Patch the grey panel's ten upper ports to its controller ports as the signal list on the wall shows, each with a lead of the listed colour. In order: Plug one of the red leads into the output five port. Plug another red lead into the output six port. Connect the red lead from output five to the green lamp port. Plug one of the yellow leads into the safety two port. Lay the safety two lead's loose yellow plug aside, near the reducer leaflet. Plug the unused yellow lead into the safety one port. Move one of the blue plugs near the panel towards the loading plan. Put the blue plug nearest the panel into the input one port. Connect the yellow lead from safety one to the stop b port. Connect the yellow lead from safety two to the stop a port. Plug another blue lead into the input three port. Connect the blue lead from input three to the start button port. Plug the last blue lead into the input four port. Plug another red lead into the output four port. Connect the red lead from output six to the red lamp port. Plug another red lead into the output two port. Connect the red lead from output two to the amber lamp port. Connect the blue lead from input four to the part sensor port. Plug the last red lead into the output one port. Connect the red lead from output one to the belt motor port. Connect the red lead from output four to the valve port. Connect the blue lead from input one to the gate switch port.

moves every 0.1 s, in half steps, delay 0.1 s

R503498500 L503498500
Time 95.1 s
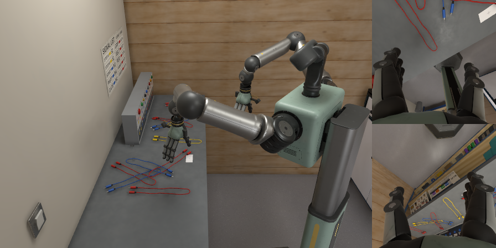C530 R572710636500600500434500425126t500425645i523574647m500574647r477574647e639614659 L483715559501600500566499575126t500576645i523426647m500426647r477426647e499619490

R503504500 L503504500
R501518498e496520499 L501518498e498520506
R501536498e496538499 L501536498e499538504
R503546500e497548500 L501544498e499546504
R503546500e497546500 L503544500e499544504
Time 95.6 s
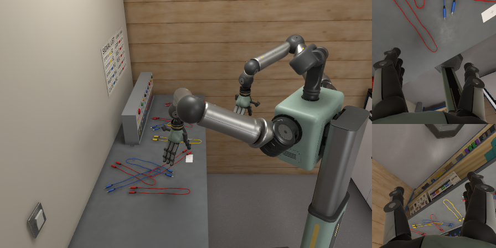C530 R572716636500600500434500425126t500425645i523574647m500574647r477574647e638619659 L483721559501600500566499575126t500576645i523426647m500426647r477426647e498623490

R504540498e497544500 L504538498e499542504
R504524498e498532499 L504524498e500532503
hold
R501498498
hold
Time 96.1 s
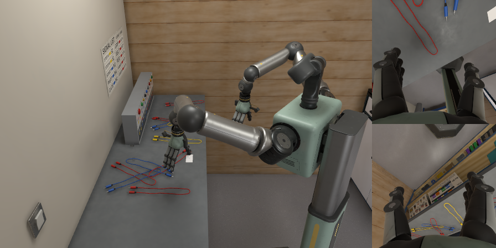C530 R572723636500600500434500425126t500425645i523574647m500574647r477574647e639627659 L483728559501600500566499575126t500576645i523426647m500426647r477426647e499632490

hold
hold
L502484491502492497500e506490492
L502468478503482492500e513480480
L501454470505476491500e516478467
L501448466506472489500e520476462
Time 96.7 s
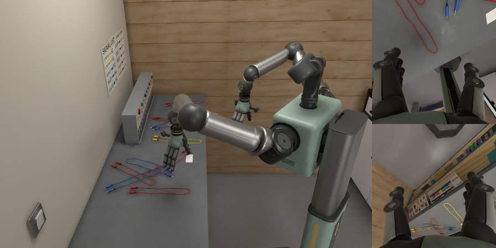C530 R572723636500600500434500425126t500425645i523574647m500574647r477574647e639628659 L482725558503600502561497579126t500576645i523426647m500426647r477426647e500630487

L503444464505468486500e518482458
L501440463507466485500e519484456
L501440463505466486500e525478458
L502438461505466486500e531472461
L504438460507466485500e534470463
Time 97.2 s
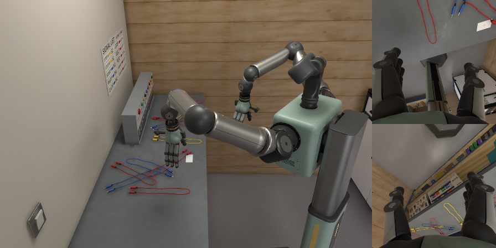C530 R572723636500600500434500425126t500425645i523574647m500574647r477574647e639628659 L482708547514598511531485594126t500576645i523426647m500426647r477426647e508623471

L502438461507466485500e534472466
L502440461505468486500e532478469
L502440461505468486500e532480469
L502440461507466485500e535478471
L502440461507466485500e535478474
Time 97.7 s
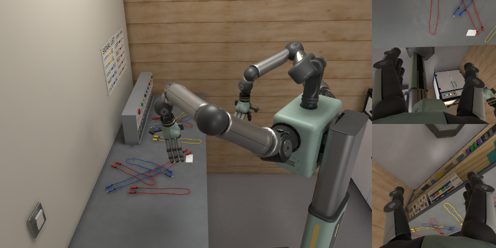C530 R572723636500600500434500425126t500425645i523574647m500574647r477574647e639628659 L482692537522595523497477597126t500576645i523426647m500426647r477426647e518617459

L502438461505466486500e534482476
L502438461504466485500e534480479
L504440462505466486500e539476482
L504442462505468486500e538480481
L505440461507468485500e538482484
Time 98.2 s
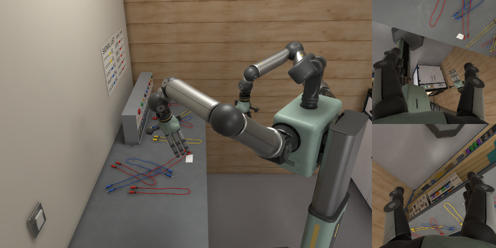C530 R572723636500600500434500425126t500425645i523574647m500574647r477574647e639628659 L482676527525590536463474589126t500576645i523426647m500426647r477426647e529613451

L502438461507466485500e535484484
L504442462505468486500e533486487
L504446465504470488500e532484492
L504454472504474488500e526486495
L504464478505480491500e517490498
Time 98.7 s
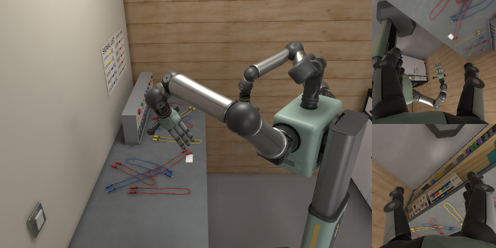C530 R572723636500600500434500425126t500425645i523574647m500574647r477574647e639628659 L482660517523584548435476572126t500576645i523426647m500426647r477426647e538609446

L504478488e506496499
hold
hold
hold
L504498501500500500500
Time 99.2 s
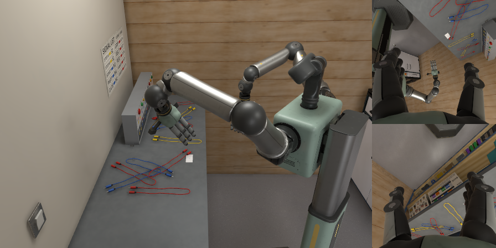C530 R572723636500600500434500425126t500425645i523574647m500574647r477574647e638628659 L482657515523583551430477568126t500576645i523426647m500426647r477426647e539609446

hold
R503496502503504502500
R502490507508510503500
R501482508512516504500
R500478510517522508500
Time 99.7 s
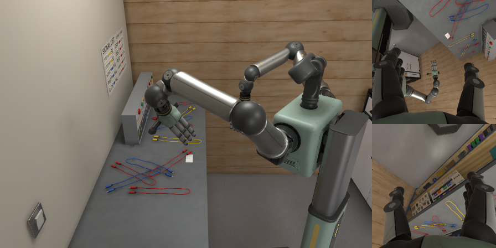C530 R572722637498600504430502429126t500425645i523574647m500574647r477574647e639627659 L482657515523583551430478568126t500576645i523426647m500426647r477426647e539609446

R500476513519526508500e495472481
R500474513521526509500e491458470
R499472514521526509500e487458467
R499472514521528509500e483462466
R499474514521528509500e480458461
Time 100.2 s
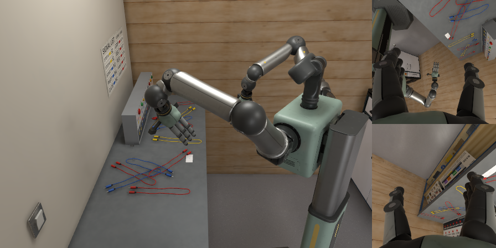C530 R571714641494597525413508451126t500425645i523574647m500574647r477574647e637616651 L482657515523583551430478568126t500576645i523426647m500426647r477426647e539609446

R501474516521528509500e476460459
R499474514521528509500e473464456
R499474514522528507500e470464451
R499472514522528507500e469466448
R499474514521528509500e468470450
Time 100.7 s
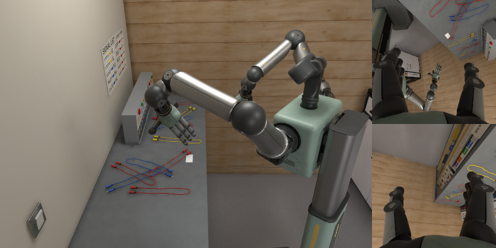C530 R570707646497589546403508478126t500425645i523574647m500574647r477574647e630606639 L482657515523583551430478568126t500576645i523426647m500426647r477426647e539609446

R499474514521526509500e467470444
R499474517521526509500e463474443
R499476514519526508500e465480447
R499478512518524506500e467482444
R500482510515518507500e474486452
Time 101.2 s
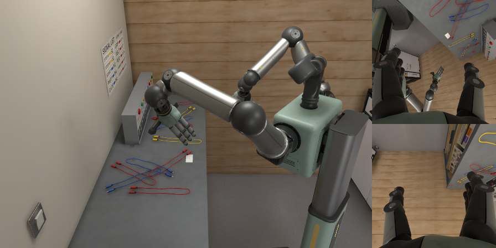C530 R569701650504579561400503503126t500425645i523574647m500574647r477574647e621599624 L482657515523583551430478568126t500576645i523426647m500426647r477426647e539609446

R501486508512514504500e479494468
R504492505508510503500e484500485
L504498501
R503498502
hold
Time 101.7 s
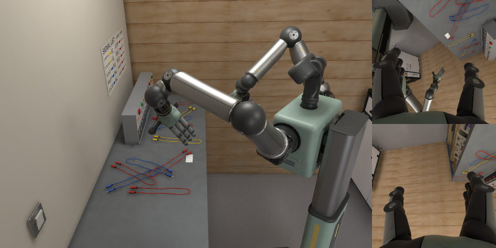C530 R568699651507575565401500511126t500425645i523574647m500574647r477574647e619598620 L482657515523583551430478568126t500576645i523426647m500426647r477426647e539609446

hold
hold
hold
R506498499
hold
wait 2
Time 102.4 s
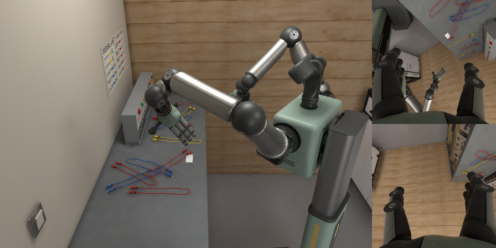C530 R569698651507575566401500511126t500425645i523574647m500574647r477574647e619598620 L482657515523583551430478568126t500576645i523426647m500426647r477426647e539609446

B501499501
B502494506
B504487513
B507480519
R508500506 B510474525
B512469532
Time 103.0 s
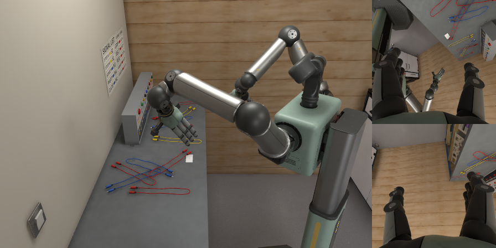C530 R566698653504575566400500507126t500425645i523574647m500574647r477574647e618598625 L484657514521583552428477565126t500576645i523426647m500426647r477426647e544609448

B514463538
B516458542
B518453548
B521448553
B523444556
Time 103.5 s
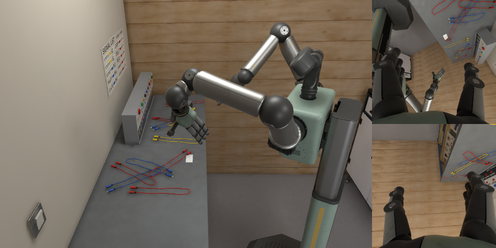C530 R556698664495575566400500492126t500425645i523574647m500574647r477574647e611598643 L495657514513583555419477554126t500576645i523426647m500426647r477426647e564609457

B524442559
B525438564
B526436566
B527434567
B527434567
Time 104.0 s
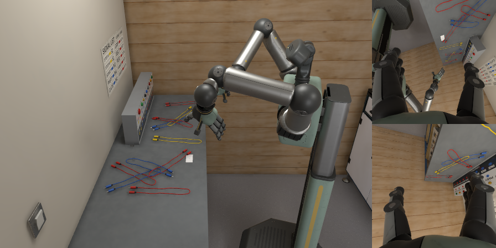C530 R536698678480575563405500469126t500425645i523574647m500574647r477574647e594598670 L512657518500583556409478534126t500576645i523426647m500426647r477426647e592609478

B527434567
B528434568
B528434568
B526437565
B525439562
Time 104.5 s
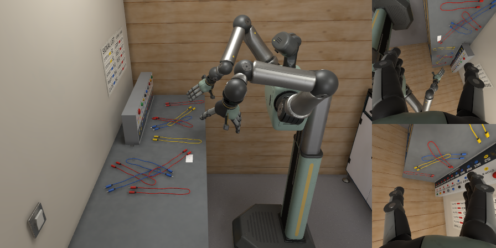C530 R508698687463575554417500444126t500425645i523574647m500574647r477574647e564598698 L530657527484583554403477507126t500576645i523426647m500426647r477426647e620609514

B524441560
B522444557
B520448553
B519453548
B517458543
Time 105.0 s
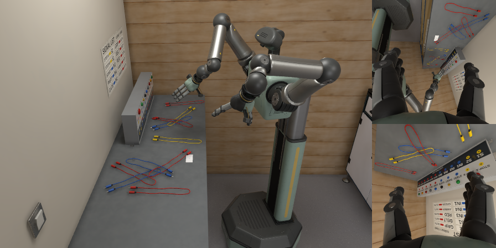C530 R486699689452575545431500428126t500425645i523574647m500574647r477574647e540598711 L542656537473583549404477486126t500576645i523426647m500426647r477426647e632609543

B514463537
B511469532
B509475525
B507481519
B505487513
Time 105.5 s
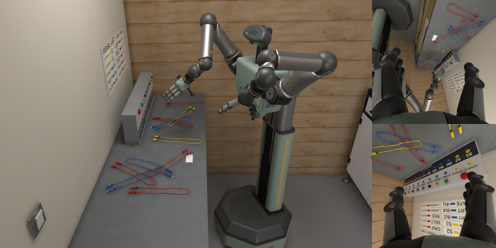C530 R474698688447575539441500420126t500425645i523574647m500574647r477574647e526598716 L547657544467583546406477474126t500576645i523426647m500426647r477426647e636609560

B502494506
hold
hold
hold
hold
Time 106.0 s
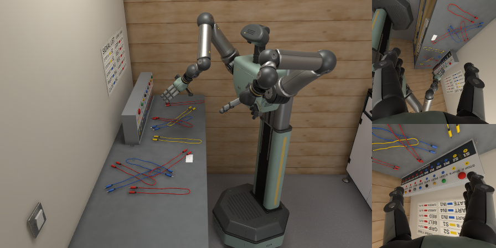C530 R472698687446575538442500419126t500425645i523574647m500574647r477574647e524598716 L548657545467583545407477472126t500576645i523426647m500426647r477426647e637609561

hold
hold
hold
hold
hold
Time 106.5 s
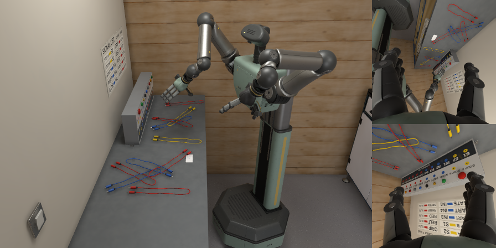C530 R472699688446575538442500419126t500425645i523574647m500574647r477574647e524598716 L548657545467583545407478472126t500576645i523426647m500426647r477426647e636609561

hold
Ri500503499r500503499
Ri500512495r500512495
Ri500518491r500518491
Ri500518490r500518490
Ri500518487r500518487
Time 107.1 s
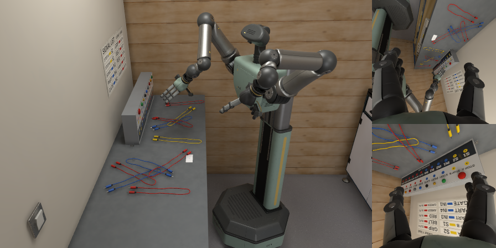C530 R472698688446575538442500419126t500425645i523587641m500574647r477587641e524598716 L548657545467583545407478472126t500576645i523426647m500426647r477426647e636609561

Ri500513490r500513490
Rr500508494
Rr500504496
Rt500501500
R500500503500494500500t500504500m500496500r500501499
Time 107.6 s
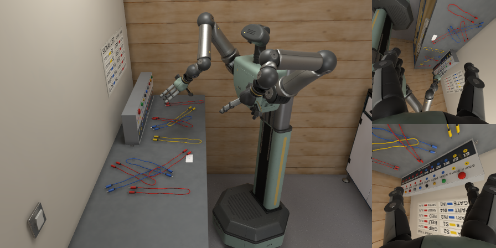C530 R472698688446575538442500419126t500424645i523603629m500574647r477602630e524598716 L548657545467583545407478472126t500576645i523426647m500426647r477426647e636609561

R498500503500486500500t500508500m500493500
R495498504500478500500t500510500m500490500
R492498504498472499500t500511500m500490500
R492498504500468497500t500509500m500489500
R494500505501466498500t500508500m500489500
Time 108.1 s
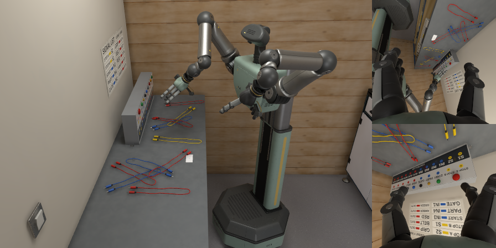C530 R471698687441575529455500411111t500435645i523603629m500563647r477603629e524597722 L548657545467583545407478472126t500576645i523426647m500426647r477426647e636609561

R499500504500464500500t500506499m500489499e489506560
R506498502498462499500t500506499m500489499e481514574
R509498505500462497500t500506499m500489498
R509502507501462498500t500507500m500489494e477530581
R486510525500468500500t500508500m500489490e466550595
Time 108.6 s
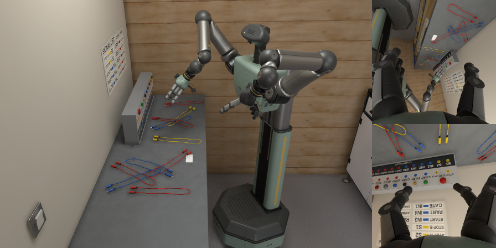C530 R471698687436577506492501400082t500445645i523603629m500545645r477602629e520601744 L548657545467583545407478472126t500576645i523426647m500426647r477426647e636609561

R451522550498478499500t500509499m500489486e457576614
R427530567498486499500t500509496m500490490e463588616
R425534573500492500500t500509493m500490494e471598609
R439534579500492500500t500509490m500490498e488602607
R458538586500492497500t500510488m500494499e507610612
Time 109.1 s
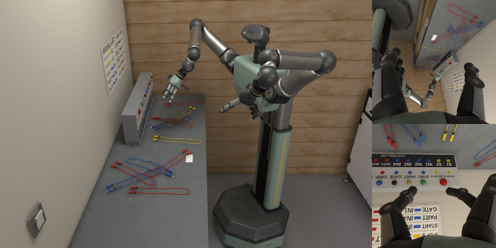C530 R457705700436577496508501400056t500456642i523603629m500530631r477602629e513619769 L548657545467583545407478472126t500576645i523426647m500426647r477426647e636609561

R477542594500492497500t500510490m500495500e527610612
R495544598501492496500t500509494m500496500e543612604
R511544597502490491500t500507497e557608593
R521546597503490487500t500506500e567604580
R529544593501492486500t500506500
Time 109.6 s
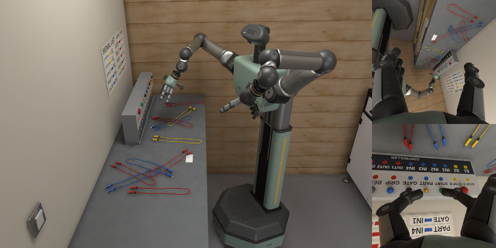C530 R452717725441580491516501401033t500470629i523603629m500521631r477602629e522649798 L548656545467583545407477472126t500576645i523426647m500426647r477426647e637609561

R536544591501492486500t500503500m500498499
R540542589501492488500t500506498i500498502m500492496r500497503
R542542589500492490500t500501500i500500499m500501500r500501500e583574534
R537544589502492491500t500501500m500499500e583552527
R530546595503492490500t500501501m500504502r500501499e575528521
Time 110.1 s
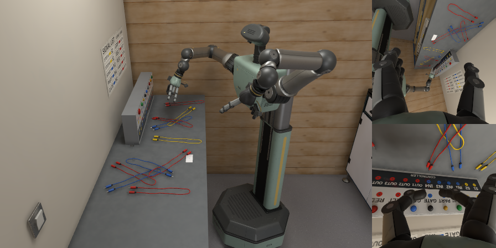C530 R463730752453587487525498403023t500477628i523601631m500517629r477602630e549677814 L548656545467583545407478472126t500576645i523426647m500426647r477426647e636609561

R519544596502492491500i500504496e569514516
R511544597502492491500i500504496e551506509
R503544596502490491500i500504496
R499546596501490493500
R496544596501492493500
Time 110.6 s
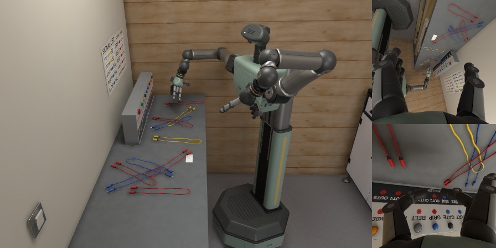C530 R466743778462591484533497406025t500478629i523599632m500520630r477601630e562679816 L548657545467583545407478472126t500576645i523426647m500426647r477426647e636609561

R495544598502492491500
R494542589501492493500i500504496e486494499
R495536578502494494500e481496498
R493526558502496497500e476494499
R485516536501496498500i500504496e470492497
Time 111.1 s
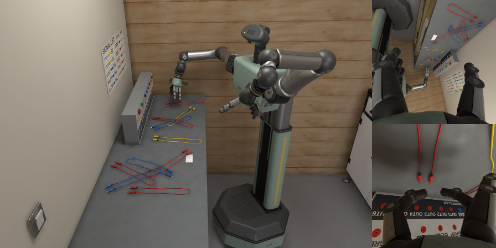C530 R465755802470594482539495408025t500478629i523598633m500520630r477601631e559677816 L548656546467583545407478472126t500576645i523426647m500426647r477426647e636609561

R486506517501498498500r500502498
R495500506
Ri500504496
hold
hold
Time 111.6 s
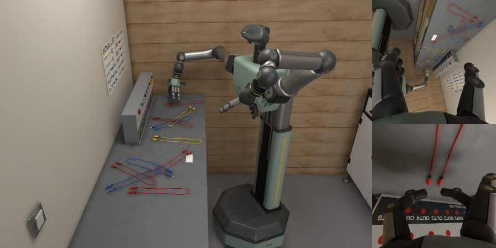C530 R462757806471594481541495409025t500478629i523598633m500520630r477601631e556676816 L548657545467583545407478472126t500576645i523426647m500426647r477426647e636609561

hold
R501498498i500504496
R501496496
hold
Ri500507494
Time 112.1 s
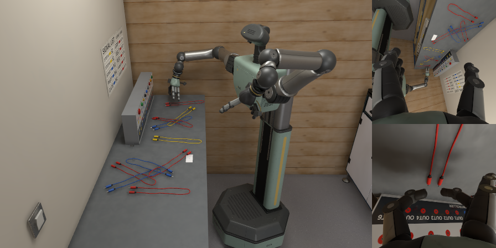C530 R462756806471594482541495409025t500478629i523598633m500520630r477601631e556676816 L548656545467583545407478472126t500576645i523426647m500426647r477426647e636609561

hold
Ri500504496
R500504500500498500500t500499500m500501500
R493518502500492500500
R485532503500484500500i500504497
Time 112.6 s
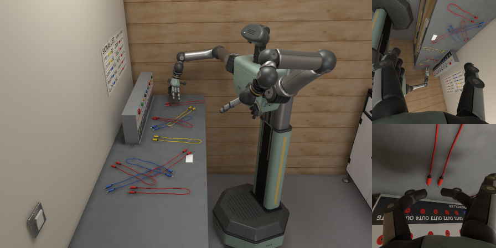C530 R462757806471594481542495409025t500477629i523600632m500520631r477601631e555676815 L548656545467583545407478472126t500576645i523426647m500426647r477426647e636609561

R480538502499482502500i500504496
R483540502499484502500
R486538499500488500500i500501499
R488532496
R492524494
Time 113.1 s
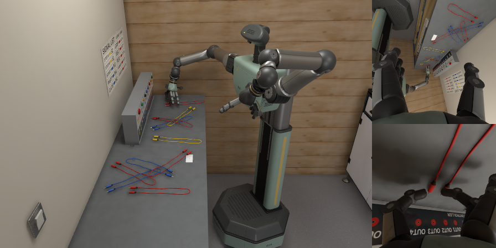C530 R457768806474594477554494416026t500477629i523603629m500521631r477601631e546674813 L548656546467583545407478472126t500576645i523426647m500426647r477426647e636609561

R496520495
R500516497
R501512498
R501506498
hold
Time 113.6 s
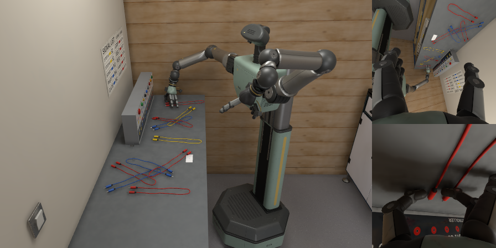C530 R456773805474594477554495416026t500477628i523603629m500521631r477601631e542673812 L548656545467583545407478472126t500576645i523426647m500426647r477426647e636609561

hold
Rt500502500m500498500r500502498
Rt500505500m500495500
hold
Rm500495500r500502498
Rt500503501m500495500
Rm500495500
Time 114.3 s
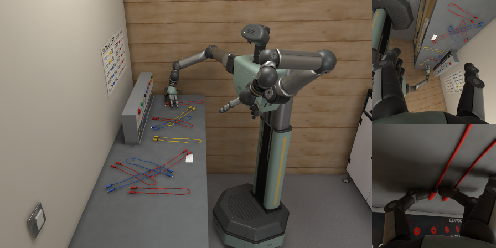C530 R456773805474594477554495416016t500482628i523603629m500515631r477600631e542673812 L548656545467583545407478472126t500576645i523426647m500426647r477426647e636609561

Rt500503501m500495500
R503500500t500503500m500495500
Rt500504500m500498500
Rt500501499i500499501m500497498r500502498
Rt500503498i500495504m500493496r500499500
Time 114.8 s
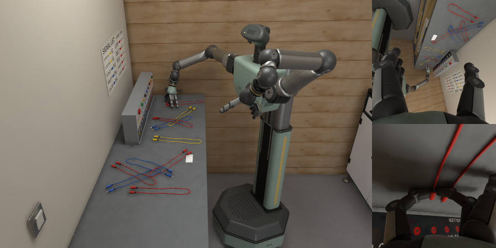C530 R456773805474594477554495416010t500484629i523603629m500511631r477600632e542673812 L548656545467583545407478472126t500576645i523426647m500426647r477426647e636609561

Rt500504498i500494505m500492496r500496504
Ri500494505r500494505
Ri500494505m500493497r500494504
Ri500494505r500495504
Rt500505498i500494505r500495503
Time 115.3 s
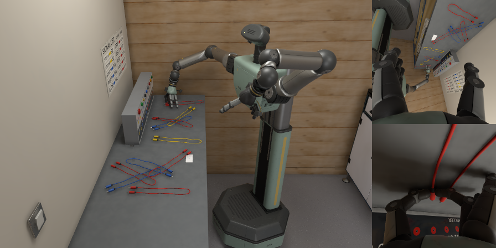C530 R456773805474594477554494416007t500484629i523599632m500509630r477592638e542673812 L548656545467583545407478472126t500576645i523426647m500426647r477426647e636609561

Ri500494505m500493497r500494503
R503494502t500507496m500490494r500497502
R508476506t500512493i500493506m500482489r500497502
R517456508t500516490i500493505m500477484r500496502
R528438509t500514492i500495504m500480487r500497502
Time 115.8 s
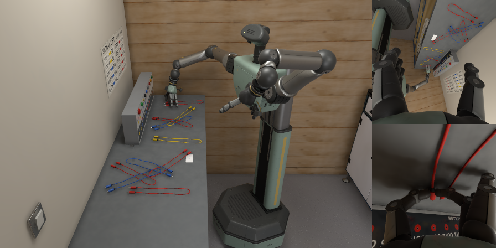C530 R457770806474594477554494416006t500484629i523593637m500509630r477587641e543673812 L548657545467583545407478472126t500576645i523426647m500426647r477426647e636609561

R537436511502506501500t500510494i500495503m500485491r500496502
R533450513500518500500t500511493i500495503m500484489r500496502
R523470513498528499500t500513492m500482487r500498501
R512486514498534499500i500496502m500481487r500498501e528514504
R503496515498536499500t500510494i500496502m500486491r500497501
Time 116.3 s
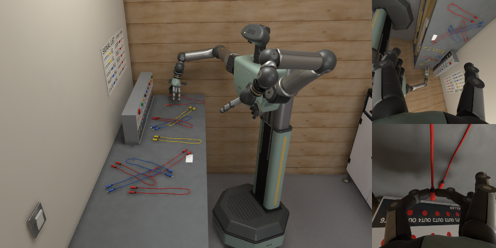C530 R464758809471594481540494409006t500485629i523586641m500509630r477582644e556675816 L548656545467583545407477472126t500576645i523426647m500426647r477426647e636609561

R502498514498534499500t500508496i500496502m500489494
R503498515498534499500i500496502
R499498517500536500500r500498501
R483500515500532500500i500497501m500489493
R449504511501522496500
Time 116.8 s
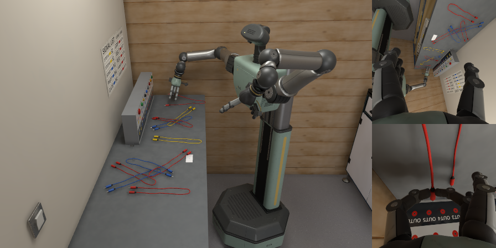C530 R462758814467594491505493400006t500485629i523580644m500509630r477578645e558677816 L548656545467583545407477472126t500576645i523426647m500426647r477426647e636609561

R418506507502512491500
R414506504500506490500t500508495i500498501m500488493
R428504502501502493500t500510494m500486491
R448502502501500496500t500508495i500498501m500488492
R465498503501500496500m500489493
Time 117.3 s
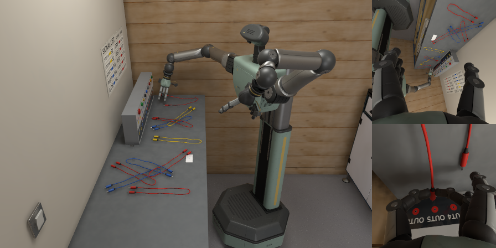C530 R442760816473596493499493400006t500485629i523578645m500509630r477577646e532670808 L547657545467583545407478472126t500576645i523426647m500426647r477426647e636609561

R483496502501500498500
hold
R503498500
hold
Ri500509495r500509495
Ri500515492r500515492
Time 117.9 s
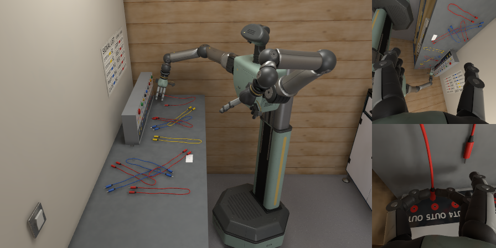C530 R440760816474596494499493400006t500485629i523577645m500509630r477577646e528669805 L548656546467583545407478472126t500576645i523426647m500426647r477426647e636609561

Ri500515492r500515492
Ri500514491r500514491
Ri500511491r500510492
Ri500508493r500505495
Ri500507494r500505496
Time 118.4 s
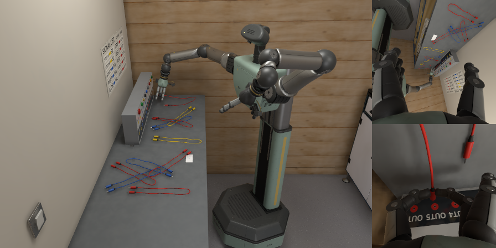C530 R440760816474596494499493400006t500485629i523598633m500509630r477596635e528669805 L548656545467583545407478472126t500576645i523426647m500426647r477426647e636609561

Ri500505496
hold
hold
R493496499500498500500
R486494499498494499500
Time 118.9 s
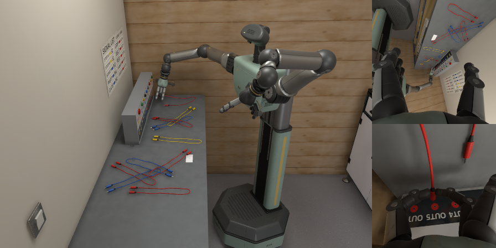C530 R440760816474596494499493400006t500485629i523604628m500509630r477600631e529669805 L548656545467583545407478472126t500576645i523426647m500426647r477426647e636609561

R481492498500492497500
R482492496501494498500
R484496498
R488500499
R490502500500500500500
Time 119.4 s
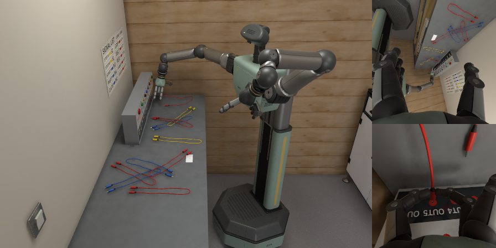C530 R435759816476597492503493400006t500485629i523604628m500509630r477601631e521669800 L548657545467583545407478472126t500576645i523426647m500426647r477426647e636609561

R490504500
R492502501
R493498499
R493496499
R492496501
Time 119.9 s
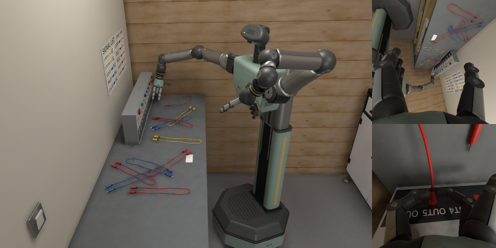C530 R432760816476597492503493400006t500485629i523604628m500509630r477601631e517669797 L548656545467583545407478472126t500576645i523426647m500426647r477426647e636609561

R490498500
R488500499
R491502498
hold
R496498499
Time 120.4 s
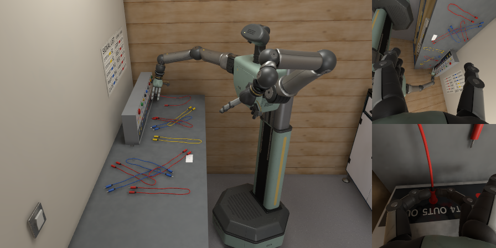C530 R430760816476597492503493400006t500485629i523604628m500509630r477601631e515670796 L548656545467583545407478472126t500576645i523426647m500426647r477426647e636609561

R496496499
hold
hold
R498496499t500506497m500491495r500503497
R501496498t500502499m500497499r500501499
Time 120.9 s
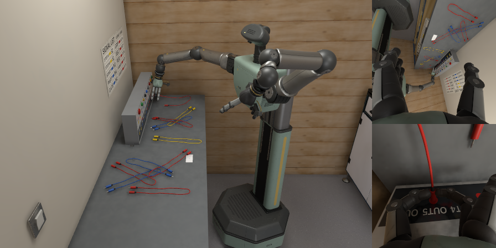C530 R430760816476597492503493400006t500485629i523604628m500509630r477601631e515670796 L548656545467583545407477472126t500576645i523426647m500426647r477426647e636609561

Rt500499500m500500501r500499500
Rm500501500
R507498498t500499500r500501499
R515500497t500499500m500501499
R521500499t500497500m500503500r500504497
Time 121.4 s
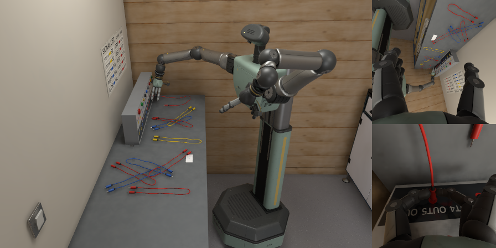C530 R431760816476597492503493400009t500484629i523604628m500511631r477597634e517669797 L548657545467583545407478472126t500576645i523426647m500426647r477426647e636609561

R518500499t500495500m500505500
R513498500m500504500
Rt500499500m500504500r500502498
Rt500501500i500499501r500502498
Rt500502500
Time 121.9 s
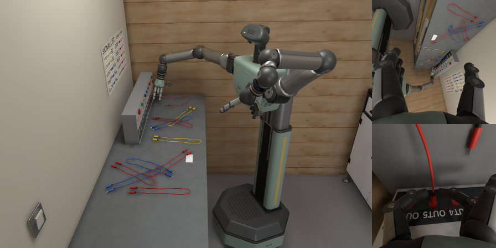C530 R434761816476597492503493400018t500480629i523604628m500516631r477600631e520669799 L548656545467583545407478472126t500576645i523426647m500426647r477426647e636609561

hold
Rr500501499
hold
R504498501
hold
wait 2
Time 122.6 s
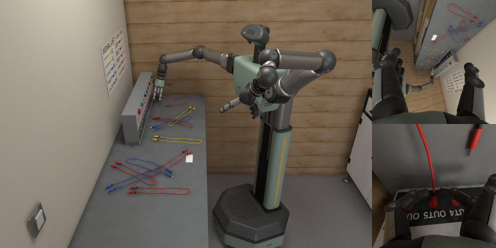C530 R434761816476597492503493400017t500482629i523603629m500517631r477602629e520669800 L548656545467583545407478472126t500576645i523426647m500426647r477426647e636609561

Rt500503500m500496500
Rt500505500m500495500
Rm500495500
Rt500504500m500495500
Rt500504500m500495500
Rm500495500
Rt500504500m500495500
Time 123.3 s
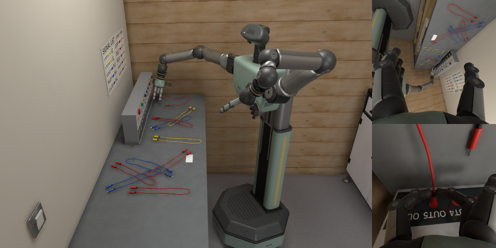C530 R434761816476597492503493400005t500487629i523603629m500509631r477602629e520669800 L548656545467583545407478472126t500576645i523426647m500426647r477426647e636609561

Rt500504500m500499500
Rt500506496i500498501m500489493r500498502
Rt500513490i500495504m500478483r500494505
Rt500518485i500494505m500471475
Rt500517487i500494505m500473477r500494505
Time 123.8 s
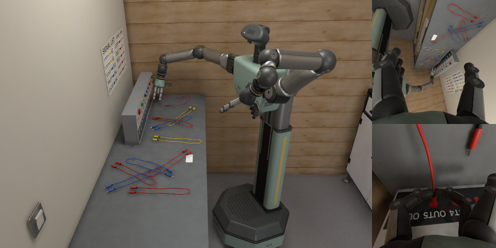C530 R434761816476597492503493400000t500490629i523600631m500506630r477599632e520669800 L548656545467583545407478472126t500576645i523426647m500426647r477426647e636609561

R501496498i500494505r500494505
R498496499t500516489i500494505m500475480r500493505e492494494
R496496499t500513491i500493505m500479485r500493505e488492493
R493496499t500511493i500493504m500481487r500493504e489494491
R491496498t500513491i500495503m500478484r500493504e491500493
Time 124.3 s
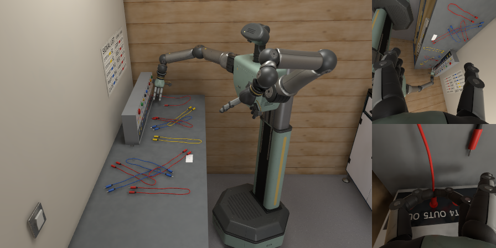C530 R434761816476597492503493400000t500490628i523592638m500506630r477591639e519668799 L548656546467583545407478472126t500576645i523426647m500426647r477426647e637609560

Rt500515489i500495503m500476481
Rt500517488i500494503m500474479r500494503
Rt500517487i500495503m500473477
Rr500496502
Ri500497501r500496502
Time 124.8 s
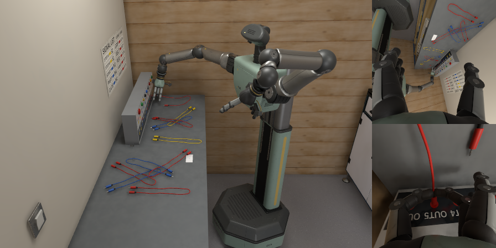C530 R434761817476597492503493400000t500491628i523583643m500506630r477582643e519668799 L548656545467583545407477472126t500576645i523426647m500426647r477426647e636609561

R491494493
R488492493
R485490493i500497501
R484492495
R484498495
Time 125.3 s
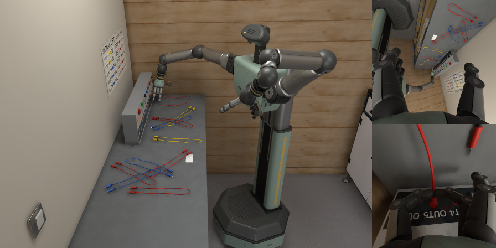C530 R434761816477597492503493400000t500491628i523579644m500506630r477579645e518668798 L548656546467583545407477472126t500576645i523426647m500426647r477426647e636609561

hold
R486494495
hold
hold
hold
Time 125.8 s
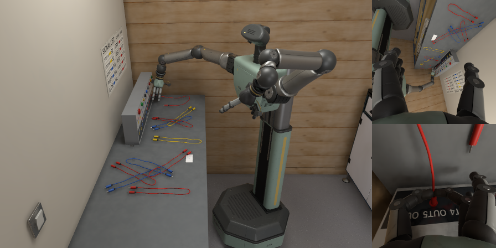C530 R432761816477597492503493400000t500490628i523578645m500506630r477578645e517668797 L548656545467583545407477472126t500576645i523426647m500426647r477426647e636609561

hold
R497496498
R504498498
R507498498
R508496499
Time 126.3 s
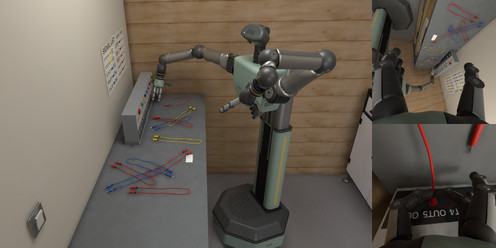C530 R433761816476597492503493400000t500490628i523578645m500506630r477578645e518668799 L548657545467583545407478472126t500576645i523426647m500426647r477426647e636609561

R508496499t500514490i500499501m500476482r500498500
Rt500511492i500496502m500481487r500496501
Rt500508495m500486491
Rt500506496i500502499m500489494r500502499
Rt500506497i500508496m500490495r500507497
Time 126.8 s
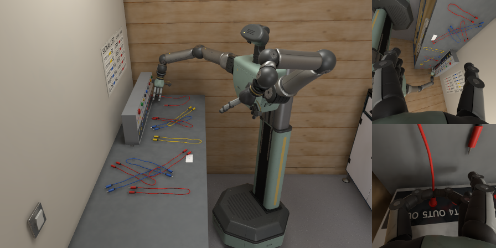C530 R433761816476597492504493400000t500490629i523575647m500505630r477575646e519668799 L548656545467583545407478472126t500576645i523426647m500426647r477426647e636609561

Rt500504498i500512494m500494497r500511495
Rt500504498i500513493r500513494
Ri500511494r500511494
Ri500509495r500509494
Rt500503498i500506496m500495497
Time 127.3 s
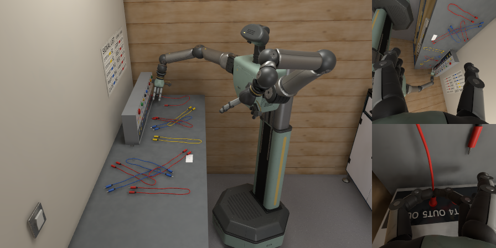C530 R433760816476597492504493400000t500489629i523592638m500506631r477591638e519668799 L548656545467583545407478472126t500576645i523426647m500426647r477426647e636609561

R502500501t500498499i500505496m500501498r500506495
R500500500t500491501i500504496m500510499r500508494
Rt500489500i500506495m500514499r500508494
Rt500489500m500514500r500506495
Rt500494499m500508500
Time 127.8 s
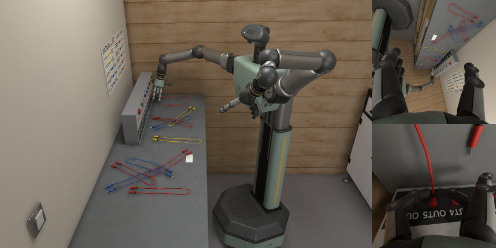C530 R433761816476597492503493400016t500482630i523594636m500515630r477601631e519668799 L548656545467583545407478472126t500576645i523426647m500426647r477426647e636609561

R506492499500500503500
R511482499499500507500
R521474499500500510500i500503497
R531472499500500513500i500504496
R535470497501500516500
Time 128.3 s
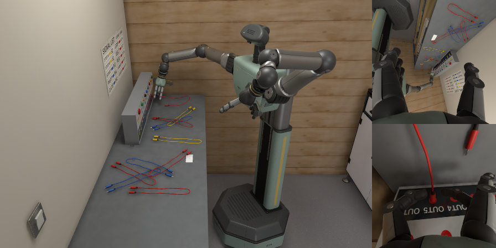C530 R436757816471595492504493400025t500478628i523595635m500521630r477602629e525668803 L548656545467583545407478472126t500576645i523426647m500426647r477426647e636609561

R533464493
R527466475
R517480442
R512492416500502500500
R513496401
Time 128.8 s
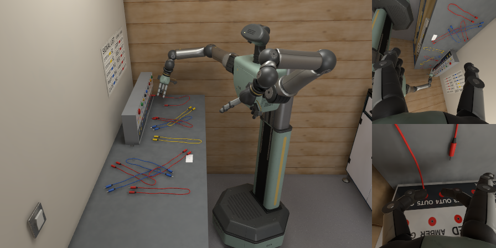C530 R442751805465594493503494400025t500478629i523595636m500521630r477602629e540671811 L548656545467583545407478472126t500576645i523426647m500426647r477426647e636609561

R514496394500502500500
R515498390500504497500
R514498391
R512498390500502500500
R514500394
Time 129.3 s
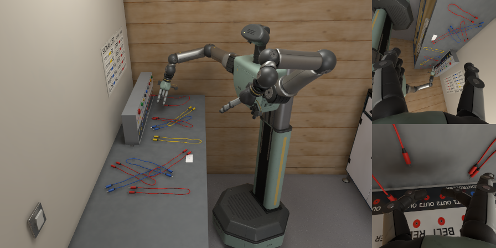C530 R445750775466594495500495400025t500478629i523595636m500521630r477602629e536670809 L548656545467583545407478472126t500576645i523426647m500426647r477426647e636609561

R512498393500502500500
R512502400e449480471 Le497500498
R506512411
R500518432
R498528450
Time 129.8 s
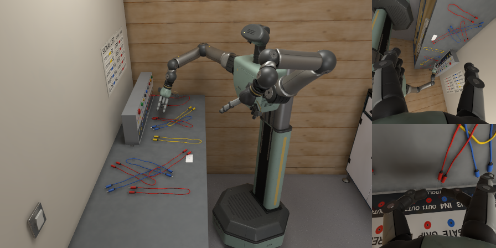C530 R447752752466594496499495400025t500478629i523595636m500521630r477602629e526666804 L548657545467583545407477472126t500576645i523426647m500426647r477426647e636609561

R496524469
R499514489
R501502498
R503498502500502500500
hold
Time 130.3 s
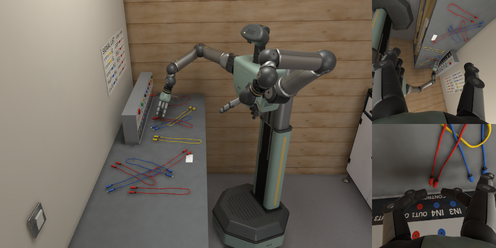C530 R446757746466594495499495400025t500478629i523595636m500521630r477602629e520666800 L548657545467583545407478472126t500576645i523426647m500426647r477426647e636609561

hold
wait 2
R500498500
hold
hold
R499498489496506502500t500499500m500501500
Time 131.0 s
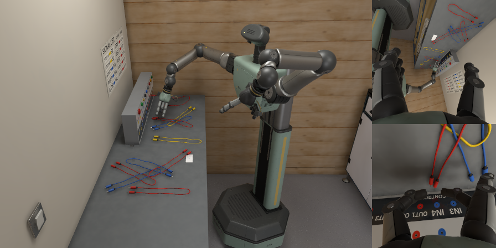C530 R446756746466594496499495400025t500478629i523595636m500521630r477602629e520666799 L548657545467583545407478472126t500576645i523426647m500426647r477426647e636609561

R494498475492512501500t500495500m500505500
R493496464490516500500t500492501m500508501
R492496458489520501500t500489501m500511501
R492500458490520503500t500488505m500512505
R494506462492518501500t500487510m500512510
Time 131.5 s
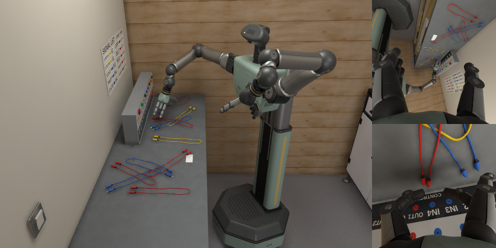C530 R443756738464593493485487402042t500470629i523595636m500529631r477602629e515665795 L548657545467583545407478472126t500576645i523426647m500426647r477426647e636609561

R498514473492512501500t500489513m500508512e479498481
R499524484494508501500t500489512m500511511
R501528493t500491508m500509507
R501530498
R502524501
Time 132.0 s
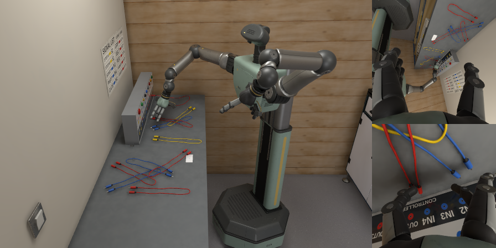C530 R442762732463593492477483404076t500453645i523595636m500547646r477602629e511666792 L548657545467583545407478472126t500576645i523426647m500426647r477426647e636609561

R502518501
R503516502t500500499
R502512501
R503506500
R503502500
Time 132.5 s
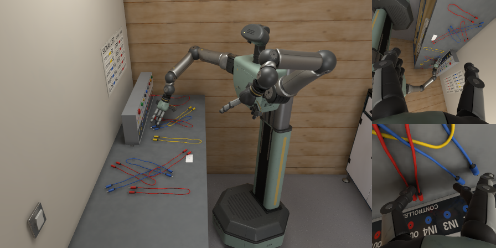C530 R442767732463593492477482404079t500451645i523595636m500548647r477602629e511668791 L548657545467583545407478472126t500576645i523426647m500426647r477426647e636609561

hold
hold
R501500511
R498498522
R493498525t500499500
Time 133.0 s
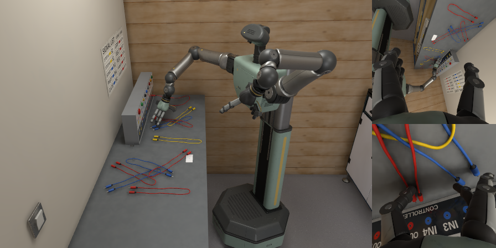C530 R442767733463593492477483404079t500451645i523595636m500548647r477602629e511668792 L548657545467583545407478472126t500576645i523426647m500426647r477426647e636609561

R486498522
R481498518
R479498514
R482498516
R488496521
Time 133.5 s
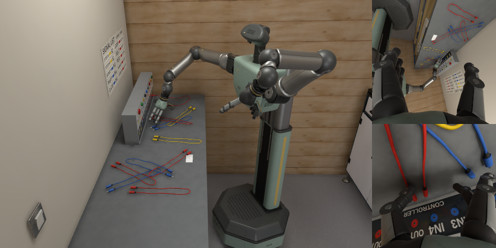C530 R438767739463593492477483404079t500451645i523595636m500548647r477602629e512668793 L548657545467583545407478472126t500576645i523426647m500426647r477426647e636609561

R495488519
R500476513
R508466503
R517460498
R519458495e511486509
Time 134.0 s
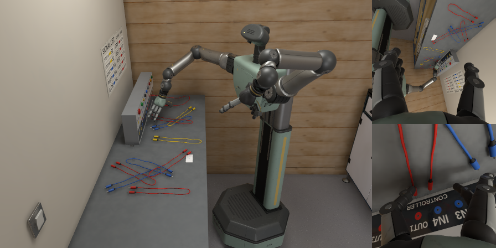C530 R437762742463593492477482404080t500451645i523595636m500548647r477602629e515667796 L548656545467583545407478472126t500576645i523426647m500426647r477426647e636609561

R521462496e509486507
R514476498
hold
hold
hold
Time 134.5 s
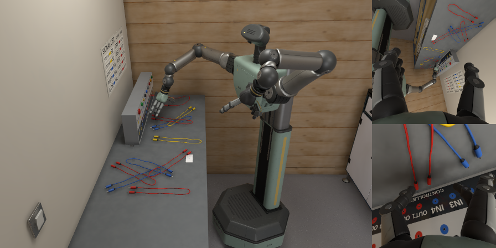C530 R440755741463593492477482404080t500451645i523595636m500548647r477602629e517665797 L548656545467583545407478472126t500576645i523426647m500426647r477426647e636609561

R501500511503494500500t500501500i500508493m500499500
R500500523506488499500t500505499m500495499
R499500534508484499500t500508494i500507494m500492494
R498500539510480500500t500511490m500489490
R498502542510480500500t500510488m500489486
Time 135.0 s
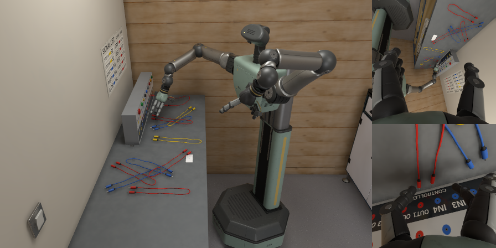C530 R440756747465593493486487402067t500456642i523600632m500541644r477602629e519666799 L548657545467583545407478472126t500576645i523426647m500426647r477426647e636609561

R499502537508480499500t500509488m500490489
R498500532508484499500t500509492m500490493
R499500524507488501500m500490497
R500500513m500494499
R502498504t500503500m500495500
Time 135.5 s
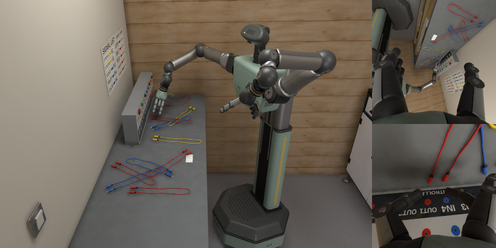C530 R439756755466594494501494400037t500471628i523601631m500525631r477602629e521666800 L548656545467583545407478472126t500576645i523426647m500426647r477426647e636609561

R503498500500500500500t500504501m500497500
R503498500m500499500
Rt500508499i500500499m500493497r500498502
Rt500500501i500502498m500499500r500501500
R501506498t500502501
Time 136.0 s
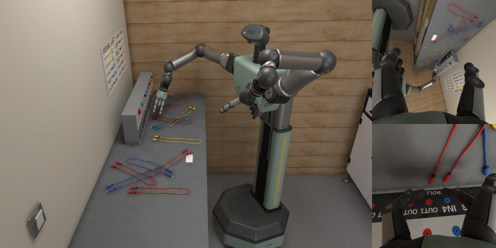C530 R439756755466594494501495400026t500476628i523600632m500520629r477602630e521666801 L548657545467583545407478472126t500576645i523426647m500426647r477426647e636609561

R502528494t500503499i500502498m500494498r500499501
R502546491500502500500t500499500i500503497m500501501r500499501
R496550492t500501500i500504496r500499500
R491544495i500504496r500501499e478502480
R490536500r500501499
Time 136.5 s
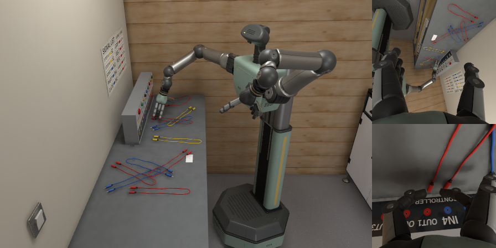C530 R438766753466594495500495400026t500477629i523599632m500520630r477601630e517668797 L548657545467583545407478472126t500576645i523426647m500426647r477426647e636609561

R489528501
R488518506
R484508508
R485506506
R491506505
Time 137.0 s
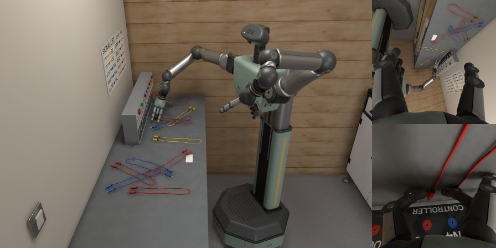C530 R434772754466594495500495400026t500477629i523599633m500521631r477603629e514669794 L548656545467583545407478472126t500576645i523426647m500426647r477426647e636609561

R496504505i500506495
hold
hold
Rt500501500i500502498
Rt500505500m500496500
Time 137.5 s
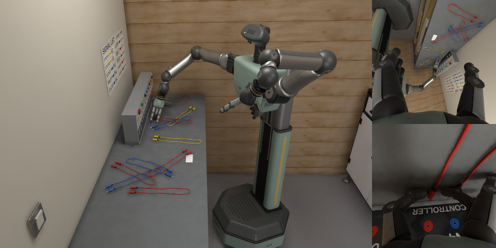C530 R433773755466594494501494400026t500477629i523603629m500521630r477603629e513669794 L548657545467583545407477472126t500576645i523426647m500426647r477426647e636609561

Rm500495500
Ri500501499
Rt500503500m500496500
Rt500503500m500496500
Rm500495500
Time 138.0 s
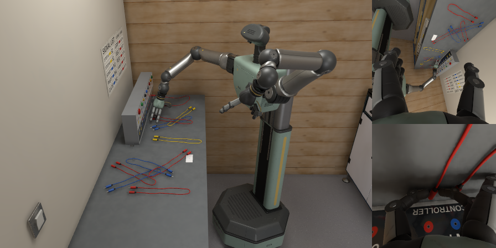C530 R433773755466594495500494400015t500482629i523601631m500515630r477603629e513669794 L548657545467583545407478472126t500576645i523426647m500426647r477426647e636609561

Rt500503500
Rt500504500m500495500
Rt500499500m500499500
Rt500501499i500500499m500497498r500497502
Rt500502498i500497503m500494496r500494505
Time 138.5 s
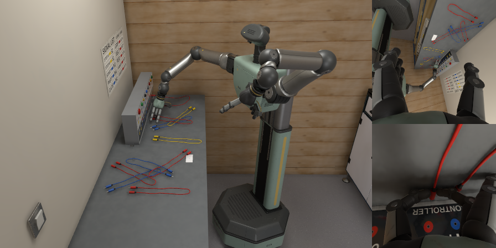C530 R433773755466594495500494400010t500484629i523601631m500512631r477603629e513669794 L548657545467583545407478472126t500576645i523426647m500426647r477426647e636609561

Rt500503498i500493505r500494505
Rt500504498i500492506m500494497r500494505
Rt500505498i500493505m500495498r500494505
Rr500493505
Ri500494505r500493504
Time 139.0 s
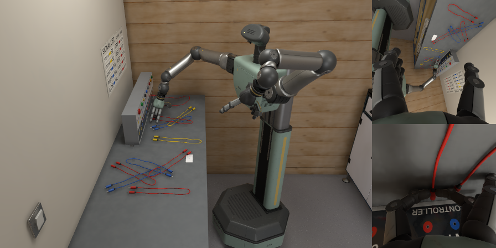C530 R433773755466594494500494400007t500485628i523598633m500510629r477594636e513669794 L548657545467583545407478472126t500576645i523426647m500426647r477426647e636609561

Ri500494505m500494498r500493504
R508486503t500509495m500487493r500493504
R516464502t500514491m500480487r500494503
R523438503503500502500i500494505m500479486r500494503
R531420506501500506500t500512493i500495504m500483490r500494503
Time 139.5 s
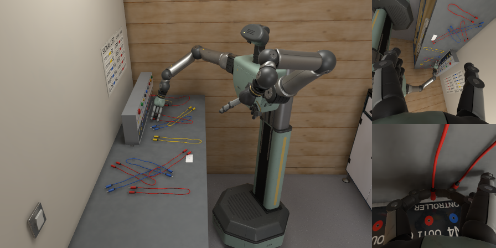C530 R436766755465594495500495400007t500485629i523593637m500510630r477583642e517668797 L548657545467583545407478472126t500576645i523426647m500426647r477426647e636609561

R539410512500500510500t500510494m500486492r500495503
R542406520501500516500t500512493m500483490r500496502
R544402524501500518500t500513492m500481488
R546402526501500518500t500515490m500479485
R546402526500500520500i500499500m500478484
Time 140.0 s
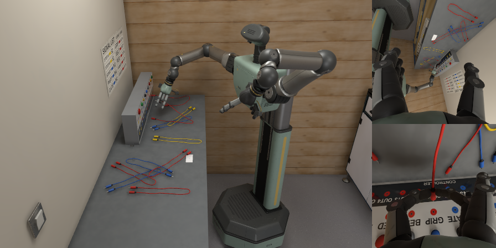C530 R447740761452588495501495400006t500486629i523589640m500510630r477578645e538670810 L548656545467583545407478472126t500576645i523426647m500426647r477426647e636609561

R544402524500500520500t500515490e574532525
R539402528500500520500i500498501e566536519
R532402530500500523500i500496502e566530516
R516406535498500529500i500495503e567516512
R495412542497500533500e568516510
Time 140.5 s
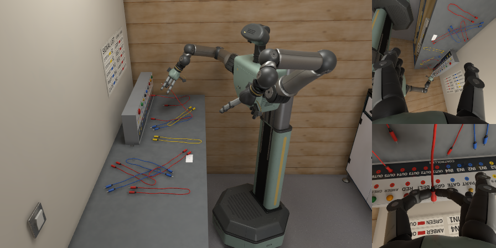C530 R455714768434575494502494400006t500486629i523584642m500510630r477577645e559678816 L548656545467583545407478472126t500576645i523426647m500426647r477426647e636609561

R489430560497500530500
R492448582494498524500t500513491i500498501m500480486
R494470599493498515500t500511493m500483489r500499501
R492486608492498507500t500507495i500498501m500488493r500498501e538524497
R488502610493500499500t500507496m500489494r500499501e517516498
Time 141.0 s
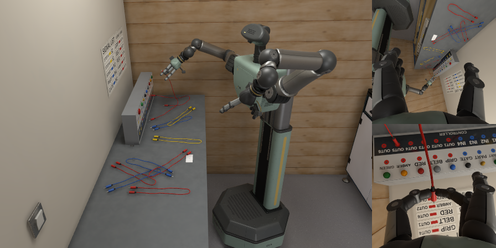C530 R453702788422562491505491401006t500486629i523581644m500510631r477577645e573684816 L548656545467583545407478472126t500576645i523426647m500426647r477426647e636609561

R483512606495500496500e500502500
R482538588496500489500t500509494m500486491r500501499e486488502
R482568565498500480500t500510493m500484489e472478503
R483588548498500476500t500512492m500482488e458478502
R484596541500500474500t500513491m500480486
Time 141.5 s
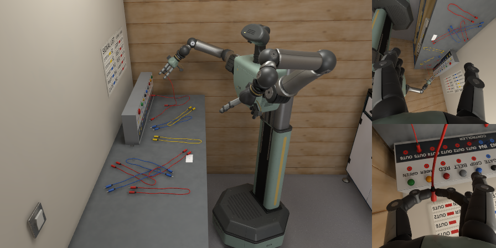C530 R448716813431571487504485401006t500486629i523580645m500510631r477577645e569682816 L548656545467583545407478472126t500576645i523426647m500426647r477426647e636609561

R484596541501502473500t500515490m500478483
R486598540502502471500m500477483
R485596539501500473500
R485594536498500473500
R486588535500502474500
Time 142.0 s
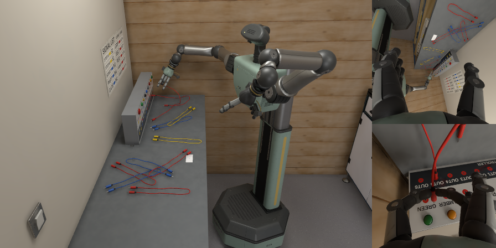C530 R443744824451586486500484401006t500486629i523580645m500510631r477577645e549673814 L548656546467583545407477472126t500576645i523426647m500426647r477426647e636609561

R488578531502502478500
R490562525502500481500
R492544519501500486500
R497524510t500514490
R502508504t500511493i500499500m500483488r500499501
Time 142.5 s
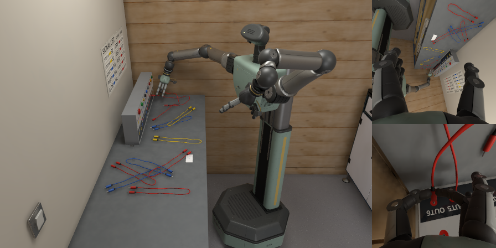C530 R440760830465593486498484401006t500486629i523580645m500510631r477577645e530671806 L548657545467583545407478472126t500576645i523426647m500426647r477426647e636609561

Rt500507496m500488493r500497501
Ri500499500m500489494r500499501
R501496498501500498500i500498501
Rm500489493r500501500
R501498498500500500500i500510495r500509495
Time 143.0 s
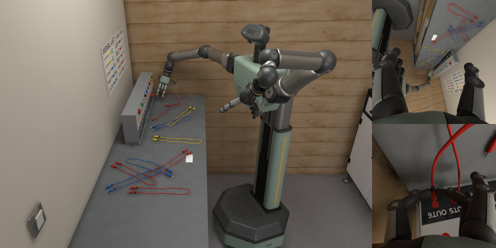C530 R440760830466593487497485401006t500486629i523578645m500510631r477576646e530671806 L548656546467583545407478472126t500576645i523426647m500426647r477426647e636609561

Ri500515492r500515492
R503496500i500515491r500515492
Ri500511492r500514491
Rr500514490
Ri500505496r500512491
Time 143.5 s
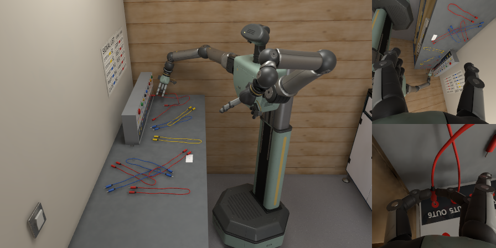C530 R440760830466593486497484401006t500486629i523593637m500510631r477596635e530671806 L548656546467583545407478472126t500576645i523426647m500426647r477426647e636609561

hold
Ri500506496
hold
hold
hold
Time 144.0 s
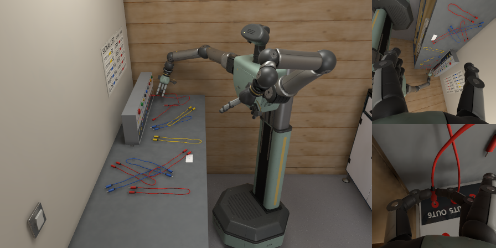C530 R440760830466593486497485401006t500486629i523597634m500510631r477602630e530671806 L548656546467583545407478472126t500576645i523426647m500426647r477426647e636609561

hold
R504498498
hold
hold
R497502500498496493500
R493504499498494486500
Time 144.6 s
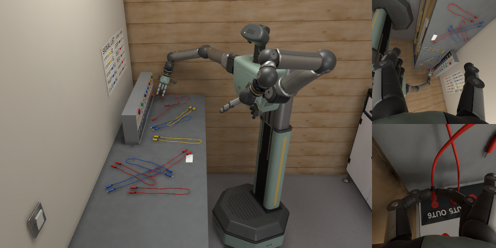C530 R441760830466593486497484401006t500486629i523598633m500510631r477602630e530671806 L548656546467583545407478472126t500576645i523426647m500426647r477426647e636609561

R490504497498494486500
R490502497499494489500e437508448
Re463508469
hold
hold
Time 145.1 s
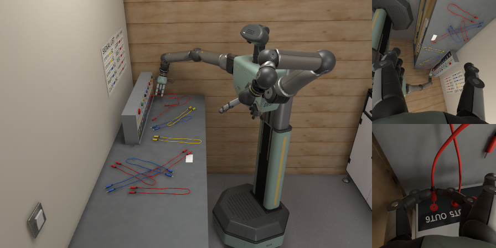C530 R438761830476596483501483402006t500486629i523598633m500510631r477602630e514672795 L548657545467583545407478472126t500576645i523426647m500426647r477426647e636609561

hold
R501498498
hold
R498496499
R493490499502502501500
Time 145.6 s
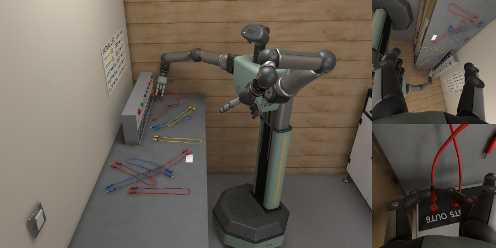C530 R438761830476596483501483401006t500486629i523598633m500510631r477602630e514673795 L548656545467583545407478472126t500576645i523426647m500426647r477426647e636609561

R487490500502504501500
R486496499
R488502499
R490504500
R490500500
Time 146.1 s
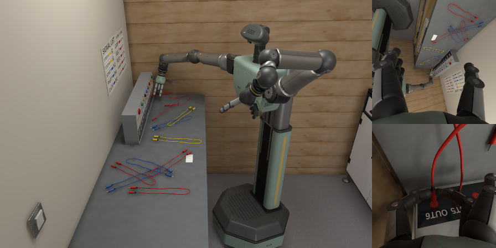C530 R434761830475596484499483401006t500486629i523598633m500510631r477602630e510674791 L548656545467583545407478472126t500576645i523426647m500426647r477426647e636609561

R493496499
R493492499
R491488498
R490488500
R491494498
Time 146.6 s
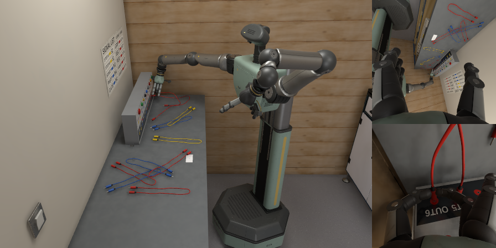C530 R432760831475596484499483401006t500486629i523598633m500510631r477602630e507677787 L548656546467583545407477472126t500576645i523426647m500426647r477426647e636609561

R492500497
R494502498
hold
R496496499
hold
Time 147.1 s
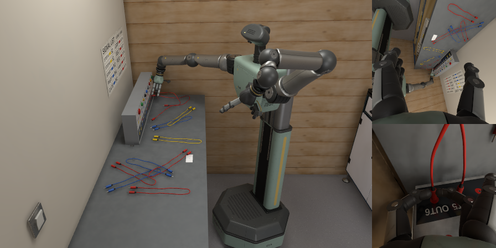C530 R431760831475596484499484401006t500486629i523598633m500510631r477602630e505679785 L548656545467583545407477472126t500576645i523426647m500426647r477426647e636609561

R497496498
hold
hold
R501496496t500506497i500505496m500490494r500503497
R504496495t500503499i500502498m500496498r500501499
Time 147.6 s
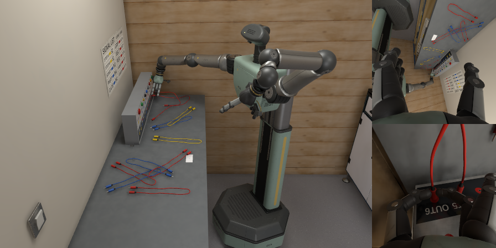C530 R431760831475596484499484401006t500486629i523599632m500510631r477602630e505678785 L548656545467583545407478472126t500576645i523426647m500426647r477426647e636609561

Rt500500499i500499501m500500501r500501500
R504498498t500499500m500501500r500500501
R510498497m500501500
R518500496t500499500i500499501m500501499
R522500497t500497500m500503500
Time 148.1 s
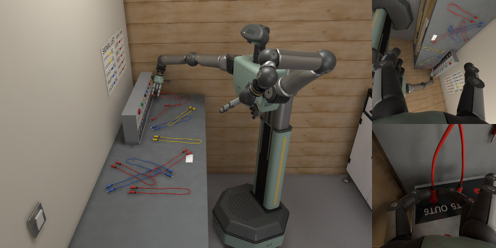C530 R432760830475596484499484401009t500485629i523598633m500512631r477601631e507676787 L548657545467583545407478472126t500576645i523426647m500426647r477426647e636609561

R522500497t500495500m500505500r500501499
R514498495
Rt500498500i500502498r500502498
Ri500503497
Rt500501500i500504497m500501499
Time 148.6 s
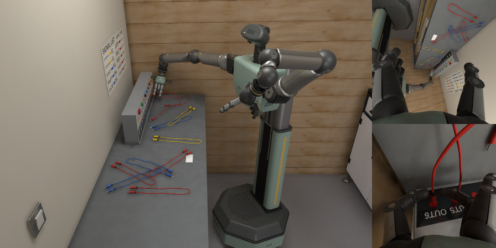C530 R435760830475596484499483401018t500481629i523598633m500516631r477600632e510674791 L548656546467583545407478472126t500576645i523426647m500426647r477426647e636609561

Rt500503500m500497499
Rt500506500i500504496m500494499r500503497
Rm500495500
Rm500495500
Rt500503500m500495500
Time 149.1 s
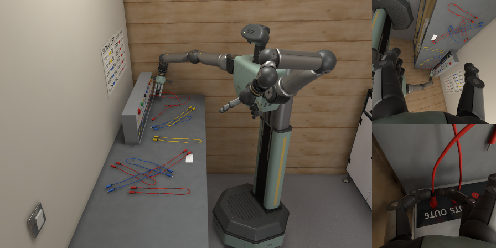C530 R435760830475596484499483401008t500486629i523602629m500511630r477599632e510674791 L548656546467583545407478472126t500576645i523426647m500426647r477426647e636609561

Rt500503500m500495500
Rt500504500m500495500
Rt500504500m500496500
Rt500503498i500499501m500495497r500503497
Rt500504497i500497503m500494496r500502499
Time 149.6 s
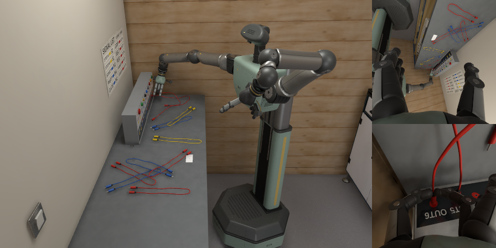C530 R435760830475596484499484401001t500488630i523602629m500507631r477599632e510674791 L548656546467583545407478472126t500576645i523426647m500426647r477426647e636609561

Rr500501499
R500498500i500496504m500494497
R498496499i500496503m500493497r500499501
R495496496t500504497i500497502m500492496r500496503
R494496498t500505497i500499501
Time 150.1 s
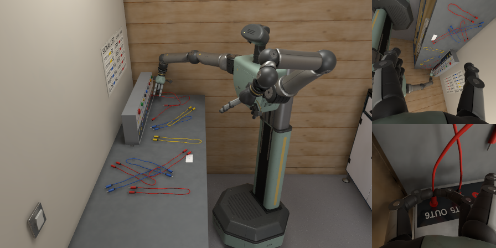C530 R434760830475596484499483401000t500489629i523598634m500507631r477600632e509675790 L548656546467583545407478472126t500576645i523426647m500426647r477426647e636609561

R494498498t500506497i500497502m500491495r500498502
Rm500490494r500497502
Rt500507496i500498502r500497502
Ri500498502m500489493r500498501
Ri500497502m500488493r500497502
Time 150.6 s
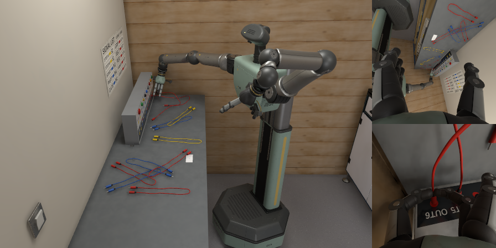C530 R434760830475596484499483401000t500489629i523595635m500506631r477594636e508676789 L548656545467583545407477472126t500576645i523426647m500426647r477426647e636609561

R492496497t500508495i500499500m500487492
R488496496
R485494493t500509495i500499501m500486491r500498502
R483492492
R485496493t500510494i500496503m500484490r500498501
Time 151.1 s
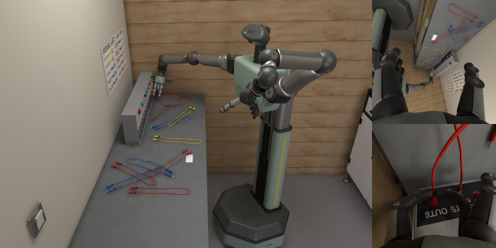C530 R433760830476596484498484401000t500489629i523593637m500506630r477592638e507677787 L548656545467583545407477472126t500576645i523426647m500426647r477426647e636609561

R488502496i500499501m500484489r500501499
R489498494
R489494494t500511493m500482488r500498501
Ri500502498
Rt500512493m500481487r500496502
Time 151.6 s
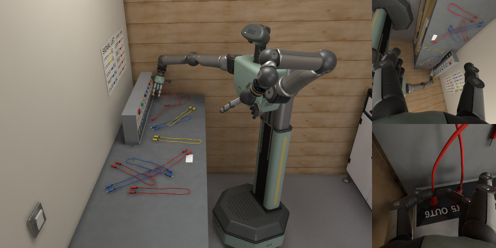C530 R433760830476596484498484401000t500489629i523592638m500506630r477590639e506677786 L548656545467583545407477472126t500576645i523426647m500426647r477426647e636609561

Rt500512492i500501499m500480486r500496502
hold
Rt500513491i500503498m500479485
R495496496t500514491m500478484r500498501
R502496497
R505498496t500515490i500501499m500477483r500498502
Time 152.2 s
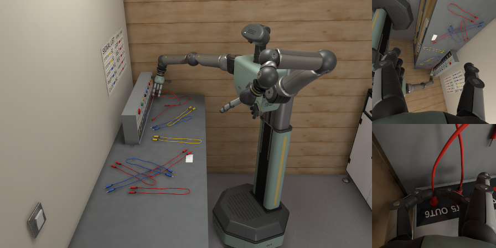C530 R433760830476596485498484401000t500489629i523591639m500506631r477586641e507677787 L548656545467583545407477472126t500576645i523426647m500426647r477426647e636609561

R508496496
Rt500516489i500499501m500476481r500497502
hold
R504496498t500517488m500475480r500499500
Rm500475479r500499500
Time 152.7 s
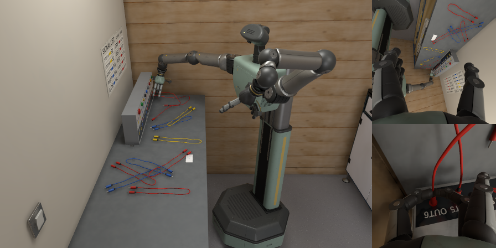C530 R433760830475596484499483401000t500489629i523590639m500505630r477582643e508675789 L548656546467583545407478472126t500576645i523426647m500426647r477426647e636609561

Rr500499500
R503496500t500511492i500503498m500483486r500504498
R500496500t500499498i500506496m500500495r500513492
Rt500491500m500512500r500514492
Rt500489500i500504497m500514500r500513491
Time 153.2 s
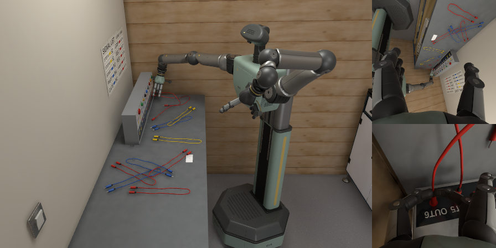C530 R433760830475596484499483401003t500488628i523594636m500508629r477592638e508676788 L548656546467583545407478472126t500576645i523426647m500426647r477426647e636609561

Rt500489501i500504497m500514502r500511491
R503496500t500494501i500504497m500507501r500505495
R510488500499500504500t500498500i500504496m500502500r500503498
R520478498500500510500i500504496
R531472499500500513500m500499500r500504497
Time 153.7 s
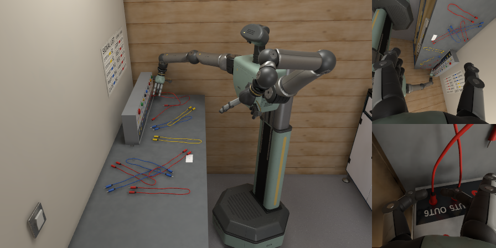C530 R434759830473595484499483401024t500478629i523598634m500520630r477598634e509675790 L548657545467583545407478472126t500576645i523426647m500426647r477426647e636609561

R537468498502500514500r500504496
R536464495500500510500
R533464487499498504500r500503497
R537474465503492500500r500502498
R544486443506488499500
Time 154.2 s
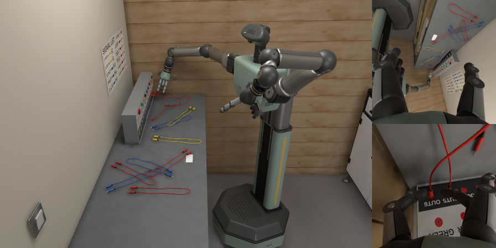C530 R443751828466593485501484401023t500479629i523597634m500519630r477599632e532670808 L548656546467583545407477472126t500576645i523426647m500426647r477426647e636609561

R552492427507484501500i500504496
R557496417507480501500
R558498416507480501500r500503498
R554500418507482501500
R544506428504484501500r500504496e538512507
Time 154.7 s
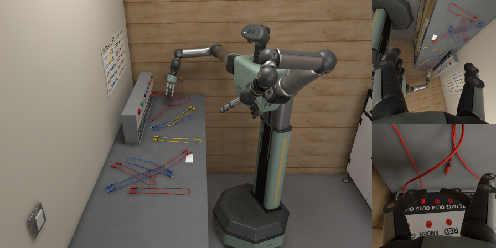C530 R458750806468594487519493402023t500479629i523596635m500519630r477599632e554672815 L548656546467583545407478472126t500576645i523426647m500426647r477426647e636609561

R533514442504486501500r500503497
R513524467
R497530490
R494522501498498499500
hold
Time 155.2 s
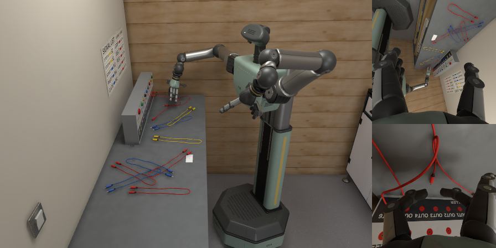C530 R461756798468594487525495403023t500479629i523596635m500519630r477602629e555673816 L548656545467583545407478472126t500576645i523426647m500426647r477426647e636609561

hold
hold
hold
R501498498
hold
R500498497
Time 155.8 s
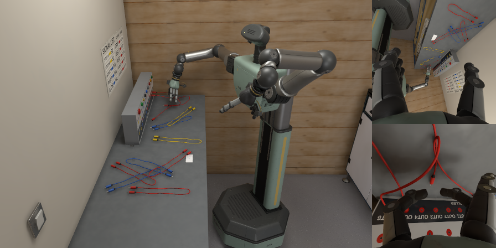C530 R461756798468594487525495403023t500479629i523596635m500519630r477602629e555673816 L548656545467583545407478472126t500576645i523426647m500426647r477426647e636609561

hold
hold
hold
R501498498500510500500
R501500496499520502500
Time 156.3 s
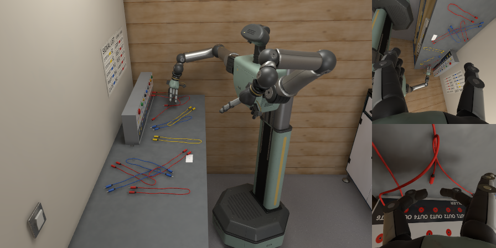C530 R460756797468594488522495403023t500479629i523596635m500519630r477602629e555673816 L548656545467583545407478472126t500576645i523426647m500426647r477426647e636609561

R499500494499526502500
R499504494500528500500
R492526494500522500500
R484548495500514500500
R481552498
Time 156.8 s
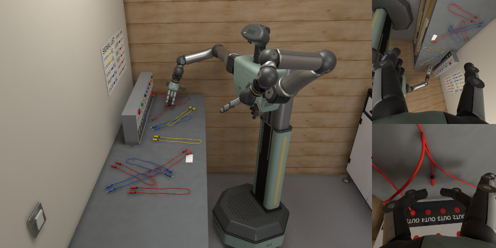C530 R458762796466594494502495400023t500479629i523596635m500519630r477602629e551673815 L548656545467583545407478472126t500576645i523426647m500426647r477426647e636609561

R483544499
R487536500
R492530501
R496522499
R500516500
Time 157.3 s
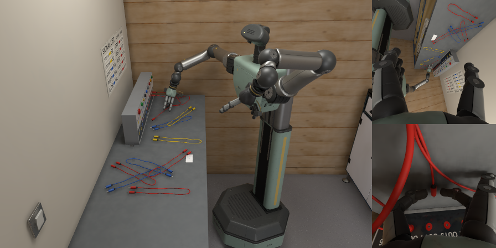C530 R454772796466594495501495400023t500479629i523596635m500519630r477602629e545672813 L548656545467583545407478472126t500576645i523426647m500426647r477426647e636609561

R500508500i500505496
R503504500502502501500i500505496
hold
Ri500503497
Rt500501500i500502498m500498500
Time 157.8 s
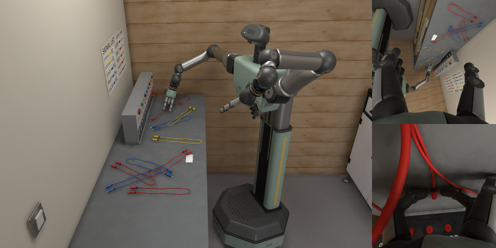C530 R454773796466594495501495400023t500479628i523602630m500519630r477602629e545673813 L548657545467583545407478472126t500576645i523426647m500426647r477426647e636609561

Rt500505500i500501499m500495500
hold
Rm500495500
Rt500503501m500495500
Rt500503501m500495500
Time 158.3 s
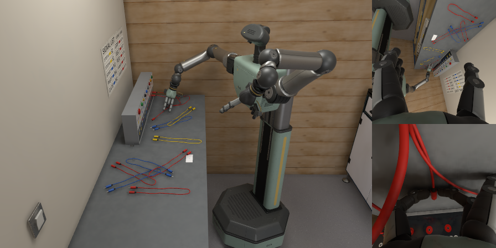C530 R454773796466594495501495400012t500483628i523602630m500513630r477602629e545673813 L548656545467583545407478472126t500576645i523426647m500426647r477426647e636609561

Rm500495500
Rt500501500m500501500
Rt500500499i500500499m500497498r500499501
Rt500502498i500498502m500494496r500495504
Rt500503498i500494505m500492496r500494505
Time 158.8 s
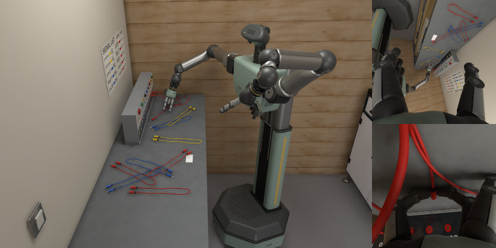C530 R454773796466594495501495400009t500484628i523601631m500511630r477601630e545673813 L548656545467583545407478472126t500576645i523426647m500426647r477426647e636609561

Rt500504498i500492507r500494505
Rr500494505
Rm500494497r500493505
Ri500491507r500493505
Rt500504498i500491507r500493504
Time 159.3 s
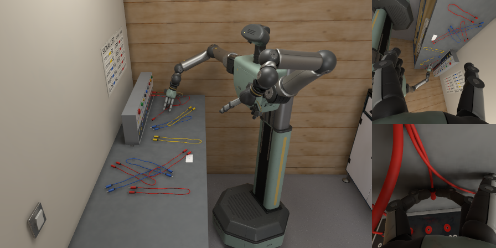C530 R454773796466594494501494400007t500485628i523598633m500510630r477591638e545673813 L548657545467583545407478472126t500576645i523426647m500426647r477426647e636609561

Rm500493497r500493504
Rr500493504
Rr500493504
Rt500505498i500491507r500493504
hold
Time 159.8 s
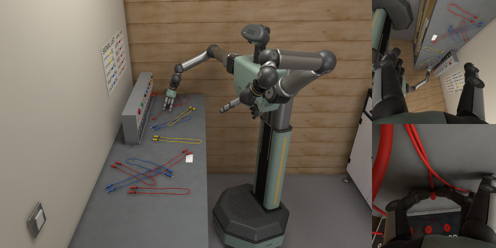C530 R454773795466594494501494400007t500485628i523598634m500509630r477582643e545673813 L548657545467583545407478472126t500576645i523426647m500426647r477426647e636609561

hold
hold
hold
hold
hold
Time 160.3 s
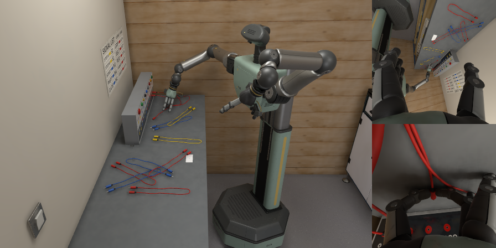C530 R454773795466594493501493400007t500485629i523597634m500509630r477580644e545673813 L548657545467583545407478472126t500576645i523426647m500426647r477426647e636609561

hold
hold
hold
hold
hold
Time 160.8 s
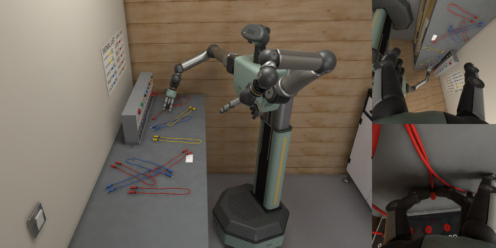C530 R454773795466594493501493400007t500485629i523597634m500509630r477580644e545673813 L548657545467583545407478472126t500576645i523426647m500426647r477426647e636609561

R509480505t500506497i500492505m500490495r500499500
R519456505t500511494i500494505m500484490r500501499
R526434502t500513493i500497502m500480487r500501499e540506511
R531420499t500510495i500494503m500485491r500499500e549508512
R545418497500500500500t500510494i500495503m500484490e554510512
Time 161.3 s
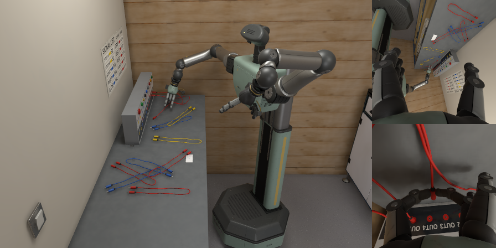C530 R459760796465594495501495400006t500485629i523589639m500509631r477580644e554673815 L548656546467583545407478472126t500576645i523426647m500426647r477426647e636609561

R561430497t500512493i500495503m500482488r500498501e563512511
R575456495498502499500t500513492i500495503m500480486
R582480496t500515491i500496502m500478484
R576496496498502499500t500515490m500477483
R560498498497502500500t500514491i500498501m500478485r500499501
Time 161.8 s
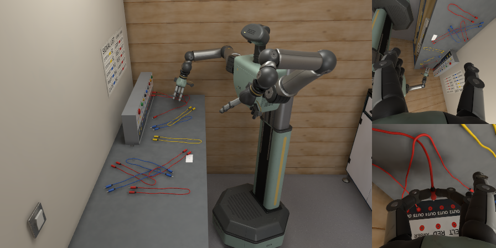C530 R478750795465594495499494400006t500486629i523582644m500510631r477578645e573676817 L548656545467583545407478472126t500576645i523426647m500426647r477426647e636609561

R534500499t500512492i500497501m500480486
Rt500509495i500496502m500485491r500497501
Rt500507496i500497501m500488493
R502498501i500497501r500499500
hold
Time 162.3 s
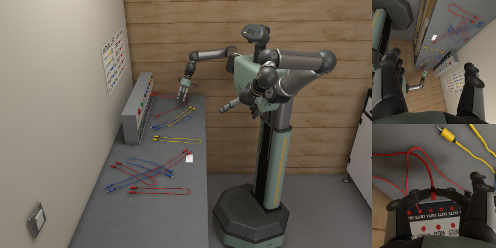C530 R482750795465594494499493400006t500486629i523578645m500509631r477575646e577677817 L548657545467583545407478472126t500576645i523426647m500426647r477426647e636609561

B500500501
R503498500 B500497511
B499493527
B499490544
B499487556
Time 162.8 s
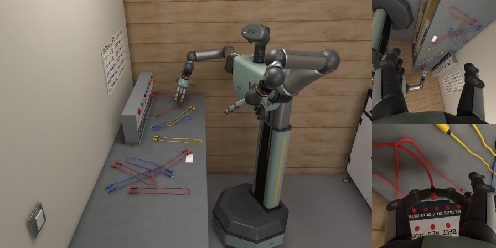C530 R475750789466594492504493400006t500486629i523576646m500509631r477576646e572677817 L555657544464583543408478467126t500576645i523426647m500426647r477426647e640609563

B499485563
B498485564
B499486561
B499488550
B499491535
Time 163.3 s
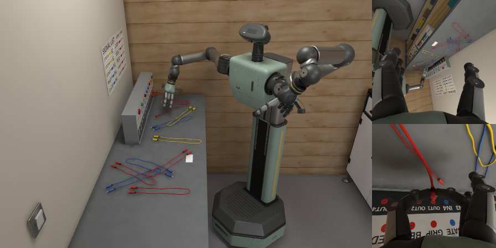C530 R452750764468594484527493404006t500486629i523576646m500509631r477576646e540677812 L585656543455583534418477447126t500576645i523426647m500426647r477426647e664609581

B499496518
hold
hold
hold
hold
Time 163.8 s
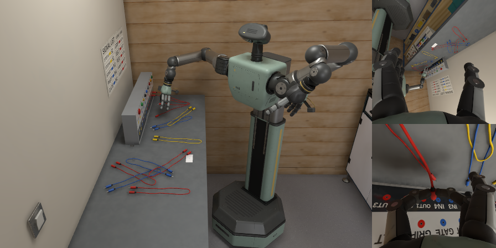C530 R448750757469594483531493405006t500486629i523576646m500509631r477576646e530677810 L592657543454583532421478443126t500576645i523426647m500426647r477426647e670609587

hold
R500496523500502500500
R499492547500506500500
R497490566500510500500
R495488578500510500500
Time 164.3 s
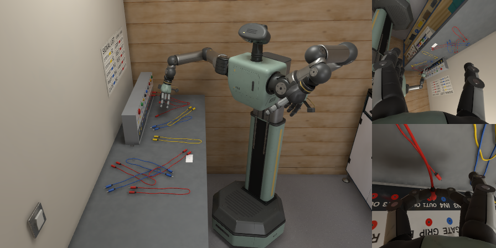C530 R447749766469594484527493404006t500486629i523576646m500509631r477576646e534676811 L591656544454583532421478443126t500576645i523426647m500426647r477426647e670609587

R494486589500512500500e527476508
R494486599500514500500e525478507
R493484603500514500500e522492504
R494484602500514500500e515482504
R493486603500514500500e508466503
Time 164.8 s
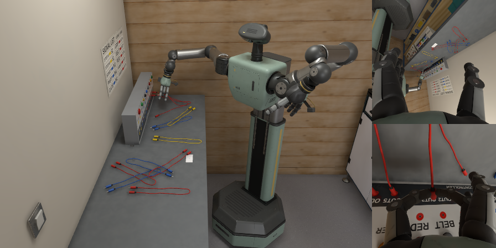C530 R445746793467594488515492402006t500486629i523576646m500509631r477576646e540672812 L591656544454583532421478443126t500576645i523426647m500426647r477426647e670609586

R493484603500514500500
R493484601501514498500
R494486599502514497500
R492486588501512496500
R495488575502510494500e469472491
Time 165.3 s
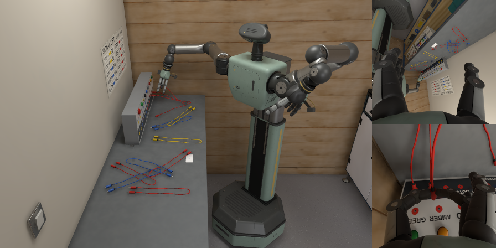C530 R443742820468594491503492400006t500486629i523576646m500509631r477576646e537665812 L591656544454583532421477443126t500576645i523426647m500426647r477426647e670609586

R491490554502508494500t500508495i500501499m500487492r500502499e463472489
R487492533501506496500t500507496m500488493
R491494515t500508495m500487492
R499500504t500507496i500501500m500488493
hold
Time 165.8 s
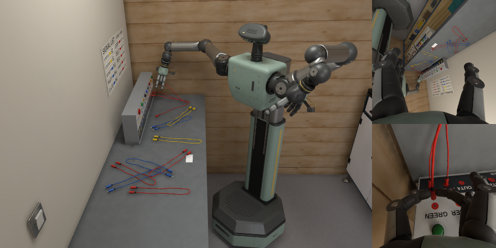C530 R440741829471596493498492400006t500486629i523577645m500509631r477578645e530662810 L591656544454583532421478443126t500576645i523426647m500426647r477426647e669609587

hold
Ri500507497r500507497
Ri500515492r500515492
Ri500515491r500515492
Ri500514491r500514491
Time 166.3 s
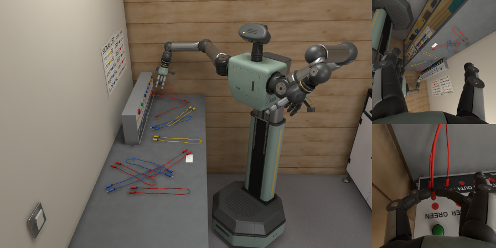C530 R440741829471596493498492400006t500486629i523590639m500509631r477590639e530662810 L591656544454583532421478443126t500576645i523426647m500426647r477426647e669609587

Ri500512491r500513490
Ri500511491r500510492
Rr500507494
hold
hold
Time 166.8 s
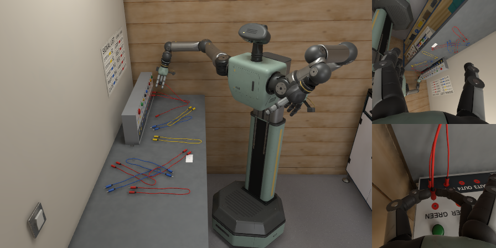C530 R440741829471596493498493400006t500486629i523603628m500509631r477603629e530662810 L591656544454583532421478443126t500576645i523426647m500426647r477426647e669609587

R493494499501500498500
R484490501
R478490498
R481492498498498499500
R484498498
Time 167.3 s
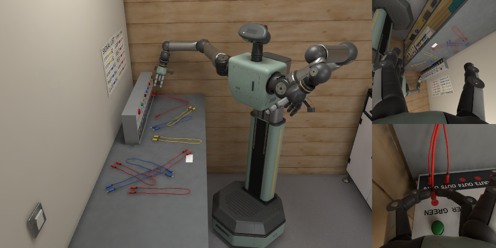C530 R436739828472596493499492400006t500486629i523604628m500509631r477602630e525661808 L591656544454583532421478443126t500576645i523426647m500426647r477426647e669609587

R487502500
R489504501
R492502501
R493500499
R492498501
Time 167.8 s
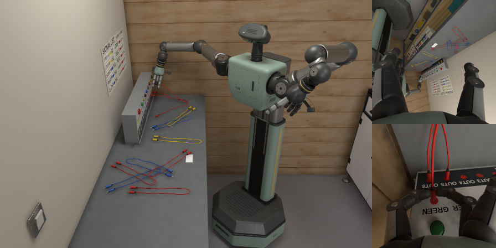C530 R433741828473596493499492400006t500486629i523604628m500509631r477602630e521662806 L591656544454583532421478443126t500576645i523426647m500426647r477426647e669609587

R492496501
R490496500
R490498500502500501500
R490500500
R492502501
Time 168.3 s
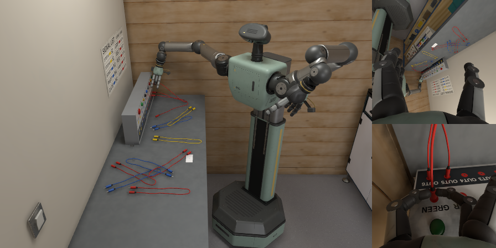C530 R431741829473596493499493400006t500486629i523604628m500510631r477602630e518662805 L592656544454583532421477443126t500576645i523426647m500426647r477426647e669609587

R492502501
R493498499
hold
hold
R497498500t500505497m500491495r500501499
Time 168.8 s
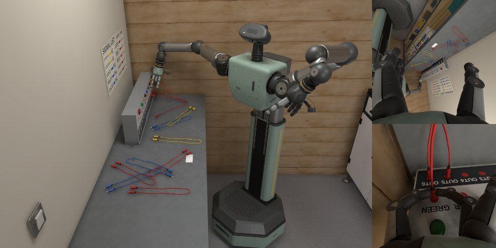C530 R431741829473596493499493400006t500486629i523604628m500510631r477602630e517662805 L592656544454583532421477443126t500576645i523426647m500426647r477426647e669609587

R500496500t500502499m500497498
Rt500499500m500500501r500501500
R500498500m500501500
R507500498t500499500
R517500498t500498500m500501499r500500501
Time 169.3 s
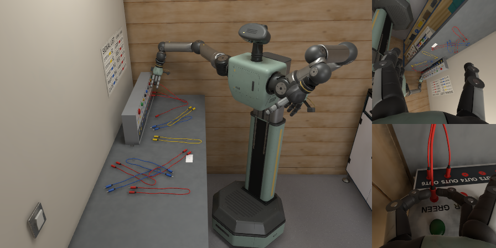C530 R430741829472596493500493400009t500485629i523604628m500511632r477601630e518662805 L591656544454583532421478443126t500576645i523426647m500426647r477426647e669609587

R524500498t500496500m500503499r500498502
R522500497t500494500m500505500r500498502
R514498498t500496500r500501500
Rt500499500i500499501
Rt500501500m500502500
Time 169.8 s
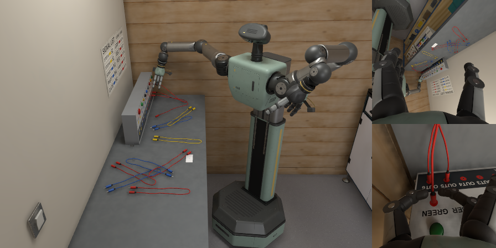C530 R434741828472596493499493400018t500480629i523604628m500516631r477600631e522661807 L591656544454583532421478443126t500576645i523426647m500426647r477426647e669609587

Rt500502500
Rt500503500m500497499
Rt500506500m500494499
hold
Rm500495500r500501500
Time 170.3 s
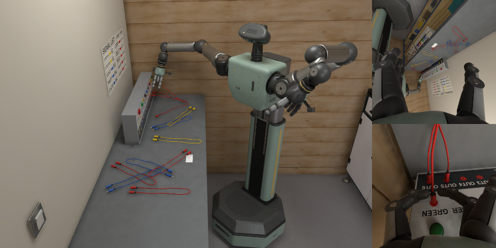C530 R434741828473596493499493400010t500485629i523603629m500512630r477602629e522661807 L591656544454583532421478443126t500576645i523426647m500426647r477426647e669609587

Rt500503500m500495500
Rt500503500m500495500
Rt500504500m500495500
Rt500504500m500496500
Rt500503498i500499501m500495497r500499501
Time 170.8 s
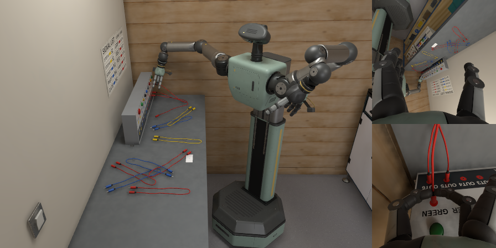C530 R434741828473596493499493400002t500488630i523603629m500507631r477603629e522661807 L591656544454583532421478443126t500576645i523426647m500426647r477426647e669609587

Rt500511493i500496504m500483489r500496504
Rt500517487i500494505m500474479r500494505
Rt500519486i500494505m500472476r500494505
Ri500494505r500492506
R500496500i500494505m500472476r500494504
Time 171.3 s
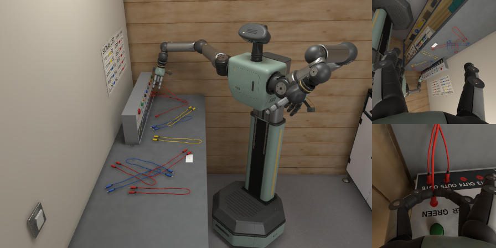C530 R434742828473596493499493400000t500489629i523597634m500506631r477595636e522661807 L591656544454583532421478443126t500576645i523426647m500426647r477426647e669609587

R497496500t500519486i500494505
R494496501i500494504r500499500
R493496499
Ri500497502
R493496499i500496503m500471475
hold
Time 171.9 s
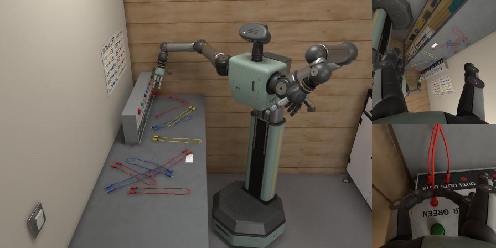C530 R434742829473596493499493400000t500490629i523589640m500506631r477584643e521661807 L592656544454583532421477443126t500576645i523426647m500426647r477426647e669609587

Ri500498501
R492496497i500501499
R491496495
R488494496
R484492495
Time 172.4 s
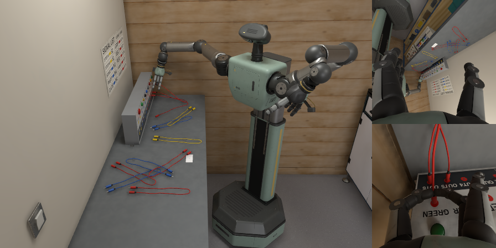C530 R434742829473596494499493400000t500490629i523584643m500506631r477584643e521661806 L592656544454583532421477443126t500576645i523426647m500426647r477426647e669609587

R482492494
R482496494
R482500496
hold
R488494496
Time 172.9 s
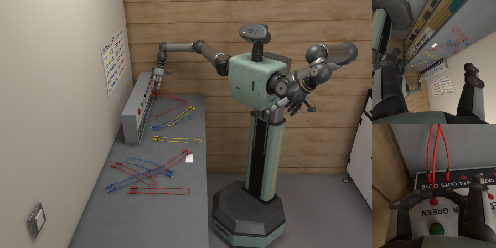C530 R433741828474596494499493400000t500490629i523584643m500506631r477584643e519662806 L592656544454583532421477443126t500576645i523426647m500426647r477426647e669609587

hold
hold
hold
R496496499
R503498500
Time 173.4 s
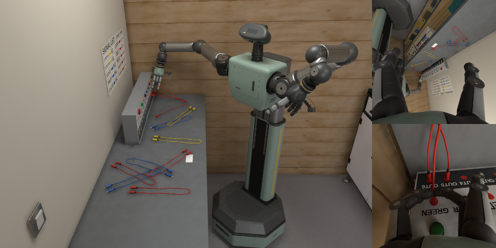C530 R433741828473596494499493400000t500490629i523584643m500506631r477584643e520662806 L592656544454583532421477443126t500576645i523426647m500426647r477426647e669609587

R506498499
R508498499
R508496499
hold
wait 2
Re503486500
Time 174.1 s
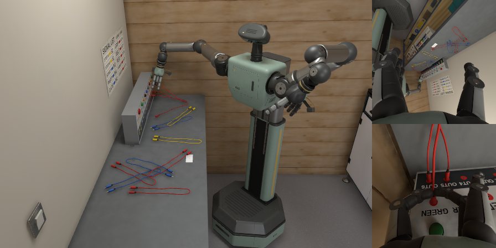C530 R433742828473596493499493400000t500490629i523584643m500506631r477584643e521661807 L591656544454583532421478443126t500576645i523426647m500426647r477426647e669609587

Re501476498
Re502468497
Re501468496
Re501472496
R509496502500502500500e504470495
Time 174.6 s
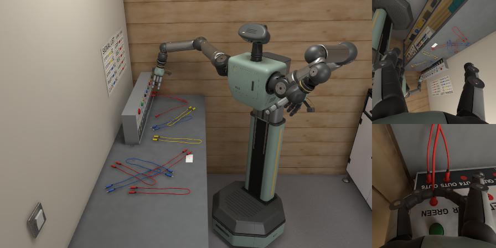C530 R433742828473596493500493400000t500490629i523584643m500505631r477584643e521655806 L591657544454583532421478443126t500576645i523426647m500426647r477426647e670609587

Re501468493
Re499468492
Re499470492
Ri500505497m500473477e499472492
Rt500517488m500474479e497472490
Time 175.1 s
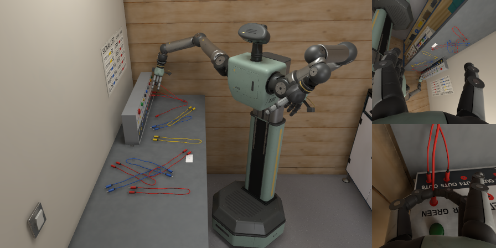C530 R433742828473596493499493400000t500490629i523584643m500505631r477584643e520648804 L591656544454583532421478443126t500576645i523426647m500426647r477426647e670609587

Re496472489
Re494472488
R510496500e493472487
Rt500515489i500502499m500477482r500506496e493474487
R507498501t500510492i500504497m500484487r500507495
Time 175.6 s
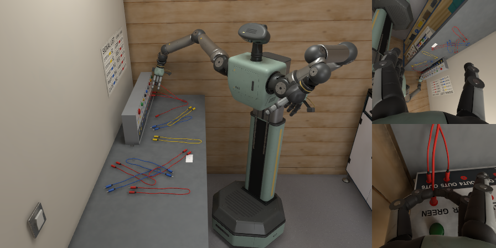C530 R433741828473596493499493400000t500490630i523589640m500505631r477584643e517641800 L591656544454583532421478443126t500576645i523426647m500426647r477426647e670609587

R504498501t500498498i500508494m500500495r500513491
Rt500489500m500514499r500518486
Rt500487501i500513489m500516500r500516488
Rt500487501m500516501r500509492
R503496500t500493500m500507501
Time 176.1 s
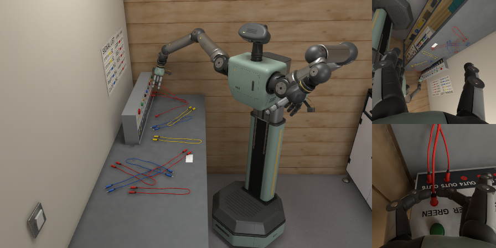C530 R433741828473596494499493400019t500481630i523596635m500517630r477600632e517639799 L591656544454583532421477443126t500576645i523426647m500426647r477426647e670609587

R508486499499500507500t500498499i500506495r500502498
R516476499500500513500
R529470502501500518500i500503497
R538472500501500521500i500502498
R538468494
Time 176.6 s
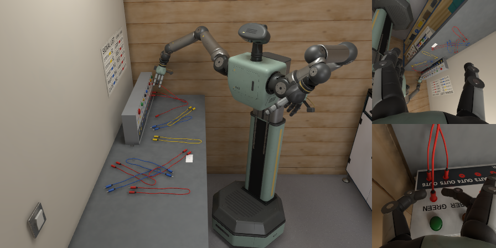C530 R436738828465594494499493400027t500477629i523602630m500522631r477603629e525636802 L591656544454583532421478443126t500576645i523426647m500426647r477426647e670609587

R532464485499498504500
R522474459500496500500
R514488430
R511496407500494497500
R514498397500492497500
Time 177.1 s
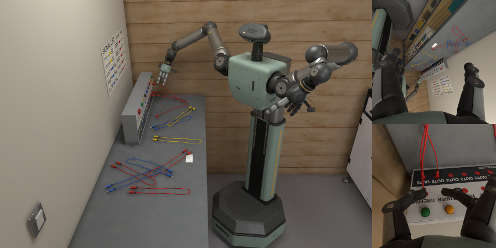C530 R443731817460591494502494400027t500477629i523602629m500522631r477603629e538627801 L591656544454583532421478443126t500576645i523426647m500426647r477426647e670609587

R514498394501492498500
R514498394501494498500
R514498394500494497500
R514498394500492497500e489488489
R511498395498492499500e483490489
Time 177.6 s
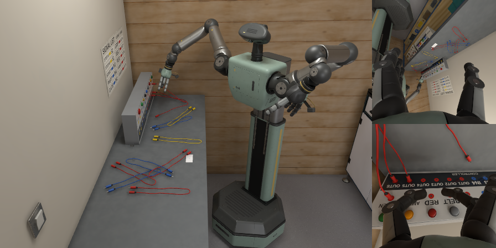C530 R446731791462592492507495400027t500477629i523602629m500522631r477603629e538624800 L591657544454583532421478443126t500576645i523426647m500426647r477426647e670609587

R512498393498492499500
R513498396500492497500
R513500396500492497500
R511500395501494498500
R507500394501494498500
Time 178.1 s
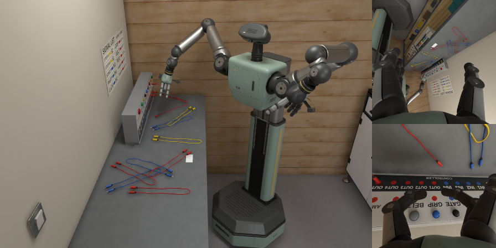C530 R449731759464593490515495401027t500477629i523602629m500522631r477603629e529624797 L591657543454583532421478443126t500576645i523426647m500426647r477426647e670609587

R498498395500492497500
R491498397498492499500
R490500396500492500500
R490500399501494498500
R494500409500494497500e424550471
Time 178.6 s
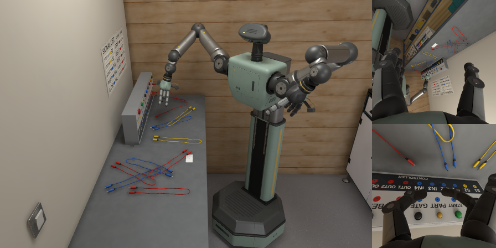C530 R447731732466593488521495402027t500477629i523602629m500522631r477603629e513631793 L591657543454583532421478443126t500576645i523426647m500426647r477426647e670609587

R501502420
R507506429500496500500
R506516437e449508455
R506530444e455470437
R506538444500498500500e459450422
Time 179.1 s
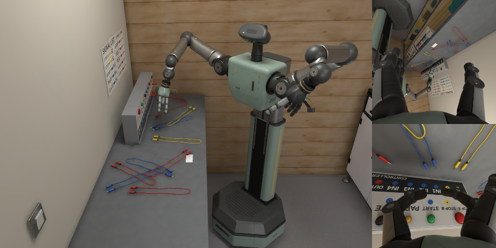C530 R447734709468594487524495403027t500477629i523602629m500522631r477603629e493638780 L591656544454583532421477443126t500576645i523426647m500426647r477426647e670609587

R507550439e454464413
R506562434e447486405
R506564437
R507558442
R506546454
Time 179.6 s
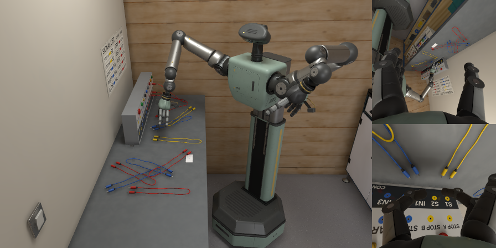C530 R448750692468594488525496403027t500477629i523602629m500522631r477603629e480634755 L591657543454583532421478443126t500576645i523426647m500426647r477426647e670609587

R504534465
R505520481
hold
hold
hold
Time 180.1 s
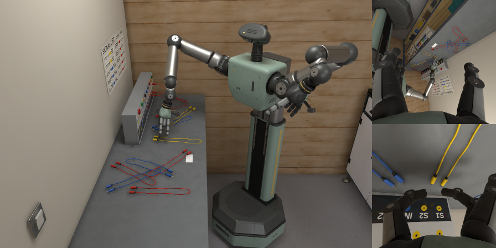C530 R449756685468594487525496403027t500477629i523602629m500522631r477603629e477636748 L592657543454583532421478443126t500576645i523426647m500426647r477426647e670609587

hold
hold
hold
R499498504
hold
hold
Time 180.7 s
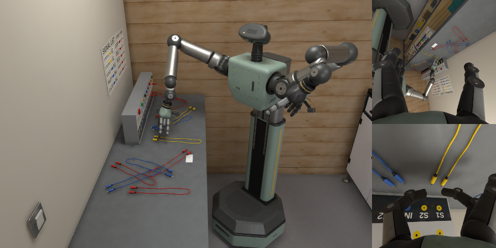C530 R449756685468594487525495403027t500477629i523602629m500522631r477603629e477636749 L591657543454583532421478443126t500576645i523426647m500426647r477426647e670609587

hold
R495518496
R489538491
R486546489497500500500
R485544491
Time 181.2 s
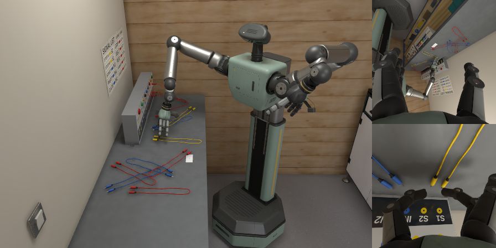C530 R447762684468594487525495403027t500477629i523602629m500522631r477603629e474640744 L592657543454583532421478443126t500576645i523426647m500426647r477426647e670609587

R486538495
R488532496
R491524498
R494520501
R497518500
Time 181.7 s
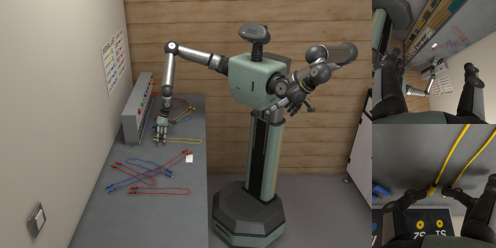C530 R443771682468594486525495403027t500477629i523602629m500522631r477603629e472645740 L591657543454583532421478443126t500576645i523426647m500426647r477426647e670609587

R498514499
R502506501
hold
hold
Rt500500501m500498500
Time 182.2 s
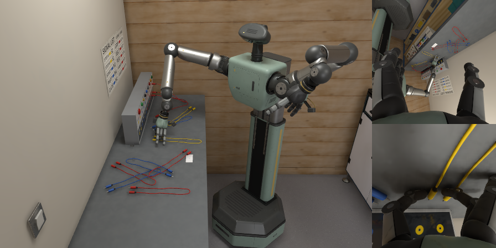C530 R443773682468594486525495403026t500477628i523602629m500522631r477603629e471646739 L592657543454583532421477443126t500576645i523426647m500426647r477426647e670609587

Rt500504501m500495500
Rm500495500
Rm500495500
R502504501t500503501m500495500
Rm500495500
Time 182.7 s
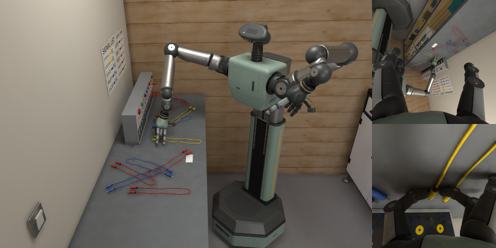C530 R443773682468594486525495403018t500481628i523602629m500516631r477603629e471646739 L592657543454583532421477443126t500576645i523426647m500426647r477426647e670609587

Rt500502501m500495500
Rt500503501m500495500
Rt500503501m500495500
Rt500499501m500499500
Rt500501500i500498501m500496498r500498501
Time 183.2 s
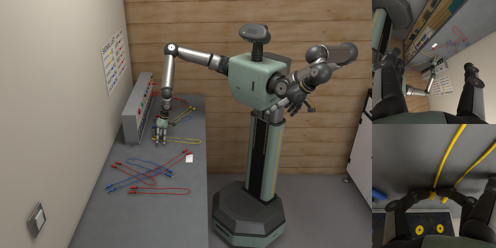C530 R443773682468594486525495403010t500483628i523602629m500511631r477603629e471646739 L592657543454583532421477443126t500576645i523426647m500426647r477426647e670609587

Rt500504499i500494505m500492496r500494505
Rt500504499i500494505m500492496r500494505
Ri500494505r500494505
Rt500505498i500494505r500494505
Ri500494505m500493496r500493505
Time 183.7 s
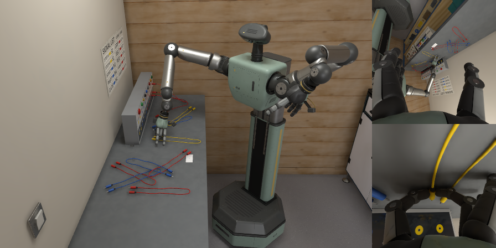C530 R443773682468594486525494403008t500483628i523600631m500509630r477596634e471647739 L592657543454583532421478443126t500576645i523426647m500426647r477426647e670609587

Ri500494505r500493504
Rr500493504
Ri500494505m500493497r500493504
R502502504t500506498m500491496r500493504
R508486506t500510495m500485491r500495503
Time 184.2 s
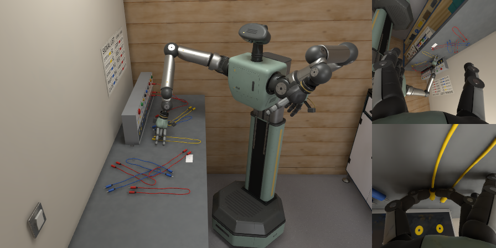C530 R443773682468594485525494404008t500484628i523600632m500509630r477586641e471647740 L592657543454583532421478443126t500576645i523426647m500426647r477426647e670609587

R514466508t500515492i500494505m500478484
R518442509502502501500i500494505m500479485r500496502
R518430509501506498500t500511494i500493505m500484490r500495502
R496444512499516494500t500508496m500487493r500495502
R466468517500526490500t500510495m500485491
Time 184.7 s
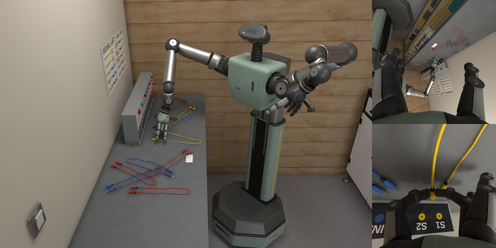C530 R446761684469594487522494403006t500484629i523591639m500508630r477579644e475639746 L592656543454583532421477443126t500576645i523426647m500426647r477426647e670609587

R454486517500528490500
R453496514499524492500t500508496m500489494
R463506512499518494500
R471512508501512496500
R485510503
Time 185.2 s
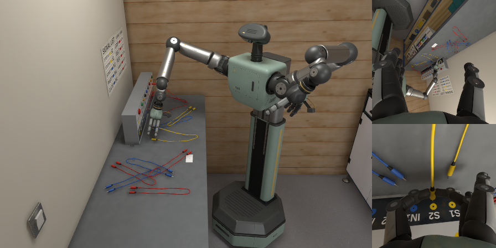C530 R435759687474596493500492400006t500484629i523588640m500508630r477577645e474640744 L591657543454583532421478443126t500576645i523426647m500426647r477426647e670609587

R496502502
hold
hold
hold
hold
Ri500505496m500488493r500511494
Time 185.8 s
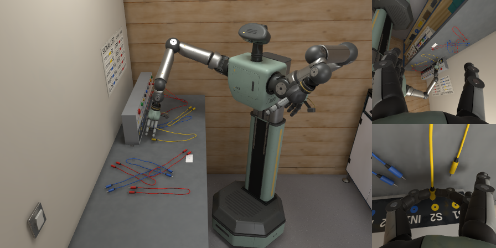C530 R434760688474596493499493400006t500484629i523588640m500508630r477577645e474640744 L591657543454583532421478443126t500576645i523426647m500426647r477426647e670609587

Ri500507495r500515492
Ri500508494r500515492
Ri500509493r500514491
Ri500507494r500513490
Ri500507493
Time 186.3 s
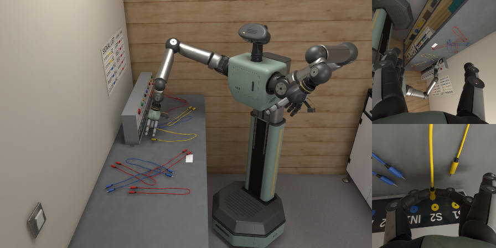C530 R434760688474596493499493400006t500484629i523599633m500508630r477597634e474640744 L591657543454583532421478443126t500576645i523426647m500426647r477426647e670609587

hold
Rr500503497
hold
hold
R492496501499498502500
R483492499499496502500
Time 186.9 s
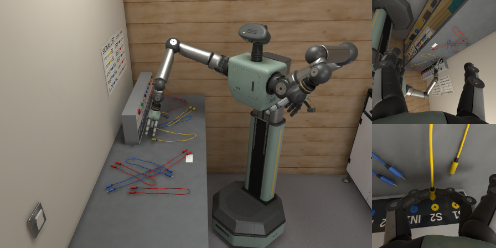C530 R434760688474596493499493400006t500484629i523603628m500508630r477603628e474640744 L591657543454583532421478443126t500576645i523426647m500426647r477426647e670609587

R478490498499494502500
R480492500502494501500
R483496502
R486502502
R489504501
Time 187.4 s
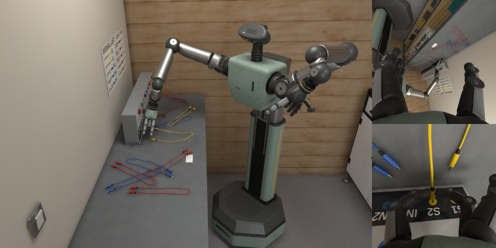C530 R428759687473596493503493400006t500484629i523603628m500508630r477603628e474640743 L591657543454583532421478443126t500576645i523426647m500426647r477426647e670609587

R490504500
R492502501
R490500503
R490498503
R490496503
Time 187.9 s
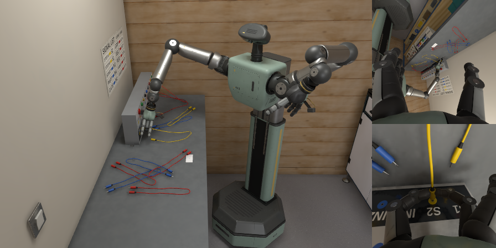C530 R425760687474596492503493400006t500484629i523603628m500508630r477603628e473641742 L591657543454583532421478443126t500576645i523426647m500426647r477426647e670609587

R490498503499500502500
R489500501
R490502503
R493502502
R493500502
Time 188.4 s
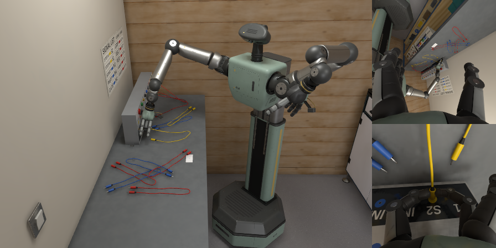C530 R424760687473596492503493400006t500484629i523603628m500508630r477603628e473642741 L592657543454583532421478443126t500576645i523426647m500426647r477426647e670609587

R493496502
hold
hold
hold
R496498502t500504498m500494497
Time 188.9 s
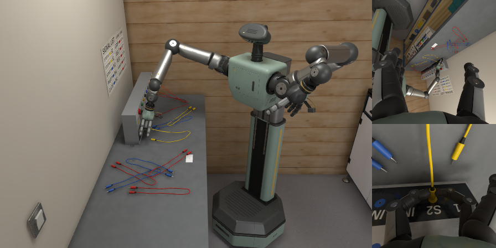C530 R424760687473596492503493400006t500484629i523603628m500508630r477603628e473642741 L592657543454583532421477443126t500576645i523426647m500426647r477426647e670609587

R499498502t500500501m500499500
Rt500499500m500501500
R500498503
R509500502t500499499m500501499
R518502504t500498499
R520502503t500495500m500505500
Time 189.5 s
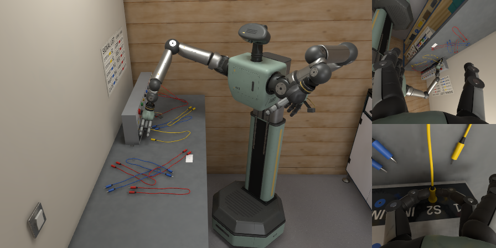C530 R425760687473596492503493400010t500483629i523603628m500510631r477603628e473641742 L591657543454583532421478443126t500576645i523426647m500426647r477426647e670609587

R519500502t500495500i500500501m500508500r500500501
R513500503t500498500m500506500
Rt500501500m500503500r500499501
Rt500503500
hold
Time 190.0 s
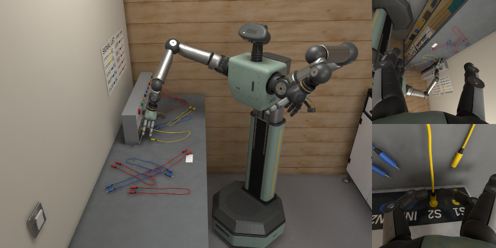C530 R428761687473596492503493400020t500479629i523603629m500517630r477603628e474641743 L592657543454583532421478443126t500576645i523426647m500426647r477426647e670609587

R502498501
hold
hold
R503498500
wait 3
Rt500503500m500497500
Rt500504500m500495500
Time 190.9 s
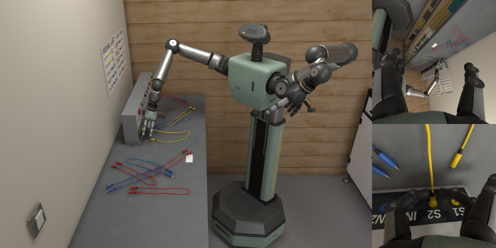C530 R428761687473596492503493400017t500482629i523603629m500516630r477603629e474641743 L591657543454583532421478443126t500576645i523426647m500426647r477426647e670609587

Rt500504500
Rt500504500m500495500
Rt500504500m500495500
Rm500495500
Rt500504500m500495500
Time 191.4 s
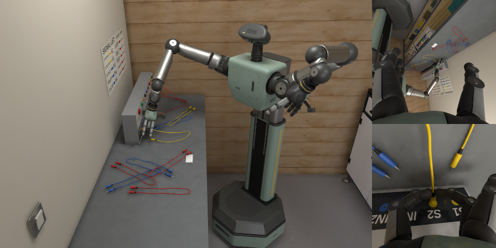C530 R428761687473596492503493400004t500487629i523603629m500509631r477603629e474641743 L591657543454583532421478443126t500576645i523426647m500426647r477426647e670609587

Rt500504500m500495500
Rt500503498m500494497r500499501
Rt500511492i500497503m500483488r500496504
Rt500517486i500494505m500474478r500494505
Rt500518486i500492506m500473477r500494505
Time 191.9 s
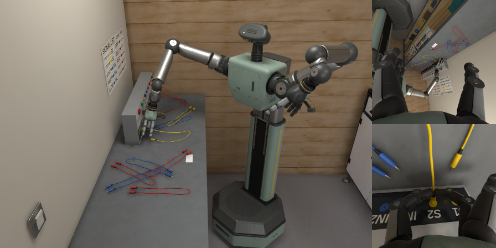C530 R428761687473596492503493400000t500490629i523600631m500506630r477600632e474641743 L591657543454583532421478443126t500576645i523426647m500426647r477426647e670609587

Ri500493505r500494505
R496498502i500494505r500494505
R493498502t500515490i500493504m500477483r500493505
R490498503t500514490i500493504m500478483r500493505
Rt500516489i500496503m500476481
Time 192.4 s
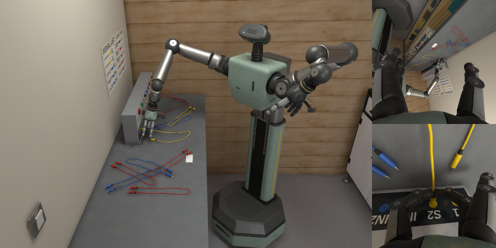C530 R428761687474596492504493400000t500490628i523591639m500506630r477591638e474641743 L592657543454583532421477443126t500576645i523426647m500426647r477426647e670609587

Rt500518487m500473478r500496503
Rr500498501
Rr500499500
Rr500501499
R492496501
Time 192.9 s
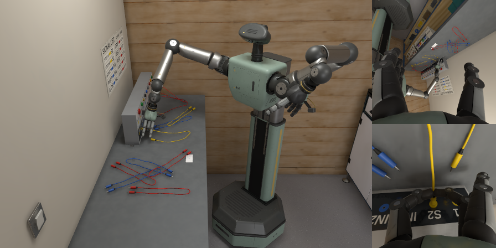C530 R428761687474596492503493400000t500490629i523589640m500506630r477584643e473641742 L592657543454583532421477443126t500576645i523426647m500426647r477426647e670609587

hold
R490494503
R488492503
R483490502
R483494502
R482500501
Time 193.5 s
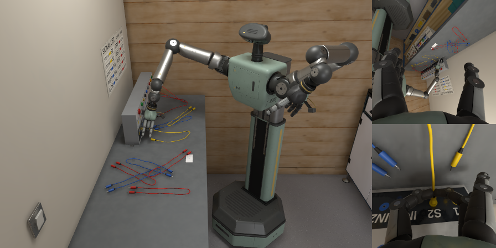C530 R427760687474596492504493400000t500490629i523589640m500506630r477584643e474641742 L592657543454583532421477443126t500576645i523426647m500426647r477426647e670609587

R486500502
R489494501
hold
R488494503
hold
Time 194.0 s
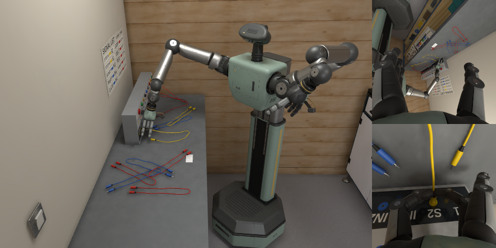C530 R426761687474596492504493400000t500490629i523589640m500506630r477584643e473641742 L592657543454583532421477443126t500576645i523426647m500426647r477426647e670609587

hold
R494498501
R503498500
R507500501
R510500500
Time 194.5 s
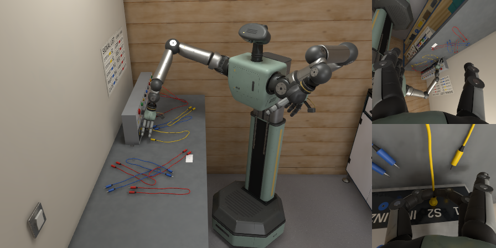C530 R427761687473596492503493400000t500490629i523589640m500506630r477584643e473641743 L591657543454583532421478443126t500576645i523426647m500426647r477426647e670609587

Rt500515489i500499501m500476482r500503498
Rt500515490m500477483r500504498
Rt500516488m500475480
Rt500518486i500501499m500473477
hold
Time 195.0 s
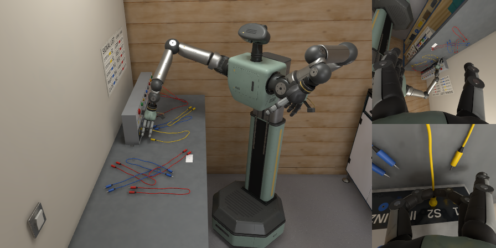C530 R427761687473596492503493400000t500490629i523588641m500506631r477587641e474641743 L591657543454583532421478443126t500576645i523426647m500426647r477426647e670609587

R506498502t500512491i500505497m500481485r500505497
R503498502t500499497i500510493m500499495r500507495
Rt500490501i500510493m500512500r500512490
Rt500488501i500507494m500514500
Rt500488502i500505496m500515502r500509492
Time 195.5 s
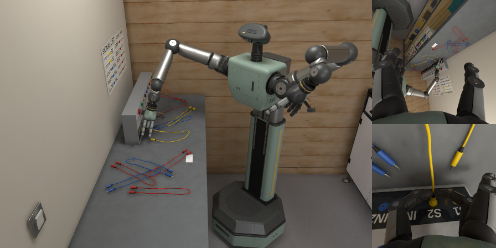C530 R427761687473596492503493400006t500486628i523597634m500510629r477594636e474641743 L591657543454583532421478443126t500576645i523426647m500426647r477426647e670609587

R502496501t500494500m500507501r500507494
R507488501500500503500i500507494m500502500
R514478501499500507500t500500499i500504496m500499500r500506495
R527474501500500510500r500504496
R536472500500500513500i500501499r500504496
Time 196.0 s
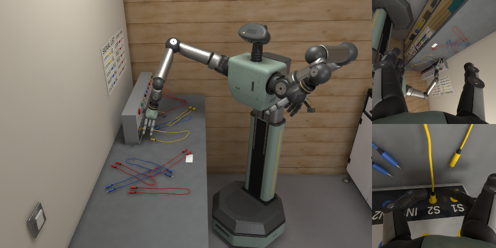C530 R430757687469595492504493400024t500478628i523602630m500520631r477601631e475639745 L591657543454583532421478443126t500576645i523426647m500426647r477426647e670609587

R536468500r500502498
R533466500500504503500
R538474500500514500500
R548486500501522498500
R557496499501526498500
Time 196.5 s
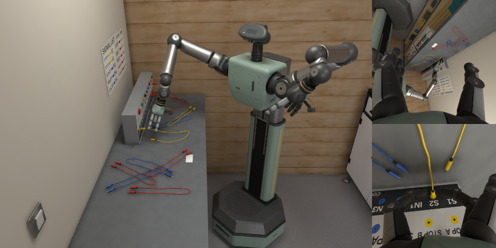C530 R441750687465594495495493400023t500479628i523603629m500519631r477603629e477634746 L591657543454583532421478443126t500576645i523426647m500426647r477426647e670609587

R561498500503528500500
R560498498503528500500
R554500499501526498500
R546500500500522500500e494504472
R537498501500518500500e492514484
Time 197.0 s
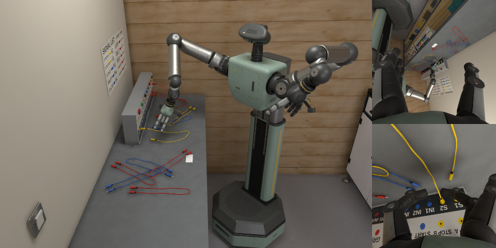C530 R456750686465594505471494405023t500479628i523603629m500519631r477603629e476632736 L592657543454583532421478443126t500576645i523426647m500426647r477426647e670609587

R520500503500510500500e493512492
R506500502
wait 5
R500500503
hold
hold
hold
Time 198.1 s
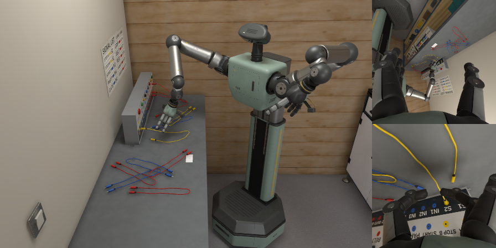C530 R458750686465594507467494406023t500479628i523603629m500519631r477603629e476633735 L592657543454583532421478443126t500576645i523426647m500426647r477426647e670609587

R500498503 B501502499
B505508495
B511517490
B516526485
B521533480
B526540476
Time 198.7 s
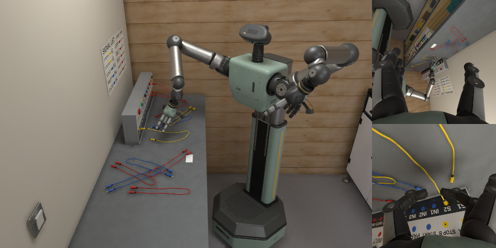C530 R459750684466594507464494407023t500479628i523603629m500519631r477603629e478633731 L588656537455583533419477446126t500576645i523426647m500426647r477426647e668609577

B530546472
B534551469
B536553467
B537555465
R500500500 B537555465
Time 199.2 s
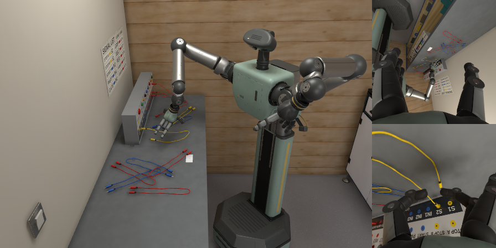C530 R461750666467594512453494412023t500479628i523603629m500519631r477603629e486633710 L571656505459583538413477456126t500576645i523426647m500426647r477426647e653609532

B536555466
B535553468
B533550469
B530545472
B526540476
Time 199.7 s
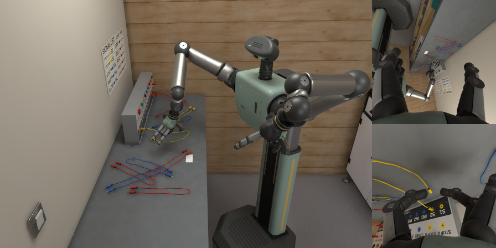C530 R460750650469594516442495418023t500479628i523603629m500519631r477603629e491633691 L550657476464583543408478467126t500576645i523426647m500426647r477426647e636609494

B521532480
B516524485
B510516490
B504508496
hold
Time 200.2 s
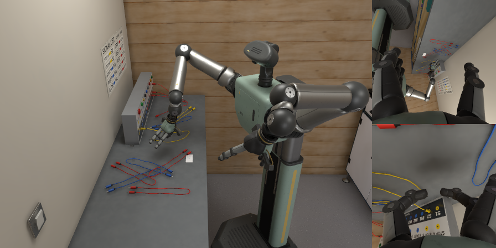C530 R459750642470594518438495422023t500479628i523603629m500519631r477603629e492633683 L538657463467583545406478473126t500576645i523426647m500426647r477426647e627609479

hold
hold
hold
hold
hold
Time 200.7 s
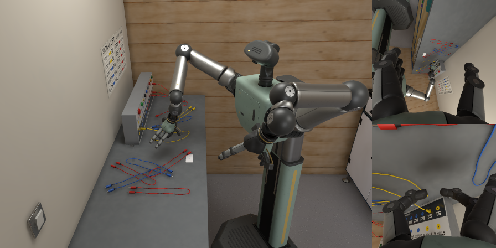C530 R459750642470594517438494422023t500479628i523603629m500519631r477603629e492633683 L539656463467583545407477473126t500576645i523426647m500426647r477426647e627609479

hold
hold
hold
R500500520500494500500
R499498540500488500500
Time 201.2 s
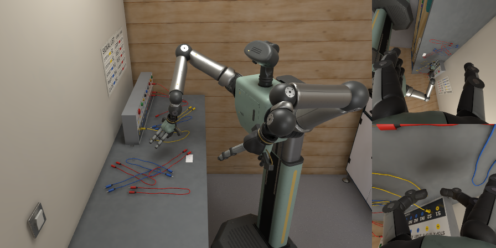C530 R459750642469594517438494421023t500479628i523603629m500519631r477603629e493633685 L539657463467583545407477472126t500576645i523426647m500426647r477426647e627609479

R500498558500482500500
R499498570500480500500
R497498582498476499500
R494500586500474500500
R483508583500474500500
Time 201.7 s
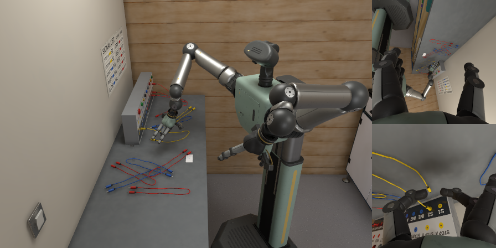C530 R458750660467594511454494411023t500479628i523603629m500519631r477603629e509641710 L539657463467583545407478473126t500576645i523426647m500426647r477426647e627609479

R467514571500478500500
R455520541500486500500
R451522515
R455518503
R467514500502500501500
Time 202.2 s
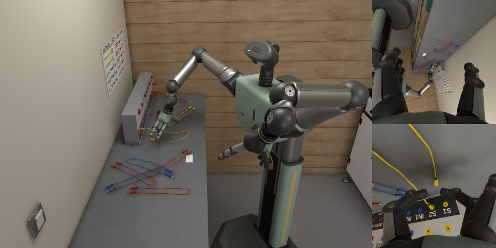C530 R449755672466594506467494406023t500479628i523603629m500519631r477603629e514648716 L539656464467583545407477472126t500576645i523426647m500426647r477426647e627609478

R484506501
hold
hold
R502498501
R499502502
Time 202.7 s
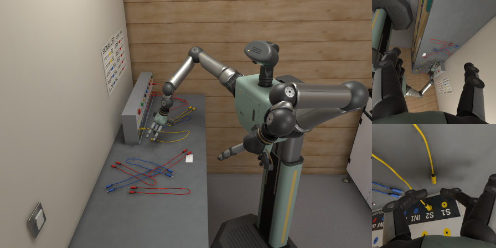C530 R445757672466594507467495406023t500479628i523603629m500519631r477603629e510646713 L539656463467583545407477473126t500576645i523426647m500426647r477426647e627609479

R490524503500496500500
R485546506500490500500
R484552508500490500500
R484546505500494500500
R486538505
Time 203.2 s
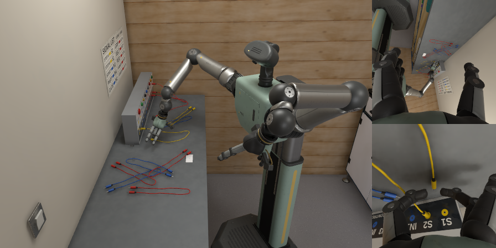C530 R441765673466594505471495404023t500479628i523603629m500519631r477603629e506649711 L539657463467583545407478472126t500576645i523426647m500426647r477426647e627609479

R490530503
R496524502
R499518502
R500510503
Rt500500501
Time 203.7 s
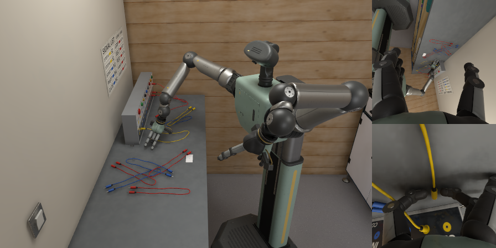C530 R438773674466594505472495404023t500479628i523603629m500519631r477603629e502652707 L539657463467583545407478473126t500576645i523426647m500426647r477426647e627609479

hold
Rt500500502
Rt500501501m500498500
Rt500504501m500495500
hold
Rm500495500
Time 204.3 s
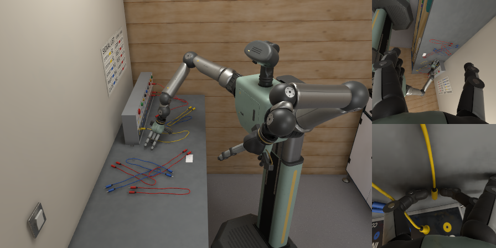C530 R438773674466594505472495404020t500480628i523603629m500518631r477603629e502652707 L539657463467583545407477473126t500576645i523426647m500426647r477426647e627609478

R503502500t500503501m500495500
Rm500495500
Rt500503501m500495500
Rt500503501m500499500
Rt500501500i500499501m500497499r500499501
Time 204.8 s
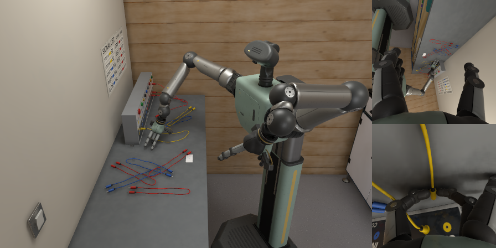C530 R438773674466594505472495404010t500484628i523603629m500511631r477603629e502652707 L539657463467583545407478472126t500576645i523426647m500426647r477426647e627609478

Rt500502499i500496503m500494497r500495504
Rt500503498i500494505m500491495r500494505
Ri500494505r500494505
Rt500504499i500494505r500494505
R503502502500500500500i500494505r500494505
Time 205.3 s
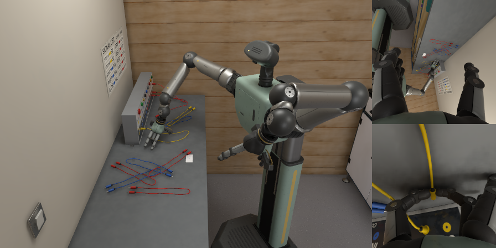C530 R438773674466594505472495404007t500485628i523601630m500510630r477598633e502652707 L539657463467583545407478472126t500576645i523426647m500426647r477426647e627609479

Ri500494505r500493505
R503500502t500506498i500494505m500490495r500493504
R510482500t500510495i500494505m500483490r500497502
R518462499t500515491i500494505m500477483r500496502
R528440497t500514492i500494505m500479485r500494503
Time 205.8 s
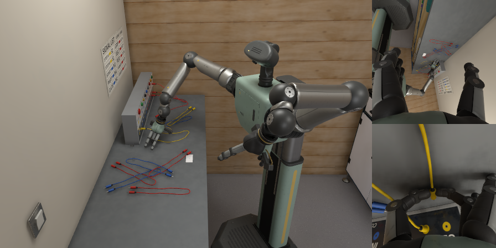C530 R439771674466594504472494404006t500485628i523597634m500509630r477589640e504651710 L538657463467583545406478473126t500576645i523426647m500426647r477426647e627609479

R541428496t500510495i500493505m500484490r500493504
R554422496t500508496m500487493r500493504
R562424495500498500500t500509495m500485491r500494503
R561430487500490500500t500511494i500496502m500482489r500497501e558518543
R553440481501482498500t500512492i500496502m500480486e542522530
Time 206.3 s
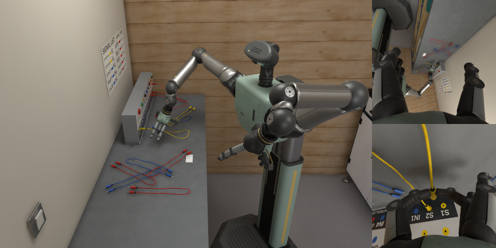C530 R451754672465594504473494404006t500485629i523589640m500509631r477580644e517650719 L539656463467583545407478473126t500576645i523426647m500426647r477426647e627609479

R532464472501474498500t500514491i500496502m500478484r500499500e517510511
R511488466501468498500t500515490i500495503m500476482
R501498463501464498500t500514491i500495503m500478484r500498501
R500498462500464500500t500510494i500495503m500483489r500497501
R502498461499464502500t500507496i500497501m500488493
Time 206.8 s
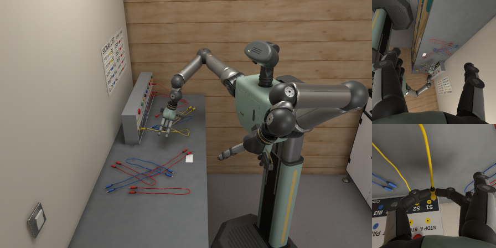C530 R457746663466594495502495400006t500485629i523582644m500509631r477578645e522651722 L539657463467583545407478473126t500576645i523426647m500426647r477426647e627609479

R502498461499464502500i500499500r500499501
R501498463500464500500r500501500
R500498462500464500500i500498500
R501500460498464499500
R501498460498464499500
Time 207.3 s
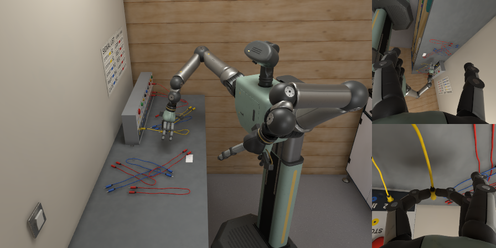C530 R457746652470594484535495406006t500485629i523579645m500509631r477577646e517646718 L539657463467583545407478473126t500576645i523426647m500426647r477426647e627609479

R501498463500464500500
R501498463499464502500
R501498463497464500500
R498502463498466499500
R489522466500468500500
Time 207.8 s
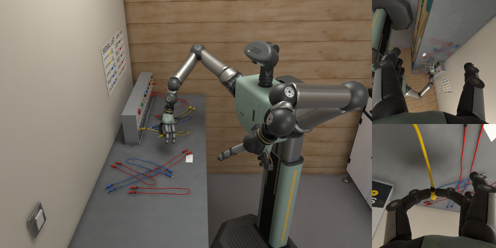C530 R457746640477594474564495424006t500485629i523577645m500509631r477577646e511641712 L539657463467583545407478473126t500576645i523426647m500426647r477426647e627609479

R478544473500474500500
R473560486500486500500t500508496m500487492r500501499
R471566498t500510495m500485490
R478562503t500511494m500482488
R486552505499500502500t500513492m500480486
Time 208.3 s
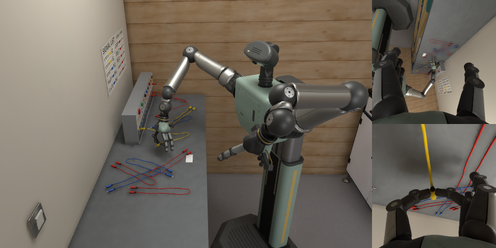C530 R450760635482594472576495435006t500485629i523577645m500509631r477577645e499645701 L539657463467583545407478472126t500576645i523426647m500426647r477426647e627609479

R495544504t500514491m500478484
R500540503t500513492m500479485
R502532501t500512493i500499501m500481487r500499501
R503522500t500508496i500498501m500486492r500498501e489506489
R504516501t500509495i500496502m500486491r500499501e492502491
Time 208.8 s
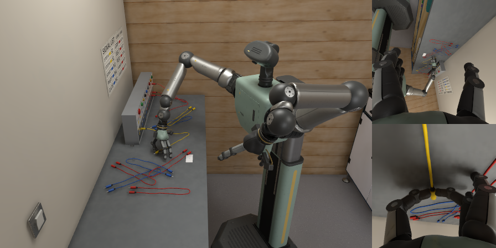C530 R448770636482594471576494435006t500485629i523581643m500509631r477577645e495649698 L539656463467583545407477472126t500576645i523426647m500426647r477426647e627609479

Rt500510494i500496502m500483489e493504492
Rt500512493m500481487r500501500
R506510502t500513492m500479485
Rt500511494i500497502m500483489
Rt500504498i500499501m500494497
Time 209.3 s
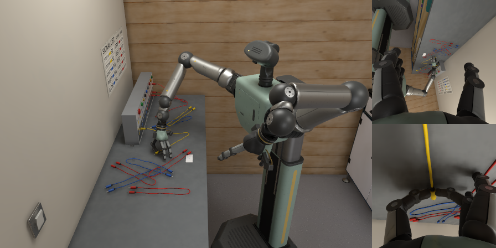C530 R448771636484594469576492435006t500485629i523582643m500509631r477578645e495649698 L539657463467583545407478473126t500576645i523426647m500426647r477426647e627609479

Rt500499500i500499500m500500501r500499500
Ri500499500m500501500
Rt500499500
Rt500499500m500501499
Rt500497500m500502499
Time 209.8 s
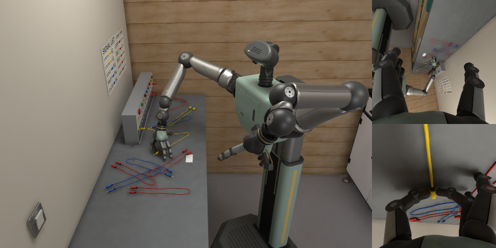C530 R448771636483594470576492435009t500484629i523584641m500511632r477576646e495649698 L539657463467583545407478472126t500576645i523426647m500426647r477426647e627609479

Rt500492500i500504498m500509499r500509496
Rt500490500i500512493m500511499r500514493
R506506502502500504500t500494500m500508500r500514492
Rt500498500i500515489m500504500r500513491
Rt500501500i500513489r500513491
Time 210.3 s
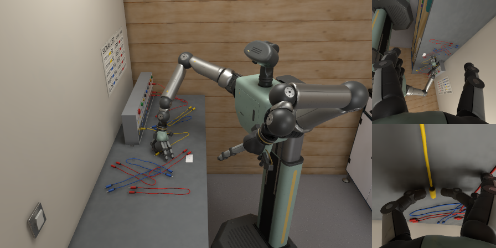C530 R448772636482594470576493435027t500476629i523596634m500521631r477591638e495650698 L539657463467583545407478472126t500576645i523426647m500426647r477426647e627609479

Ri500509493
Ri500503498r500507494
Ri500499502
Rr500502498
R502498501r500502498
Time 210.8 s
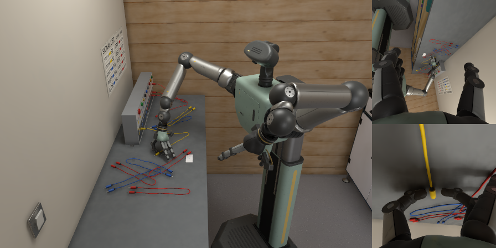C530 R449772636482594471576494435027t500477629i523603629m500521631r477599633e495649698 L539656463467583545407478472126t500576645i523426647m500426647r477426647e627609479

R505488504
R507476508
R510462510
R516454515r500503498
R524442524
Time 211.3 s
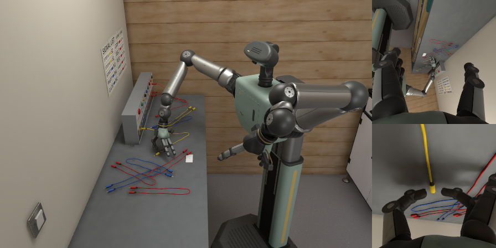C530 R450766638481594471576495435027t500477629i523603629m500521631r477598633e498647701 L539657463467583545407478473126t500576645i523426647m500426647r477426647e627609479

R536436535500502500500r500504496
R543436549500508500500r500503497
R546446558501518498500e585526579
R537468557501526498500
R524490554503530500500
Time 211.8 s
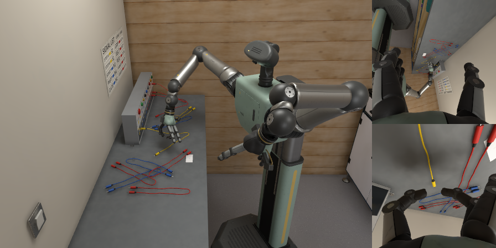C530 R461750651478594473567494426027t500477629i523603629m500521631r477602629e520650722 L539656463467583545407477473126t500576645i523426647m500426647r477426647e627609479

R516500548503530500500e546538536
R515500542500528500500e535496517
R515500542500528500500e526456502
R519498550501532498500
R521498554501536498500
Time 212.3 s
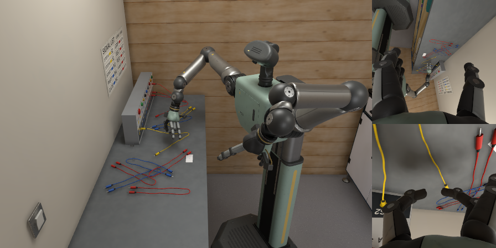C530 R464751662472594479547494412027t500477629i523603629m500521631r477602629e529651726 L539657463467583545407478473126t500576645i523426647m500426647r477426647e627609478

R517498556502536501500
R516500558500536500500
R511500557500536500500
R509498557500536500500
R509498557500536500500
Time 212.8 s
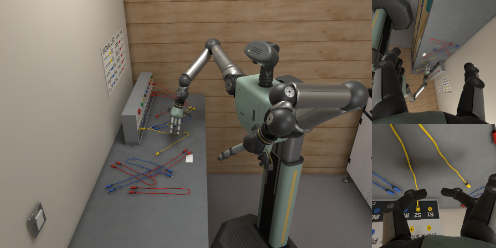C530 R468751679467594491511494401027t500477629i523603629m500521631r477602629e537637725 L539656463467583545407478473126t500576645i523426647m500426647r477426647e627609479

R510498556502536501500
R514500557502538501500
R517500556500538500500
R520498556500536500500
R523498556500536500500
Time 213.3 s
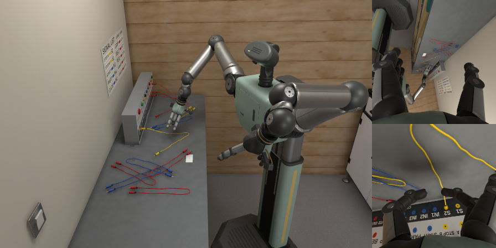C530 R471751693465594502479494402027t500477629i523603629m500521631r477602629e541632724 L539657463467583545407478473126t500576645i523426647m500426647r477426647e627609479

R527498557500538500500
R530498556500536500500
R531500557501536498500
R530500556501536498500
R527498557502536501500
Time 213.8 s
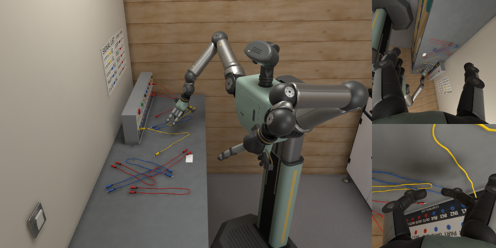C530 R479751710469594515444495417027t500477629i523603629m500521631r477602629e546627722 L539656463467583545407478473126t500576645i523426647m500426647r477426647e627609479

R524498557502538501500
R523498556500538500500
R521498557500536500500
R520498556500536500500e498494496
R520500556501536498500
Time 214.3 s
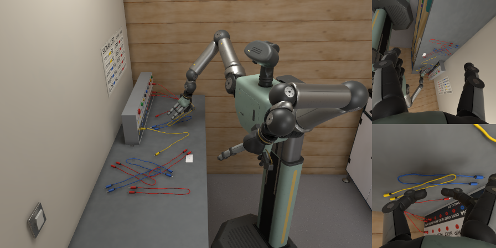C530 R485751726476594524419494442027t500477629i523603629m500521631r477602629e548624722 L539656463467583545407478472126t500576645i523426647m500426647r477426647e627609479

R520500556501536498500
R520500556500538500500
R520498559500538500500
R521498557500538500500
R520498556502536501500
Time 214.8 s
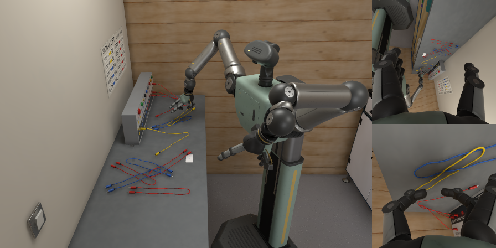C530 R490751741486594531404495473027t500477629i523603629m500521631r477602629e548625722 L539656463467583545407478473126t500576645i523426647m500426647r477426647e627609478

R520500556502536501500
R520500556500536500500
R520498556500536500500
R521498557501536498500e486508502
R520500556501536498500e480506500
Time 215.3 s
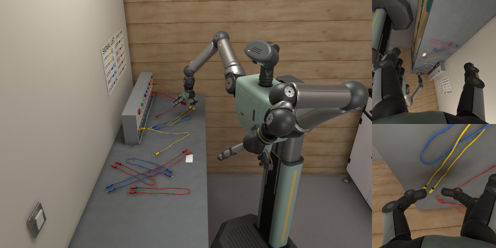C530 R496751757498594534400495508027t500477629i523603629m500521631r477602629e547627723 L539656463467583545407478473126t500576645i523426647m500426647r477426647e627609478

R518508555500530500500
R519518553500522500500
R517524544502512501500
R514526534
R508516519
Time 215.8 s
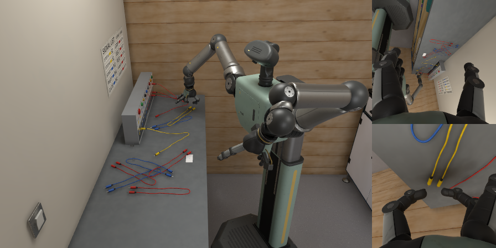C530 R500756770504594534403495525027t500477629i523603629m500521631r477602629e544632725 L539656464467583545407478473126t500576645i523426647m500426647r477426647e627609478

R504504505500500500500
hold
hold
R503498500
hold
R505508504
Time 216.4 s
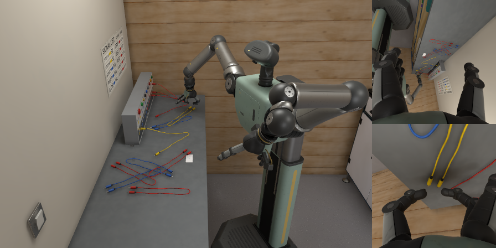C530 R500757771504594534403495525027t500477629i523603629m500521631r477602629e544633725 L539657463467583545407478473126t500576645i523426647m500426647r477426647e627609478

R510524510
R515538517500498500500
R517542521
R514540518
R509536517
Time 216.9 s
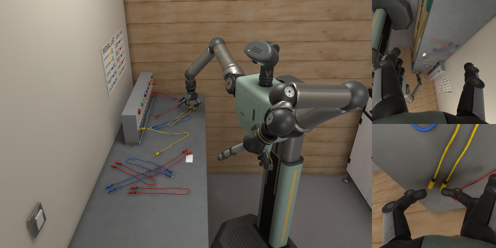C530 R503765774504594534403495524027t500477629i523603629m500521631r477602629e542640727 L539656463467583545407478473126t500576645i523426647m500426647r477426647e627609478

R507530513
R505522509
R505518504
R502514501
R503510500
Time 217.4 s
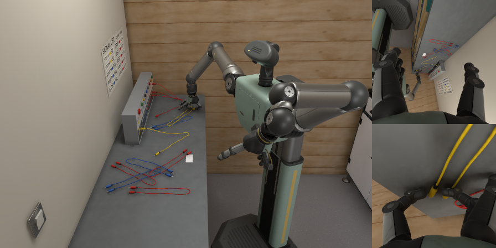C530 R504773777504594534403495524027t500477629i523603629m500521631r477602629e540645729 L539656463467583545407478473126t500576645i523426647m500426647r477426647e627609478

R503504500
hold
hold
Rt500500501m500498500
Rt500504501m500495500
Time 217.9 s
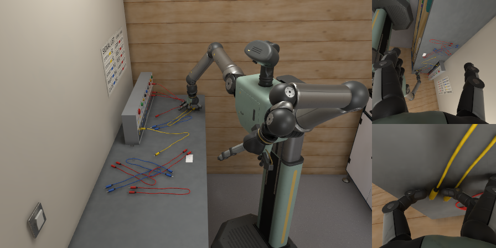C530 R504773777504594534403495524026t500478628i523603629m500521631r477602629e540645729 L539657463467583545407478472126t500576645i523426647m500426647r477426647e627609478

Rm500495500
Rm500495500
Rt500503501m500495500
Rt500503501m500495500
Rm500495500
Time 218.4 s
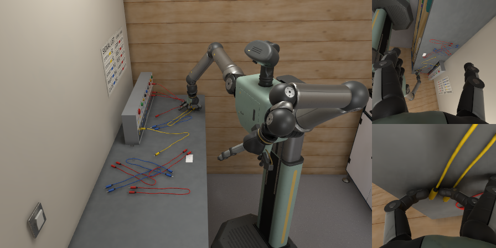C530 R504773777504594534403495524016t500482629i523603629m500515631r477602629e540645729 L539657463467583545407478472126t500576645i523426647m500426647r477426647e627609478

Rt500503500m500495500
Rt500504500m500495500
Rt500501499i500499501m500497498
R500504500t500503498i500495504m500494496r500496504
Rt500504498i500494505m500492495r500494505
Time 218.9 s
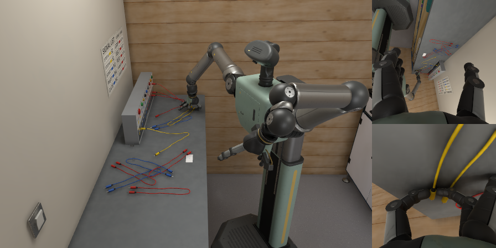C530 R504773777504594535403495524009t500484629i523603629m500511631r477602629e540645729 L539657463467583545407478472126t500576645i523426647m500426647r477426647e627609478

Ri500494505
Ri500494505r500494505
Ri500494505r500494505
Ri500494505r500493505
hold
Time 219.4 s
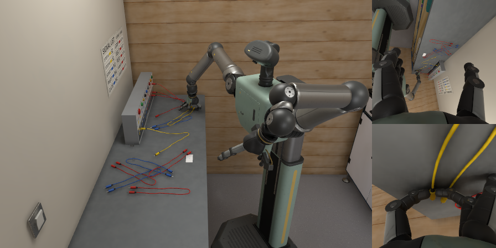C530 R504773777503594535403494524008t500484628i523600631m500509630r477594636e540645729 L539657463467583545407478472126t500576645i523426647m500426647r477426647e627609478

hold
R502482491i500494505r500495503
R499460484t500508496m500488493r500496502
R492438474t500513493i500494505m500481488
R485424463501500498500t500509495i500493505m500486492r500496502
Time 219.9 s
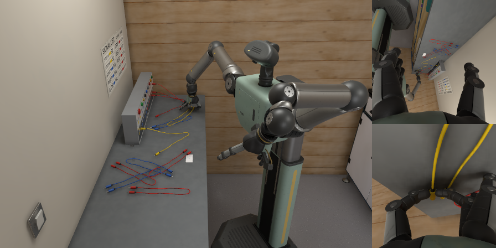C530 R504770776503594534403494524007t500484628i523596635m500509629r477587641e541642728 L539656464467583545407478473126t500576645i523426647m500426647r477426647e627609478

R478416453504500498500t500508496m500489494r500495503
R473416446t500509495m500486492r500495503e507448478
R467416444503500500500t500511494i500497502m500484490r500496502
R466422443504496498500t500512493i500497502m500482488
R464438439504486498500t500513492m500480486
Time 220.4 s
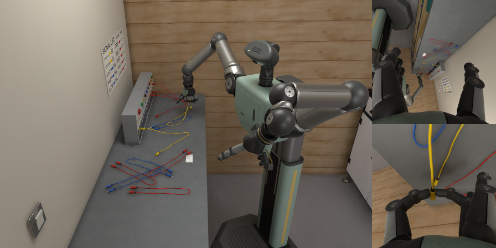C530 R497748763504593537403494524006t500485629i523589640m500509630r477581644e545628723 L539656463467583545407478472126t500576645i523426647m500426647r477426647e627609478

R465458437501476498500t500515490m500478484r500499500
R467480441498468499500t500513492m500480486r500498500
R468494447498464499500t500510494m500485490r500497501
R470500451500464500500t500506496i500499500m500490494r500497501
R473500451500464500500r500499501
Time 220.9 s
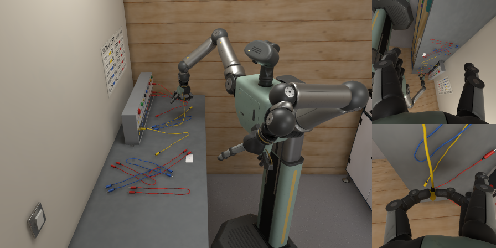C530 R486738746495592538400495497006t500485629i523586642m500509630r477577645e545622719 L539657463467583545407478473126t500576645i523426647m500426647r477426647e627609478

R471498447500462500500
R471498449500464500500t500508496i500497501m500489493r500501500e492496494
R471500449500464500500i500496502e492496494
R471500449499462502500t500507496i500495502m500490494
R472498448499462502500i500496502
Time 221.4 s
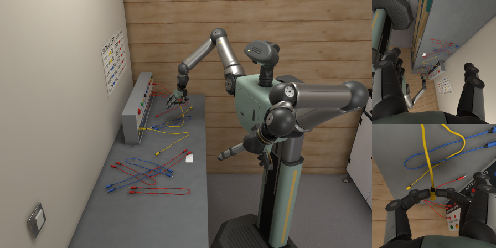C530 R477738732482592535407496463006t500485629i523582643m500509630r477577646e543621718 L539657463467583545407478473126t500576645i523426647m500426647r477426647e627609479

R471498449499464502500i500496502m500488493
R473500451498464499500m500490494
R471498449500464500500
R469498448499462502500
R471500449499462502500
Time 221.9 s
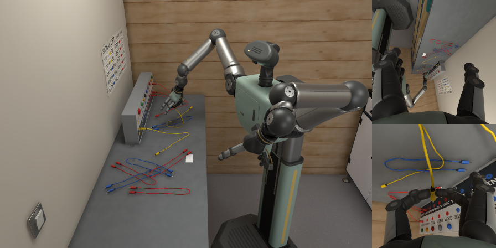C530 R468738717471592526426496433006t500485629i523578645m500509630r477577646e541623719 L539656463467583545407478472126t500576645i523426647m500426647r477426647e627609479

R471500449499464502500
R473500451499464502500e483506499
R471498449497462500500e484504498
R471498449497464500500e484512501
R471498449499464502500
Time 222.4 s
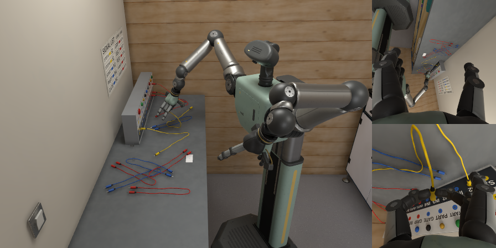C530 R460738705464592515451495413006t500485629i523578645m500509630r477577646e539624719 L539656463467583545407478472126t500576645i523426647m500426647r477426647e627609478

R473498451499464502500
R473498451497462500500
R471500449497462500500
R466508446498464499500
R461520446498468499500
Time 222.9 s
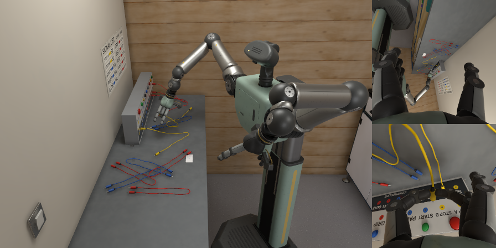C530 R451739689462592499487493401006t500485629i523578645m500509630r477577646e532631720 L539656463467583545407478473126t500576645i523426647m500426647r477426647e627609479

R459538455498480496500
R463550466499492492500
R465556473499498492500
R465556473499500492500m500488492
R468556473499500492500t500509495m500485491
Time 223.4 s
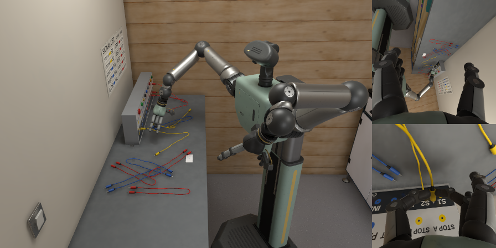C530 R439751678468595493499493400006t500485629i523578645m500509630r477577646e514641714 L539657463467583545407478473126t500576645i523426647m500426647r477426647e627609479

R474546478499500494500t500511494m500483489
R482534484499500494500t500512493m500481487
R492514491t500514491m500479484
Rt500512493i500499500m500482487
Rt500508495i500498501m500487491r500498500
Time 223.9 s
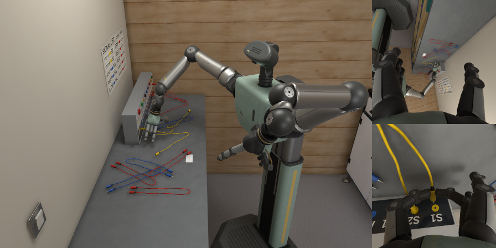C530 R434761673473596493499493400006t500485629i523578645m500509630r477577646e505643707 L539657463467583545407478473126t500576645i523426647m500426647r477426647e627609479

R503498502t500506497m500489493r500499500
hold
Ri500503498r500503499
Ri500514493r500514493
Ri500515492r500515492
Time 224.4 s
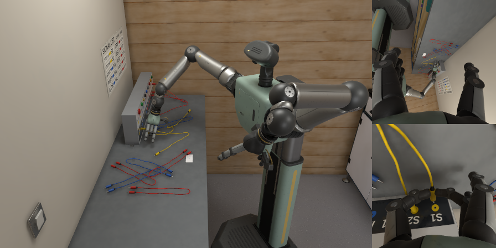C530 R434760674473596493499493400006t500485629i523577645m500509630r477577645e505643707 L539657463467583545407478472126t500576645i523426647m500426647r477426647e627609479

Ri500515491r500515491
Ri500512492r500514490
Ri500511491r500513490
Ri500510492r500510492
hold
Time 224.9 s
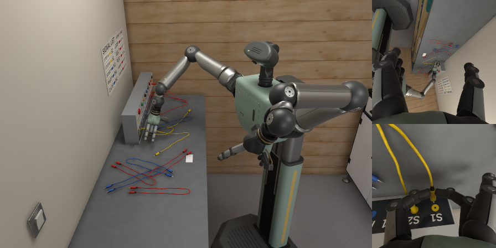C530 R434760674473596493499493400006t500485629i523597634m500509630r477598633e505643707 L539656463467583545407478473126t500576645i523426647m500426647r477426647e627609479

hold
hold
R492498501
R480496500500500497500
R474496498501498496500
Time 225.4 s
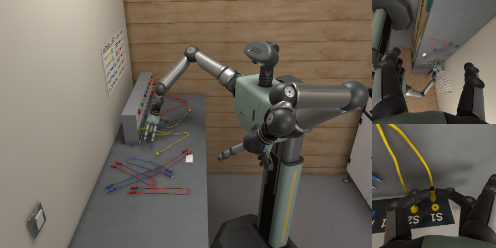C530 R432760674474596493499493400006t500485629i523604628m500509630r477603629e503643705 L539656463467583545407477473126t500576645i523426647m500426647r477426647e627609479

R475496496
R481498498
R487502500
R490502503
R490504503
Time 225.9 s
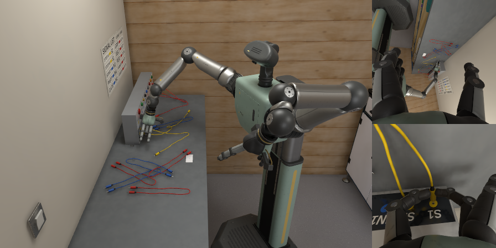C530 R427761673475597493499493400006t500485629i523604628m500509630r477603629e499643701 L539657463467583545407478473126t500576645i523426647m500426647r477426647e627609479

R492500501
R492494501
R492490501
R489490501
R489492501
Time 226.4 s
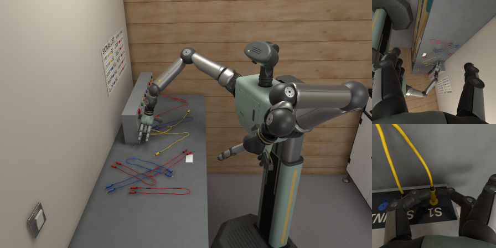C530 R424760673476597493499493400006t500485629i523604628m500509630r477603629e498643700 L539656463467583545407477473126t500576645i523426647m500426647r477426647e627609479

R487496500
R490500500
R492500501
R493498499499500502500
R493496499
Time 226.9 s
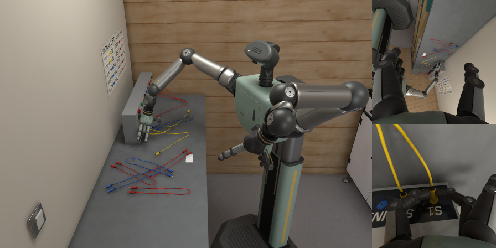C530 R423760673476597493499493400006t500485629i523604628m500509630r477603629e497644699 L539657463467583545407477473126t500576645i523426647m500426647r477426647e627609479

hold
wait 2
R497496500t500503499m500494497
R499496502t500501500m500499500
R500496500t500499500m500501500
hold
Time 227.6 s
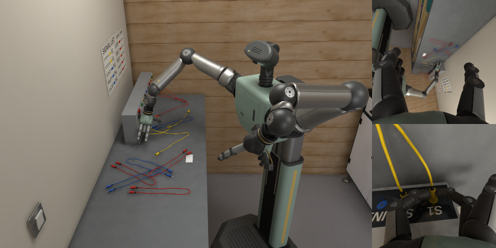C530 R423760673475597493499493400007t500485629i523604628m500509631r477603629e498643699 L539657463467583545407478472126t500576645i523426647m500426647r477426647e627609479

R508498499t500498500m500501500
R516500499m500501500
R523502500t500495500m500505500
R523502500t500495500m500504500
hold
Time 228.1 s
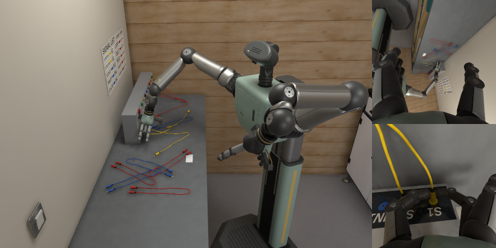C530 R425760673475597493500493400011t500482629i523604628m500511631r477603629e499643701 L539657463467583545407478472126t500576645i523426647m500426647r477426647e627609479

Rt500500499m500503500
Rt500502500
Rt500503500i500499501m500502500
R503498500t500503501m500498500r500500501
Rt500506500m500495500
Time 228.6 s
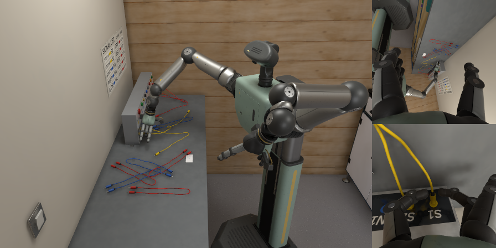C530 R427761673475597493499493400018t500481629i523603629m500516631r477603628e500643701 L539657463467583545407478473126t500576645i523426647m500426647r477426647e627609479

hold
Rt500505500m500495500
Rt500504500m500495500
Rt500503500m500495500
Rt500504500m500495500
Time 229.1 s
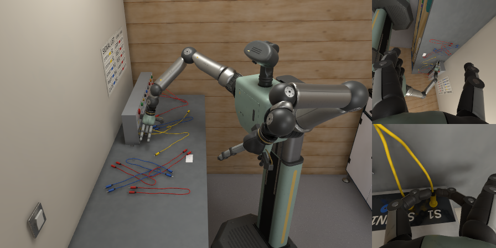C530 R427760673475597493499493400006t500486629i523603629m500510631r477601631e500643701 L539656463467583545407478473126t500576645i523426647m500426647r477426647e627609479

Rt500501499m500497498
Rt500508495i500497502m500487491r500499501
Rt500514490i500494505m500478483r500496503
Rt500513492i500494505m500481487r500494505
R499498502i500494505m500481486r500494505
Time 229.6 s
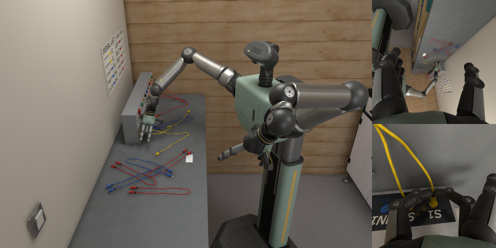C530 R427761673475597493499493400000t500489629i523599632m500506630r477598633e500643701 L539657463467583545407478473126t500576645i523426647m500426647r477426647e627609479

R496498502t500513491i500494505m500480485r500494505
R494498501t500514491i500493505m500479485
R492496501i500495503m500478484
Rt500513492i500498501m500480486
Rt500510494i500498501m500483489r500500499
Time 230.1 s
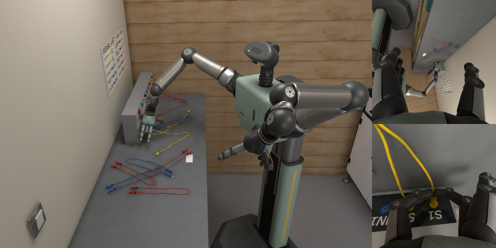C530 R427761673476597493499493400000t500489629i523590639m500506630r477592638e499643701 L539656463467583545407477473126t500576645i523426647m500426647r477426647e627609479

R491496498t500508495i500497501m500486491r500501499
Rt500506497i500498501m500490495r500502498
Rt500503498i500502499m500494497r500499500
R490494500i500505497r500501499
R488494499i500505497m500493496r500502499
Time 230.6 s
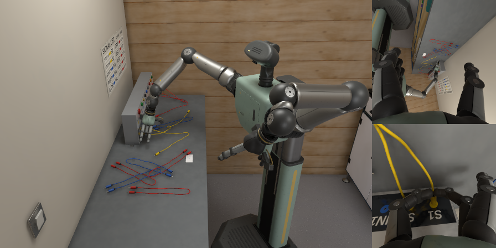C530 R427761673476597493499493400000t500489629i523588640m500506631r477592637e499643701 L539656463467583545407477473126t500576645i523426647m500426647r477426647e627609479

R486492499t500505497
R483492499t500506497m500491495
R483496499
R483500499t500507496m500490494r500501499
R483496499
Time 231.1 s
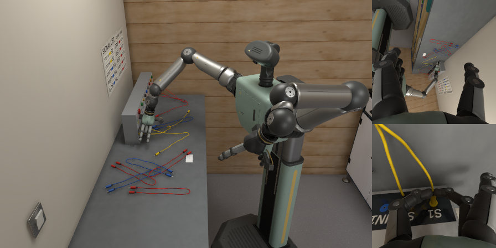C530 R426761673476597493499493400000t500488629i523593637m500506631r477594636e498644700 L539656463467583545407477473126t500576645i523426647m500426647r477426647e627609479

Rt500508496i500499500m500488493r500500499
R483492499i500499501r500498501
Rt500509495i500498501m500487492r500497502
hold
Rm500485491r500497502
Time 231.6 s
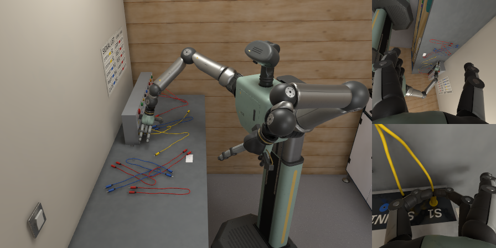C530 R425760673476597493499493400000t500488629i523592638m500506631r477593637e498643700 L539657463467583545407477472126t500576645i523426647m500426647r477426647e627609478

Rt500510494i500499501m500485490
R491496498
R496498499t500511493i500498501m500483489r500498501
R503500500
R506500499t500512493i500498501m500482488r500497502
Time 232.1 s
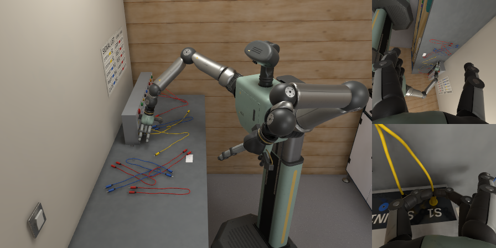C530 R425760673476597493499493400000t500488629i523590639m500506631r477590638e498643700 L539657463467583545407477472126t500576645i523426647m500426647r477426647e627609479

R508498499
R507498501t500513492i500498501m500481487r500498502
hold
Rt500514491i500497502m500480485r500498501
Rm500479484
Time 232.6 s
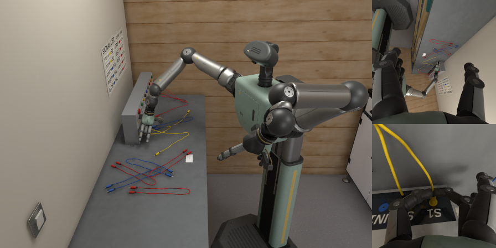C530 R426760673475597493500493400000t500489629i523586641m500505631r477586641e499643701 L539657463467583545407478472126t500576645i523426647m500426647r477426647e627609479

Rr500499500
R504498501t500508494i500504498m500488490r500505497
R502498501t500496499i500512492m500504497r500512492
Rt500490500i500513491m500514500r500513491
R503498500t500488501i500511491m500516500r500512491
Rt500490501i500508493r500508494
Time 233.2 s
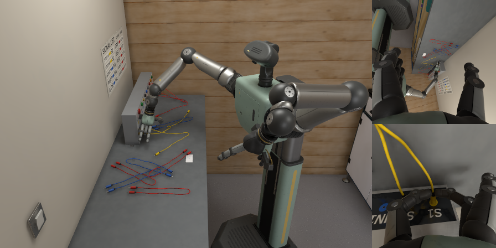C530 R426760673475597493500493400015t500482629i523598633m500515630r477598633e499643701 L539656463467583545407478473126t500576645i523426647m500426647r477426647e627609479

R503496500t500495500m500506501
R509486502501500506500
R517476501500500510500m500499500
R530474501500500513500m500499500
R538476500502500514500
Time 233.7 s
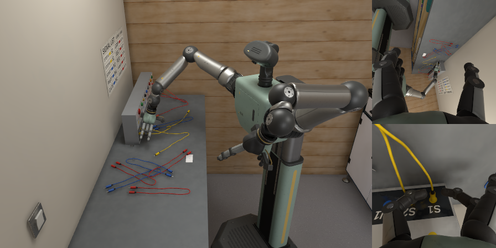C530 R429757673469595493500493400026t500477629i523602629m500521631r477603629e505642706 L539657463467583545407478473126t500576645i523426647m500426647r477426647e627609479

R547482498
R552486498500500503500
R564486499
R578484500e552496538
R588482505500496500500e555474527
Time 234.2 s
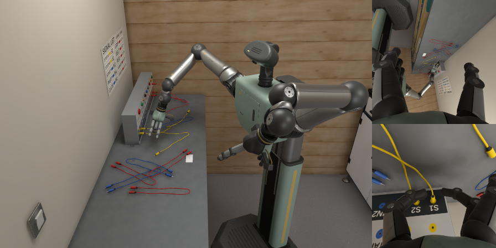C530 R445753673465594494500493400026t500477629i523602629m500521631r477603629e517642717 L539657463467583545406478473126t500576645i523426647m500426647r477426647e627609479

R587482515500490500500e560462521
R562488538500480500500e561472522
R530496559501470498500e551478517
R509498570501464498500e535474504
R505500572500464500500e527472498
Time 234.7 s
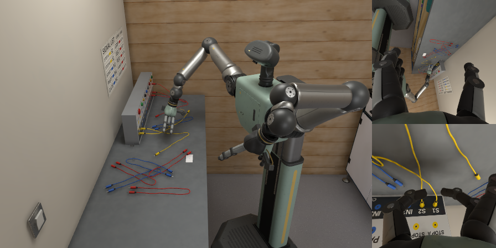C530 R458750682467594488518494402026t500477629i523602629m500521631r477603629e530635721 L539656463467583545407477472126t500576645i523426647m500426647r477426647e627609478

R503500571500464500500
R504498569500464500500
R506498571500464500500
R506498571502464501500
R503498571502464501500
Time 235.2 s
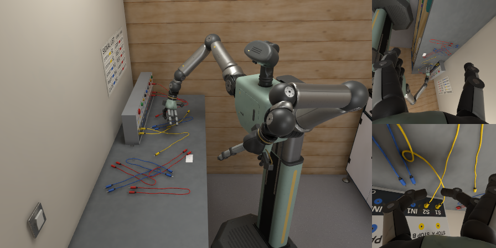C530 R459750703474594477554494416026t500477629i523602629m500520631r477603629e535630721 L539656463467583545407478473126t500576645i523426647m500426647r477426647e627609478

R497502569500466500500
R475510564500474500500
R447518558502482501500
R436522544503490500500
R435520531
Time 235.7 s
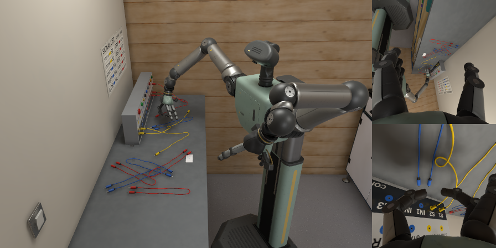C530 R452753718479594472570495429026t500477629i523602629m500520631r477603629e529636721 L539656463467583545407477472126t500576645i523426647m500426647r477426647e627609478

R447516519500500500500
R463510515
R481504508
hold
hold
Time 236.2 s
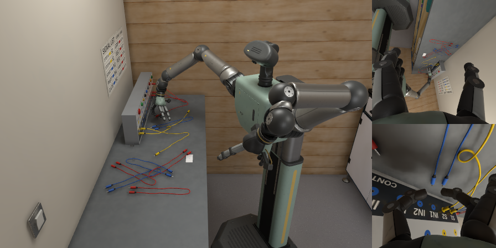C530 R441757722480594472571494430026t500477629i523602629m500520631r477603629e520646720 L539656464467583545407478473126t500576645i523426647m500426647r477426647e627609479

hold
hold
hold
R501496498
hold
R501496498
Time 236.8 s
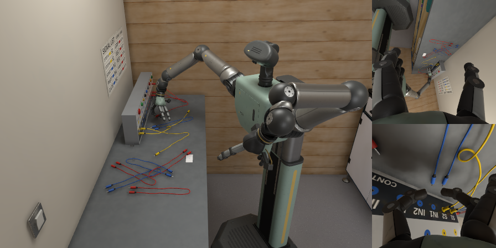C530 R441756722479594472571495430026t500477629i523602629m500520631r477603629e520646720 L539656463467583545407478473126t500576645i523426647m500426647r477426647e627609479

hold
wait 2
R501518493500498500500
R497538488500496500500
R495546486
R494542485502496501500
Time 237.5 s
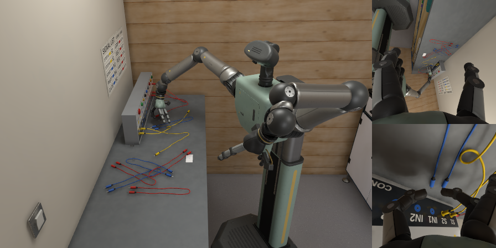C530 R439763720480594472572494431026t500477629i523602629m500520631r477603629e516650719 L539656463467583545407478472126t500576645i523426647m500426647r477426647e627609479

R494538485
R493530487
R495524491
R495520494
R496516495
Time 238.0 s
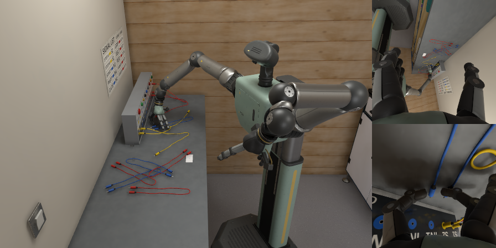C530 R437772717481594472573495432026t500477629i523602629m500521631r477603629e512656717 L539656463467583545407478473126t500576645i523426647m500426647r477426647e627609479

R496512495
hold
hold
hold
Rt500500501m500498500
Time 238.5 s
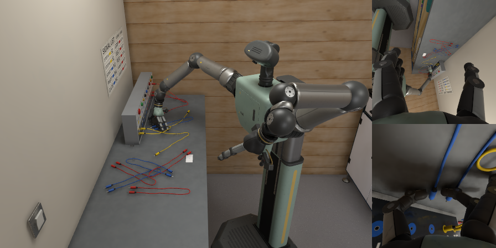C530 R436773716480594472573495432025t500478628i523602629m500520631r477603629e511657716 L539656463467583545407477473126t500576645i523426647m500426647r477426647e627609478

Rt500504501m500495500
hold
Rm500495500
Rt500503501m500495500
Rm500495500
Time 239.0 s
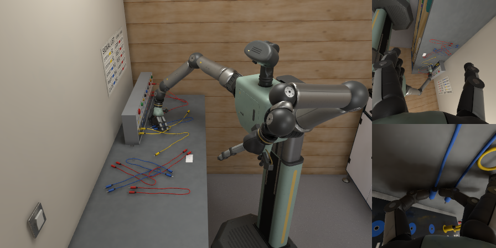C530 R436773716480594472573496432016t500482628i523603629m500516630r477603629e511657716 L539657463467583545407478472126t500576645i523426647m500426647r477426647e627609478

Rt500503501m500495500
Rt500503500m500495500
Rt500499500m500499500
Rt500500499i500499501m500497498r500499501
Rt500502499i500496504m500495496r500496503
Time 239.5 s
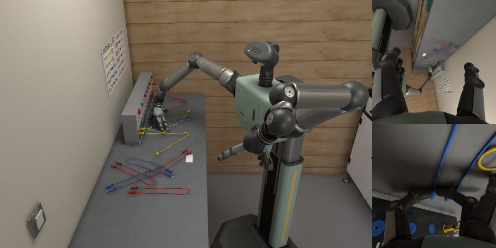C530 R436773716480594472573496432010t500483628i523603629m500511631r477603629e511657716 L539657463467583545407478472126t500576645i523426647m500426647r477426647e627609478

Rt500503499i500494505m500494496r500493506
R504502501t500504499i500494505m500494497
Ri500494505m500495498r500494505
Rt500504499i500494505m500495499r500494505
Rr500493505
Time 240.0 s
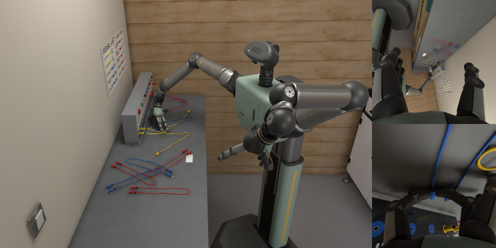C530 R436773716480594472573495432008t500484628i523601631m500510629r477594636e510657716 L539656463467583545407478472126t500576645i523426647m500426647r477426647e627609479

Rt500504499i500494505
R504500501t500506498i500494505m500492496r500498502
R509482507t500511495m500485491
R516460512t500515491i500494505m500479485e518472509
R525442510i500494505e531452512
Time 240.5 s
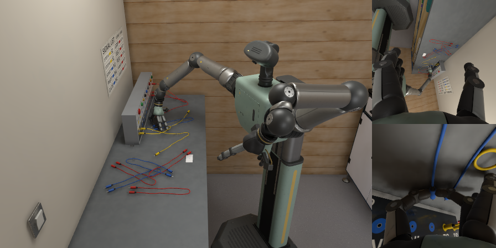C530 R437769718480594472573495432007t500485629i523596635m500509630r477589640e513654717 L538657463467583545406478473126t500576645i523426647m500426647r477426647e627609479

R538436507t500513492i500493505m500482489r500500499e540446514
R548438500t500510494i500493505m500486492r500499500e546444513
R559444493t500511493i500496503m500484490r500501500e553440511
R568448487t500513492i500497502m500481488e552436505
R581446484498498499500t500515490i500499500m500479485e556426496
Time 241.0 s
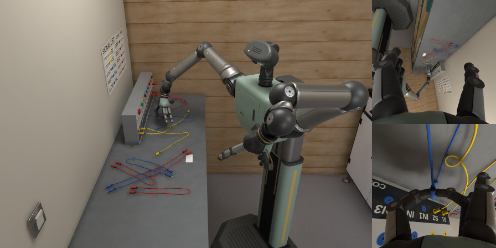C530 R451754717480594472573496432006t500485629i523589640m500509630r477586642e526637720 L539656463467583545407478472126t500576645i523426647m500426647r477426647e627609478

R587446479498494499500m500478485r500501499
R581460467500482500500t500514491i500499500m500480487r500498501
R571476454500470500500t500515490i500496502m500478485r500497502
R562492450498462499500t500514491i500494503m500479486r500496502
R553498448498462499500t500510494i500493504m500484491
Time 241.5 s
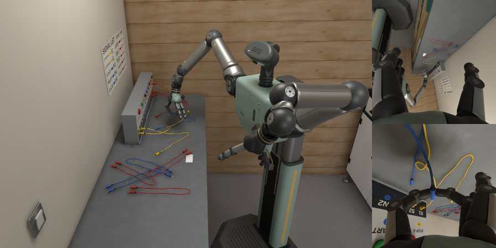C530 R471745707485594469585496448006t500486629i523584642m500509630r477585642e537622716 L539656463467583545407477473126t500576645i523426647m500426647r477426647e627609479

R552500449498462499500t500508495i500494503m500488494
R552498449498462499500t500507496m500489495r500497501
R555496449498462499500
R555498449500462500500m500489494r500497501
R554498451500462500500i500499500r500497501
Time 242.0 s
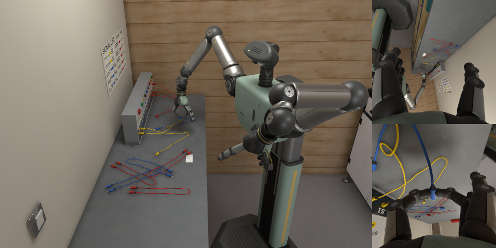C530 R486746693498594466598495481006t500485629i523579645m500509631r477580644e536615711 L539656463467583545407478473126t500576645i523426647m500426647r477426647e627609479

R552502449498464499500e486480476
R555518446498468499500
R559540444500474500500
R552556452500486500500
R542566462
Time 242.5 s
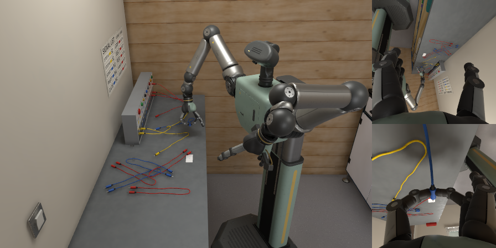C530 R500753678507594466600495507006t500485629i523578645m500509631r477578645e531617710 L539657463467583545407478472126t500576645i523426647m500426647r477426647e627609479

R531562473
R522554482t500508494m500488493
R513548490t500510494m500486492
R505544496t500508495i500499500m500489494r500499501
R502534501
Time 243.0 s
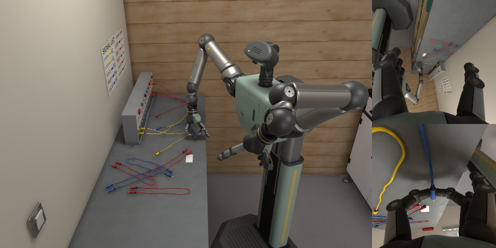C530 R505767673507594466600495507006t500485629i523578645m500509631r477578645e526628715 L539656463467583545407478473126t500576645i523426647m500426647r477426647e627609479

R502524501r500499500
R502512501i500501500
hold
Rt500509494m500487492r500501500
Ri500498501m500488493
Rt500506497i500499500m500492496
Rt500502499m500497499r500499500
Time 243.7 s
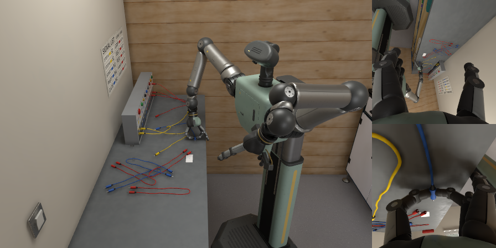C530 R505772674507594466600495507006t500485629i523578645m500509631r477578645e524634718 L539657463467583545407478473126t500576645i523426647m500426647r477426647e627609479

Rt500499500i500501500m500500501
Rm500501500
Rt500499499
Rt500499500i500499500m500501499
Rt500497500i500501499m500503499r500502499
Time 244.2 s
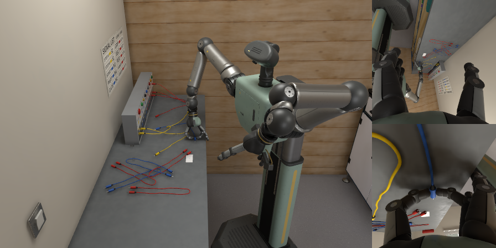C530 R505772674507594466600495507009t500484629i523579645m500511631r477577645e524634718 L539657463467583545407478473126t500576645i523426647m500426647r477426647e627609479

Rt500493500i500509495m500508499r500510495
Rt500494500i500514492m500508500r500514493
Rt500497500i500514492r500518490
Ri500513491r500513492
Ri500511492r500511491
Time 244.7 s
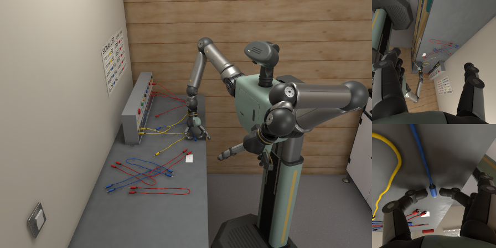C530 R505772674507594466600495507022t500478629i523590638m500518631r477590639e524634718 L539657463467583545407478473126t500576645i523426647m500426647r477426647e627609479

Ri500508493r500507494
Ri500505496r500506495
hold
hold
R502498501
R502488504
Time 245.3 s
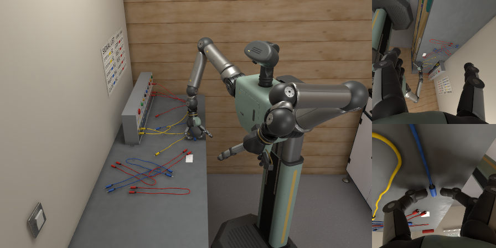C530 R505772674507594466600495507023t500479629i523602629m500519631r477603629e524634718 L539657463467583545407478473126t500576645i523426647m500426647r477426647e627609479

R501476508e501472486
R502464514
R501454516
R500436513
R497424510500502500500
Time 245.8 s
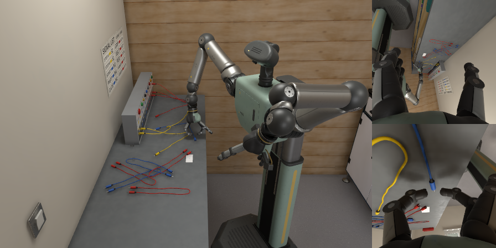C530 R505763676507594466600495507023t500479629i523602630m500519631r477603629e528622712 L539657463467583545407478472126t500576645i523426647m500426647r477426647e627609479

R481434518500514500500
R464454530500526500500
R453478537500534500500
R451494537498536499500
R449500539497536500500e503514515
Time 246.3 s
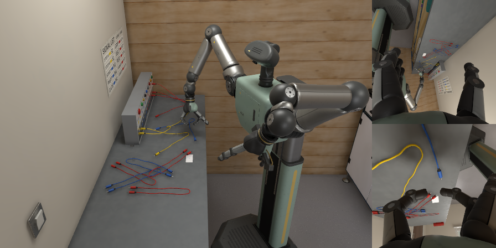C530 R496750683500594466599495486023t500479629i523602630m500519631r477603629e535615711 L539657463467583545407478472126t500576645i523426647m500426647r477426647e627609478

R449500539499536502500
R453500537502536501500
R452500536502536501500
R451498537500536500500
R451500537500536500500
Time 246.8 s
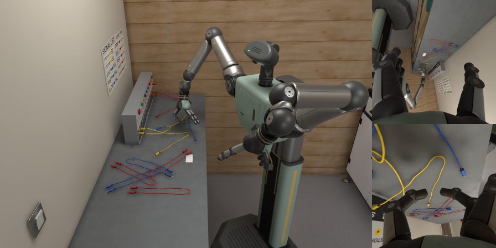C530 R482750694488594467588495454023t500479629i523602630m500519631r477603629e536620715 L539657463467583545407478472126t500576645i523426647m500426647r477426647e627609478

R452500539502536501500
R452500536502536501500
R451498537502536501500
R451498537500536500500
R443502537500536500500
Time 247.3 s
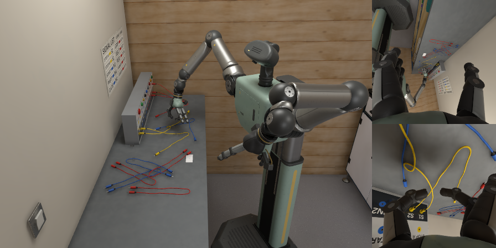C530 R468751704478594473568495426023t500479629i523602630m500519631r477603629e536626719 L539656463467583545407478473126t500576645i523426647m500426647r477426647e627609478

R440508535502532501500
R436516524502522501500
R437522512500510500500e461546505
R448524505500504500500
R460518502
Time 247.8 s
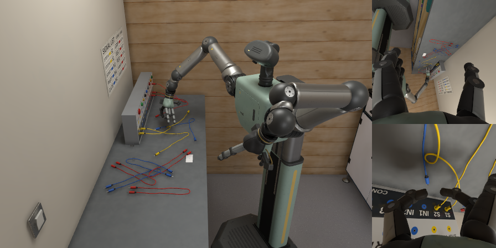C530 R451755711474594478551494414023t500479629i523602630m500519631r477603629e528637721 L539656463467583545407478472126t500576645i523426647m500426647r477426647e627609478

R479508501
hold
hold
hold
R500522497502496501500
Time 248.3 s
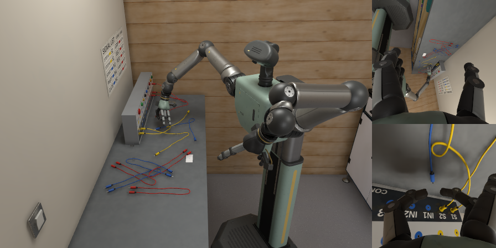C530 R446757711473594478551495414023t500479629i523602630m500519631r477603629e526640721 L539656463467583545407477473126t500576645i523426647m500426647r477426647e627609478

R495548496502494501500
R494556495500496500500
R491546495500496500500
R492536494
R495528494
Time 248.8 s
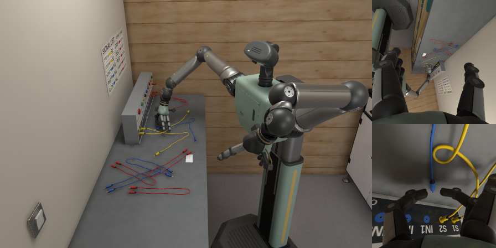C530 R444769710474594478554495416023t500479629i523602630m500519631r477603629e522652723 L539656464467583545407478473126t500576645i523426647m500426647r477426647e627609478

R496522495
R500518497
R500508500
Ri500501499
Rt500500501
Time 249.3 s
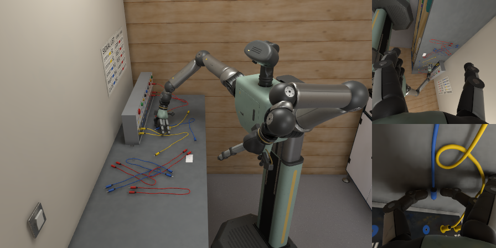C530 R443773710474594478554496416022t500479628i523603629m500519631r477603629e521655723 L539656463467583545407477473126t500576645i523426647m500426647r477426647e627609478

hold
Rt500501501m500498500
R504502498t500504501i500499500m500495500
Rm500495500
Rm500495500
Rt500503501m500495500
Rm500495500
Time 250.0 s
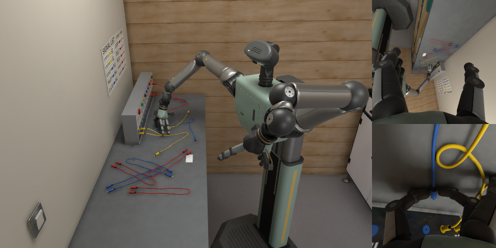C530 R443773709474594478554496416013t500483628i523602628m500514631r477603629e521656723 L539657463467583545407478473126t500576645i523426647m500426647r477426647e627609478

Rt500503501m500495500
Rt500499500m500498499
Rt500501499i500499501m500495497r500498502
Rt500504498i500497503m500492495r500494505
Ri500494505m500492496
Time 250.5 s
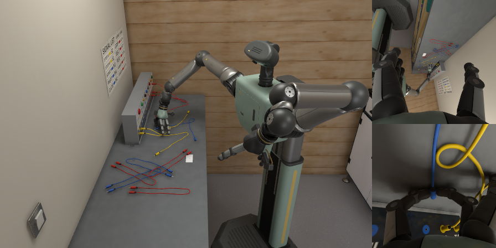C530 R443773709474594478554496416009t500484628i523602629m500511631r477602630e521656723 L539657463467583545407478472126t500576645i523426647m500426647r477426647e627609478

Ri500493506r500494505
Ri500494505r500494505
Ri500494505r500494505
Ri500494505r500494505
Rm500493496r500494504
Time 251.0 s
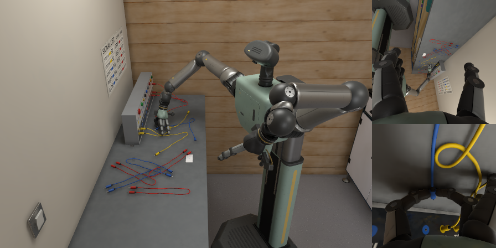C530 R443773709474594478554495416007t500485628i523600631m500510630r477595636e521656723 L539657463467583545407478472126t500576645i523426647m500426647r477426647e627609478

hold
hold
Ri500494505r500495503
R506492505t500508496m500487492r500497502
R512472507t500513493m500480487
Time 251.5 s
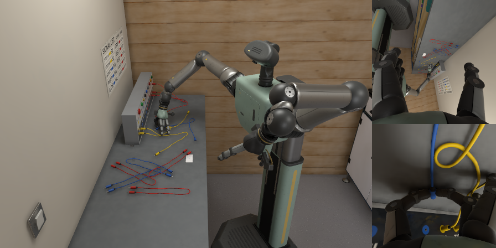C530 R443773709474594477554495416007t500485628i523598633m500509630r477589640e521655723 L539657463467583545407478472126t500576645i523426647m500426647r477426647e627609478

R521450509t500515491i500494505m500477484r500497502
R534432509t500514492i500493505m500479486
R549424508t500511494i500493504m500483490r500497502e534412489
R566422506500502500500t500508496i500493504m500487493e545406484
R566438523497512500500t500510495i500493504m500485491e549426490
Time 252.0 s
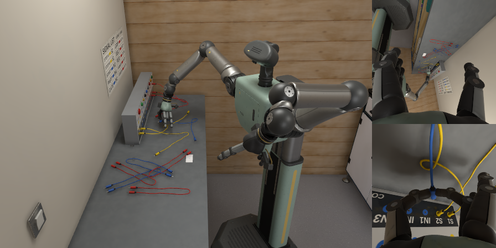C530 R454756712473594478554496416006t500485629i523588640m500509631r477585642e530635721 L539656463467583545407478473126t500576645i523426647m500426647r477426647e627609479

R544462554494524498500t500511494i500493504m500482489r500501499
R523482578492532497500i500493504m500483489r500501499
R509494586492534497500t500507496i500494503m500488493r500500499
R505500585494536498500r500498501
R505500585494536498500r500496502
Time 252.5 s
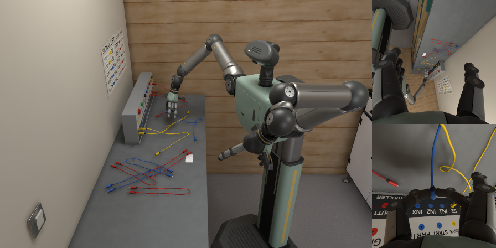C530 R460751731469593481528490404006t500485629i523579645m500509631r477584642e538632723 L539656464467583545407478473126t500576645i523426647m500426647r477426647e627609478

R503498581494536498500i500498501r500495502
R500498571494536498500
R487498530496530499500
R468498463498516499500r500498501
R458498417
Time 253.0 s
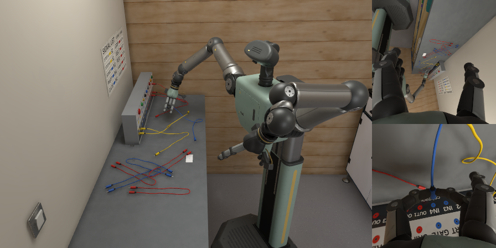C530 R458751743466593485501484401006t500485629i523577646m500509631r477579644e540636725 L539656464467583545407477473126t500576645i523426647m500426647r477426647e627609478

R457498403
R458498401
R458496404
R459498407e471520495
R459500407
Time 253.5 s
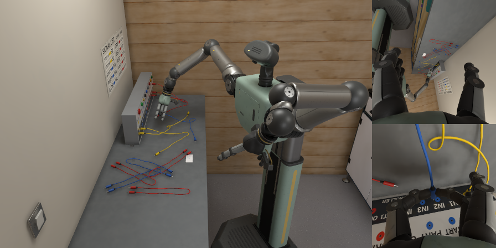C530 R444751715466593486500485401006t500485629i523577646m500509631r477578645e532640724 L539656463467583545407477473126t500576645i523426647m500426647r477426647e627609478

R460508421
R464524442500500497500
R473536466501500493500e459550494
R481538488501500493500
R488530499499500494500
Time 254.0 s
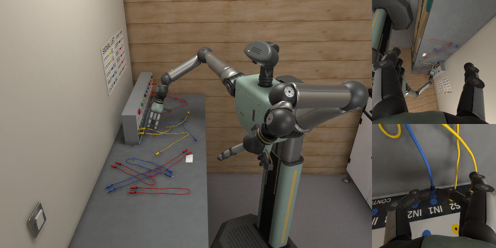C530 R436757702470594486499485401006t500485629i523577646m500509631r477578645e524651724 L539656463467583545407478472126t500576645i523426647m500426647r477426647e627609479

R496514499
hold
R503496500
hold
hold
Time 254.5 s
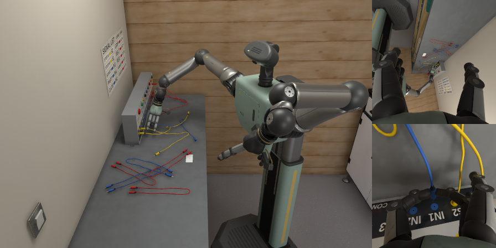C530 R435760702471595486499485401006t500485629i523577646m500509631r477578645e520653722 L539656463467583545407478473126t500576645i523426647m500426647r477426647e627609479

Ri500504498r500505498
Ri500514492r500515492
Ri500515492r500515491
Ri500514491r500514491
Ri500513490r500511491
Rr500511491
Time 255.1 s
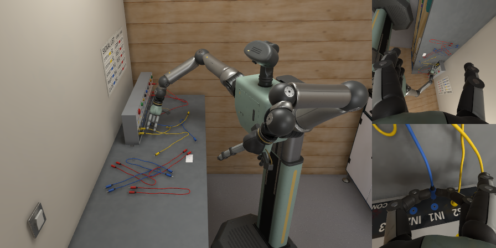C530 R434760702471595486499485401006t500485629i523593637m500509631r477594636e520653722 L539656463467583545407478473126t500576645i523426647m500426647r477426647e627609479

Ri500509492
hold
hold
hold
hold
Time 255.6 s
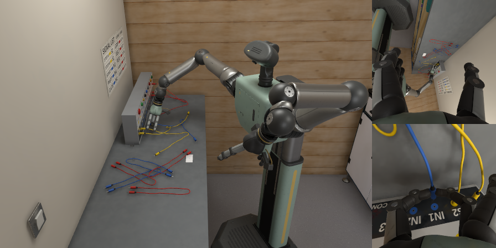C530 R434760702472595486499485401006t500485629i523603628m500509631r477603628e520653722 L539656463467583545407478473126t500576645i523426647m500426647r477426647e627609479

R504498501
hold
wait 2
R489494501501498498500
R479494501500496497500
R484496501
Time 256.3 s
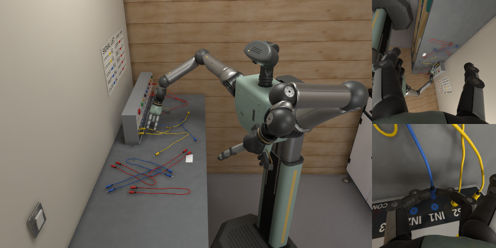C530 R433760702472595486500485401006t500485629i523603628m500509631r477603628e517651720 L539656464467583545407477473126t500576645i523426647m500426647r477426647e627609479

R496498499
hold
hold
R496490499
R486486499500500503500
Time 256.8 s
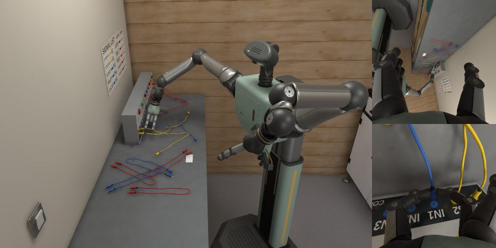C530 R431760702473595485501485401006t500485629i523603628m500509631r477603628e516651719 L539656463467583545407478473126t500576645i523426647m500426647r477426647e627609479

R483492499
R487502500
R490504500
R492504501
R493500502
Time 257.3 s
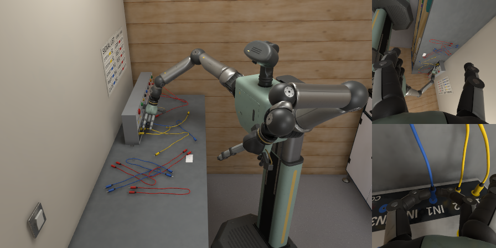C530 R427759702472595485501485401006t500485629i523603628m500509631r477603628e512651716 L539656463467583545407478473126t500576645i523426647m500426647r477426647e627609479

R492498501
R491496498
R493496499
R490496500
R490498500
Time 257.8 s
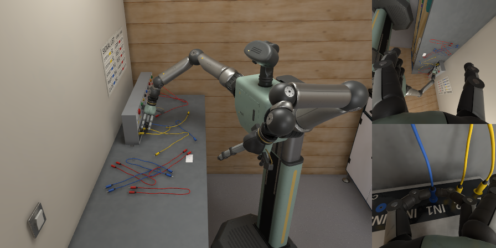C530 R425760702472595485501485401006t500485629i523603628m500509631r477603628e510650714 L539656463467583545407477473126t500576645i523426647m500426647r477426647e627609479

R491500498
R494502501
R494496501
hold
hold
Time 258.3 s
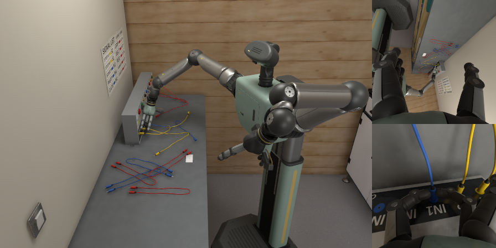C530 R424760702472595485501485401006t500485629i523603628m500509631r477603628e509651714 L539656463467583545407477473126t500576645i523426647m500426647r477426647e627609479

hold
R500496500t500504498m500494497
R501496498t500500501m500499500
R503496500t500499500m500501500
hold
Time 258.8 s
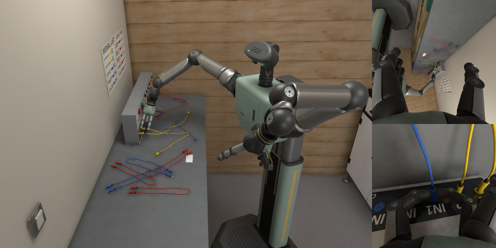C530 R424760702472595485501485401008t500484630i523603628m500510632r477603628e510651714 L539656463467583545407478472126t500576645i523426647m500426647r477426647e627609479

R510498500t500499499m500501499
R518500499t500499499
R524500498t500495499m500505499
R524500498t500494500i500500501m500506500
R516500499t500497500r500500501
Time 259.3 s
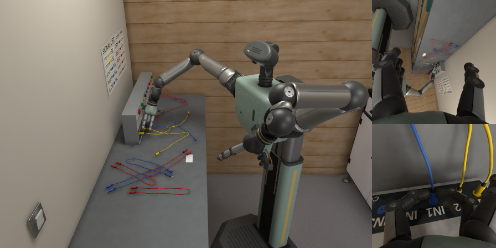C530 R428760702472595485501485401016t500481629i523604628m500514630r477603628e513651717 L539656463467583545407478473126t500576645i523426647m500426647r477426647e627609479

Rt500500501i500499501
Rt500502500m500501500
hold
Rt500503500m500498500
Rt500505500m500495500
Rt500505500m500495500
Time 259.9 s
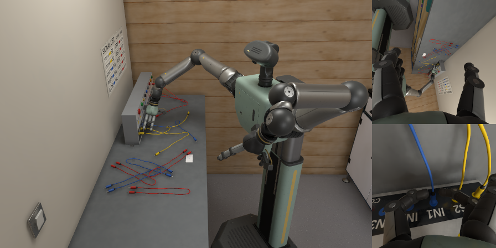C530 R428760702472595485501485401017t500482629i523602629m500516631r477602630e514651717 L539656463467583545407478473126t500576645i523426647m500426647r477426647e627609479

Rt500504500m500495500
Rt500504500m500495500
Rm500495500
Rt500504500m500495500
Rt500504500m500495500
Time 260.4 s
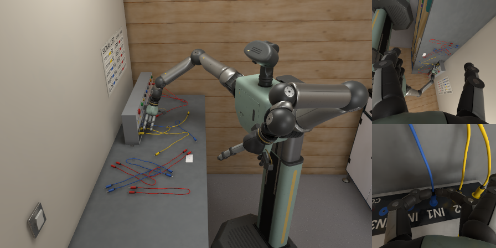C530 R428760702472595485501485401005t500487629i523602629m500509631r477602630e514651717 L539656463467583545407478473126t500576645i523426647m500426647r477426647e627609479

Rt500500499m500499499
R500498500t500507495i500498502m500488492r500499500
R496498499t500514490i500496504m500478483r500497503
Rt500519486i500494505m500472476r500494505
R494496498i500494505m500473477r500493505
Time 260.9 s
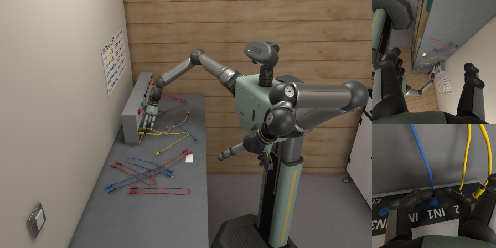C530 R428761702472595485501485401000t500488629i523601630m500506630r477599632e513651717 L539656463467583545407478473126t500576645i523426647m500426647r477426647e627609479

R493494499t500518487i500494505r500493505
Ri500494505r500493505
Ri500493505r500493504
Ri500493505r500493504
hold
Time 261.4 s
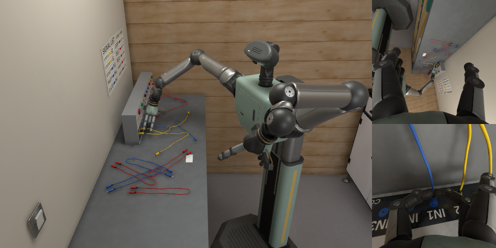C530 R428761702473595485501485401000t500490628i523591638m500506630r477588640e513651717 L539656463467583545407477473126t500576645i523426647m500426647r477426647e627609479

R491492498i500496503r500494503
R490490497
R487488497i500499500r500495502
R484486498i500501499r500496502
R483490499
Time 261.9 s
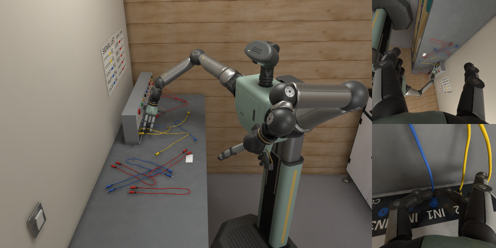C530 R428761702473595485500485401000t500490629i523586642m500506630r477580644e512651716 L539656463467583545407477473126t500576645i523426647m500426647r477426647e627609479

R481496498
R482494496
R487490497
R488488499
hold
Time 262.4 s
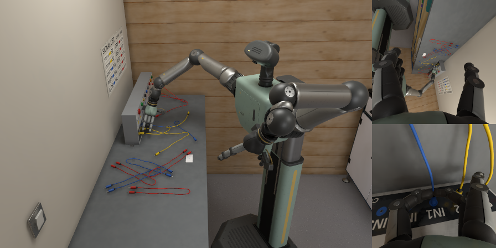C530 R427761702473595485500485401000t500490629i523584643m500506630r477578645e511651715 L539656463467583545407478473126t500576645i523426647m500426647r477426647e627609478

hold
R496492499
R503494500
R508496499
R511496499
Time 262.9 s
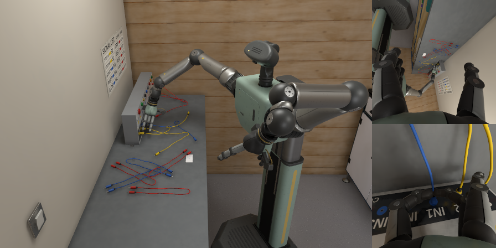C530 R427760702472595485501485401000t500490629i523584643m500506630r477578645e512651716 L539657463467583545407478472126t500576645i523426647m500426647r477426647e627609479

hold
hold
R507496498
R504496498t500511491i500508495m500481485r500506497
Rt500498499i500515490m500499496r500514492
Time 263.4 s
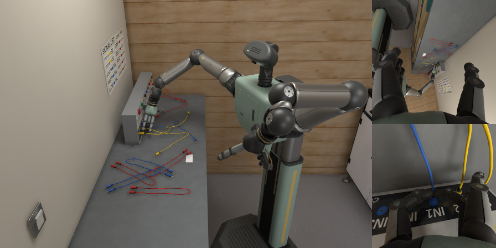C530 R427760702472595485501485401000t500490629i523585643m500506630r477579645e513651716 L539656464467583545407478472126t500576645i523426647m500426647r477426647e627609479

Rt500490500i500513491m500513500r500523485
Rt500488500i500513489m500516500
R504496501t500488501m500516502r500512491
R509486502500500503500t500494500i500507494m500508501
R517476501501500506500t500498500i500507494m500502500
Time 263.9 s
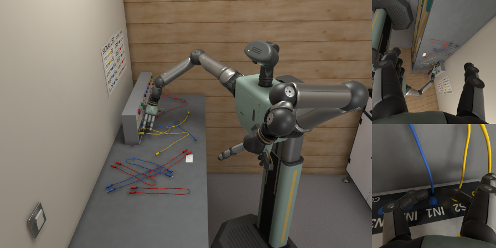C530 R428759702471595485501485401026t500477629i523598633m500521631r477602630e514651718 L539657463467583545407478473126t500576645i523426647m500426647r477426647e627609479

R526474500501500508500i500504496
R531478499500500510500m500499500e550512534
R535478497499500507500i500501499e546498526
R541472496i500504497
R545472504502506501500i500504496
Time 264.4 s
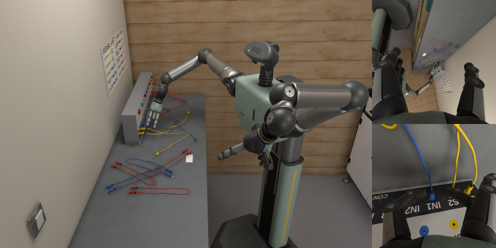C530 R436753701465593485502485401026t500477629i523601631m500521630r477602630e527650725 L539656464467583545407478472126t500576645i523426647m500426647r477426647e627609479

R551478519501516498500i500502498
R555488533501526498500
R551494542501532498500
R547498547501536498500
R546498546503538500500
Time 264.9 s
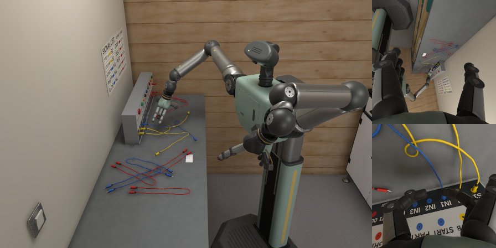C530 R449750710464593495477486404026t500477629i523603629m500521630r477602630e536639725 L539656463467583545407477473126t500576645i523426647m500426647r477426647e627609478

R544498544503536500500
R546498546502536497500
R546498546502536497500
R546498546503536500500
R546498546503536500500
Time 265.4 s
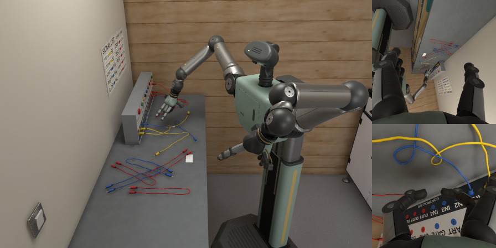C530 R461750723466593510446489417026t500477629i523603629m500521630r477602630e542632724 L539657463467583545407478473126t500576645i523426647m500426647r477426647e627609478

R546498546504536498500
R547498547502536497500
R546498546501536498500
R546498546501538498500
R547498547502538497500
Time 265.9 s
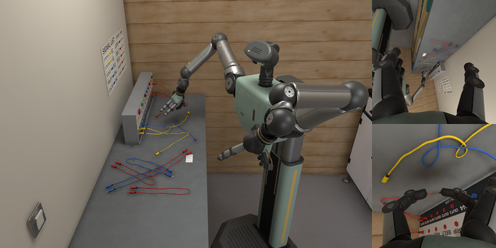C530 R473750736473594522420491440026t500477629i523603629m500521630r477602630e546629724 L539656463467583545407478473126t500576645i523426647m500426647r477426647e627609478

R546498546502536497500
R546500546502536497500
R547498547502536497500e501492496
R544498544501536498500
R544504544501532498500
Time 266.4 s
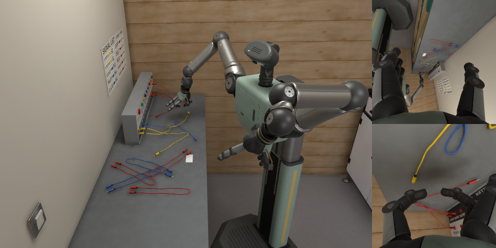C530 R486750749485594531404494471026t500477629i523603629m500521630r477602630e548627723 L539656463467583545407478473126t500576645i523426647m500426647r477426647e627609478

R544514542501524498500
R539524538501516498500
R531528529
R519522518
R509508507
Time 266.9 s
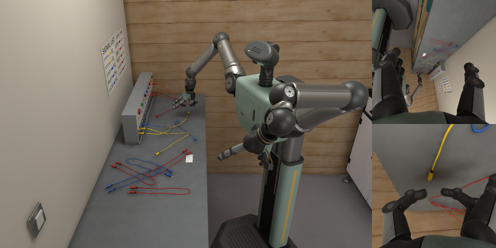C530 R494755757490594533401495484026t500477629i523603629m500521630r477602630e548629724 L539656463467583545407478473126t500576645i523426647m500426647r477426647e627609478

R504500501
hold
hold
R500524500500506500500
R500550503499510502500
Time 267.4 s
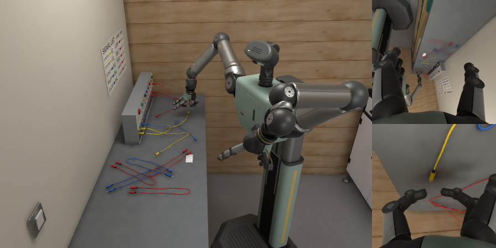C530 R495758758490594534401495485026t500477629i523603629m500521630r477602630e547631725 L539657463467583545407478473126t500576645i523426647m500426647r477426647e627609478

R499558507499508502500
R500550510500506500500
R500540510
R500532510
R502524507
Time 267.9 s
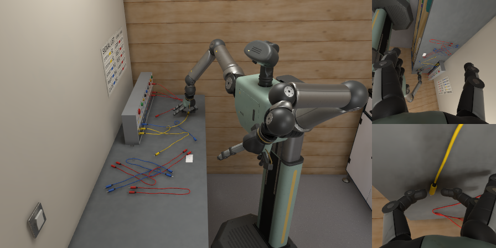C530 R494771760492594533401495490026t500477629i523603629m500521630r477602630e543641728 L539656464467583545407478473126t500576645i523426647m500426647r477426647e627609478

R503518502
R503510500
hold
Rt500500501
hold
Rt500501501m500498500
Rt500504501m500495500
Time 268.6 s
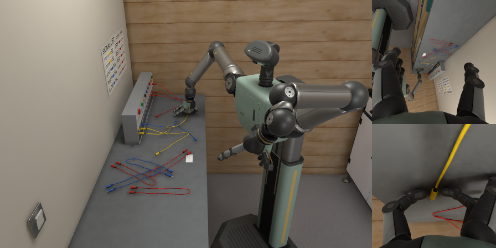C530 R494773761492594534401495490025t500478628i523603629m500520630r477602630e542643729 L539657463467583545407478473126t500576645i523426647m500426647r477426647e627609478

hold
Rt500504501m500495500
Rt500503501m500495500
Rm500495500
Rt500503501m500495500
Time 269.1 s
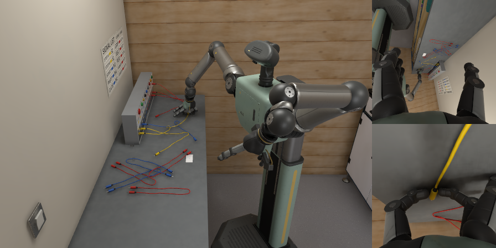C530 R495773761492594534401495490014t500482628i523603629m500514631r477602630e542643729 L539657463467583545407478472126t500576645i523426647m500426647r477426647e627609478

Rt500503501m500495500
Rt500499501m500499500
Rt500500499i500498502m500497498r500499500
Rt500502498i500494505m500494496r500496503
Rt500503498r500494505
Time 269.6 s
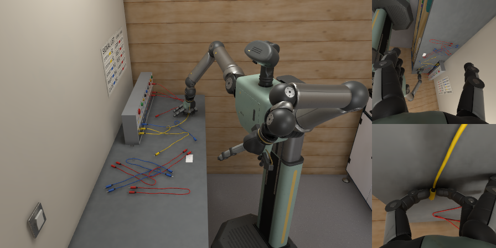C530 R494773761492594534401495490010t500483628i523603629m500511630r477601630e542643729 L539657463467583545407478472126t500576645i523426647m500426647r477426647e627609478

Rt500504499i500494505m500494497r500494505
Rt500504499i500494505r500494505
Rr500494505
Rt500505499i500494505m500494498r500493505
Rr500493504
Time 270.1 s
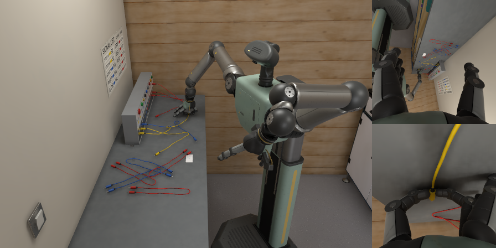C530 R494773761491594533401494490008t500484628i523601631m500509629r477594636e542643729 L539657463467583545407478472126t500576645i523426647m500426647r477426647e627609478

R503498500t500506498i500494505m500492496r500497502
R503480492t500510495m500484491r500498501
R502458484t500515491i500494505m500478485r500496502
R497434475t500513492i500494505m500480487r500496502
R491420465t500511494i500493505m500485491r500494503
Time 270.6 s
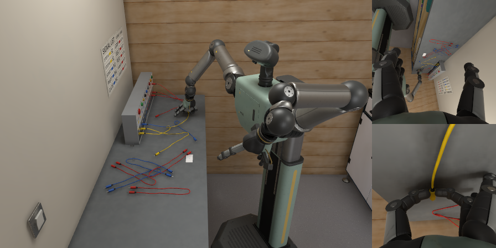C530 R494768758492594533401495490006t500485629i523595635m500509630r477586641e545637727 L539656464467583545406478473126t500576645i523426647m500426647r477426647e627609478

R476418456500494500500t500508496i500493505m500488494r500494503
R462424448500486500500t500510494m500486492
R456448446498476499500t500512493m500484490r500496502
R455474447498466499500t500511494r500497501
R457490448501462498500t500509494m500487492r500497501e484498495
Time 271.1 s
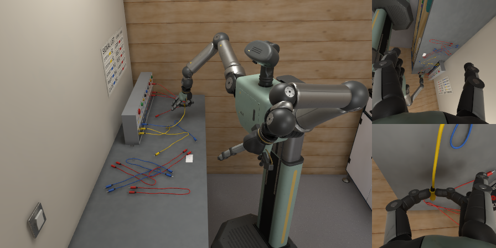C530 R485750745487594532403495476006t500485629i523588641m500509630r477579645e547629724 L539657463467583545407478472126t500576645i523426647m500426647r477426647e627609478

R457492448500462500500t500507496m500489494
R458490447500462500500i500501499
R458490447500462500500t500508495m500488493
R458490447499462502500m500489494r500501500
R457490448499462502500
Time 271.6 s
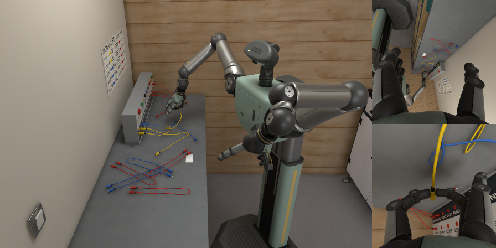C530 R472747731477594526418496443006t500485629i523585642m500509630r477577645e544630724 L539656463467583545407478473126t500576645i523426647m500426647r477426647e627609478

R458490447499462502500
R458490447500462500500
R457490448500462500500
R457490448497464500500
R458490450497464500500e478512498
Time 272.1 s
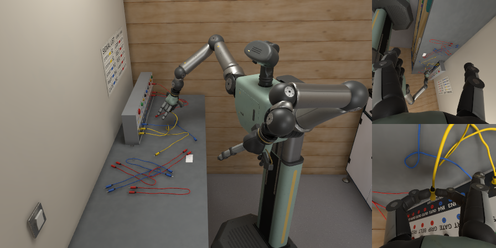C530 R460745716470594516443495418006t500485629i523584643m500509631r477578645e539634724 L539656463467583545407478472126t500576645i523426647m500426647r477426647e627609479

R458490447499462502500
R458490447499462502500
R459490448497462500500
R460490451497462498500
R458490452498464493500
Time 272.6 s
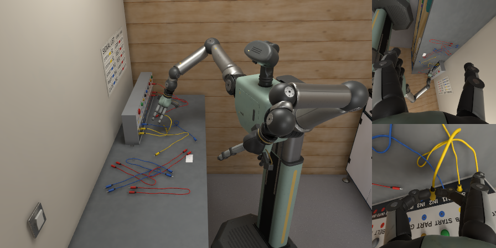C530 R448743702467594502475494403006t500485629i523584643m500509631r477578645e532639724 L539657463467583545407478473126t500576645i523426647m500426647r477426647e627609478

R459490458497468490500m500488494e451518485
R463492463496474492500m500489494
R462494478498484496500
R462496493
R477496500
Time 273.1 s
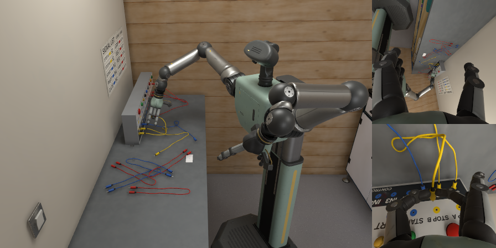C530 R436741693473596494498493400006t500485629i523584643m500509631r477578645e520641718 L539657463467583545407478473126t500576645i523426647m500426647r477426647e627609478

R496498499
hold
hold
hold
Ri500506496r500510495
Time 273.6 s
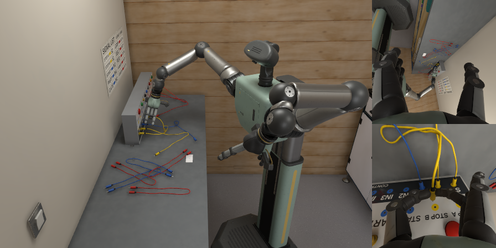C530 R434741692473596493498493400006t500485629i523584643m500509631r477578645e519640718 L539656463467583545407478473126t500576645i523426647m500426647r477426647e627609478

Rr500515492
Rr500515491
Ri500506496r500512492
Rr500508494
R502498501i500506496r500508493
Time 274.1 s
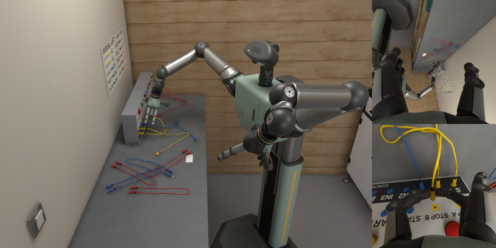C530 R434741692473596494498493400006t500485629i523588641m500509631r477596635e519640718 L539656463467583545407478472126t500576645i523426647m500426647r477426647e627609478

Ri500506496r500506495
Ri500505496r500505495
hold
hold
R494494501500496497500
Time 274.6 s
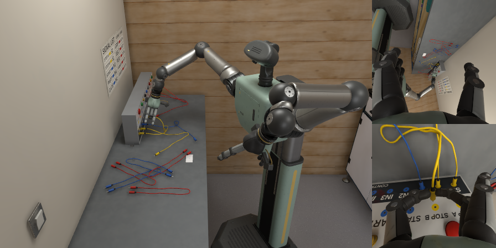C530 R434741693473596494498493400006t500485629i523591639m500509631r477599632e519640718 L539656463467583545407478473126t500576645i523426647m500426647r477426647e627609478

R486490499500492497500
R480490497500492497500
R481492498500492497500
R486496499
R489500501
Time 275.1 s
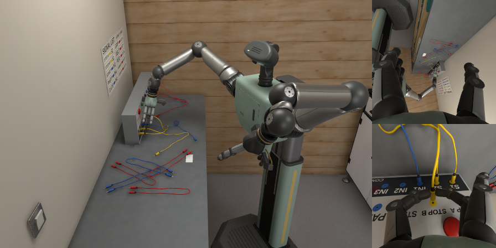C530 R429740692476597492504493400006t500485629i523590639m500509631r477599632e514638713 L539657463467583545407478472126t500576645i523426647m500426647r477426647e627609478

R489502501
R490504500
R492502501
R492498501
R492496501
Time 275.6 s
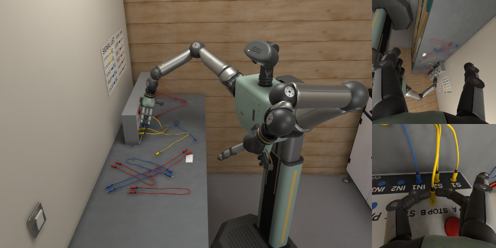C530 R426741692476597492504492400006t500485629i523590639m500509631r477599632e512638711 L539656463467583545407478472126t500576645i523426647m500426647r477426647e627609478

R492494501
R492496501
R490500500
hold
R494502501
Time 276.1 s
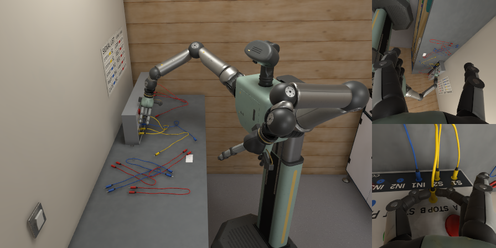C530 R425741693476597492504492400006t500485629i523590639m500509631r477599632e510638709 L539656463467583545407477473126t500576645i523426647m500426647r477426647e627609478

R494498501
R497494500
hold
hold
R500498500500500500500t500506496i500504497m500491495r500504497
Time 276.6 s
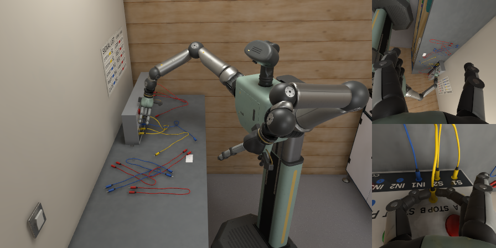C530 R424741693476597492504492400006t500485629i523590639m500509631r477599632e510638709 L539656463467583545407477473126t500576645i523426647m500426647r477426647e627609478

R503496500t500502499i500502499m500497499r500502499
Rt500499500i500501500m500500501r500499500
R503498500m500501500r500498501
R508500499t500499500
R516500499t500499500m500501499
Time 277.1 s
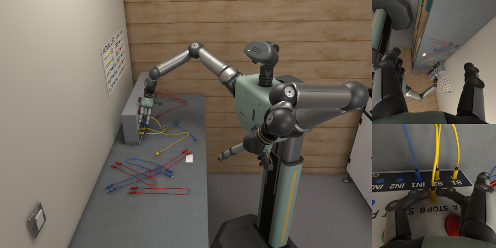C530 R424740692476597492504492400009t500484629i523590640m500510632r477596635e510638710 L539657463467583545407478472126t500576645i523426647m500426647r477426647e627609478

R521500499t500497500m500503499r500504497
R521502499t500494499i500505496m500507499r500506496
R513500500t500496500i500506496m500506500
Rt500499500i500511491m500504500r500505496
Rt500502500i500510492
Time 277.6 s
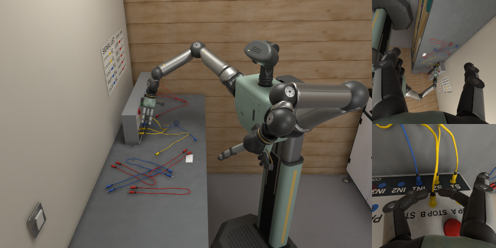C530 R428741692476597492504492400019t500480629i523591639m500516630r477599633e513638712 L539656463467583545407478472126t500576645i523426647m500426647r477426647e627609478

Ri500507495r500503497
Rt500504500i500508493m500498500
Rt500505500m500495500
hold
Rt500504500m500495500
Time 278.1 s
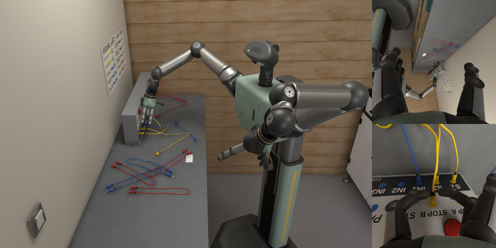C530 R428741692476597492504492400011t500484628i523602630m500513631r477602629e513638712 L539656463467583545407478473126t500576645i523426647m500426647r477426647e627609478

Rt500503500m500495500
Rt500503500m500495500
Rt500503500m500495500
Rt500504500m500495500
Rt500499500m500498500
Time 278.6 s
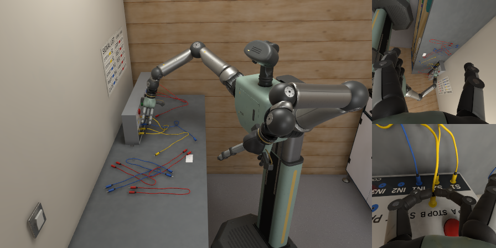C530 R428741692476597492504492400002t500488629i523602629m500507631r477602629e513638712 L539656463467583545407478473126t500576645i523426647m500426647r477426647e627609478

Rt500507496i500497502m500489493r500498502
Rt500514491i500494505m500479484r500494505
Rt500519486i500494505m500473476
Ri500494505r500494505
R500496500i500494505m500473477r500494505
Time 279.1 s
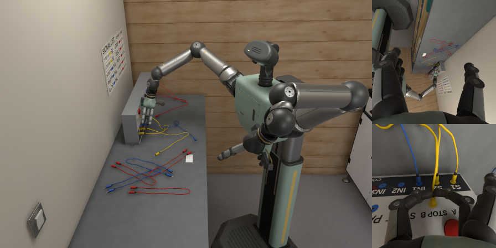C530 R428741692477597492504492400000t500490629i523596634m500506630r477597634e513638712 L539656463467583545407478473126t500576645i523426647m500426647r477426647e627609478

R496496502t500518487i500493505r500493505
R494496501i500493504r500493505
R493494499i500493504r500493504
R491494498i500493504r500493504
Ri500493504
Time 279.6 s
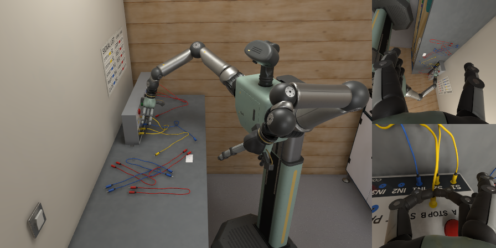C530 R428741692477597492504492400000t500490629i523587640m500506630r477587641e512638711 L539656463467583545407477473126t500576645i523426647m500426647r477426647e627609478

Ri500493504r500494503
Ri500493503r500495503
R492494501
Rr500496502
R488492499r500499500
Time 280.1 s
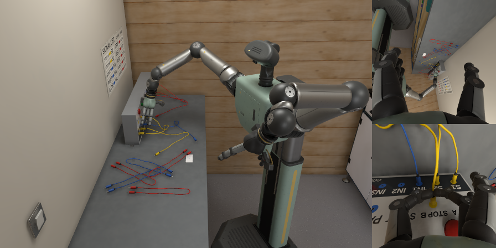C530 R428741692477597492504492400000t500490629i523578645m500506630r477581644e512638711 L539656463467583545407477473126t500576645i523426647m500426647r477426647e627609478

R486490499
R483488499r500499500
R483492499
R484498501
R490498500
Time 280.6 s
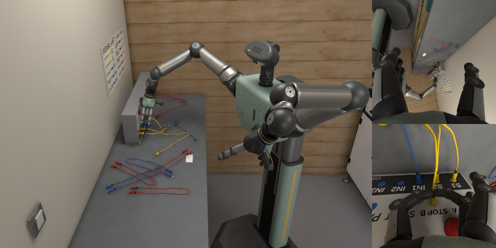C530 R427741692477597492504492400000t500490629i523577645m500506630r477578645e510638710 L539656463467583545407477473126t500576645i523426647m500426647r477426647e627609478

R490492500
hold
hold
hold
hold
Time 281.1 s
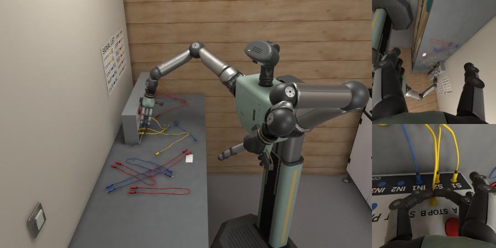C530 R427741692477597492504492400000t500490629i523577645m500506630r477578645e511638710 L539656463467583545407477473126t500576645i523426647m500426647r477426647e627609478

R497496498
R504498498
R507498498
R510498500
hold
R508496499
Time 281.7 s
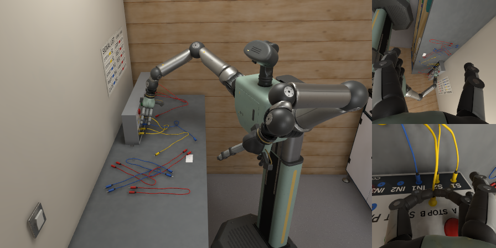C530 R427741692476597492504492400000t500490629i523577645m500506630r477578645e512638712 L538657463467583545407478472126t500576645i523426647m500426647r477426647e627609478

hold
hold
R506498499m500473477
R503498500t500512491i500507497m500481485r500506497
Rt500500497i500514493m500498495r500514492
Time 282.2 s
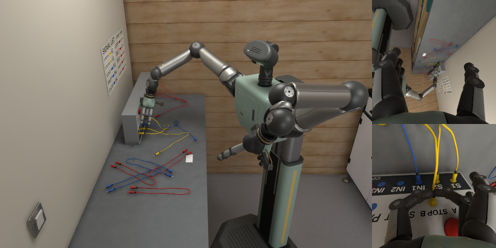C530 R427741692477597492504492400000t500490629i523578644m500506630r477579644e512638711 L539656463467583545407478473126t500576645i523426647m500426647r477426647e627609478

Rt500490501i500518489m500512500r500522486
Rt500489501m500515500r500516489
R504496501t500488502i500512491m500515502r500512491
R510486500501500508500t500494500m500507501
R517476501501500516500t500498499
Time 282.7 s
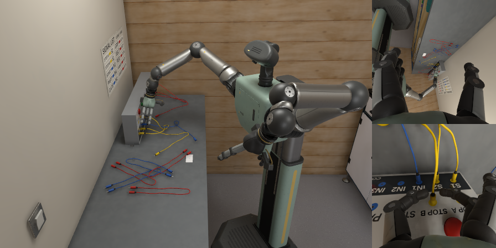C530 R427740692476597492504493400022t500479630i523598633m500519631r477600631e512638712 L539656463467583545407478473126t500576645i523426647m500426647r477426647e627609478

R526476502500500520500i500503497m500499500
R530478501500500523500t500501500i500502498e563522546
R535482497501500518500e559510535
R544486496501500511500
R556488496501500506500
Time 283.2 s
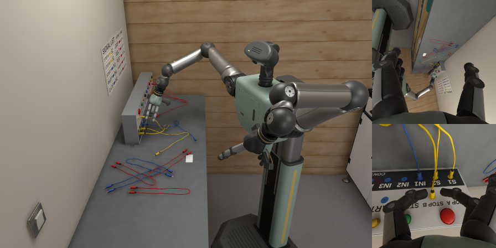C530 R436735692459591492505494400023t500479629i523602629m500519631r477602629e530642724 L539656464467583545407477473126t500576645i523426647m500426647r477426647e627609479

R572484495500500503500
R585482492500498503500
R594482487499492504500
R578484475499482504500
R541490461500472503500
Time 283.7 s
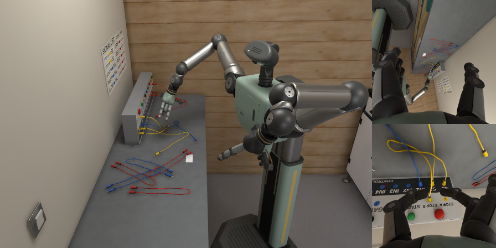C530 R455731689456589491510495401022t500479629i523602629m500519631r477602629e545631725 L539656463467583545407478473126t500576645i523426647m500426647r477426647e627609478

R511498453500466500500
R498500450501464498500
R498500450501464498500
R500500452500462500500
R502498451499462502500e477508497
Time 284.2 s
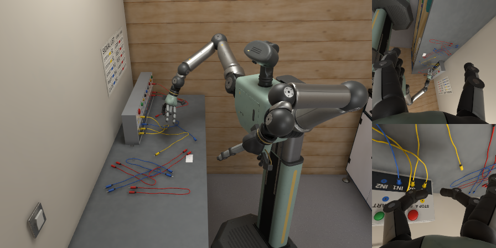C530 R458731675460589478541496409022t500479629i523602629m500519631r477602629e545631725 L538657463467583545406478473126t500576645i523426647m500426647r477426647e627609478

R501496450497464500500e474510498
R501498450498464499500e470520499
R498500450500464500500e467516497
R497508449500466500500e456514491
R495524445502470497500e442528490
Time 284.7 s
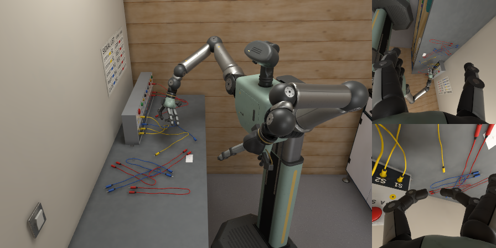C530 R457731662470589466569496428022t500479629i523602629m500519631r477602629e538634724 L539656463467583545407478472126t500576645i523426647m500426647r477426647e627609479

R492538445504478495500e433538486
R488548453504488495500e432528477
R487552465505498496500e432498460
R489556466506500495500e429478445
R488558463506500495500e425484437
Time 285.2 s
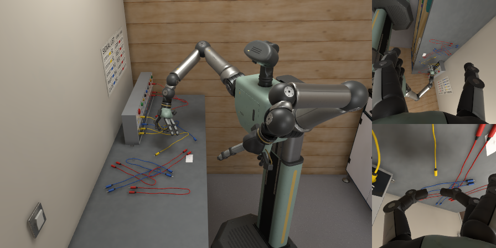C530 R453745648480592467578495438022t500479629i523602629m500519631r477602629e516638714 L539657463467583545407478473126t500576645i523426647m500426647r477426647e627609479

R488556463505500496500
R491548470505500496500
R494534478
R497516490
R503502500500500500500
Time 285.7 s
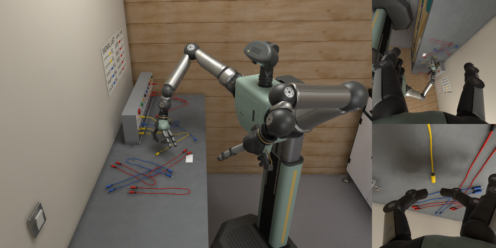C530 R451756640483594470578495438022t500479629i523602629m500519631r477602629e504638703 L539657463467583545407478472126t500576645i523426647m500426647r477426647e627609479

R503498502
hold
R500506500
R498522496500498500500
R495538491
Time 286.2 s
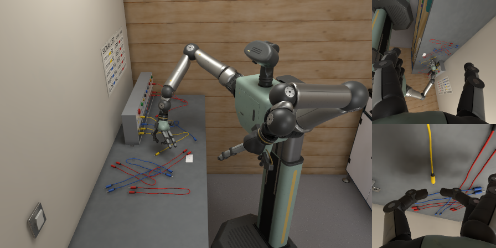C530 R451758640483594470579495438022t500479629i523602629m500519631r477602629e502639702 L539657463467583545407478472126t500576645i523426647m500426647r477426647e627609479

R493546489499498502500
R493544489499498502500
R493538489
R495530491
R498524493
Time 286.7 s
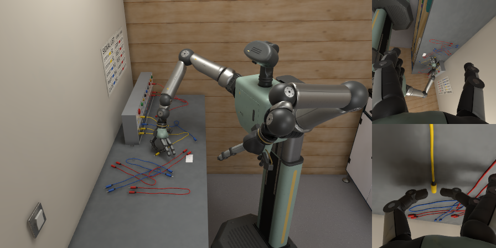C530 R448770637483594470579495439022t500479629i523602629m500519631r477602629e495645696 L539657463467583545407478472126t500576645i523426647m500426647r477426647e627609479

R498518496
R498516499
R500512500
hold
R504504501
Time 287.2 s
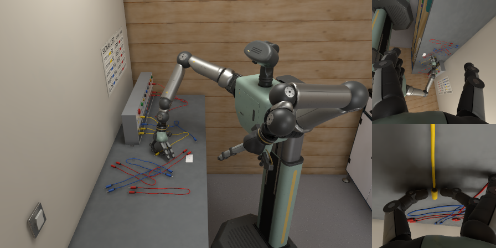C530 R447773636483594470579495439022t500480628i523602629m500519631r477602629e493647695 L539656463467583545407477473126t500576645i523426647m500426647r477426647e627609479

Rt500499501
hold
Rt500501501m500498500
Rt500504501m500495500
hold
Rm500495500
Rt500503501m500495500
Rm500495500
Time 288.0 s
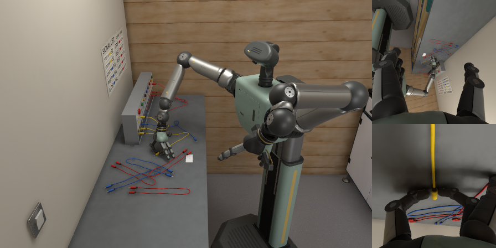C530 R447773636483594470579495439013t500483628i523602629m500514631r477602629e493648695 L539657463467583545407478472126t500576645i523426647m500426647r477426647e627609479

Rt500503501m500495500
Rt500498501m500499500
Rt500501500i500500501m500496498r500499501
Rt500503499i500497503m500493496r500494505
Rt500504499i500494505m500492496
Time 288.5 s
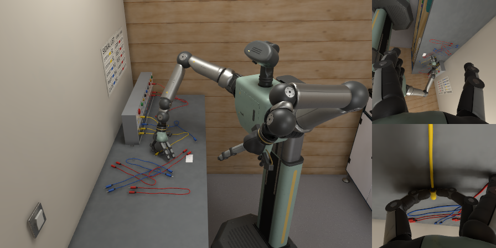C530 R447773636483594470579495439009t500484628i523603629m500511631r477602630e493648695 L539657463467583545407478472126t500576645i523426647m500426647r477426647e627609479

Ri500494505r500494505
Ri500494505r500494505
Rt500504499i500494505r500494505
Rr500493505
R504498505t500507497i500494505m500489494r500496502
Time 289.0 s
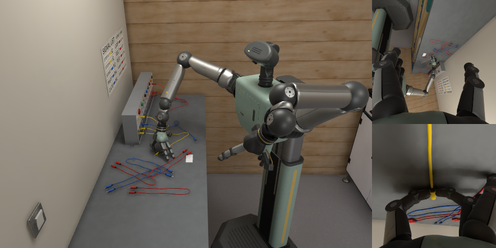C530 R448773636483594470579495439007t500484628i523601631m500510630r477594636e493648695 L539657463467583545407478472126t500576645i523426647m500426647r477426647e627609479

R507478511t500511494i500494505m500482488r500499500
R511452516t500515491i500494505m500477483r500498501
R518428516499500502500t500513493i500494505m500480487r500493504
R520412513496500505500t500509495i500493505m500485491r500493504
R522402507494500505500t500510494i500493504m500483489r500493504
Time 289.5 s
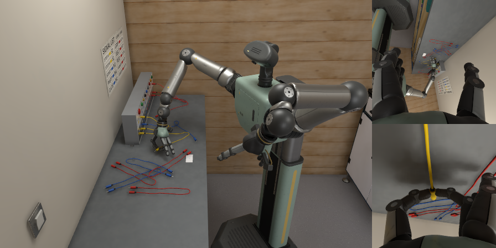C530 R450762639482593469579495439006t500485628i523593637m500509630r477586641e502641703 L539657463467583545406478473126t500576645i523426647m500426647r477426647e627609479

R523396503491500505500t500512493i500496503m500481487r500495502
R522394502491500505500t500513492i500496502m500479485r500496502
R519404508492504507500t500515491i500495503m500477483r500497501
R514430524495518504500i500499500r500497501e561498542
R510456539496530502500e553508536
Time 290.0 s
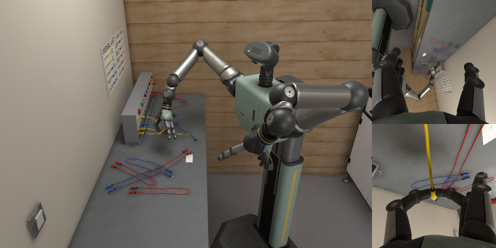C530 R455737640476590462579495439006t500486628i523585643m500509630r477580644e518637716 L539656463467583545407478473126t500576645i523426647m500426647r477426647e627609479

R507480546497536500500
R505494549498538499500
R503500551501536498500t500512492m500479485
R503500551501536498500t500511493m500481487
R503498551500538500500t500509494m500483489r500499501
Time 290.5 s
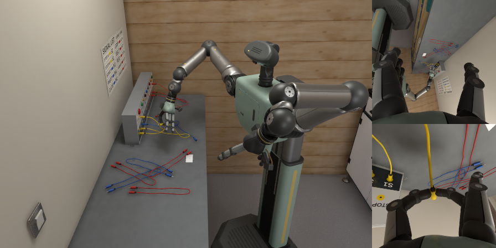C530 R456731653464589471553493415006t500486629i523583644m500509631r477577645e532639724 L539656463467583545407478473126t500576645i523426647m500426647r477426647e627609479

R503498551500538500500t500508495m500485490
R502498550500538500500t500510494m500483489
R496500550500538500500t500511493m500481487r500501500
R491500551502538501500t500513492i500506496m500479485e504486495
R480504548501536498500t500511493m500481487r500500499e489494494
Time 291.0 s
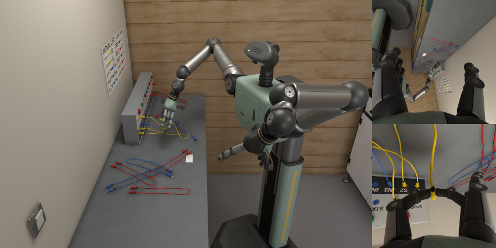C530 R456731667456589485519493402006t500486628i523583644m500509631r477577646e537635724 L539656463467583545407478472126t500576645i523426647m500426647r477426647e627609478

R459514539502528491500t500507496i500505497m500487492r500499500e461518492
R438524528501520486500t500506497m500488493e435550492
R436528516502510484500
R443526511501504486500e434498464
R452522503500500487500e438468449
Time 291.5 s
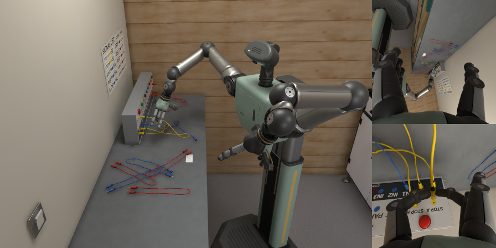C530 R444736675463593494499493400006t500485629i523585642m500509631r477577646e525642722 L539656463467583545407478472126t500576645i523426647m500426647r477426647e627609478

R457516500500500490500t500508496i500503498m500487492r500501500e442470447
R466514499499500492500t500509495m500484490
R482508501t500508496m500487492r500499500
Rt500507496m500488493r500499500
hold
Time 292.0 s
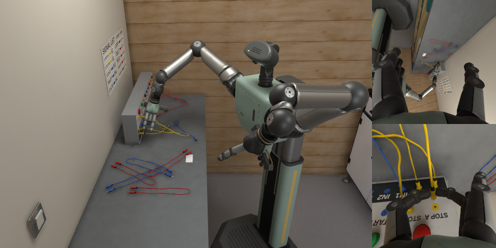C530 R433741675471596494498493400006t500485629i523586642m500509631r477577646e513637711 L539657463467583545407478472126t500576645i523426647m500426647r477426647e627609479

Rr500501500
hold
Ri500506496r500510495
Rr500515492
Rr500515491
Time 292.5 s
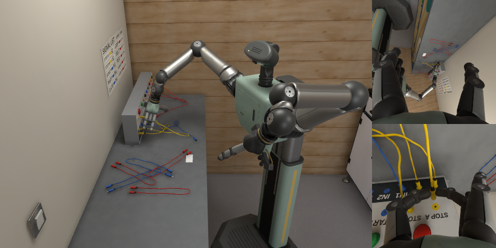C530 R433741676471596494498493400006t500485629i523586642m500509631r477579645e513637711 L539656463467583545407478472126t500576645i523426647m500426647r477426647e627609479

Ri500506496r500514490
Ri500505496r500512491
R503498500i500505496r500511491
Ri500506495
Ri500509493
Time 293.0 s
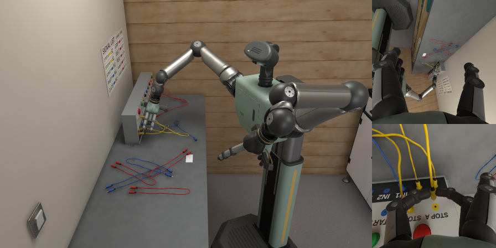C530 R433741676471595494498493400006t500485629i523594636m500509631r477602630e513637711 L539656463467583545407478473126t500576645i523426647m500426647r477426647e627609479

hold
hold
R492494501501498498500
R483490502500498497500
R480488500
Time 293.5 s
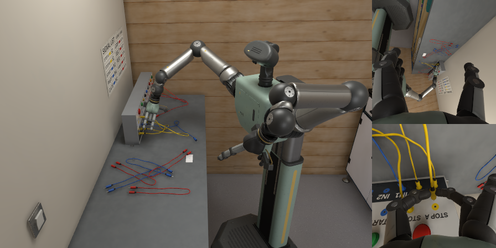C530 R432741676472596494499493400006t500485629i523602630m500509631r477604628e512636710 L539656463467583545407478473126t500576645i523426647m500426647r477426647e627609479

R480490500501498498500
R484496501
R487502500500500500500
R490504500
R492502501
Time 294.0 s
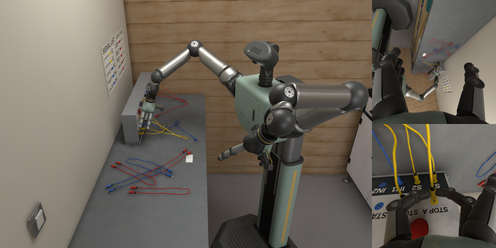C530 R427740675473596494500493400006t500485629i523602630m500509631r477604628e508635706 L539657463467583545407478472126t500576645i523426647m500426647r477426647e627609479

R492502501
R492500501
R492496501
R492496501
R490498500
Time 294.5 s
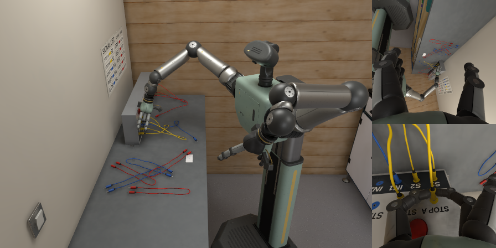C530 R424740676473596494500493400006t500485629i523602630m500509631r477604628e506635704 L539656463467583545407478473126t500576645i523426647m500426647r477426647e627609479

R490500500
R490500500
R494502501
R494498501
hold
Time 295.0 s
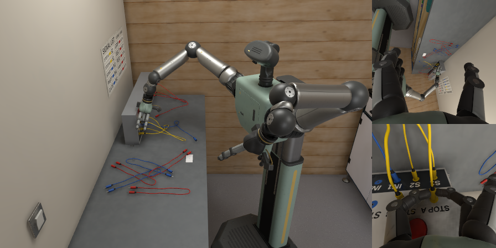C530 R423741676473596494500493400006t500485629i523602630m500509631r477604628e505635703 L539657463467583545407477473126t500576645i523426647m500426647r477426647e627609478

hold
hold
R499496502t500504498i500501499m500494497
R500496500t500500501i500501500m500499500
Rt500499500m500501500
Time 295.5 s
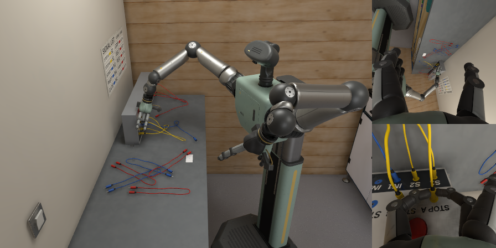C530 R423741676473596494500493400007t500485629i523603629m500510631r477604628e505635704 L539657463467583545407478472126t500576645i523426647m500426647r477426647e627609478

R503498500i500499501
R510500500t500499499m500501499
R518500499t500498499
R523500500t500495500m500504500
R523500500t500494500m500504500
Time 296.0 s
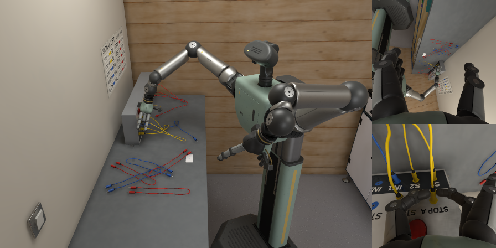C530 R425741675473596494500493400010t500483628i523602630m500511631r477604628e506635705 L539657463467583545407478472126t500576645i523426647m500426647r477426647e627609479

Rt500497500m500505500
Rt500500501i500501499r500499501
Rt500502500
hold
Rt500503500m500498500
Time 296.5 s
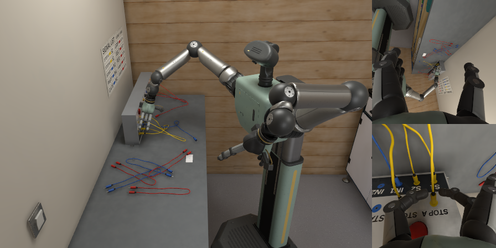C530 R427741675473596494500493400018t500481629i523601630m500517631r477603629e508635706 L539657463467583545407478472126t500576645i523426647m500426647r477426647e627609479

Rt500506500m500495500
Rt500505500m500495500
Rt500504500m500495500
Rt500503500m500495500
Rt500503500m500495500
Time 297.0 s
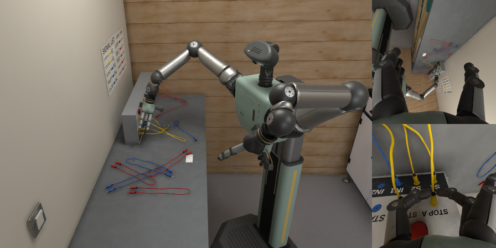C530 R427741675473596494500493400008t500486629i523601630m500511631r477603629e508635706 L539656463467583545407478473126t500576645i523426647m500426647r477426647e627609479

Rt500504500m500495500
Rt500504500m500495500
Rt500500499m500499499
R500500500t500507495i500499500m500487492r500497503
R497500500t500514490i500497503m500477483r500494505
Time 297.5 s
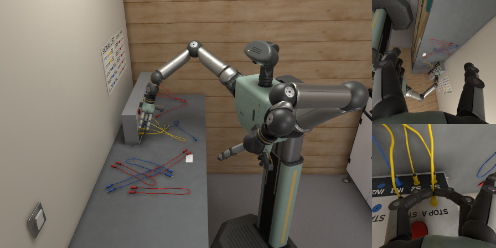C530 R427741675473596494500493400001t500488629i523601631m500507631r477602629e508635706 L539656463467583545407478473126t500576645i523426647m500426647r477426647e627609479

R494498501t500519486i500494505m500472476r500494505
Ri500494505m500473477r500494505
R493496499t500518487i500493505r500494505
Rr500493505
Ri500496503m500473477r500493505
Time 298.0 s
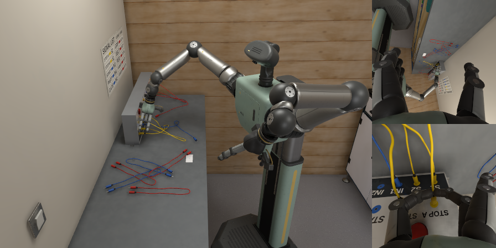C530 R427742675474596494500493400000t500490629i523592638m500506630r477595636e507636705 L539656463467583545407477473126t500576645i523426647m500426647r477426647e627609478

Rr500493504
R493494502i500501499r500493504
R492492501
R489490501r500494503
R484488501i500497501r500494503
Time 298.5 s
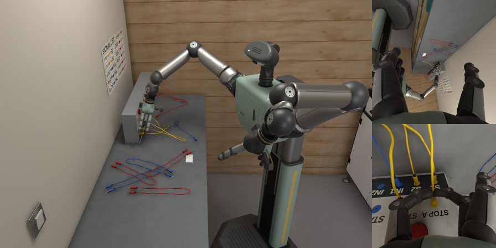C530 R427741675474596494500493400000t500490629i523588640m500506630r477584642e507635705 L539656463467583545407477473126t500576645i523426647m500426647r477426647e627609478

R482488501t500518487i500496502
R482494501i500495503r500496502
R484498501i500494503r500497501
hold
R487492500
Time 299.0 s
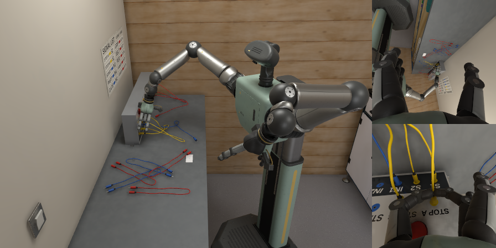C530 R426741675474596494500493400000t500490629i523581644m500506630r477578645e506635704 L539656463467583545407477473126t500576645i523426647m500426647r477426647e627609478

Ri500497501m500472477
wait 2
R494494501
R503496500
R506498499
R510498500
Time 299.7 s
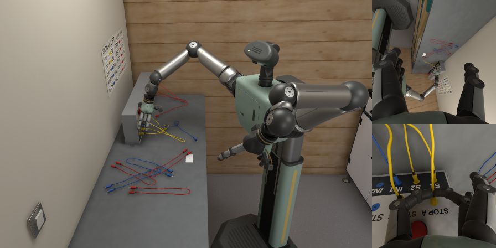C530 R426741675473596494500493400000t500490629i523578645m500506631r477577645e507635705 L538657463467583545407478472126t500576645i523426647m500426647r477426647e627609478

hold
hold
R506498499
R503498500t500512491i500506497m500481484r500507497
Rt500499497i500516491m500499495r500514492
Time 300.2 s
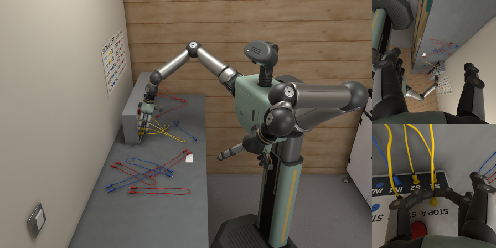C530 R426741675473596494500493400000t500490629i523579644m500505631r477579645e507635705 L539657463467583545407478472126t500576645i523426647m500426647r477426647e627609479

Rt500489501i500518489m500513499r500521487
Rt500488500m500516500
R504496501t500487501i500511492m500516502r500511492
R509486502499500507500t500494500i500508494m500508501r500507495
R516476502500500513500t500498500m500502500
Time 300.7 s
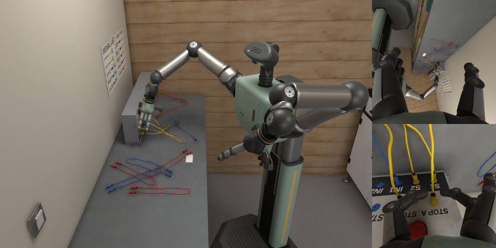C530 R427740675471596494500493400027t500477629i523601631m500521630r477600631e509635707 L539657463467583545407478473126t500576645i523426647m500426647r477426647e627609479

R527472501501500518500i500502498m500499500
R538474500501500521500
R551480497501500516500
R561486497499500507500e550514539
R571486497499500504500e553486523
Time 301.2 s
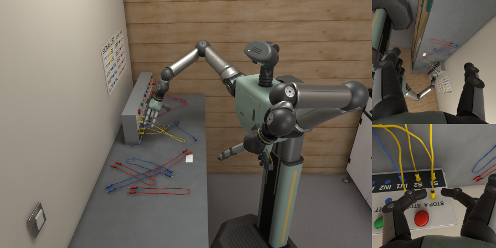C530 R437734675458591494501493400026t500477629i523602629m500521630r477603629e523639720 L539656463467583545407477473126t500576645i523426647m500426647r477426647e627609478

R584484497501500506500e561472520
R589482490501492506500e565480520
R583482481500484503500e561480517
R552488475499474502500
R519496469500466500500
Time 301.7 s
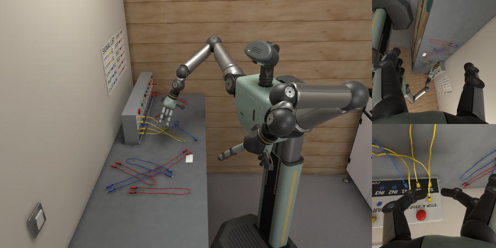C530 R457730670455589489512494401025t500477629i523602629m500521630r477603629e539633724 L539656463467583545407477473126t500576645i523426647m500426647r477426647e627609478

R500500467500464500500
R496500466498464499500
R499498466498464499500
R503498467500464500500
R503498467500464500500
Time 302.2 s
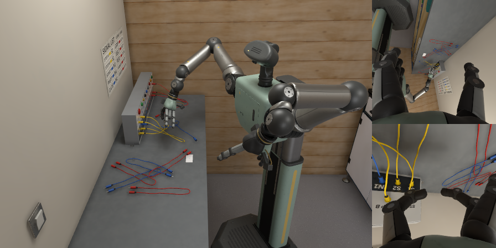C530 R457731661462589475545494411025t500477629i523602629m500521630r477603629e537637725 L539657463467583545407478473126t500576645i523426647m500426647r477426647e627609478

R502498468500466500500
R500500474500472500500
R500500480500478500500
R501498488500486500500
hold
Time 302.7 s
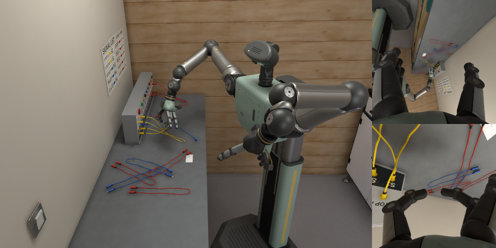C530 R457731654469589467564494424025t500477629i523602629m500521630r477603629e533640725 L539657463467583545407478472126t500576645i523426647m500426647r477426647e627609478

hold
hold
hold
B502504500
B505512500
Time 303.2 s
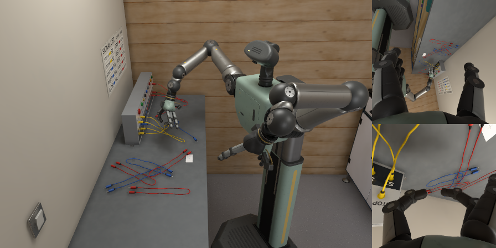C530 R457731654469589466565494424025t500477629i523602629m500521630r477603629e533640724 L539656463467583545407477473126t500576645i523426647m500426647r477426647e627609478

B508521501
B511530501
B515539502
B518546502
B520552502
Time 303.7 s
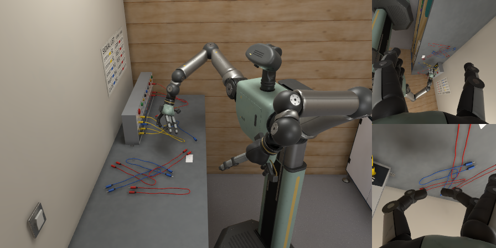C530 R456731634470589466565494425025t500477629i523602629m500521630r477603629e531640705 L539656444467583545407477472126t500576645i523426647m500426647r477426647e627609459

B522556502
B524560502
B525563502
B524563502
B525564502
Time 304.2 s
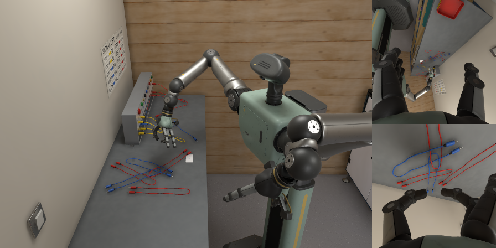C530 R454731598470589466566494425025t500477629i523602629m500521630r477603629e529640669 L538656408466583545407478471126t500576645i523426647m500426647r477426647e627609424

B524561502
B523558502
B520553502
B518548502
R502500507499500502500 B516542502
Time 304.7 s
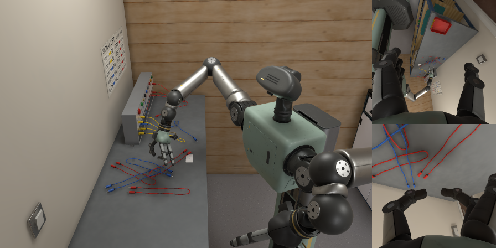C530 R453731566470589466566494426025t500477629i523602629m500521630r477603629e528640641 L539657377466583545407478471126t500576645i523426647m500426647r477426647e627609397

Re500494497 B513534501
B510525501
B507517501
B503508500
hold
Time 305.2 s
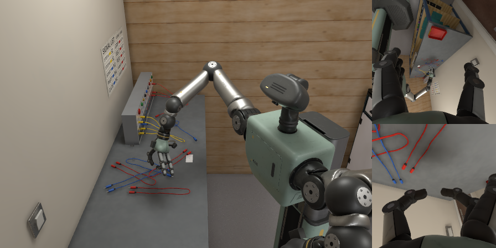C530 R453731549470589466567494426025t500477629i523602629m500521630r477603629e527639622 L539657360466583545407478470126t500576645i523426647m500426647r477426647e627609379

hold
hold
hold
hold
R504502505500492500500
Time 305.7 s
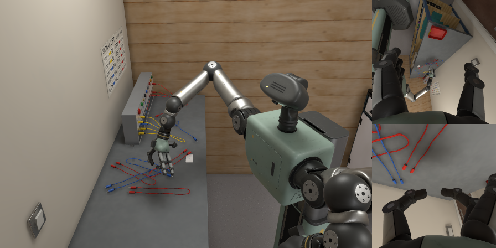C530 R453731550470589466567494426025t500477629i523602629m500521630r477603629e527639622 L539656362466583544407478470126t500576645i523426647m500426647r477426647e627609379

R505506516502484501500
R504508524502478501500
R505512526502472501500
R505514529503468500500
R504514531503464500500
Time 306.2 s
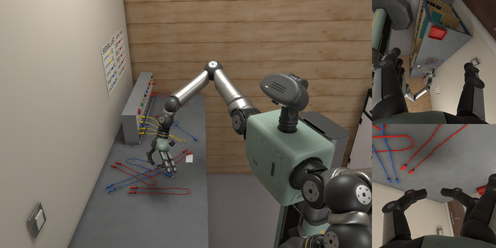C530 R454733555476589462580496440025t500477629i523602629m500521630r477603629e528638622 L539656361466583544407477470126t500576645i523426647m500426647r477426647e627609378

R505516532503464500500
R505516532502464501500
R506516535502464501500
R506516535503464500500
R505516532503464500500
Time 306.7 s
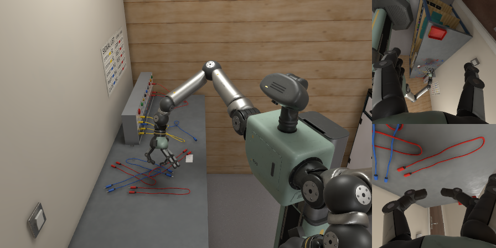C530 R455738565492590458597497474025t500477629i523602629m500521630r477603629e525637620 L539656361466583544407477470126t500576645i523426647m500426647r477426647e627609378

R507516531504464501500
R505516532504464501500
R505514532502464501500
R505514532502464501500
R505516532503464500500
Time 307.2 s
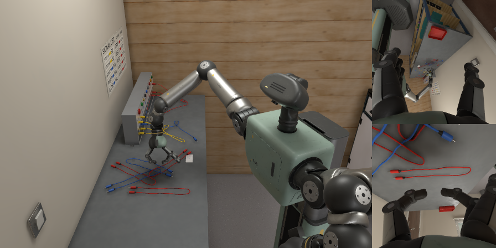C530 R456743572504591459600498505025t500477629i523602629m500521630r477603629e520636617 L539657361466583544407478470126t500576645i523426647m500426647r477426647e627609378

R505516532504464501500
R505516532503464502500
R505514532503464500500
R505514532503464500500
R505516532502464501500
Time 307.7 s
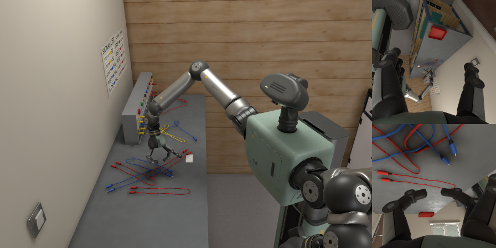C530 R457747581517592466592497539025t500477629i523602629m500521630r477603629e511632609 L539656361466583544407478470126t500576645i523426647m500426647r477426647e627609378

R504516534503464502500
R504516534504464501500
R505514532503464500500
R505514532503464500500
R507516531504466501500
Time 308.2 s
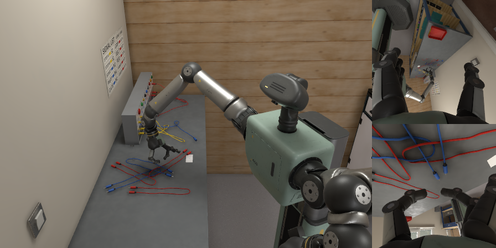C530 R458752591527593476573496568025t500477629i523602629m500521630r477603629e501631599 L539657361466583544407478470126t500576645i523426647m500426647r477426647e627609378

R505514529503470502500
R505512526502472501500
R504508521502478501500
R503506512502484501500
R502502507
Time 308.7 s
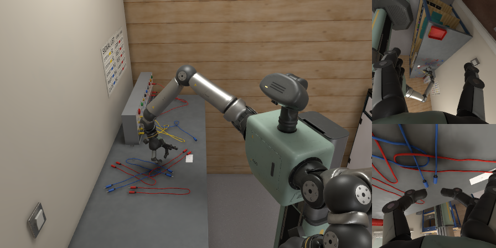C530 R459756597531594486553495585025t500477629i523602629m500521630r477603629e495632592 L539656361466583544407478470126t500576645i523426647m500426647r477426647e627609378

hold
hold
hold
R514518495500506500500t500501500m500499500
R525536491500510500500t500504498i500497503m500493497r500497502
R530544491500512500500t500501500i500500501m500498500r500499500
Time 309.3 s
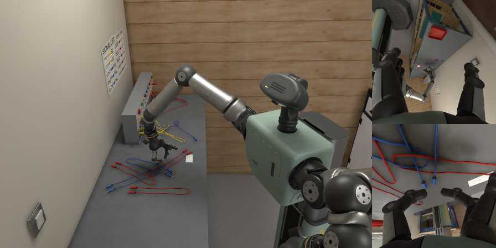C530 R461759597531594485554495584025t500478629i523602629m500520630r477603629e495634594 L539657361466583544407478470126t500576645i523426647m500426647r477426647e627609378

R526542490500512500500t500505498i500497503m500493497r500497503
R523540490500508500500t500500501i500501499m500503502r500502498
R516534492502504501500
R511526493m500504502
R509520495i500502498
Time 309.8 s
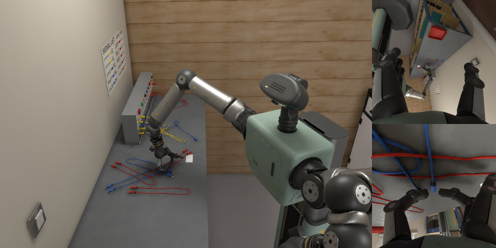C530 R466770595530594484560494579021t500480629i523601631m500518630r477600632e495640597 L539656361466583544407478470126t500576645i523426647m500426647r477426647e627609378

R507518498r500502498
R506514499
R503508500i500503497r500502498
Rt500499500i500503497
Ri500503497r500502498
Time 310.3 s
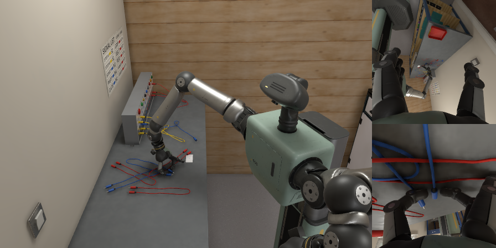C530 R467773594530594484560494579021t500480628i523602630m500519631r477597634e494642597 L539657361466583544407478470126t500576645i523426647m500426647r477426647e627609378

Ri500503496
R504504501498500499500t500498501
hold
Rt500498502
Ri500503496
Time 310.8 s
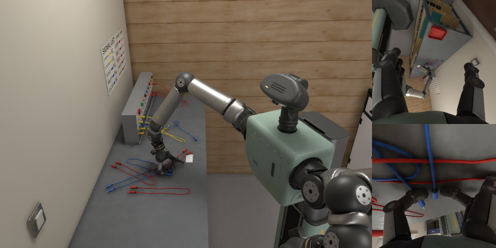C530 R467773594530594484560494579021t500480628i523602630m500519631r477595635e494642597 L539657361466583544407478470126t500576645i523426647m500426647r477426647e627609378

Rt500497502i500503496
Ri500503495r500505496
Rt500499502i500503496m500499500r500507494
Rt500504501i500501499m500495500r500507494
hold
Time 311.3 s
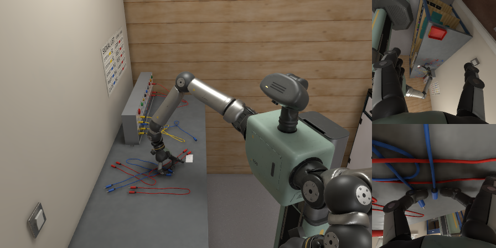C530 R467773594530594484560494579021t500480628i523602630m500519631r477598633e494642597 L539657361466583544407478470126t500576645i523426647m500426647r477426647e627609378

Rt500504501m500495500
Rt500503501m500495500
Rt500503501m500495500
Rt500503500m500495500
Rt500499500m500499499
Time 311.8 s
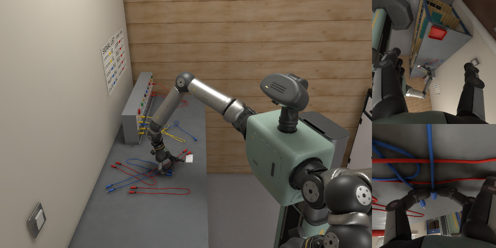C530 R467773594530594483560495579010t500484629i523602630m500512631r477601630e494642597 L539657361466583544407478470126t500576645i523426647m500426647r477426647e627609378

Rt500502499i500499500m500496498r500500499
Rt500504498i500496503m500492495r500497502
Ri500493506r500494505
Ri500491507r500493505
Ri500490508r500495504
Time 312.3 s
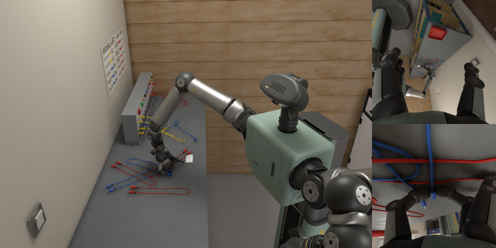C530 R467773594531594484560494579008t500485628i523600631m500510630r477595636e494642597 L539657361466583544407478470126t500576645i523426647m500426647r477426647e627609378

Ri500490508r500497502
Rr500499501
Ri500491507
R501502498t500505498m500492496r500499501
R496486502t500509496i500492506m500486492r500501499
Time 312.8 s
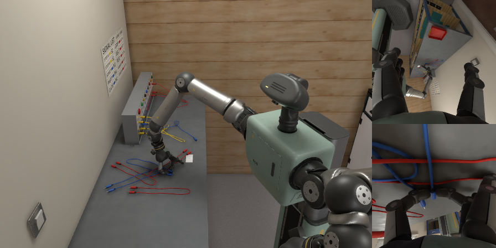C530 R467773594531594485560493579008t500485628i523599633m500510630r477590640e493642596 L539657361466583544407478470126t500576645i523426647m500426647r477426647e627609378

R489462507t500514492m500479486
R482438514t500515491m500477484r500501499
R474418518496500499500t500515491i500499501r500502499
R468408518495500496500
R464402517495500494500i500501499m500478484r500502498
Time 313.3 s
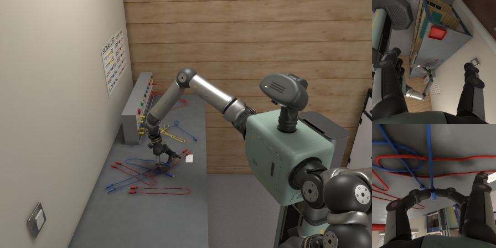C530 R462759597531593482561495579006t500486628i523588641m500509630r477587642e497633595 L539656361466583544407478470126t500576645i523426647m500426647r477426647e627609379

R461402518496500492500m500477483
R461402518496500492500
R462404519495500494500i500497502
R464404517495500494500i500496502
R473404512492504491500
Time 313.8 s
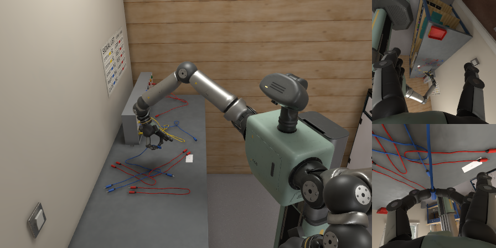C530 R451732602536591478560495580006t500486629i523588641m500509630r477584643e495626586 L539657361466583544407478470126t500576645i523426647m500426647r477426647e627609378

R482406504490512490500
R501424488487520490500i500497502
R522442474486528489500i500496502
R535454469486532489500
R537458468485532491500i500499500
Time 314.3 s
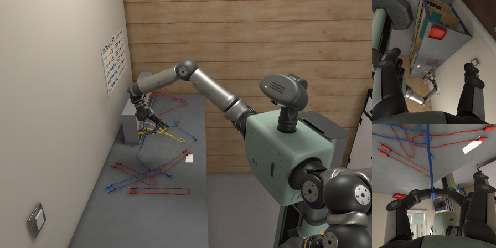C530 R451711599539584462573497568006t500486629i523582644m500509630r477584643e500621588 L539657361466583544407478470126t500576645i523426647m500426647r477426647e627609379

R537462465485532491500t500514492i500498500m500479485r500505497
R538466464487534490500t500512493i500498501m500481487
R538478464493534492500t500513492i500497501m500479485
R540490462498534496500t500514491m500478484
R540496462500534497500t500511494i500497501m500483489r500501499
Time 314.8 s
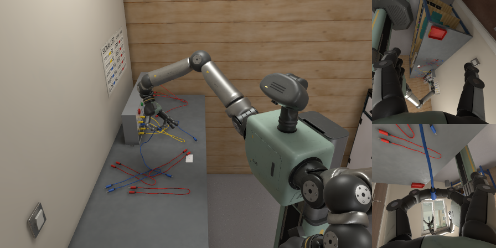C530 R460703589529577443591497542006t500486629i523578645m500510631r477588641e519618604 L539657361466583544407478470126t500576645i523426647m500426647r477426647e627609378

R540496465500534497500t500512493i500499500m500481487e581542581
R535498469501530496500t500512492m500480486e572550571
R527498472502524497500t500512493m500481487e558546553
R516498482501514498500t500513492m500479486
Ri500501500
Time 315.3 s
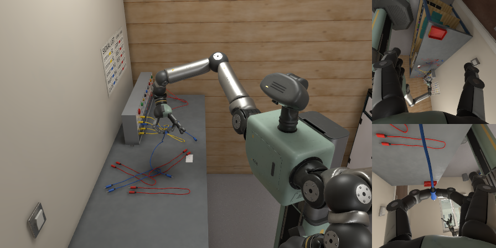C530 R468703580514577438599494516006t500486629i523577645m500509631r477584643e537628620 L539656362466583544407478470126t500576645i523426647m500426647r477426647e627609378

hold
hold
R503498500t500511493i500499501m500482488
Rt500507496i500497501m500488493r500503498
Ri500498501r500504498 B499497500
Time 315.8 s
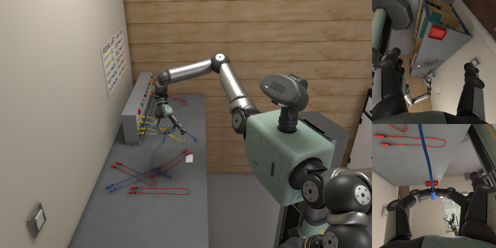C530 R468703580514577437599494515006t500486629i523578645m500509631r477584643e537628620 L539657361466583544407478470126t500576645i523426647m500426647r477426647e627609378

Ri500499500 B496491500
Ri500501499r500504497 B493484499
B491476499
Ri500502499m500487492r500500499 B488469499
Rt500508496r500497502 B485463499
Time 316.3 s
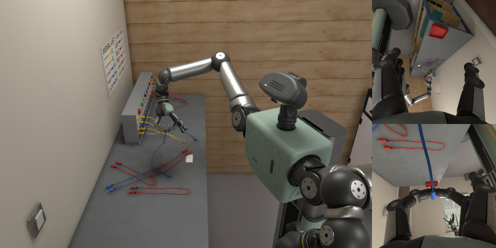C530 R469703588514577438599494515006t500486629i523576645m500509631r477587641e537628631 L539657369466583545407478470126t500576645i523426647m500426647r477426647e627609389

Rt500508495m500486491r500495503 B483457498
Rt500509495r500494503 B481452498
Rr500498501 B479447498
Rm500485490r500499500 B477443498
Rr500498501 B476439498
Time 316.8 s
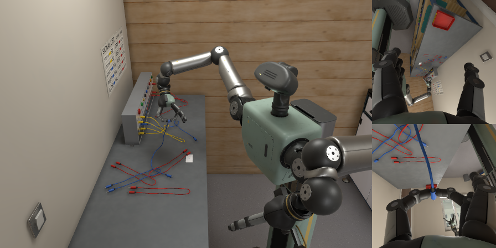C530 R470703617514577437599494514006t500486629i523577645m500509631r477582644e539628661 L539657397466583545407478471126t500576645i523426647m500426647r477426647e627609418

B475436498
B474436498
B474435497
B474434497
B474435498
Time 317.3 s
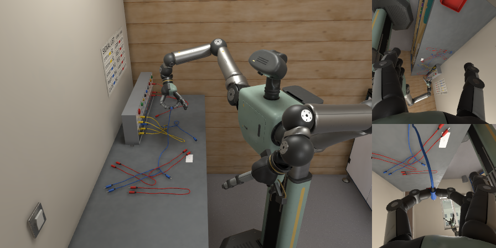C530 R472703652513577437599494514006t500486629i523577645m500509631r477580645e541628692 L539656433467583545407478472126t500576645i523426647m500426647r477426647e627609448

B474436498
B476439498
B477442498
B478445498
B480449498
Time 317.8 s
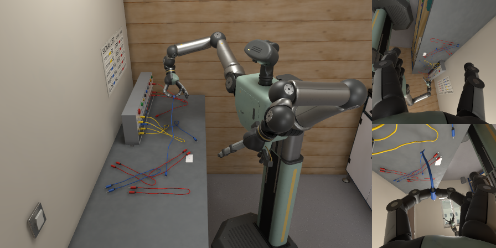C530 R475703693513576437599494513006t500486629i523577645m500509631r477580645e544628735 L539656473467583545406478473126t500576645i523426647m500426647r477426647e628609491

B482455498
B484461498
B487468499
B490474499
B493481499
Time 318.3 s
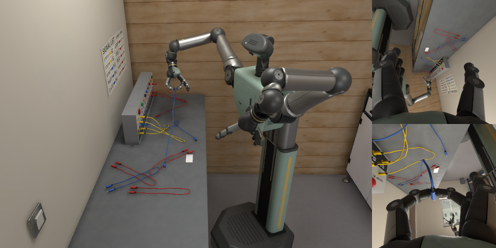C530 R476703716512576437599494512006t500486629i523577645m500509631r477580645e546628754 L540656496467583545406477473126t500576645i523426647m500426647r477426647e628609510

B495488500
hold
hold
hold
hold
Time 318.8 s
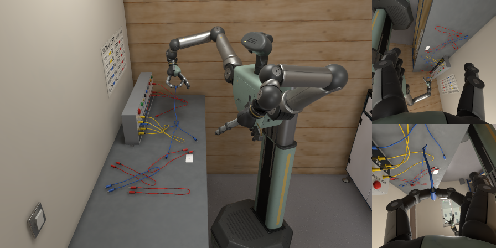C530 R477703722512576437599494512006t500486629i523577645m500509631r477580645e546628761 L540656502467583545406477473126t500576645i523426647m500426647r477426647e628609516

hold
hold
hold
hold
R504498505500508500500
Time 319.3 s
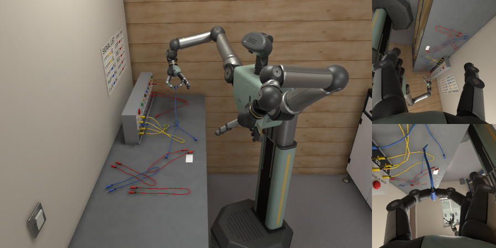C530 R477703722512577437599494512006t500486629i523577645m500509631r477580645e546628760 L540656502467583545406477473126t500576645i523426647m500426647r477426647e628609516

R505498514500516500500
R507496523500524500500
R511496529500530500500
R510498533500534500500
R509498535500536500500
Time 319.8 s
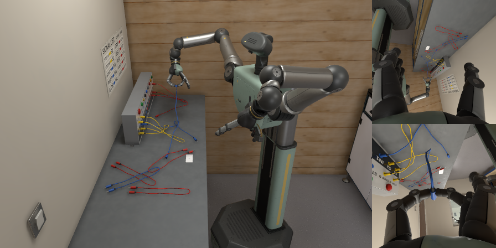C530 R478703727499576435599494492006t500486629i523577645m500509631r477580645e558635766 L540656501467583546406478473126t500576645i523426647m500426647r477426647e628609516

R509498535500538500500
R510498533500538500500
R509498535500538500500
R509496535503536500500
R509498535502536501500
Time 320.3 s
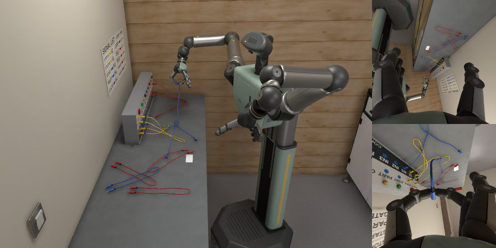C530 R479702737477576439590494457006t500486629i523577645m500509631r477580645e575641768 L540656501467583545406478473126t500576645i523426647m500426647r477426647e628609516

R509498535500538500500
R509498535500538500500
R510498536500538500500
R509498535502538501500
R509498535502538501500
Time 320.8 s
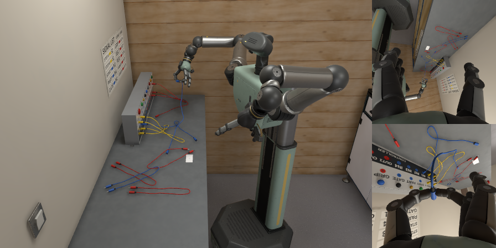C530 R480702746459576450572493431006t500486629i523577645m500509631r477580645e586645767 L540656501467583545406478473126t500576645i523426647m500426647r477426647e628609516

R509498535500538500500
R509498535500536500500t500510494m500484490r500499500
R509498535500538500500
R509498535500538500500m500484489
R507498536500538500500t500511493m500483488r500499500
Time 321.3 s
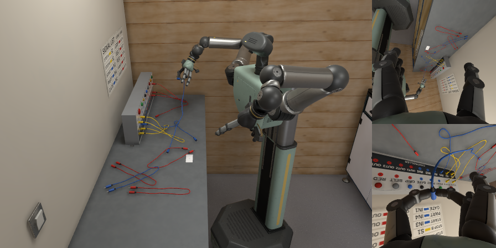C530 R482702757443576470540493409006t500486629i523577645m500509631r477579645e599649764 L540656501467583545406478473126t500576645i523426647m500426647r477426647e628609516

R507504533500536500500t500512492m500481486e522514494
R499520527501528498500t500514491m500479484e509518502
R491536518501520498500
R487544510m500479485
R486540505t500512493m500480487
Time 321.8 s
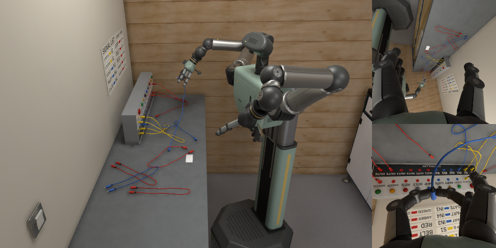C530 R481708764438577485515493401006t500486629i523577645m500509631r477578645e600653765 L540656501467583545406477473126t500576645i523426647m500426647r477426647e628609516

R493524502t500509495i500498501m500486491r500498501
R500506500t500507496m500488493
Ri500499501r500499501
hold
hold
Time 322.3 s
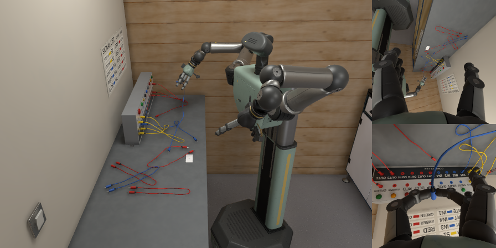C530 R480712765438577486515493401006t500486629i523576646m500509631r477576646e599654765 L540656501467583545406478473126t500576645i523426647m500426647r477426647e628609516

hold
Ri500501499r500501499
hold
Rt500508495m500487492
hold
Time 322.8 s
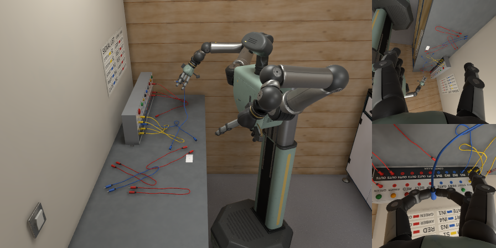C530 R479712765438577486515494401006t500486629i523577645m500509631r477577645e599654765 L540656501467583545406478473126t500576645i523426647m500426647r477426647e628609516

Rt500509495m500486491
hold
hold
hold
R487512487500502497500
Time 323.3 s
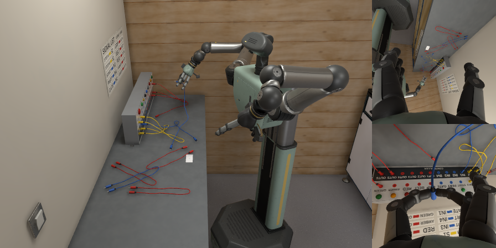C530 R479712765438577486515494401006t500486629i523577645m500509631r477577645e599654765 L540656501467583545406478473126t500576645i523426647m500426647r477426647e628609516

R471526475499504492500
R459538465499504489500
R449546458498504486500
R441554449497506485500
R436558445498506483500
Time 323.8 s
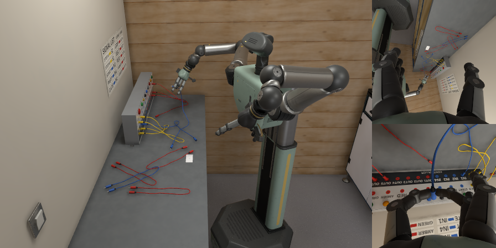C530 R471720757443581486511491401006t500486629i523577645m500509631r477578645e586654770 L540656501467583545406477473126t500576645i523426647m500426647r477426647e628609516

R436558445498506483500
R436558442498506483500t500510494m500485490
R436558442498506483500
R436558445497506485500
R438558446498506486500m500483489
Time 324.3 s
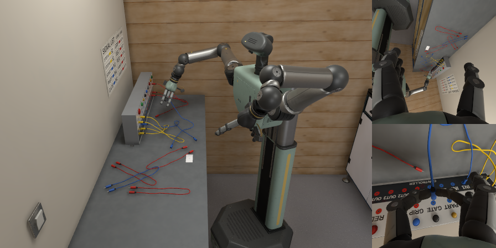C530 R451739741458590486503486401006t500486629i523577645m500509631r477578645e548662771 L540657501467583545406478473126t500576645i523426647m500426647r477426647e628609516

R439560448499506489500
R450560461497504490500t500511493m500482488
R460558476499502492500t500513492m500480486
R475550490t500514491m500478484
R487540497501500498500
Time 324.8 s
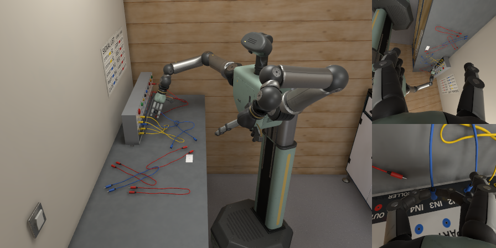C530 R437756730467593486498484401006t500486629i523577645m500509631r477578645e528672764 L540657501467583545406478473126t500576645i523426647m500426647r477426647e628609516

R496520502t500515490m500477483
R500506500t500514491m500479484
Rt500510494i500498501m500483489r500498501
Rt500507496m500488493
Ri500507497r500507497
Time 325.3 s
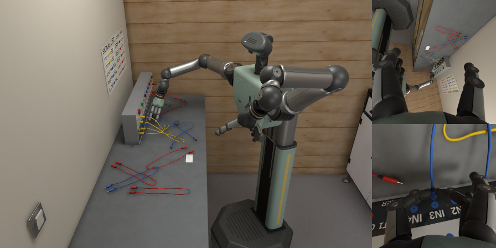C530 R435760731468594486498485401006t500486629i523576645m500509631r477577645e527674763 L540656501467583545406478473126t500576645i523426647m500426647r477426647e628609516

Ri500515492r500515492
Ri500515492r500515492
Ri500514491r500514491
Ri500514490r500514490
Ri500512491r500512490
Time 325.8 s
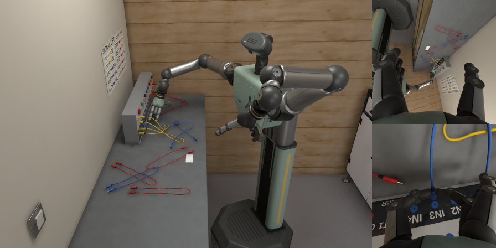C530 R435760731467594486498485401006t500486629i523593636m500509631r477593636e527674763 L540656501467583545406478473126t500576645i523426647m500426647r477426647e628609516

Ri500508493
hold
hold
hold
R493494499500500497500
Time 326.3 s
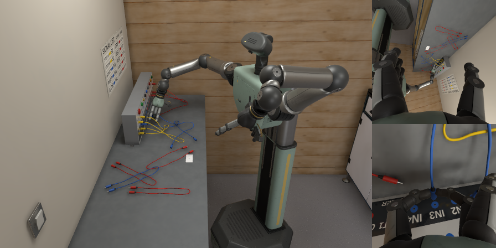C530 R435760731467594486498485401006t500486629i523599632m500509631r477599632e527674763 L540656501467583545406478473126t500576645i523426647m500426647r477426647e628609516

R486492499
R481492498499500494500
R483492499
R486494499
R489500501
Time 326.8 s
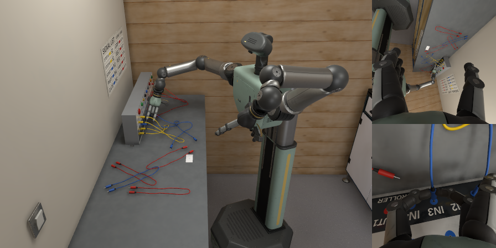C530 R431759730471595486498484401006t500486629i523599632m500509631r477599632e521676760 L540657501467583545406478473126t500576645i523426647m500426647r477426647e628609516

R492504501
R492504501
R490502500
R490498500
R491496498
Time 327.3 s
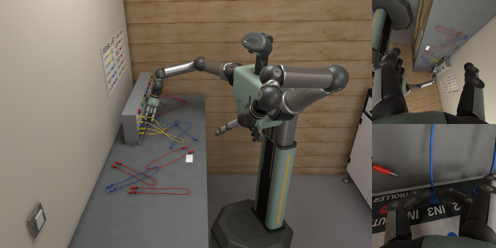C530 R428760731471595486498484401006t500486629i523599632m500509631r477599632e519677759 L540656501467583545406478473126t500576645i523426647m500426647r477426647e628609516

R491496498e486498492
R492498501500500500500e486496492
R490498500
R490502500
hold
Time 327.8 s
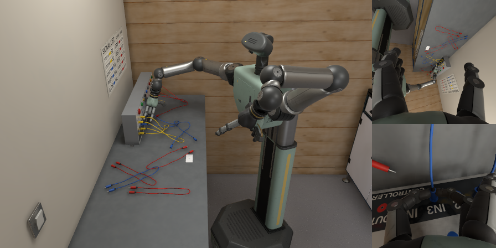C530 R426760731472595486498485401006t500486629i523599632m500510631r477599632e517677757 L540656501467583545406477473126t500576645i523426647m500426647r477426647e628609516

hold
R496496499
hold
hold
R498498499t500505497i500504497m500491495r500502499
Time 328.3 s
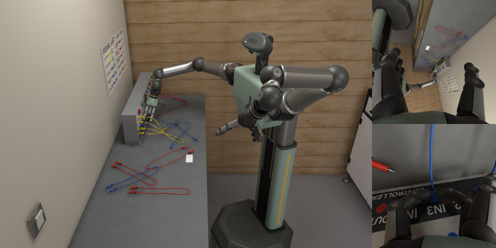C530 R426760731471595486498485401006t500486629i523599632m500509631r477599632e517677757 L540656501467583545406477473126t500576645i523426647m500426647r477426647e628609516

R500498500t500502499i500502499m500497498
Rt500499500i500499500m500500501r500501500
R503498500i500498501m500501500
R508498499t500499500r500499501
R517500498t500499500m500501499
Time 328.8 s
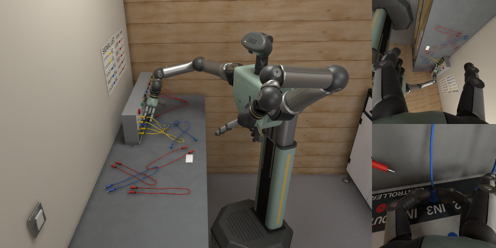C530 R426760730471595486498484401009t500484629i523596635m500511631r477600632e517676758 L540657501467583545406478473126t500576645i523426647m500426647r477426647e628609516

R522500497t500497499i500504497m500503499
R521500499t500495500i500505496m500507500r500501499
R513500500t500496500m500506500r500502498
Rt500499500i500505496m500503500
Rt500501500r500503497
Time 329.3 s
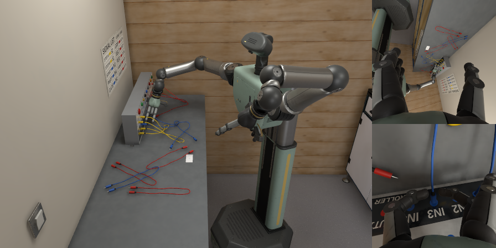C530 R430760730471595486498484401019t500480629i523600632m500517631r477599632e520676759 L540656501467583545406478473126t500576645i523426647m500426647r477426647e628609516

R501498498i500503497r500504496
hold
hold
Rt500504501m500496500r500504497
Rt500505500m500495500
Rm500495500
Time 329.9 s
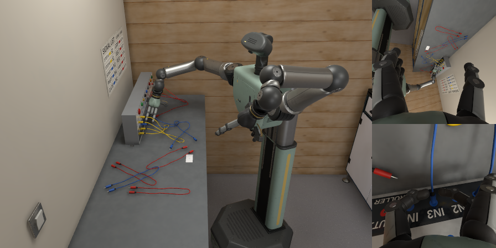C530 R430760730471595486498484401015t500483629i523600632m500515631r477600631e520676759 L540656501467583545406478473126t500576645i523426647m500426647r477426647e628609516

Rt500504500m500495500
Rt500503500m500495500
Rt500503500m500495500
Rt500504500m500495500
Rt500500499m500499499
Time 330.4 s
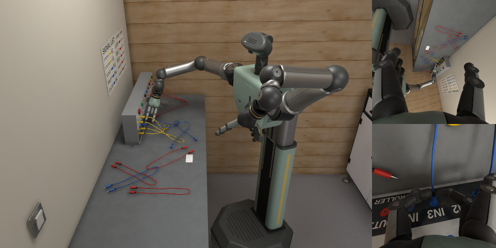C530 R430760730471595486498484401002t500488629i523600632m500508631r477603629e520676759 L540656501467583545406478473126t500576645i523426647m500426647r477426647e628609516

R500498500t500507495i500501499m500488492r500497502
R497498500t500514490i500498501m500478483r500494505
R496498499i500496503r500494505
R493496499i500496503r500494505
R493496499t500514491i500498502m500478484r500494505
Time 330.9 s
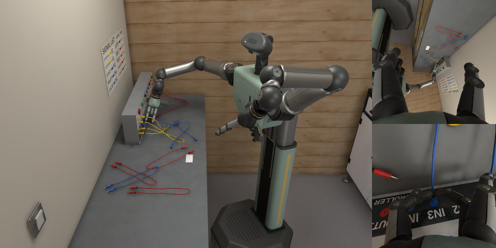C530 R430761730472595486498485401000t500489628i523593637m500506630r477597634e519676759 L540656501467583545406477473126t500576645i523426647m500426647r477426647e628609516

Rt500514490m500478483r500493505
Rt500515490i500500499m500477482r500493504
hold
Rt500516489i500497502m500476481r500495503
Ri500493504m500475480r500493504
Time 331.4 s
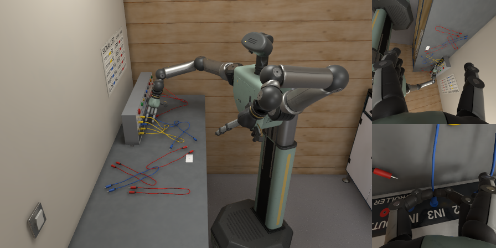C530 R430761730472595486498485401000t500489628i523591638m500506630r477588640e519676759 L540656501467583545406477473126t500576645i523426647m500426647r477426647e628609516

R492494501
R490494500t500517488m500474479r500495503
R486492499t500517487i500495503m500473478r500496502
R483488499t500518487i500494503m500473477
R481492498
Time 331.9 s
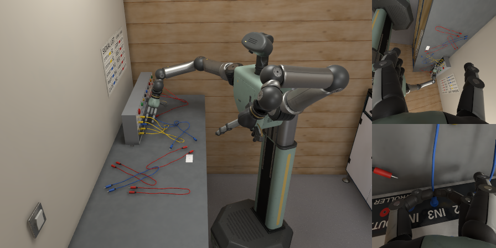C530 R429760731472595486498485401000t500490628i523582643m500506630r477580644e518676758 L540656501467583545406477473126t500576645i523426647m500426647r477426647e628609516

R484498498r500498501
R488496499
R488492499
hold
hold
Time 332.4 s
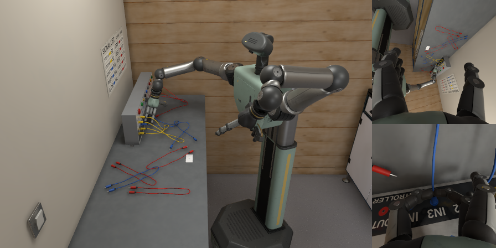C530 R428761730472595486498485401000t500490628i523579645m500506630r477578645e518677758 L540656501467583545406477473126t500576645i523426647m500426647r477426647e628609516

R494494498
R501496498
R507496498
R510496497
hold
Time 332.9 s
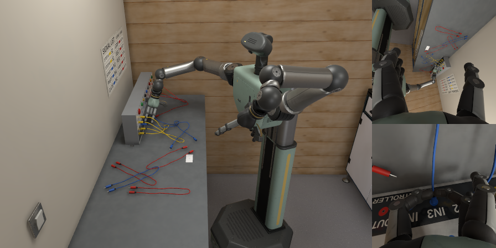C530 R428761730471595486498484401000t500490628i523579645m500506630r477578645e519676759 L540657501467583545406478473126t500576645i523426647m500426647r477426647e628609516

hold
hold
R506496499t500517488m500474479
R503496500t500509493i500507496m500484488r500508496
Rt500497498i500514492m500502497r500517490
Rt500489501i500518489m500513500r500517489
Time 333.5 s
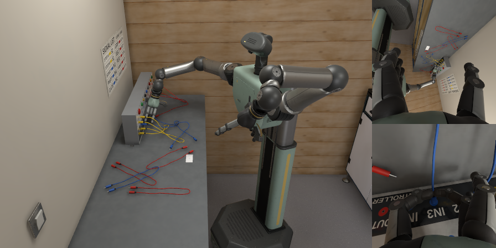C530 R428761730472595486498484401000t500490629i523582643m500506630r477582644e519676759 L540656501467583545406478473126t500576645i523426647m500426647r477426647e629609516

Rt500489501i500517489m500515500r500513491
R503496500t500490501i500512491r500511491
R508488499500500503500t500495500m500505501
R516476499501500506500t500499500
R528472499501500508500
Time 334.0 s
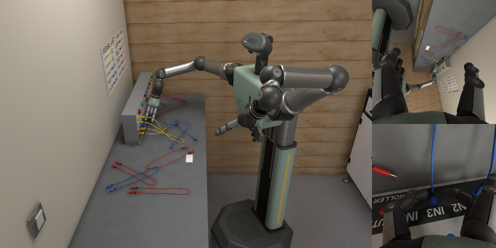C530 R430759730470594486498485401024t500479629i523602630m500520630r477601630e522675760 L540657501467583545406478473126t500576645i523426647m500426647r477426647e628609516

R538472497500500510500r500501499
R535468487499500507500
R528460474499498507500
R531448461499498507500
R537438453499500507500
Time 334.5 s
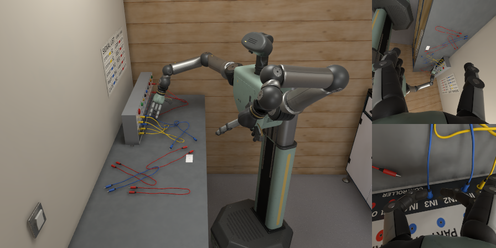C530 R438750726463592486500485401023t500479629i523602629m500520631r477602629e532670766 L540656502467583545406478473126t500576645i523426647m500426647r477426647e628609516

R542428446500500510500
R547424440500498510500
R544438438501486508500
R535458441501474506500
R526478447500466503500
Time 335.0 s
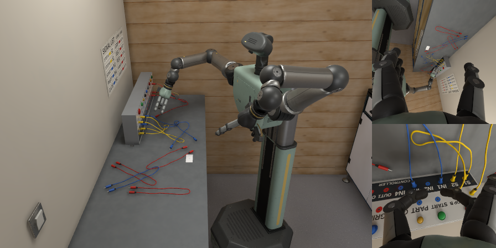C530 R448732710456588484508486401023t500479629i523602629m500520631r477602629e537666768 L540656501467583545406477473126t500576645i523426647m500426647r477426647e628609516

R520494455502464501500
R519500456502462501500
R519500456500462500500
R519498456500462500500
R518498458502462501500
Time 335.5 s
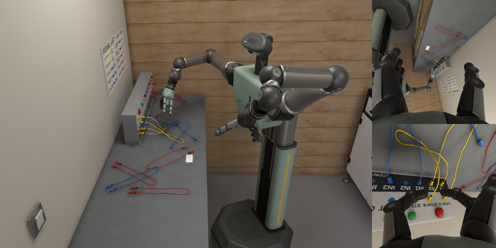C530 R453731698462588472538487408023t500479629i523602629m500520631r477602629e535667767 L540657501467583545406478473126t500576645i523426647m500426647r477426647e628609516

R518498458503462502500
R518498458502462501500
R518498458502462501500
R518498458502462501500
R519498456502462501500
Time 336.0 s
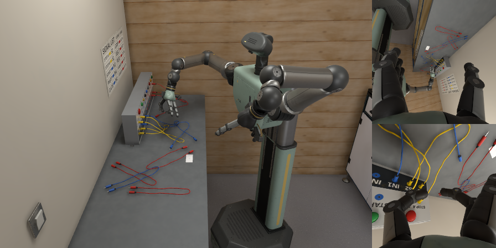C530 R458731685474588461571490430023t500479629i523602629m500520631r477602629e528670764 L540657501467583545406478473126t500576645i523426647m500426647r477426647e628609516

R518498458502462501500
R518500458500462503500
R519500456500462503500e466506481
R519498459502462501500e463506476
R518498458500462503500e463506476
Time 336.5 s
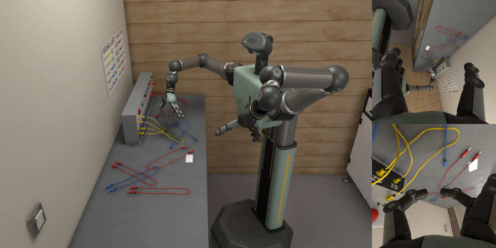C530 R462731674486589456590492456023t500479629i523602629m500520631r477602629e521672760 L540657501467583545406478473126t500576645i523426647m500426647r477426647e628609516

R518502458500464503500
R518508461502464501500
R513542470507472501500
R509578482511484499500
R506592492513492500500
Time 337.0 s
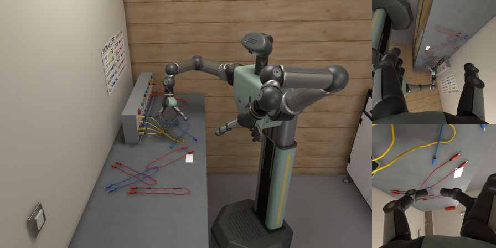C530 R466735664499590456599494487023t500479629i523602629m500520631r477602629e511674753 L540657501467583545406478473126t500576645i523426647m500426647r477426647e628609516

R503582500512498501500
R503564502510500500500
R503546502
R502526501503502500500
hold
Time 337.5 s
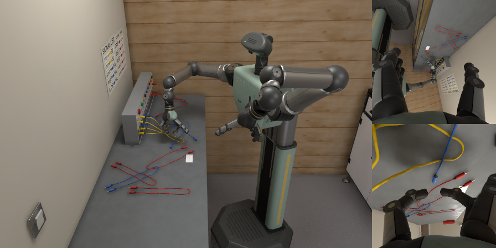C530 R467756663502594465599494490023t500479629i523602629m500520631r477602629e507681748 L540657501467583545406478473126t500576645i523426647m500426647r477426647e628609516

R503498500502500501500
hold
R502498501
R502498501500502500500
R505498496504508498500
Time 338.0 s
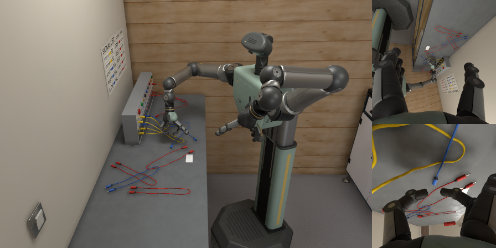C530 R467756663501594466599495490023t500479629i523602629m500520631r477602629e507681748 L540657501467583546406478473126t500576645i523426647m500426647r477426647e628609516

R509498492507516498500
R511498489511522499500
R514502485514526498500e474494472
R510522480512522497500e472494471
R504542478507514498500
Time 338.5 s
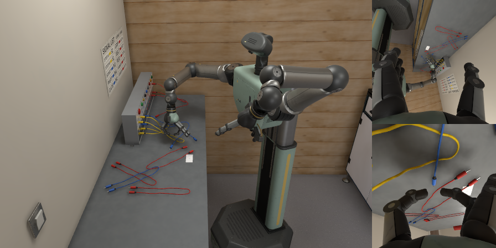C530 R469757660498596473596494474023t500479629i523602629m500520631r477602629e503681744 L540657501467583545406478473126t500576645i523426647m500426647r477426647e628609516

R499550482504506498500
R497546485
R497538485
R499532489
R499526494
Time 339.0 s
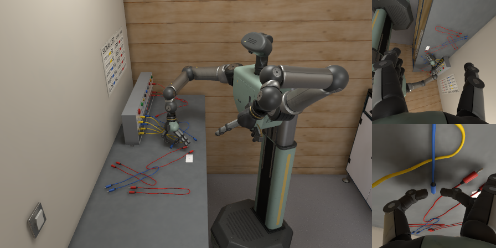C530 R468768655498597477594494467023t500479629i523602629m500520631r477602629e498686737 L540657501467583545406478473126t500576645i523426647m500426647r477426647e628609516

R500518497
R503510500
R502502501
hold
hold
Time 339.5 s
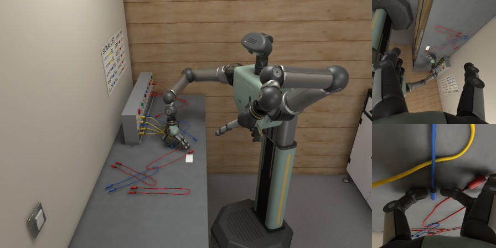C530 R468773654498597477594494467023t500479629i523602629m500520631r477602629e498688736 L540657501467583546406478473126t500576645i523426647m500426647r477426647e629609516

hold
hold
R499498502
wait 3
Rt500503500m500497500
Rt500505500m500495500
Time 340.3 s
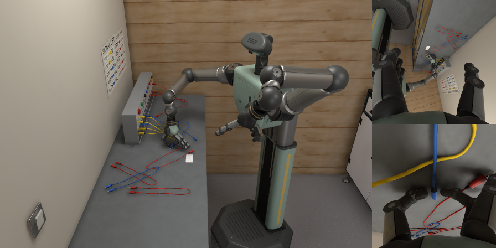C530 R468773654498597477594494467022t500479629i523602629m500519631r477602629e498688736 L540657501467583546406478473126t500576645i523426647m500426647r477426647e629609516

Rm500495500
Rt500504500m500495500
Rt500503500m500495500
Rt500503500m500495500
Rt500504500m500495500
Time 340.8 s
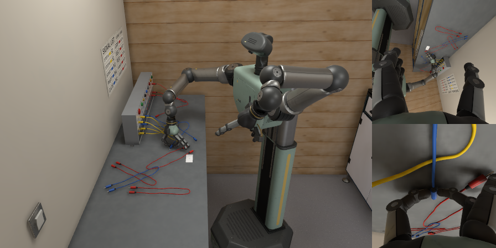C530 R468773654498597477594494467011t500484629i523602629m500513631r477602629e498688736 L540657501467583546406478473126t500576645i523426647m500426647r477426647e629609516

Rt500500499m500498499
Rt500502498i500498502m500495497r500499502
Rt500503497i500494505m500493495r500496504
Ri500492506m500494496r500494505
Rt500505497i500493506m500493496r500494505
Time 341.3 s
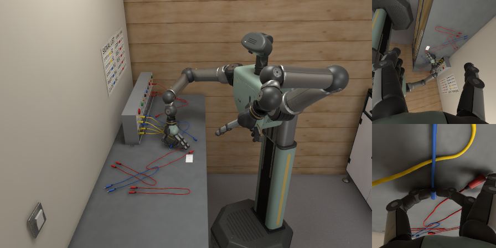C530 R468773654498597477594494468008t500485629i523599633m500511630r477599632e498688736 L540657501467583546406478473126t500576645i523426647m500426647r477426647e629609516

Ri500494505m500493497r500494505
Rt500504498i500493505r500494505
Rr500493505
Ri500494504r500493505
Ri500493504r500494504
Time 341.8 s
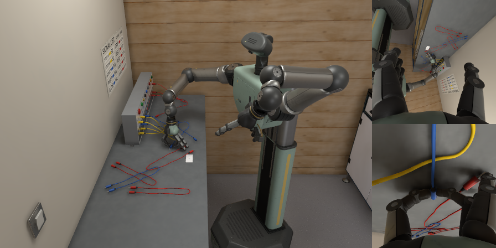C530 R468773654499597477594494467008t500485629i523593637m500511630r477590639e498688736 L540657501467583546406478473126t500576645i523426647m500426647r477426647e629609516

Ri500493504r500494503
hold
hold
Ri500493504r500495502
Rr500494503
hold
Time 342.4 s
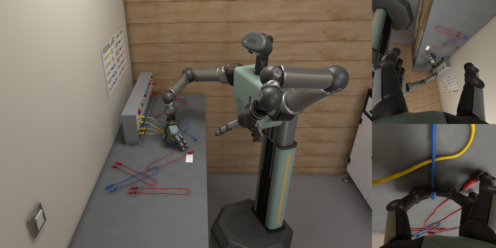C530 R468773654499597477594493467008t500485629i523591638m500511630r477583642e498688736 L540657501467583546406478473126t500576645i523426647m500426647r477426647e628609516

Ri500493504m500492496
R502486507t500509495m500486491r500502499
R505466514t500514492m500479485
R506442518498500503500t500515491i500494503m500478484r500501499
R508424516493500502500t500515491i500494503m500477484r500499500
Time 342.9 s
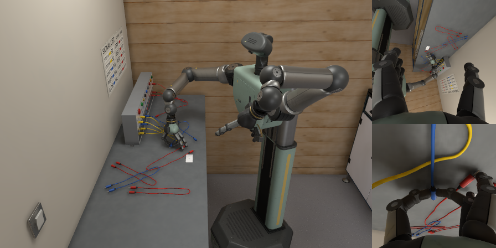C530 R468768656498597477594494467006t500486628i523585641m500510630r477580644e499685739 L540657501467583546406478473126t500576645i523426647m500426647r477426647e628609516

R506410512486500505500r500498501
R505402506482500506500i500496502
R502398504479502507500i500497502r500499501
R500398503478502506500
R492416517481510505500
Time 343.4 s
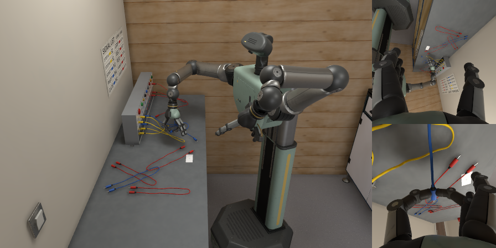C530 R469742657492592463594495467006t500487629i523579644m500510630r477579645e508676750 L540657501467583546406478473126t500576645i523426647m500426647r477426647e628609516

R481442534486522505500
R476468547492532501500
R475488552497534498500
R472498552498536499500
R472500552498536499500
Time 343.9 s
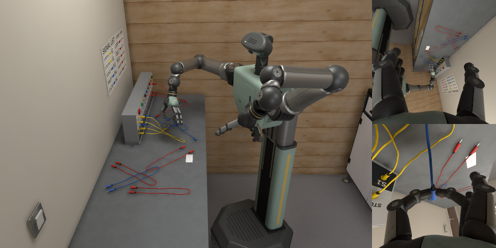C530 R463731668481589458584493446006t500487629i523578645m500510630r477578645e519672759 L540656501467583545406477473126t500576645i523426647m500426647r477426647e628609516

R473500555498536499500
R474500553498536499500
R474498553498536499500
R472498552498536499500
R472498552498536499500
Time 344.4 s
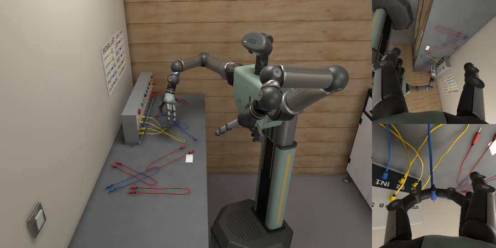C530 R455731682469588465560490421006t500487629i523578645m500510630r477578645e526670763 L540656501467583545406478473126t500576645i523426647m500426647r477426647e628609516

R471500553498536499500
R474500553498536499500
R474498553497538500500
R473498555497538500500
R472498552496536499500
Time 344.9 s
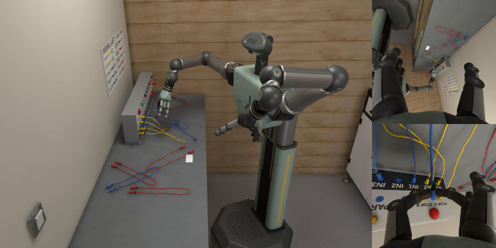C530 R447731696460588474533488406006t500487629i523578645m500510630r477578645e529669765 L540657501467583545406478473126t500576645i523426647m500426647r477426647e628609516

R471502551497534498500
R469508549499534494500
R469520537500526487500
R471534518499512482500e451512475
R475538506500504480500e447510471
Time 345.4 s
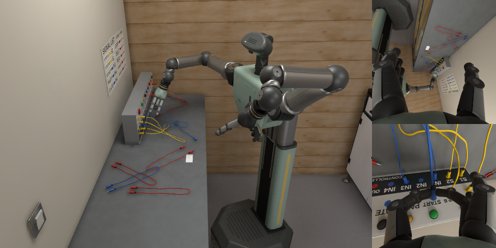C530 R438735709461591485501484401006t500487629i523578645m500510630r477578645e524671762 L540656501467583545406477473126t500576645i523426647m500426647r477426647e628609516

R482530501501500483500
R492518501500500490500
hold
Rt500516490m500476483r500499500
hold
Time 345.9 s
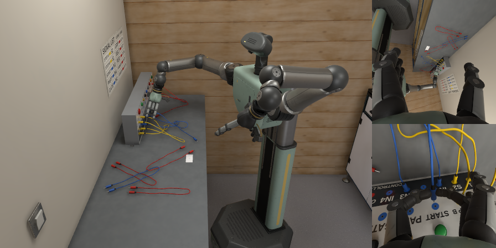C530 R435741710470594485499484401006t500487629i523578645m500510630r477578645e518672758 L540657501467583545406478473126t500576645i523426647m500426647r477426647e629609516

hold
Ri500505497r500506497
Ri500515492r500515492
Ri500515492r500515492
Ri500514491r500514491
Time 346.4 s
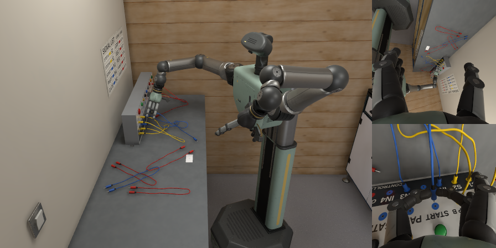C530 R435741710470594485499484401005t500487629i523583643m500510631r477583643e518672758 L540657501467583545406478473126t500576645i523426647m500426647r477426647e628609516

Ri500509493r500514490
Rr500511491
hold
Ri500505496
hold
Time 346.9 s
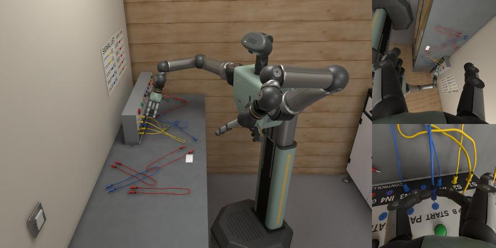C530 R435741710470594485499484401005t500487629i523595635m500510631r477602629e518672758 L540656501467583545406478473126t500576645i523426647m500426647r477426647e628609516

hold
R492496501501498496500
R480494500501496493500
R476494499498494493500
R477496500499496494500
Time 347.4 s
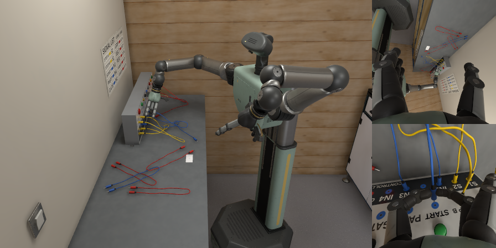C530 R433741710473595485500484401005t500487629i523600632m500510631r477603628e515673756 L540656501467583545406477473126t500576645i523426647m500426647r477426647e628609516

R484498501501498496500
R487502500
R490504500
R492504501
R492500501
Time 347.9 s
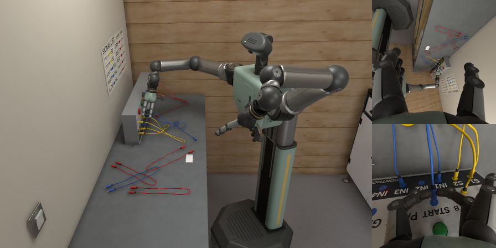C530 R428741710477596484501484401005t500487629i523600632m500510631r477603628e510673752 L540656501467583545406478473126t500576645i523426647m500426647r477426647e629609516

R492496501
R490492500
R490490500
R489492501e491492493
R490496500e492488494
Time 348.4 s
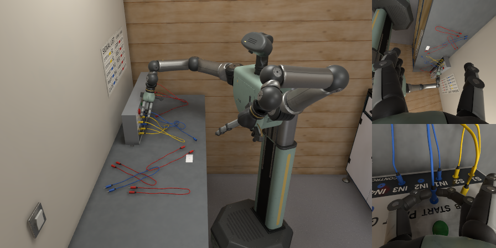C530 R425741710477596484501484401005t500487629i523600632m500510631r477603628e508673750 L540656501467583545406477473126t500576645i523426647m500426647r477426647e628609516

R490498500
R490500500
R490498500
R492496501
hold
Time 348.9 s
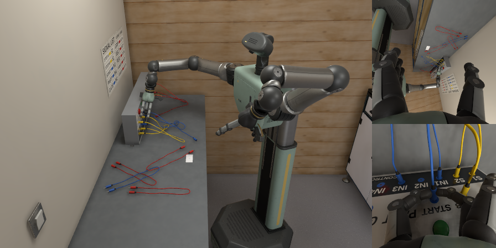C530 R425741710477596484501484401005t500487629i523600632m500510631r477603628e507672750 L541656501467583546406477473126t500576645i523426647m500426647r477426647e628609516

hold
hold
R494496501t500512493i500504497m500481488
R496496499t500504498i500501499m500493497
R497496500499500502500t500499500i500499500m500499500
R498496499i500499501m500501500
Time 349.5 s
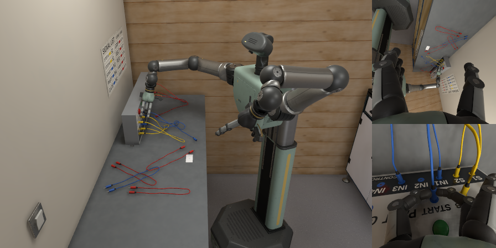C530 R425741710477596484501484401006t500487630i523600631m500510631r477603629e507672750 L540657501467583545406477473126t500576645i523426647m500426647r477426647e628609516

R507498498t500499500
R517500498t500499500m500501500
R524502496t500497500m500503500
R525502497t500494499i500502498m500506499
R517500498t500494499i500502498
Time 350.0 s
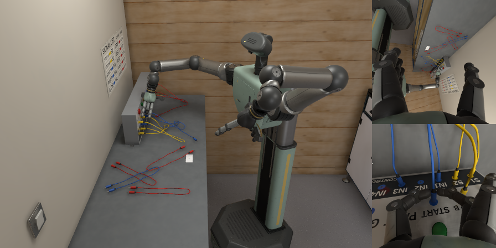C530 R427741709476596484502484401012t500484630i523599632m500513632r477603629e510672752 L540657501467583545406478473126t500576645i523426647m500426647r477426647e628609516

R508498499t500497499i500503497m500503499
Rt500501500
Rt500502500
Rt500503500m500498500
Rt500505500m500495500
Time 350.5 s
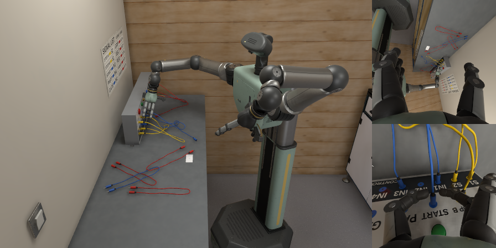C530 R429742709477596484501484401017t500482629i523599633m500517631r477603629e511672753 L540657501467583545406478473126t500576645i523426647m500426647r477426647e628609516

hold
Rm500495500
Rt500503500m500495500
Rt500503500m500495500
Rt500503500m500495500
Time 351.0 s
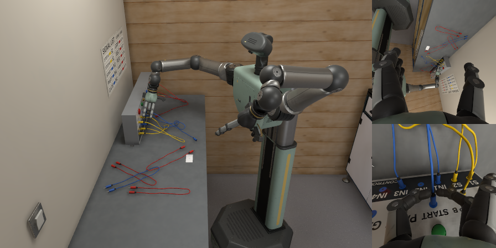C530 R429741709477596484501484401006t500486629i523599633m500510631r477603629e511672753 L540656501467583545406478473126t500576645i523426647m500426647r477426647e628609516

Rt500504500m500495500
Rt500502498m500496497r500499501
Rt500510494i500501499m500484489r500497503
Rt500516489i500498501m500475480r500494505
Rt500518487i500495504m500473477r500494505
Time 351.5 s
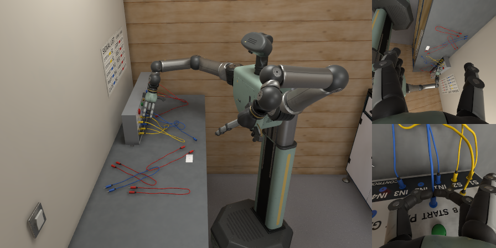C530 R429741709477596484501484401000t500489628i523597634m500506630r477601631e511672753 L540656501467583545406478473126t500576645i523426647m500426647r477426647e628609516

Rt500517488i500495504m500474479r500494505
R497498500t500516489i500497502m500476481r500494505
R494498501t500513491m500479484r500493505
R493496499t500511493m500482488r500493505
R490496500t500509495i500499500m500485491
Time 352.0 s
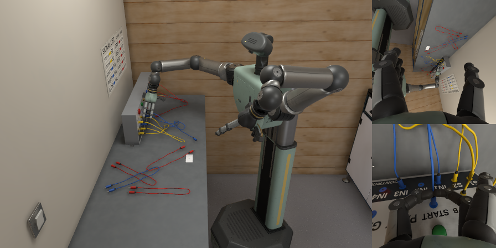C530 R429742709477596484501484401000t500489628i523591639m500506630r477591638e510672752 L540656501467583545406477473126t500576645i523426647m500426647r477426647e628609516

Rt500507496m500488493r500497502
Rt500505498m500492496r500500499
Rt500503498i500502499m500494497r500503498
Ri500504498r500505496
Ri500504497r500506496
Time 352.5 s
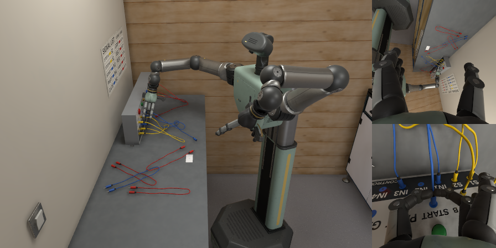C530 R429742709477596484501484401000t500489629i523592638m500506631r477591638e510672752 L540656501467583545406477473126t500576645i523426647m500426647r477426647e628609516

R492498501t500504498i500503498m500493496
R489496501t500505498i500504497m500492496
R487494500
R484494501t500506497m500491495r500499501
R483496499t500507496i500501499m500490494
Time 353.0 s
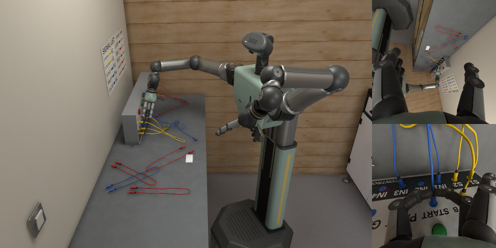C530 R428741709477596484501484401000t500488629i523597634m500507631r477595635e509672752 L540656501467583546406477473126t500576645i523426647m500426647r477426647e628609516

R483500499
R483498499t500508496m500488493r500498501
Rt500508495i500498501r500498501
R490494500i500497502m500487492r500498501
Rt500509495i500496503m500486492
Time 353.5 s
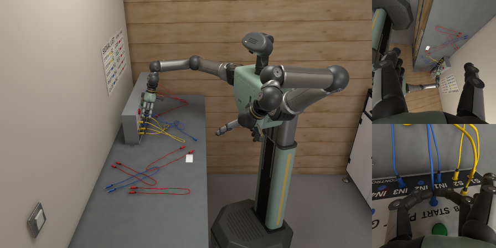C530 R427741709477596484501484401000t500489629i523595635m500507631r477592637e509672751 L540657501467583546406477473126t500576645i523426647m500426647r477426647e628609516

Ri500495503m500485491r500499501
hold
Rt500510494i500497502m500484490r500498501
R496498499t500511493i500498501m500483489r500497502
R501500498
R506500499t500512492i500498501m500482487r500498501
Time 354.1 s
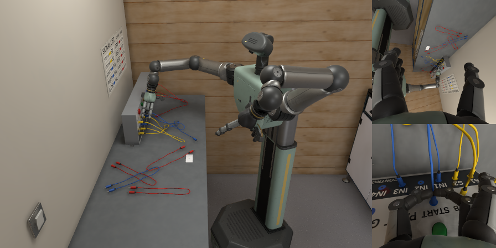C530 R427741709477596484501484401000t500489629i523589639m500506631r477589639e509672752 L540657501467583545406477473126t500576645i523426647m500426647r477426647e628609516

R508498499
R508498499t500513492i500498501m500481487r500498501
hold
Rt500514491i500497502m500480485r500498501
hold
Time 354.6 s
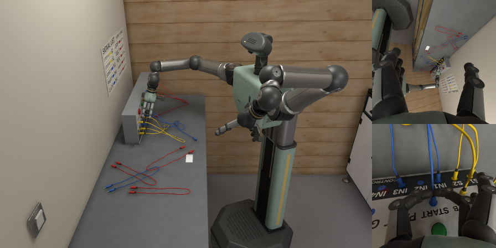C530 R427741709476596484501484401000t500489629i523586641m500506631r477586641e510672752 L540657501467583545406478473126t500576645i523426647m500426647r477426647e629609516

Rm500479484r500498501
R506500499t500508493i500503498m500487489r500504498
R503500500t500497499i500511493m500503497r500512493
Rt500489501i500513491m500514500r500516489
R503498500t500487501i500512492m500516500
Ri500509493m500514502
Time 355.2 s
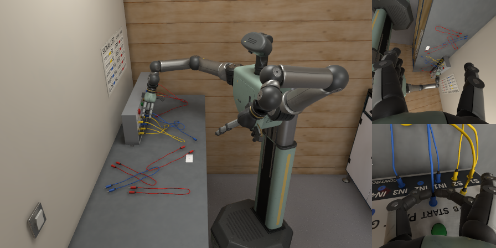C530 R428741709477596484501484401016t500482629i523597633m500515630r477600632e510672752 L540656501467583545406478473126t500576645i523426647m500426647r477426647e629609516

R502496501t500494500m500506501r500503497
R507488501501500508500t500498499
R517476501499500517500
R530472501500500523500r500503497
R541474499500500526500
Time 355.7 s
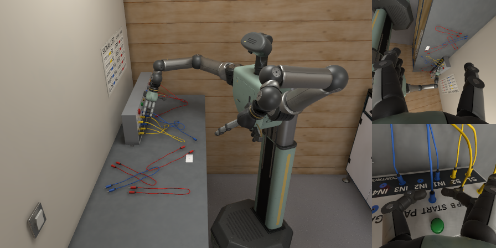C530 R430738709469594484503484401027t500477628i523602629m500521631r477600632e514672755 L540657501467583546406478473126t500576645i523426647m500426647r477426647e628609516

R550480498501500518500
R558484497499500507500
R572484495499500504500
R585484495499498504500
R591482490499490504500
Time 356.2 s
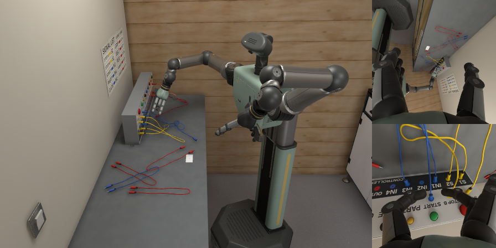C530 R448733708457589485505485401027t500476628i523602629m500521631r477600631e534668767 L540657501467583546406478473126t500576645i523426647m500426647r477426647e628609516

R585484482500482503500
R551490474502474501500
R516496467503468500500
R498500463503464500500
R497502465504464501500
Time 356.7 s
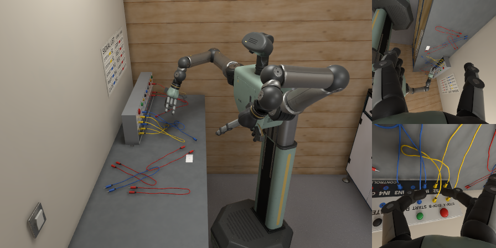C530 R459731700460589476529488405027t500476628i523602629m500521631r477600631e539666769 L540657501467583545406478473126t500576645i523426647m500426647r477426647e628609516

R500500467503464502500
R503496467503464502500
R502496468503464502500
R502498468503468502500
R500500474503474502500
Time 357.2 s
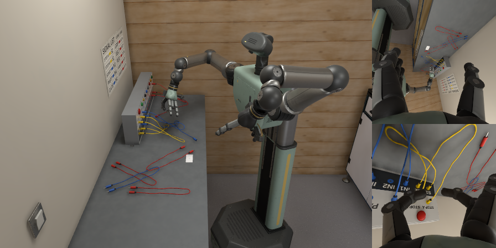C530 R459731692467589468557491418027t500476628i523602629m500521631r477600631e535668767 L540656501467583545406477473126t500576645i523426647m500426647r477426647e628609516

R500500480502478501500
R501498488
R502498497500496500500
hold
hold
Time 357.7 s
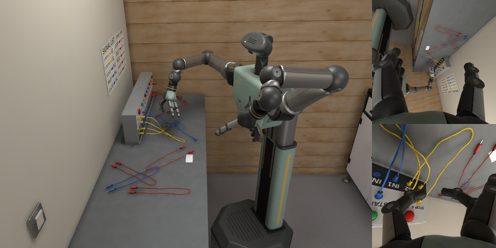C530 R459731688471589465567493426027t500476628i523602629m500521631r477600631e531668765 L540656501467583545406478473126t500576645i523426647m500426647r477426647e628609516

hold
B503505503
B507513508
B513522513
B518531517
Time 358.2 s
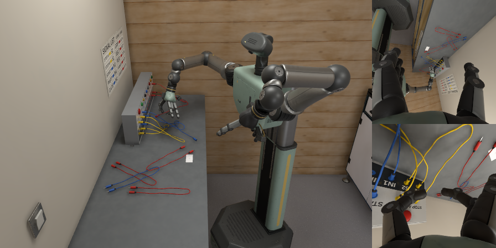C530 R456731680472589464569492428027t500476628i523602629m500521631r477600631e527668758 L542656496466583544407477472126t500576645i523426647m500426647r477426647e630609511

B522539522
B525546526
B528550530
B530555532
B532558534
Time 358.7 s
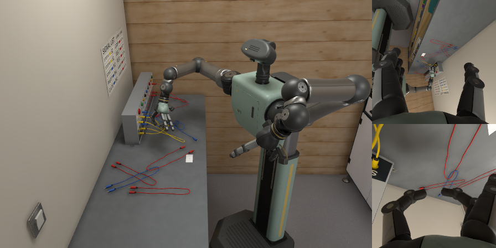C530 R449731641475589462575493434027t500476628i523602629m500521631r477600631e514668730 L550657465462583542410478463126t500576645i523426647m500426647r477426647e635609492

B532559534
B532559534
B531558534
B529553531
B527549529
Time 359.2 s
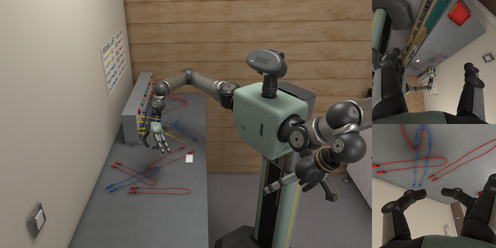C530 R444731580481589459583493445027t500476628i523602629m500521631r477600631e495668674 L570657419457583536416478451126t500576645i523426647m500426647r477426647e652609456

B524544526
B520536521
B516528516
B512520512
B506510506
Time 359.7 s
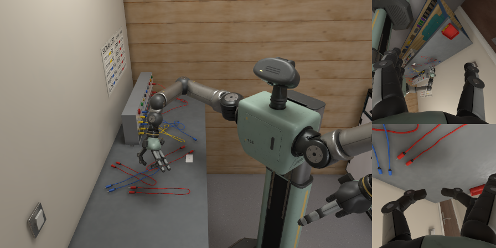C530 R445731549483589458587493451027t500476628i523602629m500521631r477600631e490668648 L582657398454583533420478445126t500576645i523426647m500426647r477426647e660609441

hold
hold
hold
hold
hold
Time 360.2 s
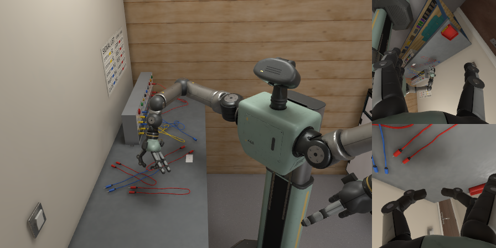C530 R445731548484589457587493452027t500476628i523602629m500521631r477600631e489668644 L583656398454583532420477445126t500576645i523426647m500426647r477426647e662609439

hold
hold
hold
hold
R502498501
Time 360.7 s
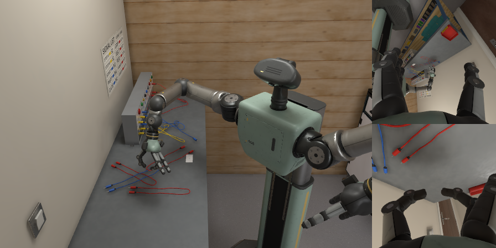C530 R445731547484589458587493452027t500476628i523602629m500521631r477600631e489668644 L583656397454583533420478445126t500576645i523426647m500426647r477426647e661609439

R491504505
R473512512503502500500
R454522523
R438530530504504498500
R426534536504504498500
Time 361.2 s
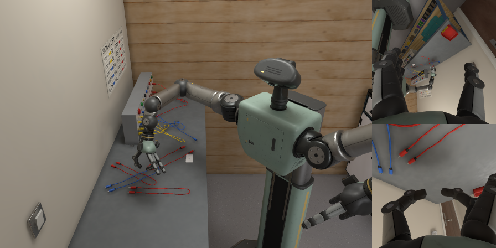C530 R436736552484590460586493450027t500476628i523602629m500521631r477600631e487669642 L583657397454583533420478445126t500576645i523426647m500426647r477426647e661609439

R416538539504504498500
R412540541506506499500
R412540541506506499500
R414540542506506499500
R414540542506506499500
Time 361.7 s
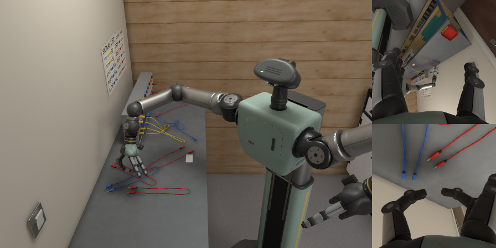C530 R412747563485592464584493446027t500476628i523602629m500521631r477600631e480674634 L582657397454583532420478445126t500576645i523426647m500426647r477426647e662609439

R416538539506504499500
R426534533506504499500
R439526526504504501500
R454518520503504502500
R472510513
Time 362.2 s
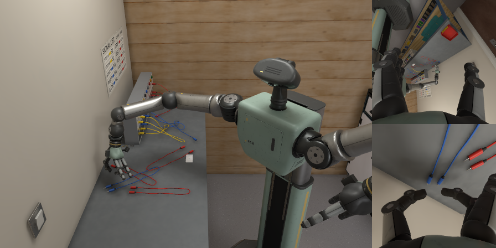C530 R394755571485594468582494443027t500476628i523602629m500521631r477600631e473677623 L582657397454583532420478445126t500576645i523426647m500426647r477426647e662609439

R489502507502502501500
hold
hold
hold
hold
hold
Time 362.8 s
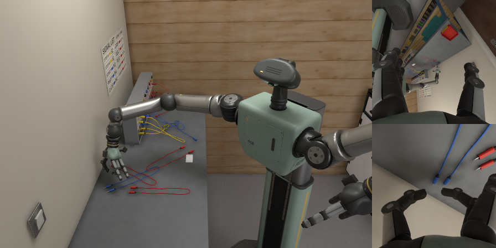C530 R392757572484594469581495442027t500476628i523602629m500521631r477600631e471678620 L582656397454583533420478445126t500576645i523426647m500426647r477426647e662609439

R503498500
hold
R503498500
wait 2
R503516490
R506534479500502500500
R506542476500504500500e495512486
R504542478500504500500
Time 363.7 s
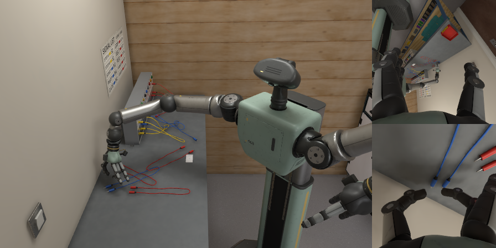C530 R392763569484594469581495441027t500476628i523602629m500521631r477600631e471680618 L582656397454583532420478445126t500576645i523426647m500426647r477426647e662609439

R499536482
R497534485
R495528491
R496522495
R497516498
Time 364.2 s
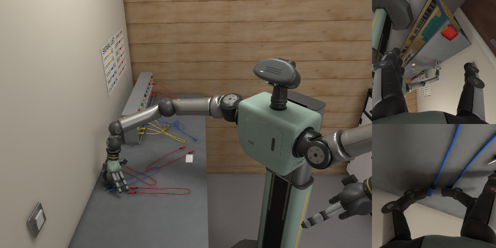C530 R391772565484594469580494440027t500476628i523602629m500521631r477600631e469684613 L582657397454583533420478445126t500576645i523426647m500426647r477426647e662609439

R497512498
R498506499
Rt500500501
hold
Rt500500502
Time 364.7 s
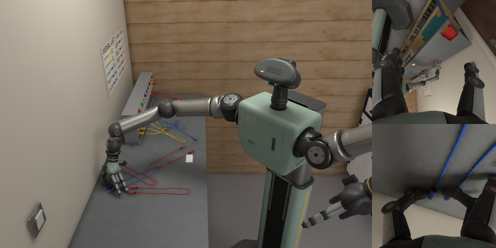C530 R390773565483594469580495440026t500477628i523603629m500521631r477600631e469685612 L583656397454583533420477445126t500576645i523426647m500426647r477426647e662609439

hold
Rt500501502m500498500r500502498
Rt500504501m500495500
Rm500495500
Rm500495500
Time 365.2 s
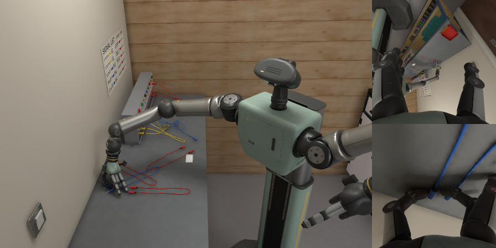C530 R390773565483594470580495440020t500480628i523603629m500518631r477600632e469685612 L583657397454583533420477445126t500576645i523426647m500426647r477426647e662609439

Rt500503501m500495500
Rm500495500
Rt500503501m500495500
Rt500503501m500495500
Rt500503501m500495500
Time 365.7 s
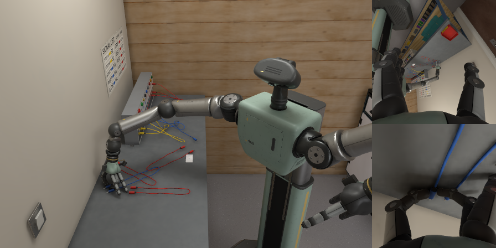C530 R390773565483594470580495440012t500483629i523603629m500512631r477600632e469685612 L583657397454583533420478445126t500576645i523426647m500426647r477426647e662609439

Rt500499500m500498499
Rt500501499i500498502m500496497r500501499
Rt500503498i500494505m500493495r500497502
Rm500494496r500494505
Rt500504498i500493506m500494497r500494505
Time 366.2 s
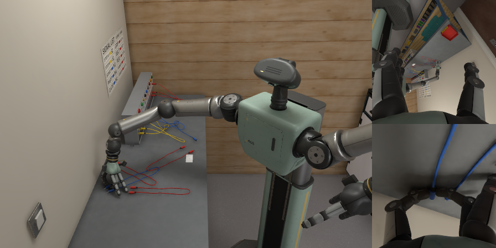C530 R390773564484594469580495440008t500484628i523601631m500509629r477595636e469685611 L583657397454583533420478445126t500576645i523426647m500426647r477426647e662609439

Rm500495498r500496503
Rt500505498r500496502
Ri500492506r500497502
Ri500491507m500494498r500497502
Ri500492506r500495503
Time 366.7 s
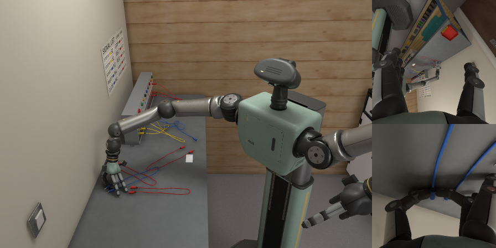C530 R390773564484594469580494440008t500484628i523599632m500510630r477590640e468685611 L583657397454583533420478445126t500576645i523426647m500426647r477426647e662609439

Ri500494505r500496502
R502496504t500507497m500490495r500499500
R508474509t500512494m500483490r500500499
R517452521t500515491i500492506m500478485r500498501
R527434537t500513492i500494504m500482488r500495503
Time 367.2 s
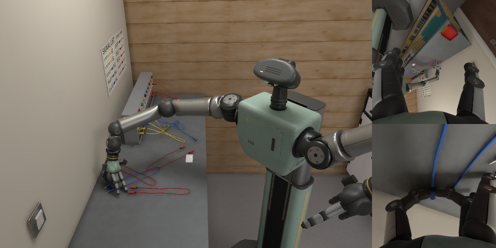C530 R391770565484594469580494440006t500485629i523595636m500509630r477586641e469684613 L582657397454583533420478445126t500576645i523426647m500426647r477426647e662609439

R535432553t500510494i500494504m500486492r500493504
R541440568t500508496i500495503m500489495
R545452578t500510495i500495503m500486493r500497501
R544456583t500511494m500485492
R549456584t500508495i500496502m500489494r500499500
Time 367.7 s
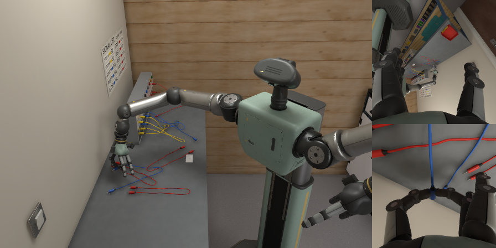C530 R402753585483594470580495440006t500485629i523586642m500509631r477579645e481674636 L583656397454583533420478445126t500576645i523426647m500426647r477426647e662609439

R554458583500502500500r500498500
R557462580499504502500i500497501
R560464582497504500500i500497501
R563464579497504500500i500497501r500501500e572472554
R562464576496504502500i500496502e579478551
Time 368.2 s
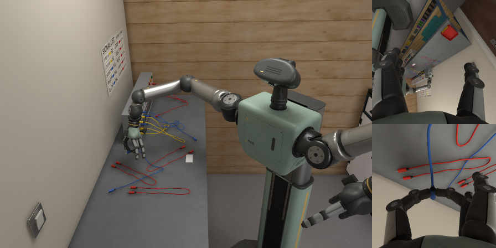C530 R416744605482593469578495438006t500485629i523581644m500509631r477576645e496666650 L583656397454583533420478445126t500576645i523426647m500426647r477426647e662609439

R565460573495504504500
R570454567491506505500
R570450560488506509500
R569448554487504510500
R566450546487504510500
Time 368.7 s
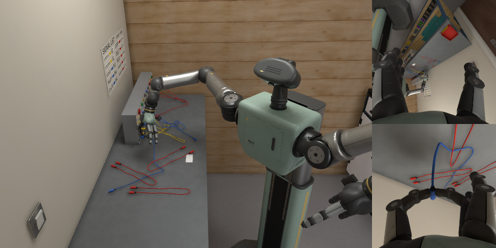C530 R434732623474590464575495434006t500485629i523578645m500509631r477578645e522659663 L582656397454583533420478445126t500576645i523426647m500426647r477426647e661609439

R555458537490504510500e587500515
R541468529492502507500e564504509
R521482516
hold
hold
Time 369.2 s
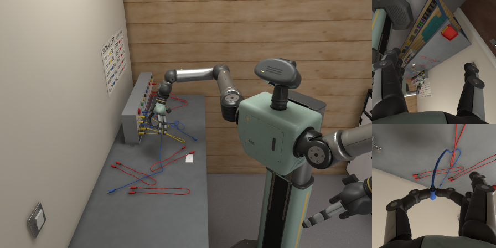C530 R444724630468585458574495433006t500485629i523578645m500509631r477578645e542658667 L583656397454583532420477445126t500576645i523426647m500426647r477426647e661609439

hold
hold
B499499499
B496493495
B490483489
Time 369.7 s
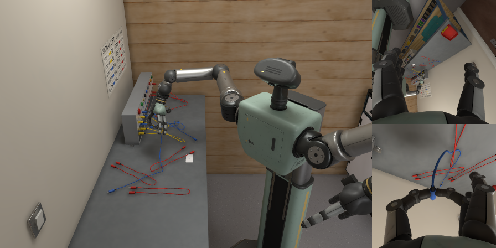C530 R445724632468585459574495433006t500485629i523578645m500509631r477578645e543658668 L582657397454583533419478445126t500576645i523426647m500426647r477426647e660609440

B483473482
B477465475
B472457470
B468451466
B466448463
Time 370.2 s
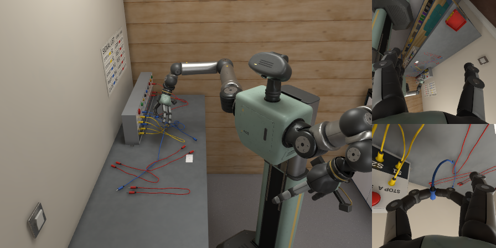C530 R453724671464585462567495426006t500485629i523578645m500509631r477578645e554658697 L566656425458583537415477453126t500576645i523426647m500426647r477426647e649609458

B465446461
Rm500490495 B465446462
B465447462
B467450464
B471455468
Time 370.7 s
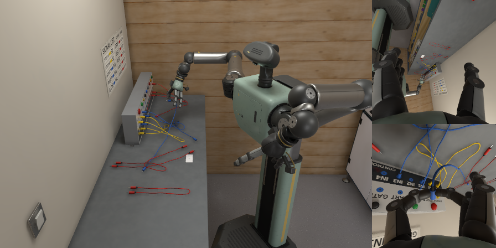C530 R471724725459585467556495417006t500485629i523578645m500509631r477578645e575658736 L548656465464583543409478466126t500576645i523426647m500426647r477426647e635609486

B475462473
B481470479
B487479485
B493488492
hold
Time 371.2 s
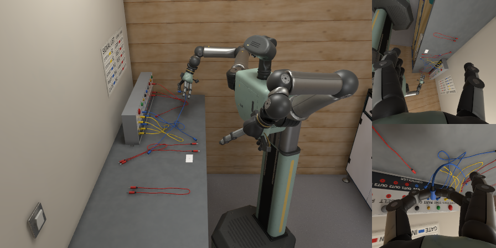C530 R483724751456585470550495413006t500485629i523578645m500509631r477578645e587658753 L542656486467583545407477473126t500576645i523426647m500426647r477426647e629609500

hold
hold
hold
hold
hold
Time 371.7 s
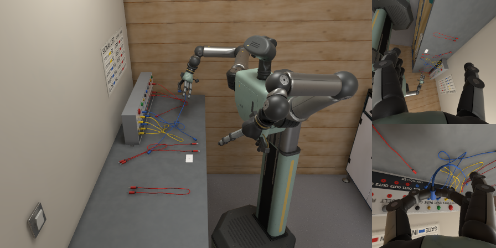C530 R483724751457585470550495413006t500485629i523578645m500509631r477578645e587658755 L541657486467583545407478473126t500576645i523426647m500426647r477426647e629609501

hold
hold
hold
hold
hold
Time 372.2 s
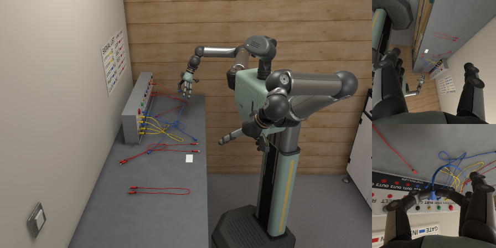C530 R483724751457585470550495413006t500485629i523578645m500509631r477578645e587658755 L541657486467583545407478473126t500576645i523426647m500426647r477426647e629609501

hold
hold
hold
R508478499498500503500
R516456499497500508500
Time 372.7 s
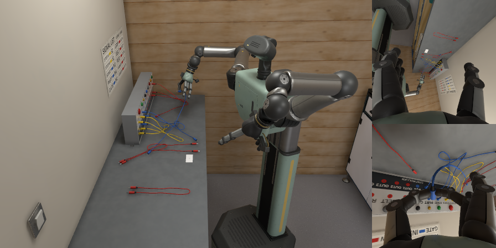C530 R483723751456584470550495413006t500485629i523578645m500509631r477578645e588658754 L541656486467583545407478473126t500576645i523426647m500426647r477426647e629609501

R523436500494500511500
R527426501493502512500
R522424507493508512500
R515432517493516512500t500508494
R501458528494526508500e523514493
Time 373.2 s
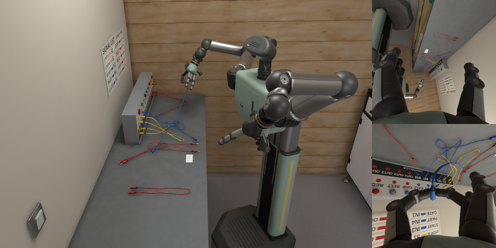C530 R488706752446578468546495411006t500485629i523578645m500509631r477578645e597657751 L542656486467583545407477473126t500576645i523426647m500426647r477426647e629609501

R489486534496532502500e506516499
R479502537498536499500e498514503
R476514534498534499500e492512504
R476534524500524497500e482514506
R477550513501512496500
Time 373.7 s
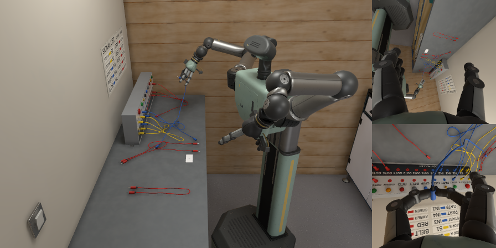C530 R483706762438577484517493402006t500485629i523578645m500509631r477578645e598661752 L541656486467583545407477473126t500576645i523426647m500426647r477426647e629609501

R481550505501506496500m500490495
R486540502502502497500t500509494m500489494
R494522501t500508494m500490495
hold
R504498498500500500500
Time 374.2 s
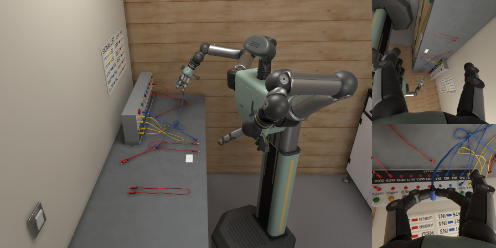C530 R480715763440579486515494401006t500485629i523578645m500509631r477578645e595663753 L541656486467583545407478473126t500576645i523426647m500426647r477426647e629609501

hold
hold
R485514493499502494500
R467530484497504490500
R448544475497504488500
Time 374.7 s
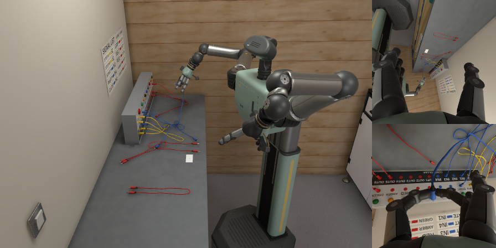C530 R476718761443581486513492401006t500485629i523578645m500509631r477578645e590662754 L542656486467583545407477472126t500576645i523426647m500426647r477426647e629609501

R437552474499504484500
R429560467498506480500
R426564465498508480500e384512509
R424566464498508480500t500508495e384518503
R426564465498506483500t500510494m500488494
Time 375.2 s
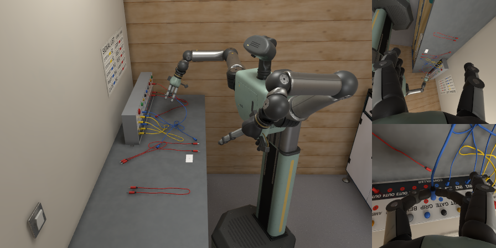C530 R459733753455588486507488401006t500485629i523578645m500509631r477578645e568663758 L541656486467583545407478473126t500576645i523426647m500426647r477426647e629609501

R426566465497506485500t500511493m500485492
R427566466497506488500t500512492m500483490
R441564475499506489500t500514491m500481488
R457562484500504490500t500515489m500479486
R471554492501502493500t500516489m500478485
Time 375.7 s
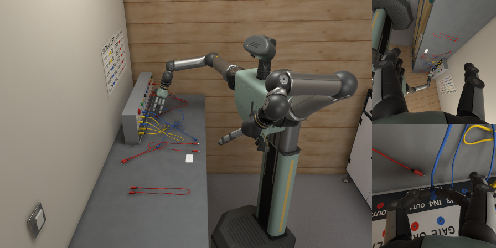C530 R439754745468594486499484401006t500486629i523578645m500509631r477578645e535669752 L541657486467583545406478473126t500576645i523426647m500426647r477426647e629609501

R483540499499500494500
R494520501500500497500t500514490m500480487
R500506500t500511492i500498501m500485491r500498501
Rt500508495m500490495r500497501
Rr500499501
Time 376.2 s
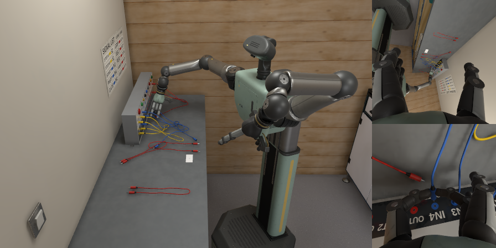C530 R436760745471594485499484401006t500486629i523577646m500509631r477576646e529671749 L541656486467583545407478473126t500576645i523426647m500426647r477426647e630609501

hold
Ri500509495r500510495
Ri500515492r500515492
Ri500515492r500515492
Ri500514491r500514491
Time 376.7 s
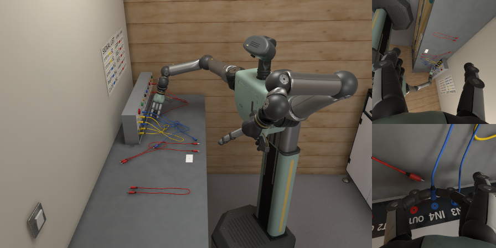C530 R436760745471594485499484401006t500486629i523588640m500509631r477589639e529671749 L541656486467583545407478473126t500576645i523426647m500426647r477426647e630609501

Ri500512491r500511492
Ri500510492r500505496
Ri500508493r500505496
Rt500508494r500505495
hold
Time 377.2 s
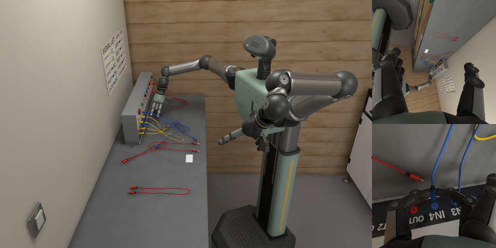C530 R436760745471594485499484401006t500486629i523602629m500509631r477600632e529671749 L541656486467583545407478473126t500576645i523426647m500426647r477426647e630609501

hold
R493494499500498497500
R483492499499496494500
R477494497501496493500
R478496498501496493500
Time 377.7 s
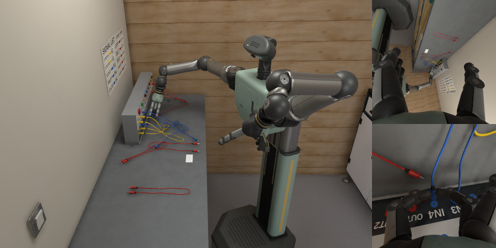C530 R434759745473595484500484401006t500486629i523603628m500509631r477598633e526672748 L541656486467583545407477473126t500576645i523426647m500426647r477426647e630609501

R483498499
R488500499
R493504499
R492504501
R492500501
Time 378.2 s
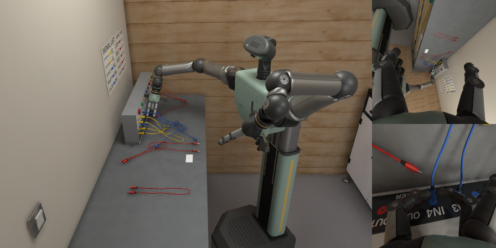C530 R429760745476596484501484401006t500486629i523603628m500509631r477598633e518674743 L541656486467583545407477473126t500576645i523426647m500426647r477426647e630609501

R491496498
R493494499
R490494500
R490496500
R488498499
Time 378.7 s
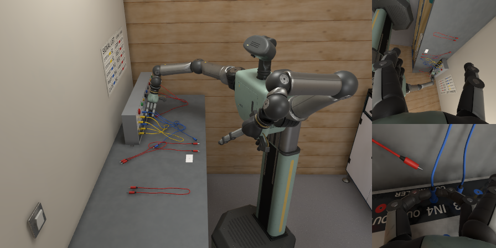C530 R427760745476596484501484401006t500486629i523603628m500509631r477598633e515675741 L542656486467583545407477473126t500576645i523426647m500426647r477426647e630609501

R491500498
R493500499
R494498498
R494496498
R494494498
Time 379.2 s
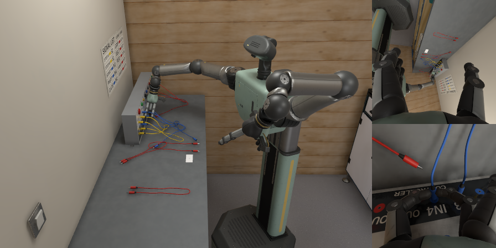C530 R426760745476596484501484401006t500486628i523603628m500510631r477598633e513675740 L542656486467583545407477473126t500576645i523426647m500426647r477426647e629609501

hold
hold
hold
R497496498t500504498m500494498r500503498
R500496497t500501500m500499500r500501500
Rt500499500m500501500
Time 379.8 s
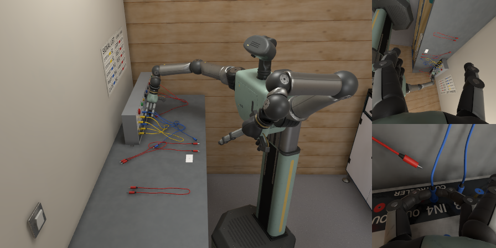C530 R426760745476596484501484401007t500485629i523603628m500510632r477599632e514675740 L541656486467583545407478473126t500576645i523426647m500426647r477426647e629609501

R501498498r500499501
R510500497t500499499m500501499
R520500498t500498500
R525500497t500494500m500505500
R525500497t500494500m500506500r500502498
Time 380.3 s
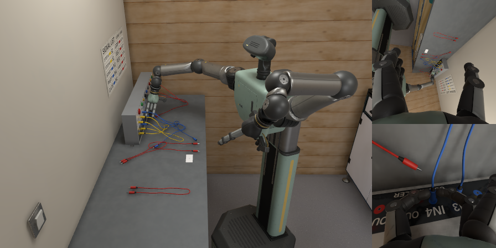C530 R429760744476596484501484401012t500483628i523603628m500512631r477598633e517674743 L541656486467583545407478473126t500576645i523426647m500426647r477426647e630609501

Rt500496500r500503497
R506498499t500500501i500500501m500502499r500504497
Rt500502500
hold
Rt500502500
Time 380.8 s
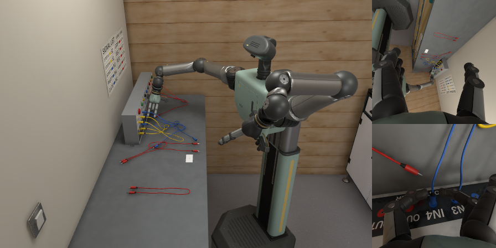C530 R431761744476596484501484401018t500481629i523603629m500516630r477601630e519674744 L541656486467583545406478473126t500576645i523426647m500426647r477426647e630609501

hold
Rr500501499
hold
R502498501
hold
R503498500
hold
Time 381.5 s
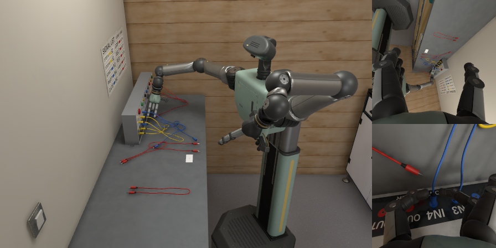C530 R431761744476596484501484401017t500482629i523603629m500516630r477602629e519674744 L541656486467583545407478473126t500576645i523426647m500426647r477426647e630609501

Rt500503500m500497500
Rt500505500m500495500
hold
Rt500504500m500495500
Rt500503500m500495500
Rt500503500m500495500
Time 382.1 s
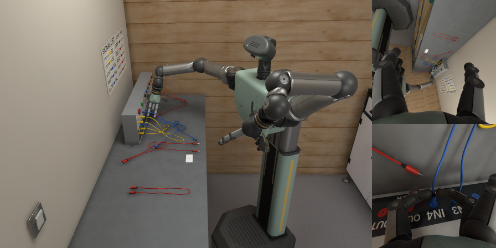C530 R431761744476596484501484401007t500486629i523603629m500511630r477603629e519674744 L541656486467583545407478473126t500576645i523426647m500426647r477426647e630609501

Rt500504500m500495500
Rt500504500m500495500
Rt500503498i500499501m500495497r500499501
Rt500504497i500497503m500494496r500497503
Ri500496503m500493496r500496504
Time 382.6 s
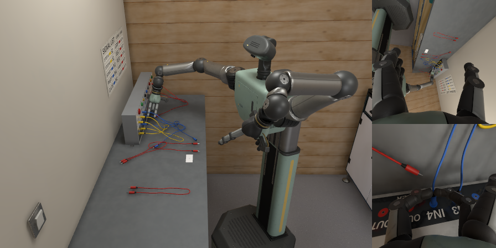C530 R431760745476596484501484401001t500489630i523603629m500507631r477602629e519674744 L541656486467583545407478473126t500576645i523426647m500426647r477426647e630609501

R498498499i500497502m500494497r500497503
R496498499r500499501
R493496499i500498502
Rt500504498i500497502m500493497
Ri500496503m500492496r500499501
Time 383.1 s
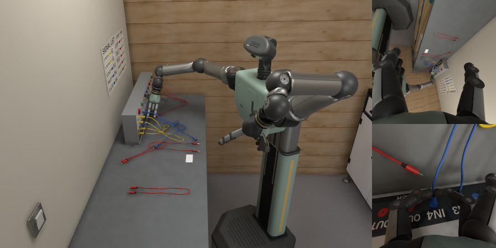C530 R431761745476596484501484401000t500489629i523599632m500507631r477599632e518674743 L542656486467583545407477473126t500576645i523426647m500426647r477426647e629609501

Rt500505497m500491495
hold
Rt500506496i500498502m500490494r500499501
R494498498
R491498498t500507496i500497502m500489493r500498501
R488496496
R485492496t500508495i500498501m500487492r500499501
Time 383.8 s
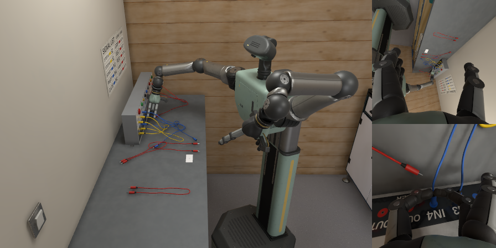C530 R430761745477596484501484401000t500489629i523593637m500507630r477597634e518674743 L542656486467583545407477473126t500576645i523426647m500426647r477426647e629609501

R484494498i500499501r500495503
R484500498t500509494i500498501m500486491
Rm500485490r500497502
R490496497t500510494i500498501m500484490r500497502
hold
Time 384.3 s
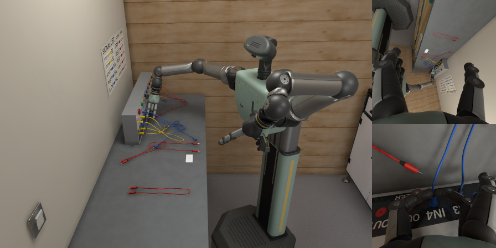C530 R429761745477596484501484401000t500489629i523590638m500507630r477592637e516675742 L541656486467583545407478473126t500576645i523426647m500426647r477426647e629609501

Rt500511493i500498501m500483489r500496503
hold
Rt500512493i500498502m500482488r500497502
Rt500512492i500498501m500481487r500498501
R494496498
R501496498t500513492i500498501m500480486r500499501
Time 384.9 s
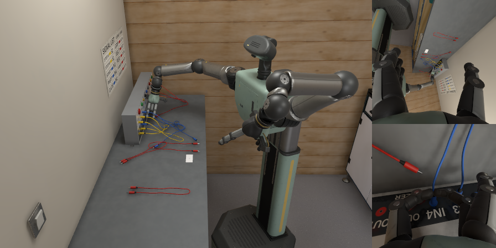C530 R429761745477596484501484401000t500489629i523587640m500506630r477587641e516675742 L542656486467583545407477473126t500576645i523426647m500426647r477426647e629609501

R506496499t500513491i500498501m500479485r500498501
R510496500t500512492m500481487
R510496500t500510494i500500501m500484490r500500499
R508496499t500508496i500502499m500488493
Rt500505497i500504498m500492495r500504498
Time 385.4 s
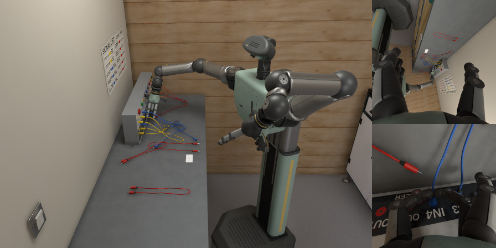C530 R430760744476596484501484401000t500489629i523586641m500506631r477586641e518674743 L541656486467583545407478472126t500576645i523426647m500426647r477426647e630609501

Rt500505497i500505497m500493496r500505497
Ri500505497r500505497
Rt500504497i500505497m500494496r500504497
R504498501t500499498i500507495m500502498r500507495
Rt500492501i500510492m500510500r500509493
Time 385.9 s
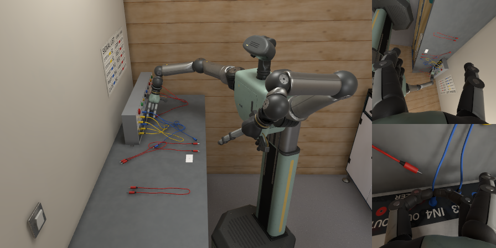C530 R430760744476596484501484401000t500488629i523594637m500506631r477593637e518674743 L541656486467583545406478473126t500576645i523426647m500426647r477426647e630609501

Rt500491500i500509493m500513500r500510492
R503498500t500491500m500512501r500507495
Ri500503497m500507500
R506492499500500503500t500497500m500502500
R513480500499500507500t500499500
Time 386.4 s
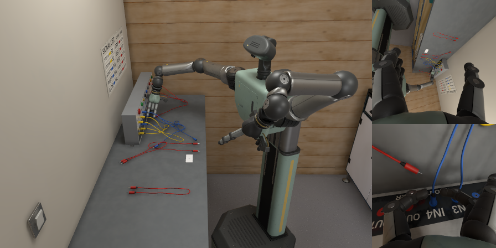C530 R430760744476596484501484401022t500480629i523602630m500519631r477603629e518674743 L541656486467583545407478473126t500576645i523426647m500426647r477426647e630609501

R523474500500500513500
R534474499501500516500
R535470491499500514500
R526464480500500510500
R520456465499500507500
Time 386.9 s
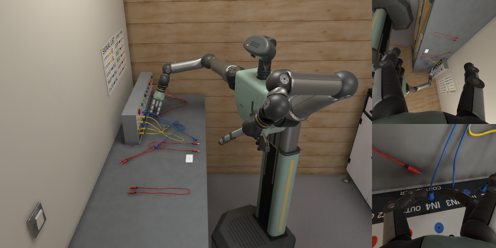C530 R436753743465592485503485401023t500479629i523602629m500519630r477603629e532670751 L542656486467583545407477473126t500576645i523426647m500426647r477426647e630609501

R521444453499500507500
R526434447498500509500
R530426442500500510500e540494514
R533430432501496508500e531500509
R528442418499490507500
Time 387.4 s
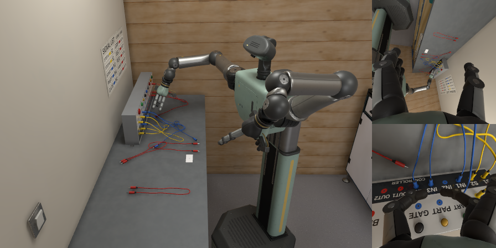C530 R443735727457589485505486401023t500479629i523602629m500519630r477603629e546666755 L542656486467583545407478473126t500576645i523426647m500426647r477426647e629609501

R523464409501484506500
R515486403503478502500
R513498399503474500500
R513498396503474500500
R514498397503474500500
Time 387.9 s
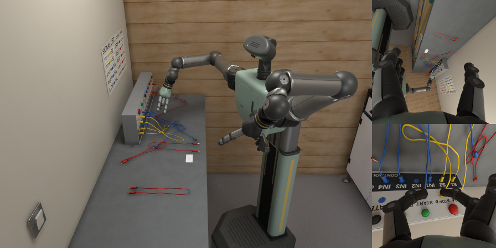C530 R447731703458588479522488403023t500479629i523602629m500519630r477603629e542666754 L541657486467583545406478473126t500576645i523426647m500426647r477426647e629609501

R514498397502474501500
R514498397503474502500
R515500400503474502500
R513498399502474501500
R513498399502474501500
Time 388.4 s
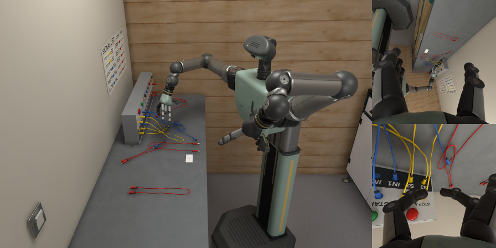C530 R450731672463589472547492412023t500479629i523602629m500519630r477603629e525669747 L541657486467583545407478473126t500576645i523426647m500426647r477426647e629609501

R513500396503474502500e429506457
R511500397503476502500e427500451
R493506405504480501500e426506439
R465524422504486498500e426514435
R441536436502492497500
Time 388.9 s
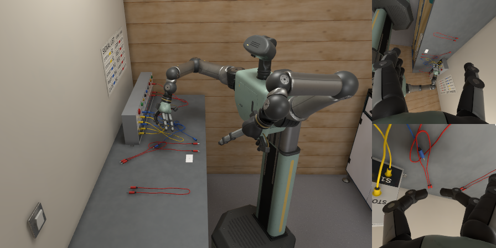C530 R450732648468589468563495423023t500479629i523602629m500519630r477603629e509671736 L542656486467583545407478472126t500576645i523426647m500426647r477426647e630609501

R425542449502496497500
R419544457504500495500
R420546460505500496500
R420544460505500496500
R421542461502500497500
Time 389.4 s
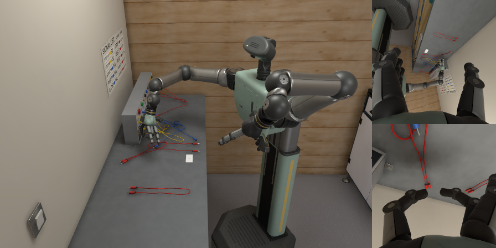C530 R426746633474592471565495424023t500479629i523602629m500519630r477603629e490676712 L541657486467583545407478473126t500576645i523426647m500426647r477426647e630609501

R424540464502500497500
R432538467504502498500
R444530474503502500500
R459522481503500500500
R473512489
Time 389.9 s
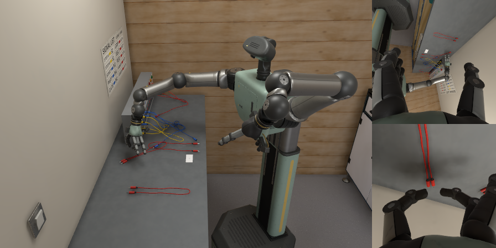C530 R409756625477594474565495424023t500479629i523602629m500519630r477603629e482679690 L541657485467583545407478473126t500576645i523426647m500426647r477426647e630609501

hold
hold
R502498504
hold
R512500501t500497500m500504500
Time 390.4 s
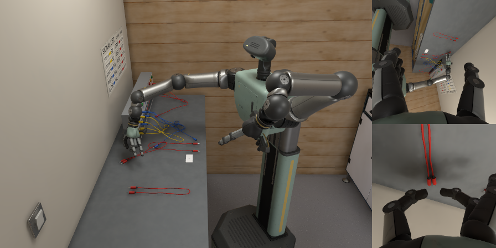C530 R408756624477594474565495424023t500479629i523602629m500519630r477603629e482679688 L542657486467583545407478473126t500576645i523426647m500426647r477426647e630609502

R531500499t500493500m500507500
R553498501t500490500m500510500
R568496500t500488502m500511502e511502541
R579498496498500499500t500488506m500512506e512504540
R585500488497500498500t500487511m500512511e511504534
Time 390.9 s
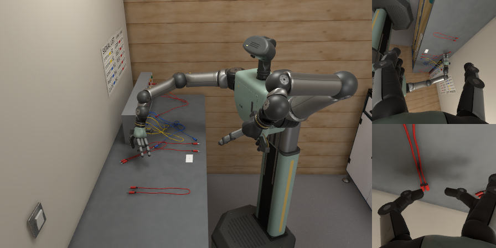C530 R422756623477594474565495424046t500467631i523602629m500532633r477603629e485680699 L542656486467583545407478473126t500576645i523426647m500426647r477426647e630609501

R549500480494500495500t500489513m500512513e502508507
R481498472492500491500t500489511m500511510e490502467
R437502474490500490500t500492507m500507506
R432504480491500493500t500495503m500504502
R447510489494500495500
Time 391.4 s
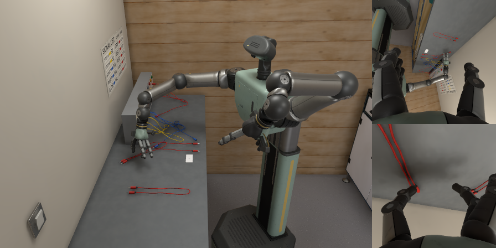C530 R420757617483593468564486424077t500452645i523602629m500547646r477603629e483680694 L541657485467583545407478472126t500576645i523426647m500426647r477426647e630609501

R467516494495500496500
R484524498t500500499
R496530502
R500528503
R500524503
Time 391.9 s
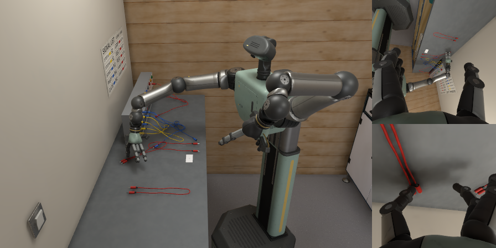C530 R413764615485593466564483425079t500451645i523602629m500548647r477603629e482683685 L542657486467583545407478473126t500576645i523426647m500426647r477426647e630609501

R502518501
R503514502
R503510502
R503508502
Rt500499501
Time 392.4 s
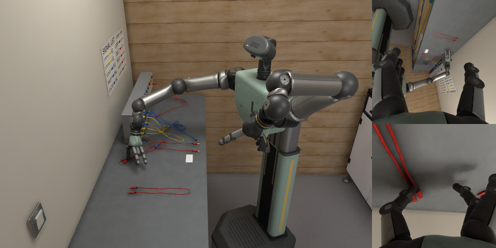C530 R413767615484593466564483425078t500452644i523602629m500548647r477603629e482685685 L542657486467583545407477473126t500576645i523426647m500426647r477426647e630609501

hold
hold
Rt500498501
hold
R498506506
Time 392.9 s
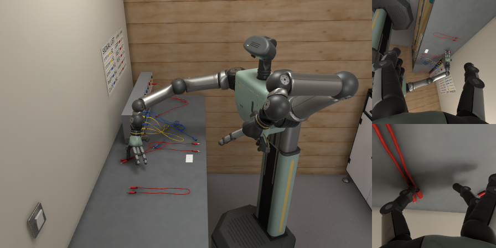C530 R413767615484593466564484425079t500451645i523602629m500548647r477603629e482685685 L542657485467583545407477473126t500576645i523426647m500426647r477426647e630609501

R490504513
R481504511
R478504506
R477504500t500496500
R477504497
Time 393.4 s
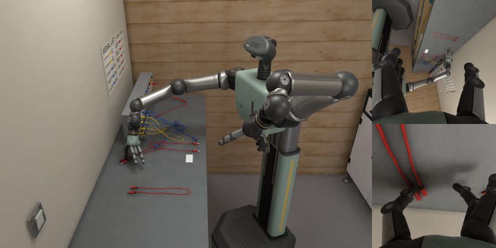C530 R409767616484593466564484425077t500453645i523602629m500548647r477603629e481684681 L542657485467583545407477472126t500576645i523426647m500426647r477426647e630609501

R477504497t500495499
R478504503
R482496506
R491482505
R502468507
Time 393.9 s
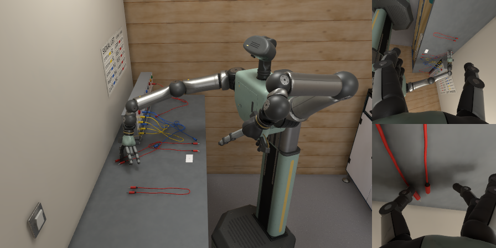C530 R403765616485593466564483425081t500449645i523602629m500548647r477603629e480682671 L541657485467583545407478472126t500576645i523426647m500426647r477426647e630609501

R513460513t500500501
R519458518t500502500
R518460516
R511472511t500502500
R506488505
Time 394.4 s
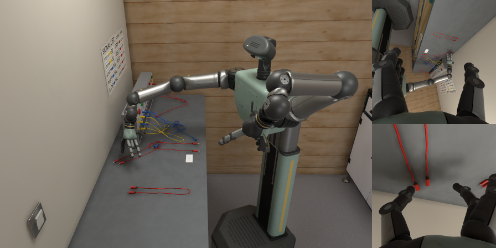C530 R406756619484593466564483425080t500450645i523602629m500548647r477603629e480678681 L542656486467583545407477473126t500576645i523426647m500426647r477426647e630609501

hold
hold
hold
hold
R502498504
hold
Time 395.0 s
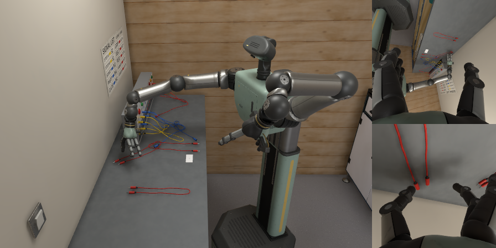C530 R406756619485593466564483425079t500450645i523602629m500548647r477603629e480678681 L541657486467583545407478473126t500576645i523426647m500426647r477426647e630609501

hold
R503498502t500499500
R503494502502494504500t500503500m500496500
R503488502505488506500t500507497m500493495
R503482502507484508500t500510492m500489490
R503480502508482509500t500510489m500489486
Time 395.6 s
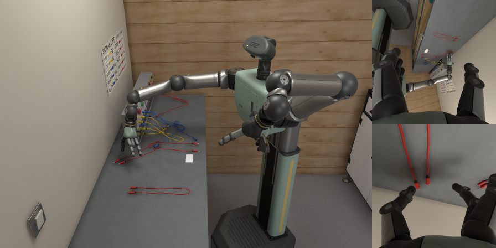C530 R406754619484593467569487428070t500454644i523602629m500542644r477603629e480677682 L541657486467583545407478473126t500576645i523426647m500426647r477426647e630609501

R500482503508484509500t500509487m500490488
R500484503508488506500t500509490m500490493
R502490501505492504500t500508493m500490497
Rm500494499
Rt500504499m500495500
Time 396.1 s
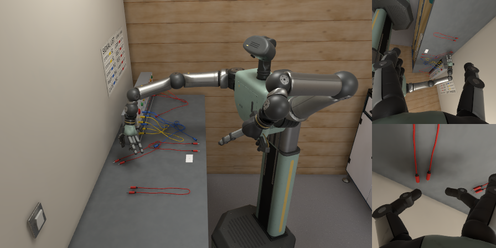C530 R406751619482594471577495436039t500469629i523602629m500526631r477603629e480674681 L541657485467583545407478473126t500576645i523426647m500426647r477426647e630609501

R503498502t500504501m500495500
Rt500506502
Rt500503501m500499499 B500500502
Rt500507498i500498502m500492496r500498501 B499499512
Rt500501500i500501500m500499500r500500499 B498497528
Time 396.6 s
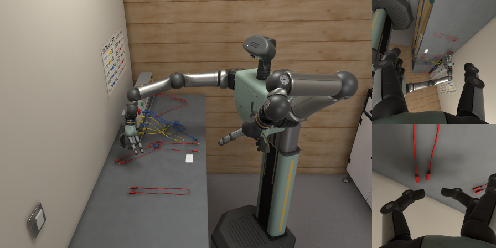C530 R406751619482594471577495437029t500474629i523602629m500521630r477602629e479674680 L542657485467583545407478472126t500576645i523426647m500426647r477426647e632609502

Rt500503500r500501499 B497495545
Rt500504499i500498502m500493498r500499501 B497493556
Rt500499500i500499501m500501501r500501500 B497492563
Rt500501500i500499500m500502501 B496493564
Rt500500501i500501499 B496494558
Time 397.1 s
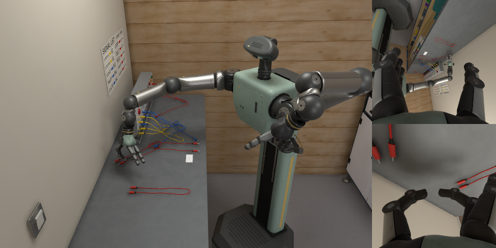C530 R410750588487594468587495451019t500478628i523602630m500515629r477602630e472674662 L566657480459583539413478457126t500576645i523426647m500426647r477426647e651609511

B497495548
B498496534
B499498516
hold
hold
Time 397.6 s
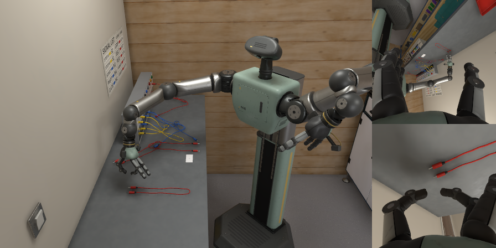C530 R417750562492594467593495465024t500478629i523603629m500520631r477603629e467674644 L589657479454583532420477444126t500576645i523426647m500426647r477426647e667609522

hold
hold
hold
R514500521500502500500
R526502541500506500500
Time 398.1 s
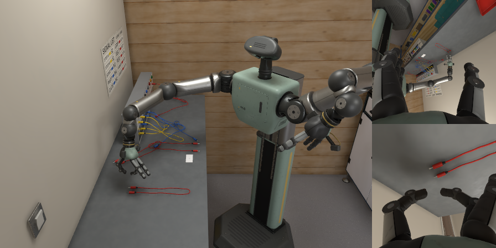C530 R417751562492594467593495465024t500478629i523603629m500520631r477603629e467674645 L588657479454583532420478444126t500576645i523426647m500426647r477426647e667609523

R537504559500510500500
R546504571497510500500
R553506579498512499500
R558506585500512500500
R559508587500512500500
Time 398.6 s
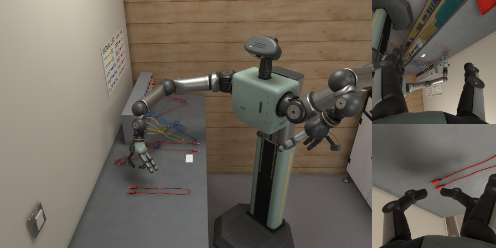C530 R428752578489594467590495456024t500478629i523603629m500520631r477603629e466678668 L588656479454583532420478444126t500576645i523426647m500426647r477426647e667609522

R561510588500514497500
R559508587500514497500
R559506587500512500500
R559506587500512500500e532488583
R558508588501514498500
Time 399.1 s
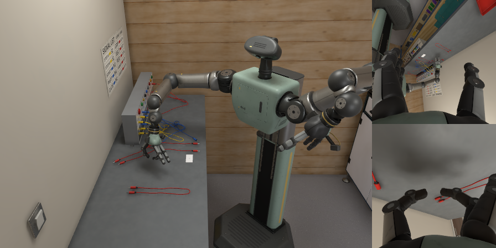C530 R444754601485594469584495445024t500478629i523603629m500520631r477603629e472679695 L588657479454583532420478444126t500576645i523426647m500426647r477426647e667609522

R538508588500514497500
R512508585498512499500
R463504557500506500500
R419502526501502498500
R398500507
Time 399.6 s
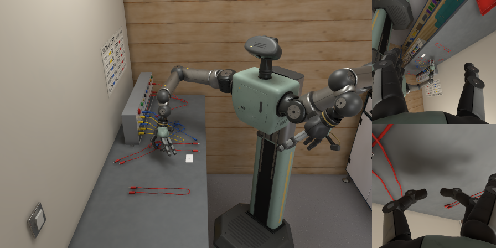C530 R446757623482594470577495437024t500478629i523603629m500520631r477603629e481676712 L589656480454583532420477444126t500576645i523426647m500426647r477426647e667609522

R394500503
R396498503
R398496507
R398496507e472500445
R402498505e471500439
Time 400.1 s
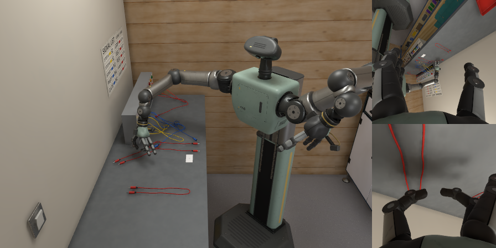C530 R420757624483594470577494437024t500478629i523603629m500520631r477603629e476677704 L588657479454583532420478444126t500576645i523426647m500426647r477426647e667609522

R412498502e475498440
R424500504
R439496503
R456498504
R478498503
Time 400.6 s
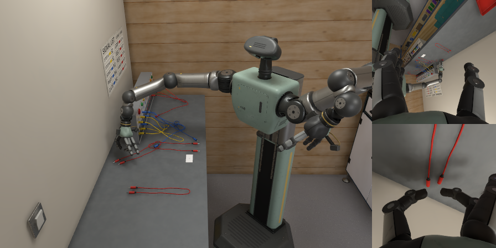C530 R396757625483594470577494437024t500478629i523603629m500520631r477603629e469677686 L588657479454583532420478444126t500576645i523426647m500426647r477426647e667609522

hold
R502498501
hold
R502502501m500501500
R503524500499492502500
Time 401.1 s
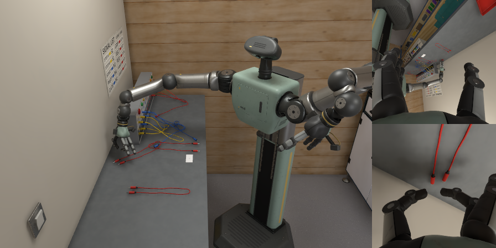C530 R394757626482594471577495436024t500478629i523603629m500520631r477603629e469677685 L588656479454583532420478444126t500576645i523426647m500426647r477426647e667609522

R504546498499484502500
R502552497500484500500
R499546492502490501500
R497540490499494502500
R497532490
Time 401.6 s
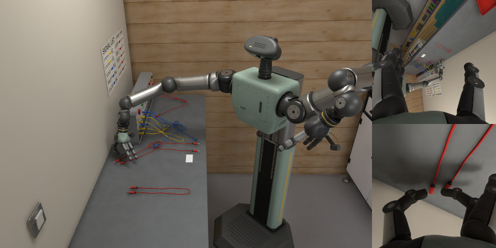C530 R394767624485594469583495445025t500478629i523603629m500521631r477603629e468681681 L588656479454583532420478444126t500576645i523426647m500426647r477426647e667609522

R490518490500500500500
R487508487
R489506489
R492508491
Rt500499500
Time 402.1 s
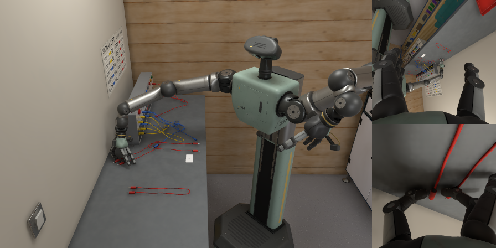C530 R391773621485594468584495445024t500479628i523603629m500520630r477603629e467684672 L588657479454583532420478444126t500576645i523426647m500426647r477426647e667609522

hold
hold
hold
Rt500498502
Rt500497502
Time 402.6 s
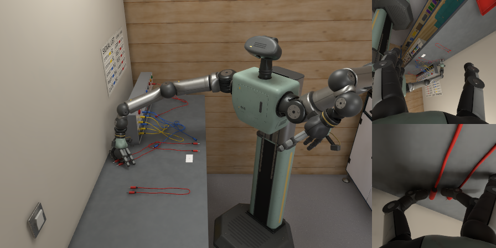C530 R390773621485594469584495445024t500479628i523603629m500520630r477603629e467684671 L588657479454583532420477444126t500576645i523426647m500426647r477426647e667609522

Rt500498502
Rt500502501m500496500
Rt500504501m500495500
hold
Rt500503501m500495500
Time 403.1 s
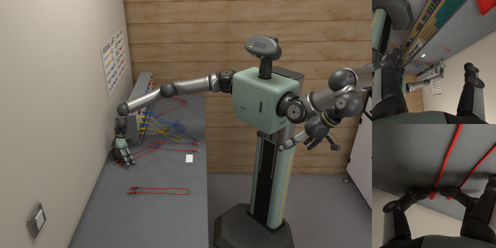C530 R390773621485594469584495445020t500480628i523603629m500518630r477603629e467684671 L588657479454583532420477444126t500576645i523426647m500426647r477426647e667609522

Rt500502501m500495500
Rt500502501m500495500
Rt500503501m500495500
Rt500503501m500498500
Rt500499500i500499501m500498499
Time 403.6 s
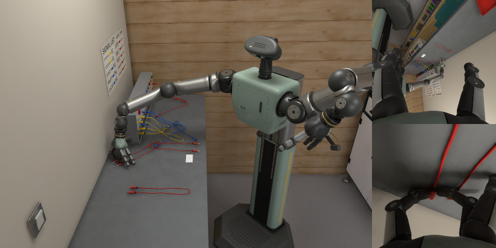C530 R390773621485594469584495445010t500484628i523603629m500512631r477603629e467684671 L588657479454583532420478444126t500576645i523426647m500426647r477426647e667609522

Rt500501499i500495505m500495497r500497503
Rt500502498i500494505m500493495r500493506
Ri500494505m500494497
Rt500504499i500494505m500494498r500493505
Ri500494505r500493505
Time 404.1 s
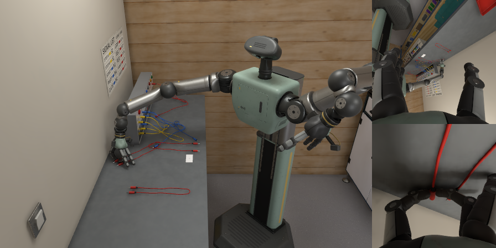C530 R390773620485594468584495445008t500484628i523601631m500510629r477597634e467684671 L588657479454583532420478444126t500576645i523426647m500426647r477426647e667609522

Rr500493505
Rt500505499i500494505r500493504
Rt500505498m500493497r500493504
R504490505t500510495i500494505m500487492r500496502
R509470512t500514492m500479486r500496502
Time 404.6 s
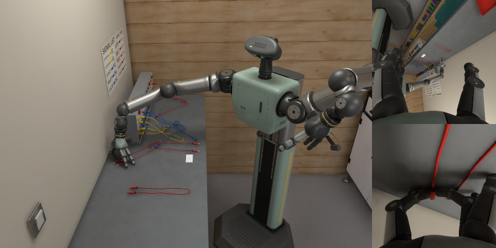C530 R391773620486594468584494445008t500484628i523600632m500510630r477586641e467684671 L588657479454583532420478444126t500576645i523426647m500426647r477426647e667609522

R515444517500500503500t500515491i500494505m500479485r500495503
R523426516498496503500t500512494i500493505m500483490r500494503
R538416510495492504500t500508496i500493505m500489494r500494503
R553410501494488505500m500488493
R562410495492486507500i500497502m500489494r500497501
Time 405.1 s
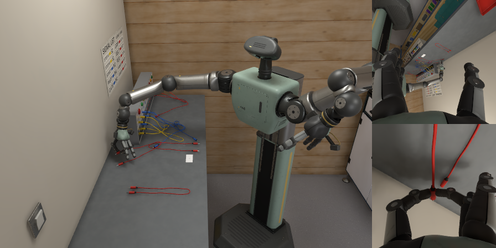C530 R397756623484593466586496449006t500485629i523590639m500509630r477579645e470676690 L588656480454583532420478444126t500576645i523426647m500426647r477426647e667609523

R562410492489484507500t500509494m500486492
R562410492489482507500t500511493m500484490
R562410492491482505500t500512492m500482488
R562410492489484504500t500514491m500480487
R562410492489484504500t500515490m500478485
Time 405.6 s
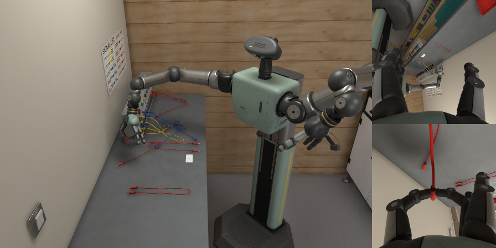C530 R413731621483588456593499463006t500486629i523588641m500509630r477577645e477670707 L588656479454583532420478444126t500576645i523426647m500426647r477426647e667609522

R559408493488484506500
R557406491486486505500e521478534
R555404492484488505500
R550404491481488505500
R549404493479488504500
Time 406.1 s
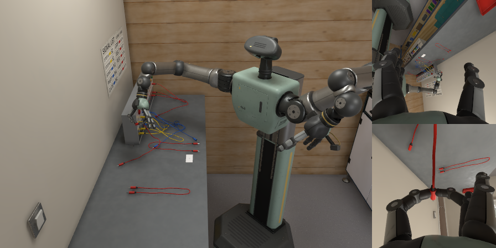C530 R429706618484581443597501474006t500486629i523588641m500509630r477577645e484666716 L588656479454583532420478444126t500576645i523426647m500426647r477426647e667609522

R548402494479490501500
R546404493479490501500
R545404492478490503500t500514491m500480487
R546402493478490503500t500515490m500478485
R547404491478490503500
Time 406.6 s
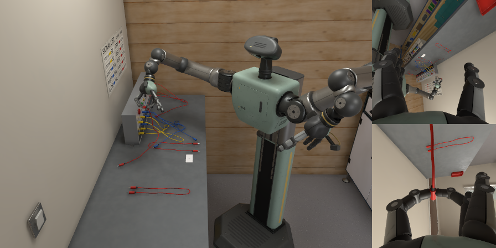C530 R441680615488567427599500483006t500486629i523588641m500509630r477577645e489664722 L588657479454583532420478444126t500576645i523426647m500426647r477426647e667609522

R549404490479490504500t500512492i500499500m500483489r500499500
R551404489479490504500t500510493m500485491
R551404487479492501500t500508495i500498501m500488494
R554408486480494500500i500496502m500489495
R555406485480494500500t500507495i500495503r500501500
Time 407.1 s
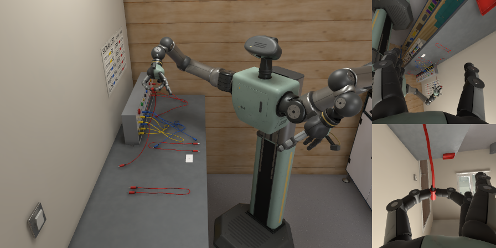C530 R455653612492551414600500491006t500486629i523586641m500509631r477576645e491662724 L588656479454583532420478444126t500576645i523426647m500426647r477426647e667609522

R555408485482494501500i500496502
R555408485480496502500i500497501
R555408485479496501500e498486493
R555408485480494500500t500508495i500498501m500488494e493482489
R554410486482494501500t500507495i500497501m500489494
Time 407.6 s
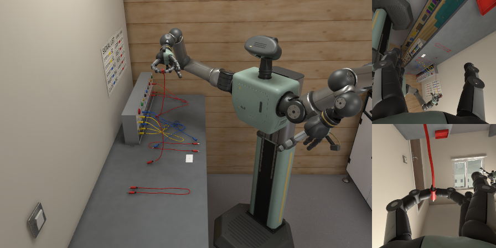C530 R468631607495537407600500495006t500486629i523580644m500510631r477577645e490660722 L588657479454583532420478444126t500576645i523426647m500426647r477426647e667609522

R547420486483496502500
R541430489484496501500
R535442491487496500500
R526456495490498500500
R517474498
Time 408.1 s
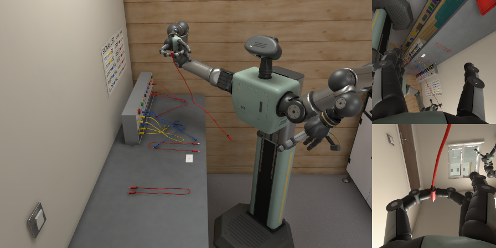C530 R480610604499523403600500499006t500486629i523577645m500510631r477577645e486655718 L588657479454583532420478444126t500576645i523426647m500426647r477426647e667609522

R507490501497500500500
hold
hold
hold
hold
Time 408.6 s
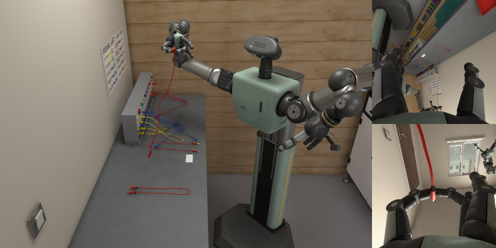C530 R482607603499520402600500499006t500486629i523577645m500510631r477577645e486654717 L588657479454583532420478444126t500576645i523426647m500426647r477426647e667609522

hold
R503498500
hold
hold
hold
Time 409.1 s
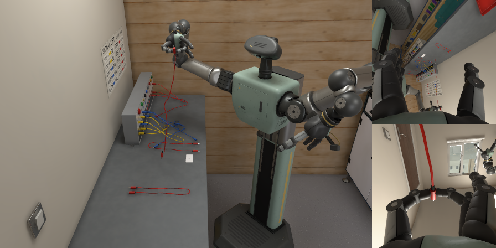C530 R482607603499520402600500499006t500486629i523577645m500510631r477577645e486654716 L588657479454583532420478444126t500576645i523426647m500426647r477426647e667609522

hold
hold
hold
hold
hold
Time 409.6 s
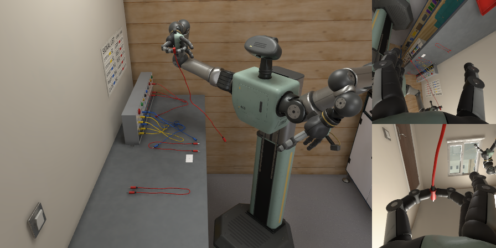C530 R482607603499520402600500499006t500486629i523577645m500510631r477577645e486654716 L588657479454583532420478444126t500576645i523426647m500426647r477426647e667609522

hold
hold
hold
hold
hold
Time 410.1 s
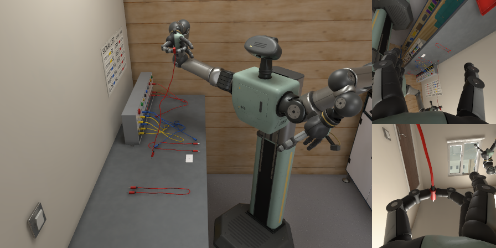C530 R482607603499520402600500499006t500486629i523577645m500510631r477577645e486654716 L588657479454583532420478444126t500576645i523426647m500426647r477426647e667609522

hold
hold
hold
hold
hold
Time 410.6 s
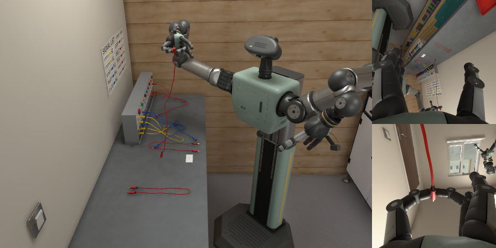C530 R482607603499520402600500499006t500486629i523577645m500510631r477577645e486654716 L588657479454583532420478444126t500576645i523426647m500426647r477426647e667609522

hold
hold
hold
hold
hold
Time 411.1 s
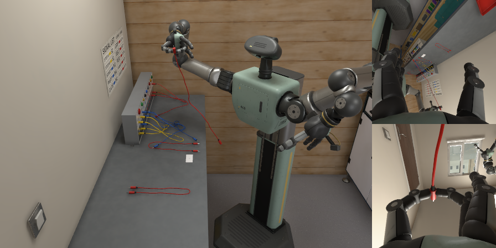C530 R482607603499520402600500499006t500486629i523577645m500510631r477577645e486654716 L588657479454583532420478444126t500576645i523426647m500426647r477426647e667609522

hold
hold
hold
hold
hold
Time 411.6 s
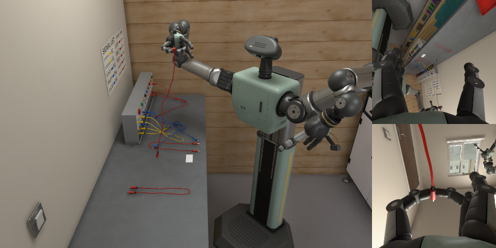C530 R482607603499520402600500499006t500486629i523577645m500510631r477577645e486654716 L588657479454583532420478444126t500576645i523426647m500426647r477426647e667609522

hold
hold
hold
hold
hold
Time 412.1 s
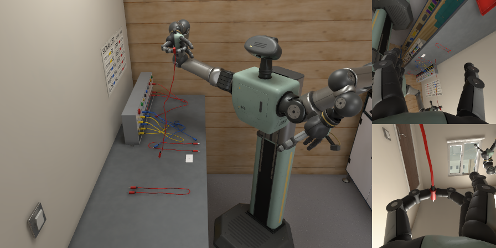C530 R482607603499520402600500499006t500486629i523577645m500510631r477577645e486654716 L588657479454583532420478444126t500576645i523426647m500426647r477426647e667609522

hold
hold
R503512502
R503526502
R500530503
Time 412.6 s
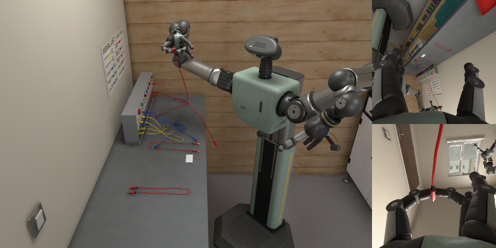C530 R482609602499520402600500499006t500486629i523577645m500510631r477577645e487656718 L588657479454583532420478444126t500576645i523426647m500426647r477426647e667609522

R502530504
R502530504
R502532501
R502530501
R503530502
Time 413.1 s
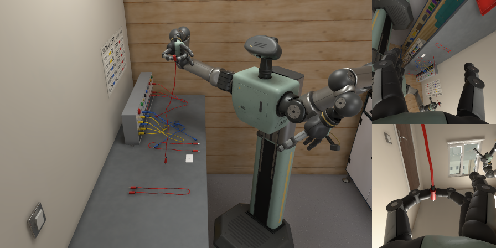C530 R482617603499520402600500499006t500486629i523577645m500510631r477577645e491660724 L588657479454583532420478444126t500576645i523426647m500426647r477426647e667609522

R503530502
R503528502
R502528501
R502524501
R503512502
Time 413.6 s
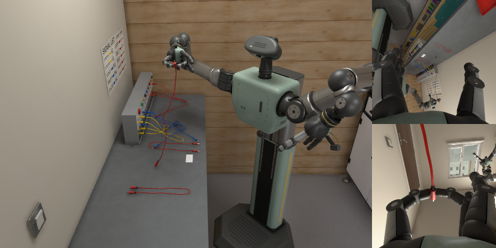C530 R482625603499520402600500499006t500486629i523577645m500510631r477577645e496663729 L588657479454583532420478444126t500576645i523426647m500426647r477426647e667609522

hold
hold
hold
hold
hold
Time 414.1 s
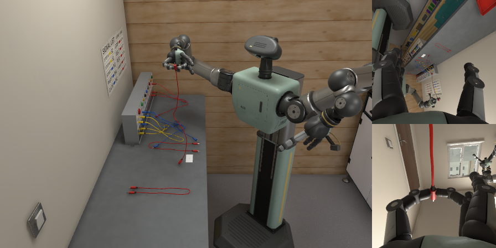C530 R482627603499520402600500499006t500486629i523577645m500510631r477577645e497663729 L588657479454583532420478444126t500576645i523426647m500426647r477426647e667609522

hold
hold
R502500501
hold
hold
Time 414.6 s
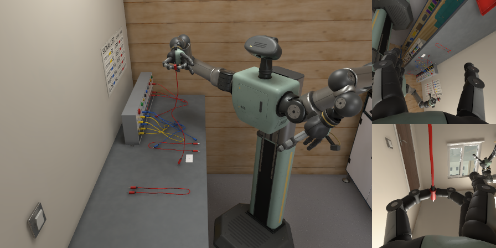C530 R482627603499520402600500499006t500486629i523577645m500510631r477577645e497663729 L588657479454583532420478444126t500576645i523426647m500426647r477426647e667609522

hold
R503496502
R506486502
R509474502
R512470501
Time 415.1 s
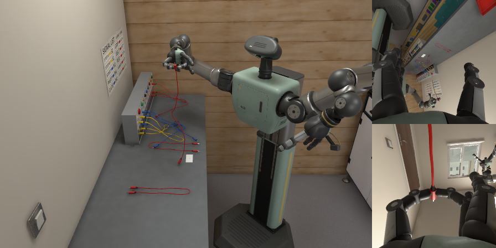C530 R482626603499520402600500499006t500486629i523577645m500510631r477577645e496663729 L588657479454583532420478444126t500576645i523426647m500426647r477426647e667609522

R512468501
R512468501
R512468501
R512468501
R512468501
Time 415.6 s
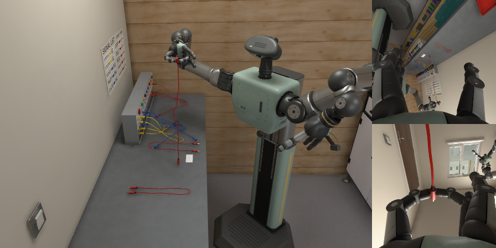C530 R485617603499520402600500499006t500486629i523577645m500510631r477577645e490659723 L588657479454583532420478444126t500576645i523426647m500426647r477426647e667609522

R512468501
R510472500e490484487
R506482502
hold
R503500502
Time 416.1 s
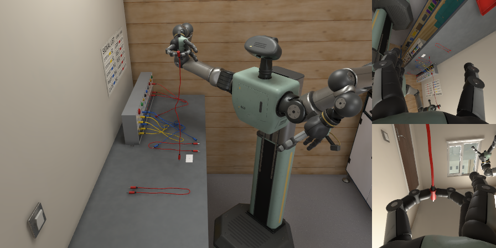C530 R487610602499520402600500499006t500486629i523577645m500510631r477577645e488656720 L588657479454583532420478444126t500576645i523426647m500426647r477426647e667609522

hold
hold
B499499499
B495492492
B488480480
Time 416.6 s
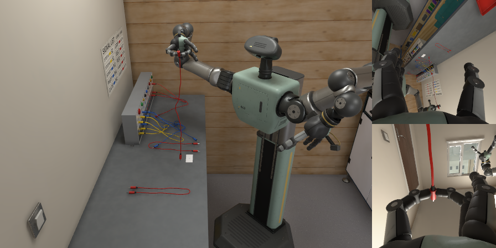C530 R487610603499520402600500499006t500486629i523577645m500510631r477577645e488656720 L588657479454583532420478444126t500576645i523426647m500426647r477426647e667609522

B480468468
B474459458
B469453451
L501496508 B467450448
B468451448
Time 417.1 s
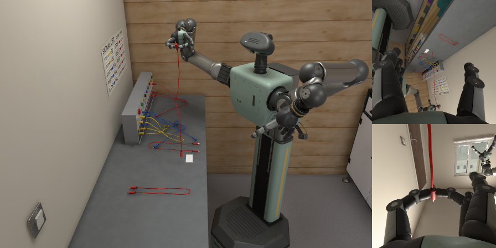C530 R483611646485520403599500484006t500486629i523577645m500510631r477577645e505656766 L565656508459583538413477457126t500576645i523426647m500426647r477426647e648609541

B471455452
B475462459
B481471469
B488481480
hold
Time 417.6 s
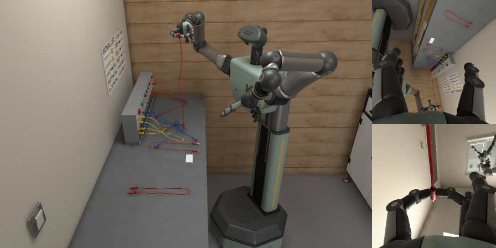C530 R486610689470520407595500469006t500486629i523577645m500510631r477577645e522656800 L546656541466583544407477470126t500576645i523426647m500426647r477426647e633609558

hold
hold
hold
hold
hold
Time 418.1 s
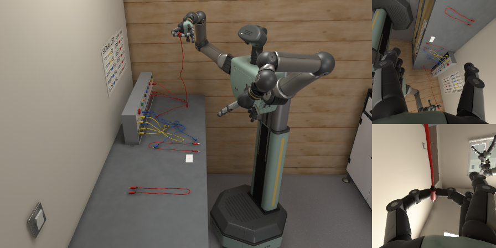C530 R486611687470521407595500469006t500486629i523577645m500510631r477577645e523656800 L545657539466583545407478471126t500576645i523426647m500426647r477426647e633609558

R504498508
hold
hold
hold
hold
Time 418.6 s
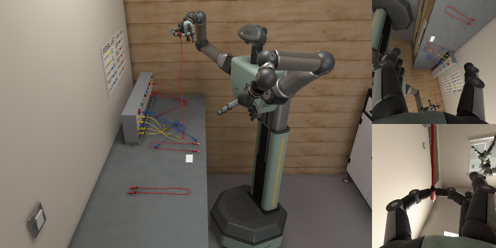C530 R486611689469520407595500469006t500486629i523577645m500510631r477577645e523656800 L545657541466583545407478471126t500576645i523426647m500426647r477426647e633609558

hold
R513500523500502500500
R521504542499504502500
R527506554499504502500
R532506560497504500500
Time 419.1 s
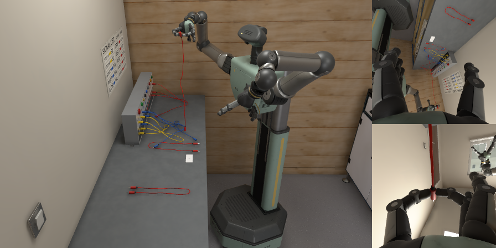C530 R488611694467520408594500467006t500486629i523577645m500510631r477577645e530659804 L545657541466583545407478471126t500576645i523426647m500426647r477426647e633609558

R532508563497504500500
R531510565500506500500
R528514562501506498500
R523520561501508498500t500509494m500487492r500501500
R518534565505510496500m500488493r500499500
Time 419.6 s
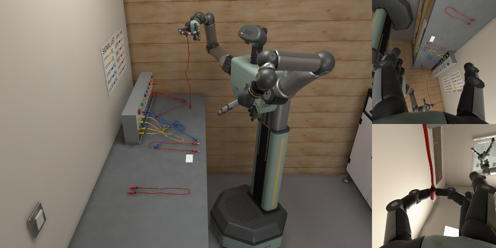C530 R496614710463519409593500463006t500486629i523577645m500510631r477577645e545666810 L546656541466583545407478471126t500576645i523426647m500426647r477426647e633609558

R514548567512512494500t500507495m500489494r500499500e551526509
R507560566515514491500t500508495m500488494r500499500
R501570567517516488500t500510494m500486492r500501500
R501576567520518488500t500511492m500484490
R503576568520518488500t500513491m500481488
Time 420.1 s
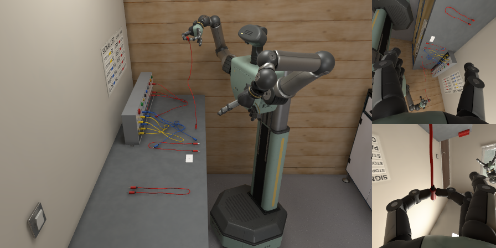C530 R498629728454530416587498451006t500486629i523577645m500510631r477577645e562674813 L546657541466583545407478471126t500576645i523426647m500426647r477426647e633609558

R503574568520518488500t500514490m500479486e585492498
R502574570520518488500t500515489m500478484e610478489
R501574567520518488500e597474487
R500576566520518488500t500514490m500480486e584472484
R492578562518520486500m500479486e573468481
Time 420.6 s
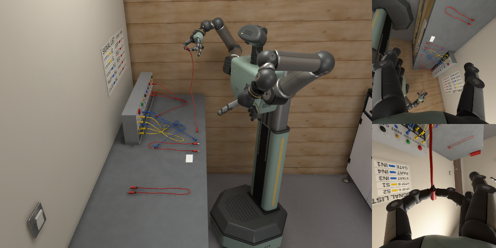C530 R498650747446549432578498437006t500486628i523577645m500509631r477577645e585672811 L546657541466583545407477471126t500576645i523426647m500426647r477426647e633609558

R486580557515522484500t500515489m500478484e552472485
R478582551514522483500
R470586548515522481500
R467586545515522481500
R467586545513524480500
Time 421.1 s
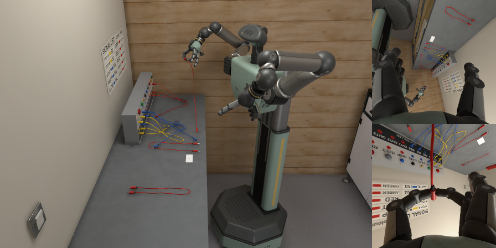C530 R492673762443566451564498423006t500486628i523577645m500509631r477577645e597665808 L546657541466583545407477471126t500576645i523426647m500426647r477426647e633609558

R467584545513524480500
R467584545512524481500
R468584544514522483500e463486509
R468582544514522483500e454488510
R468578541512522481500e450488512
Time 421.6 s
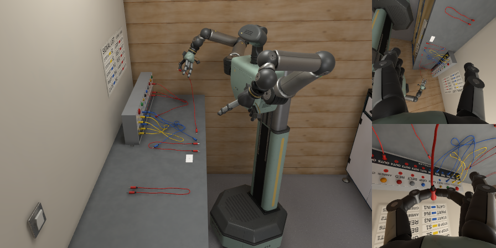C530 R483699776450582473544497410006t500486628i523577645m500509631r477577645e588659810 L546657541466583545407477471126t500576645i523426647m500426647r477426647e633609558

R473570535509520485500
R479556530510516487500
R486540522509512492500
R494520511
R500504503501502498500t500514491m500480487
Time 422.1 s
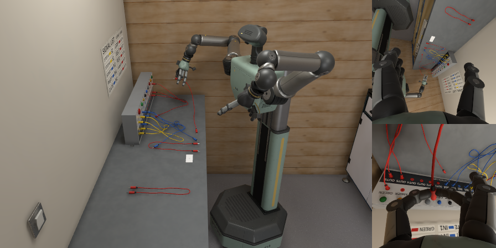C530 R476715785457589486531500405006t500486628i523577645m500509631r477577645e579656812 L545657541466583545407478471126t500576645i523426647m500426647r477426647e633609558

Rt500510493i500498501m500485491r500498501
Rt500507495m500490495
Ri500499501r500499500
hold
R500498500i500501499r500501499
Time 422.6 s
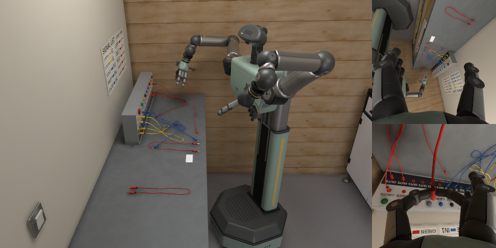C530 R476716785458590487530500405006t500486628i523576646m500510631r477576646e578656812 L546657541466583545407478471126t500576645i523426647m500426647r477426647e633609558

hold
hold
hold
hold
hold
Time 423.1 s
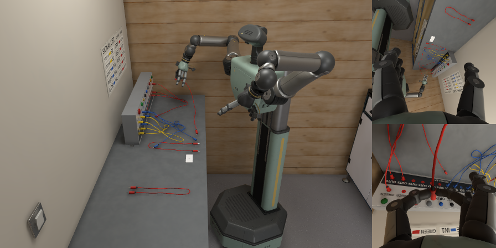C530 R476716785458590487530500405006t500486628i523577645m500510631r477577645e577656812 L546657541466583545407478471126t500576645i523426647m500426647r477426647e633609558

hold
hold
hold
hold
hold
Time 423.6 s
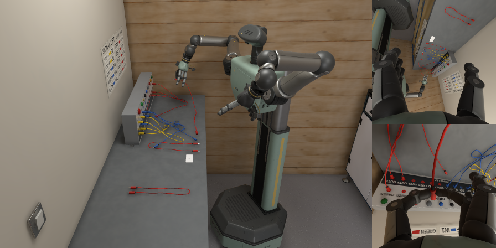C530 R476716785458590487530500405006t500486628i523577645m500510631r477577645e577656812 L546657541466583545407478471126t500576645i523426647m500426647r477426647e633609558

hold
R488506509498504506500
R472514516494510511500
R459520524493514512500
R447526529493516512500t500508495i500501500m500488494r500501500
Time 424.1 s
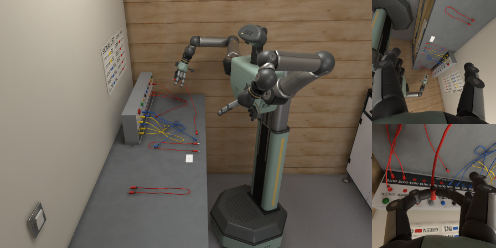C530 R472718787453587486526499403006t500486628i523577645m500510631r477577645e577658812 L546657541466583545407478471126t500576645i523426647m500426647r477426647e633609558

R437532535494518505500
R429536539494520498500t500510494m500486492
R425540541496522492500t500511492m500484490
R424544539500522487500t500513491m500482488
R437558529499518484500t500514490m500480486
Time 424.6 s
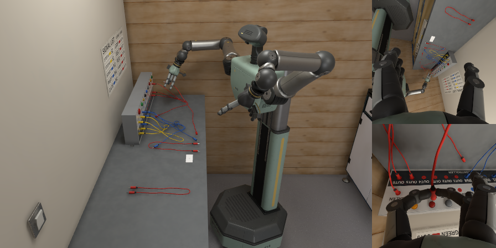C530 R453728798451587491507494400006t500486628i523578645m500509631r477578645e558661813 L546657541466583545407478471126t500576645i523426647m500426647r477426647e633609558

R452572519501512483500t500515490m500478485
R469580511501506483500
R478582503501502483500t500516489m500477484
R484576501501500486500
R486568499500500487500
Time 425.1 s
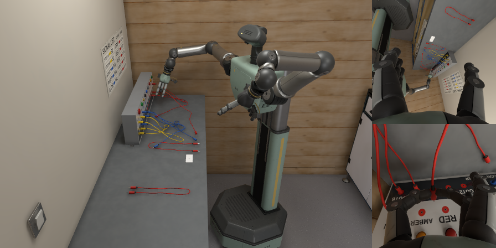C530 R441749802466594493499493400006t500486628i523578645m500510631r477578645e537667808 L546656541466583544407477471126t500576645i523426647m500426647r477426647e633609558

R489550501500500490500t500514490i500499500m500478486r500499500
R493536499501500493500t500511493i500498501m500484491r500498501
R498518499t500508495i500497501m500489495r500498501
R501504498501500498500i500499501
R503498500r500501500
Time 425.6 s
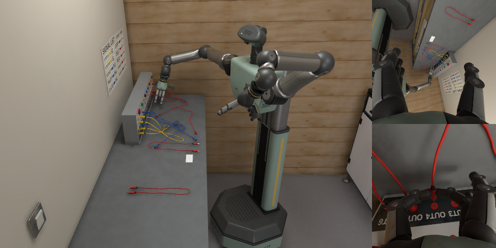C530 R439760802473596493499492400006t500486629i523576646m500510631r477576646e530671805 L545657541466583544407478471126t500576645i523426647m500426647r477426647e633609558

Ri500501500m500488494
hold
Ri500509495r500508495
Ri500515492r500515492
Ri500515492r500515492
Ri500514491r500514491
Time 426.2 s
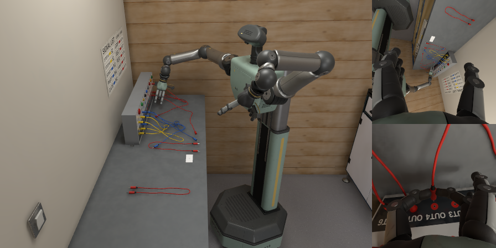C530 R439760802473596493499493400006t500486629i523583642m500510631r477584642e530671805 L545656541466583545407478471126t500576645i523426647m500426647r477426647e633609558

Ri500513490r500509493
hold
Ri500508493r500505496
Rr500505496
hold
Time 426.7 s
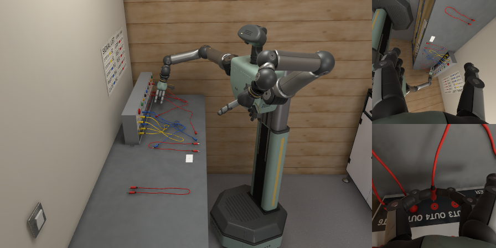C530 R439760802473596493499493400006t500486629i523602629m500510631r477597634e530671805 L545656541466583544407478471126t500576645i523426647m500426647r477426647e633609558

hold
R492496501500498500500
R482494501500498497500
R477494500500498497500
R477496500500496497500
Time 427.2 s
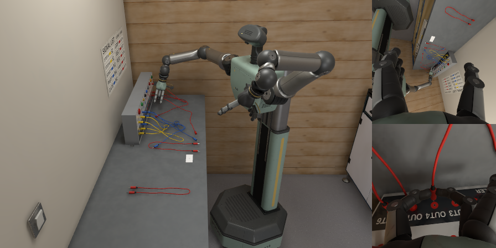C530 R436760802474596493500493400006t500486629i523604628m500510631r477600632e526673803 L546656541466583544407477471126t500576645i523426647m500426647r477426647e633609558

R484498501
R490502500
R490502500
R490502500
R491500498
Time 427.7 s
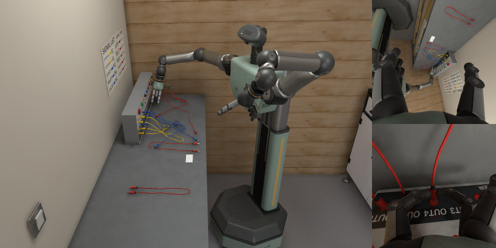C530 R432760802476597492501492400006t500486629i523604628m500510631r477600632e521674800 L546656541466583545407478471126t500576645i523426647m500426647r477426647e633609558

R492498501
R492494501
R490492500
R490494500
R488498499
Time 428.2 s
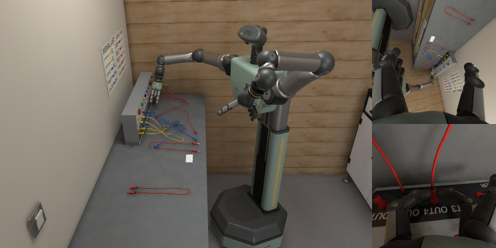C530 R430760802476597492501492400006t500486629i523604628m500510631r477600632e518675798 L546656541466583545407477471126t500576645i523426647m500426647r477426647e633609558

R491502498
R493500499
hold
R494496498
hold
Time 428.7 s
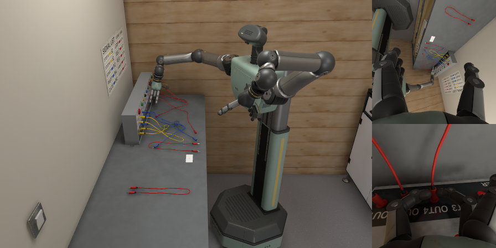C530 R429760802476597492501492400006t500486628i523604628m500510631r477600632e517676797 L546656541466583545407477471126t500576645i523426647m500426647r477426647e633609558

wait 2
Rr500504496
R497498500t500504498m500494498r500502498
R500498500t500499500m500499500r500499500
Rm500501500
R501498498t500499500
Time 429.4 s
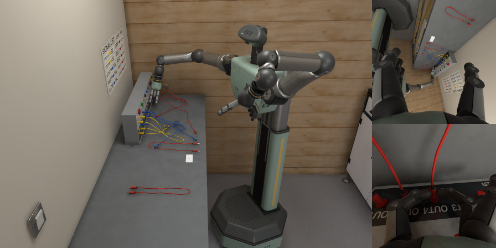C530 R429760802476597492501492400008t500485629i523604628m500510632r477598633e517676798 L546657541466583545407478471126t500576645i523426647m500426647r477426647e633609558

R510498497t500499500r500502499
R520500498t500498500m500501500r500502499
R524502498t500494500m500506499r500504496
R524500496t500494500i500500501m500507499r500504497
R517500498t500496500m500505499r500504496
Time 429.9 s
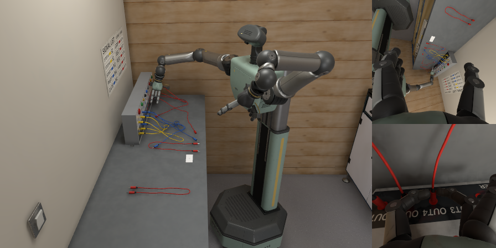C530 R431761802475597492501493400012t500483629i523604628m500513632r477598634e521675800 L545657541466583544407478471126t500576645i523426647m500426647r477426647e633609558

Rt500499500i500499501r500504496
Rt500502500m500500499r500504496
Rm500499500r500503498
Rt500503501i500501499m500498500r500505495
Rt500505500m500495500
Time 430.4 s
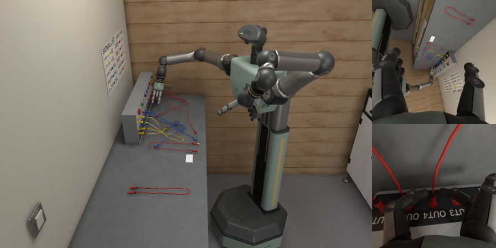C530 R433761802476597492501492400018t500481629i523601631m500517631r477598633e522674801 L545657541466583545407478471126t500576645i523426647m500426647r477426647e633609558

Rm500495500
Rt500504500m500495500
Rt500503500m500495500
Rt500503500m500495500
Rt500504500m500495500
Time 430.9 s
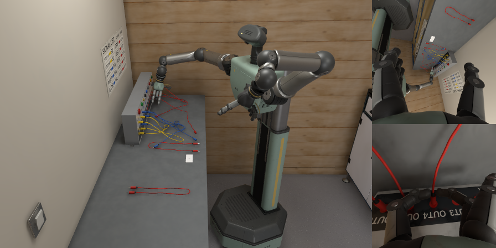C530 R433761802476597492501492400008t500485629i523601631m500511631r477602629e523674801 L546656541466583544407478471126t500576645i523426647m500426647r477426647e633609558

Rt500504500m500495500
Rt500502500m500498500
Rt500507496i500501499m500489493r500499501
Rt500514490i500498502m500478483r500497503
Rt500519486i500495504m500472476r500495504
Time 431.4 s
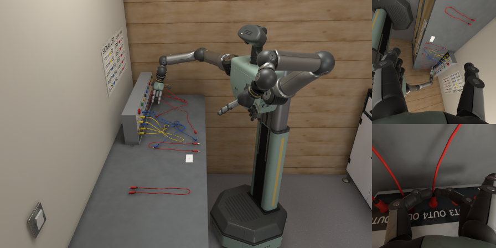C530 R433761802476597492501492400000t500489629i523600631m500507631r477602629e523674801 L546656541466583545407478471126t500576645i523426647m500426647r477426647e633609558

Ri500493506r500494505
R498496499i500493506r500494505
R496496499t500516488i500493505m500474479r500494505
R493496499t500514490i500496503m500477482r500493505
R490496500t500512492i500499501m500480486r500493504
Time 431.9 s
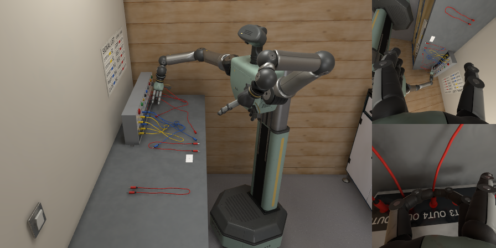C530 R433761802476597492501493400000t500490628i523590639m500506630r477594636e522674801 L546656541466583545407477471126t500576645i523426647m500426647r477426647e633609558

Rt500511493i500503498m500482488r500493504
Rm500481487r500494504
hold
Rt500512492i500502499m500480486
Rt500513491m500479485
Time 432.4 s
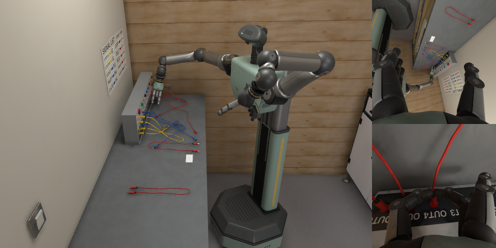C530 R433761802476597493501493400000t500490629i523592638m500506630r477585642e521675800 L546656541466583545407477471126t500576645i523426647m500426647r477426647e633609558

R491496495
R488496496t500514491m500478484r500499500
R485494496t500514490i500501499m500477483
R484492495
R482496496t500515489i500501499m500476481r500499501
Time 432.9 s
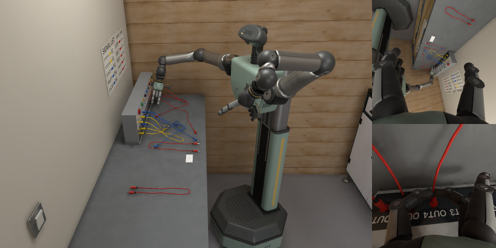C530 R432760802476597493501493400000t500490629i523589640m500506630r477584642e520675800 L546656541466583545407477471126t500576645i523426647m500426647r477426647e633609558

R487502497
R488500496t500516488i500502498m500475480r500498501
R488496496
Ri500503498m500474479r500498501
hold
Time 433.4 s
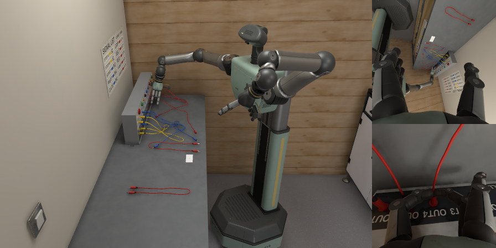C530 R432761802476597493501493400000t500490628i523586642m500506630r477582643e520675799 L546656541466583545407477471126t500576645i523426647m500426647r477426647e633609558

Rt500517488i500503498m500473478r500498501
hold
Rt500518487m500472477r500497501
R494496498
R501498498
R506498499
R508498499
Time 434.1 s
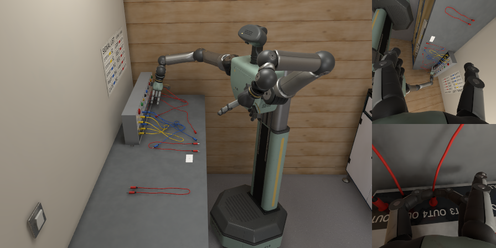C530 R432761802476597493501493400000t500490629i523587642m500505630r477578645e521675800 L545657541466583544407478471126t500576645i523426647m500426647r477426647e633609558

hold
hold
hold
R503498500t500516488i500504497m500476480r500502499
R500498500t500506495i500508494m500490491r500511494
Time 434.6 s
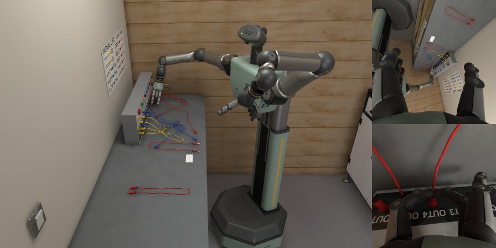C530 R432761801475597492501492400000t500490629i523587642m500505630r477578645e522674800 L546656541466583544407478471126t500576645i523426647m500426647r477426647e633609558

Rt500494499i500514489m500507498r500518489
Rt500489501i500513490m500514500r500518489
Rt500488502m500515501r500513491
R503496500t500491501r500508494
R508486499501500506500t500496500i500504497m500504501r500506495
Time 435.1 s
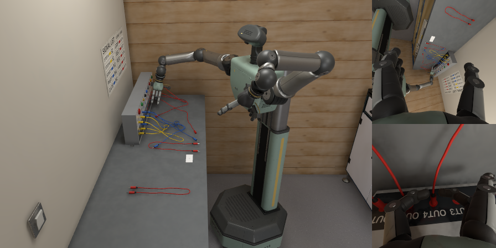C530 R432761802476597492501492400022t500480629i523596635m500519630r477599632e522675800 L545656541466583545407478471126t500576645i523426647m500426647r477426647e633609558

R517476498500500510500
R528472499500500513500i500504497m500499500
R538472500501500516500t500501500i500504496
R541470499500500513500i500504496
R542464498499500507500e557478521 Le498500499
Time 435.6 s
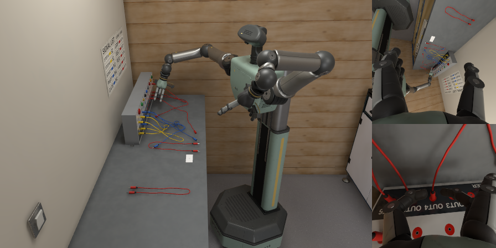C530 R439754802465593493502494400023t500479629i523599633m500520631r477602629e536667808 L546656541466583545407478471126t500576645i523426647m500426647r477426647e633609558

R548454497499500507500i500502498e561482520
R556444496498500509500e574478519
R568436497498500509500e588470518
R575430495500498510500i500505495e594470513
R571432484498492509500e586476506
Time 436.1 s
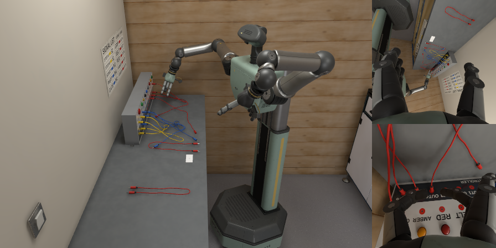C530 R455739800458590493502494400023t500479629i523597634m500520631r477602629e559660813 L546657541466583545407478471126t500576645i523426647m500426647r477426647e633609558

R559440470499484507500e572484503
R534466456499474504500
R510490445499466502500
R498500438500462500500
R498500438501462498500
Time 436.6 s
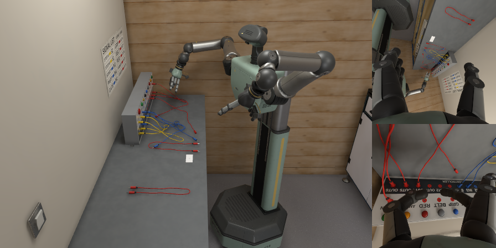C530 R463731787457588482528494404023t500479629i523598633m500520631r477602629e566658813 L546657541466583545407478471126t500576645i523426647m500426647r477426647e633609558

R500498442500464500500
R501498440500464500500
R501498440500464500500
R500498439500464500500
R500498439500464500500
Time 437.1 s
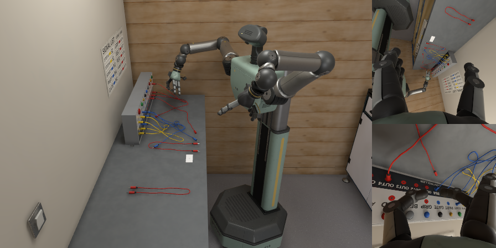C530 R462731771465589470558495419023t500479629i523598633m500520631r477602629e558659812 L546656541466583545407477471126t500576645i523426647m500426647r477426647e633609558

R497504439500466500500
R481524450501470498500
R464546462504476495500
R451564482508488493500
R444574497508496493500
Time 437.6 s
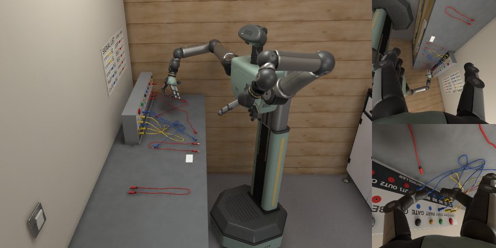C530 R455740759477591465576495435023t500479629i523598633m500520631r477602629e541664809 L546657541466583545407478471126t500576645i523426647m500426647r477426647e633609558

R448570502508500493500
R458558502508502496500
R468546503507502498500
R477534500504500498500
R487518500503500500500
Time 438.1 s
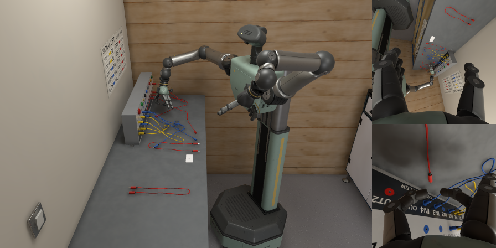C530 R443756759481594470576494435023t500479629i523598633m500520631r477602629e526673803 L546657541466583545407478471126t500576645i523426647m500426647r477426647e633609558

hold
hold
hold
hold
R496518495
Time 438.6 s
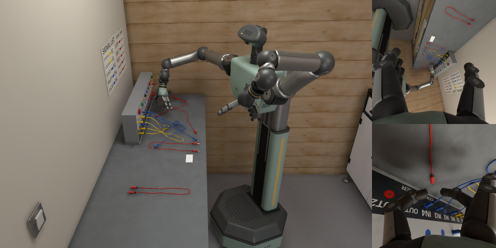C530 R443756760481594471576495435023t500479629i523598633m500520631r477602629e525673803 L546656541466583545407478471126t500576645i523426647m500426647r477426647e633609558

R491536488
R490544487501500498500
R489542489
R490538490
R493532489e481506488
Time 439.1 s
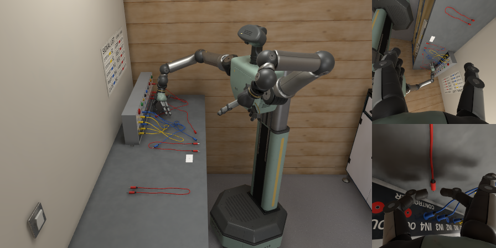C530 R439767756482594471576495435023t500479629i523598633m500520631r477602629e520678799 L545657541466583545407478471126t500576645i523426647m500426647r477426647e633609558

R496524492e487504490
R496518492
R501518498
R500512500
R501508498
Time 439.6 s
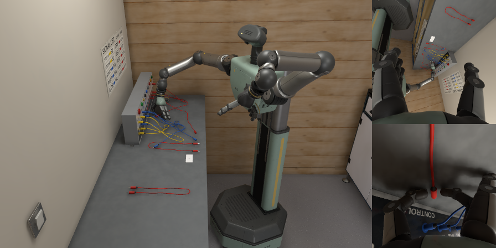C530 R438773755482594471575495435023t500479629i523599633m500520631r477602629e518679798 L546657541466583545407478471126t500576645i523426647m500426647r477426647e633609558

R503504500i500504496
Ri500504496
Rt500499501
Rt500501501m500498500
Rt500504501i500503497m500495500
Rm500495500
Rm500495500
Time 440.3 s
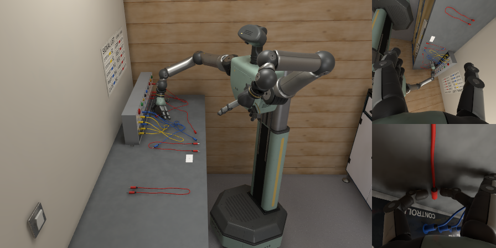C530 R438773755482594471575495435020t500481628i523600631m500518631r477602629e518679797 L546657541466583545407478471126t500576645i523426647m500426647r477426647e633609558

Rt500503501m500495500
Rm500495500
Rt500503500m500495500
Rt500501500m500499500
Rt500500499i500502498m500497498r500499501
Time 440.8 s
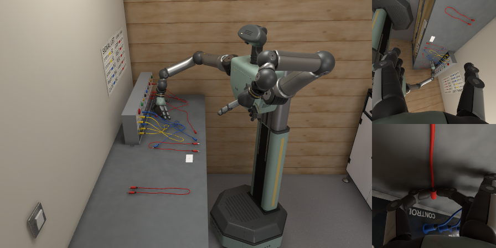C530 R438773755482594471575495435009t500485629i523600631m500511631r477602629e518679798 L546657541466583545407478471126t500576645i523426647m500426647r477426647e633609558

Rt500502498i500499501m500494496r500495504
Rt500503498i500495504m500493495r500494505
Rt500504498i500493506m500493496r500494505
Ri500491507m500493497r500494505
Rr500494505
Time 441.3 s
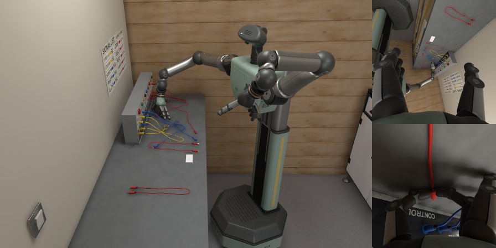C530 R438773755482594471575494435008t500485628i523599633m500510630r477597633e518679797 L546657541466583545407478471126t500576645i523426647m500426647r477426647e633609558

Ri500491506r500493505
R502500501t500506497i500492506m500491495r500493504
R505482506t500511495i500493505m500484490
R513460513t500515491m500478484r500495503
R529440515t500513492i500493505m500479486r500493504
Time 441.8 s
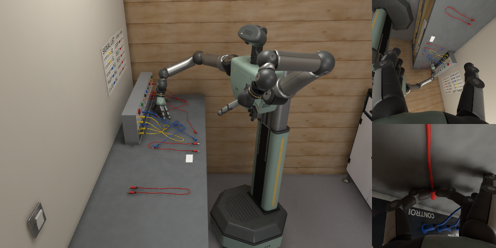C530 R439772755483594471575494435007t500485628i523595636m500510630r477588640e518679798 L545657541466583545407478471126t500576645i523426647m500426647r477426647e633609558

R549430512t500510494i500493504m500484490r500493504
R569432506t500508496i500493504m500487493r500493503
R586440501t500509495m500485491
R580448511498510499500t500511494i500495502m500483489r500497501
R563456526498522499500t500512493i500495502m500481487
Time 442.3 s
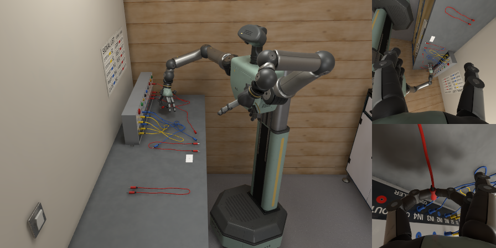C530 R453755758481594472575495434006t500486628i523585642m500509630r477579644e533669807 L546656541466583545407478471126t500576645i523426647m500426647r477426647e633609558

R536468541498530499500t500513492i500495502m500479485
R515478549498534499500i500496502m500480486r500499501
R504484554497536498500t500509495i500495502m500485491r500497501
R501486554498538499500t500507496m500489493
R504484554498538499500i500498501r500499500
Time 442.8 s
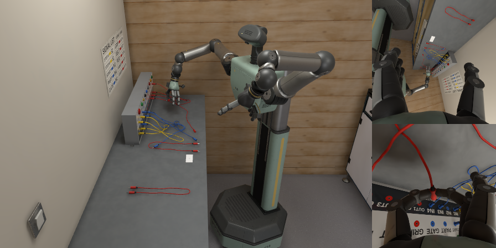C530 R462747770474594477551493414006t500486629i523577645m500510630r477576646e549660811 L545657541466583545407478471126t500576645i523426647m500426647r477426647e633609558

R505484552500536500500r500501500e531494506
R504484554500538500500e526498505
R504484554500538500500i500501500r500501500e525494504
R502484552502536501500e519494502
R495486552502536501500
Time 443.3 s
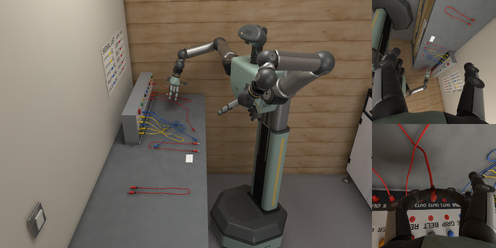C530 R463743785468594487518493402006t500486629i523577646m500510630r477577645e557659812 L546657541466583545407478471126t500576645i523426647m500426647r477426647e633609558

R462486542501528498500
R428492530501520496500
R414496516501510493500m500487492r500501500
R418498507501502493500
R435498502502500494500t500509495m500485491
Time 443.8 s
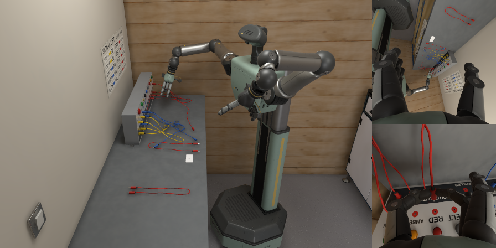C530 R448741794469595493498493400006t500486629i523577646m500510630r477578645e539665809 L545657541466583545407478471126t500576645i523426647m500426647r477426647e633609558

R456498501501500496500t500508495m500486491r500499500
R477496500t500507496m500488493
hold
hold
hold
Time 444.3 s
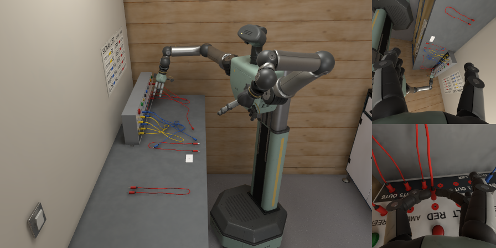C530 R439741794472596493498493400006t500486629i523577646m500510630r477577645e532668806 L546656541466583545407477471126t500576645i523426647m500426647r477426647e633609558

R501498498i500507496r500507497
Ri500515492r500515492
Ri500515492r500515492
Ri500514491r500514491
Ri500510492r500513490
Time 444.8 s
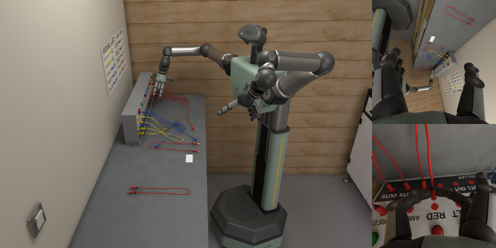C530 R439741794472596493498493400006t500486629i523592638m500510630r477591639e532668806 L545657541466583545407478471126t500576645i523426647m500426647r477426647e633609558

Ri500505496r500511491
Ri500505496r500508493
Ri500505496
hold
hold
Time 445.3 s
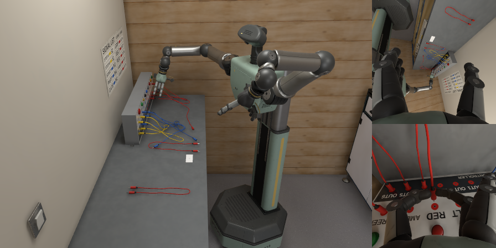C530 R439741794472596494498493400006t500486629i523598634m500510630r477603629e532668806 L545656541466583544407478471126t500576645i523426647m500426647r477426647e633609558

R492496501501500498500
R482492501501498496500
R477492500499496494500
R480492500499498494500
R484496501
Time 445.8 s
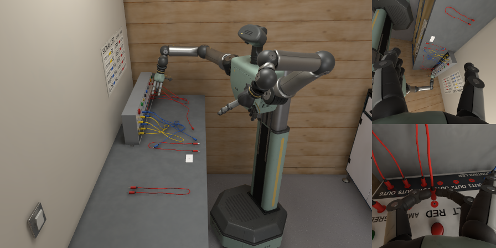C530 R435740795475597493500493400006t500486629i523600632m500510630r477603628e524671802 L545657541466583544407478471126t500576645i523426647m500426647r477426647e633609558

R490502500
R491504498
R492504501
R490500500
R491496498
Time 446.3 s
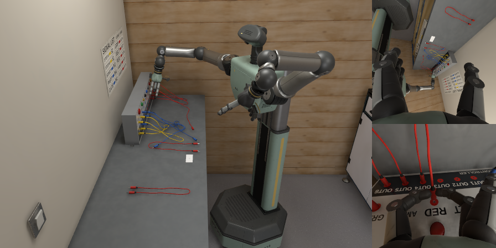C530 R431741795476597493500493400006t500486629i523600632m500510630r477603628e520672800 L546656541466583545407478471126t500576645i523426647m500426647r477426647e633609558

R491494498
R492494501
R490496500
R491498498
R491500498
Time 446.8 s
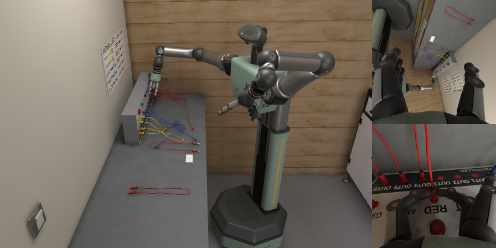C530 R430741795476597493500493400006t500486629i523600632m500510631r477603628e518673798 L546656541466583545407477471126t500576645i523426647m500426647r477426647e633609558

R493502499i500505495
hold
R496498499r500499501
Ri500505495r500498503
Rr500496504
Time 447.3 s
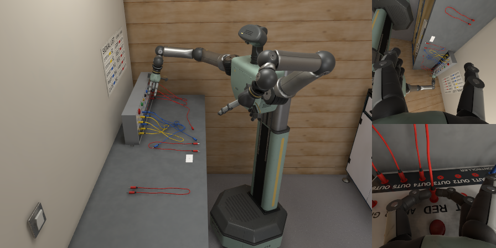C530 R429741795476597493500493400006t500486629i523601631m500510631r477604627e518673798 L546656541466583545407477471126t500576645i523426647m500426647r477426647e633609558

hold
R494498501
hold
R493498499500502500500
Rt500505497i500502498m500491495r500502499
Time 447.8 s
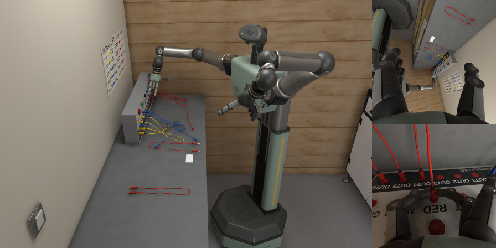C530 R429741795476597493501493400006t500486629i523603629m500510631r477600631e518673798 L546657541466583545407477471126t500576645i523426647m500426647r477426647e633609558

R497498500t500502499i500501499m500497498
R500498500t500499500i500501500m500500501r500501500
Rm500501500r500502498
R501498498t500499500r500502498
R508500499t500498500i500499501m500501499r500498501
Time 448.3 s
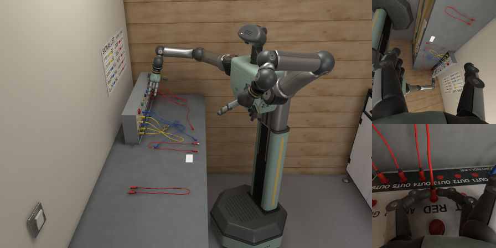C530 R429741795475597493501493400009t500485629i523602629m500511631r477602630e518673798 L545657541466583545407478471126t500576645i523426647m500426647r477426647e633609558

R517502498t500496500i500498502m500503499
R522502497t500495500m500504500
R522502497i500499501
R516500499t500499500i500502499m500503500r500505496
Rt500501500r500504497
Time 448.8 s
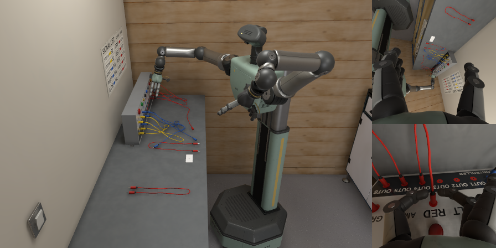C530 R433742794476597493500493400017t500480629i523601630m500515631r477596635e522672801 L545656541466583544407478471126t500576645i523426647m500426647r477426647e633609558

hold
Rm500501500r500504496
Rt500503500m500498500
Rt500505500i500501499m500495500
Rt500505500
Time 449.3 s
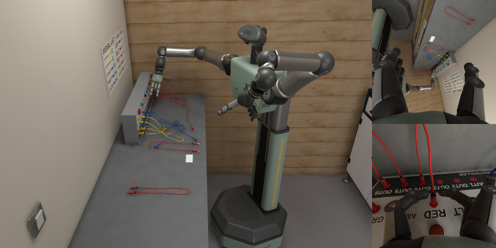C530 R433742794476597493500493400014t500483629i523602630m500515631r477602630e523672801 L545657541466583545407478471126t500576645i523426647m500426647r477426647e633609558

Rt500504500m500495500
Rt500504500m500495500
Rm500495500
Rt500504500m500495500
Rt500504500m500495500
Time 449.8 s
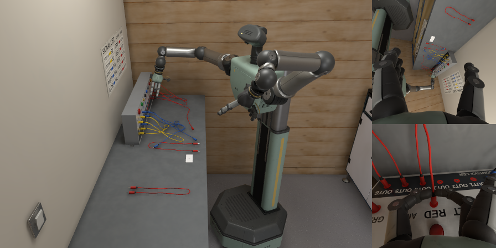C530 R433742794476597493500493400002t500488629i523601631m500508631r477602629e523672801 L545656541466583545407478471126t500576645i523426647m500426647r477426647e633609558

Rt500503498i500501499m500494496r500499501
Rt500511493i500498501m500482488r500496503
Rt500517487i500495504m500474478r500494505
Rt500518486i500493505m500472476r500494505
Ri500495504m500473477r500494505
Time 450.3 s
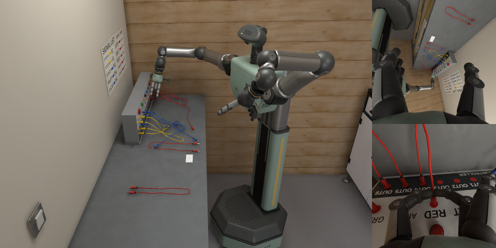C530 R433742794476597493500493400000t500490628i523594637m500506630r477598633e523672801 L545656541466583545407478471126t500576645i523426647m500426647r477426647e633609558

R498496499i500497502r500494505
R497496498i500499501r500493505
R494496498i500499501r500493504
R493496499t500518487i500498501r500493504
R493496499r500493504
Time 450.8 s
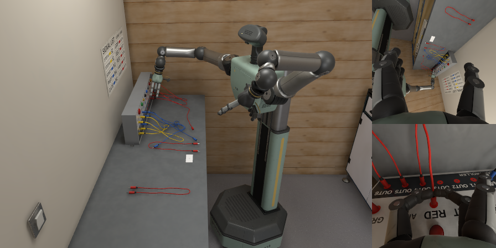C530 R433742794476597493500493400000t500490628i523589640m500506630r477588640e522672801 L546656541466583545407477471126t500576645i523426647m500426647r477426647e633609558

Rr500493504
Rr500493504
Rr500494503
hold
R491494498
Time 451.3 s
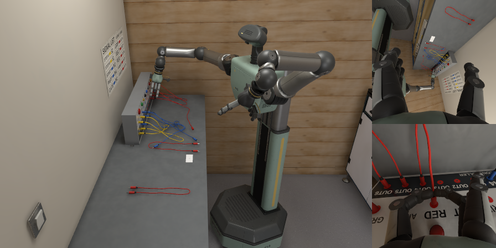C530 R433742794476597493500493400000t500490628i523584643m500506630r477580644e522672801 L546656541466583545407477471126t500576645i523426647m500426647r477426647e633609558

R488492496
R485492496
R485492496
R484496498
R488500499
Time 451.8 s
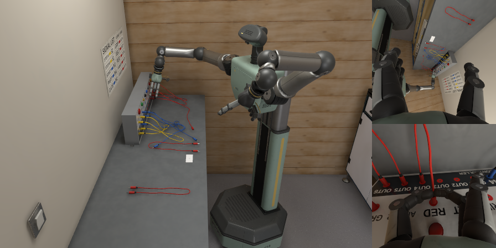C530 R431741794477597493500493400000t500490628i523583643m500506630r477579645e520672799 L546656541466583545407477471126t500576645i523426647m500426647r477426647e633609558

R490496497
R490494497
hold
hold
R497496498
R504498498
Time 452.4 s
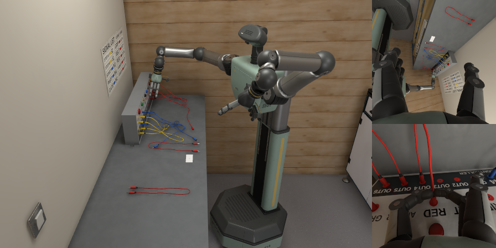C530 R431741794476597493500493400000t500490628i523583643m500506630r477579645e520672800 L546656541466583545407477471126t500576645i523426647m500426647r477426647e633609558

R508498499
R511498499
hold
hold
R506498499i500507495
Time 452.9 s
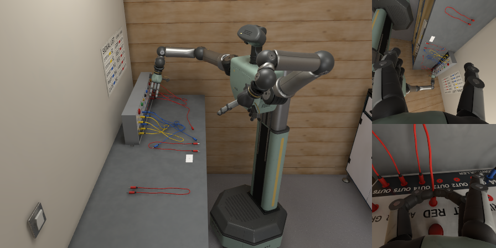C530 R432742794476597493500493400000t500490629i523583643m500505630r477579645e522672801 L545656541466583544407478471126t500576645i523426647m500426647r477426647e634609558

R503498500t500511491m500482485r500506497
Rt500499498i500514490m500499496r500515491
Rt500490501i500519486m500513500r500518489
Rt500488502m500515501r500516489
R506496499t500488502i500511491m500515501r500513491
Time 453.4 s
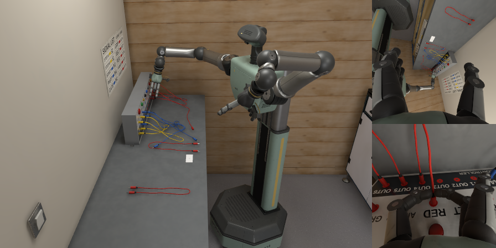C530 R432742794476597493500493400012t500484629i523597634m500514630r477595635e522672801 L545657541466583545407478471126t500576645i523426647m500426647r477426647e633609558

R510486500501500508500t500494500i500504496m500507501
R516476499501500516500i500503497m500502500
R530472501500500523500t500500499
R540472498500500526500i500503498m500499500
R545470497500498520500
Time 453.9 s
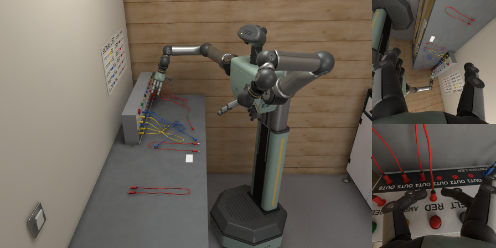C530 R437736794461592494500494400025t500478628i523600632m500521630r477602629e538665808 L546656541466583545407478471126t500576645i523426647m500426647r477426647e633609558

R546470493499496514500i500503497
R542476479498488509500i500502498e551482512
R537484463499476504500e537494508
R529490449499468502500
R526496444500464500500
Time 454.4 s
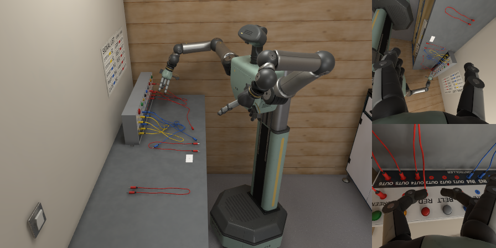C530 R447731786456589487517494402024t500478628i523603629m500520630r477602629e551660811 L546657541466583545407478471126t500576645i523426647m500426647r477426647e633609558

R526498444500462500500
R526498444500462500500
R525498441498462499500
R525498441498462499500
R524498443500462500500
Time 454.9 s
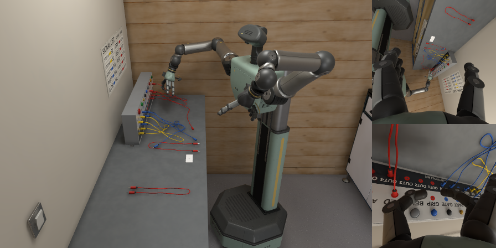C530 R453731770463589473550494414024t500478628i523603629m500520630r477602629e550660811 L546657541466583544407478471126t500576645i523426647m500426647r477426647e633609558

R523498444500462500500
R524498443500462500500
R525498441498462499500
R525500441498462499500
R524498443499464502500
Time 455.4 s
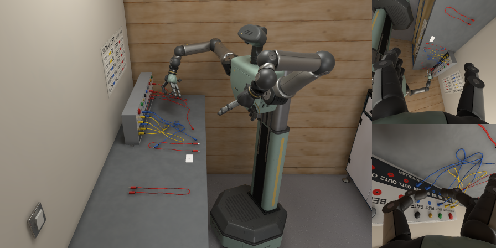C530 R459731756474589462575494434024t500478628i523603629m500520630r477602629e547661811 L546657541466583545407478471126t500576645i523426647m500426647r477426647e633609558

R524498443500464500500
R524498443500462500500
R524498443500462500500
R524498443500462500500
R524498443498462499500
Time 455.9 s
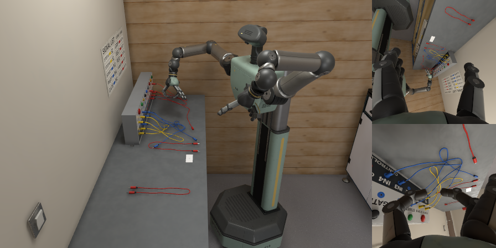C530 R466731738490589456595495468024t500478628i523603629m500520630r477602629e537665808 L546657541466583545407478471126t500576645i523426647m500426647r477426647e633609558

R524500443498462499500
R524500443500462500500
R524498443500462500500
R524498443500462500500
R523498444500464500500
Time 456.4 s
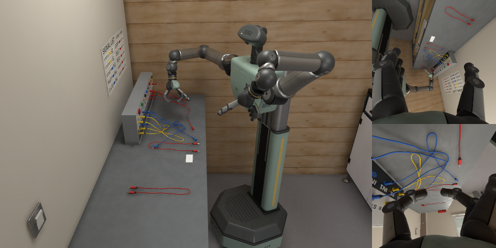C530 R472731724505589454600495500024t500478628i523603629m500520630r477602629e527670803 L546657541466583545407478471126t500576645i523426647m500426647r477426647e633609558

R524498443500464500500e446514465
R524498443500462500500e444502461
R523498444500462500500e446496458
R524500443500462500500e446490455
R524500443500462500500e446484453
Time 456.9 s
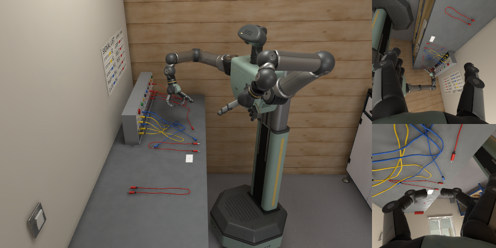C530 R479731706522589460592495538024t500478628i523603629m500520630r477602629e509672791 L546657541466583545407478471126t500576645i523426647m500426647r477426647e633609558

R524498443500464500500e448482449
R524498443498464499500e449478448
R524498443498462499500e450470443
R523498444500462500500e452466438
R523498444499462502500e458462434
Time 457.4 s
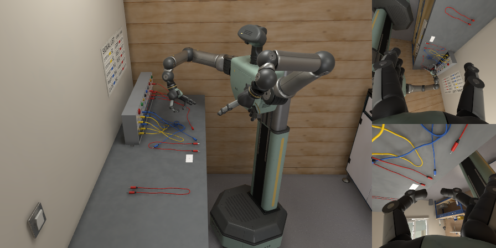C530 R485731691535589470573494568024t500478628i523603629m500520630r477602629e496665776 L546657541466583545407478471126t500576645i523426647m500426647r477426647e633609558

R524498443499462502500e460460431
R524498443500464500500e463454423
R526500444500464500500e469452420
R525498446500462500500e474450413
R523498444500462500500e479448410
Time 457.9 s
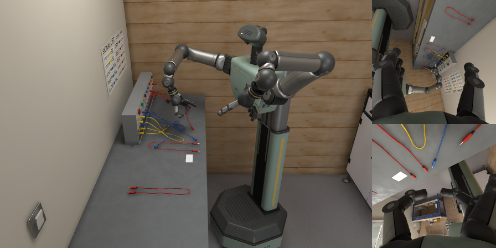C530 R491731675543589484544495589024t500478628i523603629m500520630r477602629e487652755 L546657541466583545407478471126t500576645i523426647m500426647r477426647e634609558

R523498444500464500500e484454406
R523502444500464500500e487472406
R522512449499464502500e490486409
R517546462499474507500
R510578480501486511500
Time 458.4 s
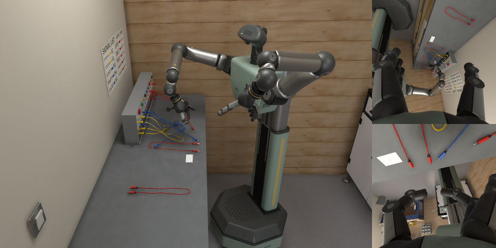C530 R496735661544590499514494599024t500478628i523603629m500520630r477602629e483646732 L546657540466583545407478471126t500576645i523426647m500426647r477426647e634609558

R506588495500494513500
R502580501500498513500
R502564504500500510500
R503546502499500507500
R503524502e497522498
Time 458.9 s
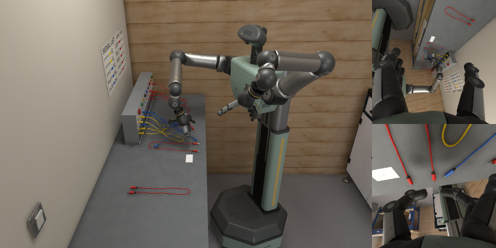C530 R497755660535593501511495599024t500478628i523603629m500520630r477602629e481656726 L546657541466583545407478471126t500576645i523426647m500426647r477426647e634609558

hold
hold
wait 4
R500500503
hold
hold
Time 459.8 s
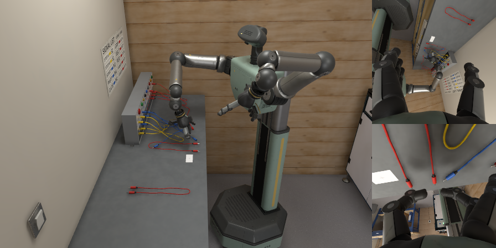C530 R496756660535594501511495599024t500478628i523603629m500520630r477602629e481657727 L546657540466583545407478471126t500576645i523426647m500426647r477426647e634609558

hold
R510516503499496502500t500501500m500499500
R519536502499492502500t500503499i500497502m500495498r500497502
R523544503500490500500t500501500i500500501m500498500r500500501
R522544502500490500500m500500501r500501499
R519538502i500502499
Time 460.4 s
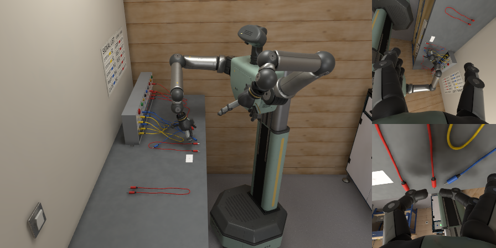C530 R500764660535594503506495600020t500479628i523601630m500517630r477601630e480662724 L546657540466583545407478471126t500576645i523426647m500426647r477426647e634609558

R516532502
R513526503m500501500
R510522503
R506518502
R503514502499498502500
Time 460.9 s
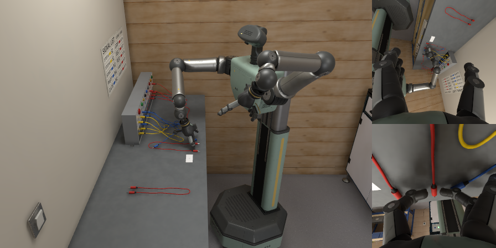C530 R503772660534594503504495600022t500479629i523603629m500519631r477603629e480667722 L546657541466583545407478471126t500576645i523426647m500426647r477426647e634609558

hold
R500502503500500500500
Rt500499501i500501499
hold
Rt500501502i500499500m500498500
Rt500504501m500495500
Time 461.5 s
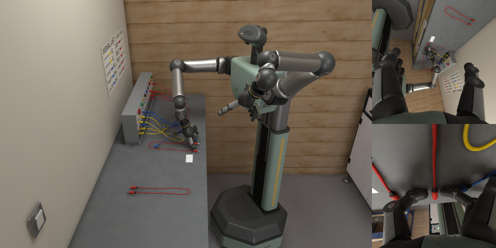C530 R503773660534594503503495600022t500480628i523603628m500519631r477603629e480668722 L546657541466583545407478471126t500576645i523426647m500426647r477426647e634609558

hold
Rt500504501m500495500
Rt500503501m500495500
Rm500495500
Rt500503501m500495500
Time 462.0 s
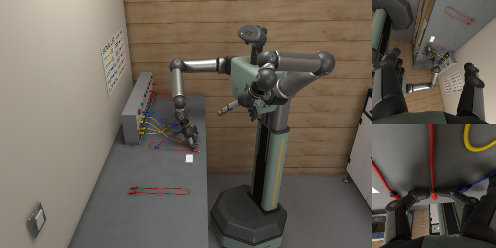C530 R503773659534594503503496600012t500484628i523602629m500513631r477603629e480667722 L546657540466583545407478471126t500576645i523426647m500426647r477426647e634609558

Rt500499500m500498499
Rt500501499i500499501m500496497r500498502
Rt500502498i500497503m500493495r500494505
Ri500494505
Rt500504499m500493497r500494505
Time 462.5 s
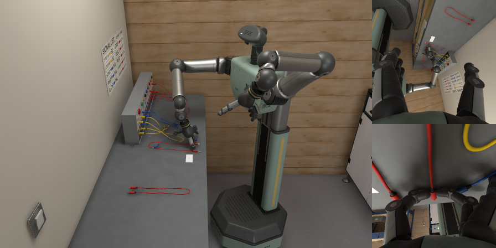C530 R503773660534594503503496600008t500484628i523602629m500511630r477601630e480668722 L546657540466583545407478471126t500576645i523426647m500426647r477426647e634609558

Ri500494505r500494505
Ri500494505r500493505
Ri500494505m500493497r500493505
R502498504t500506498m500491495r500493504
R496484502t500510495i500494505m500484490r500494504
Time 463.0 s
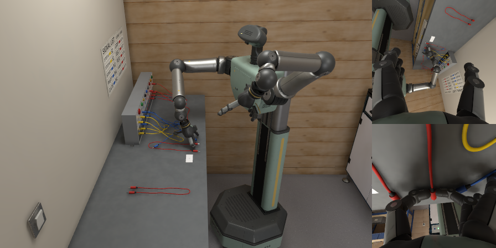C530 R503773660534594504503495600007t500485628i523600631m500510630r477591638e480667721 L546657541466583545407478471126t500576645i523426647m500426647r477426647e634609558

R489464501t500515491i500494505m500477484r500495503
R480444500498504499500t500512494i500494505m500481488r500494503
R475434496498510499500t500508496i500493504m500487492r500495503
R471434488497520498500t500507496i500493504m500489493r500495502
R470438479495528494500i500493504r500496502
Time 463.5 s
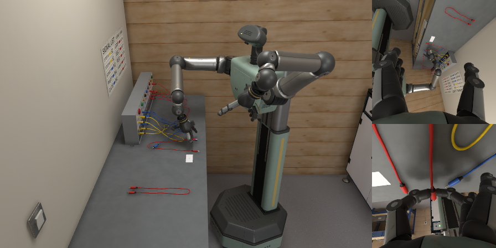C530 R499763659534594502507495600006t500486629i523592637m500510631r477583643e480661725 L546657540466583545407478471126t500576645i523426647m500426647r477426647e634609558

R468442475493534492500i500493504
R470446474493534492500i500493504m500488493r500497501
R471446472495534494500i500493504
R471446472495534494500i500494503
R472448473493534492500
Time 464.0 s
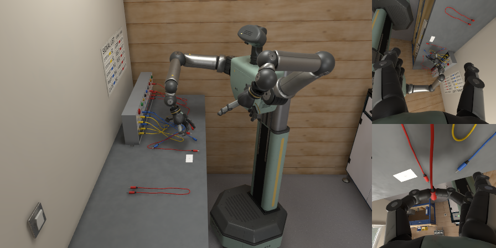C530 R490746651538591485539499592006t500486629i523581644m500510631r477577645e481658732 L546657541466583545407478471126t500576645i523426647m500426647r477426647e634609558

R472448473493534492500e502490517
R471446475493534492500
R470442474493534492500
R471434472492534491500
R469426471489532491500
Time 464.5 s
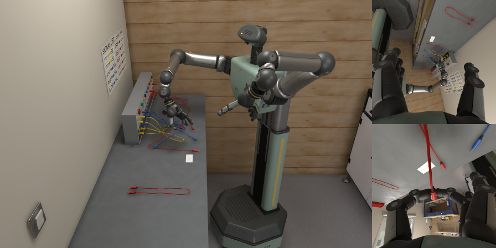C530 R482731643537587467566500575006t500486629i523578645m500510631r477577645e482655737 L546657541466583545407478471126t500576645i523426647m500426647r477426647e634609558

R468420470486530492500
R465416470485530491500
R465414470483530489500
R468414470483530489500
R472424473486526492500
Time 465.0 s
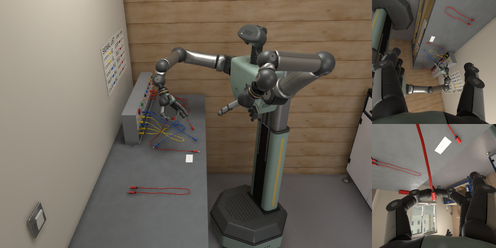C530 R473710634533579448584502555006t500486628i523578645m500510631r477577645e483654741 L546657541466583545407478471126t500576645i523426647m500426647r477426647e634609558

R473432476488524493500
R479444481491520493500
R485458486492514494500
R492476494494508498500
hold
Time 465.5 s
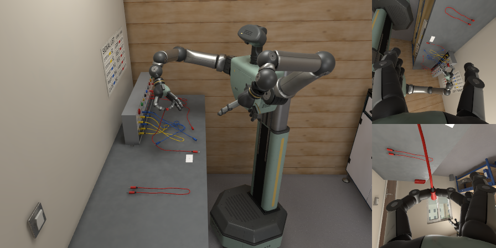C530 R466693627526570434593500536006t500486628i523578645m500510631r477577645e483653742 L546657540466583545407478471126t500576645i523426647m500426647r477426647e634609558

hold
hold
hold
hold
hold
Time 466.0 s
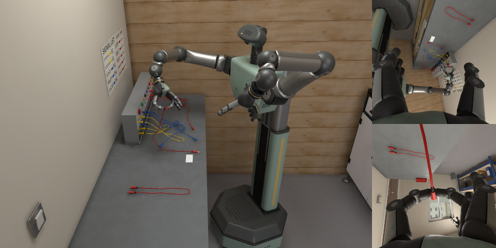C530 R466693627525570433594500535006t500486628i523578645m500510631r477577645e483654743 L546657540466583545407478471126t500576645i523426647m500426647r477426647e634609558

hold
hold
hold
hold
hold
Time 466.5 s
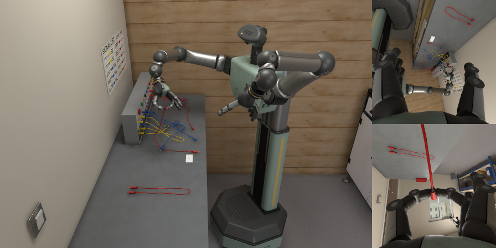C530 R466693627525570433594500535006t500486628i523578645m500510631r477577645e483654743 L546657540466583545407478471126t500576645i523426647m500426647r477426647e634609558

hold
hold
hold
hold
hold
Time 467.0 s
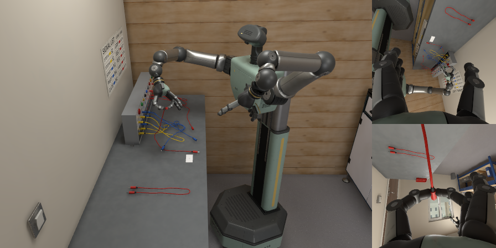C530 R466693627525570433594500535006t500486628i523578645m500510631r477577645e483654743 L546657540466583545407478471126t500576645i523426647m500426647r477426647e634609558

hold
hold
hold
hold
R503492487500502500500
R506484469
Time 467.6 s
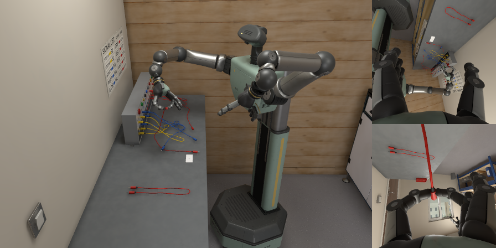C530 R466693627525570433594500535006t500486628i523578645m500510631r477577645e483653741 L546657541466583545407478471126t500576645i523426647m500426647r477426647e634609558

R510476452498502499500
R510472442497504500500
R510470432497504500500e500480442
R511466427497506500500
R512468433497506500500
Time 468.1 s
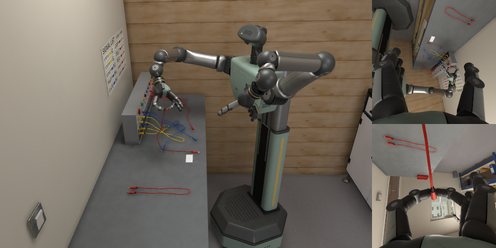C530 R467687613524569432594500533006t500486628i523578645m500510631r477577645e482650731 L546657540466583545407478471126t500576645i523426647m500426647r477426647e634609558

R509472443496504499500
R507476455
R506482467497502500500
R505490484
hold
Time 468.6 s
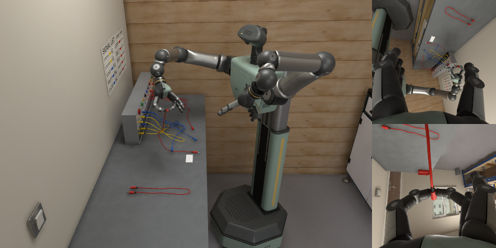C530 R469680597522567429595500530006t500486628i523578645m500510631r477577645e483646717 L546657540466583545407478471126t500576645i523426647m500426647r477426647e634609558

hold
hold
hold
hold
hold
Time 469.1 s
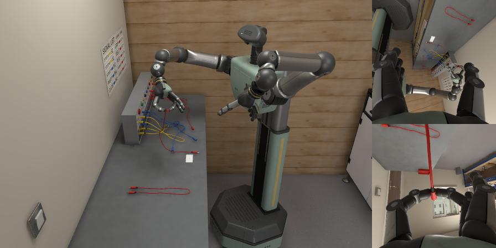C530 R469680597522567429596500530006t500486628i523578645m500510631r477577645e483646717 L546657541466583545407478471126t500576645i523426647m500426647r477426647e634609558

R508498486500502500500
R515498471498502499500
R524498456498502499500
R528498448497502500500
R529498444497504500500
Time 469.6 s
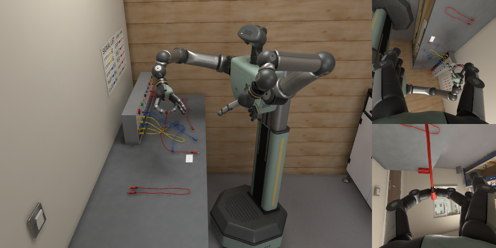C530 R473680589521567428596500528006t500486628i523578645m500510631r477577645e485647710 L546657541466583545407478471126t500576645i523426647m500426647r477426647e634609558

R526498447496504499500
R523498457
R518498471497502500500
R511496486
hold
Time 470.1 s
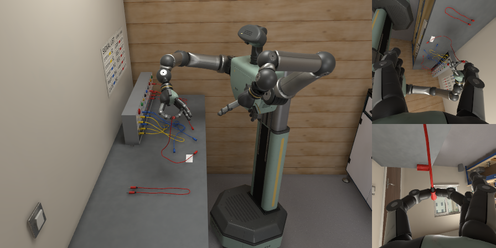C530 R478680576520565427597500526006t500486628i523578645m500510631r477577645e486647701 L546657540466583545407478471126t500576645i523426647m500426647r477426647e634609558

hold
hold
hold
hold
hold
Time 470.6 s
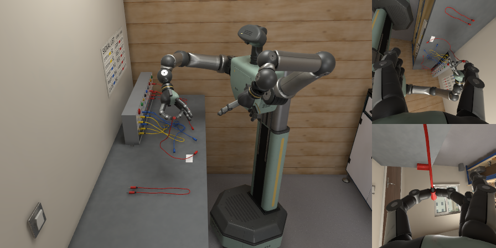C530 R478680576520565426597500526006t500486628i523578645m500510631r477577645e486647701 L546657541466583545407478471126t500576645i523426647m500426647r477426647e634609558

hold
hold
hold
hold
hold
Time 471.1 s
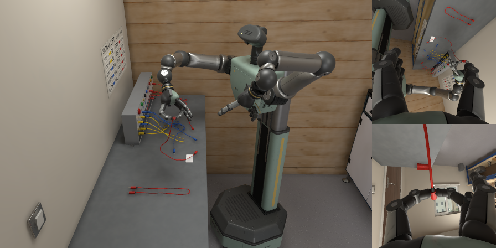C530 R478680576520565426597500526006t500486628i523578645m500510631r477577645e486648701 L546657540466583545407478471126t500576645i523426647m500426647r477426647e634609558

hold
hold
hold
hold
hold
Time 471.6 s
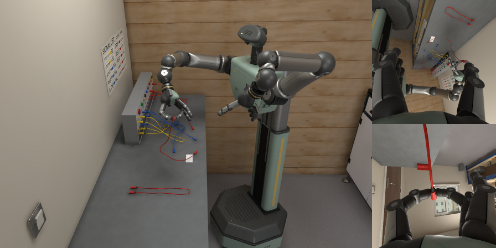C530 R478680576520565426597500526006t500486628i523578645m500510631r477577645e486648701 L546657540466583545407478471126t500576645i523426647m500426647r477426647e634609558

hold
hold
hold
R500488523498500499500
R499478547496500499500
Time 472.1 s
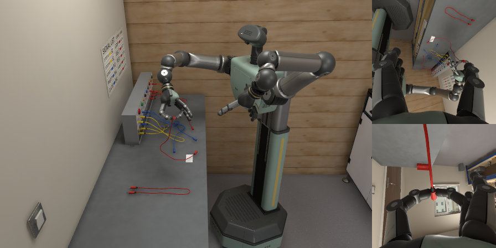C530 R478680576520565426597500526006t500486628i523578645m500510631r477577645e486648701 L546657540466583545407478471126t500576645i523426647m500426647r477426647e634609558

R496468568494500498500
R496464580492498497500
R496458590490498497500m500487491r500501500e488504587
R496456596490498497500
R495454600490498497500t500509495m500485490
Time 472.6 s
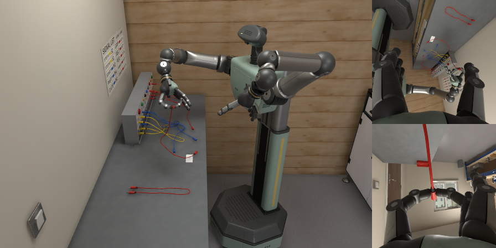C530 R477672594521559422596500526006t500486628i523578645m500510631r477577645e483649721 L546657541466583545407477471126t500576645i523426647m500426647r477426647e634609558

R495458600492498497500t500510494m500482488
R496468603494500498500t500512493m500480486
R499480606497502498500t500513492m500478484
R501494610501506498500t500515491m500477482
R504506609504508501500
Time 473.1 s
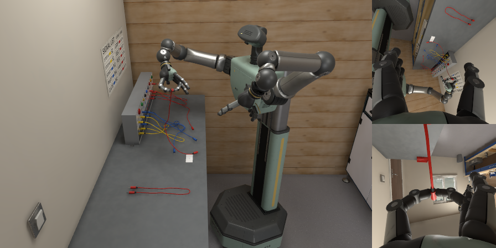C530 R476663621521554418597500525006t500486628i523578645m500509631r477578645e484652747 L546657540466583545407478471126t500576645i523426647m500426647r477426647e634609558

R505516608507510501500e534506590
R504520605508510499500t500514491
R506522606509510502500
R506524606509510502500
R506524603510512500500
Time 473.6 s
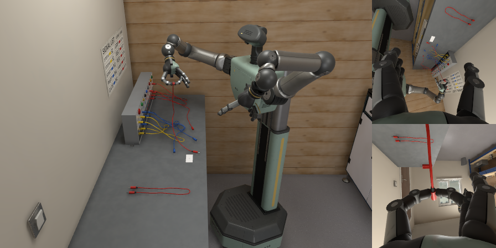C530 R476667650513558420599500516006t500486629i523578645m500510631r477578645e494656772 L546657541466583545407478471126t500576645i523426647m500426647r477426647e634609558

R506526603510512500500
R504532602510514500500
R501536600510516500500
R499540596510518500500
R497546594511520499500t500513492m500478484r500499500
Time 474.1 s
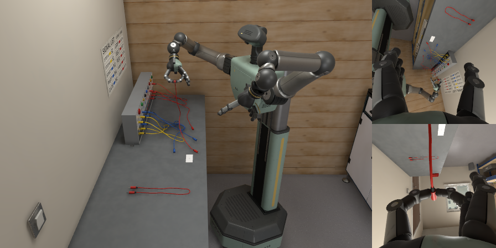C530 R477677681501566425600500501006t500486629i523578645m500510631r477578645e514661795 L546657541466583545407478471126t500576645i523426647m500426647r477426647e633609558

R497550594511522499500t500512493i500499500m500480486
R499550593511522499500t500508496i500497501m500485491r500497501
R497550592511522499500t500506497i500498501m500488493r500499500
R497552592511522499500i500500501
R496552590511522499500i500501500r500501500
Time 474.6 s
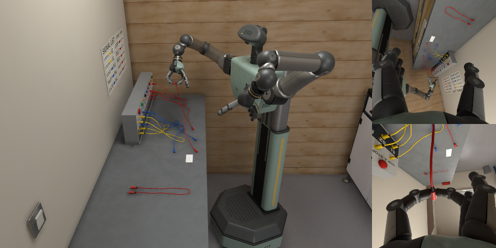C530 R476689704488572432598499482006t500486629i523576646m500510631r477576646e531665805 L546657541466583545407478471126t500576645i523426647m500426647r477426647e633609558

R493552591511524499500e561514522
R486554586511526496500
R480558584511526496500t500508496i500501499m500486491r500501500
R471562579512526494500t500507496m500487492
R465562574512528494500
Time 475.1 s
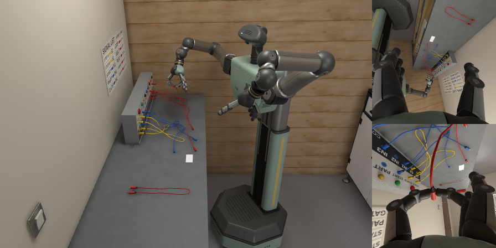C530 R471707730475579444591499458006t500486629i523577645m500509631r477578646e549668811 L546657541466583545407478471126t500576645i523426647m500426647r477426647e633609558

R460564570512530491500t500509495m500485490
R457562568512530491500t500510494m500483488
R456564567513530493500t500512493m500480486
R457564568512530494500t500513492m500478484
R457564565511532493500t500515491m500477482
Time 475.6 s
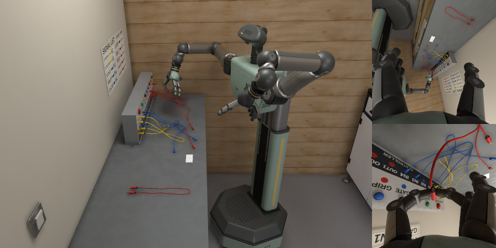C530 R459725750469587461576498435006t500486629i523578645m500509631r477578645e547667811 L545657541466583545407478471126t500576645i523426647m500426647r477426647e633609558

R457562565511532493500
R459560559509534492500
R463558550506534489500
R468552538500536490500
R473546528499536492500
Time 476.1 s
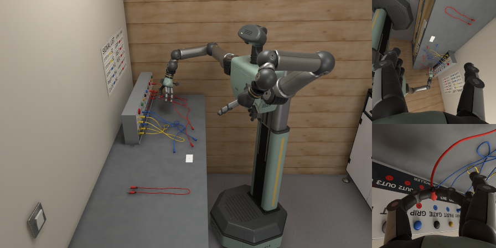C530 R448742766468592477552497415006t500486629i523578645m500510631r477578645e539668809 L545657541466583545407478471126t500576645i523426647m500426647r477426647e633609558

R480540520497536490500
R482536514495536491500t500513491m500478484
R483536512495534491500t500509494i500498501m500483489r500499500
R481536511495534491500i500499501
R483532512495532491500t500509495m500485490
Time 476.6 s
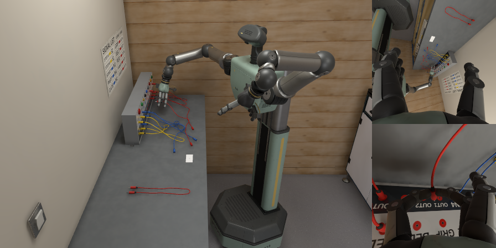C530 R442753771470594483520489403006t500486629i523577645m500510631r477577646e531670806 L546657541466583545407478471126t500576645i523426647m500426647r477426647e633609558

R487528510495526494500t500507496m500487492r500499500
R489520507496520495500m500488492
R494516508498516496500r500501500
hold
R502500501500502500500i500501499
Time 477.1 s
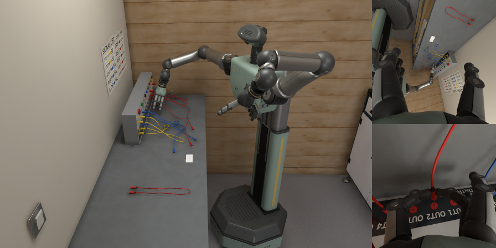C530 R438760774472595486499485401006t500486629i523577646m500510631r477577646e527672803 L545657541466583545407478471126t500576645i523426647m500426647r477426647e633609558

hold
hold
R501498498
hold
R501498498
R502498497
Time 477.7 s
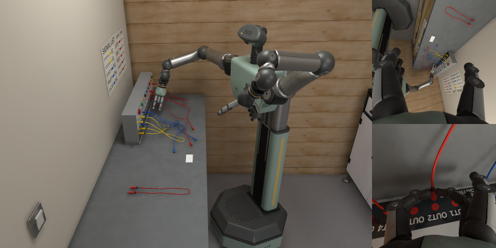C530 R438760773472595486499485401006t500486629i523578645m500510631r477578646e527672803 L545657541466583545407478471126t500576645i523426647m500426647r477426647e633609558

hold
hold
hold
Ri500512494r500512493
Ri500515492r500515492
Ri500515491r500515491
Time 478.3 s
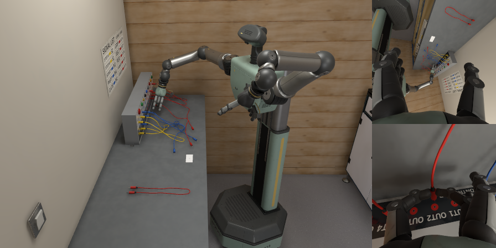C530 R438760773472595486499485401006t500486629i523580644m500510631r477579645e527672803 L546657541466583545407478471126t500576645i523426647m500426647r477426647e633609558

Ri500514490r500514490
Ri500513490r500506495
hold
Rr500505496
hold
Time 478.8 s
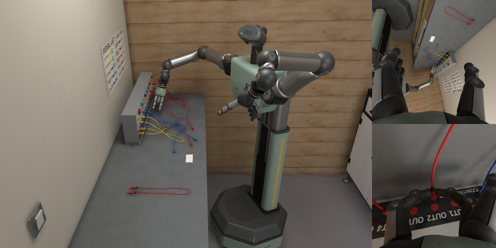C530 R438760773472595486499485401006t500486629i523602630m500510631r477594636e527672803 L546657541466583545407478471126t500576645i523426647m500426647r477426647e633609558

hold
hold
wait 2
R503498502
hold
hold
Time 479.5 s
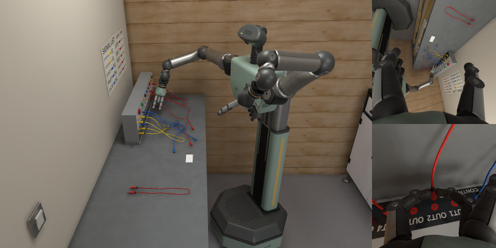C530 R438760773472595486499485401006t500486629i523603629m500510631r477599633e527672803 L545657541466583545407478471126t500576645i523426647m500426647r477426647e633609558

hold
R493494499500500497500
R483490499
R477490500501500496500
R480492500501500496500
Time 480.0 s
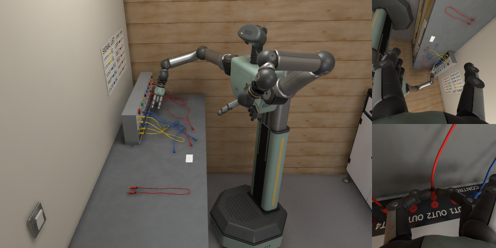C530 R435759774474596486498485401006t500486629i523603629m500510631r477599633e523672801 L546657541466583545407478471126t500576645i523426647m500426647r477426647e633609558

R484496501
R489500501
R490502500
R490504500
R492502501
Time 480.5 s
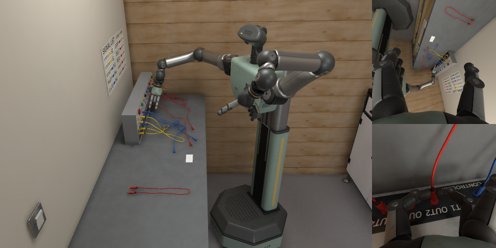C530 R431760774475596486498485401006t500486629i523603629m500510631r477599633e519673799 L546656541466583545407477471126t500576645i523426647m500426647r477426647e634609558

R493498499
R491496498e485494493
R490496500
R490496500
R492500501
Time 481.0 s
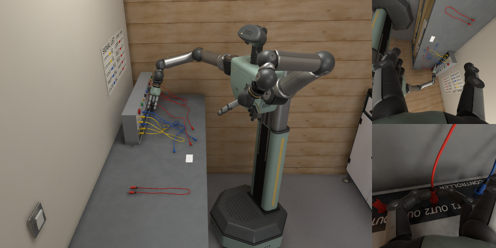C530 R429760774475596486498485401006t500486629i523603629m500510631r477599633e517673798 L546656541466583545407477471126t500576645i523426647m500426647r477426647e633609558

R490502500
hold
hold
hold
R494496501
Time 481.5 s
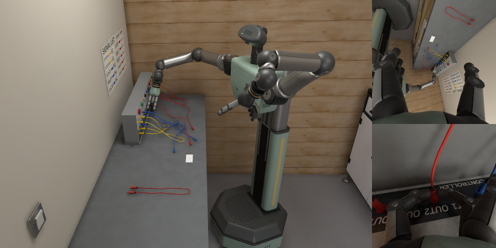C530 R428760774475596486498485401006t500486629i523603629m500510631r477599633e516673797 L546656541466583545407477471126t500576645i523426647m500426647r477426647e633609558

hold
hold
R496498499
Rt500505497m500491494r500501499
R500498500t500502499m500497498
Rt500499500m500500501r500501500
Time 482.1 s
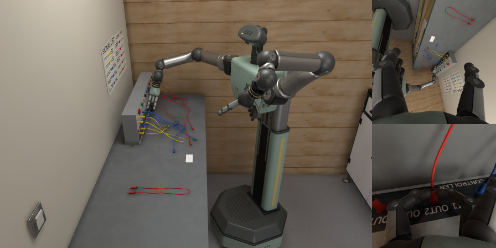C530 R428760774475596486498485401006t500486629i523603629m500510631r477598633e516673797 L546657541466583545407477471126t500576645i523426647m500426647r477426647e633609558

R500498500m500501500r500501500
R503498500t500499500
R511498499t500499500m500501499r500499501
R518500496t500496500m500503500r500499500
R521502496t500495500m500504500
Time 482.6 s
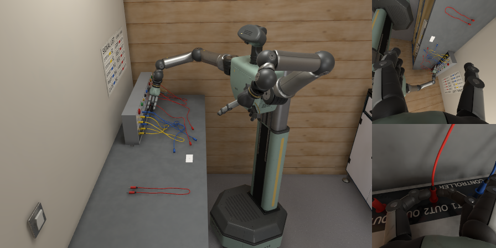C530 R428760773475596486498485401009t500485629i523603629m500511631r477598633e517673797 L545657541466583545407478471126t500576645i523426647m500426647r477426647e633609558

R520500498r500501499
R512500497t500498500m500503500r500505496
Rt500501500r500504497
Rr500504497
Rr500504496
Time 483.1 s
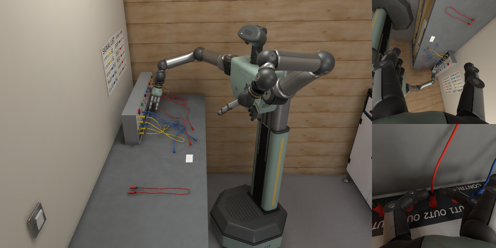C530 R432760772475596486498485401018t500480629i523603629m500516631r477598634e519672799 L546656541466583545407478471126t500576645i523426647m500426647r477426647e633609558

Rt500503500i500499500m500498499r500504496
Rt500505500m500494499
hold
Rt500504500i500501500m500495500
Rt500503500m500495500
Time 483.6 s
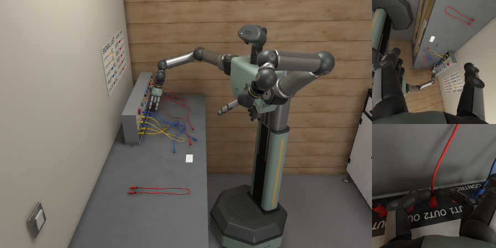C530 R432760773475596486498485401009t500485629i523602629m500511630r477598633e519673799 L546656541466583545407478471126t500576645i523426647m500426647r477426647e633609558

Rt500503500m500496500
Rt500504500m500495500
Rt500499500m500499500
Rt500503498i500498501m500495497r500503497
R500498500t500503498i500498502m500495497r500502498
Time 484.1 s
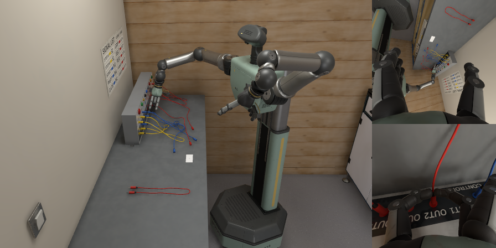C530 R432760773475596486498485401002t500487629i523602630m500507630r477598633e519672799 L546656541466583545407478471126t500576645i523426647m500426647r477426647e633609558

R497498500i500498502
R494498501t500504498i500496503m500495497r500502498
R493498499i500497502m500494497r500502498
Rt500505498i500498502m500493497r500502498
Ri500496503m500492496r500502498
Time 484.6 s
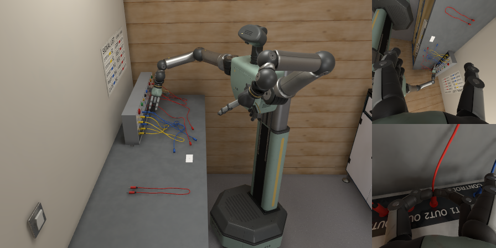C530 R432761773476596486498485401001t500488629i523598633m500507630r477595636e519673799 L546656541466583545407477471126t500576645i523426647m500426647r477426647e633609558

hold
Rt500506496i500497502m500490494
R494496498t500507496i500497502m500489494r500503497
R491496498
R487494497t500508496i500497502m500488493
R484492498
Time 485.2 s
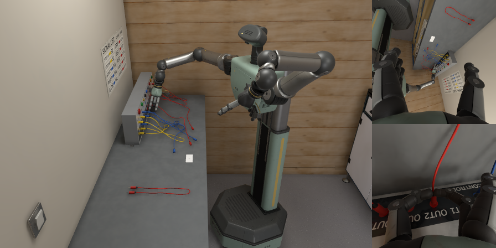C530 R431761773476596486498485401000t500488629i523593637m500506630r477592638e518673798 L546656541466583545407477471126t500576645i523426647m500426647r477426647e633609558

R483492499t500509495i500498502m500486492r500504497
R483496499499500502500
R484500498t500510494i500498501m500485490r500503498
R488498499i500500499m500484489
R490494497
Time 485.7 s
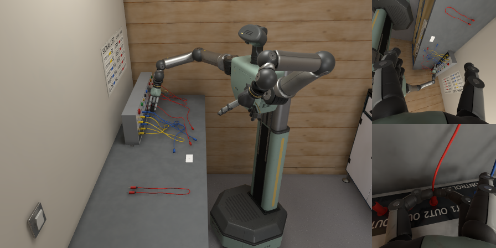C530 R430761773476596486498485401000t500489629i523590639m500506630r477594637e517673797 L546657541466583545407477471126t500576645i523426647m500426647r477426647e633609558

Rt500511493i500498501m500483488
Rt500512493i500497502m500482488r500499500
hold
Rt500512492i500497502m500481486r500499501
Rt500513492i500497502m500480486r500495503
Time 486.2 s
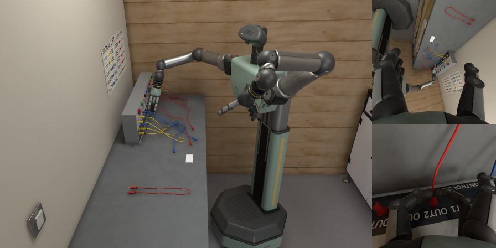C530 R430761773476596486498485401000t500489629i523588639m500506630r477593637e517673797 L546657541466583545407477471126t500576645i523426647m500426647r477426647e633609558

R494496498
R501496498t500514491i500498501m500479485r500499501
R507496498i500498501m500478484r500503498
R507498498t500515490i500498501m500478483
R507498498i500498501m500477482
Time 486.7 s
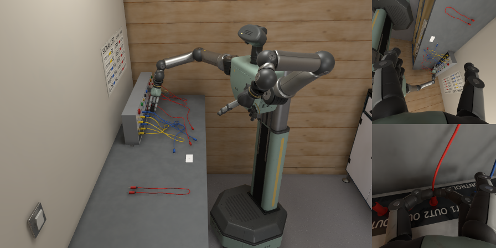C530 R430761773475596486498485401000t500489629i523585642m500506631r477590640e518673798 L545657541466583544407478471126t500576645i523426647m500426647r477426647e633609558

Rt500516489i500498501r500501499
Ri500498501m500476481
hold
Rt500517488i500498501m500476480r500503498
R504496498t500511492i500504498m500483487r500507495
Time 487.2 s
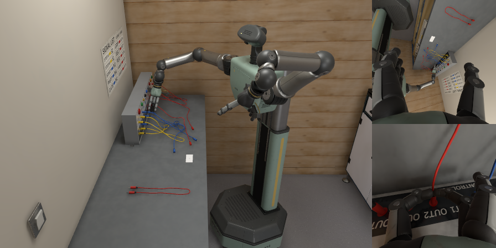C530 R430761773476596485498484401000t500489629i523583643m500505631r477588641e518673798 L545657541466583544407478471126t500576645i523426647m500426647r477426647e633609558

R501496498t500499498i500514492m500500496
Rt500491500i500516490m500512500r500510492
Rt500489500i500513491m500515500
Rt500489501i500506495m500515502
R503496500t500494501i500506494m500507501
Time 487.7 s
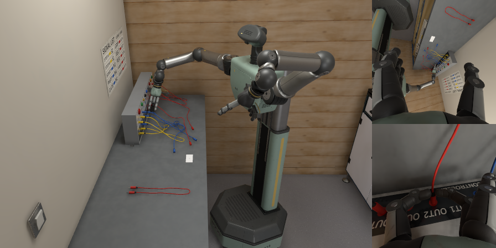C530 R430760773476596485498484401016t500482629i523597634m500516630r477596635e518673798 L546656541466583545407478471126t500576645i523426647m500426647r477426647e633609558

R507488501501500506500t500498500i500504496m500501500
R517476501500500510500
R530472501500500513500t500501500i500502498
R536472500501500516500
R531464499500500513500i500502498
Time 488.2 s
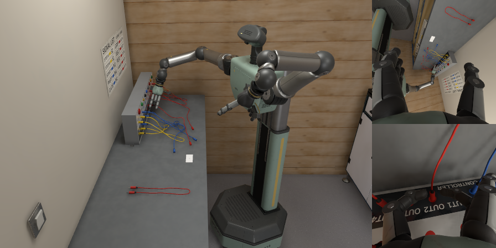C530 R434756773468594486499485401023t500479629i523597634m500519631r477596635e528671804 L545656541466583545407478471126t500576645i523426647m500426647r477426647e633609558

R522452497500500510500
R520436498500500510500
R525424497500500510500
R533418487500494510500
R539420472500486510500
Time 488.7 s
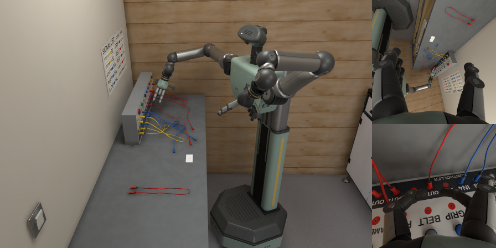C530 R441740772458590486501485401023t500479629i523596635m500519631r477596635e540668809 L545657541466583545407478471126t500576645i523426647m500426647r477426647e633609558

R542448452499476507500r500504497
R540478435500468503500
R539498427503464500500r500504497
R539500424503462500500r500504496
R539500427500464500500
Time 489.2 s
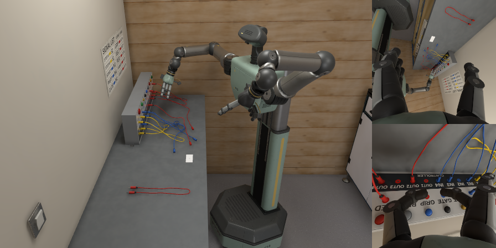C530 R450731758459588477524487404023t500479629i523595635m500519631r477600632e544667810 L546657541466583545407478471126t500576645i523426647m500426647r477426647e633609558

R541498428500464500500r500503497
R541498428502462501500
R542498426502462501500
R539498427500464500500
R537500427500464500500r500504496
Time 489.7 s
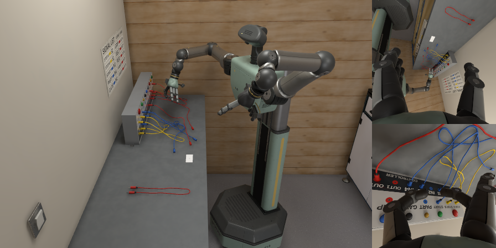C530 R462731735469589465559489420023t500479629i523595635m500519631r477600632e539667809 L546657541466583545407478471126t500576645i523426647m500426647r477426647e633609558

R532500426502462501500
R527498427502462501500
R524498427499464502500
R524498427499464502500
R525498428502464501500e445500470
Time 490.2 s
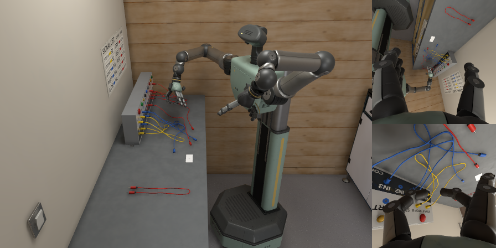C530 R469731717480589458581490442023t500479629i523595635m500519631r477600632e529668805 L546657541466583545407478471126t500576645i523426647m500426647r477426647e633609558

R525498428502464501500e442496467
R525498428500464503500
R528498428500464503500
R534498427499464502500
R538498428499464502500
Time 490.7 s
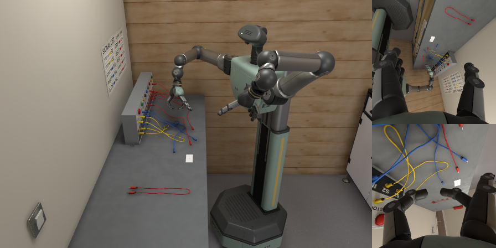C530 R477731695495589454597493476023t500479629i523595635m500519631r477600632e511669793 L546657541466583545407478471126t500576645i523426647m500426647r477426647e633609558

R545498429499464502500
R549500427500462503500
R553506429502464501500
R553518432502466501500e448504434
R543548455506478502500e459512442
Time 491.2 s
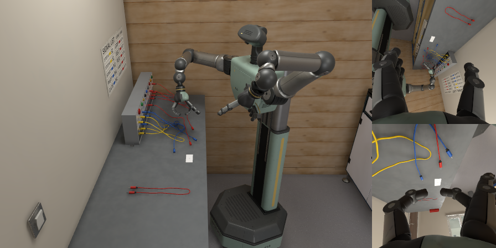C530 R489732674510589456599494510023t500479629i523595635m500519631r477600632e496670776 L546657541466583545407478471126t500576645i523426647m500426647r477426647e633609558

R530576478510488503500e470528451
R519584495512496501500e480530464
R513578503509500502500
R510560503508500503500
R509544502506500502500
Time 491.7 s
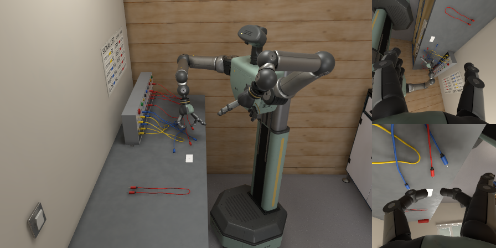C530 R496752670512593465598494518023t500479629i523595635m500519631r477600632e490677767 L546657541466583545407478471126t500576645i523426647m500426647r477426647e633609558

R504522501
hold
R500500503
hold
R502502501
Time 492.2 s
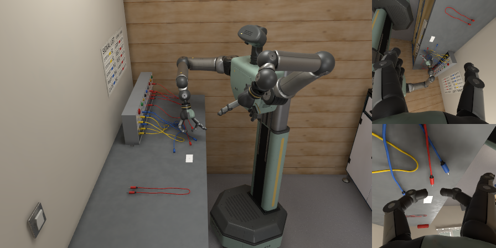C530 R496756670511594467598495518023t500479629i523595635m500519631r477600632e490678766 L546657541466583545407478471126t500576645i523426647m500426647r477426647e633609558

R502516491500498500500
R502534481
R500544477502498501500
R500544477502498501500
R504540482500498500500
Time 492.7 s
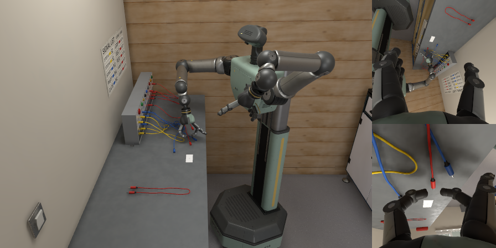C530 R496765665512594468598495519023t500479629i523595635m500519631r477600632e488683760 L546657540466583545407478471126t500576645i523426647m500426647r477426647e633609558

R503534487
R503526492
R504520495
R502518497
R501514498
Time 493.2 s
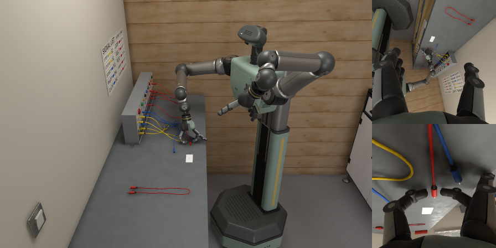C530 R496773662512594468598494520023t500479629i523596635m500519631r477600632e488688757 L546657541466583545407478471126t500576645i523426647m500426647r477426647e633609558

R502508501i500505496
Ri500505496
hold
R505504504i500504496
Rt500501501m500498500r500503498
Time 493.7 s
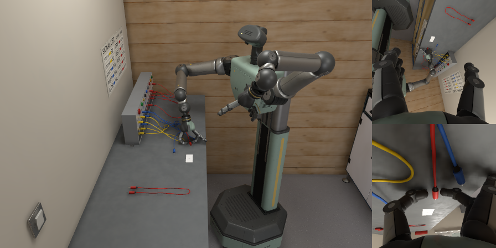C530 R496773662512594468598495520022t500479628i523602630m500519631r477600632e488688756 L546657541466583545407478471126t500576645i523426647m500426647r477426647e633609558

Rt500504501i500501499m500495500
hold
Rt500504501m500495500
Rt500503501m500495500
Rt500503501m500495500
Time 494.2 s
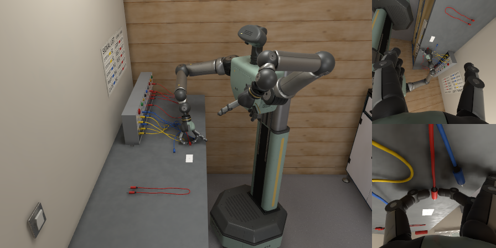C530 R496773662511594468598495520012t500484628i523602630m500513631r477602629e488688757 L546657541466583545407478471126t500576645i523426647m500426647r477426647e633609558

Rm500495500
Rt500498501m500499500
Rt500500499i500500499m500497498r500499501
Rt500502498i500497502m500494496r500494505
Rt500503498i500494505m500493496
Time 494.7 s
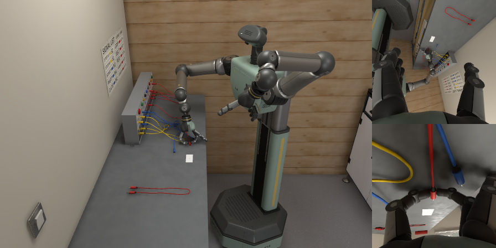C530 R496773662511594468598495520009t500484628i523601631m500511631r477602630e488688757 L546657541466583545407478471126t500576645i523426647m500426647r477426647e633609558

Rt500504499i500492506r500494505
Ri500491507r500494505
Rt500504499i500491507r500494505
Ri500491507m500494497r500493505
R498500503t500506498i500493506m500491496r500495503
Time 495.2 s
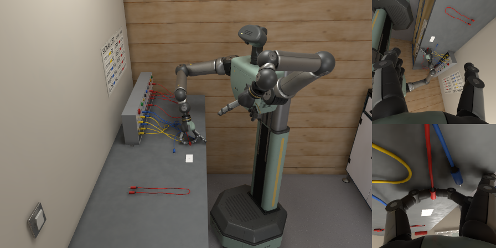C530 R497773662513594468598493520007t500485628i523597634m500510630r477593637e488688756 L546657541466583545407477471126t500576645i523426647m500426647r477426647e633609558

R495482509t500510495i500494505m500484491r500499500
R495458516t500514491m500478485r500498501
R498434519496500502500t500513492i500495503m500480486r500494503
R498414519494500501500t500511494i500496502m500484490r500493504e505452532
R500402513493500499500t500508495m500488493r500493504
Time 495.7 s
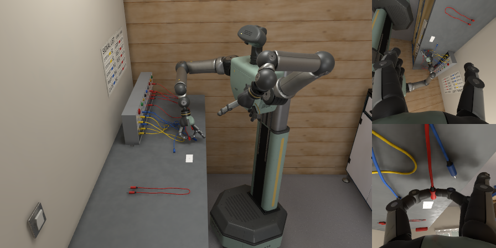C530 R496760665512593466598495519006t500485629i523587641m500509630r477585642e489681762 L546657541466583545407478471126t500576645i523426647m500426647r477426647e633609558

R501394506490500500500t500510494m500485491r500493503
R499394504488500499500t500511493m500483489r500495502
R495398514488502496500t500513492m500481487
R478424541491514495500t500514491m500479485r500498501
R462454572495524496500t500515490m500477484
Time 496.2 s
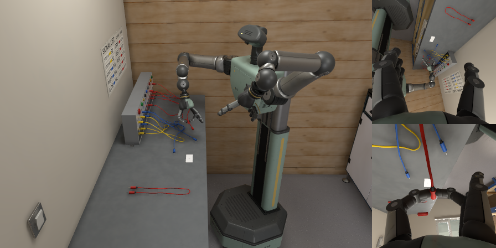C530 R493734669511589457599495515006t500486629i523583644m500510630r477578645e494671774 L546657540466583545407478471126t500576645i523426647m500426647r477426647e633609558

R453480590498530496500
R449494595500532497500t500512492m500481488e563490575
R451500599500532497500t500509495i500504498m500487492r500497501
R457500601500534497500t500507496m500489494r500498501
R469500602501536498500i500505497r500499500
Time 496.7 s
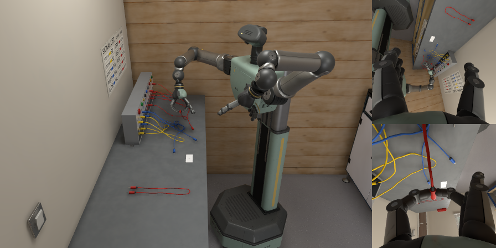C530 R480731695501589454599492486006t500485629i523585642m500509631r477576646e513669794 L546657541466583545407478471126t500576645i523426647m500426647r477426647e633609558

R479500605501538498500r500501500
R485498607500538497500
R486498609500538497500
R482500605500536497500
R476500603500536497500
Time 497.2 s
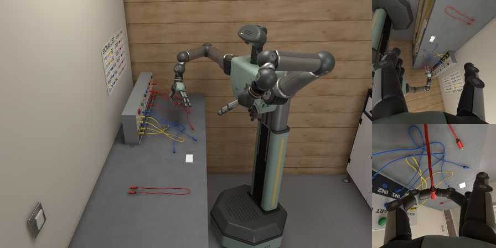C530 R475731721488589455589490455006t500485629i523588641m500509631r477577646e532668806 L546656541466583545407477471126t500576645i523426647m500426647r477426647e633609558

R470498603500536497500
R467500604498536499500e553504513
R467500601500536500500
R466498603500536500500
R467500601500536497500
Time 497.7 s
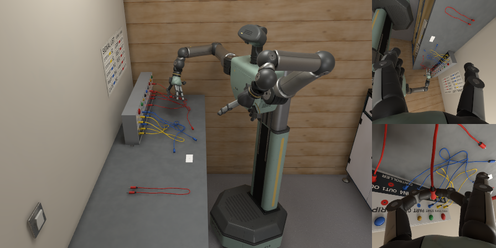C530 R465731753474588461566487426006t500485629i523588641m500509631r477577646e551667812 L546656541466583545407478471126t500576645i523426647m500426647r477426647e633609558

R465498600498536499500
R465498600500536500500t500509494m500487492r500501499
R467498601500536500500t500508496m500489494
R466498603500536500500t500509494m500487492e503504500
R466498603500536500500t500508496m500489494e497508500
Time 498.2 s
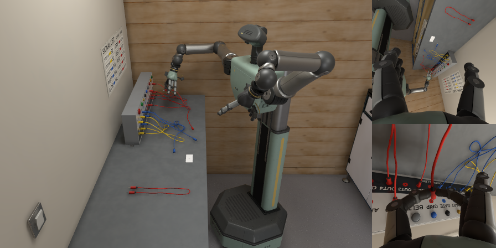C530 R456732781464588470538485409006t500485629i523588641m500509631r477577645e555667813 L546657541466583545407477471126t500576645i523426647m500426647r477426647e633609558

R465498600500536500500t500508495m500488493
R467500601500536500500t500510494m500485491
R465504600501536498500t500512493m500483489
R464510591502532494500t500513491m500481487
R463522560503522487500t500514490m500479485
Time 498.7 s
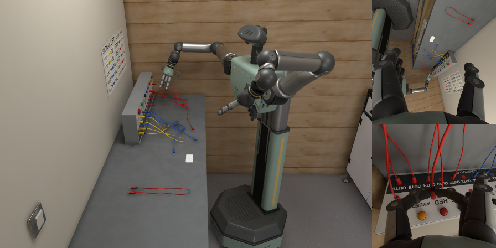C530 R446733808458589483506484402006t500486629i523588641m500509631r477578645e549667811 L546656541466583545407477471126t500576645i523426647m500426647r477426647e633609558

R468536528503510480500t500515489m500477483
R474538508502504478500
R483528499501502483500
R494514498502500491500t500514491m500479486
R503502500t500511493i500499500m500484490r500498501
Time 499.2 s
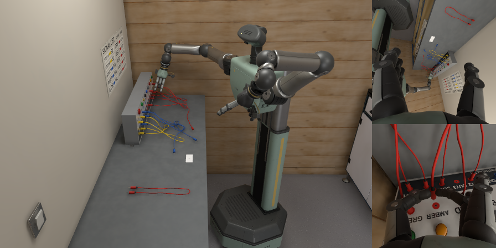C530 R439741812472595485498484401006t500486629i523588641m500509631r477578645e532668806 L545657541466583545407478471126t500576645i523426647m500426647r477426647e633609558

Rt500507496m500489494r500497501
Rt500508496m500487493r500498501
Ri500497502r500500501
Ri500495503r500501500
R501498498
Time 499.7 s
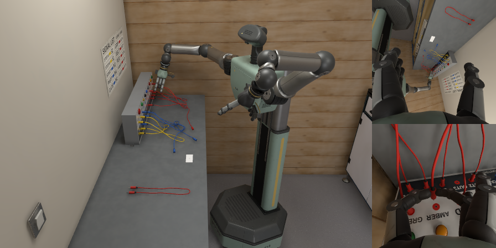C530 R440741812472595485499484401006t500486629i523585642m500509631r477577646e531669806 L545657541466583545407478471126t500576645i523426647m500426647r477426647e633609558

R501498498i500499500
Ri500500499
Ri500499500
Ri500497501
Ri500495502
Ri500513492r500512493
Rr500515492
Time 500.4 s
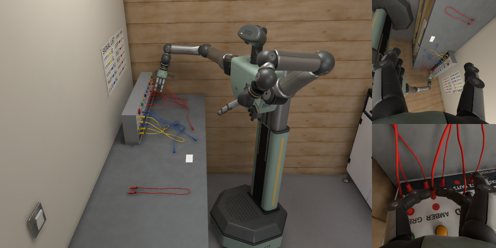C530 R439741812472595485499484401006t500486629i523579644m500509631r477577645e531669805 L545656541466583544407478471126t500576645i523426647m500426647r477426647e633609558

Ri500514491r500515492
Ri500514490r500514490
Ri500511491r500511491
Rr500509493
Rr500507494
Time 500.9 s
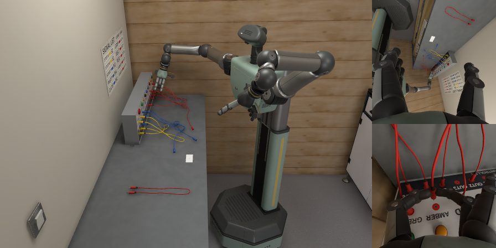C530 R439741812472595485499484401006t500486629i523602630m500509631r477599632e531669805 L545656541466583544407478471126t500576645i523426647m500426647r477426647e633609558

Ri500505495
hold
hold
hold
hold
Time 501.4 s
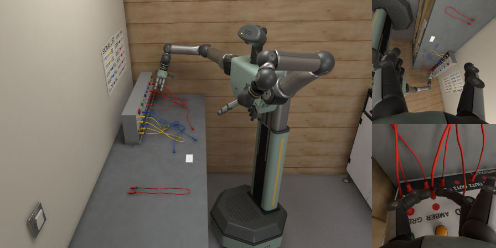C530 R439741812472595485499484401006t500486629i523603629m500509631r477604628e531669805 L545656541466583544407478471126t500576645i523426647m500426647r477426647e633609558

R504496498
hold
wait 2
R493494499
R484490498500498500500
R480488497
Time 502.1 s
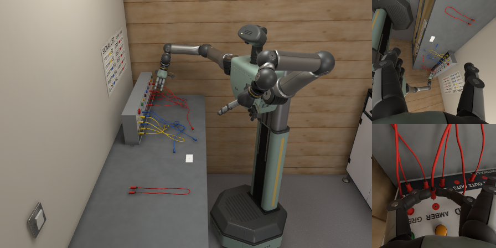C530 R439741812472595485499484401006t500486629i523603628m500509631r477604628e530669805 L546656541466583544407478471126t500576645i523426647m500426647r477426647e633609558

R480488497500498503500
R482494496
R488500499
R490502500
R490504500
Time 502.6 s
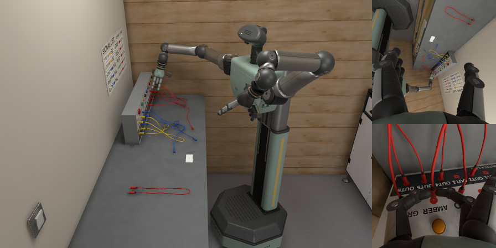C530 R433740811471594485500484401006t500486629i523603628m500509631r477604628e524669802 L546656541466583544407478471126t500576645i523426647m500426647r477426647e633609558

R492502501
R493498499
R491496498
R490496500
R490496500
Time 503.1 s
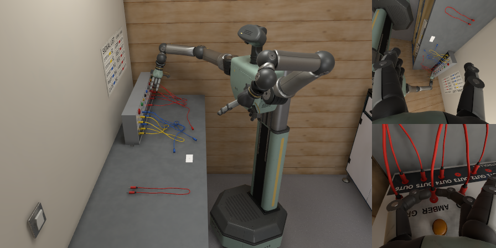C530 R431740812471595485500484401006t500486629i523603628m500510631r477604628e521670800 L545656541466583545407478471126t500576645i523426647m500426647r477426647e633609558

R491498498
R491502498
R493504499
R494500501i500502498
R496496499r500498502
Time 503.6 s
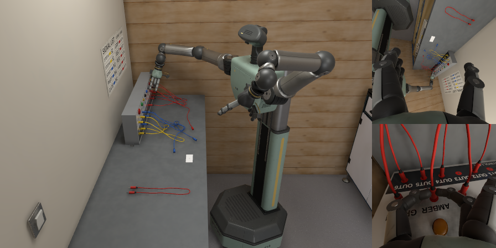C530 R429741812471595485500484401006t500486629i523604628m500510631r477604627e519670799 L546656541466583545407477471126t500576645i523426647m500426647r477426647e633609558

hold
Rr500497503
Rr500497503
hold
Rt500506497i500501499m500490495
R498498499t500502499m500496498r500499500
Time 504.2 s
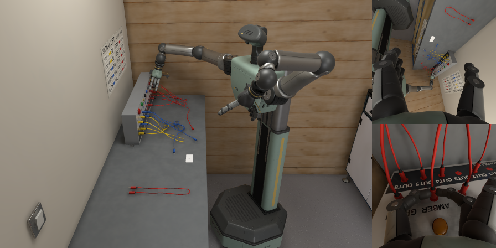C530 R429740812471594485501485401006t500486629i523604628m500510631r477603629e519670799 L546656541466583545407477471126t500576645i523426647m500426647r477426647e633609558

R500498500t500499500i500501500m500500501r500500499
Rm500501500r500501499
R501498498t500499500
R510498497t500499500i500501500m500501499r500502499
R520500498t500496500m500503499r500500501
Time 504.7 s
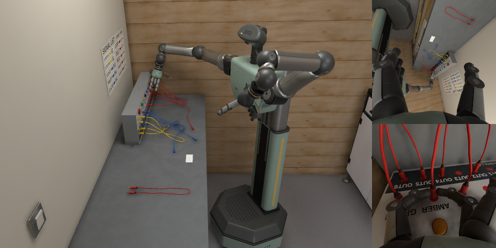C530 R430741811471594485501485401009t500484629i523604628m500511632r477604628e520670800 L545656541466583544407478471126t500576645i523426647m500426647r477426647e633609558

R525502497t500494500m500507499
R524502498t500496499i500499501
R517500498t500499500m500503500
Rt500501500
hold
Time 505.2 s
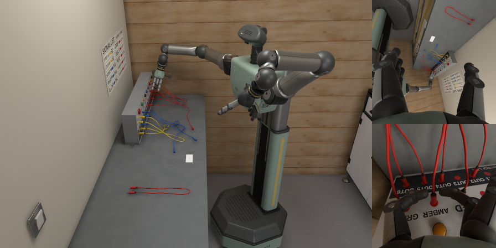C530 R434741811471594485500485401019t500480629i523603628m500517631r477603629e525670803 L546656541466583544407477471126t500576645i523426647m500426647r477426647e633609558

hold
Rt500505500m500496500
Rt500505500m500495500
Rt500505500m500494500
Rt500504500m500494500
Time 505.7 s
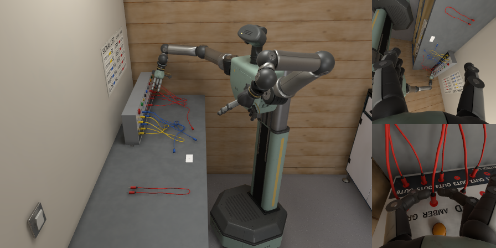C530 R434741811471594485500484401010t500485629i523603628m500513631r477603629e525670803 L546656541466583544407478471126t500576645i523426647m500426647r477426647e633609558

Rt500503500m500494500
Rt500504500m500494500
Rt500504500m500495500
Rt500500499m500499499
Rt500507495i500497503m500488492r500497503
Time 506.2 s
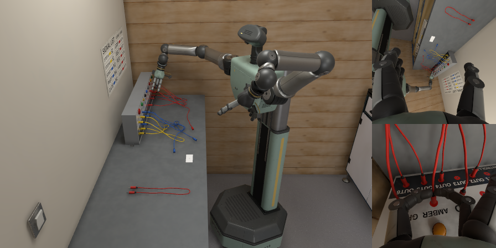C530 R434741811471594485500484401002t500488630i523603628m500507632r477603629e525670803 L546656541466583545407478471126t500576645i523426647m500426647r477426647e633609558

Rt500514490i500494505m500477483r500494505
Rt500519486i500494505m500472475r500494505
Ri500494505m500473477r500494505
R500496500i500494505r500494505
R497496500t500515490i500494505m500476482r500494505
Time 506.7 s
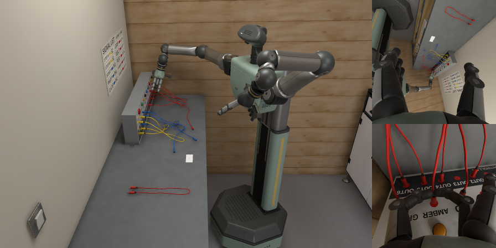C530 R434742811471595485500484401000t500490628i523596635m500506630r477596635e525670803 L546656541466583544407478471126t500576645i523426647m500426647r477426647e633609558

R494496498t500511493i500493505m500481487r500493505
R491496498t500512492i500493504m500480486r500494504
Ri500496503r500497502
Ri500496502r500498501
Rt500513491m500479484
Ri500500499m500478484r500500499
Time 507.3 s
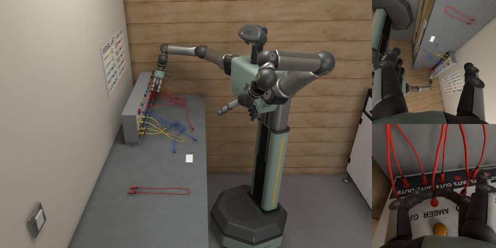C530 R434741812471595485500485401000t500490629i523585642m500506631r477588641e524670802 L546656541466583545407477471126t500576645i523426647m500426647r477426647e633609558

Rt500514490i500499500m500478483r500499500
Ri500497501m500477482r500498501
R492496497t500515490r500495503
R490496497
R488494496t500516489i500498501m500475481
R485490496
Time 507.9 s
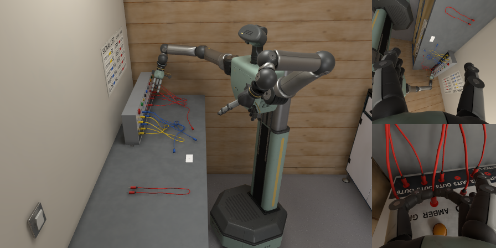C530 R434742811472595485500485401000t500490629i523583642m500506631r477584643e523670802 L546656541466583545407477471126t500576645i523426647m500426647r477426647e633609558

R482494496t500516488i500498501m500474479r500498501
R482500496
Rt500517487i500498501m500473478r500498501
R490496497
R490494497t500518487i500498501m500472477r500498501
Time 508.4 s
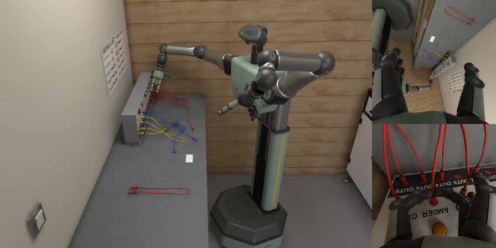C530 R432741811472595485500485401000t500490629i523581643m500506631r477581644e522670801 L546656541466583545407477471126t500576645i523426647m500426647r477426647e633609558

hold
Ri500498501m500472476r500498501
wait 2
R494496498
R500498500
R506498499
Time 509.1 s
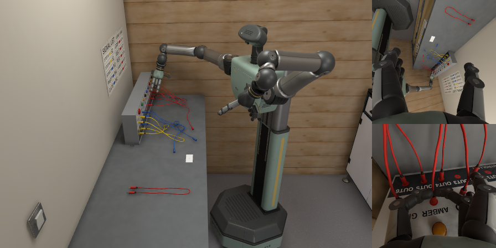C530 R432741811471595485500484401000t500490629i523579644m500506631r477579645e522670801 L546656541466583545407477471126t500576645i523426647m500426647r477426647e633609558

R508498499
R508498499
Rt500515490i500497501m500476482r500498501
Rt500512492i500496502m500481486r500497501
Rt500513491i500498501m500479484r500498501
Rt500515489m500476481r500499500
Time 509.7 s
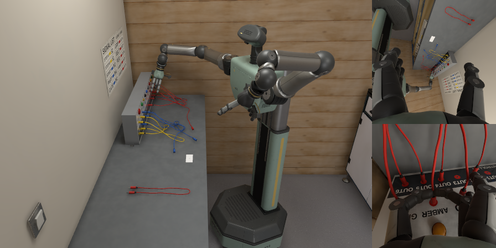C530 R433741811471594485500484401000t500490629i523576646m500505631r477577646e524670802 L545657541466583544407478471126t500576645i523426647m500426647r477426647e633609558

Rt500513491i500504498m500480485r500503498
R503498500t500503496i500514493m500494493r500513493
Rt500493500i500517491m500509499r500518489
Rt500489501i500519489m500514500r500522486
Rt500489502i500515490m500515501
R502496501t500493500i500510492m500509501r500509493
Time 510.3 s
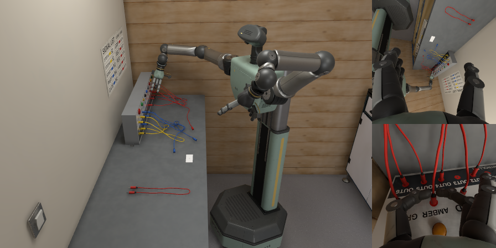C530 R433741811471595485500484401017t500482629i523597634m500516630r477600631e524670802 L546656541466583545407478471126t500576645i523426647m500426647r477426647e633609558

R506490499500500503500m500503500
R511480499500500510500t500499499i500503497
R526472500501500516500
R537472498501500518500
R544472496499500517500
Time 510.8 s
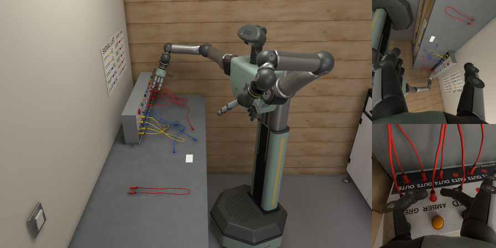C530 R437737811462591486501485401023t500478628i523600632m500520630r477602630e537667808 L545656541466583545407478471126t500576645i523426647m500426647r477426647e633609558

R544468496500498513500e572496525
R540472478499492507500t500501500
R535480449499484504500
R530488422500478503500
R524492404502472501500
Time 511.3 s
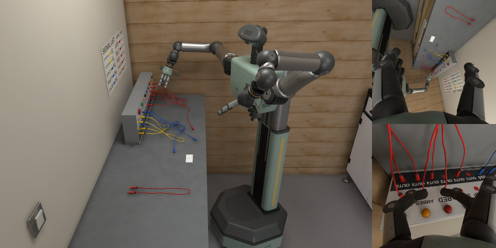C530 R447731801457588482513486402023t500479629i523600632m500520630r477602630e551666812 L545656541466583544407478471126t500576645i523426647m500426647r477426647e633609558

R521496395502468501500
R520498396502468501500
R520498396502468501500
R520498396502468501500e480508497
R520498396500468500500e474508495
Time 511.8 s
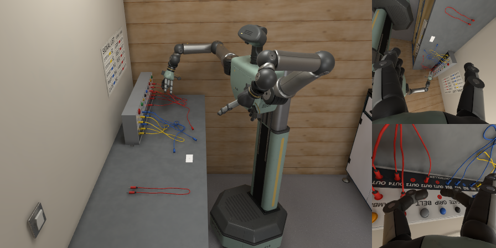C530 R452731772463589472541489410023t500479629i523600632m500520630r477602630e550666812 L546656541466583544407478471126t500576645i523426647m500426647r477426647e633609558

R519498398500468500500e467508494
R520500396502468501500e463506492
R520498396502468501500
R520500396502468501500
R520498396502468501500
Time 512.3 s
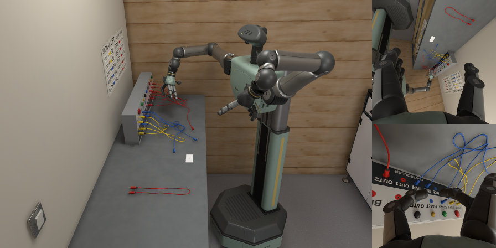C530 R456731744472589464566491426023t500479629i523600632m500520630r477602630e539667809 L546657541466583544407478471126t500576645i523426647m500426647r477426647e633609558

R520496396499468502500
R520498396499468502500
R520500396502468501500
R520498396502468501500
R520498396499468502500
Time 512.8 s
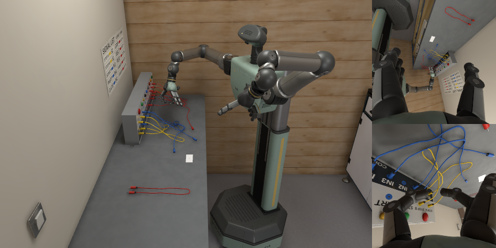C530 R461731715482589458586493449023t500479629i523600632m500520630r477602630e522669801 L546657541466583544407478471126t500576645i523426647m500426647r477426647e633609558

R520498396499468502500
R519498398499470502500e427500441 Le498502499
R518498395499470502500
R520498396500468503500
R520498396502468501500
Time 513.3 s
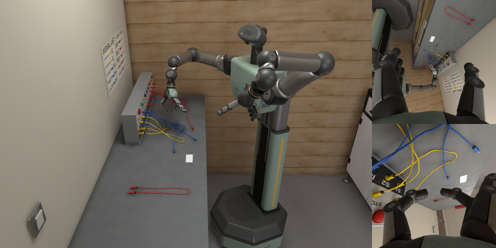C530 R466731686494589455597494476023t500479629i523600632m500520630r477602630e502670784 L546657541466583545407478471126t500576645i523426647m500426647r477426647e633609558

R519498398500468500500
R518498395500468500500
R519502398499470502500e447498408
R520506399499470502500e453498405
R515532423504476501500e465506412
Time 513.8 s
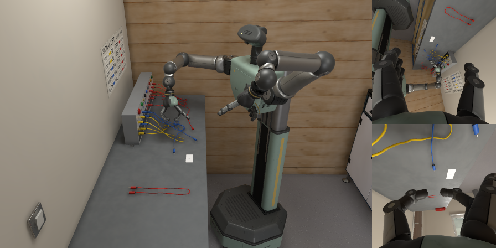C530 R471732657507589455600495506023t500479629i523600632m500520630r477602630e487670760 L546657541466583545407478471126t500576645i523426647m500426647r477426647e634609558

R510568455509484502500
R505586481512492501500
R502582497510498503500
R502570504509502502500
R502554504506502502500
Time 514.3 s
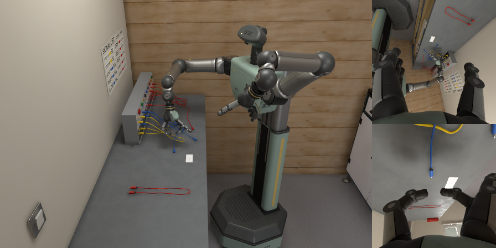C530 R472752651510593465599494513023t500479629i523600631m500520630r477602630e483677747 L546657541466583545407478471126t500576645i523426647m500426647r477426647e634609558

R500532503504500501500
hold
hold
hold
hold
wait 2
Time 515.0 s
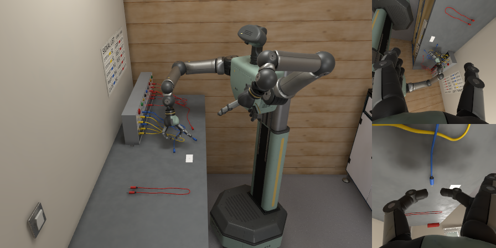C530 R472756651510594467599494513023t500479629i523600631m500520630r477602630e483679745 L546657541466583545407478471126t500576645i523426647m500426647r477426647e634609558

R499500504
hold
hold
R502500501
R502516491499502502500
R502534481
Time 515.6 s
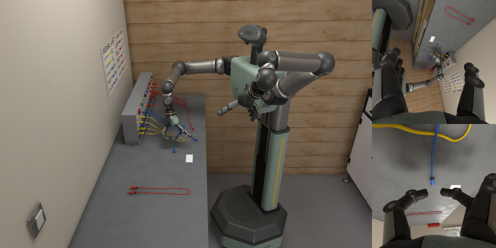C530 R471758650509594467599495512023t500479629i523600631m500520630r477602630e483680745 L546657541466583545407478471126t500576645i523426647m500426647r477426647e634609558

R504542475499502502500
R503544477
R503540480500502500500
R503534487
R503524490
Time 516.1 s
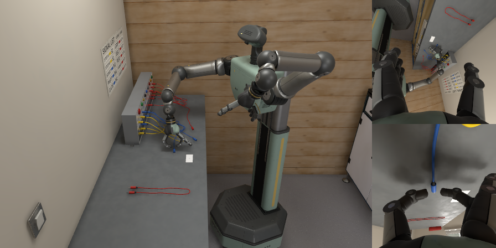C530 R472769644509594467599495511023t500479629i523600631m500520630r477602630e482686738 L546657540466583545407478471126t500576645i523426647m500426647r477426647e634609558

R502520494
R501518498
R502514501
R502508501
Ri500502498
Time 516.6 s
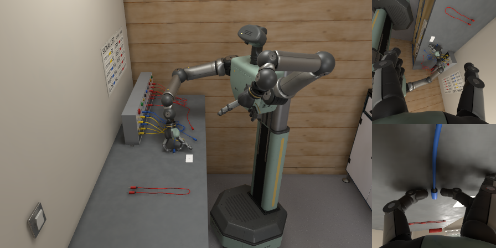C530 R472773643508594466599495510022t500480628i523601631m500520630r477602630e483688737 L546657541466583545407477471126t500576645i523426647m500426647r477426647e634609558

Rt500499501i500502498
hold
Ri500503497
R503498500t500499502
R504496498
R502500497t500499502i500503496
R501504498t500499501
Ri500502498e500496497
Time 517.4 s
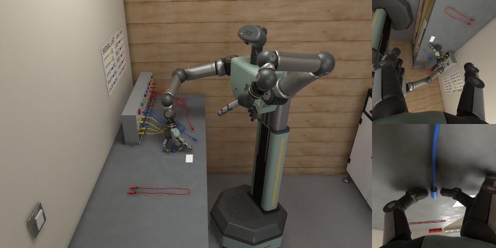C530 R472773642508594467599495510022t500480629i523601631m500520630r477602630e483688736 L546657540466583545407478471126t500576645i523426647m500426647r477426647e634609558

R503504502i500498502
hold
Ri500499500
Rt500500501i500502498m500498500
Rt500504500m500495500
hold
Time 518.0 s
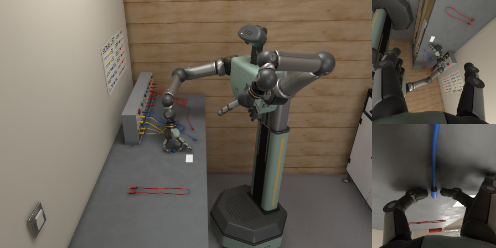C530 R472773642508594466599495510022t500479629i523601631m500519630r477602630e482687736 L546657541466583545407478471126t500576645i523426647m500426647r477426647e634609558

Rt500504500m500495500
Rm500495500
Rt500503501m500495500
Rm500495500
Rt500503501m500498500
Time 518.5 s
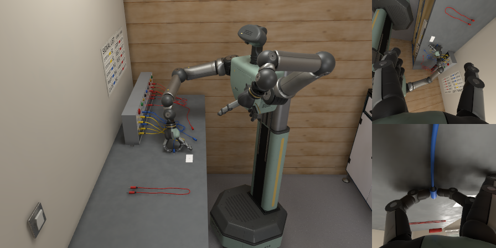C530 R472773642508594466599495510010t500484628i523601630m500512631r477602630e482687736 L546657540466583545407478471126t500576645i523426647m500426647r477426647e634609558

Rt500500499i500501499m500498498
Rt500501498i500498501m500495496r500498502
Rt500502498i500494505m500493495r500494505
Ri500492507m500494497r500492507
Rt500504499i500491507m500494498r500492506
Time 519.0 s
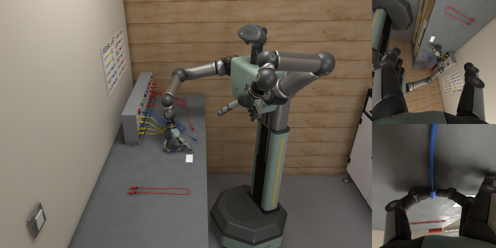C530 R472773642509594467599494511008t500484628i523600632m500510629r477599633e482687735 L546657540466583545407478471126t500576645i523426647m500426647r477426647e634609558

Ri500491507r500493505
Ri500492506r500495504
Rt500504499i500493505m500493497
R500500503t500506498m500491495r500502499
R498482509t500510495i500494505m500484490r500503498
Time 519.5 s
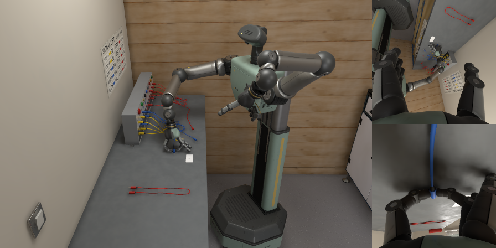C530 R472773642509594467599494510008t500485628i523599632m500510630r477589640e482687735 L546657541466583545407478471126t500576645i523426647m500426647r477426647e634609558

R498460516t500514491i500494505m500478484r500501499
R498436519498500503500t500513492i500493505m500480486
R500422520496500502500t500510495i500494504m500484491r500498501
R500406513493500499500t500507497i500495503m500489494r500495503
R501398508491500498500t500507496i500495503m500487493r500495503
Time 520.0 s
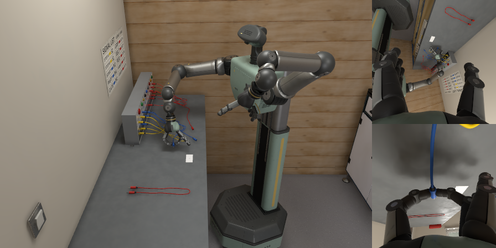C530 R472761645508593465599496510006t500485628i523590639m500510630r477589639e482682741 L546657540466583545407478471126t500576645i523426647m500426647r477426647e634609558

R499396504488500499500i500495503r500495503
R498398506488502499500t500509495i500495503m500485491
R494418524491512498500t500511494m500483490r500498501e511464541
R487442543492524497500t500507496i500497501m500488493r500498501
R481472556495532496500m500489494
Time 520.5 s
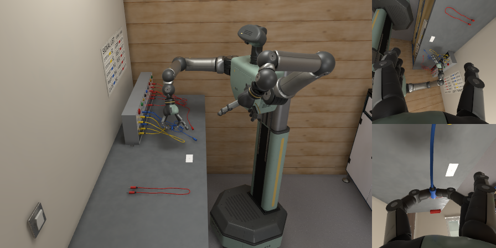C530 R471734649506589456600495504006t500485629i523584643m500509631r477583643e484671754 L546657540466583545407478471126t500576645i523426647m500426647r477426647e634609558

R479490562498536499500r500498501
R479500562500536497500i500497501
R479500560500536497500i500496502
R479498560500536497500
R480498561501534498500
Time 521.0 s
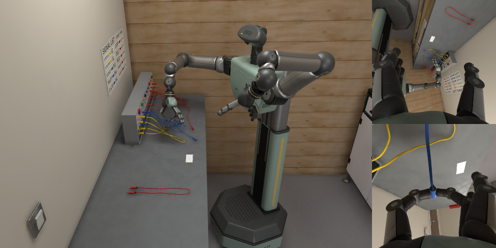C530 R465731663494589454596493474006t500485629i523580644m500510631r477582644e490671766 L546657541466583545407478471126t500576645i523426647m500426647r477426647e634609558

R479500562501536498500
R480500561498536499500
R478498561498536499500
R478498561498536499500
R479500562498536499500
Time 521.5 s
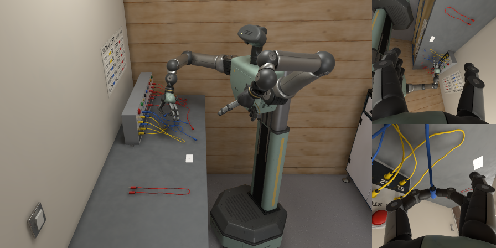C530 R459731680481589458582491444006t500485629i523578645m500510631r477582644e497672779 L546657541466583545407478471126t500576645i523426647m500426647r477426647e633609558

R480500561498536499500
R480498561500536497500
R479498560498536499500
R479498560498536499500
R479498562498536499500e521490522
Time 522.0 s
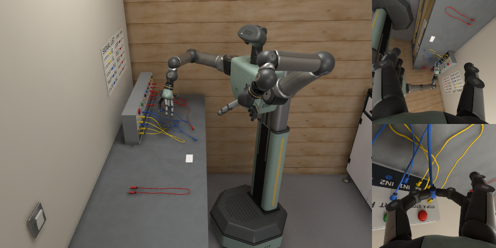C530 R452731698468588466555488417006t500485629i523578645m500510631r477582644e507671789 L546657541466583545407478471126t500576645i523426647m500426647r477426647e633609558

R479498562498536499500
R479498560497536500500
R479500560498536499500
R479500560500538500500
R479500560500536500500
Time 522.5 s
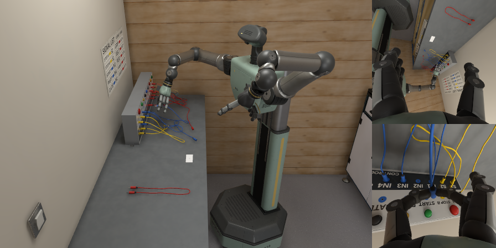C530 R445731715459588477524486404006t500485629i523578645m500510631r477582644e512670794 L546657541466583545407478471126t500576645i523426647m500426647r477426647e633609558

R477504558498534499500
R473520545498526493500
R469536529500516487500
R473540512501508486500
R479536504501502488500
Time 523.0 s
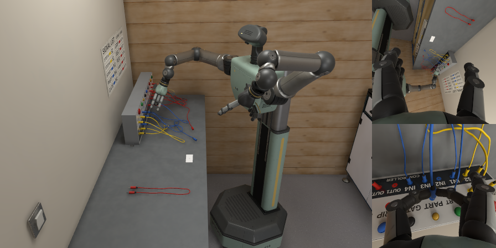C530 R438737727461591486499485401006t500485629i523578645m500510631r477582644e511672793 L546656541466583544407477471126t500576645i523426647m500426647r477426647e633609558

R492520501501500493500
hold
hold
hold
hold
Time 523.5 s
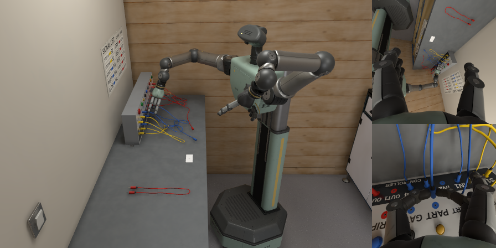C530 R436741727465593487498485401006t500485629i523578645m500510631r477582644e509672791 L546656541466583545407477471126t500576645i523426647m500426647r477426647e634609558

R500500500
R498500499
R501500498
hold
hold
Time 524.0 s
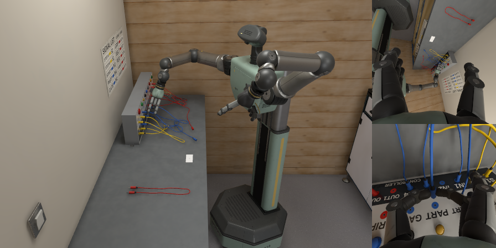C530 R436741726465593487498485401006t500485629i523578645m500510631r477582644e509672791 L545657541466583545407478471126t500576645i523426647m500426647r477426647e633609558

hold
hold
Ri500513493r500510493
Ri500515492r500514491
Ri500515491r500514491
Ri500512491r500514490
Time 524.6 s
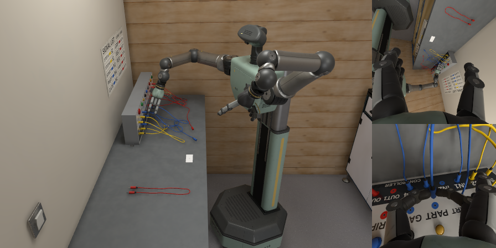C530 R436741726465593487498485401006t500485629i523589639m500510631r477591638e509672791 L546657541466583545407478471126t500576645i523426647m500426647r477426647e633609558

Ri500509493r500510491
Ri500510492
Rr500504497
Rr500505495
hold
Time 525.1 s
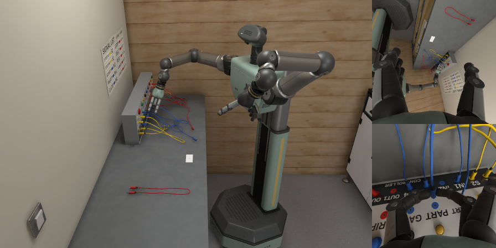C530 R436741726465593487498485401006t500485629i523603629m500510631r477602630e509672791 L546657541466583545407478471126t500576645i523426647m500426647r477426647e633609558

hold
hold
hold
R503498502
hold
hold
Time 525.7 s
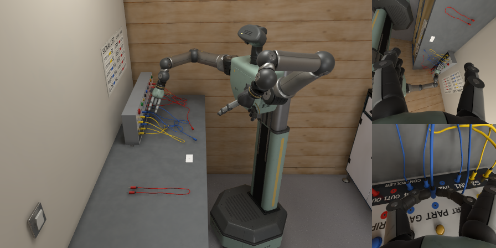C530 R436741727465593487498485401006t500485629i523603628m500510631r477606626e509672791 L546657541466583545407478471126t500576645i523426647m500426647r477426647e633609558

R503498500
hold
R500496500
R490494500500498500500
R479492501500496500500
R473490502500494500500
R474490500500494500500
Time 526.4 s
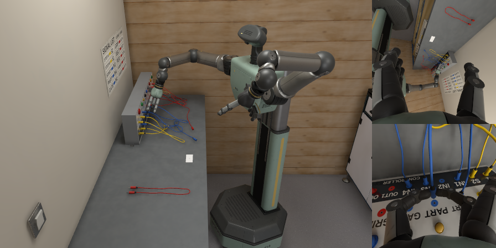C530 R432740727466593486501485401006t500485629i523603628m500510631r477606626e507672789 L546657541466583545407478471126t500576645i523426647m500426647r477426647e633609558

R482494501
R487500500
R489504501500500500500
R492504501
R492502501
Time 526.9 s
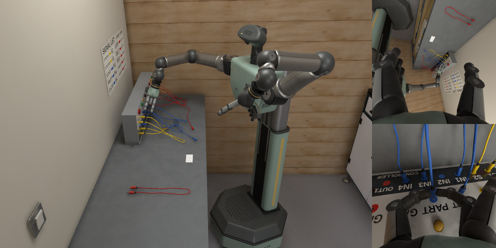C530 R428740727466593485502485401006t500485629i523603628m500510631r477606626e505672787 L546657541466583545407478471126t500576645i523426647m500426647r477426647e633609558

R492500501
R490498500
R490496500
R493496499e492490494
R493498499e493494492
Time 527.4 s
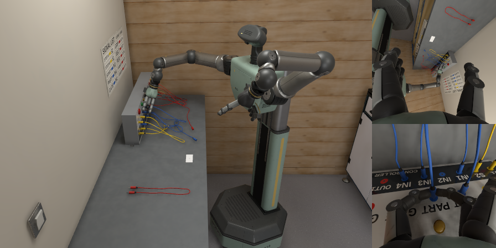C530 R425740727467593485502485401007t500485629i523603628m500510631r477606626e504673786 L546657541466583545407477471126t500576645i523426647m500426647r477426647e633609558

R490500500
hold
hold
R497496500
hold
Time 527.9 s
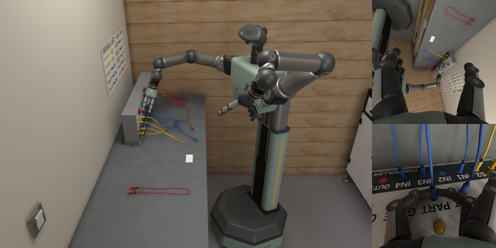C530 R424741727466593485502485401007t500485628i523603628m500510631r477606626e503672785 L546657541466583545407478471126t500576645i523426647m500426647r477426647e633609557

hold
R500496500t500505497i500501499m500491496r500498502
R503496500t500502499i500500499m500497499r500499501
Rt500499500i500499500m500501500r500500499
R503498500r500501499
R511500499t500499500i500502498
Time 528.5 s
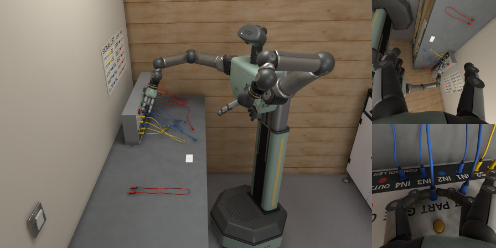C530 R425740726466593485502485401009t500484629i523600632m500511631r477604627e503672786 L546657541466583545407478471126t500576645i523426647m500426647r477426647e634609558

R521500499t500499500m500501500
R526500500t500497500m500503500
R526502500t500495500m500504500
R516500499t500496500m500504500r500499501
Rt500499500m500504500r500498502
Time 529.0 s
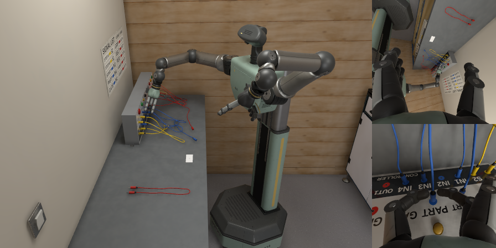C530 R429741726466593485502485401015t500481629i523600631m500514631r477606626e505672788 L546657541466583545407478471126t500576645i523426647m500426647r477426647e634609558

Rt500501500r500497503
R503500500
Rt500503500i500502498m500497499r500498502
Rt500506500m500494499
hold
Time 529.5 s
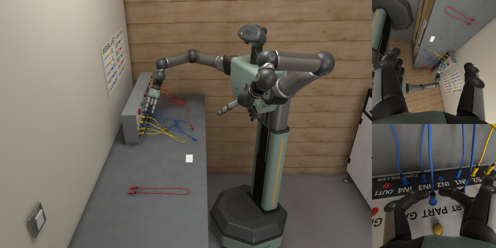C530 R430741726466593485502485401014t500483629i523600632m500515631r477603629e506672788 L546657541466583545407478471126t500576645i523426647m500426647r477426647e634609558

Rm500495500
Rt500503500m500495500
Rt500503500m500495500
Rt500504500m500495500
Rt500499500m500498500
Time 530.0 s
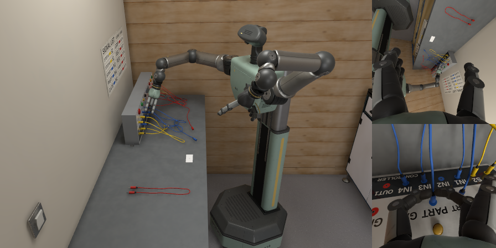C530 R430741726466593485502485401002t500487629i523600632m500508631r477603629e506672788 L546657541466583545407478471126t500576645i523426647m500426647r477426647e634609558

Rt500507495i500501499m500489493r500497503
Rt500514490i500499501m500479484r500494505
R500498500t500519486i500496504m500473477r500494505
R497498500i500494505r500494505
R494496501t500518487i500493505m500474478r500494505
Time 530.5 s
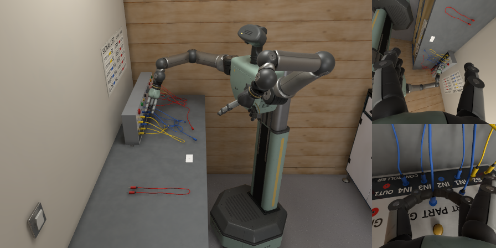C530 R430741726467593485502485401000t500489629i523596635m500506630r477597634e505672788 L546657541466583545407478471126t500576645i523426647m500426647r477426647e634609558

R492496501t500518487i500494505r500494505
Ri500495503r500493505
R492496501t500518487i500496503
Ri500498501m500473478
Rr500498501
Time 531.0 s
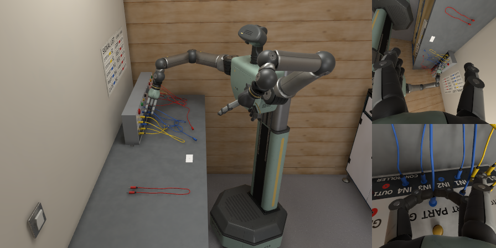C530 R429742726467593485502485401000t500490629i523586642m500506630r477589640e505672787 L546657541466583545407477471126t500576645i523426647m500426647r477426647e633609557

Rr500498501
Rm500473477r500497502
R490492503r500496502
R488490503
R485488503
R483488502r500498501
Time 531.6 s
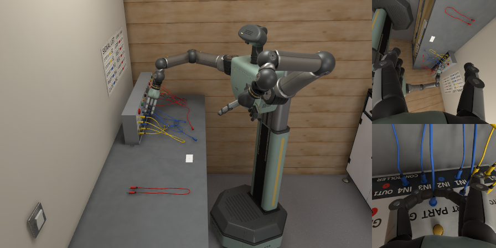C530 R429741726467593485503485401000t500490629i523584643m500506630r477584643e505672787 L546657541466583545407477471126t500576645i523426647m500426647r477426647e633609557

R483492502r500497501
R486498502
R488494503
R488490503r500497501
hold
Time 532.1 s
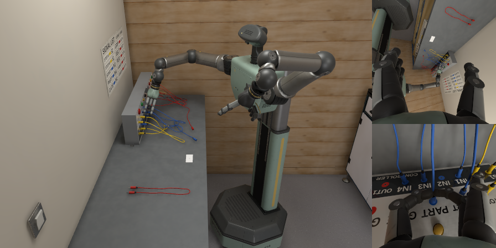C530 R428741726467593485502485401000t500490629i523584643m500506630r477580644e504672786 L546657541466583545407477471126t500576645i523426647m500426647r477426647e633609557

hold
R496494499
R503496500
R506498499
R510496500
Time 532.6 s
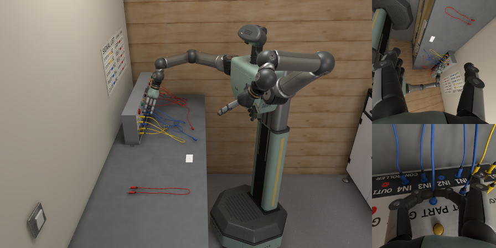C530 R428741726467593485502485401000t500490629i523584643m500506630r477578645e505672787 L545657541466583545407478471126t500576645i523426647m500426647r477426647e633609557

R510496500
hold
hold
hold
R504496501
Rt500512491i500508495m500482485r500506497
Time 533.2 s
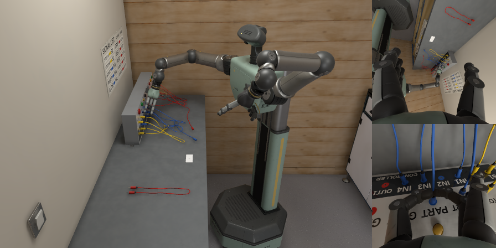C530 R429741726466593485502485401000t500490629i523584643m500505630r477578645e505672788 L545657541466583545407478471126t500576645i523426647m500426647r477426647e634609558

R503496500t500498497i500515490m500500496r500514492
Rt500489501i500513491m500514500r500519489
Rt500487501i500513489m500517500r500515490
R504496501t500487502m500516502r500511492
R509488502500500503500t500494500i500507494m500508501r500508494
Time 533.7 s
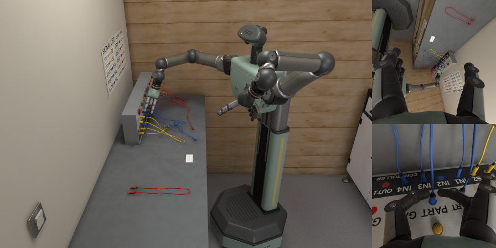C530 R429741726466593485502485401019t500481629i523597634m500517630r477596634e505672787 L546657541466583545407478471126t500576645i523426647m500426647r477426647e634609558

R514478501499500507500i500507494m500502501
R527474501500500510500i500504496
R538472500500500513500m500499500
R541466494500498513500i500501499
R544464486501494511500i500504497
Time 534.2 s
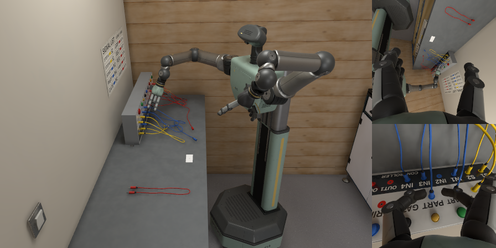C530 R436734725458589485504485401027t500477629i523599632m500521631r477603629e511671793 L546657541466583545407478471126t500576645i523426647m500426647r477426647e634609558

R554476466505484506500i500504496
R566490445508474503500i500502498
R570496436507470501500
R569498437507470501500e478494483
R562498447506474502500
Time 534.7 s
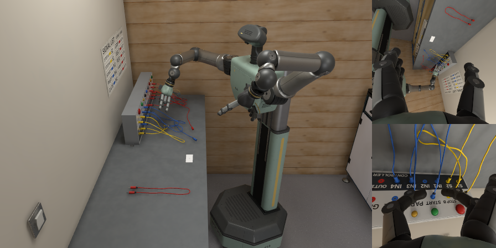C530 R453731711458589481526492404027t500477629i523603629m500521631r477603629e510670792 L545657541466583545407478471126t500576645i523426647m500426647r477426647e633609558

R550498458506480502500
R528500477503488500500
R509500492e494494495
R502500501
R502498501500500500500
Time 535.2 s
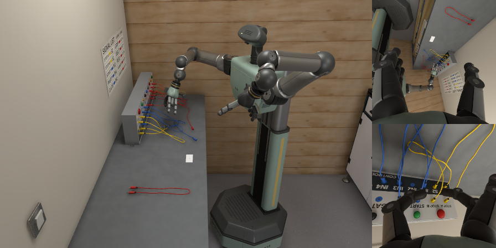C530 R459731705459589479536495407027t500477629i523603629m500521631r477603629e507669790 L546657541466583545407478471126t500576645i523426647m500426647r477426647e633609557

hold
R502498501 B502505500
B506514499
B510525499
B514535499
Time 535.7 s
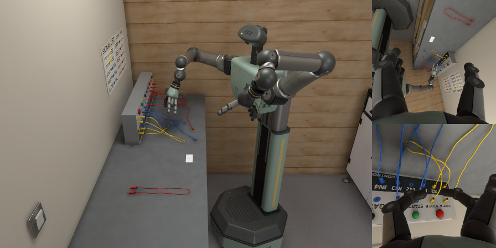C530 R459731701459589479535494407027t500477629i523603629m500521631r477603629e507669784 L545656537466583544407477471126t500576645i523426647m500426647r477426647e633609551

B518543499
B521551498
B523556498
B524559498
B525561498
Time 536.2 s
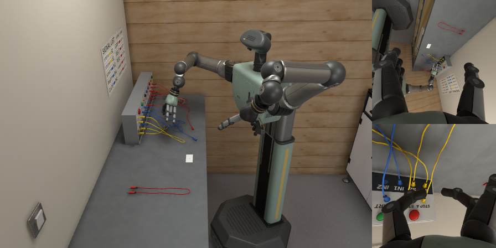C530 R458731673459589480535495406027t500477629i523603629m500521631r477603629e507669761 L543657508466583545407478471126t500576645i523426647m500426647r477426647e631609528

B525560498
B524559498
B523556499
B521552499
B518544499
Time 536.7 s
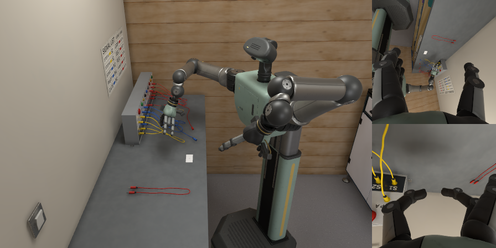C530 R456731636459589480534495406027t500477629i523603629m500521631r477603629e506669721 L541657471467583545407478472126t500576645i523426647m500426647r477426647e629609487

B514536498
B511527499
B507517499
hold
hold
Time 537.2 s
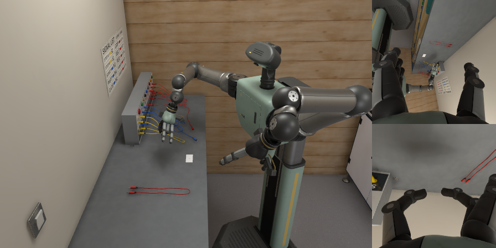C530 R456731623459589480534495406027t500477629i523603629m500521631r477603629e506669708 L539657457467583545407478472126t500576645i523426647m500426647r477426647e628609473

hold
hold
hold
hold
hold
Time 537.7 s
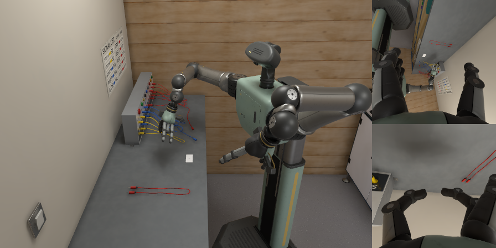C530 R456731624459589480534495406027t500477629i523603629m500521631r477603629e506669708 L539657458467583545407478472126t500576645i523426647m500426647r477426647e628609473

hold
hold
hold
R494506482
R485514461501500498500e463492463 Le496498499
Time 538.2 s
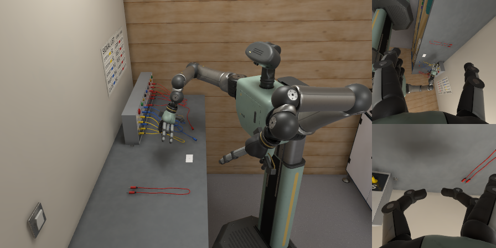C530 R455731623459589480534495406027t500477629i523603629m500521631r477603629e504669706 L540656458467583545407477472126t500576645i523426647m500426647r477426647e628609473

R477522444501500496500e451482446
R472526432501500496500e446478435
R469532423502498497500e443478423
R466532417502498497500
R465532415501500496500
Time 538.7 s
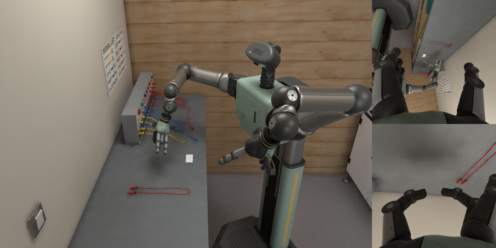C530 R447739603462591481535495406027t500477629i523603629m500521631r477603629e489664687 L539657458467583545407478472126t500576645i523426647m500426647r477426647e628609474

R464536413501500496500
R464536413501500496500
R465534415
R465532415500498497500
R466532417501498496500
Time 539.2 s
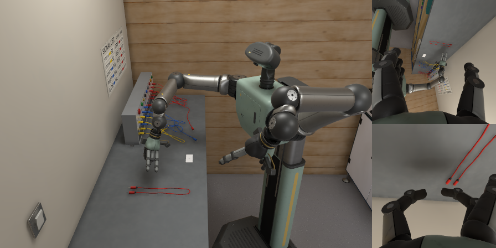C530 R437748582466593482534495406027t500477629i523603629m500521631r477603629e480668667 L539657458467583545407478472126t500576645i523426647m500426647r477426647e628609474

R469528425
R474526436501500498500e493508421
R478520453501500498500
R486512466
R494506482
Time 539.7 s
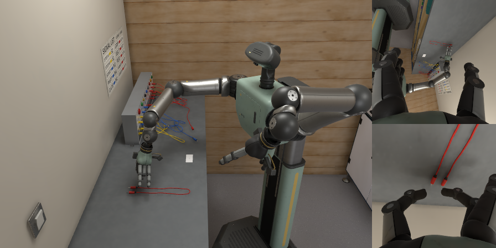C530 R429756563470594484535495406027t500477629i523603629m500521631r477603629e477672641 L539657458467583545407478472126t500576645i523426647m500426647r477426647e628609473

hold
hold
hold
R494518501
R486538499
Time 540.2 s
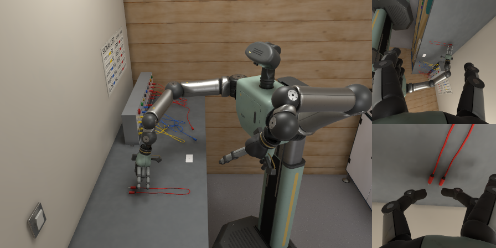C530 R429757562469594483535495406027t500477629i523603629m500521631r477603629e477672641 L539657458467583545407477472126t500576645i523426647m500426647r477426647e628609473

R484546501498498499500
R483542499
R486540502
R488532499
R491524498
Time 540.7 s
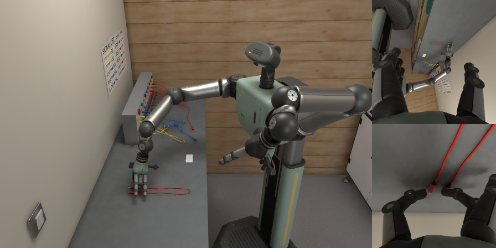C530 R424770561470594483535494407027t500477629i523603629m500521631r477603629e478679636 L539657458467583545407478472126t500576645i523426647m500426647r477426647e628609473

R496518499
R499516502
R500514503
R500508503
Rt500500501
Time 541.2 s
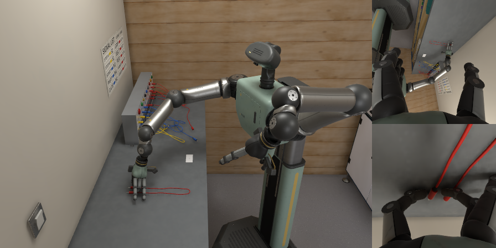C530 R423773561470594483535494407026t500477628i523603629m500521630r477603629e478681635 L540657458467583545407477472126t500576645i523426647m500426647r477426647e628609473

hold
hold
Rt500502501m500497500
Rt500504501m500495500
hold
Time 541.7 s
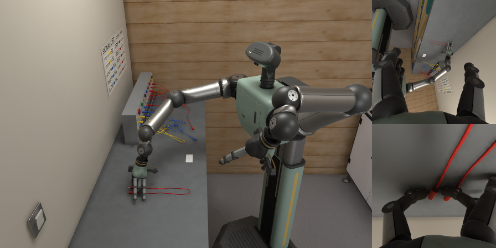C530 R423773561470594483535495407023t500479628i523603629m500519630r477603629e479681635 L540657458467583545407477472126t500576645i523426647m500426647r477426647e628609473

Rm500495500
Rt500502501m500495500
Rt500502501m500495500
Rt500503501m500495500
Rt500503501m500495500
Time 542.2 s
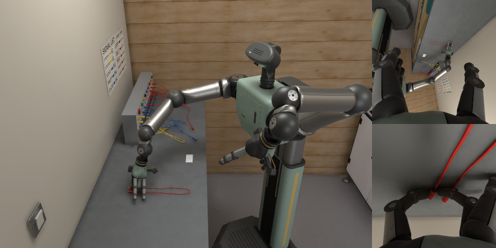C530 R422773561470594483535494407013t500482628i523603629m500513631r477603629e479681635 L540657458467583545407478472126t500576645i523426647m500426647r477426647e628609473

Rt500503501m500495500
Rt500500501m500498499
Rt500502499i500496503m500495497r500497503
Rt500504498i500494505m500492495r500494505
Ri500494505r500494505
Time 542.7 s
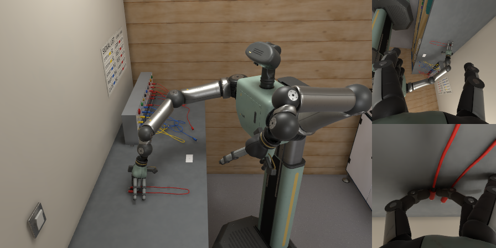C530 R422773561470594483535494407009t500484628i523601630m500510630r477601631e479681635 L540657458467583545407477472126t500576645i523426647m500426647r477426647e628609473

Ri500494505m500493497r500494505
Rt500504499i500494505r500494505
Ri500494505r500494505
Ri500494505r500493505
hold
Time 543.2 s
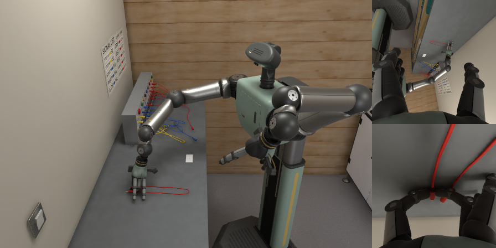C530 R423773560470594482536494407008t500484628i523599632m500509630r477592638e478681635 L540657458467583545407477472126t500576645i523426647m500426647r477426647e628609473

hold
R509480507t500506497i500494505m500491495
R519454512t500511495m500484490
R526426515500500503500t500513493i500494505m500481487e494456533
R537412521499500504500t500510495i500494504m500486491r500498501
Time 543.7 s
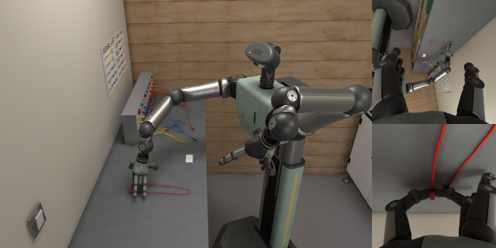C530 R426764562470594482536494407006t500484628i523594637m500508630r477589640e478676640 L539657458467583545406478472126t500576645i523426647m500426647r477426647e628609473

R542406525499500504500t500508496m500488493
R543406529498500506500t500509495i500497502m500486492r500497501
R542404530497500508500t500511494i500496502m500484490r500497502
R544404532498500506500t500512493i500496502m500482488r500496502e507438543
R545404530498500506500t500514492m500480486r500495502e511414534
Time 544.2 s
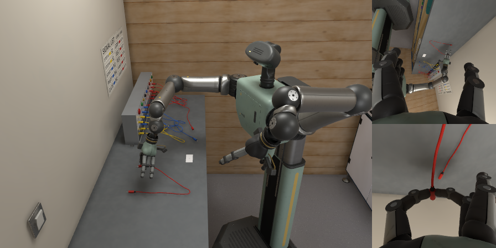C530 R437739569463591480536494407006t500485629i523586641m500509630r477585642e478663655 L539657458467583545407478472126t500576645i523426647m500426647r477426647e628609473

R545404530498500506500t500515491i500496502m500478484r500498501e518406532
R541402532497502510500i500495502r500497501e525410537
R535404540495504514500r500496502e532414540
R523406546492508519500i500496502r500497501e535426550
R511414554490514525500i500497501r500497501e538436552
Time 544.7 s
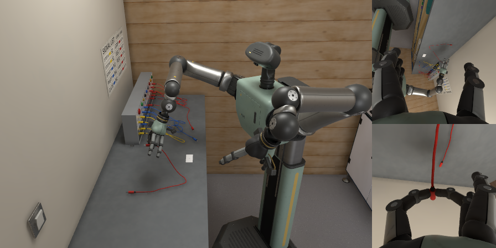C530 R447713578451584477534494406006t500485629i523580644m500509630r477579645e486639667 L540657458467583545407478472126t500576645i523426647m500426647r477426647e628609473

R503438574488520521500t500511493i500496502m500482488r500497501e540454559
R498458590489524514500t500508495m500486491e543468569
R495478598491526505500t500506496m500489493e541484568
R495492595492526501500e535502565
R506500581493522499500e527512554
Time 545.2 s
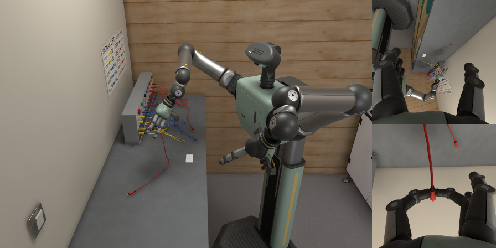C530 R446703599438576481516489402006t500485629i523576646m500509630r477577645e495632682 L539657458467583545407478472126t500576645i523426647m500426647r477426647e628609473

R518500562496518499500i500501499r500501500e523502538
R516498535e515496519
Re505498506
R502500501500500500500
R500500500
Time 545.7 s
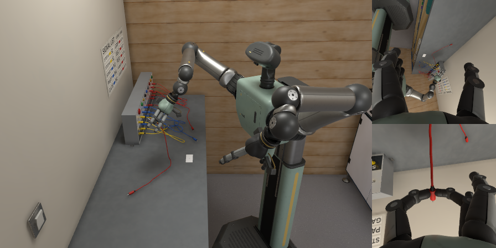C530 R448703610436576485506486401006t500485629i523577645m500508630r477578645e501633691 L540657458467583545407478472126t500576645i523426647m500426647r477426647e628609473

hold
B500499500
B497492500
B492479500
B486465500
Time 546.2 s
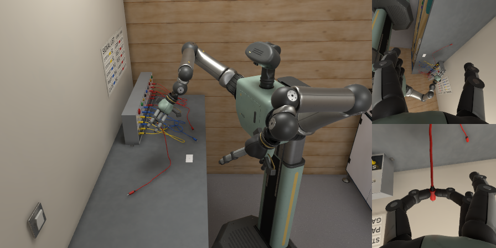C530 R448703612436576486506486401006t500485629i523577645m500508630r477578645e501633696 L539658460467582546407478472126t500576645i523426647m500426647r477426647e628609478

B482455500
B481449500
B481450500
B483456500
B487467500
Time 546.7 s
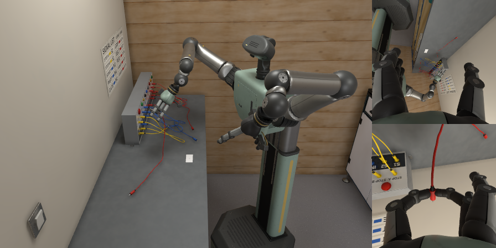C530 R449703643436576485506485401006t500485629i523577645m500508630r477578645e502633723 L540656492467583545407477473126t500576645i523426647m500426647r477426647e629609505

B493481500
hold
hold
hold
hold
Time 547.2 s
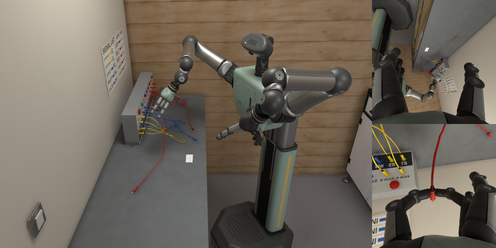C530 R449703645436576485506486401006t500485629i523577645m500508630r477578645e502633727 L540657494467583545407478472126t500576645i523426647m500426647r477426647e629609510

hold
hold
hold
hold
hold
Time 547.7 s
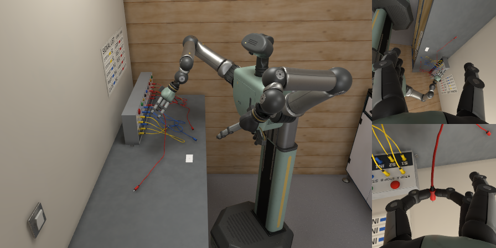C530 R449703647436576485506485401006t500485629i523577645m500508630r477578645e502633728 L541656495467583545407477473126t500576645i523426647m500426647r477426647e629609510

hold
hold
hold
hold
hold
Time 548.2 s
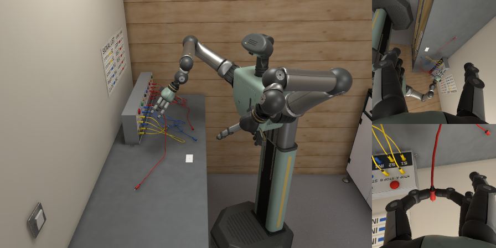C530 R449703646436576485506486401006t500485629i523577645m500508630r477578645e502633728 L541657495467583545407478472126t500576645i523426647m500426647r477426647e629609510

R486498517499500504500
R470498532499500512500
R453498547498500516500
R445498558498500519500
R443500573498500522500
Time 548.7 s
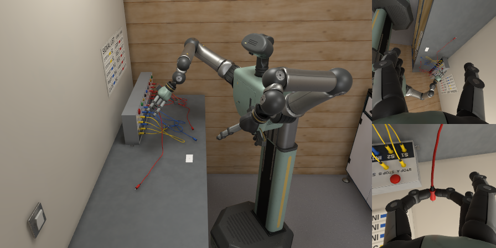C530 R441702654430570485507485401006t500485629i523577645m500508630r477578645e504639734 L541657495467583545407478472126t500576645i523426647m500426647r477426647e629609510

R450498583498500519500t500507496m500488492
R471498596499500512500t500509495m500485490 L503498502
R491496602t500508496m500487492r500499500
R507496605500500503500t500506497m500489493
R516498604
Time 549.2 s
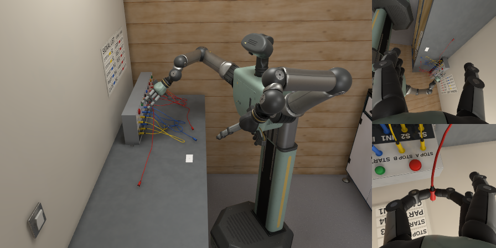C530 R433702681423561484509486401006t500485629i523577645m500508630r477577646e525662757 L541656495467583545407478473126t500576645i523426647m500426647r477426647e629609510

R519498603r500501500
R523498601e580582527
R531500597e578586517
R539500594t500507496m500488492e575580508
R543500594502502501500m500489493e576560503
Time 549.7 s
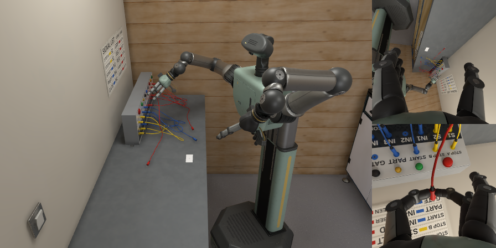C530 R440702709422561484509485401006t500485629i523577645m500508630r477578645e548685764 L541656495467583545407478472126t500576645i523426647m500426647r477426647e629609510

R539506594503502500500m500488492e573530504
R519528586503502490500m500489493e552500508
R498552577502502481500m500488492
R487572566501500476500t500509495m500486490
R485584555501500473500t500507496m500488492
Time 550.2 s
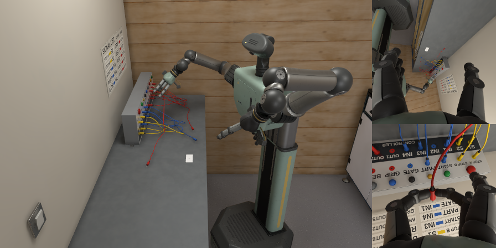C530 R444713731430570485507486401006t500485629i523577645m500508630r477578646e559687765 L541656495467583545407477472126t500576645i523426647m500426647r477426647e628609510

R487586553501502473500t500507497m500489493e472480501
R489584553501502473500t500507496m500488492e463480499
R489584553499500472500t500509495m500486490e456470498
R489586553499500472500t500510494m500483488e445466495
R488586551501500473500t500512493m500481487
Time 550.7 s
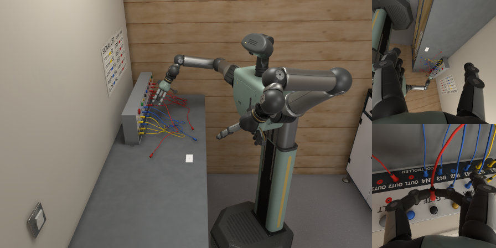C530 R441735744449585485503484401006t500485629i523577645m500508630r477578646e551682765 L541656495467583545407477472126t500576645i523426647m500426647r477426647e629609510

R489582550501500473500t500513492m500479485
R490574545501502476500t500515491m500478483
R492562539500502480500
R495548532501500483500
R497534523501500488500
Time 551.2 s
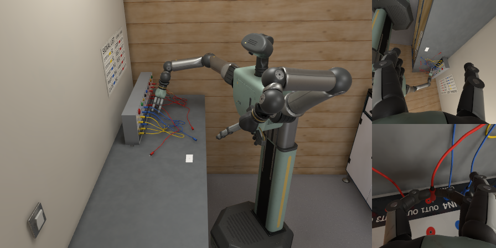C530 R438758757471594485499484401006t500485629i523577645m500508630r477578646e531671760 L540656495467583545407478472126t500576645i523426647m500426647r477426647e629609510

R500518510t500513492m500479485
R502504501501500498500t500509494i500498501m500484489r500499500
R503498500t500506497m500489493r500498500
Ri500499501r500499500
hold
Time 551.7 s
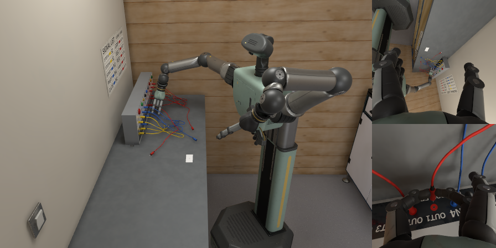C530 R438760758473595485499484401006t500485629i523576646m500508630r477576646e527670758 L541656495467583545407478472126t500576645i523426647m500426647r477426647e629609510

Ri500501500r500501500
hold
R502498497
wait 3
Ri500513493r500513493
Ri500515492r500515492
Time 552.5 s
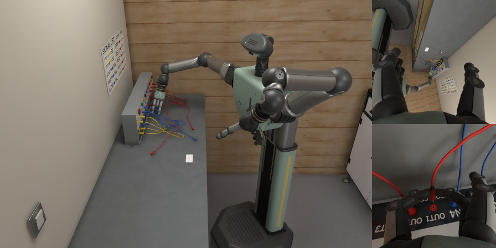C530 R438760758473595485499484401006t500485629i523577646m500508630r477577646e527670758 L541656495467583545407478472126t500576645i523426647m500426647r477426647e629609510

Ri500515491r500515491
Ri500514490r500514490
Ri500512490r500512491
Ri500510492r500510492
hold
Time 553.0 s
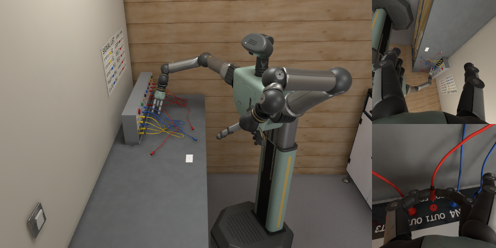C530 R438760758473595485499484401006t500485629i523599632m500508630r477600632e527670758 L541656495467583545407478472126t500576645i523426647m500426647r477426647e629609510

hold
hold
R492494501498498499500
R480492502500494497500
R476492502500492497500
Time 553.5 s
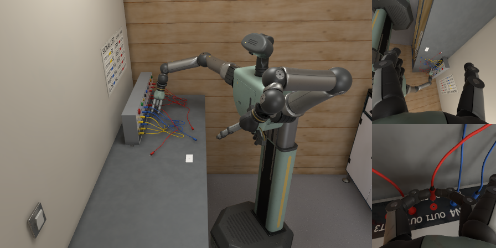C530 R435760758475595484501484401006t500485629i523603628m500508630r477601631e524669756 L541656495467583545407477472126t500576645i523426647m500426647r477426647e629609510

R479494501500492497500
R484498501
R487500500
R492502501e484508488
R492504501e485510491
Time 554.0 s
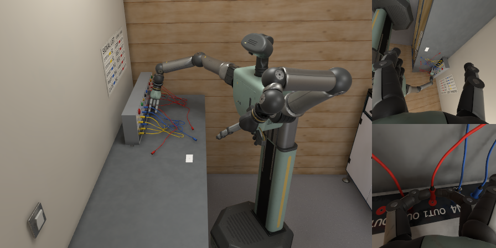C530 R430760759476596483504484401006t500485629i523603628m500508630r477601631e517668752 L541656495467583545407478473126t500576645i523426647m500426647r477426647e629609510

R493502499
R488494499
R490492500
R490492500
R490494500
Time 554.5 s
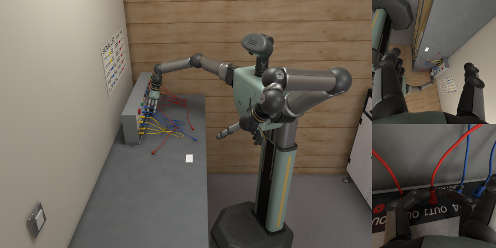C530 R428760759477596483504484401006t500485629i523603628m500509630r477601631e514668750 L541656495467583545407477473126t500576645i523426647m500426647r477426647e629609510

R490498500
R491502498
R493500499
hold
R494496498
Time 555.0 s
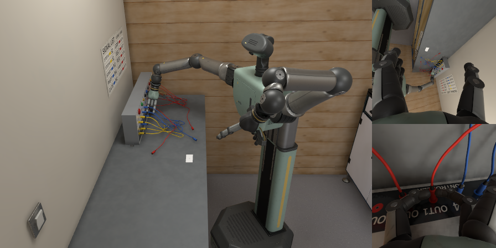C530 R427760759477596483504484401006t500485629i523603628m500509630r477601631e512668749 L541656495467583545407477473126t500576645i523426647m500426647r477426647e629609510

hold
hold
R497496500t500503499m500494497
R500494500t500500501m500499500r500501500
Rt500499500m500501500
R501498498
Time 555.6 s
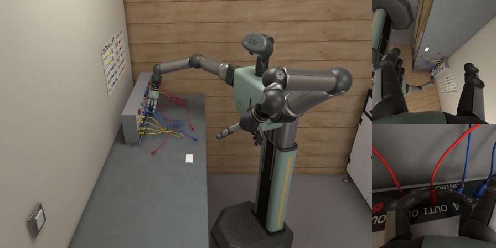C530 R427760759477596483504484401007t500484630i523603628m500509631r477601631e513668749 L541656495467583545407478472126t500576645i523426647m500426647r477426647e629609510

R510500497t500499499m500501499r500499501
R520500498t500498500m500501500r500501500
R524500498t500495500m500505500
R523500500t500494500m500505500
R516500499t500497500m500505500
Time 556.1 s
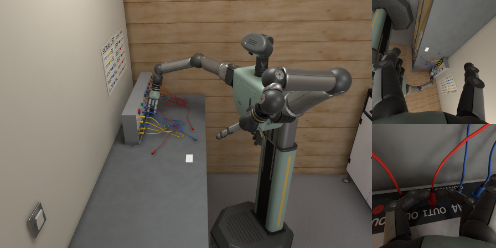C530 R430760759476596483504484401014t500481629i523603628m500512630r477601631e517669752 L541656495467583545407478472126t500576645i523426647m500426647r477426647e629609510

Rt500501500
Rt500503500m500502500r500502498
Ri500499501
Rt500503500m500498500r500503497
Rt500506500m500495500r500503497
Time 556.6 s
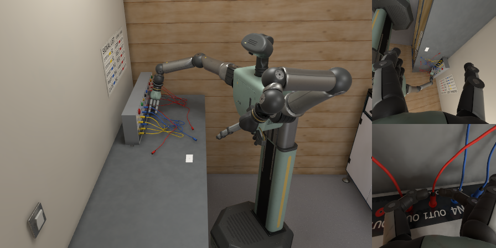C530 R431761759477596483504484401018t500481629i523603629m500516630r477599632e518669753 L540657495467583545407478473126t500576645i523426647m500426647r477426647e629609510

Rt500505500
Rt500504500m500495500
Rt500504500m500495500
Rm500495500
Rt500504500m500495500
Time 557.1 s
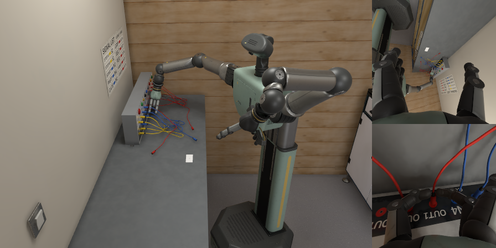C530 R431761759477596483504484401005t500487629i523602629m500510631r477599632e518669753 L541656495467583545407478473126t500576645i523426647m500426647r477426647e629609510

Rt500504500m500495500
Rt500506496i500498502m500489494r500502498
Rt500514490i500494505m500479484r500499501
Rt500519485m500472475r500496503
R498498499i500494505m500473477r500494504
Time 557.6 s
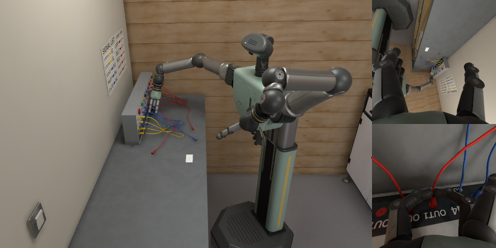C530 R431761759477596483504484401000t500489629i523601631m500506631r477598633e518669753 L541656495467583545407478473126t500576645i523426647m500426647r477426647e629609510

R496496499i500494505r500494505
R493496499t500518487i500494505r500493505
R491496498i500493505r500493504
hold
Rr500496503
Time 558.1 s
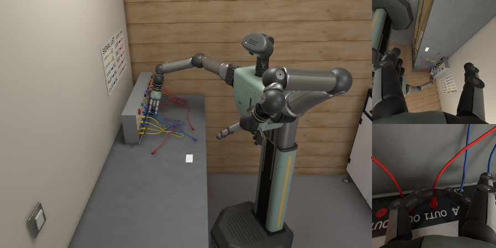C530 R431761759477596484503484401000t500490629i523591639m500506630r477587641e517669752 L541656495467583545407477473126t500576645i523426647m500426647r477426647e629609510

Ri500498501r500494503
Ri500497502
Rr500499500
R490494497i500497502r500498501
R487492497i500499500r500497501
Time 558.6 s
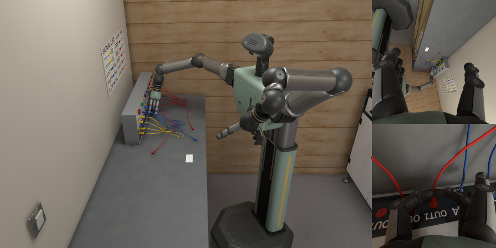C530 R431761759477596484503484401000t500490629i523586642m500506630r477582643e516669752 L541656495467583545407477473126t500576645i523426647m500426647r477426647e629609510

R485490496
R482490496
R482494496i500497501
R484498495i500495502r500499500
hold
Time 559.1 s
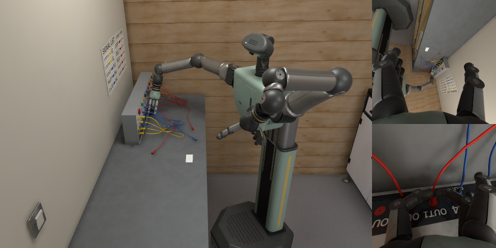C530 R430761759477596484503484401000t500490629i523584642m500506630r477578645e515669751 L541656495467583545407478473126t500576645i523426647m500426647r477426647e628609510

R487492497i500495502
hold
hold
R495496496
R501498498
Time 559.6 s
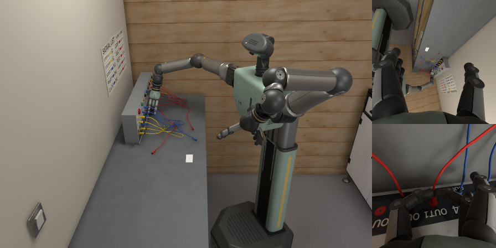C530 R430760759477596484503484401000t500490629i523578645m500506630r477577645e515669751 L541656495467583545407477473126t500576645i523426647m500426647r477426647e628609510

R506498499
R508496499
R507496498
hold
hold
R504498498t500515488i500502499m500476480r500503499
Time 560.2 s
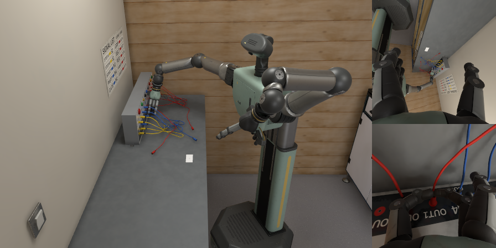C530 R430761759477596483504484401000t500490629i523578645m500506630r477577645e517669752 L540656495467583545407478472126t500576645i523426647m500426647r477426647e629609510

R501498498t500505495i500510495m500489491r500510495
Rt500494500i500518489m500507499r500518490
Rt500489501i500518489m500513500r500518489
Rt500488502i500513491m500515501r500513491
R503494500t500491500i500508494m500511501r500510493
R508484499501500506500t500496500i500506495m500504501r500507495
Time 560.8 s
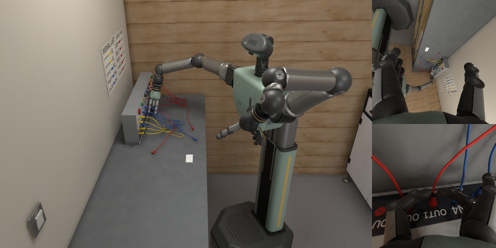C530 R430761759477596483504484401019t500481630i523598633m500518630r477597633e517669752 L541656495467583545407478473126t500576645i523426647m500426647r477426647e629609510

R517476498500500510500t500499499
R530474501499500514500t500501500
R537470498499500517500
R534462499501500516500
R522448497500500510500r500502498
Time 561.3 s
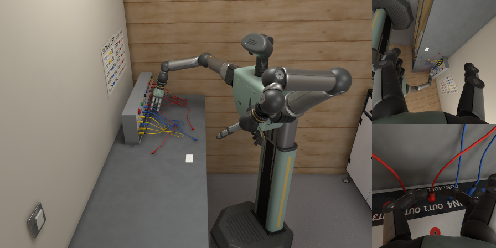C530 R435755759467593484505484401023t500479629i523602629m500520631r477601630e531671760 L541656495467583545407478473126t500576645i523426647m500426647r477426647e629609510

R520432498498500509500
R524420496500498510500
R529416479500494510500
R530422455500488510500
R525452426501478506500
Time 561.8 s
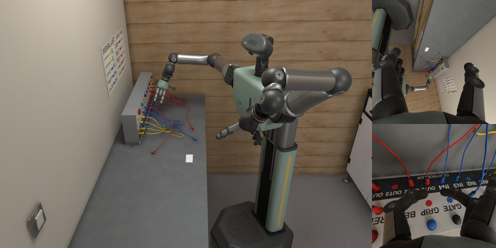C530 R441737756458589483509485402023t500479629i523602629m500520631r477601631e545674764 L540657495467583545406478473126t500576645i523426647m500426647r477426647e629609510

R519482404502470501500
R515498393503468500500
R514500391502468501500
R516498391500468500500
R518498392500468500500
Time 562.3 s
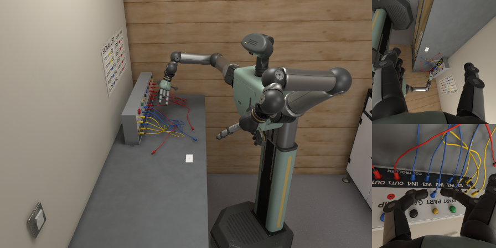C530 R446731728462588473537488408023t500479629i523602629m500520631r477601631e544673764 L540657495467583545406478473126t500576645i523426647m500426647r477426647e628609510

R516498391502466501500
R515498393502468501500
R515498393502468501500
R516498395500468503500
R517498394500466503500
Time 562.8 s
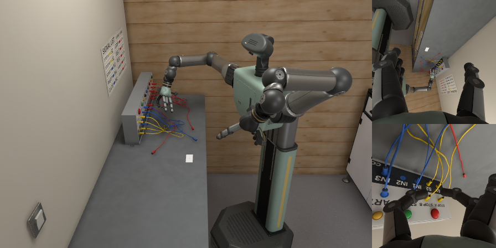C530 R450731699470589465563490423023t500479629i523602629m500520631r477601631e533669761 L540657495467583545407478472126t500576645i523426647m500426647r477426647e629609510

R518498392502466501500
R516498391502468501500
R515498393500468503500e438476462
R514498394500468503500e435474457
R514498394500468503500e433474450
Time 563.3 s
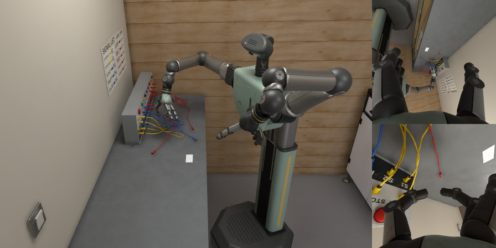C530 R454731669480589459583493445023t500479629i523602629m500520631r477601631e516664752 L540657495467583545407478472126t500576645i523426647m500426647r477426647e629609510

R513510396502468501500
R503520406502470501500
R485552438507480498500
R468578475510492497500
R462584496510498497500
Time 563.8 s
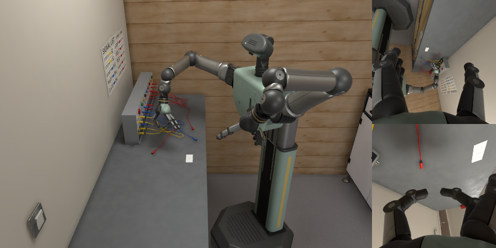C530 R453739646491591459594494467023t500479629i523602629m500520631r477601631e499662735 L541657495467583545407478472126t500576645i523426647m500426647r477426647e629609510

R466572504510500497500
R474556505507502498500
R480542502506502499500e480504474
R490524503e488500483
hold
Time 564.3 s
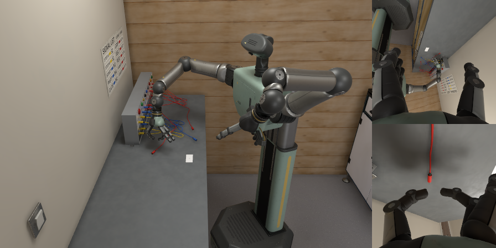C530 R445755646493594466594494466023t500479629i523602629m500520631r477601631e493665728 L541657495467583545407478472126t500576645i523426647m500426647r477426647e629609510

hold
hold
hold
hold
R502498501
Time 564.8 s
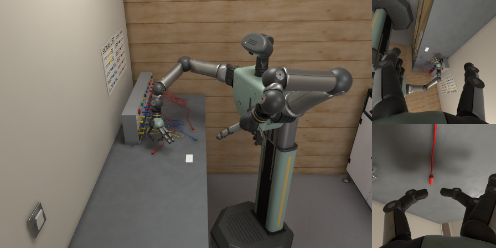C530 R445756646493594466594495466023t500479629i523602629m500520631r477601631e493665727 L541657495467583545407478472126t500576645i523426647m500426647r477426647e629609510

R500498503
hold
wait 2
R498518493500506500500
R494538485500514500500
R494546482500516500500
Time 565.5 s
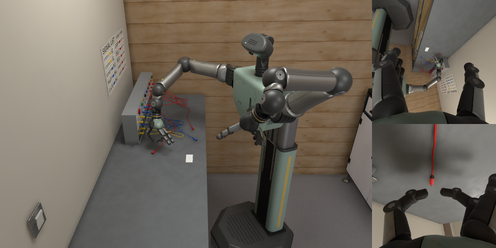C530 R444760645492594467592494461023t500479629i523602629m500520631r477601631e491667726 L541657495467583545407477472126t500576645i523426647m500426647r477426647e629609510

R492544481500514500500
R494538485499510502500
R495532486
R496526492500502500500
R498522496
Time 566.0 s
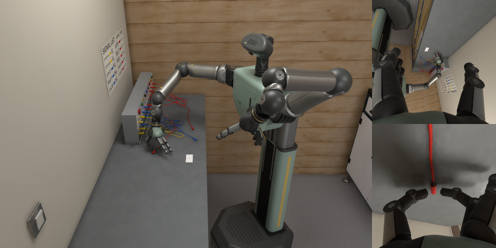C530 R442770641489594467589494455023t500479629i523602629m500520631r477601631e489672722 L541657495467583545407478472126t500576645i523426647m500426647r477426647e629609510

R500516497
R503514500
R502508501
hold
R503504502500500500500t500499501
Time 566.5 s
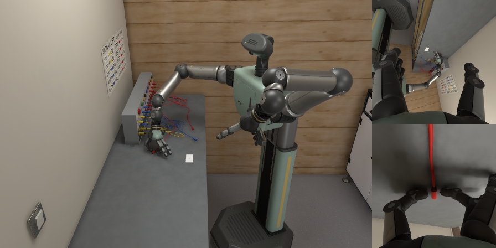C530 R441773640489594467589495454022t500480628i523602629m500520631r477601631e488674720 L541657495467583545407478472126t500576645i523426647m500426647r477426647e629609510

hold
Rt500500501m500498500r500502498
Rt500503501m500495500
Rm500495500
Rt500504501m500495500r500502498
Rm500495500
Rt500503501m500495500
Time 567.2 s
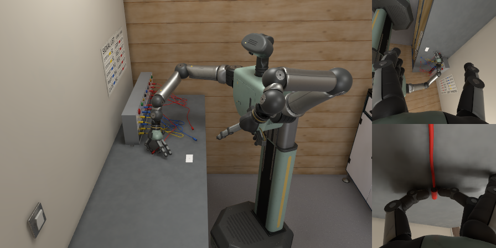C530 R441773640488594467589495454014t500483628i523603629m500514631r477600631e488674720 L541657495467583545407478472126t500576645i523426647m500426647r477426647e629609510

Rm500495500
Rt500503501m500497500
Rt500499500i500499501m500497498r500502498
Rt500501499i500496504m500495497r500499500
Rt500502498i500494505m500493495r500495504
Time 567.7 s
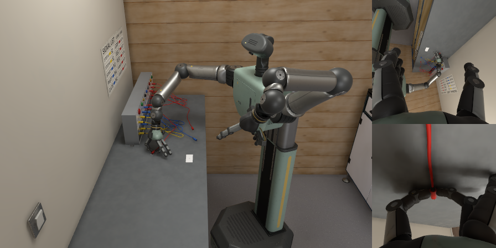C530 R441773640489594467589495454009t500484628i523602629m500511631r477600632e488674720 L541657495467583545407477472126t500576645i523426647m500426647r477426647e629609510

Ri500494505m500494496r500494505
Rt500504499i500494505m500493497r500495504
Ri500494505r500496503
hold
R502500504t500505498i500494505m500491495
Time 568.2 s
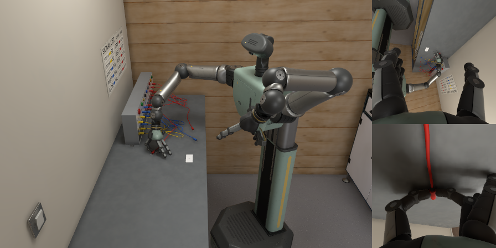C530 R441773640489594467589494454007t500485628i523600631m500510630r477591638e488674720 L541657495467583545407478472126t500576645i523426647m500426647r477426647e629609510

R505482509t500510495i500494505m500484490r500500499
R508460516t500514492i500494505m500478485
R515436517498500503500t500513493i500494505m500480487r500499500e515468529 Le494500498
R523422516t500510495i500493505m500484491
R533410510495500504500t500507497i500494504m500489494r500501499
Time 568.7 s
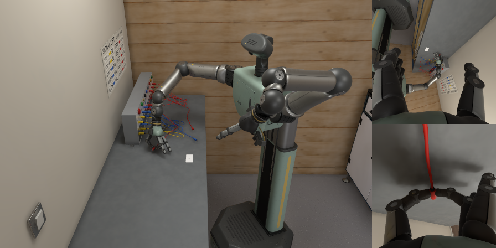C530 R443763643488593466589495454006t500485628i523593637m500509631r477586642e492668726 L540657495467583545406478473126t500576645i523426647m500426647r477426647e629609510

R539404502492500504500t500508496m500488493r500503498
R543402500489500504500t500509495i500497502m500485491
R542404505489500504500t500511494i500497502m500483489r500505497
R535418527492506504500t500512493m500481487
R524434554493512502500t500514491i500499500m500479485
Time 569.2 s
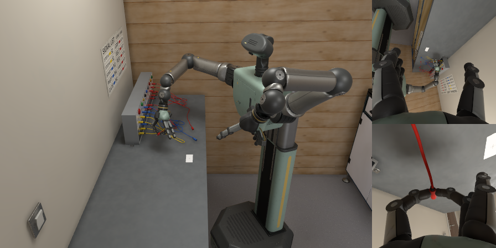C530 R453740644484590460589495454006t500485628i523588641m500509631r477585643e500663737 L541657495467583545407478472126t500576645i523426647m500426647r477426647e629609510

R509462580496518499500t500515490m500477483
R495486598498522499500i500499500
R492500605501524498500t500513491i500496502m500479485
R490500607500524500500t500510494i500494503m500484490r500499500
R490500604500524500500t500507496i500494503m500489493
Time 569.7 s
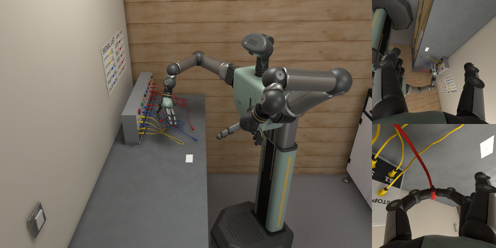C530 R454731668476589461578494438006t500486628i523584642m500509631r477588641e521666755 L541656495467583545407478472126t500576645i523426647m500426647r477426647e629609510

R490500604500526500500
R492500605500526500500i500497501r500503498
R492498605500524500500
R490498604501524498500
R490498604501524498500e542518515 Le500500500
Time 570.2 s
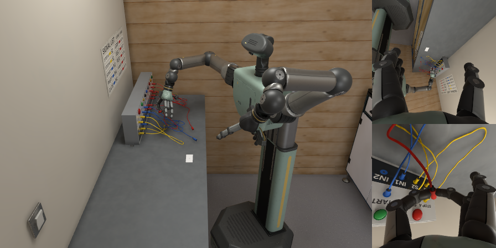C530 R451731697467589467562493421006t500485628i523578645m500509631r477584643e537670762 L541656495467583545407478472126t500576645i523426647m500426647r477426647e629609510

R490500604500526500500
R490498604500526500500
R493500603500526500500
R493498603500524500500
R492498605502524501500m500489494
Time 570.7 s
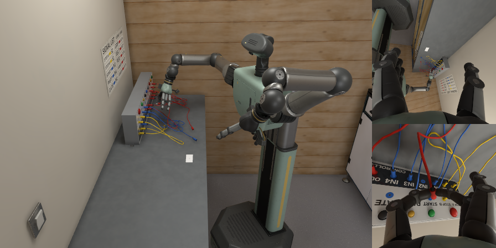C530 R448732726461589475541492409006t500485628i523578645m500509631r477585643e547673765 L541656495467583545407478473126t500576645i523426647m500426647r477426647e629609510

R490498604502526501500m500488493e513510503
R490498604500526500500m500489494
R490498604500526500500t500508495m500486492
R491498602503526500500t500507496m500489494
R490498601503524500500t500508496m500488493
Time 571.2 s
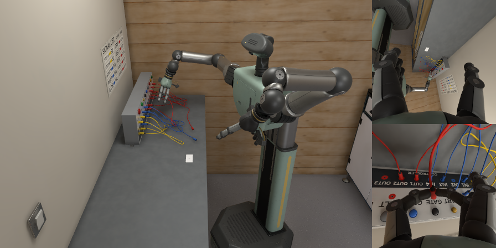C530 R446732752457589483521492403006t500485628i523578645m500509631r477585643e550674765 L541656495467583545407478472126t500576645i523426647m500426647r477426647e629609510

R488504600502524497500
R486510593502522494500t500509494m500485491
R479524562503516487500t500511493m500483489
R476536527502508478500t500512492m500481487
R478536506502502478500t500513491m500479485
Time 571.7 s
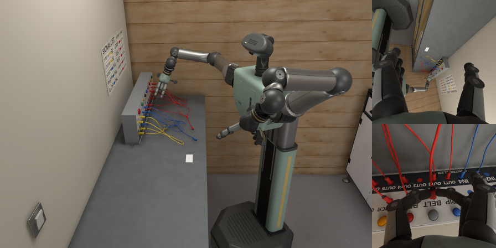C530 R442735777460591492501492400006t500486628i523578645m500509631r477585643e541671764 L541656495467583545407477472126t500576645i523426647m500426647r477426647e629609510

R483528499502500484500t500515490m500477483
R494512498502500491500t500513491i500499500m500479485
R503500500t500510494i500498501m500484490r500503498
Rt500507496i500498501m500489494
hold
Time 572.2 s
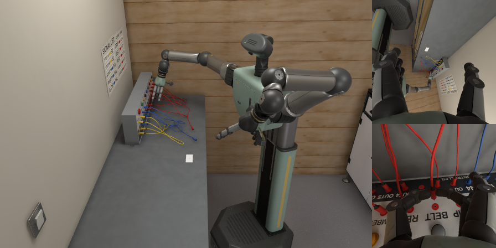C530 R438741778471596493499493400006t500486628i523577645m500509631r477585643e528668758 L540656495467583545407478473126t500576645i523426647m500426647r477426647e629609510

Ri500501500
R500498497
R500498497
R501498496
hold
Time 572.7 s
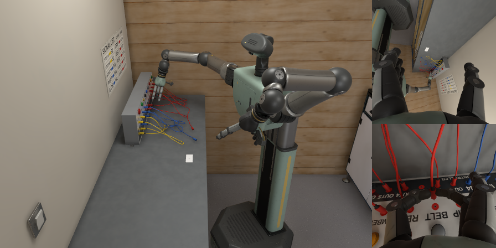C530 R438741778471596493499493400006t500486628i523577646m500509631r477585643e527668758 L540656495467583545407478472126t500576645i523426647m500426647r477426647e629609510

hold
hold
hold
Ri500513493r500506496
Ri500515492
Ri500515491
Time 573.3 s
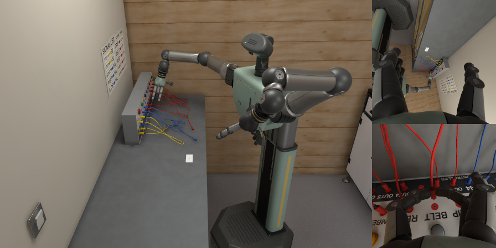C530 R438741777471596493499493400006t500486628i523587641m500509631r477587641e527668758 L540656495467583545407478473126t500576645i523426647m500426647r477426647e629609510

Ri500513491r500506496
Ri500510492
Ri500509492r500506496
Rr500505496
Ri500505495r500505496
hold
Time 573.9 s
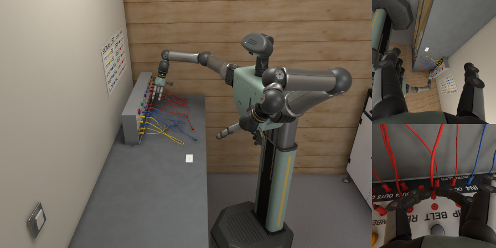C530 R438741777471596493499493400006t500486628i523599632m500509631r477594636e527668758 L541656495467583545407478473126t500576645i523426647m500426647r477426647e629609510

hold
hold
hold
R504496501
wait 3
R494494498
R484490498
R478488498
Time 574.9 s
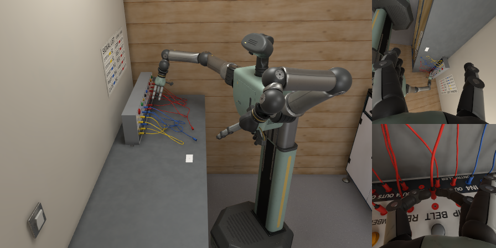C530 R437741778471596493499493400006t500486628i523599632m500509631r477594636e525668757 L541656495467583545407477473126t500576645i523426647m500426647r477426647e629609510

R480490500500502500500
R484496501
R489500501
R492502501
R491502498
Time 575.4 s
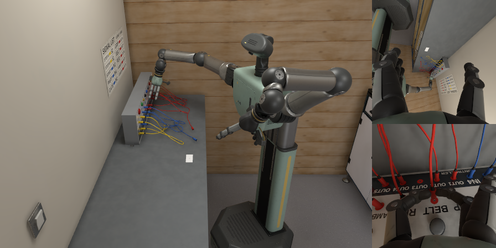C530 R432740778471596493498492400006t500486628i523599632m500509631r477595636e519667754 L540656495467583545407478472126t500576645i523426647m500426647r477426647e629609510

R491502498
R491498498
R491496498
R491496498
R491496498
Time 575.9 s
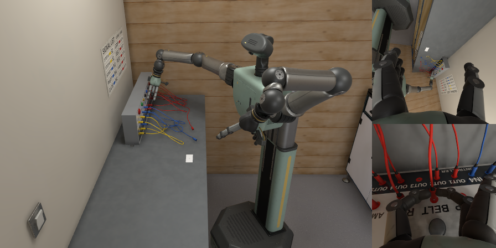C530 R429741778471596493498493400006t500486628i523599632m500510631r477595636e515667751 L540656495467583545407478473126t500576645i523426647m500426647r477426647e629609510

R491498498
R491500498
R491502498
Rr500505496
R496496499r500505496
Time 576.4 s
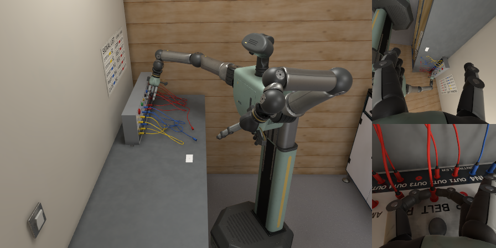C530 R428741778471596493499492400006t500486628i523599632m500510631r477595635e513667750 L541656495467583545407478473126t500576645i523426647m500426647r477426647e629609510

Rr500505496
Rr500505495
Rr500505495
Rr500505495
Rt500505497i500504497m500491495r500502499
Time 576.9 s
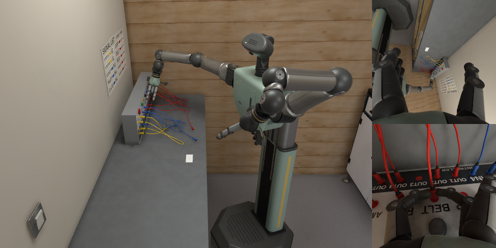C530 R428741778471596493499493400006t500486628i523599632m500510631r477599632e513667750 L541656495467583545407477472126t500576645i523426647m500426647r477426647e629609510

R498496496t500502499i500502499m500497499
R500496497t500499500i500499500m500500501r500499500
R501496498m500501500r500499501
Rt500499500i500499501
R511498496t500499500m500501499
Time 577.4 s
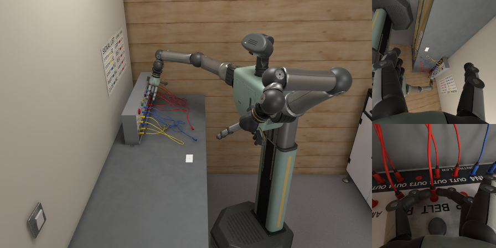C530 R428741778471596493499493400009t500485628i523596635m500511632r477599632e514667750 L540656495467583545407478472126t500576645i523426647m500426647r477426647e629609510

R519500495t500496500m500503499
R524502496t500495500m500504500r500499500
R522500497r500501500
R515500497t500498500i500502498m500504500r500502498
R507498498t500501500i500503498r500504496
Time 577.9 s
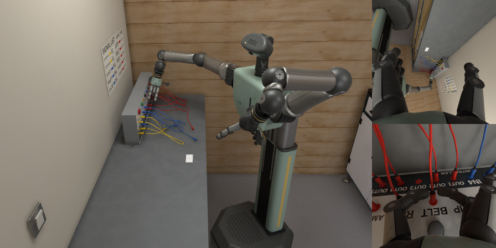C530 R432741777471596494498493400017t500480628i523599633m500515631r477598634e521667755 L541656495467583545407478472126t500576645i523426647m500426647r477426647e629609510

Ri500503497r500504496
hold
Rt500502501m500497500r500502498
Rt500505501m500494500
Ri500501499
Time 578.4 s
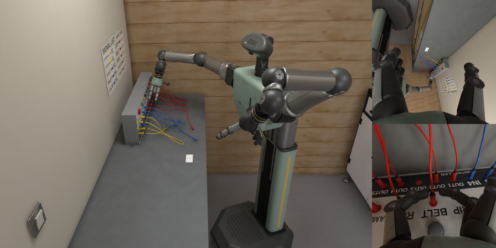C530 R432741777471596493498493400016t500482629i523602630m500516631r477602629e521667755 L540656495467583545407478473126t500576645i523426647m500426647r477426647e629609510

Rt500505500m500494499
Rt500504500m500494500
Rt500504500m500495500
Rt500504500m500495500
Rt500501498m500497498
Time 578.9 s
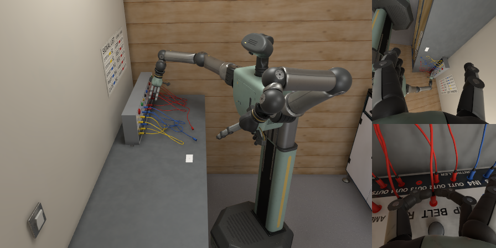C530 R432741777471596493498493400002t500488630i523602629m500508631r477602629e521667755 L540656495467583545407478473126t500576645i523426647m500426647r477426647e629609510

Rt500504497i500497502m500493496r500499502
R498498499i500496504m500492496r500498502
R496498499t500505497m500492496r500496503
R494498498t500506497i500496503m500491495r500494505
R494496498m500491494r500495504
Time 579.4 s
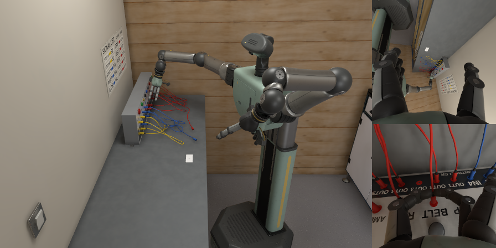C530 R432741777472596493498493400001t500488629i523600632m500506631r477599632e520667754 L541656495467583545407477473126t500576645i523426647m500426647r477426647e629609510

R494496498t500507496m500490494
Ri500496503m500489493r500496503
hold
Rt500508495m500487492r500496503
R494496498i500497502
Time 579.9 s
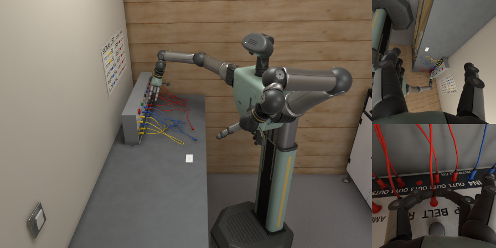C530 R432742777472596494498493400000t500488629i523594636m500506631r477594636e519667754 L541656495467583545407477473126t500576645i523426647m500426647r477426647e629609510

R492496497t500509494i500497502m500486491r500497502
R488496496
R485492496t500510494i500498502m500485490r500498501
R485492496
R484496495t500511494i500498501m500483489r500498501
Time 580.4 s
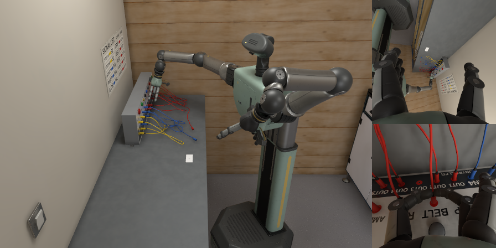C530 R432741777472596494498493400000t500488629i523591638m500506631r477590638e518667753 L541656495467583545407477473126t500576645i523426647m500426647r477426647e628609510

R484500495t500511493i500499500m500483488r500498501
hold
R488494496t500512492i500498501m500481487r500498501
hold
Rt500513492i500497502m500480486r500498502
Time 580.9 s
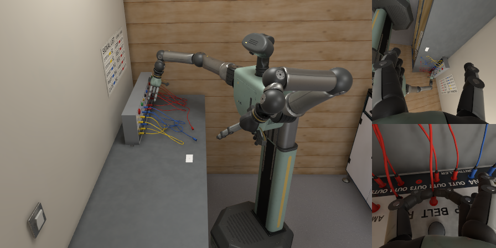C530 R430741777472596494498493400000t500489629i523589639m500506631r477588640e517667752 L541656495467583545407477473126t500576645i523426647m500426647r477426647e628609510

Rt500513491i500497502m500479485r500498502
hold
R492496497t500514490i500498501m500478483r500497501
R497496498
R502496497t500515489i500498501m500477482r500498501
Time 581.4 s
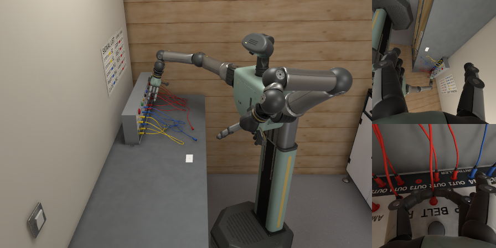C530 R430741777472596494498493400000t500489629i523585642m500506631r477584642e517667752 L541656495467583545407477472126t500576645i523426647m500426647r477426647e628609510

R507496498
R510496497t500516489i500498501m500476481r500498501
hold
Rt500517488i500497501m500475480r500497501
hold
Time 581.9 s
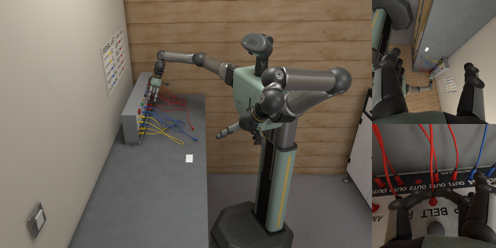C530 R431742777471596493498493400000t500489629i523581643m500505631r477581643e519667754 L540656495467583545407478472126t500576645i523426647m500426647r477426647e629609510

Rt500518487i500497501m500474478r500498501
Ri500499501
R506496499t500512491i500505498m500482485r500505498
R503496500t500500498i500515491m500499495r500513493
Rt500491500m500513500r500520487
Rt500490500i500513491m500515500r500518487
Rt500489501i500510493m500515502
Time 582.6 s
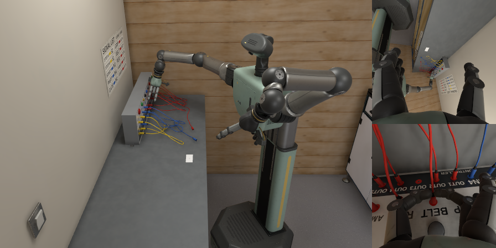C530 R431741777472596493498493400007t500485628i523592637m500510629r477594636e519667753 L541656495467583545407478473126t500576645i523426647m500426647r477426647e629609510

R503496500t500495501i500507495m500507501
R508486499501500506500t500498500i500506496m500502500
R517476498501500511500m500499500
R531472499501500518500
R540472498500500520500
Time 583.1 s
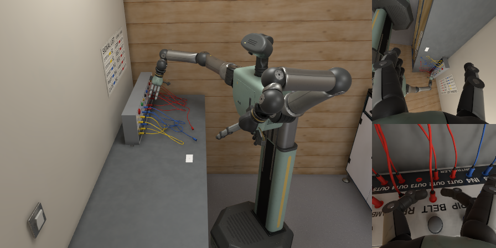C530 R433738777466594494499493400024t500479629i523602630m500520631r477602629e525668757 L540657495467583545406478473126t500576645i523426647m500426647r477426647e629609510

R545470497501500516500e582520531 Le494500498
R545470494500498513500e568526523
R546476483498488509500e561520517
R551484471499476504500e550508514
R547490463502468501500e542498508
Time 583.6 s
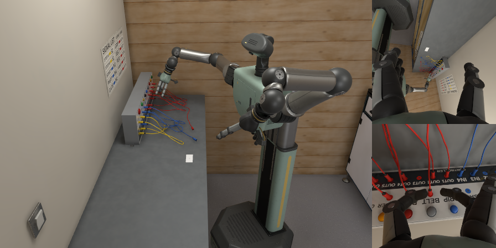C530 R446731773455589491508494401023t500478629i523601630m500519631r477603629e549673766 L540657495467583545407478472126t500576645i523426647m500426647r477426647e628609510

R543494458500464500500e535486504
R543498455500462500500e531478506
R542498456500462500500e528476504
R542498456500462500500e525476504
R542498456500462500500e520480500
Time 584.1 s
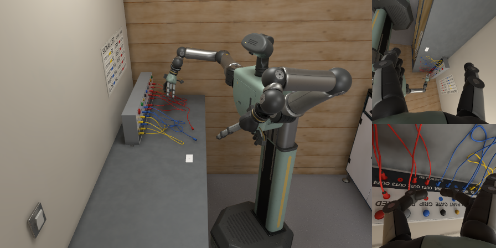C530 R457731761460589477542495409023t500479629i523601630m500519631r477603629e558668767 L541657495467583545407478473126t500576645i523426647m500426647r477426647e628610510

R542498456500462500500e519480502
R542498456500462500500e516484502
R540498458500462500500e514476501
R540500458500462500500e513474500
R542498456500462500500e508480499
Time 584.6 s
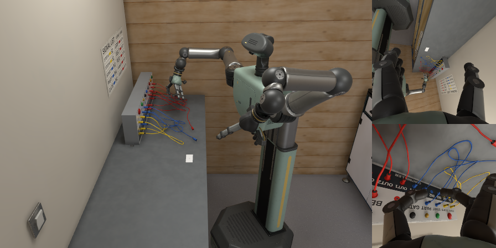C530 R468731749471589465571496430023t500479629i523601630m500519631r477603629e563662767 L541657495467583545407478473126t500576645i523426647m500426647r477426647e628610510

R542496456497462500500e508478499
R540498458497462500500e504476498
R542500456500462500500
R539498457500464500500e495482496
R540498458498464499500e495478496
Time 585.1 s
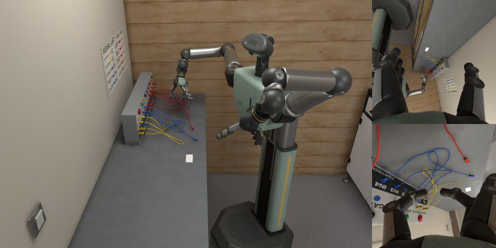C530 R479731737484589457591496459023t500478629i523601630m500519631r477603629e564657766 L541656495467583545407478472126t500576645i523426647m500426647r477426647e628609510

R542498456498462499500e491478495
R542498456500462500500e494474495
R542498456500462500500e491478495
R542498456500462500500e485478493
R540498458498462499500e486474495
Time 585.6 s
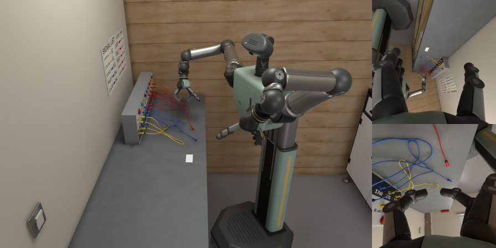C530 R489731726499589454599496490023t500478629i523601630m500519631r477603629e563651765 L541657495467583545407478472126t500576645i523426647m500426647r477426647e628609510

R540500458498462499500e484482495
R540502458501462498500e481482495
R539510460501464498500e476486494
R529544469506474499500
R518580481510484503500
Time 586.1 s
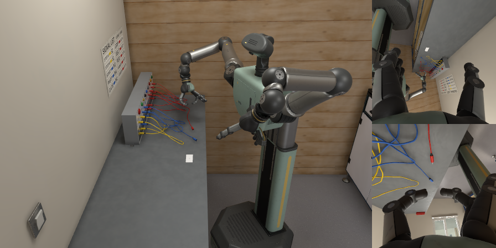C530 R500735714516590459596495526023t500478629i523601630m500519631r477603629e557647764 L541657495467583545407478472126t500576645i523426647m500426647r477426647e628610510

R511590493512494504500
R506580499510500503500
R502562501509500505500
R502544501508500503500
R503524500
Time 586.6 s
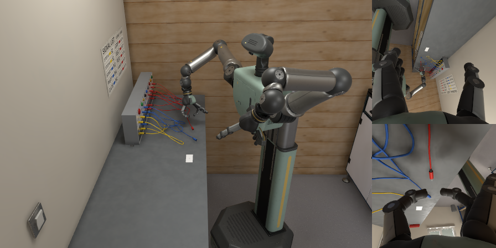C530 R500755713515594468596495529023t500479629i523601630m500519631r477603629e550652764 L541656495467583545407478472126t500576645i523426647m500426647r477426647e628609510

hold
hold
hold
R502524494
R501548486
R501554483
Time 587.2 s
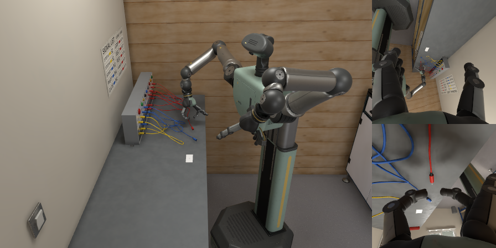C530 R501758713515594468596495528023t500479629i523601630m500519631r477603629e548653764 L541656495467583545407477472126t500576645i523426647m500426647r477426647e628610510

R502548484502500501500
R505540486
R507532488
R503524492
R502518497
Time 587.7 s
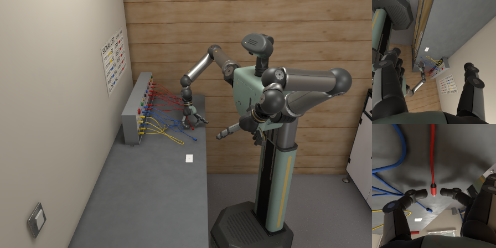C530 R501772708514594469596495528023t500479629i523601630m500519631r477603629e541660763 L541656495467583545407478472126t500576645i523426647m500426647r477426647e628610510

R503510500
hold
Rt500500501
hold
Rt500501501m500498500
Rt500504501m500495500
hold
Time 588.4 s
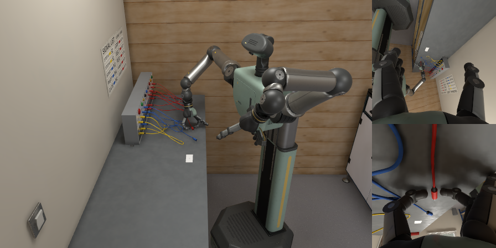C530 R501773708514594469596495528020t500480628i523602630m500518631r477603629e541660763 L541657495467583545407478472126t500576645i523426647m500426647r477426647e628610510

Rt500504500m500495500
Rt500503500m500495500
Rt500503500m500495500
Rt500503501m500495500
Rt500503501m500499500
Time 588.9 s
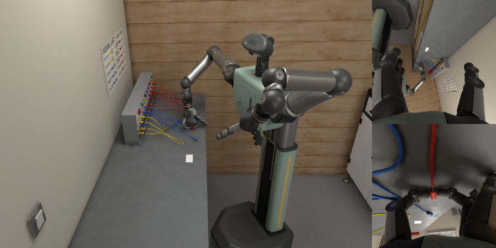C530 R501773708514594469596495528009t500484629i523602630m500511631r477603629e541660763 L541657495467583545407478472126t500576645i523426647m500426647r477426647e628610510

Rt500500499m500498498r500499501
Rt500501498i500498502m500494496r500495504
Rt500502498i500494505m500492495r500494505
Ri500491507m500493497r500494505
Rt500504499r500494505
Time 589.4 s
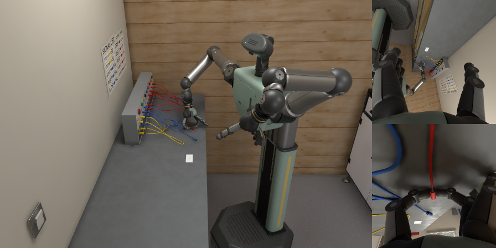C530 R501773708515594469596495528008t500484628i523600631m500510630r477598633e541661763 L541657495467583545407478472126t500576645i523426647m500426647r477426647e628610510

Ri500493505r500494505
Rm500494497r500493505
R499498502t500506498i500494505m500491496r500493504
R497480508t500510494m500484490r500496502
R495456514t500514491i500494505m500478484r500495503
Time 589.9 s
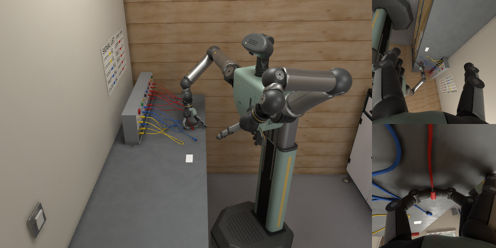C530 R501773709515594469596494528007t500485628i523598633m500509630r477588640e541661763 L541657495467583545407478472126t500576645i523426647m500426647r477426647e628610510

R496434515497500500500t500513492i500493505m500480486r500493504
R498416516496500499500t500510495i500494504m500484491e538468504
R499404512491498498500t500508496m500488493r500494503e540470504
R501396506490498497500t500509495i500496502m500485491r500496502
R499392502488500496500t500511494i500496502m500483489r500497501
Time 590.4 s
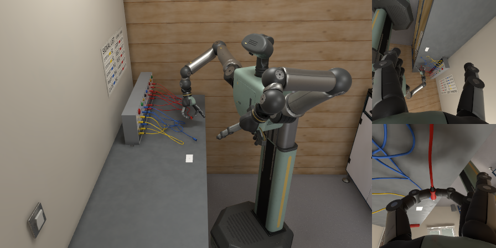C530 R500749712515592464596495529006t500485629i523588640m500509631r477580644e552651764 L541656495467583545407478472126t500576645i523426647m500426647r477426647e628609510

R498398503488504496500t500512492i500496502m500481487r500497501
R485424513491516495500t500514491i500495502m500479485
R473452525494528495500t500515490i500495502m500477483
R465478531496534495500t500514491i500495502m500479485
R463494535500536497500t500510494i500494503m500484490r500498501
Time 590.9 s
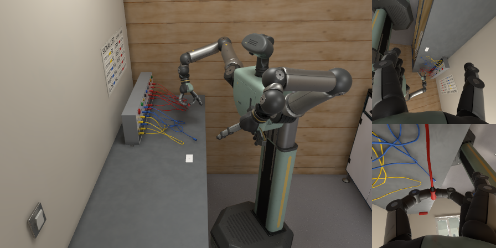C530 R495731716512589456599494515006t500486628i523581643m500509630r477578645e557646764 L541657495467583545407478472126t500576645i523426647m500426647r477426647e628610510

R461500533500538497500t500507496i500494503m500489494
R461498533500538497500i500497502
R464498533501538498500i500499500r500501500
R464500533501538498500i500501499e506512505
R464500533500538497500e504514505
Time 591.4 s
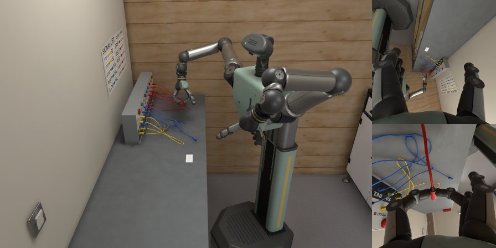C530 R483731726497589454597491476006t500485629i523576646m500509631r477577646e559648764 L541656495467583545407478472126t500576645i523426647m500426647r477426647e628609510

R463498532498536499500e500512503
R463498532500536500500
R463498535501538498500
R464498533500538497500
R464500533498538499500
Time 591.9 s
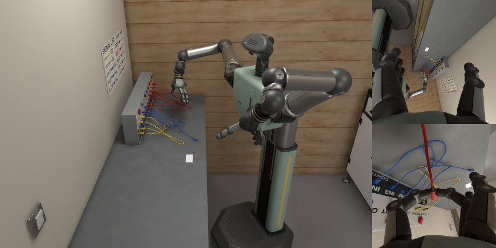C530 R473731734485589456584488447006t500485629i523577645m500509631r477578646e559650765 L541656495467583545407478472126t500576645i523426647m500426647r477426647e628610510

R463500532500536500500
R463498532500536500500
R464498533498538499500
R464498533498538499500
R464498533500538500500
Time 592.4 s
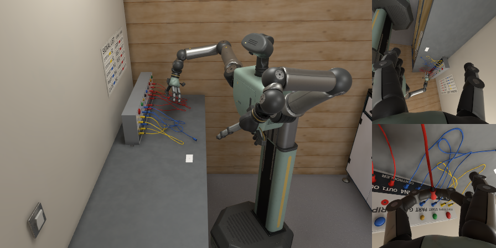C530 R462731743472588463560486421006t500485629i523577645m500509631r477578646e558653765 L541656495467583545407478472126t500576645i523426647m500426647r477426647e628609510

R463498532500538500500
R461498533500538500500
R461498533500536500500
R464498533500536500500
R464498533500538500500
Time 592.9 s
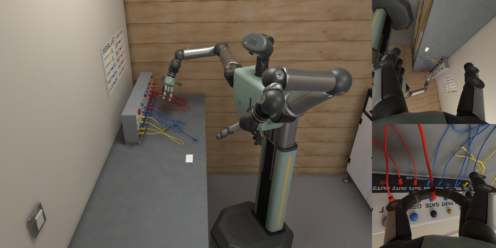C530 R450731754460588475526485405006t500485629i523577645m500509631r477578646e553656765 L541656495467583545407478472126t500576645i523426647m500426647r477426647e628609510

R463502532501538498500
R461510528501534496500
R461524520500522487500
R466536511502510478500i500501500m500487493
R475538503502504478500
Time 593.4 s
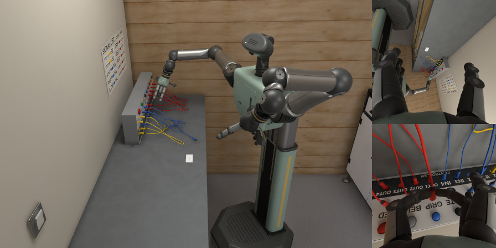C530 R441735760462591485501484401006t500485629i523577645m500509631r477578646e544660764 L541656495467583545407477472126t500576645i523426647m500426647r477426647e628610510

R484530501501502483500t500509494m500485491
R496514499t500509495i500499500m500486492
Rt500507496m500489494
hold
R503496500
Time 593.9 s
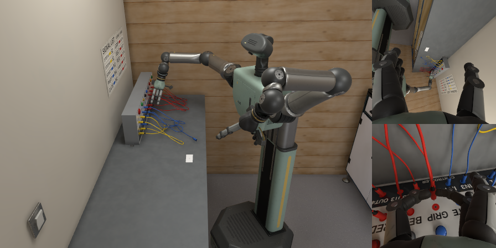C530 R438741761471595485498484401006t500485629i523577645m500509631r477578646e531668760 L541656495467583545407478473126t500576645i523426647m500426647r477426647e629610510

hold
Ri500507497r500507496
Ri500515492r500515492
Ri500515492r500515492
Ri500514491r500514491
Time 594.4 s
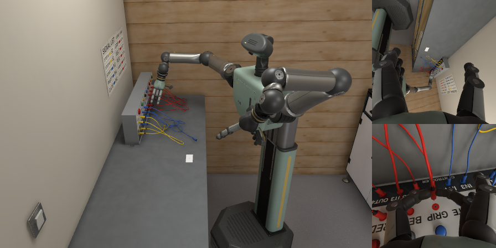C530 R438741761471595485498484401006t500485629i523588639m500509631r477590639e530668760 L540656495467583545407478472126t500576645i523426647m500426647r477426647e629610510

Ri500514490r500509493
Ri500511491
Ri500508494r500505496
Rr500505496
hold
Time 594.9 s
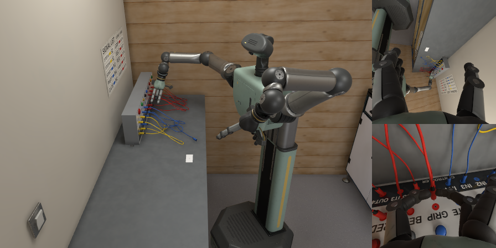C530 R438741761471595485498484401006t500485629i523603628m500509631r477598633e531668760 L540656495467583545407478472126t500576645i523426647m500426647r477426647e629610510

hold
R491494498500498497500
R480492497501496496500
R484496495501496496500
hold
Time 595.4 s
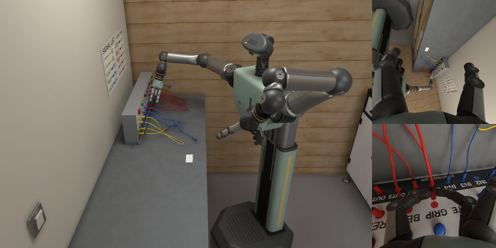C530 R435741760474595485500484401006t500485629i523604628m500509631r477600631e524671757 L540656495467583545407478472126t500576645i523426647m500426647r477426647e629610510

hold
R504496501
R502496501
R493492499500502500500
R486488499500502503500
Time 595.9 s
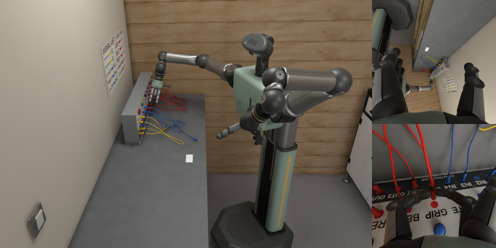C530 R435740761474595485500484401006t500485629i523604628m500509631r477600631e524672756 L541656495467583545407477472126t500576645i523426647m500426647r477426647e629610510

R486494499
R489500501
R490504500
R491504498
R493502499
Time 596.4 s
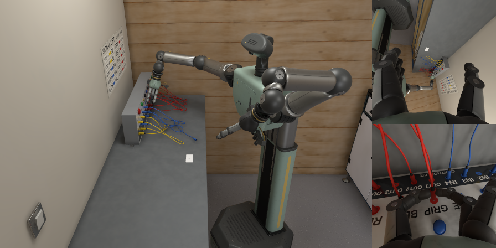C530 R430740761473595485499484401006t500485629i523604628m500509631r477600631e519673754 L541656495467583545407478472126t500576645i523426647m500426647r477426647e629610510

R493498499
R493496499
R490494500
R490496500
R490500500e483498492
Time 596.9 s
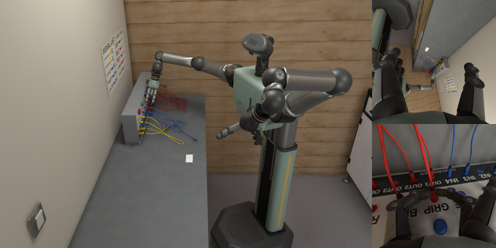C530 R428740761473595485499484401006t500485629i523604628m500510631r477600631e516674751 L541656495467583545407477473126t500576645i523426647m500426647r477426647e629610510

R490502500e489494494
R490502497e491494495
R491500498r500505495e491498495
R494498498500502500500e492496497
Rr500505495
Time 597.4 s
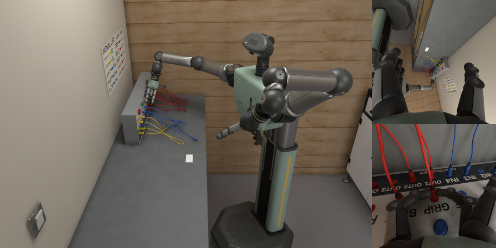C530 R427741761473595485500485401006t500486628i523604628m500510631r477602629e515673751 L541657495467583545407477473126t500576645i523426647m500426647r477426647e628610510

Rr500505495
hold
R494496498r500505495
Rt500505497m500491495r500501499
R497496498t500502499m500497499r500499501
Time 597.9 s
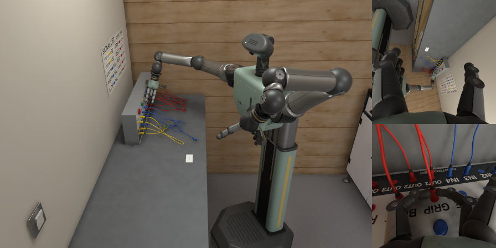C530 R427741761473595485500485401006t500486628i523604628m500510631r477605626e515672751 L541656495467583545407478472126t500576645i523426647m500426647r477426647e628609510

R500496497t500499500m500500501
Rm500501500
R501498498t500499500
R507500498t500498500m500501499
R515500497t500496500m500503499
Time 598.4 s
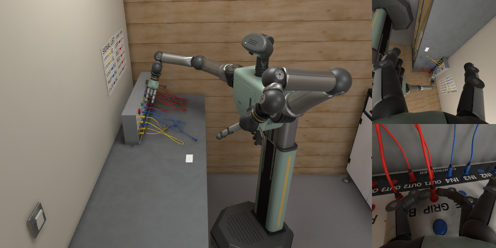C530 R428741761473595485500485401009t500484629i523604628m500511632r477604628e517672752 L541656495467583545407478472126t500576645i523426647m500426647r477426647e628610510

R522502497t500494500m500507499r500499501
R524502498t500496500i500499501m500506499
Rt500499500m500503500
R508498499t500501500
Rt500502500
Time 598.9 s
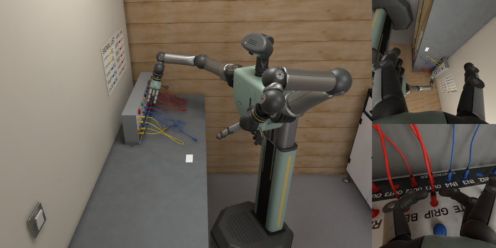C530 R431741760473595485499485401019t500480628i523603629m500517631r477603629e521672755 L541656495467583545407477472126t500576645i523426647m500426647r477426647e629610510

hold
Rt500502501m500498500
Rt500505501m500495500
Rm500495500
Rt500504500m500495500
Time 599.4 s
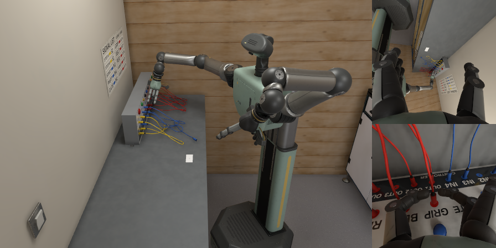C530 R431741760473595485499485401013t500483629i523603629m500514631r477603629e521672755 L541656495467583545407478472126t500576645i523426647m500426647r477426647e629610510

Rt500504500m500495500
Rt500504500m500495500
Rt500504500m500495500
Rt500504499m500495499
Rt500503497m500494496r500499501
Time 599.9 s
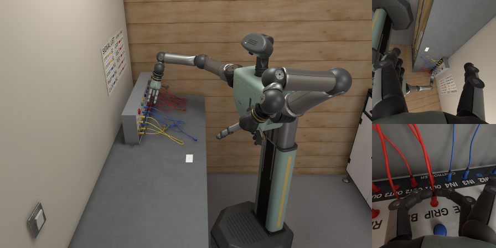C530 R431741760473595485499485401002t500488630i523603629m500508632r477603629e522672755 L541656495467583545407478473126t500576645i523426647m500426647r477426647e629610510

Rt500511492i500497503m500483488r500497503
Rt500514490i500494505m500479484r500494505
Rt500512492i500494505m500481487r500493506
Ri500494505r500494505
R498496499t500512492i500494505m500480486r500494504
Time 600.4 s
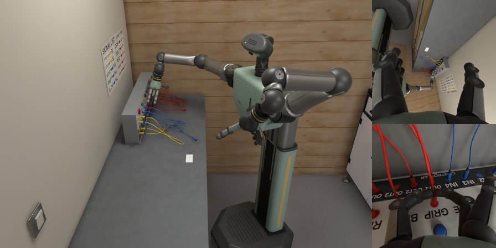C530 R431742760473595485499485401000t500489629i523597634m500507630r477597634e521672755 L541656495467583545407478472126t500576645i523426647m500426647r477426647e629610510

R496496499i500494504r500497503
R493496499t500513491i500497502m500479485r500498502
Rm500478484r500495503
R494496498t500514490i500496502m500478483r500496503
R494496498m500477482r500499501
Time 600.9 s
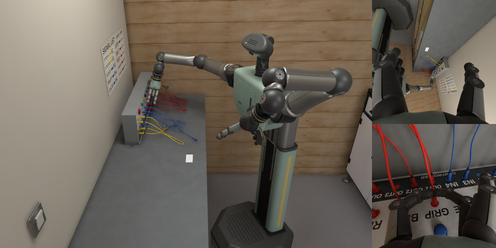C530 R431742761474595485499485401000t500489629i523591638m500506631r477588641e520672754 L541656495467583545407478473126t500576645i523426647m500426647r477426647e628610510

Rt500515490i500495503
Rt500515489i500494503m500476481r500503498
R494496498
R491496498t500516489i500495503m500475480
R490496497
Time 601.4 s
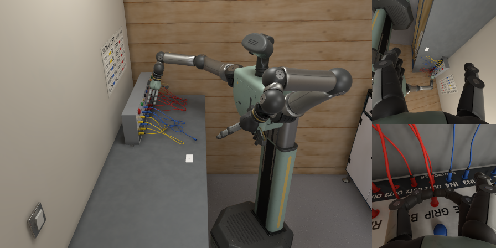C530 R431742761474595485499485401000t500490629i523584642m500506630r477591639e520672754 L541656495467583545407477473126t500576645i523426647m500426647r477426647e628610510

R486494495t500517488i500497502m500474479r500499501
R484492495i500497501m500473478
R482496496
R485500496t500518487i500498501m500472477r500499501
hold
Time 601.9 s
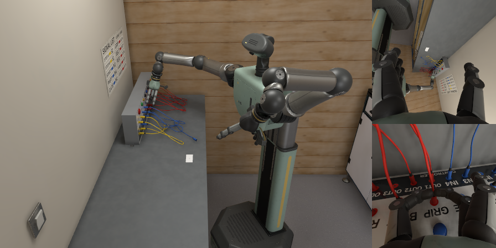C530 R430742760474595485499485401000t500490628i523579644m500506630r477590639e518672753 L541656495467583545407477473126t500576645i523426647m500426647r477426647e628609510

R490496497
hold
hold
R496496499
R503496500
R507496501
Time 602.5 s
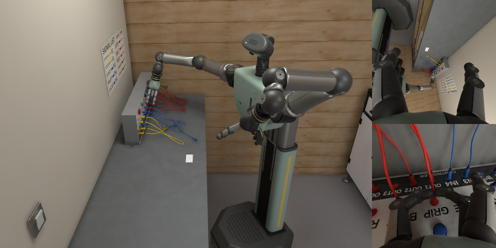C530 R430741760474595486499485401000t500490629i523579645m500506630r477588641e519672753 L541656495467583545407478472126t500576645i523426647m500426647r477426647e628610510

R508496499
R508496499
hold
hold
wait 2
Re500508497
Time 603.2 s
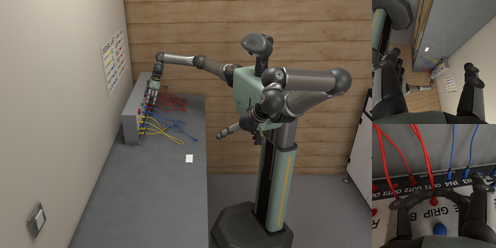C530 R430741760473595485499484401000t500490629i523579645m500506631r477588641e520672754 L540656495467583545407478472126t500576645i523426647m500426647r477426647e629610510

hold
Re497512498
Rm500473477
R506498499t500510492i500508496m500484486r500504497
R503496500t500497498i500514492m500502496r500508494
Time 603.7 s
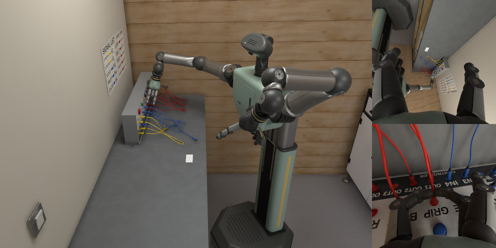C530 R430741760473595485499484401000t500490629i523579645m500506631r477588641e520674754 L540656495467583545407478472126t500576645i523426647m500426647r477426647e629610510

Rt500489501i500522485m500513500r500514489
Rt500488501i500517488m500514500r500514489
Rt500490501i500512491m500513502
R504496501500500503500t500495500m500505501
R510486500501500508500t500499500
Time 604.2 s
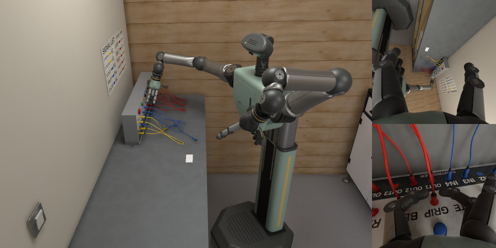C530 R430741761473595485499485401021t500480629i523601630m500519630r477600631e519674754 L541656495467583545407478473126t500576645i523426647m500426647r477426647e629610510

R519476502501500516500
R530470501501500521500
R538472497500500523500
R535478494498500522500
R531482493498498522500e573438514
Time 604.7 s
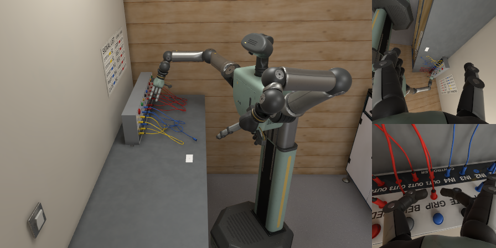C530 R435736761460591487501486401023t500479629i523602630m500520631r477603629e537662762 L541656495467583545407478473126t500576645i523426647m500426647r477426647e629610510

R531480493499496524500e572444508
R536480490498492526500
R541482476497482520500
R544488463497472513500
R539494457499466507500
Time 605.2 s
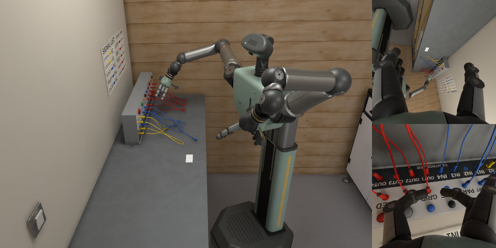C530 R444731756443580481514486402023t500479629i523602630m500520631r477603629e559648764 L541656495467583545407478472126t500576645i523426647m500426647r477426647e628609510

R534498453500462503500
R532500452500462500500
R533498455500462500500
R534496456502462501500
R534498456502464501500
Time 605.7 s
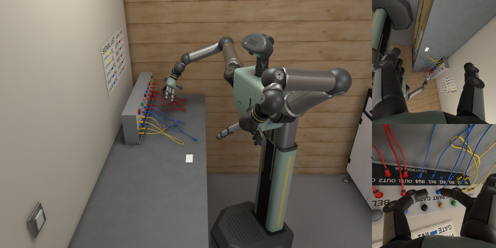C530 R453731743451579463547488412023t500479629i523602630m500520631r477603629e561645764 L540657495467583545406478472126t500576645i523426647m500426647r477426647e628610510

R534498453500464500500
R533498455500464500500
R533498455500462500500
R534498453500462500500
R536498454502464501500
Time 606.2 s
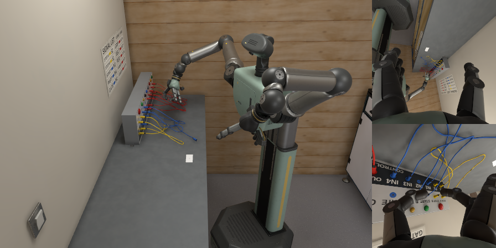C530 R462730730466579449574489434023t500479629i523602630m500520631r477603629e559642763 L541657495467583545407478472126t500576645i523426647m500426647r477426647e628610510

R534498456500464503500
R533498455499464502500
R533498455500464500500
R533500455502464501500
R534500453502462501500
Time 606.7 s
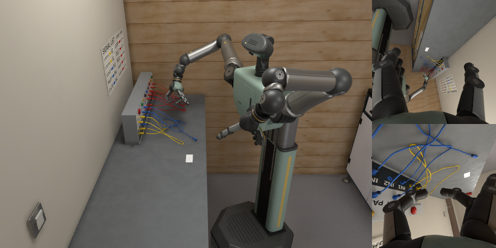C530 R471730718484579441592491462023t500479629i523602630m500520631r477603629e555640762 L541656495467583545407478472126t500576645i523426647m500426647r477426647e628610510

R534498453500462500500
R534498456499464502500
R534498456499464502500e476508499
R534498456500464500500
R534498453500462500500
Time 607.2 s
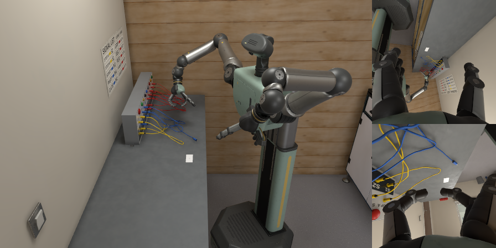C530 R481730705504579439600492496023t500479629i523602630m500520631r477603629e548641761 L541656495467583545407478472126t500576645i523426647m500426647r477426647e628609510

R533498455499464502500
R533498455499464502500
R533498455499464502500
R534500453499462502500
R533500455499462502500
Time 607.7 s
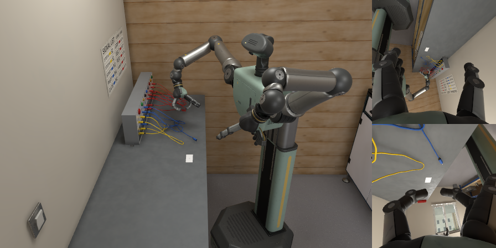C530 R489730692523579444595493530023t500479629i523602630m500520631r477603629e539645759 L541657495467583545407478472126t500576645i523426647m500426647r477426647e628610510

R532498456500464500500e456518491
R533500457502464501500e452510483
R534506456502464504500e452500478
R529520459505468506500e452486473
R521554473514480511500
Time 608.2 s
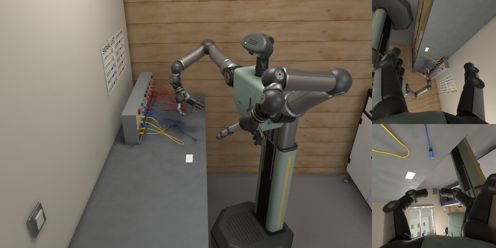C530 R498732680539581456579495561023t500479629i523602630m500520631r477603629e526646754 L541657495467583545407478472126t500576645i523426647m500426647r477426647e629610510

R511582489519492518500
R505584496521498519500
R502574501519500518500
R502558501513500515500
R502540501509500512500
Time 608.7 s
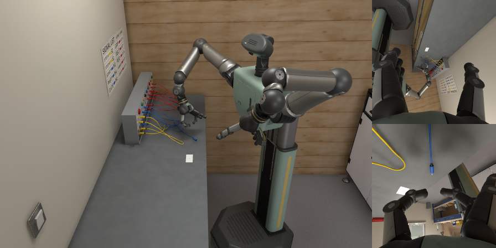C530 R500751678531591473575494565023t500479629i523602630m500520631r477603629e517644748 L541657495467583545407478472126t500576645i523426647m500426647r477426647e629610510

R502518501505500506500
hold
hold
hold
R502500501
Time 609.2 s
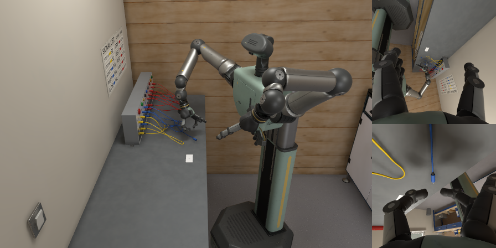C530 R500756678526594477576495565023t500479629i523602630m500520631r477603629e514644746 L541657495467583545407478472126t500576645i523426647m500426647r477426647e629610510

hold
R504514498
R509532495
R512544491
R510544490502500501500
R510542490
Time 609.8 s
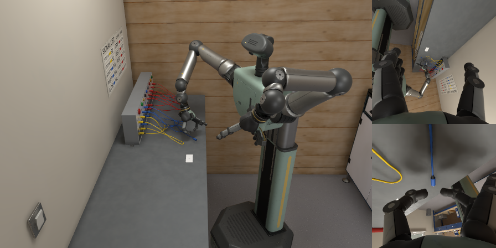C530 R501764676527594477576494565023t500479629i523602630m500520631r477603629e508646742 L541657495467583545407478472126t500576645i523426647m500426647r477426647e629610510

R510534490
R511526493
R508522496
R505518496
R504516498
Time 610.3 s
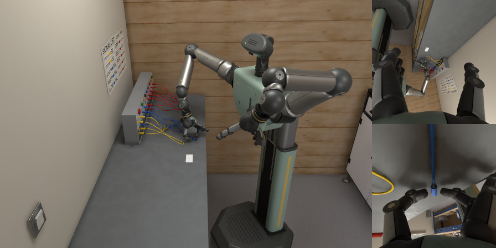C530 R503772674526594478575494565023t500479629i523602630m500520631r477603629e503649738 L541657495467583545407478472126t500576645i523426647m500426647r477426647e629610510

R502510501
hold
hold
Ri500499501
Ri500501499m500499500
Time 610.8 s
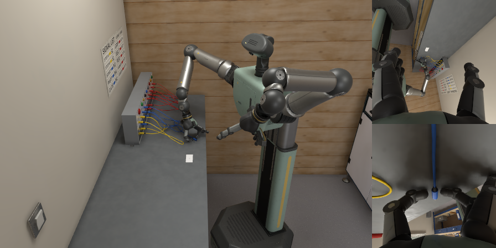C530 R503773673526594477575495565022t500480628i523602630m500520631r477603629e503650738 L541657495467583545407478472126t500576645i523426647m500426647r477426647e629610510

Rt500503501m500496500
Rt500504501m500495500
Rm500495500
Rt500503501m500495500
Rt500502501m500495500
Rt500502501m500495500
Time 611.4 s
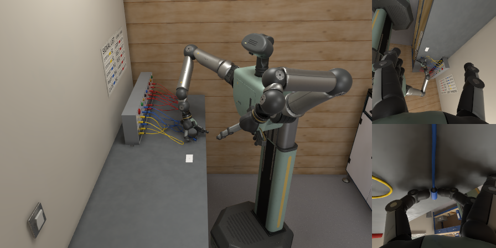C530 R503773673526594477576495565012t500484628i523602630m500514631r477603629e503650738 L541657495467583545407478472126t500576645i523426647m500426647r477426647e629610510

Rt500503501m500495500
Rt500499500m500498499
Rt500501499i500499501m500496497r500498501
Rt500502498i500495504m500493495r500494505
Ri500492506m500494496r500494505
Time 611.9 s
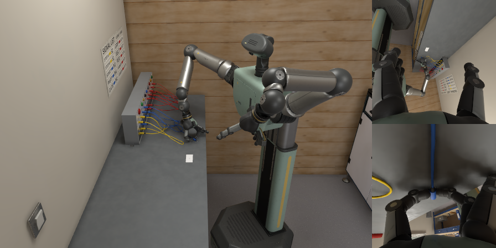C530 R503774674526594478576495565008t500484628i523601630m500510630r477600631e503650738 L541657495467583545407478472126t500576645i523426647m500426647r477426647e629610510

R503502502t500504499m500493497r500494505
Ri500494505r500494505
Ri500494505r500493505
Rt500504499r500493505
R498488506t500508496m500487492r500497502
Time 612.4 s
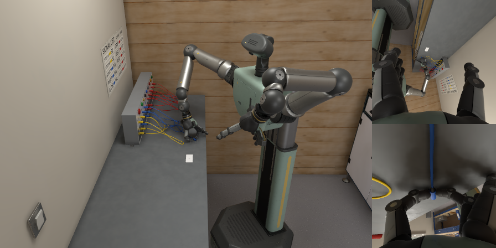C530 R503774674526594478576494565007t500485628i523600632m500510630r477592638e503650737 L541657495467583545407478472126t500576645i523426647m500426647r477426647e629610510

R493466512t500513493i500494505m500479486r500497502
R489440514497500500500t500514492i500494505m500479485r500497502
R492422514497500498500t500512494i500493505m500483489r500496502
R494408511495500496500t500513493m500481488r500497502
R498400506492500494500t500514491m500479485r500497501
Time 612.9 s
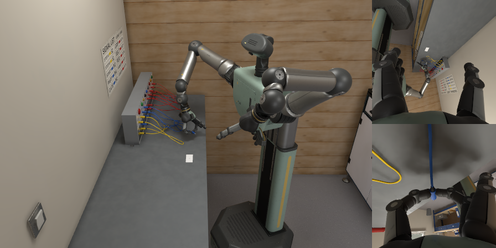C530 R501757677527593475576495565006t500486628i523590639m500509630r477586642e514644745 L541656495467583545407478472126t500576645i523426647m500426647r477426647e629610510

R500394503492500491500t500515491i500497502m500477484r500497502e551486532
R502394504492500491500i500497502r500498501
R501416516493506492500r500497501e545516533
R501454528496514495500t500514490i500499500m500477483r500499500e543536536
R503474535498518496500r500498501e542528528
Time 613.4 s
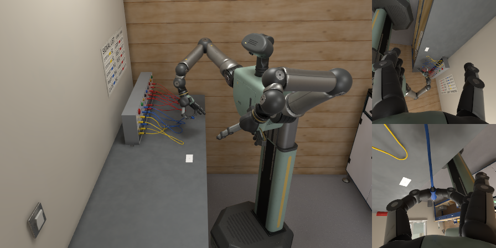C530 R501734679531589467579495561006t500486629i523586642m500510631r477582643e528647756 L541657495467583545407478472126t500576645i523426647m500426647r477426647e628610510

R503480538501520496500r500496501e544498522
R504488544501524496500t500512492i500496502m500480486r500496502e551466512
R505496549501528498500t500509494i500494503m500485490r500496502
R506498558501530498500t500506496i500493503m500489494r500496502
R505498562501534498500r500498501
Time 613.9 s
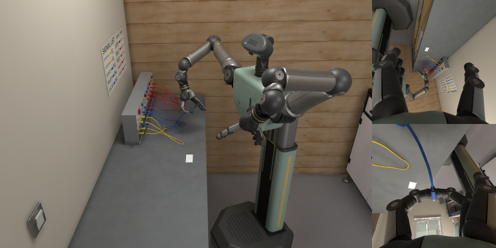C530 R501732690525589462590493544006t500486629i523582643m500510631r477578645e540642759 L541657495467583545407478472126t500576645i523426647m500426647r477426647e628610510

R503500568501538498500i500496502r500499500
R503500568501536498500t500507496i500498501
R504500566501536498500
R502500565500536500500
R502498565500538500500
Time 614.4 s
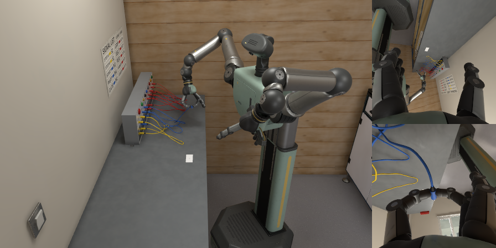C530 R501732710511589455599492507006t500486629i523577645m500509631r477576646e560630758 L541657495467583545407478472126t500576645i523426647m500426647r477426647e628610510

R501498567501538498500
R501498567501538498500
R504500566501536498500
R501500564501536498500
R496498560500538497500
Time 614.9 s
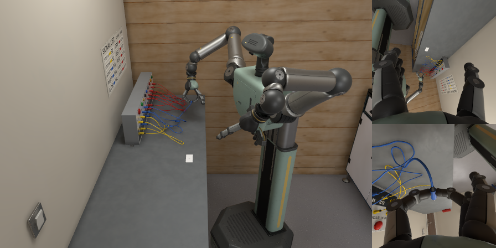C530 R501732728496589454595490472006t500486629i523577645m500509631r477576646e572628757 L541657495467583545407478472126t500576645i523426647m500426647r477426647e628610510

R482498549498538499500
R464500533500536500500
R450500519500536500500
R437500512501538498500
R435498508501536498500t500508495m500488493r500501500
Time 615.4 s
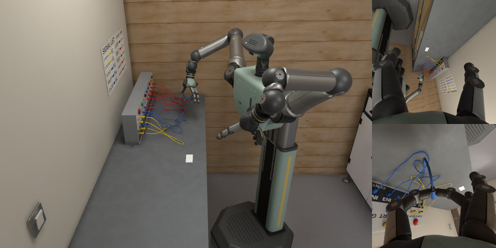C530 R489732737481589458580488440006t500486629i523577645m500509631r477576646e573633759 L541656495467583545407478472126t500576645i523426647m500426647r477426647e628610510

R437498506500536500500t500509494m500486491
R435498508500538500500t500508495m500487492
R437498509500538500500t500509494m500486491
R437500509499538502500t500508495i500499500m500488493r500499500
R435498508499536502500t500509494m500486491
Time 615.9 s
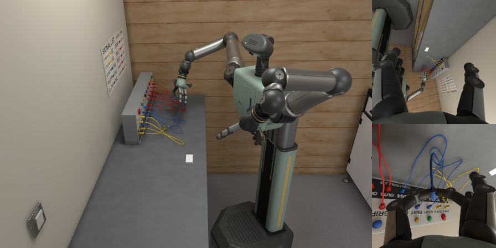C530 R471732739468588466554487417006t500486628i523577645m500509631r477577646e566640762 L541657495467583545407478472126t500576645i523426647m500426647r477426647e628610510

R435498508498536499500t500507496m500489494
R437498509498538499500i500501500
R437500509500538500500r500501500
R435498508500538500500t500509495m500487492
R435500508500536500500t500507496m500489494
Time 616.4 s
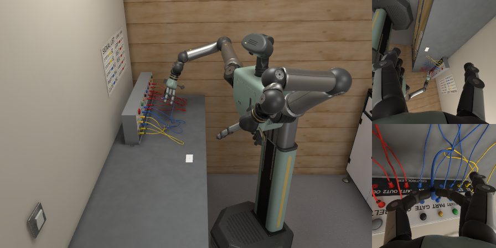C530 R454732742460588476525485404006t500486628i523578645m500509631r477577645e557646764 L541656495467583545407478472126t500576645i523426647m500426647r477426647e628610510

R434504507500536497500
R439518506502528491500
R451534505501516483500t500509494m500487492
R466538504500506480500t500508495m500488493
R479534501501502483500t500507496m500489494
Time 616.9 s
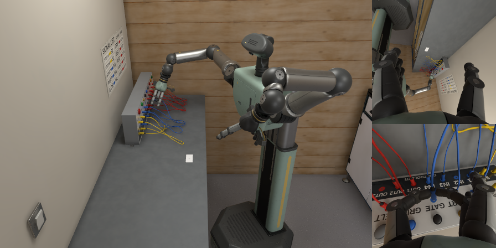C530 R438738744466593485500484401006t500486628i523578645m500509631r477578645e536662762 L540657495467583545407478472126t500576645i523426647m500426647r477426647e628610510

R490520500501500488500t500509495m500487493
R500506497t500508495i500499500m500489493r500499500
Rt500507496m500489494
hold
R503498500i500501500m500487493r500501500
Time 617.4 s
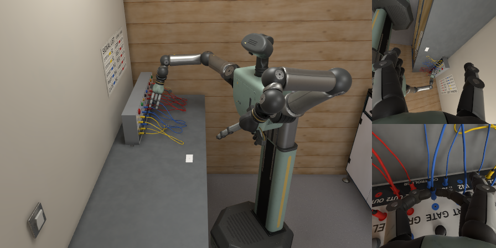C530 R436741744471594485499484401006t500486628i523576646m500510631r477576646e531668760 L541656495467583545407477473126t500576645i523426647m500426647r477426647e629610510

Ri500504498r500504498
Ri500515492r500515492
Ri500515492r500515492
Ri500514491r500514491
Ri500514490r500513490
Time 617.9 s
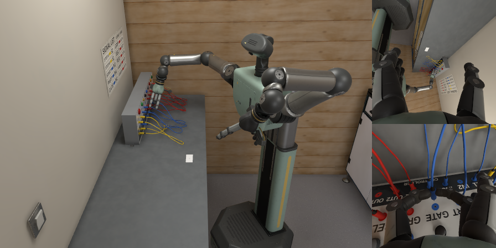C530 R436741744471594486499484401006t500486629i523590639m500509631r477590639e531668760 L540656495467583545407478472126t500576645i523426647m500426647r477426647e628610510

Ri500512490r500511491
Rr500509492
hold
hold
hold
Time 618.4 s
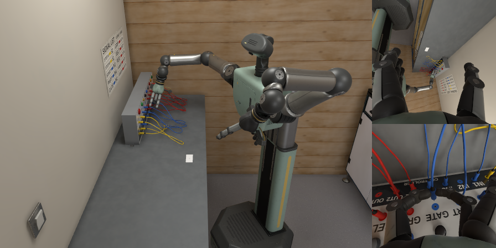C530 R436741744470594486499484401006t500486629i523603628m500509631r477602628e531668760 L541656495467583545407478472126t500576645i523426647m500426647r477426647e628610510

R492494501
R482490501500500497500
R480488500
R481490498501498496500
R486496499
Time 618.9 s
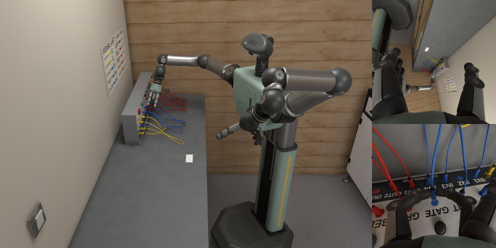C530 R433740744472595485499484401006t500486629i523603628m500509631r477602629e526672758 L540656495467583545407478472126t500576645i523426647m500426647r477426647e628610510

R488500499
R492504501
R493504499
R491502498e486502492
R491498498e486500492
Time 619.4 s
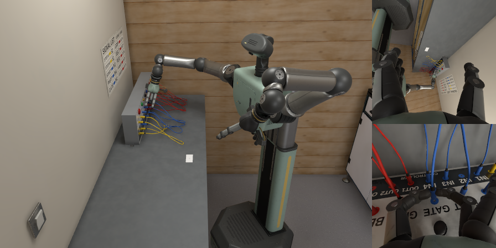C530 R429741744473595485499484401006t500486629i523603628m500509631r477602629e520676754 L541656495467583545407478472126t500576645i523426647m500426647r477426647e629610510

R492496501e488498493
R493496499
R491496498
R490500500
R490502500
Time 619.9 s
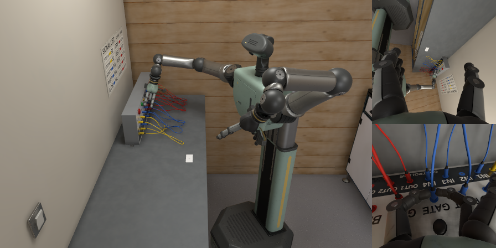C530 R427740744473595485499485401006t500486629i523603628m500509631r477602629e517676752 L541656495467583545407477473126t500576645i523426647m500426647r477426647e628610510

R494504501
R494500501r500497503
Rr500495505
R496498499
hold
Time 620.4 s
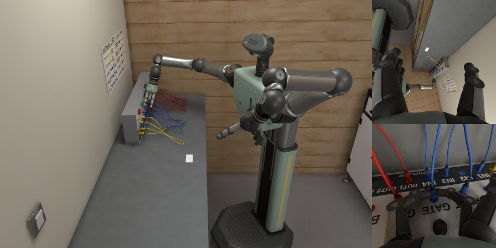C530 R427741744473595485500485401006t500486629i523603628m500509631r477601630e517677752 L541656495467583545407477473126t500576645i523426647m500426647r477426647e628610510

Rr500497503
Rr500501500
Rt500506497m500490495r500503497
R499498502t500502499m500496498r500499500
R500498500t500499500m500500501r500496503
R500500500m500501500r500495504
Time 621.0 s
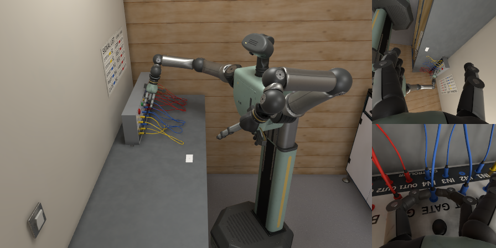C530 R427741744473595485500485401007t500485629i523603628m500510631r477599632e518676752 L541657495467583545407478472126t500576645i523426647m500426647r477426647e628610510

R502500501t500499500r500502498
R508500499t500499500m500501499
R517500498t500496500m500503499r500506495
R522502497t500494500m500507499r500506495
R524502498i500500501m500506499r500506495
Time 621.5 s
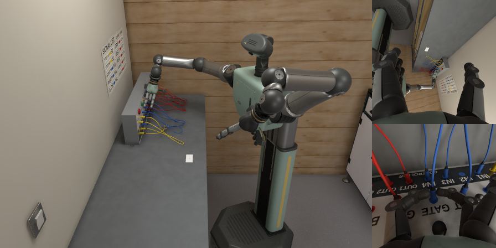C530 R428741743473595485499485401012t500482629i523603628m500512631r477596635e520675754 L540657495467583545407478472126t500576645i523426647m500426647r477426647e629610510

Rt500498500m500503500r500506495
R506498499t500501500i500499501r500504496
Rt500503500r500504497
hold
Rt500503500m500498500
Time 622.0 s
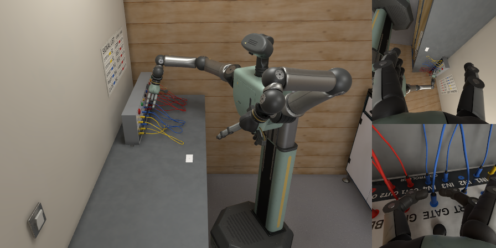C530 R430742743473595485499485401019t500480629i523603629m500517631r477601630e522675755 L541656495467583545407478472126t500576645i523426647m500426647r477426647e628610510

Rt500505500m500495500
Rm500495500
Rt500504500m500495500
R503498500t500503500m500495500
Rt500503500m500495500
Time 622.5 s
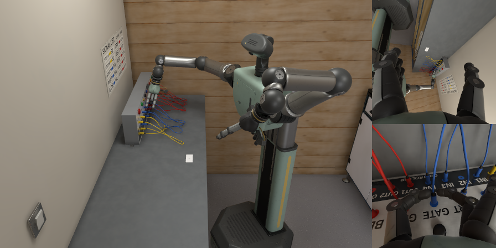C530 R430742743473595485499485401008t500486629i523602629m500511631r477603629e522675755 L541656495467583545407478472126t500576645i523426647m500426647r477426647e629610510

Rt500504500m500495500
Rt500504500m500495500
Rt500503498i500499501m500494497r500499500
Rt500510493i500496503m500483488r500495504
Rt500517487i500494505m500474478r500494505
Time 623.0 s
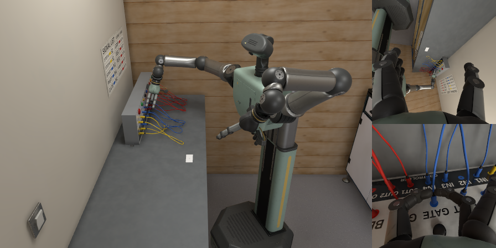C530 R430741743473595485499485401001t500488629i523602629m500507631r477602630e522675755 L541656495467583545407478472126t500576645i523426647m500426647r477426647e629610510

Rt500518487i500494505m500472476r500494505
Ri500494505m500473477r500494505
R500498500i500494505r500493505
R497496500i500493505r500493504
R496496499i500493504r500493504
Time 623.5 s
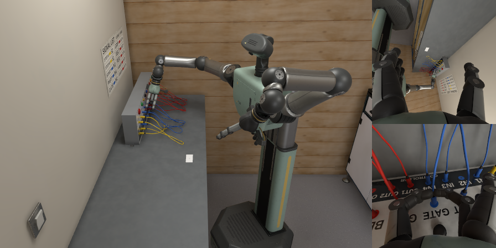C530 R430742743474595485499485401000t500490628i523594636m500506630r477593637e522675755 L541656495467583545407478473126t500576645i523426647m500426647r477426647e628610510

R493496499i500493504r500493504
R493496499i500493504r500494504
Ri500493504r500494503
Ri500493504r500494503
Ri500494503r500494503
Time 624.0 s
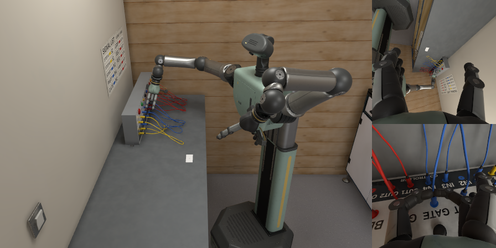C530 R430742743474595485499485401000t500490628i523583643m500506630r477583642e521675755 L541656495467583545407478473126t500576645i523426647m500426647r477426647e628610510

hold
R493496499
R490494500
R487492500
R484492501
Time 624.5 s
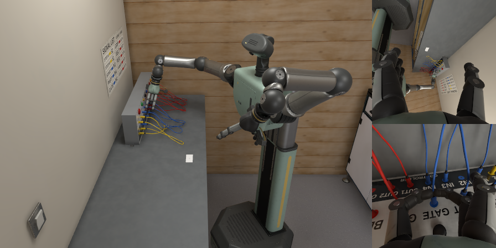C530 R430742743474595485499485401000t500490628i523579645m500506630r477579645e520676754 L541656495467583545407477473126t500576645i523426647m500426647r477426647e628610510

R483496499
R486500499
R490498500
R490496500
hold
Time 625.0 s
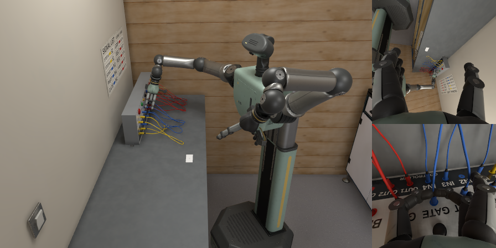C530 R429741743474595485499485401000t500490628i523579645m500506630r477578645e519676753 L541656495467583545407477473126t500576645i523426647m500426647r477426647e628610510

hold
R496496499
R503498500
R508498499
R510498497
R508498499
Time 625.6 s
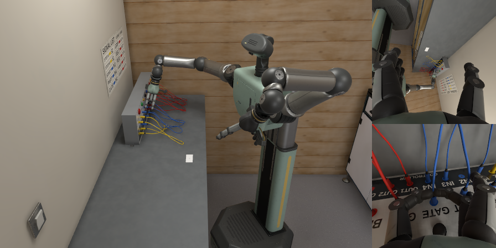C530 R429742743473595485499485401000t500490628i523579645m500506630r477578645e521675754 L540657495467583545407478472126t500576645i523426647m500426647r477426647e628610510

hold
hold
hold
R506498499m500474478
R504498501t500511491i500506497m500481485r500506497
R504496501t500499499i500515491m500499496r500514492
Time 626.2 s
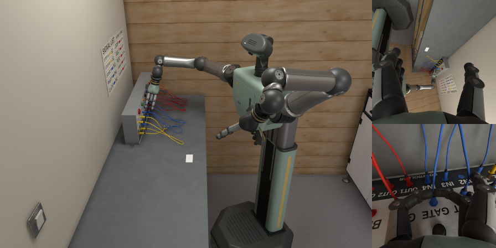C530 R429742743473595485499484401000t500490628i523579644m500506630r477579645e521675755 L540656495467583545407478472126t500576645i523426647m500426647r477426647e629610510

Rt500490502i500516490m500512500r500521486
R504498501t500489502i500513491m500515500r500518488
R504496501500500503500t500489502i500510493m500515502r500513491
R509486502499500507500t500495500i500507495m500507501
R517476501500500513500i500505496m500501500
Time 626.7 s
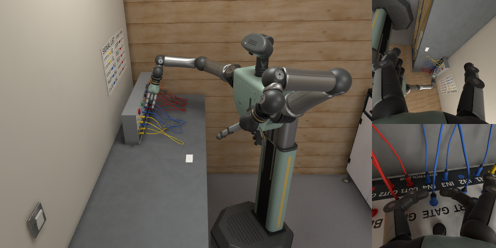C530 R430741743472595485499484401023t500479630i523597633m500520630r477602630e521675755 L541656495467583545407478473126t500576645i523426647m500426647r477426647e629610510

R528472499501500518500i500504497m500499500
R538472497501500521500
R542472495499500514500t500501500r500501499
R539468495
R542460502500500500500
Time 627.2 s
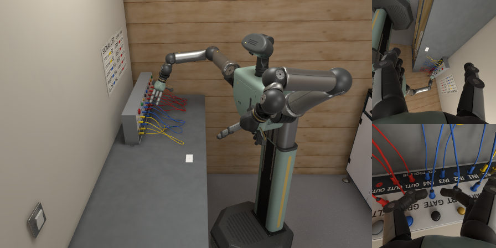C530 R438733743459590486501485401023t500479629i523603629m500520630r477602630e541659763 L541656495467583545407477472126t500576645i523426647m500426647r477426647e628610510

R549454508504500498500e542470508
R560446514507502498500e552468508
R565444518508504499500
R544464512
R515488504501502498500
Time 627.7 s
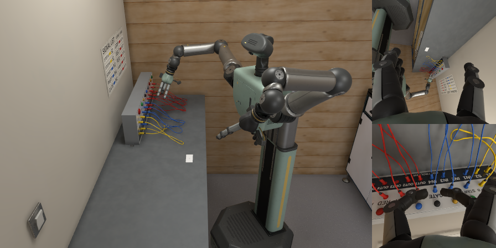C530 R452721746460591492499491400023t500479629i523603629m500520630r477601630e552651764 L541656495467583545407478473126t500576645i523426647m500426647r477426647e629610510

R500500500
hold
hold
hold
hold
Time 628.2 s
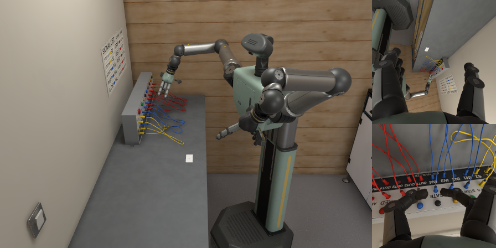C530 R452721746461592492498491400023t500479629i523603629m500520630r477601630e553650764 L540656495467583545407478473126t500576645i523426647m500426647r477426647e628610510

R504496501
hold
hold
hold
hold
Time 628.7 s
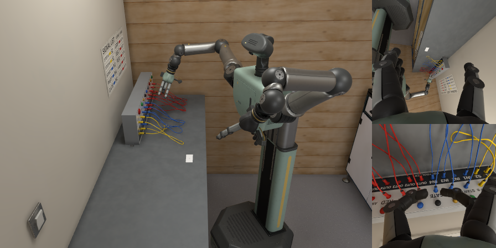C530 R452721746460592492498491400023t500479629i523603629m500520630r477601630e553650764 L540657495467583545407478472126t500576645i523426647m500426647r477426647e628610510

R531474509506500499500t500496500m500504500
R558452517510502497500t500492500m500507500
R565446518510504497500t500489500m500510500
R553456513507504498500t500488502m500511502
R541466512507504498500t500488507m500512507e532470492
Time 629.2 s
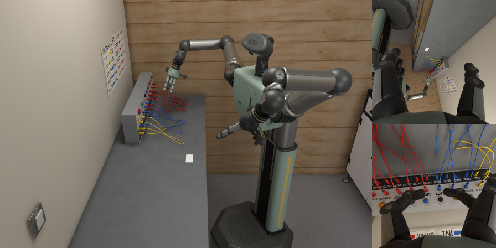C530 R464711750462592499496497400040t500470629i523603629m500528631r477601630e564643763 L541656495467583545407477472126t500576645i523426647m500426647r477426647e629610510

R528476509t500487511m500512511e527464488
R516486505t500491510m500509510e513474490
R507494501501500498500t500495506
Rm500501502
R502500501
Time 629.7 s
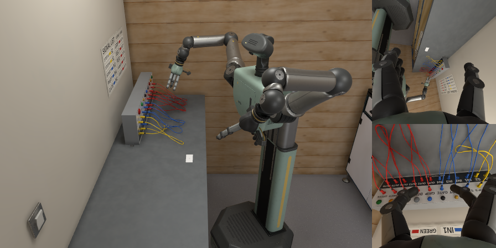C530 R468708751463593502495500400066t500458641i523603629m500541643r477601630e567638762 L541657495467583545407478472126t500576645i523426647m500426647r477426647e628609509

hold
hold
Rt500500499
hold
hold
R500498500
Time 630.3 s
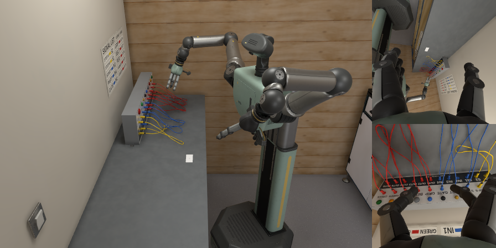C530 R468708751463593502495500400066t500458641i523603629m500541643r477601630e567638762 L541657495467583545407478472126t500576645i523426647m500426647r477426647e628610509

hold
hold
R503500500
hold
hold
hold
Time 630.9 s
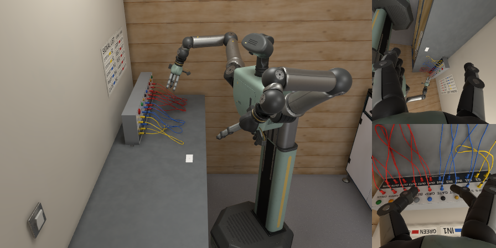C530 R467708751463593502495500400066t500458641i523603629m500541643r477601630e567638762 L541657495467583545407478472126t500576645i523426647m500426647r477426647e628610509

hold
hold
hold
hold
hold
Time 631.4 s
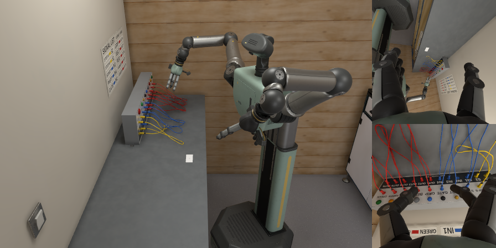C530 R467708751463593502495500400066t500458641i523603629m500541643r477601630e567638762 L541657495467583545407478472126t500576645i523426647m500426647r477426647e628610509

hold
hold
hold
hold
hold
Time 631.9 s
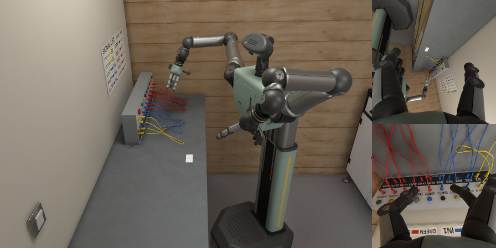C530 R467708751463593502495500400066t500458641i523603629m500541643r477601630e567638762 L541657495467583545407478472126t500576645i523426647m500426647r477426647e628610509

done
